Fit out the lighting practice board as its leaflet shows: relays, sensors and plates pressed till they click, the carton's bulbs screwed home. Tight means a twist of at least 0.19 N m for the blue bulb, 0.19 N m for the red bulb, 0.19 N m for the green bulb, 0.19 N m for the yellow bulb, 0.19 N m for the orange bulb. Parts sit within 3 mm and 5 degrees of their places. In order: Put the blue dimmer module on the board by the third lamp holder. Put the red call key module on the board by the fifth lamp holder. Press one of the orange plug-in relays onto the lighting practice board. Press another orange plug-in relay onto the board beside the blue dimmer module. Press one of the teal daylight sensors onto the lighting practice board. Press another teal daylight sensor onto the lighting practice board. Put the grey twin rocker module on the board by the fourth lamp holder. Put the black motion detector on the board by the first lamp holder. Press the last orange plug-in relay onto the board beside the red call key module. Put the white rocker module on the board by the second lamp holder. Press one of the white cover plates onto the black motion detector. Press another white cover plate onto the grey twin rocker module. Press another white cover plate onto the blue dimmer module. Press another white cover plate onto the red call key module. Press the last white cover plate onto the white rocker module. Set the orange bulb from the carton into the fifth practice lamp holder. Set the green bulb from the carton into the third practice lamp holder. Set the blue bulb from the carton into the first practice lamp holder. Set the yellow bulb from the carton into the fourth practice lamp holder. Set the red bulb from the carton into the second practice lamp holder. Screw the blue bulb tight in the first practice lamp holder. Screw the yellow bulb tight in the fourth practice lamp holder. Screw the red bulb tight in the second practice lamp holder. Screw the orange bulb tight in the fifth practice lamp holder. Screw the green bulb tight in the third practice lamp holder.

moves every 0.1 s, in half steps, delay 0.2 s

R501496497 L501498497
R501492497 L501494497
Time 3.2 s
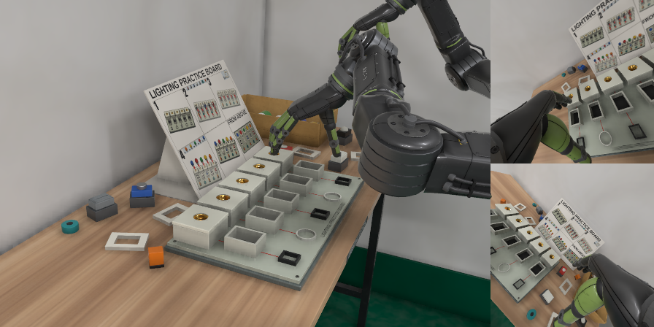C523 R575560571500600500402500519096t515488623i521606624m504606625r487607622l472604602e646568582 L530587480501600500598499482096t515512623i521394624m504394625r487393622l472396602e549558400

R501482497e503484501 L502482499e500484504
R503468497e509468500 L504468498e501468502
R503454497e496464500 L503454497e501460502
R503452497e484468499 L502452495e501462502
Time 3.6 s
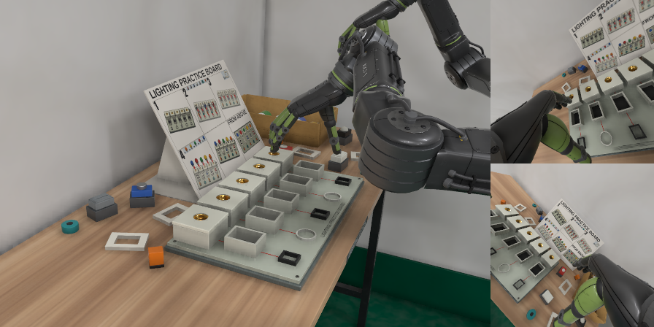C523 R575558571500600500402500519096t515488623i521606624m504606625r487607622l472604602e645567582 L530585480501600500598499482096t515512623i521394624m504394625r487393622l472396602e549557400

R501460497e493468499 L501460497e500464504
R501460497e503460501 L502462499e499462503
R501454497e503456501 L502458499e500458504
R503454497e502458499 L501456497e501458502
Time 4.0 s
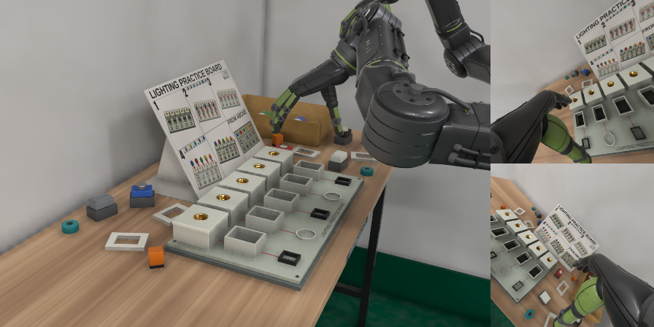C523 R575549571500600500402500519096t515488623i521606624m504606625r487607622l472604602e643559582 L530576479501600500598499482096t515512623i521394624m504394625r487393622l472396602e549548400

R503456497e500460500 L503456497e501458502
R501462497e502464499 L503462497e501464502
R501466497e504466500 L501466497e499468503
R501460497e503462501 L501460497e499462503
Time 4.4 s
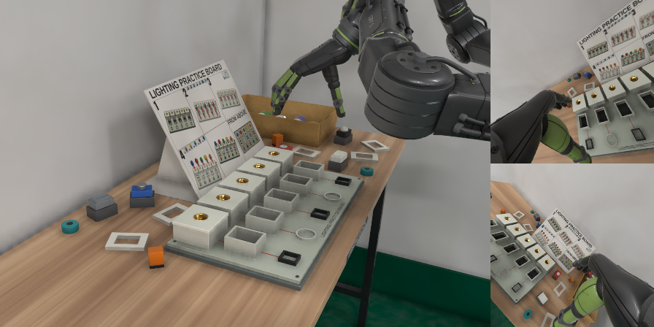C523 R575539571500600500402500519096t515488623i521606624m504606625r487607622l472604602e644550582 L530566480501600500598499482096t515512623i521394624m504394625r487393622l472396602e549539400

R501458497e506458499 L503458497e501460502
R503466497e515460500 L503468497e500466500
R503480497e516474501 L503484497e499480498
Re509490500
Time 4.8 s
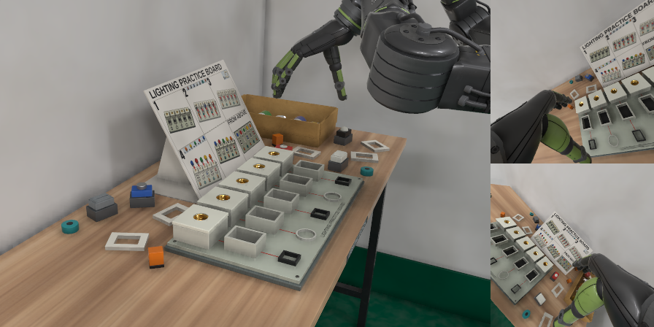C523 R575531571500600500402500519096t515488623i521606624m504606625r487607622l472604602e644541582 L530558480501600500598499482096t515512623i521394624m504394625r487393622l472396602e549530400

hold
hold
R503496497
hold
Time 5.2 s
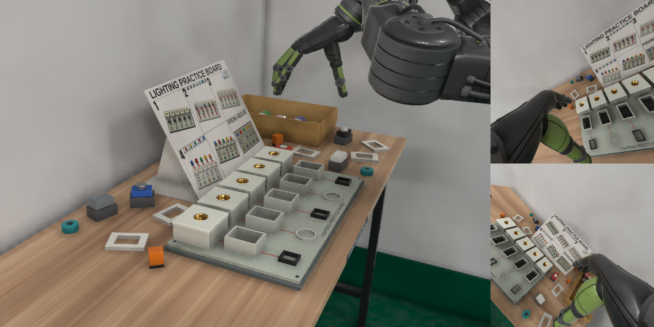C523 R575530571500600500402500519096t515488623i521606624m504606625r487607622l472604602e646537582 L530558480501600500598499482096t515512623i521394624m504394625r487393622l472396602e549528400

hold
Li501500500r500511501l500502501
Li502500500m501500500r500542494l502524507
Lm502500500r502564467l506554496
Li502500500r503552448l507562468
Lr502523454l504539454
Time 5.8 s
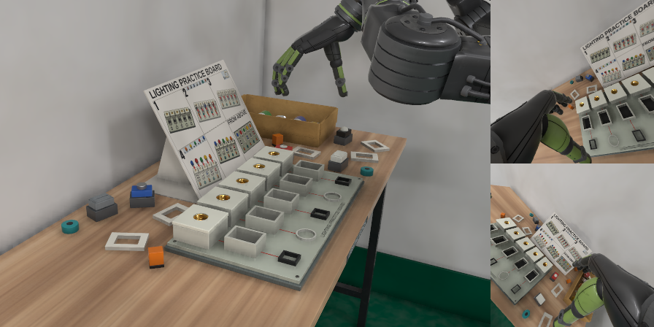C523 R575530571500600500402500519096t515488623i521606624m504606625r487607622l472604602e646537582 L530557480501600500598499482096t515512623i522395624m504394625r487421620l473410608e549528400

Lr501504475l502512462
hold
Lr500500498
Lr500500498l500500498
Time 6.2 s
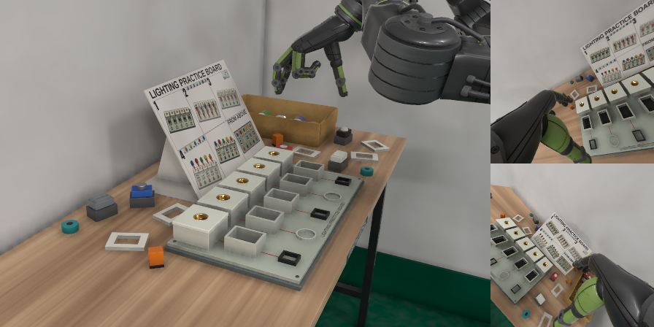C523 R575530571500600500402500519096t515488623i521606624m504606625r487607622l472604602e646537582 L530557480501600500598499482096t515512623i524395624m506394625r490460568l478461563e549528400

Ri501500500r500489501l500498501
Ri502500500m501500500r500458494l502476507 Lr500500499
Rm502500500r502436467l506446496
Ri502500500r503448447l507438468
Rr502475456l504461454
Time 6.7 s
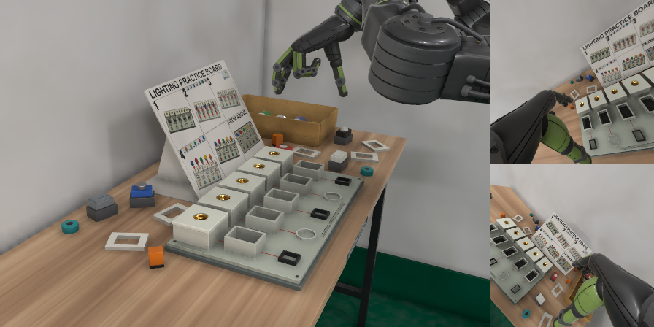C523 R575530571500600500402500519096t515488623i522605624m504606625r487591622l472598605e646537582 L530557480501600500598499482096t515512623i524395624m506394625r490460566l478461560e549528400

Rl502488462
hold
Rt500501500i500499500m500499500r500501495l501500494 Lt500499500i500501500m500501500
R500512485500492500500t500512501i500485501m500488500l500500498e527492501 L491498480500508500500t500488501i500515501m500512500
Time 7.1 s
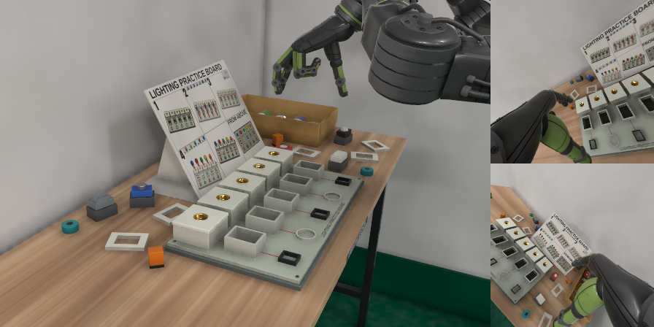C523 R575530571500600500402500519096t515488623i524605624m506606625r490539571l478539565e646537582 L530557480501600500598499482096t515512623i524395624m506394625r490460566l478461560e549528400

R496536469500478500500e561472498 L474498453500520500500
R491558451500468500500t500515501i500487500m500488500e583452494 L457498423500530500500t500486501i500513500m500512500
R486570441501460502500t500513500i500489500m500488500e576444489 L446498402502536499500t500488500i500511500m500512500
R484578432501452502500t500514500i500488500m500488500e544458491 L436500391502542499500t500487500i500512500m500512500
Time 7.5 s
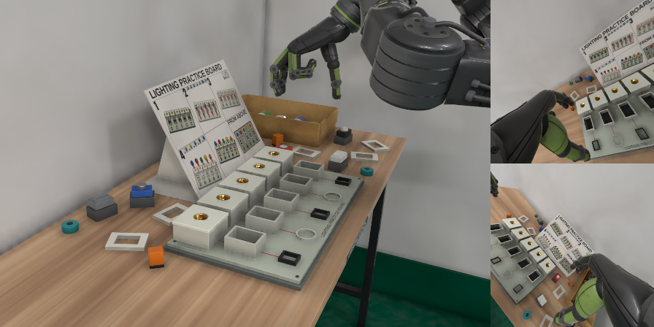C523 R574534568501600500401501511083t515497624i524593626m506597625r490540567l479539560e653535582 L527557475502600500597498475083t515503624i524407626m506403625r490460566l478461560e548529394

R483584431498450501500t500511500i500495500m500488500e512486497 L433500390500544500500t500487500i500512500m500512500
R481586431498450501500t500505500i500495500m500495500 L433498394500544500500t500490500i500505500m500511500
R481590430498450501500t500499500i500499500 L432494397500544500500t500497500i500504500m500505500
R480592428498450501500t500503500i500496500m500499500r500500499l501500499 L433494394501544502500t500498500m500504500
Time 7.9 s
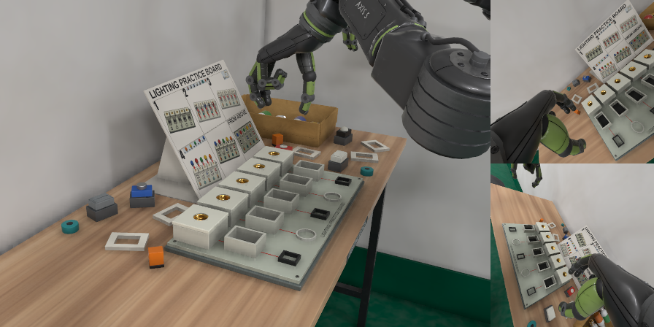C523 R571552554501600500403501477054t515512624i524581625m506583625r490540567l478539560e662527581 L513558452502600500584498447054t515488624i524421625m506417625r490460566l478461560e553533369

R480592428500450500500t500499500i500499500l501500500 L436496391501546502500
R478588429501450502500t500507499i500496499m500496499l500500499 L443496396500542500500t500493499i499504499m500504499r500500498l501500498
R479586430501450502500t500501500i500499500m500499500l500500501 L449496409500536500500t500497500i500502500m500502500r500499500l501500500
R481588431500450500500i500501500m501499500 L458498429499530503500t500491499i500504500m500505499r500499498l500500498
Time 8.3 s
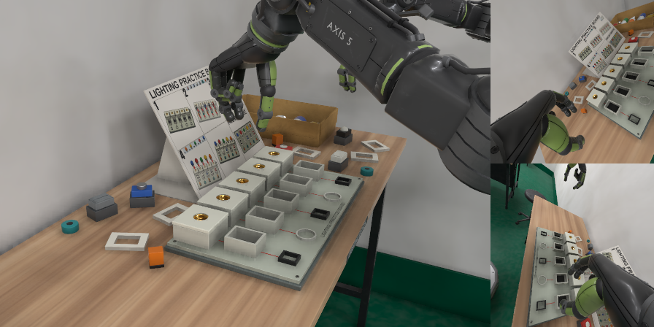C523 R566572539501600500419501442049t515515624i524578625m506580625r490540566l479539559e652540582 L498557429502600500562499421044t515484624i524424625m506424625r490460566l478461560e558536357

R481590431500450500500 L470498450499524503500t500502500i500498500m500499500r500500501l500500501
R482588433500450500500t500499500 L484498470498514501500i500498500
R482584433498452501500 L495498489
R485578439499456503500
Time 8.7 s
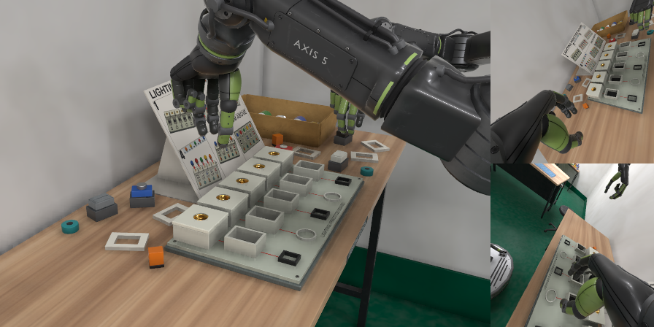C523 R561593524501600500447501415047t515516624i524578625m507579625r490540566l479539560e637559577 L488557413501600500542499409034t515477624i524428625m506428625r490459565l479461559e557536359

R488570446501460502500
R491554458500470500500
R496538467500478500500
R498520481501486502500
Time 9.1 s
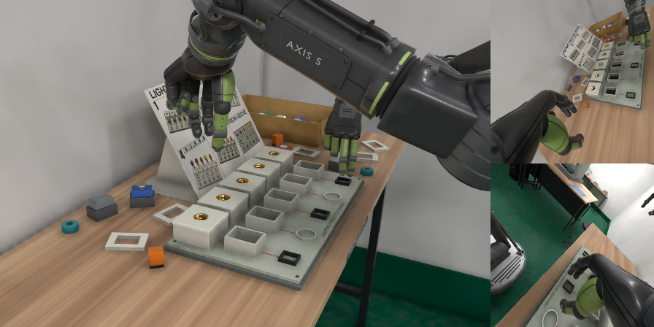C523 R557611510500600500479500402048t515515624i524578625m507579625r490540566l479539560e625572568 L487557412501600499540499408041t515481624i524425625m506425625r490460566l479461560e557535359

hold
hold
R503498501
hold
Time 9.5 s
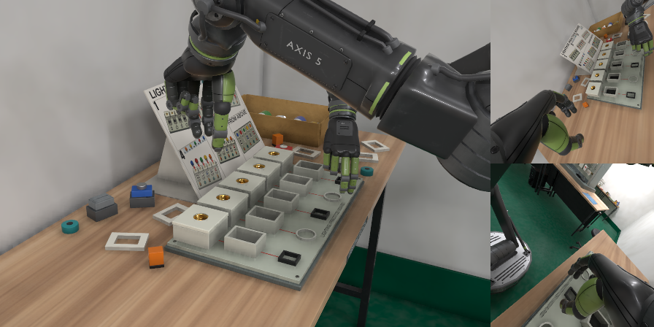C523 R556616505500600500490500400048t515515624i524578625m507579625r490540566l479539560e620576564 L487557411501600499540499408041t515481624i524425625m506425625r490460566l479461560e557535359

hold
L504496498
hold
hold
R504496500
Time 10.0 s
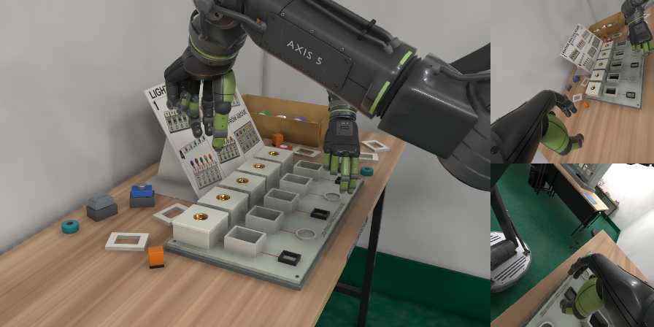C523 R556617506500600500490500400048t515515624i524578625m507579625r490540566l479539560e621576564 L487557411501600499540498408041t515481624i524425625m506425625r490460566l479461560e557535359

B502498499
B509493495
B517486491
B525480487
B533473482
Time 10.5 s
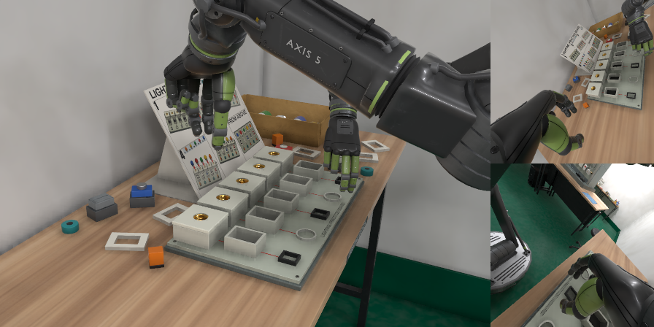C523 R556616507500600501489501401048t515515624i524578625m507579625r490540566l479539560e620576566 L486556413501600499540499408041t515482624i524425625m506425625r490460566l479461560e555535361

B539468479
B544464477
B548461474
R504498498 B550459473
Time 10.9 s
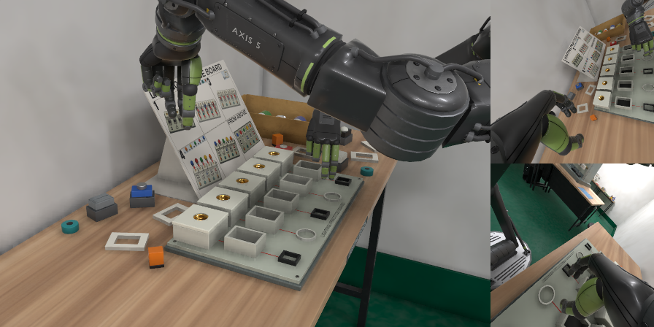C523 R547616526500600500484500401048t515515624i524578625m507579625r490540566l479539560e615576581 L473557436501600499535499406041t515482624i524425625m506425625r490460566l479461560e539535380

B549458473
B549458473
B547461474
B544464476
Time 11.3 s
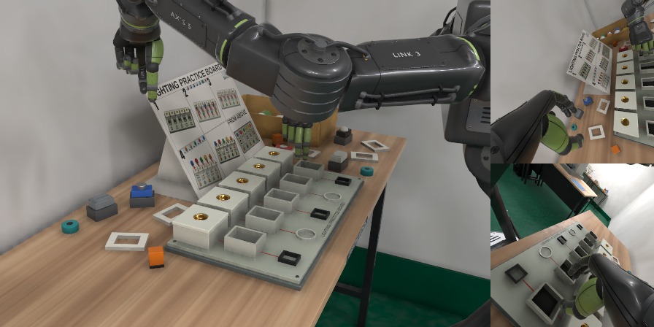C523 R536616556500600500476500403048t515515624i524578625m507579625r490540566l479539560e608576605 L454557472501600499527499404041t515482624i524425625m506425625r490460566l479461560e517535411

B540467479
B533473483
B527479486
B518486490
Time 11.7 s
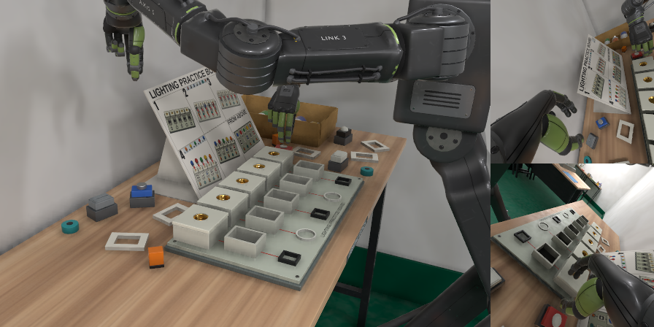C523 R528617584500600500469500405048t515515624i524578625m507579625r490540566l479539560e605576628 L441557507501600498520498402041t515482624i524425625m506425625r490460566l479461560e499535440

B510492494
hold
hold
hold
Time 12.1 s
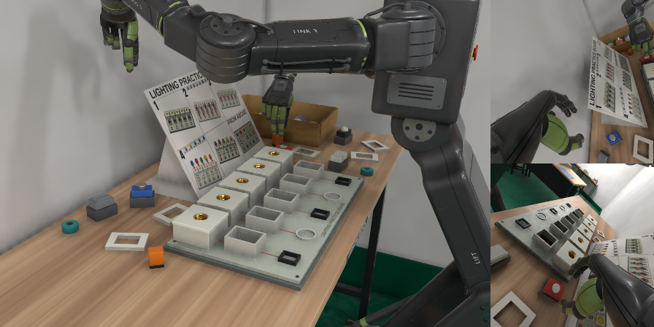C523 R526617597500600500466500406048t515515624i524578625m507579625r490540566l479539560e603576638 L436557522501600498517498401041t515482624i524425625m506425625r490460566l479461560e491535453

hold
hold
hold
hold
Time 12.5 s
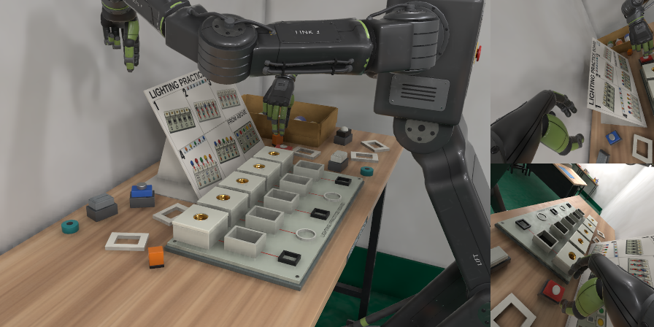C523 R526616596500600500466500406048t515515624i524578625m507579625r490540566l479539560e603576637 L436556521501600499517499401041t515482624i524425625m506425625r490460566l479461560e491535454

hold
hold
hold
R506512495 L504532498
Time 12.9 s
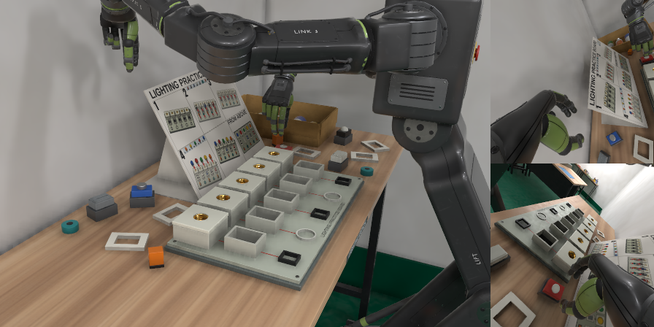C523 R526616596500600500466500406048t515515624i524578625m507579625r490540566l479539560e603576638 L436557522501600499517498401041t515482624i524425625m506425625r490460566l479461560e491535454

R509524491 L505570497
R508524490 L504596494
R507516492 L502608495
R505508496 L505618496
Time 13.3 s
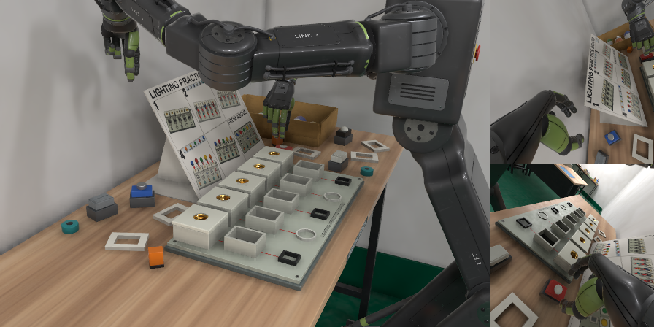C523 R527619595500600500466500406048t515515624i524578625m507579625r490540566l479539560e604577637 L436564521501600498517498401041t515482624i524425625m506425625r490460566l479461560e492539452

R504502498 L506624495e513550490
L505622496
L503618497
L504606500
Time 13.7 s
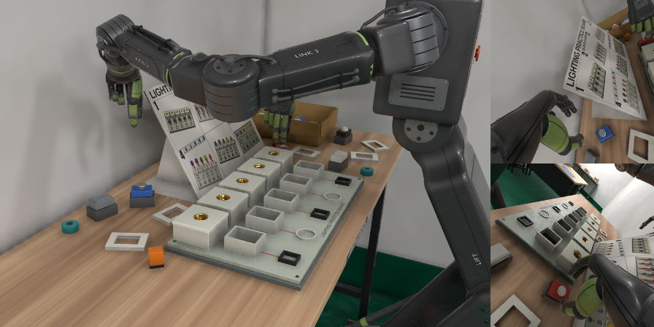C523 R527622594500600500466500406048t515515624i524578625m507579625r490540566l479539560e605578636 L437590520501600499516498401041t515482624i524425625m506425625r490460566l479461560e494551449

L507592501
L504568500
L504546500
L504522498
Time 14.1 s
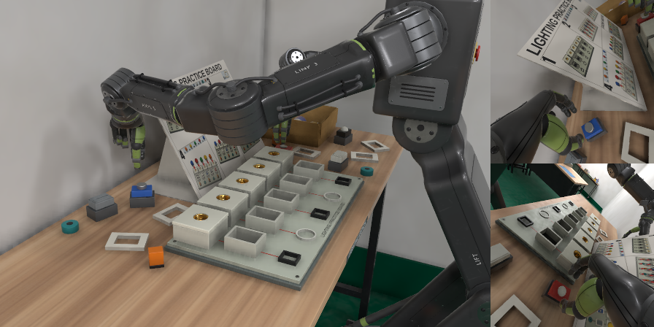C523 R527622594500600500466500406048t515515624i524578625m507579625r490540566l479539560e605578637 L437615520501600499517498401041t515482624i524425625m506425625r490460566l479461560e497562451

hold
hold
hold
hold
R505524502 L503524503
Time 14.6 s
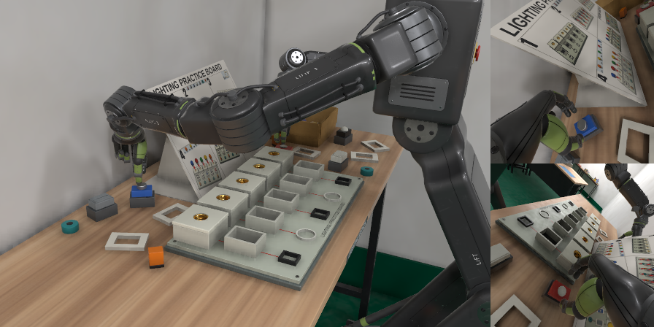C523 R527622594500600500466500406048t515515624i524578625m507579625r490540566l479539560e605578637 L437621520501600499517499401041t515482624i524425625m506425625r490460566l479461560e498565452

R510548502500498500500 L504550505
R508544498 L503546503
R504528498 L503526501
R502512499 L504512498
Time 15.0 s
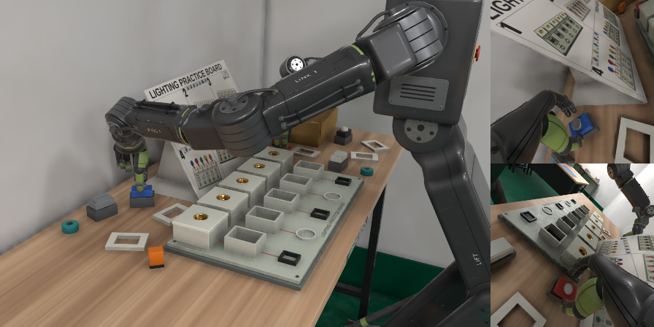C523 R528629595500600500467500406048t515515624i524578625m507579625r490540566l479539560e606579636 L438629521501600499517498401041t515482624i524425625m506425625r490460566l479461560e499567454

hold
L502496499
R502498499
hold
hold
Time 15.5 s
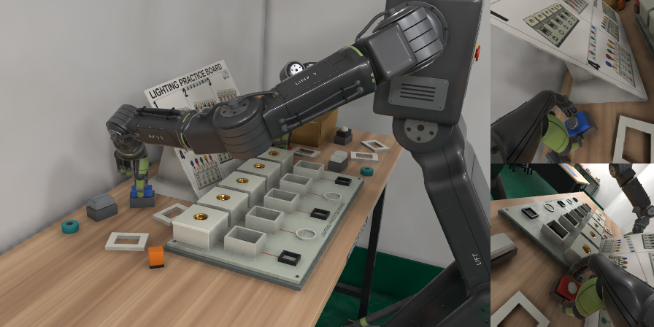C523 R528631594500600500467500406048t515515624i524578625m507579625r490540566l479539560e606581635 L438631521501600499517499401041t515482624i524425625m506425625r490460566l479461560e499569455

Rt500512500i500488500m500488500 Lt500488500i500511500m500511500
hold
Rt500511500i500488500m500488500 Lt500489500i500512500m500511500
Rt500509500 Lt500499499i500500499m500499499
Rt500503499i499498499m499498499l500500499 Lt501491497i499502498m500501498r500500498l500500498
Rt501510497i499496498m499496497r500500498l500500498 Lt502483495i499504498m500504497r500500497l501500497
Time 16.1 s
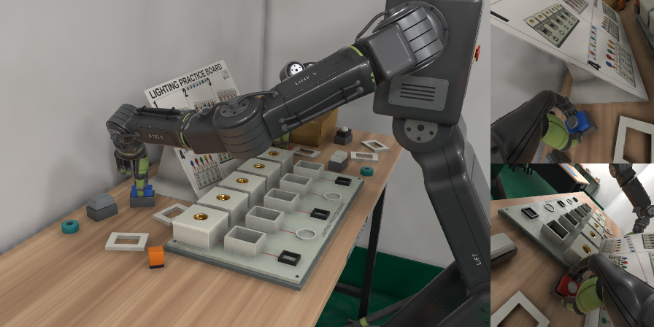C523 R528631594500600500467500406029t515524625i524568626m507568626r490540566l479539560e606581635 L438631521501600499517499401028t515476625i524433626m506432626r490460566l479461560e499569455

Rt502517495i499493498m499493497r500500497l501500497 Li499507499m500506498
Ri499492498r500500497 Lt501485496i499509498m500508497r500500497l501499497
Rt501517495i499491498m500491497r500500497l501501497 Lm500509497r500500497
Ri499490498r500500497 Lt501485496i499510497l500500498
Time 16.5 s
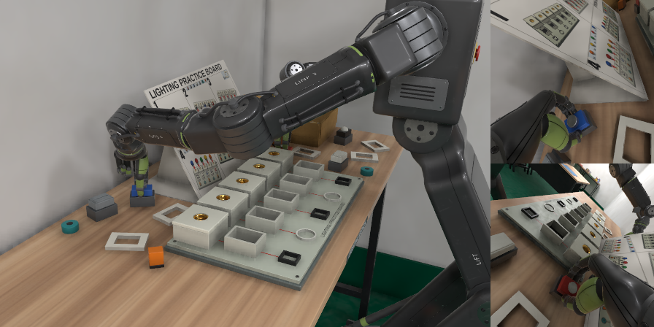C523 R528631594500600500467500406027t515525624i524568625m506568625r490540564l479539558e606581635 L438631521501600499517498401027t515473624i524431625m506431625r490460563l479461557e499569455

Rl501500498 Li499509498r500500497l500500498
Rr500500497l500500498
R502488499 L502488499t501484496r500499497l500499498
R502472499r500501497l500500498 L502470499e494482492
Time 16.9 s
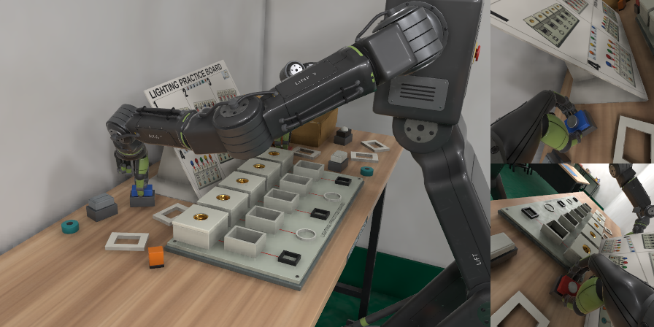C523 R528631594500600500467500406027t515525624i524567625m507567625r490540561l479540555e606581635 L438631521501600499517499401027t515474624i524432625m506432624r490460560l479460555e499569455

R500452500 L502448499
R499434498r500501498l500501498 L504432498r500499498l500499498
R501442497 L506442499
R502470499 L504470500
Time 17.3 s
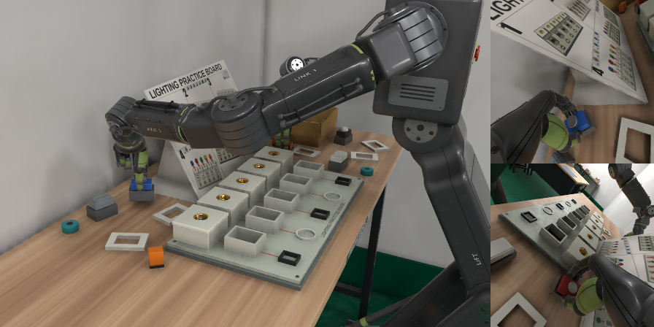C523 R528626595500600500467500406027t515525624i524567625m507567625r490541558l479540553e606579636 L438625521501600499517499401027t515474624i524432625m506432624r490459558l479459553e498565453

Rt502517496r500501499l500501499 L502492499m499508498r499498499
hold
hold
Rr499502499
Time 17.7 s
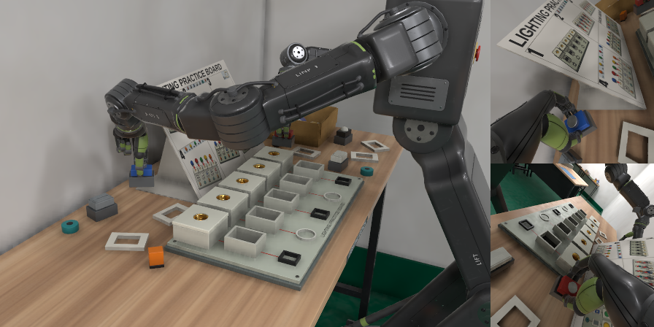C523 R528618594500600500467500406027t515525624i524567625m507567625r490541557l478541551e605577637 L438618521501600499517498401027t515474624i524432625m506432625r490458556l478459551e497563451

R503494497 L505494496
R508474483 L513476481
R514456465500502500500 L524460462
R527462435500506500500 L544462438
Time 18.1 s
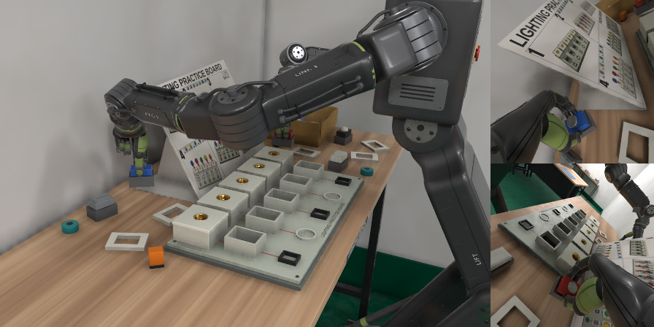C523 R528618594500600500467500406027t515525624i524567625m507567625r490543555l478542551e605577637 L438618521501600499517499401027t515474624i524432625m506432625r490457556l478459551e498563450

R537478408500506500500 L563474422502502499500
R541486393500506500500 L583482426502508499500
R542494395500508500500 L597486444500514500500e547472416
R537508408 L609492474499522498500e538472438
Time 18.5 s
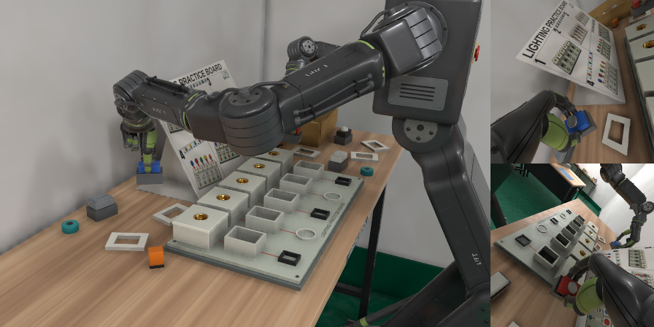C523 R533611581500600500464500407027t515525624i524567625m507567625r490543555l478542551e605577637 L447611508500600499516499401027t515474624i524432625m506432625r490457556l478459551e503559434

R531520428498504501500 L615498502499526498500
R521528455498504501500 L618500518499530498500
R512530479 L622498525499530498500
R506518493 L623496527501530497500
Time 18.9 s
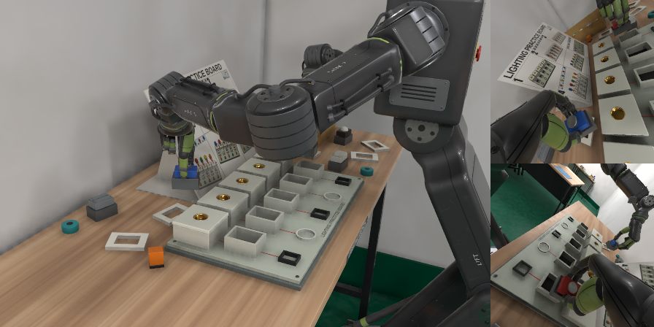C523 R541613560500600501460501408027t515525624i524567625m507567625r490543555l478542551e602584631 L470609501500600499501499400027t515474624i524432625m506432625r490457556l478459551e513554419

R502504499500500500500 L620496526501530497500
L619498524499530498500
R503498501 L615500524500530500500
L602512521502526499500
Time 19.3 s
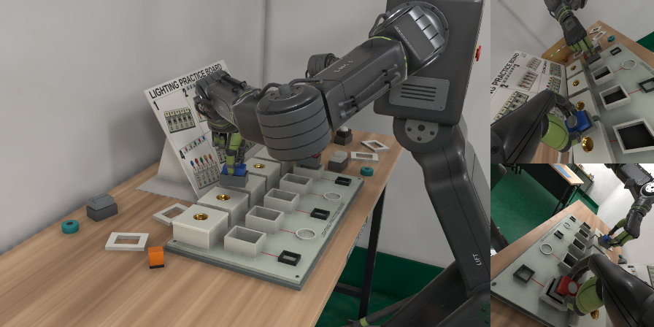C523 R542617557500600500459500409027t515525624i524567625m507567625r490543555l478542551e603586629 L496609507500600499478499402027t515474624i524432625m506432625r490457556l478459551e516553415

L583524517502520499500
L554530512499514498500
L529530504
L512518501500502500500
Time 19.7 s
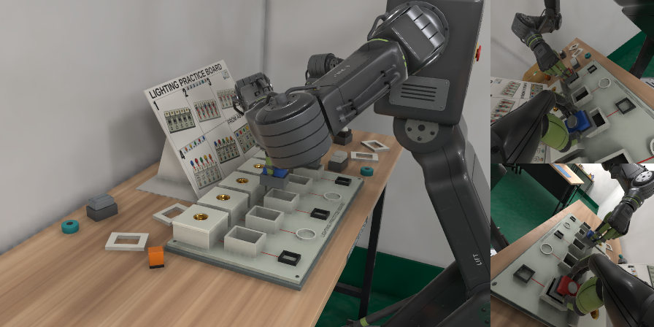C523 R542617557500600500459500409027t515525624i524567625m507567625r490543555l478542551e603586629 L518612511500600499460499408027t515474624i524432625m506432625r490457556l478459551e516557417

L504504500
hold
hold
hold
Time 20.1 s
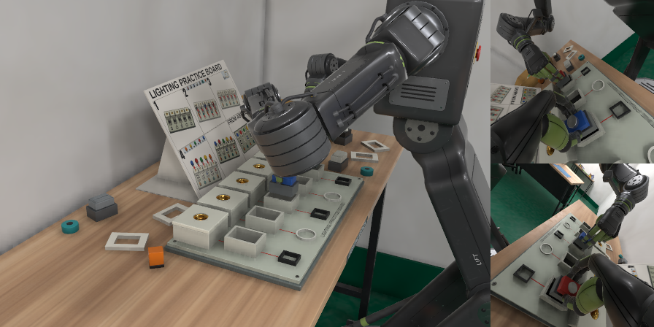C523 R542617557500600500459500409027t515525624i524567625m507567625r490543555l478542551e603586629 L521616512500600498457499410027t515474624i524432625m506432625r490457556l478459551e516560418

R505498502489500496500 L497504499507498490500
R508498503480502494500 L492508497510498484500
R506500504485502496500 L494506496508498488500
R503502501 L500502500
R501502502 L500502500
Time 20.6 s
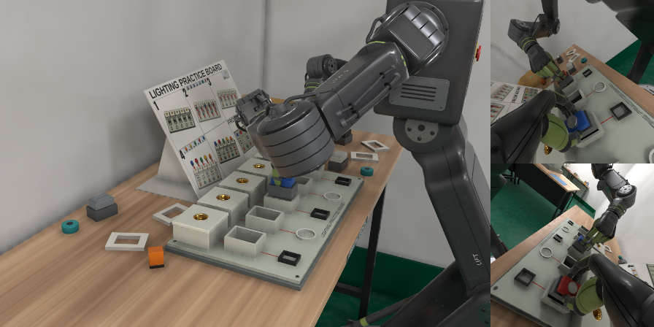C523 R543617558503600491458493409027t515525624i524567625m507567625r490543555l478542551e606586630 L520618512507600503458506409027t515474624i524432625m506432625r490457556l478459551e517560417

R500502504 L497502499
R501502506 L497502497
R500500504 L497502497
R501502502505500502500 L502504499496500506500
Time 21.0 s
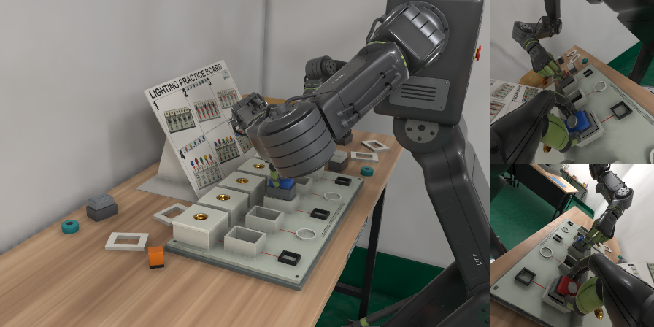C523 R543618558503599490458493409027t515525624i524567625m507567625r490543555l478542551e607586631 L520619512508600504458507409027t515474624i524432625m506432625r490457556l478459551e517560417

R503504497510500502500 L504506500494500511500
R505504491512500503500 L507506501494500511500e494498505
R503502492512500503500 L507504501493500510500
R502502495507500501500 L504500500496500506500
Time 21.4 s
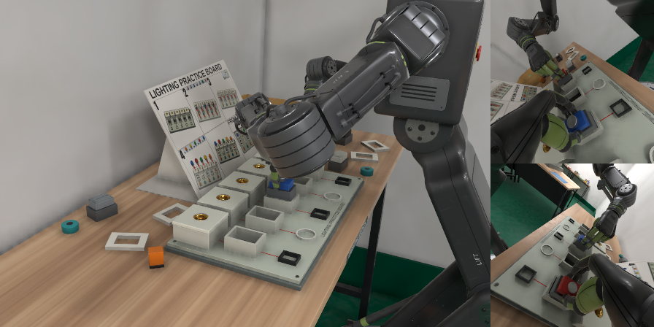C523 R543619558502600495458496409027t515525624i524567625m507567625r490543555l478542551e607586630 L520620512504600501458503409027t515474624i524432625m506432625r490457556l478459551e517560417

hold
Rt502518495m499492498
hold
hold
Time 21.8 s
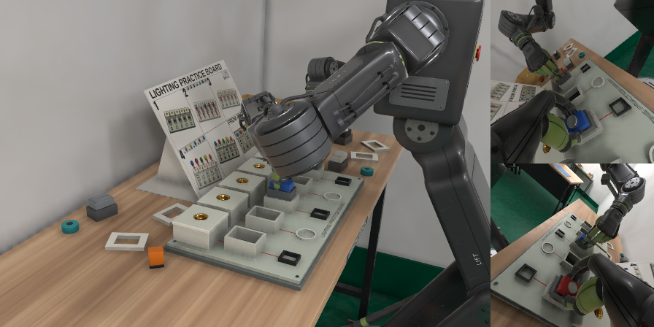C523 R543620558501600500458500409027t515525624i524567625m507567625r490543555l478542551e605587629 L520620512500600499458500409027t515474624i524432625m506432625r490457556l478459551e516560418

R504504498 L502506499
R504514498 L503512501
R502518499 L504518500
R502518499 L504520498
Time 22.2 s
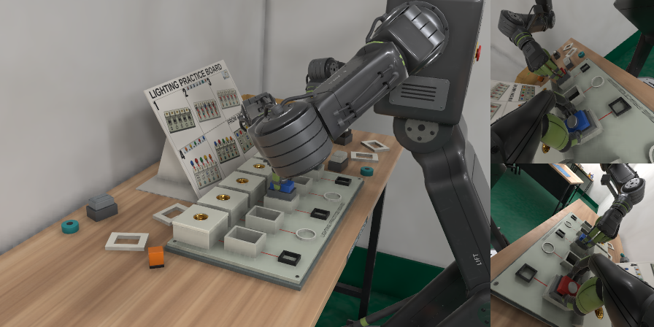C523 R543621557501600500458500409027t515525624i524567626m506567625r490543555l478542551e605587629 L520621512500600499458500409027t515474624i524432625m506432625r490457556l478459551e516560418

R502514499 L500516500
R502510499 L500512500
R502506499
hold
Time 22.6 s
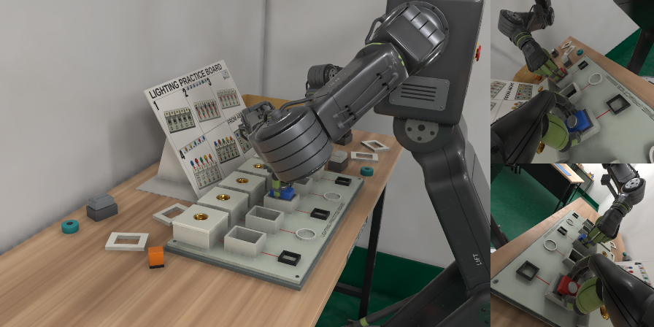C523 R543625557501600500458500409027t515525624i524567626m506567625r490543555l478542551e606588628 L520626512500600499458500409027t515474624i524432625m506432625r490457556l478459551e517562419

R500498500
hold
hold
R502498499
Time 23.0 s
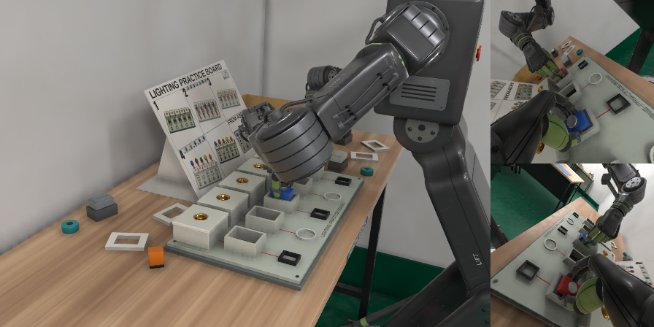C523 R543625557501600500458500409027t515525624i524567626m506567626r490543555l478542551e607588628 L520626512500600499458500409027t515474624i524432625m506432625r490457556l478459551e517562419

Rt501513497i499493498m500494498 Lt500488497i499507498m500506498
R502496499t500504499i500498499m500498499 L502500499t500496499i500502499m500502499
R504490498t500499500i500501500m500501500 L502494499t500501500i500499500m500499500
R504470498t500497500i500503500m500503500 L501472497t500503500i500497500m500497500
R501450502500498500500t500495500i500505500m500505500 L501448497t500505500i500495500m500495500
R497454521500490500500t500491500i500510500m500509500r500498504l501499504 L493442490501496502500t500508500i500492500m500492500r500502504l500500503
R491472548502480499500t500494500i500507500l500499503 L480450481500492500500i500494500m500494500r500501504l500501503
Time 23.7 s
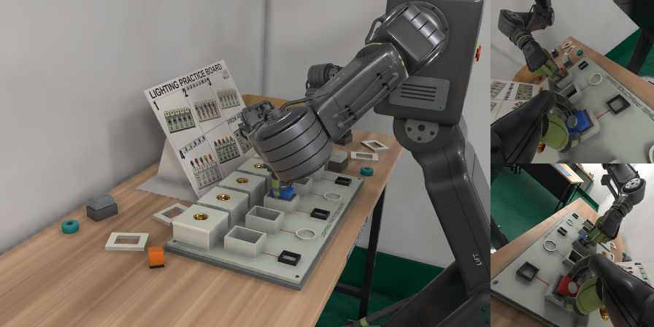C523 R543622557501600499458500409031t515523624i524569625m506569626r490543555l478542551e606588629 L520623512500600499458499409031t515476624i524430625m506430625r490457556l478459551e516561418

R484492576502468499500t500497500m500504500r500498507l501498506 L456464463500486500500r500502507l501502506
R478504596500458500500l500500503 L434480447500478500500t500501500r500500504l500501504
R475508608498454501500r500500502l500500503 L421494435499474498500r500500504l500500503
R474510611498452501500r500500502l500500502 L416502429500474500500m501500500r500500502l500500502
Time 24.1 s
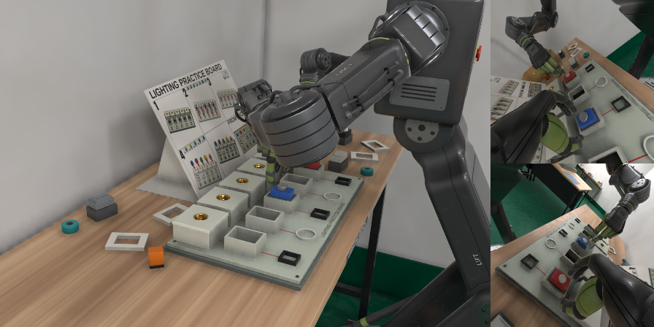C523 R541616567501600501472501404046t515516624i524577625m506577626r490541560l478540554e603581634 L515613507500600500464499407045t515483624i524423625m506423625r490459560l478460554e518553413

R475514613501450502500r500500502 L417506426498472501500r500500502
R478514614501448502500 L419506425498472501500
R478516614502448499500r500500502l501500501 L417508426500472500500r500500501l501500501
R476518610502450499500 L416506429500472500500r500501501
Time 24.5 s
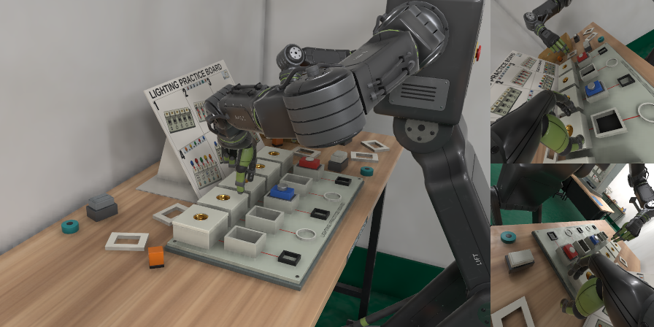C523 R535619591500600500508500400046t515516624i524577625m506577626r490541564l478540558e600575637 L497613491500600499484499401045t515483624i524423625m506423625r490459564l478460558e525544406

R477518599503456501500 L417508430498472501500
R482514581503462501500l500499501e448476493 L418508432498472501500r500501501l500501501
R487510561503470501500e456472496 L421508433500472500500
R490506544503478501500e465476496 L424508436501474502500
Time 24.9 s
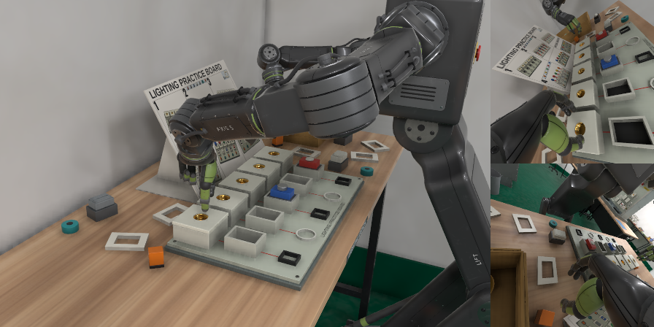C523 R529623615500600499544499410046t515516624i524577625m506577626r490541565l479540559e588571636 L478615475501600499506499400045t515483624i524423625m507423625r490459565l479460559e527541404

R498502523 L438518443499478503500
R502500508503496501500 L451526452498482501500
L471530471498490501500
L488528488499496503500
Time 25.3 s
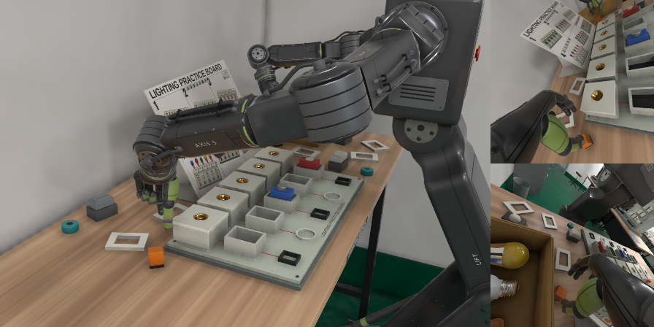C523 R526624625500600500558500418046t515516624i524577625m506577626r490541566l478539560e582566636 L461618461501600500525499403045t515483624i524423625m507423625r490460566l478461560e526543405

L498518496
hold
L503498501500500500500
hold
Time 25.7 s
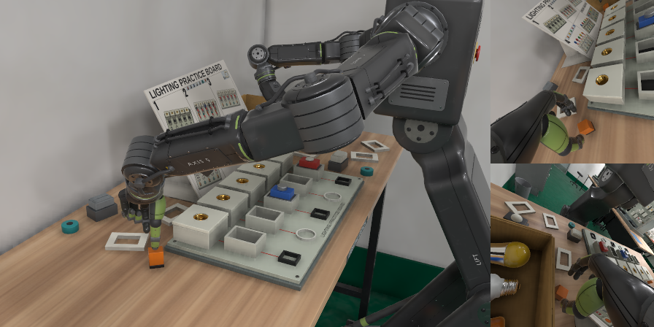C523 R526624625500600500558501419046t515516624i524577625m506577626r490541566l478539560e582566636 L456624456501600499530499405045t515483624i524423625m507423625r490460566l478461560e524547407

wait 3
L503496503
hold
hold
L503496501
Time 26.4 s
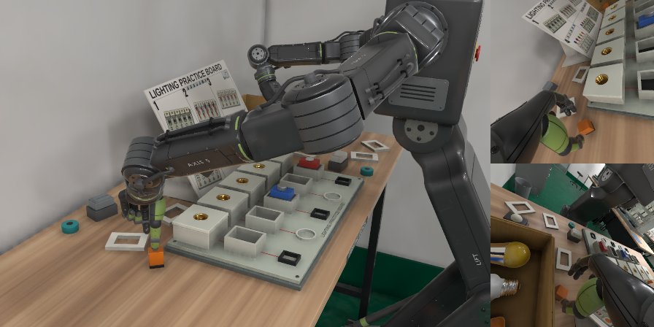C523 R526624625500600501558501419046t515516624i524577625m506577626r490541566l478539560e582566636 L456625457501600499530499405045t515483624i524423625m507423625r490460566l478461560e524547407

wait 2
R498524501500502500500t501502500i500499500m500498499 L505522502500504500500t500498500i500501500m500501500
R496548502500504500500t501508500i499496500m500496499r500500499l501501499 L508544503500506500500t501492500i500504500m500503500r500500499l501499499e491522513
R498544501t500503500i500498500m500498500r500499500l501500500 L505544502t500498500i500501500m500501500r500499500l501500500e486516513
R501526502t500509499i499495499m500496499r500500499l501500498 L503528501t500492499i500504499m500504499r500500498l500500498e491512509
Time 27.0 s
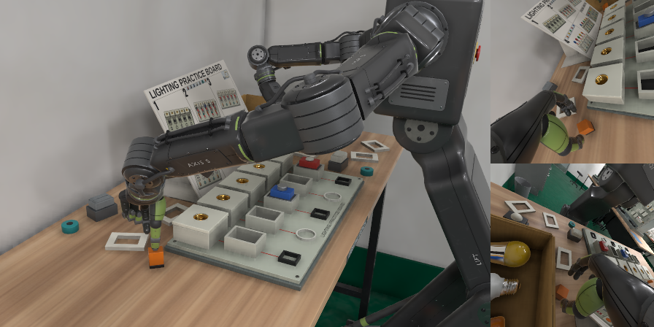C523 R526626626500600501558501418045t515516624i524577625m506577625r490541566l478539560e581567635 L457626457501600499529499404045t515483624i524423625m507423625r490460566l478461560e524548407

R504514500t500502500i500498500m500499500r500500501l500499500 Lt500499500i500501500m500501500r500500501l500500501e497508503
Rt500498500i500499500l500500501 L504500500t500493499i500504500m500504499r500500499l500500499
Rm500501501l500500501 Lt500504501i500500501m500500501r500500501l500500501
Ri500501500
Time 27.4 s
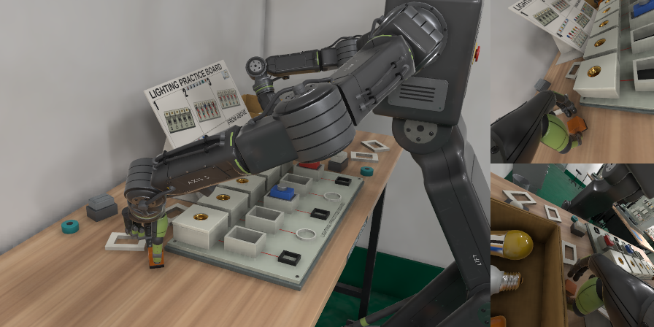C523 R525634626500600501557501418033t515524624i523572625m506573624r490540565l479539559e580570633 L457634457501600500527499404034t515476624i524427625m507426625r490460565l479461559e522551409

Rt500499500
hold
R503494501 Lt500494500i500507500m500506500
R503478503 Lt500488500i500513500m500512500
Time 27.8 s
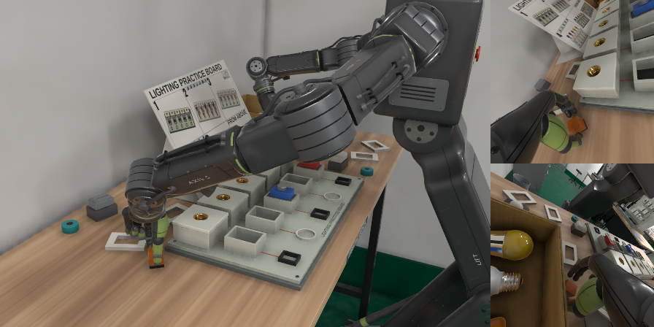C523 R526634625500600501557501418038t515520624i523573625m506574625r490540566l479539560e580570633 L457634457501600499527499404037t515479624i524427626m507426625r490460566l478461560e522551409

R504460505 Lt500488500i500513500m500513500
R503456503 Lt500490500i500507500m500506500
R503460501 Lt500500499
R503476501 Lt501493497i499505498m499503498r500500499l501500499
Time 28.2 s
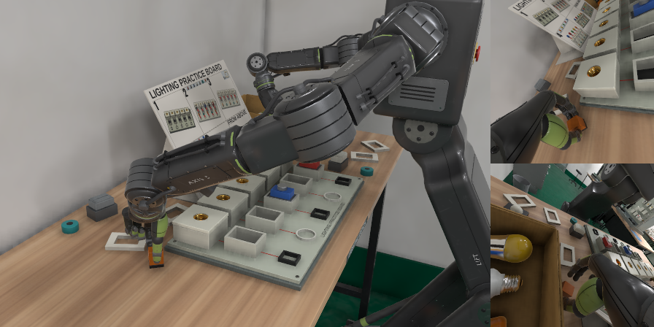C523 R526629626500600501557501418038t515520624i523573625m506574625r490540566l479539560e581568634 L457634457501600500527499404019t515471625i524437626m507436626r490460566l478461560e522551409

L502494499t501487495i498508497m499507496r500500497l501500497
R503498501 L503478501t502481494i498510496m499509496
L503460501r500500497
L504442500r500500497l501499497
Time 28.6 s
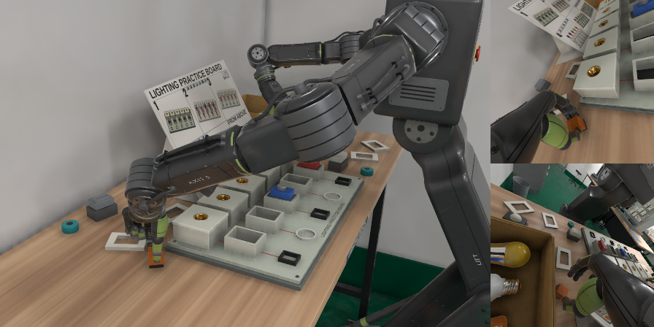C523 R526624626500600501557501418038t515520624i523573625m506574625r490540566l479539560e581566636 L457634457501600499527499404017t515471624i524439626m506438625r490460565l479461559e522551409

L506432499i499509497
L504454500m500507497r500500497
L503484501r500499497l500500498
hold
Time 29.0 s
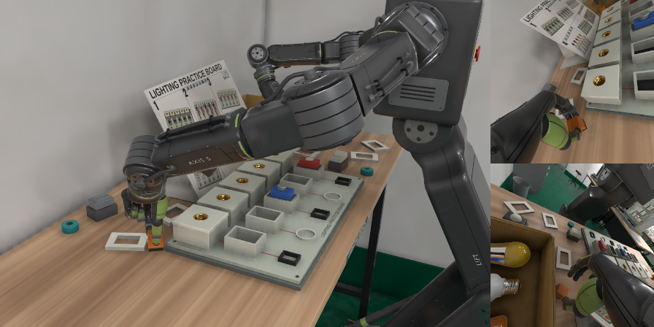C523 R526624626500600501557501418038t515520624i523573625m506574625r490540566l479539560e581566636 L458622457501600499527499404016t515470624i524439625m506438625r490460561l479460555e525545406

Lr500499497l500500498
hold
hold
Lr499499499l500499499
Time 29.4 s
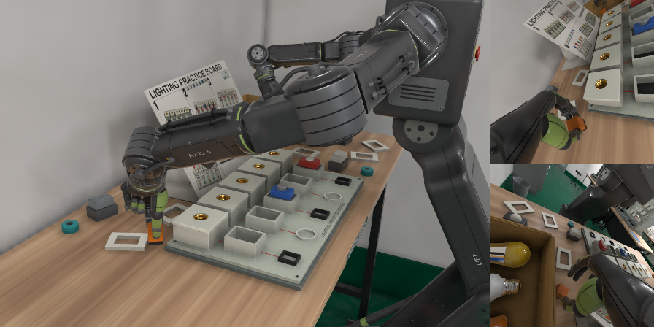C523 R526624626500600501557501418038t515520624i523573625m506574625r490540566l479539560e581566636 L458621457501600499527499404016t515470624i524439625m506438625r490459558l479460552e525544406

hold
R503498501
Lr500498499l500499499
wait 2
R503524501
R501550502500502500500
R501546502
R503526501
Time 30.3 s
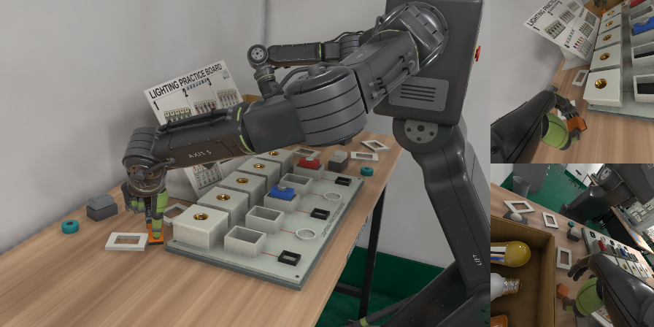C523 R526626626500600501557501418038t515520624i523573625m506574625r490540566l479539560e581567635 L458621457501600499527499404016t515470624i524439625m506438625r490457556l478458551e525544406

R504512500
hold
hold
hold
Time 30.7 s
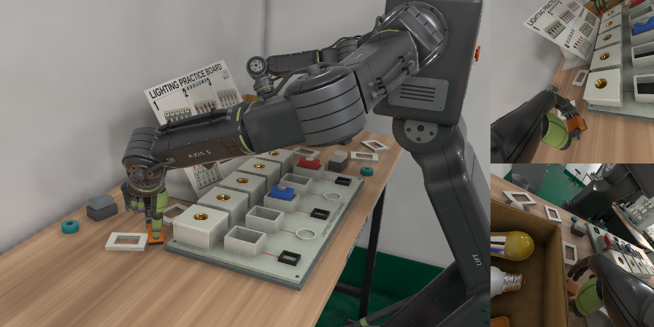C523 R526634626500600501556500417038t515520624i523573625m506574625r490540566l479539560e580570633 L458621457501600499527499404016t515470624i524439625m506438625r490457556l478458551e525544406

R500498500t500512500i500489500m500488500
hold
R500496500t500511500i500488500m500487500
Rt500503500i500495500m500494500
Rt500502499i500499499m500498498
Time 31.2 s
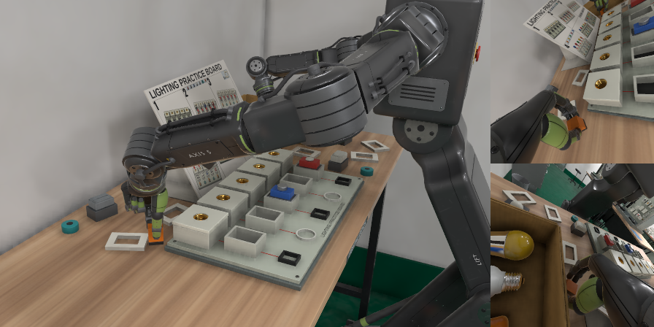C523 R526634626500600501556501417022t515528624i523566626m506565626r490540566l479539560e580570633 L458621457501600499527499404016t515470624i524439625m506438625r490457556l478458551e525544406

R503496501t501510497i499497498m500496497r500500498l500501498
R504482500t502517495i499494498m500494497r500500497l501500497
R504462500t502518494i499493498m500492497l501500497
R504442500i499492498m499491497r500500497l501501497
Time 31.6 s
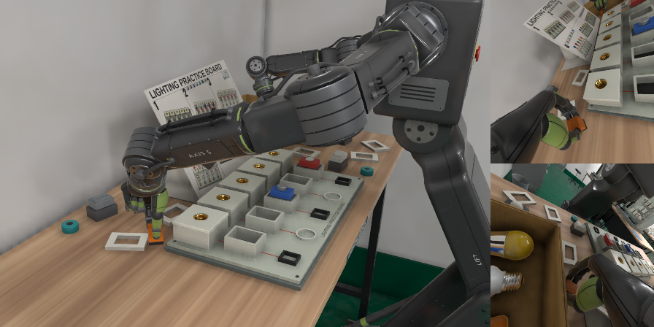C523 R525633626500600501556501417018t515529624i524563625m506562625r490541566l479539559e580570633 L458621457501600499527499404016t515470624i524439625m506438625r490457556l478458551e525544406

R504434500i499491497m499490496r500500497l501500497e504468518
R505456502t501516495l500500498e502472514
Rr500500497l500500498
R503498501
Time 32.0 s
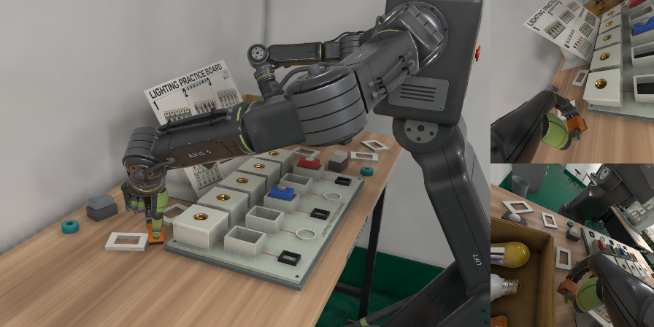C523 R526622626500600501556501417016t516531624i524563625m506562625r490540562l479540555e582565636 L458621457501600499527499404016t515470624i524439625m506438625r490457556l478458551e525544406

Rr500501497l500501498
hold
hold
R501484473500504500500r500501498l500501499e501488506 L511466504500502500500
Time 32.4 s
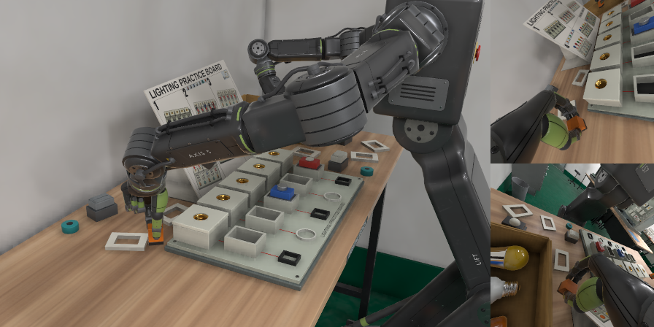C523 R526620626500600501556501417016t515531624i524562625m506562625r490540559l479540553e582564637 L458621457501600499527499404016t515470624i524439625m506438625r490457556l478458551e525544406

R499470441500508500500e504486509 L526440508
R500470410500512500500e505500502 L564446514498504501500
R500478385498516501500e499514494 L599468523500508500500
R498482377498518501500r500501499l500501499e492518488 L618492527500510500500
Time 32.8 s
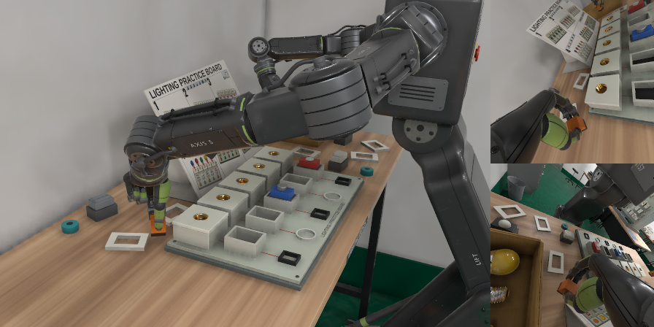C523 R525617620500600501554501416016t515531624i524562625m506562625r490542557l478541552e583562638 L460615458501600499527499404016t515470624i524439625m506438625r490457556l478458551e527540404

R494484377498518501500e481518482 L624510529500508500500
R494486377498518501500 L624516529502508499500
R493486375498518501500 L625516526502510499500
R494486377500518500500 L625514526500510500500
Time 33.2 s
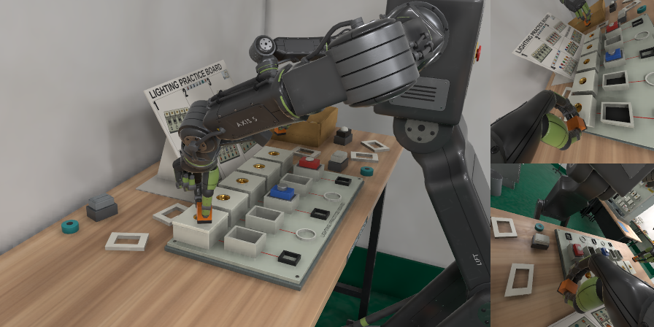C523 R525613594500600501543501410016t515531624i524562625m506562625r490543556l478542551e581565636 L484612463500600498521498402016t515470624i524439625m506438625r490457556l478458551e537527399

R494484377500518500500 L622514525500508500500
R494484373498518501500 L609516522501508497500
R496486372498518501500e450514450 L590518518499508498500
R496488374498518501500e449510447 L565522516
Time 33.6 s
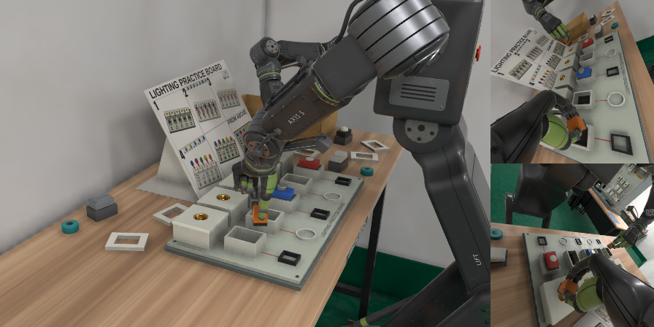C523 R523611566500600502530501405016t515531624i524562625m506562625r490543556l478542551e573570629 L511616469500600499514499401016t515470624i524439625m506438625r490457556l478458551e542518398

R496488383498516501500 L537522514502502499500
R497490393498514501500 L519512509
R495496409498514501500
R498506435498510501500
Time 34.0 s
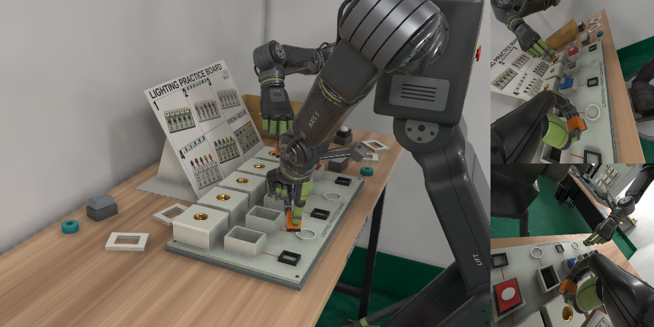C523 R522608538501600501517501401016t515531624i524562625m506562625r490543556l478542551e562573616 L525621472501600499510499401016t515470624i524439625m506438625r490457556l478458551e539518399

R502512462499506503500
R504508485
hold
R501498502
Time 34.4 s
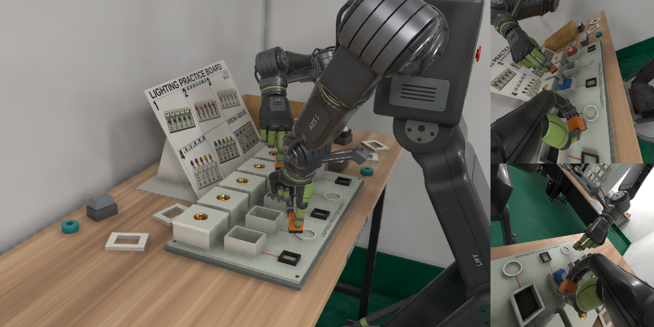C523 R521609523501600501510500400016t515531624i524562625m506562625r490543556l478542551e557575607 L526621472501600499510499401016t515470624i524439625m506438625r490457556l478458551e539518399

hold
Lm500506498
hold
L503500503
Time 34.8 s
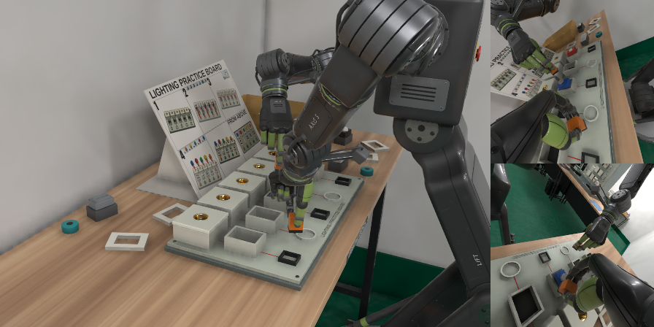C523 R521610522500600500509500400016t515531624i524562625m506562625r490543556l478542551e557575607 L526621472501600499510499401016t515470624i524439625m506438625r490457556l478458551e539518399

hold
hold
hold
B498502496
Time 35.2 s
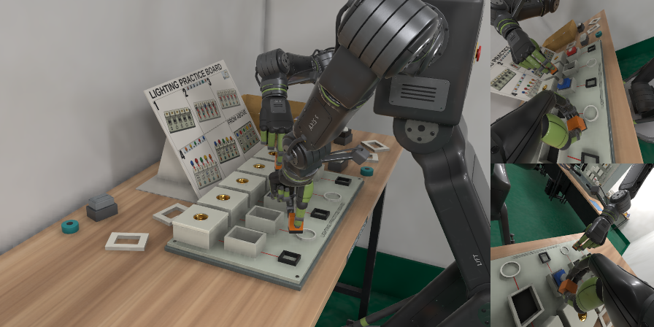C523 R521610522500600500509500400016t515531624i524562625m506562625r490543556l478542551e557575607 L526622472501600499510499401016t515470624i524439625m507438625r490457556l478458551e539519399

B492508486
B484516472
B476524459
B469531447
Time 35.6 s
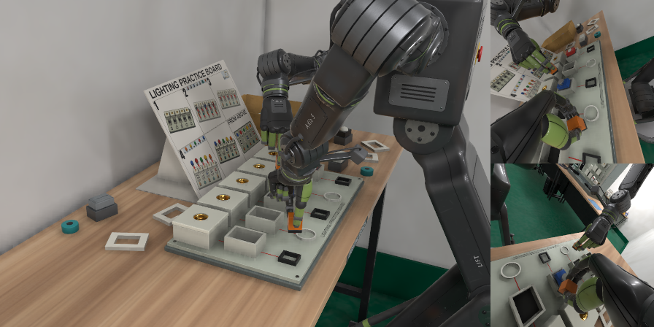C523 R522610523500600500506500400016t515531624i524562625m506562625r490543556l478542551e559575606 L525622472501600499507499400016t515470624i524439625m507438625r490457556l478458551e538518398

R504498494 L504500494 B464537437
B462540432
Rt500516495 B460541430
B460541430
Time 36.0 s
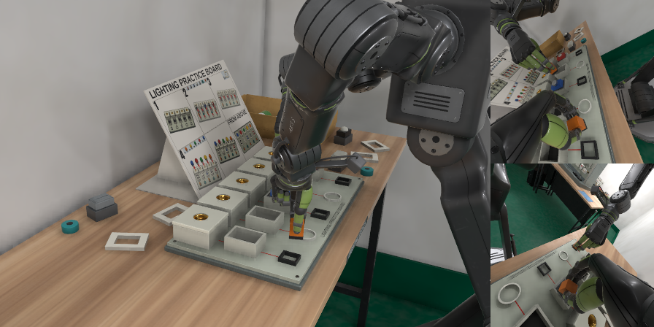C523 R531610515500600500489500401016t515531624i524562625m506562625r490543556l478542551e579575593 L526622465501600499490499401016t515470624i524439625m507438625r490457556l478458551e526518392

B463539433
B467535440
B472529451
B478522462
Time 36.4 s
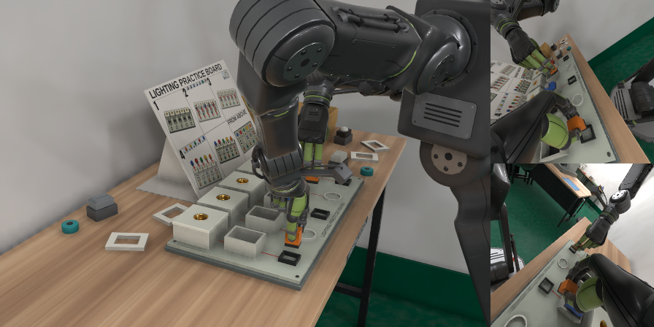C523 R538610506500600500469500405016t515531624i524562625m506562625r490543556l478542551e603575572 L523622458501600499469499405016t515470624i524439625m507438625r490457556l478458551e508519387

B486513476
B494505490
hold
Lt503482494i498510497m499507497
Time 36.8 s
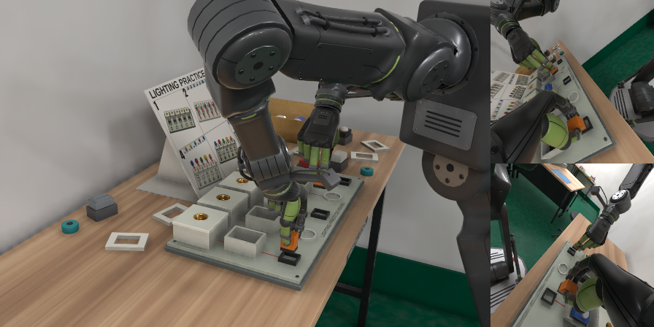C523 R542610501500600501459501409016t515531624i524562625m506562625r490543556l478542551e615575558 L521622455501600499460500408016t515470624i524439625m507438625r490457556l478458551e497519386

hold
hold
hold
hold
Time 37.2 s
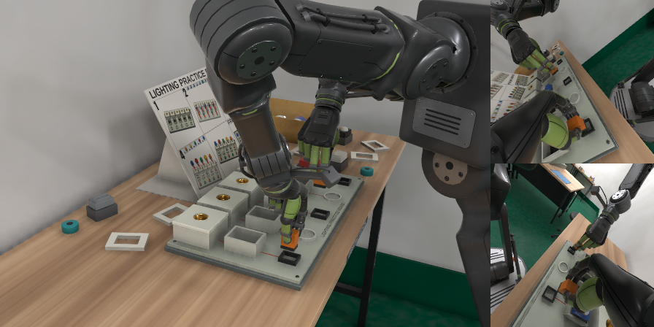C523 R542610503500600500459500409016t515531624i524562625m506562625r490543556l478542551e615575558 L521622456501600499460499408016t515470624i524439626m506438625r490457556l478458551e497519386

hold
hold
hold
R504520500 L506510504
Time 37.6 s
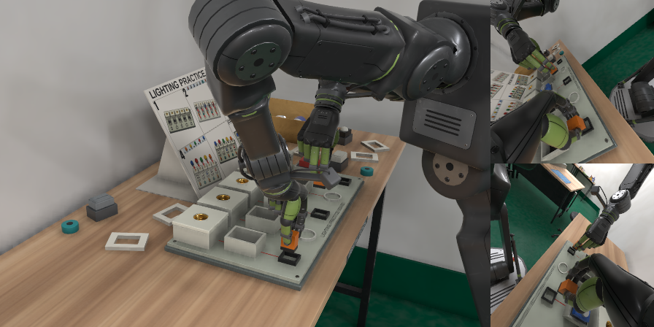C523 R542610502500600500459500409016t515531624i524562625m506562625r490543556l478542551e615575558 L521622456501600499460499408016t515470624i524439626m506438625r490457556l478458551e497518386

R507544501500502500500 L507518506501502502500
R507552501 L504512505
R507548501
R507540501 L504498500
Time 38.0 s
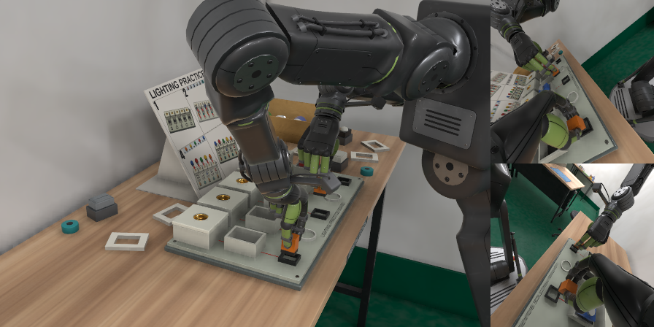C523 R542616502500600500458500409016t515531624i524562625m506562625r490543556l478542551e616577557 L522624457500600499459499409016t515470624i524439626m506438625r490457556l478458551e497522386

R504528500
R504514498501500502500
hold
hold
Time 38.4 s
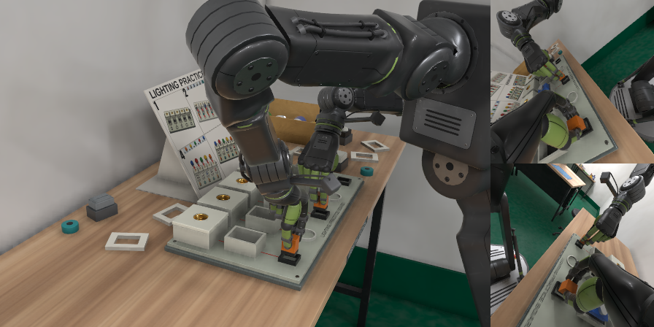C523 R543624503500600500458500409016t515531624i524562625m506562625r490543556l478542551e618581555 L522625457500600499459499409016t515470624i524439626m506438625r490457556l478458551e496522386

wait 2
R504502498500498500500 L504504498500498500500
R504504498499496503500 L504508498
R504504498 L504506498502498499500
Lt502483495i498511496
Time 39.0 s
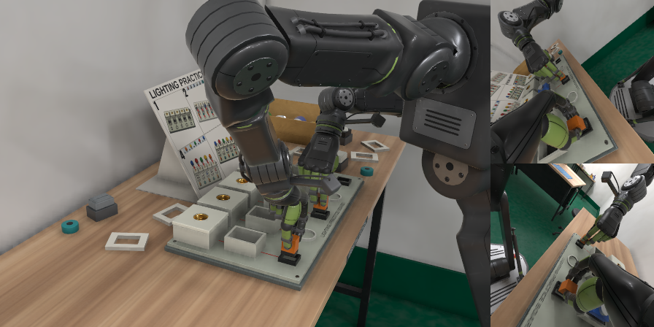C523 R543625502500600500459500409016t515531624i524562625m506562625r490543556l478542551e619582555 L522625457500600499460499409016t515470624i524439626m506438625r490457556l478458551e496523386

hold
hold
hold
R503500501 L504498500
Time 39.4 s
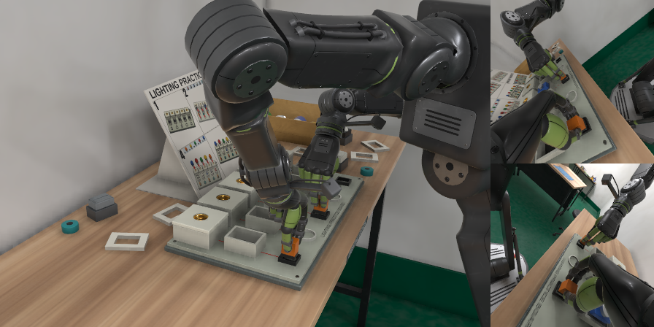C523 R543626502499600500460499408016t515531624i524562625m506562625r490543556l478542551e619582555 L522626456501600500460500408016t515470624i524439626m506438625r490457556l478458551e496523386

L505498502
R503502501 L505502502
R503504501 L504504500
R503506501 L504504498
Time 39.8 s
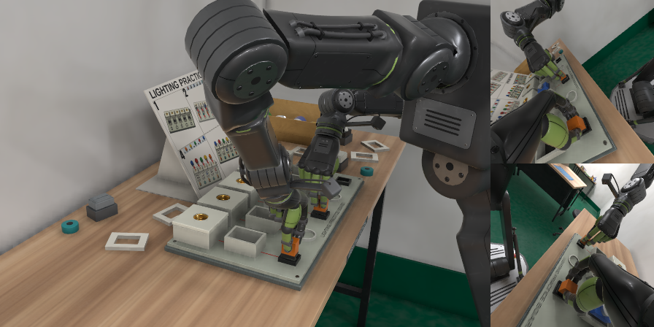C523 R543626502499600500460499408016t515531624i524562625m506562625r490543556l478542551e619582555 L522626457501600500460500408016t515470624i524439625m506438625r490457556l478458551e496524386

R503506501 L504504498
L504502498498498501500
hold
hold
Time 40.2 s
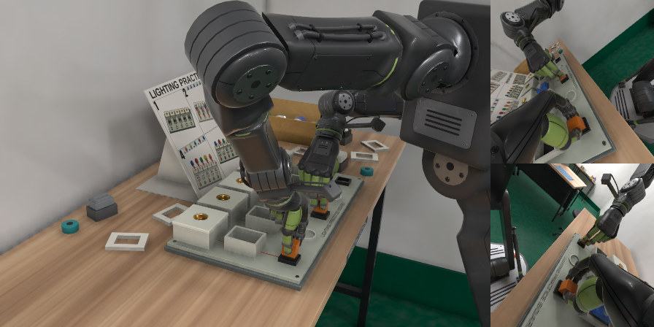C523 R543627503499600500460499408016t515531624i524562625m506562625r490543556l478542551e620583555 L522627457501600500461500408016t515470624i524439625m506438625r490457556l478458551e496525386

L502500499
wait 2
R503504501t503526490i498487495m500486493r499500501l501499501 L502502499t503473490i498515495m499511496r500500501l500500501
R503508501t504535484i497482493m499481490 L503504501t504464484i497520492m499516493
Rt504536483 L503508501t504463483
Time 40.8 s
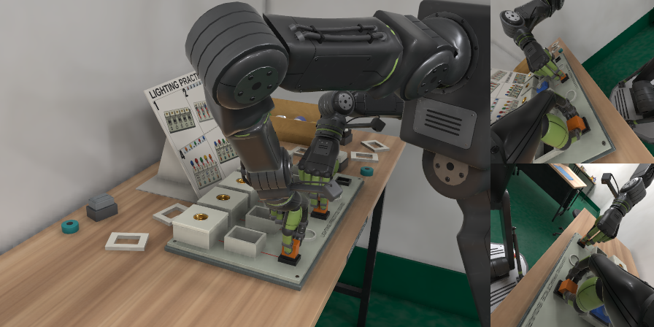C523 R543627503499600500460499408016t515531624i524562625m506562625r490543556l478542551e619583555 L522627457500600499461500408016t515470624i524439625m506438625r490457556l478458551e496525386

R504510500r500501499 L502514499i496521491m499517492r500500499
L502520499
Ri498482493l500501499 L502526499t505465484i496520492m499516493l501500499
L500524500t505466485i496518493
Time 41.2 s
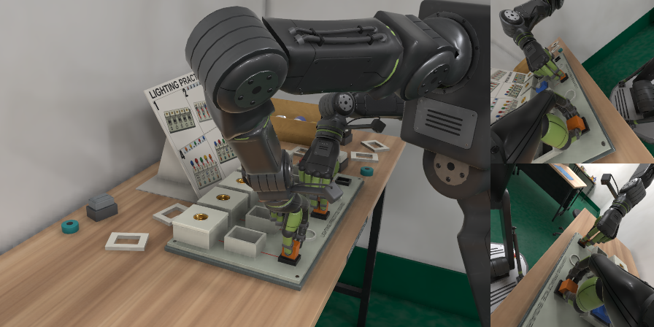C523 R543628502498600500460499408015t515532624i523562625m505561625r490543556l478541551e620583554 L522628457500600500461500408015t514469624i525440625m506439625r490457556l478458551e496526386

hold
L503520497t505466486i496515494m500514494
Lt505467487
L501520497m500513494
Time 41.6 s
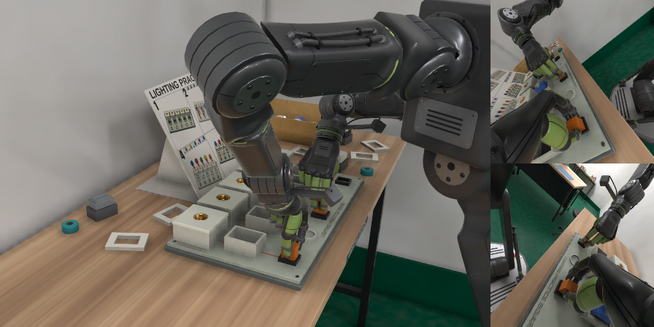C523 R543628502498600500460499408015t515531624i524562625m505561625r490543556l478542551e620583554 L522629457500600500461500408015t514471624i524441625m505440624r490457556l478458551e496528386

hold
hold
R501508502 L503508497t502483495i498507497m499507497
L503498497t499500500i500501500m499500500
R501510502 L504488498t500503500i500498500m500498500
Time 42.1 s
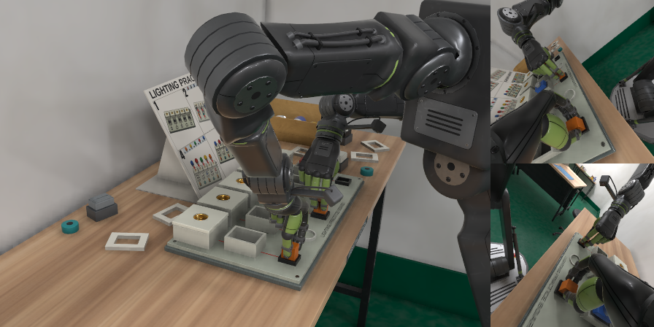C523 R543628502498600500460499408015t515531624i524562625m505561625r490543556l478542551e620583554 L522629457500600500461500408015t514471624i524441625m506440624r490457556l478458551e496528386

R503512501 L504474498t500504500i500497500m500497500
R503518501 L504458500t501509500i500489500m501491500r500501502l500501501
R503526503 L505454502t501507500i500488500m500490500r500503503l500502505
R503526503 L505470502t501504500i500491500m500493500r500502506l500501504
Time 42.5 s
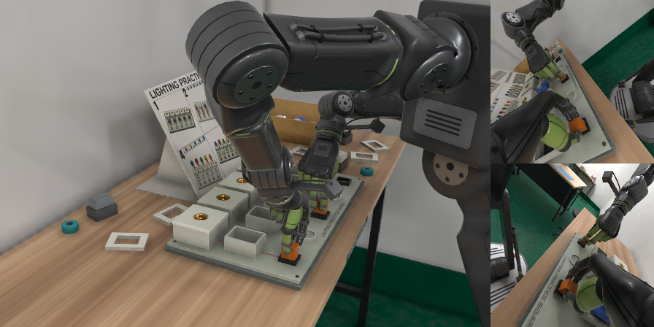C523 R543628502498600500460499408015t515532624i524562625m505561625r490543556l478542551e620583554 L522625457500600499461499408022t513474624i524438625m506436625r490457556l478458551e496525386

R503522503501500497500 Lt501500500i499497500r500501504l501502504
Lr500500503l501501504
Lr500500502l501501504
Lt500499500i500501500r500500502
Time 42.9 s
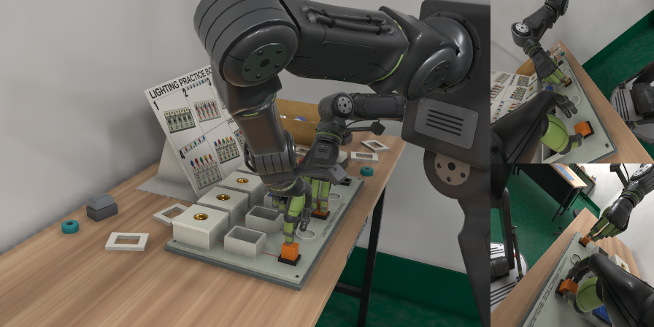C523 R543629502499600500460499408015t515531624i524561624m505561624r490543556l478542551e619583554 L523620457500600499461499408037t515480624i524427625m506428625r490459561l478461555e498519385

Lr500500502
Lr500500502l500500501
Lr500500502
Lr500500502
hold
L499498503
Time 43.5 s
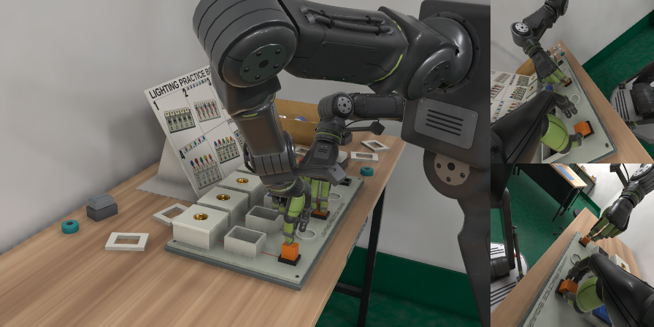C523 R543629502499600500460499408015t515531624i524561624m505561624r490543556l478542551e619583554 L523620457500600499461499408035t515479624i524428625m506428625r490460565l479461559e498519385

L497498503
hold
hold
hold
R503510503t502519493i498491497m500491496 L474488510500488500500t500509500i500491500m500491500
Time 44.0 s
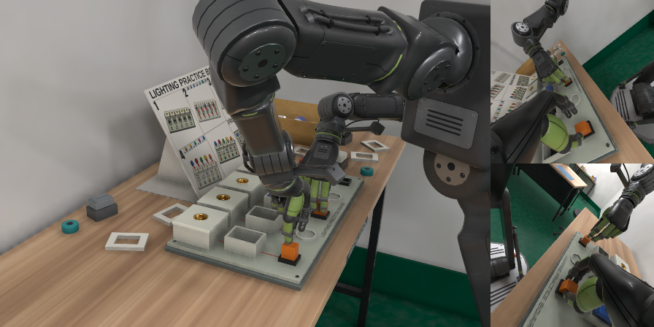C523 R543629502499600500460499408015t515531624i524561624m505561624r490543556l478542551e619583554 L523620457500600499461499408035t515479624i524428625m506428625r490460566l479461559e498519385

R504496500t501500500i500499500m500499500 L445478519500474500500
R504474500t500498500i500502500m500502500 L420482526500460500500
R506450504t500496500i501504500m500504500 L400490531500450500500
R511440515499506503500t500490500i500510500m500510500r500499502l500499501 L391496531500444500500
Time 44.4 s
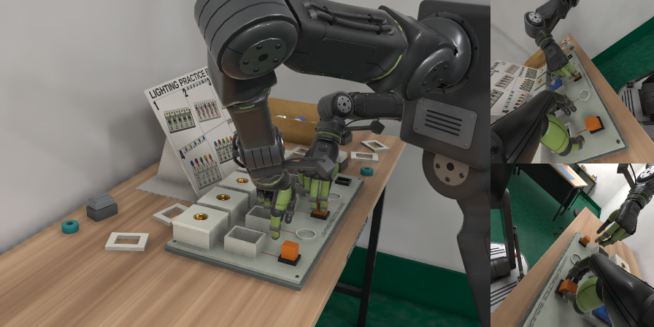C523 R543628502500600500460500408018t515529624i524563625m506562625r490543556l478542551e619583554 L514618459501600499474499403050t515486624i524421625m506420625r490460566l479461559e498517385

R521452530500512500500t500483500i500517500m500517500r500496504l501497503 L388500530501442502500
R536476558500524500500t500486500r500499505l501498506 L387500528501442502500
R550496583500536500500t500492500i499508500r500499503l501499504 L387498528498440501500
R561508597500542500500m501503500r500500506l500500502 L386500531498440501500
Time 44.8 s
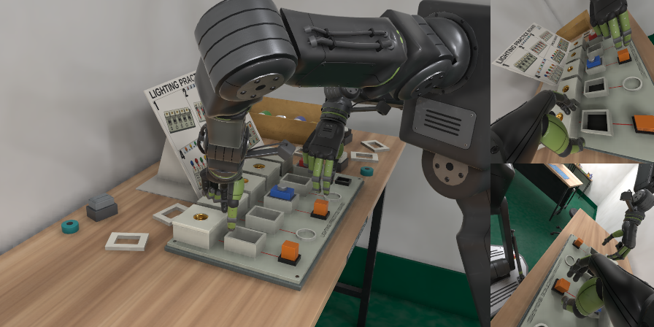C523 R546618507499600500454500411043t515518624i524576625m506575625r490541558l478540553e622579558 L490618466501600500516500401053t515487624i524419625m506419625r490460566l479461559e499522383

R562514601500544500500l500500502 L387502533499442503500
R561516602500544500500r500499505 L386502531499442503500
R561514602499544498500r500500502e599478509 L386502529501440502500
R562514601499542498500l500500502 L385502527501442502500
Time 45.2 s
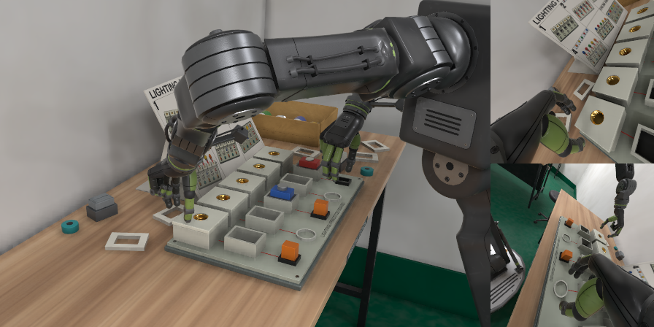C523 R559620529499600500428500431053t515513624i523580625m506581625r490540564l478540557e644578564 L464618473502600500558498418053t515487624i524419625m506419625r490460566l479461559e494532387

R562516601500542500500 L387504528499442503500
R564518600500544500500 L386504531499442503500
R561516597500542500500l501500501 L386504531499442503500e472544586
R555514589502538499500 L386506531499442503500e473540603
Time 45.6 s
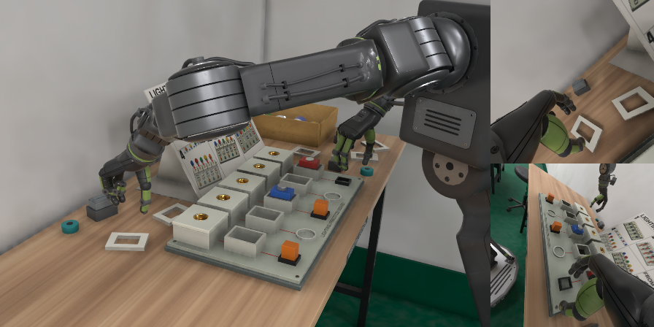C523 R572624552500600500409499458053t515513624i523580625m507581625r490540566l478540559e666574565 L439619479502600501587498451053t515487624i524419625m506419625r490460566l479461559e488542399

R548514575502534499500l501499501 L388508530499442503500
R537512556500526500500 L405516524498450501500
R527506538500516500500 L425524519498460501500
R516502519502508499500 L454530510497474503500
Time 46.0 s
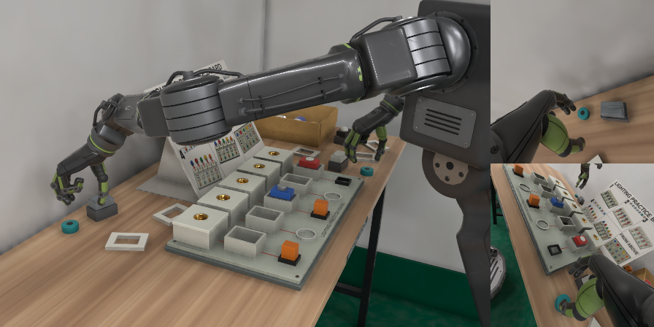C523 R583627571500600500401500485053t515513624i523580625m507581625r490540566l479539560e679569562 L414621486502600502600498493053t515487624i524419625m506419625r490460566l479461559e482551421

L480530505497488503500
L494518501
hold
L504500498
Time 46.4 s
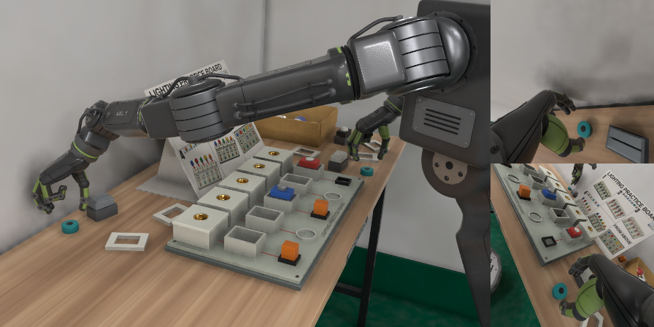C523 R586628575500600500400500491053t515513624i523580625m507581625r490540566l479539560e682568561 L405628489502600501600498509053t515487624i524419625m506419625r490460566l479461559e483557439

hold
hold
hold
hold
hold
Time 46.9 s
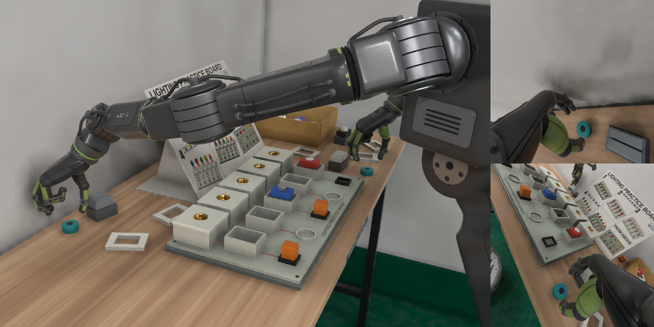C523 R586628574500600500400500491053t515513624i523580625m507581625r490540566l479539560e682568561 L405628489501600501600499509053t515487624i524419625m506419625r490460566l479461559e483558440

L505496497
R499498498
L503496497
hold
hold
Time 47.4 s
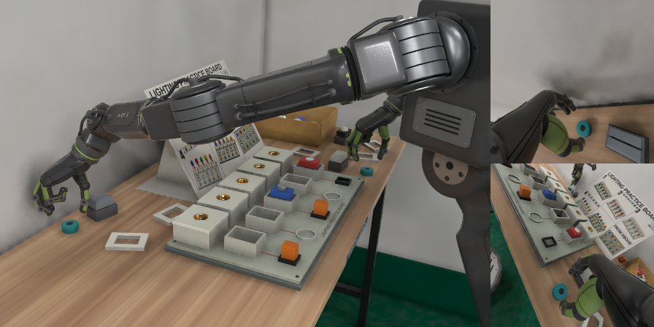C523 R585628574500600500400500491053t515513624i523580625m507581625r490540566l479539560e681568562 L405628488501600501600499509053t515487624i524419625m506419625r490460566l479461559e483558439

R504526500 L503522497
R505550502 L506544495
R503548501 L507542497
R503530501 L504524498
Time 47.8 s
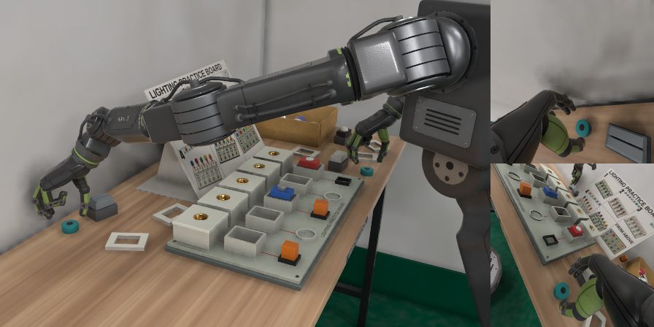C523 R586632574500600500400500491053t515513624i523580625m507581625r490540566l479539560e681569561 L405632488501600501600499509053t515487624i524419625m506419625r490460566l479461559e483558440

R502512499 L502510499
hold
hold
hold
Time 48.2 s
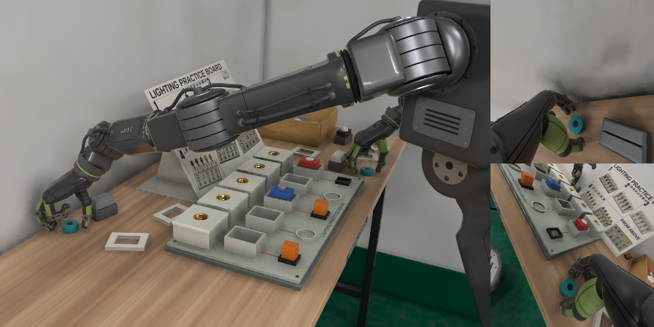C523 R586638575500600500400500491053t515513624i523580625m507581625r490540566l479539560e680572560 L405637488501600501600499509053t515487624i524419625m506419625r490460566l479461559e485562443

hold
Rt500513500i500488500m500489500 Lt500487500i500512500m500511500
hold
Ri500488500m500488500 Lt500488500i500512500m500511500
Rt500509500i500496500m500495500 Lt500491500m500506500
Rt500497500i500501500m500495500 Lt500503500i500500499m500504500
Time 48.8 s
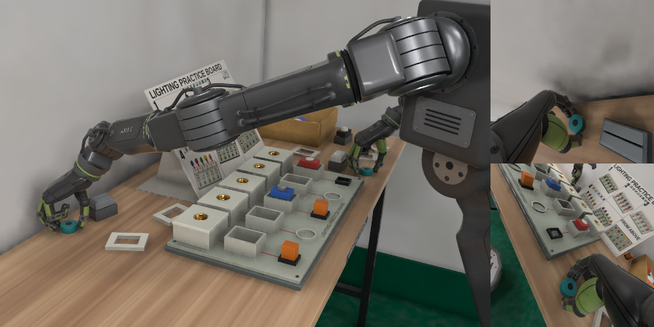C523 R586638575500600500400500491033t515523624i524570625m507571625r490540566l479539560e680572560 L405637488501600501600499509033t515477624i524429626m506429625r490460566l479461559e485562443

Rt501504499i500498499m500499499l500500499 Lt501500499i500503499m501500500
Rt501511497i499493498m499495498r500500497l500500497 Lt501493498i499506499m500502499r500500499l500500499
Rt501516497i499492499m499495498l501500497 Lt501484497i499508499m500504499r500500497l501500497
Rt500511498i499495499m500496499r500500497 Lt502480495i499509498m499507497
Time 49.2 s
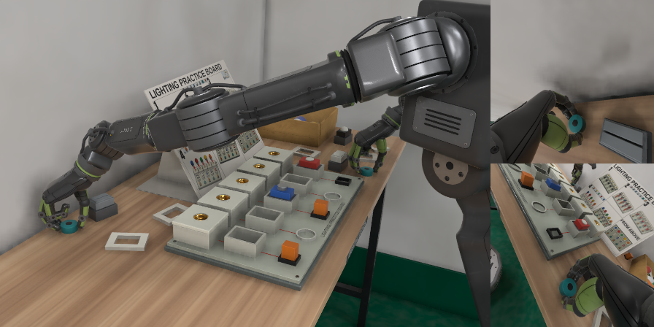C523 R586638575500600500400500491031t515522624i524569625m507568625r490540566l479539559e680572560 L405637488501600501600499509032t515478624i524431625m506432625r490460566l479461559e485562443

Rt501512498i499493499m500495499r500500497l501501497 Lt502482496i499510498r500500497
Rm500494498 Li498511497m500508497r500500497l501499497
Rr500500497
Rr500500497l500500498 Lr500500497
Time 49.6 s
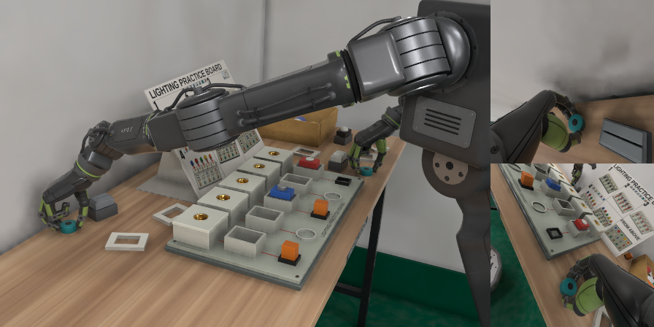C523 R586638575500600500400500491029t515524624i524569625m506568625r490540562l479539556e680572560 L405637488501600501600499509028t515475624i524431626m506432624r490460562l479461556e485562443

Rt501513497i499492498l500500498 Lr500500497l500500498
R504488498r500501497l500500498 L504486498
R504472498t500514496m500494498l500501498 L502470499
R502450499 L502450499t502482495r499499498l500499499
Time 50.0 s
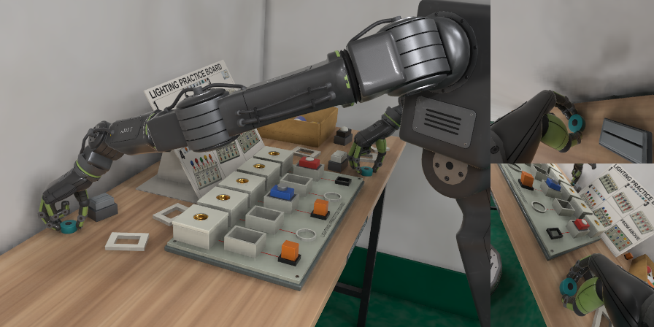C523 R586637575500600500400500491029t515524624i523569625m506568625r490540559l479540553e680572560 L405637488501600501600499509028t515476624i524431625m506433624r491460559l479460553e485562443

R502432499r500501499 L502432499
R503440501t501515497l500501499 L503440497
R502470499i499492498m500493498r499501499 L504470498r500499499l500499499
Rr499501499
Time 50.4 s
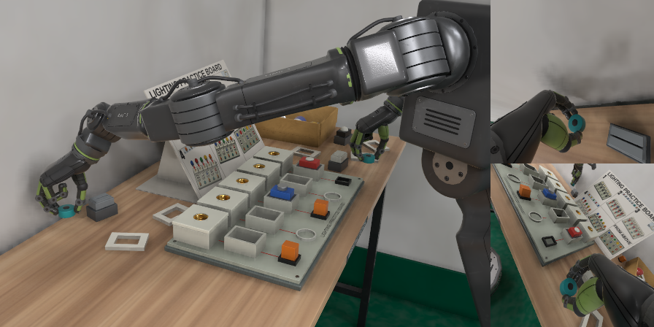C523 R586626575500600501400500491029t515524624i523568625m506568625r490541557l479541552e682568561 L405626488501600501600499509028t515475624i524431625m506433624r490459557l479459552e483558438

R502500499498500501500t501516496i499491498r499501499
Lr500498499
R502498499r500501500
R493498485500510500500 L512484497500506500500
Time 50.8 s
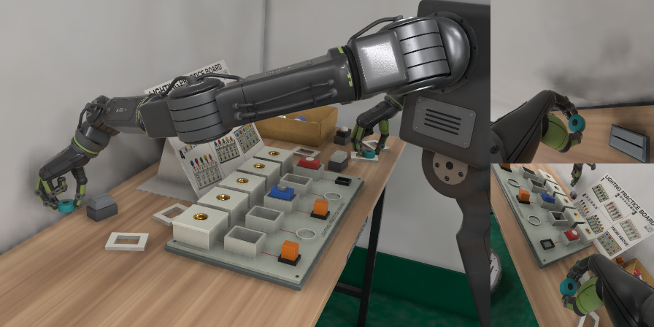C523 R586624575500600500400500491029t515524624i524568625m506568625r490542556l478542551e682567562 L405624488501600501600499509028t515475624i524431625m506433624r490458556l478459551e482556436

R475500461500524500500 L528462498500516500500e493476457
R459500435500536500500 L553456495500530500500e495468427
R449498418502548499500 L584470492500548500500e504468403
R444498407502556499500e437584470 L608486490502562499500
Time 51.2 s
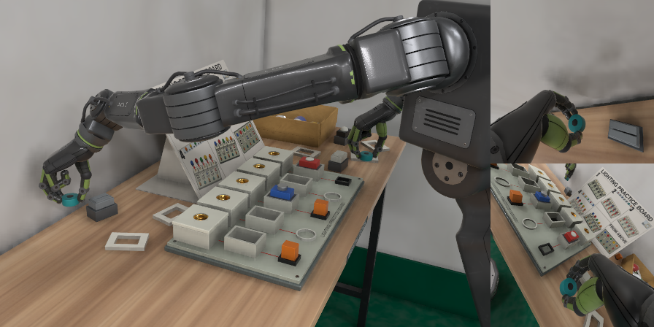C523 R582625569500600499400500503029t515524624i524568625m506568625r490543556l478542551e681568561 L409619488501600501600499501028t515475624i524431625m506433624r490457556l478458551e481554431

R439496403500560500500 L618494489501568497500
R437496402500562500500 L621496490499570498500
R437500403500562500500 L623498494499570498500
R444502412500558500500 L618498494502570499500
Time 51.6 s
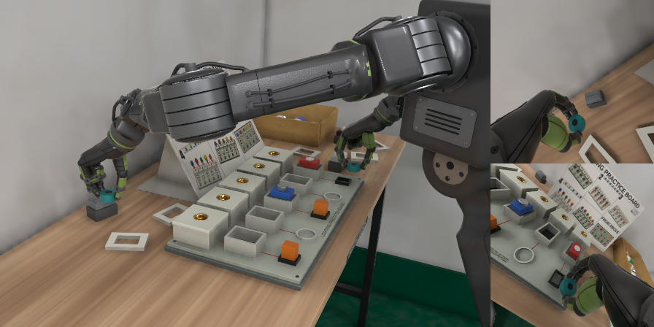C523 R569624548500600499410501544029t514524624i524568625m506568625r490543556l478542551e668585555 L432617485501600500590499456028t515475624i524431625m506433624r490457556l478458551e484546410

R450506420502550499500 L618496494502570499500
R461510434502538499500 L619496491499570498500
R477518455502526499500 L622498492499572498500
R491518476500514500500e474510477 L623498494500572500500
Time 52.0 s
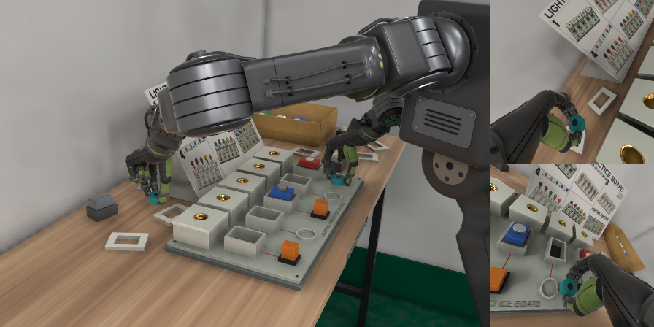C523 R557625530500600499435500576029t514524624i524568625m506568625r490543556l478542551e643602539 L457616484500600499555499417028t515475624i524431625m506433624r490457556l478458551e489539397

R498510490 L625496493500570500500
L621496490501570497500
Rt502516496 L617498492501570497500
L617498492499570498500
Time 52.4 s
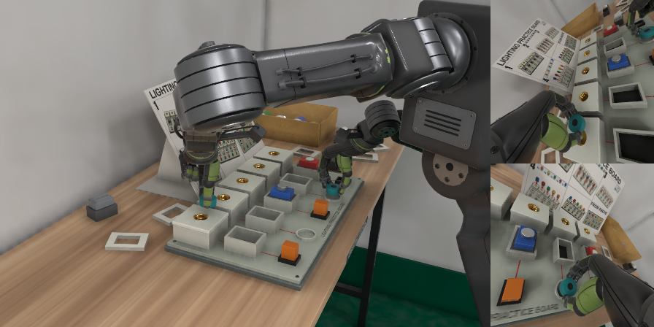C523 R554629525500600500442500582029t514524624i524568625m506568625r490543556l478542551e636605532 L483616482500600499505499400028t515475624i524431625m506433624r490457556l478458551e492535391

L617498492499570498500
L617498492500570500500
L620502493502570499500
L611514492499564498500
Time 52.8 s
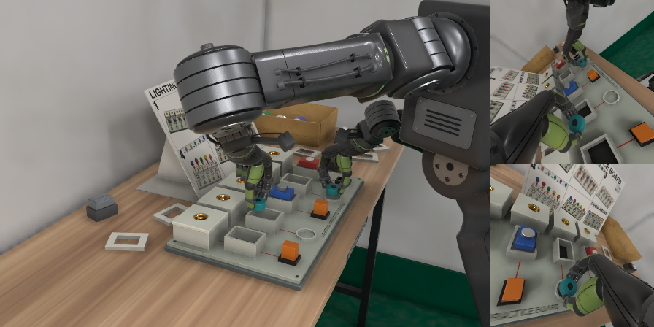C523 R554629525500600500442500582029t515524624i524568625m506568625r490543556l478542551e636605532 L508616480499600498454498411028t515475624i524431625m506433624r490457556l478458551e491536392

L586536495499548498500
L556548498500532500500e484538543
L529548500500516500500
L512534503
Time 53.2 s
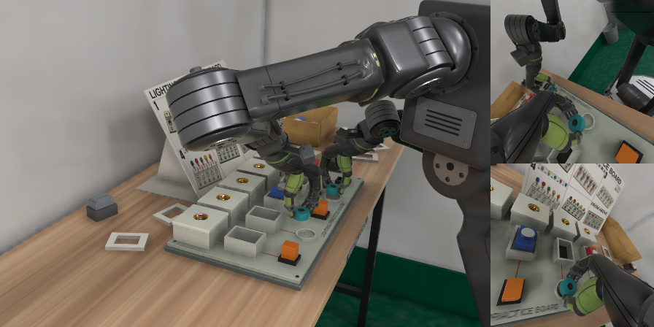C523 R554629525500600500442500582029t515524624i524568625m506568625r490543556l478542551e636605532 L529622479499600499421499438028t515475624i524431625m506433624r490457556l478458551e488544400

hold
L504500498500500500500
L502498499
hold
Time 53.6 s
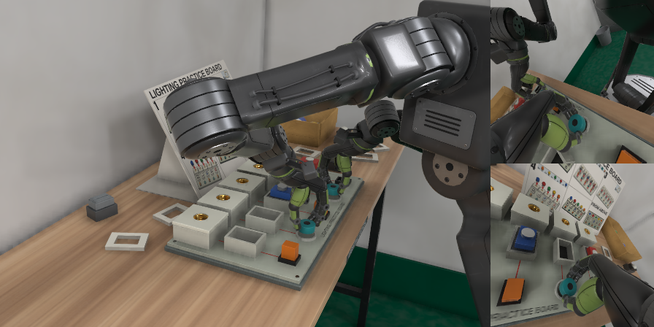C523 R554629525500600500442500582029t515524624i524568625m506568625r490543556l478542551e636605532 L531628479499600499419499442028t515475624i524431625m506433624r490457556l478458551e486549404

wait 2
Lt501482495m500507498
hold
R504498500
hold
R503498501
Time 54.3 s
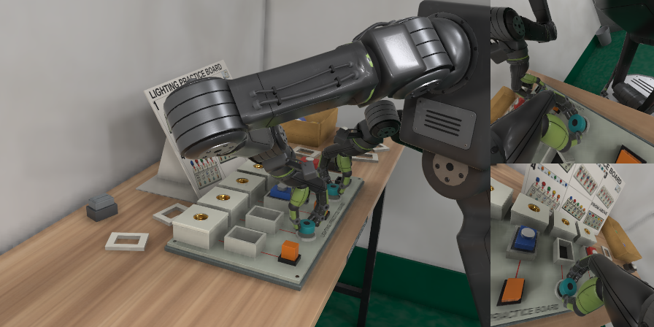C523 R554629525500600500442500582029t515524624i524568625m506568625r490543556l478542551e636605532 L531628479499600499419499442028t514475624i524431625m506433625r490457556l478458551e486549404

hold
hold
R502506499 L503506501
R500512500502500499500 L506512504
R500516500 L506514504
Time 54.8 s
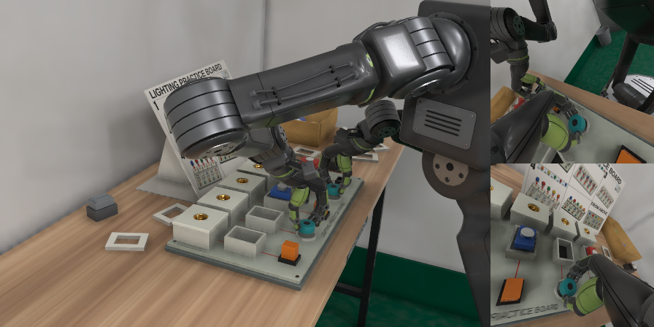C523 R554629525500600500442500582029t515524624i524568625m506568625r490543556l478542551e636605532 L531628479499600499419499442028t514475624i524431625m506432625r490457556l478458551e486549404

R501514497 L505514502
R503512497 L504510500
R502510499 L503506501
R503506501
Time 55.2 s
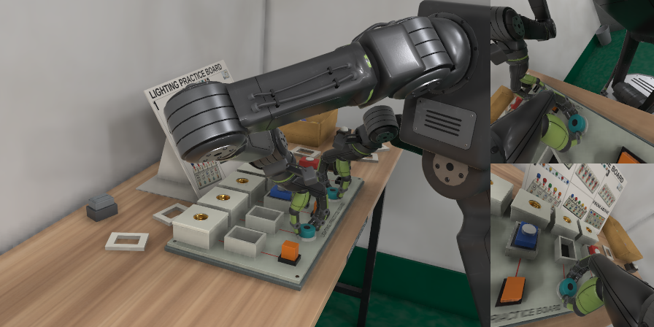C523 R554632525500600500442500582029t515524624i524568625m506567625r490543556l478542551e637605532 L532631480499600499418499442028t514475624i524432625m506433625r490457556l478458551e486551406

hold
L502502499
hold
hold
Rt501509498i499496499m500497499 Lt502491498i500505499m500503499
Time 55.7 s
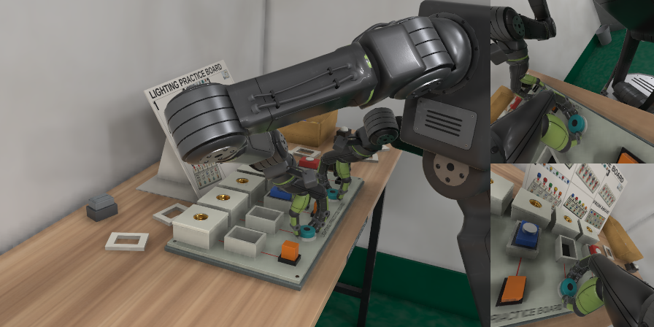C523 R554632525500600501442499582029t515523624i524568625m506567624r490543556l478542551e637605532 L532632480499600499419499442028t513476624i524432625m506433624r490457556l478458551e486551406

Rt500501500i500500501m500499500 L501502502t501500500i500501500m500501500
Rt500498500i500502500m500502500 Lt500502500i500498500m500498500
Rt500496500i500504500m500505501 Lt500504500i499495500m500495500
Rt500494500i500508499m500509501r500499502l500499501 L500500500500500500500t500506500i500492500m500491501r500501502l500501501
Rm500511502r500500504l501497503 Lt501505500m500490501r500500504l501503503
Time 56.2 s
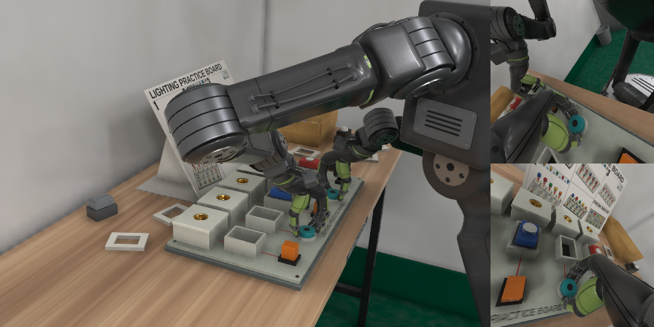C523 R554632525500600501442499582032t515521624i524569626m506567623r490543556l478542551e637605532 L532632480499600499419499442032t514479624i524431625m506433624r490457556l478458551e486551406

Rt500498500m500512503r500499503l501498505 Lt501503500r500501504l500502505
Rm500505501r500498506 Lt501500500i500499500m500498500r500502506
R502488499m500499500r500498505l500500502 L504488500r500502505l500500503
R502468499l500501503 L506470499r500500503
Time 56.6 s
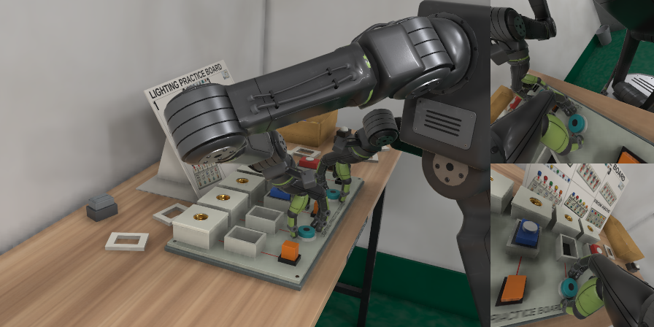C523 R554633525500600500442500582046t515516624i524576625m506578626r490542560l479539554e637605532 L532632480500600499419499442045t514483624i524424625m506423625r490458560l478461555e486551406

R502466499r500500502 L504468498r500500502l501500502
R502482499r500500502l500500503 Lr500500502
Lm500500501l500500502
Lr500501501l500500502
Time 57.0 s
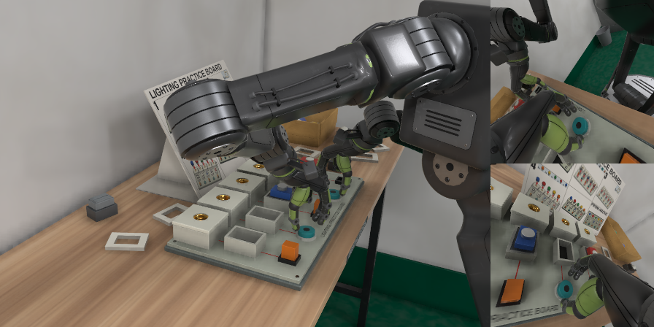C523 R554628525500600500442500582045t515517624i524576625m506576625r490540565l478540558e636605532 L532628480500600499419499442044t515483624i524424625m506423625r490459564l479461557e486550405

Lr500501501
Rt500512500i500489500m500488500 Lt500488500i500512500m500511500
Lm500513500
Rt500512500i500489500m500488500 L503496501t500489500i500513500m500513500
Rt500510500i500490500 Lt500490500i500506500
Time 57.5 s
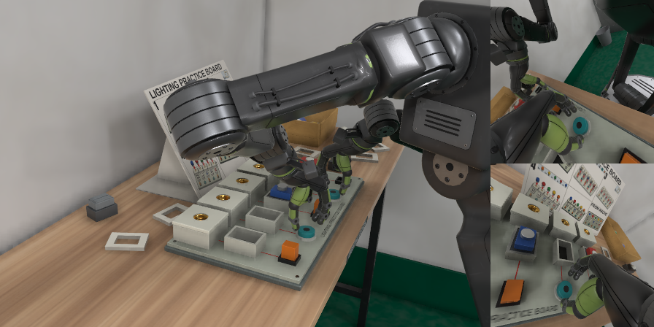C523 R554628525500600500442500582041t515519624i524575625m506574625r490540566l478539559e636605532 L532628480500600499418499442040t515481624i524426626m506425626r490460566l479461560e486549405

Rt500503500i500496500m500495500 Lt500497500i500506500m500506500
Rt500503500i500496500m500496500 Lt500497500
Rt500502499i500499500m500498499 Lm500503499
Rt501508498i499496499m500497498r500500499l501500499 Lt501492498i499504499m500504498r500500498l500500499
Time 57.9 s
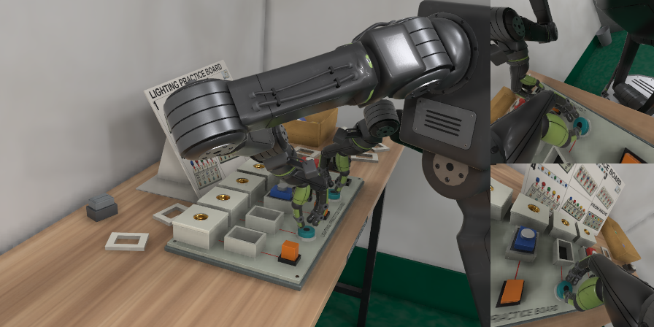C523 R554628525500600500442500582014t515532624i524561625m506562625r490540566l478539559e636605532 L532628480500600499418499442014t515468624i524438626m506438626r490460566l479461560e486549405

Rt500503499i500499499m500498499r500500501l501500500 Lt500498499i500502499m500502499r499500500l501500500
Rt501507498i499497499m500496499r500500498l501500499 Lt500499500i500499500m500499500
Rt501511496i499495498m500494498r500500497l500500497 Lm500498501r500500501
Rt501513495i499494498m500494497l501500497 Li500498501
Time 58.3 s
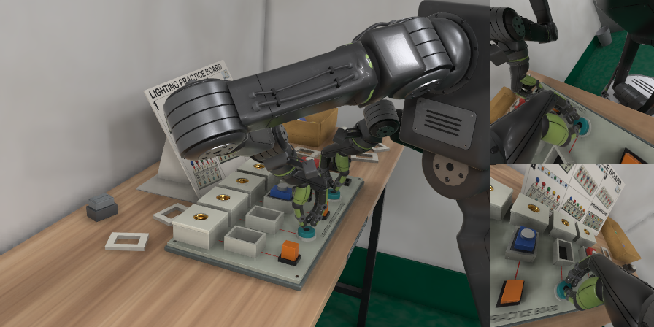C523 R554628525500600500442500582006t515537623i523558624m506558624r490540565l479539559e635605532 L532628480500600499418499442005t515463623i523443625m506443624r490460565l479461559e486549405

Rt499494503i501502502m500503502r500500502l500500502
Rt499494503i501503502m500502502r500500502l500500503
R503500501t499490503i501505501m500505502r500500503 L504500498
R503504501t500495501i500501500m500503501l500500501 L504506498
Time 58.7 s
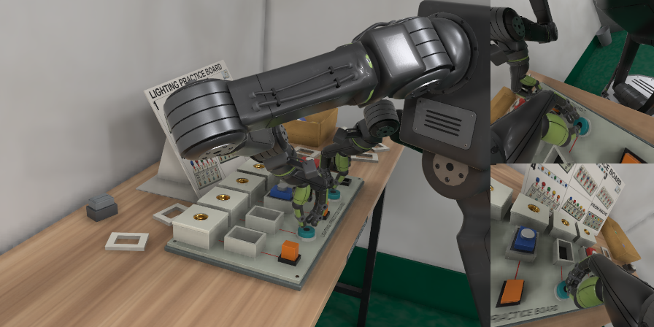C523 R554628525500600500442500582000t516544621i523556624m506554623r490540563l479539557e635605532 L532628480500600499418499442009t515465624i524441626m506441625r490460566l479461560e486549405

R502510499m500502501 L503510501
R502514499 L503512501
R504514498 L504512498
R504514498
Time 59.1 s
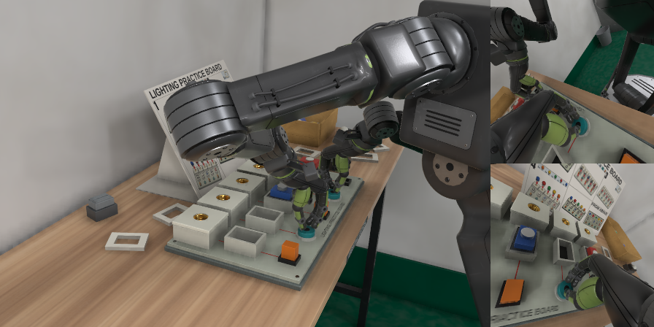C523 R554629525500600500442500582009t515535624i524559625m506559625r490540566l479539559e636605532 L532629480500600499418499442009t515465624i524441626m506441625r490460566l479461560e486550405

R502508499 L500506500
R503498501t501499501 L502496499
R503492501 L502490499
hold
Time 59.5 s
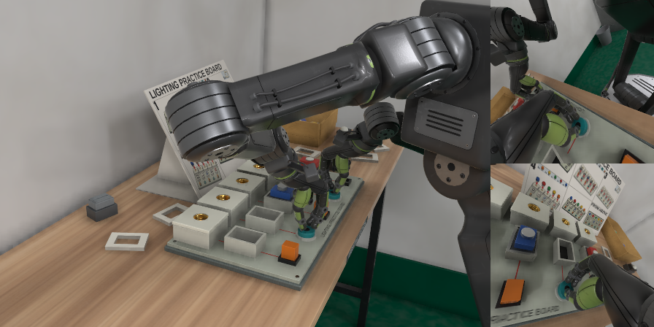C523 R554629525500600501442499582008t514535624i524559625m506559625r490540566l479539559e636605532 L532629480499600499418499442009t515465624i523442625m506441625r490460566l479461560e486550406

hold
hold
hold
R502482499t500495500i500506500m500506500e492494506 L502482499t500506500i500494500m500494500
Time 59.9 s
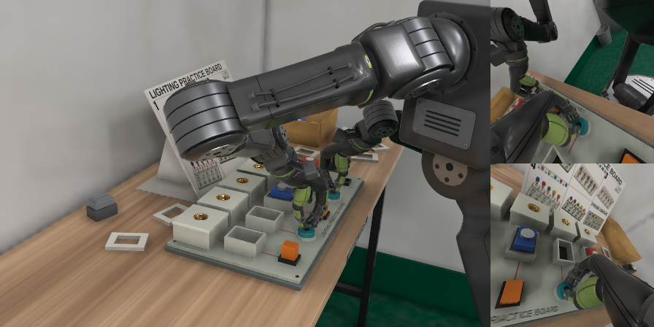C523 R554629526500600500442500582009t515534625i523559625m506559626r490540566l479539559e636605532 L532628480500600499419499442009t515465624i524441626m506441625r490460566l479461560e486550405

R503468503500502500500t500483500i500517500m500518500e486492509 L498466501t500518500i500482500m500482500
R507464521500508500500t500478500i500521501m500521500e490492511 L482462504500492500500t500519500i500482500m500482500
R515468546500516500500i500518500m500517499e499490518 L460468510498480501500m500487500
R523478578500524500500i500509500m500509500 L432476516500468500500
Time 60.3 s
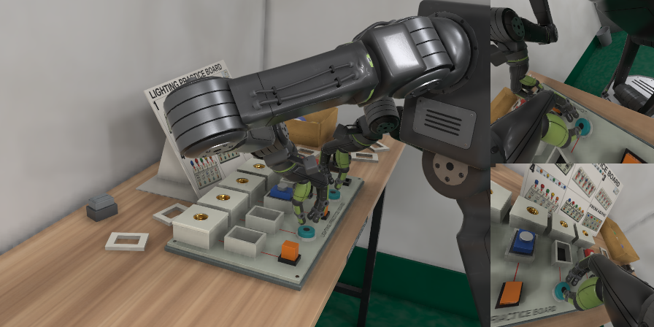C523 R554625526500600500443500582020t515529625i524565625m506565626r490540566l479539560e634604533 L532625480500600499418499442021t515471624i524435626m507435625r490460566l479461560e486548404

R527486602500532500500 L410484520500458500500
R533492613500536500500 L398490523500452500500
R532494615500536500500 L391490526500450500500
R533496619501538502500e514484531 L389490527500448500500
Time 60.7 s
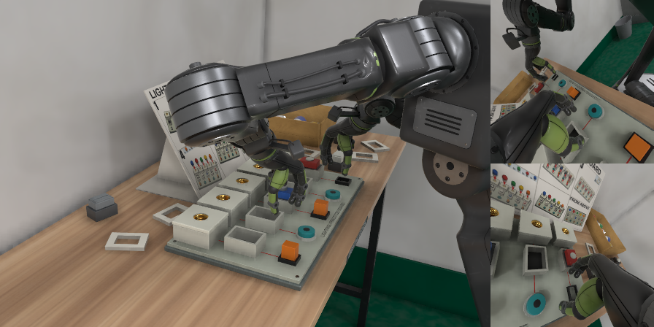C523 R558620542500600500458500591055t515512625i524582626m506582625r490540566l479539560e636602537 L518619483500600499434499425048t515485624i524422626m507422625r490460566l479461560e488543399

R534498621501538502500e511482533 L391494526501448502500
R534494621502538499500e504480531 L389492527501448502500
R533492619502538499500e496476529 L388490525499450503500
R535492623501538502500e491474528 L387490524499450503500
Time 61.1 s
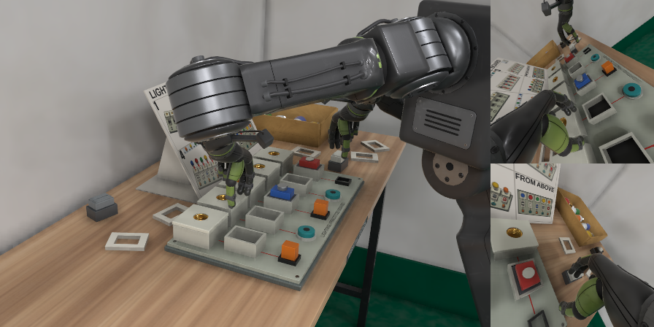C523 R564620568500600499486501599055t515512625i524582626m506582626r490540566l479539560e640599544 L493618489501600499468499405048t515485624i524422626m507422625r490460566l479461560e488541398

R535496623501538502500e487474530 L389490523501448502500
R534498621502538499500e479470532 L390490525501448502500
R534496621502538499500 L388492525499448503500
R533496619503538501500 L389494527499450503500
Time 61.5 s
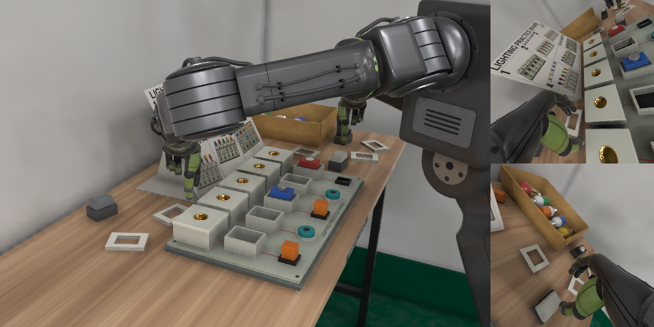C523 R571619595500600499515501599055t515512625i524582626m506582626r490540566l479539560e638593550 L467616494501600499507499400048t515485624i524422626m507422625r490460566l479461560e486543402

R531496618503538501500 L390494529501450502500
R527498605502532499500 L392494528501448502500
R523502587502528499500 L394496527499450503500e486516575
R517510560503520501500 L406504521499456503500
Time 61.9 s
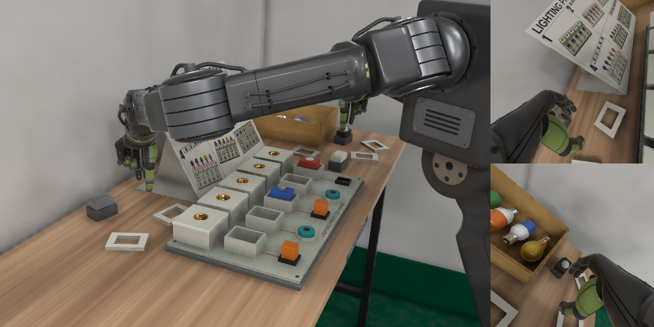C523 R578619622500600499543501590055t515512625i524582626m506582626r490540566l479539560e631584558 L442615500502600500544499410048t515485624i524422626m507422625r490460566l479461560e483547412

R512516534503512501500 L424516513499466503500
R507512515 L453526508499478503500
L480526505499490503500
L496518500499496503500
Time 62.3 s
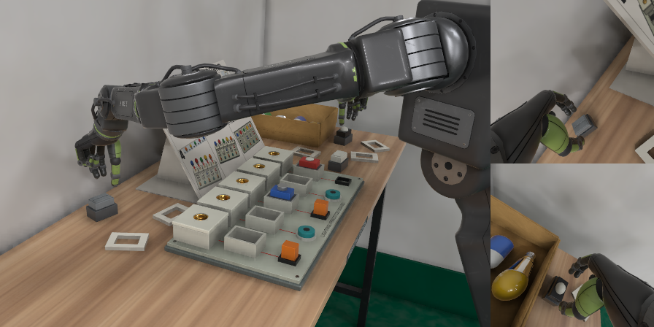C523 R581621637500600499557501582055t515512625i524582626m506582626r490540566l479539560e623575562 L421617505502600500571498430048t515485624i524422626m507422625r490460566l479461560e481551427

L502504499
hold
hold
hold
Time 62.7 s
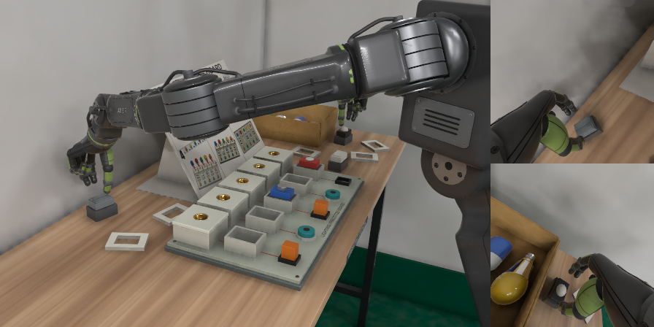C523 R581622637500600500557500582055t515512625i524582626m506582626r490540566l479539560e622575562 L418621505502600500575499434048t515485624i524422626m507422625r490460566l479461560e481553431

hold
R500522500t500495500i500505500m500505500 L504526500500504500500
R498546501 L504550500
R498544501 L502548499500502500500
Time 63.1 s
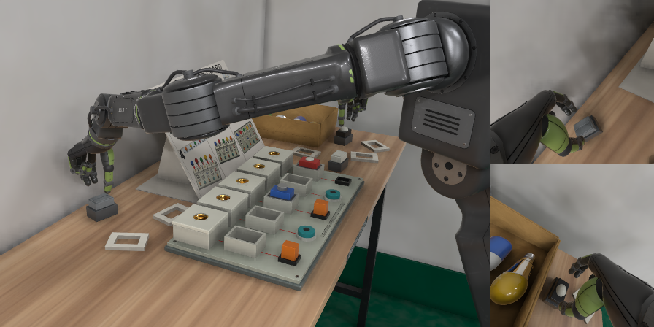C523 R581623637500600500557500582055t515512625i524582626m506583626r490540566l479539560e622575562 L418622506501600500575499433048t515485624i524422626m507422625r490460566l479461560e481553431

R500524500 L502528499
R504510498 L504510498
L504500498
L504496498
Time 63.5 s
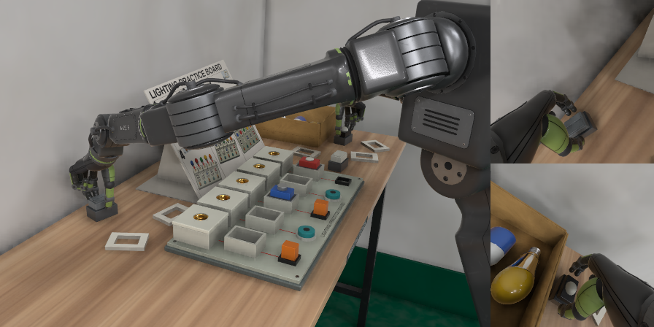C523 R580631638500600500557500582065t515507625i524587626m506587626r490540566l479539560e619575560 L418632506502600500573499432048t515485624i524422626m507422625r490460566l479461560e483558435

hold
hold
hold
hold
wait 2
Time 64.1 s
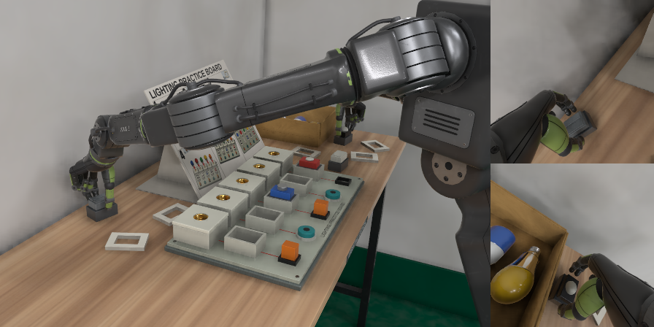C523 R580631638500600500557500582065t515507625i524587626m506587626r490540566l479539560e619575560 L418632506501600500573499432048t515485624i524422626m507422625r490460566l479461560e483558435

R503496497 L504494500
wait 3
R504502498t500510500i500489500m500488500 Lt500488500i500513500m500512500
hold
R501500497t500510500i500489500m500488500 Lt500488500i500514499m500513499
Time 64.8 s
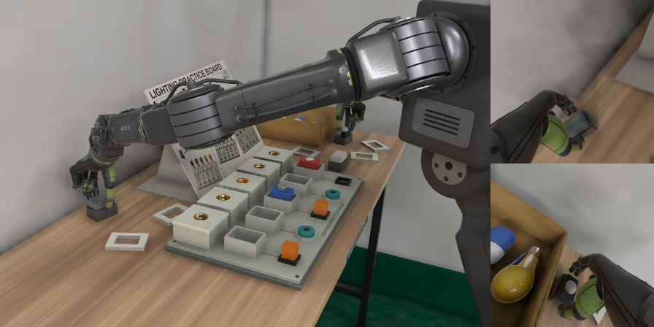C523 R580631637500600500557500582065t515507625i524587626m506587626r490540566l479539560e619575560 L418631506501600500573499432048t515485624i524422626m507422625r490460566l479461560e483558435

Rt500509500i500494500 Lt500491500i500505499
Rt500498500i500499500m500499500 Lt501497499m500502499
R504496498t500505499i500497499m500496499r500500499l500500499 L504494498t501490497i499506498m499504498r500499498l500500498
R504480498t501512498i499493499m500493498r500500497l501500497 L502480499t502483495i498510497m499507497r500500497l500500497
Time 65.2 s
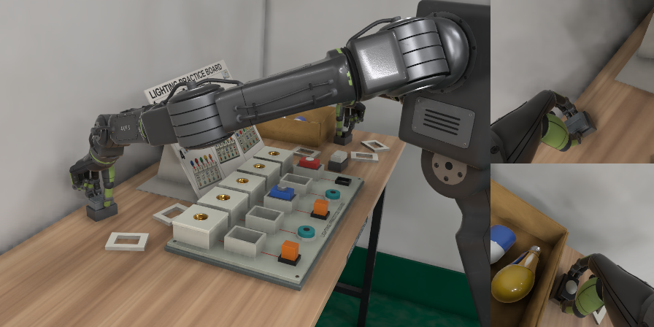C523 R580631637500600500557500582045t515516625i524576626m506576626r490540566l479539560e619575560 L418631506501600500573499432028t514476625i524433626m507433626r490460566l479461560e483558435

R504462498t501519496i499492498m500491497 L503460501t502482495
R504442500r500500497 L503438501t502481495i499510497m500508497r500500497l501500497
R504434500t501519496i499489498m500489497r500500497l501500498 L503430501r500500497
R502452499l501500498 L504452500l501499498
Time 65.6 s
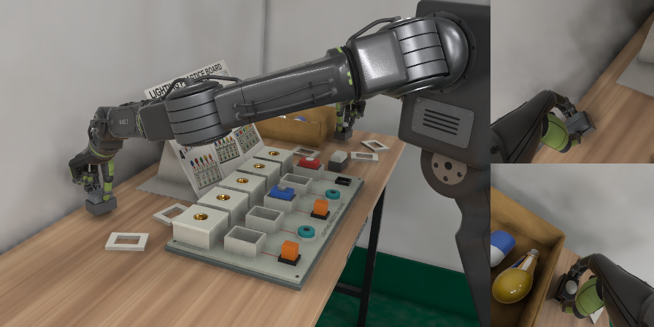C523 R580626637500600500557500582043t515516624i523575625m506574625r490540564l479539557e620575561 L418626506501600500573499432027t515476624i524434625m506433625r490460563l479461557e482556433

Rr500500497l500500498 Lr500500497l500500498
Rt501519497r500500497l500500498 L503496501
Lr500499497l500500498
Ri499491499r500501497l500501498
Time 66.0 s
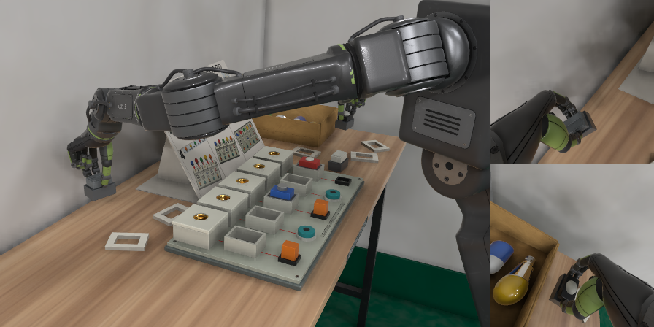C523 R580619637500600500557500582043t515516624i524574625m507574625r490540560l479539555e621574562 L418618506501600500573499432027t515476624i524434625m507433625r490460560l479461554e481553431

hold
Re504488509 Lr499499498l500499499
Rr499501499l500501499e512478516
Re513474518
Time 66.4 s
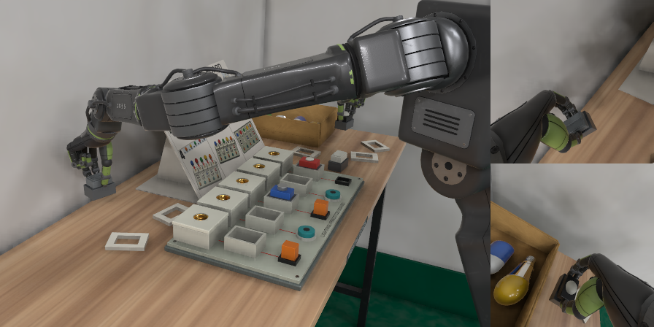C523 R580619637500600500557500582043t515516624i523574626m507574625r490540557l479540552e621574562 L418618506501600500573499432027t515476624i524434625m507433625r491459558l479460553e481553431

R503496501e510474517 Lm499508498r500499499l500499499
Rr500502499l500501499e508474516
Re508472516 L504496498
Re508468516
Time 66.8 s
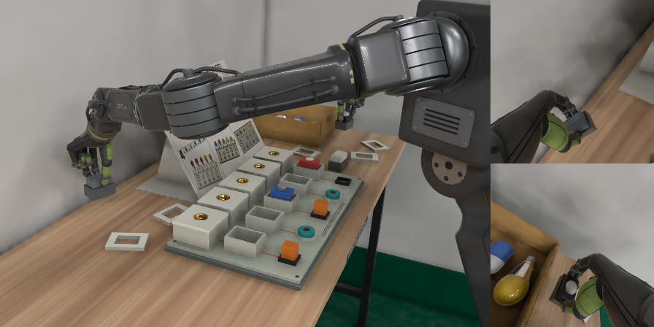C523 R580619638500600500557500582043t515516624i523574626m507574625r490541557l478541552e625569566 L418618506501600500573499432027t515476624i524434625m506433625r490458556l478459551e481553431

Re504470514
Re501470513
Re501468513 Le500494509
Re498468510
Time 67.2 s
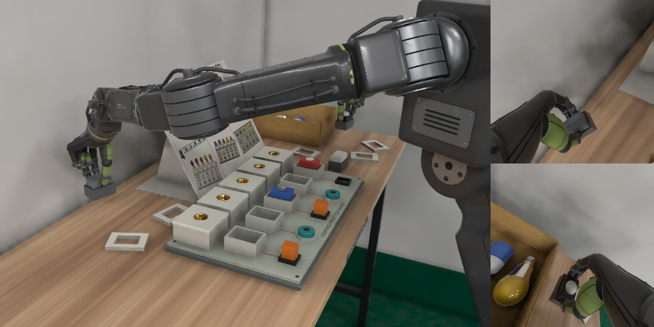C523 R580619638500600500557500582043t515516624i523574626m507574625r490543556l478542551e627563570 L418618506501600500573499432027t515476624i524434625m506434625r490458556l478459551e481553431

Re495468509
Re494468507
Re492470506
Re489470505
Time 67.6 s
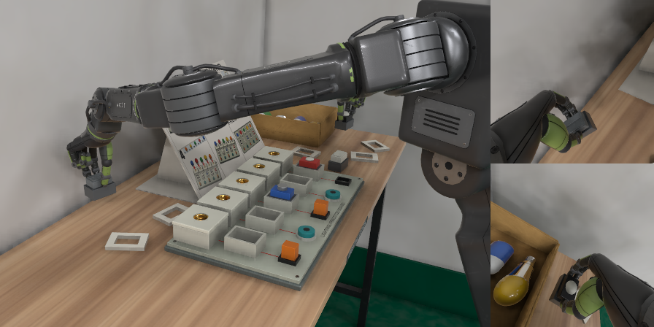C523 R580619638500600500557500582043t515516624i523574626m507574625r490543556l478542551e628556572 L418618506501600500573499432027t515476624i524434625m506434625r490458556l478459551e481552431

R504498498e488470503
Re487470501
R494494477500494500500 L521490503501512502500
R482490447500488500500 L548482509503530501500
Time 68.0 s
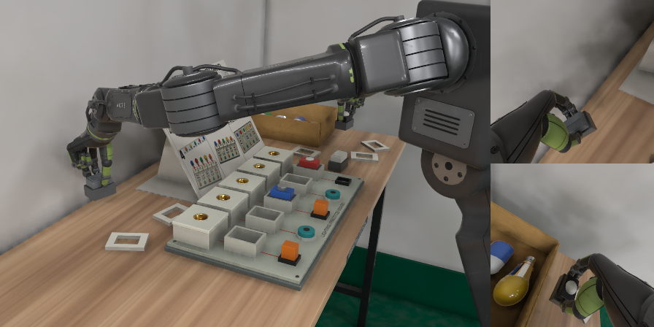C523 R580619638500600500557500582043t515516624i523574626m507574625r490543556l478542551e627549574 L418618506501600500573499432027t515476624i524434625m506434625r490458556l478459551e481552431

R472486420500482500500 L574474512503546503500
R462482403498476501500 L590470518504556505500
R456482395498474501500e503488503 L597468519505562502500
R454484391500474500500e489484501 L601468519505566502500
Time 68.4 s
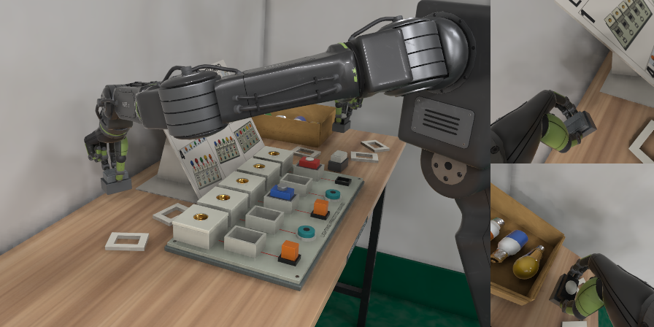C523 R575617625500600500548500588043t515516624i523574626m507574625r490543556l478542551e631545576 L429615508500600501553501415027t515476624i524434625m506434625r490458556l478459551e481550425

R453484389500474500500 L603468518505566502500
R455482389497474499500 L603468518505566502500
R455482389497474499500 L603468518505568502500
R456484390498474501500e458488491 L600468515505568502500
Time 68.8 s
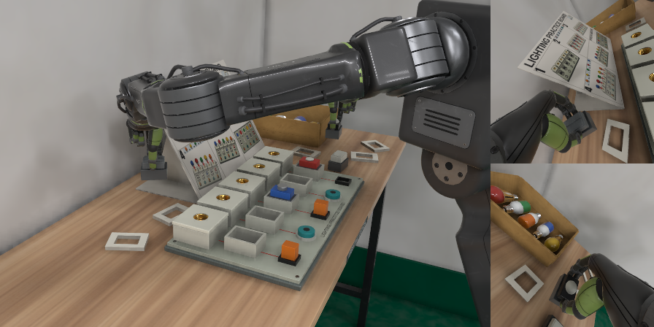C523 R564613600500600501529500596043t515516624i523574626m507574625r490543556l478542551e631542576 L451608513499600505507506400027t515476624i524434625m506434625r490458556l478459551e482549419

R456484390498474501500e450482488 L602466515505568502500
R454484391500474500500e446492483 L602466516505566502500
R453484389500474500500t502520497m499491498e442500479 L600470520503566503500
R452482388498474501500e437498474 L596476522503566503500
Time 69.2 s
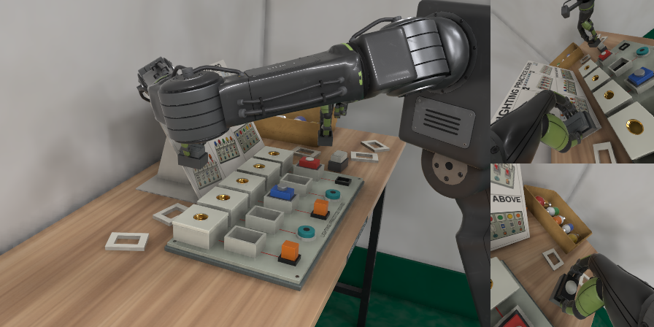C523 R554610576500600500510500600043t515516624i523574626m507574625r490543556l478542551e623540574 L472602516500600510457509410027t515476624i524434625m506434625r490458556l478459551e482550419

R455482389498474501500e438498471 L588500519503558501500
R457482392500474500500e436496466 L570524514503544501500
R457482392500474500500e436498461 L545536508503528501500
R457482392498474501500e435500455 L521536501502512499500
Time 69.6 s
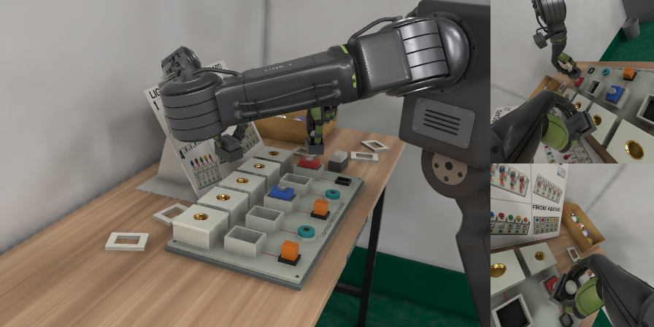C523 R543607551499600500490500599043t515516625i523574626m506574626r490543556l478542551e610540568 L491600521503599512421509439027t515476624i524434625m506434625r490458556l478459551e481552428

R462488403500476500500e447524456 L508526498
R468492416500478500500e462552460 L504508498500500500500
R478502438498484501500e476558467
R485514463498490501500e486552474
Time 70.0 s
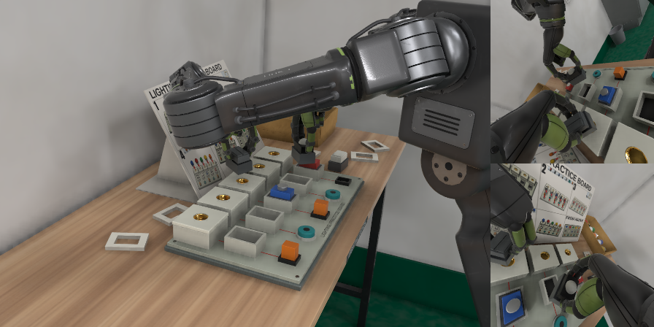C523 R534604529500600500471500596043t515516625i523574626m506574626r490543556l478542551e596541559 L495607522504599513416510446027t515476624i524434625m506434625r490458556l478459551e482556432

R493512481e492532484
R499504494e497512493
hold
hold
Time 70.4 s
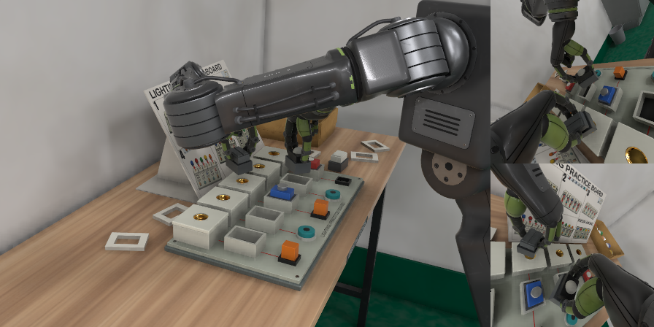C523 R531606521500600499465501594043t515516625i523574626m506574626r490543556l478542551e593552553 L495607522504599513416510446027t515476624i524434625m506434625r490458556l478459551e482556432

hold
hold
hold
R503498501
L502498499
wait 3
B501500504
Rt500519496i500490498 B502499513
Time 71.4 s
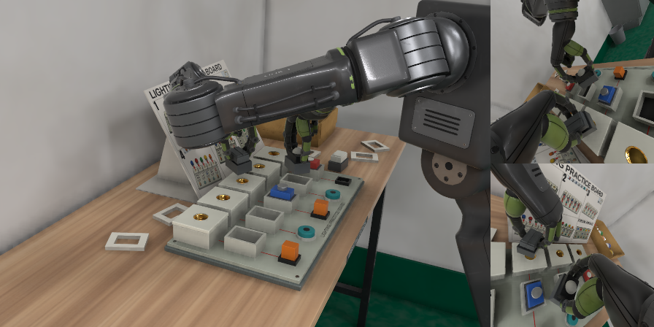C523 R530606522500600499465501594043t515516625i523574626m506574626r490543556l478542551e593552553 L495607522504599513416510446027t515476624i524434625m506434625r490458556l478459551e482556432

B503497524
B505496535
B507496545
B508496554
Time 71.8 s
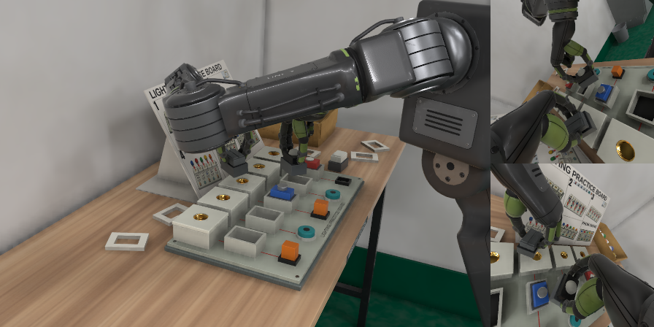C523 R527606519500600499460501592043t515516624i524574626m506574626r490543556l478542551e589552554 L492607517503599513419510442027t515476624i524434625m506434625r490458556l478459551e483556428

B509495562
B510494567
B511493573
Lt503481495i498510498m500508497r500499500 B511493576
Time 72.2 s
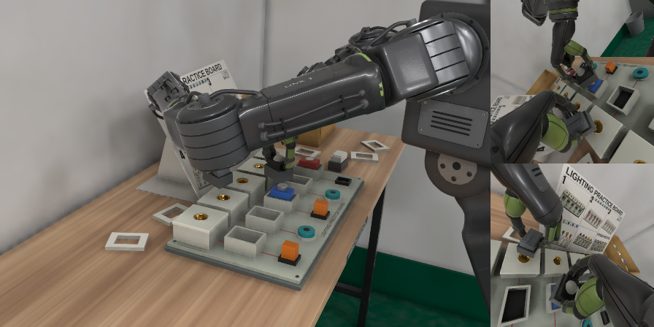C523 R517606508500600499445501583043t514516624i524574626m506574626r490543556l478542551e573552553 L483607500501599513431510429027t515476624i524434625m506434625r490458556l478459551e489556412

Rt502519497 B511493577
B512493576
B512494574
B510494569
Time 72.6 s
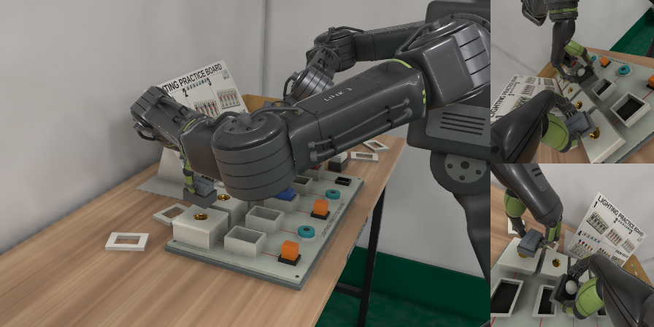C523 R508606491500600499427501568043t514516624i524574626m506574626r490543556l478542551e552552548 L476607476498599513449510415027t515476624i524434626m506434625r490457556l478459551e502556392

L503498501 B509494565
B509495558
B507496548
B505497538
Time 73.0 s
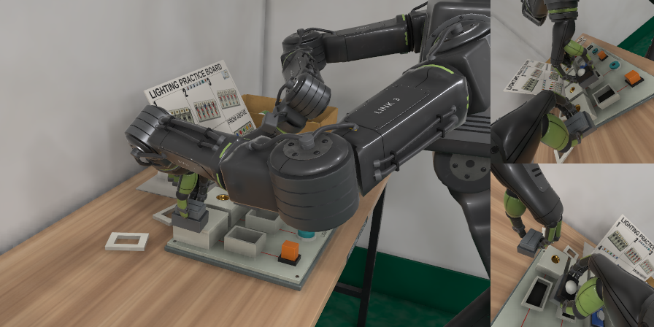C523 R502606474500600499414501551043t515516624i524574626m506574626r490543556l478542551e533552539 L475607453495599512468510406027t515476624i524434626m506434625r490457556l478459551e519556376

B504497528
B503498517
hold
hold
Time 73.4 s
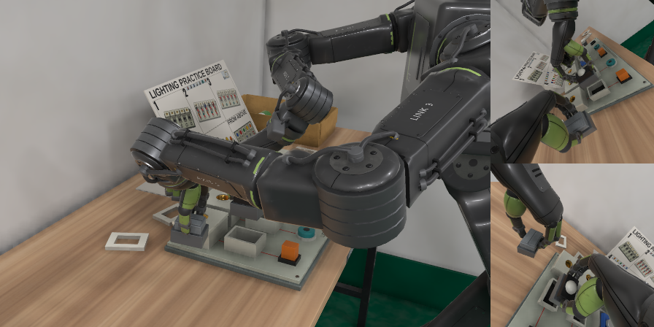C523 R501606465500600499409501542043t515516624i524574626m506574626r490543556l478542551e523552532 L476607441494599512479510403027t515476624i524434626m506434625r490457556l478459551e529556368

hold
Rt503519497
Lt501482495i498511497m500508497
hold
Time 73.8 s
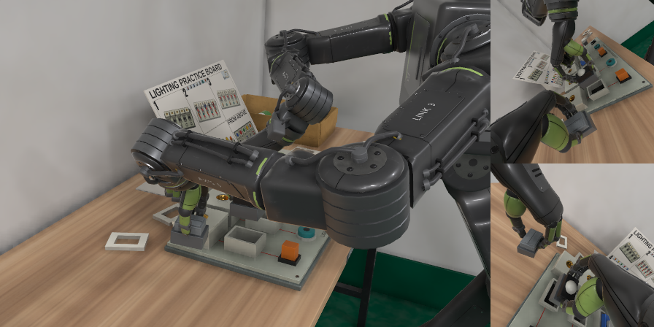C523 R501606465500600499409501541043t515516624i524574626m506574626r490543556l478542551e522552532 L476607441494599512479510403027t515476624i524434626m506434625r490457556l478459551e530556368

hold
R501522506e508532503 L503518505
R501546511500502500500e514552507 L504540509
R502548508e517552503 L504550509500502500500
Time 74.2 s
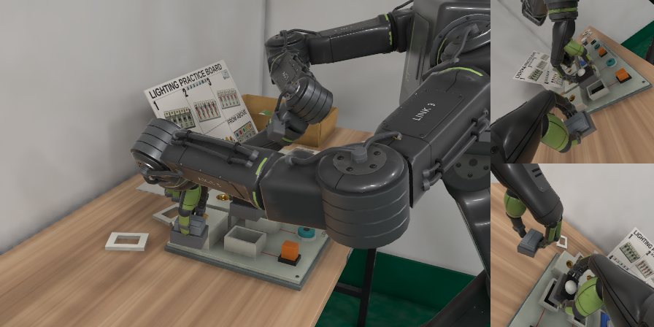C523 R501607465500600499409501541043t516516624i524574626m506573626r490543556l478542551e522552532 L476608441494599512479510403027t515476624i523434626m507434625r490457556l478459551e530556368

R500534504e516542501 L503546505
R502518504e510524502 L503538503
Re503508501 L505526502
R503496501499500503500 L503510501499500503500
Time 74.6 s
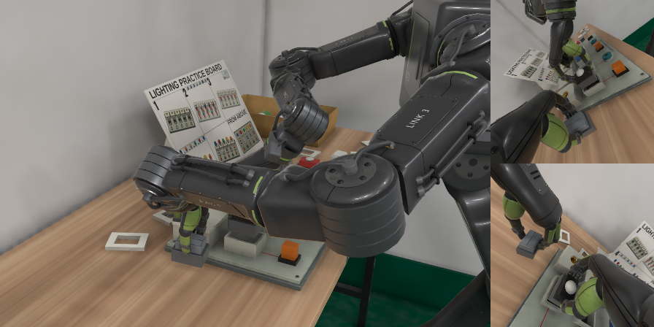C523 R500616467501600499409501542043t516516624i524574626m506573626r490543556l478542551e526563533 L476619442494599512478510403027t515476624i523434626m507434625r490457556l478459551e530560370

R503496501
Rt500520497
L503498501
R503498501
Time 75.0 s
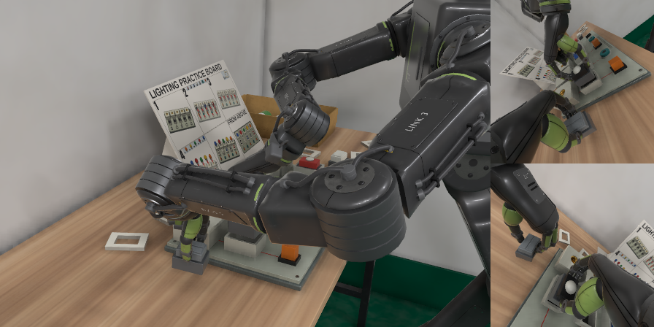C523 R500616467500600499409500542043t516516624i524574626m506573626r490543556l478542551e526564533 L476621442493599512478510403027t515476624i523434626m507434625r490457556l478459551e530562370

hold
hold
hold
R503502507488500497500
R503506512478498495500
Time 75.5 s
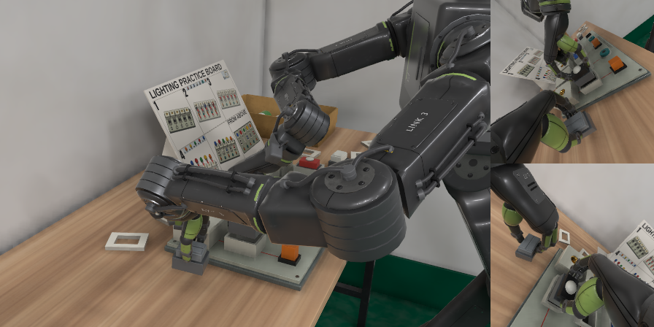C523 R500616467500600499409500542043t515516625i524574626m506574626r490543556l478542551e526564533 L476622442493599512478510403027t515476624i523434626m507434625r490457556l478459551e530562370

R501506511483498497500
R501504506
R502502504
R500500504
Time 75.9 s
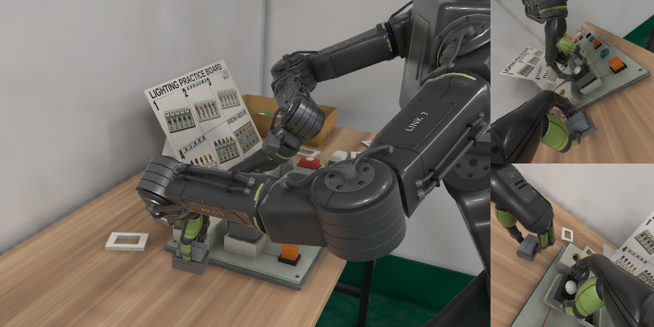C523 R501618468502599488409507541043t515516625i524574626m506574626r490543556l478542551e528566539 L476621442493599511478510403027t515476624i523434626m507434625r490457556l478459551e530562370

R499500507
R500502509
R503502503505500502500
R505502496510500502500
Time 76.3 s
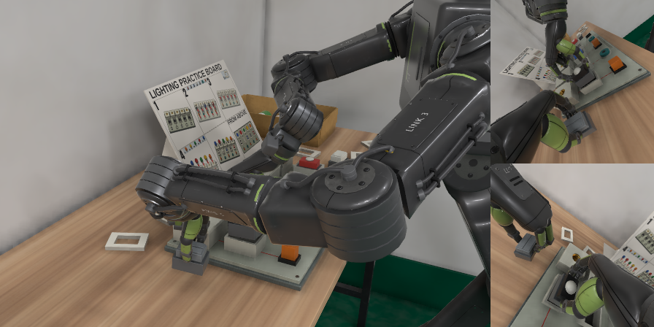C523 R500619469502599488409507541043t515516625i524574626m506574626r490543556l478542551e528566540 L476622442493599512478510403027t515476624i523434626m507434625r490457556l478459551e530562370

R503502492512500503500
R504504494512502503500e502506471
R505500497507500501500
R504498500
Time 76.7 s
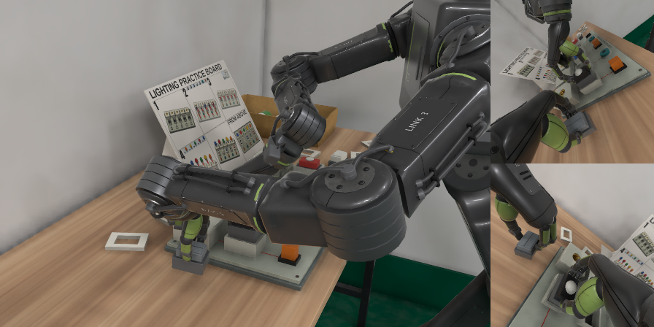C523 R500620468501600495409502541043t515516625i524573626m506574626r490543556l478542551e527566537 L476622442493599512478510403027t515476624i523434626m507434625r490457556l478459551e530562370

R503498503500500500500
hold
Rt502519497i498490498
hold
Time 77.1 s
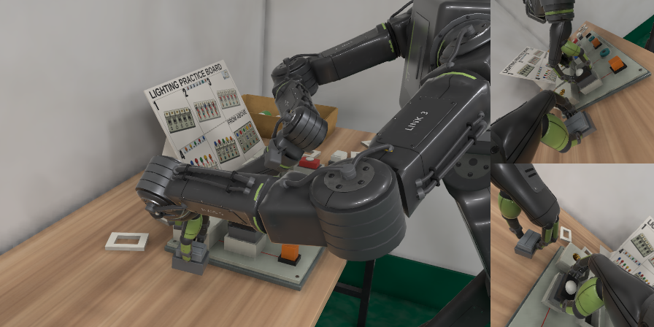C523 R501620468501600498409502542043t515516625i524574626m506574626r490543556l478542551e528567535 L476622442493599512478510403027t515476624i523434626m507434625r490457556l478459551e530562370

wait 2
R503506501e505512497
R503514501e509522496
R504518500e512524497
R503520501e512522497
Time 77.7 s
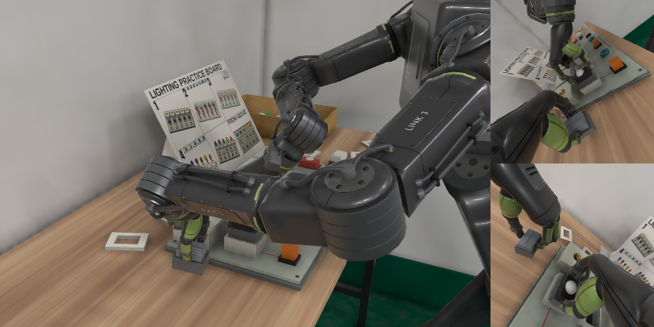C523 R500621468501600498409502542043t515516625i523574626m506574626r490543556l478542551e528568535 L476622442493599512478510403027t515476624i523434626m507434625r490457556l478459551e530562370

R503516501
R504512500
R504506500
hold
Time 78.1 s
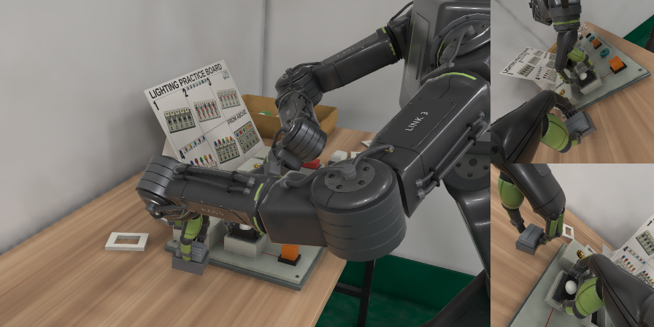C523 R500625468501600498409501542043t515516625i523574626m506574626r490543556l478542551e530572534 L476622442493599512478510403027t515476624i523434626m507434625r490457556l478459551e530562370

hold
R504498500t501510499i500495499m500495499 L505468506
R504492500t500501500i500499500m500499500 L508444512
R503468501t500498500i500502500m500502500 L506456508
R503446505t500496500i500504500m500504500
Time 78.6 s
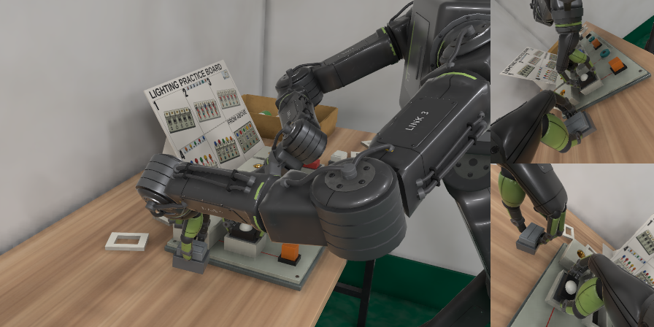C523 R501626467500600498409501542043t515516625i523574626m506574626r490543556l478542551e531573534 L477619442493599512478510403027t515476624i523434626m507434625r490457556l478459551e530561370

R506446523500498500500t500490500i500511500m500511500r500499502l500499501
R508458549502496499500m500511500r500498504l501497503 L506494508499502498500
R509472577502492499500t500496500m500507500r500499503l500499504e501480572 L525476539
R512484596502490499500m500502499r500499506l500499503e510478597 L545460574497504499500
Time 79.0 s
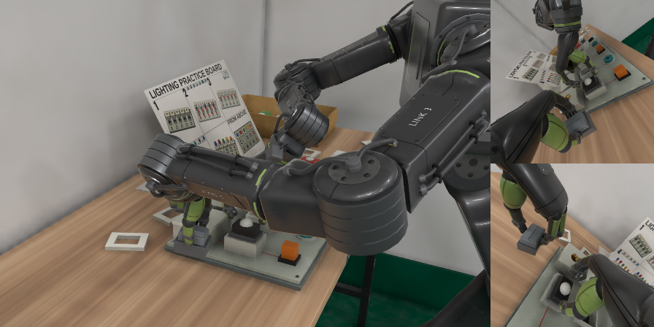C523 R501617469500600498409501541053t515511625i523579626m506579626r490543556l478542551e529570537 L477614443493599512478510403027t515476624i523434626m507434625r490457556l478459551e530559369

R514488610503490501500t500502500l500501504e522478609 L558466592496506500500
R516492616504488500500r500499505l501499505e535478614 L562480599495508498500
R515492614504488498500r500500502e547474615 L561488602497506497500
R513490613504488498500r500500502e557468613 L559490603497506499500
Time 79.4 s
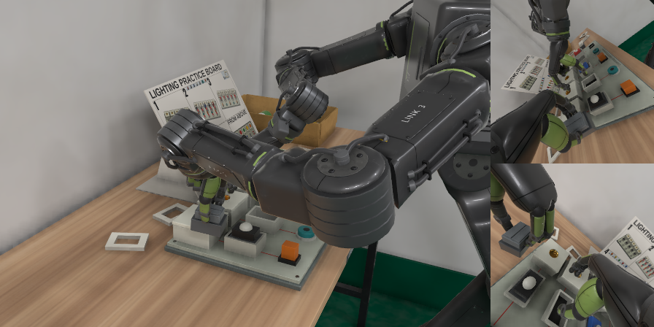C523 R503613489500600499406501535064t515507625i523586626m506586625r490541563l478540555e532565558 L485608456494599510475508404027t515476624i523434626m507434625r490457556l478459551e527558372

R515488617504488500500e569460611 L562492601497506499500
R516486616503488501500 L562490601497506499500
R517484618502488499500 L563492598497508497500
R515486619504488498500 L563494597495508498500e465504587
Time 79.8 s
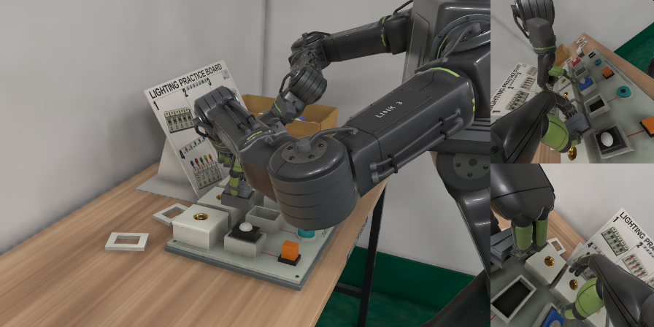C523 R506611515501600502403500526063t515508625i523586626m506586625r490540565l479539559e544558583 L498607479496600507470505405027t515476624i523434626m507434625r490457556l478459551e518560384

R515488619504488500500 L563496597496506500500e470502591
R516488616503490501500 L563496598497506499500e476504595
R517488618503490501500 L565492598497506499500
R516488616504488500500 L562490595497506499500
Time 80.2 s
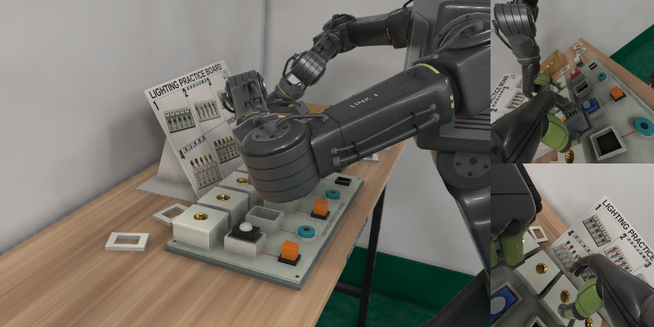C523 R509609542501600505401500516063t515508625i523586626m506586625r490540566l479539559e568548603 L512606501498600503465502406027t515476624i523434626m507434625r490457556l478459551e511562403

R516486616504488498500 L559494594497506499500
R515486614502488499500 L552506588497506499500
R513486613503488501500 L540526567499504498500
R511486614504488500500 L530542546499504498500
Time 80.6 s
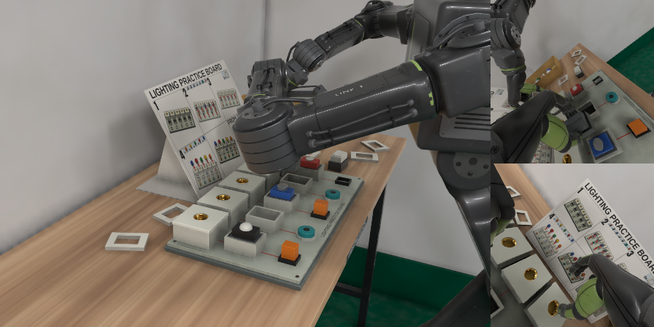C523 R512606568501600507400500507063t515508625i523586626m506586625r490540566l479539559e594540611 L525605523500600500461500408027t515476624i523434626m507434625r490457556l478459551e508562427

R514488615504488500500 L515546524
R518490615504488500500 L505538506
R521492616504488500500 L503522497
R520492614504488500500
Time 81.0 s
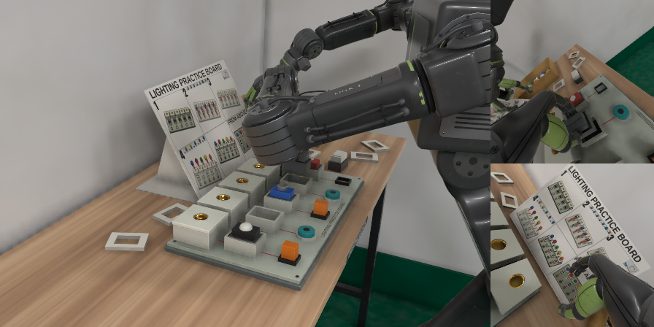C523 R515604594500600509400500498063t515508625i523586626m506586625r490540566l479539559e609535610 L532613535501600498458498409027t515476624i523434626m507434625r490457556l478459551e512566440

R516492616504488500500
R508496611504488500500
R481516597503488501500
R456538580503490501500
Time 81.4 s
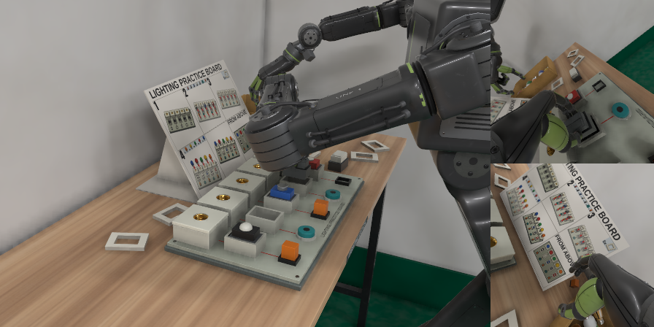C523 R518603621499599511401500490063t515508625i523586626m506586625r490540566l479539559e614533610 L532616535500600499458499409027t515476624i523434626m507434625r490457556l478459551e512568440

R431558552e399532505
R417568525
R416560510504498500500
R432554501
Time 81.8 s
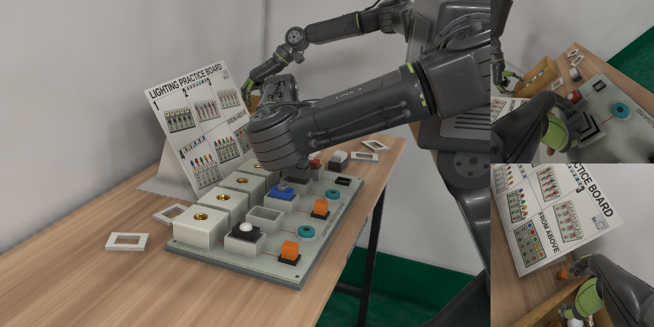C523 R510611639498599512401500483063t515508625i523586626m506586625r490540566l479539559e599538611 L532616535500600499458499409027t515476624i523434626m507434625r490457556l478459551e512568440

R448540498 L504496498
R466532498
R483514497
hold
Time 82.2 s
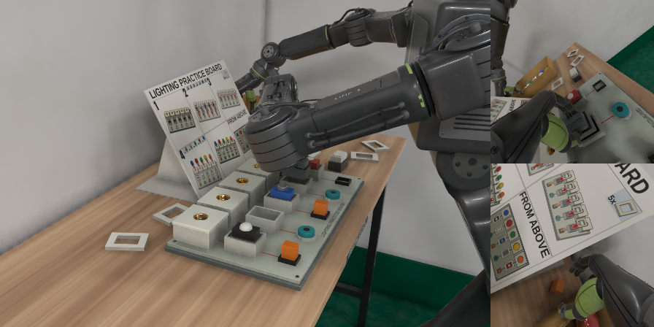C523 R494623642498599513402501483063t515507625i523586626m506586625r490540566l479539559e578547607 L532616535500600499458499409027t515476624i523434626m507434625r490457556l478459551e512568440

hold
hold
hold
hold
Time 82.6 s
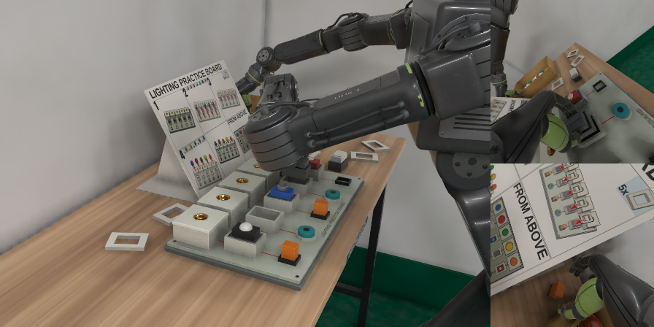C523 R491625642498599514402500483063t515507625i523586626m506586625r490540566l479539559e575549606 L532616535500600499458499409027t515476624i523434626m507434625r490457556l478459551e512568440

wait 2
R501494493 L502498495
hold
R502494495
Lt501482495i499510497m499508497
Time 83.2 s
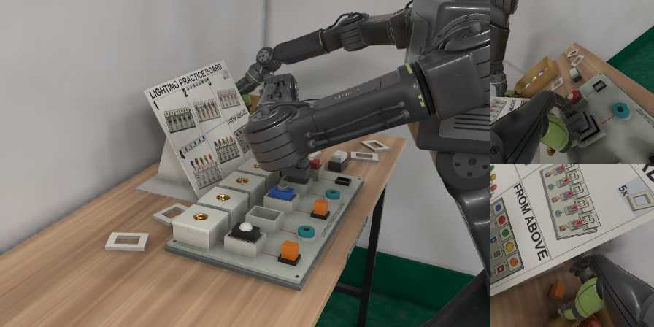C523 R491625641498599514402500482063t515507625i523586626m506586625r490540566l479539559e576548606 L532616535500600499458499409027t515476624i523434626m507434625r490457556l478459551e512568440

hold
Rt500499499m500499500
R505506496501488502500t500510499i500491499m500495500
R510522493502470504500i500491500
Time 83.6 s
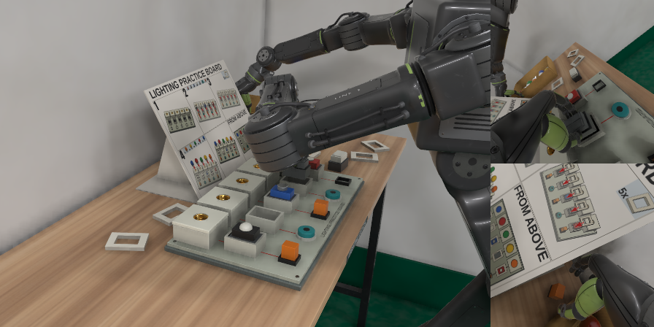C523 R491625641498599514402500482063t515507625i523586626m506586625r490540566l479539559e576548606 L532616535500600499458499409027t514476624i523434626m506434625r490457556l478459551e512568439

R512530492502472504500t500505500i500496500m500495500
R508532494501486502500t500503500i500497500m500495500
R503524497t500499500i500499500m501500500
R502516495t500505500i500496500m500499500r500500499l500500499
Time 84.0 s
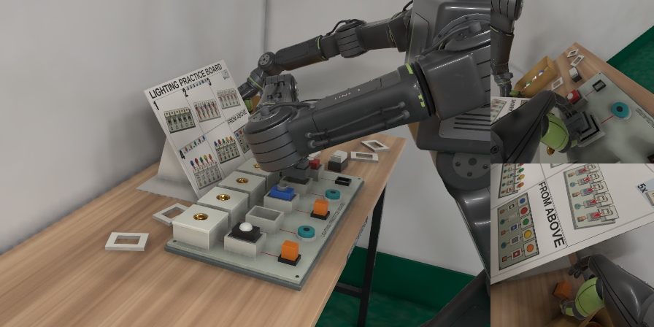C523 R492631641493599514406498467049t515515624i523579626m506581625r490540566l479539559e574553604 L532616535500600499458499409027t514476624i523434626m506434625r490457556l478459551e512568439

R503506497t500499500i501500500r500500501l501500500
Rt500506500i500497500m500495500r500500499l500500499
Rt500499500i500501500m500500501r500500501l500500501
Rm500498500
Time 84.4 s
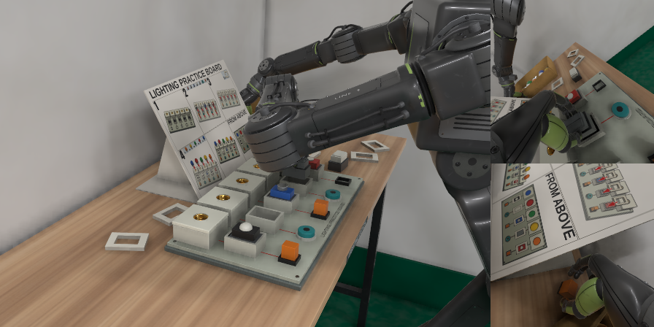C523 R492634641494599514406499466045t515517624i524576625m506579625r490540566l479539559e571557602 L532616535500600499458499409027t514476624i523434626m506434625r490457556l478459551e512568439

Rt500498500i500501500
hold
Rt500501500i500499500m500499500
R502496495t500512500i500488500m500488500
R503494492i500488500
Rt500511500i500487500m500488500
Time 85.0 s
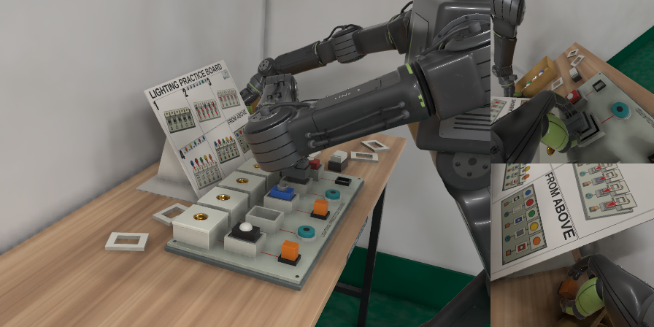C523 R492634641494599514406499466043t515518624i524576625m506576625r490540566l479539560e571557602 L532616535500600499458499409027t514476624i523434626m506434625r490457556l478459551e512568439

R505496496t500509500i500494500
Rt500503499i500498499m500499499l500500499
Rt501510497i499496498m500496498r500500497l500500498
R502486495t502517494i498492497m499493496l501500497
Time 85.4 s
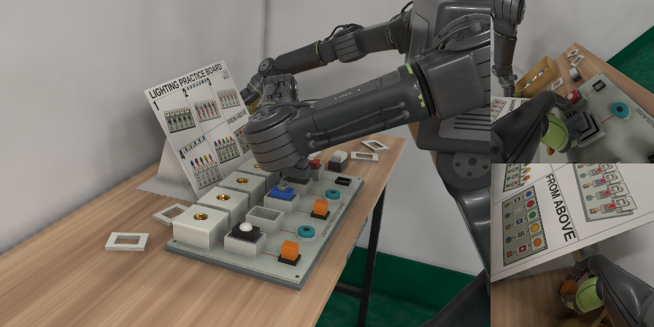C523 R492634640493599514406498466024t515526625i524565626m506565626r490540566l479539560e572556603 L532616535500600499458499409027t514476624i523434626m506434625r490457556l478459551e512568439

R500468496m499492497r500500497
R501450497t502518495i499489497m499490497r500500497l501501497
R503440497t502517495m500491497r500500497e517464512
R505452496r500500497l500500498e510470508
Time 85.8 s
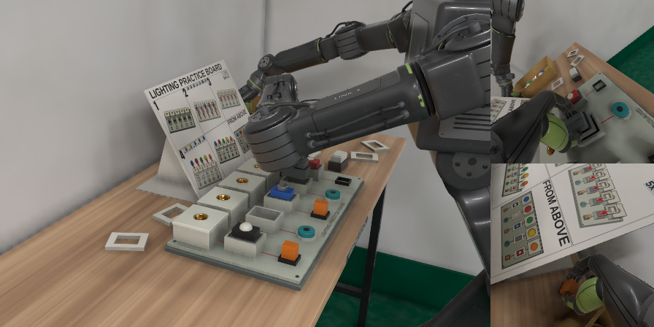C523 R492630640494599514406499466022t515528624i523565625m506565625r490540563l479539557e573554604 L532616535501600499458499409027t514476624i523434626m506434625r490457556l478459551e512568439

R503476497r500500497l500500498 L501498497
hold
Ri498490497r500501497l500501498
Lt503482495
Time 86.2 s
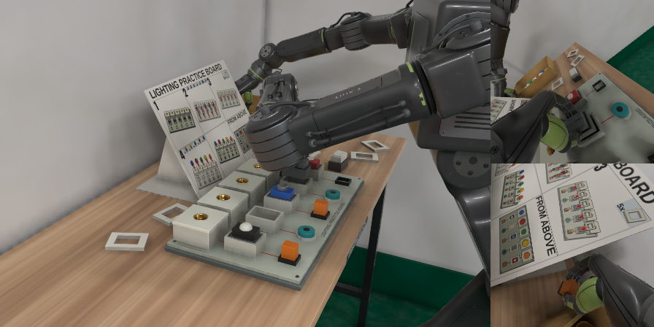C523 R493623640494599514406499466022t515527624i524565625m506565625r490540560l479540554e577548606 L532616535500600499458499409027t514476624i523434626m506434625r490457556l478459551e512568439

L502502495507498501500
Rr499501499l500501498 L503508492519498502500
L501508493519498502500
L500506496
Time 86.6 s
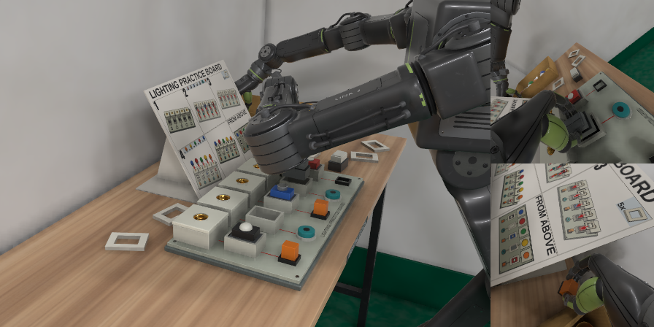C523 R492623640494599514406499466022t515527624i524565625m506565625r490541557l478541552e576549606 L532617535500600503459502409027t515476624i523434626m506434625r490457556l478459551e513569438

Rr500501499 L502504495
L504502494
L503502492
L502502490
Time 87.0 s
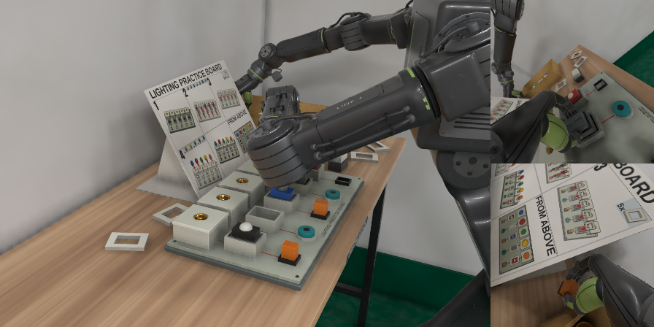C523 R492623640494599514406499466022t515527624i524565625m506565625r490542556l478542551e576549606 L532619534499600509459508409027t515476624i523434626m506434625r490457556l478459551e514572434

L501502493497500499500
L500504500491500500500
L499506503488500499500e496484529
L499504503486500498500
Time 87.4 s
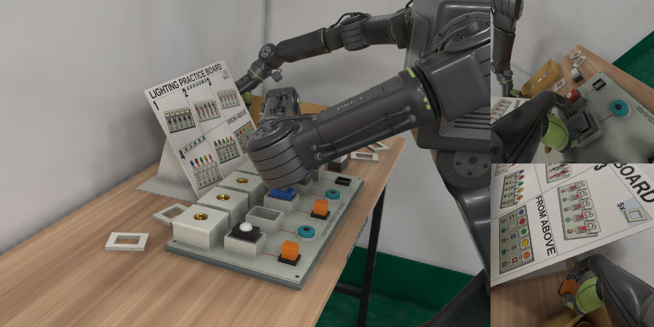C523 R493623640494599514406499466022t515527624i524565625m506565625r490542556l478542551e576549606 L532619534500600508459507409027t515475624i523434626m506433625r490457556l478459551e514572433

L499502503490500498500
hold
hold
hold
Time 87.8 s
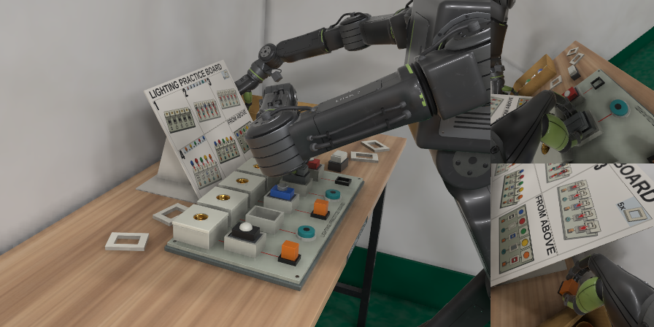C523 R492623640494599514406499466022t515527624i524565625m506565625r490542556l478542551e576549606 L532621535501600500459500409027t515475624i524434626m506433625r490457556l478459551e513570438

hold
L501504497
L501512497
L501518497
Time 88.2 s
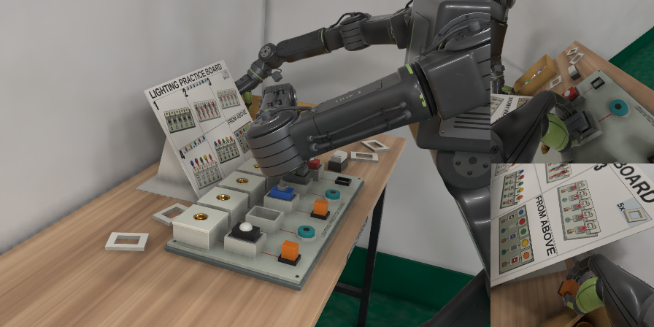C523 R492623640494599514406499466022t515527624i524565625m506565625r490542556l478542551e576549606 L532621535501600500459500409027t515475624i524434626m506433625r490457556l478459551e513570438

L501518497
L501516497
L501512497
hold
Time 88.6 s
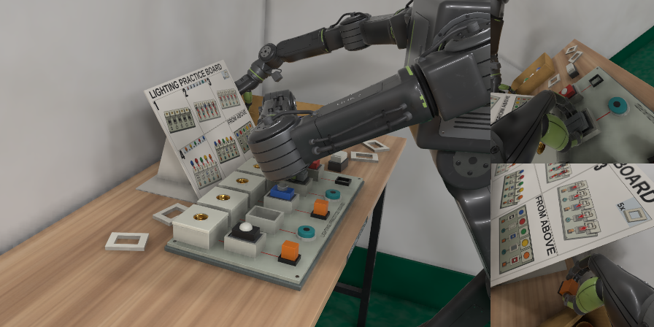C523 R492623640494599514406499466022t515527624i524565625m506565625r490542556l478542551e576549606 L532625535501600500459500409027t515475624i524434626m506433625r490457556l478459551e514572438

Lt501483496
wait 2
R527480496499510503500 Lt500491499i500505499m500504499
R553464495497520503500 L500496496t500499500i500500501m500501500
R565458496495524504500 L500474496t500502500i500498500m500498500
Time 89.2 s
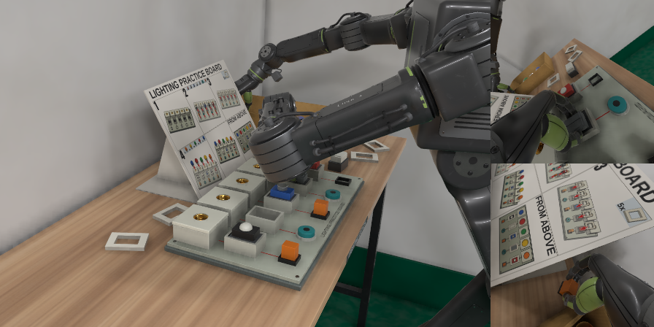C523 R492623640494599514406499466022t515527624i524565625m506565625r490542556l478542551e576549606 L532626535501600500459500409027t515475624i524434626m506433625r490457556l478459551e515572438

R563458493494522505500 L500450496t500504500i499496500m500496500
R563458493495522504500 L495442485503496501500t500509500i499489499m500490500r500501502l500501501
R561458494495522503500 L489446467505492502500t500508500i500490499m500491500r500500504l501503503
R561458494495522503500 L477460440513484505500t500504500i500494499m500495499r500501504l501502505
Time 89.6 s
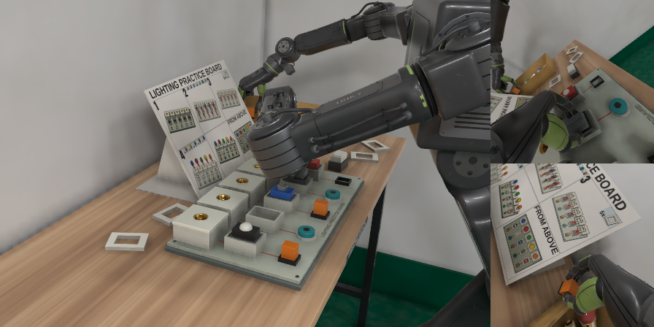C523 R505615639492599512402494482022t515527624i524565625m506565625r490542556l478542551e595540611 L531621534501600500459500409032t515478624i524431626m506431626r490457556l478459551e513570438

R563456493495522504500 L465472415520478506500r500503504l500501503
R565456492495522504500 L458484396523474507500i500501500r500503504l500500502
R565458492495522503500e567480487 L453492389523472507500r500502504l500499503
R562460496495522503500e562480482 L453498389524472509500r500500502
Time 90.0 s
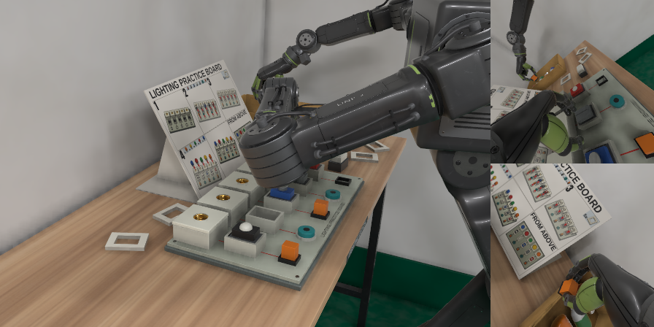C523 R518607639491599510400491499022t515527624i524565625m506565625r490542556l478542551e612534610 L526612523497600509470508405046t515484624i523422625m506423625r490459561l479461555e511568420

R554466493495520504500e555478481 L455500393526470508500r500500502l500499503
R526482470e530484488 L454500396526472508500l500500502
R494496443499500498500e505496497 L450500393524472509500r500500502
R473504418501492497500 L449500391524470509500r500499501
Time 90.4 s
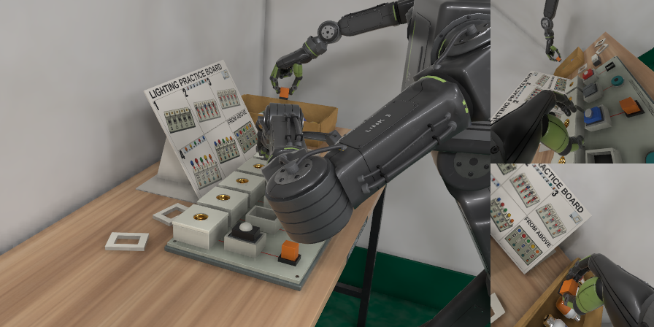C523 R532599637490599508402489516022t515527624i524565625m506565625r490542556l478542551e627528606 L515611499487596526490525404046t515484624i523423625m506423625r490460564l478460558e522571388

R464508400501488497500 L453500389525470506500l501501500
R461504388501488497500 L456500390526472508500
R461504383501488497500 L456500395524472509500
R458506381501488497500 L453500394524470509500
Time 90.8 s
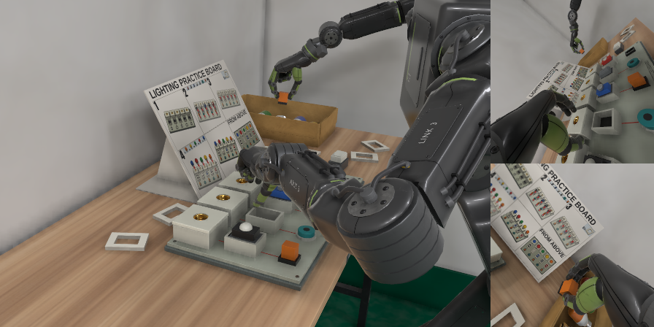C523 R527599621491599508401490512022t515527624i524565625m506565625r490542556l478542551e626528606 L504610475474588539510543410046t515484624i523423625m506423625r490460566l478461559e540565364

R456508382502488499500 L455500398524472509500
R456508382502488499500 L459500407521474508500
R459510382501488497500 L463500420519478507500
R464508384501488497500 L472500440513484505500
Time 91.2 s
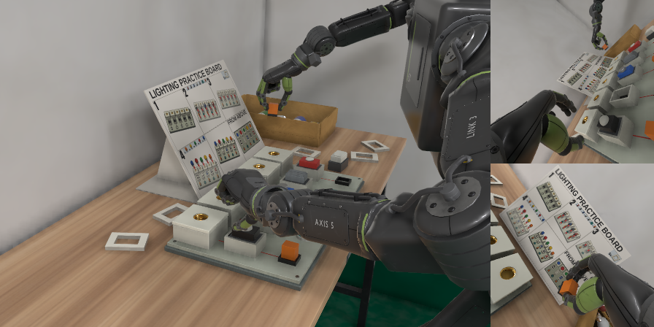C523 R518601595492599508400491502022t515527624i524565625m506565625r490542556l478542551e616532609 L494610453459578548524560423046t515484624i523423625m506423625r490460566l479461559e555557353

R470508379502488499500e408532501 L480498456510488502500
R480506377504488498500e403530495 L490498478505492502500
R488504375504486498500e401534486
R500506377501486497500e400536476 L502500499
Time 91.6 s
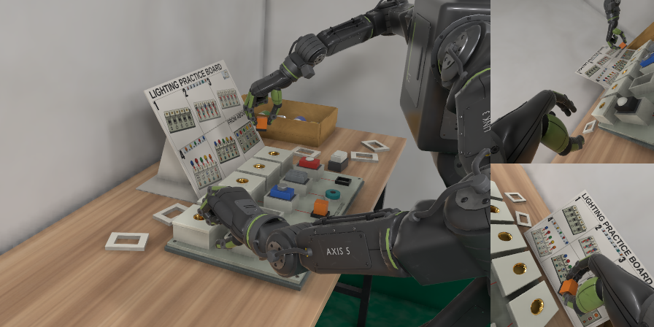C523 R510604569493599509400493493022t515527624i524565625m506565625r490542556l478542551e598540611 L487610439450571550531569434046t515484624i523423625m506423625r490460566l479461559e559554350

R509506377502488499500e398538466
R513508377502488499500
R513508377502488499500
R514508379504488498500
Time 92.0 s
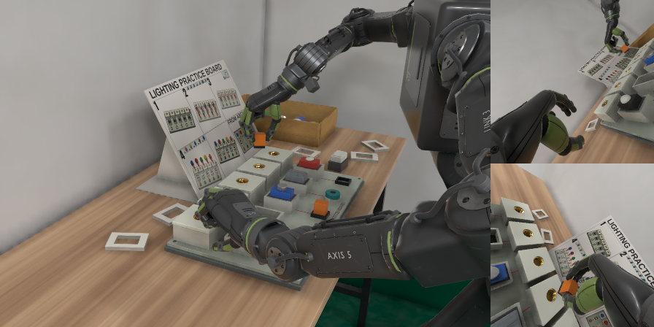C523 R509605541493599511402495483022t515527624i524565625m506565625r490542556l478542551e575547606 L486610438449570550532569435046t515484624i523423625m506423625r490460566l479461559e559554350

R516508378503488497500e395540416
R516508378501488497500e403534404
R516506378502488499500e412534395
R516506391502488499500e431528400
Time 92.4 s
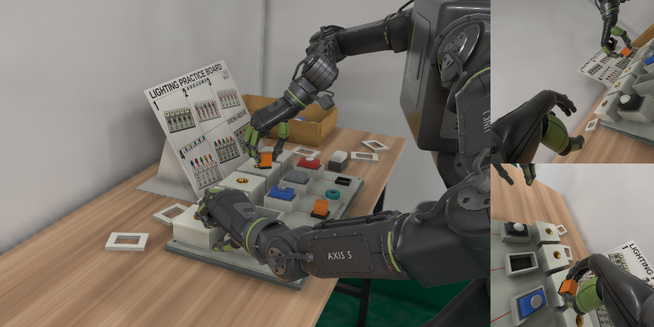C523 R512607514493599512403497475022t515527624i524565625m506565625r490542556l478542551e552558590 L487610438449570550532569435046t515484624i523423625m506423625r490460566l479461559e560554350

R515506409502490499500
R512502431502492499500
R506500451
R502498477
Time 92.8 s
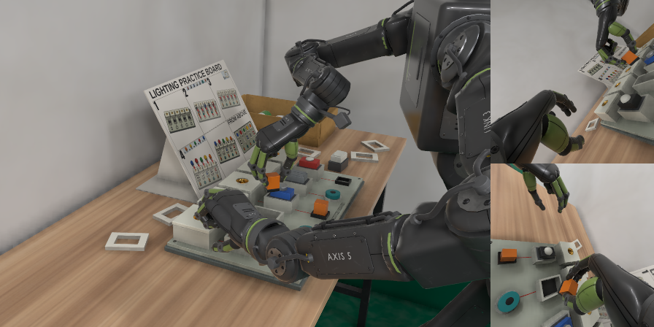C523 R515609489493599513406498466022t515527624i524565625m506565625r490542556l478542551e536564569 L486610438449570550532569435046t515484624i523423625m506423625r490460566l479461559e560554350

R504498494498498501500
hold
hold
hold
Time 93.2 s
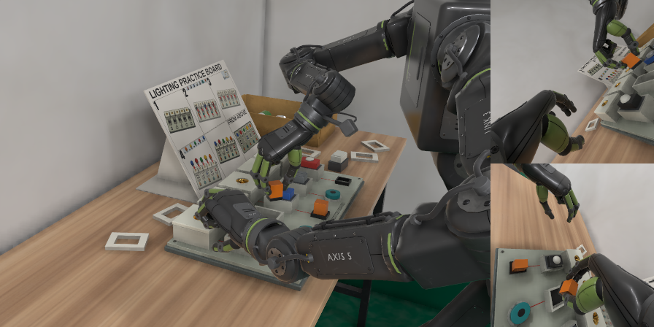C523 R515609482493599513407498464022t515527624i524565625m506565625r490542556l478542551e534566562 L487610438449570550532569435046t515484624i523423625m506423625r490460566l479461559e560554350

hold
R502498504 L503498503
R503500505
R503500505
hold
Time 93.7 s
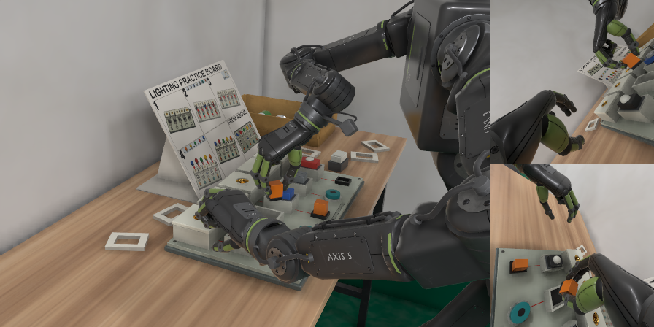C523 R515609483493599513407498464022t515527624i524565625m506565625r490542556l478542551e534566562 L487610438449570550532569435046t515484624i523423625m506423625r490460566l479461559e560554350

L502498504
hold
B500500498
B499499492
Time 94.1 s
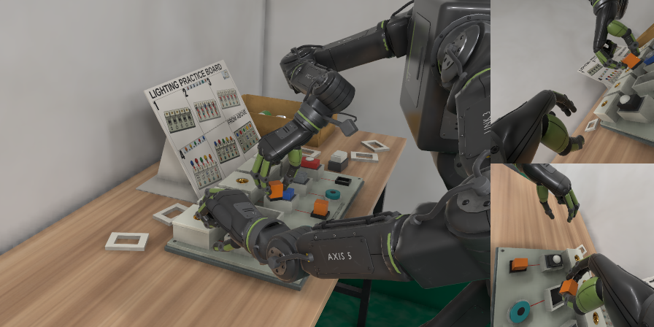C523 R515610483493599513407498464022t515527624i524565625m506565625r490542556l478542551e534566563 L487610438449570550532569435046t515484624i523423625m506423625r490460566l479461559e559554350

B498497481
B496496469
B495495458
B494493449
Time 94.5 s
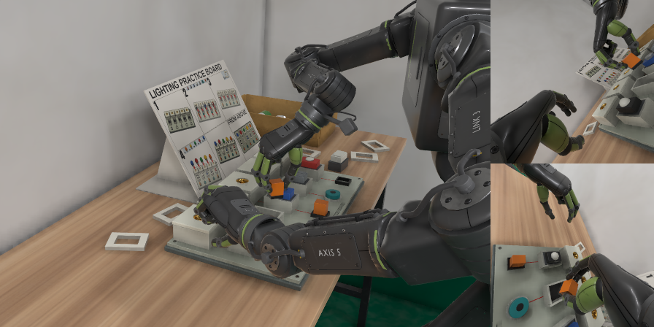C523 R516610487494599513405498468022t515527624i524565625m506565625r490542556l478542551e537566565 L486610443451570552529569434046t515484624i523423625m506423625r490460566l479461559e556554352

B493492441
B491491435
B491491429
B491491426
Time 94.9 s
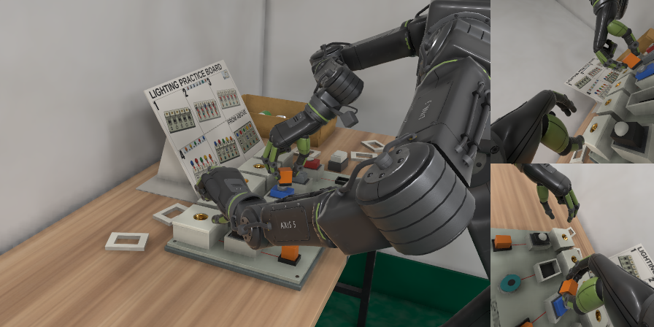C523 R523610504496599514401498484022t515527624i524565625m506565625r490542556l478542551e554566576 L486610466460570559518569430046t515484624i523423625m506423625r490460566l479461559e541554362

B490490424
B490490424
Rm500490496 B491491426
B491491429
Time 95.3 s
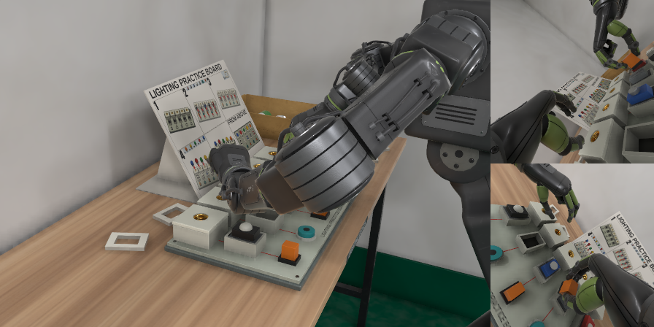C523 R536610524499599515400498507022t515527624i524565625m506565625r490542556l478542551e583566587 L491610496475570567501569428046t515484624i523423625m506423625r490460566l479461559e522554382

B491491434
B492492440
B494493448
B495494457
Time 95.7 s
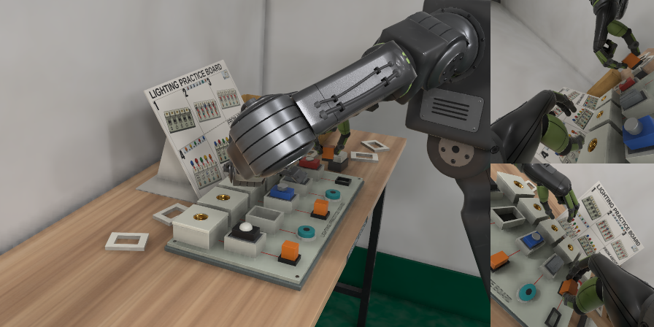C523 R553610540502599514404498528022t515527624i524565625m507565625r490542556l478542551e613566591 L503610522490570571486569429046t515484624i523423625m506423625r490460566l479461559e508554405

B496496468
B498498479
B499499489
hold
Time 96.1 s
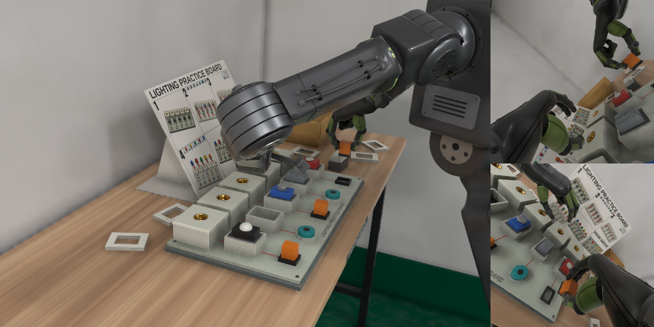C523 R563610547504599514408498539022t515527624i524565625m507565625r490542556l478542551e631566591 L512610535498570571477569431046t515484624i523423625m506423625r490460566l479461559e502554420

hold
hold
hold
R502520499
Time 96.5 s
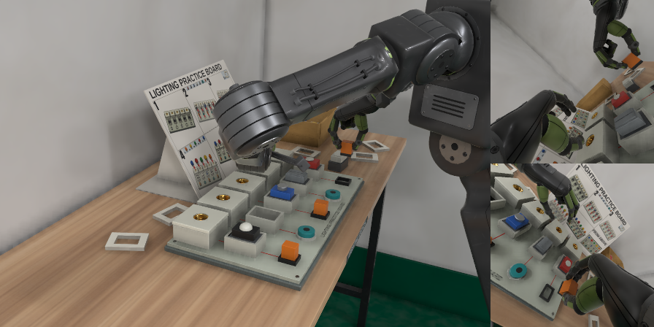C523 R564610547504599514409498540022t515527624i524565625m507565625r490542556l478542551e634566590 L512610536499570571477569432046t515484624i523423625m506423625r490460566l479461559e501554422

R499544498500502500500
R499554498
R501550497
R502542499
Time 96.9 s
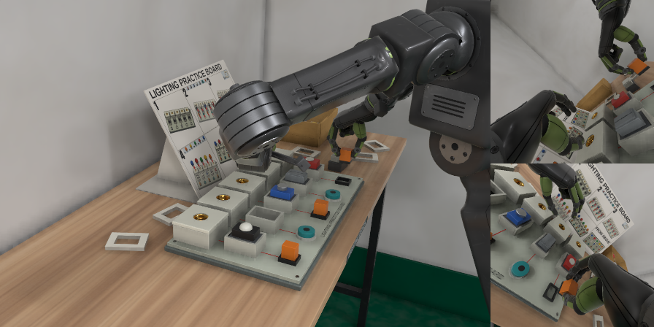C523 R564616547505599514409499541022t515527624i524565625m507565625r490542556l478542551e634569589 L512610536499570571477569432046t515484624i523423625m506423625r490460566l479461559e501554422

R503530501e502508495
R503514501
R502502499
hold
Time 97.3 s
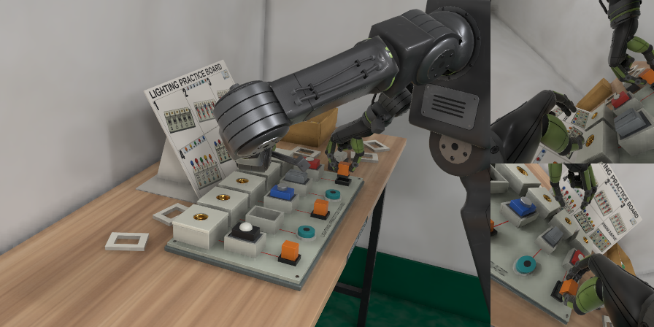C523 R564625547505599514409499541022t515527624i524565625m507565625r490542556l478542551e636573587 L512610536499570571477569432046t515484624i523423625m506423625r490460566l479461559e501554422

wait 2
R504504500502498499500
R506508499504498498500
R504506498
hold
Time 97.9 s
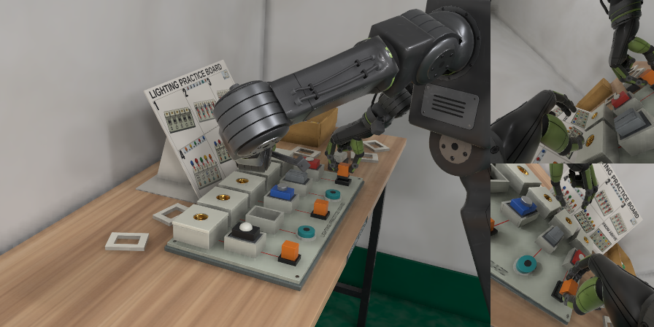C523 R564626547505599515409499541022t515527624i524565625m507565625r490542556l478542551e636573587 L512610536499570571477569432046t515484624i523423625m506423625r490460566l479461559e501554422

hold
R504498498
hold
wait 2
R503500501502500499500
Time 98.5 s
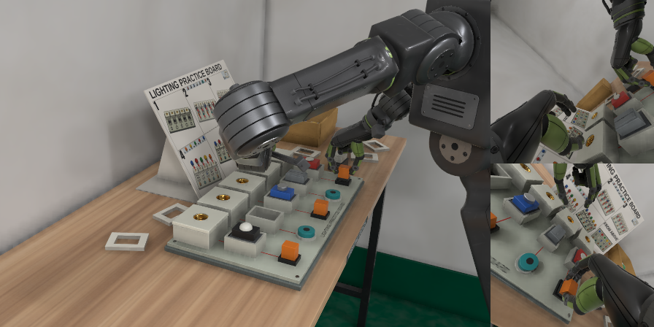C523 R564627547505599516409499540022t515527624i524565625m507565625r490542556l478542551e635573587 L512610536499570571477569432046t515484624i523423625m506423625r490460566l479461559e501554422

hold
R503502501t503517496
R504504500
R504504500
R504504498
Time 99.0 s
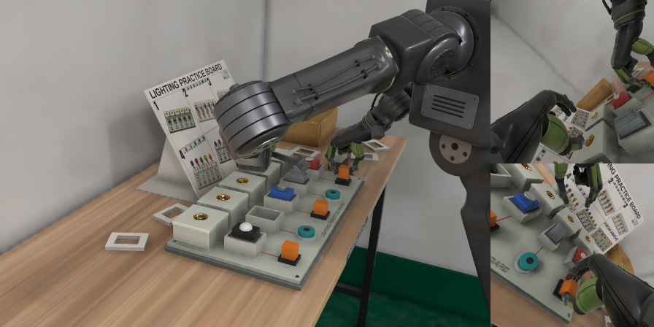C523 R564627547506599516409499540022t515527624i524565625m507564625r490542556l478542551e635574587 L512610536499570571477569432046t515484624i523423625m506423625r490460566l479461559e501554422

hold
Rt502518495i499491498
hold
hold
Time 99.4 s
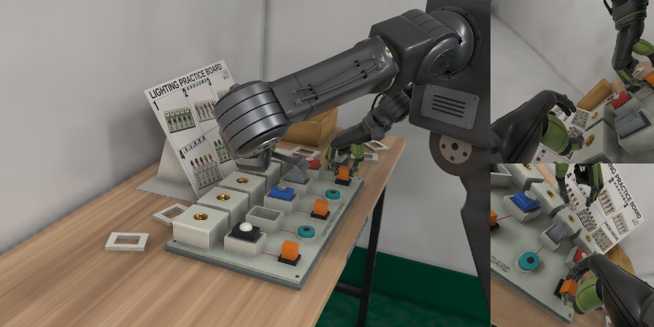C523 R564628547506598516409498540022t516527624i524565625m507564625r490542556l478542551e635574586 L512610536499570571477569432046t515484624i523423625m506423625r490460566l479461559e501554422

R504504500t502528490i498486495m499487494
R504506500t504537484i497481493m498482492
R504512500t504538483m498482491
R504518500t504538483i496480493m499481491
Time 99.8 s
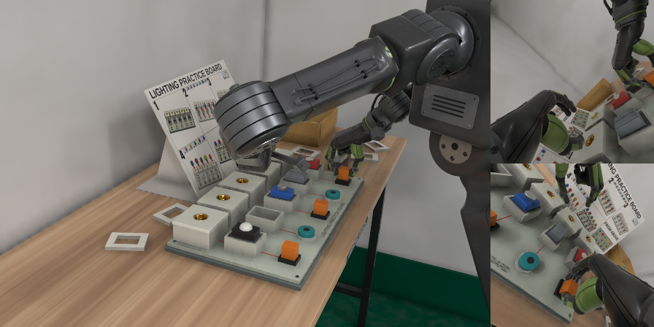C523 R564628547505599516409498540022t516527624i524564626m507564625r490542556l478542551e635574586 L512610536499570571477569432046t515484624i523423625m506423625r490460566l479461559e501554422

R505522502t505538483r500501500
R505528502
R503528503
R505524502
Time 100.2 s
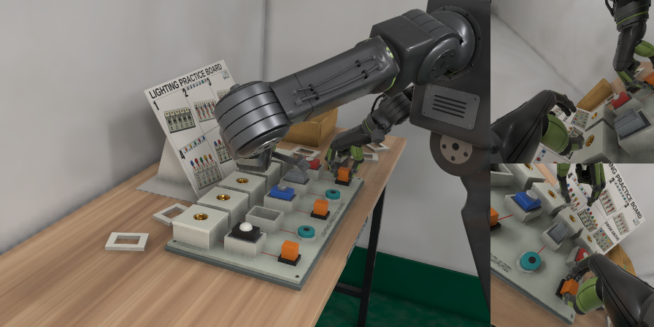C523 R564629547505599516408498540021t515528624i523564625m506564624r490543556l478542551e636575586 L512610536499570572477569432046t515484624i523423625m506423625r490460566l479461559e501554422

R505524502
hold
hold
hold
Rt505533487i498483494m499485494
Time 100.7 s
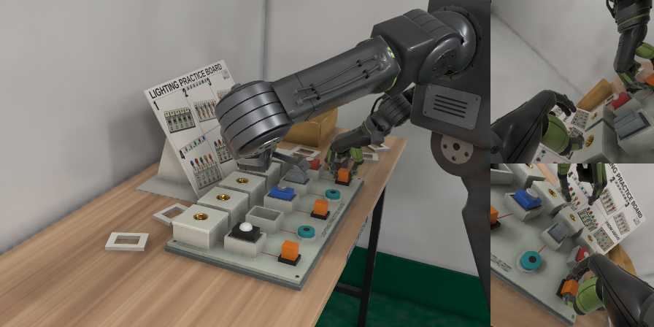C523 R564630547505598517409498540021t514527624i523564625m507563624r490543556l478542551e636575586 L513610536499570572477569432046t515484624i523423625m506423625r490460566l479461559e501554422

Rt504529489i499485495m499487495 Le507512492
Rt504526491i499486496m499488496 Le514520487
Rt504525492i499487496m499489496 Le516522486
Rt503523493i498489496 Le515522489
Rt503522494i498489497m500490497 Le515522489
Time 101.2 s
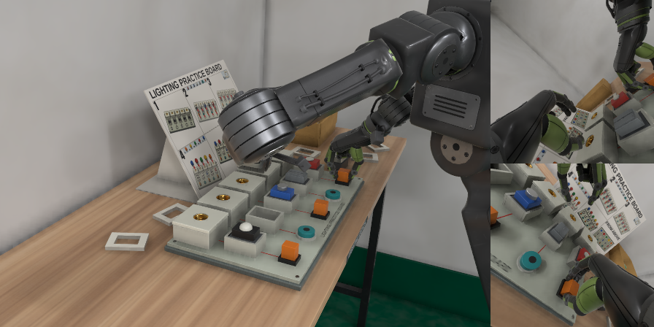C523 R563630547505598517409498540021t514527624i524563625m506563624r490543556l478542551e636575586 L513610536499570572477569432046t515484624i523423625m506423625r490460566l479461559e503557421

Rt504521494i499490497m500491497 Le515520489
Le515520491
Le515522491
Rt504520495 Le515520491
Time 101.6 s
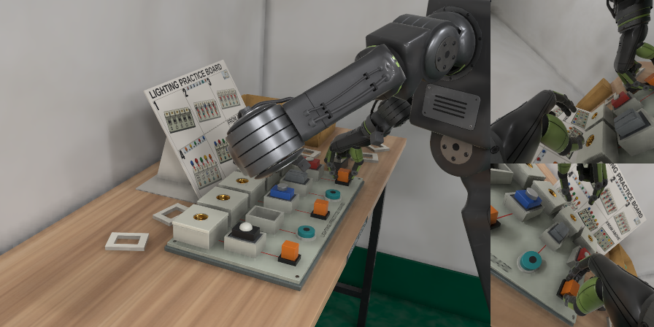C523 R563630547505598517409498540021t513526624i524563625m506563624r490543556l478542551e635575586 L512610536499570572476569432046t515484624i523423625m506423625r490460566l479461559e506561418

Ri498491497 Le516520492
Le515518493
Rm500492498 Le515520493
Rt504520495 Le514518496
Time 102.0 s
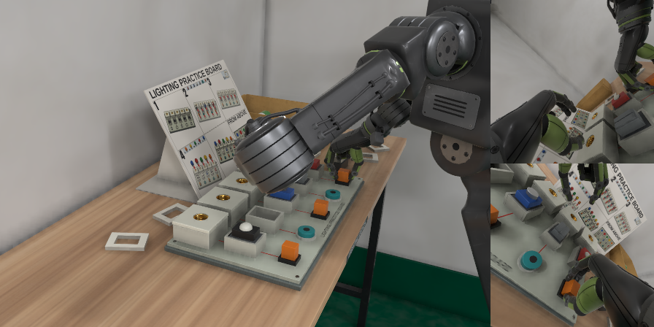C523 R563630547505598517408498540021t513526624i524562625m506563624r490543556l478542551e636575586 L512610536499570572477569432046t515484624i523423625m506423625r490460566l479461559e510566416

Le515518495
Le515518495
Le515518495
Le516518497
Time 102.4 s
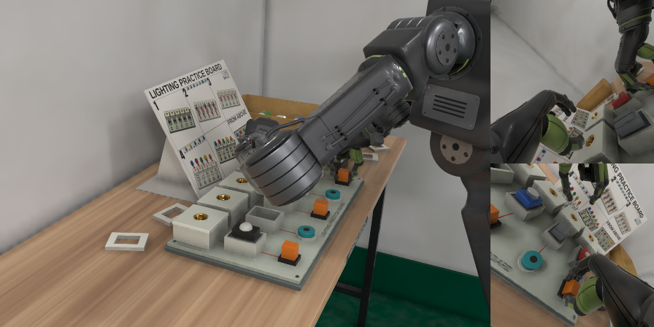C523 R563631547505599517408498540021t512526624i524562625m506564624r490543556l478542551e636576585 L512610536499570572477569432046t515484624i523423625m506423625r490460566l479461559e513570415

Le516520497
Le518520496
Le519522498
R506514504t503514497i499494498m500494498 L505498506497498499500e513518500
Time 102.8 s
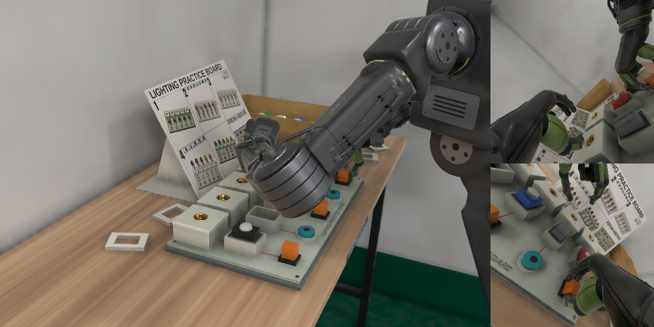C523 R563631547505599517408498540021t512527624i524562625m506564625r490543556l478542551e636576585 L512610536499570571477569432046t515484624i523423625m506423625r490460566l479461559e516574415

R505504502t501504500i500498500m500498500 L524502524493488494500
R507494501t500499500i500501500m500501500 L543500540487478491500
R507474501500500500500t500496500i500503500m500503500e494484507 L534500531488480492500
R504452500t500494499i499506499m500505499e490474511 L516500510494490496500
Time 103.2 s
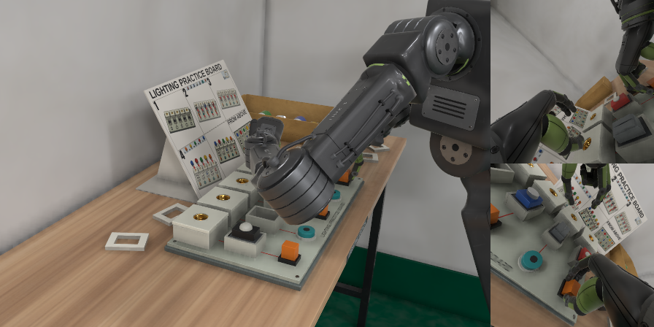C523 R564630547506598516408498540023t512526624i524563625m506565625r490543556l478542551e636576586 L516610539497573569483567428046t515484624i523423625m506423625r490460566l479461559e518577415

R510452513500496500500t501481500i501520499m500519499r500500503l500499501
R522476534498490501500t502484500i499522500m500519500r500498506l501498505
R527492549496486502500i500515500r500499504l500498504 L516496510497492497500
R528498551496486500500i499504500r500498505 L534500531490480493500
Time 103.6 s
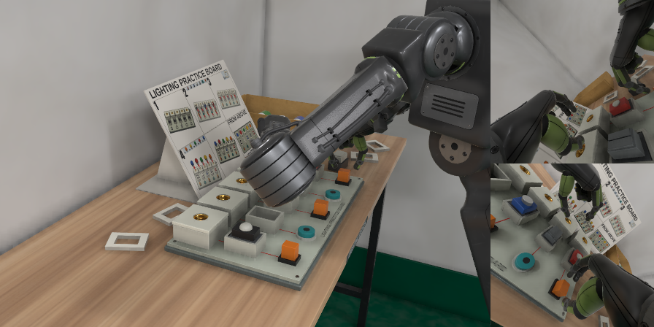C523 R565623549505599516408498538047t513515624i525577625m506577625r490543558l478541551e636571588 L519611542494576565490565424046t515484624i523423625m506423625r490460566l479461559e512573420

R525498550496488500500m501501500r500498503l500500505 L543502540486474489500
R526498545497488499500r500498503l501500504 L545504539483472488500
R531496556497482499500r500500502l501500504e570456523 L555506547481466487500
R540496576496478500500r500500502e586444519 L572508559475458483500
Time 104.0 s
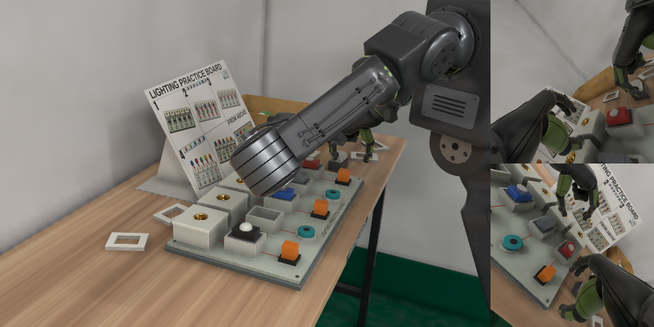C523 R571623560504599514404500529064t514507624i524586625m506586625r490540564l478539557e650565594 L525611548490581558506559419046t515484624i523423625m506423625r490460566l479461559e507573428

R545496592494476501500e594440512 L585510569470454479500e556594659
R549498596492474502500e587436506 L592512574468450478500e562564690
R550498594494474501500 L587510574468448479500e563526698
R546496585494476501500 L576506568471452480500e576508672
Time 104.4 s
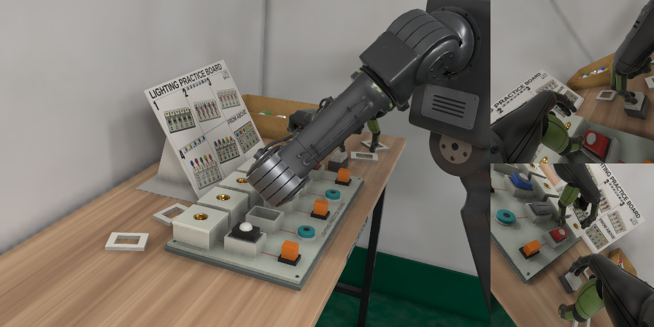C523 R579622577502599511401501511064t514507624i524586625m507586625r490540566l479539560e667554598 L541614561488592537540539417046t515484624i523423625m506423625r490460566l479461559e514591454

R540496576494478501500 L565506560474456481500e593506638
R537498571496480500500 L556508549477462484500e592502603
R536498569497480499500e516482497 L547510540483468488500e580494577
R535498570497480499500e523518492 L543512535486472489500e564484567
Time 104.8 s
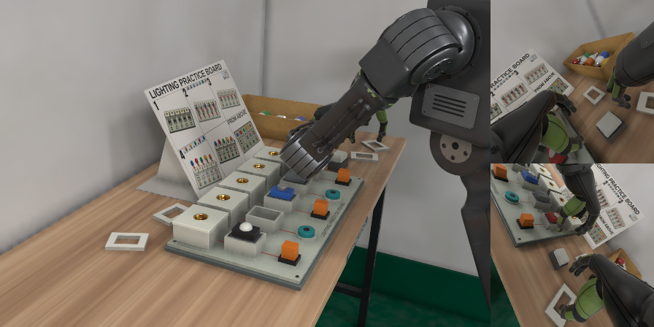C523 R589622597500600506400500494064t514507624i524586625m507586625r490540566l479539560e679541598 L558617575494599513571513431046t515484624i523423625m506423625r490460566l479461559e531595491

R538500577495476498500e523546487 L535516528487478491500e543478555
R546504589493474499500 L523518520490484493500e523476540
R542512582494474501500 L511514510e510484522
R530518565496478502500 L503504501499498498500
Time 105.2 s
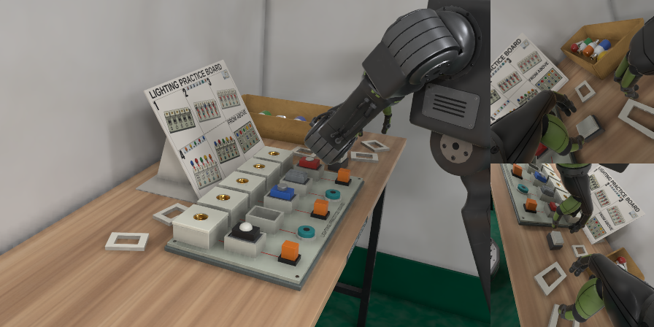C523 R597623614500600503402501478064t514507624i524586625m507586625r490540566l479539560e684543597 L567621583500600501584500446046t515484624i523423625m506423625r490460566l479461559e545592506

R519526540498486501500 L498498496
R508528516500494500500
R504520505
hold
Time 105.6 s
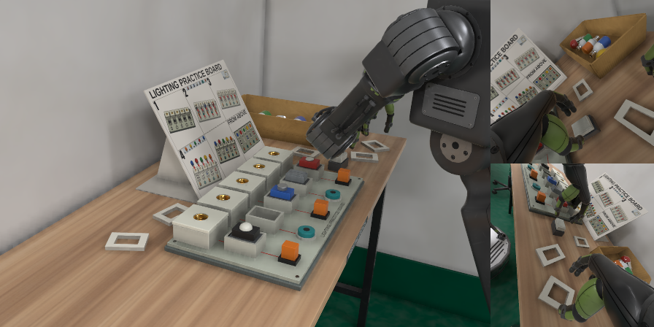C523 R603628627499600499406499465064t514507624i524586625m507586625r490540566l479539560e680550597 L568622584501600500585499448046t515484624i523423625m506423625r490460566l479461559e546590509

hold
hold
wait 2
R498496496 L497498497
R497496495
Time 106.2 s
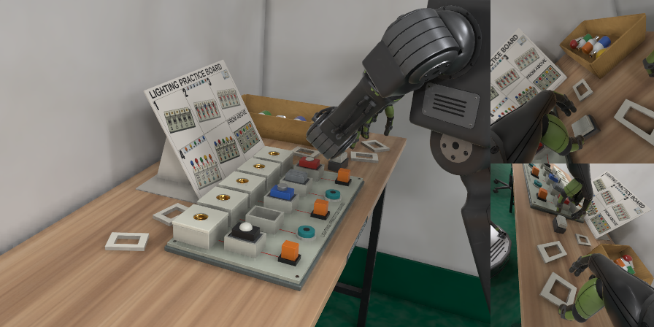C523 R604630628499600500406499465064t514507624i524586625m507586625r490540566l479539560e679551597 L568622584501600500585499448046t515484624i523423625m506423625r490460566l479461559e546590509

hold
hold
hold
L496522495e487494501
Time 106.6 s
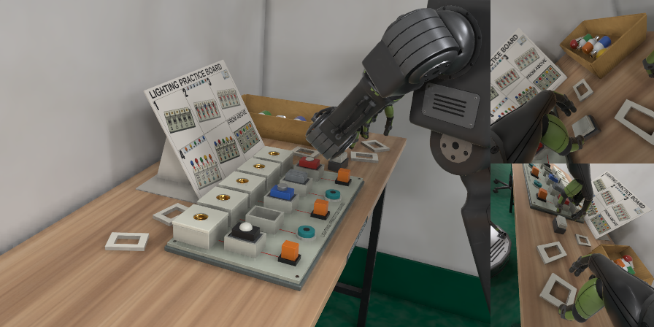C523 R603630628499600500406499465064t514507624i524586625m507586625r490540566l479539560e679551597 L568622584501600500585499448046t515484624i523423625m506423625r490460566l479461559e546590509

L492546497e478490501
L492542497502498499500e483492501
L497526497e492494502
L499510498e497496503
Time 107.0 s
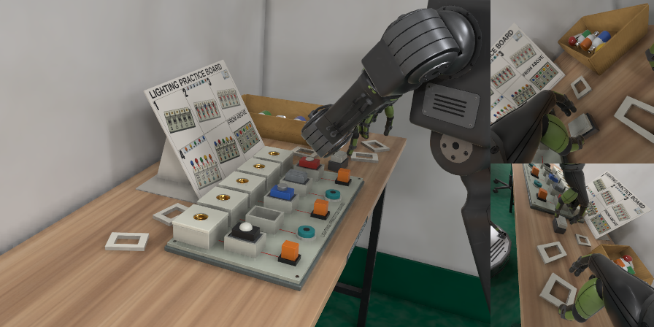C523 R603630628499600500406499465064t514507624i524586625m507586625r490540566l479539560e679551597 L567629584501600500585499448046t515484624i523423625m506423625r490460566l479461559e544589508

hold
hold
hold
hold
Lt500494500i500506500m500505500
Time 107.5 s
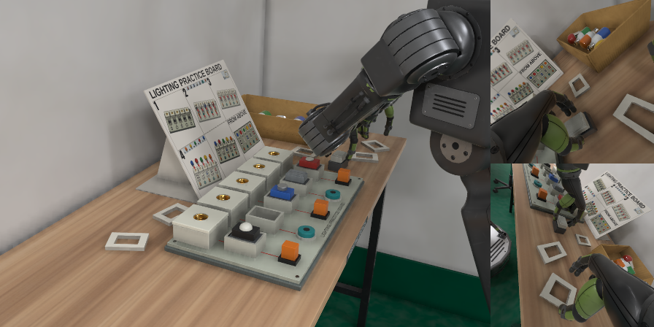C523 R603630628499600500406499465064t514507624i524586625m507586625r490540566l479539560e679551597 L567631584501600500586499448046t515484624i523423625m506423625r490460566l479461559e542588509

Lt500488500i500512500m500511500
Lt500488500i500512500m500511500
Lt500489500i500510500m500511500
Lt501500500i500501500m500499500
Lt501492498i500503499m500502499r500500499l500500499
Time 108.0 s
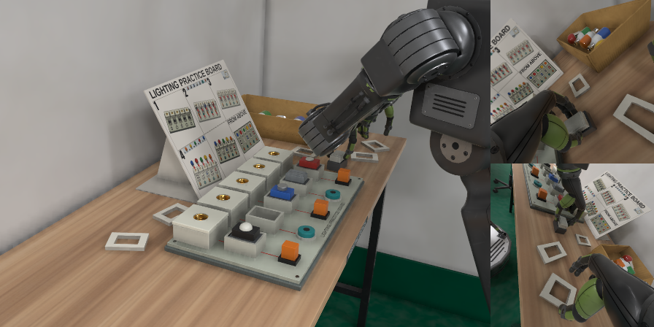C523 R603630628499600500406499465064t514507624i524586625m507586625r490540566l479539560e679551597 L567631584501600500586499448029t514476625i524432626m506432625r490460566l479461559e542588509

Lt502485495i499506497m499504497r500500497l500500498
Lt502481494i499509497m499508497l501500497
Lt502483495r500500497
Lt502482495i499511497m500509497r500500497l501499497
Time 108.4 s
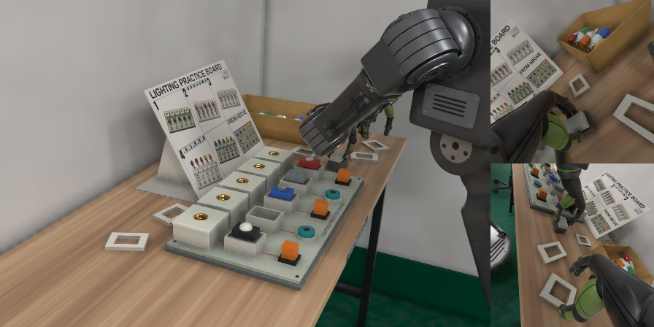C523 R603630628499600500406499465064t514507624i524586625m507586625r490540566l479539560e679551597 L567631584501600500586499448027t515475624i524433625m506432625r490460564l479461558e542588509

hold
Lr500500497l500500498
L498496496r500500497l500500498
L498480496e492486510
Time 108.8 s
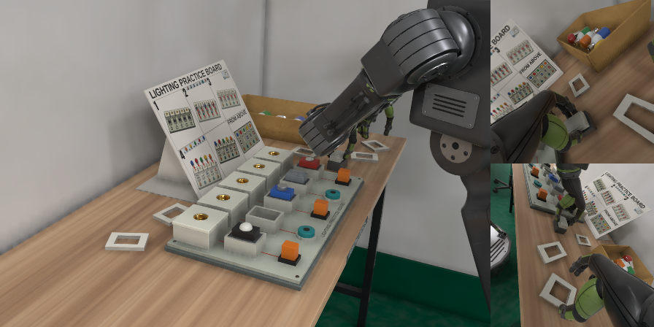C523 R603630628499600500406499465064t514507624i524586625m507586625r490540566l479539560e679551597 L567631584501600500586499448027t515474624i524433625m506432625r491460561l479460555e542589509

L499460498e482472519
L500440500r499499498l500499498e481464524
L499434498e480458527
L501454497e487468519
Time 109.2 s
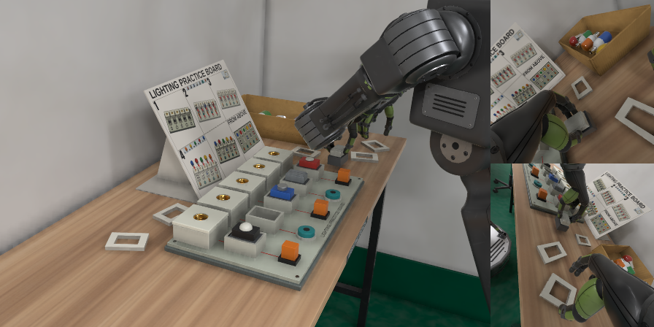C523 R603630628499600500406499465064t514507624i524586625m507586625r490540566l479539560e679551597 L567625584501600500586499448027t515474624i524433625m506432625r491460558l479460553e540586510

hold
Lr500498499l500499499
L499498498
Rt501496500i500505500m500505500 L497494495500502500500
R500498500 L489474481500508500500
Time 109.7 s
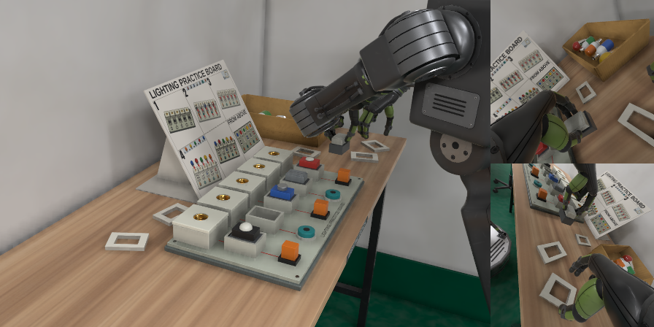C523 R603630628499600500406499465064t514507624i524586625m507586625r490540566l479539560e679551597 L567618584501600500586499448027t515474624i524433625m506432625r490459557l479459551e537580514

L478454462500516500500
R499498498 L461456434500528500500
L445470411500538500500e402492422
L438482394500546500500e391486394
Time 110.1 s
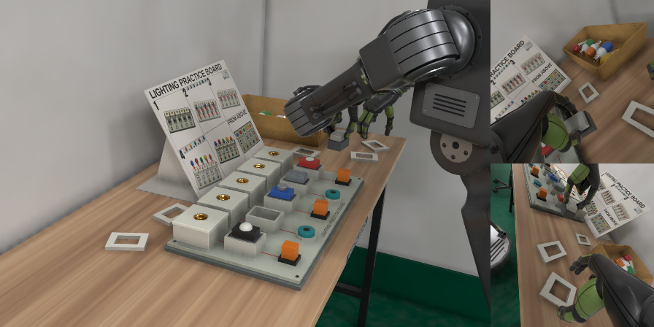C523 R603630628499600500406499465072t515504624i524590625m507591625r490540566l479539560e679552597 L565613580501600500582499443027t515474624i524433625m506432625r490458556l478458551e532579511

L436488386500548500500e396478372
L434492387497548499500e406466354
L433492390497548499500e419450339
L434492392500548500500e434432325
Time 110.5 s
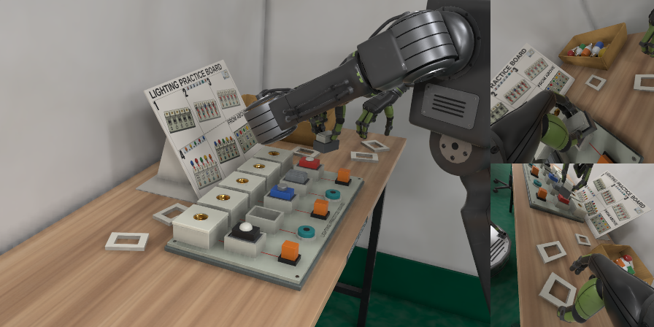C523 R603630628499600500406499465072t515503624i524591625m507591625r490540566l479539560e679552597 L551608558501600500560500420027t515474624i524433625m506432625r490458556l478458551e509576488

L436492391500548500500e457414317
L436492391499548498500e485396320
L438492394499548498500
L442494399499544498500
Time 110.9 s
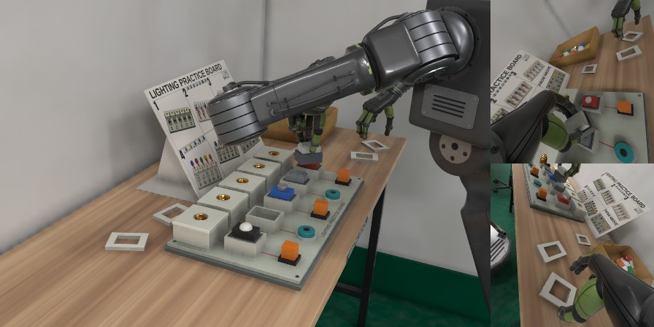C523 R603630628499600500406499465072t515503624i524591625m507591625r490540566l479539560e679552597 L537607534500600499526499404027t515474624i524433625m506432625r490458556l478458551e495562450

L448494407499540498500
L450494415499536498500
L453496423500532500500
L457500427500530500500
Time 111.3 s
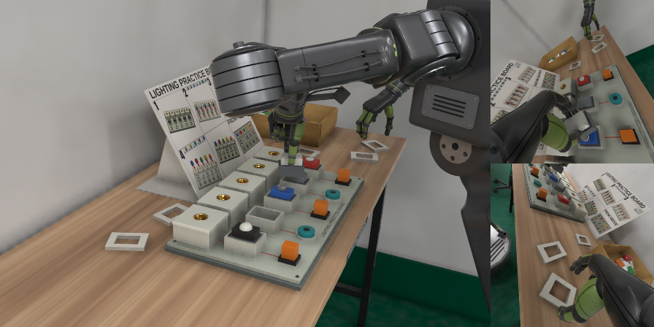C523 R603630628499600500406499465072t515503624i524591625m507591625r490540566l479539560e678552597 L524606512500600498492498400027t515474624i524433625m506432625r490458556l478458551e501538418

L461512430500530500500
L466532436502530499500
L474544453500522500500
L486546474500512500500
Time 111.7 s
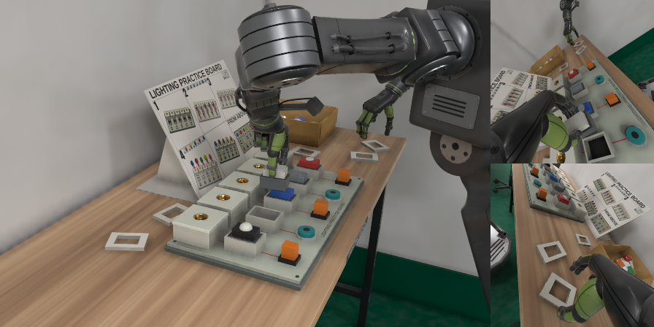C523 R603630628499600500406499465072t515503624i524591625m507591625r490540566l479539560e678552597 L514606496500600498469499405027t515474624i524433625m506432625r490458556l478458551e509526406

L498534490
L504514498
hold
hold
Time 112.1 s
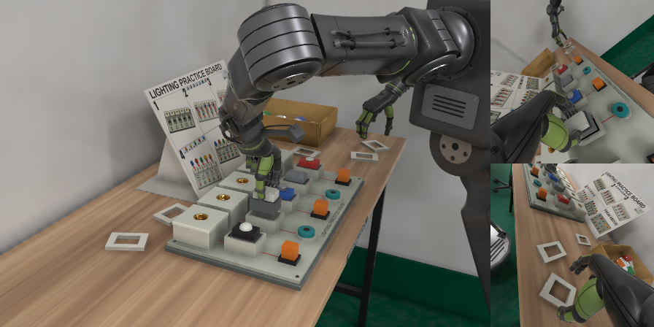C523 R603630628499600500406499465072t515503624i524591625m507591625r490540566l479539560e678552597 L510616489500600499459499409027t515474624i524433625m506432625r490458556l478458551e509527407

L501498497
Lt501483496
hold
hold
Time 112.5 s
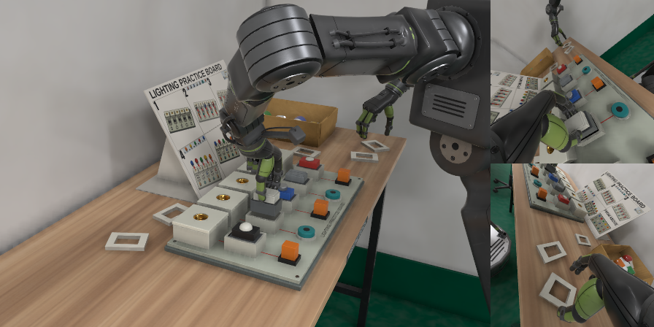C523 R603630628499600500406499465072t515503624i524591625m507591625r490540566l479539560e678552597 L511616489500600499459499409027t515474624i524433625m506432625r490458556l478458551e509527407

hold
hold
R504498500 L503496501
hold
R502500499 L504498500
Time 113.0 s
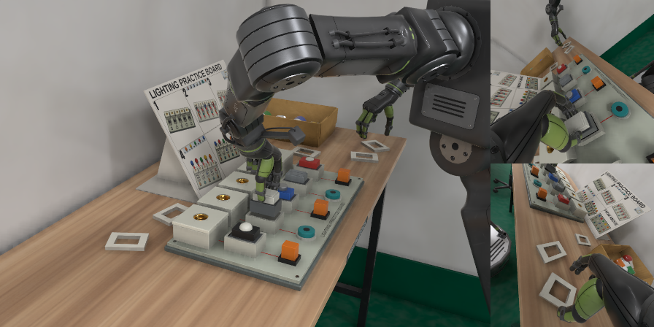C523 R603630628499600500406499465072t515503624i524591625m507591625r490540566l479539560e678552597 L511616489500600499459499409027t515475624i524434625m506433625r490458556l478458551e509527407

hold
L502498499
L502498499497500499500
L503500501488500499500
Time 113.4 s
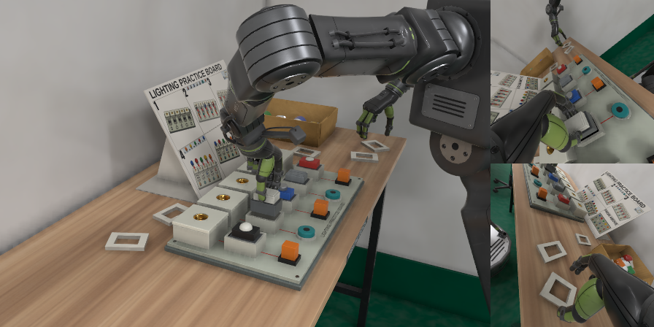C523 R603630628499600500406499465072t515503624i524591625m507591625r490540566l479539560e678552597 L511616489500600499459499409027t515475624i524434625m506433625r490458556l478458551e509527407

L502504504481498498500
L499504503486498498500
L500502500
L500502500
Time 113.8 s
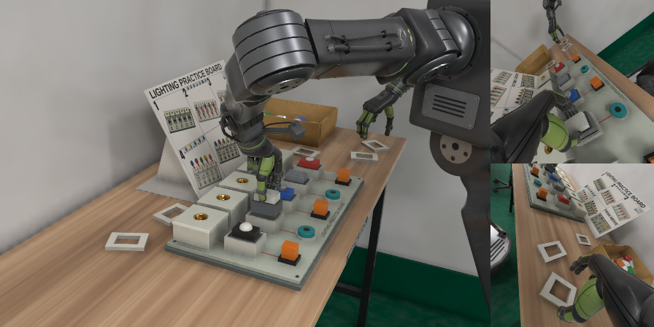C523 R603630628499600500406499465072t515503624i524591625m507591625r490540566l479539560e678552597 L511617490501600491460492409027t515475624i524434625m506433625r490458556l478458551e507529409

L499502503
L498500505
L500500504
L502502499505500502500t502481495i498510498
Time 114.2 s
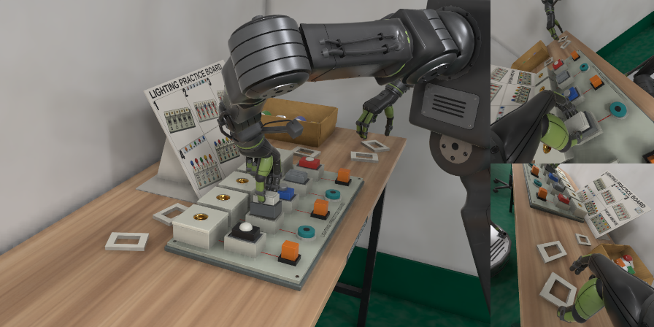C523 R603630628499600500406499465072t515503624i524591625m507591625r490540566l479539560e678552597 L511618490502599489460490409027t515475624i524434625m506433625r490458556l478458551e506530410

R502498499 L504504494510500502500
L505504491513502500500
L502502490512500501500
L501500493508500503500
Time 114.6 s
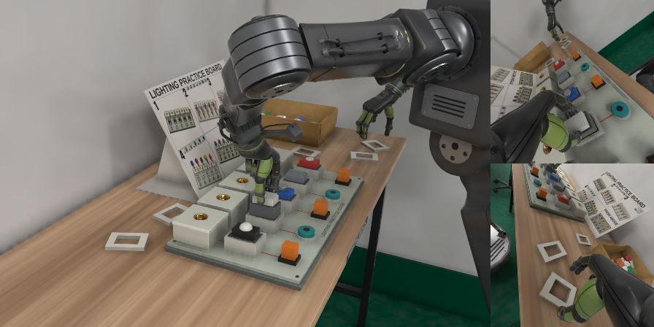C523 R603630628499600500406499465072t515503624i524591625m507591625r490540566l479539560e678552597 L510619490501600492460493409027t515475624i524433626m506433625r490458556l478458551e506530410

L503500497503500501500
hold
hold
hold
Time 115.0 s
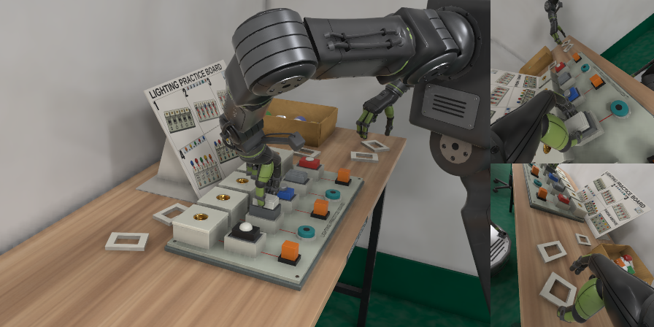C523 R603630628499600500406499465072t515503624i524591625m507591625r490540566l479539560e678552597 L511619489500600498460499408027t515475624i524433626m506433625r490458556l478458551e507528408

L502504499
L504512498
L503518497
L501518497
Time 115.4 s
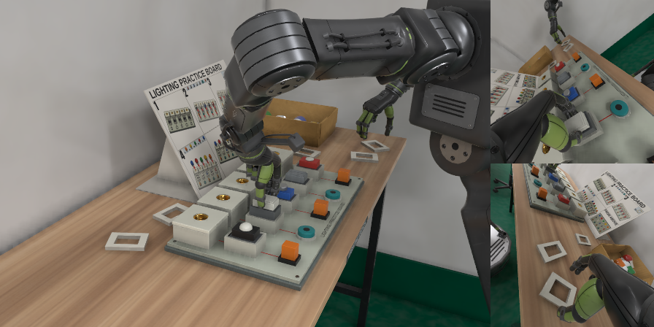C523 R603630628499600500406499465072t515503624i524591625m507591625r490540566l479539560e678552597 L511621489500600498460498408027t515475624i524433626m506433625r490458556l478458551e507529409

L501516497
L501512497
L501506497
hold
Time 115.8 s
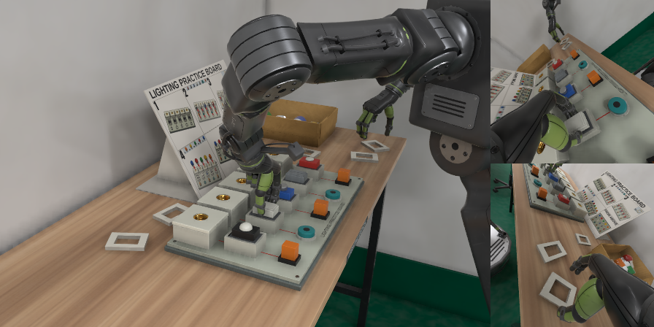C523 R603630628499600500406499465072t515503624i524591625m507591625r490540566l479539560e678552597 L511625489500600498460498408027t515475624i524433626m506433625r490458556l478458551e506531410

hold
L501496497t501491498i499505499m500504499
R501496497 L502488499t501500500i500501500m500501500
L502466499t500502500i500498500m500498500
L497450499t500504500i500496500m500496500
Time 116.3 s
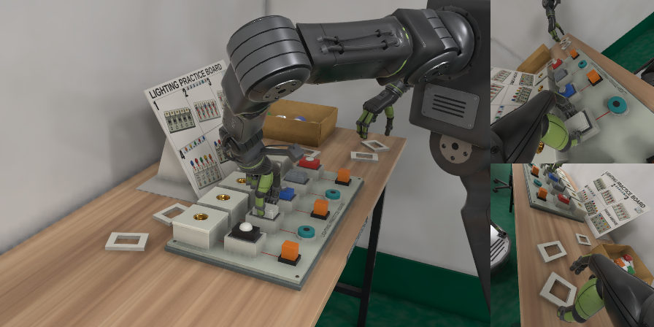C523 R603630628499600500406499465072t515503624i524591625m507591625r490540566l479539560e678552597 L511625489501600498460498408027t514475624i523433626m506432625r490458556l478458551e506531410

L475466494500496500500t500509500i500488500m500489500r500501502l500501501
L448488489500492500500t500522500i500477499m500478500r500503503l500502505
L423498485500488500500t500518500m500481500r500502506l500501504
L407498481500484500500i500488500m500488500r500501504l501502504
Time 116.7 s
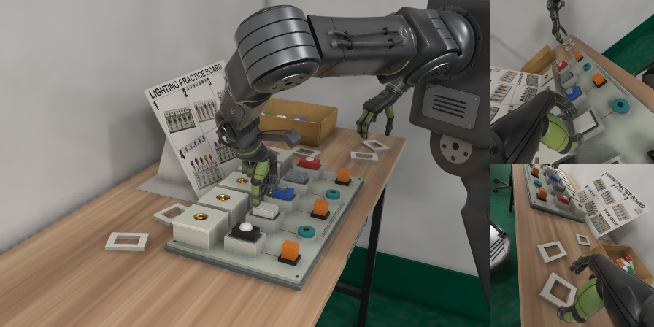C523 R604630628499600500406499465072t515503624i524591625m507591625r490540566l479539560e679552597 L507618488500600498462498408042t515482625i524425626m506425625r490458557l478459551e508527408

L398498479500482500500i500497500r500500503l501501504
L389500479501482502500r500500502l501501504
L387500480501482502500r500500502l500499503
L390498481500482500500r500500502l500500502
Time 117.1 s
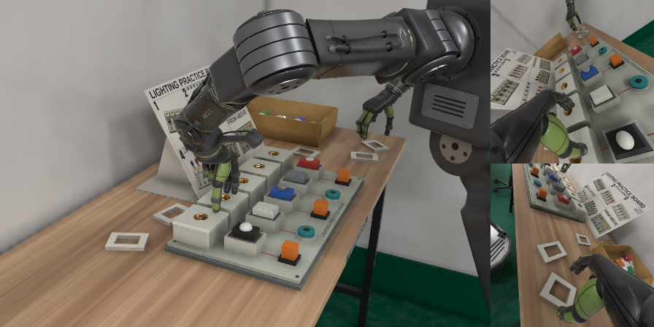C523 R603630628499600500406499465072t515503624i524591625m507591625r490540566l479539560e678552597 L485618484501600498473499404073t514498624i524409626m507409625r490460562l479461557e508528408

L392496482500482500500r500500502l500500501
L393496479501482502500r500500502
L394502476501482502500
L397510477501482502500
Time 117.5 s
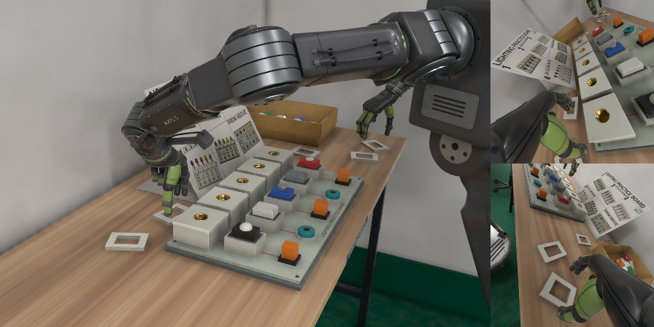C523 R603630628499600500406499465072t515503624i524591625m507591625r490540566l479539560e679552597 L461618480501600499487499401074t514498624i524409625m507409625r490460565l479461559e504534413

L418530481499486503500
L443544487499490503500
L471544494e488532541
L492536497498498501500e493522528
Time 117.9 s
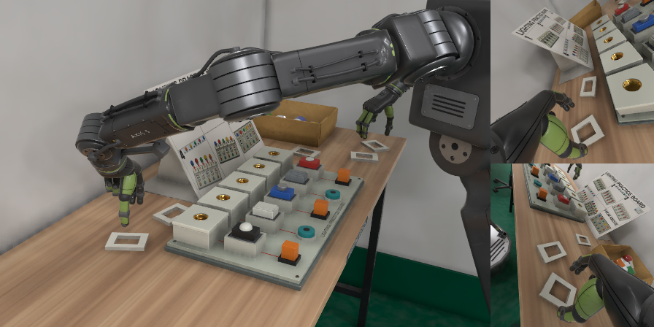C523 R603630628499600500406499465072t515503624i524591625m507591625r490540566l479539560e679552597 L440623476501600500498500400074t514498624i524409625m507409625r490460566l479461559e499543422

L500518500e498510514
L504504498
hold
hold
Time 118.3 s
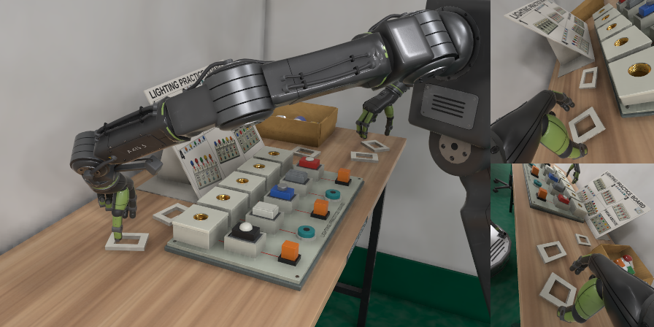C523 R603630628499600500406499465072t515503624i524591625m507591625r490540566l479539560e679552597 L438629475501600500500500400074t514498624i524409625m507409625r490460566l479461559e497548429

hold
R504526500 L505524502
R504550500 L509546505
R502548499 L509544505
R502530499 L504528500
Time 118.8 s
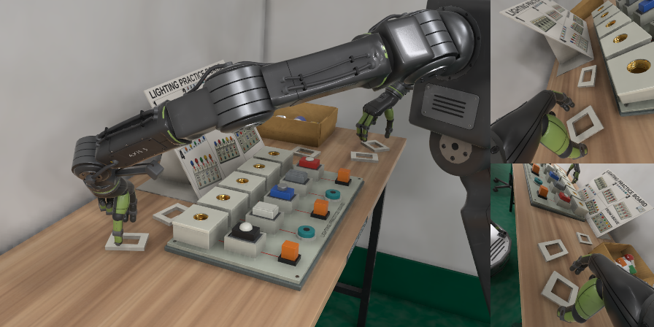C523 R604634628500600500406500465072t515503624i524591625m507591625r490540566l479539560e678553596 L438633475501600499500499400074t514498624i524409625m507409625r490460566l479461559e497549430

R503512497
Rt499500501 L504502498t501499500
R505508497m500500501
hold
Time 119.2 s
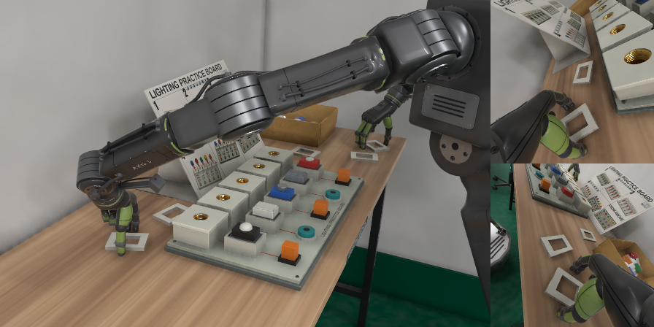C523 R603639628499600500406499465073t515503624i524591625m506591625r490540566l479539560e676557596 L439638476501600500500500400074t514498624i524409625m506409625r490460566l479461559e497553433

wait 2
Rt500505500i500493500m500494500 Lt501493500i500506500m500506500
Rt500511500i500486500m500488500 Lt500487500i500512500m500512500
hold
Rt500512500i500493500m500488500 Lt500488500i500512500m500512500
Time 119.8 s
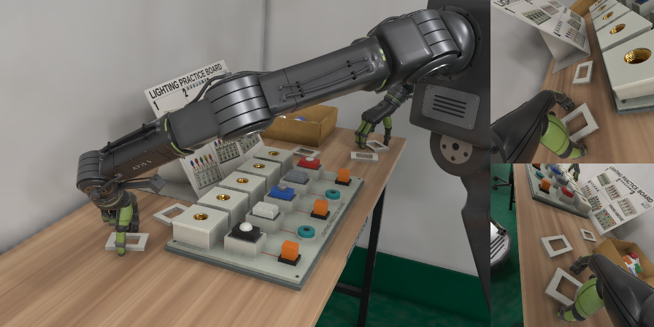C523 R603638628499600500406499465072t515502625i524589625m507590625r490540566l479539560e675557596 L439638476501600500500500400073t515497624i524410625m507409625r490460566l479461559e497554433

Rt500512500i500495500m500495500 Lt500489500i500505500m500505500
Rt500512500m500495500 Lt501501500i500500499m500505500
R503506497t500512500m500496500 L503500501t501496500i500501500m500501500
R503492497t500502500i500499500m500499500 L503486503t501491500i500504500m500502500r500499498l500499498
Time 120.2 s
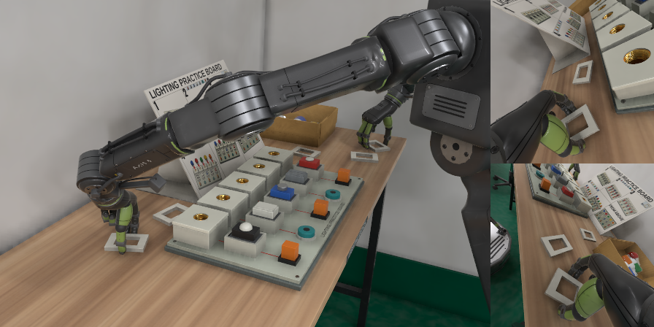C523 R604638628499600500406500465056t515506624i524577625m507578625r490540566l479539560e676557596 L439638476501600499500499400053t514490624i524422626m507421625r490460566l479461559e497553433

R503470497t501506500i499497500m500498500r500500499l500500499 L503466501t501485499i499507499m499504499r500500497l501500497
R503442497t501509499i499494499m500495498r500500497l500500497e520468504 L502440499t500487499l501499497
R505432497t501512499m499494498l501500497e517460508 L503430497t500487499i499508499m500507499r500500497l501499497
R505454497t500513499i500492499m499493498r500500497e507476506 L504454498r500500497
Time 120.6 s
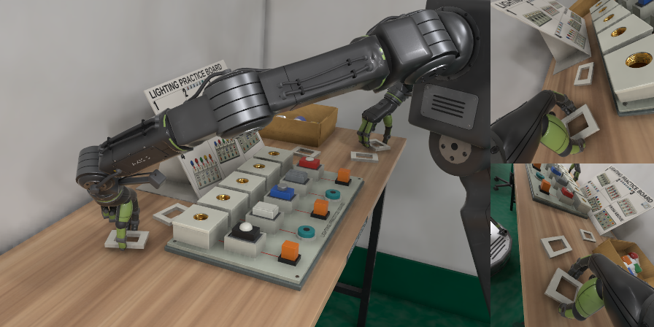C523 R603636628500600500406500465053t515509625i524577625m507577625r490540566l479539560e677556596 L438635476501600499500499400052t515489625i524422626m507421625r490459564l479461558e497551431

Rt500514499r500500497l501501498 L504484500l500500498
R500498500l500500498 Lr500500497l500500498
Rr500500497l500500498
Rr500500497l500500498 Lr500499497l500499498
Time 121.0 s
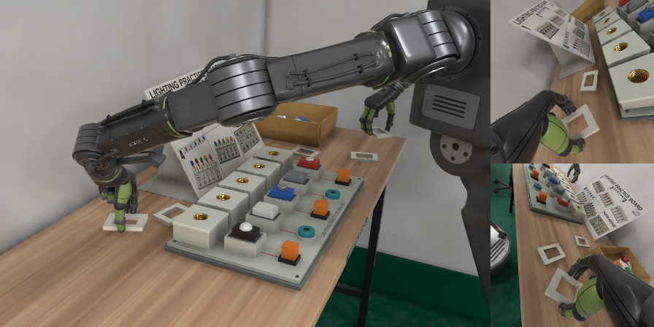C523 R604627627499600500406499465051t515509624i524576625m506576625r490540562l479539556e680550597 L439626476501600499500499400051t514489625i524423625m507422625r490460561l479460555e497546427

hold
Ri499493499r500501498l500501498
L504496498r499499499l500499498
hold
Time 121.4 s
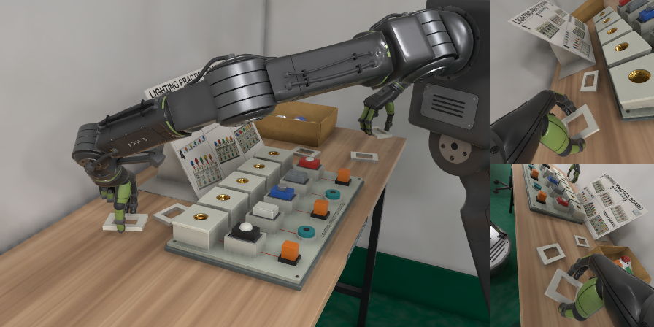C523 R604627628499600500406499465051t515509624i524575625m506576625r490540559l479540554e680550597 L439626476501600499500499400051t514489625i524423625m507422625r490459557l479459552e497546427

Rm500494499r499501499l500501498
Lr500498499
hold
R491496486500496500500t501512499i499494499r500501499 L514486498501502502500t501488499i500507499m499505499
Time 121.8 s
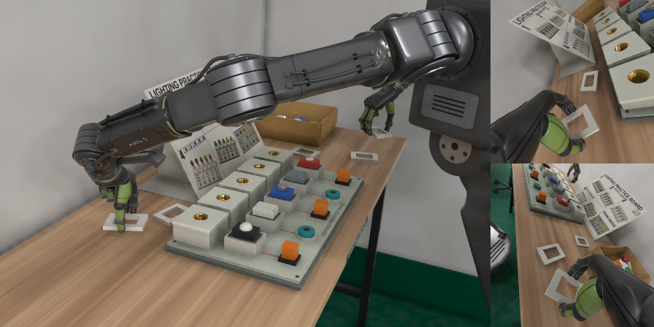C523 R604627628499600500406499465051t515509624i524576625m506576625r490541557l478541552e680550597 L439626476501600499500499400051t514489625i524423625m507422625r490458557l478458551e497546426

R472492464500490500500t501510499m500495499 L539466493501508502500t501490499i500506499
R455488441500486500500r500502499 L568454486500514500500m500504499
R444486422500482500500t501509500i500495500m500496500 L598456483500518500500t501491499i499505499
R435484413500480500500r500501500e465494510 L615462482500522500500l500500501
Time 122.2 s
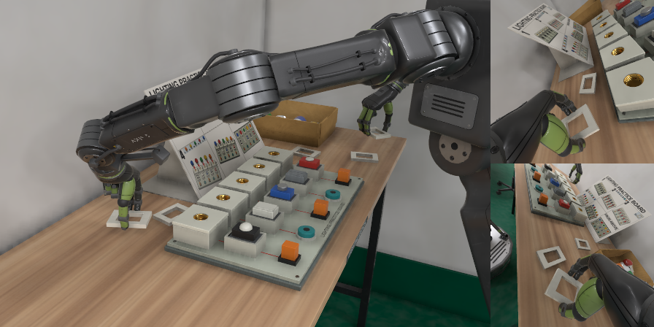C523 R601626624500600500408499461051t515509624i523575625m506576625r490542556l478541551e679550597 L442623476500600499497499400051t514489625i524423625m506422625r490457556l478458550e499542422

R430482411500478500500t500509500l500500501e454494510 L619464480501524497500t500491499m500503499r500500501
R430482411499478503500r500500501e450492510 L619466480501524497500t500492500i500504500
R432484410499478503500t500508500 L615466482501524497500r500501501
R432484406500478500500r500499501l501500501 L620468482499524498500l501501501e544444466
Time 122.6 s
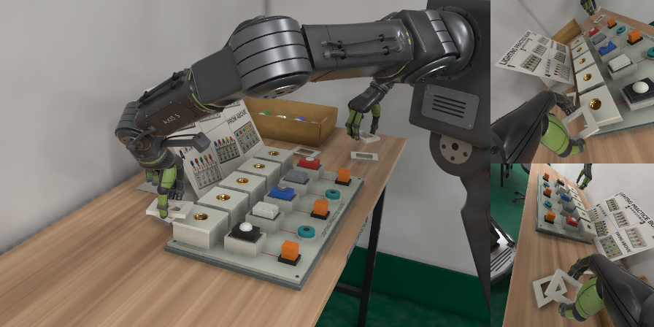C523 R586623606500600500415500448052t515509624i524576626m506576626r490543556l478541551e672549599 L466614472500600499481499402052t515490624i524423625m507422625r490457556l478458551e508528408

R432484406500478500500 L624470482500524500500e545444473
R433486408501478502500i500496499m500497499 L604496487502520499500
R431486409501478502500 L565538492501512497500
R430484411500478500500e414496489 L529558495499506498500
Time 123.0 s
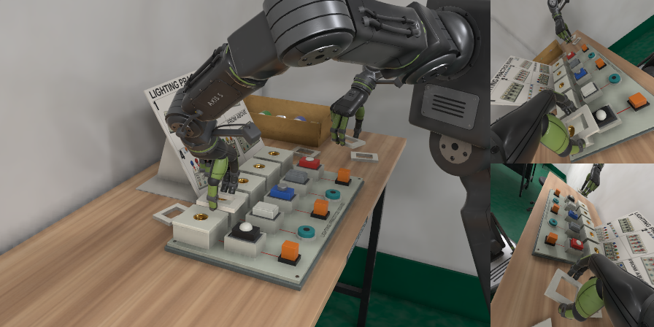C523 R570620585500600500425500434052t515508624i524575626m506576626r490542557l478541552e658548600 L491608468499600499464499407052t514490625i524423625m507422625r490458557l478459552e518516400

R428484412498478501500e408496483 L510554498r500500501
R432486410498478501500e409498476 L502534499
R436484409501478502500 L503512501
R436484409501480502500
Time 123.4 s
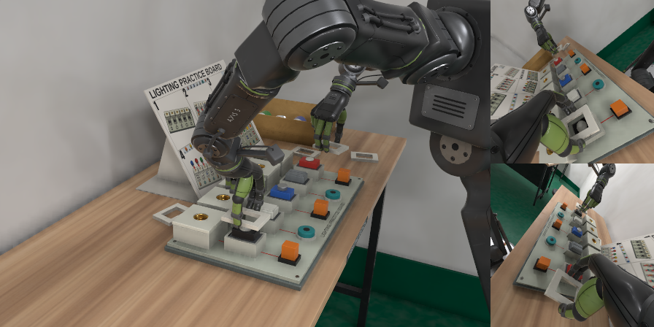C523 R554617565499600500437499422052t515508624i524575625m506576625r490542557l479541552e638548598 L500618467500600499458499409052t514490625i524423625m507422625r490458557l479459552e516518401

R434484409501480502500
R438492419501480502500
R451506437499484503500e433512452 L502498499
R473520460498490501500
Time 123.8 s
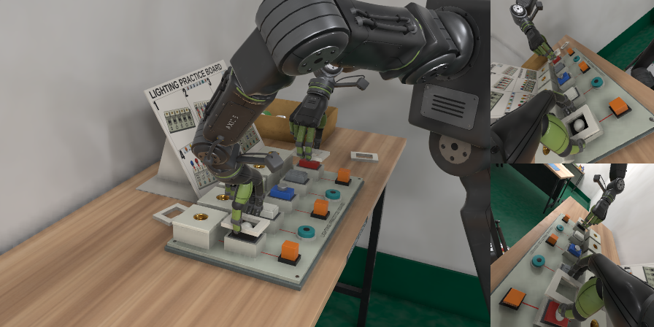C523 R539614545499600500451500413052t515508624i524575625m506576625r490542557l479541552e618549589 L500620467500600499458499409052t514490625i524423625m507422625r490458558l479459552e515519401

R491528485
R501524497
R505510502
hold
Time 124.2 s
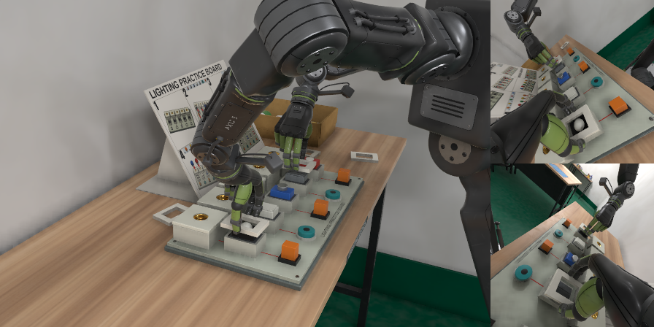C523 R531618535499600499458499409052t515508624i524575625m506576625r490542557l479541552e608552581 L500620467500600499458499409052t514490625i524423625m507422625r490458558l479459552e515519401

hold
R502498499
hold
hold
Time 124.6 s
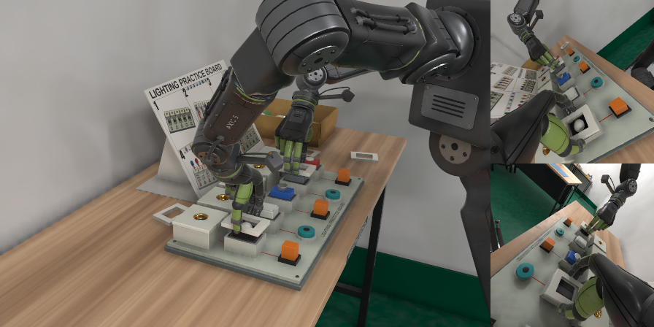C523 R531620535499600499458499409052t515508624i524575625m506576625r490542557l479541552e609553581 L500620467500600499458499409052t514490625i524423625m507422625r490458558l479459552e515519401

hold
hold
L503498501
R503498501
Lt502492500
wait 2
R503502497502502499500 L503502501499498498500
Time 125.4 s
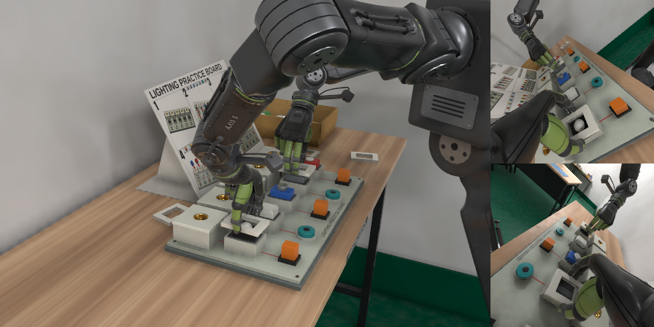C523 R531620535499600499458499409052t515508624i524575625m506576625r490542557l479541552e609553581 L500620467500600499458499409052t514490625i524423625m507422625r490458558l479459552e515519401

R503506492 L503506501498496496500
R503504492500502500500 L503504501
Lt499492499
hold
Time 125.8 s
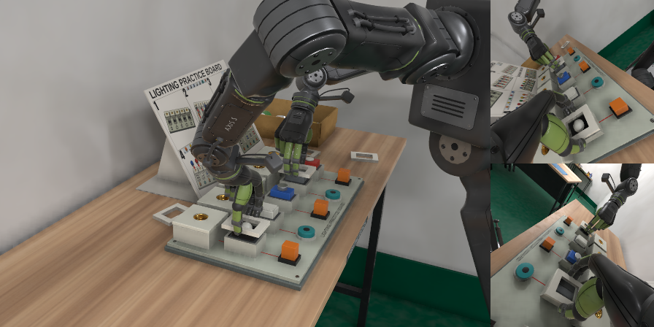C523 R531621535499600500457500410052t515508624i524575625m506576625r490542557l479541552e608553580 L500621467502600499460499408052t516490625i524423625m507422625r490458558l479459552e514520402

hold
hold
R502500499 L502498499
R502502499 L500500500499500503500
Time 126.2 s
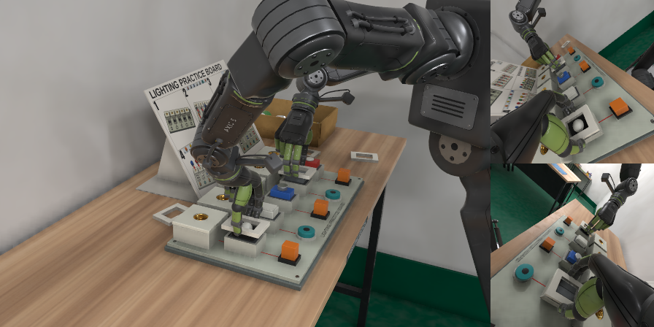C523 R531621534499600500457500410052t515508624i524575625m506576625r490542557l479541552e608554581 L500621467502600498460499408052t514489624i524423625m507422625r490458558l479459552e514520402

R502504499 L500502500
R502504499 L502502499
R502504499 L504504498
R502504499 L504504498
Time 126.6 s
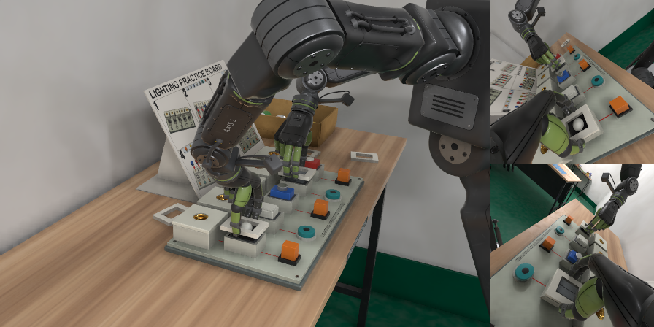C523 R531622534499600500457499410052t515508624i524575625m506576625r490542557l479541552e608554580 L500622467501600498460499408052t514489624i524423625m507422625r490458558l479459552e514520402

hold
R504498498500500500500 L503498501
R504498498
hold
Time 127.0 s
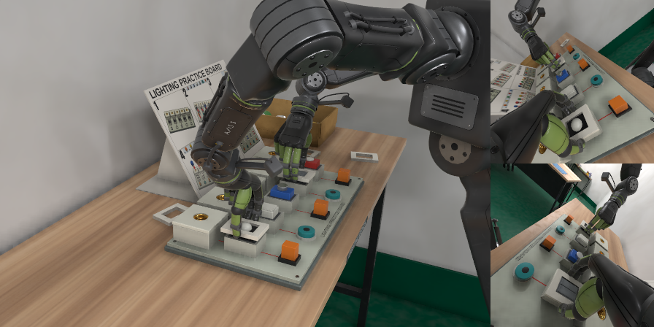C523 R531623534500600500457499410052t515508624i524575625m506576625r490542557l479541552e608555580 L500623467501600498460499408052t514489624i524423625m507422625r490458558l479459552e514521402

hold
R502506499t502513499i499494499m500494498r500500501e499516494 L502506499t502487499i499507499m500505499l500500501
R502516499t502520498i499491498m500491497e499526489 L504514498t502481498i499510498m499508498r500500499
R503518501t502521498i499490498r500501499e499526489 L504516500t502480498i499511498m499509498l500499499
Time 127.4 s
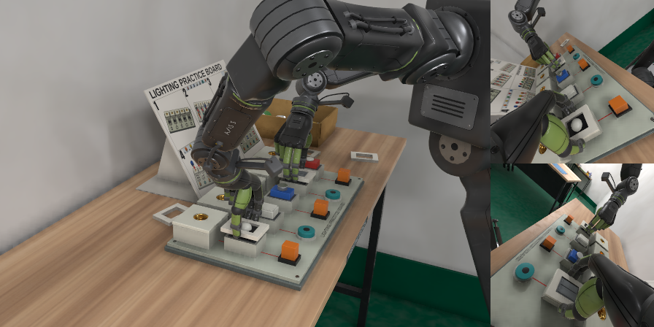C523 R531624534500600500457500410052t515508624i524575625m506576625r490542557l479541552e608555580 L500623467501600498460499408052t514489624i524423625m507422625r490458558l479459552e514521402

R503512501i499490498m500491498l500500499e500520491 L502512499r500499498
R504510500t501521498e501518493 L502508499
Rr500500499e502516495
R504504498 L502502499
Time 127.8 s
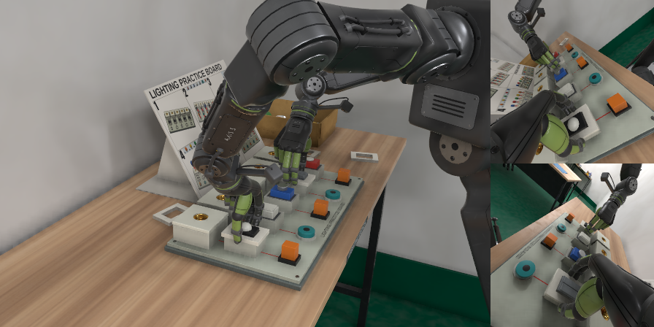C523 R531626534499600500457499410051t515509624i524575625m507575625r490543557l478541552e609560578 L500626467501600498460499408051t515489624i524423625m506422625r490457557l478458552e512523403

R504500500e503512497 L502498499
hold
hold
hold
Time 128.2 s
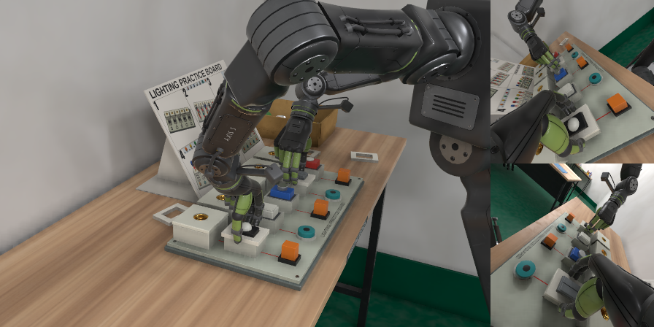C523 R531626534500600500457500410051t515509624i524575625m507575625r490543557l478541551e609562578 L500626467501600498460499408051t515489624i524423625m506423625r490457556l478458551e513523403

R504498500t501519498i499491499m500492498 L502494499t501482498i499510499m500507499l500500499
R504494500t501515499i499493499m500494499 L502492499t501486498i499508499m500506499
R504488500t501513499i499494499m500495499 L502488499t500488499i499507499m500505499
R504484500t501511499i500494499 L504482498t500490499i499507499m500505499
R504480498t500509500i500495500m500495499 L504480500t500492499i499506499m500504499
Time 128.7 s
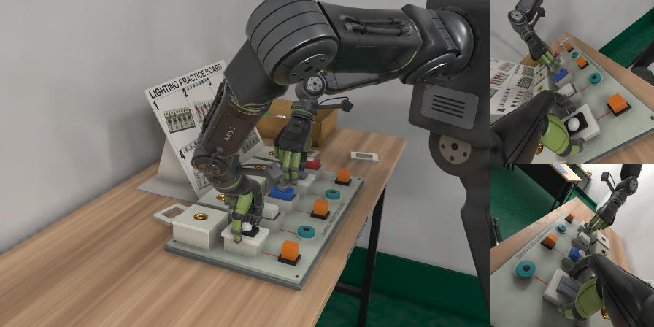C523 R531626534500600500457500410051t515509624i523575625m507575625r490543557l478541551e610562578 L500626467501600498460499408051t515488624i524423625m506422625r490457556l478458551e513522403

R504480498t500508500m500495499 L504484500t500494500l501500501
R504492498t500506500m499498500r500500501l500500501 Lt500497500i500501500m500503500r500501501l501501502
Rt500504500m499500500r500499501 L500498500r500501502
Rt500502500i500503500m500503501r500497509l501498508 L500498500t500501500i501498501m500498501r500503510l501503508
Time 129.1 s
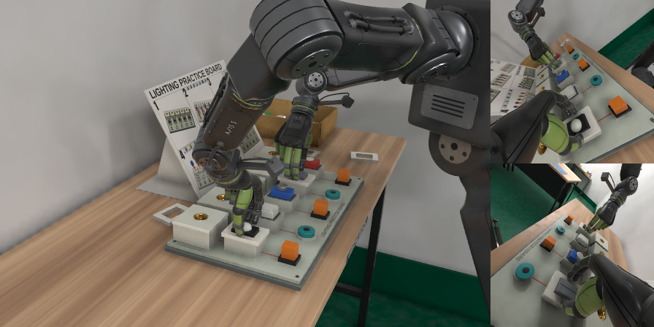C523 R532623534499600500457499410039t515517624i523571625m507571624r490543557l478541551e610561579 L500623467501600498460499408039t515481624i523428624m506426624r490457556l478458551e514521402

Lt500501501m500498501r500502508l501502507
R504494500t500495500i500508500m500508500 L503494501t500507501i500492501m500492501l500501506
R504480500t500492500i500510500m500509500l500500502 L504482500t500508500i500491500m500492500r500500502
R505466502 L503466501
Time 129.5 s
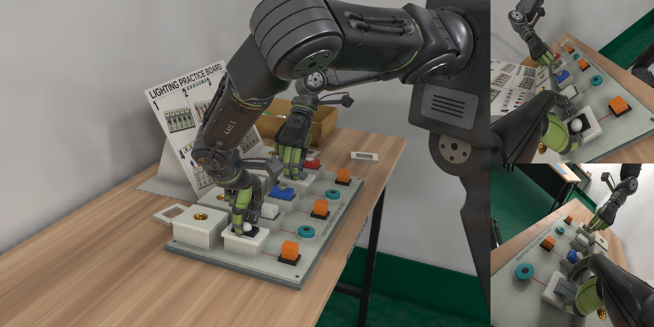C523 R531623534500600500457500410038t515520624i523572625m506573625r490540564l479539557e610561579 L500623467501600498460499408039t515481624i524427625m506426625r490460564l479461558e514521402

R516466515500504500500 L497452508500498500500
R527472534500510500500 L489444523500494500500
R541480560500516500500 L476440549500488500500
R554488579500520500500e568486548 L465440571500482500500
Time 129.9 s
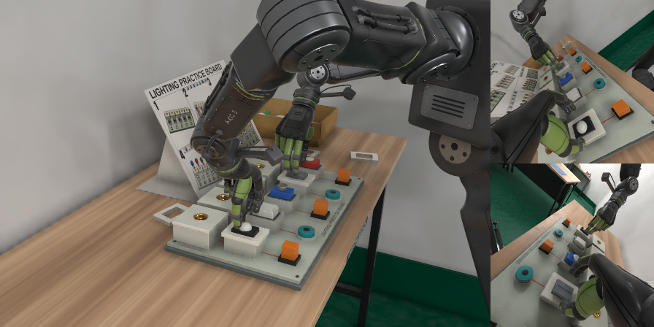C523 R532618535500600500456500410054t515512624i523582625m506582625r490540566l479539559e612558581 L499616468501600498461499408055t515488624i524418625m506418625r490460566l479461560e516518401

R565494589500522500500e582486548 L456442586500478500500
R571496591499524498500e590490542 L452446591500474500500
R571498591499524498500e589492534 L451446593500474500500
R570498589500524500500e590492527 L449444594501474502500
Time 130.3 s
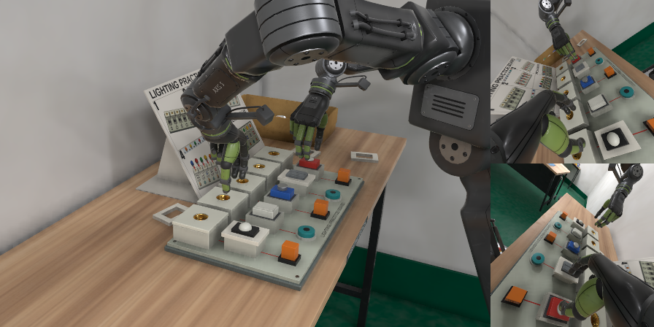C523 R543615552499600500443500418055t515512624i523582625m506582625r490540566l479539559e627555592 L492604482501600498472498404055t515488624i524418625m506418625r490460566l479461560e513518404

R568498590500524500500e586492519 L447444595503474501500
R567500592500524500500e583492512 L447446595503474501500
R566500591500524500500e574492508 L448446592501472502500
R562500586500524500500 L448444592501472502500
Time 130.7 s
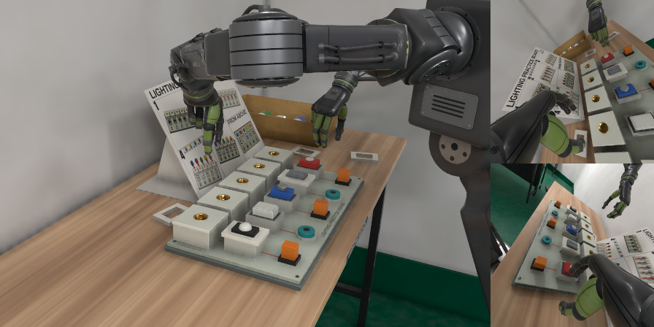C523 R559615572499600500428500430055t515512624i523582625m506582625r490540566l479539559e648554598 L480592503502600499492499400055t515488624i524418625m506418625r490460566l479461560e504530413

R559500579500522500500 L449442594501474502500
R554498568499518498500 L451444593501476502500
R543496550499512498500 L451446593501474502500
R529496533500508500500 L452448591499474503500
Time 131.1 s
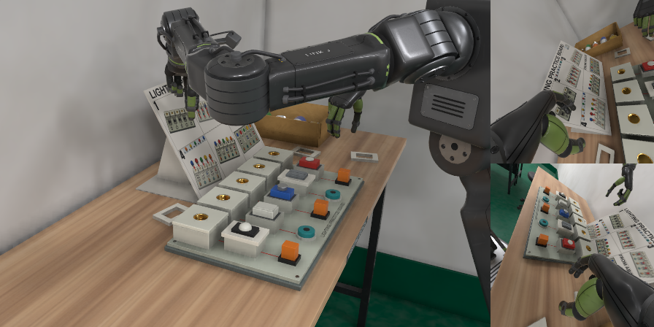C523 R572615592499600500417499444055t515512624i523582625m506582625r490540566l479539559e664552599 L467580524502600499512499401055t515488624i524418625m506418625r490460566l479461560e495546432

R515498517 L457452584499478503500
R506498504502502499500 L467460571499482503500e496476590
L474468554501486502500
L480476538502490504500
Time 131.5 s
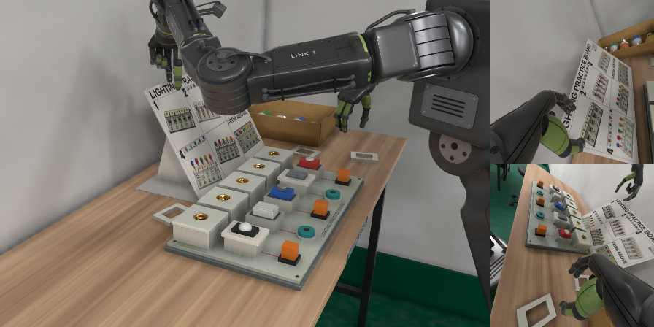C523 R578615600500600499413499450055t515512624i523582625m506582625r490540566l479539559e670552598 L456569544502600500531499405055t515488624i524418625m506418625r490460566l479461560e491548457

L491488519
hold
hold
L501498497500500500500
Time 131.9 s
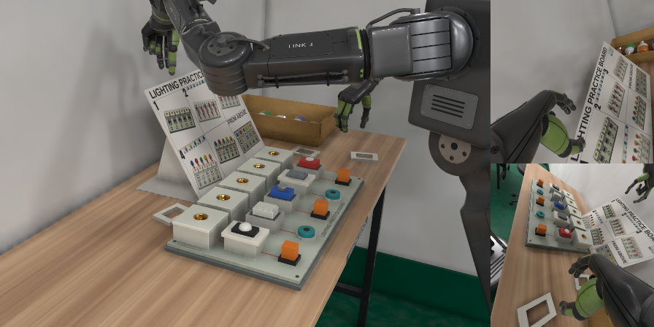C523 R579615600500600500413500451055t515512624i523582625m506582625r490540566l479539559e670552598 L452565554501600500538499408055t515488624i524418625m506418625r490460566l479461560e491544468

hold
hold
hold
hold
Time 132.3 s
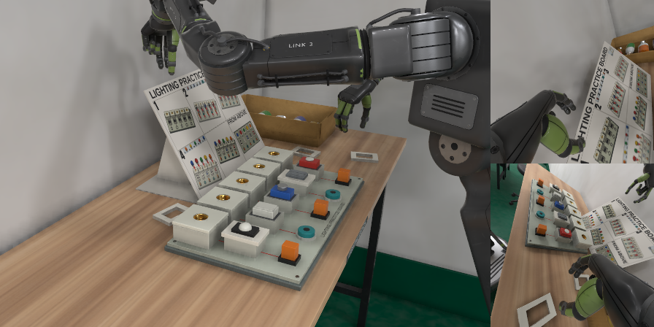C523 R578615600500600500413500451055t515512624i523582625m506582625r490540566l479539559e670552598 L451565554501600500538499408055t515488624i524418625m506418625r490460566l479461560e491544469

hold
R501500497
L501498497
hold
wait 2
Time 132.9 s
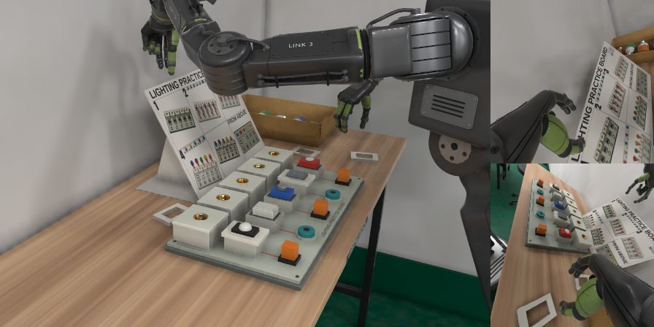C523 R578615600500600500413500451055t515512624i523582625m506582625r490540566l479539559e670552598 L451565553501600500538499408055t515488624i524418625m506418625r490460566l479461560e491544469

B501498503
B502491513
B505481528
B508472543
B510465554
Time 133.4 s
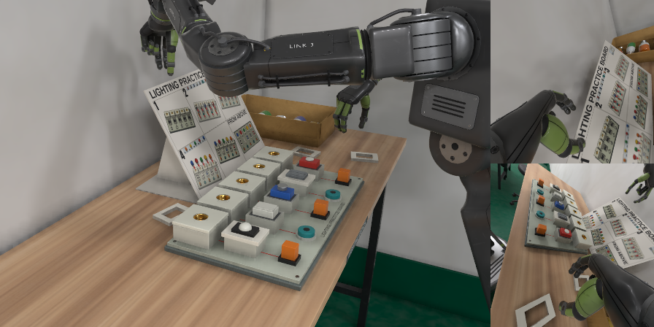C523 R577615600500600500414500449055t515512624i523582625m506582625r490540566l479539559e669552600 L451565551501600500540499408055t515488624i524418625m506418625r490460566l479461560e493544468

B512459562
B514456568
B515455571
B514455571
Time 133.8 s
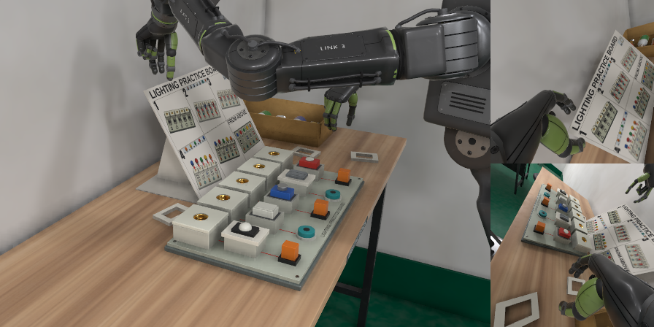C523 R569615605500600500423500436055t515512624i523582625m506582625r490540566l479539559e659552619 L452565537501600500554499416055t515488624i524418625m506418625r490460566l479461560e505544461

B513457566
B512462559
B510468549
B507476537
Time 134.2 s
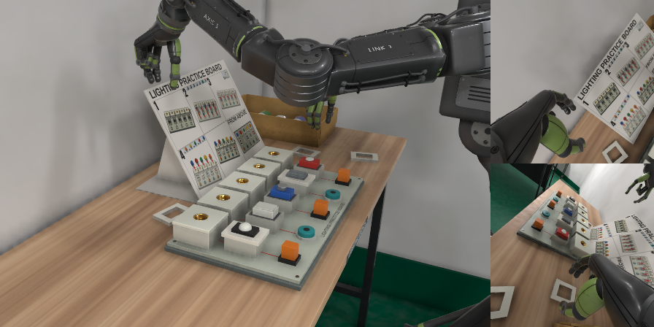C523 R555615608500600500438500421055t515512624i523582625m506582625r490540566l479539559e640552641 L455565517501600500570499429055t515488624i524418625m506418625r490460566l479461560e524544454

B504486523
hold
L502498490
hold
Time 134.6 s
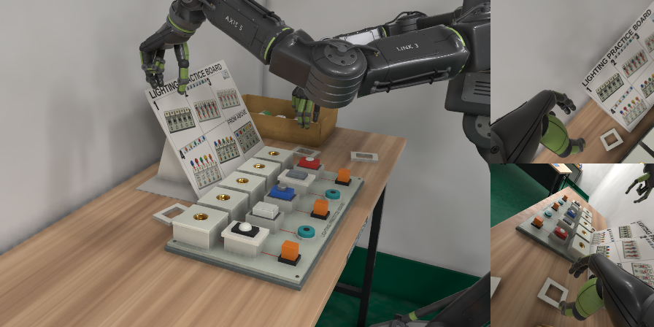C523 R547615610500600500448500415055t515512624i523582625m506582625r490540566l479539559e628552652 L459565507501600500578499438055t515488624i524418625m506418625r490460566l479461560e535544451

hold
hold
hold
R503498501
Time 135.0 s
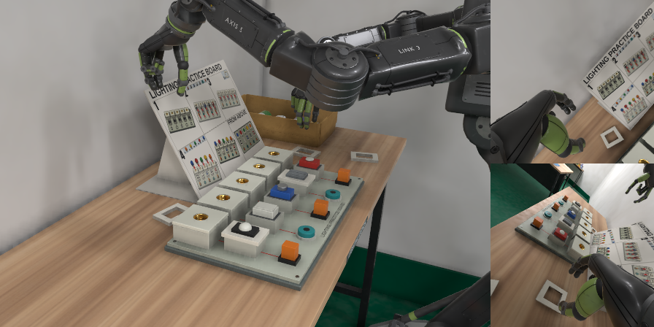C523 R547615608500600500448500414055t515512624i523582625m506582625r490540566l479539559e628552652 L459565505501600501578500438055t515488624i524418625m506418625r490460566l479461560e535544451

hold
hold
hold
R500522500t500493500i500506500m500507500 L502532499t500507500i500493500m500494500
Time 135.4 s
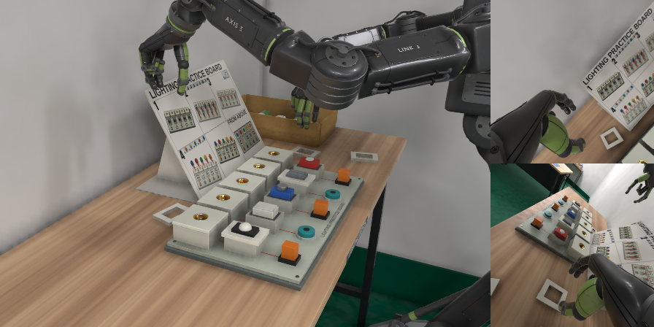C523 R547615609500600500448500414055t515512624i523582625m506582625r490540566l479539559e628552652 L459565506501600500578499438055t515488624i524418625m506418625r490460566l479461560e535544451

R499546503t500491500i500508500m500509500 L500572500t500509500i500491500m500491500
R498554501 L498598501
R498550501i500504500 L498610501m500496500
R500540500 L501618502
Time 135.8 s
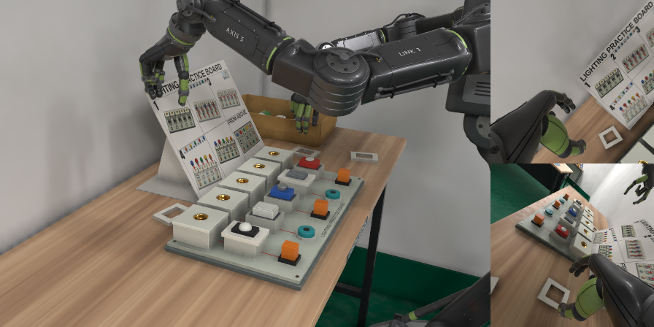C523 R547620609500600500448500414065t515507624i523587625m506587625r490540566l479539559e627554651 L459573506501600500578499438066t515493624i524413625m506413625r490460566l479461560e536548450

R501528502 L503622501
R503514501 L503622501
R503504501 L503618503e509540515
L505608502
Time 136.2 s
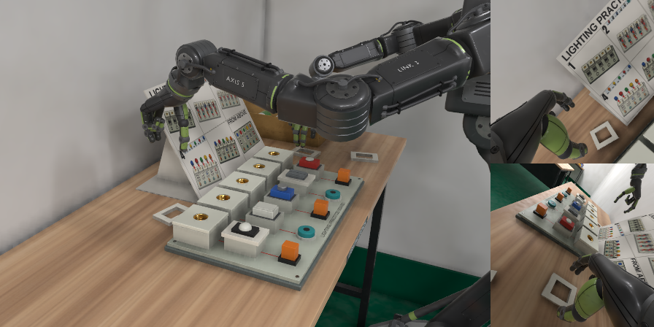C523 R546630609500600500448500414072t515503624i523591625m506591625r490540566l479539559e626559649 L458599506501600500578499438073t515497624i524409625m507409625r490460566l479461560e539559450

L505594502
L503568503
L503546501
L503522501
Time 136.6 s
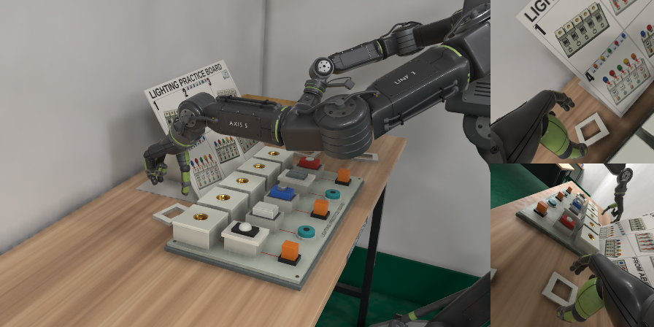C523 R546630609500600500448500414073t515503624i523591625m506591625r490540566l479539559e626560649 L458624507502600500578499438073t515497624i524409625m507409625r490460566l479461560e542567454

hold
hold
hold
hold
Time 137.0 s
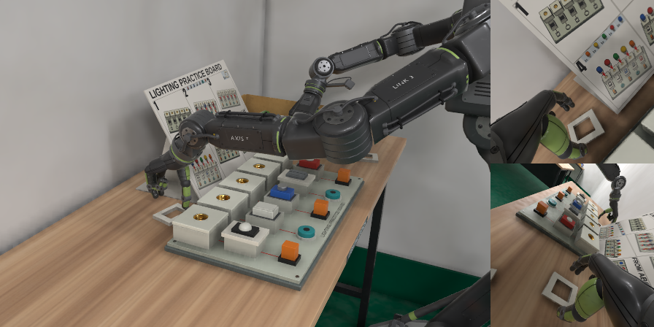C523 R546630609500600500448500414073t515503624i523591625m506591625r490540566l479539559e626560649 L458630507501600501578499438073t515497624i524409625m507409625r490460566l479461560e542570456

R500522500 L504522498
R499544498e487520486 L506544499
R499542498e487518486 L505542502500498500500
R500526500 L502524499
R502512499 L502510499
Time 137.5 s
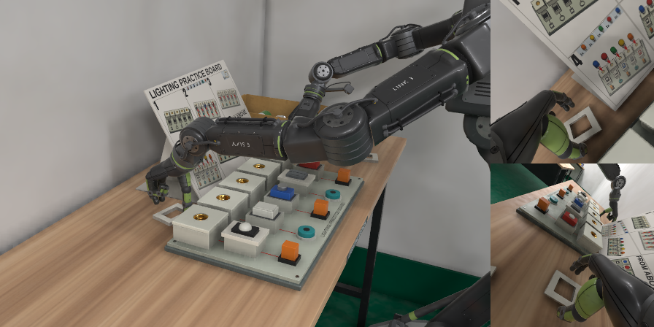C523 R546635609500600500448500414073t515503624i523591625m506591625r490540566l479539559e625562647 L459636507501600500578499438073t515497624i524409625m507409625r490460566l479461560e543572458

L505504497
hold
hold
Rt500507500i500494500m500494501 Lt500492500i500506500m500506500
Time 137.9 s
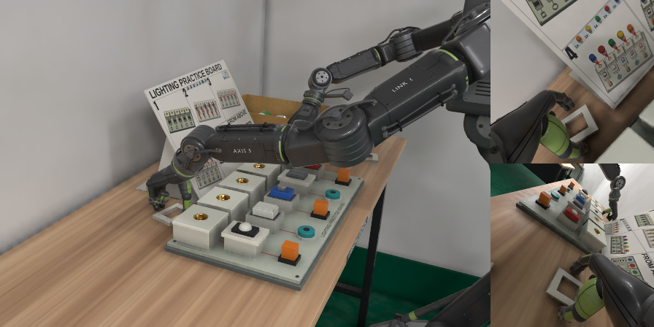C523 R546639609500600500448500414072t515503624i523591625m507590625r490540566l479539559e624564646 L459638507501600501579500439073t515497624i524409625m506409625r490460566l479461560e543573459

Rt500513500i500488500m500488500 Lt500486500i500512500m500512500
Ri500488500 Li500512500
Rt500512500i500488500m500488500 Lt500487500i500511500m500512500
Rt500504500i500499500m499500500 Lt501496500i500501500m500501500
Rt500509500i500499500m499500500r500501499l500500499 Lt501492500i500502500m500501500r500500498l500500498
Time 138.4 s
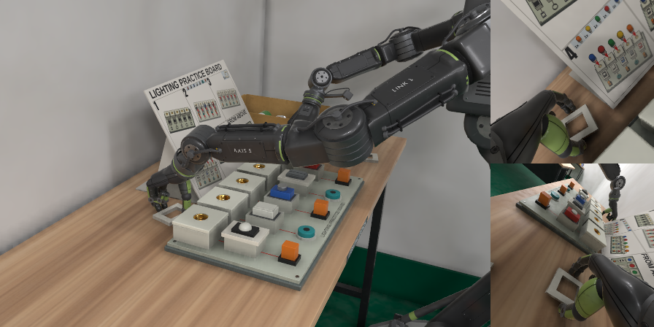C523 R546638609500600500448500414057t515509624i523581625m507581625r490540566l479539559e624563646 L459638507501600501579500439056t514490624i524419625m506418625r490460566l479461560e543573459

R504502498t501514499i500498499m500498499r500500497l500500497 L502502499t501486499i499503499m500501499r500500497l501500497
R504486498i500496500l501500497 L502486499m500503499
R504464498t501514498i500494499m500494499r500500497 L502466499t501485498i499506499m500505499r500500497l501499497
R504438500t501512499i499492499m500493499r500500497l501501498 L504440498t501488499i500509499m500507499r500500497
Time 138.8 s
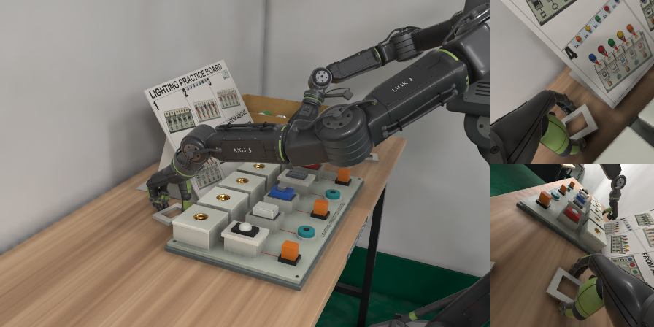C523 R546638609500600500448500414052t515512624i524579625m506580625r490540564l479539558e624563646 L459638507501600500579499439052t515488624i524421625m507420625r490460564l479461557e543573459

R508432498i499491499l500500498 L505430497l500500498
R506454499r500500497l500500498 L505450497r500500497l500500498
R504484498i499493499r500500497l500500498
L501498502t501487499i499507500r500499497l500499498
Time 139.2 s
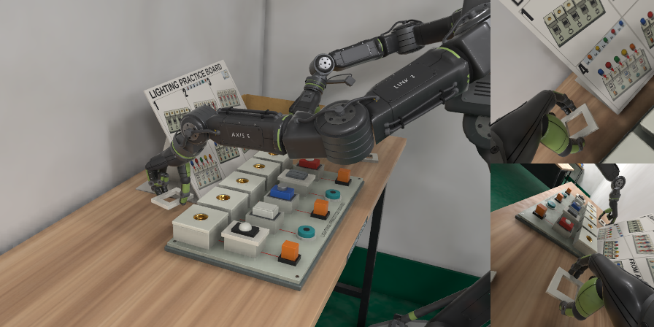C523 R546627609500600500448500415051t515512624i524578625m507579625r490540561l479540555e626558649 L459627506501600500579500439051t515487624i524421625m507421625r490460561l479460555e543569454

Rr500501498l500501498
hold
Li499507499m499505499r499499498l500499498
R503494483500498500500t501512499i500495500m500495500r499501499l500501499 L511484499500506500500t501488499i499506499m499504499
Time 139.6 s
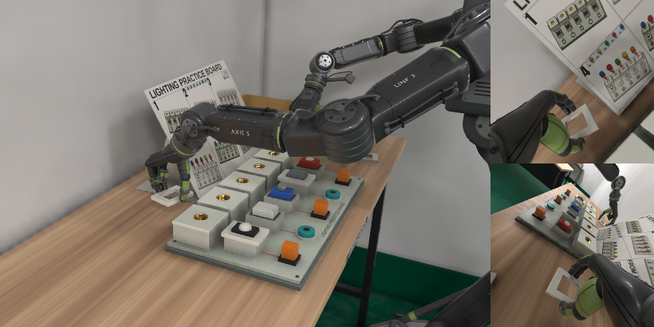C523 R546626609500600500448500414051t515512624i523578625m507579625r490540558l479540553e626558650 L459626507501600500579499439051t515487624i524421626m507421625r491459558l479459553e542569454

R499488456500496500500t501511499m500496500e480492494 L525462502500514500500t501490499i499505499
R495478427500496500500t501510499l500501499e469490490 L547448502500526500500r500498499
R494472406501494502500t500509500r500502499e459492484 L575450505500544500500t501491500m500503500
R495468394500492500500t500508500e452492478 L596458508500558500500t501492499r500499500
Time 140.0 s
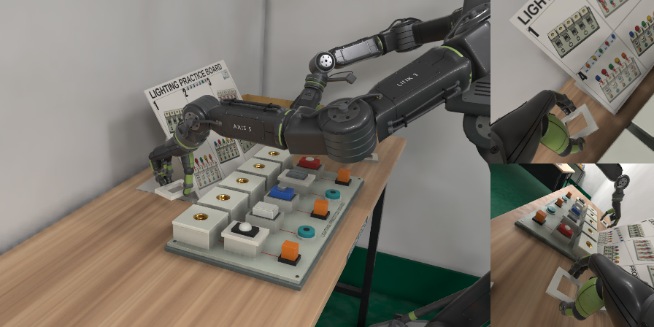C523 R546625602500600500450500414052t515512624i524579625m507579625r490541557l478542552e625557649 L462621507501600500574499433052t515488624i523421625m506421625r490458556l478458551e543568451

R496466392500494500500m500496499r500501500e445490472 L605464508500564500500i500505500r500500501l500500501
R495468390498494501500i499496499e443490467 L610470509502566499500
R492468389498492501500m500497499l500499501 L612472508501568497500t500492500
R491478400500494500500r500500501 L613474507501568497500r500500501
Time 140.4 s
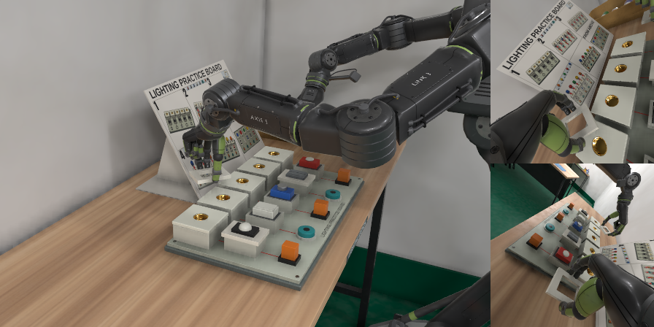C523 R544618579500600500454500411052t515511625i524578625m507579625r490543556l478542551e615555645 L483613508500600499539500408052t515488624i524421625m506420625r490457556l478458551e548565439

R495496423500496500500 L612476508501566497500
R500514452t501508499i500496500 L612482510499566498500i500504499
R501528484 L611492510499566498500m500502499l501500501e503496492
R503526501 L588516510501552497500
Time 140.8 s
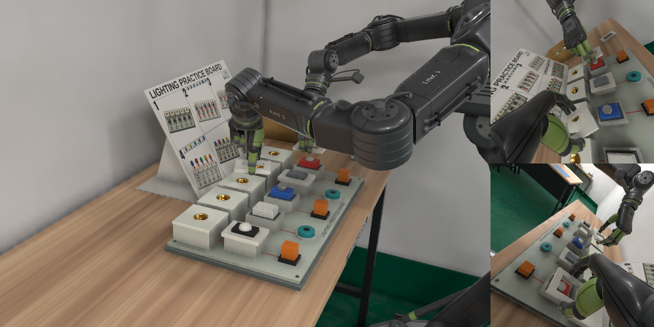C523 R542615559500600500458500409052t515512625i523579625m507579625r490543557l478541552e603554636 L507608510500600500489500401052t514488625i524421626m506420625r490457557l478458552e552562432

R503510501499498503500 L547546507501528497500
L518558505
R502498499500500500500 L503548503
L500530500500502500500
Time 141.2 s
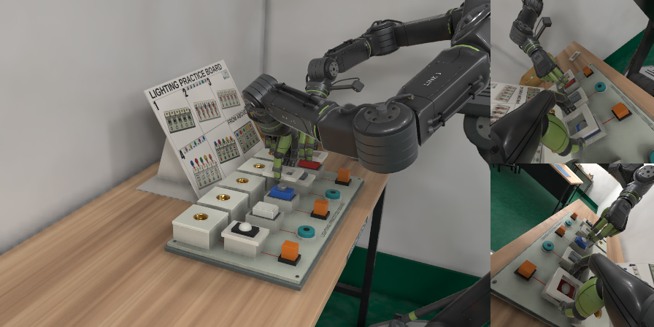C523 R542620558499600500459499409052t515512624i524579625m507579625r490543557l478541552e602557634 L521614512501600499459500409052t514488625i524421625m506420625r490457558l479458553e553563431

hold
hold
hold
hold
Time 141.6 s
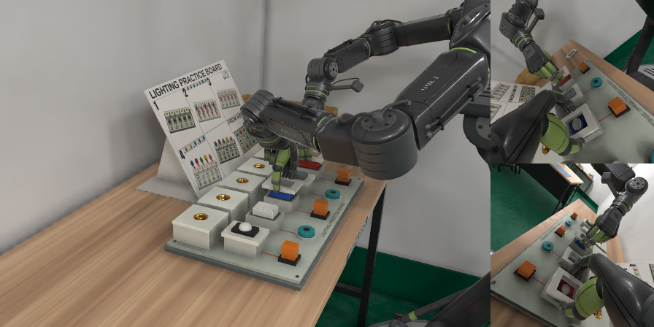C523 R542620558500600500459500409052t515512624i524579625m507579625r490543557l478541552e602557634 L521620512501600500458500409052t514488625i524421625m506420625r490457558l479458553e554566433

R502504499500502500500 L503502503499498503500
R502510499 L503508503
R502508499501502502500 L503506503498498501500
hold
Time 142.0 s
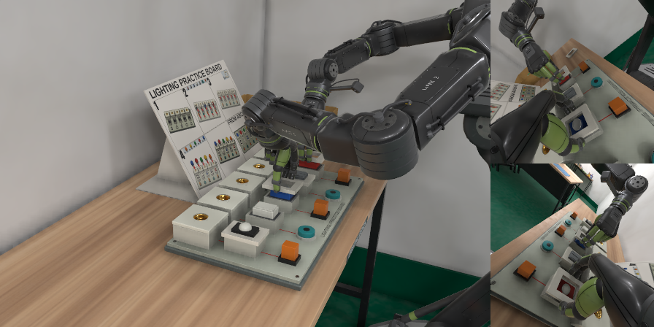C523 R542621558500600500458500409052t515512624i524579625m507579625r490543557l478541552e602557634 L521620512500600499459499409052t514488625i524421625m506420625r490457558l479458553e554566433

L503498501
hold
hold
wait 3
R502498504
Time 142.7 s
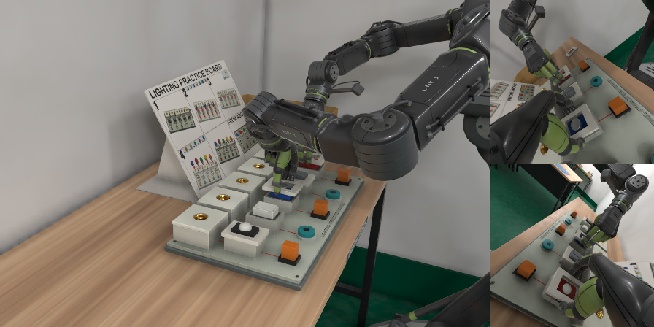C523 R542621557499600500457500410052t515512624i524579625m507579625r490543557l478541552e602558633 L521621512500600498460499409052t514488625i524421625m506420625r490457558l479458553e554567433

hold
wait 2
R503498501502500499500
R503500501
R503502501 L502500499
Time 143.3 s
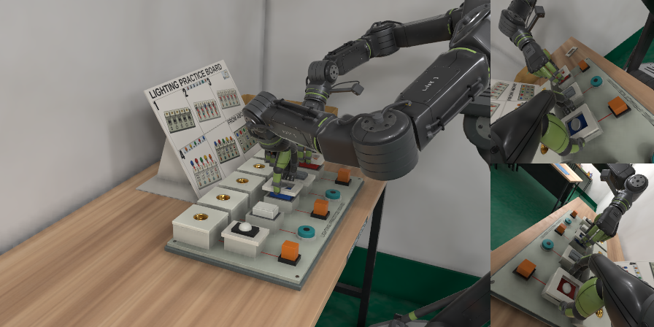C523 R542621558499600500457500410052t515512624i524579625m507579625r490543557l478541552e602558634 L521621512500600498460499409052t514488625i524421625m506420625r490457558l479458553e554567433

R503504501 L500504500
R503506501 L503506501
R504506500 L503506503
L503502501
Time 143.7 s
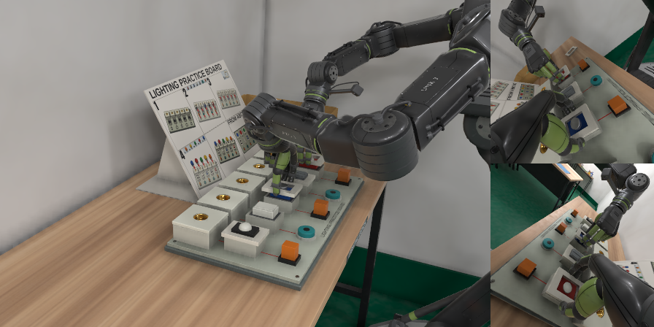C523 R542622558500600501457501410052t515512624i524579625m507579625r490543557l478541552e602558633 L521622512500600499460499409052t514488625i524421625m506420625r490457558l479458553e554567433

hold
R503498501
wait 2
R503506501t500512499i499493500m500494499r500499501l501500501e497498497 L503506501t501488499i499507500m500505500l500501500
R503514501t501519498i499490499m500491498l501500500 L503516501t501482497i499510499m500508499
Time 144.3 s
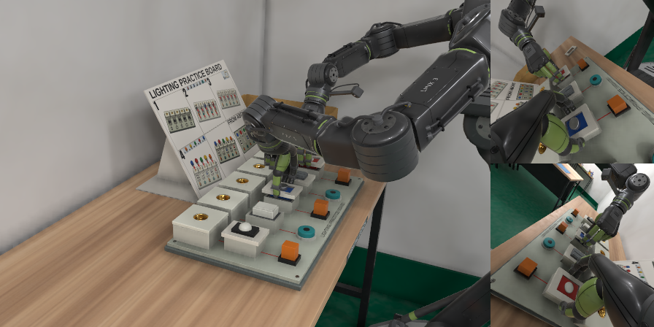C523 R542623558500600501457501410052t515512624i524579625m507579625r490543557l478541552e602559633 L521623512500600499460499409052t514488625i524421625m506420625r490457558l479458553e554567433

R503516501r500500499 L503518501t501481497r500500499l500500499
R503514501t501520497i499490498l500501499 L503514501t501480497i499511499m500509499
R503510503m499491498l500501499 L503510501t501481497l500499499
Rr500501499 Lr500499499
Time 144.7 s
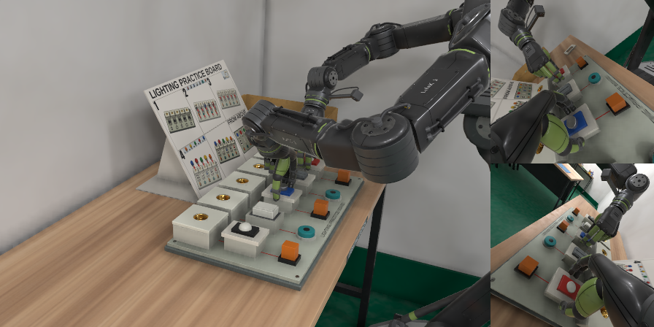C523 R542626558500600501457501410051t515512624i523578626m507578625r490542558l479541552e602559633 L521626512500600499460499409051t514487624i524421625m506420625r490457558l478459552e554568434

R502504504 L502504499
R502500504 L500500500
R503500503
R503500503
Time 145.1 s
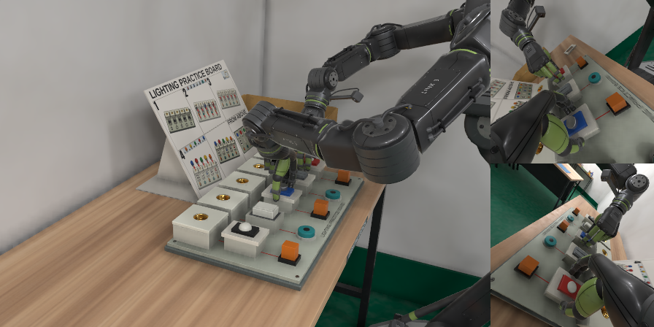C523 R542626558499600501457500410051t515513624i523578625m506578625r490543556l478542551e602560632 L521626512500600499460499409051t514487624i524421625m507421625r490457556l478458551e554569434

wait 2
R501496502t501515498i500492499m500493498 L502498499t501485498i499508499m500506499
R501492502t501512499i500494500m500494499 L502492499t501488499i499507499m500505499
R501488502t500510499m500495499 L502488499t501490499i499506499m500504499
R503482501t500509500i499495500m500496500 L503484501t500492499i499505499m500504499
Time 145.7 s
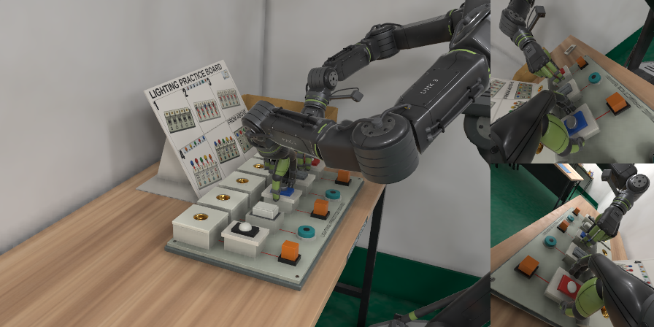C523 R542626558500600501457501410051t515513624i523578625m506579625r490543556l478542551e602560632 L521626512500600499460499409051t515487624i524421626m507420626r490457556l478458551e554569434

R503480501t500507499 L503480501t500493499m500504499
R503482501t500506500m500495499 L503480501t500494500i500505500r500501501
R504492500t500504500i500496500m500497500r500499501l501499501 L504492500t501496500i500503500m499503500l501501501
Rt500503500r500499502l501499502 Lr500501502l501501502
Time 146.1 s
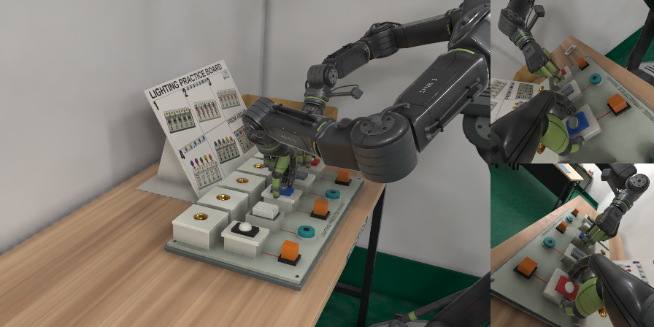C523 R542624558500600501457501410043t515518624i523576625m507576625r490543556l478542551e602558633 L521623512500600499460499409044t515482624i523424625m507423625r490457556l478458551e554568433

Rt500501500i501499500m500500501r500497509l501497508 Lt501500500i501500500m500500501r500502509l501502508
Rt500499500i501501500m500500501r500498507l500498506 Lt500497500i500501500m500501500r500502506l500502506
Lt500499500i500500501r500501506l500501505
Rr500500502l500500502 Lt499501500
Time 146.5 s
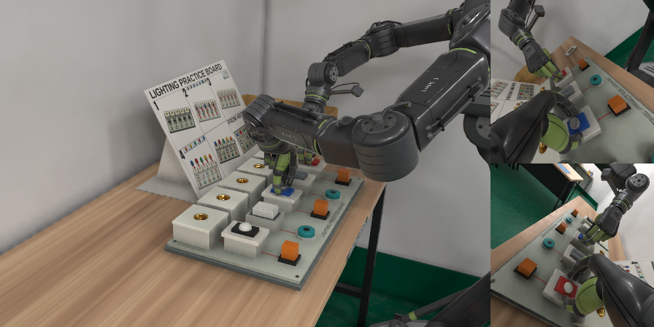C523 R542623558500600501457501410036t515522624i523572625m507574625r490541560l479540554e602558633 L521623512500600498460499409038t515479624i523427625m506425625r490458560l479460554e554567433

Ri500501500r500500502 Lm500501500l500500501
R504498498
hold
hold
hold
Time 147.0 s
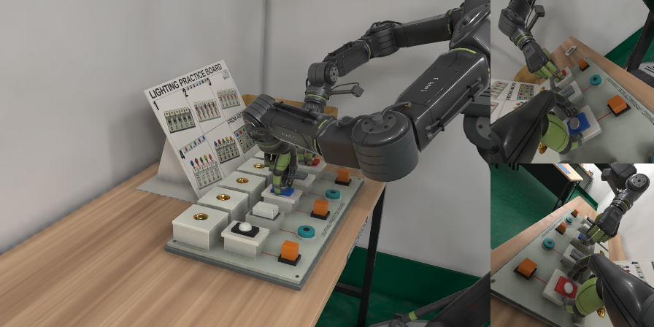C523 R542623558500600501457501410038t515520624i524574625m507574626r490540566l479539559e601558633 L521623512500600498460499409038t515479624i523426626m506426625r490459565l478461559e554567433

R503482501t500491500i500508500m500508499 L503482501t500509500i500491499m500491500
R502468504 L503464503
R498464523500508500500m500507500 L515452513
R493468547503520501500 L530454530500498500500i500498500
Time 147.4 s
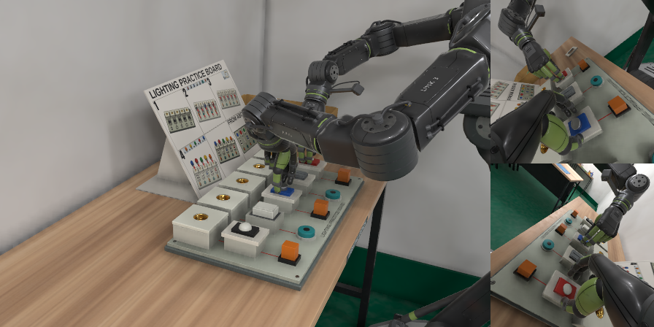C523 R542620558500600501457501410046t515517624i524578625m507578625r490540566l479539560e601557633 L521620512500600498460499409046t515483624i523422625m506422625r490459565l478461559e554567433

R489478576505534502500 L547470560500496500500
R487488596506542504500e540478539 L563490583500494500500
R487494614506548504500e545478539 L574502598500492500500
R488498620508550503500 L578508602502492499500
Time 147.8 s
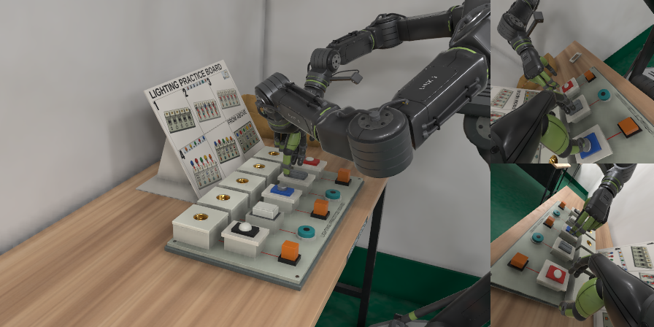C523 R540615570499600504441503420055t515512624i524582625m507582626r490540566l479539560e606553639 L528613521500600498461499408056t515488624i523418625m506417625r490459565l478461559e552566434

R487496623508552503500 L578514601502492499500
R486492621509552505500 L578516596500492500500
R485494619511550504500 L577514594501492502500
R483494620510550502500 L578514596503492501500
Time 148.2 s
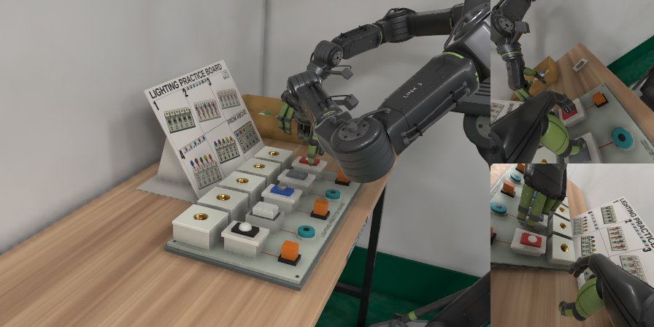C523 R536614597499600509414504448055t515511624i524582625m507582626r490540566l479539560e617549647 L545616544501600498467499406056t515488624i523418625m506417625r490459565l478461559e549575447

R482496618508550503500e518492509 L578516596502492499500
R481496621509552505500e511496506 L581516599500492500500
R480492618509552505500e498496501 L579514600501492502500
R478490614508550503500 L578512602503492501500
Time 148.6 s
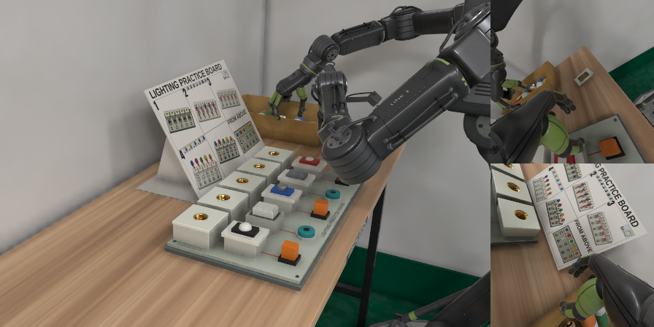C523 R532614624502599515401504485055t515511624i524582625m507582626r490540566l479539560e623548651 L562620566501600499473499404056t515488624i523418625m506417625r490459565l478461559e549585467

R481490601508544503500 L576512597502492499500
R485492586508540503500 L573514592500494500500
R488496565507530501500 L567518582501494502500
R491496542505520502500 L555520567503494501500
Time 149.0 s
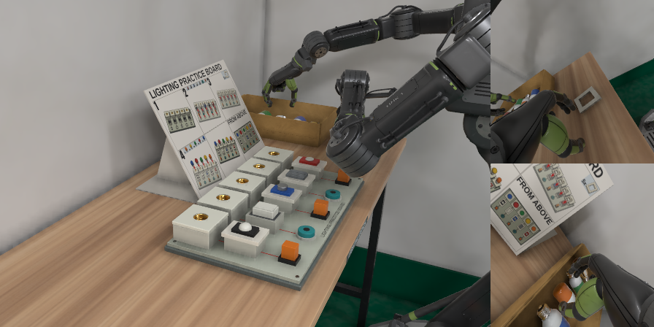C523 R528612649506598519403502522055t515511624i524582625m507582626r490540566l479539560e623548651 L579623588501600499479499402056t515488624i523418625m506417625r490459565l478461559e556592491

R496496520 L539524546
R499496503503502501500 L525524526503498501500
L510512508
hold
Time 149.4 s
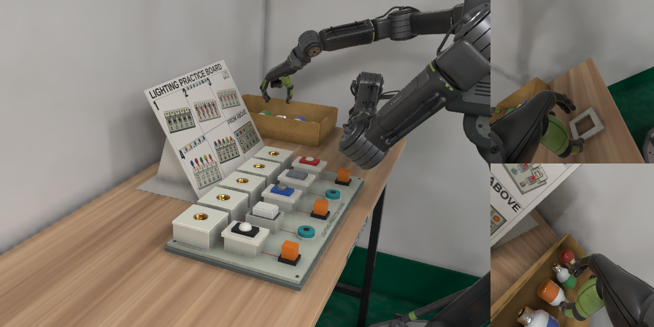C523 R527612658508598521406500535055t515511624i524582625m507582626r490540566l479539560e620548649 L590628602501600499482499402056t515488624i523418625m506417625r490459565l478461559e565595507

L500500496500500500500
hold
hold
hold
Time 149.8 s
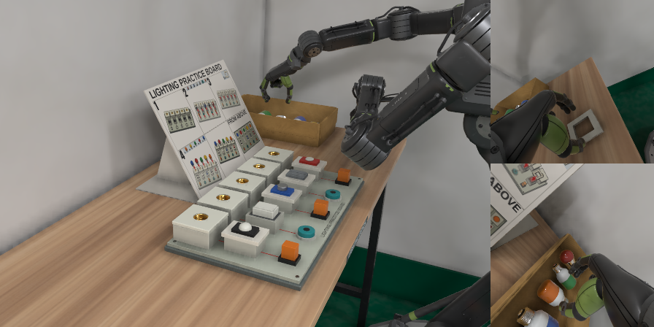C523 R526612658508597521406500535055t515511624i524582625m507582626r490540566l479539560e620548649 L590630603500600499483499402056t515488624i523418625m506417625r490459565l478461559e566595508

hold
hold
R500496496 L498498496
hold
R500496496
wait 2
L501514497t500506500i500494500m500495500
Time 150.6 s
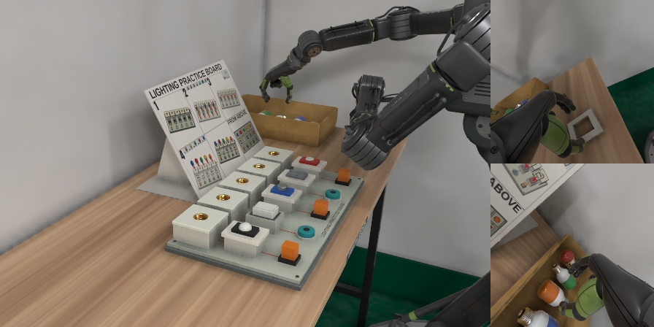C523 R526612658508597521406500534055t515511624i524582625m507582626r490540566l479539560e620548649 L590630603500600499482499402056t515488624i523418625m506417625r490459565l478461559e566595507

L499532498t500509500i500491500m500492500
L499536498
L499532498
L499522498
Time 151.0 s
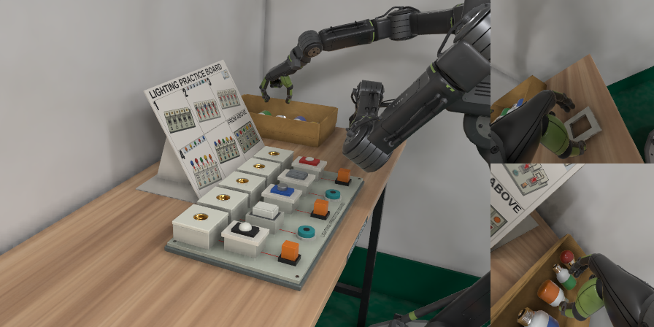C523 R526612658508597521406500534055t515511624i524582625m507582626r490540566l479539560e620548649 L590634603500600499482499402068t515495624i523411625m506412625r490459565l478461559e567596507

L501512497
L500506496
L500504496
Lt500500501m500499501
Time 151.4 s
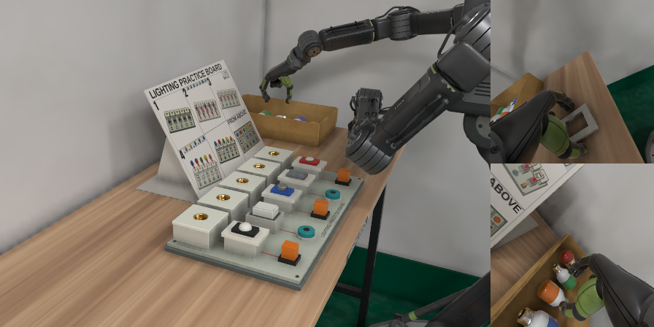C523 R526612658508597521406500534055t515511624i524582625m507582626r490540566l479539560e620548649 L590638603500600500482500402073t515497624i523409625m506410625r490459565l478461559e568597506

hold
Lt501500501
hold
Lt501495500i500507500m500506500
Lt500490500i500513500m500512500
Li500513500
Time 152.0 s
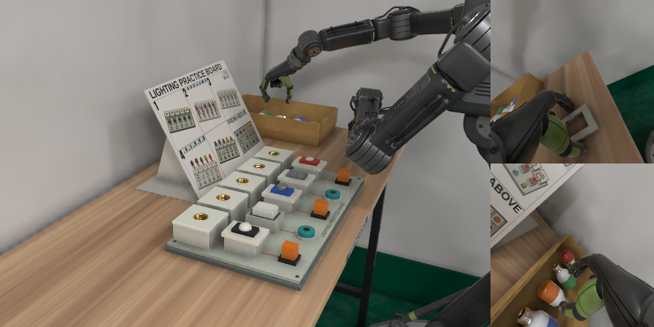C523 R526612658508597521406500534055t515511624i524582625m507582626r490540566l479539560e620548649 L590638603500600500482500402072t515497625i523409625m506410625r490459565l478461559e568597506

Lt500489500i500511500m500512500
Lt500489500i500505500m500505500
Li500503500m500505500
L501502497t501498500i500501500m501500500
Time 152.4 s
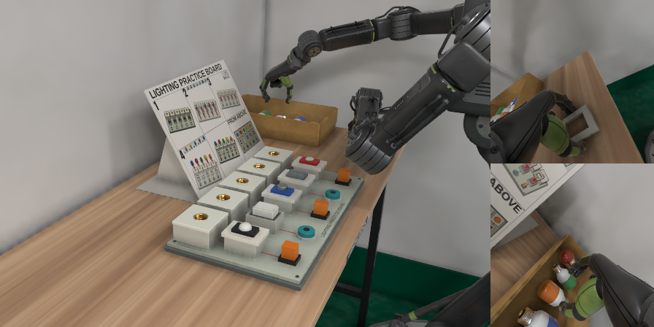C523 R526612658508597521406500534055t515511624i524582625m507582626r490540566l479539560e620548649 L590638603500600499482499402056t515493625i523423625m506421625r490459565l478461559e568597506

L500488496t501494500i500503500m500502500r500500499l501500499
L500468496t501489499i500506499m500505498r500500497l501500497e486488504
L501442497
L503434497t500487499i499508499m500507499r500500497
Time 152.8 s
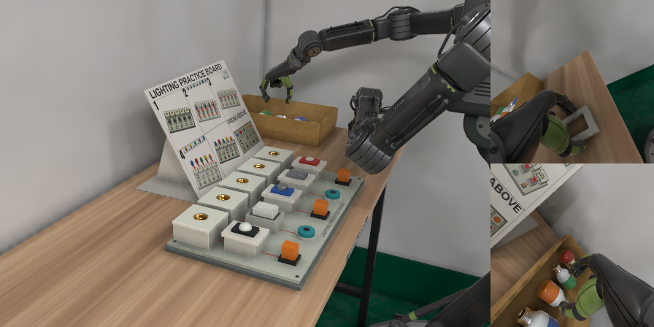C523 R526612658508597521406500534055t515511624i524582625m507582626r490540566l479539560e620548649 L590638603500600499482499402053t515492625i524424625m507423625r490459565l479461559e568597506

L504456498i499508499r500500497l501500498
L504484498l501499498
Lr499500497l500499498
Lt501487499r499500497l500500498
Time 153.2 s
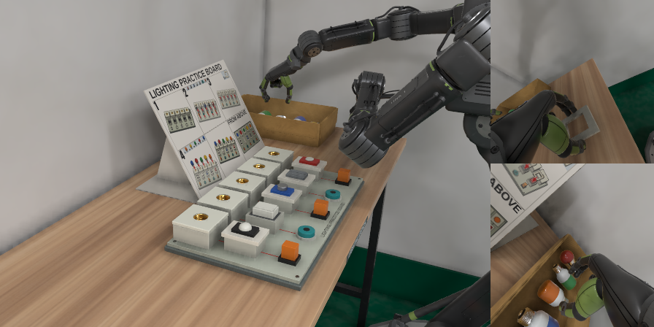C523 R526612658508597521406500534055t515511624i524582625m507582626r490540566l479539560e620548649 L590627603500600499483499402051t515491624i524425625m506424625r491459562l479461556e565594508

L497494495500498500500l500500498
L485482476500484500500t501489499i500506499r500499497l500499498
R501496497 L470472454500470500500t501490500m500505499
R500494496 L455476431500454500500t501491500m500504499l500499499
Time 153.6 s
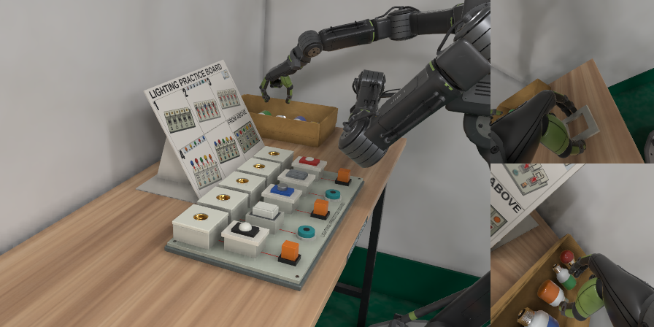C523 R526612658508597521406500534055t515511624i524582625m507582626r490540566l479539560e620548649 L590626603500600499483499401051t515491624i524425625m507425625r490460559l479460553e565594508

L446484413500440500500i499505499r500498499l500499499
L439486407500434500500t501491500
L437484406500432500500r500499500
L436484404498430501500m499503499l500500501
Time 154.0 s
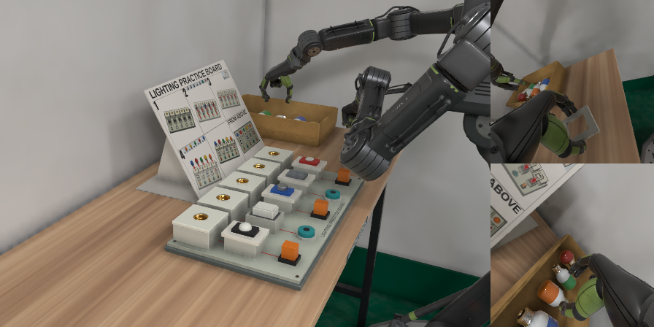C523 R526612658508597521406500534055t515511624i524582625m507582626r490540566l479539560e620548649 L581621589501600500517500401052t515492624i524426625m507425625r490458556l478459552e564598495

L436484404498430501500t501492500i500504500r500500501
L436484404498430501500e510508451
L437484403498432501500e509504458
L437486403498430501500t500492500e511504462
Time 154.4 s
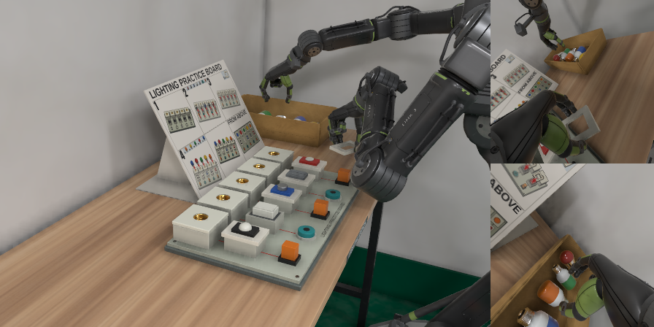C523 R526612658508597521406500534055t515511624i524582625m507582626r490540566l479539560e620548649 L567618568501600501564500423052t515492624i524425625m506425625r490457557l478458552e568602481

L438488405498432501500
L444490418498442501500
L455492432497454499500
L460492442498458501500e536518501
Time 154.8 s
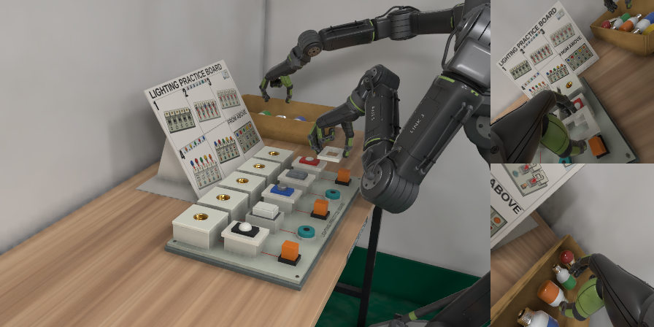C523 R526612658508597521406500534055t515511624i524582625m507582626r490540566l479539560e620548649 L553615547501600502594500466052t515492624i524425626m506425625r490457557l478458552e571603471

L452490434498452501500e600546535
L442490419498440501500e621550565
L438492405498434501500e594530573
L438492401498432501500e555512576
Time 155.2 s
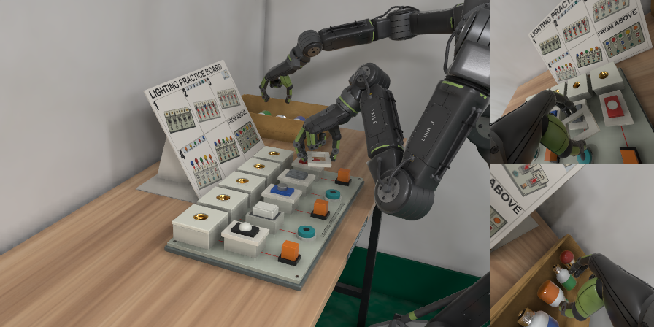C523 R526612657508597521406500534055t515511624i524582625m507582626r490540566l479539560e620548649 L542613534500600502600500501052t515492624i524425626m506425625r490457557l478458552e582608472

L437492402497430499500e520500572
L435490402496430500500e489492567
L432490401496432502500e467486557
L433494403498432501500e450482543
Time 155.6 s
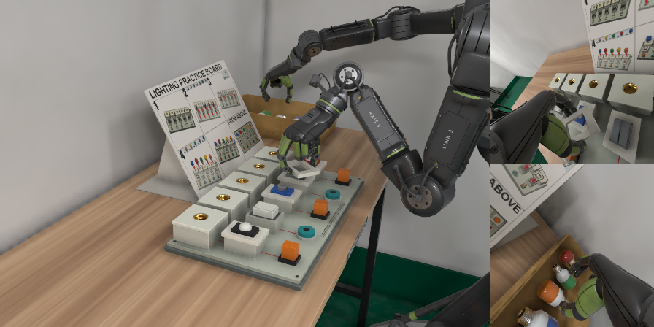C523 R526612658508597521406500534055t515511624i524582625m507582626r490540566l479539560e620548649 L529611513501600502586498550052t515492624i524425626m506425625r490457557l478458552e595612487

L444508418498442501500e450484516
L462530443498460501500e469492486
L478540466498476501500e489500476
L491540486e507504486
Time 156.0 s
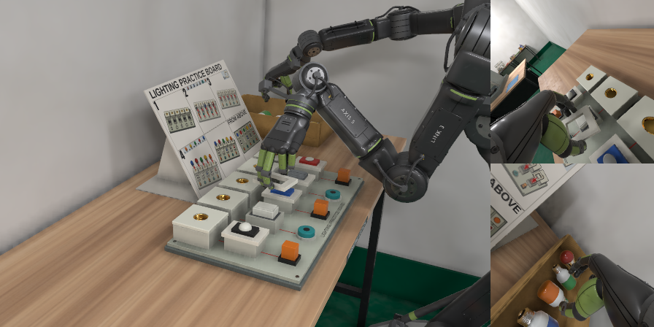C523 R526612658508597521406500534055t515511624i524582625m507582626r490540566l479539560e620548649 L515611493500600501552499585052t515492624i524425626m506425625r490457557l478458552e586608496

L498530496
L502512499501500502500
R502498499
hold
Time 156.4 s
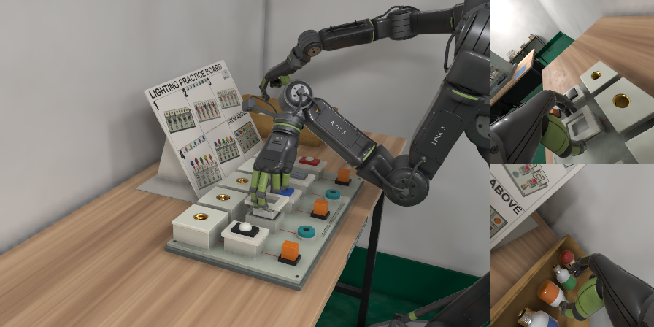C523 R526612657508597521406500534055t515511624i524582625m507582626r490540566l479539560e620548649 L512619489500600500542500591052t515492624i524425626m506425625r490457557l478458552e586609492

hold
R501524497511500495500 L499506498500498500500e496500495
R500550496523500492500 L499512498500496500500e493500490
R499564494526500490500 L498508496
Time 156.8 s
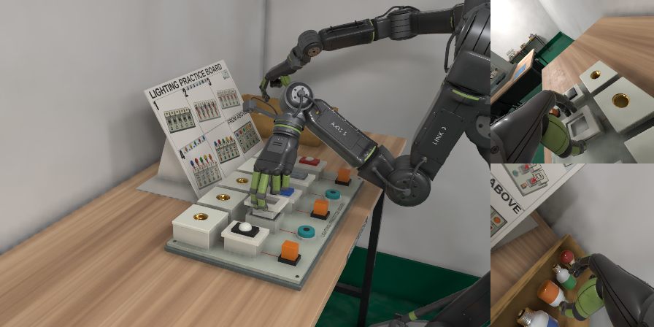C523 R526612658508597522406500535055t515511624i524582625m507582626r490540566l479539560e620548649 L512620489499600501542500591052t515492624i524425626m506425625r490457557l478458552e587609492

R500564496526500490500 L498502496
R503558497517500494500
R503548497506500499500e483522482
R502534499
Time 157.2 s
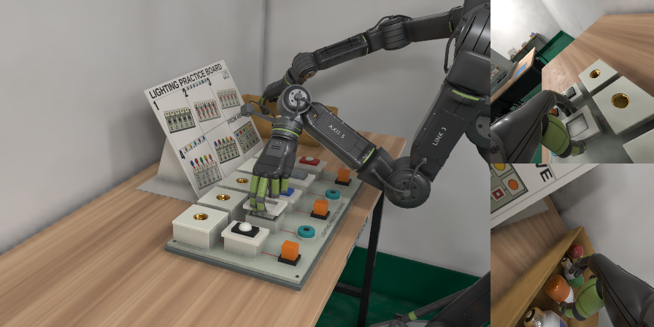C523 R526627658515591540406501534055t515511624i524582625m507582626r490540566l479539560e613554644 L511622489500600501541500591052t515492624i524425626m506425625r490457557l478458552e586609491

R502520499
R501510497
hold
hold
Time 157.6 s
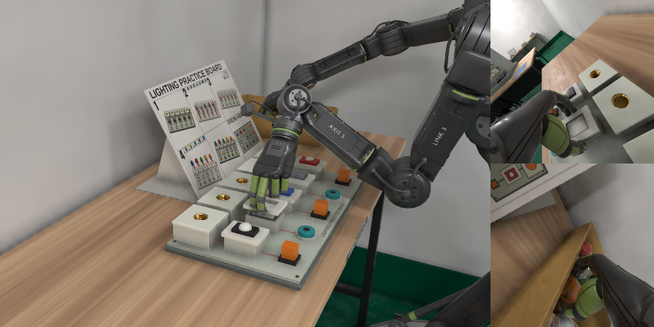C523 R526634658515590541406500535055t515511624i524582625m507582626r490540566l479539560e611558641 L511622489499600501541500591052t515492624i524425626m506425625r490457557l478458552e586609491

hold
hold
Lt499492500i499505499m501503500r500500501l501501501
R503496501 L502498499
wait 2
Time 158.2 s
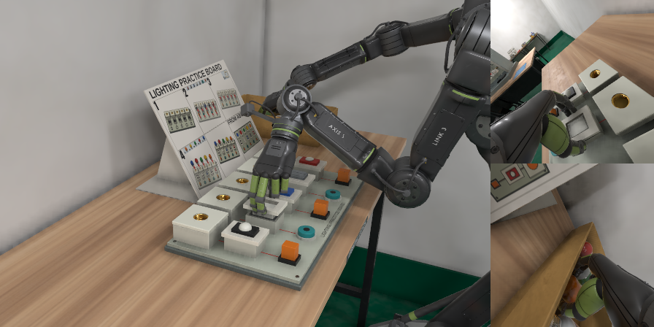C523 R526634658515590541406500535055t515511624i524582625m507582626r490540566l479539560e611558641 L511622489500600501541500591052t514492624i524426626m506425625r490457558l478459553e586609491

hold
Rt500513500i500488500m500488500 L502498499
hold
Rt500504500i500496500m500495500
Rt500505499i499499499m500500499r500500499 Lt502492500
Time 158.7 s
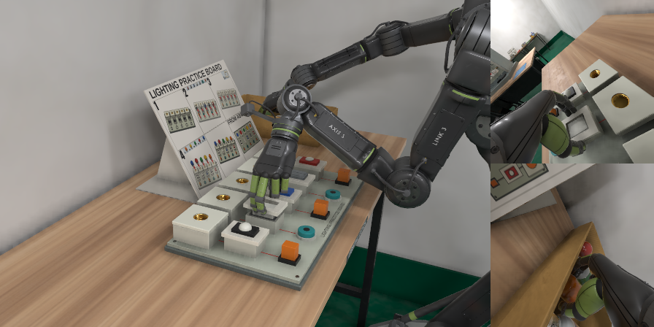C523 R526634658515590541406500535051t515513624i524580626m507580626r490540566l479539560e611558641 L511622489500600501541500591052t514492624i523426625m507425626r490457558l479459553e586609491

Rt501513498i499497499m499497498r500500497l500500498
Rt501519496i499493498m499493497l501500497
Ri499492499r500500497
Rt501518497i499490499m500491498r500500497l501501497
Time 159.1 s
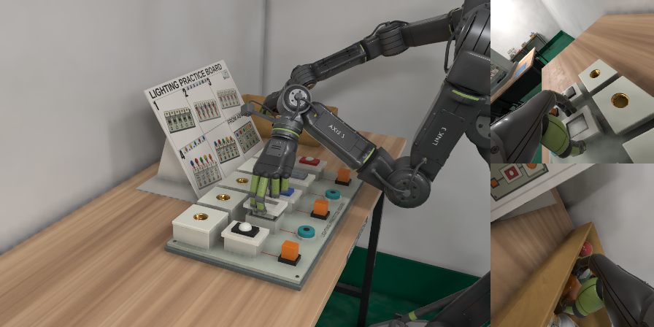C523 R526634658515590541406500535042t515518624i524576625m507576625r490540565l479539559e611558641 L511622489500600501541500591052t515493624i523426625m507425626r490457558l479459553e586609491

Rt501517497r500500497
Rr500500497l500500498
R502490499i499490498r500500497l500500498
R501478497
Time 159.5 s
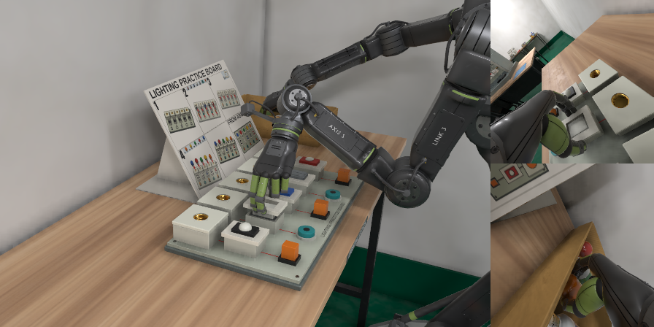C523 R526634658515590541406500535040t515520624i524575626m506575625r490540561l479540555e611558641 L511622489500600501541500591052t515493624i523426625m507425626r490457558l479459553e586609491

R503468497r500501497l500501498
R503460497
R501450497
R501440497r499501499l500501499
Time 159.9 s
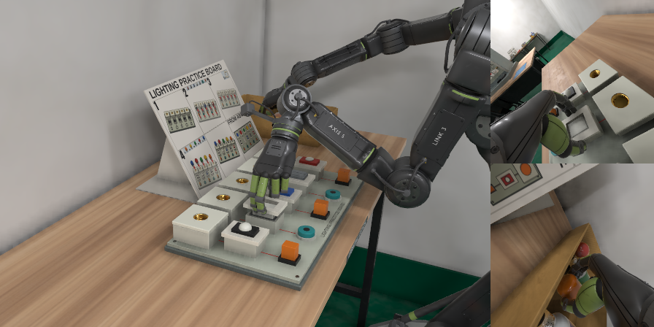C523 R526630658515590541406500534040t515519624i523575625m506575625r491540558l479540553e612557642 L511622489500600501541500591052t515493624i523426625m507425626r490457558l479459553e586609491

R501450497
R501476497
R502492499r500502499l500501499
hold
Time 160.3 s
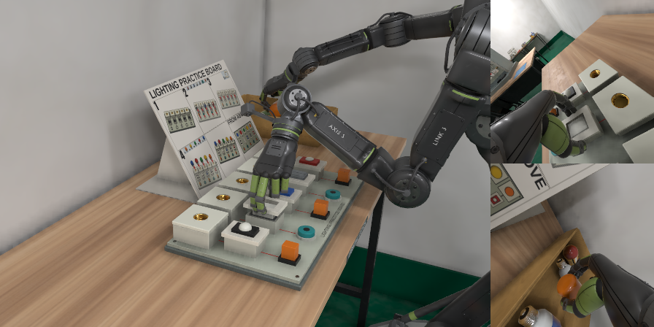C523 R526619658515590541406500534040t515519624i523575625m506575625r490541557l478541552e614552645 L511622489500600501541500591052t515493624i523426625m507425626r490457558l479459553e586609491

hold
R501498497 L502500499500498500500
hold
L501502497
L501504497
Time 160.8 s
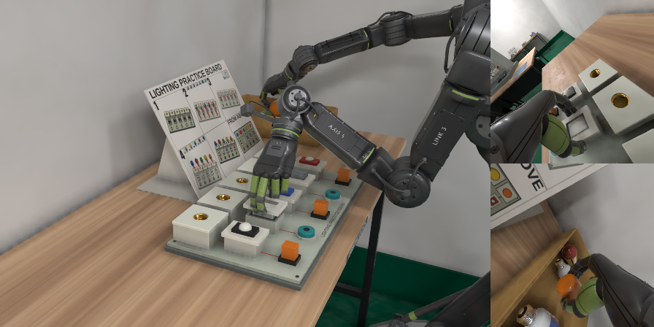C523 R526619658515590541406500535040t515519624i523575625m506575625r490543556l478542551e614552645 L511622489500600500540500592052t515493624i523426625m507425626r490457558l479459553e586609491

L504506498
L502508499
hold
hold
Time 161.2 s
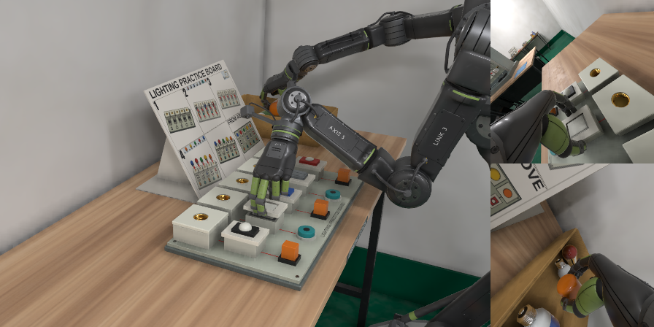C523 R526619658515590541406500535040t515519624i523575625m506575625r490543556l478542551e614552645 L511623489500600500540500592052t515492624i523426625m507425626r490457558l479459553e587609491

hold
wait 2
L502506499t501486499i500507499m499505498
L504516498t501480498i499510498m499508497l500500499
L504518498t501479498m499509497r500500499l500499499
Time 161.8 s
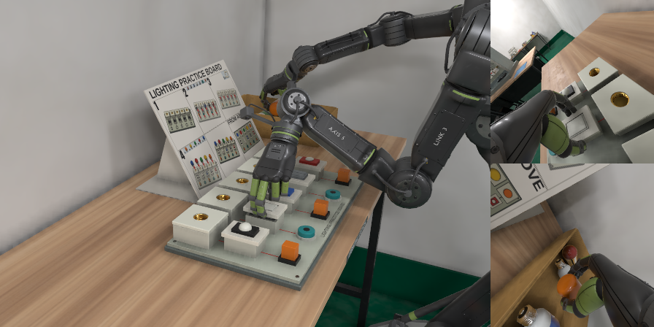C523 R526619657515590541406500535040t515519624i523575625m506575625r490543556l478542551e614552645 L511624489500600500540500592052t515492624i523426625m507425626r490457558l479459553e587609491

L502514499t501479498i499511498m500510497r499500498
L502512499l500499499
hold
L503508501
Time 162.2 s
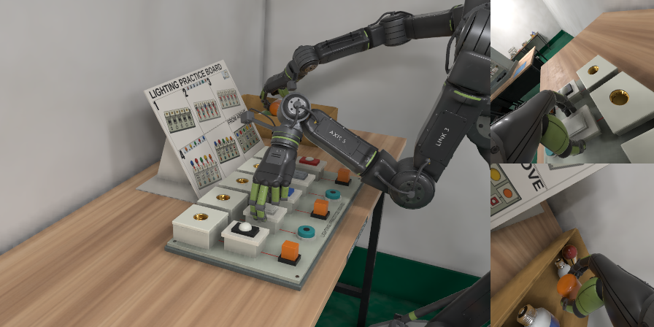C523 R526619658515590541406500535040t515519624i523575625m506575625r490543556l478542551e614552645 L511626489499600500540500592051t515491624i524426625m506425625r490457557l478458552e588610491

L503504501
L503502501
hold
hold
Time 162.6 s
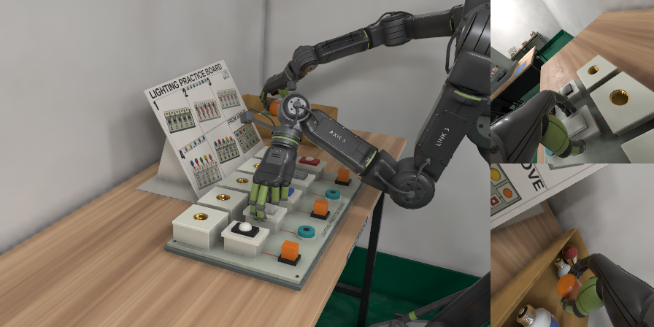C523 R526619658515590541406500534040t515519624i523575625m506575625r490543556l478542551e614552645 L511626489499600500540500592051t515491624i524426625m507425625r489457556l478458551e588610491

hold
L503500501t501483499i499509499m500507499r500499499l500500499
L503496501t501486499i499508499m500506499
L503490501t501489500i499507499m500505499
L502486499t501490500i499507499
L503484501t500492500i499506499m499505499r500500501l501500501
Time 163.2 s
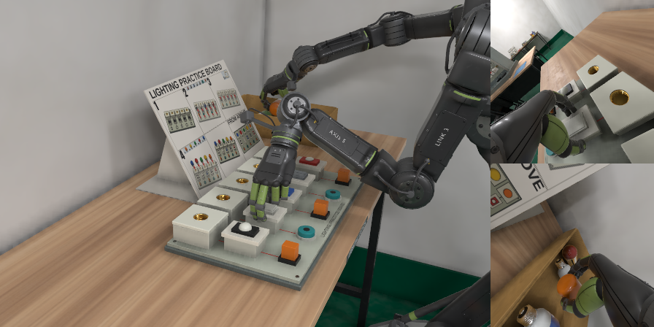C523 R526619657515590541406500535040t515519624i523575625m506575625r490543556l478542551e614552645 L511626489500600500540500592051t515491624i524425626m507425625r490457556l478458551e588610491

L503482501r500501501
Lt500493500m500504499r500501502l501501502
Lt500496500i500503500m500503500
Lt500497499i501498500m501500500r500501502l501501502
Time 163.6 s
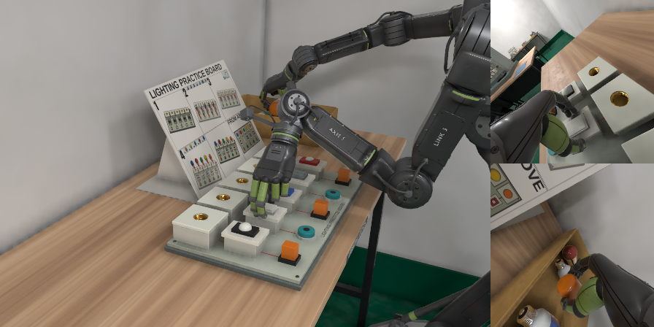C523 R526619657515590541406500535040t515519624i523575625m506575625r490543556l478542551e614552645 L511624489499600501540500592044t515487625i523429625m506427625r490457556l478458551e587609491

Lt500496500i501495501m500497501r500502509l501502507
Lr500501505l500501504
Ll500501503
R502480495 L501490497t500508500i500491500m500491500r500500502l500500502
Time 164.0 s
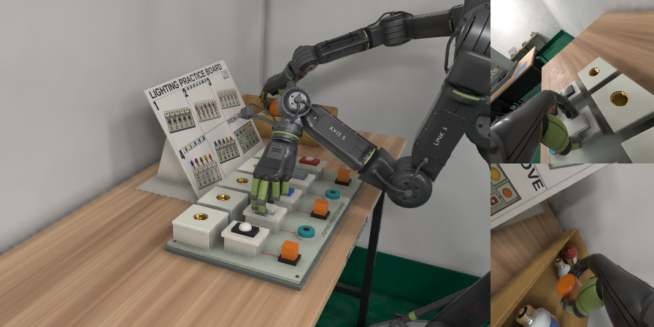C523 R526619658515590541406500535040t515519624i523575625m506575625r490543556l478542551e614552645 L511623489500600501540500592038t515482624i524429625m507428625r490459560l479460554e587609491

R502450486495502503500e504474509 L501474497t499510500r500500502
R501434464485504509500e513470514 L499470507500508504500t500508500
R500436434469506519500e520482515 L496480524496520511500t500502500r500500501
R500448410456508525500e525492515 L491488542494532520500
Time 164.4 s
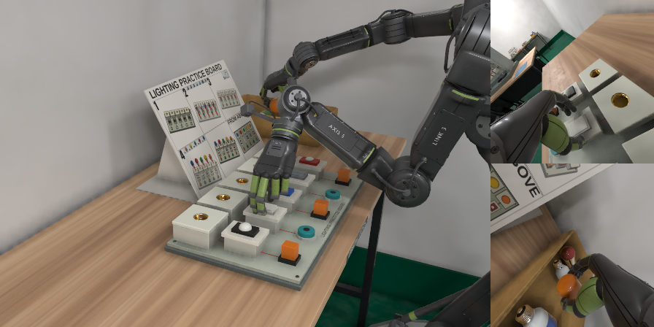C523 R526614656515591539406500535040t515519624i523575625m506575625r490543556l478542551e614549646 L511621489499600501540500592051t515487625i524420626m506420626r490459565l478461559e586609492

R500466396451510527500 L489492556493544528500
R499476388448510531500 L485492567492552530500e530512460
R498480386446510532500 L480490571492554535500e508506428
R496482387445512530500 L480490571493556536500e488498404
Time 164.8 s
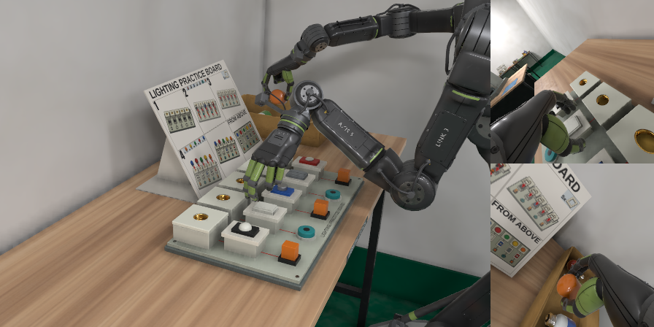C523 R525604637499600510409495541040t515519624i523575625m506575625r490543556l478542551e620547649 L509618498485599498560510580056t515489625i524418626m506418625r490459566l478461559e591611489

R493486386445512530500 L482492570492558535500e492494416
R493488386446510532500 L482492570492558535500e503494441
R498490386444510532500 L483492572492558535500
R500490385444510532500 L481490573492560535500
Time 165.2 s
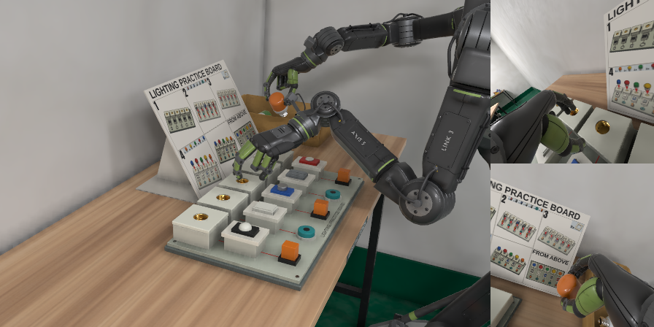C523 R523600610475592471415493552040t515519624i523575625m506575625r490543556l478542551e624555649 L503616514460592502581534547055t515489625i524418626m506418625r490459566l478461559e591611472

R497488384446510532500 L480490571493560536500
R494494392452510529500 L479490569494558536500
R495508409458508524500e509592434 L477490568492558535500
R497520437470506516500e512568446 L474490567492558535500
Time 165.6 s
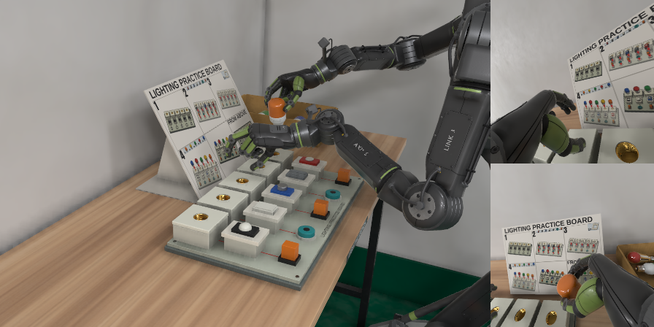C523 R522597584452565440420497560040t515519624i523575625m506575625r490543556l478542551e626573642 L498614530442579518581558506055t515489625i524418626m506418625r490459566l478461559e589608462

R501532473e513542465 L474490567492558535500
R502530495e510520484 L474490563494554534500
R503514501501500502500e505506496 L479492554494548529500
L485492544495538522500
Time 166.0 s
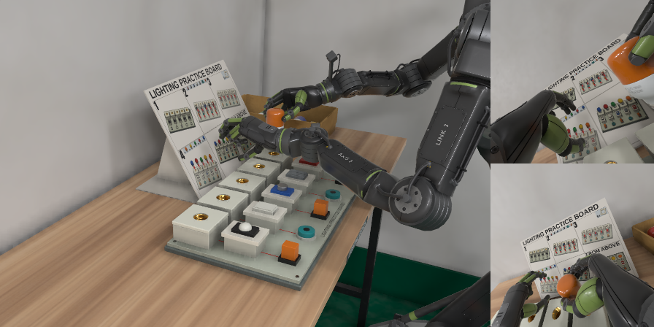C523 R520601569443544431423501564040t515519624i523575625m506575625r490543556l478542551e629588631 L492612546436565540558576470055t515489625i524418626m506418625r490459566l478461559e579604456

L488492532497528517500
L494494520498518510500
L497494508500508504500
hold
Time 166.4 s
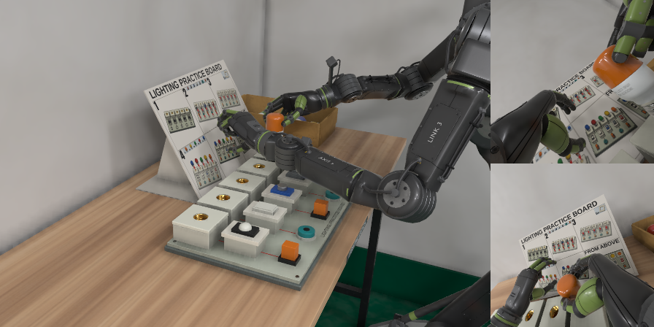C523 R520603570443544431423500564040t515519624i523575625m506575625r490543556l478542551e629589630 L488611557439556556532582453055t515489625i524418626m506418625r490459566l478461559e576604464

L501498497500500500500
hold
hold
hold
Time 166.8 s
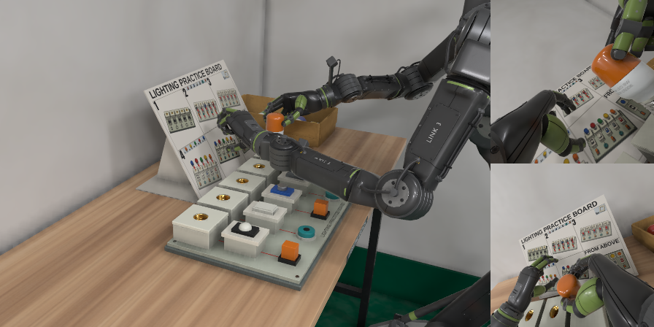C523 R520603570443544431423500564040t515519624i523575625m506575625r490543556l478542551e629589630 L488610558440555558529583452055t515489625i524418626m506418625r490459566l478461559e576604465

R499502503492500497500
R498508505484500494500
R498510505481500491500
R501510506483500492500
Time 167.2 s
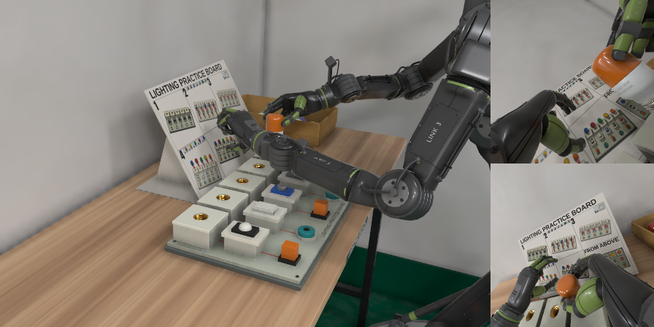C523 R520603570443542429423504564040t515519624i523575625m506575625r490543556l478542551e629589630 L488610558440555558529583452055t515489625i524418626m506418625r490459566l478461559e576604465

R502502504491500495500
hold
hold
hold
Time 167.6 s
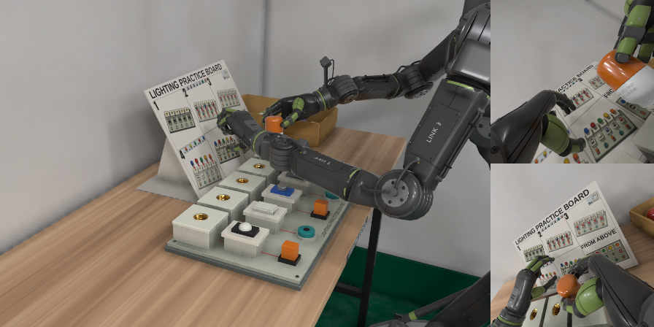C523 R520605571445538425424514563040t515519624i523575625m506575625r490543556l478542551e630588631 L488610558440555558529583452055t515489625i524418626m506418625r490459566l478461559e576604465

hold
R501500497
R501502497501500502500
R501504502
R499504507
R500502509
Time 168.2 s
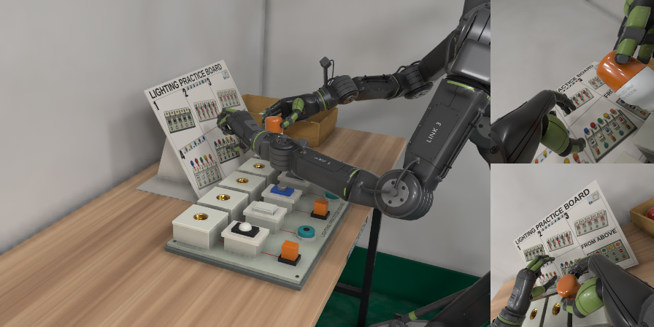C523 R520605570445538425424513563040t515519624i523575625m506575625r490543556l478542551e629589631 L488610558440555558529583452055t515489625i524418626m506418625r490459566l478461559e576604465

R499502507
R502500499505500502500
R506500493509500505500
R507500490511500506500t501519496i500491499m499493499
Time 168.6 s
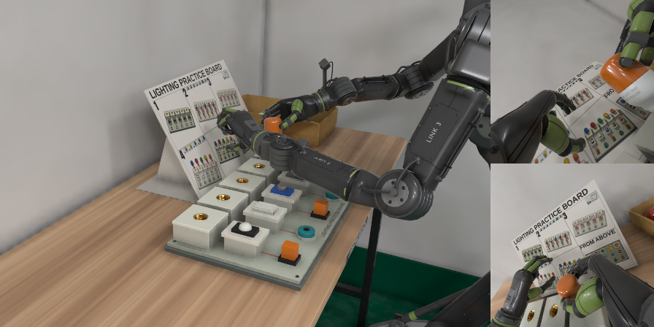C523 R519606572445538425423513563040t515519624i523575625m506575625r490543556l478542551e630588631 L488610558440555558529583452055t515489625i524418626m506418625r490459566l478461559e576604465

R507500490511500504500
R506498493506500504500
R503498497
hold
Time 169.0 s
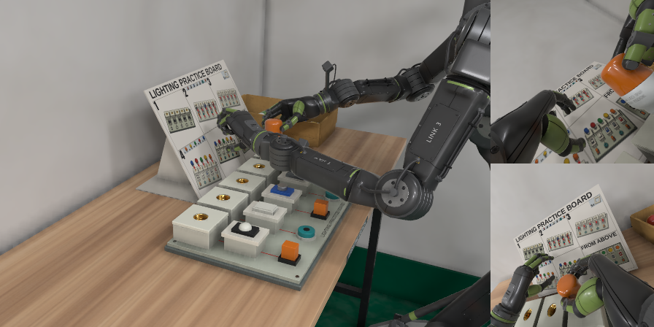C523 R520607571444541428423506564040t515520624i524575626m506575626r490543556l478542551e630590630 L488610558440555558529583452055t515489625i524418626m506418625r490459566l478461559e576604465

hold
hold
R504504494505500502500
R506510489509500505500
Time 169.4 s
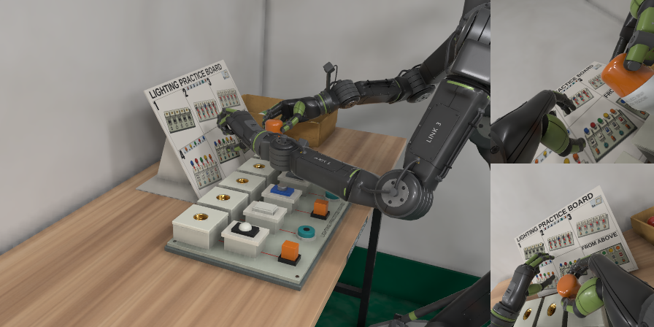C523 R520607570443542429423504564040t514520624i524575626m506575626r490543556l478542551e631591629 L488610558440555558529583452055t515489625i524418626m506418625r490459566l478461559e576604465

R505510491
R502504499503500501500
hold
hold
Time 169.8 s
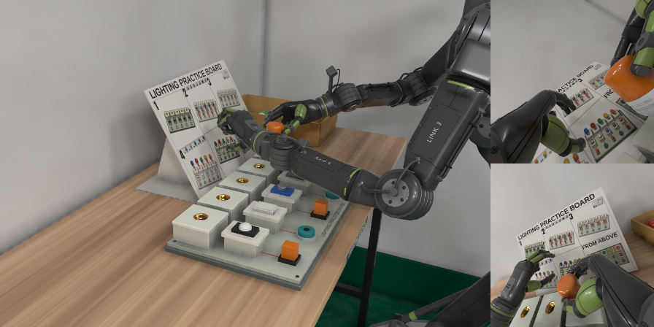C523 R521609569442543431423500564040t514520624i524575626m506575626r490543556l478542551e631592627 L488610558440555558529583452055t515489625i524418626m506418625r490459566l478461559e576604465

R499500498t501509498i499495499m500496499
R503496501t499500500i499500500m500500501
R513486514t500498500i500502500m500502500e507486521
R527476529t500496500i500504500m500504500e520478535
R536470539t501490500i500510500m500510499r500499502l500499501e529474539
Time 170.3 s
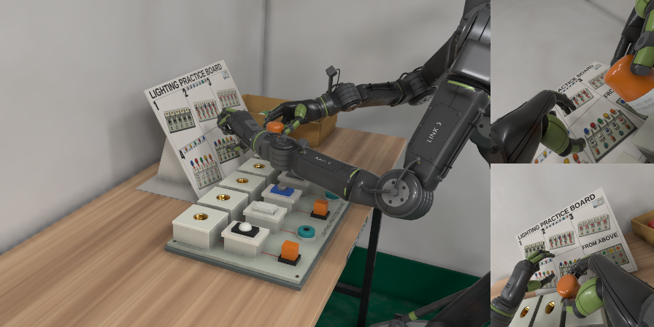C523 R521609569443544431423500564042t515519624i524575626m506576626r490543556l478542551e631592628 L488610558440555558529583452055t515489625i524418626m506418625r490459566l478461559e576604465

R534474539r500496504l501497503e529472539
R518486549506500499500r500499505l500499504
R501498559514500498500r500499503l501498504
R490504573520498495500m501500500r500501505l501499506
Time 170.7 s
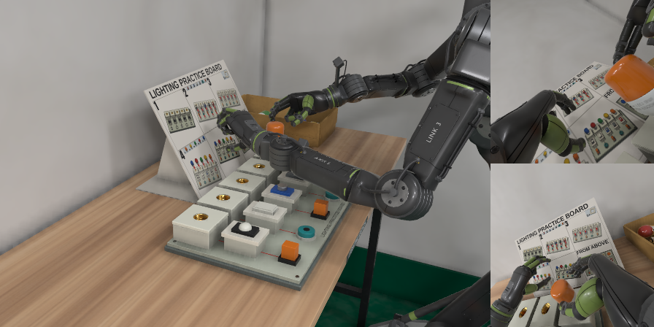C523 R527603577443544431423500564059t515510624i524584626m506584626r490542558l478541552e637587636 L488610558440555558529583452055t515489625i524418626m506418625r490459566l478461559e576604465

R487506590524498495500l501499504
R487506605527498496500
R490508612528498494500r500500502l500500501e499432540
R490506611528498494500l500500501e496432535
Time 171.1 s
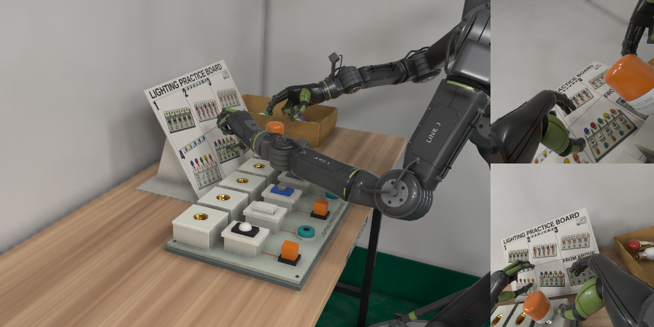C523 R525605594444555437423493563063t515507624i524586626m506586626r490541563l479539558e638578644 L488610558440555558529583452055t515489625i524418626m506418625r490459566l478461559e575604465

R490506611531498495500r500499501e492440526 L502498499
R491510608531498495500r500499501e491446519
R491510610531498495500
R491510608529498495500
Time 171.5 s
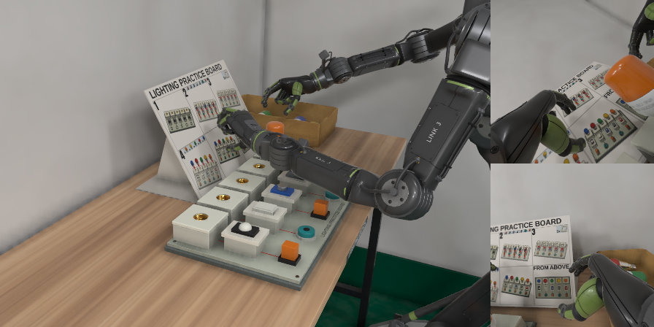C523 R522607619448569450421483559063t515507624i524586626m507586626r490541565l479539559e638564651 L488610558440555558529583452055t515489625i524418626m506418625r490459566l478461559e576604465

R491510608528498494500
R488510607530498493500
R488510603529500495500
R490512588525500497500
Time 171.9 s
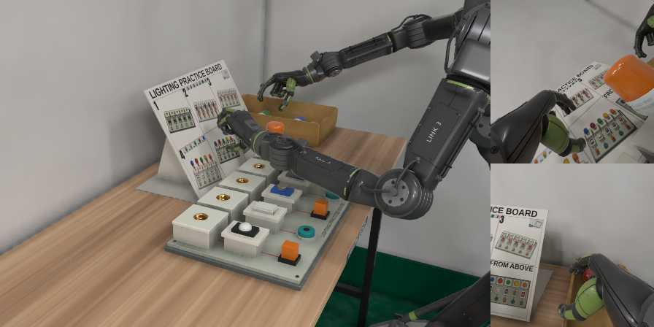C523 R520611645452581466419474552063t515507624i524586626m507586626r490540566l479539559e634553654 L488610558440555558529583452055t515489625i524418626m506418625r490459566l478461559e576604465

R492512574522500496500
R494514549516500497500
R497518528508500498500
R501514511
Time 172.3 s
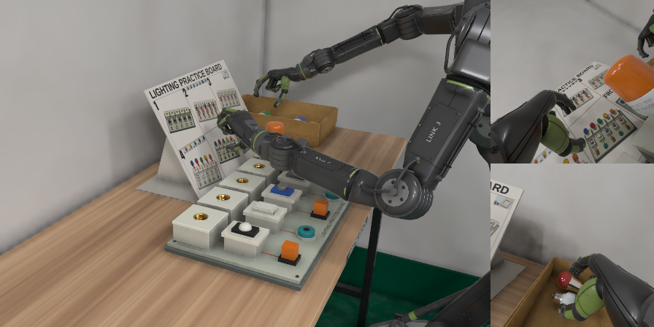C523 R518614666455587482417467546063t515507624i524586626m507586626r490540566l479539559e626546652 L488610559440555558529583452055t515489625i524418626m506418625r490459566l478461559e576604465

hold
hold
hold
hold
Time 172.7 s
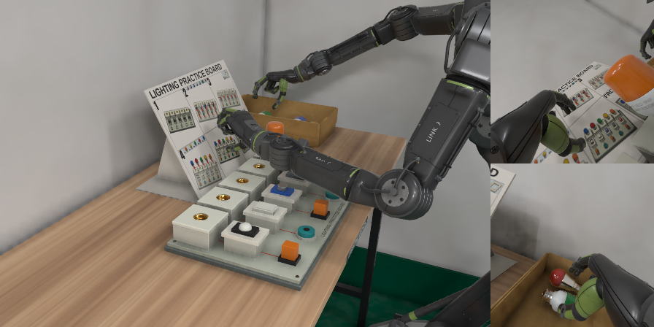C523 R517617670456588484417466545063t515507624i524586626m507586626r490540566l479539559e623547651 L488610558440555558529583452055t515489625i524418626m506418625r490459566l478461559e576604465

hold
hold
R502498495
hold
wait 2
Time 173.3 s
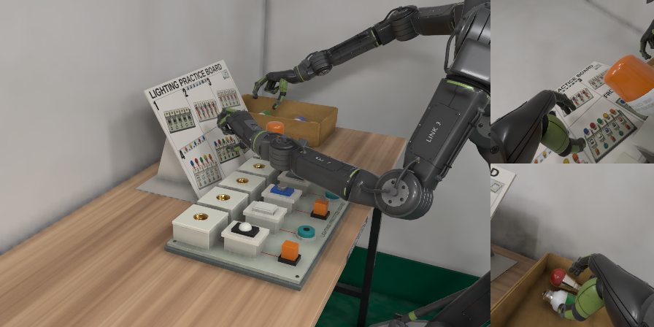C523 R517618670456588485417466545063t515507624i524586626m507586626r490540566l479539559e623547651 L488610558440555558529583452055t515489625i524418626m506418625r490459566l478461559e576604465

R501532497500494500500t500504500i500497500m500496500
R500566500502490499500
R495566503i500497500
R491548504500498500500t500505500m500498499
R492532502t499500500i500500499m500500499
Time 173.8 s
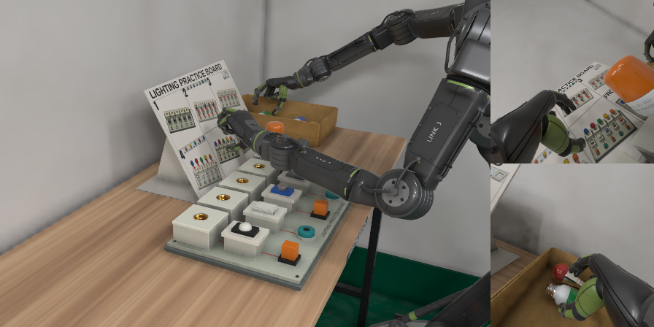C523 R517625670457588483415466541058t515510624i524584626m507583626r490540566l479539559e619551648 L488610558440555558529583452055t515489625i524418626m506418625r490459566l478461559e576604465

R496516500i500499500
R499506498t500499500m500501500
hold
hold
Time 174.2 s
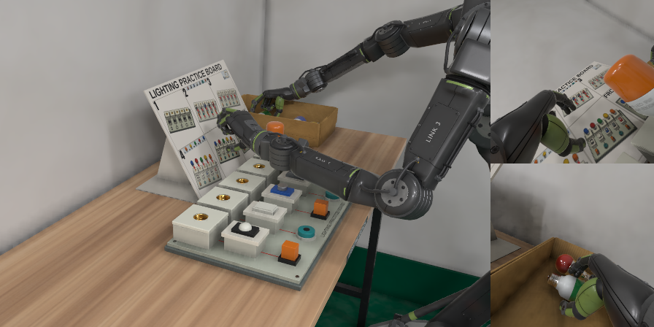C523 R515634671457589482415467540055t515512624i524583625m507582625r490540566l479539559e612558642 L488610558440555558529583452055t515489625i524418626m506418625r490459566l478461559e576604465

hold
hold
Rt500512500i500489499m500488500
hold
Rt500511500i500489500m500489500
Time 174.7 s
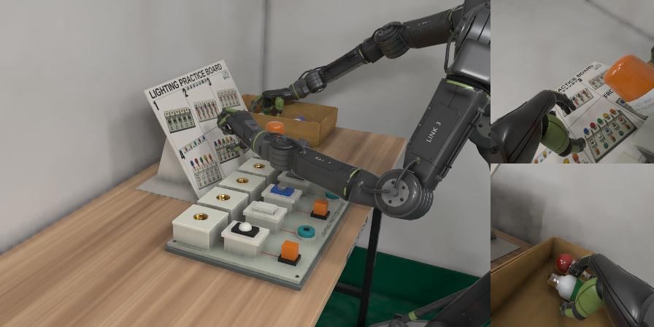C523 R515634671457589483415466540055t515512624i524582626m507582625r490540566l479539559e612559641 L488610558440555558529583452055t515489625i524418626m506418625r490459566l478461559e576604465

Rt500503499i499500500m500500499
Rt501511498i499498499m499498498r500500497l500500498
Rt502518496i499494498m499494497l501500497
Rt501516497r500500497
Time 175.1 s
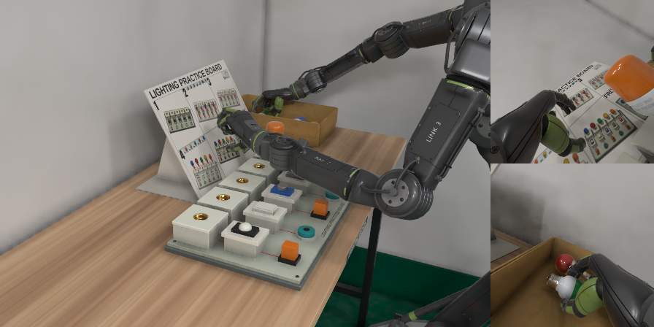C523 R515634671457588483415466540043t515517625i524575626m507576626r490540566l479539559e612559641 L488610558440555558529583452055t515489625i524418626m506418625r490459566l478461559e576604465

Rt501517497i499490499m500490498r500500497l501501497
Ri499489499r500500497
Rr500500497l500500498
R505490497r500500497l500500498
R509478496
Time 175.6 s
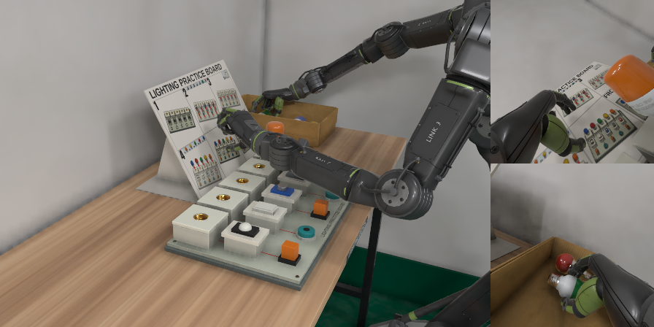C523 R515634671457588483415466540041t515519624i523575625m506576625r490540561l479540555e612559641 L488610558440555558529583452055t515489625i524418626m506418625r490459566l478461559e576604465

R512468492t501518496i500491498r500501497l500501498
R514464491
R514456491
R507444492r499501499l500501499
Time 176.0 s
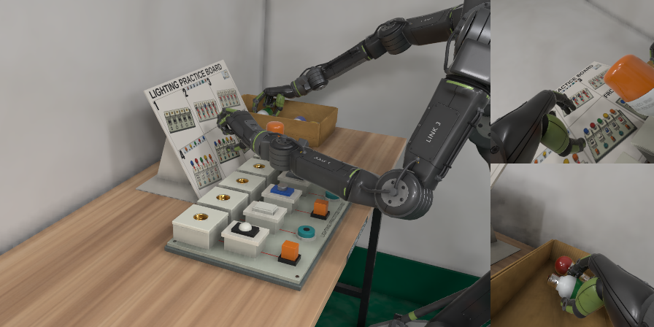C523 R516630671457588483415466541041t515519624i523574626m506575625r491540558l479540553e616556645 L488610558440555558529583452055t515489625i524418626m506418625r490459566l478461559e576604465

R504452494
R502474495
Rr500501499l500501499
hold
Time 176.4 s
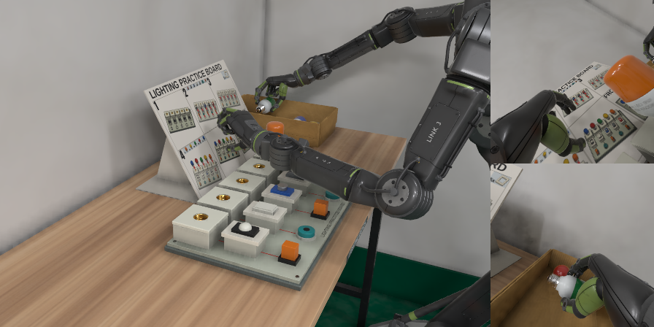C523 R517621670457588483415466541041t515519624i524574625m507575625r490541557l478541552e621548650 L488610558440555558529583452055t515489625i524418626m506418625r490459566l478461559e576604465

hold
R501466488503498501500 L494496468501504502500
R500438476508496503500 L485494434501508502500
R495434443517490503500 L480494410502512504500
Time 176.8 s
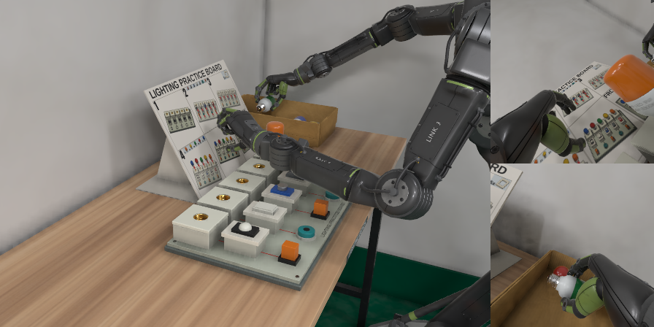C523 R517620669457589483415466541041t515519624i524574625m507575625r490542556l478542551e621547650 L488610559440555558529583452055t515489625i524418626m506418625r490459566l478461559e576604465

R492448407526482503500 L478496400503516503500
R487464387533480505500e519532502 L474498393503516503500
R486476379538478506500e502538495 L471498390502516504500
R484480375539476508500e483534488 L471500390502518504500
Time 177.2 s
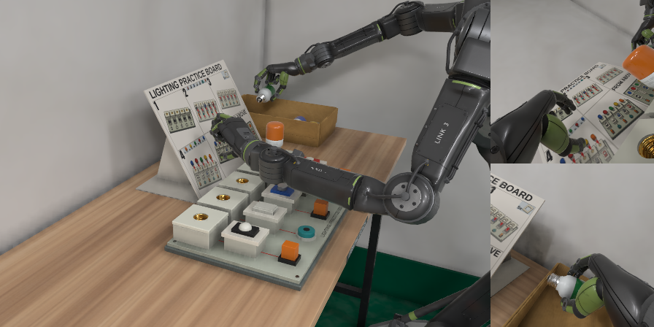C523 R516608658456589490413460529041t515519624i524574625m507575625r490542556l478542551e628545653 L484609541445553564523584451055t515489625i524418626m506418625r490459566l478461559e577602457

R484482375536478507500e473524484 L472496392502516504500
R485486377536478507500e462518480 L476496405502514504500
R487488378538476506500 L478496420501512502500
R491488381538476506500 L486498441501510502500
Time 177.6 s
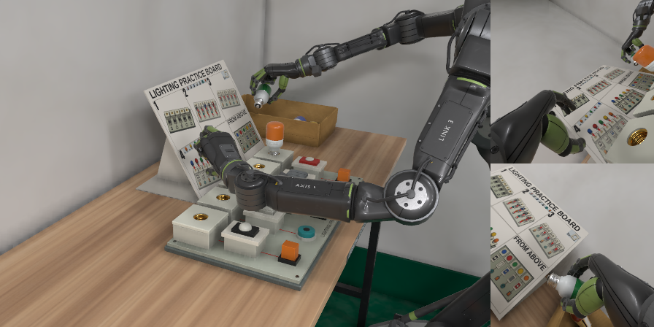C523 R512603632452587508413451502041t515519624i524574625m507575625r490542556l478542551e626552651 L478609517452551571514585449055t515489625i524418626m506418625r490459566l478461559e573597449

R490486379538476506500 L493496457501508502500
R492488378536478506500e435500460 L499498478
R492490378536478507500e430494453
R491490381538476506500 L503498501
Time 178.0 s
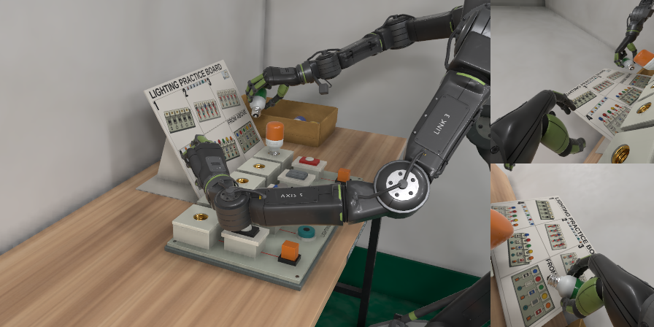C523 R509600605444579524418451471041t515519624i524574625m507575625r490542556l478542551e616554645 L474609503457549576509586450055t515489625i524418626m506418625r490459566l478461559e567592446

R493492384537478505500
R493490384536478507500e431492433 L503496501
R492492383536476507500e433486427
R491490381538476506500e433480417
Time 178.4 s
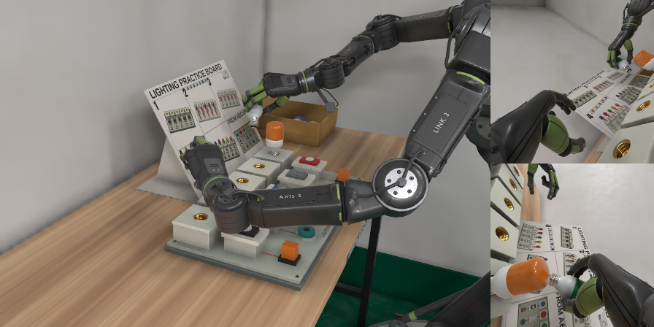C523 R506598579436568535427460445041t515519624i524574625m507575625r490542556l478542551e600553634 L474609502457549576509586449055t515489625i524418626m506418625r490459566l478461559e566592446

R489488382538478506500e438480410
R491490381538478506500e447484405
R494494382536478506500e461508406
R492500383536478506500e478542409
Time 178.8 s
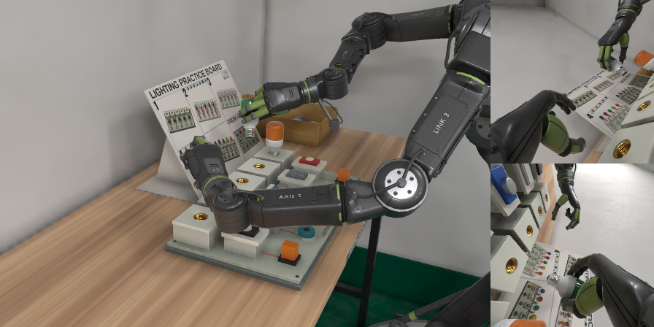C523 R503596552425553541441476423041t515519624i524574625m507575625r490542556l478542551e586549616 L474609502457549576509586449055t515489625i524418626m506418625r490459566l478461559e566592446

R493514391534478506500e493564413
R498538428522484505500e509576434
R502562466511492504500e523582459
R504560494503496501500e527572478
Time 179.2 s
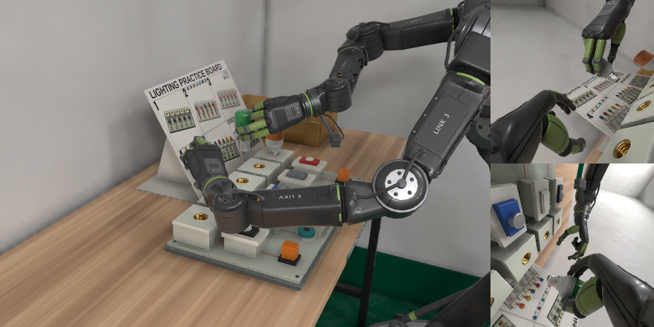C523 R500596526417538541455497411041t515519624i524574625m507575625r490542556l478542551e580556596 L474609502457549576509586449055t515489625i524418626m506418625r490459566l478461559e566592446

R505544502500498500500e525554486
R503522505e514530491
hold
hold
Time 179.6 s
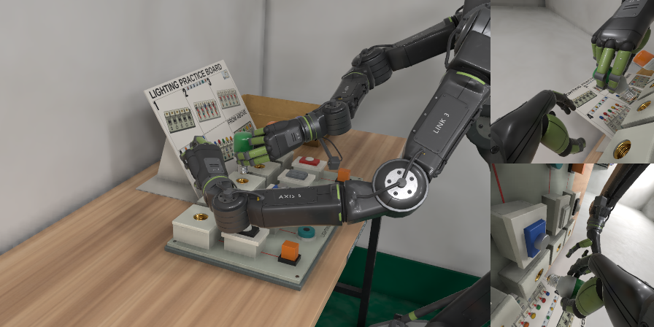C523 R500608522415535539458501409041t515519624i524574625m507575625r490542556l478542551e586571590 L474609502457549576509586449055t515489625i524418626m506418625r490459566l478461559e566591446

hold
hold
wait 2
R503496503 L503496503
R504496505 L504496505
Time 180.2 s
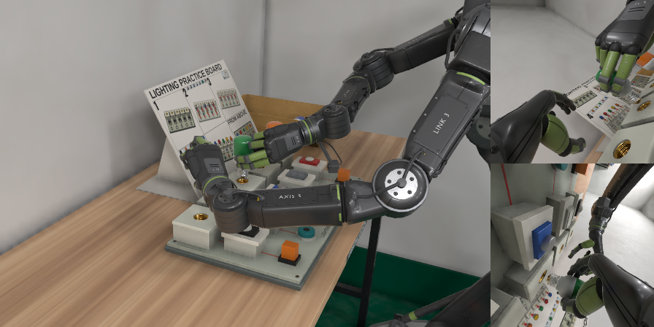C523 R500609522415535539458501409041t515519624i524574625m507575625r490542556l478542551e586572590 L474609502457549576509586449055t515489625i524418626m506418625r490459566l478461559e566592446

hold
hold
hold
R502502504493500499500
R503504505486500498500e513520505
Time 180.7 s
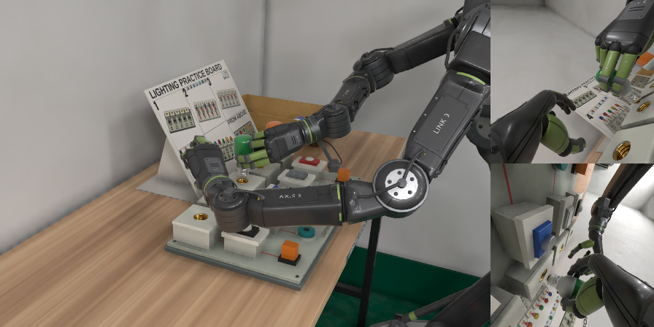C523 R500609522415535539459501409041t515519624i524574625m507575625r490542556l478542551e586572591 L474609503457549576509586449055t515489625i524418626m506418625r490459566l478461559e566592446

R503506507483500497500
R503506505483500497500e517526503
R502502504
hold
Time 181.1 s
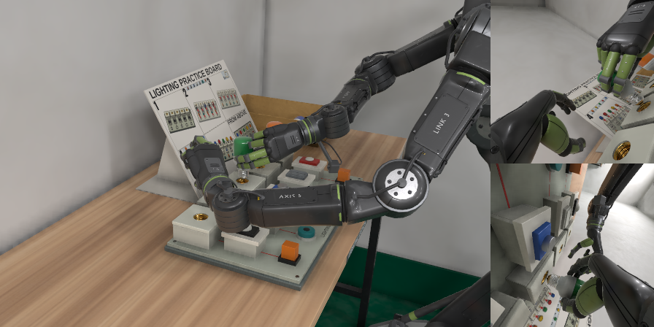C523 R500611523416540536458494409041t515519624i524574625m507575625r490542556l478542551e589575592 L474609502457549576509586449055t515489625i524418626m506418625r490459566l478461559e566592446

R503496501498500501500
hold
hold
hold
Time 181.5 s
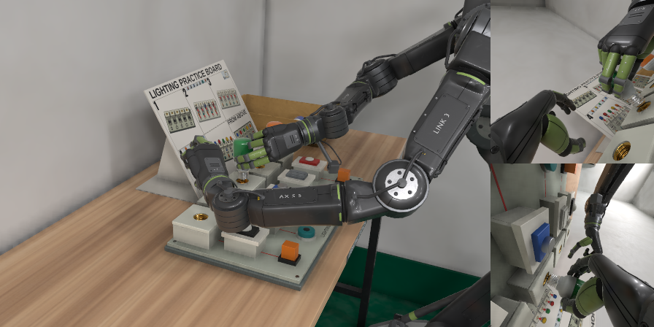C523 R500611523416542534458490410041t515519624i524574625m507575625r490542556l478542551e590578592 L474609502457549576509586449055t515489625i524418626m506418625r490459566l478461559e566592446

R502502499
R502506499497500499500
R502504504
R500500509
R501500511
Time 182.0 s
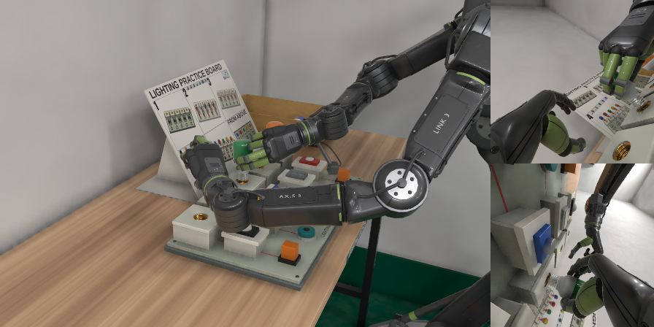C523 R500612523416543534458489410041t515519624i524574625m507575625r490542556l478542551e591578592 L474609503457549576509586449055t515489625i524418626m506418625r490459566l478461559e566592446

R501500511
R502502504505500502500
R503504497510500502500e501508484
R504504494511500504500i498490498r500501500
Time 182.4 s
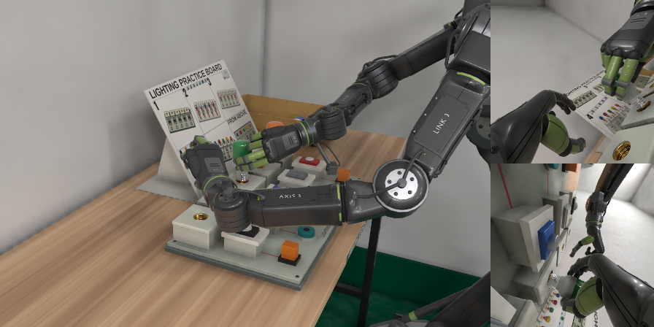C523 R499613525416543533458489410041t515519624i524575625m507575625r490542556l478542551e591579593 L474609503457549576509586449055t515489625i524418626m506418625r490459566l478461559e566592446

R504502494511500504500e504510480
R505498496507500501500
hold
hold
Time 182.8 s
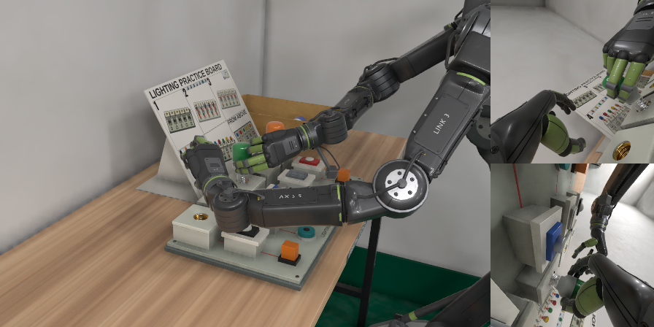C523 R499614524415538537459495409041t516519624i523575625m506575625r490543556l478542551e592581590 L474609502457549576509586449055t515489625i524418626m506418625r490459566l478461559e566592446

hold
R503504497505500502500
R503512492511500504500
R504510494
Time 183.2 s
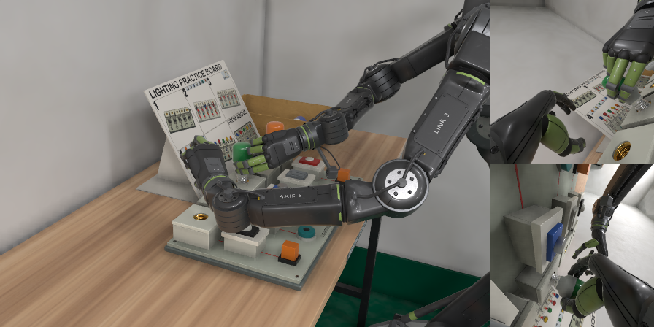C523 R500614524415538537458497409041t516519624i523575625m506575625r490543556l478542551e592581590 L474609503457549576509586449055t515489625i524418626m506418625r490459566l478461559e566592446

R503504501
hold
hold
R501500502t501509499i500496499m500496499
R504496500t501500500i501500500m500499500
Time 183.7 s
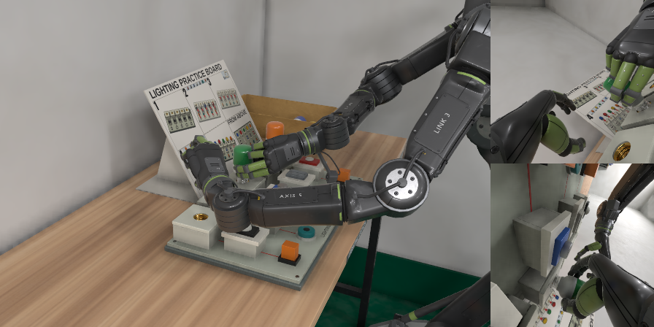C523 R500616523415535539458500409041t514519624i523574625m506575625r490543556l478542551e592581588 L474609503457549576509586449055t515489625i524418626m506418625r490459566l478461559e566592446

R523490494t500498500i500502500m500502500
R541484483t500496500i500504500m500504500e512516503
R552478478t500490500i499510500m500510500r500499502l500499501e521526497
R550474479t500491500i500509500r500497503l501497503
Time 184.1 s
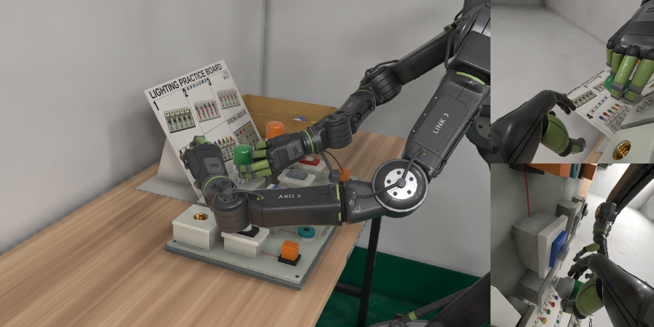C523 R503615521415535539459500409043t514517624i523575625m506576625r490543556l478542551e592582588 L473609503457549576509586449055t515489625i524418626m506418625r490459566l478461559e566592446

R529456487t501494500r500499505l500499504
R508438498i501502500r500499504l501498504
R502414510497504499500l501499506e470460516
R506404523494506496500r500500502l501499504e470454525
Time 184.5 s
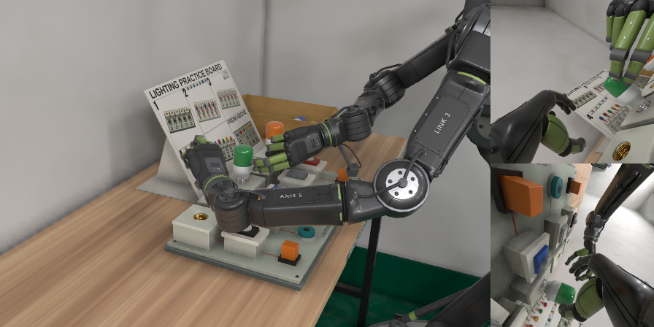C523 R510607517415535539459500409062t514508624i523585625m506586625r490541560l478540554e595585589 L474609502457549576509586449055t515489625i524418626m506418625r490459566l478461559e566592446

R515420555482514491500r500500502e483462545
R521446587472524487500r500500502l500500501e494462567
R523478606466528485500r500500502l500500501e513482576
R521506616464530484500r500500502e538512573
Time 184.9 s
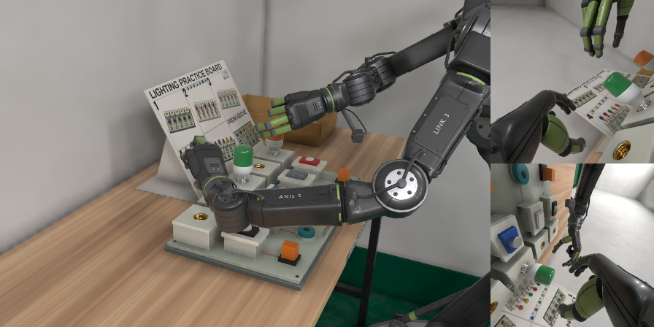C523 R512590526420543541451493413062t515508624i524585625m506586625r490541563l479539559e590576596 L474609502457549576509586449055t515489625i524418626m506418625r490459566l478461559e566592446

R522522618463532482500r500500502e551526567
R523522617465532481500e557528562
R526522614466530483500r500499501e563530555
R527522611464530484500
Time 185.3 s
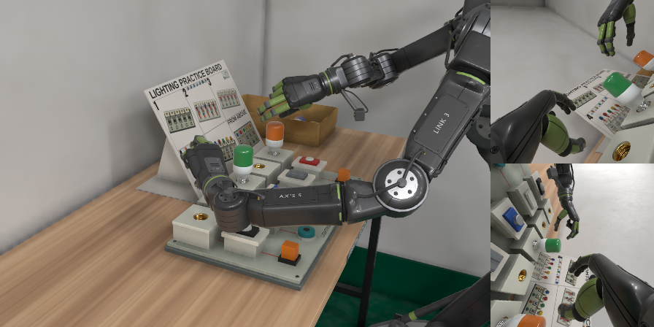C523 R517592551437565543432479430063t515508624i524585625m506586625r490541565l479539559e597577613 L474609503457549576509586449055t515489625i524418626m506418625r490459566l478461559e566592446

R528520613464532484500
R527518615466532483500
R525520616466530483500
R523524617465530481500
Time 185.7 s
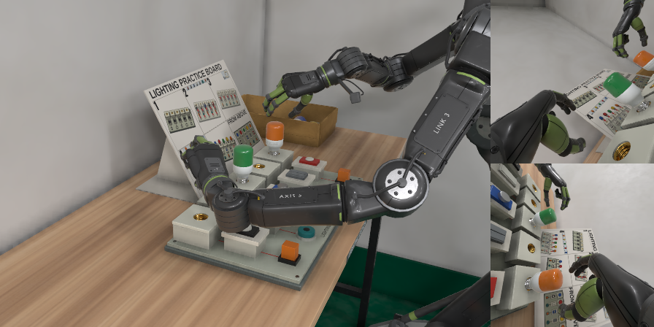C523 R524598576456583535415474455063t515508624i524585625m506586625r490540566l479539559e612582626 L474609503457549576509586449055t515489625i524418626m506418625r490459566l478461559e566592446

R523522617465530481500e558482548
R523518615466528483500e552478544
R522522620464530484500e553478539
R525526621464530484500
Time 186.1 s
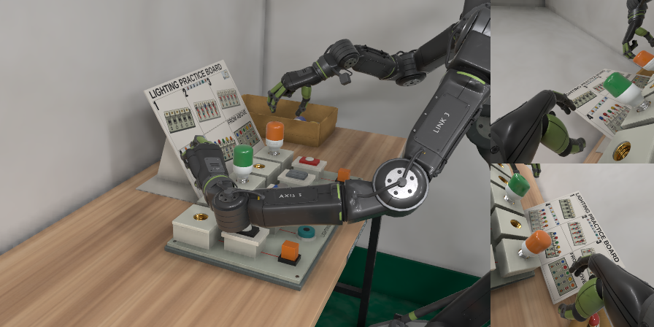C523 R529604601475595519404478482063t515508624i524585625m506586625r490540566l479539559e626580637 L474609503457549576509586449055t515489625i524418626m506418625r490459566l478461559e566592446

R526522622466530483500
R528522622466530483500
R527522620464530484500
R524522614466528483500
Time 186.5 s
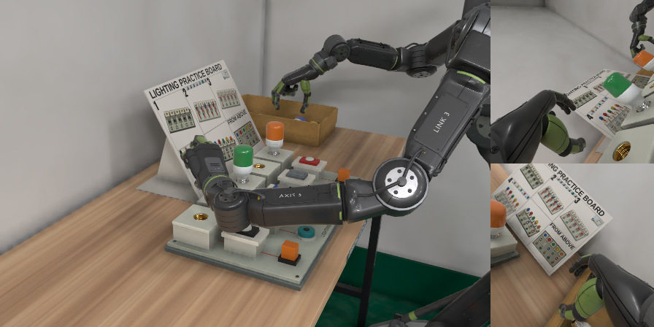C523 R535610627490599496401490510063t515508624i524585625m506586625r490540566l479539559e637575644 L474609503457549576509586449055t515489625i524418626m506418625r490459566l478461559e566592446

R521520603469526486500
R521518587474522488500
R516512563481516491500
R511506543486512493500
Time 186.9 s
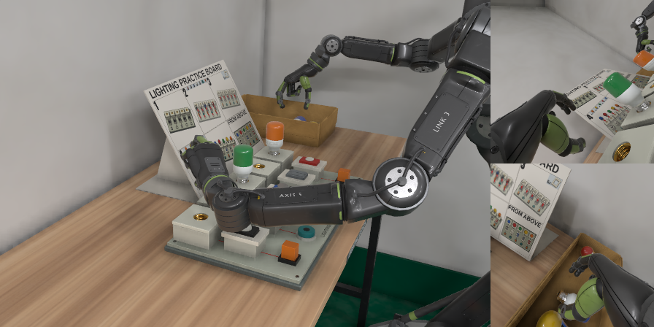C523 R540615651498596471405507531063t515508624i524585625m506586625r490540566l479539559e640572647 L474609503457549576509586449055t515489625i524418626m506418625r490459566l478461559e566592446

R506504523
hold
hold
hold
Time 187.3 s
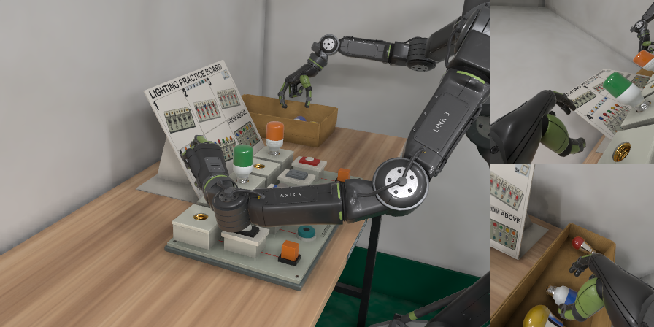C523 R542617659500593463408514536063t515508624i524585625m506586625r490540566l479539559e638571648 L474609503457549576509586449055t515489625i524418626m506418625r490459566l478461559e566592446

hold
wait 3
R501498497
hold
hold
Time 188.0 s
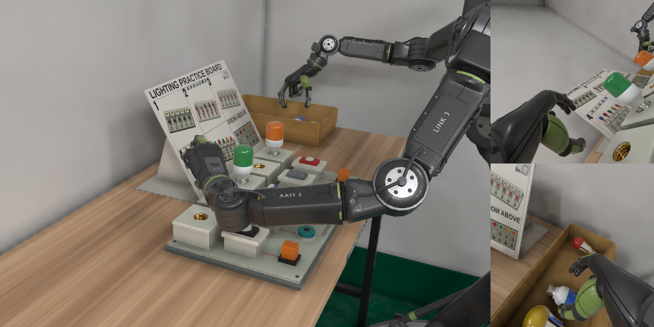C523 R542617658500593463408514536063t515508624i524585625m506586625r490540566l479539559e638571648 L474609503457549576509586449055t515489625i524418626m506418625r490459566l478461559e566592446

hold
R506534499t500504500i500498500m500499500
R509568500500502500500t500510500i500495500m500496499r500501499l500500499
R508570498t500504500i500498500m500498500r500501500l501500500
R505552497t500510500i500494500m500494500r500500498l500500499
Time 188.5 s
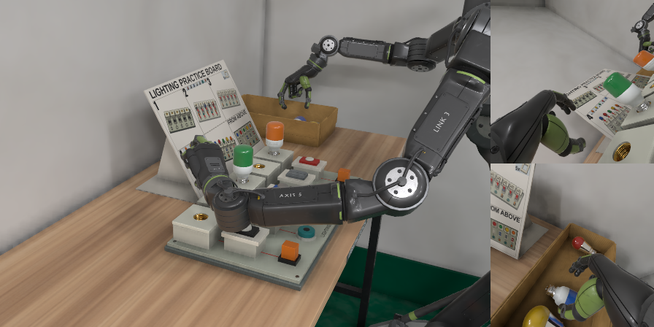C523 R542620658500593464408514536062t515508624i524585625m506586625r490540566l479539559e638572647 L474609503457549576509586449055t515489625i524418626m506418625r490459566l478461559e566592446

R505534497t500497500i500501500m500499500r500500501l500500501
R504520498i500501500
R504508498
hold
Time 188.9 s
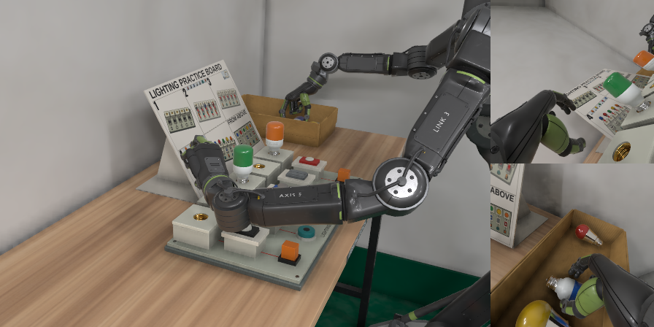C523 R543632658499593463408514537048t515517624i524580625m506581625r490540565l479539559e638576644 L474609503457549576509586449055t515489625i524418626m506418625r490459566l478461559e566592446

hold
Rt500506500i500494500m500494500
Rt500512500i500488500m500488500
Rt500512500i500488500
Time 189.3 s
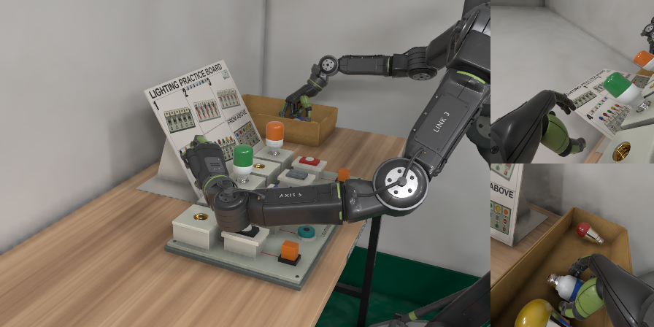C523 R543634658499593463408514537055t515512624i524582625m506582625r490541566l479539560e638577644 L474609503457549576509586449055t515489625i524418626m506418625r490459566l478461559e566592446

Rt500503500i500499500m501500500l500500499
Rt501509498i499499499m500499499r500500498l500500498
Rt501517497i499496499m500496498r500500497l501500497
Rt501517497i499493499m499493498
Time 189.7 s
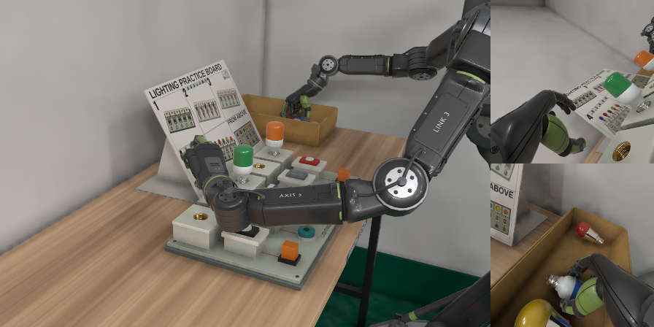C523 R543634658499593463408514537043t515517625i524575626m507576625r490540566l478539559e638577644 L474609503457549576509586449055t515489625i524418626m506418625r490459566l478461559e566592446

Rt501517497i499490499m499490498r500500497l501501497
Ri499489499m499489498r500500497
Ri499489498l500500498
Rr500500497l500500498
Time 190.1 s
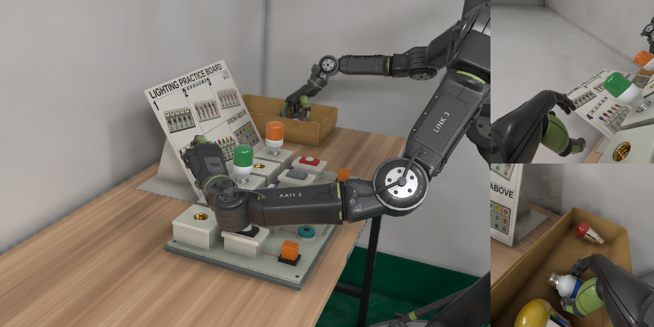C523 R543634658499593463408514537041t515520624i523576625m506576625r490540562l479540556e638577644 L474609503457549576509586449055t515489625i524418626m506418625r490459566l478461559e566592446

R500486500
R498474501t501518496i499491498m500491497r500500497l500501498
R496464502
R496460502
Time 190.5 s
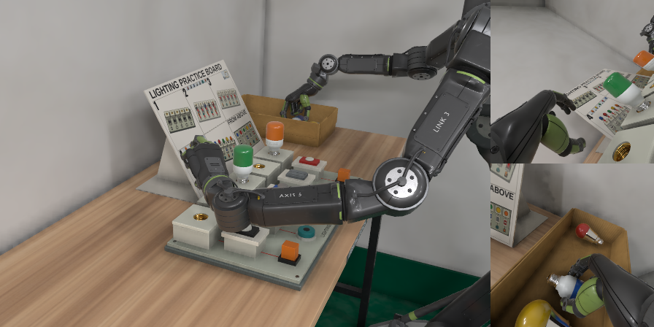C523 R543632658499593463408514537041t515519624i523575625m506575625r491540559l479540554e638577644 L474609503457549576509586449055t515489625i524418626m506418625r490459566l478461559e566592446

R498448501r499501498l500501498
R502442499
R504462498
R504486498i500491499r500502499
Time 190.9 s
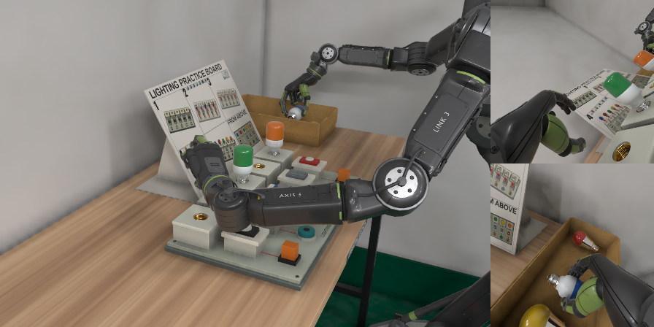C523 R542622658499593464408514537041t515519624i523575625m506575625r490541557l478541552e638574646 L474609503457549576509586449055t515489625i524418626m506418625r490459566l478461559e566592446

R502496499
hold
R500494496503498501500 L503494501
R500476476511492504500e510490508 L509472514500502500500
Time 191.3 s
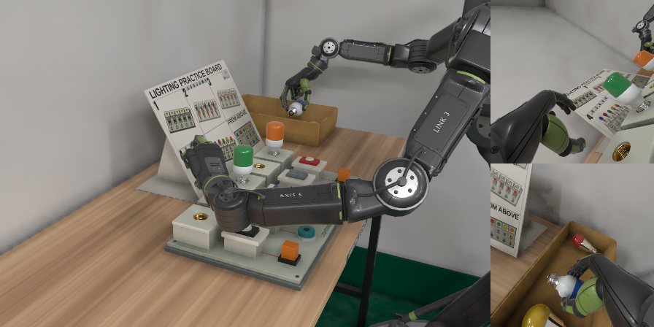C523 R542619658499593464408514537041t515519624i524575625m506575625r490543556l478541551e638572647 L474609503457549576509586449055t515489625i524418626m506418625r490459566l478461559e566592446

R501458455523484507500 L514450531500504500500
R504450432538474511500 L525448563500508500500e504506505
R503454412549466515500 L534458592501512502500
R504458403552464518500 L539468608503514501500
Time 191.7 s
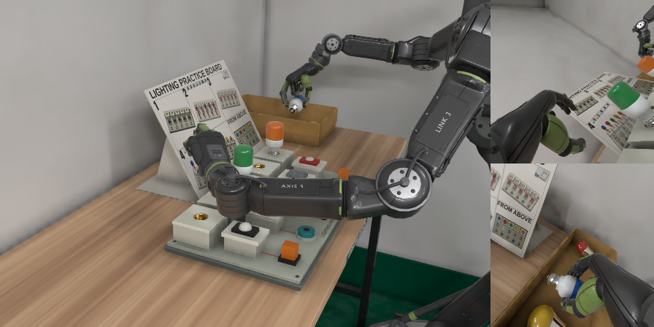C523 R542613652498597476405506530041t515519624i524575626m506575625r490543556l478541551e641570649 L476602508459549577508586449055t515489625i524418626m506418625r490459566l478461559e567591445

R502460400552464518500 L541472611503514501500
R503458397554462517500 L541472611501516502500
R504456399554462517500 L542472609501516502500
R505458401554462517500 L539474608501514502500
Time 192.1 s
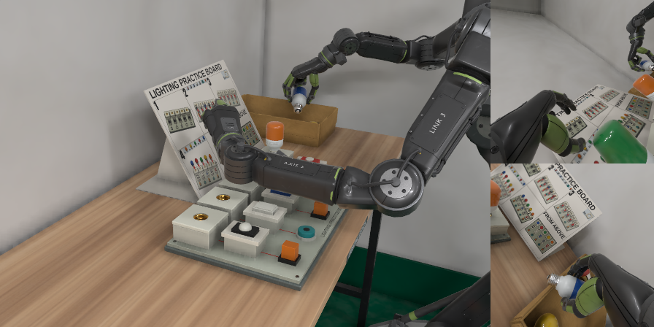C523 R542604632487598515401486501041t515519624i524575626m506575625r490543556l478541551e644570649 L484596532467548581502586449055t515489625i524418626m506418625r490459566l478461559e566594450

R505462403554462517500 L539476612500514500500e477506559
R505464407554462517500 L537476613500514500500
R504464408555462519500 L537474613501516502500
R504464408555464519500 L540474609501516502500
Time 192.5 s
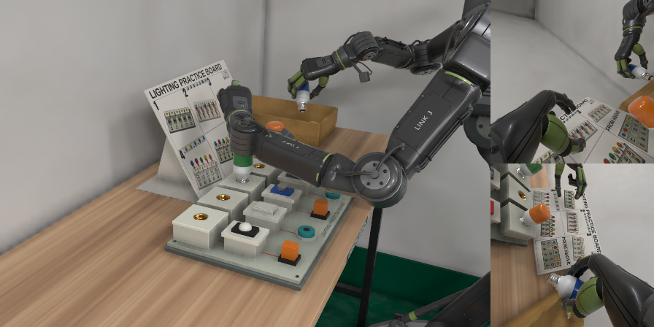C523 R542595612465582546408481465041t515519624i524575626m506575625r490543556l478541551e639574646 L493591557476548584496586450055t515489625i524418626m506418625r490459566l478461559e562595460

R504466410552464518500 L541474607503514501500
R505468421547468516500 L536478596503512501500
R505472434541472512500e460496485 L532482582500510500500
R502478448531478510500e469492490 L525486563500508500500
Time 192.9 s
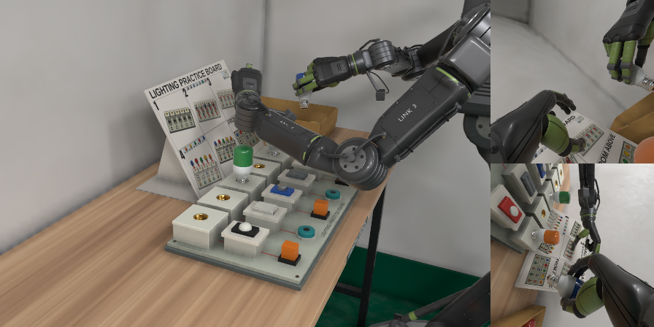C523 R541586592440552561425490435041t515519624i524575626m506575625r490543556l478541551e630577641 L501585582486547587489587452055t515489625i524418626m506418625r490459566l478461559e556593475

R503482463521484508500 L518488544501506502500
R501490479512492503500 L510494522
L504496505
hold
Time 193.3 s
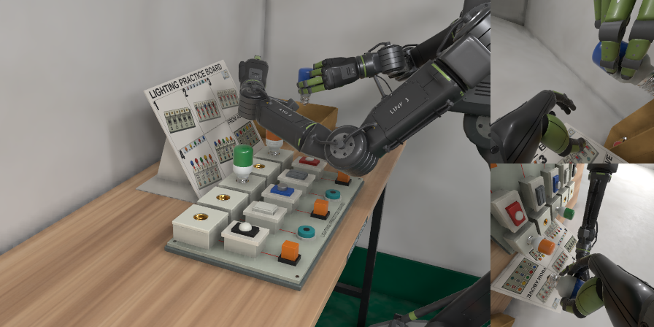C523 R541581582428535561435500424041t515519624i524575626m506575625r490543556l478541551e623577638 L506583595491547588486587452055t515489625i524418626m506418625r490459566l478461559e554591486

hold
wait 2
L501498497
L500498496
hold
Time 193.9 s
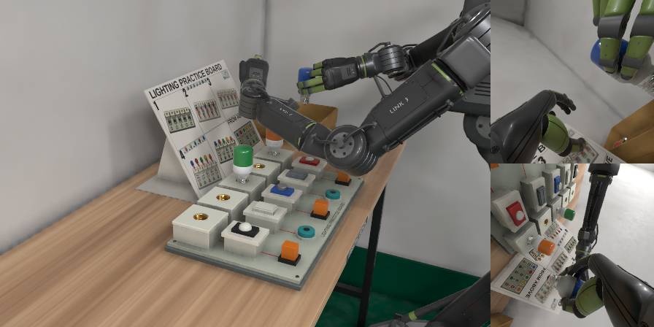C523 R541581582428534561435501424041t515519624i524575626m506575625r490543556l478541551e622577638 L506583595491547588486587452055t515489625i524418626m506418625r490459566l478461559e554591487

L501498497
hold
hold
B502502503
B507510513
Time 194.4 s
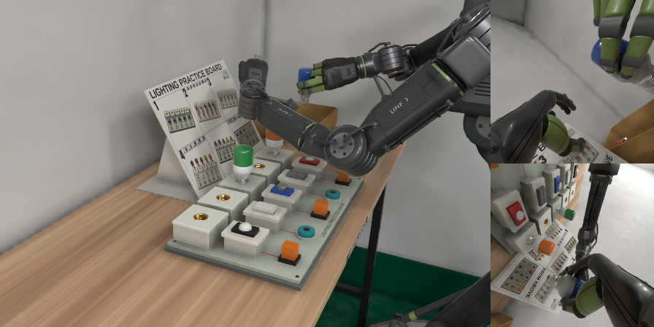C523 R541581582429534561435501424041t515519624i524575626m506575625r490543556l478541551e622577638 L505583595490547588486587452055t515489625i524418626m506418625r490459566l478461559e554591486

B513520527
B519530541
B525539553
B530546561
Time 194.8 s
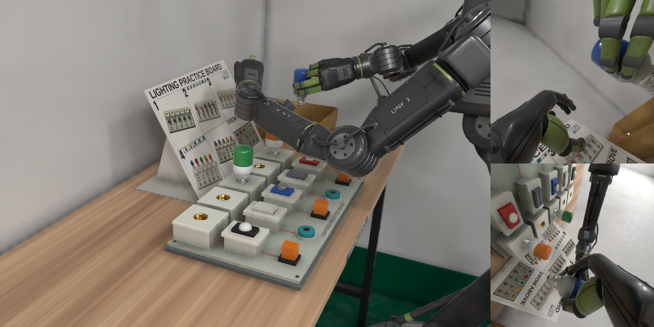C523 R536581577426534558439500421041t515519624i524575626m506575625r490543556l478541551e613577634 L500583588487547587488586451055t515489625i524418626m506418625r490459566l478461559e551591480

B532550566
R506496499 B533553570
B532553570
B531552569
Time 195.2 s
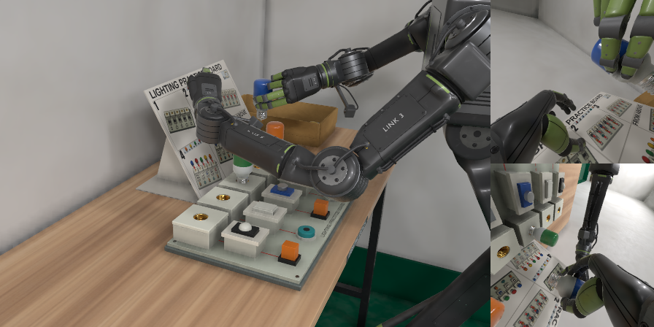C523 R507582542417535543454501411041t515519624i524575626m506575625r490543556l478541551e574577614 L470584546471547583497587450055t515489625i524418626m506418625r490459566l478461559e541591451

B528546562
B525540554
B521532543
B515522530
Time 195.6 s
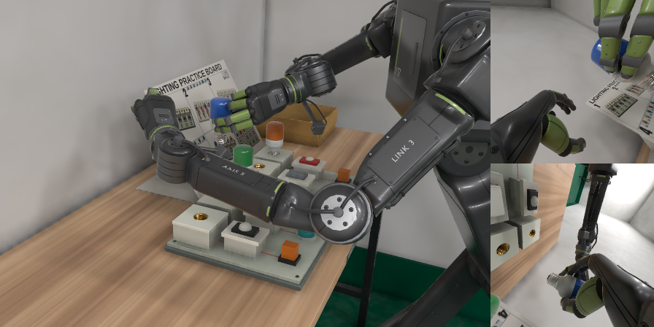C523 R486581498410535525473501404041t515519624i524575626m506575625r490543556l478541551e537577583 L448583495455547576507587451055t515489625i524418626m506418625r490459566l478461559e538591417

B508511515
hold
hold
hold
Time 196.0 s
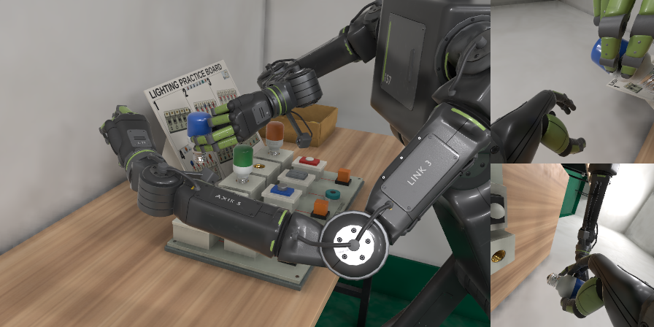C523 R479581476408535517483501402041t515519624i524575626m506575625r490543556l478541551e521577567 L441584469448547571512587452055t515489625i524418626m506418625r490459566l478461559e538591401

hold
hold
hold
hold
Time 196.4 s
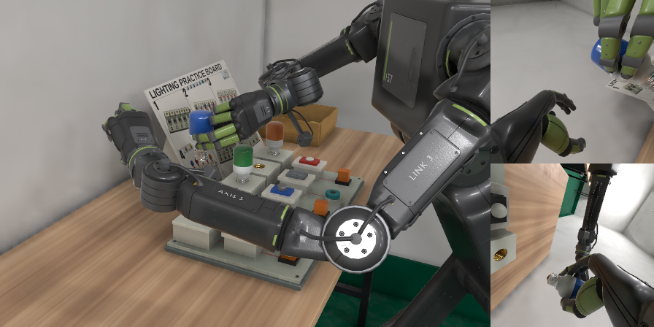C523 R479581478408534516483501401041t515519624i524575626m506575625r490543556l478541551e521577567 L442583471447547571512587452055t515489625i524418626m506418625r490459566l478461559e538591401

hold
hold
hold
R500524500 L504524500
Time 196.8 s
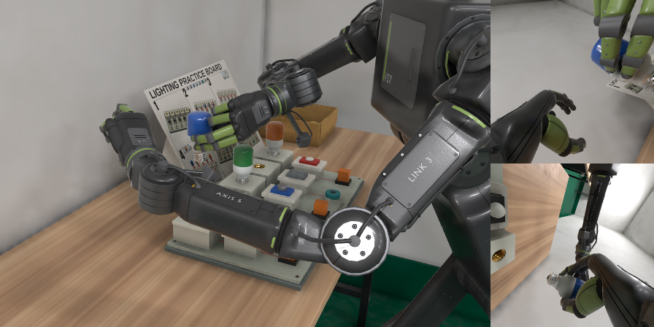C523 R479581477408534516483501401041t515519624i524575626m506575625r490543556l478541551e521577566 L442583470447547571512587452055t515489625i524418626m506418625r490459566l478461559e538591401

R500552500 L504552500
R501572502 L505572502
R501580502 L506582504
R503580501e527524505 L505580502
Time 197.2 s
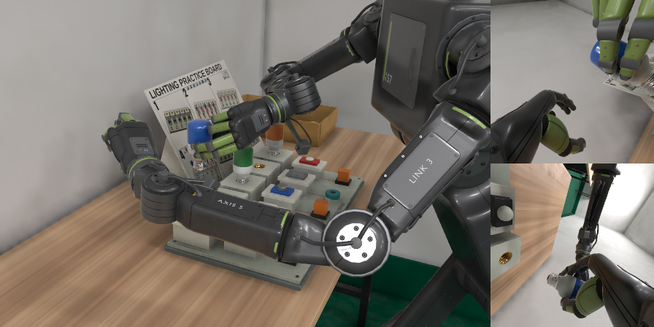C523 R479587477408535516483501401041t515519624i524575626m506575625r490543556l478541551e524579567 L442589470447547571512587452055t515489625i524418626m506418625r490459566l478461559e539592403

R502566499 L504568498
R502548499 L503550497
R504536500 L504536498
R504518500 L502516499
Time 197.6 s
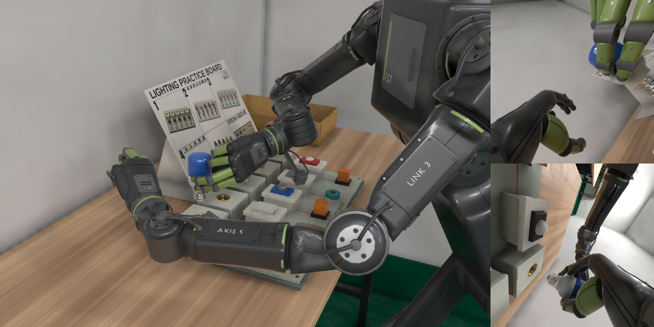C523 R478604478408534517483501402041t515519624i524575626m506575625r490543556l478541551e530585569 L443606471447547571512587452055t515489625i524418626m506418625r490459566l478461559e541595409

L503502501
hold
L502498499
hold
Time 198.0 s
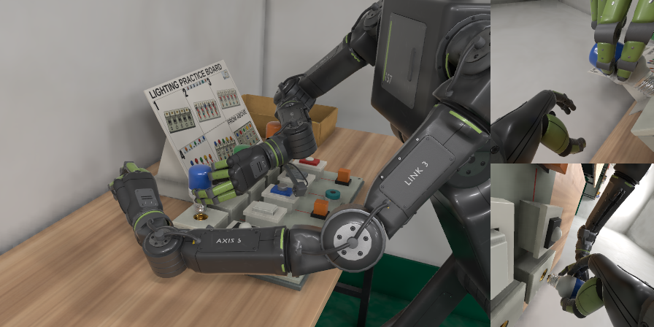C523 R479609478408534516483501401041t515519624i524575626m506575625r490543556l478541551e532587569 L443612471447547571512587452055t515489625i524418626m506418625r490459566l478461559e540595411

hold
hold
hold
R502496499
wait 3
R504502498493500499500
R504506500488500497500
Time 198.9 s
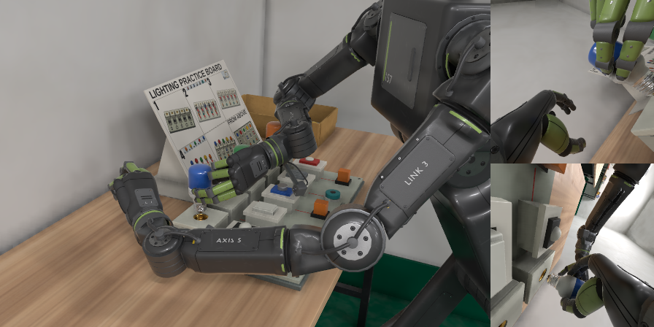C523 R479609478408534516483501401041t515519624i524575626m506575625r490543556l478541551e532587569 L443612471447547571512587452055t515489625i524418626m506418625r490459566l478461559e540595411

R503508501485500496500
R503506501485500496500
hold
R503500501498500501500
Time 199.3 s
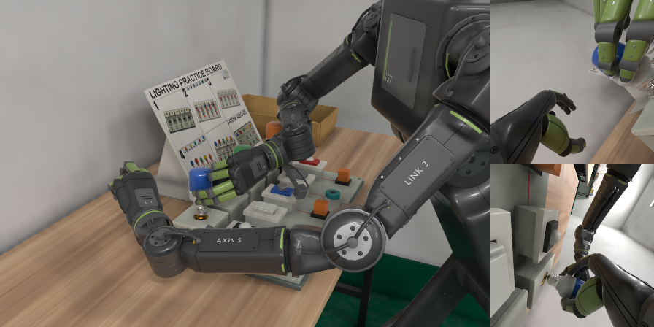C523 R479611477409538513483492402041t515519624i524575626m506575625r490543556l478541551e534588570 L443612471447547571512587452055t515489625i524418626m506418625r490459566l478461559e540595411

Rt500518496
hold
hold
R501500502498500501500
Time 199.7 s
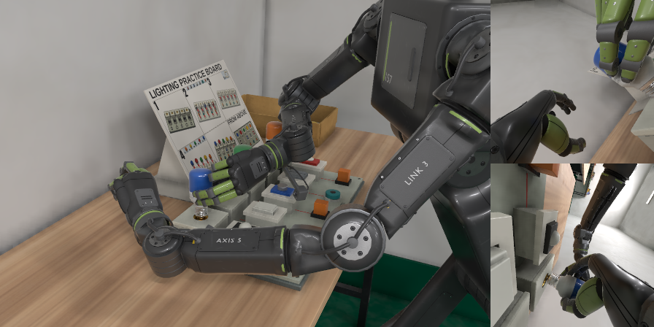C523 R479611478409539512483490402041t515519624i524575626m506575625r490543556l478541551e535588571 L443612471447547571512587452055t515489625i524418626m506418625r490459566l478461559e540595411

R502504504
R501504506
R502502508
R502502508
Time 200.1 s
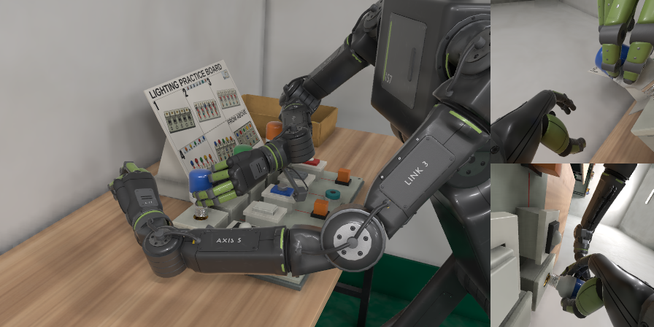C523 R479612478409539512483489402041t514519624i524575626m506575625r490543556l478541551e536588571 L443612471447547571512587452055t515489625i524418626m506418625r490459566l478461559e540595411

R501502506
R501504502504500500500
R503504497509500500500
R504504494512500501500
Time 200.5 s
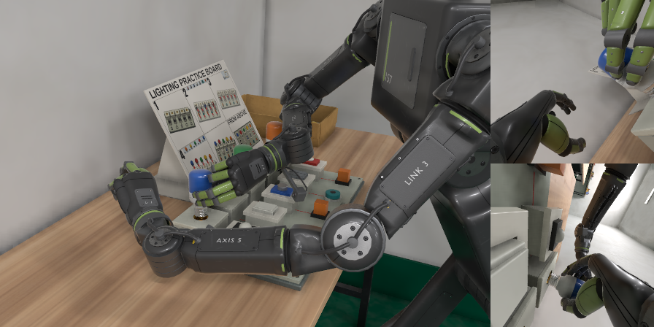C523 R479613480408539512483489402041t515519624i524575626m506575625r490543556l478541551e536588573 L443612471447547571512587452055t515489625i524418626m506418625r490459566l478461559e540595411

R503502492512500503500
hold
hold
R502498499502500499500
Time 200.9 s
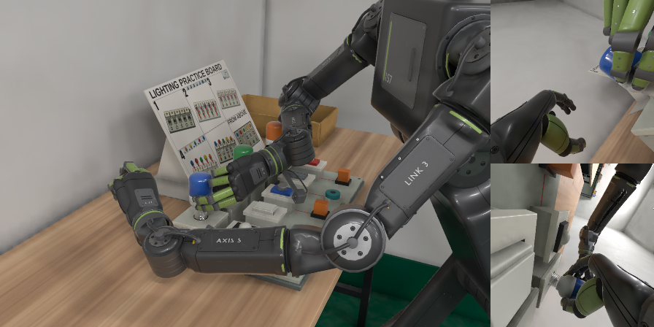C523 R479614478408536515483497402041t515519624i524575626m506575625r490543556l478541551e535588570 L443612471447547571512587452055t515489625i524418626m506418625r490459566l478461559e540595411

hold
hold
hold
R505504496505500502500
R506512493510500502500e491502486
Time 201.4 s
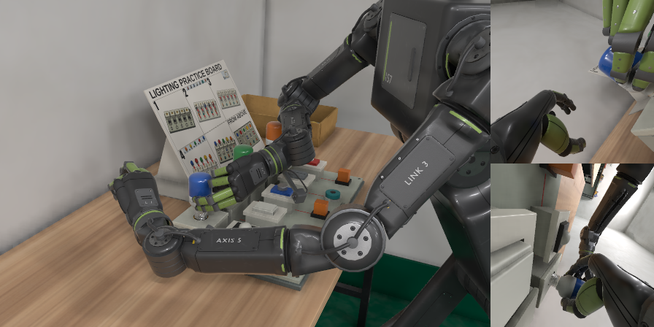C523 R479614478408537515483498402041t514519624i524575626m506575625r490543556l478541551e535588570 L443612471447547571512587452055t515489625i524418626m506418625r490459566l478461559e540595411

R505510496e493500490
R504504498t502517497i498490498m500490497
hold
hold
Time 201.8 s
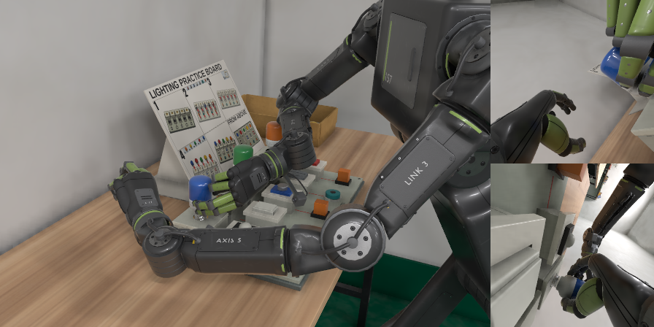C523 R479616478408535517483502402041t514519624i524575626m506575625r490543556l478541551e534589568 L443612471447547571512587452055t515489625i524418626m506418625r490459566l478461559e540595411

R504500500t501509499i500495499m500495499
R506494499t500501500i501500500m500500501
R524486495t500498500i501502500m500502500
R546478490t500496500i500504500m500504500
R557476489t500490500i500511500m500510499r500499502l500499501
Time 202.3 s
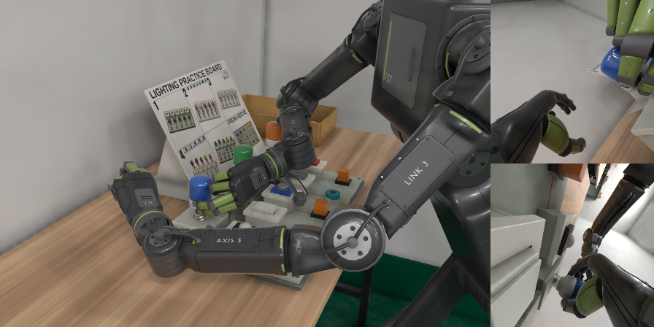C523 R479615478408535517483502402042t514518624i523575625m506576625r490543556l478541551e533589568 L443612471447547571512587452055t515489625i524418626m506418625r490459566l478461559e540595411

R552476493i500509500m500508500r500497503l500498505
R532460498t501494500r500498506l500499504e495500494
R510440507500504500500m500502500r500499504l500499503e481488498
R498428529497512495500l501500502e481480507
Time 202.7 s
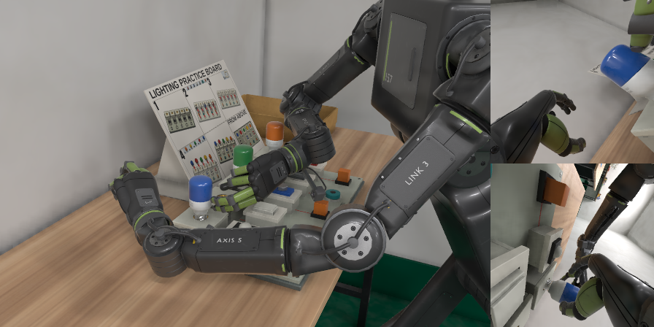C523 R490611476408535517483502401059t514510625i524584626m506584625r490541558l478540552e536591567 L443612471447547571512587452055t515489625i524418626m506418625r490459566l478461559e540595411

R497426554495520489500r500500502
R495452584495528485500r500500502l501500502
R492482607494536483500r500500502
R494502615493540481500r500500502l500500502e527474563
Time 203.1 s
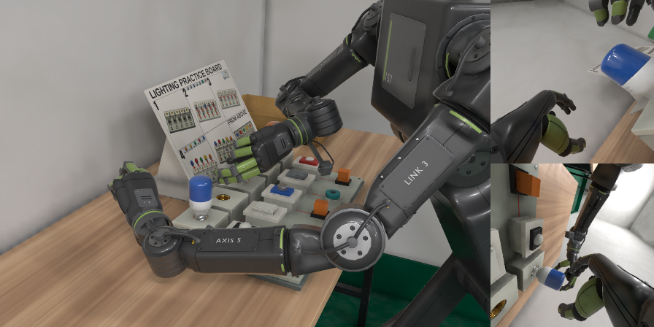C523 R490597482411539523475501403062t515508624i524586626m506586625r490540562l479539556e533588569 L443612471447547571512587452055t515489625i524418626m506418625r490459566l478461559e540595411

R495508617493540479500r500500502l500500502e530464565
R495510617493540479500r500500502e536460567
R493512613492540482500l500500501e536454563
R494510611493538481500
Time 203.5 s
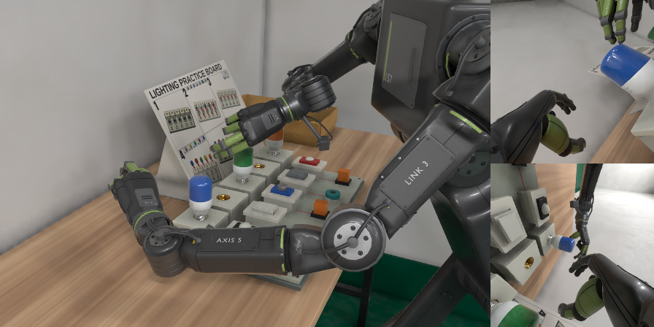C523 R489596508428554544449502414062t515508624i524586626m506586625r490540564l479539558e539581582 L443612471447547571512587452055t515489625i524418626m506418625r490459566l478461559e540595411

R494506611493538479500
R495504613491538480500
R499506617492540482500
R514506615490538483500
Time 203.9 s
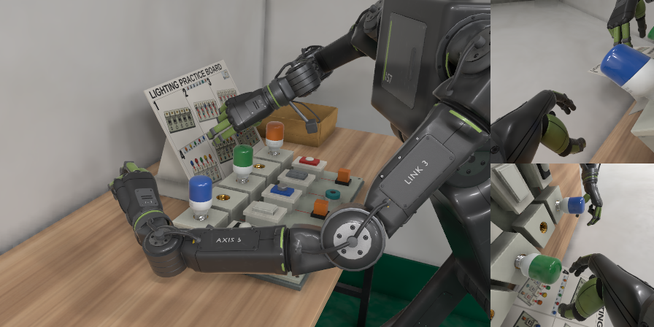C523 R488599534452566558427507432062t515508624i524586626m506586625r490540566l478539559e547569596 L443612471447547571512587452055t515489625i524418626m506418625r490459566l478461559e540595411

R527508611489536485500
R540510605489534490500
R549510601485532492500
R559508598484530494500
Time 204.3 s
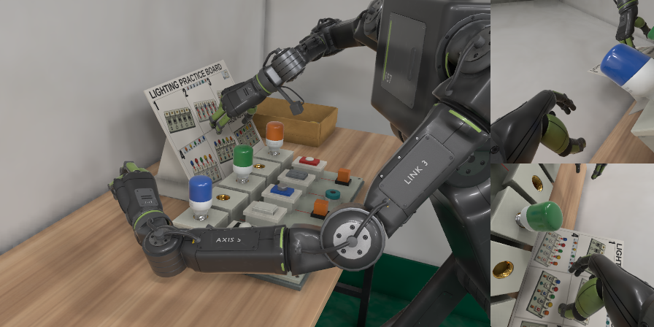C523 R492602561480576562412513455062t515508624i524586626m506586625r490540566l478539559e559550608 L443612471447547571512587452055t515489625i524418626m506418625r490459566l478461559e540595411

R568508599485528496500e565366496
R571508597485528496500
R572506599485530496500
R569506596485530496500
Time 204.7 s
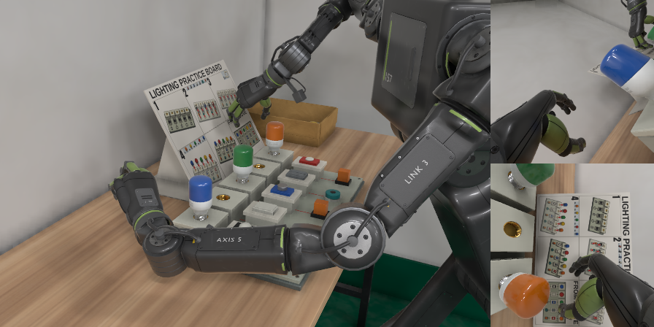C523 R505605583497583555404513475062t515508624i524586626m506586625r490540566l478539559e574521611 L443612471447547571512587452055t515489625i524418626m506418625r490459566l478461559e540595411

R566508595483530497500
R568508599483528497500
R570506600485528496500
R570504598485528496500
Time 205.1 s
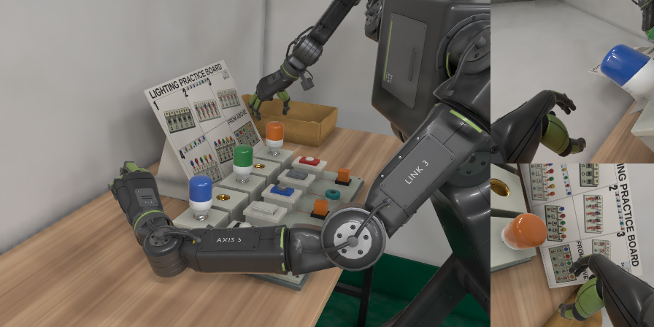C523 R521608605511589544401514496062t515508624i524586626m506586625r490540566l478539559e585503606 L443612471447547571512587452055t515489625i524418626m506418625r490459566l478461559e540595411

R569506596485528496500
R570508598485530496500
R570508598485530496500
R562506586488524497500
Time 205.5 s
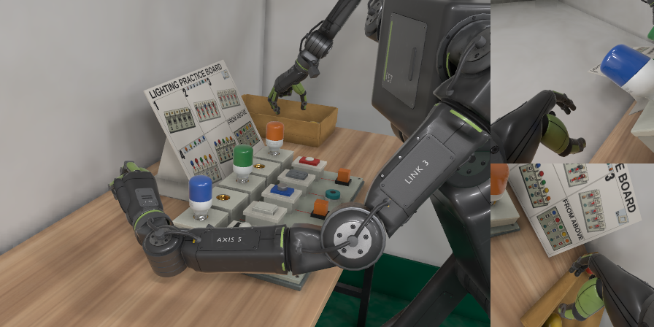C523 R536610626522593529403518515062t515508624i524586626m506586625r490540566l478539559e589496602 L443611471447547571512587452055t515489625i524418626m506418625r490459566l478461559e540595411

R553506570488520497500
R541504551490516498500
R532500536495512498500
R517498517
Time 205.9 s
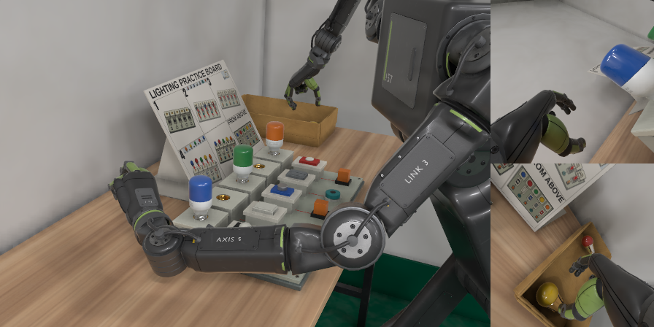C523 R550612645528595513408523531062t515508624i524586626m506586625r490540566l478539559e582496602 L443612471447547571512587452055t515489625i524418626m506418625r490459566l478461559e540595411

R506498504500502500500
hold
hold
hold
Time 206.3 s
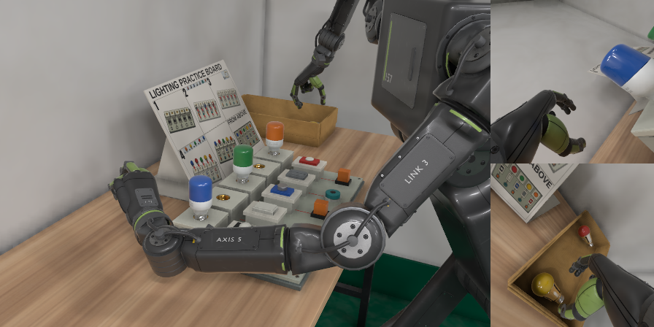C523 R554612650530595509410525536062t515508624i524586626m506586625r490540566l478539559e579497603 L443612471447547571512587452055t515489625i524418626m506418625r490459566l478461559e540595411

hold
R503498497
hold
R503498497
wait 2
R500524496508496488500t500501500
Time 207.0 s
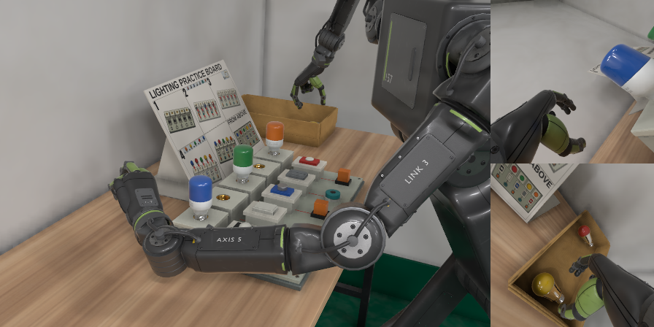C523 R554613650530595509410525536062t515508624i524586626m506586625r490540566l478539559e579497603 L443612471447547571512587452055t515489625i524418626m506418625r490459566l478461559e540595411

R497550493514490478500t500506500i500497500m500497500
R495564489518486472500t500501500i500500499m501500500
R499564487517486470500t500507500i500496500m500496500r500500499
R508556485511492482500t500498500i500499500m500499500r500500501
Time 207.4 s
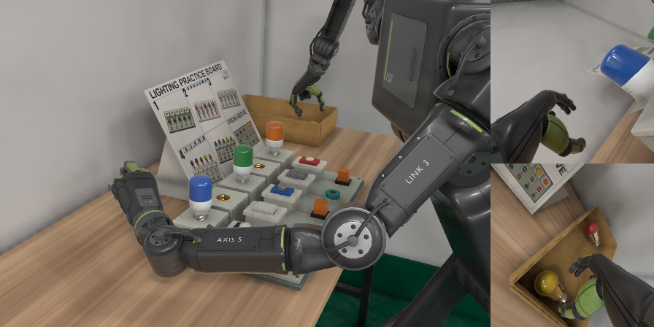C523 R553620650539590517411532534058t515511624i524584625m506585625r490540566l478539559e576500605 L443612471447547571512587452055t515489625i524418626m506418625r490459566l478461559e540595411

R515544484i500500501
R513530485t500497500i500501500r500500501
R509518491
R505508496
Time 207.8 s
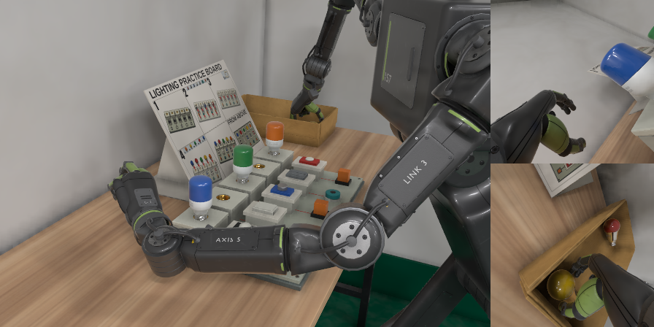C523 R555632647548584525414540532058t515511624i524584626m506583625r490540566l478539559e571510608 L443612471447547571512587452055t515489625i524418626m506418625r490459566l478461559e540595411

hold
hold
Ri501502500
hold
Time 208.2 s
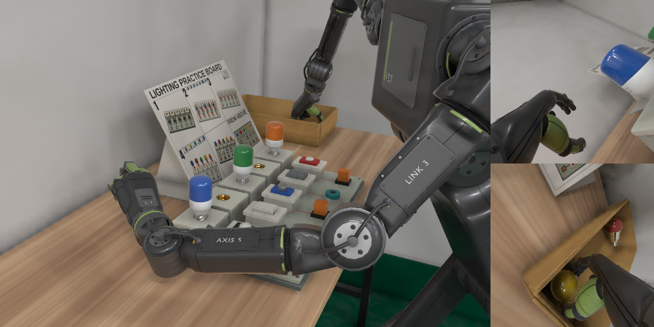C523 R555633647548584526414539532057t515510625i523582625m506583625r490540566l478539559e573512609 L443612471447547571512587452055t515489625i524418626m506418625r490459566l478461559e540595411

hold
Rt500506500i501495501m500494500
Rt500512500i501489501m500488500
Ri501489500m500488500
Rt500501500i500502500m500502500r500500499
Rt501507499i499500499m500503499r500500498l500500499
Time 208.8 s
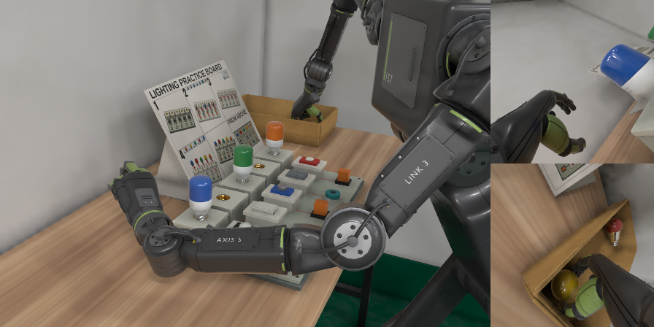C523 R555633647548584525414539532048t515514625i523578626m506578625r490540566l478539559e573512609 L443612471447547571512587452055t515489625i524418626m506418625r490459566l478461559e540595411

Rt502515497i499497499m500499498r500500497l501500497
Rt502516497i500495499m500495498r500500497
Rt502518497i500489499m500491499r500500497
Rm500491499r500500497l501500498
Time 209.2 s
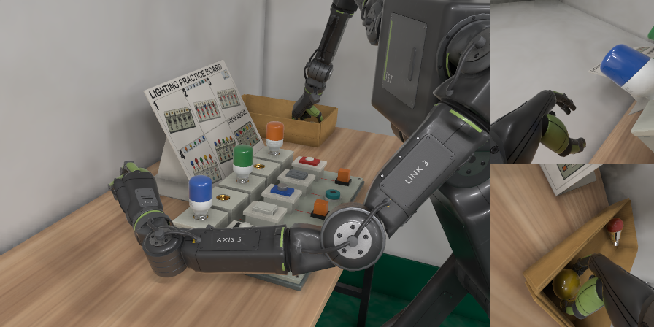C523 R556633647548584525414540532045t514517624i523577625m506577625r490540565l479539558e573512609 L443612471447547571512587452055t515489625i524418626m506418625r490459566l478461559e540595411

Rr500500497l500500498
R504496498r500500497l500500498
R498486501m500494498r500500497l500500498
R494474505
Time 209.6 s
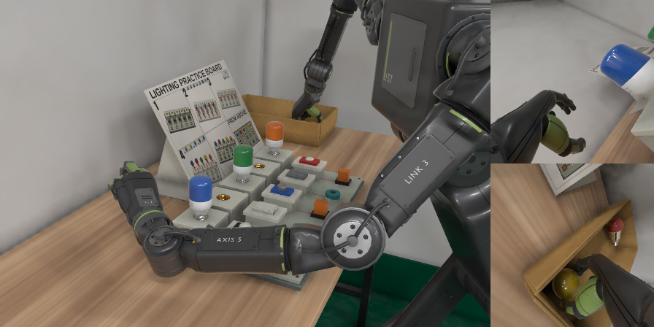C523 R556633647548584525414540532043t515517624i524576625m506575625r490540561l479539555e572512609 L443612471447547571512587452055t515489625i524418626m506418625r490459566l478461559e540595411

R493466508r500501498l500501498
R493462508
R495450504
R500442500r499501499l500501499
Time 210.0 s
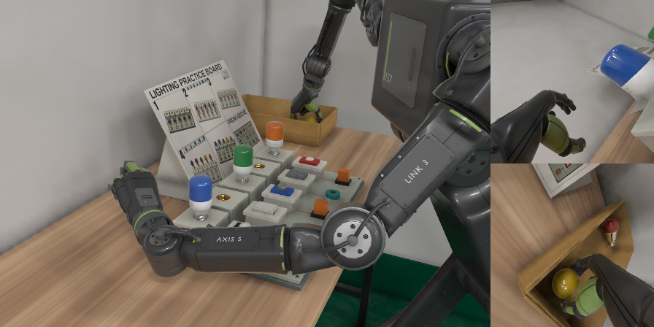C523 R554629648548584525414540531043t515517624i524576626m507575625r491540558l479540553e570508607 L443612471447547571512587452055t515489625i524418626m506418625r490459566l478461559e540595411

R501460497
R503484497
Ri498490498m499493498r500501499l500501499
hold
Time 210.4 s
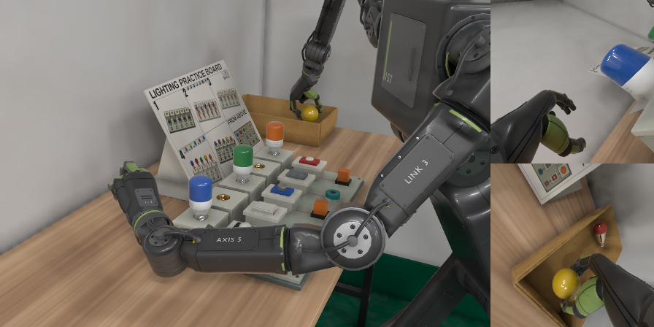C523 R553620649548584525414540532043t515517624i524576626m507575625r490541557l478541552e568500604 L443612471447547571512587452055t515489625i524418626m506418625r490459566l478461559e540595411

hold
hold
hold
hold
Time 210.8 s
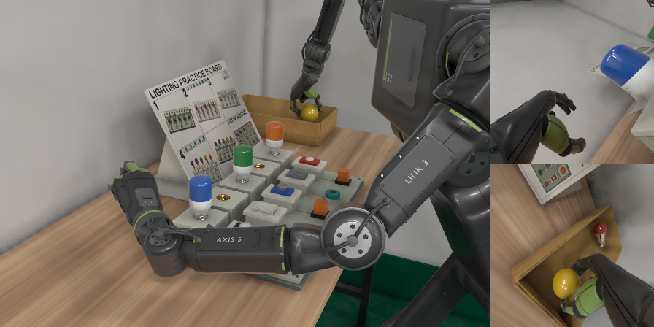C523 R553620649548584525414540531043t515517624i523576625m506575624r490542556l478542551e567500604 L443612471447547571512587452055t515489625i524418626m506418625r490459566l478461559e540595411

hold
Re508504503
hold
Re511506504
Re515506504
Re515506504
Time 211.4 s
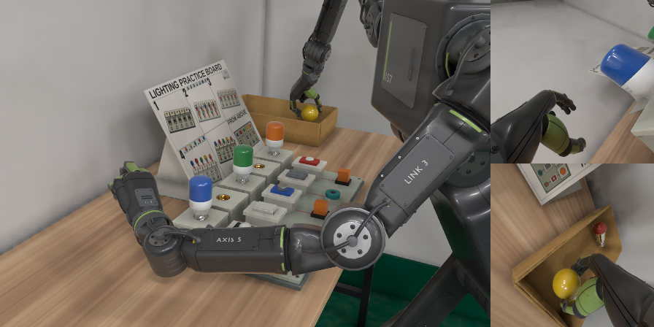C523 R553620649548584525414540531043t515517624i523576625m506575624r490542556l478542551e569500604 L443612471447547571512587452055t515489625i524418626m506418625r490459566l478461559e540595411

Re518506505
Re520508506
Re522508505
Re524510504
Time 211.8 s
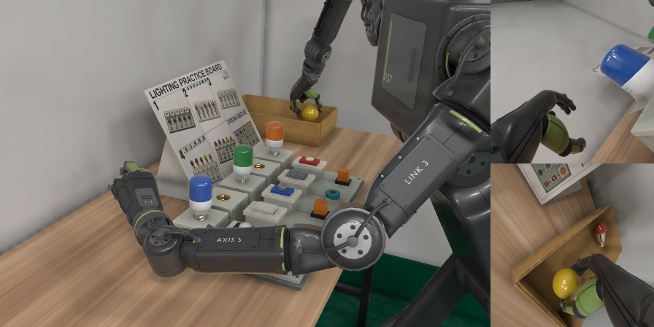C523 R553620649548584525414540531043t515517624i523576625m506575624r490542556l478542551e573501605 L443612471447547571512587452055t515489625i524418626m506418625r490459566l478461559e540595411

Re527512505
Re531514505
Re534516506
Re533516505
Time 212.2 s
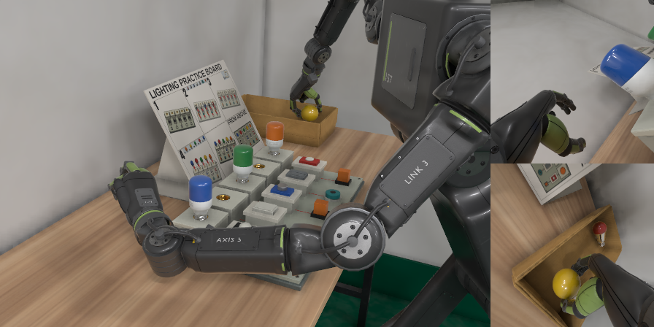C523 R553620649548584525414540531043t515517624i523576625m506575624r490542556l478542551e579503606 L443612471447547571512587452055t515489625i524418626m506418625r490459566l478461559e540595411

Re533520505
Re533522505
Re532522503
Re532524503
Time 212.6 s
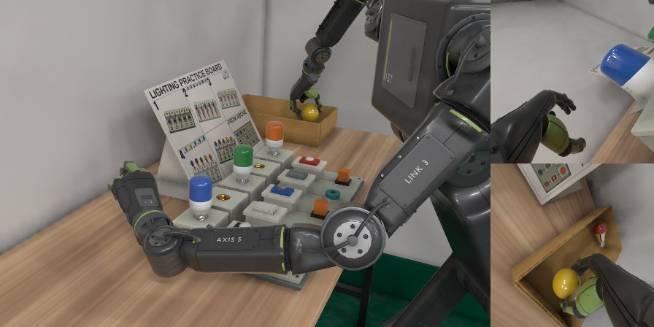C523 R553620649548584525414540531043t515517624i523576625m506575624r490542556l478542551e587506607 L443612471447547571512587452055t515489625i524418626m506418625r490459566l478461559e540595411

Re534526502
R500476496499496498500e531510496 L502480499
R498446490497492497500 L502452499
R487430473491476495500 L510426507497498499500
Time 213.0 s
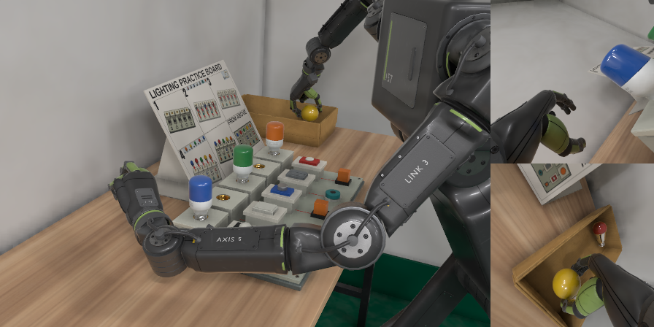C523 R553619649548584525414540532043t515517624i523576625m506575624r490542556l478542551e595511607 L443611471447547571512587452055t515489625i524418626m506418625r490459566l478461559e540595411

R471436452484454490500 L522414519492494497500
R463456444481448487500 L538430535489490494500
R467476449482452489500 L551466547488486492500e521500455
R471486456484456490500 L556490554488484492500e507482448
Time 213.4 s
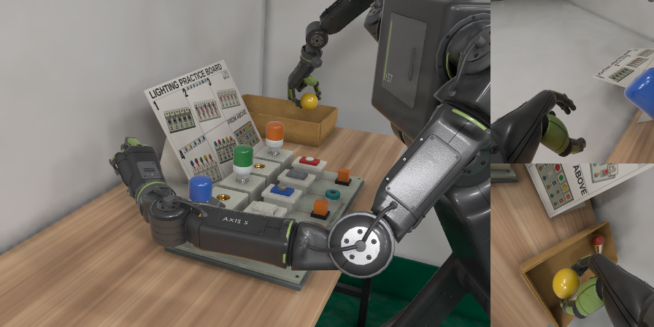C523 R550607643547583529412546511043t515517624i523576625m506575624r490542556l478542551e600505604 L445598473447550568514585449055t515489625i524418626m506418625r490459566l478461559e542595404

R477490464487462491500 L551496547493486494500e486462442
R483492473489472494500 L538492533e474454453
R487492477491480495500 L531494523502496499500e461438459
R488492479494482496500 L526500519502492499500e459436468
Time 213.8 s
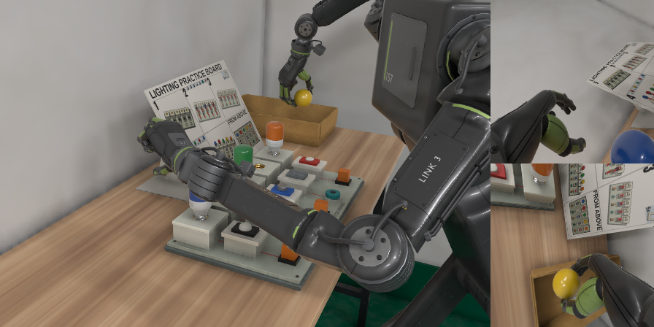C523 R543604634543583534418552476043t515517624i523576625m506575624r490542556l478542551e599507605 L455594484442558557524579444055t515489625i524418626m506418625r490459566l478461559e543590392

R488492479494482496500 L523508516499490498500e469454486
R488494479493482494500 L527506520499494498500e479474499
R488492479493482494500 L528500522499494498500e487488506
R480488465488468492500 L545506539505488497500e497514521
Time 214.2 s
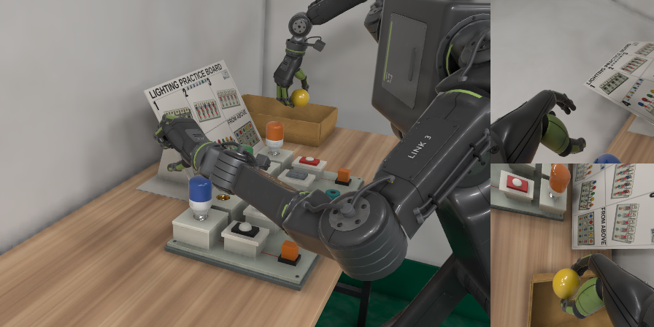C523 R539602629541584536425553461043t515517624i523576625m506575624r490542556l478542551e598509606 L461594489440558555528579446055t515489625i524418626m506418625r490459566l478461559e536579385

R466486445482448489500 L568512561515482500500e510548546
R458484438478438486500 L580518573524480500500e533580566
R457484436477436484500 L580524573532482498500e557594579
R456484434475434485500 L564538556530486499500e562580572
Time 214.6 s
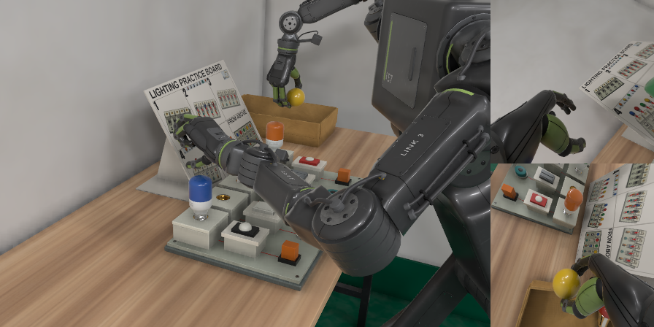C523 R534601622536585538442553438043t515517624i523576625m506575624r490542556l478542551e593513608 L471596498436557552534581453055t515489625i524418626m506418625r490459566l478461559e535582390

R456484434475434485500 L543554535522490499500e550556556
R456482434479436483500 L524554518511494499500e531532534
R459478431483434482500 L511544506504498500500
R466478432489434481500 L504526498
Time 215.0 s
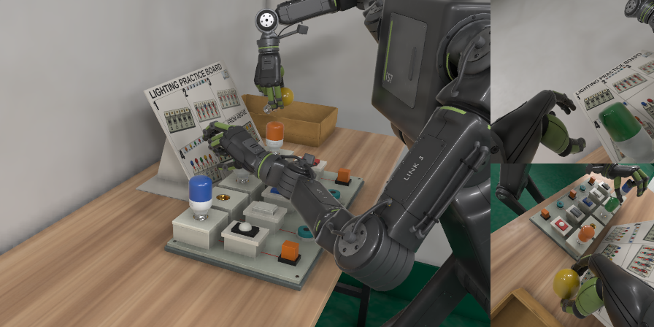C523 R523598608527589538487542410043t515517624i523576625m506575624r490542556l478542551e581523611 L484604511431547555539588474055t515489625i524418626m506418625r490459566l478461559e547599404

R473484433498434481500 L501510497
R482486433509434481500
R490484436517436483500e424540478
R496486444517444485500e435514479
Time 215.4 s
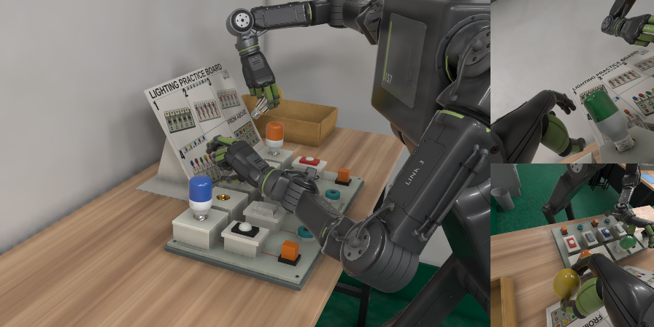C523 R515594593519589542539533414043t515517624i523576625m506575624r490542556l478542551e564536611 L485611512430545555539589477055t515489625i524418626m506418625r490459566l478461559e549601407

R499490456515458491500e445488481
R503492463512466492500e456472485
R505490467512468492500e457474483
R504490456515456491500e439464473
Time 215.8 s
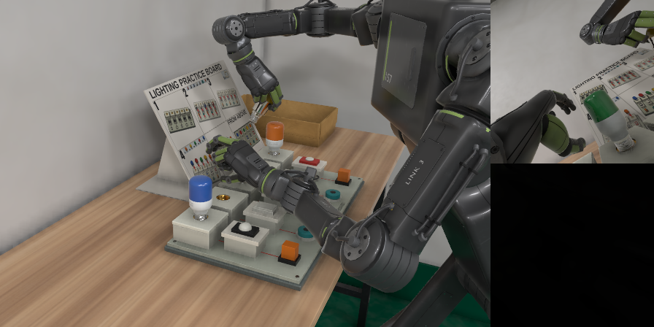C523 R512592581506581558574535443043t515517624i523576625m506575624r490542556l478542551e549540606 L485611512430545555539589476055t515489625i524418626m506418625r490459566l478461559e549601407

R502488442520444486500e419452454
R501484436524438485500e411452442
R504482437524436485500e411452427
R504484438524436485500e416452418
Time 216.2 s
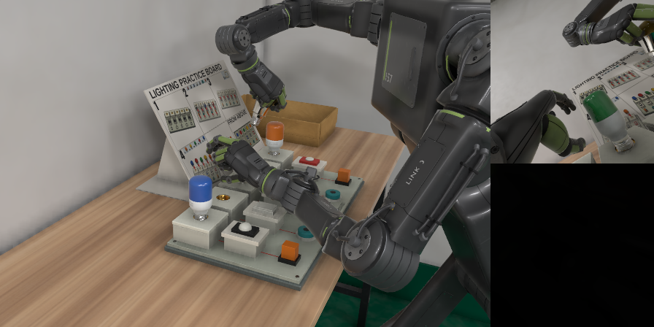C523 R512590572490573567591534476043t515517624i523576625m506575624r490542556l478542551e536532599 L485611512430546555539589476055t515489625i524418626m506418625r490459566l478461559e550601407

R505486440522434485500e420448398
R505486440522434485500e427444386 L504498498
R505484440522438485500e437444368
R504506443522440485500e443462354
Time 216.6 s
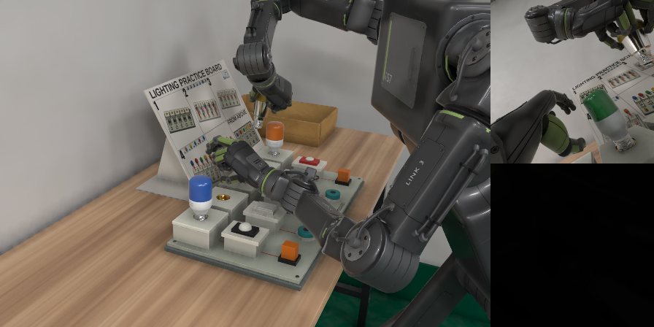C523 R511587558463563568593522530043t515517624i523576625m506575624r490542556l478542551e517521580 L485611512430546555539589476055t515489625i524418626m506418625r490459566l478461559e550601407

R502536448523444487500e449504363
R503560468514462491500
R503576488
R503570501499498498500
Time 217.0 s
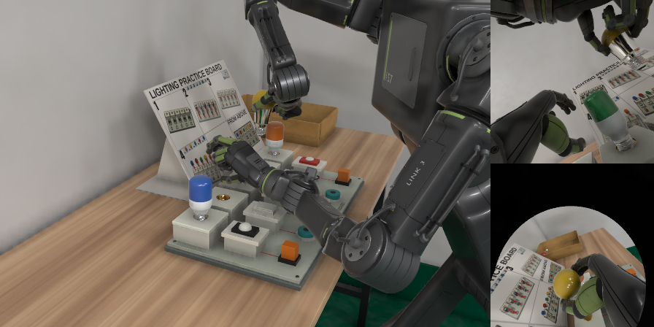C523 R511589546439557556570504572043t515517624i523576625m506575624r490542556l478542551e504514550 L485611511430545555539589477055t515489625i524418626m506418625r490459566l478461559e550601407

R503552503t501518497r500501500
R502528499
hold
hold
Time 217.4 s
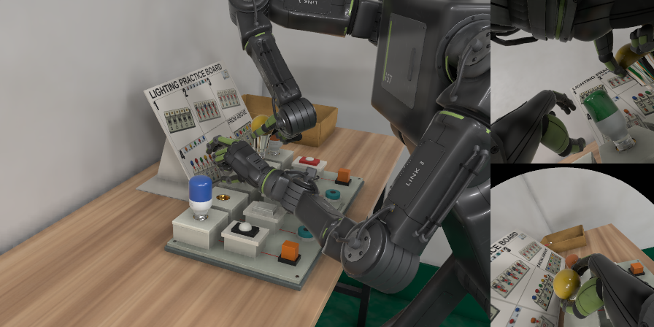C523 R511604545437557553565501576043t515517624i523576625m506575624r490542556l478542551e500527544 L485611512430546555539589476055t515489625i524418626m506418625r490459566l478461559e550601407

hold
hold
R498498501493500494500
R495500503488498488500
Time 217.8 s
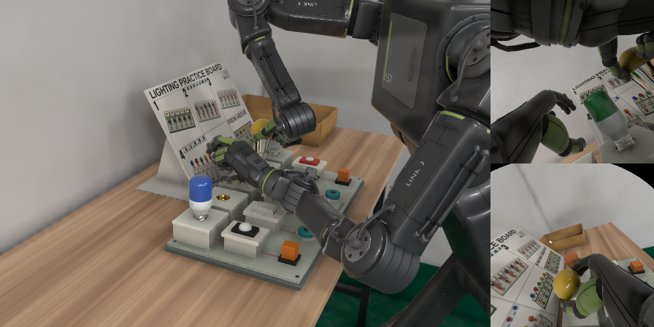C523 R511605544437557553565502576043t514517624i523576625m506575624r490543556l478542551e500528543 L485611512430546555539589476055t515489625i524418626m506418625r490459566l478461559e550601407

R493502503485498487500
R494500505485500487500
hold
R502498499
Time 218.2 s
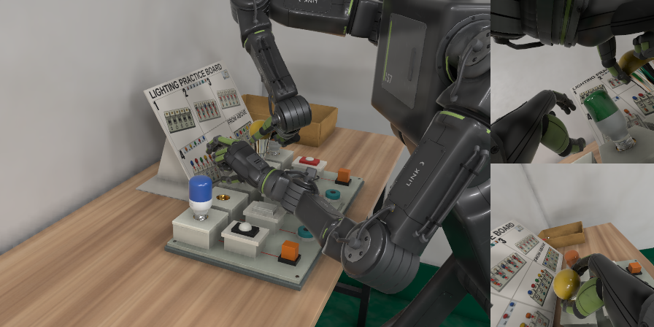C523 R509606545441565548565503576043t514517624i523576625m506575624r490543556l478542551e501525549 L485611512430546555539589476055t515489625i524418626m506418625r490459566l478461559e550601407

hold
R501498497500500500500
hold
hold
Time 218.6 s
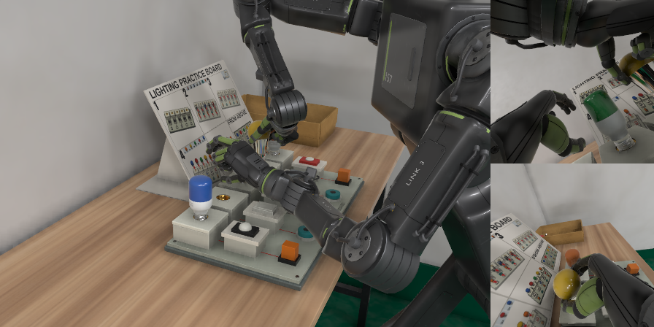C523 R509606545444569545565503576043t514517624i523576625m506575624r490543556l478542551e502524552 L485611512430546555539589476055t515489625i524418626m506418625r490459566l478461559e550601407

hold
hold
R504502500498500501500
R505506502496500502500
R503504505
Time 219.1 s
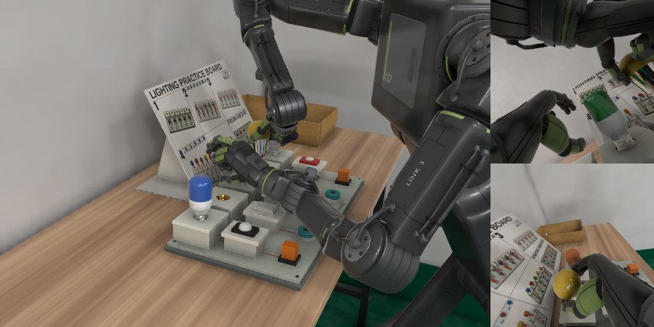C523 R509606545444569545565504576043t514517624i523576625m506575624r490543556l478542551e502524552 L485611512430546555539589476055t515489625i524418626m506418625r490459566l478461559e550601407

R498502505
R497502508
R499502507
R503502501503500503500
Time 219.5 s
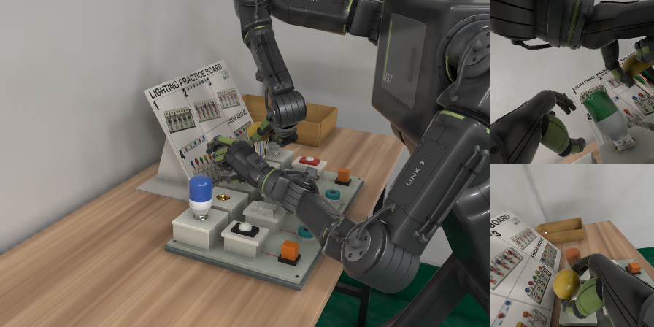C523 R509608547443570544565505576043t514517624i523576625m506575624r490543556l478542551e503524553 L485611512430546555539589476055t515489625i524418626m506418625r490459566l478461559e550601407

R506504493508500503500
R506504489511500506500
R508502488511500506500
hold
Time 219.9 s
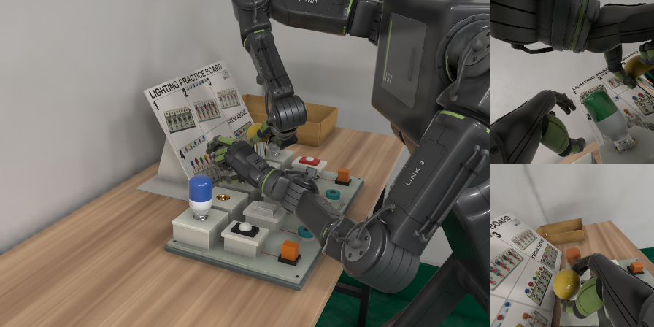C523 R509609547442567547565503576043t514517624i523576625m506575624r490543556l478542551e502526552 L485611512430546555539589476055t515489625i524418626m506418625r490459566l478461559e550601407

hold
R502498499
hold
L502498499
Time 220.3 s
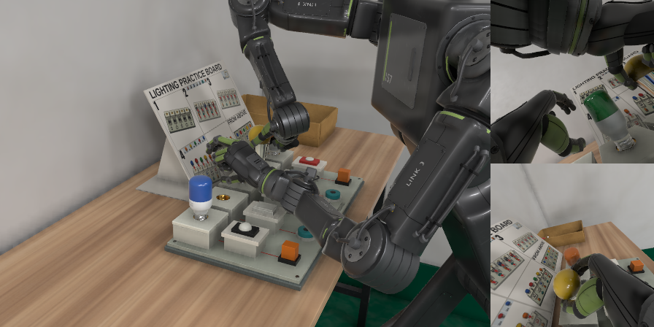C523 R509609546441564549565502576043t514517624i523576625m506575624r490543556l478542551e501528548 L485611512430546555539589476055t515489625i524418626m506418625r490459566l478461559e550601407

hold
R504498498501500502500
R506506493506500504500
R507512490509500505500
R506510493506500504500
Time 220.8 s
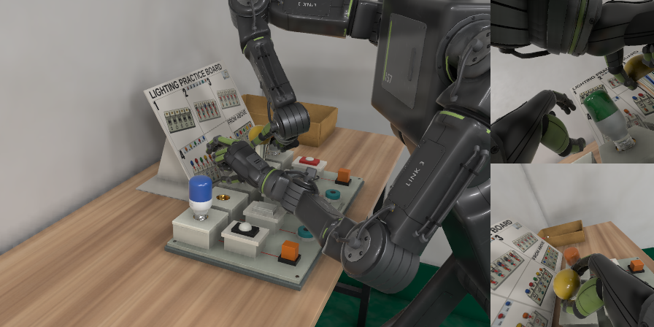C523 R510609546440563550565502576043t514517624i523576625m506575624r490543556l478542551e501529548 L485611512430546555539589476055t515489625i524418626m506418625r490459566l478461559e550601407

hold
R504502498
R504502498
hold
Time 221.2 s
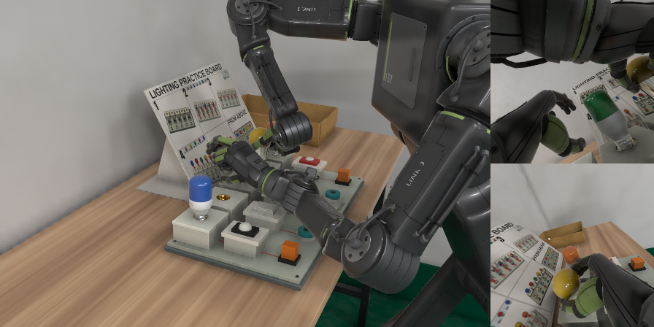C523 R510611545439560552565500576043t516517624i524576625m506574624r490543556l478542551e500532544 L485611512430546555539589476055t515489625i524418626m506418625r490459566l478461559e550601407

hold
R504498498t499509499i499495500m500497500
R505494497t499500500i500499500m500499500
R516482488t500498500i500502500m500502500
R530470475t500496500i500504500m500504500
R537462465t501490499i500510499m500511500r500499502l500499501
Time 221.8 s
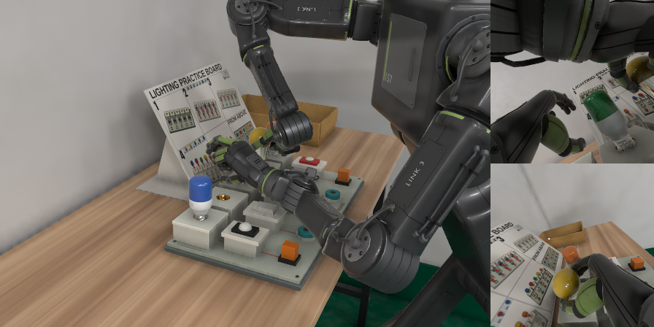C523 R510611544439560552565500576044t516517625i523577626m506575625r490543556l478542551e500532544 L485611512430546555539589476055t515489625i524418626m506418625r490459566l478461559e550601407

R536460468t500490500i500509500m500510501r500500504l501497503
R521450484498504501500t500493500i500506500m500508501r500499504l500499504
R504440505494510501500t499498500i500501500r500497504l501498504e508432523
R495442533481524502500r500497504l500499506e525412577
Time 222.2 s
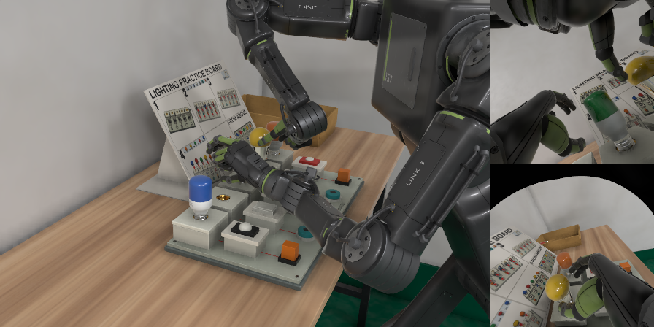C523 R517603538439560552565500576062t516508624i524586625m506584625r490542558l478541552e499530539 L485611512430545555539589477055t515489625i524418626m506418625r490459566l478461559e550601407

R493452552466540503500r500498504
R492470563460550503500r500500502
R492488568458554504500r500500502
R491496570456554505500l501500501
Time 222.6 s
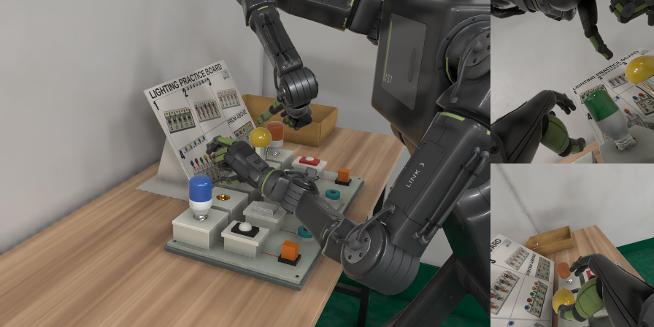C523 R517592544448567553578511562066t515506624i524587625m506587626r490539563l478539558e505514556 L485611511430545555539589477055t515489625i524418626m506418625r490459566l478461559e550601407

R488496569456554505500r500500502
R489496567458554504500r500501501e632554624
R492498568459552506500e631572596
R493500570459552506500e626576572
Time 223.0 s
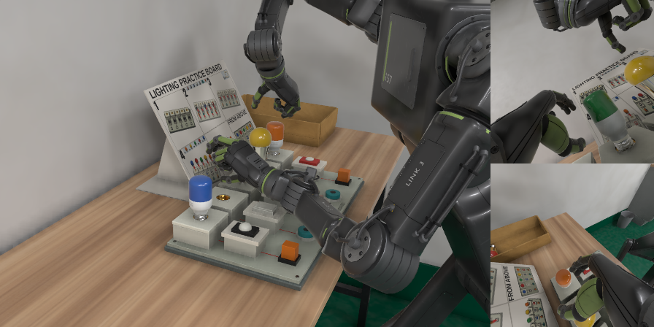C523 R514591560467583544594528518066t515506624i524587625m506587626r490539565l479539560e530514592 L485611512430546555539589476055t515489625i524418626m506418625r490459566l478461559e550601407

R493498571459556506500
R496498572462558504500
R495498571467558504500
R494498569473562504500
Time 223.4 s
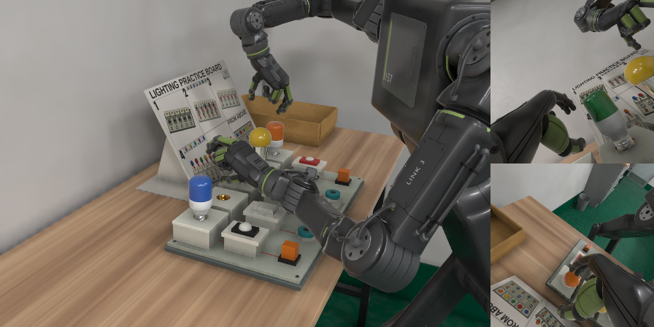C523 R513591575478594526590529469066t515506624i524587625m506587626r490540566l479539560e558529609 L485611512430546555539589476055t515489625i524418626m506418625r490459566l478461559e550601407

R494500567478564501500
R495500564484566499500
R494498562488568497500
R494500562489566496500e522518499
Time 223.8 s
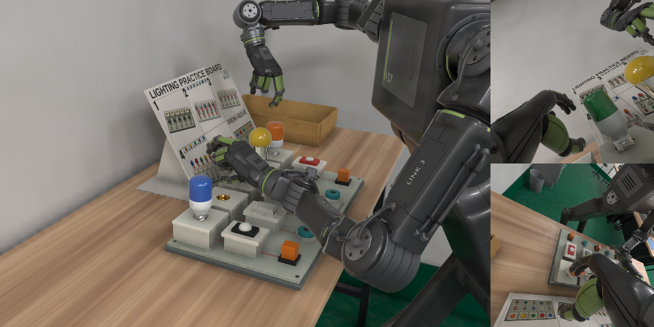C523 R511591590485598512564519426066t515506624i524587625m506587626r490540566l479539560e572537612 L485611512430546555539589476055t515489625i524418626m506418625r490459566l478461559e550601407

R495500564489566496500
R495498564489568496500
R495500566489568496500
R495500566490568498500
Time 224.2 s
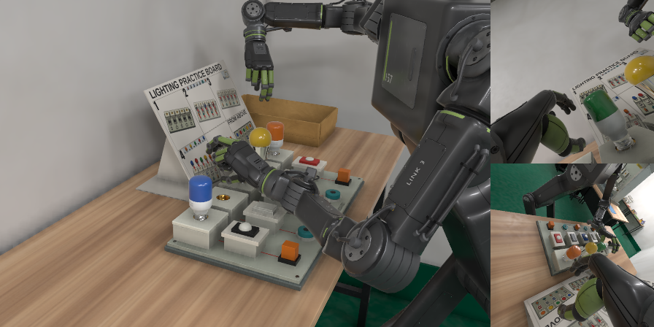C523 R510592605494600507519508402066t515506624i524587625m506587626r490540566l479539560e577540612 L485611512430546555539589476055t515489625i524418626m506418625r490459566l478461559e550601407

R495500566490568498500
R495500566491566500500
R496498568495566503500e515514500
R496498572496568506500e524522495
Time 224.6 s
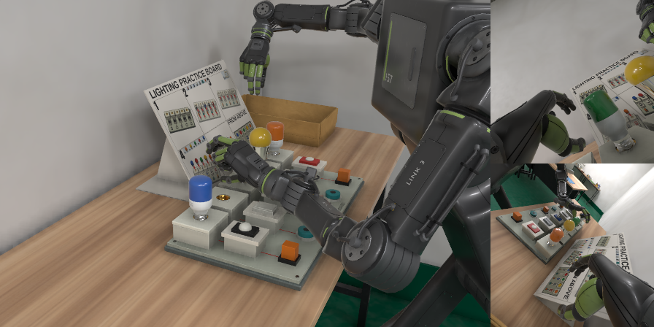C523 R508593620499600500466500406066t515506624i524587625m506587626r490540566l479539560e580541612 L485611512430546555539589476055t515489625i524418626m506418625r490459566l478461559e550601407

R496498572501568511500
R494498573504568514500
R494498573508566516500
R496498572510566517500
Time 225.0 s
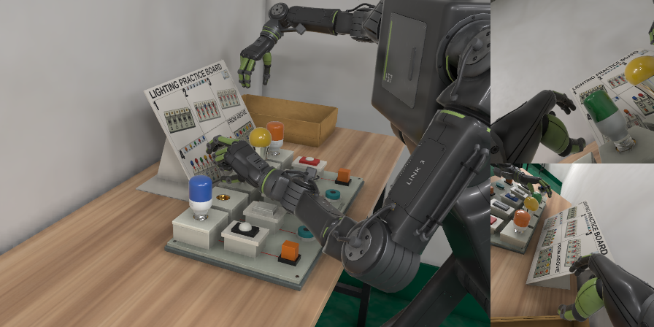C523 R507593637494600497424494436066t515506624i524587625m506587626r490540566l479539560e585545611 L485611512430546555539589476055t515489625i524418626m506418625r490459566l478461559e550601407

R496498572510568517500
R493500571510568517500
R493502570510566517500e520506495
R493520570509566515500e506500499
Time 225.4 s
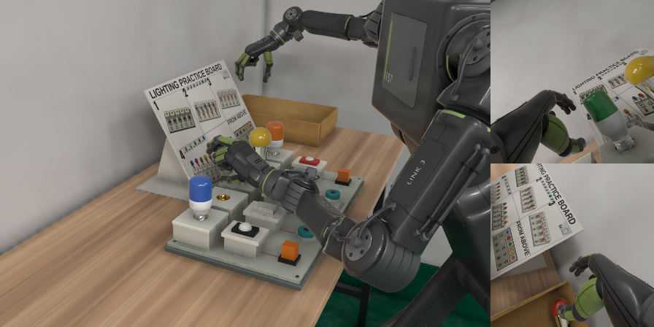C523 R505593654484598508403485482066t515506624i524587625m506587626r490540566l479539560e593549609 L485611512430546555539589476055t515489625i524418626m506418625r490459566l478461559e550601407

R494540567509562515500e495492503
R492560545510542511500e484492503
R494572520507524506500e476500505
R495564504503510503500e478506501
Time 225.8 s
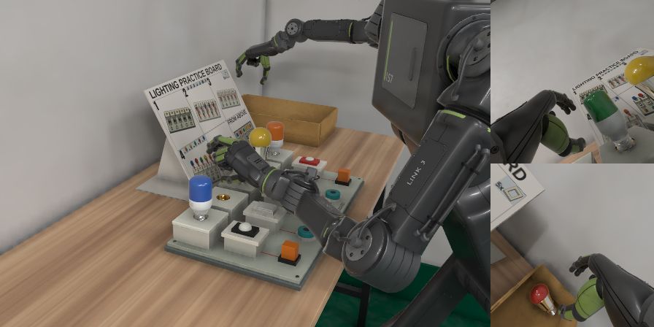C523 R504598671480595523408474529066t515506624i524587625m506587626r490540566l479539560e595548609 L485611512430546555539589476055t515489625i524418626m506418625r490459566l478461559e550601407

R498548496503502501500
R500524496503500501500
hold
hold
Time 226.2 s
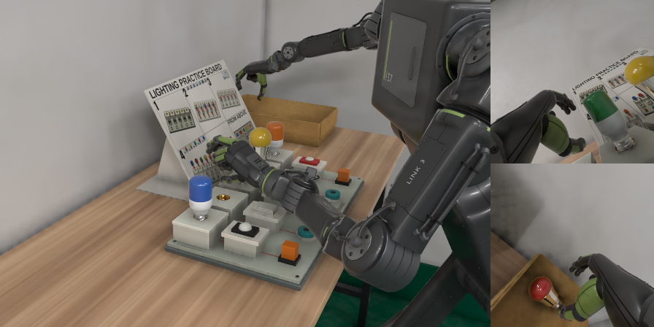C523 R503612674480594527413470539066t515506624i524587625m506587626r490540566l479539560e591549610 L485611512430546555539589476055t515489625i524418626m506418625r490459566l478461559e550601407

hold
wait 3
R499496494
hold
hold
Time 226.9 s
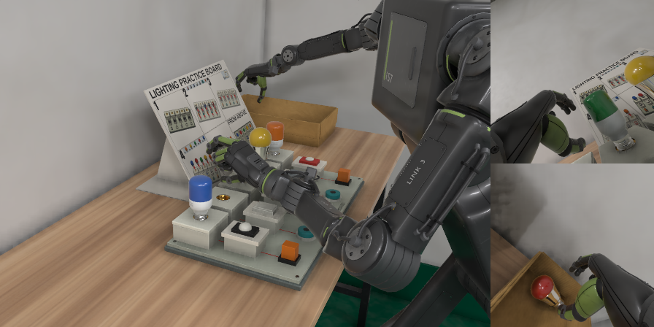C523 R503614674480594528413470538066t515506624i524587625m506587626r490540566l479539560e591549609 L485611512430546555539589476055t515489625i524418626m506418625r490459566l478461559e550601407

hold
R504506498504506500500t500503500i500498500m500499499e496496502
R503516497510508502500t500509500i500495500m500496499r500500499l500500498
R499520494512508503500t500503500i500498500m500499500r499500500l500500499
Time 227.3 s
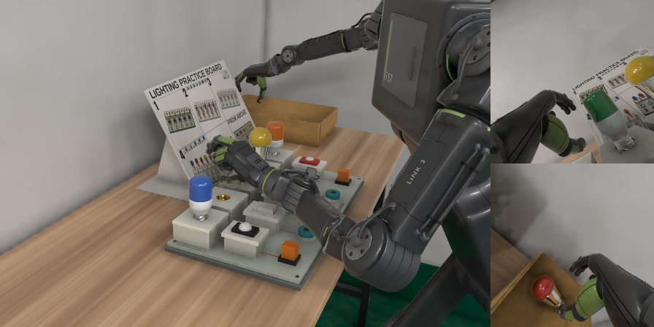C523 R503614674480594528413470538066t515506624i524587625m506587626r490540566l479539560e591549610 L485611512430546555539589476055t515489625i524418626m506418625r490459566l478461559e550601407

R498518496512510503500t500509500i500495500m500495500r500500499l500500498e509560482
R501522497512510503500t500502500i500498500m501499500r500500501l500500501
R504532498517514503500t500509499i500495500m500495499r500500499l500501499
R503542497524518504500t500497500i500500501m500499500r500500501l500500501
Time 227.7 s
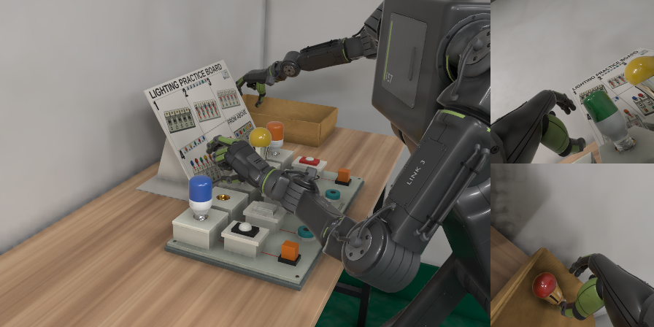C523 R503618674481591537416465542057t515512624i524584625m506584625r490540565l479539559e592556608 L485611512430546555539589476055t515489625i524418626m506418625r490459566l478461559e550601407

R497548495524518504500i500501500
R488546497m500501501
R482538499
R487526501502500499500
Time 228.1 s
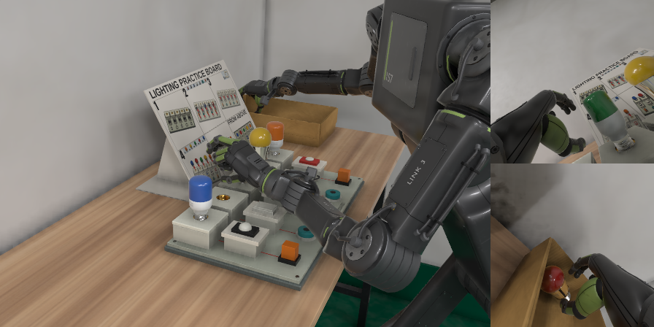C523 R503627675483584552423456546052t515514624i524581626m506581625r490540566l479539559e590582594 L486611512430546555539589476055t515489625i524418626m506418625r490459566l478461559e550601407

R493516499
R497506499
hold
Rt503499500
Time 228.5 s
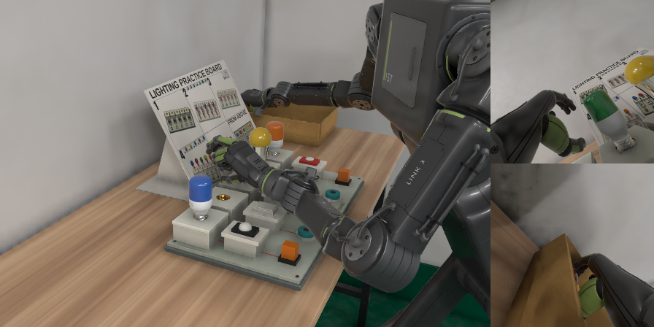C523 R499634675484583553423456546055t513512624i524582625m506582625r490540566l478539559e583587592 L485611512430546555539589476055t515489625i524418626m506418625r490459566l478461559e550601407

Rt503498500
Rt504498500
Rt504498501
Rt503507501i500493500m500493500
Rt502512501i500488500m500488500
Ri500492500
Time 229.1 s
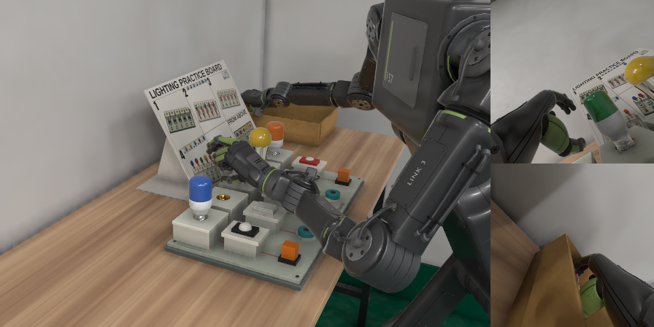C523 R499634675484583553423456546054t513512624i524582625m506581625r490540566l478539559e583587592 L486611512430545555539589476055t515489625i524418626m506418625r490459566l478461559e550601407

Rt502501499i500501500m500501499
Rt502508498i499499499m500500498r500500497l500501498
R504500498t503514497i499495499m500497498l501500497
R504496498i499493499m500494498r500500497l501501497
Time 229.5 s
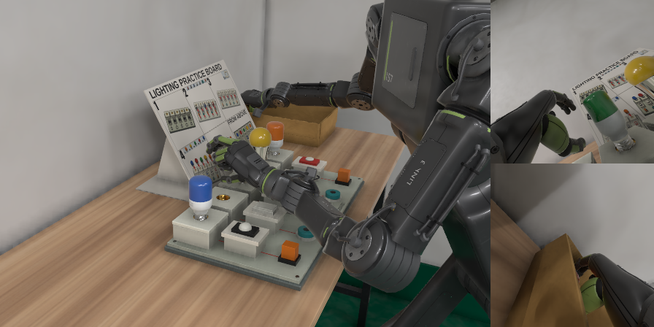C523 R499634675484583553423456546043t514518624i524577625m506575625r490540566l478539559e582587592 L485611512430546555539589476055t515489625i524418626m506418625r490459566l478461559e550601407

R508484498t502515497i500489499m500490498r500500497l501501498
R514472498i500488498r500500497l501501498
R518464496t501516497r500500497l500500498
R518460496i499490499r500500497l500500498
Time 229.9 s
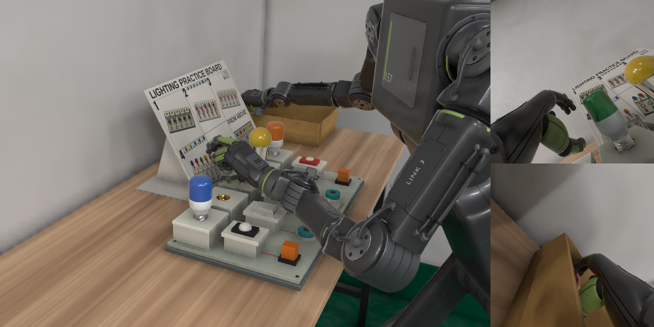C523 R500633675484583553423456546040t515520624i524577625m506574625r490540562l479540556e584586592 L485611512430546555539589476055t515489625i524418626m506418625r490459566l478461559e550601407

R513448499l500500498
R506444499m500493499r500501497l500501498
R502464499
R501486497
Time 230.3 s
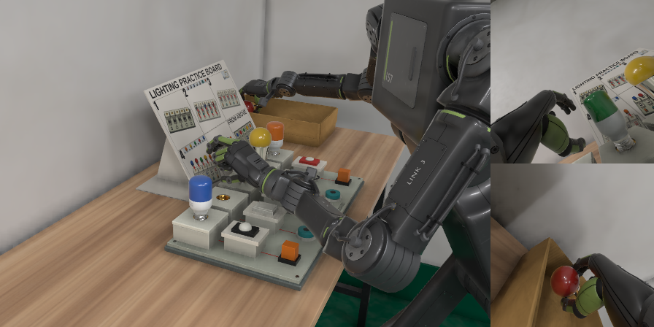C523 R503623675484583553423456546040t515519624i524576625m506573625r490540559l479540553e590583594 L485611512430546555539589476055t515489625i524418626m506418625r490459566l478461559e550601407

Rt501517497r499501499l500501498
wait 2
Rr500502499
R503496501
hold
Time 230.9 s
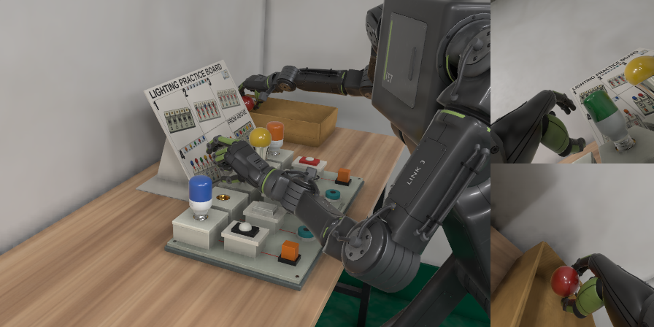C523 R503621675484583553423456546040t514519624i524576626m507573625r490542556l478542551e592581595 L485611512430546555539589476055t515489625i524418626m506418625r490459566l478461559e550601407

hold
R501492497 L501492497
R499466498 L498466501493498494500e491496500
R499438498 L495440504484496490500e479488503
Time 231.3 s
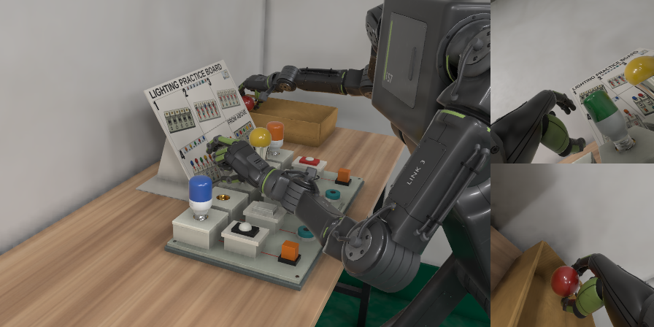C523 R503621675484583553423456546040t514519624i524576626m507573625r490543556l478542550e592581595 L485611512430546555539589476055t515489625i524418626m506418625r490459566l478461559e550601407

R500422491 L498444510473494484500e459476510
R499420483499498498500 L496462515463494477500e439462522
R498424472498494496500 L495472518459498473500e426448530
R499432450496488495500 L491472518458508471500e412426530
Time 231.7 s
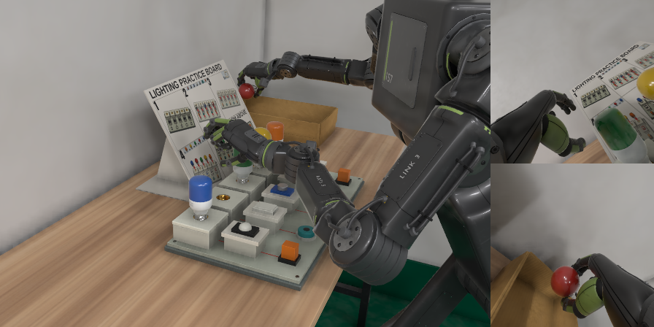C523 R503608674484583553423456546040t514519624i524576626m507573625r490543556l478542550e594576598 L484601513433560544549580465056t515489625i524418626m506418625r490459566l478461559e545598407

R499438432495482494500 L489472518456518467500
R500450414494478492500 L488470521462530469500
R498466402491476491500e529474502 L488468521471544471500
R499476399490476489500e520482500 L487468519486552475500
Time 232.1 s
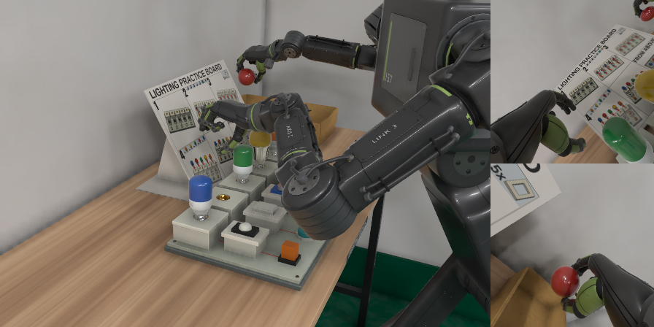C523 R502594662482585549417460538040t514519624i524576626m507573625r490543556l478542550e601567601 L482596517452584526559552438056t515489625i524418626m506418625r490459566l478461559e527582413

R498478400492476488500e518480501 L489468518502554486500e461400483
R499478403491476491500e514480502 L490470516515552493500e469394481
R502480415491480491500e510484502 L489474510524542500500e480416485
R506484427494482492500e507486501 L490478507531532505500e487432495
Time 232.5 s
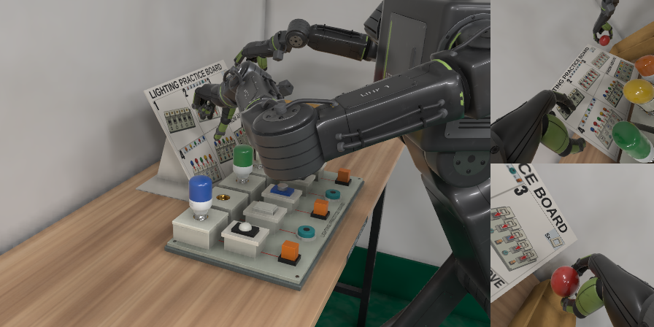C523 R501589640481589541408469524040t514519624i524576626m507573625r490543556l478542550e607562601 L480590522475591533536540416056t515489625i524418626m506418625r490459566l478461559e514559411

R505484429494482492500e505488502 L493482508533526509500e484414514
R501482418491480491500e498486505 L488478508541522516500e489456514
R499478399491474491500e493482510 L486476509553516524500e503534507
R500476385490470489500e490482511 L496488511556510525500
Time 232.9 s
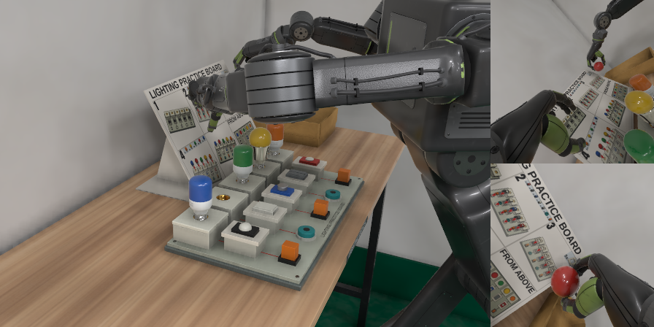C523 R502585623481592533404476512040t514519624i524576626m507573625r490543556l478542550e609559601 L478585526480580557512560421056t515489625i524418626m506418625r490459566l478461559e511540410

R503476382490470487500e480482514 L496500511550500523500
R502474385490472487500e471480518 L501518506535496514500
R500472385490472487500e459478521 L503532503519498507500
R498472386488472488500e447472523 L503526501
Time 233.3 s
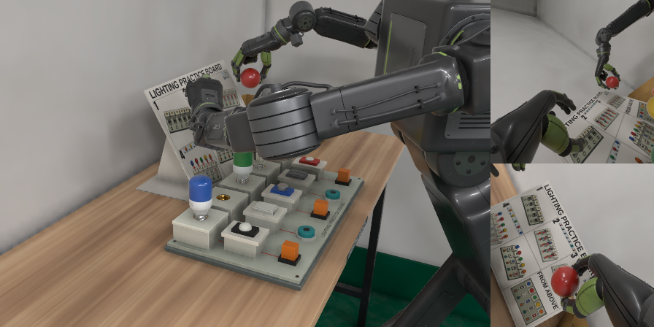C523 R502581598484596523401485491040t514519624i524576626m507573625r490543556l478542550e607555604 L475583529473549583496586448056t515489625i524418626m506418625r490459566l478461559e512553412

R496472383489470490500t500517497i499491498e440468523
R498474382490470489500e430466521
R499474384490472487500e421460519
R498478386490472487500e414454514
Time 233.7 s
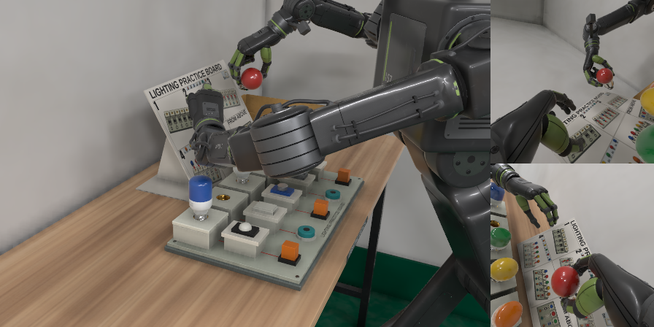C523 R501576572488599513405493470040t514519624i524575625m507573625r490543556l478542550e596549609 L475587530472544585494588453056t515489625i524418626m506418625r490459566l478461559e514560414

R498482386490472489500
R499492394491474491500 L502498499
R501502407491478491500
R501514436492484493500
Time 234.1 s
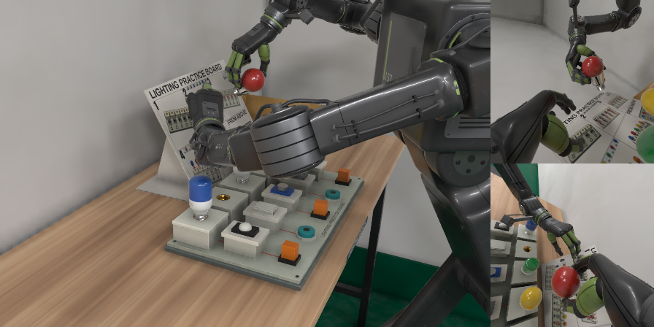C523 R501572547496600505413499451040t513519624i524575625m507573625r490543556l478542550e577539612 L475587530471544585494588452056t515489625i524418626m506418625r490459566l478461559e514560414

R500526467
R501522488498498501500
Rt503517497
hold
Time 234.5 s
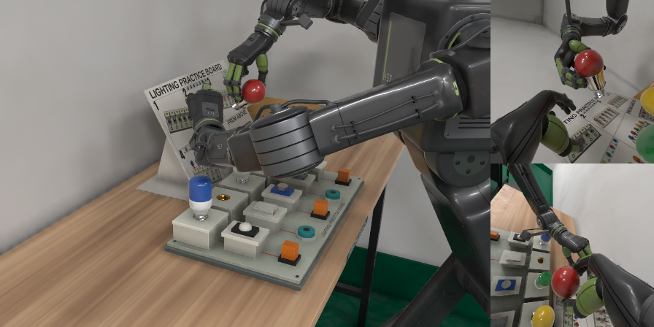C523 R501576535501600501418501443040t513519624i524575625m507573625r490543556l478542550e564532611 L475587530472544585494588452056t515489625i524418626m506418625r490459566l478461559e514560414

R501496497
hold
hold
hold
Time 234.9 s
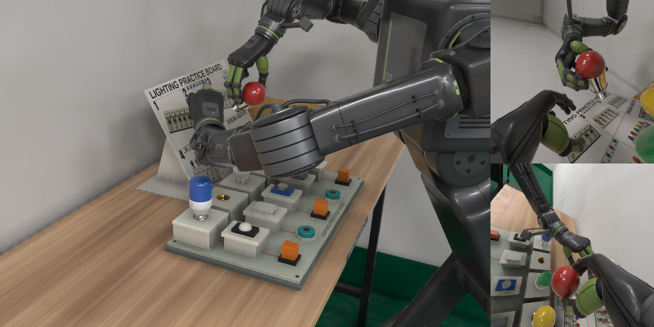C523 R501577535500600500418500443040t514519624i524575625m507573625r490543556l478542550e564532611 L475587530472544585494588452056t515489625i524418626m506418625r490459566l478461559e514560414

L502496495
hold
hold
L502498499
hold
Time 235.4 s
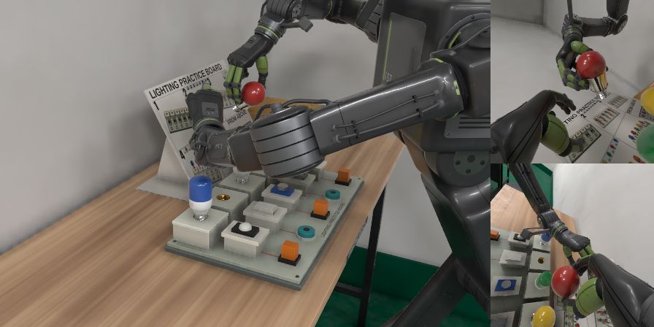C523 R500577535500600500418500443040t514519624i524575625m507573625r490543556l478542550e564532611 L475587529471544585494588452056t515489625i524418626m506418625r490459566l478461559e514560414

B501501500
B507508500
B517520500
B527530500
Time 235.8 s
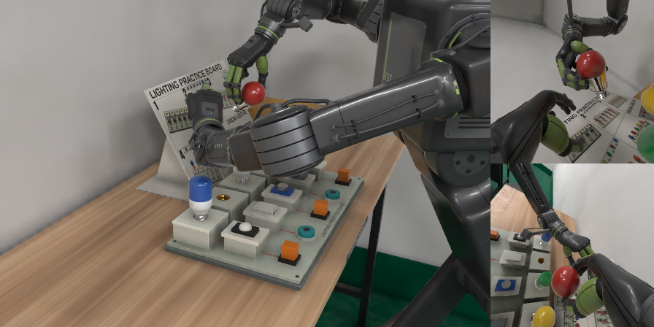C523 R500577535500600500418500443040t514519624i524575625m507573625r490543556l478542550e564532611 L475587529471544585494588452056t515489625i524418626m506418625r490459566l478461559e514560414

B533537500
L493500490502500499500 B536541500
B536541499
B531535499
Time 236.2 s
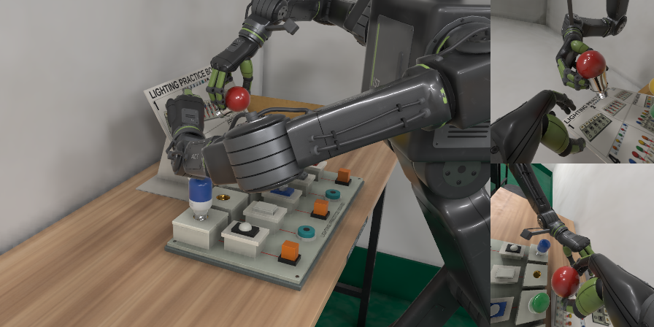C523 R489577519500600500418500443040t514519624i524575625m507573625r490543556l478542550e554531598 L464587514471544585494588453056t515489625i524418626m506418625r490459566l478461559e505560400

B523525500
B513514500
hold
hold
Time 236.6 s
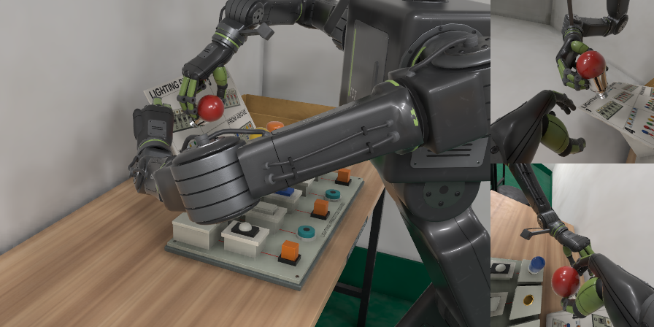C523 R478577504500600501418501443040t514519624i524575625m507573625r490543556l478542550e544532581 L452587498472544585494588453056t515489625i524418626m506418625r490459566l478461559e492560385

hold
hold
hold
hold
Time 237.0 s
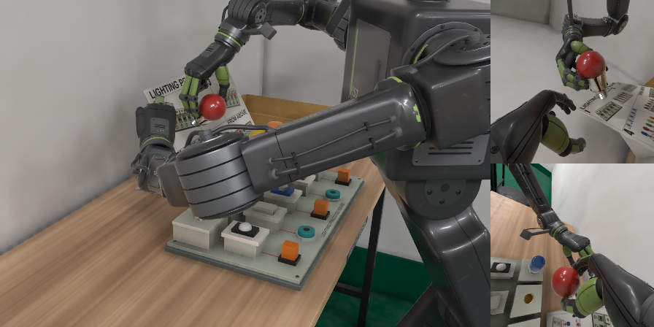C523 R479577506500600500418500443040t514519624i524575625m507573625r490543556l478542550e543532580 L454587500472544585494588452056t515489625i524418626m506418625r490459566l478461559e492560384

hold
hold
hold
hold
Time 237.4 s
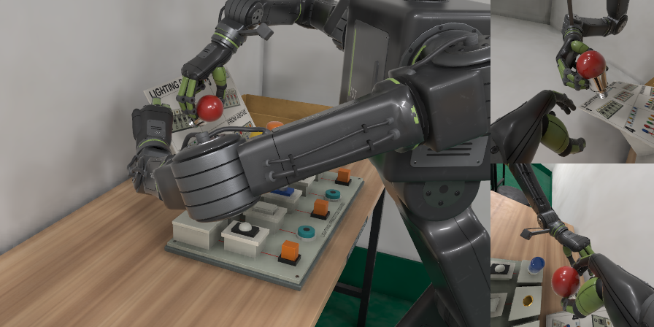C523 R478577504500600500418500443040t514519624i524575625m507573625r490543556l478542550e542532580 L452587499472544585494588453056t515489625i524418626m506418625r490459566l478461559e492560383

R503502497499484494500 L501526497
R504508494499464489500 L500558496
R504512494500450485500 L502574495
R505514496498444481500 L502574495
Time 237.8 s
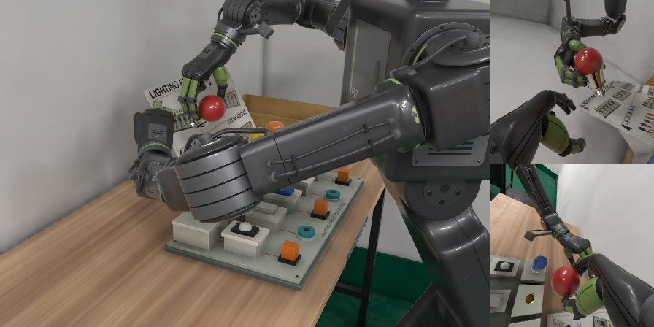C523 R479578505503600500423503436040t514519624i524575625m507573625r490543556l478542550e542532580 L453592499472544585494588453056t515489625i524418626m506418625r490459566l478461559e492561384

R506514495497438479500 L503562497
R506514493497436479500 L502542499
R506514493497436479500 L503520497
R508516494497436479500e428478467 L503504497
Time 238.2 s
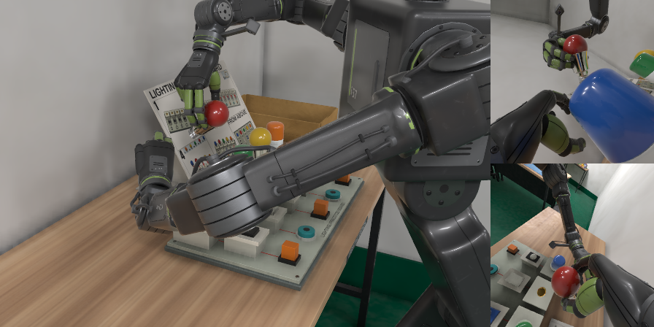C523 R479581504517598503459510409040t514519624i524575625m507573625r490543556l478542550e534529578 L452606499472544585494588453056t515489625i524418626m506418625r490459566l478461559e495569390

R508516494497436479500e422482461 Le498496505
R507514492499436478500
R507516492499434478500
R507516492497434479500
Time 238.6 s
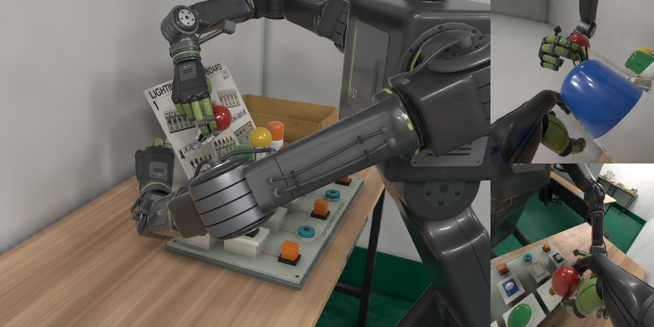C523 R481585503530595513509510401040t514519624i524575625m507573625r490543556l478542550e518525571 L452608499472544585494588453056t515489625i524418626m506418625r490459566l478461559e496571391

R509516491497436479500
R511516490500438480500e432504435
R513516490509436487500
R513514490515436495500
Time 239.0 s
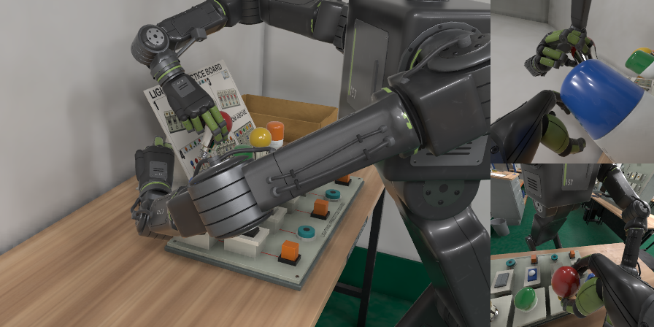C523 R482589502535590527557503418040t514519624i524575625m507573625r490543556l478542550e502526559 L452608499472544585494588453056t515489625i524418626m506418625r490459566l478461559e496570391

R513516490519436498500
R514516491522436501500e456496430
R515516491522436501500e460498428
R516516492522436501500e466504432
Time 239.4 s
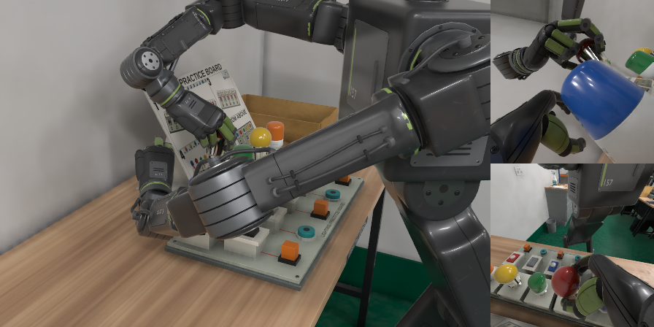C523 R484593501519583552589507455040t514519624i524575625m507573625r490543556l478542550e489527545 L452608499472544585494588453056t515489625i524418626m506418625r490459566l478461559e496570391

R516516492522436501500e471502432
R518518492522438501500e474504430
R518516492521438501500e478506429
R517516494521436501500e481494416
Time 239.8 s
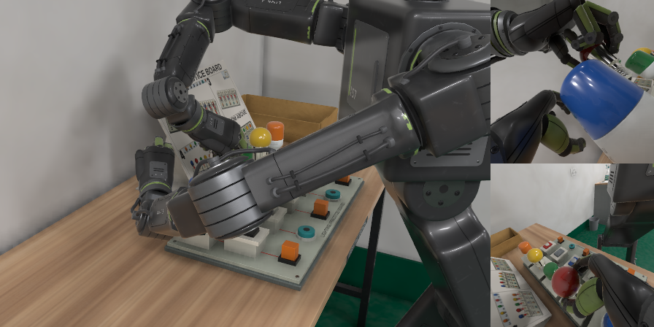C523 R486597500489573567599511505040t514519624i524575625m507573625r490543556l478542550e482527529 L452608499472544585494588453056t515489625i524418626m506418625r490459566l478461559e496570391

R516516497520436500500e485494416
R517516499520440500500e491510423
R517514499518446501500
R513514499515454500500
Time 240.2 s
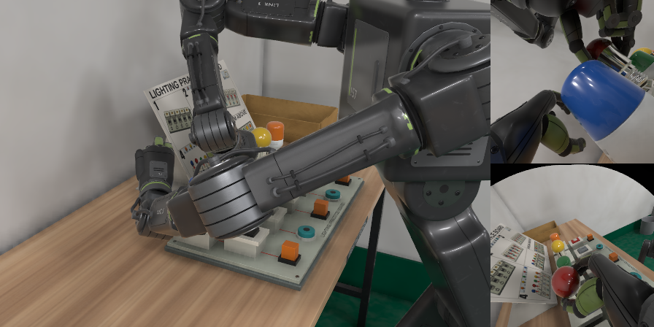C523 R488601499455562564585507553040t514519624i524575625m507573625r490543556l478542550e478526511 L452608499472544585494588453056t515489625i524418626m506418625r490459566l478461559e496570392

R508520498511470499500t501514498i499493499m499494498
R506526499506484499500t500512498i500494499m499495498
R504518500
Rt501512498
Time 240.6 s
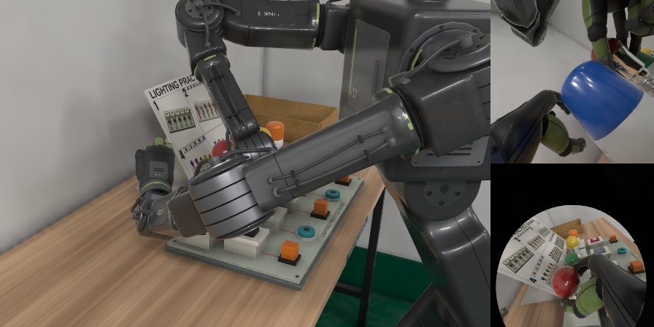C523 R489605499437556554565500576040t514519624i524575625m506573625r490543556l478542550e477531500 L452608498472544585494588453056t515489625i524418626m506418625r490459566l478461559e496570392

Rt502514498i499493499
Rt502516497m500493498
Rt502518497i499491499
hold
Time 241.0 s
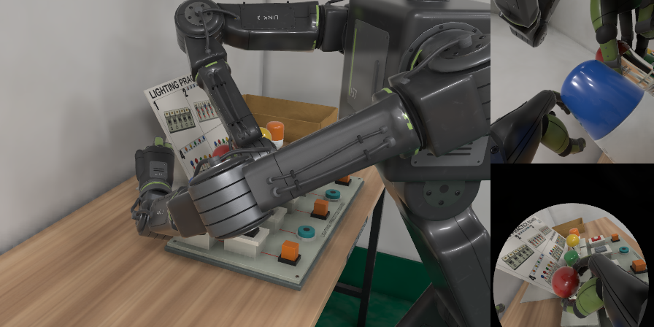C523 R489607499437556553564500577040t514519624i524575625m506573625r490543556l478542550e477534498 L452608499472544585494588453056t515489625i524418626m506418625r490459566l478461559e496570392

R502492499 L501498493
R501464497499500503500t502511498i499494499m500495499 L495498465502498499500
R501432493496502506500 L487496433501494497500
R498412481488506517500 L479494408500492496500
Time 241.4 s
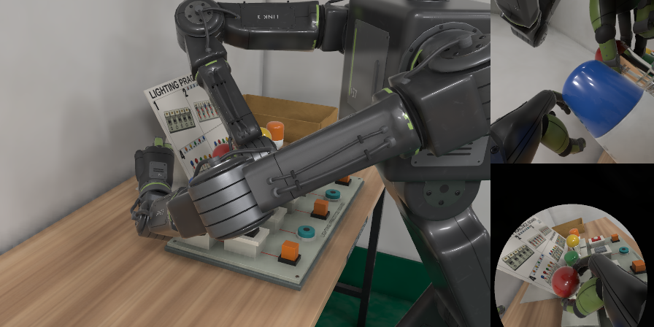C523 R489606499437556553564500577040t514519624i524575625m506573625r490543556l478542550e477533499 L452608497472544585494588453056t515489625i524418626m506418625r490459566l478461559e496570391

R495410469477510531500t501513498 L475492395500492496500e502478424
R490438459467514542500t501515498i499492499m500494499 L473492389500492496500e504474428
R486468451459516550500t501517497m500493498 L469494386502490495500e511476429
R485482449457520551500i499491498m500492498 L466496384502490495500
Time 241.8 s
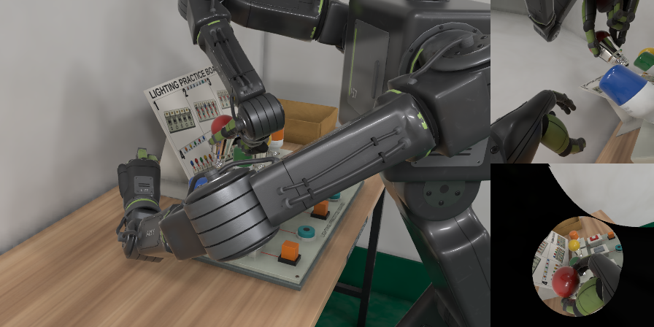C523 R488588494430552550567521572040t514519624i524575625m506574625r490543556l478542550e478519502 L447607476468545583500588453056t515489625i524418626m506418625r490459566l478461559e496568376

R484488450457524549500 L466498384500490496500
R483490448453526546500 L468498385500490496500
R483488448452528544500e506478499 L469496386499490494500e516478453
R481486449452532540500 L471494386499492494500e516476457
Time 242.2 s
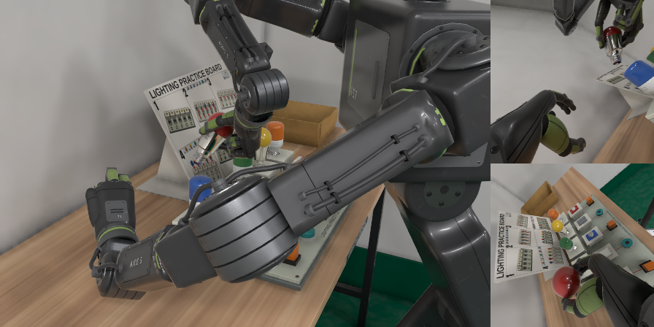C523 R483584482421539547560566546040t514519624i524575625m506573625r490543556l478542550e480512502 L439607450463545581507588454056t515489625i524418626m506418625r490459566l478461559e500563361

R481486449451532536500 L470492384502492495500e513482467
R482488451450534534500 L470494384502490495500
R482488451449538533500 L468492385500490496500
R482486451449540528500 L470494388499490494500
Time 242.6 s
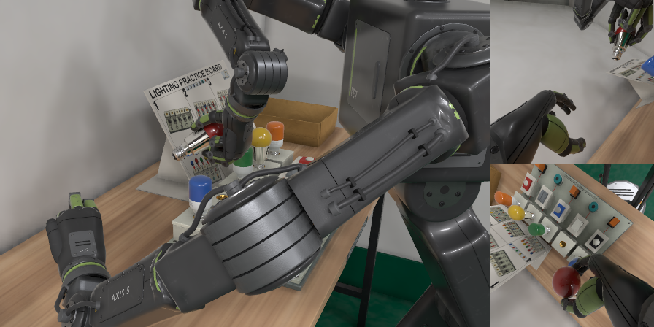C523 R479581471422534553542591503040t514519624i524575625m506573625r490543556l478542550e481508503 L432606424459547579515588455056t515489625i524418626m506418625r490459566l478461559e503559351

R483484453447540524500 L470494393499490494500
R483486455447540523500 L474494402500490496500
R484488457448542520500 L481496416501492497500
R484488457448542517500 L487498438499494498500
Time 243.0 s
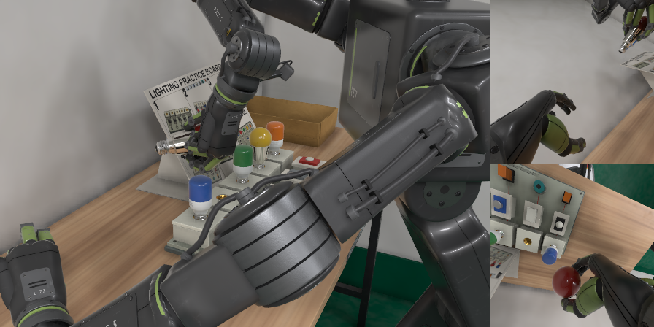C523 R475578460433542561516589456040t514519624i524575625m506573625r490543556l478542550e481507505 L425606398456549575522587457056t515489625i524418626m506418625r490459566l478461559e507558346

R482484456448544515500 L490496459499496498500
R482482457447544514500 L496496482
R484484457446544512500e498510510
R485486458447544509500e497512508 L503498503
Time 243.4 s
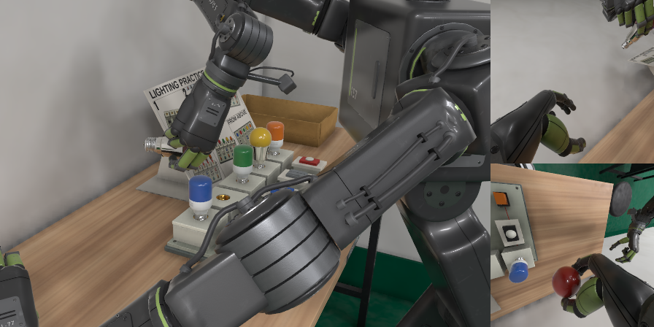C523 R471576450448559561485564425040t514519624i524575625m506573625r490543556l478542550e481509508 L422605385454549574525587458056t515489625i524418626m506418625r490459566l478461559e507560347

R483484459448546507500
R481484460447546505500
R481488460446544503500t502517497
R484486461445544501500
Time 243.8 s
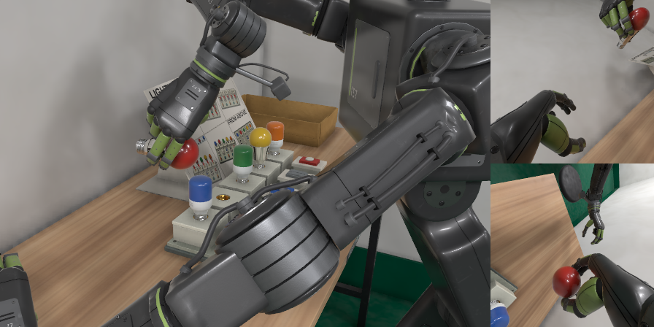C523 R468574440463579548454529416040t514519624i524575625m506573625r490543556l478542550e480512509 L422606385454549574525587458056t515489625i524418626m506418625r490459566l478461559e507561347

R485486463445546501500
R483488464445546501500
R483488464445546499500e495532498
R485486463446544497500 Le494498505
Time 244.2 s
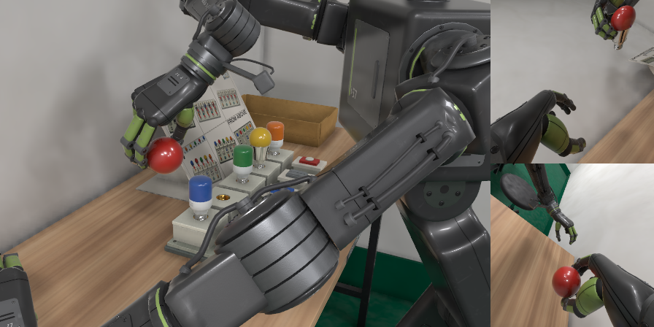C523 R464572429475594522426497432040t514519624i524575625m506573625r490543556l478542550e478519511 L422606385454549574525587458056t515489625i524418626m506418625r490459566l478461559e507561347

R486488465446544497500
R486488465446544497500
R488490464446544497500
R488492464445544495500
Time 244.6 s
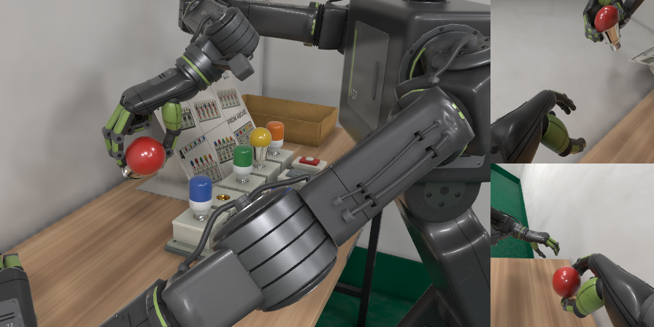C523 R461570420480597489408477467040t514519625i524575625m506573625r490543556l478542550e477527509 L422606385454549574525587458056t515489625i524418626m506418625r490459566l478461559e506560347

R489492463445544495500e500548467
R489492463446544497500e502546462
R489492461444544497500e506552455
R489498461443544496500t502515497i499492499m500494498e509556454
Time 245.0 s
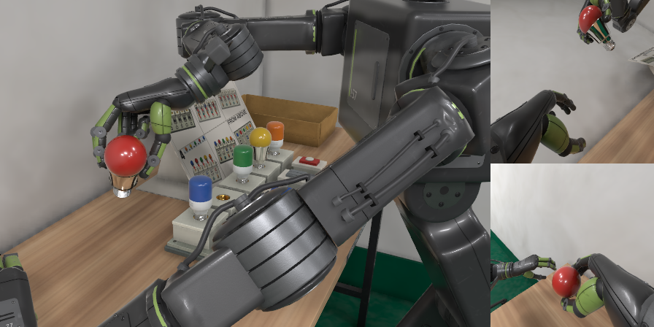C523 R457568409474587457403476510040t514519625i524575625m506573625r490543556l478542550e477538503 L422606385454549574525587458056t515489625i524418626m506418625r490459566l478461559e506560347

R489506463445542495500t502514497i499493499
R490526469453536498500t502513498i499494499m500495499
R491544476462528500500
R496548486478516499500t501513498
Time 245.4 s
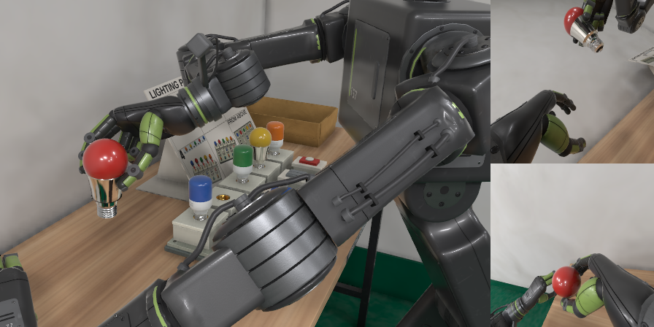C523 R454568400460565436412492547040t514519624i524575625m506573625r490543556l478542550e479550492 L422606385454549574525587458056t515489625i524418626m506418625r490459566l478461559e506560347

R503542497491506500500t501514497i499492499m500494498e510524493
R503522503t501512498i500493499m500495499
hold
Rt501513498m500494499
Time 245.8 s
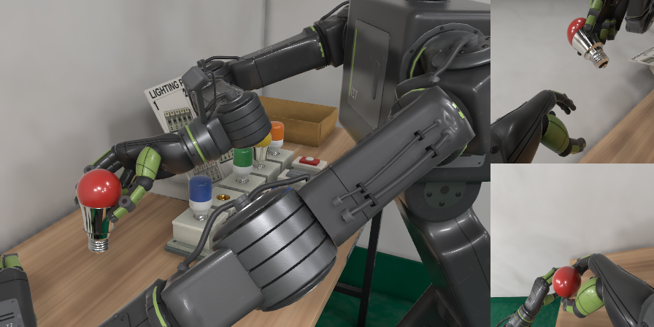C523 R453578396453556432418500557040t515519624i524575625m506573625r490543556l478542550e483560488 L422606385454549574525587458056t515489625i524418626m506418625r490459566l478461559e506560347

Rt501515497i499492499m500493498
Rt501517497i499491499m500492498
Rt500511498i499494499m500495499
L503496505
R503498505 L503496507
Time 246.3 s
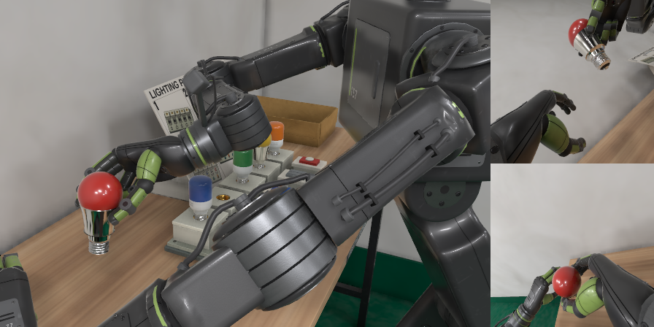C523 R452578396453556432418500557040t514519624i524575625m506573625r490543556l478542550e483560488 L422606385454549574525587458056t515489625i524418626m506418625r490459566l478461559e506560348

Rt501512498
Rt502512498 L503496503
Rt502514497i499493499m500494498
Rt502516497i499492499m500493498
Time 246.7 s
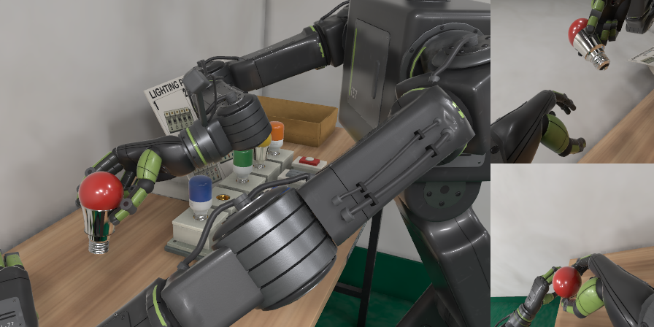C523 R453578397453556432418500557040t514519624i524575625m506574625r490543556l478542550e483560489 L422606386454549574525587458056t515489625i524418626m506418625r490459566l478461559e506560347

Rt502517497i499491499m500492498 B500500499
L503496503 B499501494
B497501486
Rt502513498i499493499m499494499 B495502476
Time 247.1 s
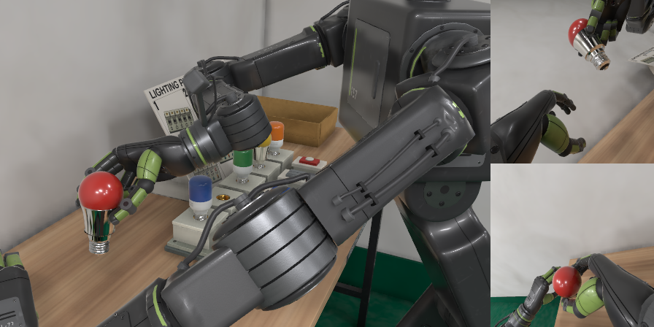C523 R452578397453556432418500557040t514519624i524575625m506573625r490543556l478542550e483560489 L422606386454549574525587458056t515489625i524418626m506418625r490459566l478461559e506560347

Rt501511498i499494499m499495499 B493503467
B491504459
Rt501513498 B490504451
Rt502516497i499493499m500494498 B489505444
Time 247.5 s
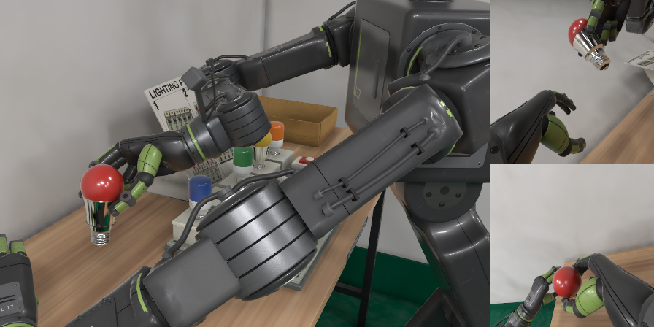C523 R451578404448556435422500562040t514519624i524575625m506573625r490543556l478542550e488560494 L420606396459549577522587456056t515489625i524418626m506418625r490459566l478461559e502560351

Rt502517497i499492499m500493498 B487506438
B486507433
B485507428
B485507425
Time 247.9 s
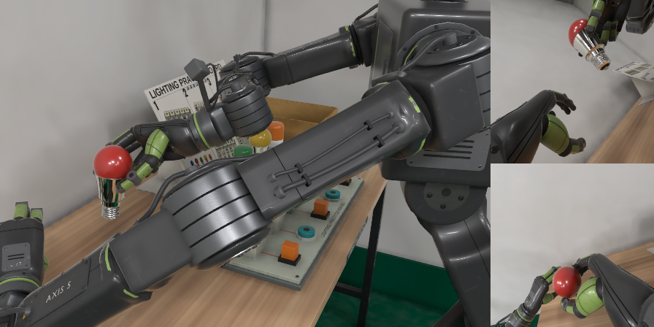C523 R451579423438556445434500575040t514519624i524575625m506573625r490543556l478542550e502560505 L418606420472549583514587453056t515489625i524418626m506418625r490459566l478461559e492560362

B484507422
B484508421
B484508420
B484508421
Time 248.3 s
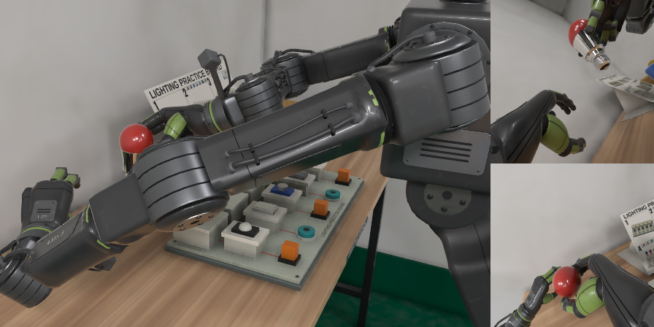C523 R455578449427556461452500588040t514519624i524575625m506573625r490543556l478542550e524560517 L423606453492549587503587451056t515489625i524418626m506418625r490459566l478461559e481560380

B484507424
B485507426
B486507430
B487506434
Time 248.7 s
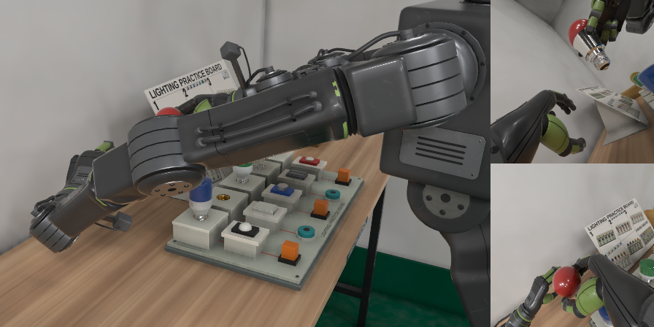C523 R466578473420556480475500597040t514519624i524575625m506573625r490543556l478542550e549560523 L435606485513549586491587452056t515489625i524418626m506418625r490459566l478461559e474560401

B488505441
Rt501517497i499491498 B489505448
B491504455
B492503462
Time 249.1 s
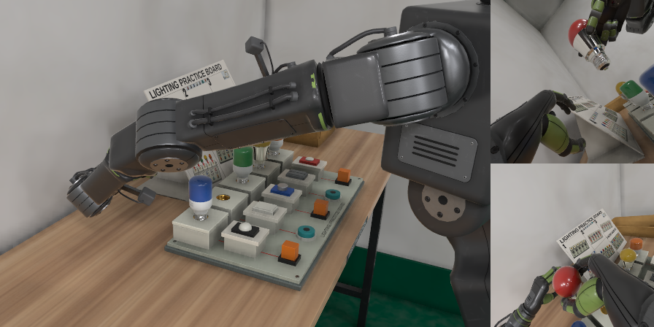C523 R479578492417556496495500600040t514519624i524575625m506573625r490543556l478542550e571560524 L452606510531549581482587454056t515489625i524418626m506418625r490459566l478461559e473560419

B494503471
B496502480
B498501489
hold
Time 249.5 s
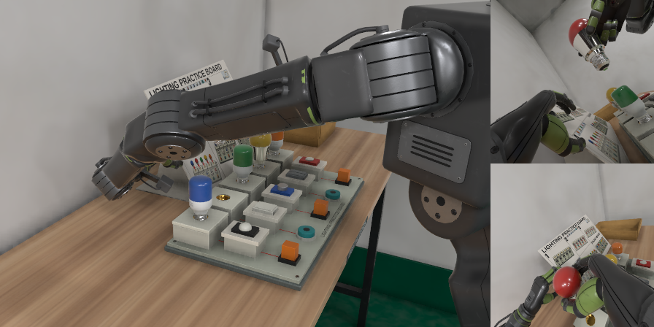C523 R489578501417556506507500600040t514519624i524575625m506573625r490543556l478542550e583560522 L464606522540549577476587457056t515489625i524418626m506418625r490459566l478461559e474560430

hold
hold
hold
R502524495 L499492487500498500500
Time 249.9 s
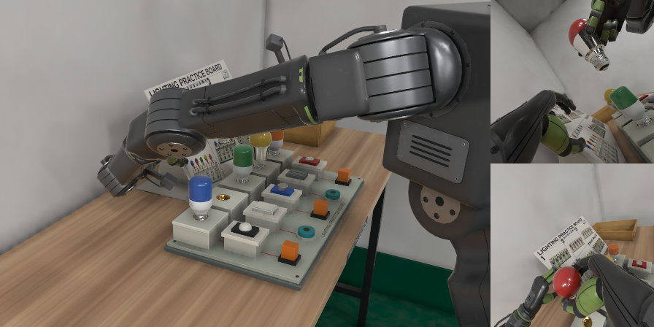C523 R490579503418556508509500600040t514519624i524575625m506573625r490543556l478542550e585560521 L466606524542549576475587457056t515489625i524418626m506418625r490459566l478461559e474560432

R500554491e509550481 L494488477
R499574489500498500500e514564474 L496490482501498502500
R499580489e519568469
R501574493e516556473 L504496500500500500500
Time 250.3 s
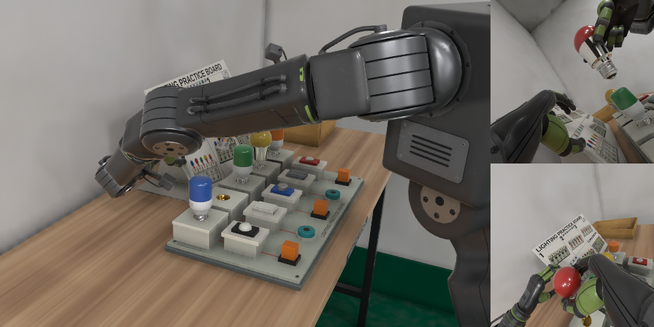C523 R490584502418556508509500600040t514519624i524575625m506573625r490543556l478542550e586565519 L465605522541549577476587457056t515489625i524418626m506418625r490459566l478461559e472558429

R503566497e517548475
R504550498t500511498i499494499m501496499e518542476
R505532497e512528483
R505516497t501513498m500495498 L505498497
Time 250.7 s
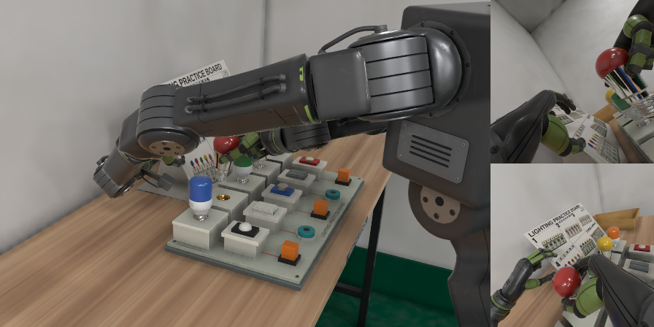C523 R489602500418556507508500600040t514519624i524575625m506573625r490543556l478542550e590578513 L464604521540549577476587457056t515489625i524418626m506418625r490459566l478461559e472558428

Rt502515497i499492499m500493498
Rt502517497m500492498
hold
hold
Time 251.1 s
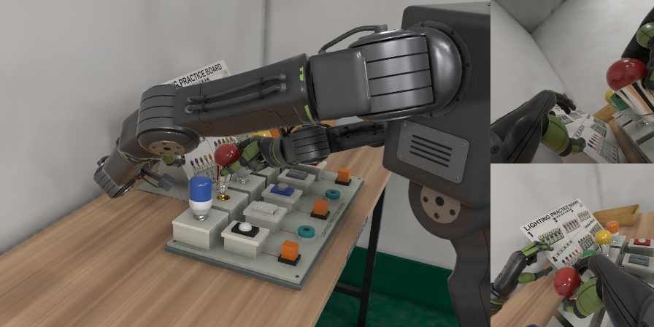C523 R490606500418556507508500600040t513519624i524575625m506573625r490543556l478542550e591582511 L464605521540549577476587457056t515489625i524418626m506418625r490459566l478461559e472558428

R501500502490498498500
R500504504480498496500
R500506504476498496500
R501504502479498497500
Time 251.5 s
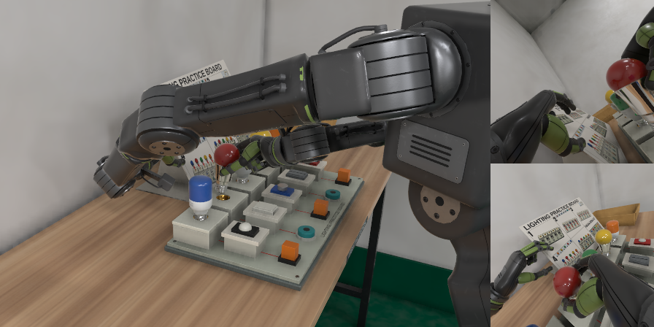C523 R490607500418557505508503600040t513519624i524575625m506574625r490543556l478542550e592582511 L464605521540549577476587457056t515489625i524418626m506418625r490459566l478461559e472558428

R503500501486500498500
hold
hold
hold
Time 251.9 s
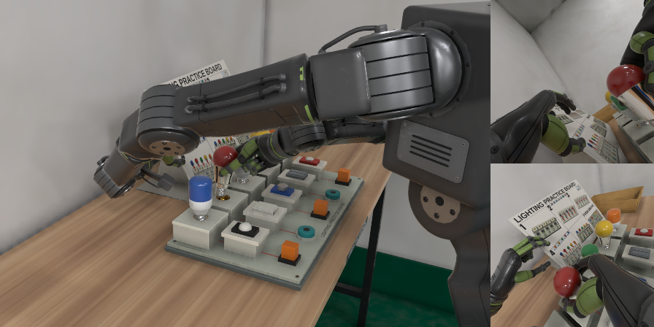C523 R489608501420559496507517598040t513519624i524575625m506574625r490543556l478542550e593583512 L464605521540549577476587457056t515489625i524418626m506418625r490459566l478461559e472558428

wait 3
R503500501
hold
hold
R504498498
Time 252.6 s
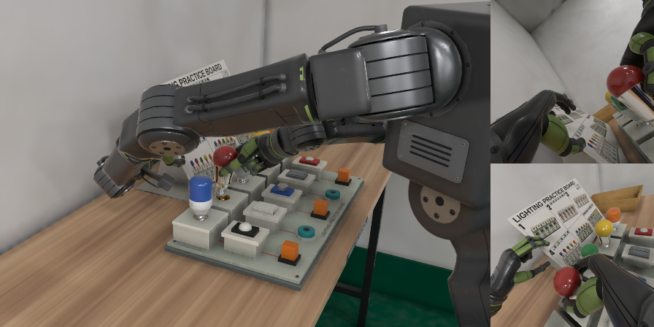C523 R489608501420559495508518598040t513519624i524575625m506574625r490543556l478542550e593583512 L464605521540549577476587457056t515489625i524418626m506418625r490459566l478461559e472558428

hold
Rt503517497i499491498
R504500498
hold
R507502501
R509502505
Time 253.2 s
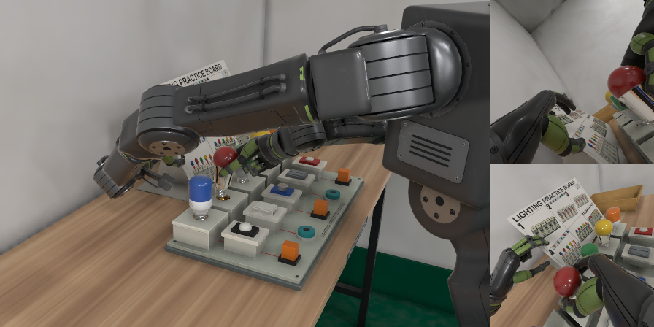C523 R489609500420559495508518598040t514519624i524575625m506573625r490543556l478542550e593583512 L464605521540549577476587457056t515489625i524418626m506418625r490459566l478461559e472558428

R510502507
R509502505502500499500e502494508
R504504500505500496500
R498502496506500495500
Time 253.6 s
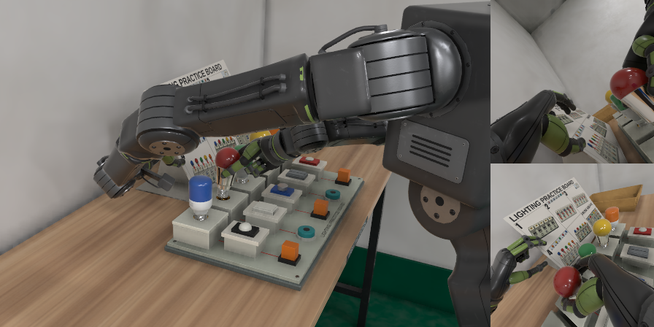C523 R491610502420560496508518598040t514519624i524575625m506573625r490543556l478542550e595583512 L464605521540549577476587457056t515489625i524418626m506418625r490459566l478461559e472558428

R497500493507500492500
R496500491509500491500
hold
hold
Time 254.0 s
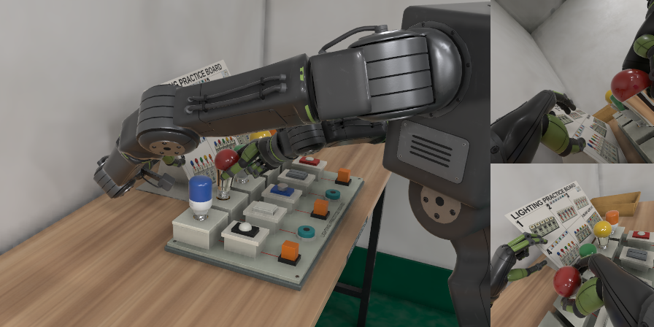C523 R490611501423563499508512599039t515519624i524575625m507573625r490543556l478542550e592582512 L464605521540549577476587457056t515489625i524418626m506418625r490459566l478461559e472558428

hold
R499508494503500497500t500516497i499491499
R496514491507500492500
R497516493
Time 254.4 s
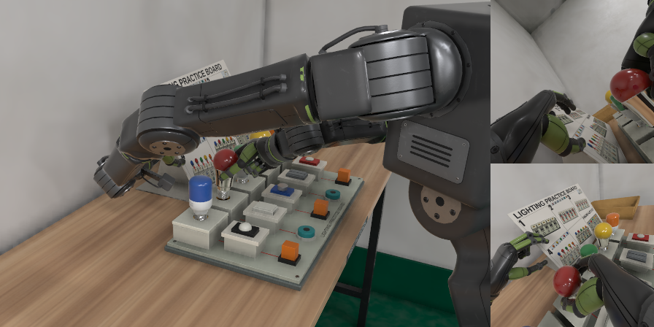C523 R490611501424565500509510599039t515520624i524575625m507573625r490543556l478542550e591581511 L464605521540549577476587457056t515489625i524418626m506418625r490459566l478461559e472558428

R500508496
hold
Ri500495499m499491497
hold
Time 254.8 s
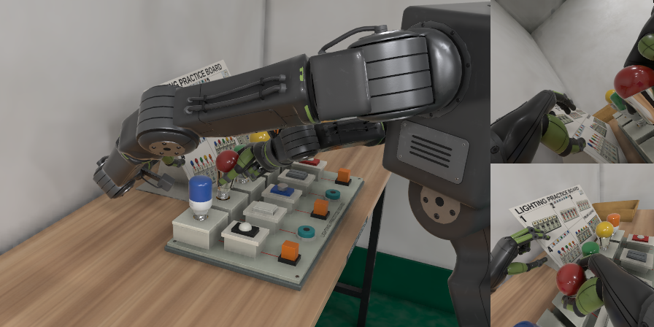C523 R489613500426567503509506599035t515523624i524572625m507573625r490543556l478542550e589581509 L464605521540549577476587457056t515489625i524418626m506418625r490459566l478461559e472558428

R501500497
R501500497499500498500
R499496498499500494500
R497492497499500489500
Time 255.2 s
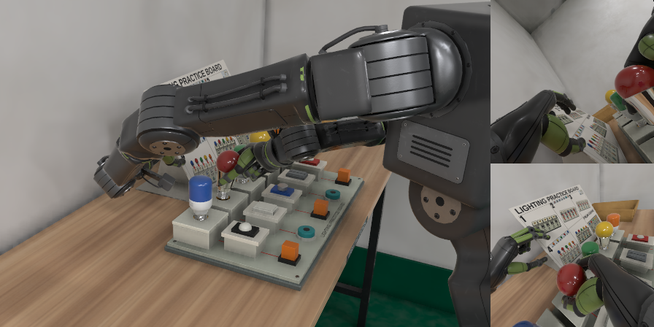C523 R489613500426567503509506599034t515523624i524571625m506573625r490543556l478542550e589582509 L464605521540549577476587457056t515489625i524418626m506418625r490459566l478461559e472558428

R494492496499500487500
R495492498499500487500
R497492497499500489500 L504496498
R499494498498500492500
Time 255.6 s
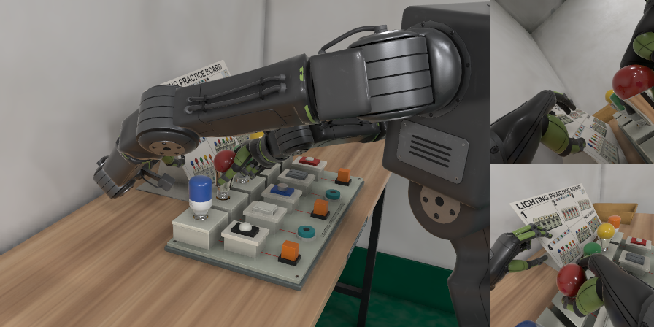C523 R488613500432573502510506599034t514523624i524571625m506573625r490543556l478542550e586580508 L464605521540549577476587457056t515489625i524418626m506418625r490459566l478461559e472558428

Rt500516497i499493499m500489498
R503498501499500498500
hold
hold
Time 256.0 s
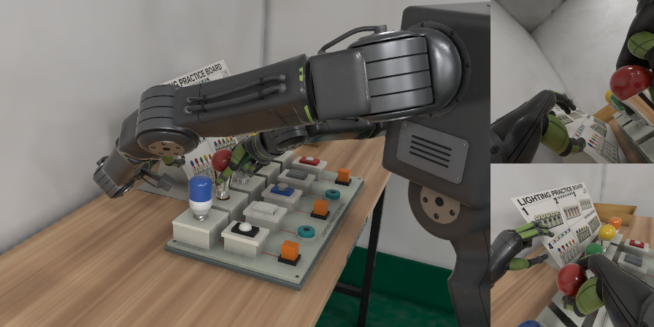C523 R487612499436577502510506599034t514522624i524571625m506573625r490543556l478542550e584578507 L464605521540549577476587457056t515489625i524418626m506418625r490459566l478461559e471558428

hold
R501498502498500496500e491484504
R499498503497500493500e485476507
R499500503499500494500e486480504
R503502501e493488503
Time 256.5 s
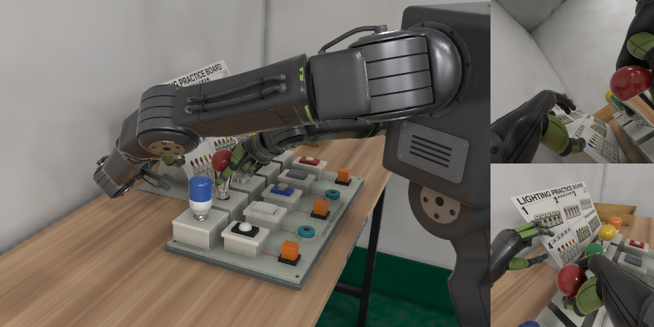C523 R487612499437578501510507599034t514522624i524570625m506573625r490543556l478542550e583577508 L464605521540549577476587457056t515489625i524418626m506418625r490459566l478461559e472558428

R504504500e496494502
R504508500
R502508499
R502510499
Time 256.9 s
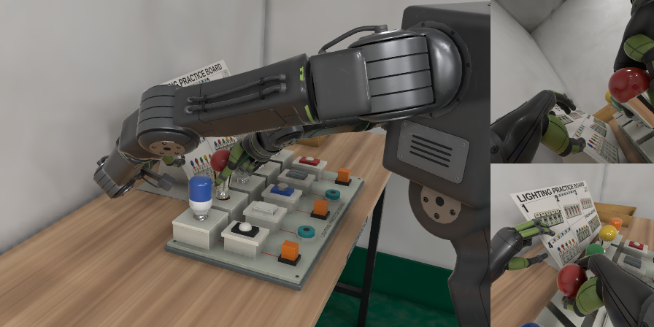C523 R487612500439579501510507599034t514522624i524570625m506572625r490543556l478542550e582574509 L464605521540549577476587457056t515489625i524418626m506418625r490459566l478461559e472558428

hold
hold
hold
hold
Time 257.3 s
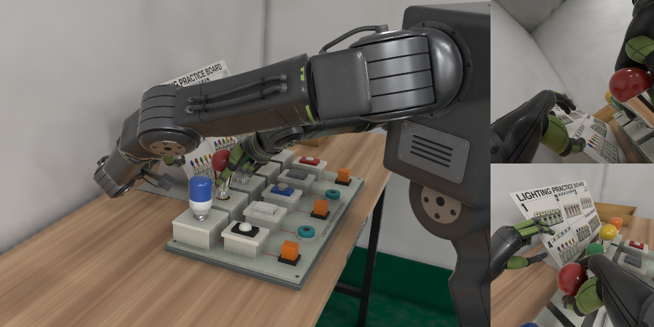C523 R487613500439579501510507599033t514523624i524570625m506572625r490543556l478542550e582574509 L464605521540549577476587457056t515489625i524418626m506418625r490459566l478461559e472558428

hold
R502500499
R504494498498500501500t501515497i499495499
R504492500495500503500
R507490501492500506500
R510494502493500508500
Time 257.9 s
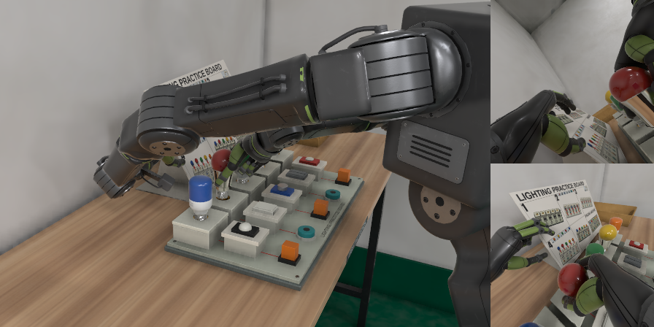C523 R487613500439579500510508599033t514523624i524570625m506572625r490543556l478542550e582574509 L464605521540549577476587457056t515489625i524418626m506418625r490459566l478461559e472558428

R508498503492500506500
R504498500t501514497i500496499m500491498
hold
Rt501513497
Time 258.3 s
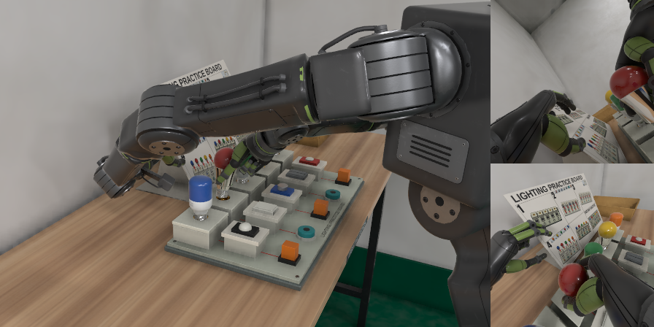C523 R488612500436576495510514599033t514523624i524570625m506572625r490543556l478542550e584575511 L464605521540549577476587457056t515489625i524418626m506418625r490459566l478461559e471558428

hold
hold
R502498499
R500498500501500497500
R501500502
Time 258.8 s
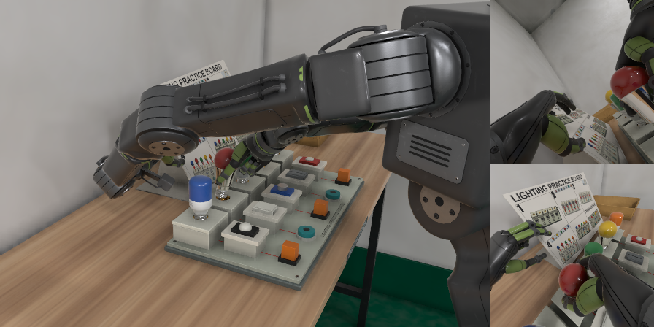C523 R488612500436576495510514599033t514523624i524570625m506572626r490543556l478542550e585576511 L464605521540549577476587457056t515489625i524418626m506418625r490459566l478461559e471558428

R503500503
R505500502t501514497m499490497
R505498502
R505500502
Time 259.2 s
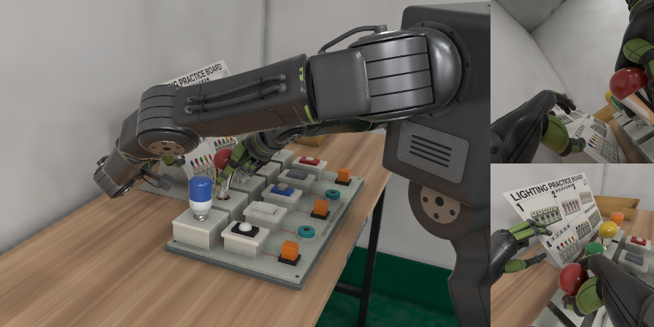C523 R488613501437577496510514599033t514523624i524570625m506572626r490543556l478542550e584575510 L464605521540549577476587457056t515489625i524418626m506418625r490459566l478461559e472558428

R504500500502500499500
R504500498504500498500
R501502497505500496500
R500502496506500495500
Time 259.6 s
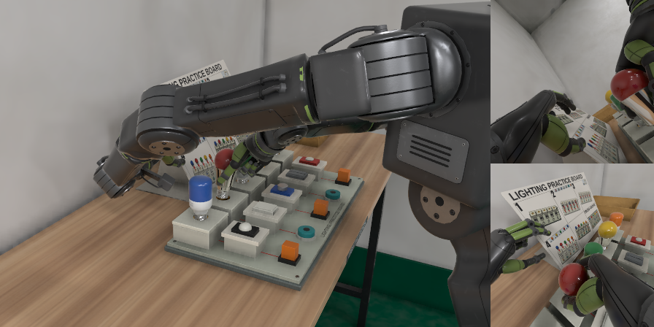C523 R488613501437577496510513599033t514523624i524570625m506572626r490543556l478542550e585576511 L464605521540549577476587457056t515489625i524418626m506418625r490459566l478461559e472558428

R499502494506500495500
R497504495505500496500t500515497i499494499m500490497
R500506496503500497500
Rt500516496
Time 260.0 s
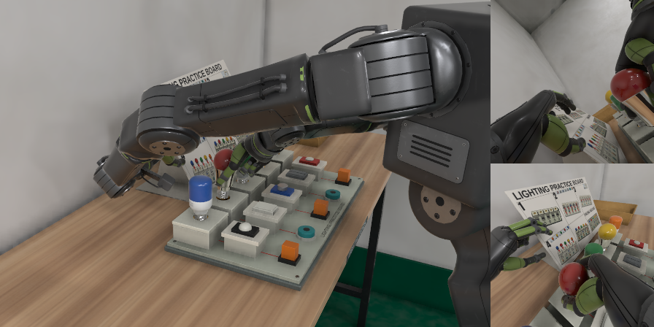C523 R488613501439580499510508599033t515523624i524570625m506572626r490543556l478542550e583575509 L464605521540549577476587457056t515489625i524418626m506418625r490459566l478461559e472558428

R502506499501500497500t499516496
hold
hold
R504502498496500502500
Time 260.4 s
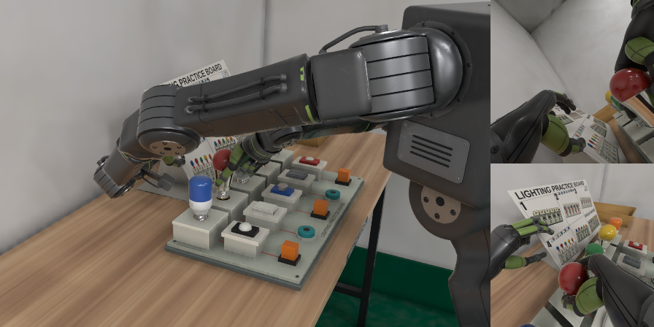C523 R487613500441580501510506599032t515523624i524570625m506572625r490543556l478542550e582574508 L464605521540549577476587457056t515489625i524418626m506418625r490459566l478461559e472558428

R504498500495500503500
R507498501495500503500
R508498503495500504500
R510498502
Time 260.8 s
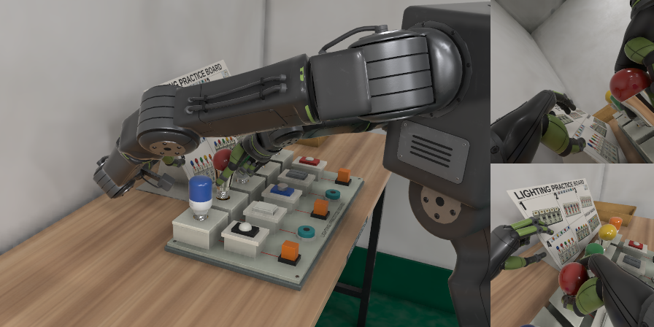C523 R487613500440580500510508599033t515523624i524570625m506572625r490543556l478542550e582575509 L464605521540549577476587457056t515489625i524418626m506418625r490459566l478461559e472558428

R507498501e501494506
R504498500502500499500
R503498501
R501500497503500497500
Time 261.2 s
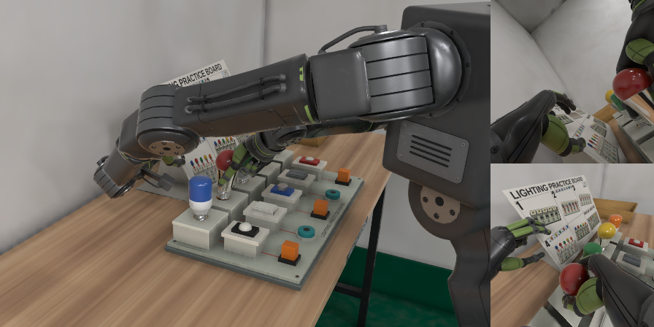C523 R489614501439579498510510599033t514523624i524570625m506572626r490543556l478542550e584575510 L464605521540549577476587457056t515489625i524418626m506418625r490459566l478461559e471558428

R500500496505500496500
R500500496505500496500
R500500496505500496500
R498500496505500496500
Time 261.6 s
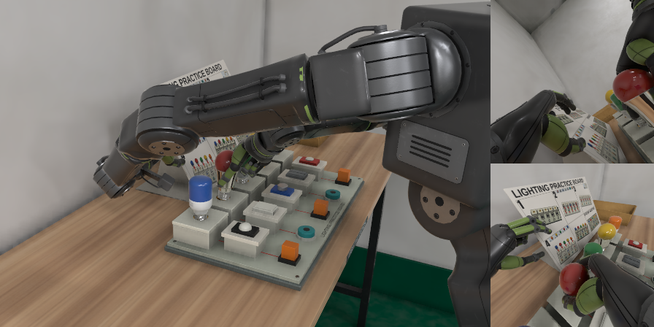C523 R488614501441580500510508599033t514523624i524570625m506572626r490543556l478542550e582574510 L464605521540549577476587457056t515489625i524418626m506418625r490459566l478461559e471558428

R499500498
hold
hold
R504498498
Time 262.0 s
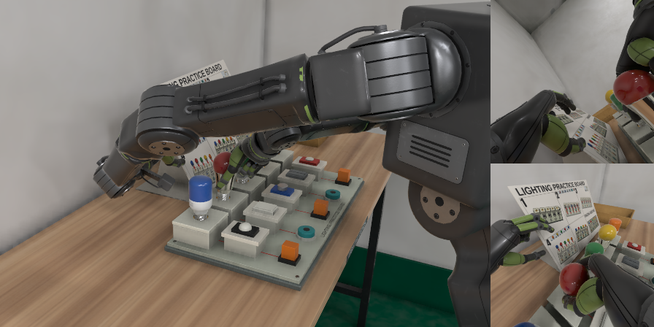C523 R488615500443582502510505599033t514523624i524570625m506572626r490543556l478542550e581574508 L464605521540549577476587457056t515489625i524418626m506418625r490459566l478461559e471558428

hold
Rt500515497i499495499
hold
R502498499502500499500
R499498498503500497500
R498498496506500493500
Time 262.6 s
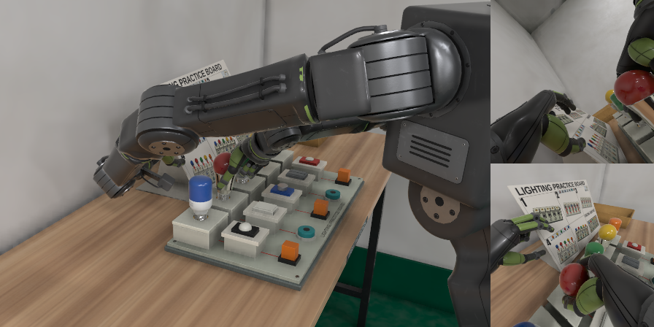C523 R488615500443582502510505599033t513523624i524570625m506572626r490543556l478542550e581574508 L464605521540549577476587457056t515489625i524418626m506418625r490459566l478461559e472558428

R498500496505500491500t501514497i500496499
R499502498
R502502499501500497500t501513497
R504504498
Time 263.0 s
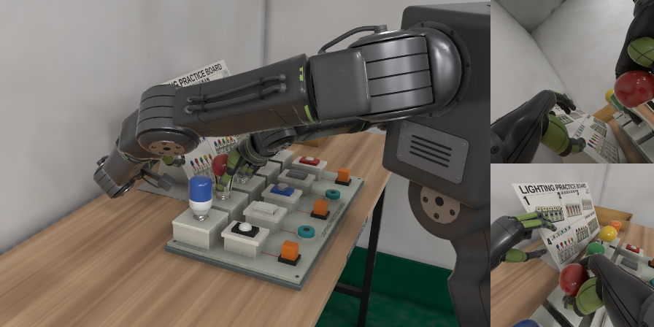C523 R487616500447585505511501599033t513523624i524570625m506572626r490543556l478542550e578573506 L464605521540549577476587457056t515489625i524418626m506418625r490459566l478461559e472558428

Rt501513497
hold
Rt501515497i499495499m500489496
hold
hold
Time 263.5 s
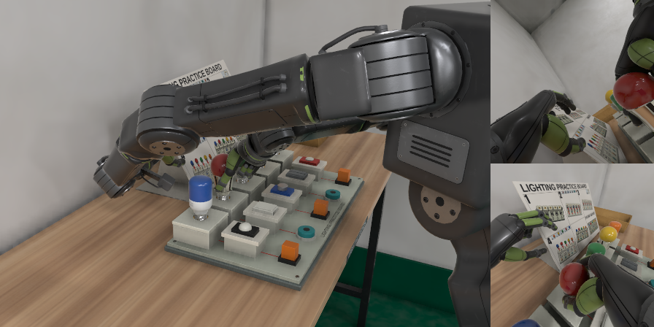C523 R487616500448585505510500599032t514523624i524570625m506572625r490543556l478542550e578573505 L464605521540549577476587457056t515489625i524418626m506418625r490459566l478461559e472558428

R504502498
Le504516494
Le503524488
Le504524485
Le506524489
Le507524492
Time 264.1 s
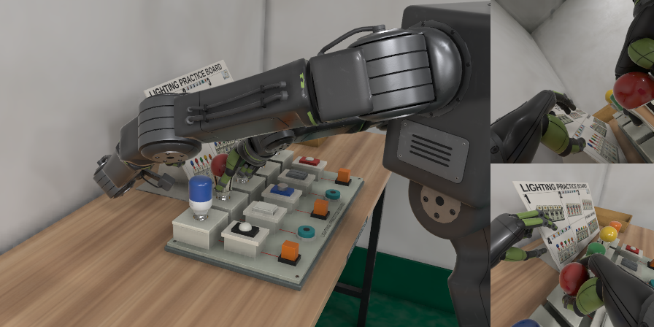C523 R487616500448585505510500599032t514523624i524570625m506572625r490543556l478542550e578573505 L464605521540549577476587457056t515489625i524418626m506418625r490459566l478461559e472560426

Le507524492
Le508524494
Le509524496
Le510524498
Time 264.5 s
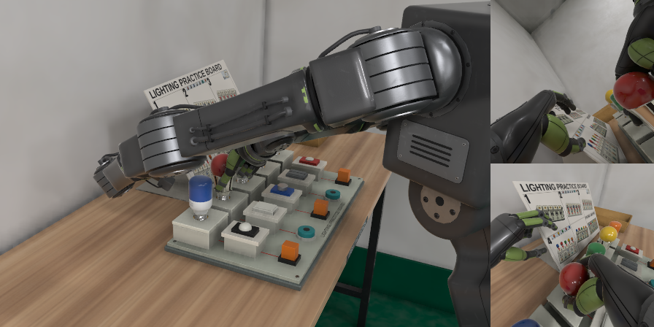C523 R487616500448585505510500599032t514523624i524570625m506572625r490543556l478542550e578573505 L464605521540549577476587457056t515489625i524418626m506418625r490459566l478461559e473565423

Le510524498
Le513522499
Le513522500
Rt501512497m499490497 L504494498t500503500i500497500m500497500e513520499
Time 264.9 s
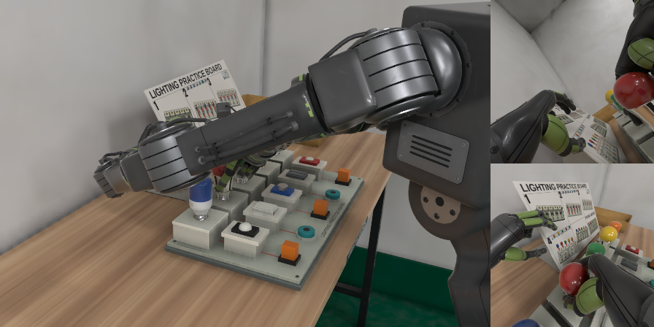C523 R487616500448585505510500599032t514523624i524570625m506572625r490543556l478542550e578573505 L464605521540549577476587457056t515489625i524418626m506418625r490459566l478461559e474570421

Rt501505499i500498500m500496499 L505474497495496494500e496506473
R504500498t500499500i500501500m500501500 L509450496490490487500
Rt500497500i500503500m500503500 L508458494491492491500
R505496497t500495500i500505500m500505500
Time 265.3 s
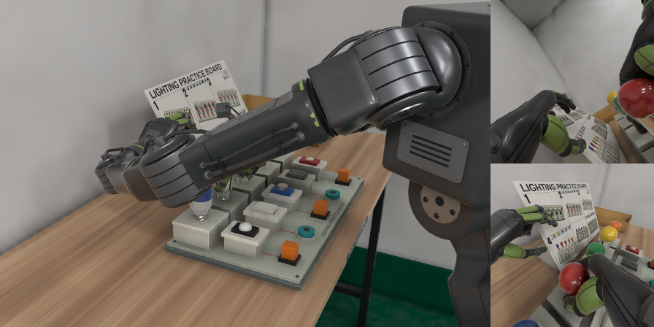C523 R487616500448585505510500599033t514523624i524570625m506573625r490543556l478542550e578573505 L465601521540550577480586454060t515491625i524416626m506415625r490459566l478461559e475573417

R523482498t500484500i500516500m500515500r500500503l500499501
R544464499t501484500i499521499m500519499r500498506l501498505
R554454497501500502500i499519499m500511500r500498504l500498504e525492535
R551454496500498500500i500505500m500502500r500498506l501499506e521488532
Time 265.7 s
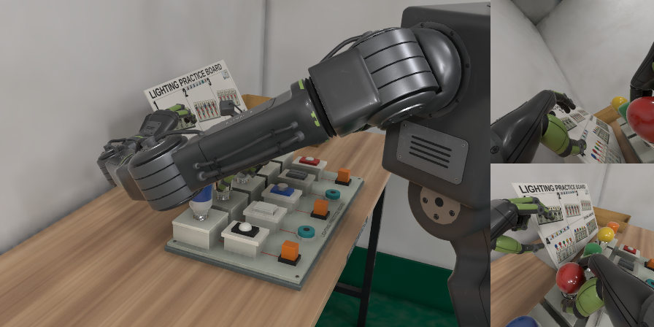C523 R490614499448585505510501599054t514513624i524581625m506583626r490543557l478541551e579573507 L465598520540551576483586451061t515491625i524415626m506415625r490459566l478461559e473571411

R536450497501494493500i500497500l500499504e506474526
R520446500503490483500i500495501r500499505l501499504e488446526
R516456501505480469500r500500502l500500502e479424525
R523470502508470455500e480420523
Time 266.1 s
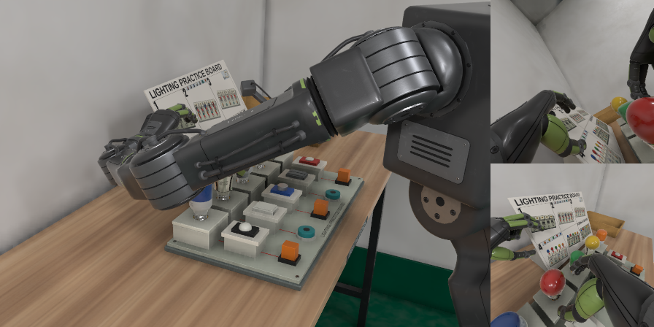C523 R499603499451587504507499600070t515504624i524591625m506590625r490541564l479539558e583570514 L465598520540551576483586451061t515491625i524415626m506415625r490459566l478461559e473571411

R530480504508464446500l500500501e485434516
R532488503507462444500r500500501e487452506
R530490504505460445500e491458504
R531492505503458446500e489464501 L504496498499498498500
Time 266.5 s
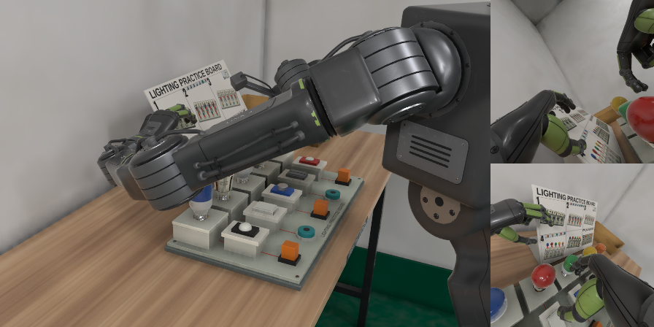C523 R505598500483599502483495598070t515504624i524589626m506589625r490541566l478539559e580554519 L465598521540551576483586451061t515491625i524415626m506415625r490459566l478461559e473571412

R530492508499456445500e492464502 L510490493486488484500
R530492508497454446500 L517480485470476470500
R531494505494454450500 L523478478462470460500
R531496505492454451500 L525482477460468457500
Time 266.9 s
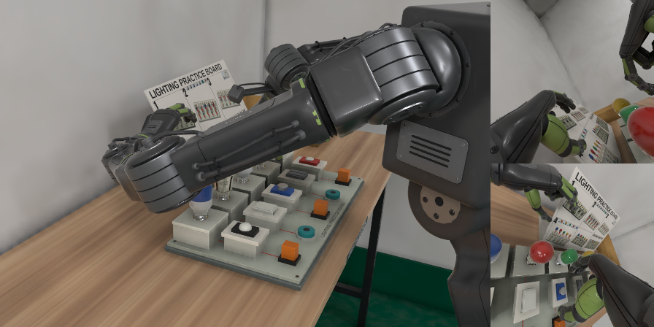C523 R513597502524597504452508587070t515504624i524589626m506589625r490541566l479539560e578546520 L466597520539554575494583444061t515491625i524415626m506415625r490459566l478461559e473570408

R531496510488452450500 L526486479462468456500
R530496513486450451500 L525486482462468456500
R529496515483450455500 L523486483460468457500
R529496515481450458500 L522486481460468457500
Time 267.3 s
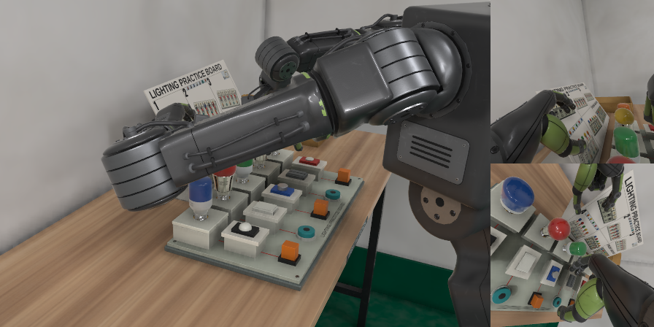C523 R521595504556582513432536564070t515504624i524589626m506589625r490541566l479539560e577541520 L472594514542561567534558426061t515491625i524415626m506415625r490459566l478461559e469562394

R530494517478448462500 L520486477461468459500
R531494519476446463500 L520486477459468459500
R528494522472446464500 L520486477456466463500
R527494525470446468500 L522488476455466466500
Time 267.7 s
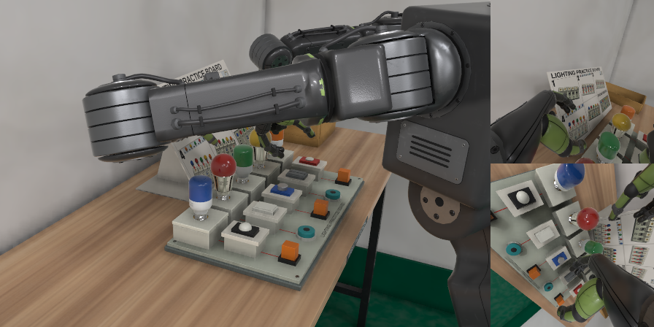C523 R527594508572564528430566528070t515504624i524589626m506589625r490541566l479539560e577540520 L476591510547565559566518427061t515491625i524415626m506415625r490459566l478461559e465546391

R527494525469446472500e511494510 L527488477454466466500
R528494527468444473500 L529486478453464469500
R526490532466444478500 L529482478451464476500
R524490533463444482500e518484516 L529482478448462482500
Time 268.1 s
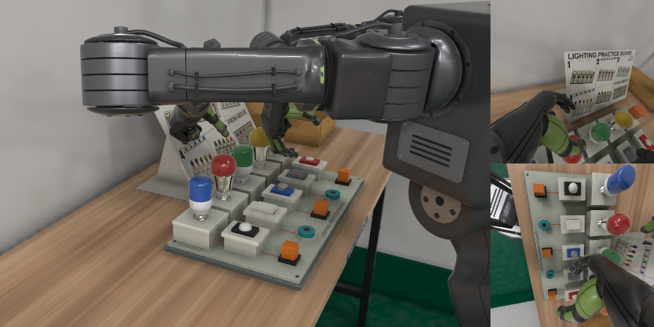C523 R532593514571555545446583484070t515504624i524589626m506589625r490541566l479539560e580539523 L481589504551570550583476449061t515491625i524415626m506415625r490459566l478461559e464533394

R525490535462444485500e517480517 L531482481447460491500
R524490537462444489500e522490519 L533482480449460499500
R523488540462442494500 L533482480451460508500
R520486544463442495500 L533484480452462516500
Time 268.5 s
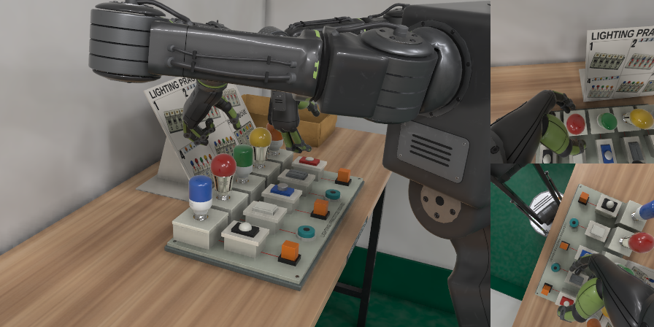C523 R536592522557560556474578443070t515504624i524589626m506589625r490541566l479539560e584536527 L487586498546581536588454491061t515491625i524415626m506415625r490459566l478461559e464525405

R519490546462444498500e528496518 L532494483456468520500e533458599
R519490546460444503500e531486519 L527508487464474521500e535466590
R518488549460442508500e533488518 L520522495478484515500e525490563
R517490552463442511500 L511530499490492507500
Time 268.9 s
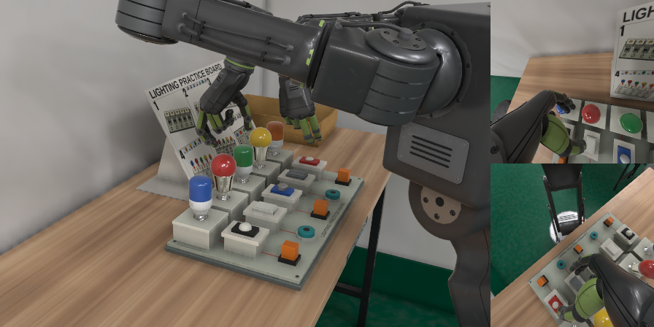C523 R539590532533576556506557418070t515504624i524589626m506589625r490541566l479539560e591536531 L492585493529594516590468530061t515491625i524415626m506415625r490459566l478461559e468516424

R516492550465444514500 L504522498
R516494548464446517500
R515502546468450517500
R515514542474458514500
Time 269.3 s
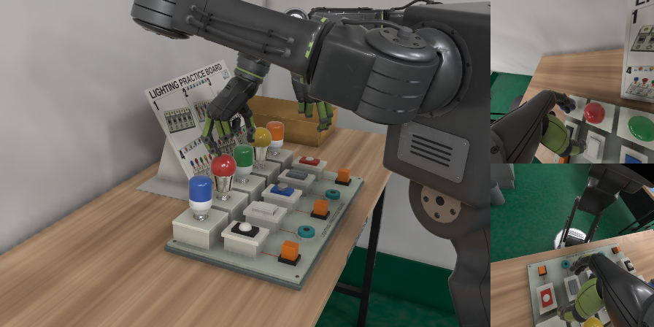C523 R541589543504592539539534415070t515504624i524589626m506589625r490541566l479539560e599535536 L494590492523597510589475537061t515491625i524415626m506415625r490459566l478461559e472516433

R508526527483472510500
R503532512492486506500
R503522501
R502506499500498500500
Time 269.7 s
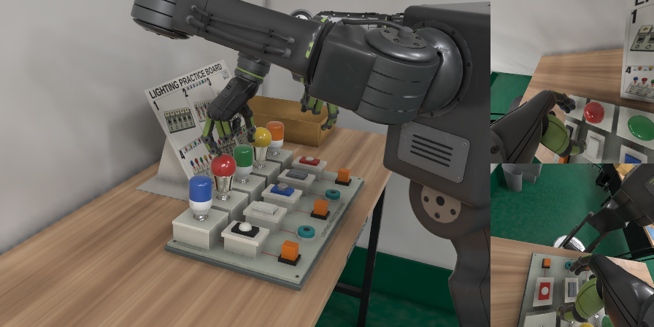C523 R542594550486597520558525422070t515504624i524589626m506589625r490541566l479539560e602538537 L494590493523597510589475537061t515491625i524415626m506415625r490459566l478461559e472516433

hold
R504498498
R504498498
hold
hold
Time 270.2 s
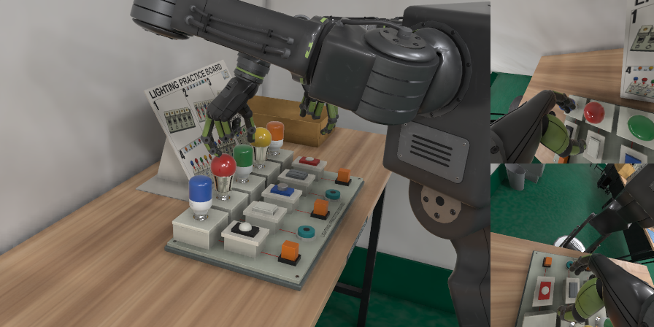C523 R542596550486597519559524423070t515504624i524589626m506589625r490541566l479539560e602540537 L494590492523597510589475537061t515491625i524415626m506415625r490459566l478461559e472516433

L500500500
hold
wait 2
B501499504
B504497516
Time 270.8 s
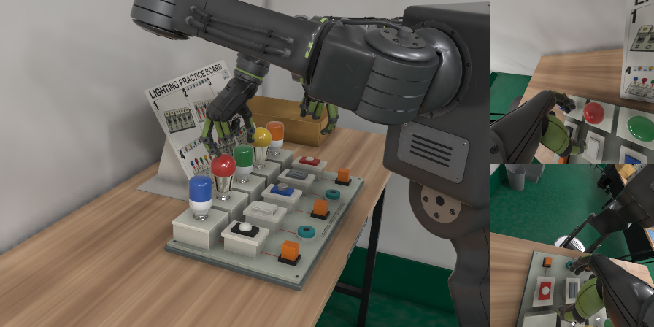C523 R542596550486597520559524423070t515504624i524589626m506589625r490541566l479539560e602540537 L493590493523597510589475537061t515491625i524415626m506415625r490459566l478461559e472516433

B509493533
B514490549
B517489558
B517489558
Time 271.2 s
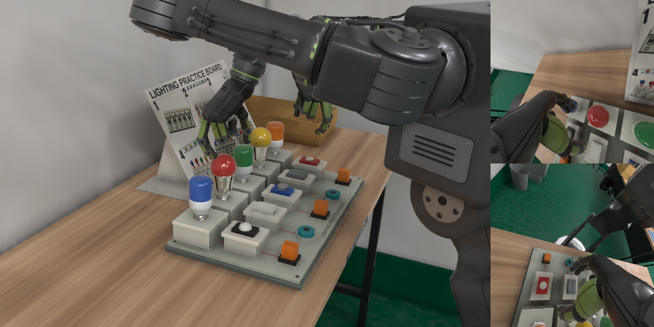C523 R536595549485597519563524426070t515504624i524589626m506589625r490541566l479539560e597540540 L491590489522597512587475541061t515491625i524415626m506415625r490459566l478461559e471516429

B516490554
B512492542
B507495526
hold
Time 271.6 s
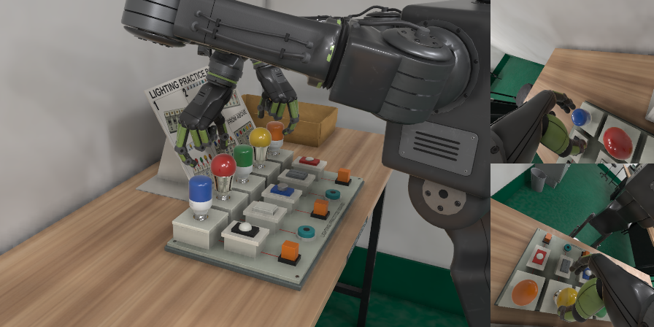C523 R515596547482597516575524438070t515504624i524589626m506589625r490541566l479539560e576540547 L480591480520597515579475556061t515491625i524415626m506415625r490459566l478461559e472516417

hold
hold
hold
hold
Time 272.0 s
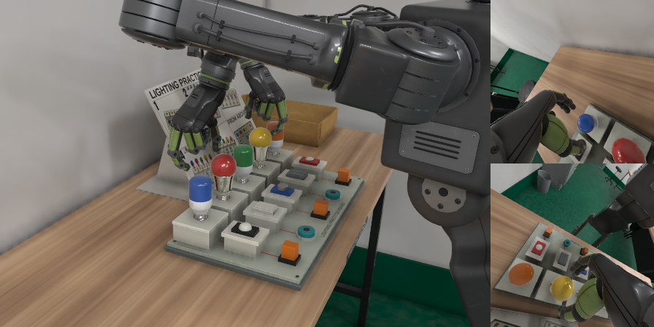C523 R510596545481597515578524442070t515504624i524589626m506589625r490541566l479539560e571540549 L478590477519597516576475560061t515491625i524415626m506415625r490459566l478461559e472516413

hold
hold
hold
R502498499 L502472499
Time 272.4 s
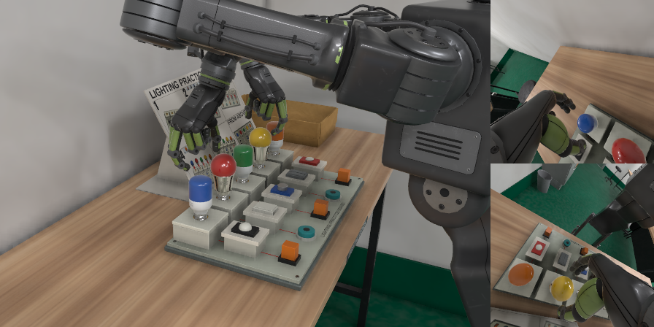C523 R509596545481597515578524442070t515504624i524589626m506589625r490541566l479539560e571540548 L478590477520597516576475560061t515491625i524415626m506415625r490459566l478461559e472516413

R501504502 L502460499
R501524502 L501504502
R502544499 L499562503
R500544500 L498582501
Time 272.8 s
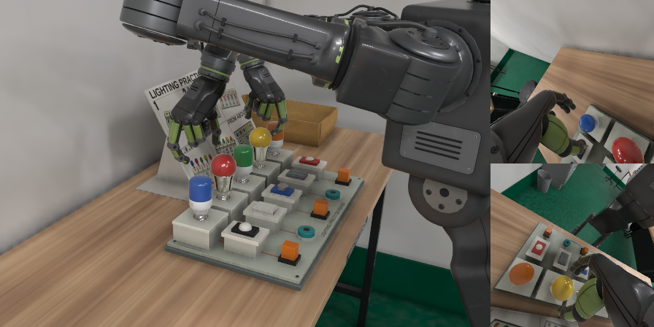C523 R509596545481597515578524442070t515504624i524589626m506589625r490541566l479539560e570540548 L478586477519597516576475560061t515491625i524415626m506415625r490459566l478461559e473514413

R499532498 L500574500e497536517
R501514497 L502556499e499526518
L504536498
L504518498
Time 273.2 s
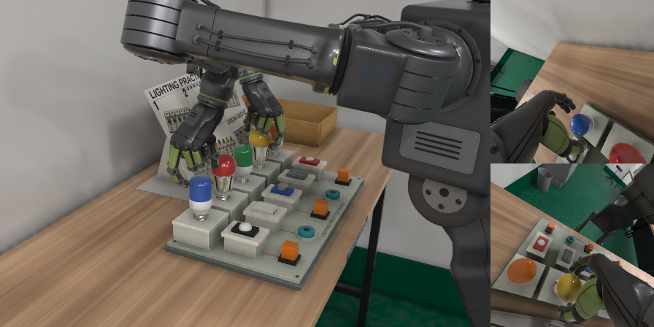C523 R509605546481597515578524442070t515504624i524589626m506589625r490541566l479539560e570545547 L477601477520597516576475560061t515491625i524415626m506415625r490459566l478461559e472522416

hold
L502498499
hold
hold
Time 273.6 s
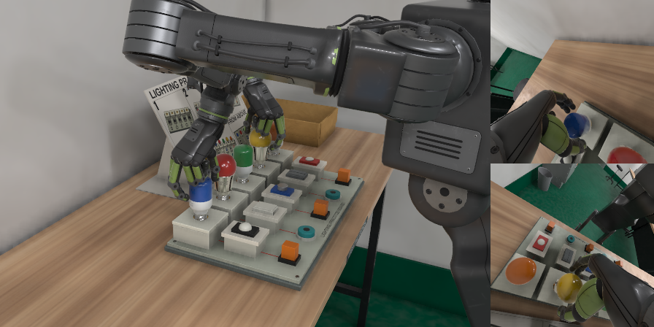C523 R509606546481597515578524442070t515504624i524589626m506589625r490541566l479539560e570545547 L477607477519597516576475560061t515491625i524415626m506415625r490459566l478461559e472525417

hold
hold
R503496497
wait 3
R504498498t500513500i500489500m500488500 Lt500488500i500511500m500512500
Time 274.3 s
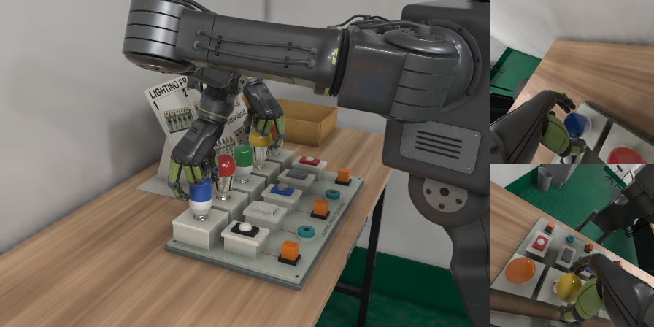C523 R509606545481597515578524442070t515504624i524589626m506589625r490541566l479539560e570545547 L477607477519597516576475560061t515491625i524415626m506415625r490459566l478461559e472525417

R505498497501504502500 L504496500500502500500
Rt500513500i500489500m500488500 Lt500488500i500512500m500512500
R504498498500508500500t500499500i500497500m500500499 L502496499500510500500t500500499i500505500m500504500
R500498496500548500500t501505500m500499499r500500499l500500499 L499498503500550500500t500496499i500501499m500501499r500500499
R499500494500594500500t502512499i500497500m500496499r500500497l501500497 L500498504500592500500t500488498i499504499m500504498r500500497l500500498e496488469
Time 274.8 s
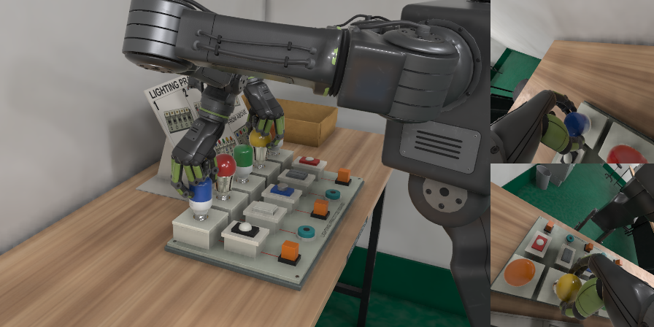C523 R509606545481597516577525441051t514513624i524579626m506579626r490541566l479539560e570545547 L478607477520597516577475559044t515484625i524425626m506425626r490459566l478461559e472525417

R498500496500614500500t502519498i499494499m500493499e534510522 L503498505501612502500t501481497i499506499m500506498l501500497
R499500498499616503500r500500497l501501497 L503496507501616502500m500506498r500500497
R499500498499618503500t503521497i499491498m500492498r500500497l501501497 L503496507500618500500t500481497i499510499m500509498r500500497l501499497e497494451
R500500500498616501500t504520497m500491498r500500497 L504496505500616500500i499510498e499496456
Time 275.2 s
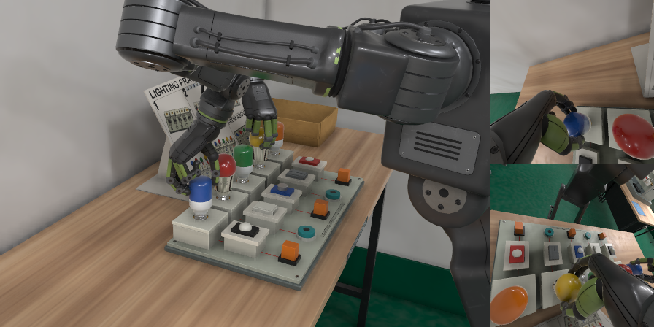C523 R508606545493597524531525408049t513513624i524578626m506577625r490540564l479539557e575547550 L477607477525597502597475506042t516483624i524426625m506426625r490459564l478461558e471523411

R498498501498608501500t505520497r500500497l500500498 L504496505500608500500r500500497l500500498
R500498500501602502500r500500497l500500498 L506496504500602500500t501481496r500499497l500500498e501496473
R500498500501596502500 L507496501502594499500
R500498500499588503500t505520497i499492499r500501497l500501498e528492513 L507496501502586499500r500499497l500499498
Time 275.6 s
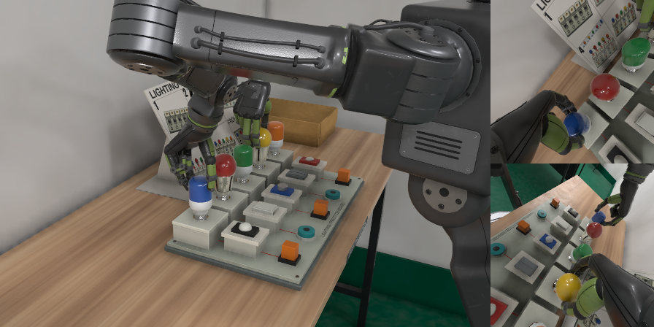C523 R508606546513597522450525417048t512514624i524577625m506577625r490540561l479540555e586549556 L477607478518597482567475430041t515483625i523426625m506427625r490459561l479460555e471522401

R503498501499584503500 L507496501500584500500
R503498501500584500500 L507496501500584500500e497520503
R503498501500584500500 L506496499500582500500r500499499l500499499e496542500
R503498501501584502500r499501499l500501499 L508496498498584501500e495566503
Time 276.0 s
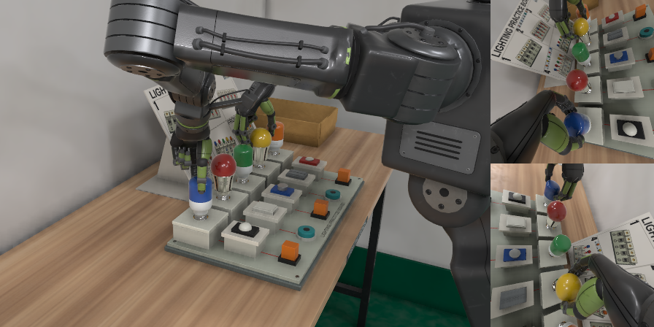C523 R508606546523597509409525468048t513514624i523578625m506577625r490541557l479541552e594547560 L477607478502597475508475404041t515483625i523426625m506427625r490458557l478459552e471522398

R504498500501592502500e494506496 L507496497498594501500e493576510
R504498500500602500500 L506496495499604498500e499558527
R504498500500610500500 L507498492498610501500e500528547
R505498502501614502500 L507498492498614501500e501512555
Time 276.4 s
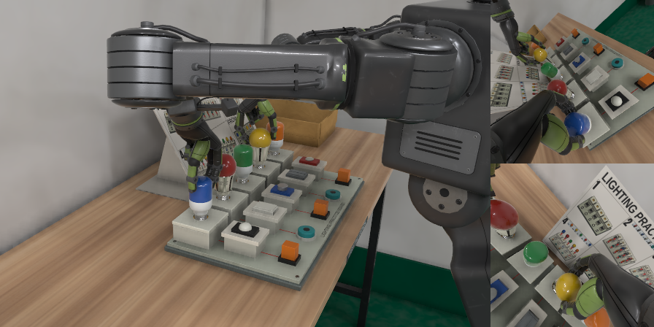C523 R509606546523597493408525531048t513515624i523578625m506577625r490542557l478541551e595546560 L477607478486597479447475419041t516483625i523426625m506427625r490458557l478458551e470534398

R507498501503616501500 L505496491498616501500t499481496r500499499e503508558
R506498499502618499500 L503496492498618501500e505500557
R506498499502616499500 L500496491498618501500
R508498498502616499500e448512469 L498496492499618503500
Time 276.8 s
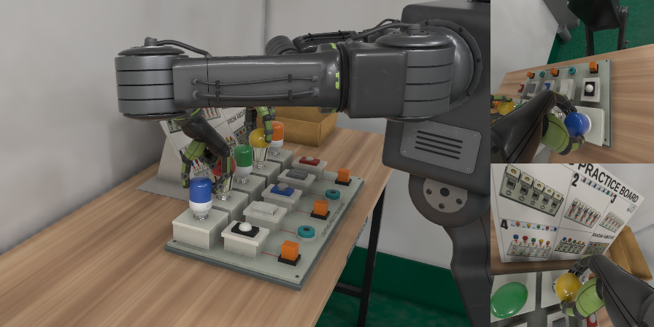C523 R510606546509597477463525590048t514514624i523578625m507577625r490542556l478542551e588548558 L477607478475597497404475487041t516483624i523426625m506427625r490457556l478458551e470538407

R507498497502618499500e449490471 L497496495499616503500e507482543
R507498497502614499500e452480474 L497498495499612503500
R506498499502578499500e467484482 L498496496499576503500
R504496500502532499500 L501496497500530500500
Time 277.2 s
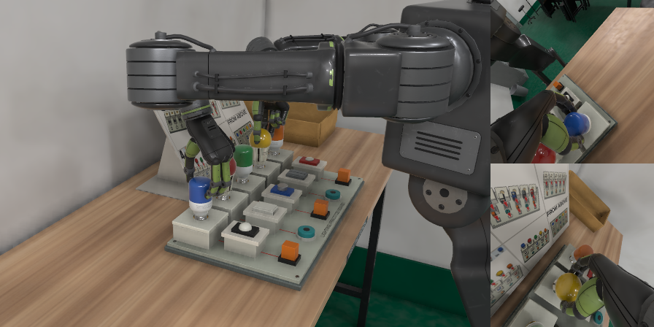C523 R510606545488597478547525585048t514515624i523578625m507577625r490542556l478542551e578550552 L478607478482597517430475567041t515483624i523426625m506426625r490457556l478458551e471537417

hold
L502496499501500502500
hold
Rt502517497i500492499m499493498r500501499 Lt501484497i500507499m500508498
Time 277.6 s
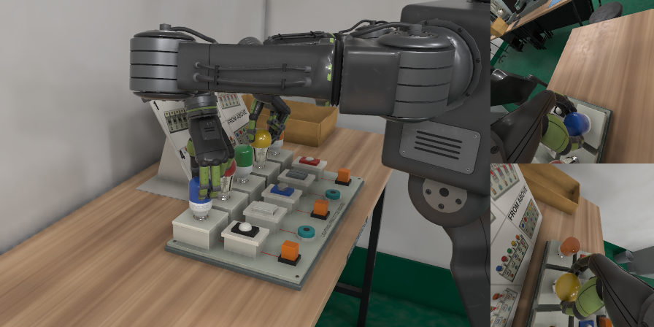C523 R510606545482597484573524564048t514514624i523578625m507577625r490542556l478542551e574548550 L478607478489597522457475587041t514483624i523426625m506427625r490457556l478458551e472535419

R503498503500498500500t501507500i500497500m500497500 L502496499501498502500t500493499i500503499m500503499
R502498504500494500500t500499500i500501500m500501500r500499500 L502496499501492502500t500501500i500499500m500499500
R500498504502458499500t500497500i500503500m501503500r500499500 L504496500503456501500t500503500i500497500m500497500
R497498503502412499500t500496500i500505500m500505500 L505496502503412501500t500504500i500495500m500495500e496506482
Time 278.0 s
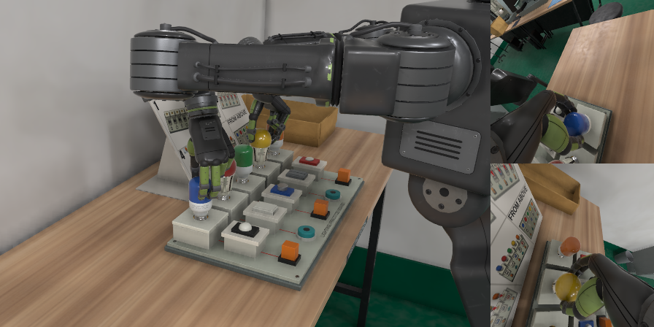C523 R510606545482597484573524564048t514514624i524578625m506577625r490543556l478542551e574548550 L477607478488597522457475587042t514483624i524426625m506426625r490457556l478458551e472535420

R498498501500388500500t500493500i500508500m500510500r500499502l500499503e537480527 L505498502500390500500t501506500i500492500m500492500r500502504l501502502
R498498501500384500500m500509500r500499506 L506498504500386500500t501504500i500494500m500492500r500501503l501502503
R496496500500382500500t501497500m500506500r500499505l501498506e543480526 L506498504502382499500t501502500i500497500m500496500r500502507l500502505
R497498497500384500500m500501500 L504500505502382499500l500501504e495502452
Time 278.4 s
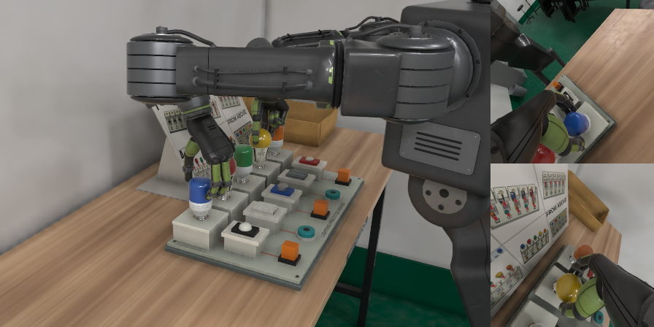C523 R510607546493597477528524593058t514509624i524583625m506582625r490541556l478541551e579545554 L477607478477597512418474551052t514487624i524421625m506421625r490457556l478459552e471536416

R497496495500384500500i500501500r500500502l500500503 L502498504502384499500t500499500m500501500r500500504
R497498495500384500500r500500502l500500502 L500498504501386502500m500501500r500500502l501500502
R497500495498390501500r500500502l500500502 L499500503501390502500r500500502e499488456
R499498494498396501500r500500502l501499502e517492508 L499496503502396499500l500500502
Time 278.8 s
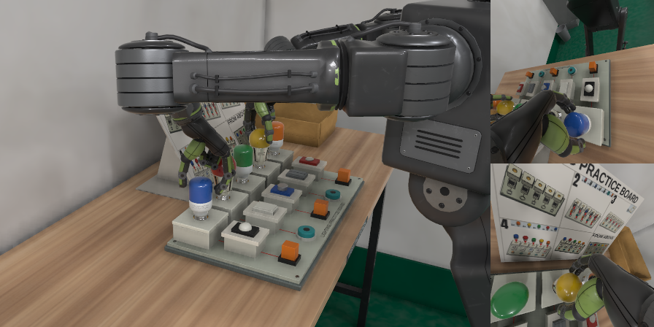C523 R509606546514597481444524580066t515506624i524587625m506588625r490540562l479540557e589542559 L477607478476597490409474466057t515489624i524418625m506417625r490459563l478461557e470536405

R499498494500402500500r500500502 L498496501502402499500r500500502l500500502
R500498496500406500500r500500502 L498498501502406499500r500501501
R502498495498410501500e492506497 L496498502502408499500e501482488
R502498495498410501500 L496498502500410500500e500494496
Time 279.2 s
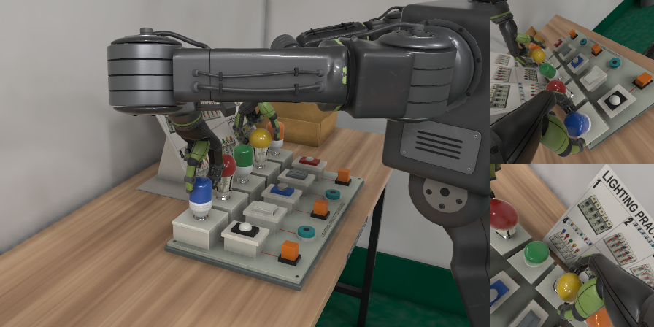C523 R509606546525597497404525515066t515506624i524587625m506587625r490540565l479539559e594541561 L477607478490597476461474412056t515489624i524418625m506417625r490459565l479461559e470534396

R504498494500410500500 L497498499500410500500
R506498495500408500500 L498500496500408500500
R506498495500404500500 L498498496501404502500
R506498495500400500500 L498498496500400500500
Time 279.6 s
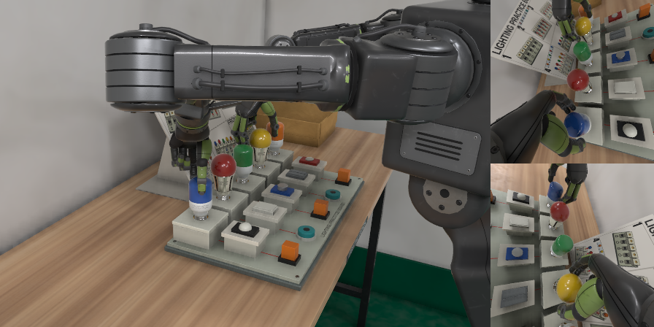C523 R509607546522597513417525451066t515506624i524587625m506587625r490540566l479539559e591543560 L477607478508597476526474407056t515489624i524418625m506417625r490460566l479461560e470532394

R507498497500392500500e445502472 L498498496500392500500e497504541
R508498498500386500500e439496469 L500498496500386500500
R507498501500384500500e445494466 L502498495500384500500
R509500500500384500500e443488467 L503500492499382498500
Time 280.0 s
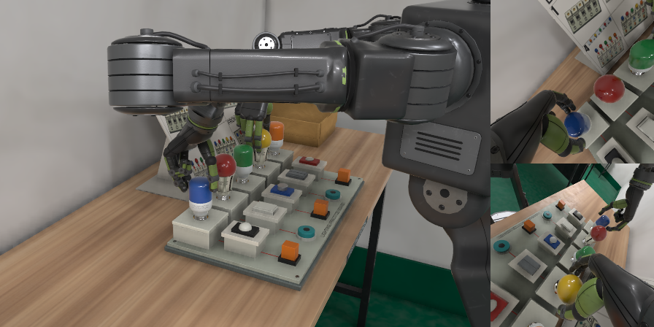C523 R509607545506597524475525406066t515506624i524587625m506587625r490540566l479539559e583545555 L477607477522597488584475452056t515489624i524418625m506417625r490460566l479461560e470534399

R509496500502384499500e455484470 L503498492498384501500
R508496503502392499500e461490474 L506498493498392501500
R505498502501432497500 L507498497499432498500
L504498498499478498500
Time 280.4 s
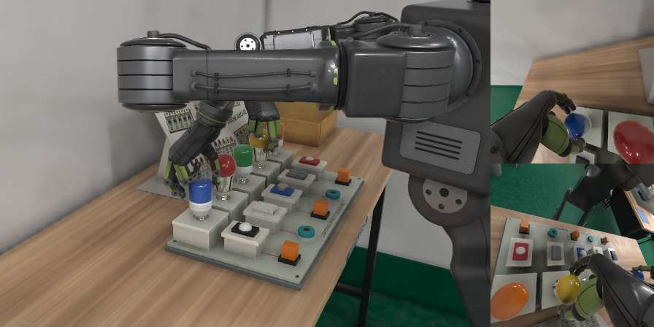C523 R509606545485597520557525422066t515506624i524587625m506587625r490540566l479539559e572543549 L477607477523597510590475535056t515489624i524418625m506417625r490460566l479461560e470537409

R503498501500498500500 L504498498
hold
hold
R504498498t500506500i500494500m500494500 L502498499500502500500t500494500i500506500m500506500
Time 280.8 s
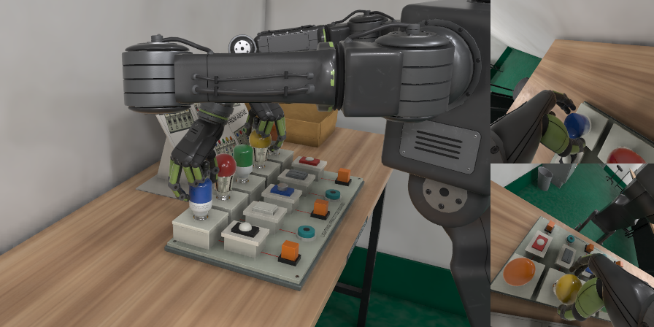C523 R509606545481597515578524442066t515506624i524587625m506587625r490540566l479539559e570542547 L477607477519597517576475560056t515489624i524418625m506417625r490460566l479461560e471538413

R503498497501512502500t500512500i500488500m500488500 L500498500500512500500t500488500i500512500m500512500
R500498496501554502500i500488500m500488500 L499498503500552500500t500488500i500512500m500512500
R498500496500594500500t500499500i500496500m500496500e519508513 L500498504500594500500t500500499i500505500m500505500e496484467
R498500496500614500500t502503500i500502500m500503500 L502498504500614500500t500495499i499499500m500499499l500500499
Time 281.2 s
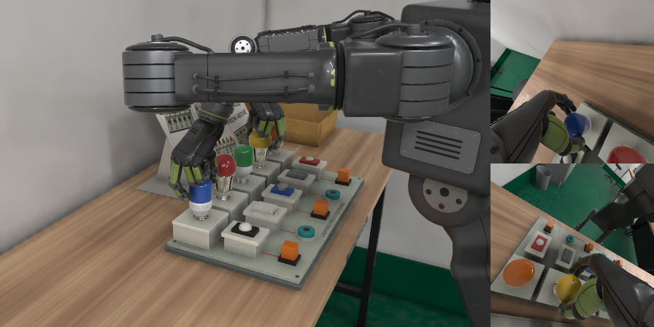C523 R509606545481597516575525439056t515510625i524582625m506582625r490540566l479539559e570542548 L477607477520597516578475557048t515486625i524423625m506423626r490460566l479461560e471538413

R497498497500618500500t503511499i499500500m500500499r500500497l500500498 L503498503500618500500t500487498i499501499m500502498r500500497l500500497e497482451
R497498499498618501500t502519498i499495499m500495498l501500497e545502530 L504498505501616502500t500480497i499505499m500505498l501500497
R498498501501616502500r500500497 L505498506501614502500t500483497r500500497
R497498499501610502500t503520497i500490499m500491499r500500497l501501497 L504498505500610500500t500481496i500510498m500508498r500500497l501499497
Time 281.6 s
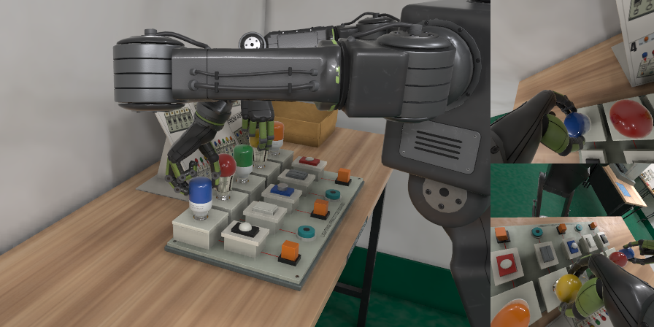C523 R509607545498597525510525404052t514512625i524578625m506579625r490540565l479539559e577544552 L477607477526597496595474484044t516484624i523425625m506426625r490460565l479461559e470534404

R498500501499606503500t504519497r500500497 L506498504502606499500t500482497m500509498e502488477
R498498501499600503500l500500498 L505498502502600499500r500500497
R501498502499594503500r500501497l500500498e528480513 L507498501502592499500r500500497l500500498e503490497
R501498502501590502500t505519497m499491498l500500498 L507498501500590500500
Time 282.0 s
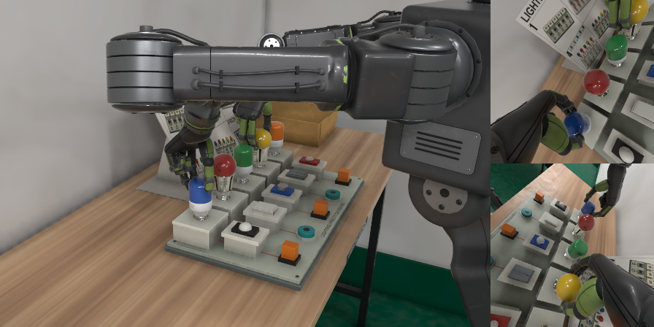C523 R508607546517597519434525429048t512514624i524577625m507577625r490540561l479540555e588543558 L477607478514597478552474418041t515482624i524426625m506426625r491460561l479460555e470532395

R503498501500590500500 L506498499500590500500
R503498503500590500500r500501498l500501498 L508498498500590500500m500508498r499499498l500499498
R503498503501592502500 L508498498500592500500
R505498502501598502500 L507498497500598500500e500542529
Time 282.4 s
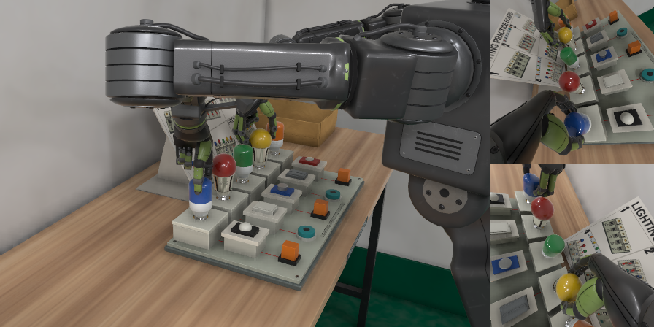C523 R509607546525597503404525488047t513515624i524577626m506577625r490541558l479540553e593538561 L477607478497597475487475404041t515483624i524426625m506426625r491460558l479460553e470531395

R505498502500604500500i498490498r499501499l500501499 L506498495500604500500
R505498502500610500500 L506500495500610500500t501481496r500498499l500499499
R505498502500614500500 L506500493498614501500
R507500501502616499500 L505498491498616501500e503502558
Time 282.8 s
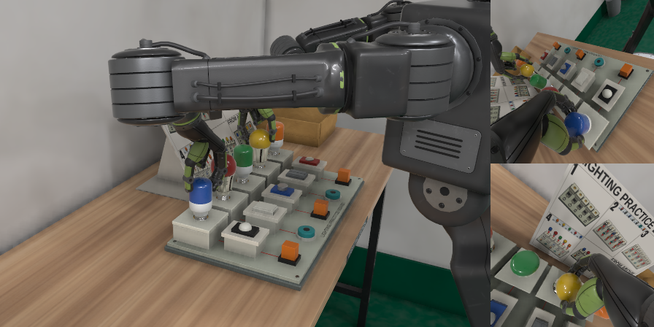C523 R509607546520597486421525556047t514515624i524578626m506577625r490542557l478541552e592537560 L477608478481597483426475438041t515483624i524426625m506426625r490459557l479459551e470538400

R509500500502618499500 L502498490498618501500e505496557
R508498498502618499500 L500498491499618503500e507500552
R508500498500618500500 L498498492499618503500e507490548
R510500498500618500500t501519497r500501499 L497498493498616501500e506480537
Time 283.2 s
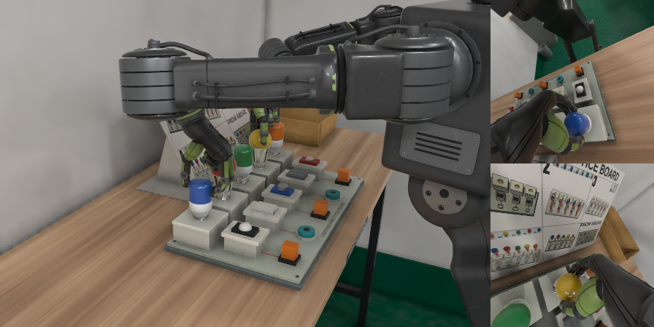C523 R510607546502597476492524597047t515514624i523577625m506577625r490542556l478541551e583540556 L478608478475597504405475518041t515483624i524426625m506427625r490458556l478458551e471539411

R507498497502602499500 L497498493498600501500e505484529
R505498497501556497500 L497498495498556501500e503492516
R504498500500518500500 L500498496501516502500
L501498497501502502500
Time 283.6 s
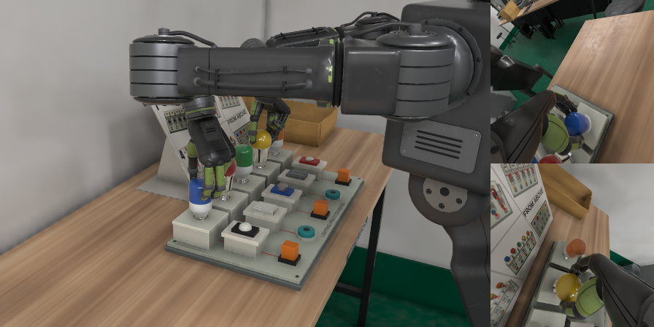C523 R510607546483597483568524569047t514514624i523577625m506576625r490543556l478541551e574544550 L478608478487597521451475583041t515483624i524426625m506427625r490458556l478458551e472537419

R504498500
hold
Rt501513499i500494500m500495499 Lt502487498i499505499m500505499
R504498500502496499500t500503500i500499500m500499500 L501498497501496502500t500497500i500501500m500501500
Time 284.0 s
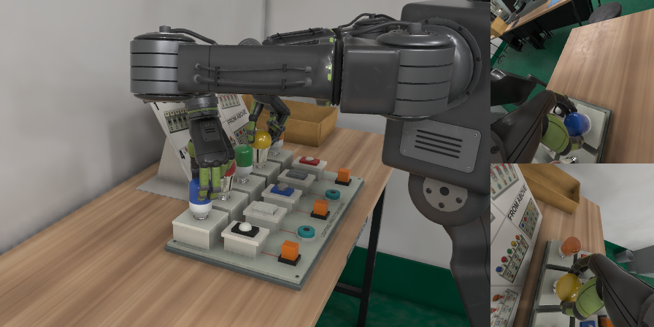C523 R510607546481597484573525563047t514514624i523577625m506576625r490543556l478541551e574544550 L478608478488597522458475587041t514483624i524427625m506427625r490458556l478458551e472536419

R503498501502482499500t500499500i500502500m500502500 L502498499501482502500t500502500i500498500m500498500
R499498503500442500500t500497500i500504500m500504500 L503498501503442501500t500503500i500496500m500496500
R497498503500408500500t500495500i500507500m500508500r500499501l500500501 L503498503502408499500t501506500i500493500m500492500r500500501l500500501e496508482
R498498501500396500500t500492500i500509500m500511500r500498504l500500503e531480523 L506498504500394500500i500493500m500492500r500500503l500502504
R499498498499394498500i500506500m500507500l500499503 L507496506500394500500t501503500m500495500r500501504l501503504
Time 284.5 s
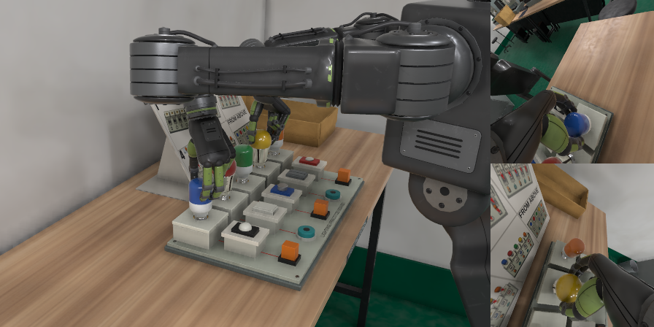C523 R510607546485597481559524577052t514511624i523579625m506578625r490543556l478541551e575543551 L477608478484597520442474577046t513486624i524425625m506424625r490458556l478458551e472537418

R495494498500394500500t501498500m501503500r500499507l501498506 L504494505503394501500t501500500r500502507l500501504
R497500497500394500500r500499505l501499503e541492521 L502500504503396501500l500500502
R497496497500392500500t501502500r500500504l500500503 L500498504502396499500r500500504l500500502
R497496495500394500500r500500502l500500502e536492516 L500498504502394499500r500500502
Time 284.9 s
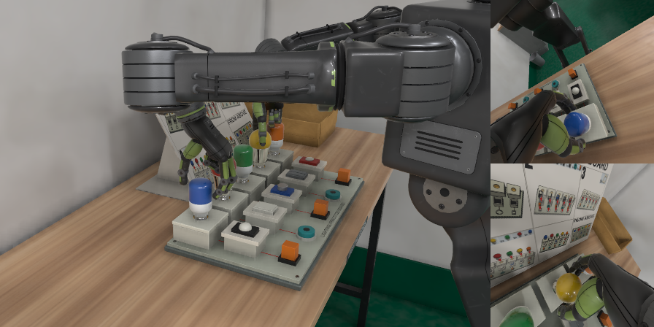C523 R510607546504597476486524596068t514504624i523587625m506587625r490541560l478540555e583540557 L477608478474597502404474511057t515490624i524418625m506417625r490459560l478461555e470538411

R497498495498396501500t500501500r500500502 L500498504500394500500r500500502l500500502e499490459
R499498494498394501500 L499496503500396500500
R500496496500398500500l501500501 L498496501503400501500l500500502
R500498496500404500500r500500501 L498498501503404501500e501480473
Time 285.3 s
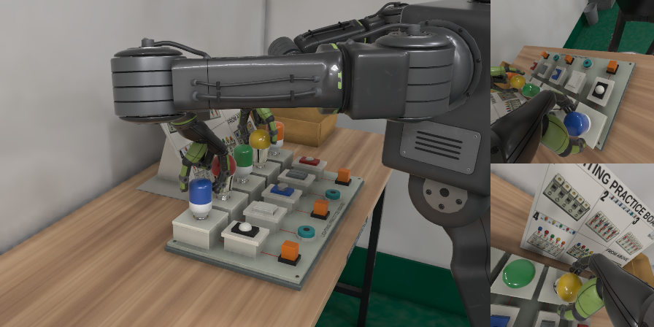C523 R509607546521597487420525555066t515506624i524587625m507587625r490541565l478540558e591538560 L477608478481597483426474438056t515489624i524418625m506417625r490460565l478461557e470537401

R501498493498406501500 L500498500502406499500l501500501
R503498492498408501500l500499501e498510496 L500498500500408500500l501500501e501504488
R504498494500404500500 L497498499500406500500
R505498496500400500500 L497498497500402500500
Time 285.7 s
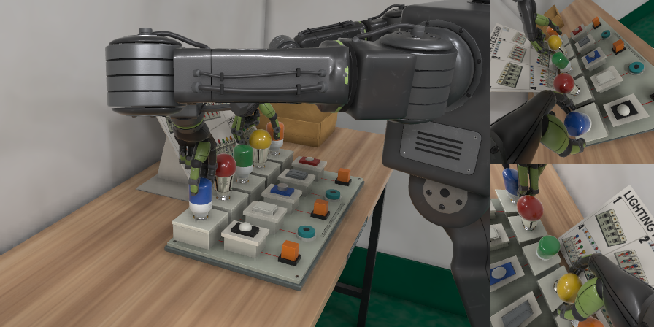C523 R509607546525597504404525486066t515506624i524587625m507587625r490540566l479540559e593540561 L477608478497597475487475404056t515489624i524418625m506417625r490460566l478460559e470533394

R506500495500396500500 L497498497500398500500e502534508
R507500497500396500500 L498498496500396500500
R505498497500394500500 L498498496500422500500
R508498498500394500500 L500498500501466502500
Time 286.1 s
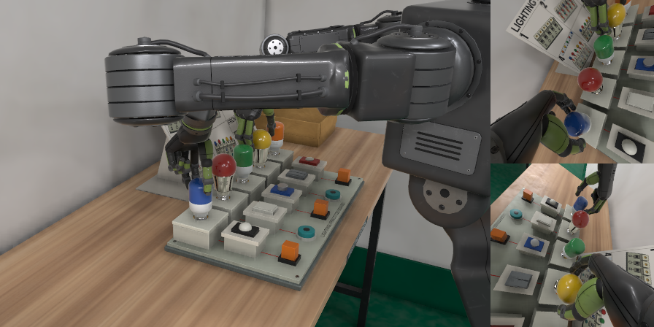C523 R509607545516597520440525424066t515506624i524587625m507587625r490540566l478539560e588543558 L477608477515597479555475421056t515489624i524418625m506417625r490460566l479460559e470538394

R508496498500422500500 L504498500500492500500
R504498498500464500500 L504498498
hold
hold
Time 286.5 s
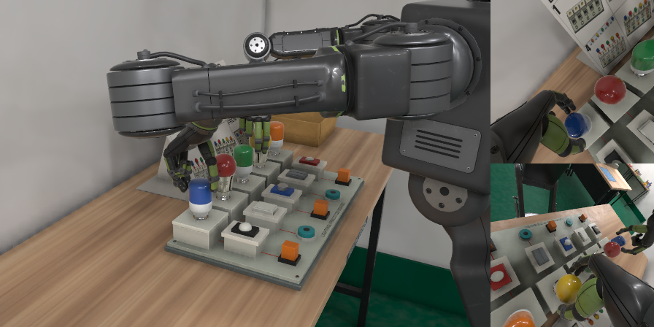C523 R509607545499597524506524403066t515506624i524587625m507587625r490540566l478539560e578545553 L477608477521597486580475445056t515489624i524418625m506417625r490460566l479460559e470540396

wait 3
R503498501
hold
hold
Rt500501500i500499500m500499500 Lt500499500i500501500m500501500
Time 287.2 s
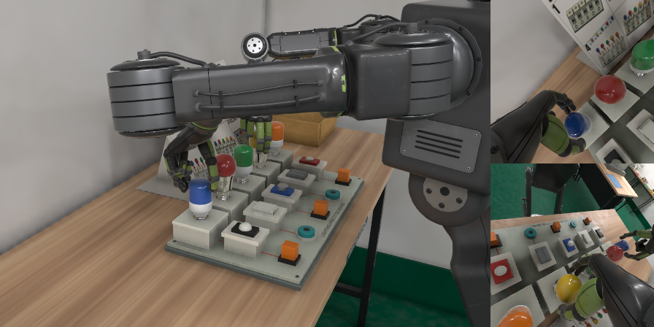C523 R509607545498597524509525403066t515506624i524587625m507587625r490540566l478539560e578545552 L477608477521597486579475445056t515489624i524418625m506417625r490460566l479460559e470540396

R504498498500502500500t500512500i500488500m500488500 L502498499500502500500t500488500i500512500m500512500
R504496498500512500500e499496503 L502498499500510500500
R500498500500548500500t500511500i500489500m500488500 L504498500500546500500t500489500i499512500m500512500e500492491
R499498498500584500500t500499500i500499500m500499500 L505498502500584500500t500500499i499500500m500502500
R498498501501598502500t502512498i499495499m499495498r500500498l501501498e542492524 L508500503500598500500t500487498i499506499m500505498r500500499l500500499
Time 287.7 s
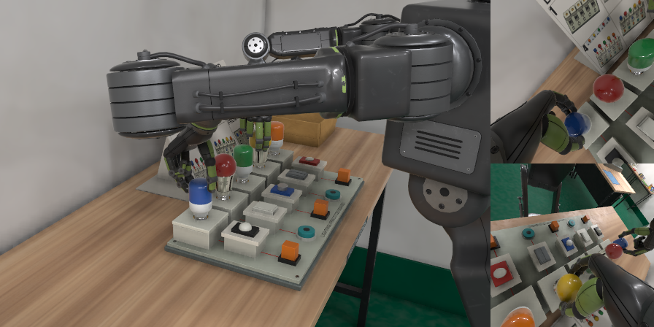C523 R509607545500597525500525403050t514512625i524577626m507578626r490540566l478539560e578544553 L477608477520597484574474438043t515484625i524426625m506426626r490460566l479460559e470540396

R499498503501598502500t503526495i499489498m499489496r500500497l501500497 L509500500500598500500t501474493i499512497m500511495r500500497l500500497
R497498503501598502500t504535492i498485497m499484495 L509500500500598500500t502465490i498517496m499515494
R499498503501598502500t503532492i498484497r500500497l501500497 L508500498500596500500i498517496m499516494r500500497
R500496504499596503500t503535491i498481496m500481495r500500497 L508498498500596500500t502466490i498519496m500518494r500500497l501499498
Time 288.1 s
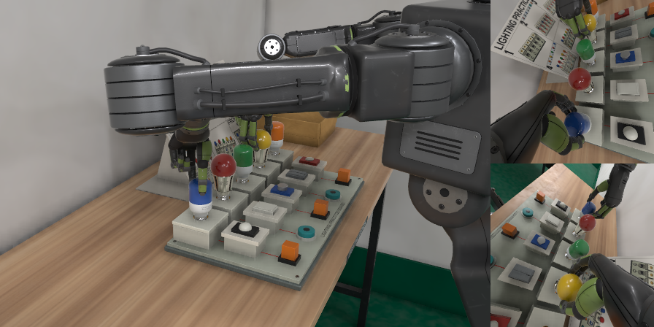C523 R509607546517597519435525428047t515515624i524577625m506578625r490540564l479539558e587543558 L477608478504597475515474404041t515482624i524426625m506426625r490460564l479460557e471538393

R500496504498596501500t502534491l501501497e515478508 L507500497500596500500l501499498e498502529
R501498506500598500500r500500497 L507500497500596500500r500500497l501499498
R503498505500598500500l500500498e500498500 L506500495498596501500r500500497l500500498
R504498505501598502500r500501497l500500498 L506500493498598501500
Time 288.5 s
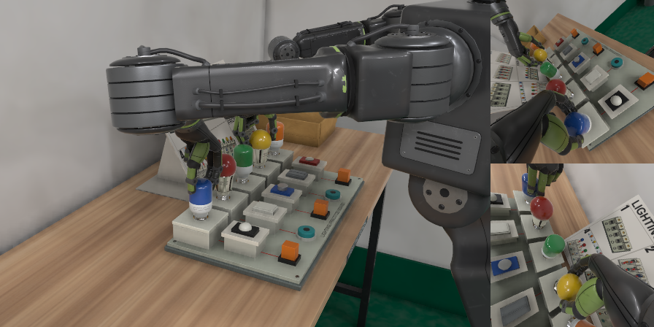C523 R509607546525597503404525490046t515515624i524576625m507577625r490540561l479540555e593540561 L477608478487597479447475419040t514482624i524426625m506426625r490460561l479460555e470539396

R505498506501602502500 L506500493498602501500t505466489m499518494r500499497l500500498
R507498506500606500500e468498488 L505500491499606503500
R509498505500608500500r500501498l500501499e462500485 L503500492499606503500
R508498503500608500500e458502482 L501500493499606503500r499499499l500499499
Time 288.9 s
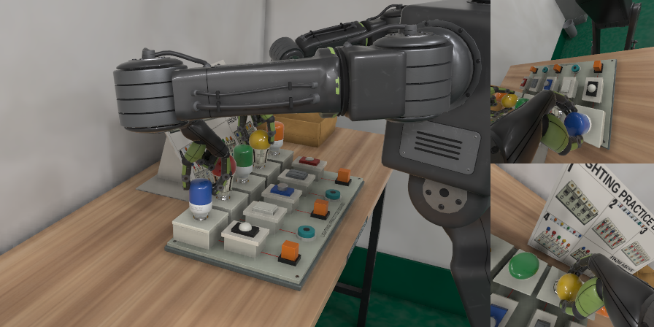C523 R509607546519597485423524559046t516515624i524576625m507577625r490541558l479540553e592539560 L477608478476597494406475478040t513482624i524427625m506427625r490459558l479459553e470541404

R510498502500608500500 L498500492499606503500
R512498501502608499500 L498498490499606503500e505490540
R511498499502606499500t501535490r499501499l500501499 L496498491499604503500m501516494r500498499e504482533
R510498498500604500500 L496498491500592504500t497465489i498518495
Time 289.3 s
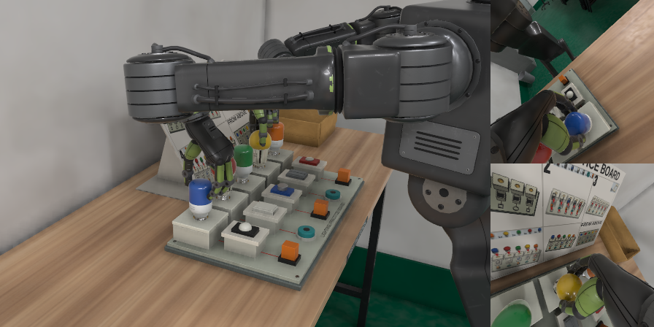C523 R509608546502597476491524597046t517514625i524576625m507577625r490542557l479541552e584540557 L478608478480597514419475553040t519482624i524427625m504428625r490458556l478458551e471542414

R510496498500608500500 L498498496500554504500
R511496495499594498500e466516474 L500498500499518503500t490466490m501515495
R510496493499554498500t509536491i497484496r500501500e477502484 Lt489467490i498514497
Rt517535491m497480493e490500493 L505498502
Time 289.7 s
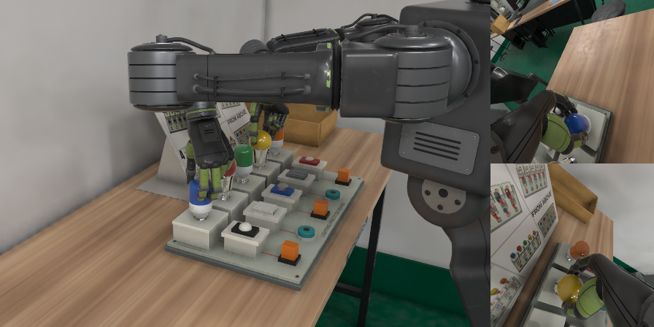C523 R509608546484597483562524575046t507515624i525574625m508577626r490542556l478542551e576544552 L477608477489597522456476586037t524481624i524430625m505428625r490457556l478458551e472539418

Rt521536491 Lt487467489m502517494
Rt521536491
R509496496497504499500t514524497i496490498m499487497 Lt494478495i499510498m501511497
Rt503506500i499497500m500497500 Lt498495499i500502499m500503499
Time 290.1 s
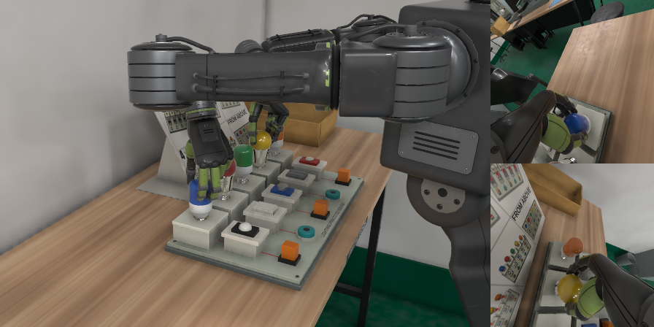C523 R509608546482597485572523566045t505515623i527574625m507577625r490543556l478542551e574544550 L477608477489597521456476587037t524481624i523429625m504428625r490457556l478458551e472539418

Rt497499499i501500500m501503500 Lt500501500i500498500m499498500
Rt496497499i501502500m500506500 Lt499503500i500496500m500496500
Rt498495499i500507500m500508500r500499501l500500501 Lt498506500i500493500m500493500r500501501l500500501
Rt504488500i500516499m499514500r500498503l500499504 Lt493511500i500487500m501487500r500502504
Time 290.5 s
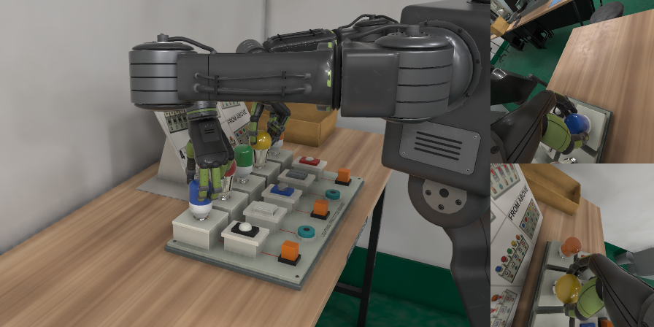C523 R510607546482597485573523565049t506512624i527575626m508577625r490543556l478542551e574545550 L477608477489597522457476587040t526483624i524428625m504427625r490457556l478458551e472539419

R501498497t508491501i497513500m499509500r500497505l500499503 Lt491510500m501491500r500501503l501502505
Rt508495501i497507500m499505500r500499506l501498505 Lt493504500i500494500m502495500r500502506l500501503
Rt506501501l500499503 Lt496499500r500501504l501503504
Ri499499500r500500502l500500503 Li500501500l501502503
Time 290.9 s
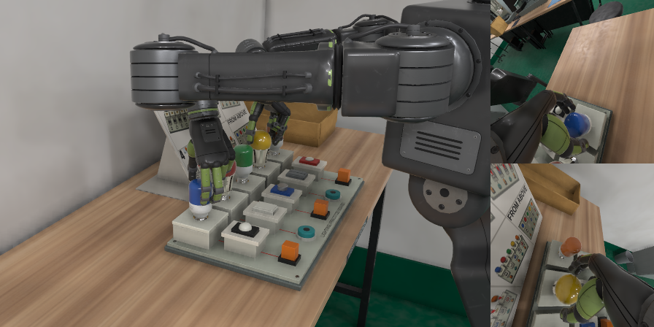C523 R510607546482597485573524564072t510502624i526590625m507590625r490540560l478541554e574545550 L478608478488597522457475587063t518493624i524415625m505415625r490458559l479460554e472539419

R502492499r500500502l500500502 L502492499r500500502
R504474498r500500502 L502472499t499499500r500500502l500500502
R504456498r500500502l501500501 L504454498r500500502
R502448499r500500502l501500501e496464502 L504448498r500500502
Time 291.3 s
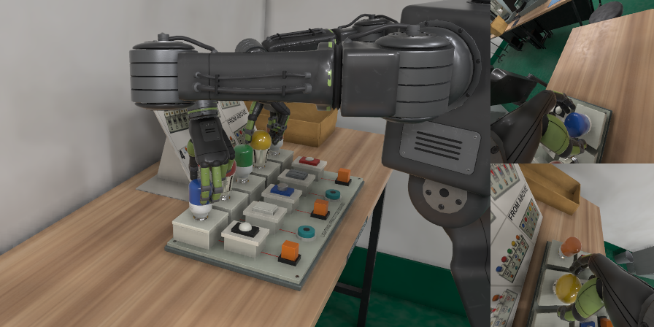C523 R510606546482597485573524564070t514504624i524589626m507590625r490541564l478540558e574544550 L478607478488597522457475587060t516491624i524416625m506415625r490460563l479462558e472539419

R504446498497498499500e496450502 L504450498501498502500l500499501
R509444496494490496500e503444501 L505460497499494503500
R516450492490476493500l500499501e504438505 L508468498498492505500
R527466487483460488500e511436504 L508470498498490505500
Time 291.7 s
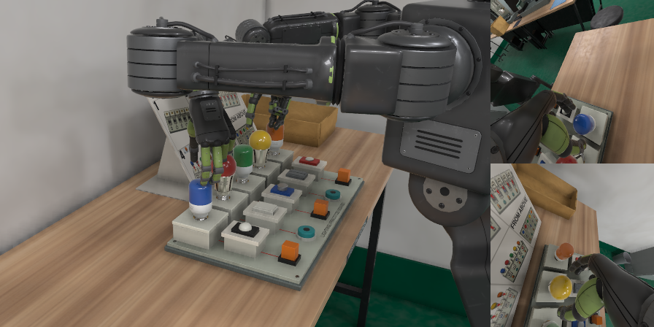C523 R510595545483597483572524565070t514504624i524589625m507590625r490541566l479540559e574537551 L478596477487597523456474586060t515491624i524416625m506415625r490460566l479461559e471534417

R536482483476448482500e516458506 L508470498499486507500
R538492482474440481500e518490509 L513482499496480511500
R538496482472438482500e516502510 L515490500495474513500
R541500483471438480500 L516492501495470513500
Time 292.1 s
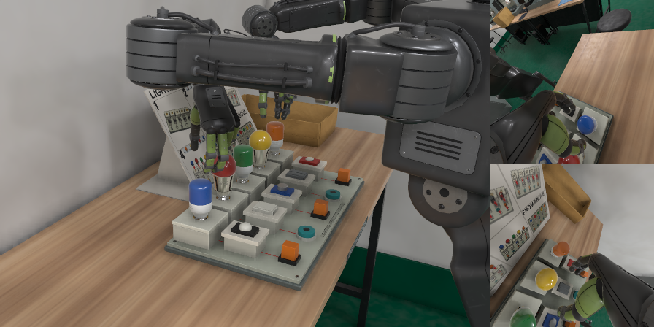C523 R517589542501594467550528582070t514504624i524589625m507590625r490541566l478539560e577524552 L479591477480596519449473582060t515491624i524416625m506415625r490460566l479461559e471531417

R538502482470436483500 L516494501495470513500
R535500481469436486500e510504507 L517496499496470515500
R533498480469436486500e503490501 L517498499497470517500
R532498483470436487500e503492501 L516498497496468515500
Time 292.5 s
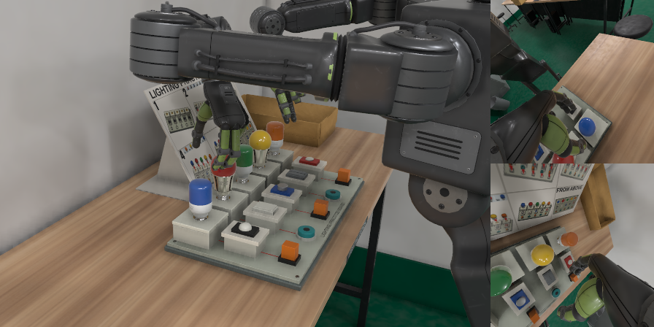C523 R526589538533583455512544589070t514504624i524589625m507590625r490541566l478539560e581525555 L481589477467594509435470570060t515491624i524416625m506415625r490460566l479461559e472529420

R530500484470436487500e505502502 L516498497496468515500
R529502487468438488500 L515498500498468514500
R525500488469438490500 L515498500498468514500
R522500490467436491500 L514498498497468517500e505490515
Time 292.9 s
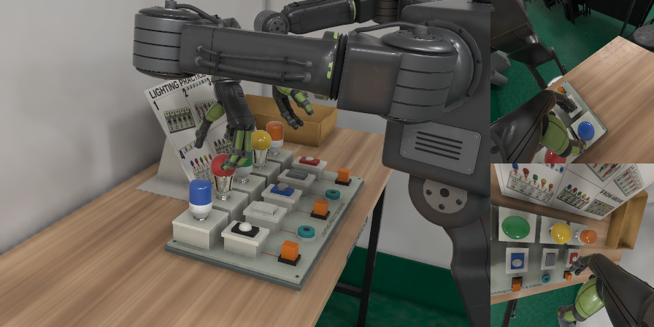C523 R534589535562568460477564573070t514504624i524589625m507590625r490541566l478539560e583524556 L484589476455589497424463554060t515491624i524416625m506415625r490460566l479461559e473528422

R518502492468436493500 L516500497498466519500e506488517
R517500494469436495500 L520500500498454523500e507492519
R516498497467438495500 L521500501497440528500e508492523
R511498499467438495500 L522498505498436529500
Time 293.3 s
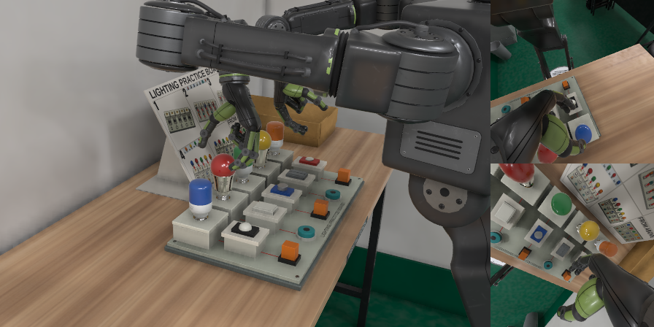C523 R539589534581556481454580538070t514504624i524589625m507590625r490541566l478539560e583527556 L487589476446582482418453533060t515491624i524416625m506415625r490460566l479461559e473526425

R508498503468436497500 L520498506498436529500
R506498504466436498500 L519498507499434531500
R503498507467436500500 L516498506501434530500
R501498511468438502500e494506496 L513500505501436530500e509490520
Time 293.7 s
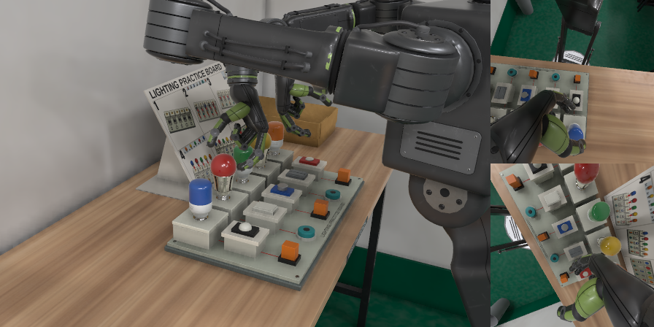C523 R541589536585552509449586492070t514504624i524589625m507590625r490541566l478539560e583530556 L491589476445569453424435494060t515491624i524416625m506415625r490460566l479461559e475525430

R497496512468438502500e496504500 L510500507503436530500e509484515
R496496515466436503500e497508499 L509498509505436529500
R496498520467436504500e498510501 L507498510505436529500
R492496526468438506500e501504502 L504498509505436531500
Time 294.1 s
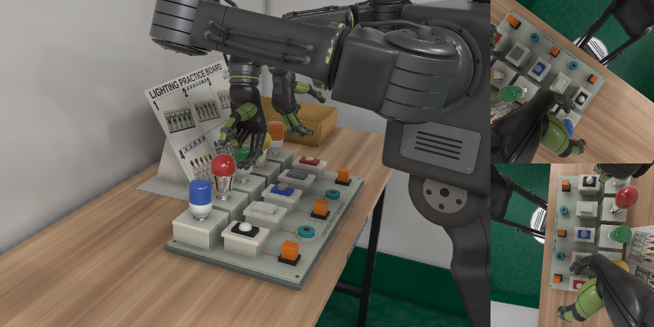C523 R540589540574558534463577449070t514504624i524589625m507590625r490541566l478539560e583532556 L494588477460558429452421462060t515491624i524416625m506415625r490460566l479461559e477522434

R488496527468438506500 L502498510507436530500
R486494531468436508500 L501496511507436530500
R484496532469436510500e499494498 L498496510509436529500
R483494534469436510500e499482498 L497494512511436528500
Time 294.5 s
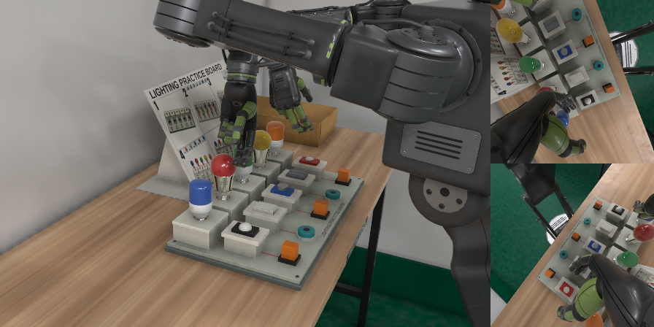C523 R536589546551571548493559420070t514504624i524589625m507590625r490541566l478539560e583533557 L496588479486555418495417445060t515491624i524416625m506415625r490460566l479461559e479519436

R480494538468436513500 L495494513511434528500
R478494539468436513500 L494496511511434528500
R477494541471436513500 L492496512513436527500
R475494545470436516500 L491496513513436527500e504484500
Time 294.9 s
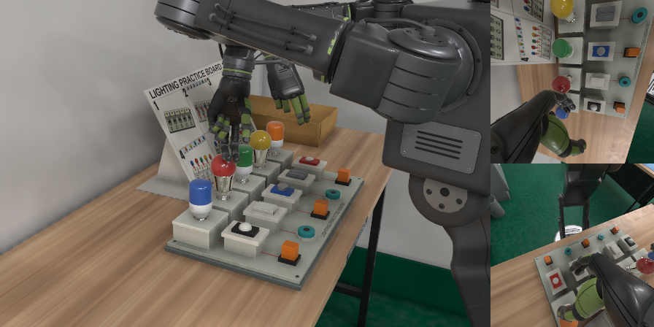C523 R531589554520586546530539413070t514504624i524589625m507590625r490541566l478539560e584532557 L496588482515561422540424448060t515491624i524416625m506415625r490460566l479461559e479516436

R475498545470436516500 L489496514513436527500e507480501
R473508546471436518500 L490494516515436528500
R475526540476444515500 L490494516517436527500
R485556525486468509500 L489494514516436526500
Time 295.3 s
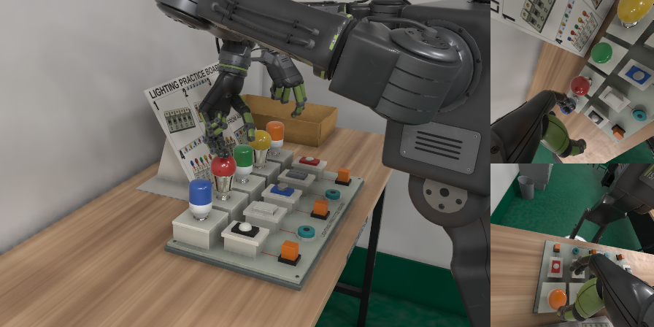C523 R523589564491596527566526429070t514504624i524589625m507590625r490541566l478539560e582533556 L495588486535573442575441471060t515491624i524416625m506415625r490460566l479461559e480513436

R494576507e481532487 L489496514518436525500
R499568498501498502500 L488496517519436526500
R500544496 L489496518521436526500e509486509
R503520497 L491496518522436523500e510486511
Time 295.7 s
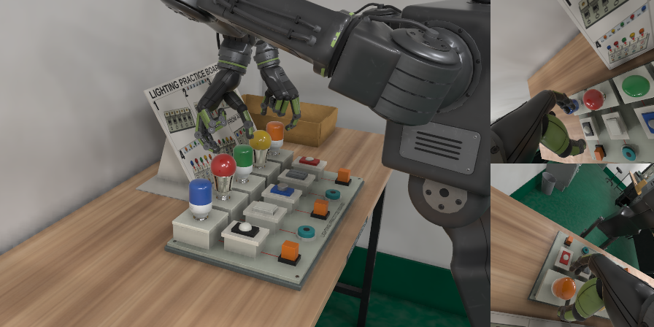C523 R520602568481597515577524441070t514504624i524589625m507590625r490541566l478539560e578539554 L492588491540587472591460506060t515491624i524416625m506415625r490460566l479461559e481510435

L491498519522436523500
L490506520523436525500
L490524516519444522500
L494556507510468513500
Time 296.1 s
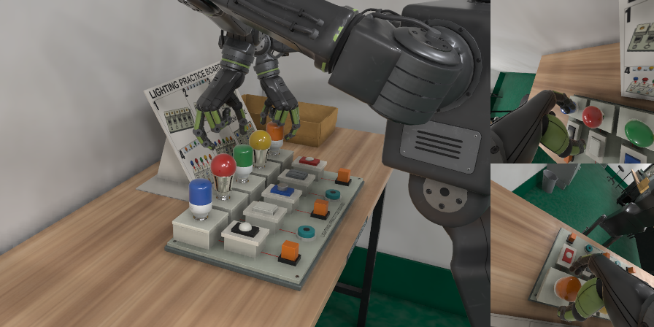C523 R520607568481597515577525441070t514504624i524589625m507590625r490541566l478539560e578542553 L489588498529596504585472545060t515491624i524416625m506415625r490460566l479461559e483507437

L498576501504490505500e490560516
L501568497e489558510
L500544496
L502518495
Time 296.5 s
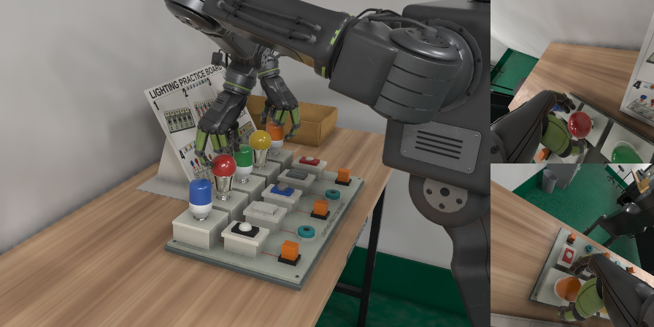C523 R520607568480597515577525441070t514504624i524589625m507590625r490541566l478539560e578542553 L488601500519597516576475560060t515491624i524416625m506415625r490460566l479461559e483514441

L503502497
hold
R501498497
hold
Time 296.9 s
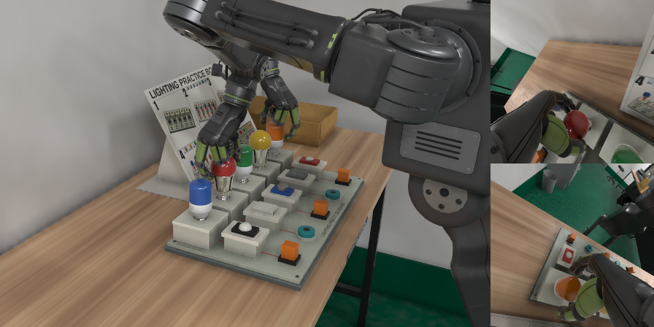C523 R520607568480597515577525441070t514504624i524589625m507590625r490541566l478539560e578542553 L488605500519597516576475560060t515491624i524416625m506415625r490460566l479461559e482518442

hold
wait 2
R502498495
L500498496
hold
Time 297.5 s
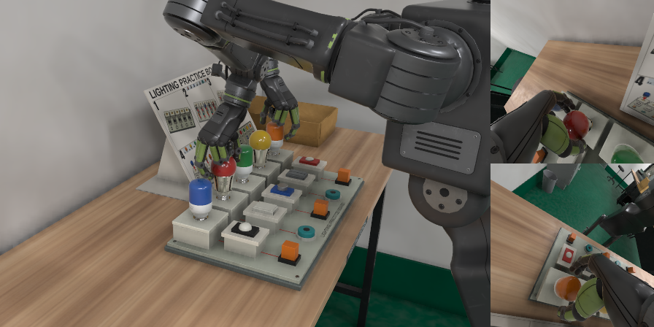C523 R520607568481597515577525441070t514504624i524589625m507590625r490541566l478539560e578542553 L488605500519597516576475559060t515491624i524416625m506415625r490460566l479461559e482518442

R501496497
hold
Rt501502500i499498500m500498500 Li500503500m500502500
Rt501511500i499488500m500488500 Li500512500m500512500
R501498497500502500500t500511500i500488500 L502496499500504500500i500512500
Rt500511500i500489500m500488500 L501498502500538500500t500498500i500499500m500501500
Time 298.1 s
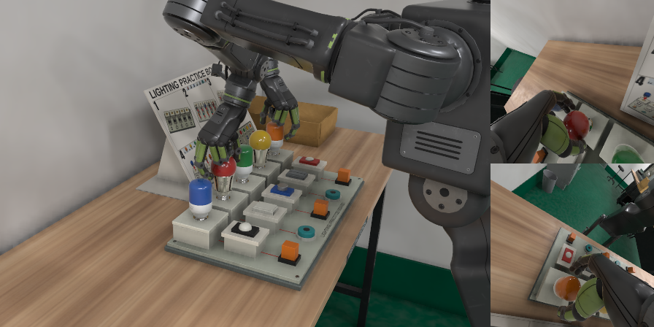C523 R520607568481597515577525441070t515504624i524589625m507590625r490541566l478539560e578542553 L488605500519597516576475559060t515491624i524416625m506416625r490460566l479461559e482518442

R501498497500504500500t500510500i500488500m500487500 L498498505500584500500t500492500i500497500r500500499
R500498496500536500500t500510500i500489500m500488500 L499498507500610500500t501485499i499501499m500499499r500500497l500500497e484488466
R499498494500582500500t500499499i500499499m500499499 L500498504500616500500t501479497i499509499m500508498l501500497
R496500495501610502500t501507499i499498499m499497498r500500499l501500499 L501498502500618500500i499509499r500500497e482492456
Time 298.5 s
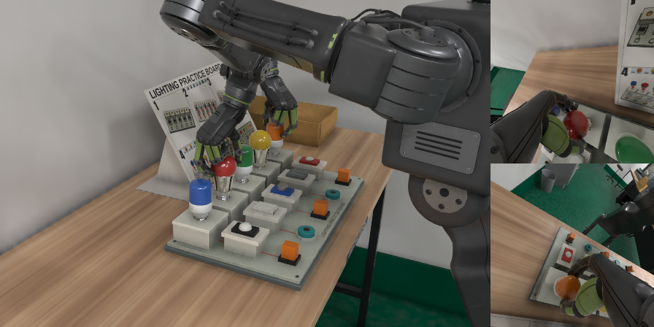C523 R519607568481597515576524440044t515516625i524575626m507576626r490541566l478539560e577542553 L488605500523597509591475533053t515489624i524421625m506421625r490460566l479461559e481518439

R494500496501616502500t503515497i499495498m499494497r500500497l501500497 L501500502500616500500t499481497i499510499m500509498r500500497l501499498
R495498498501614502500t503518497i499492498m499492497 L503500501500612500500l501499498e483504459
R496498500500606500500r500500497 L503498501502604499500r500500497l500500498
R496496500500600500500t502518497i499490499m500489498r500500497l501501497e547498520 L502498499502598499500r500500497l500500498e489508472
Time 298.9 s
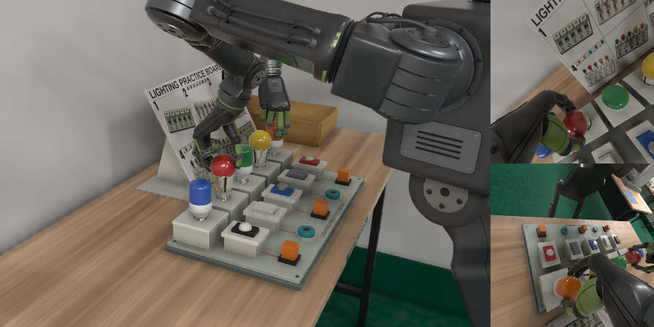C523 R519607568496597525516525404043t514517624i524574625m506575625r490540565l479539559e583544556 L488605500522597487583475450048t517485624i523423625m506422625r490460562l479460556e477516430

R496496500501592502500 L502498499502590499500
R496496502502584504500m500490498r500500497 L504498498500584500500m500508499r500499498l500499498
R496498502501584502500i498490498r500500497l500500498 L504498498500584500500
R499498503500584500500e534486511 L504498498502582499500e487560486
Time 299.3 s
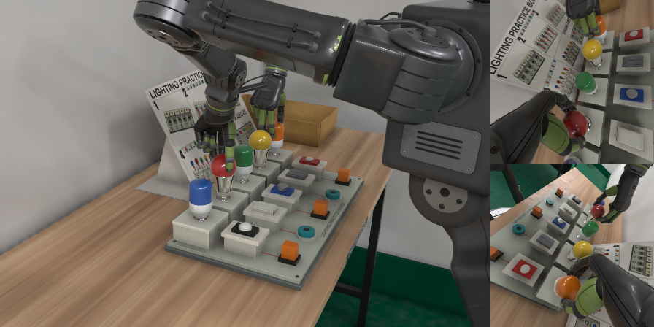C523 R519607568514597520446525420041t515517624i525573626m506574625r490540561l479540555e594545560 L488606500507597475526474407047t517485624i523423625m506422625r490460559l479460553e474517423

R499498503500584500500r500501497l500500498 L504498498502584499500i500509499r499499498l500499499e488584488
R500498504502586499500 L503500497499588498500
R500498504502590499500 L502500495499590498500
R502498504500594500500r500501499l500501499 L502500495500592500500t498481497r500498499l500500499
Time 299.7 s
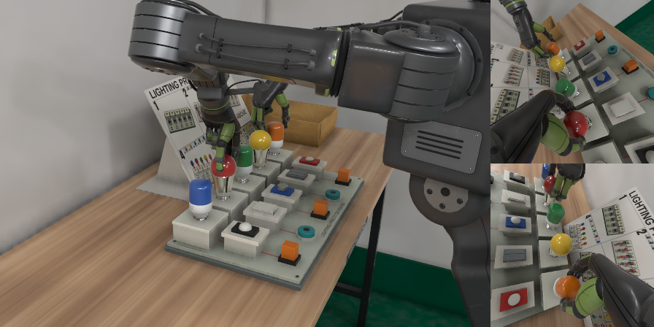C523 R519607569523597508408525468041t515517624i524573626m506573625r490540558l479540553e602542563 L488606500490597476465474410047t517486624i524423625m506423625r490459557l479459552e472529420

R503498505500596500500 L502500495500594500500
R504498505500598500500 L501500493497598499500
R506498504500604500500r499501499l500501499 L501500493497602499500e518510549
R506498504500610500500 L501500493498608501500
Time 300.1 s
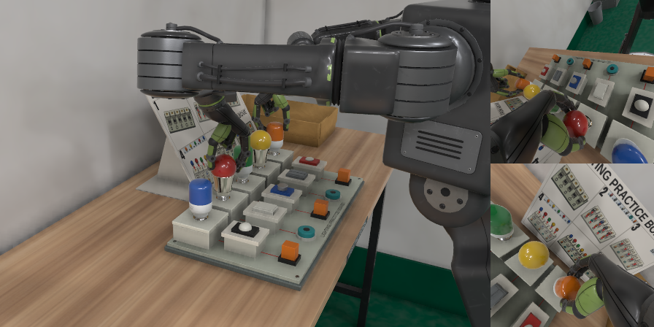C523 R519607569523597491410524535041t516517624i524573625m506573625r490542557l479541551e605540564 L488606500477597488415474454047t517485624i524423625m506422625r490457556l478458551e473537425

R507498501500614500500 L500500491498614501500e523500553
R507498501499616498500 L498500492498616501500e523496549
R506498499499616498500 L497498495498616501500e522494543
R507498497500616500500 L497500495498612501500
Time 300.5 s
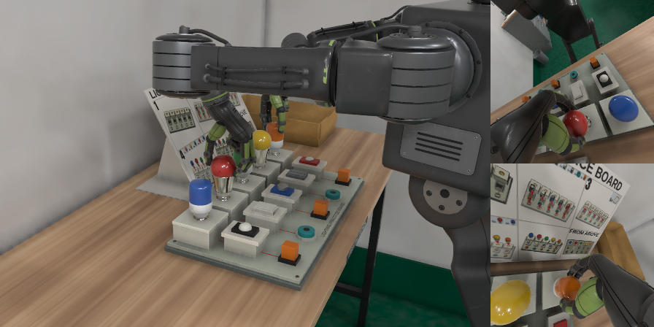C523 R520607569508597478464524590041t516517624i524573625m506573625r490542556l478542551e601540563 L488606500476597508408474531047t516485624i524423625m506422625r490457556l478458551e477538435

R507498497500618500500t500519496r500501500 L500500496498578501500
R506498495500614500500e447516476 L501498497498532501500
R506498495500576500500
R503498497497530499500
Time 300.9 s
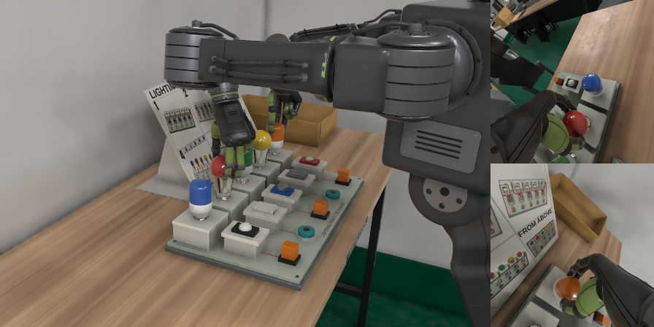C523 R520608569488597480547524585041t515516624i524572625m506573625r490543556l478542551e590543559 L488606500488597523455474586047t516485624i524423625m506422625r490457556l478458551e480537441

R503498497497506499500 Lt501481497m500509498
hold
Rt502516497i499493498m501493498 Lt501484498i499507499m500508498
Rt501507499i499497499m500497499 L504498498500498500500t500493499i499503499m500503499
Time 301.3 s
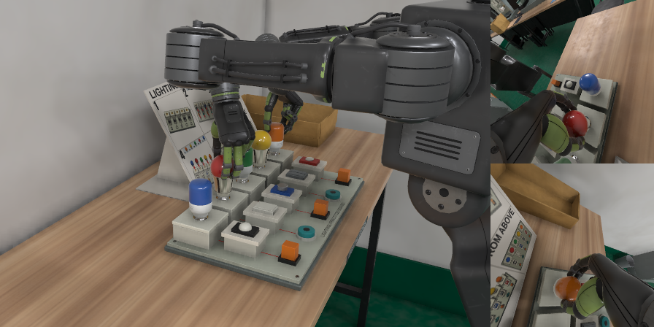C523 R520608569482597485573524564041t514516624i524572625m506573625r490543556l478542551e586544557 L488606500488597522458475587047t515485624i524423625m506422625r490457556l478458551e480537441

R501496497500494500500t500499500i500501500m500501500 L504498498500494500500t500501500i500499500m500499500
R500496500498456501500t499497500i500503500m499503500 L506498499500458500500t500503500i500497500m500497500e499500498
R498496501498410501500t499496500i500505500m500505500 L507498501503412501500t500504500i500495500m500495500
R496498500501388502500t499493500i500509500m500509500r500498503l500499503e540484519 L505498502501388502500t500508500i500490500m500490500r500502504l500501503
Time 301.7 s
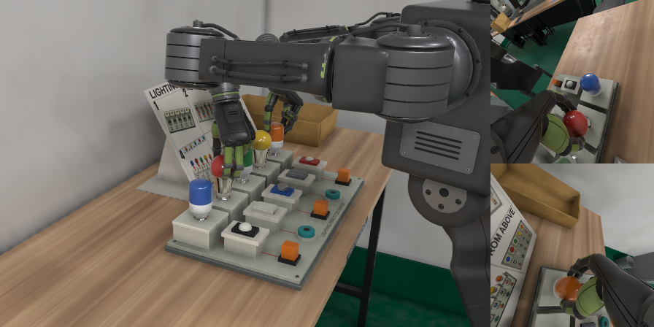C523 R520608569483597484572523565043t515515624i524573625m506573625r490543556l478542551e586544557 L488606500488597522456475586049t516486624i524423625m507421625r490457556l478458551e480537441

R493498499501386502500t500495500i500507500m501507500r500497504 L503498501500384500500t500506500i499491500m500493500
R493498499500384500500t501499500r500498507l501498506 L502498504502384499500i499495500m500496500r500502507l501502506e481502458
R494498496500384500500t501502500l501499503 L502500504502384499500r500500504l501501504
R495496494500386500500r500500504l500500502e538494511 L499496503502386499500r500500504l500500503e483492453
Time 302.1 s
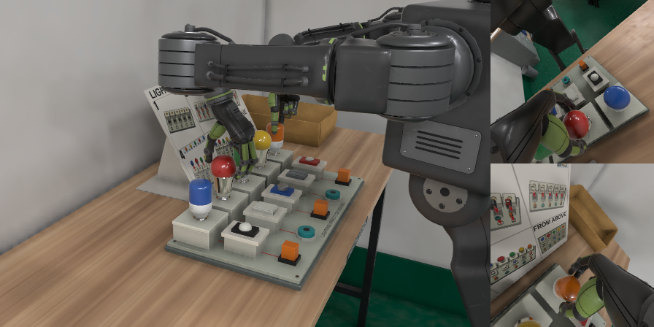C523 R520608569498597476507524597057t514509624i524582625m506582625r490541558l478541553e595541561 L488606501475597507409474531065t515493624i524413625m507413625r490458558l478459553e477539435

R497496493500388500500r500500502l500500502e532494507 L499496503502388499500t500499500r500500502l500500502
R497496495500394500500r500500502e520494504 L496498502501394502500t500499500r500500502l501501502
R499500494498400501500r500500502 L496498500501400502500r500500502l501501502e491466471
R499498494498406501500l500500502 L496498500502404499500
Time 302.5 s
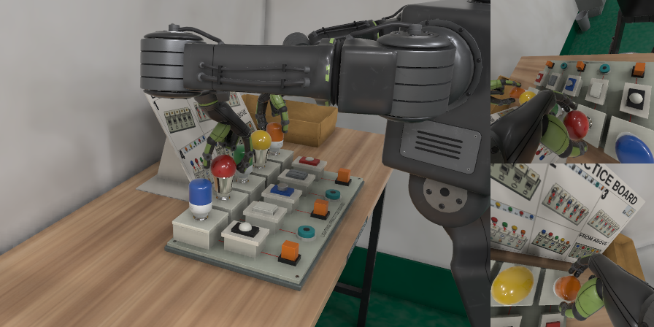C523 R519607569519597484430525567056t515511624i524582625m506583625r490540564l478540556e604539564 L488606501479597486418474449067t515494624i524412625m507412625r490459563l478460557e473536425

R499498494500410500500 L497498499502410499500r500501501e499464487
R500498491501412502500 L497498499500412500500r500501501
R503496492500414500500l501500501 L497498499500414500500
R504496494500414500500 L498498496502414499500e497516495
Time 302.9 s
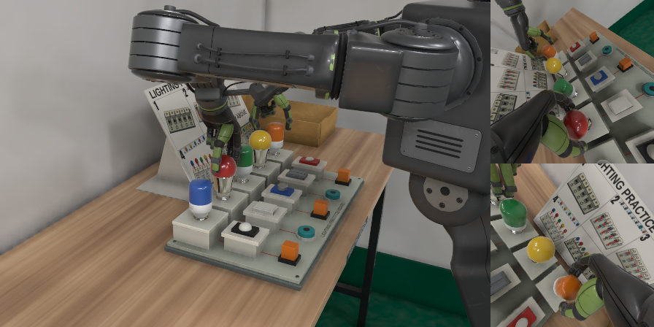C523 R519608569525597500403525502056t515511624i524582625m506583625r490540566l478539559e604540564 L488606500493597475473474407066t515494624i524412625m507412625r490459565l479461559e472528420

R502498495500412500500 L496498495500412500500e497534497
R504500494500406500500 L495498494500404500500
R504498494500398500500 L496498495501398502500
R506498495500390500500e434500478 L497498495500392500500e508504540
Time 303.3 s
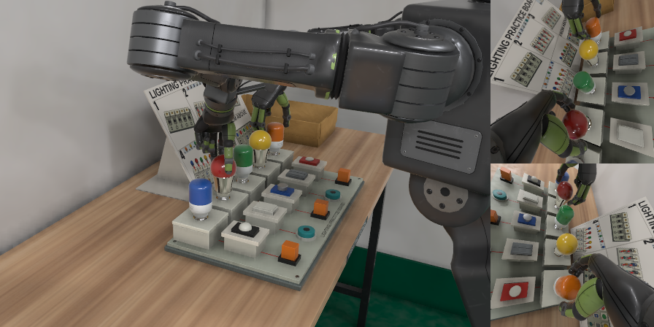C523 R519608569520597515422525442056t515511624i524582625m506583625r490540566l479539560e599544562 L488606500510597476536474410066t515494624i524412625m507412625r490460566l479461559e472529419

R509498496502386499500e431494475 L499498494500386500500
R508496498502384499500e436490470 L501498493500384500500
R508498498501384497500e439490469 L501498493500382500500
R507496501502384499500e449488475 L502500490499382498500
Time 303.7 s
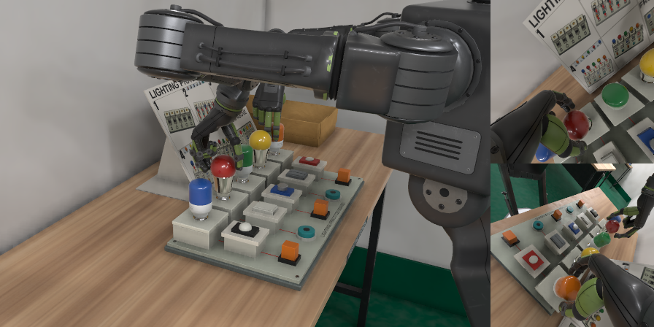C523 R519608568502597525489525404056t515511624i524583625m506583625r490540566l479539560e587544558 L487606500524597492590475465066t515494624i524412625m507412625r490460566l479461559e473530426

R508496503502384499500 L505500491499386498500
R507496501501420497500 L506500493498420501500
R504496498499468498500 L504498498498466501500
R501498497500492500500 L502498499
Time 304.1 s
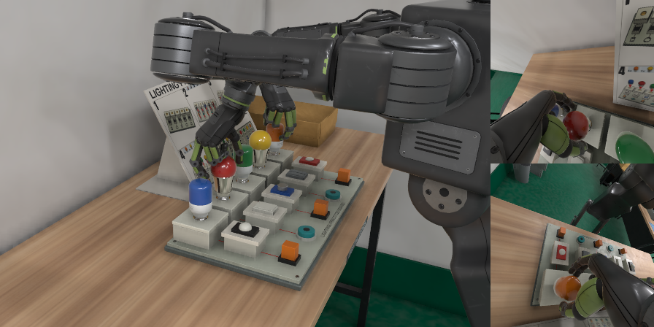C523 R520608568482597518568525431056t515511624i524583625m506583625r490540566l479539560e578542553 L487606500522597514584474548066t515494624i524412625m507412625r490460566l479461559e477534435

R501498497
Rt500503500i499497500m500498500 Lt500498500i500503500m500502500
R501498497500502500500t500512500i499488500m500488500 L501498497500502500500t500488500i500512500m500512500
R501498497500506500500i500488500 L501498497500506500500i500512500
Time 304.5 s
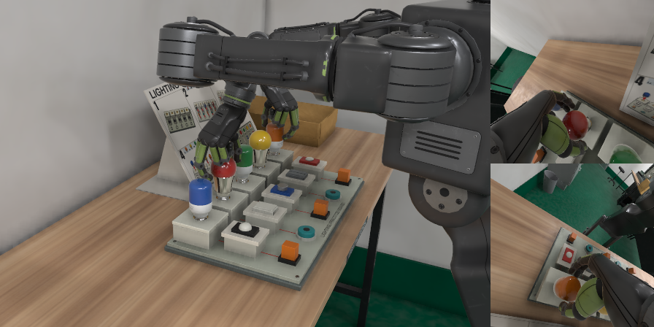C523 R520608568481597515578524442056t515511624i524583625m506583625r490540566l479539560e577542553 L488606500519597516576475560066t515494624i524412625m507412625r490460566l479461559e478535437

R500498496500540500500t500507500i500488500m500488500 L500498500500538500500t500489500i500512500m500512500e494486492
R499498494503584501500t501503499i500501500m500500499 L498498501500584500500t500499500i500499500m500498500
R496500495503610501500t502511498i499498499m500497498r500500498l500500498e523508511 L500498504500610500500t500492499i500501500m500501499r500500498l500499499
R494500496501616502500t503519496i499495498m499494497r500500497 L500498504500616500500t500484498i499504499m500504498r500500497l501500497
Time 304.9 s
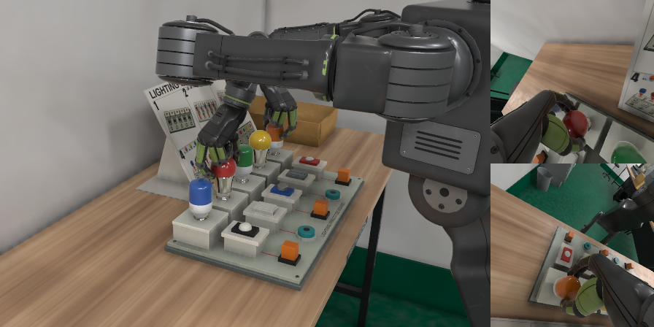C523 R520608568483597517569524432043t514516625i524573626m507574626r490540566l479539560e578542553 L488606500521597513583475550050t516487625i524422626m507422626r490460566l479461559e477534436

R495498498499616503500l501500497 L502500504500616500500t500483497i499507499m499507498e484490457
R495498498499618503500t502519497i499491499m500491498r500500497 L501500502500616500500t499481497i499510499m500510498r500500497l501500497
R495498498501614502500r500500497l501501498e556496525 L501498502502614499500r500500497e487494458
R496496500501612502500l500500498 L503498501502612499500t498481497l500500498
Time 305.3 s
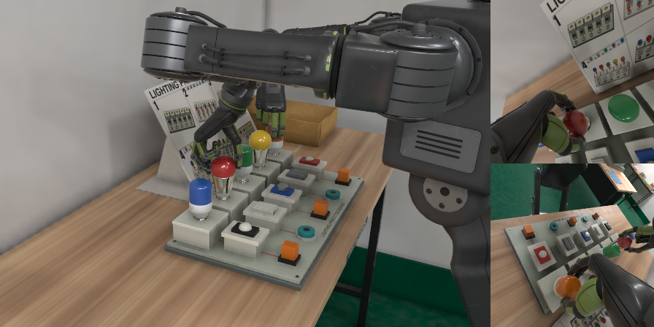C523 R519608568502597525494525403042t515518624i524574625m506575625r490540564l479539558e586544557 L488606500524597492592474469048t517485624i523423625m506422625r490460563l479461557e474531427

R496498502500606500500r500500497l500500498 L503498501502606499500r500500497l500500498e494490478
R497498503500596500500 L503500501502596499500l500500498
R499498503501592502500m499491498r500501497l500501498 L502498499502592499500
R499498503501592502500e526480508 L504498498500590500500r500499498l500499498
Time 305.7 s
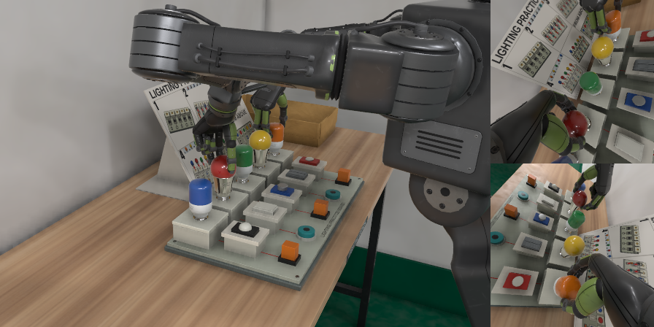C523 R519608568520597515424525440041t515518624i524574625m507575625r490540561l479540555e598542562 L488606500510597476538474411047t516485624i524423626m507422625r490460560l479461554e472529420

R500498504500590500500 L504500498500588500500
R502498504500590500500r500501498l500501498 L504500498502590499500
R502498504500594500500 L503500497501592497500r499499498l500499499e505554515
R503498505500594500500 L503500497499592498500
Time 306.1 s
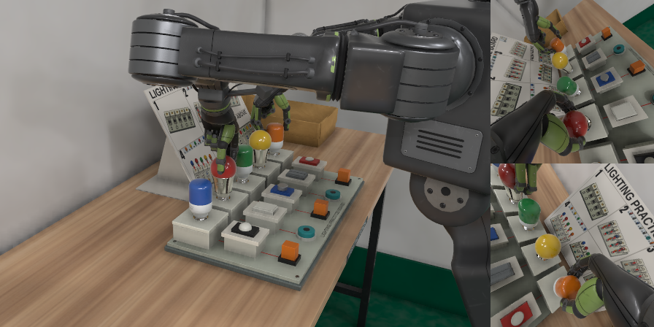C523 R519608569524597499403524503041t515518624i524574626m506574625r490541558l478541553e604538564 L488606500492597475472474407047t516486625i524423626m507423625r490459558l479460552e472532419

R504498505499598498500r499501499 L503500497500598500500
R504498505499604498500 L504498494500604500500t497481496r500498499l500499500
R505498502502610499500 L502500495497608499500
R507498501502614499500 L502500495497614499500
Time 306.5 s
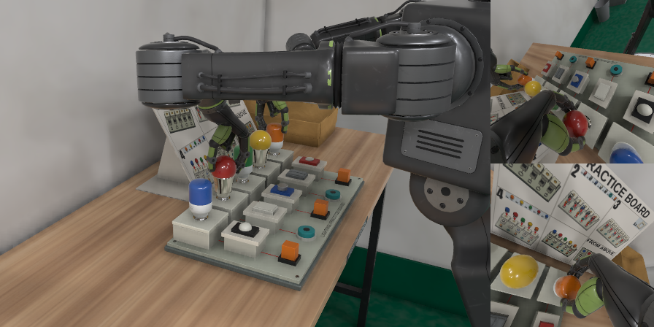C523 R520608569518597483429524566041t516518624i524574626m506574625r490542556l478542551e603536564 L488606500478597487418474449047t517486625i524423626m507423625r490459556l478459551e473540424

R509498500500618500500e446506483 L501498493498618501500e522500558
R508498498500618500500e445506481 L500498496498616501500e523484549
R510498498498616501500e446514479 L500498496498616501500e520480548
R509500496498616501500e445518477 L500498496498616501500
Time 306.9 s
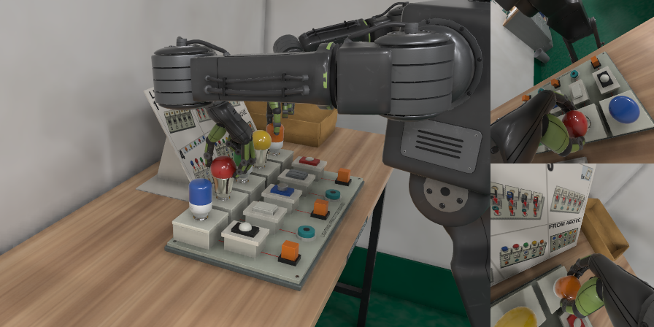C523 R520608569499597476504524597041t515517625i524573626m506574625r489542556l478542551e595538561 L488607500475597508408474529047t515485624i524423626m507422625r490457556l478458551e477542434

R507498497499582498500 L500498496498580501500
R505498497497534499500 L504498498498534501500
hold
L505498497500500500500
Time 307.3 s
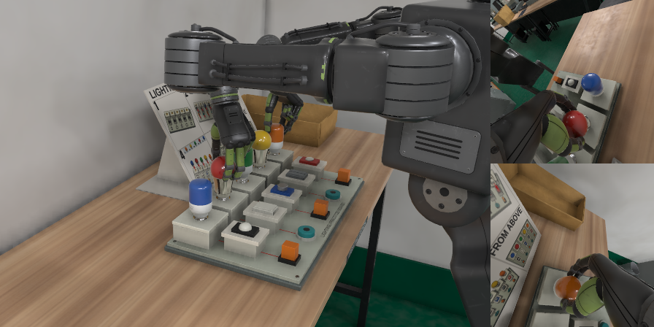C523 R520608569482597485571523566041t515517625i524573626m506574625r489542556l478542551e585540557 L488607500487597522455474585047t515485624i524424626m507422625r490457556l478458551e480538441

R504498498t502517497i499493498m500493498 Lt500483498i500507499m499508499
Rt501508499i499497499m500497499 L505498497500498500500t500492499i500503499m500504499
R504498498498496501500t500499500i500501500m500501500 L504498498500494500500t500501500i500499500m500499500
R502498499498464501500t500498500i500503500m500503500 L506498499500464500500t500502500i499497500m500497500
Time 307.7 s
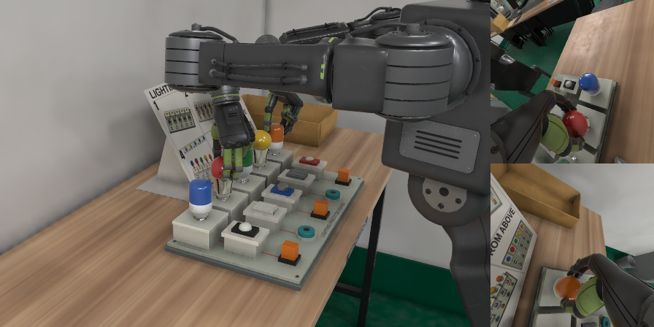C523 R520608569482597485573524564041t514517625i524573625m506574625r489542556l478542551e585541557 L488607500488597522458475587048t514486624i524424626m506422625r490457556l478458551e480538441

R498498501500424500500t500496500i500505500m500505500 L507498501500422500500t500504500i499495500m500495500e495508489
R498498501499400498500t499494500i500509500m500508500r500498502l500499502 L505498502500400500500t501508500i499489500m500490500r500501502l500501501
R496498500499394498500i500507500m500506500r500498506l500499503e541486516 L503498503501394502500t501508500i500491500m500493500r500502506l501502505
R494498496500396500500t500498500i500504500 L503498503503394501500t501504500i500495500r500501504l500501504e481502460
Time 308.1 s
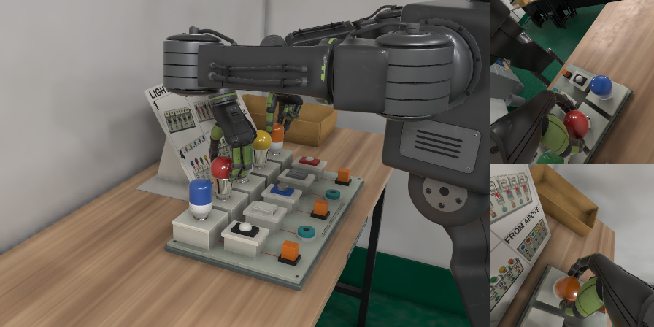C523 R520608569489597479544524587049t515513625i524577625m506578625r489542556l478542551e588540559 L488607500480597516427475564055t514490624i523420626m507418625r490457556l478458551e479539440

R494496496500396500500t500501500l501499505 L501496502502394499500t501500500r500503504l501502504
R496496495500394500500r500500502l501499504 L499496503502394499500t500498500r500502504l501502503
R495498494498394501500r500500502l500500503e535498508 L499498503502394499500l501501504e483492453
R497498493498398501500l500500502e529498506 L498498501502396499500
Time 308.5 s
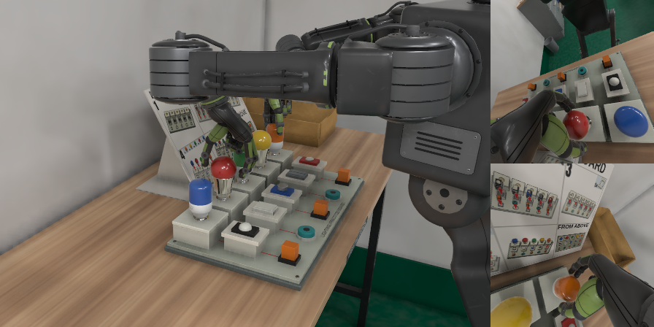C523 R520608569509597478467524591057t515510625i524582625m506582625r490540562l478540556e598537562 L488607501474597497404474491067t515495624i523412626m507413625r490460561l478461556e476540431

R497496495500400500500r500500502e521504503 L496496502500398500500r500500502
R499498494500402500500r500500502 L496498502500402500500r500499501
R499498494498404501500 L496498502502404499500r500499501
R501498493498408501500r500500501l501499501 L497498499502408499500r500499501
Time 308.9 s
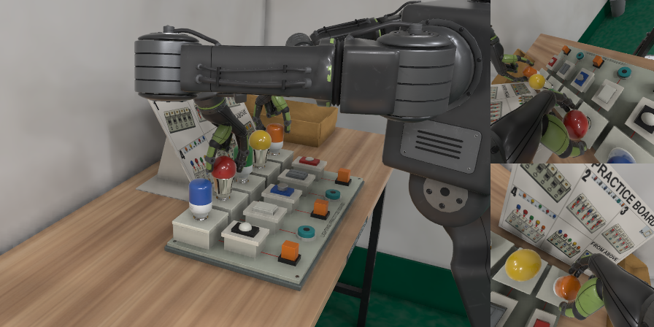C523 R519608569523597490413525542056t515511625i524582625m506582625r490540564l478540559e604537564 L488607500484597479439474425066t515494624i523413626m507413625r490461565l479461559e472537422

R501496493501412502500 L497496499500410500500
R503498492500412500500e477514493 L498498496500410500500e500518491
R503498492500408500500 L498498496500406500500
R504498494500400500500 L495500494500400500500
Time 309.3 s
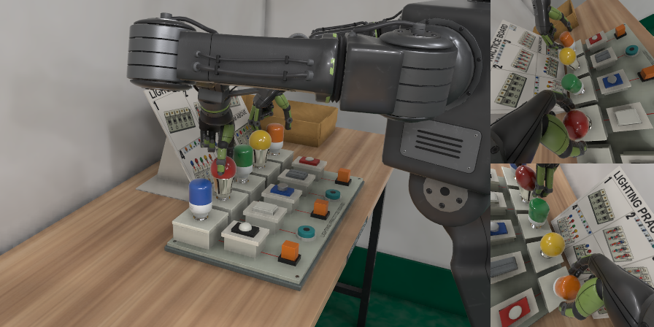C523 R519608569524597506406525476056t515511625i524582625m506582625r490540566l479539560e604541564 L487606500501597474501474403066t515494624i523413626m507413625r490460566l479461559e471532418

R506498493500398500500 L494496496501398502500e506518522
R506498495500400500500 L497498497500396500500
R505498496500430500500 L497500495500394500500e512512541
L499498494500396500500
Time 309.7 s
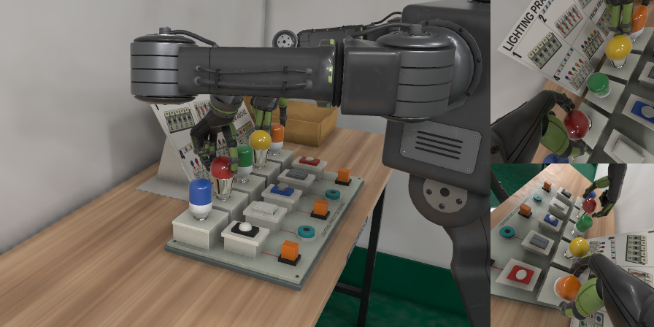C523 R519608568513597521448524418056t515511625i524582625m506582625r490540566l479539560e595544561 L487607500518597482568475431066t515494624i523413626m507413625r490460566l479461559e472537419

R502498499502496499500 L502498495500430500500
R504498498 L505500496498474501500
hold
L501498497
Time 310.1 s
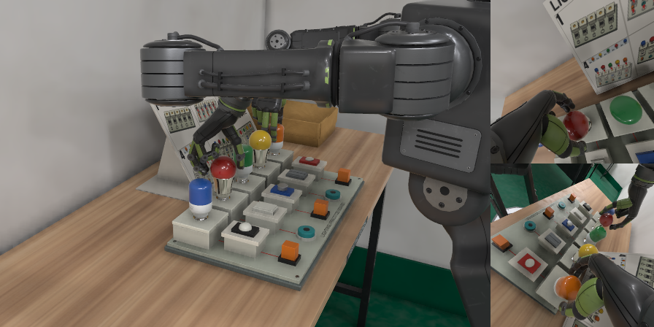C523 R519608568509597523467525409056t515511625i524582625m506582625r490540566l479539560e591544559 L488607500525597497595475483066t515494624i523413626m507413625r490460566l479461559e474539426

Rt500503500i500496500m500497500 L499498498500500500500t500496500i500503500m500504500
Rt500511500i500488500m500488500 Lt500487500i500511500m500512500
R499498498500506500500t500511500i500488500 L501498497500506500500i500511500m500512500
R497498499500540500500t500511500i500488500m500488500e516492506 L502498499500540500500t500498500i500511500m500512500
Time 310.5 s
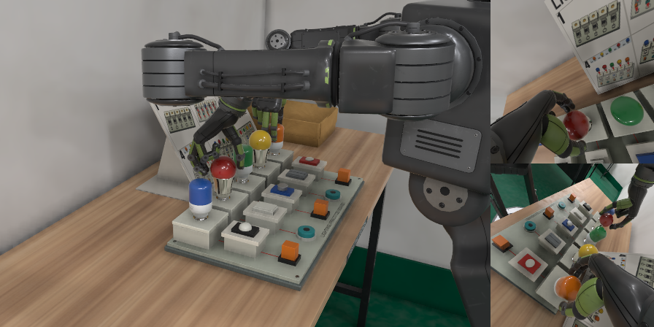C523 R519608568509597523467525409053t515512625i524580625m506581625r490540566l479539560e591544559 L487607500525597496595475483062t515492624i523414626m507415625r490460566l479461559e474539427

R498498501501580502500t501504499i500499500m500498499 L501500502500580500500t500499500i500505500m500505500e489490467
R497498503501600502500t502518496i499494498m500493497r500500498l500501498 L503500503500602500500t500484498i500506499m500506498r500500498l500500499
R498498505500606500500t503531492i498488497m500487495r500500497l501500497 L508498503500608500500t501469494i499511498m499509497r500500497l500500497e491490467
R500498504500604500500t504535489i498484496m499483494 L510498502499604498500t502463491i499514497m499513495l501500497
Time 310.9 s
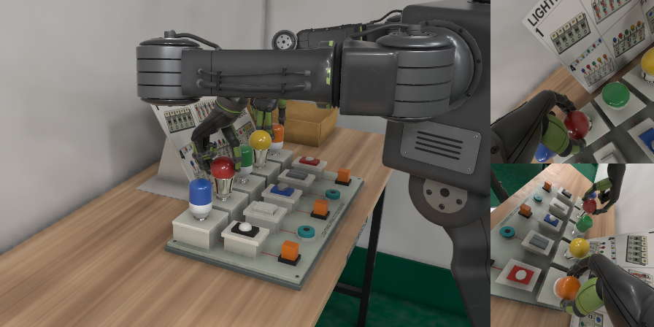C523 R519608568517597518434525429043t514516625i525574626m506575626r490540566l479539560e595543561 L487607500521597486581475447050t516489624i523423626m506425626r490460566l479461559e473538423

R500498504501598502500t503535489i497482496m499482494r500500497l501500497 L508498503501600497500t503466492i499516497r500500497e496494482
R500496504501594502500r500500497 L507498501502596499500t503465491i499519496m500518495r500500497l501499498e499490494
R500496504500594500500i497481495m500482494l500500498 L508498498500592500500l500500498
R502496504500594500500r500501497l500500498e496502500 L508498498500594500500t504465490i498519496r500500497l500500498
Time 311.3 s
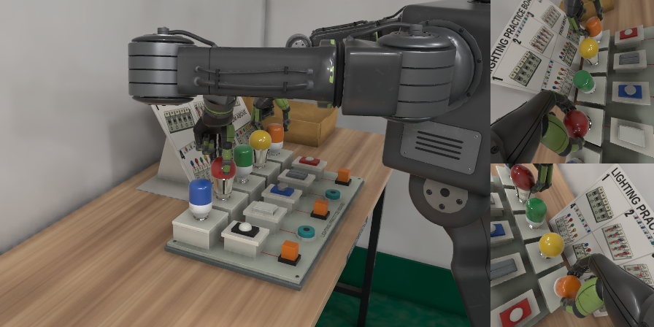C523 R519609569524597501403524496040t515519624i524574625m505574625r490540562l479539556e604540564 L487607500506597475520474405047t514485624i524423626m505424625r490460562l479461556e471536417

R504496505502596499500 L509500496500596500500l500500498
R504496505502598499500i498482496r500501497l500501498 L508498494500598500500t504464490r500499497l500499498
R506498504499600498500 L507500492500602500500e509516533
R506498504500604500500 L507500492500604500500
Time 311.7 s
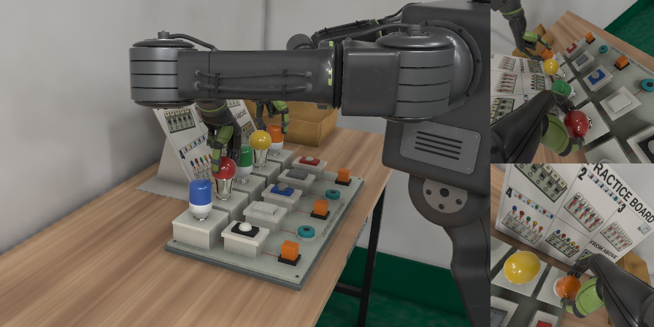C523 R519609569519597485424524561040t515519625i524573625m506574625r490541559l479539554e605538564 L487607501488597477453474416046t514485624i523423625m506424625r490460559l479460554e472538418

R507498501500606500500r500501499l500501498 L507498490498606501500r499499498l500499498
R509498500499606498500 L504498489498606501500
R509496500499606498500e448508482 L502498490498606501500e520504552
R510496498499608498500t507536489i497484496r500501499l500501499e444500480 L501498488498608501500e521498550
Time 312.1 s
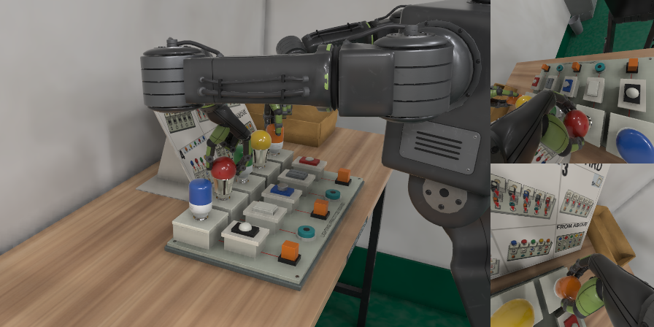C523 R519609569501597477489523597040t513518624i525572626m506574625r490541557l478541552e598540562 L488607501475597493407474475046t514485624i523423625m506424625r490459557l479459552e474542426

R512496497497608499500e448504478 L499498489498606501500r500498499l500499500e520490548
R513496494497598497500t515536489r500501499e455510479 L497496488498606501500e519484542
R508496494497560497500t520535490 L495496489498608501500e518482538
R503496497497522499500t524535489i496485495m499485495 L493496490498598501500
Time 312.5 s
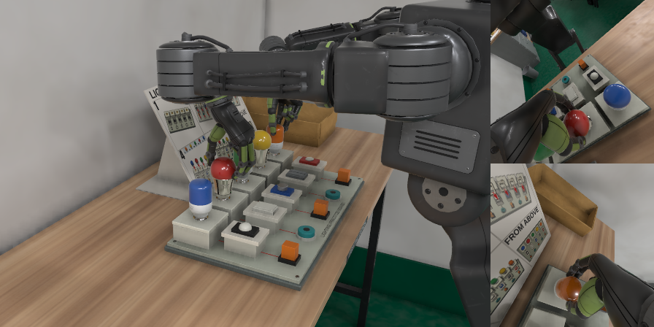C523 R520609569484597483560524576037t502520623i526570625m507573625r490542556l478542551e588540559 L488607501478597513417475550046t518486625i523423625m505426625r490457556l478458551e478541436

L490496489499560503500t489464490m502513495
Rt523535489i496483495m500489497 Lt481465490i501520495
Lt481465490i500517496
R495496504496504502500t524535489
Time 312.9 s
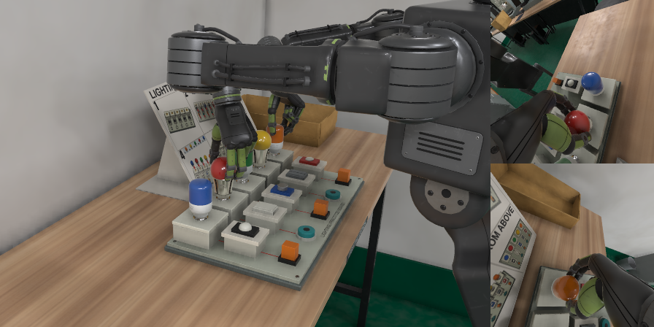C523 R521609568482597486572523565035t504521623i525571625m506569624r490543556l478542550e586542557 L489607500489597523456475586044t528485624i522425625m504427625r490457556l478458551e480539441

Lt482465490m502515495
Rt518525494i497487497m499492498 Lt490473494i500511498m501511497
Rt506507499i499496499m500497499 L500498500t496493499i500503499m501503499
Rt500499500i500501500m500501500 Lt500501500i500499500m500499500
Rt501497500i500503500m500504500 Lt500504500i500497500m500497500
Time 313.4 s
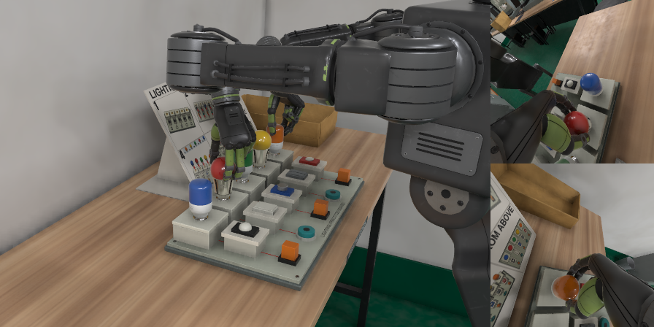C523 R521609568483597485572523565035t505521623i524572625m506570624r490543556l478542550e585542557 L488607500488597522455475586044t526485624i523425625m505426625r490457556l478458551e480539441

Rt503494500i500506500m500506500r500500501 Lt499506500i500495500m500495500
Rt509488501i500515500m500516501r500497503l500499501 Lt493514500i500485500m501485500r500501502l500500503
Rt513489501i500510500m501514501r500498506l501498505 Lt491509500i500486500m502484499r500502506l501502505
Rt510494501m501508501l501497505 Lt491505500i501493500m501491500r500502504l501503506
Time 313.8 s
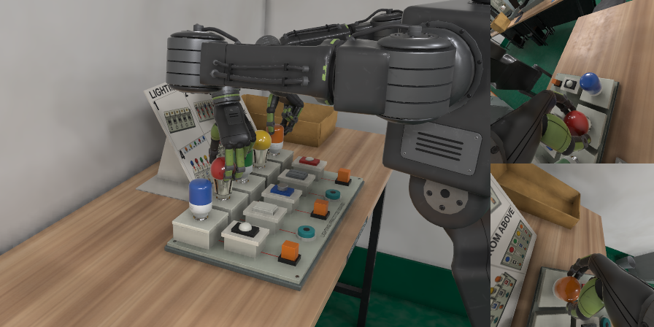C523 R520609569482597485573523564043t502515623i524575625m506573624r490543556l478542550e585542557 L488607500488597522457475587052t527488624i523421625m504422625r490457556l478458551e480539441

Rt505500501r500500503l501499506 Lt494499500m501499500r500502506l500502503
Rt501503500m500498500r500500502 Lr500501505l500500502
R501494497t500503500r500500502l500500504 L501492497r500501505l500500502
R501476497l500500502 L501474497r500500502
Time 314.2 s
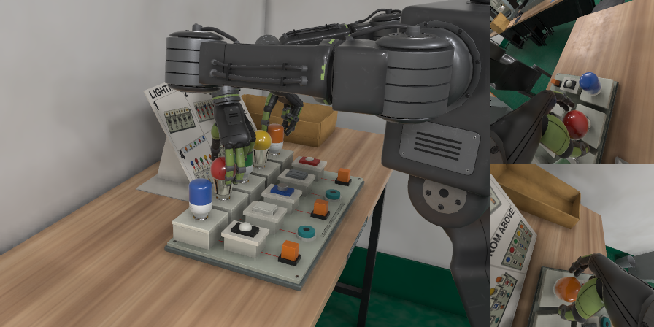C523 R520608569482597485573524564064t515506624i524585625m507586625r490541562l479539556e585542557 L488607500488597522457475587072t517497624i524410625m506409625r490459561l478461557e480538441

R503456497r500500502 L501456497r500500501
R505448497r500500502 L501448497t499500500l501500501
R508450503r500500502 L505448497500498500500
R520462519 L507446497498490505500e502468504
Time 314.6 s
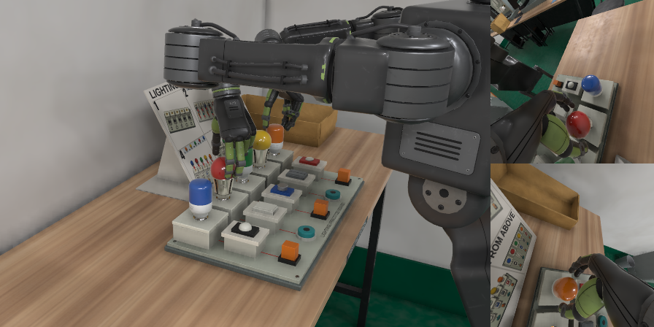C523 R520604569482597484573524564060t515509624i524585625m506584625r490540564l478539559e586540558 L488602500488597522457475587071t516496624i524410625m506410625r490460565l478461558e480536441

R533474538 L512448497496478511500e504468505
R546476551 L521462497494462520500e509476514
R549476552 L530482497492448526500e512482516
R540476543 L531492496494440529500
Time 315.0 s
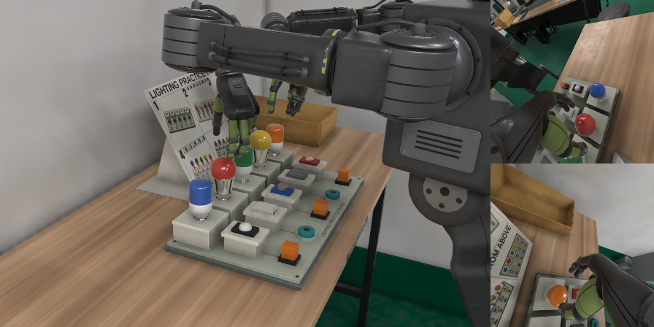C523 R524595573481597485573524564060t515509624i524585625m506584625r490540566l478539559e591535560 L489590500482596520451474583071t515496624i524410625m506410625r490460566l479460559e480529440

R527484529 L529498495493436532500
R510490513 L527502496494436529500
L523502498496436529500
L522500499496436530500e519488526
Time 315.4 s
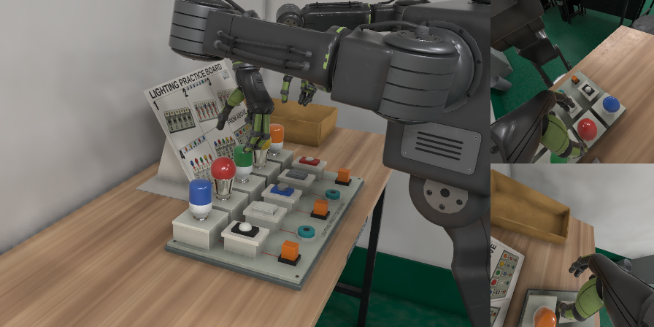C523 R533591583481597484573524564060t515509624i524585625m506584625r490540566l478539559e599534563 L494588499456590501427464558071t515496624i524410625m506410625r490460566l479460559e482526444

L522500501497436532500e521484526
L523500502499436531500e519488522
L521500501498434529500e519492522
L517500503500434529500
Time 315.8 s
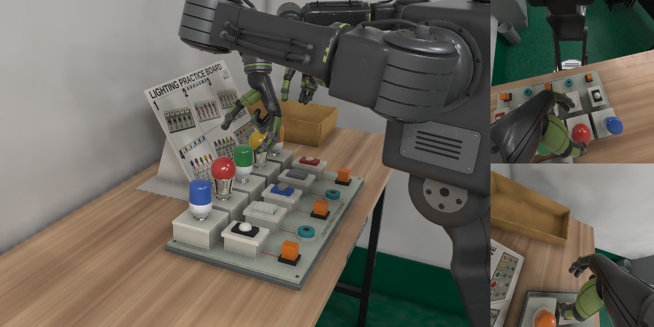C523 R533591584482597484573524564060t515509624i524585625m506584625r490540566l478539559e598533563 L499588498443577473418447520071t515496624i524410625m506410625r490460566l479460559e486524450

L513502505501436530500
L511500506503436530500
L511500504505436529500
L509500505505436529500e515486513
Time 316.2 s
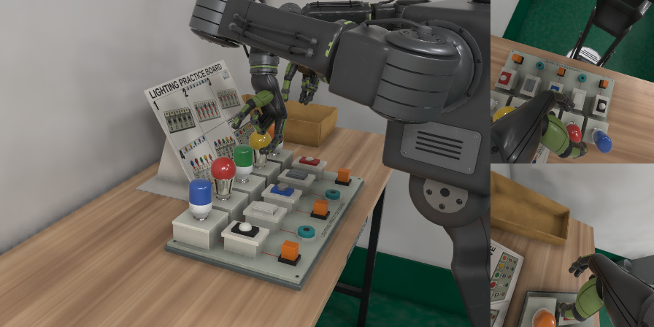C523 R533591584482597484573524564060t515509624i524585625m506584625r490540566l478539559e598533563 L503588499448564444432429482071t515496624i524410625m506410625r490460566l479460559e490522454

L505498506505436529500
L504498509507434530500
L503500507507434530500
L500498509509434529500
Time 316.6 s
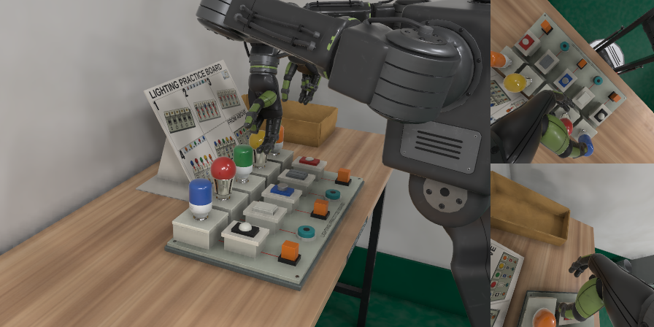C523 R533591584482597484573524564060t515509624i524585625m506584625r490540566l478539559e598533563 L505588500468556424466418454071t515496624i524410625m506410625r490460566l479460559e493519456

L498496510508436527500e501506502
L496496511510436526500e501502502
L493498510511436528500
L492496512511436528500
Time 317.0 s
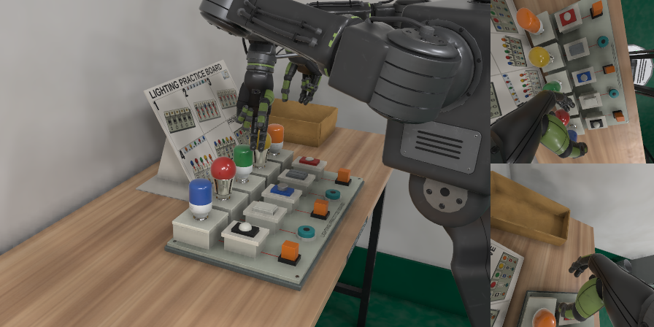C523 R533591584482597484573524564060t515509624i524585625m506584625r490540566l478539559e598533563 L507588502496557418511419443071t515496624i524410625m506410625r490460566l479460559e493518457

L492496512513434527500
L492496512514436526500
L491496513514436526500
L489496514514436526500e500502500
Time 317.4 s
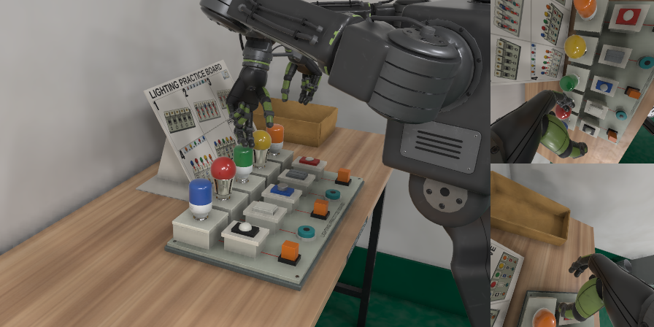C523 R533591584482597484573524564060t515509624i524585625m506584625r490540566l478539559e598533563 L506588506522566428554430453071t515496624i524410625m506410625r490460566l479460559e494516457

L490496516516436526500e501502502
L489496514516436526500e505492502
L487494515518436525500
L488494517520436524500e501502502
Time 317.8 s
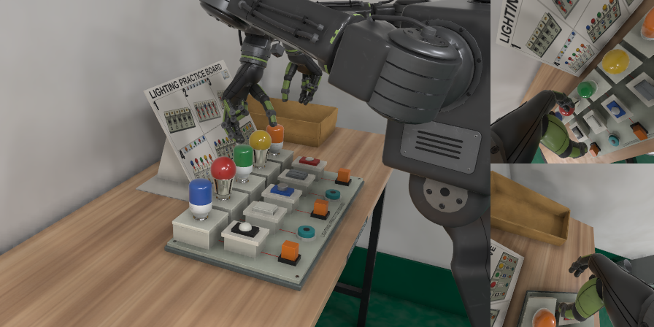C523 R533591584482597484573524564060t515509624i524585625m506584625r490540566l478539559e598533563 L505588511538579452583448481071t515496624i524410625m506410625r490460566l479460559e494514456

L490496516520436524500e500510504
L490498516520434524500e503510507
L488500517521436526500e502520508
L489508518523436525500e498536510
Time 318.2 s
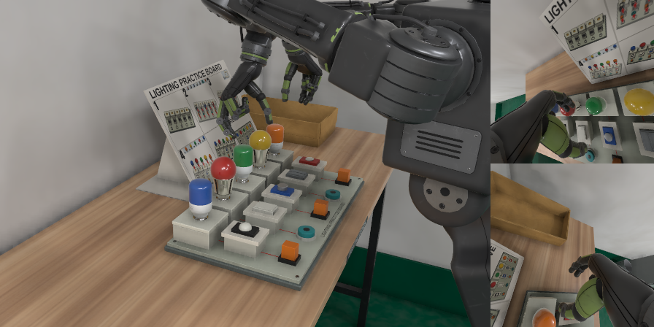C523 R533591584482597484573524564060t515509624i524585625m506584625r490540566l478539559e598533563 L502588516538591483592465519071t515496624i524410625m506410625r490460566l479460559e494513456

L491524518521442521500e497554512
L493554508512466512500e496568511
L496578500504488505500e495578504
L499568498e500564504
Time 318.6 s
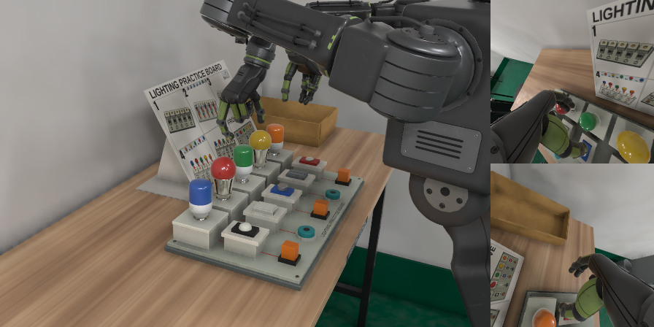C523 R533591584482597484573524564060t515509624i524585625m506584625r490540566l478539559e598533563 L499591522522597513579475556071t515496624i524410625m506410625r490460566l479460559e494520458

Re496500502 L501546497e503544505
L501522497e503522503
Le503510501
L501498497
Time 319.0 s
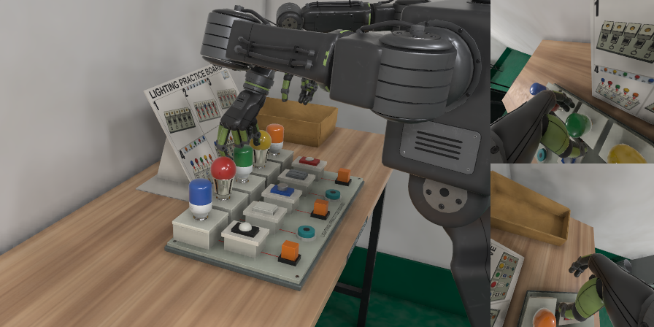C523 R533591584482597484573524564060t515509624i524585625m506584625r490540566l478539559e598533563 L498606523519597516576475560071t515496624i524410625m506410625r490460566l479460559e493534458

hold
hold
hold
L500496496t500493500i500507500m500507500
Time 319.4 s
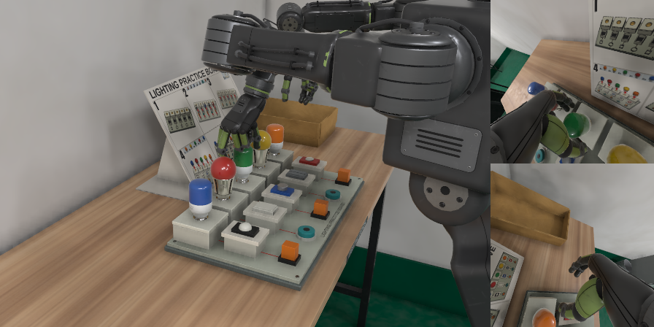C523 R533591584482597484573524564060t515509624i524585625m506584625r490540566l478539559e598533563 L498607523519597516576475560071t515496624i524410625m506410625r490460566l479460559e493535458

L500494496500502500500t500488500i500512500m500512500
Li500512500m500512500
L500496496502510499500t500489500i500512500m500512500
L499498498502550499500t500490500i500512500m500512500
L498498501500594500500t500500499i500499500m500500499
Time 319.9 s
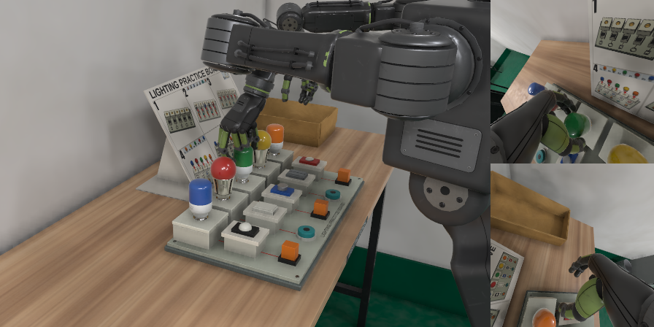C523 R533591584482597484573524564060t515509624i524585625m506584625r490540566l478539559e598533563 L498606523519597516577475559051t515487625i524421625m506421626r490460566l479460559e493534458

L499498503500614500500t500494499i499500500m500501499r500500499l500500499e472480469
L502498504500616500500t500486498i499503499m500503498r500500497l500500497
L503498501500616500500t499483497i499507498m500506498e471488461
L503498501500616500500t499481497i499510498m500509498r500500497
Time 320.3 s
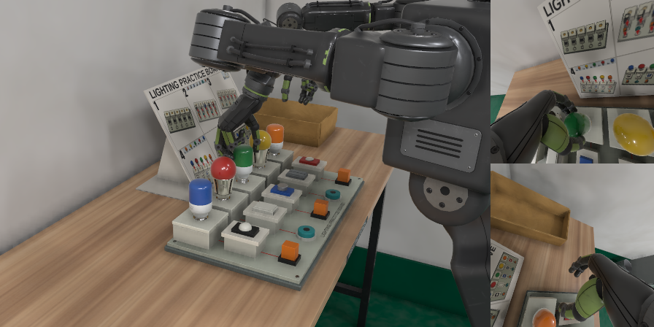C523 R533591584482597484573524564060t515509624i524585625m506584625r490540566l478539559e598533563 L498606523525597502597475505045t516485624i524425626m506425625r490460566l479460559e488531453

L503498501502612499500i499511498m500511498r500500497l501499498
L504498500502610499500t498483497l501499498e479504470
L504498500502604499500r500500497l501499498e488496479
L506498499500598500500r500500497l500500498
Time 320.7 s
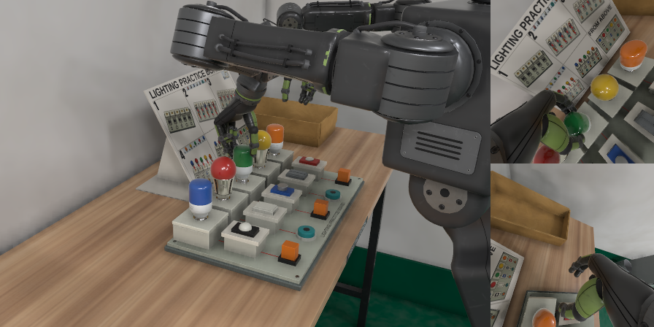C523 R533591584482597484573524564060t515509624i524585625m506584625r490540566l478539559e598533563 L498607523517597481565474429041t517482624i523426625m506426625r490460562l479460556e482530444

L505498497500592500500
L505498496499590498500t499482496r500499497l500500498
L506498495499590498500
L506498495499592498500
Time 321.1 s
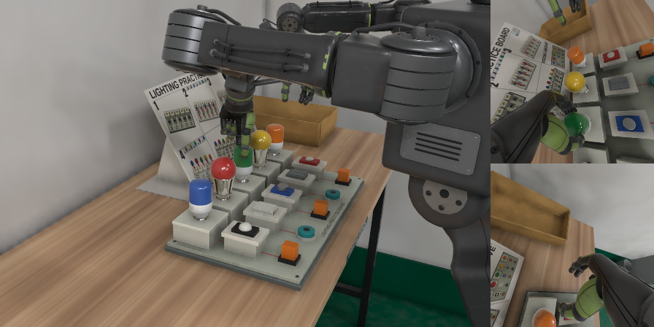C523 R533591584482597484573524564060t515509624i524585625m506584625r490540566l478539559e599533563 L498607523499597474499474403041t516483625i524426625m506426626r490460559l479460553e480532441

L506498495500596500500r500499499l500499499e518556520
L506498493500602500500e527546534
L503498492500610500500
L502496490498616501500i499508498m500509497r499498499
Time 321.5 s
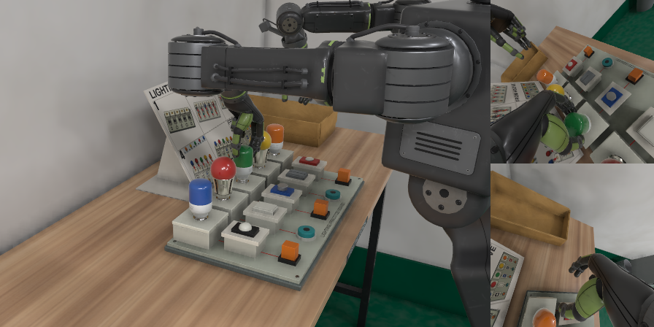C523 R533591584482597484573524564060t515509624i524585625m506584625r490540566l478539559e599533563 L498607523483597481436474427041t515483624i524427625m506427625r490459557l479459552e481542442

L502496490498618501500
L500498491500616500500e549492559
L498496492501618502500
L498496492501618502500
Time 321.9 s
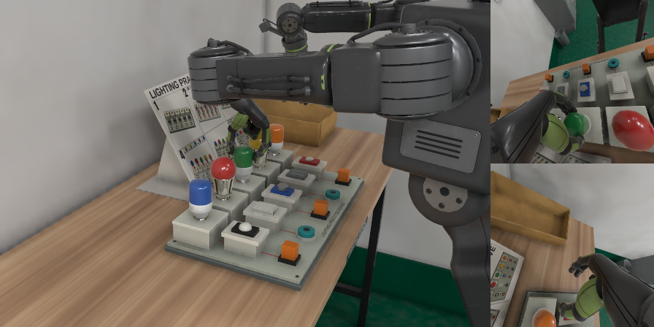C523 R533591584482597484573524564060t515509624i524585625m506584625r490540566l478539559e599533563 L499607523475597500403475501041t515483624i523427625m506427625r490457556l478458551e489546453

L497496493499618503500
L497496493499594503500
L500496496499548503500e515488513
hold
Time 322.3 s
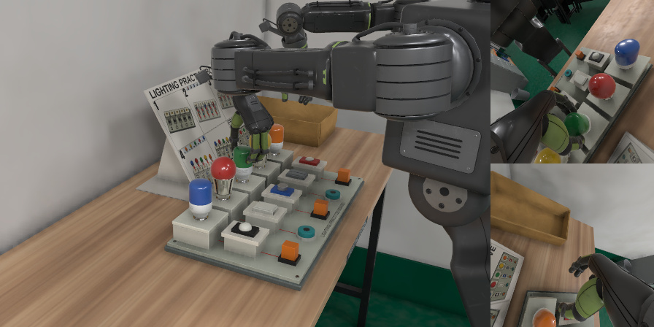C523 R533591584482597484573524564060t515509624i524585625m506584625r490540566l478539559e599533563 L498607523485597520440475576041t516483624i523427625m506427625r490457556l478458551e497544462

L502496495501502502500
hold
hold
L503496497501498502500t499489499i500504500m500505499
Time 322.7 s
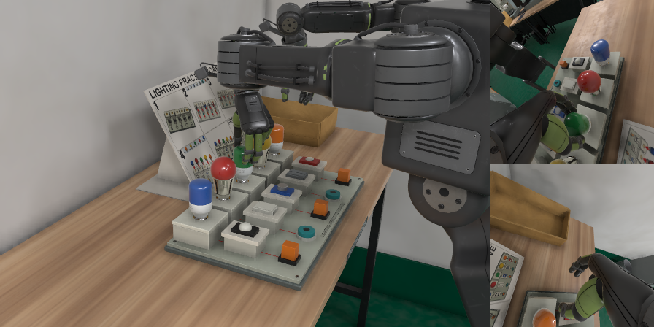C523 R533591584482597484573524564060t515509624i524585625m506584625r490540566l478539559e599533563 L499607523489597522457476587041t516484624i523427625m506427625r490457556l478458551e498542463

L503496497501488502500t500499500i500501500m500501500
L504496498503448501500t500502500i500498500m500498500
L504498500503406501500t500504500i500496500m500496500
L503500503501386502500t500506500i500492500m500491500r500501502l500501501e476510476
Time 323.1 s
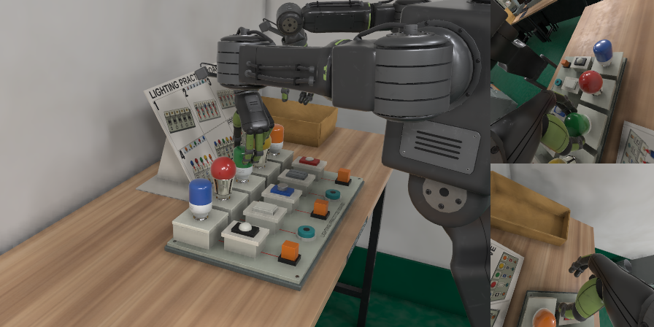C523 R533591584482597484573524564060t515509624i524585625m506584625r490540566l478539559e599533563 L499607523487597521450476583043t516485625i524427625m507427625r490457556l478458551e498542463

L502500504501382502500i500492500r500502504l501502503
L499498503501382502500t500502500i500495500r501503505l501502505
L499498503502384499500t500499500r500501506e457504450
L498496501503386501500
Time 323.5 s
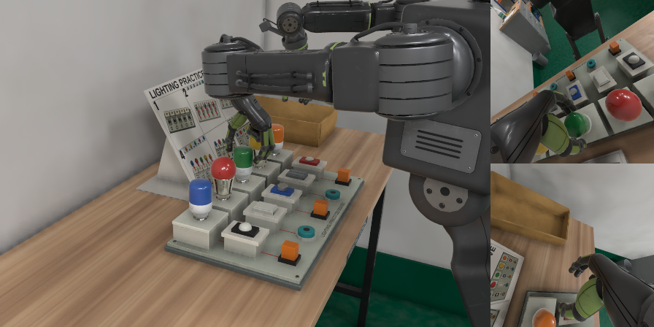C523 R533591584482597484573524564060t515509624i524585625m506584625r490540566l478539559e598533563 L499607523474597503405474517057t515491625i524419625m507418625r490459558l478460553e493545457

L498496501503390501500r500500504l500500502
L496498502503394501500r500500502e471490461
L496498502502400499500r500500502l500500502
L496498500502404499500r500500502l500500502e484476479
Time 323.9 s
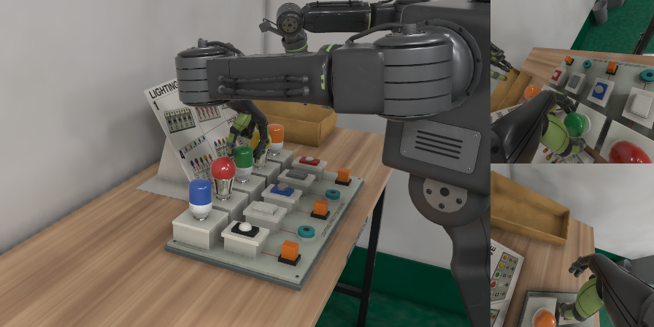C523 R533591584482597484573524564060t515509624i524585625m506584625r490540566l478539559e599533563 L498607523480597483426474439057t515489625i524418625m507417625r490460564l479461557e483545445

L495498498500406500500
L495496498500406500500
L497498497502404499500
L497498497502402499500
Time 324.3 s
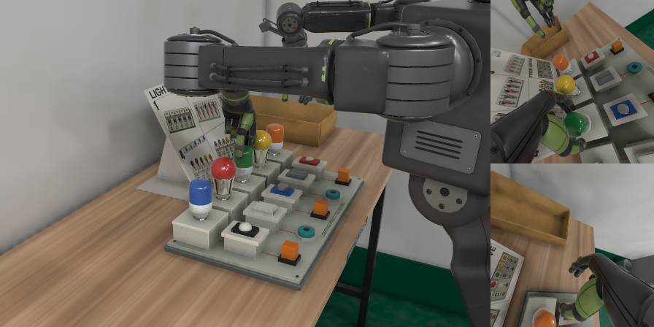C523 R533591584482597484573524564060t515509624i524585625m506584625r490540566l478539559e599533563 L498607523496597474486474405056t515489625i524418625m507417625r490460566l478461559e479539440

L496498495500398500500
L496498495500394500500
L497498495500390500500
L498498492500386500500
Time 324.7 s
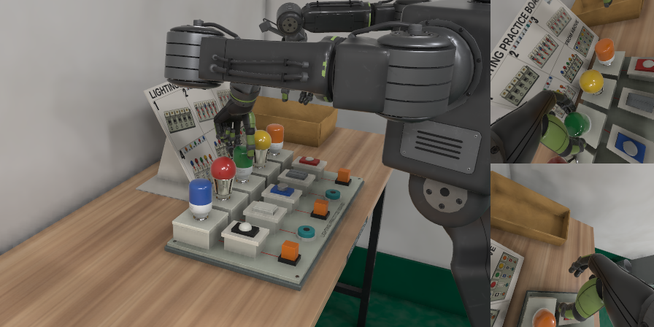C523 R533591584482597484573524564060t515509624i524585625m506584625r490540566l478539559e599533563 L498607523515597480556475421056t515489625i524418625m507417625r490460566l478461559e480537441

L499498489500382500500e532510545
L501498488500384500500e534512546
L502500490500382500500e539518546
L504500489499382498500e540524543
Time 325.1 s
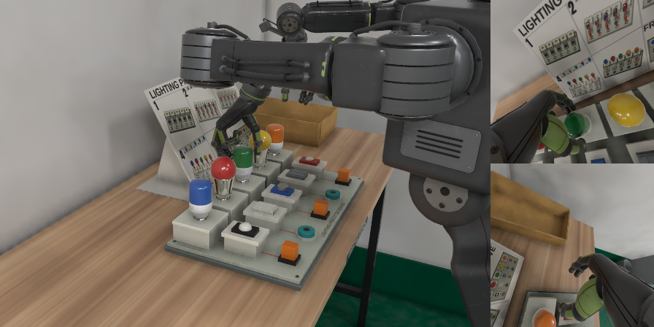C523 R533591584482597484573524564060t515509624i524585625m506584625r490540566l478539559e598533563 L498607523525597499596475492056t515489625i524418625m507417625r490460566l478461559e485538448

L503498492499410498500e531516534
L502500495497458499500
hold
L503496497500500500500
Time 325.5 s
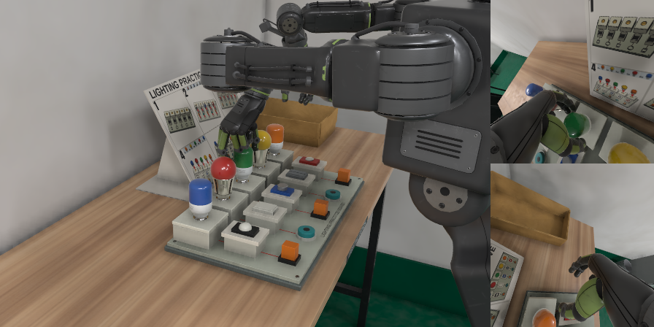C523 R533591584482597484573524564060t515509624i524585625m506584625r490540566l478539559e598533563 L498607523519597516577475559056t515489625i524418625m507417625r490460566l478461559e492542456

hold
hold
L499500498500502500500t500488500i500512500m500512500
L499500498500512500500
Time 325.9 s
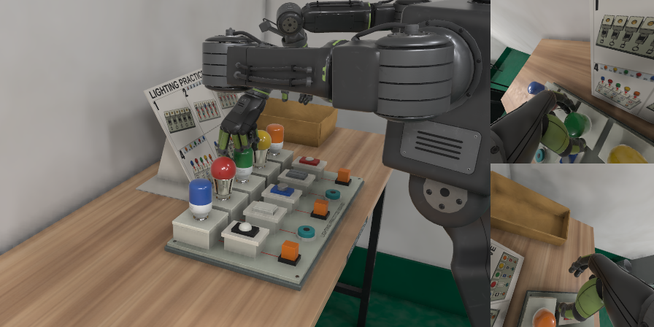C523 R533591584482597484573524564060t515509624i524585625m506584625r490540566l478539559e598533563 L498607523519597516576475560056t515489625i524418625m507417625r490460566l478461559e492542457

L499498498502552499500t500488500i500512500m500512500
L498498501502594499500t499498499i499499500m500500499
L499498503500612500500t500491498i499502499m499502498r500500498l501500499e471482465
L501498502500616500500t500483496i499505498m499505497r500500497l501500497
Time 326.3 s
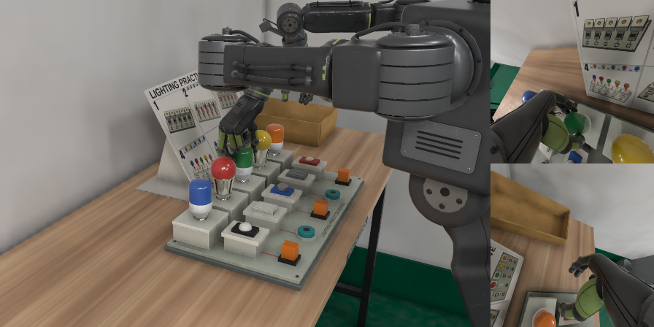C523 R533591584482597484573524564060t515509624i524585625m506584625r490540566l478539559e598533563 L498607523523597510590475537042t516484625i524427626m507426626r490460566l478461559e491542455

L501498502500618500500t500482497i499508499m500507498e468484460
Re493502499 L503498501500616500500t499482496i499510498m500509498r500500497
L503496501502614499500t499482497r500500497l500500498
L504498500502610499500t498483497l500500498
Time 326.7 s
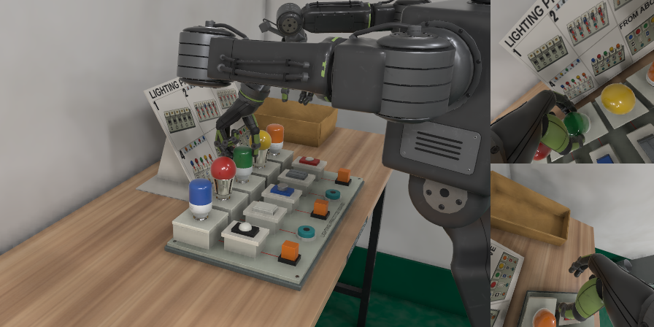C523 R533592584482597484573524564060t515509624i524585625m506584625r490540566l478539559e598533563 L498608523522597488585475453041t517482624i523426625m506426624r490460564l479461556e484538447

L504498500502604499500r500500497l500499498e487500477
L506496499499596498500
L505496497499592498500r500499497l500499498
L505496497501592497500
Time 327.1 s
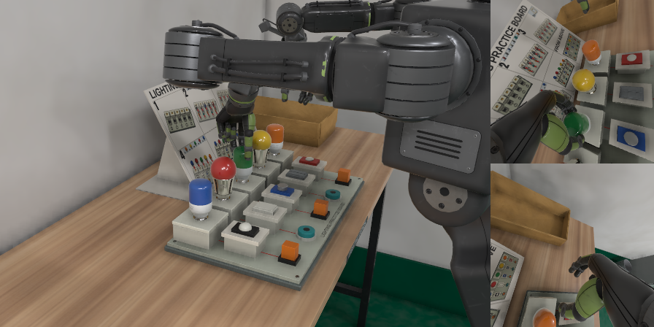C523 R533591584482597484573524564060t515509624i524585625m506584625r490540566l478539559e598533563 L498608523506597475523475406041t516482624i524426625m506426625r490460560l479460554e480537440

L505496496500592500500
L505496496500594500500t499482496r500499498l500499498
L504496494500596500500e519522526
L504496494500602500500
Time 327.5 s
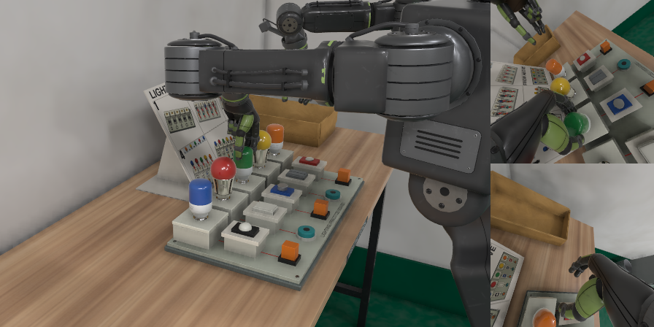C523 R533591584482597484573524564060t515509624i524585625m506584625r490540566l478539559e599533563 L498608523489597477457474414041t515482624i523426625m506426625r490459558l478459552e480541440

L503496492500610500500r499499499
L505496491500616500500e542504558
L502496490499618503500e547494564
L502496490499618503500e550492561
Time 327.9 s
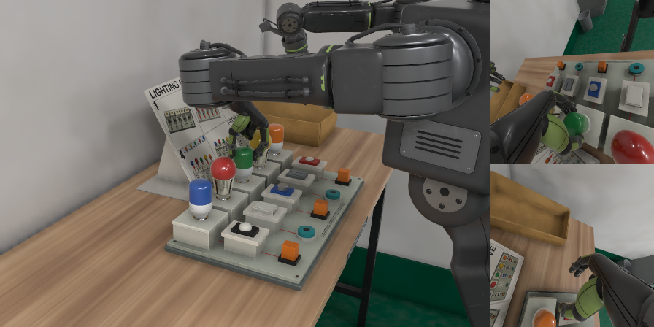C523 R533591584482597484573524564060t515509624i524585625m506584625r490540566l478539559e599533563 L498608523476597492408475470041t515482624i524426625m506426625r490458556l478458551e485546447

L500496491499618503500e550492556
L498496490499618503500e546490547
L498496490499618503500e537490538
L498496492499592503500e525490526
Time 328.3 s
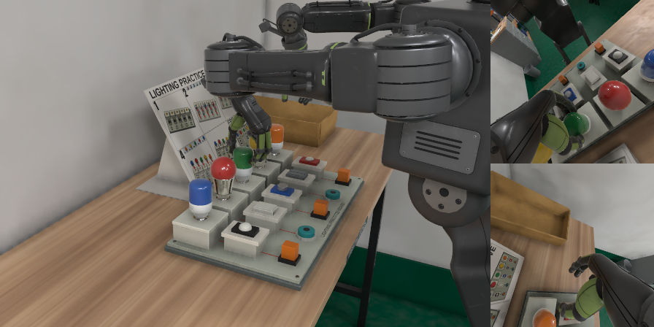C523 R533591584482597484573524564060t515509624i524585625m506584625r490540566l478539559e599533563 L498608523479597514419475553041t515482624i524427625m506426625r490458556l478458551e494544458

L501496493499544503500
L502496495
hold
hold
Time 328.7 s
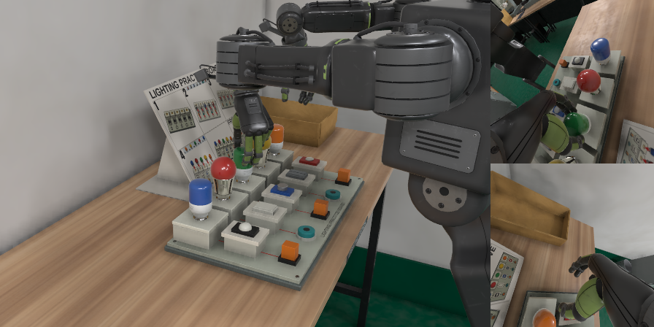C523 R533591584482597484573524564060t515509624i524585625m506584625r490540566l478539559e599533563 L498608523489597522457475587041t515483624i524427625m506427625r490458556l478458551e498542462

Lt499490499i500504500m500504500
L503496497501490502500t500499500i500500501m500501500
L505496497501452502500t500502500i500498500m500498500
L506496499501414502500t500504500i500496500m500496500
L503496501501398502500t500506500i500492500m500492500r500501502l500501501
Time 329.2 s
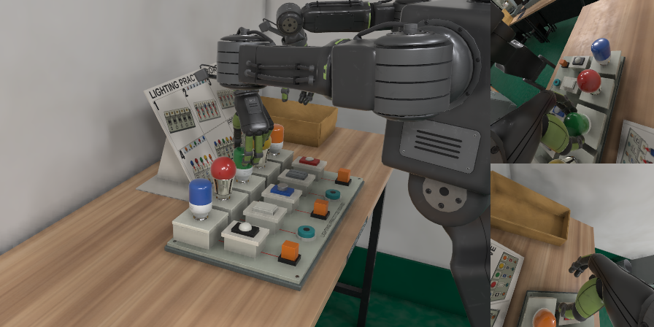C523 R533591584482597484573524564060t515509624i524585625m506584625r490540566l478539559e599533563 L499608523488597522454475586042t515484624i524427625m506426625r490458556l478458551e498543463

L501498502501396502500i500493500r501503503l501503503e470506470
L500500500500394500500t500502500r500502506l501502505
L500498500502394499500r500501504
L499498503503396501500t500499500r500500503l500500502e461500454
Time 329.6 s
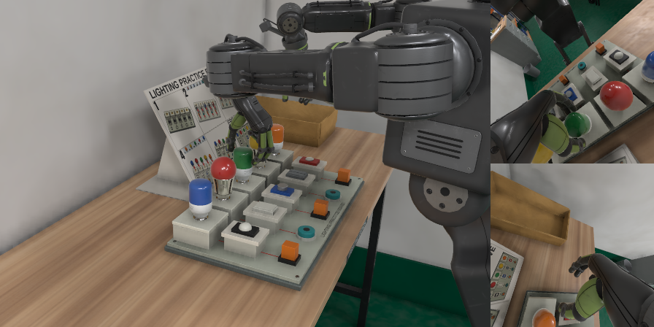C523 R533591584482597484573524564060t515509624i524585625m506584625r490540566l478539559e599533563 L499608523476597508410474535055t515490625i524419626m506419625r490459558l478460552e493545458

L497498503501396502500t500499500r500500502l500500502
L498498501500394500500r500500502
L497498499502394499500r500500502e471482461
L496496500502398499500r500500502l500500502
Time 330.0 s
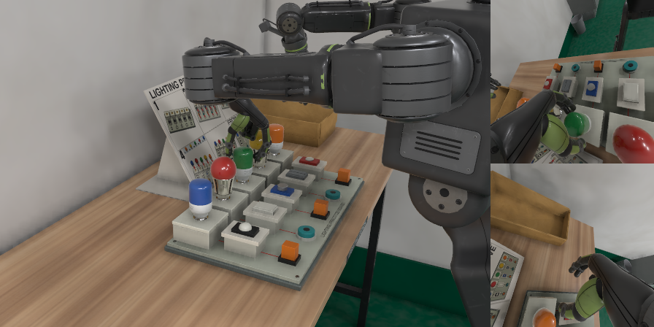C523 R533591584482597484573524564060t515509624i524585625m506584625r490540566l478539559e599533563 L498608523477597488413474459057t515489625i524418625m506418625r490460562l478461556e485545448

L495496498502404499500r500500502
L497498497502406499500r500500502
L497498497500406500500l501500501
L497498497500404500500e501520497
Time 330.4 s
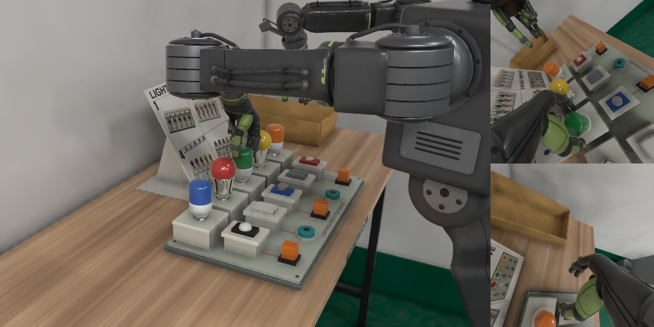C523 R533591584482597484573524564060t515509624i524585625m506584625r490540566l478539559e599533563 L498608523492597476466474409056t515489625i524418625m506418625r490460565l478461558e480540440

L497498497500400500500
L496500495500396500500
L497498495500394500500
L499498494500418500500
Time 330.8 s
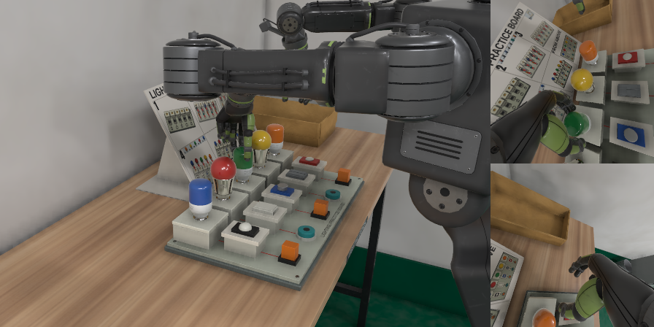C523 R533591584482597484573524564060t515509624i524585625m506584625r490540566l478539559e599533563 L498608523510597477536474410056t515489625i524418625m506418625r490460566l479461559e479541439

L500498496500460500500
hold
hold
hold
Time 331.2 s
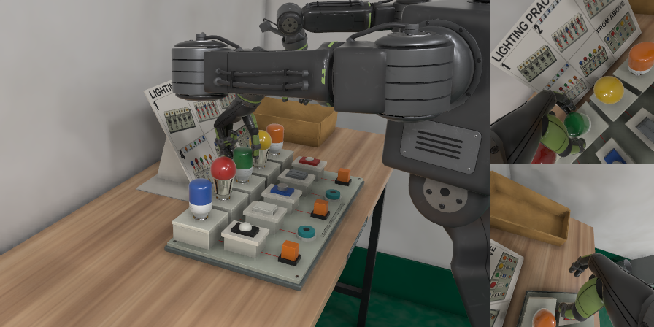C523 R533591584482597484573524564060t515509624i524585625m506584625r490540566l478539559e598533563 L498608523521597486579475444056t515489625i524418625m506418625r490460566l479461559e482542443

hold
L501498497500502500500t500488500i500512500m500512500
L501498497500512500500
L502498499500548500500t500489500i500512500m500512500
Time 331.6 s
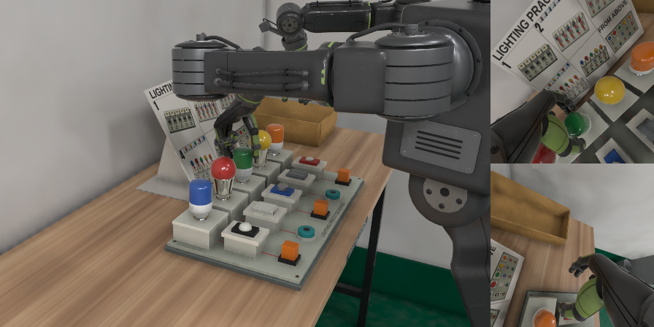C523 R533591584482597484573524564060t515509624i524585625m506584625r490540566l478539559e598533563 L498608523521597486579475445056t515489625i524418625m506418625r490460566l479461559e482542444

L504498498500584500500t500495499i499502499m500502499
L505498497500600500500t501482496i499508498m500507497r500499498l500500498e488498479
L507498497500602500500t502469491i498514496m500513494r500500497
L507498497502598499500t502466490i498518496m500516494l501500497
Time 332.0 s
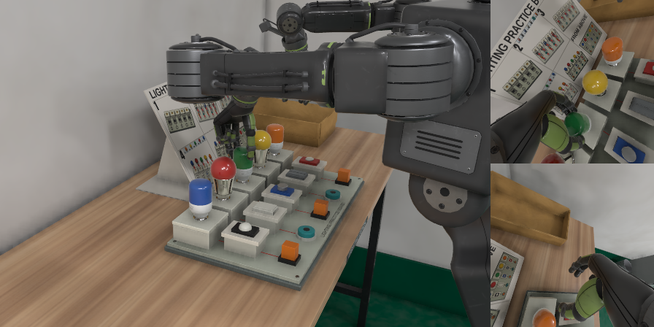C523 R533591584482597484573524564060t515509624i524585625m506584625r490540566l478539559e598533563 L498608523513597478547474416043t516483625i524425626m506426626r490460566l479461559e480542441

L507498497502596499500t502466489i498520495m500518494r500500497
L507498497500596500500t502467490r500500497l501499498
L507496497498596501500t502472492i498517496m500516495r500500497l500500498
L508496494498600501500t501477494i498514497m500513496r500500497l500500498
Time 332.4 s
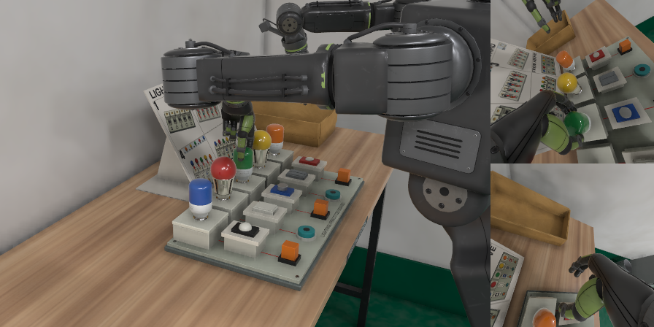C523 R533591584482597484573524564060t515509624i524585625m506584625r490540566l478539559e599533563 L498608523494597476478475406040t515481624i524426625m506426625r490460562l479461556e479544438

L507496492500604500500r500500497l500500498e525510539
L505496491500606500500t502474493m500514496l500499498e531504547
L504496489498604501500t503475494m500512497r500499497l500499498e538502553
L502496490498606501500e545498559
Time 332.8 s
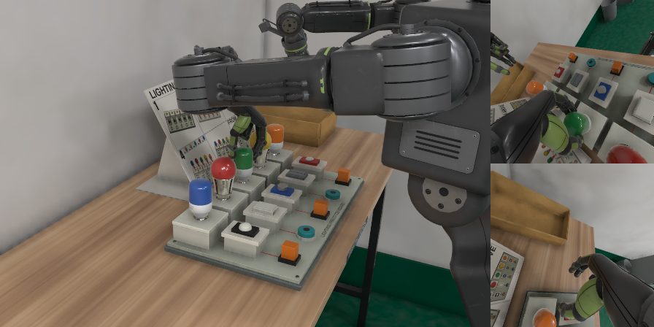C523 R533591584482597484573524564060t515509624i524585625m506584625r490540566l478539559e599533563 L498608523479597486418475448041t514482624i524426625m506426625r490460559l479460554e483547444

L502498490500606500500t503472493i499515497m500514496l500499499e546494556
L501498488501606502500t503469491i499517496m500515495r499499499l500499499e544492552
L499496489499606503500t503465489i498518496m500516494e546490547
L498496490499608503500r499498499l500499499e543486544
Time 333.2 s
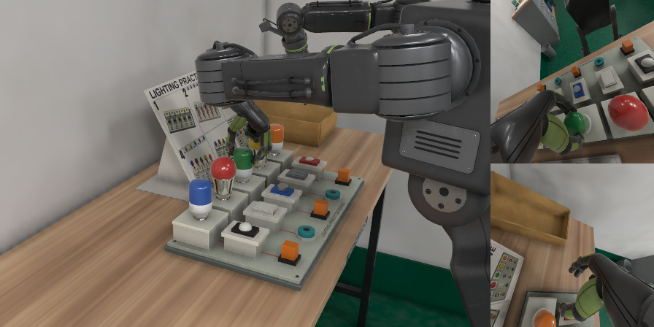C523 R533591584482597484573524564060t515509624i524585625m506584625r490540566l478539559e599533563 L498608523476597506406476522040t515482624i524427625m506427625r491459557l479459552e491547454

L495498489500606504500t499465489m500515495
L493498490500582504500t495465489
L492496493500540504500t490465489
L496498495t487466489i500517496
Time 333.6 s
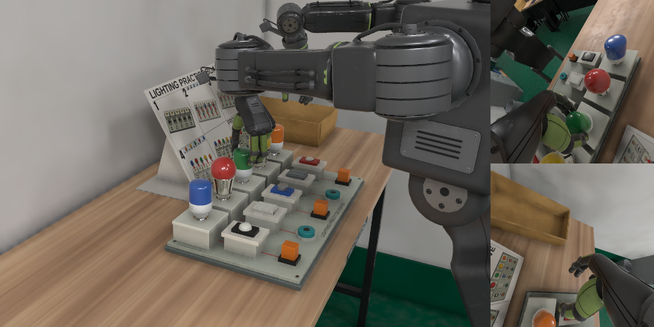C523 R533591584482597484573524564060t515509624i524585625m506584625r490540566l478539559e599533563 L500608523487597521448475582039t527482624i522426625m505429625r490457556l478458551e498545462

Lt486466489
hold
hold
L501498497501504502500t495474493i499511497m501511496
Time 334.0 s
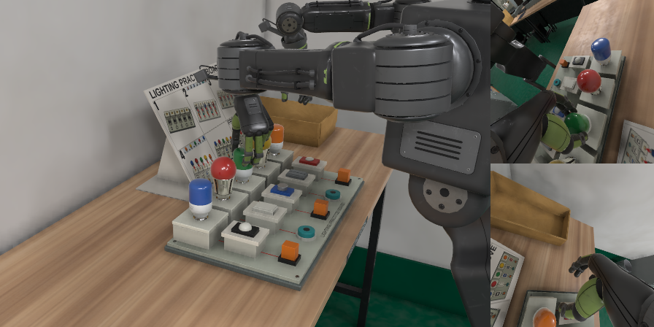C523 R533591584482597484573524564060t515509624i524585625m506584625r490540566l478539559e598533563 L499608523489597522456476586038t523481624i523428625m505428625r490457556l478458551e499544463

Lt496491499i500504499m500504499
Lt500501500i500499500m500499500
Lt499503500i500497500m500497500
L501498497t499505500i500495500m500495500
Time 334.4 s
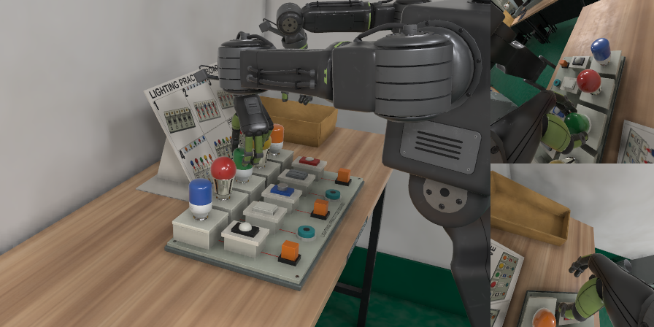C523 R533591584482597484573524564060t515509624i524585625m506584625r490540566l478539559e598533563 L499608523489597522456476587039t524482624i523428625m505428625r490457556l478458551e499544463

Lt494511500i500488500m501487500r500500503l500502504
Lt493509500m501490500r500501504l500501503
Lt493504500i500494500r500502507l501502506
Lm501499500r500501504l500500503
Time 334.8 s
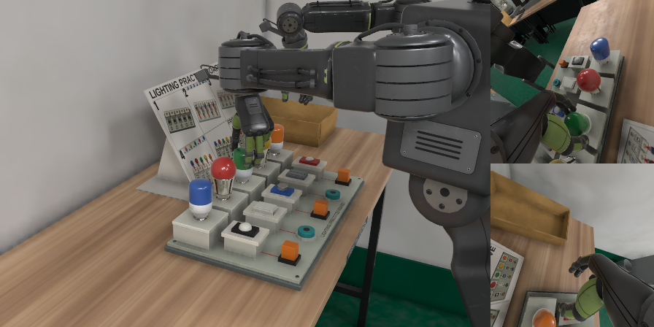C523 R533591584482597484573524564060t515509624i524585625m506584625r490540566l478539559e598533563 L499608523489597522457475587056t521490625i524419625m505419625r490458557l478459552e499544463

Lt498498500r500499504l500500503
L500494496t499499500r500500502l500500502
L500476496r500500502
L502456495t499500500
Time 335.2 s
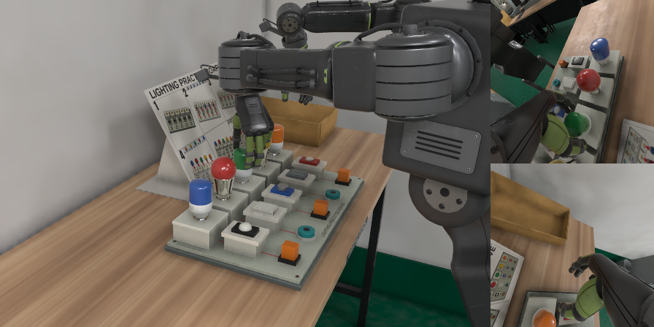C523 R533591584482597484573524564060t515509624i524585625m506584625r490540566l478539559e598533563 L499608523488597522458475587061t516491624i524415625m506416625r490458563l478460557e499544463

L502448495r500501501l501500501
L504448494r500501501
L516454486
L528460474r500500501l500501501e482478484
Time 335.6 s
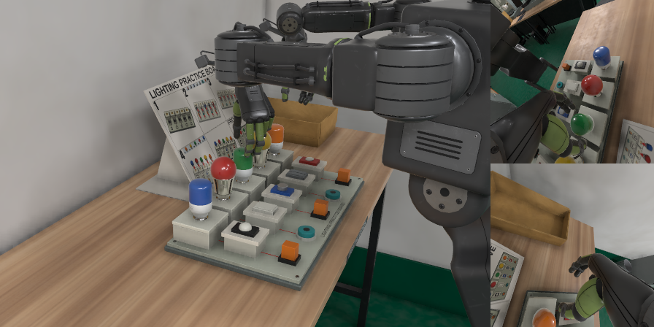C523 R533591584482597484573524564060t515509624i524585625m506584625r490540566l478539559e598533563 L499599523488597522458475587060t515491624i524415625m506416625r490459565l478460558e497541462

L531460468e477474480
L533458467e478472481
L529464471500500500500e486470484
L521472479e492476493
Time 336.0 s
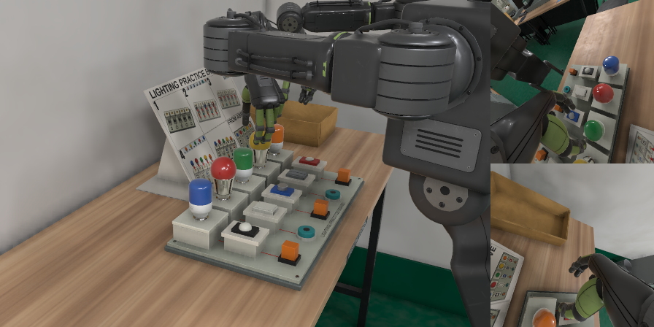C523 R533591584482597484573524564060t515509624i524585625m506584625r490540566l478539559e598532563 L504590518488597523458475587060t515491624i524415625m506416625r490460566l478461560e493535458

L512484488
hold
hold
hold
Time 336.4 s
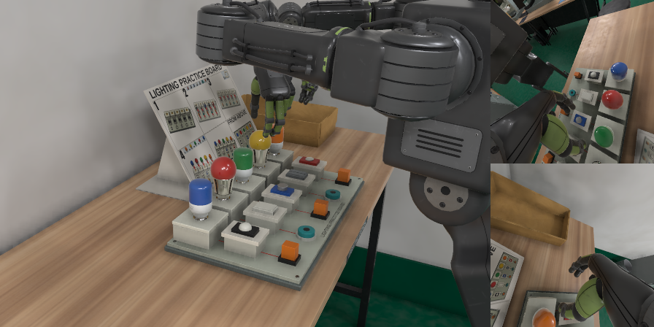C523 R533591584482597484573524564060t515509624i524585625m506584625r490540566l478539559e598532563 L508586515488597523458474587060t515491624i524415625m506416625r490460566l478461560e490530455

L502498495
hold
hold
hold
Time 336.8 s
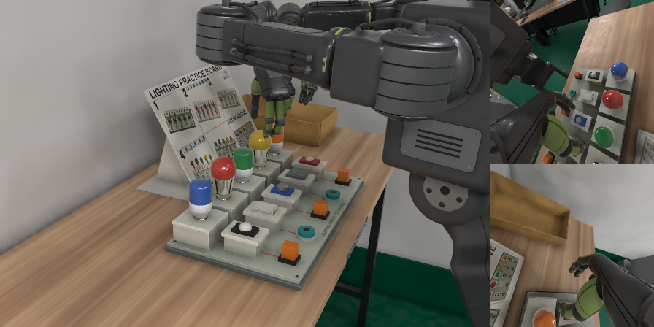C523 R533591584482597484573524564060t515509624i524585625m506584625r490540566l478539559e598533563 L508586515488597522458475587060t515491624i524415625m506416625r490460566l478461560e490530455

hold
hold
hold
hold
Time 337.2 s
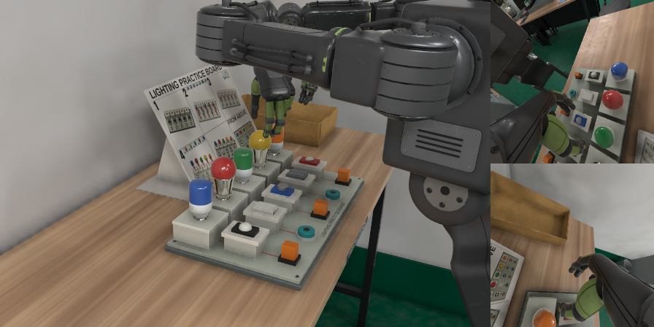C523 R533591584482597484573524564060t515509624i524585625m506584625r490540566l478539559e598532563 L508586515488597522458475587060t515491624i524415625m506416625r490460566l478461560e490530455

hold
hold
hold
hold
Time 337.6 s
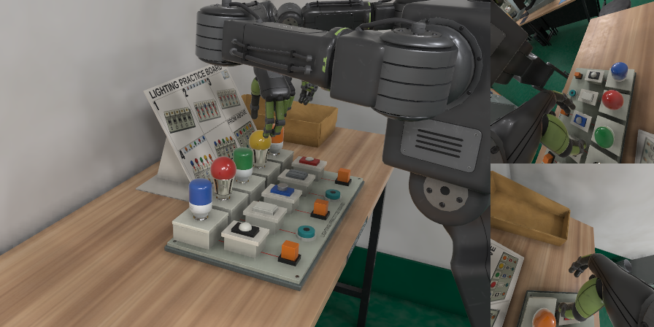C523 R533591584482597484573524564060t515509624i524585625m506584625r490540566l478539559e598532563 L508586515488597522458475587060t515491624i524415625m506416625r490460566l478461560e490530455

done
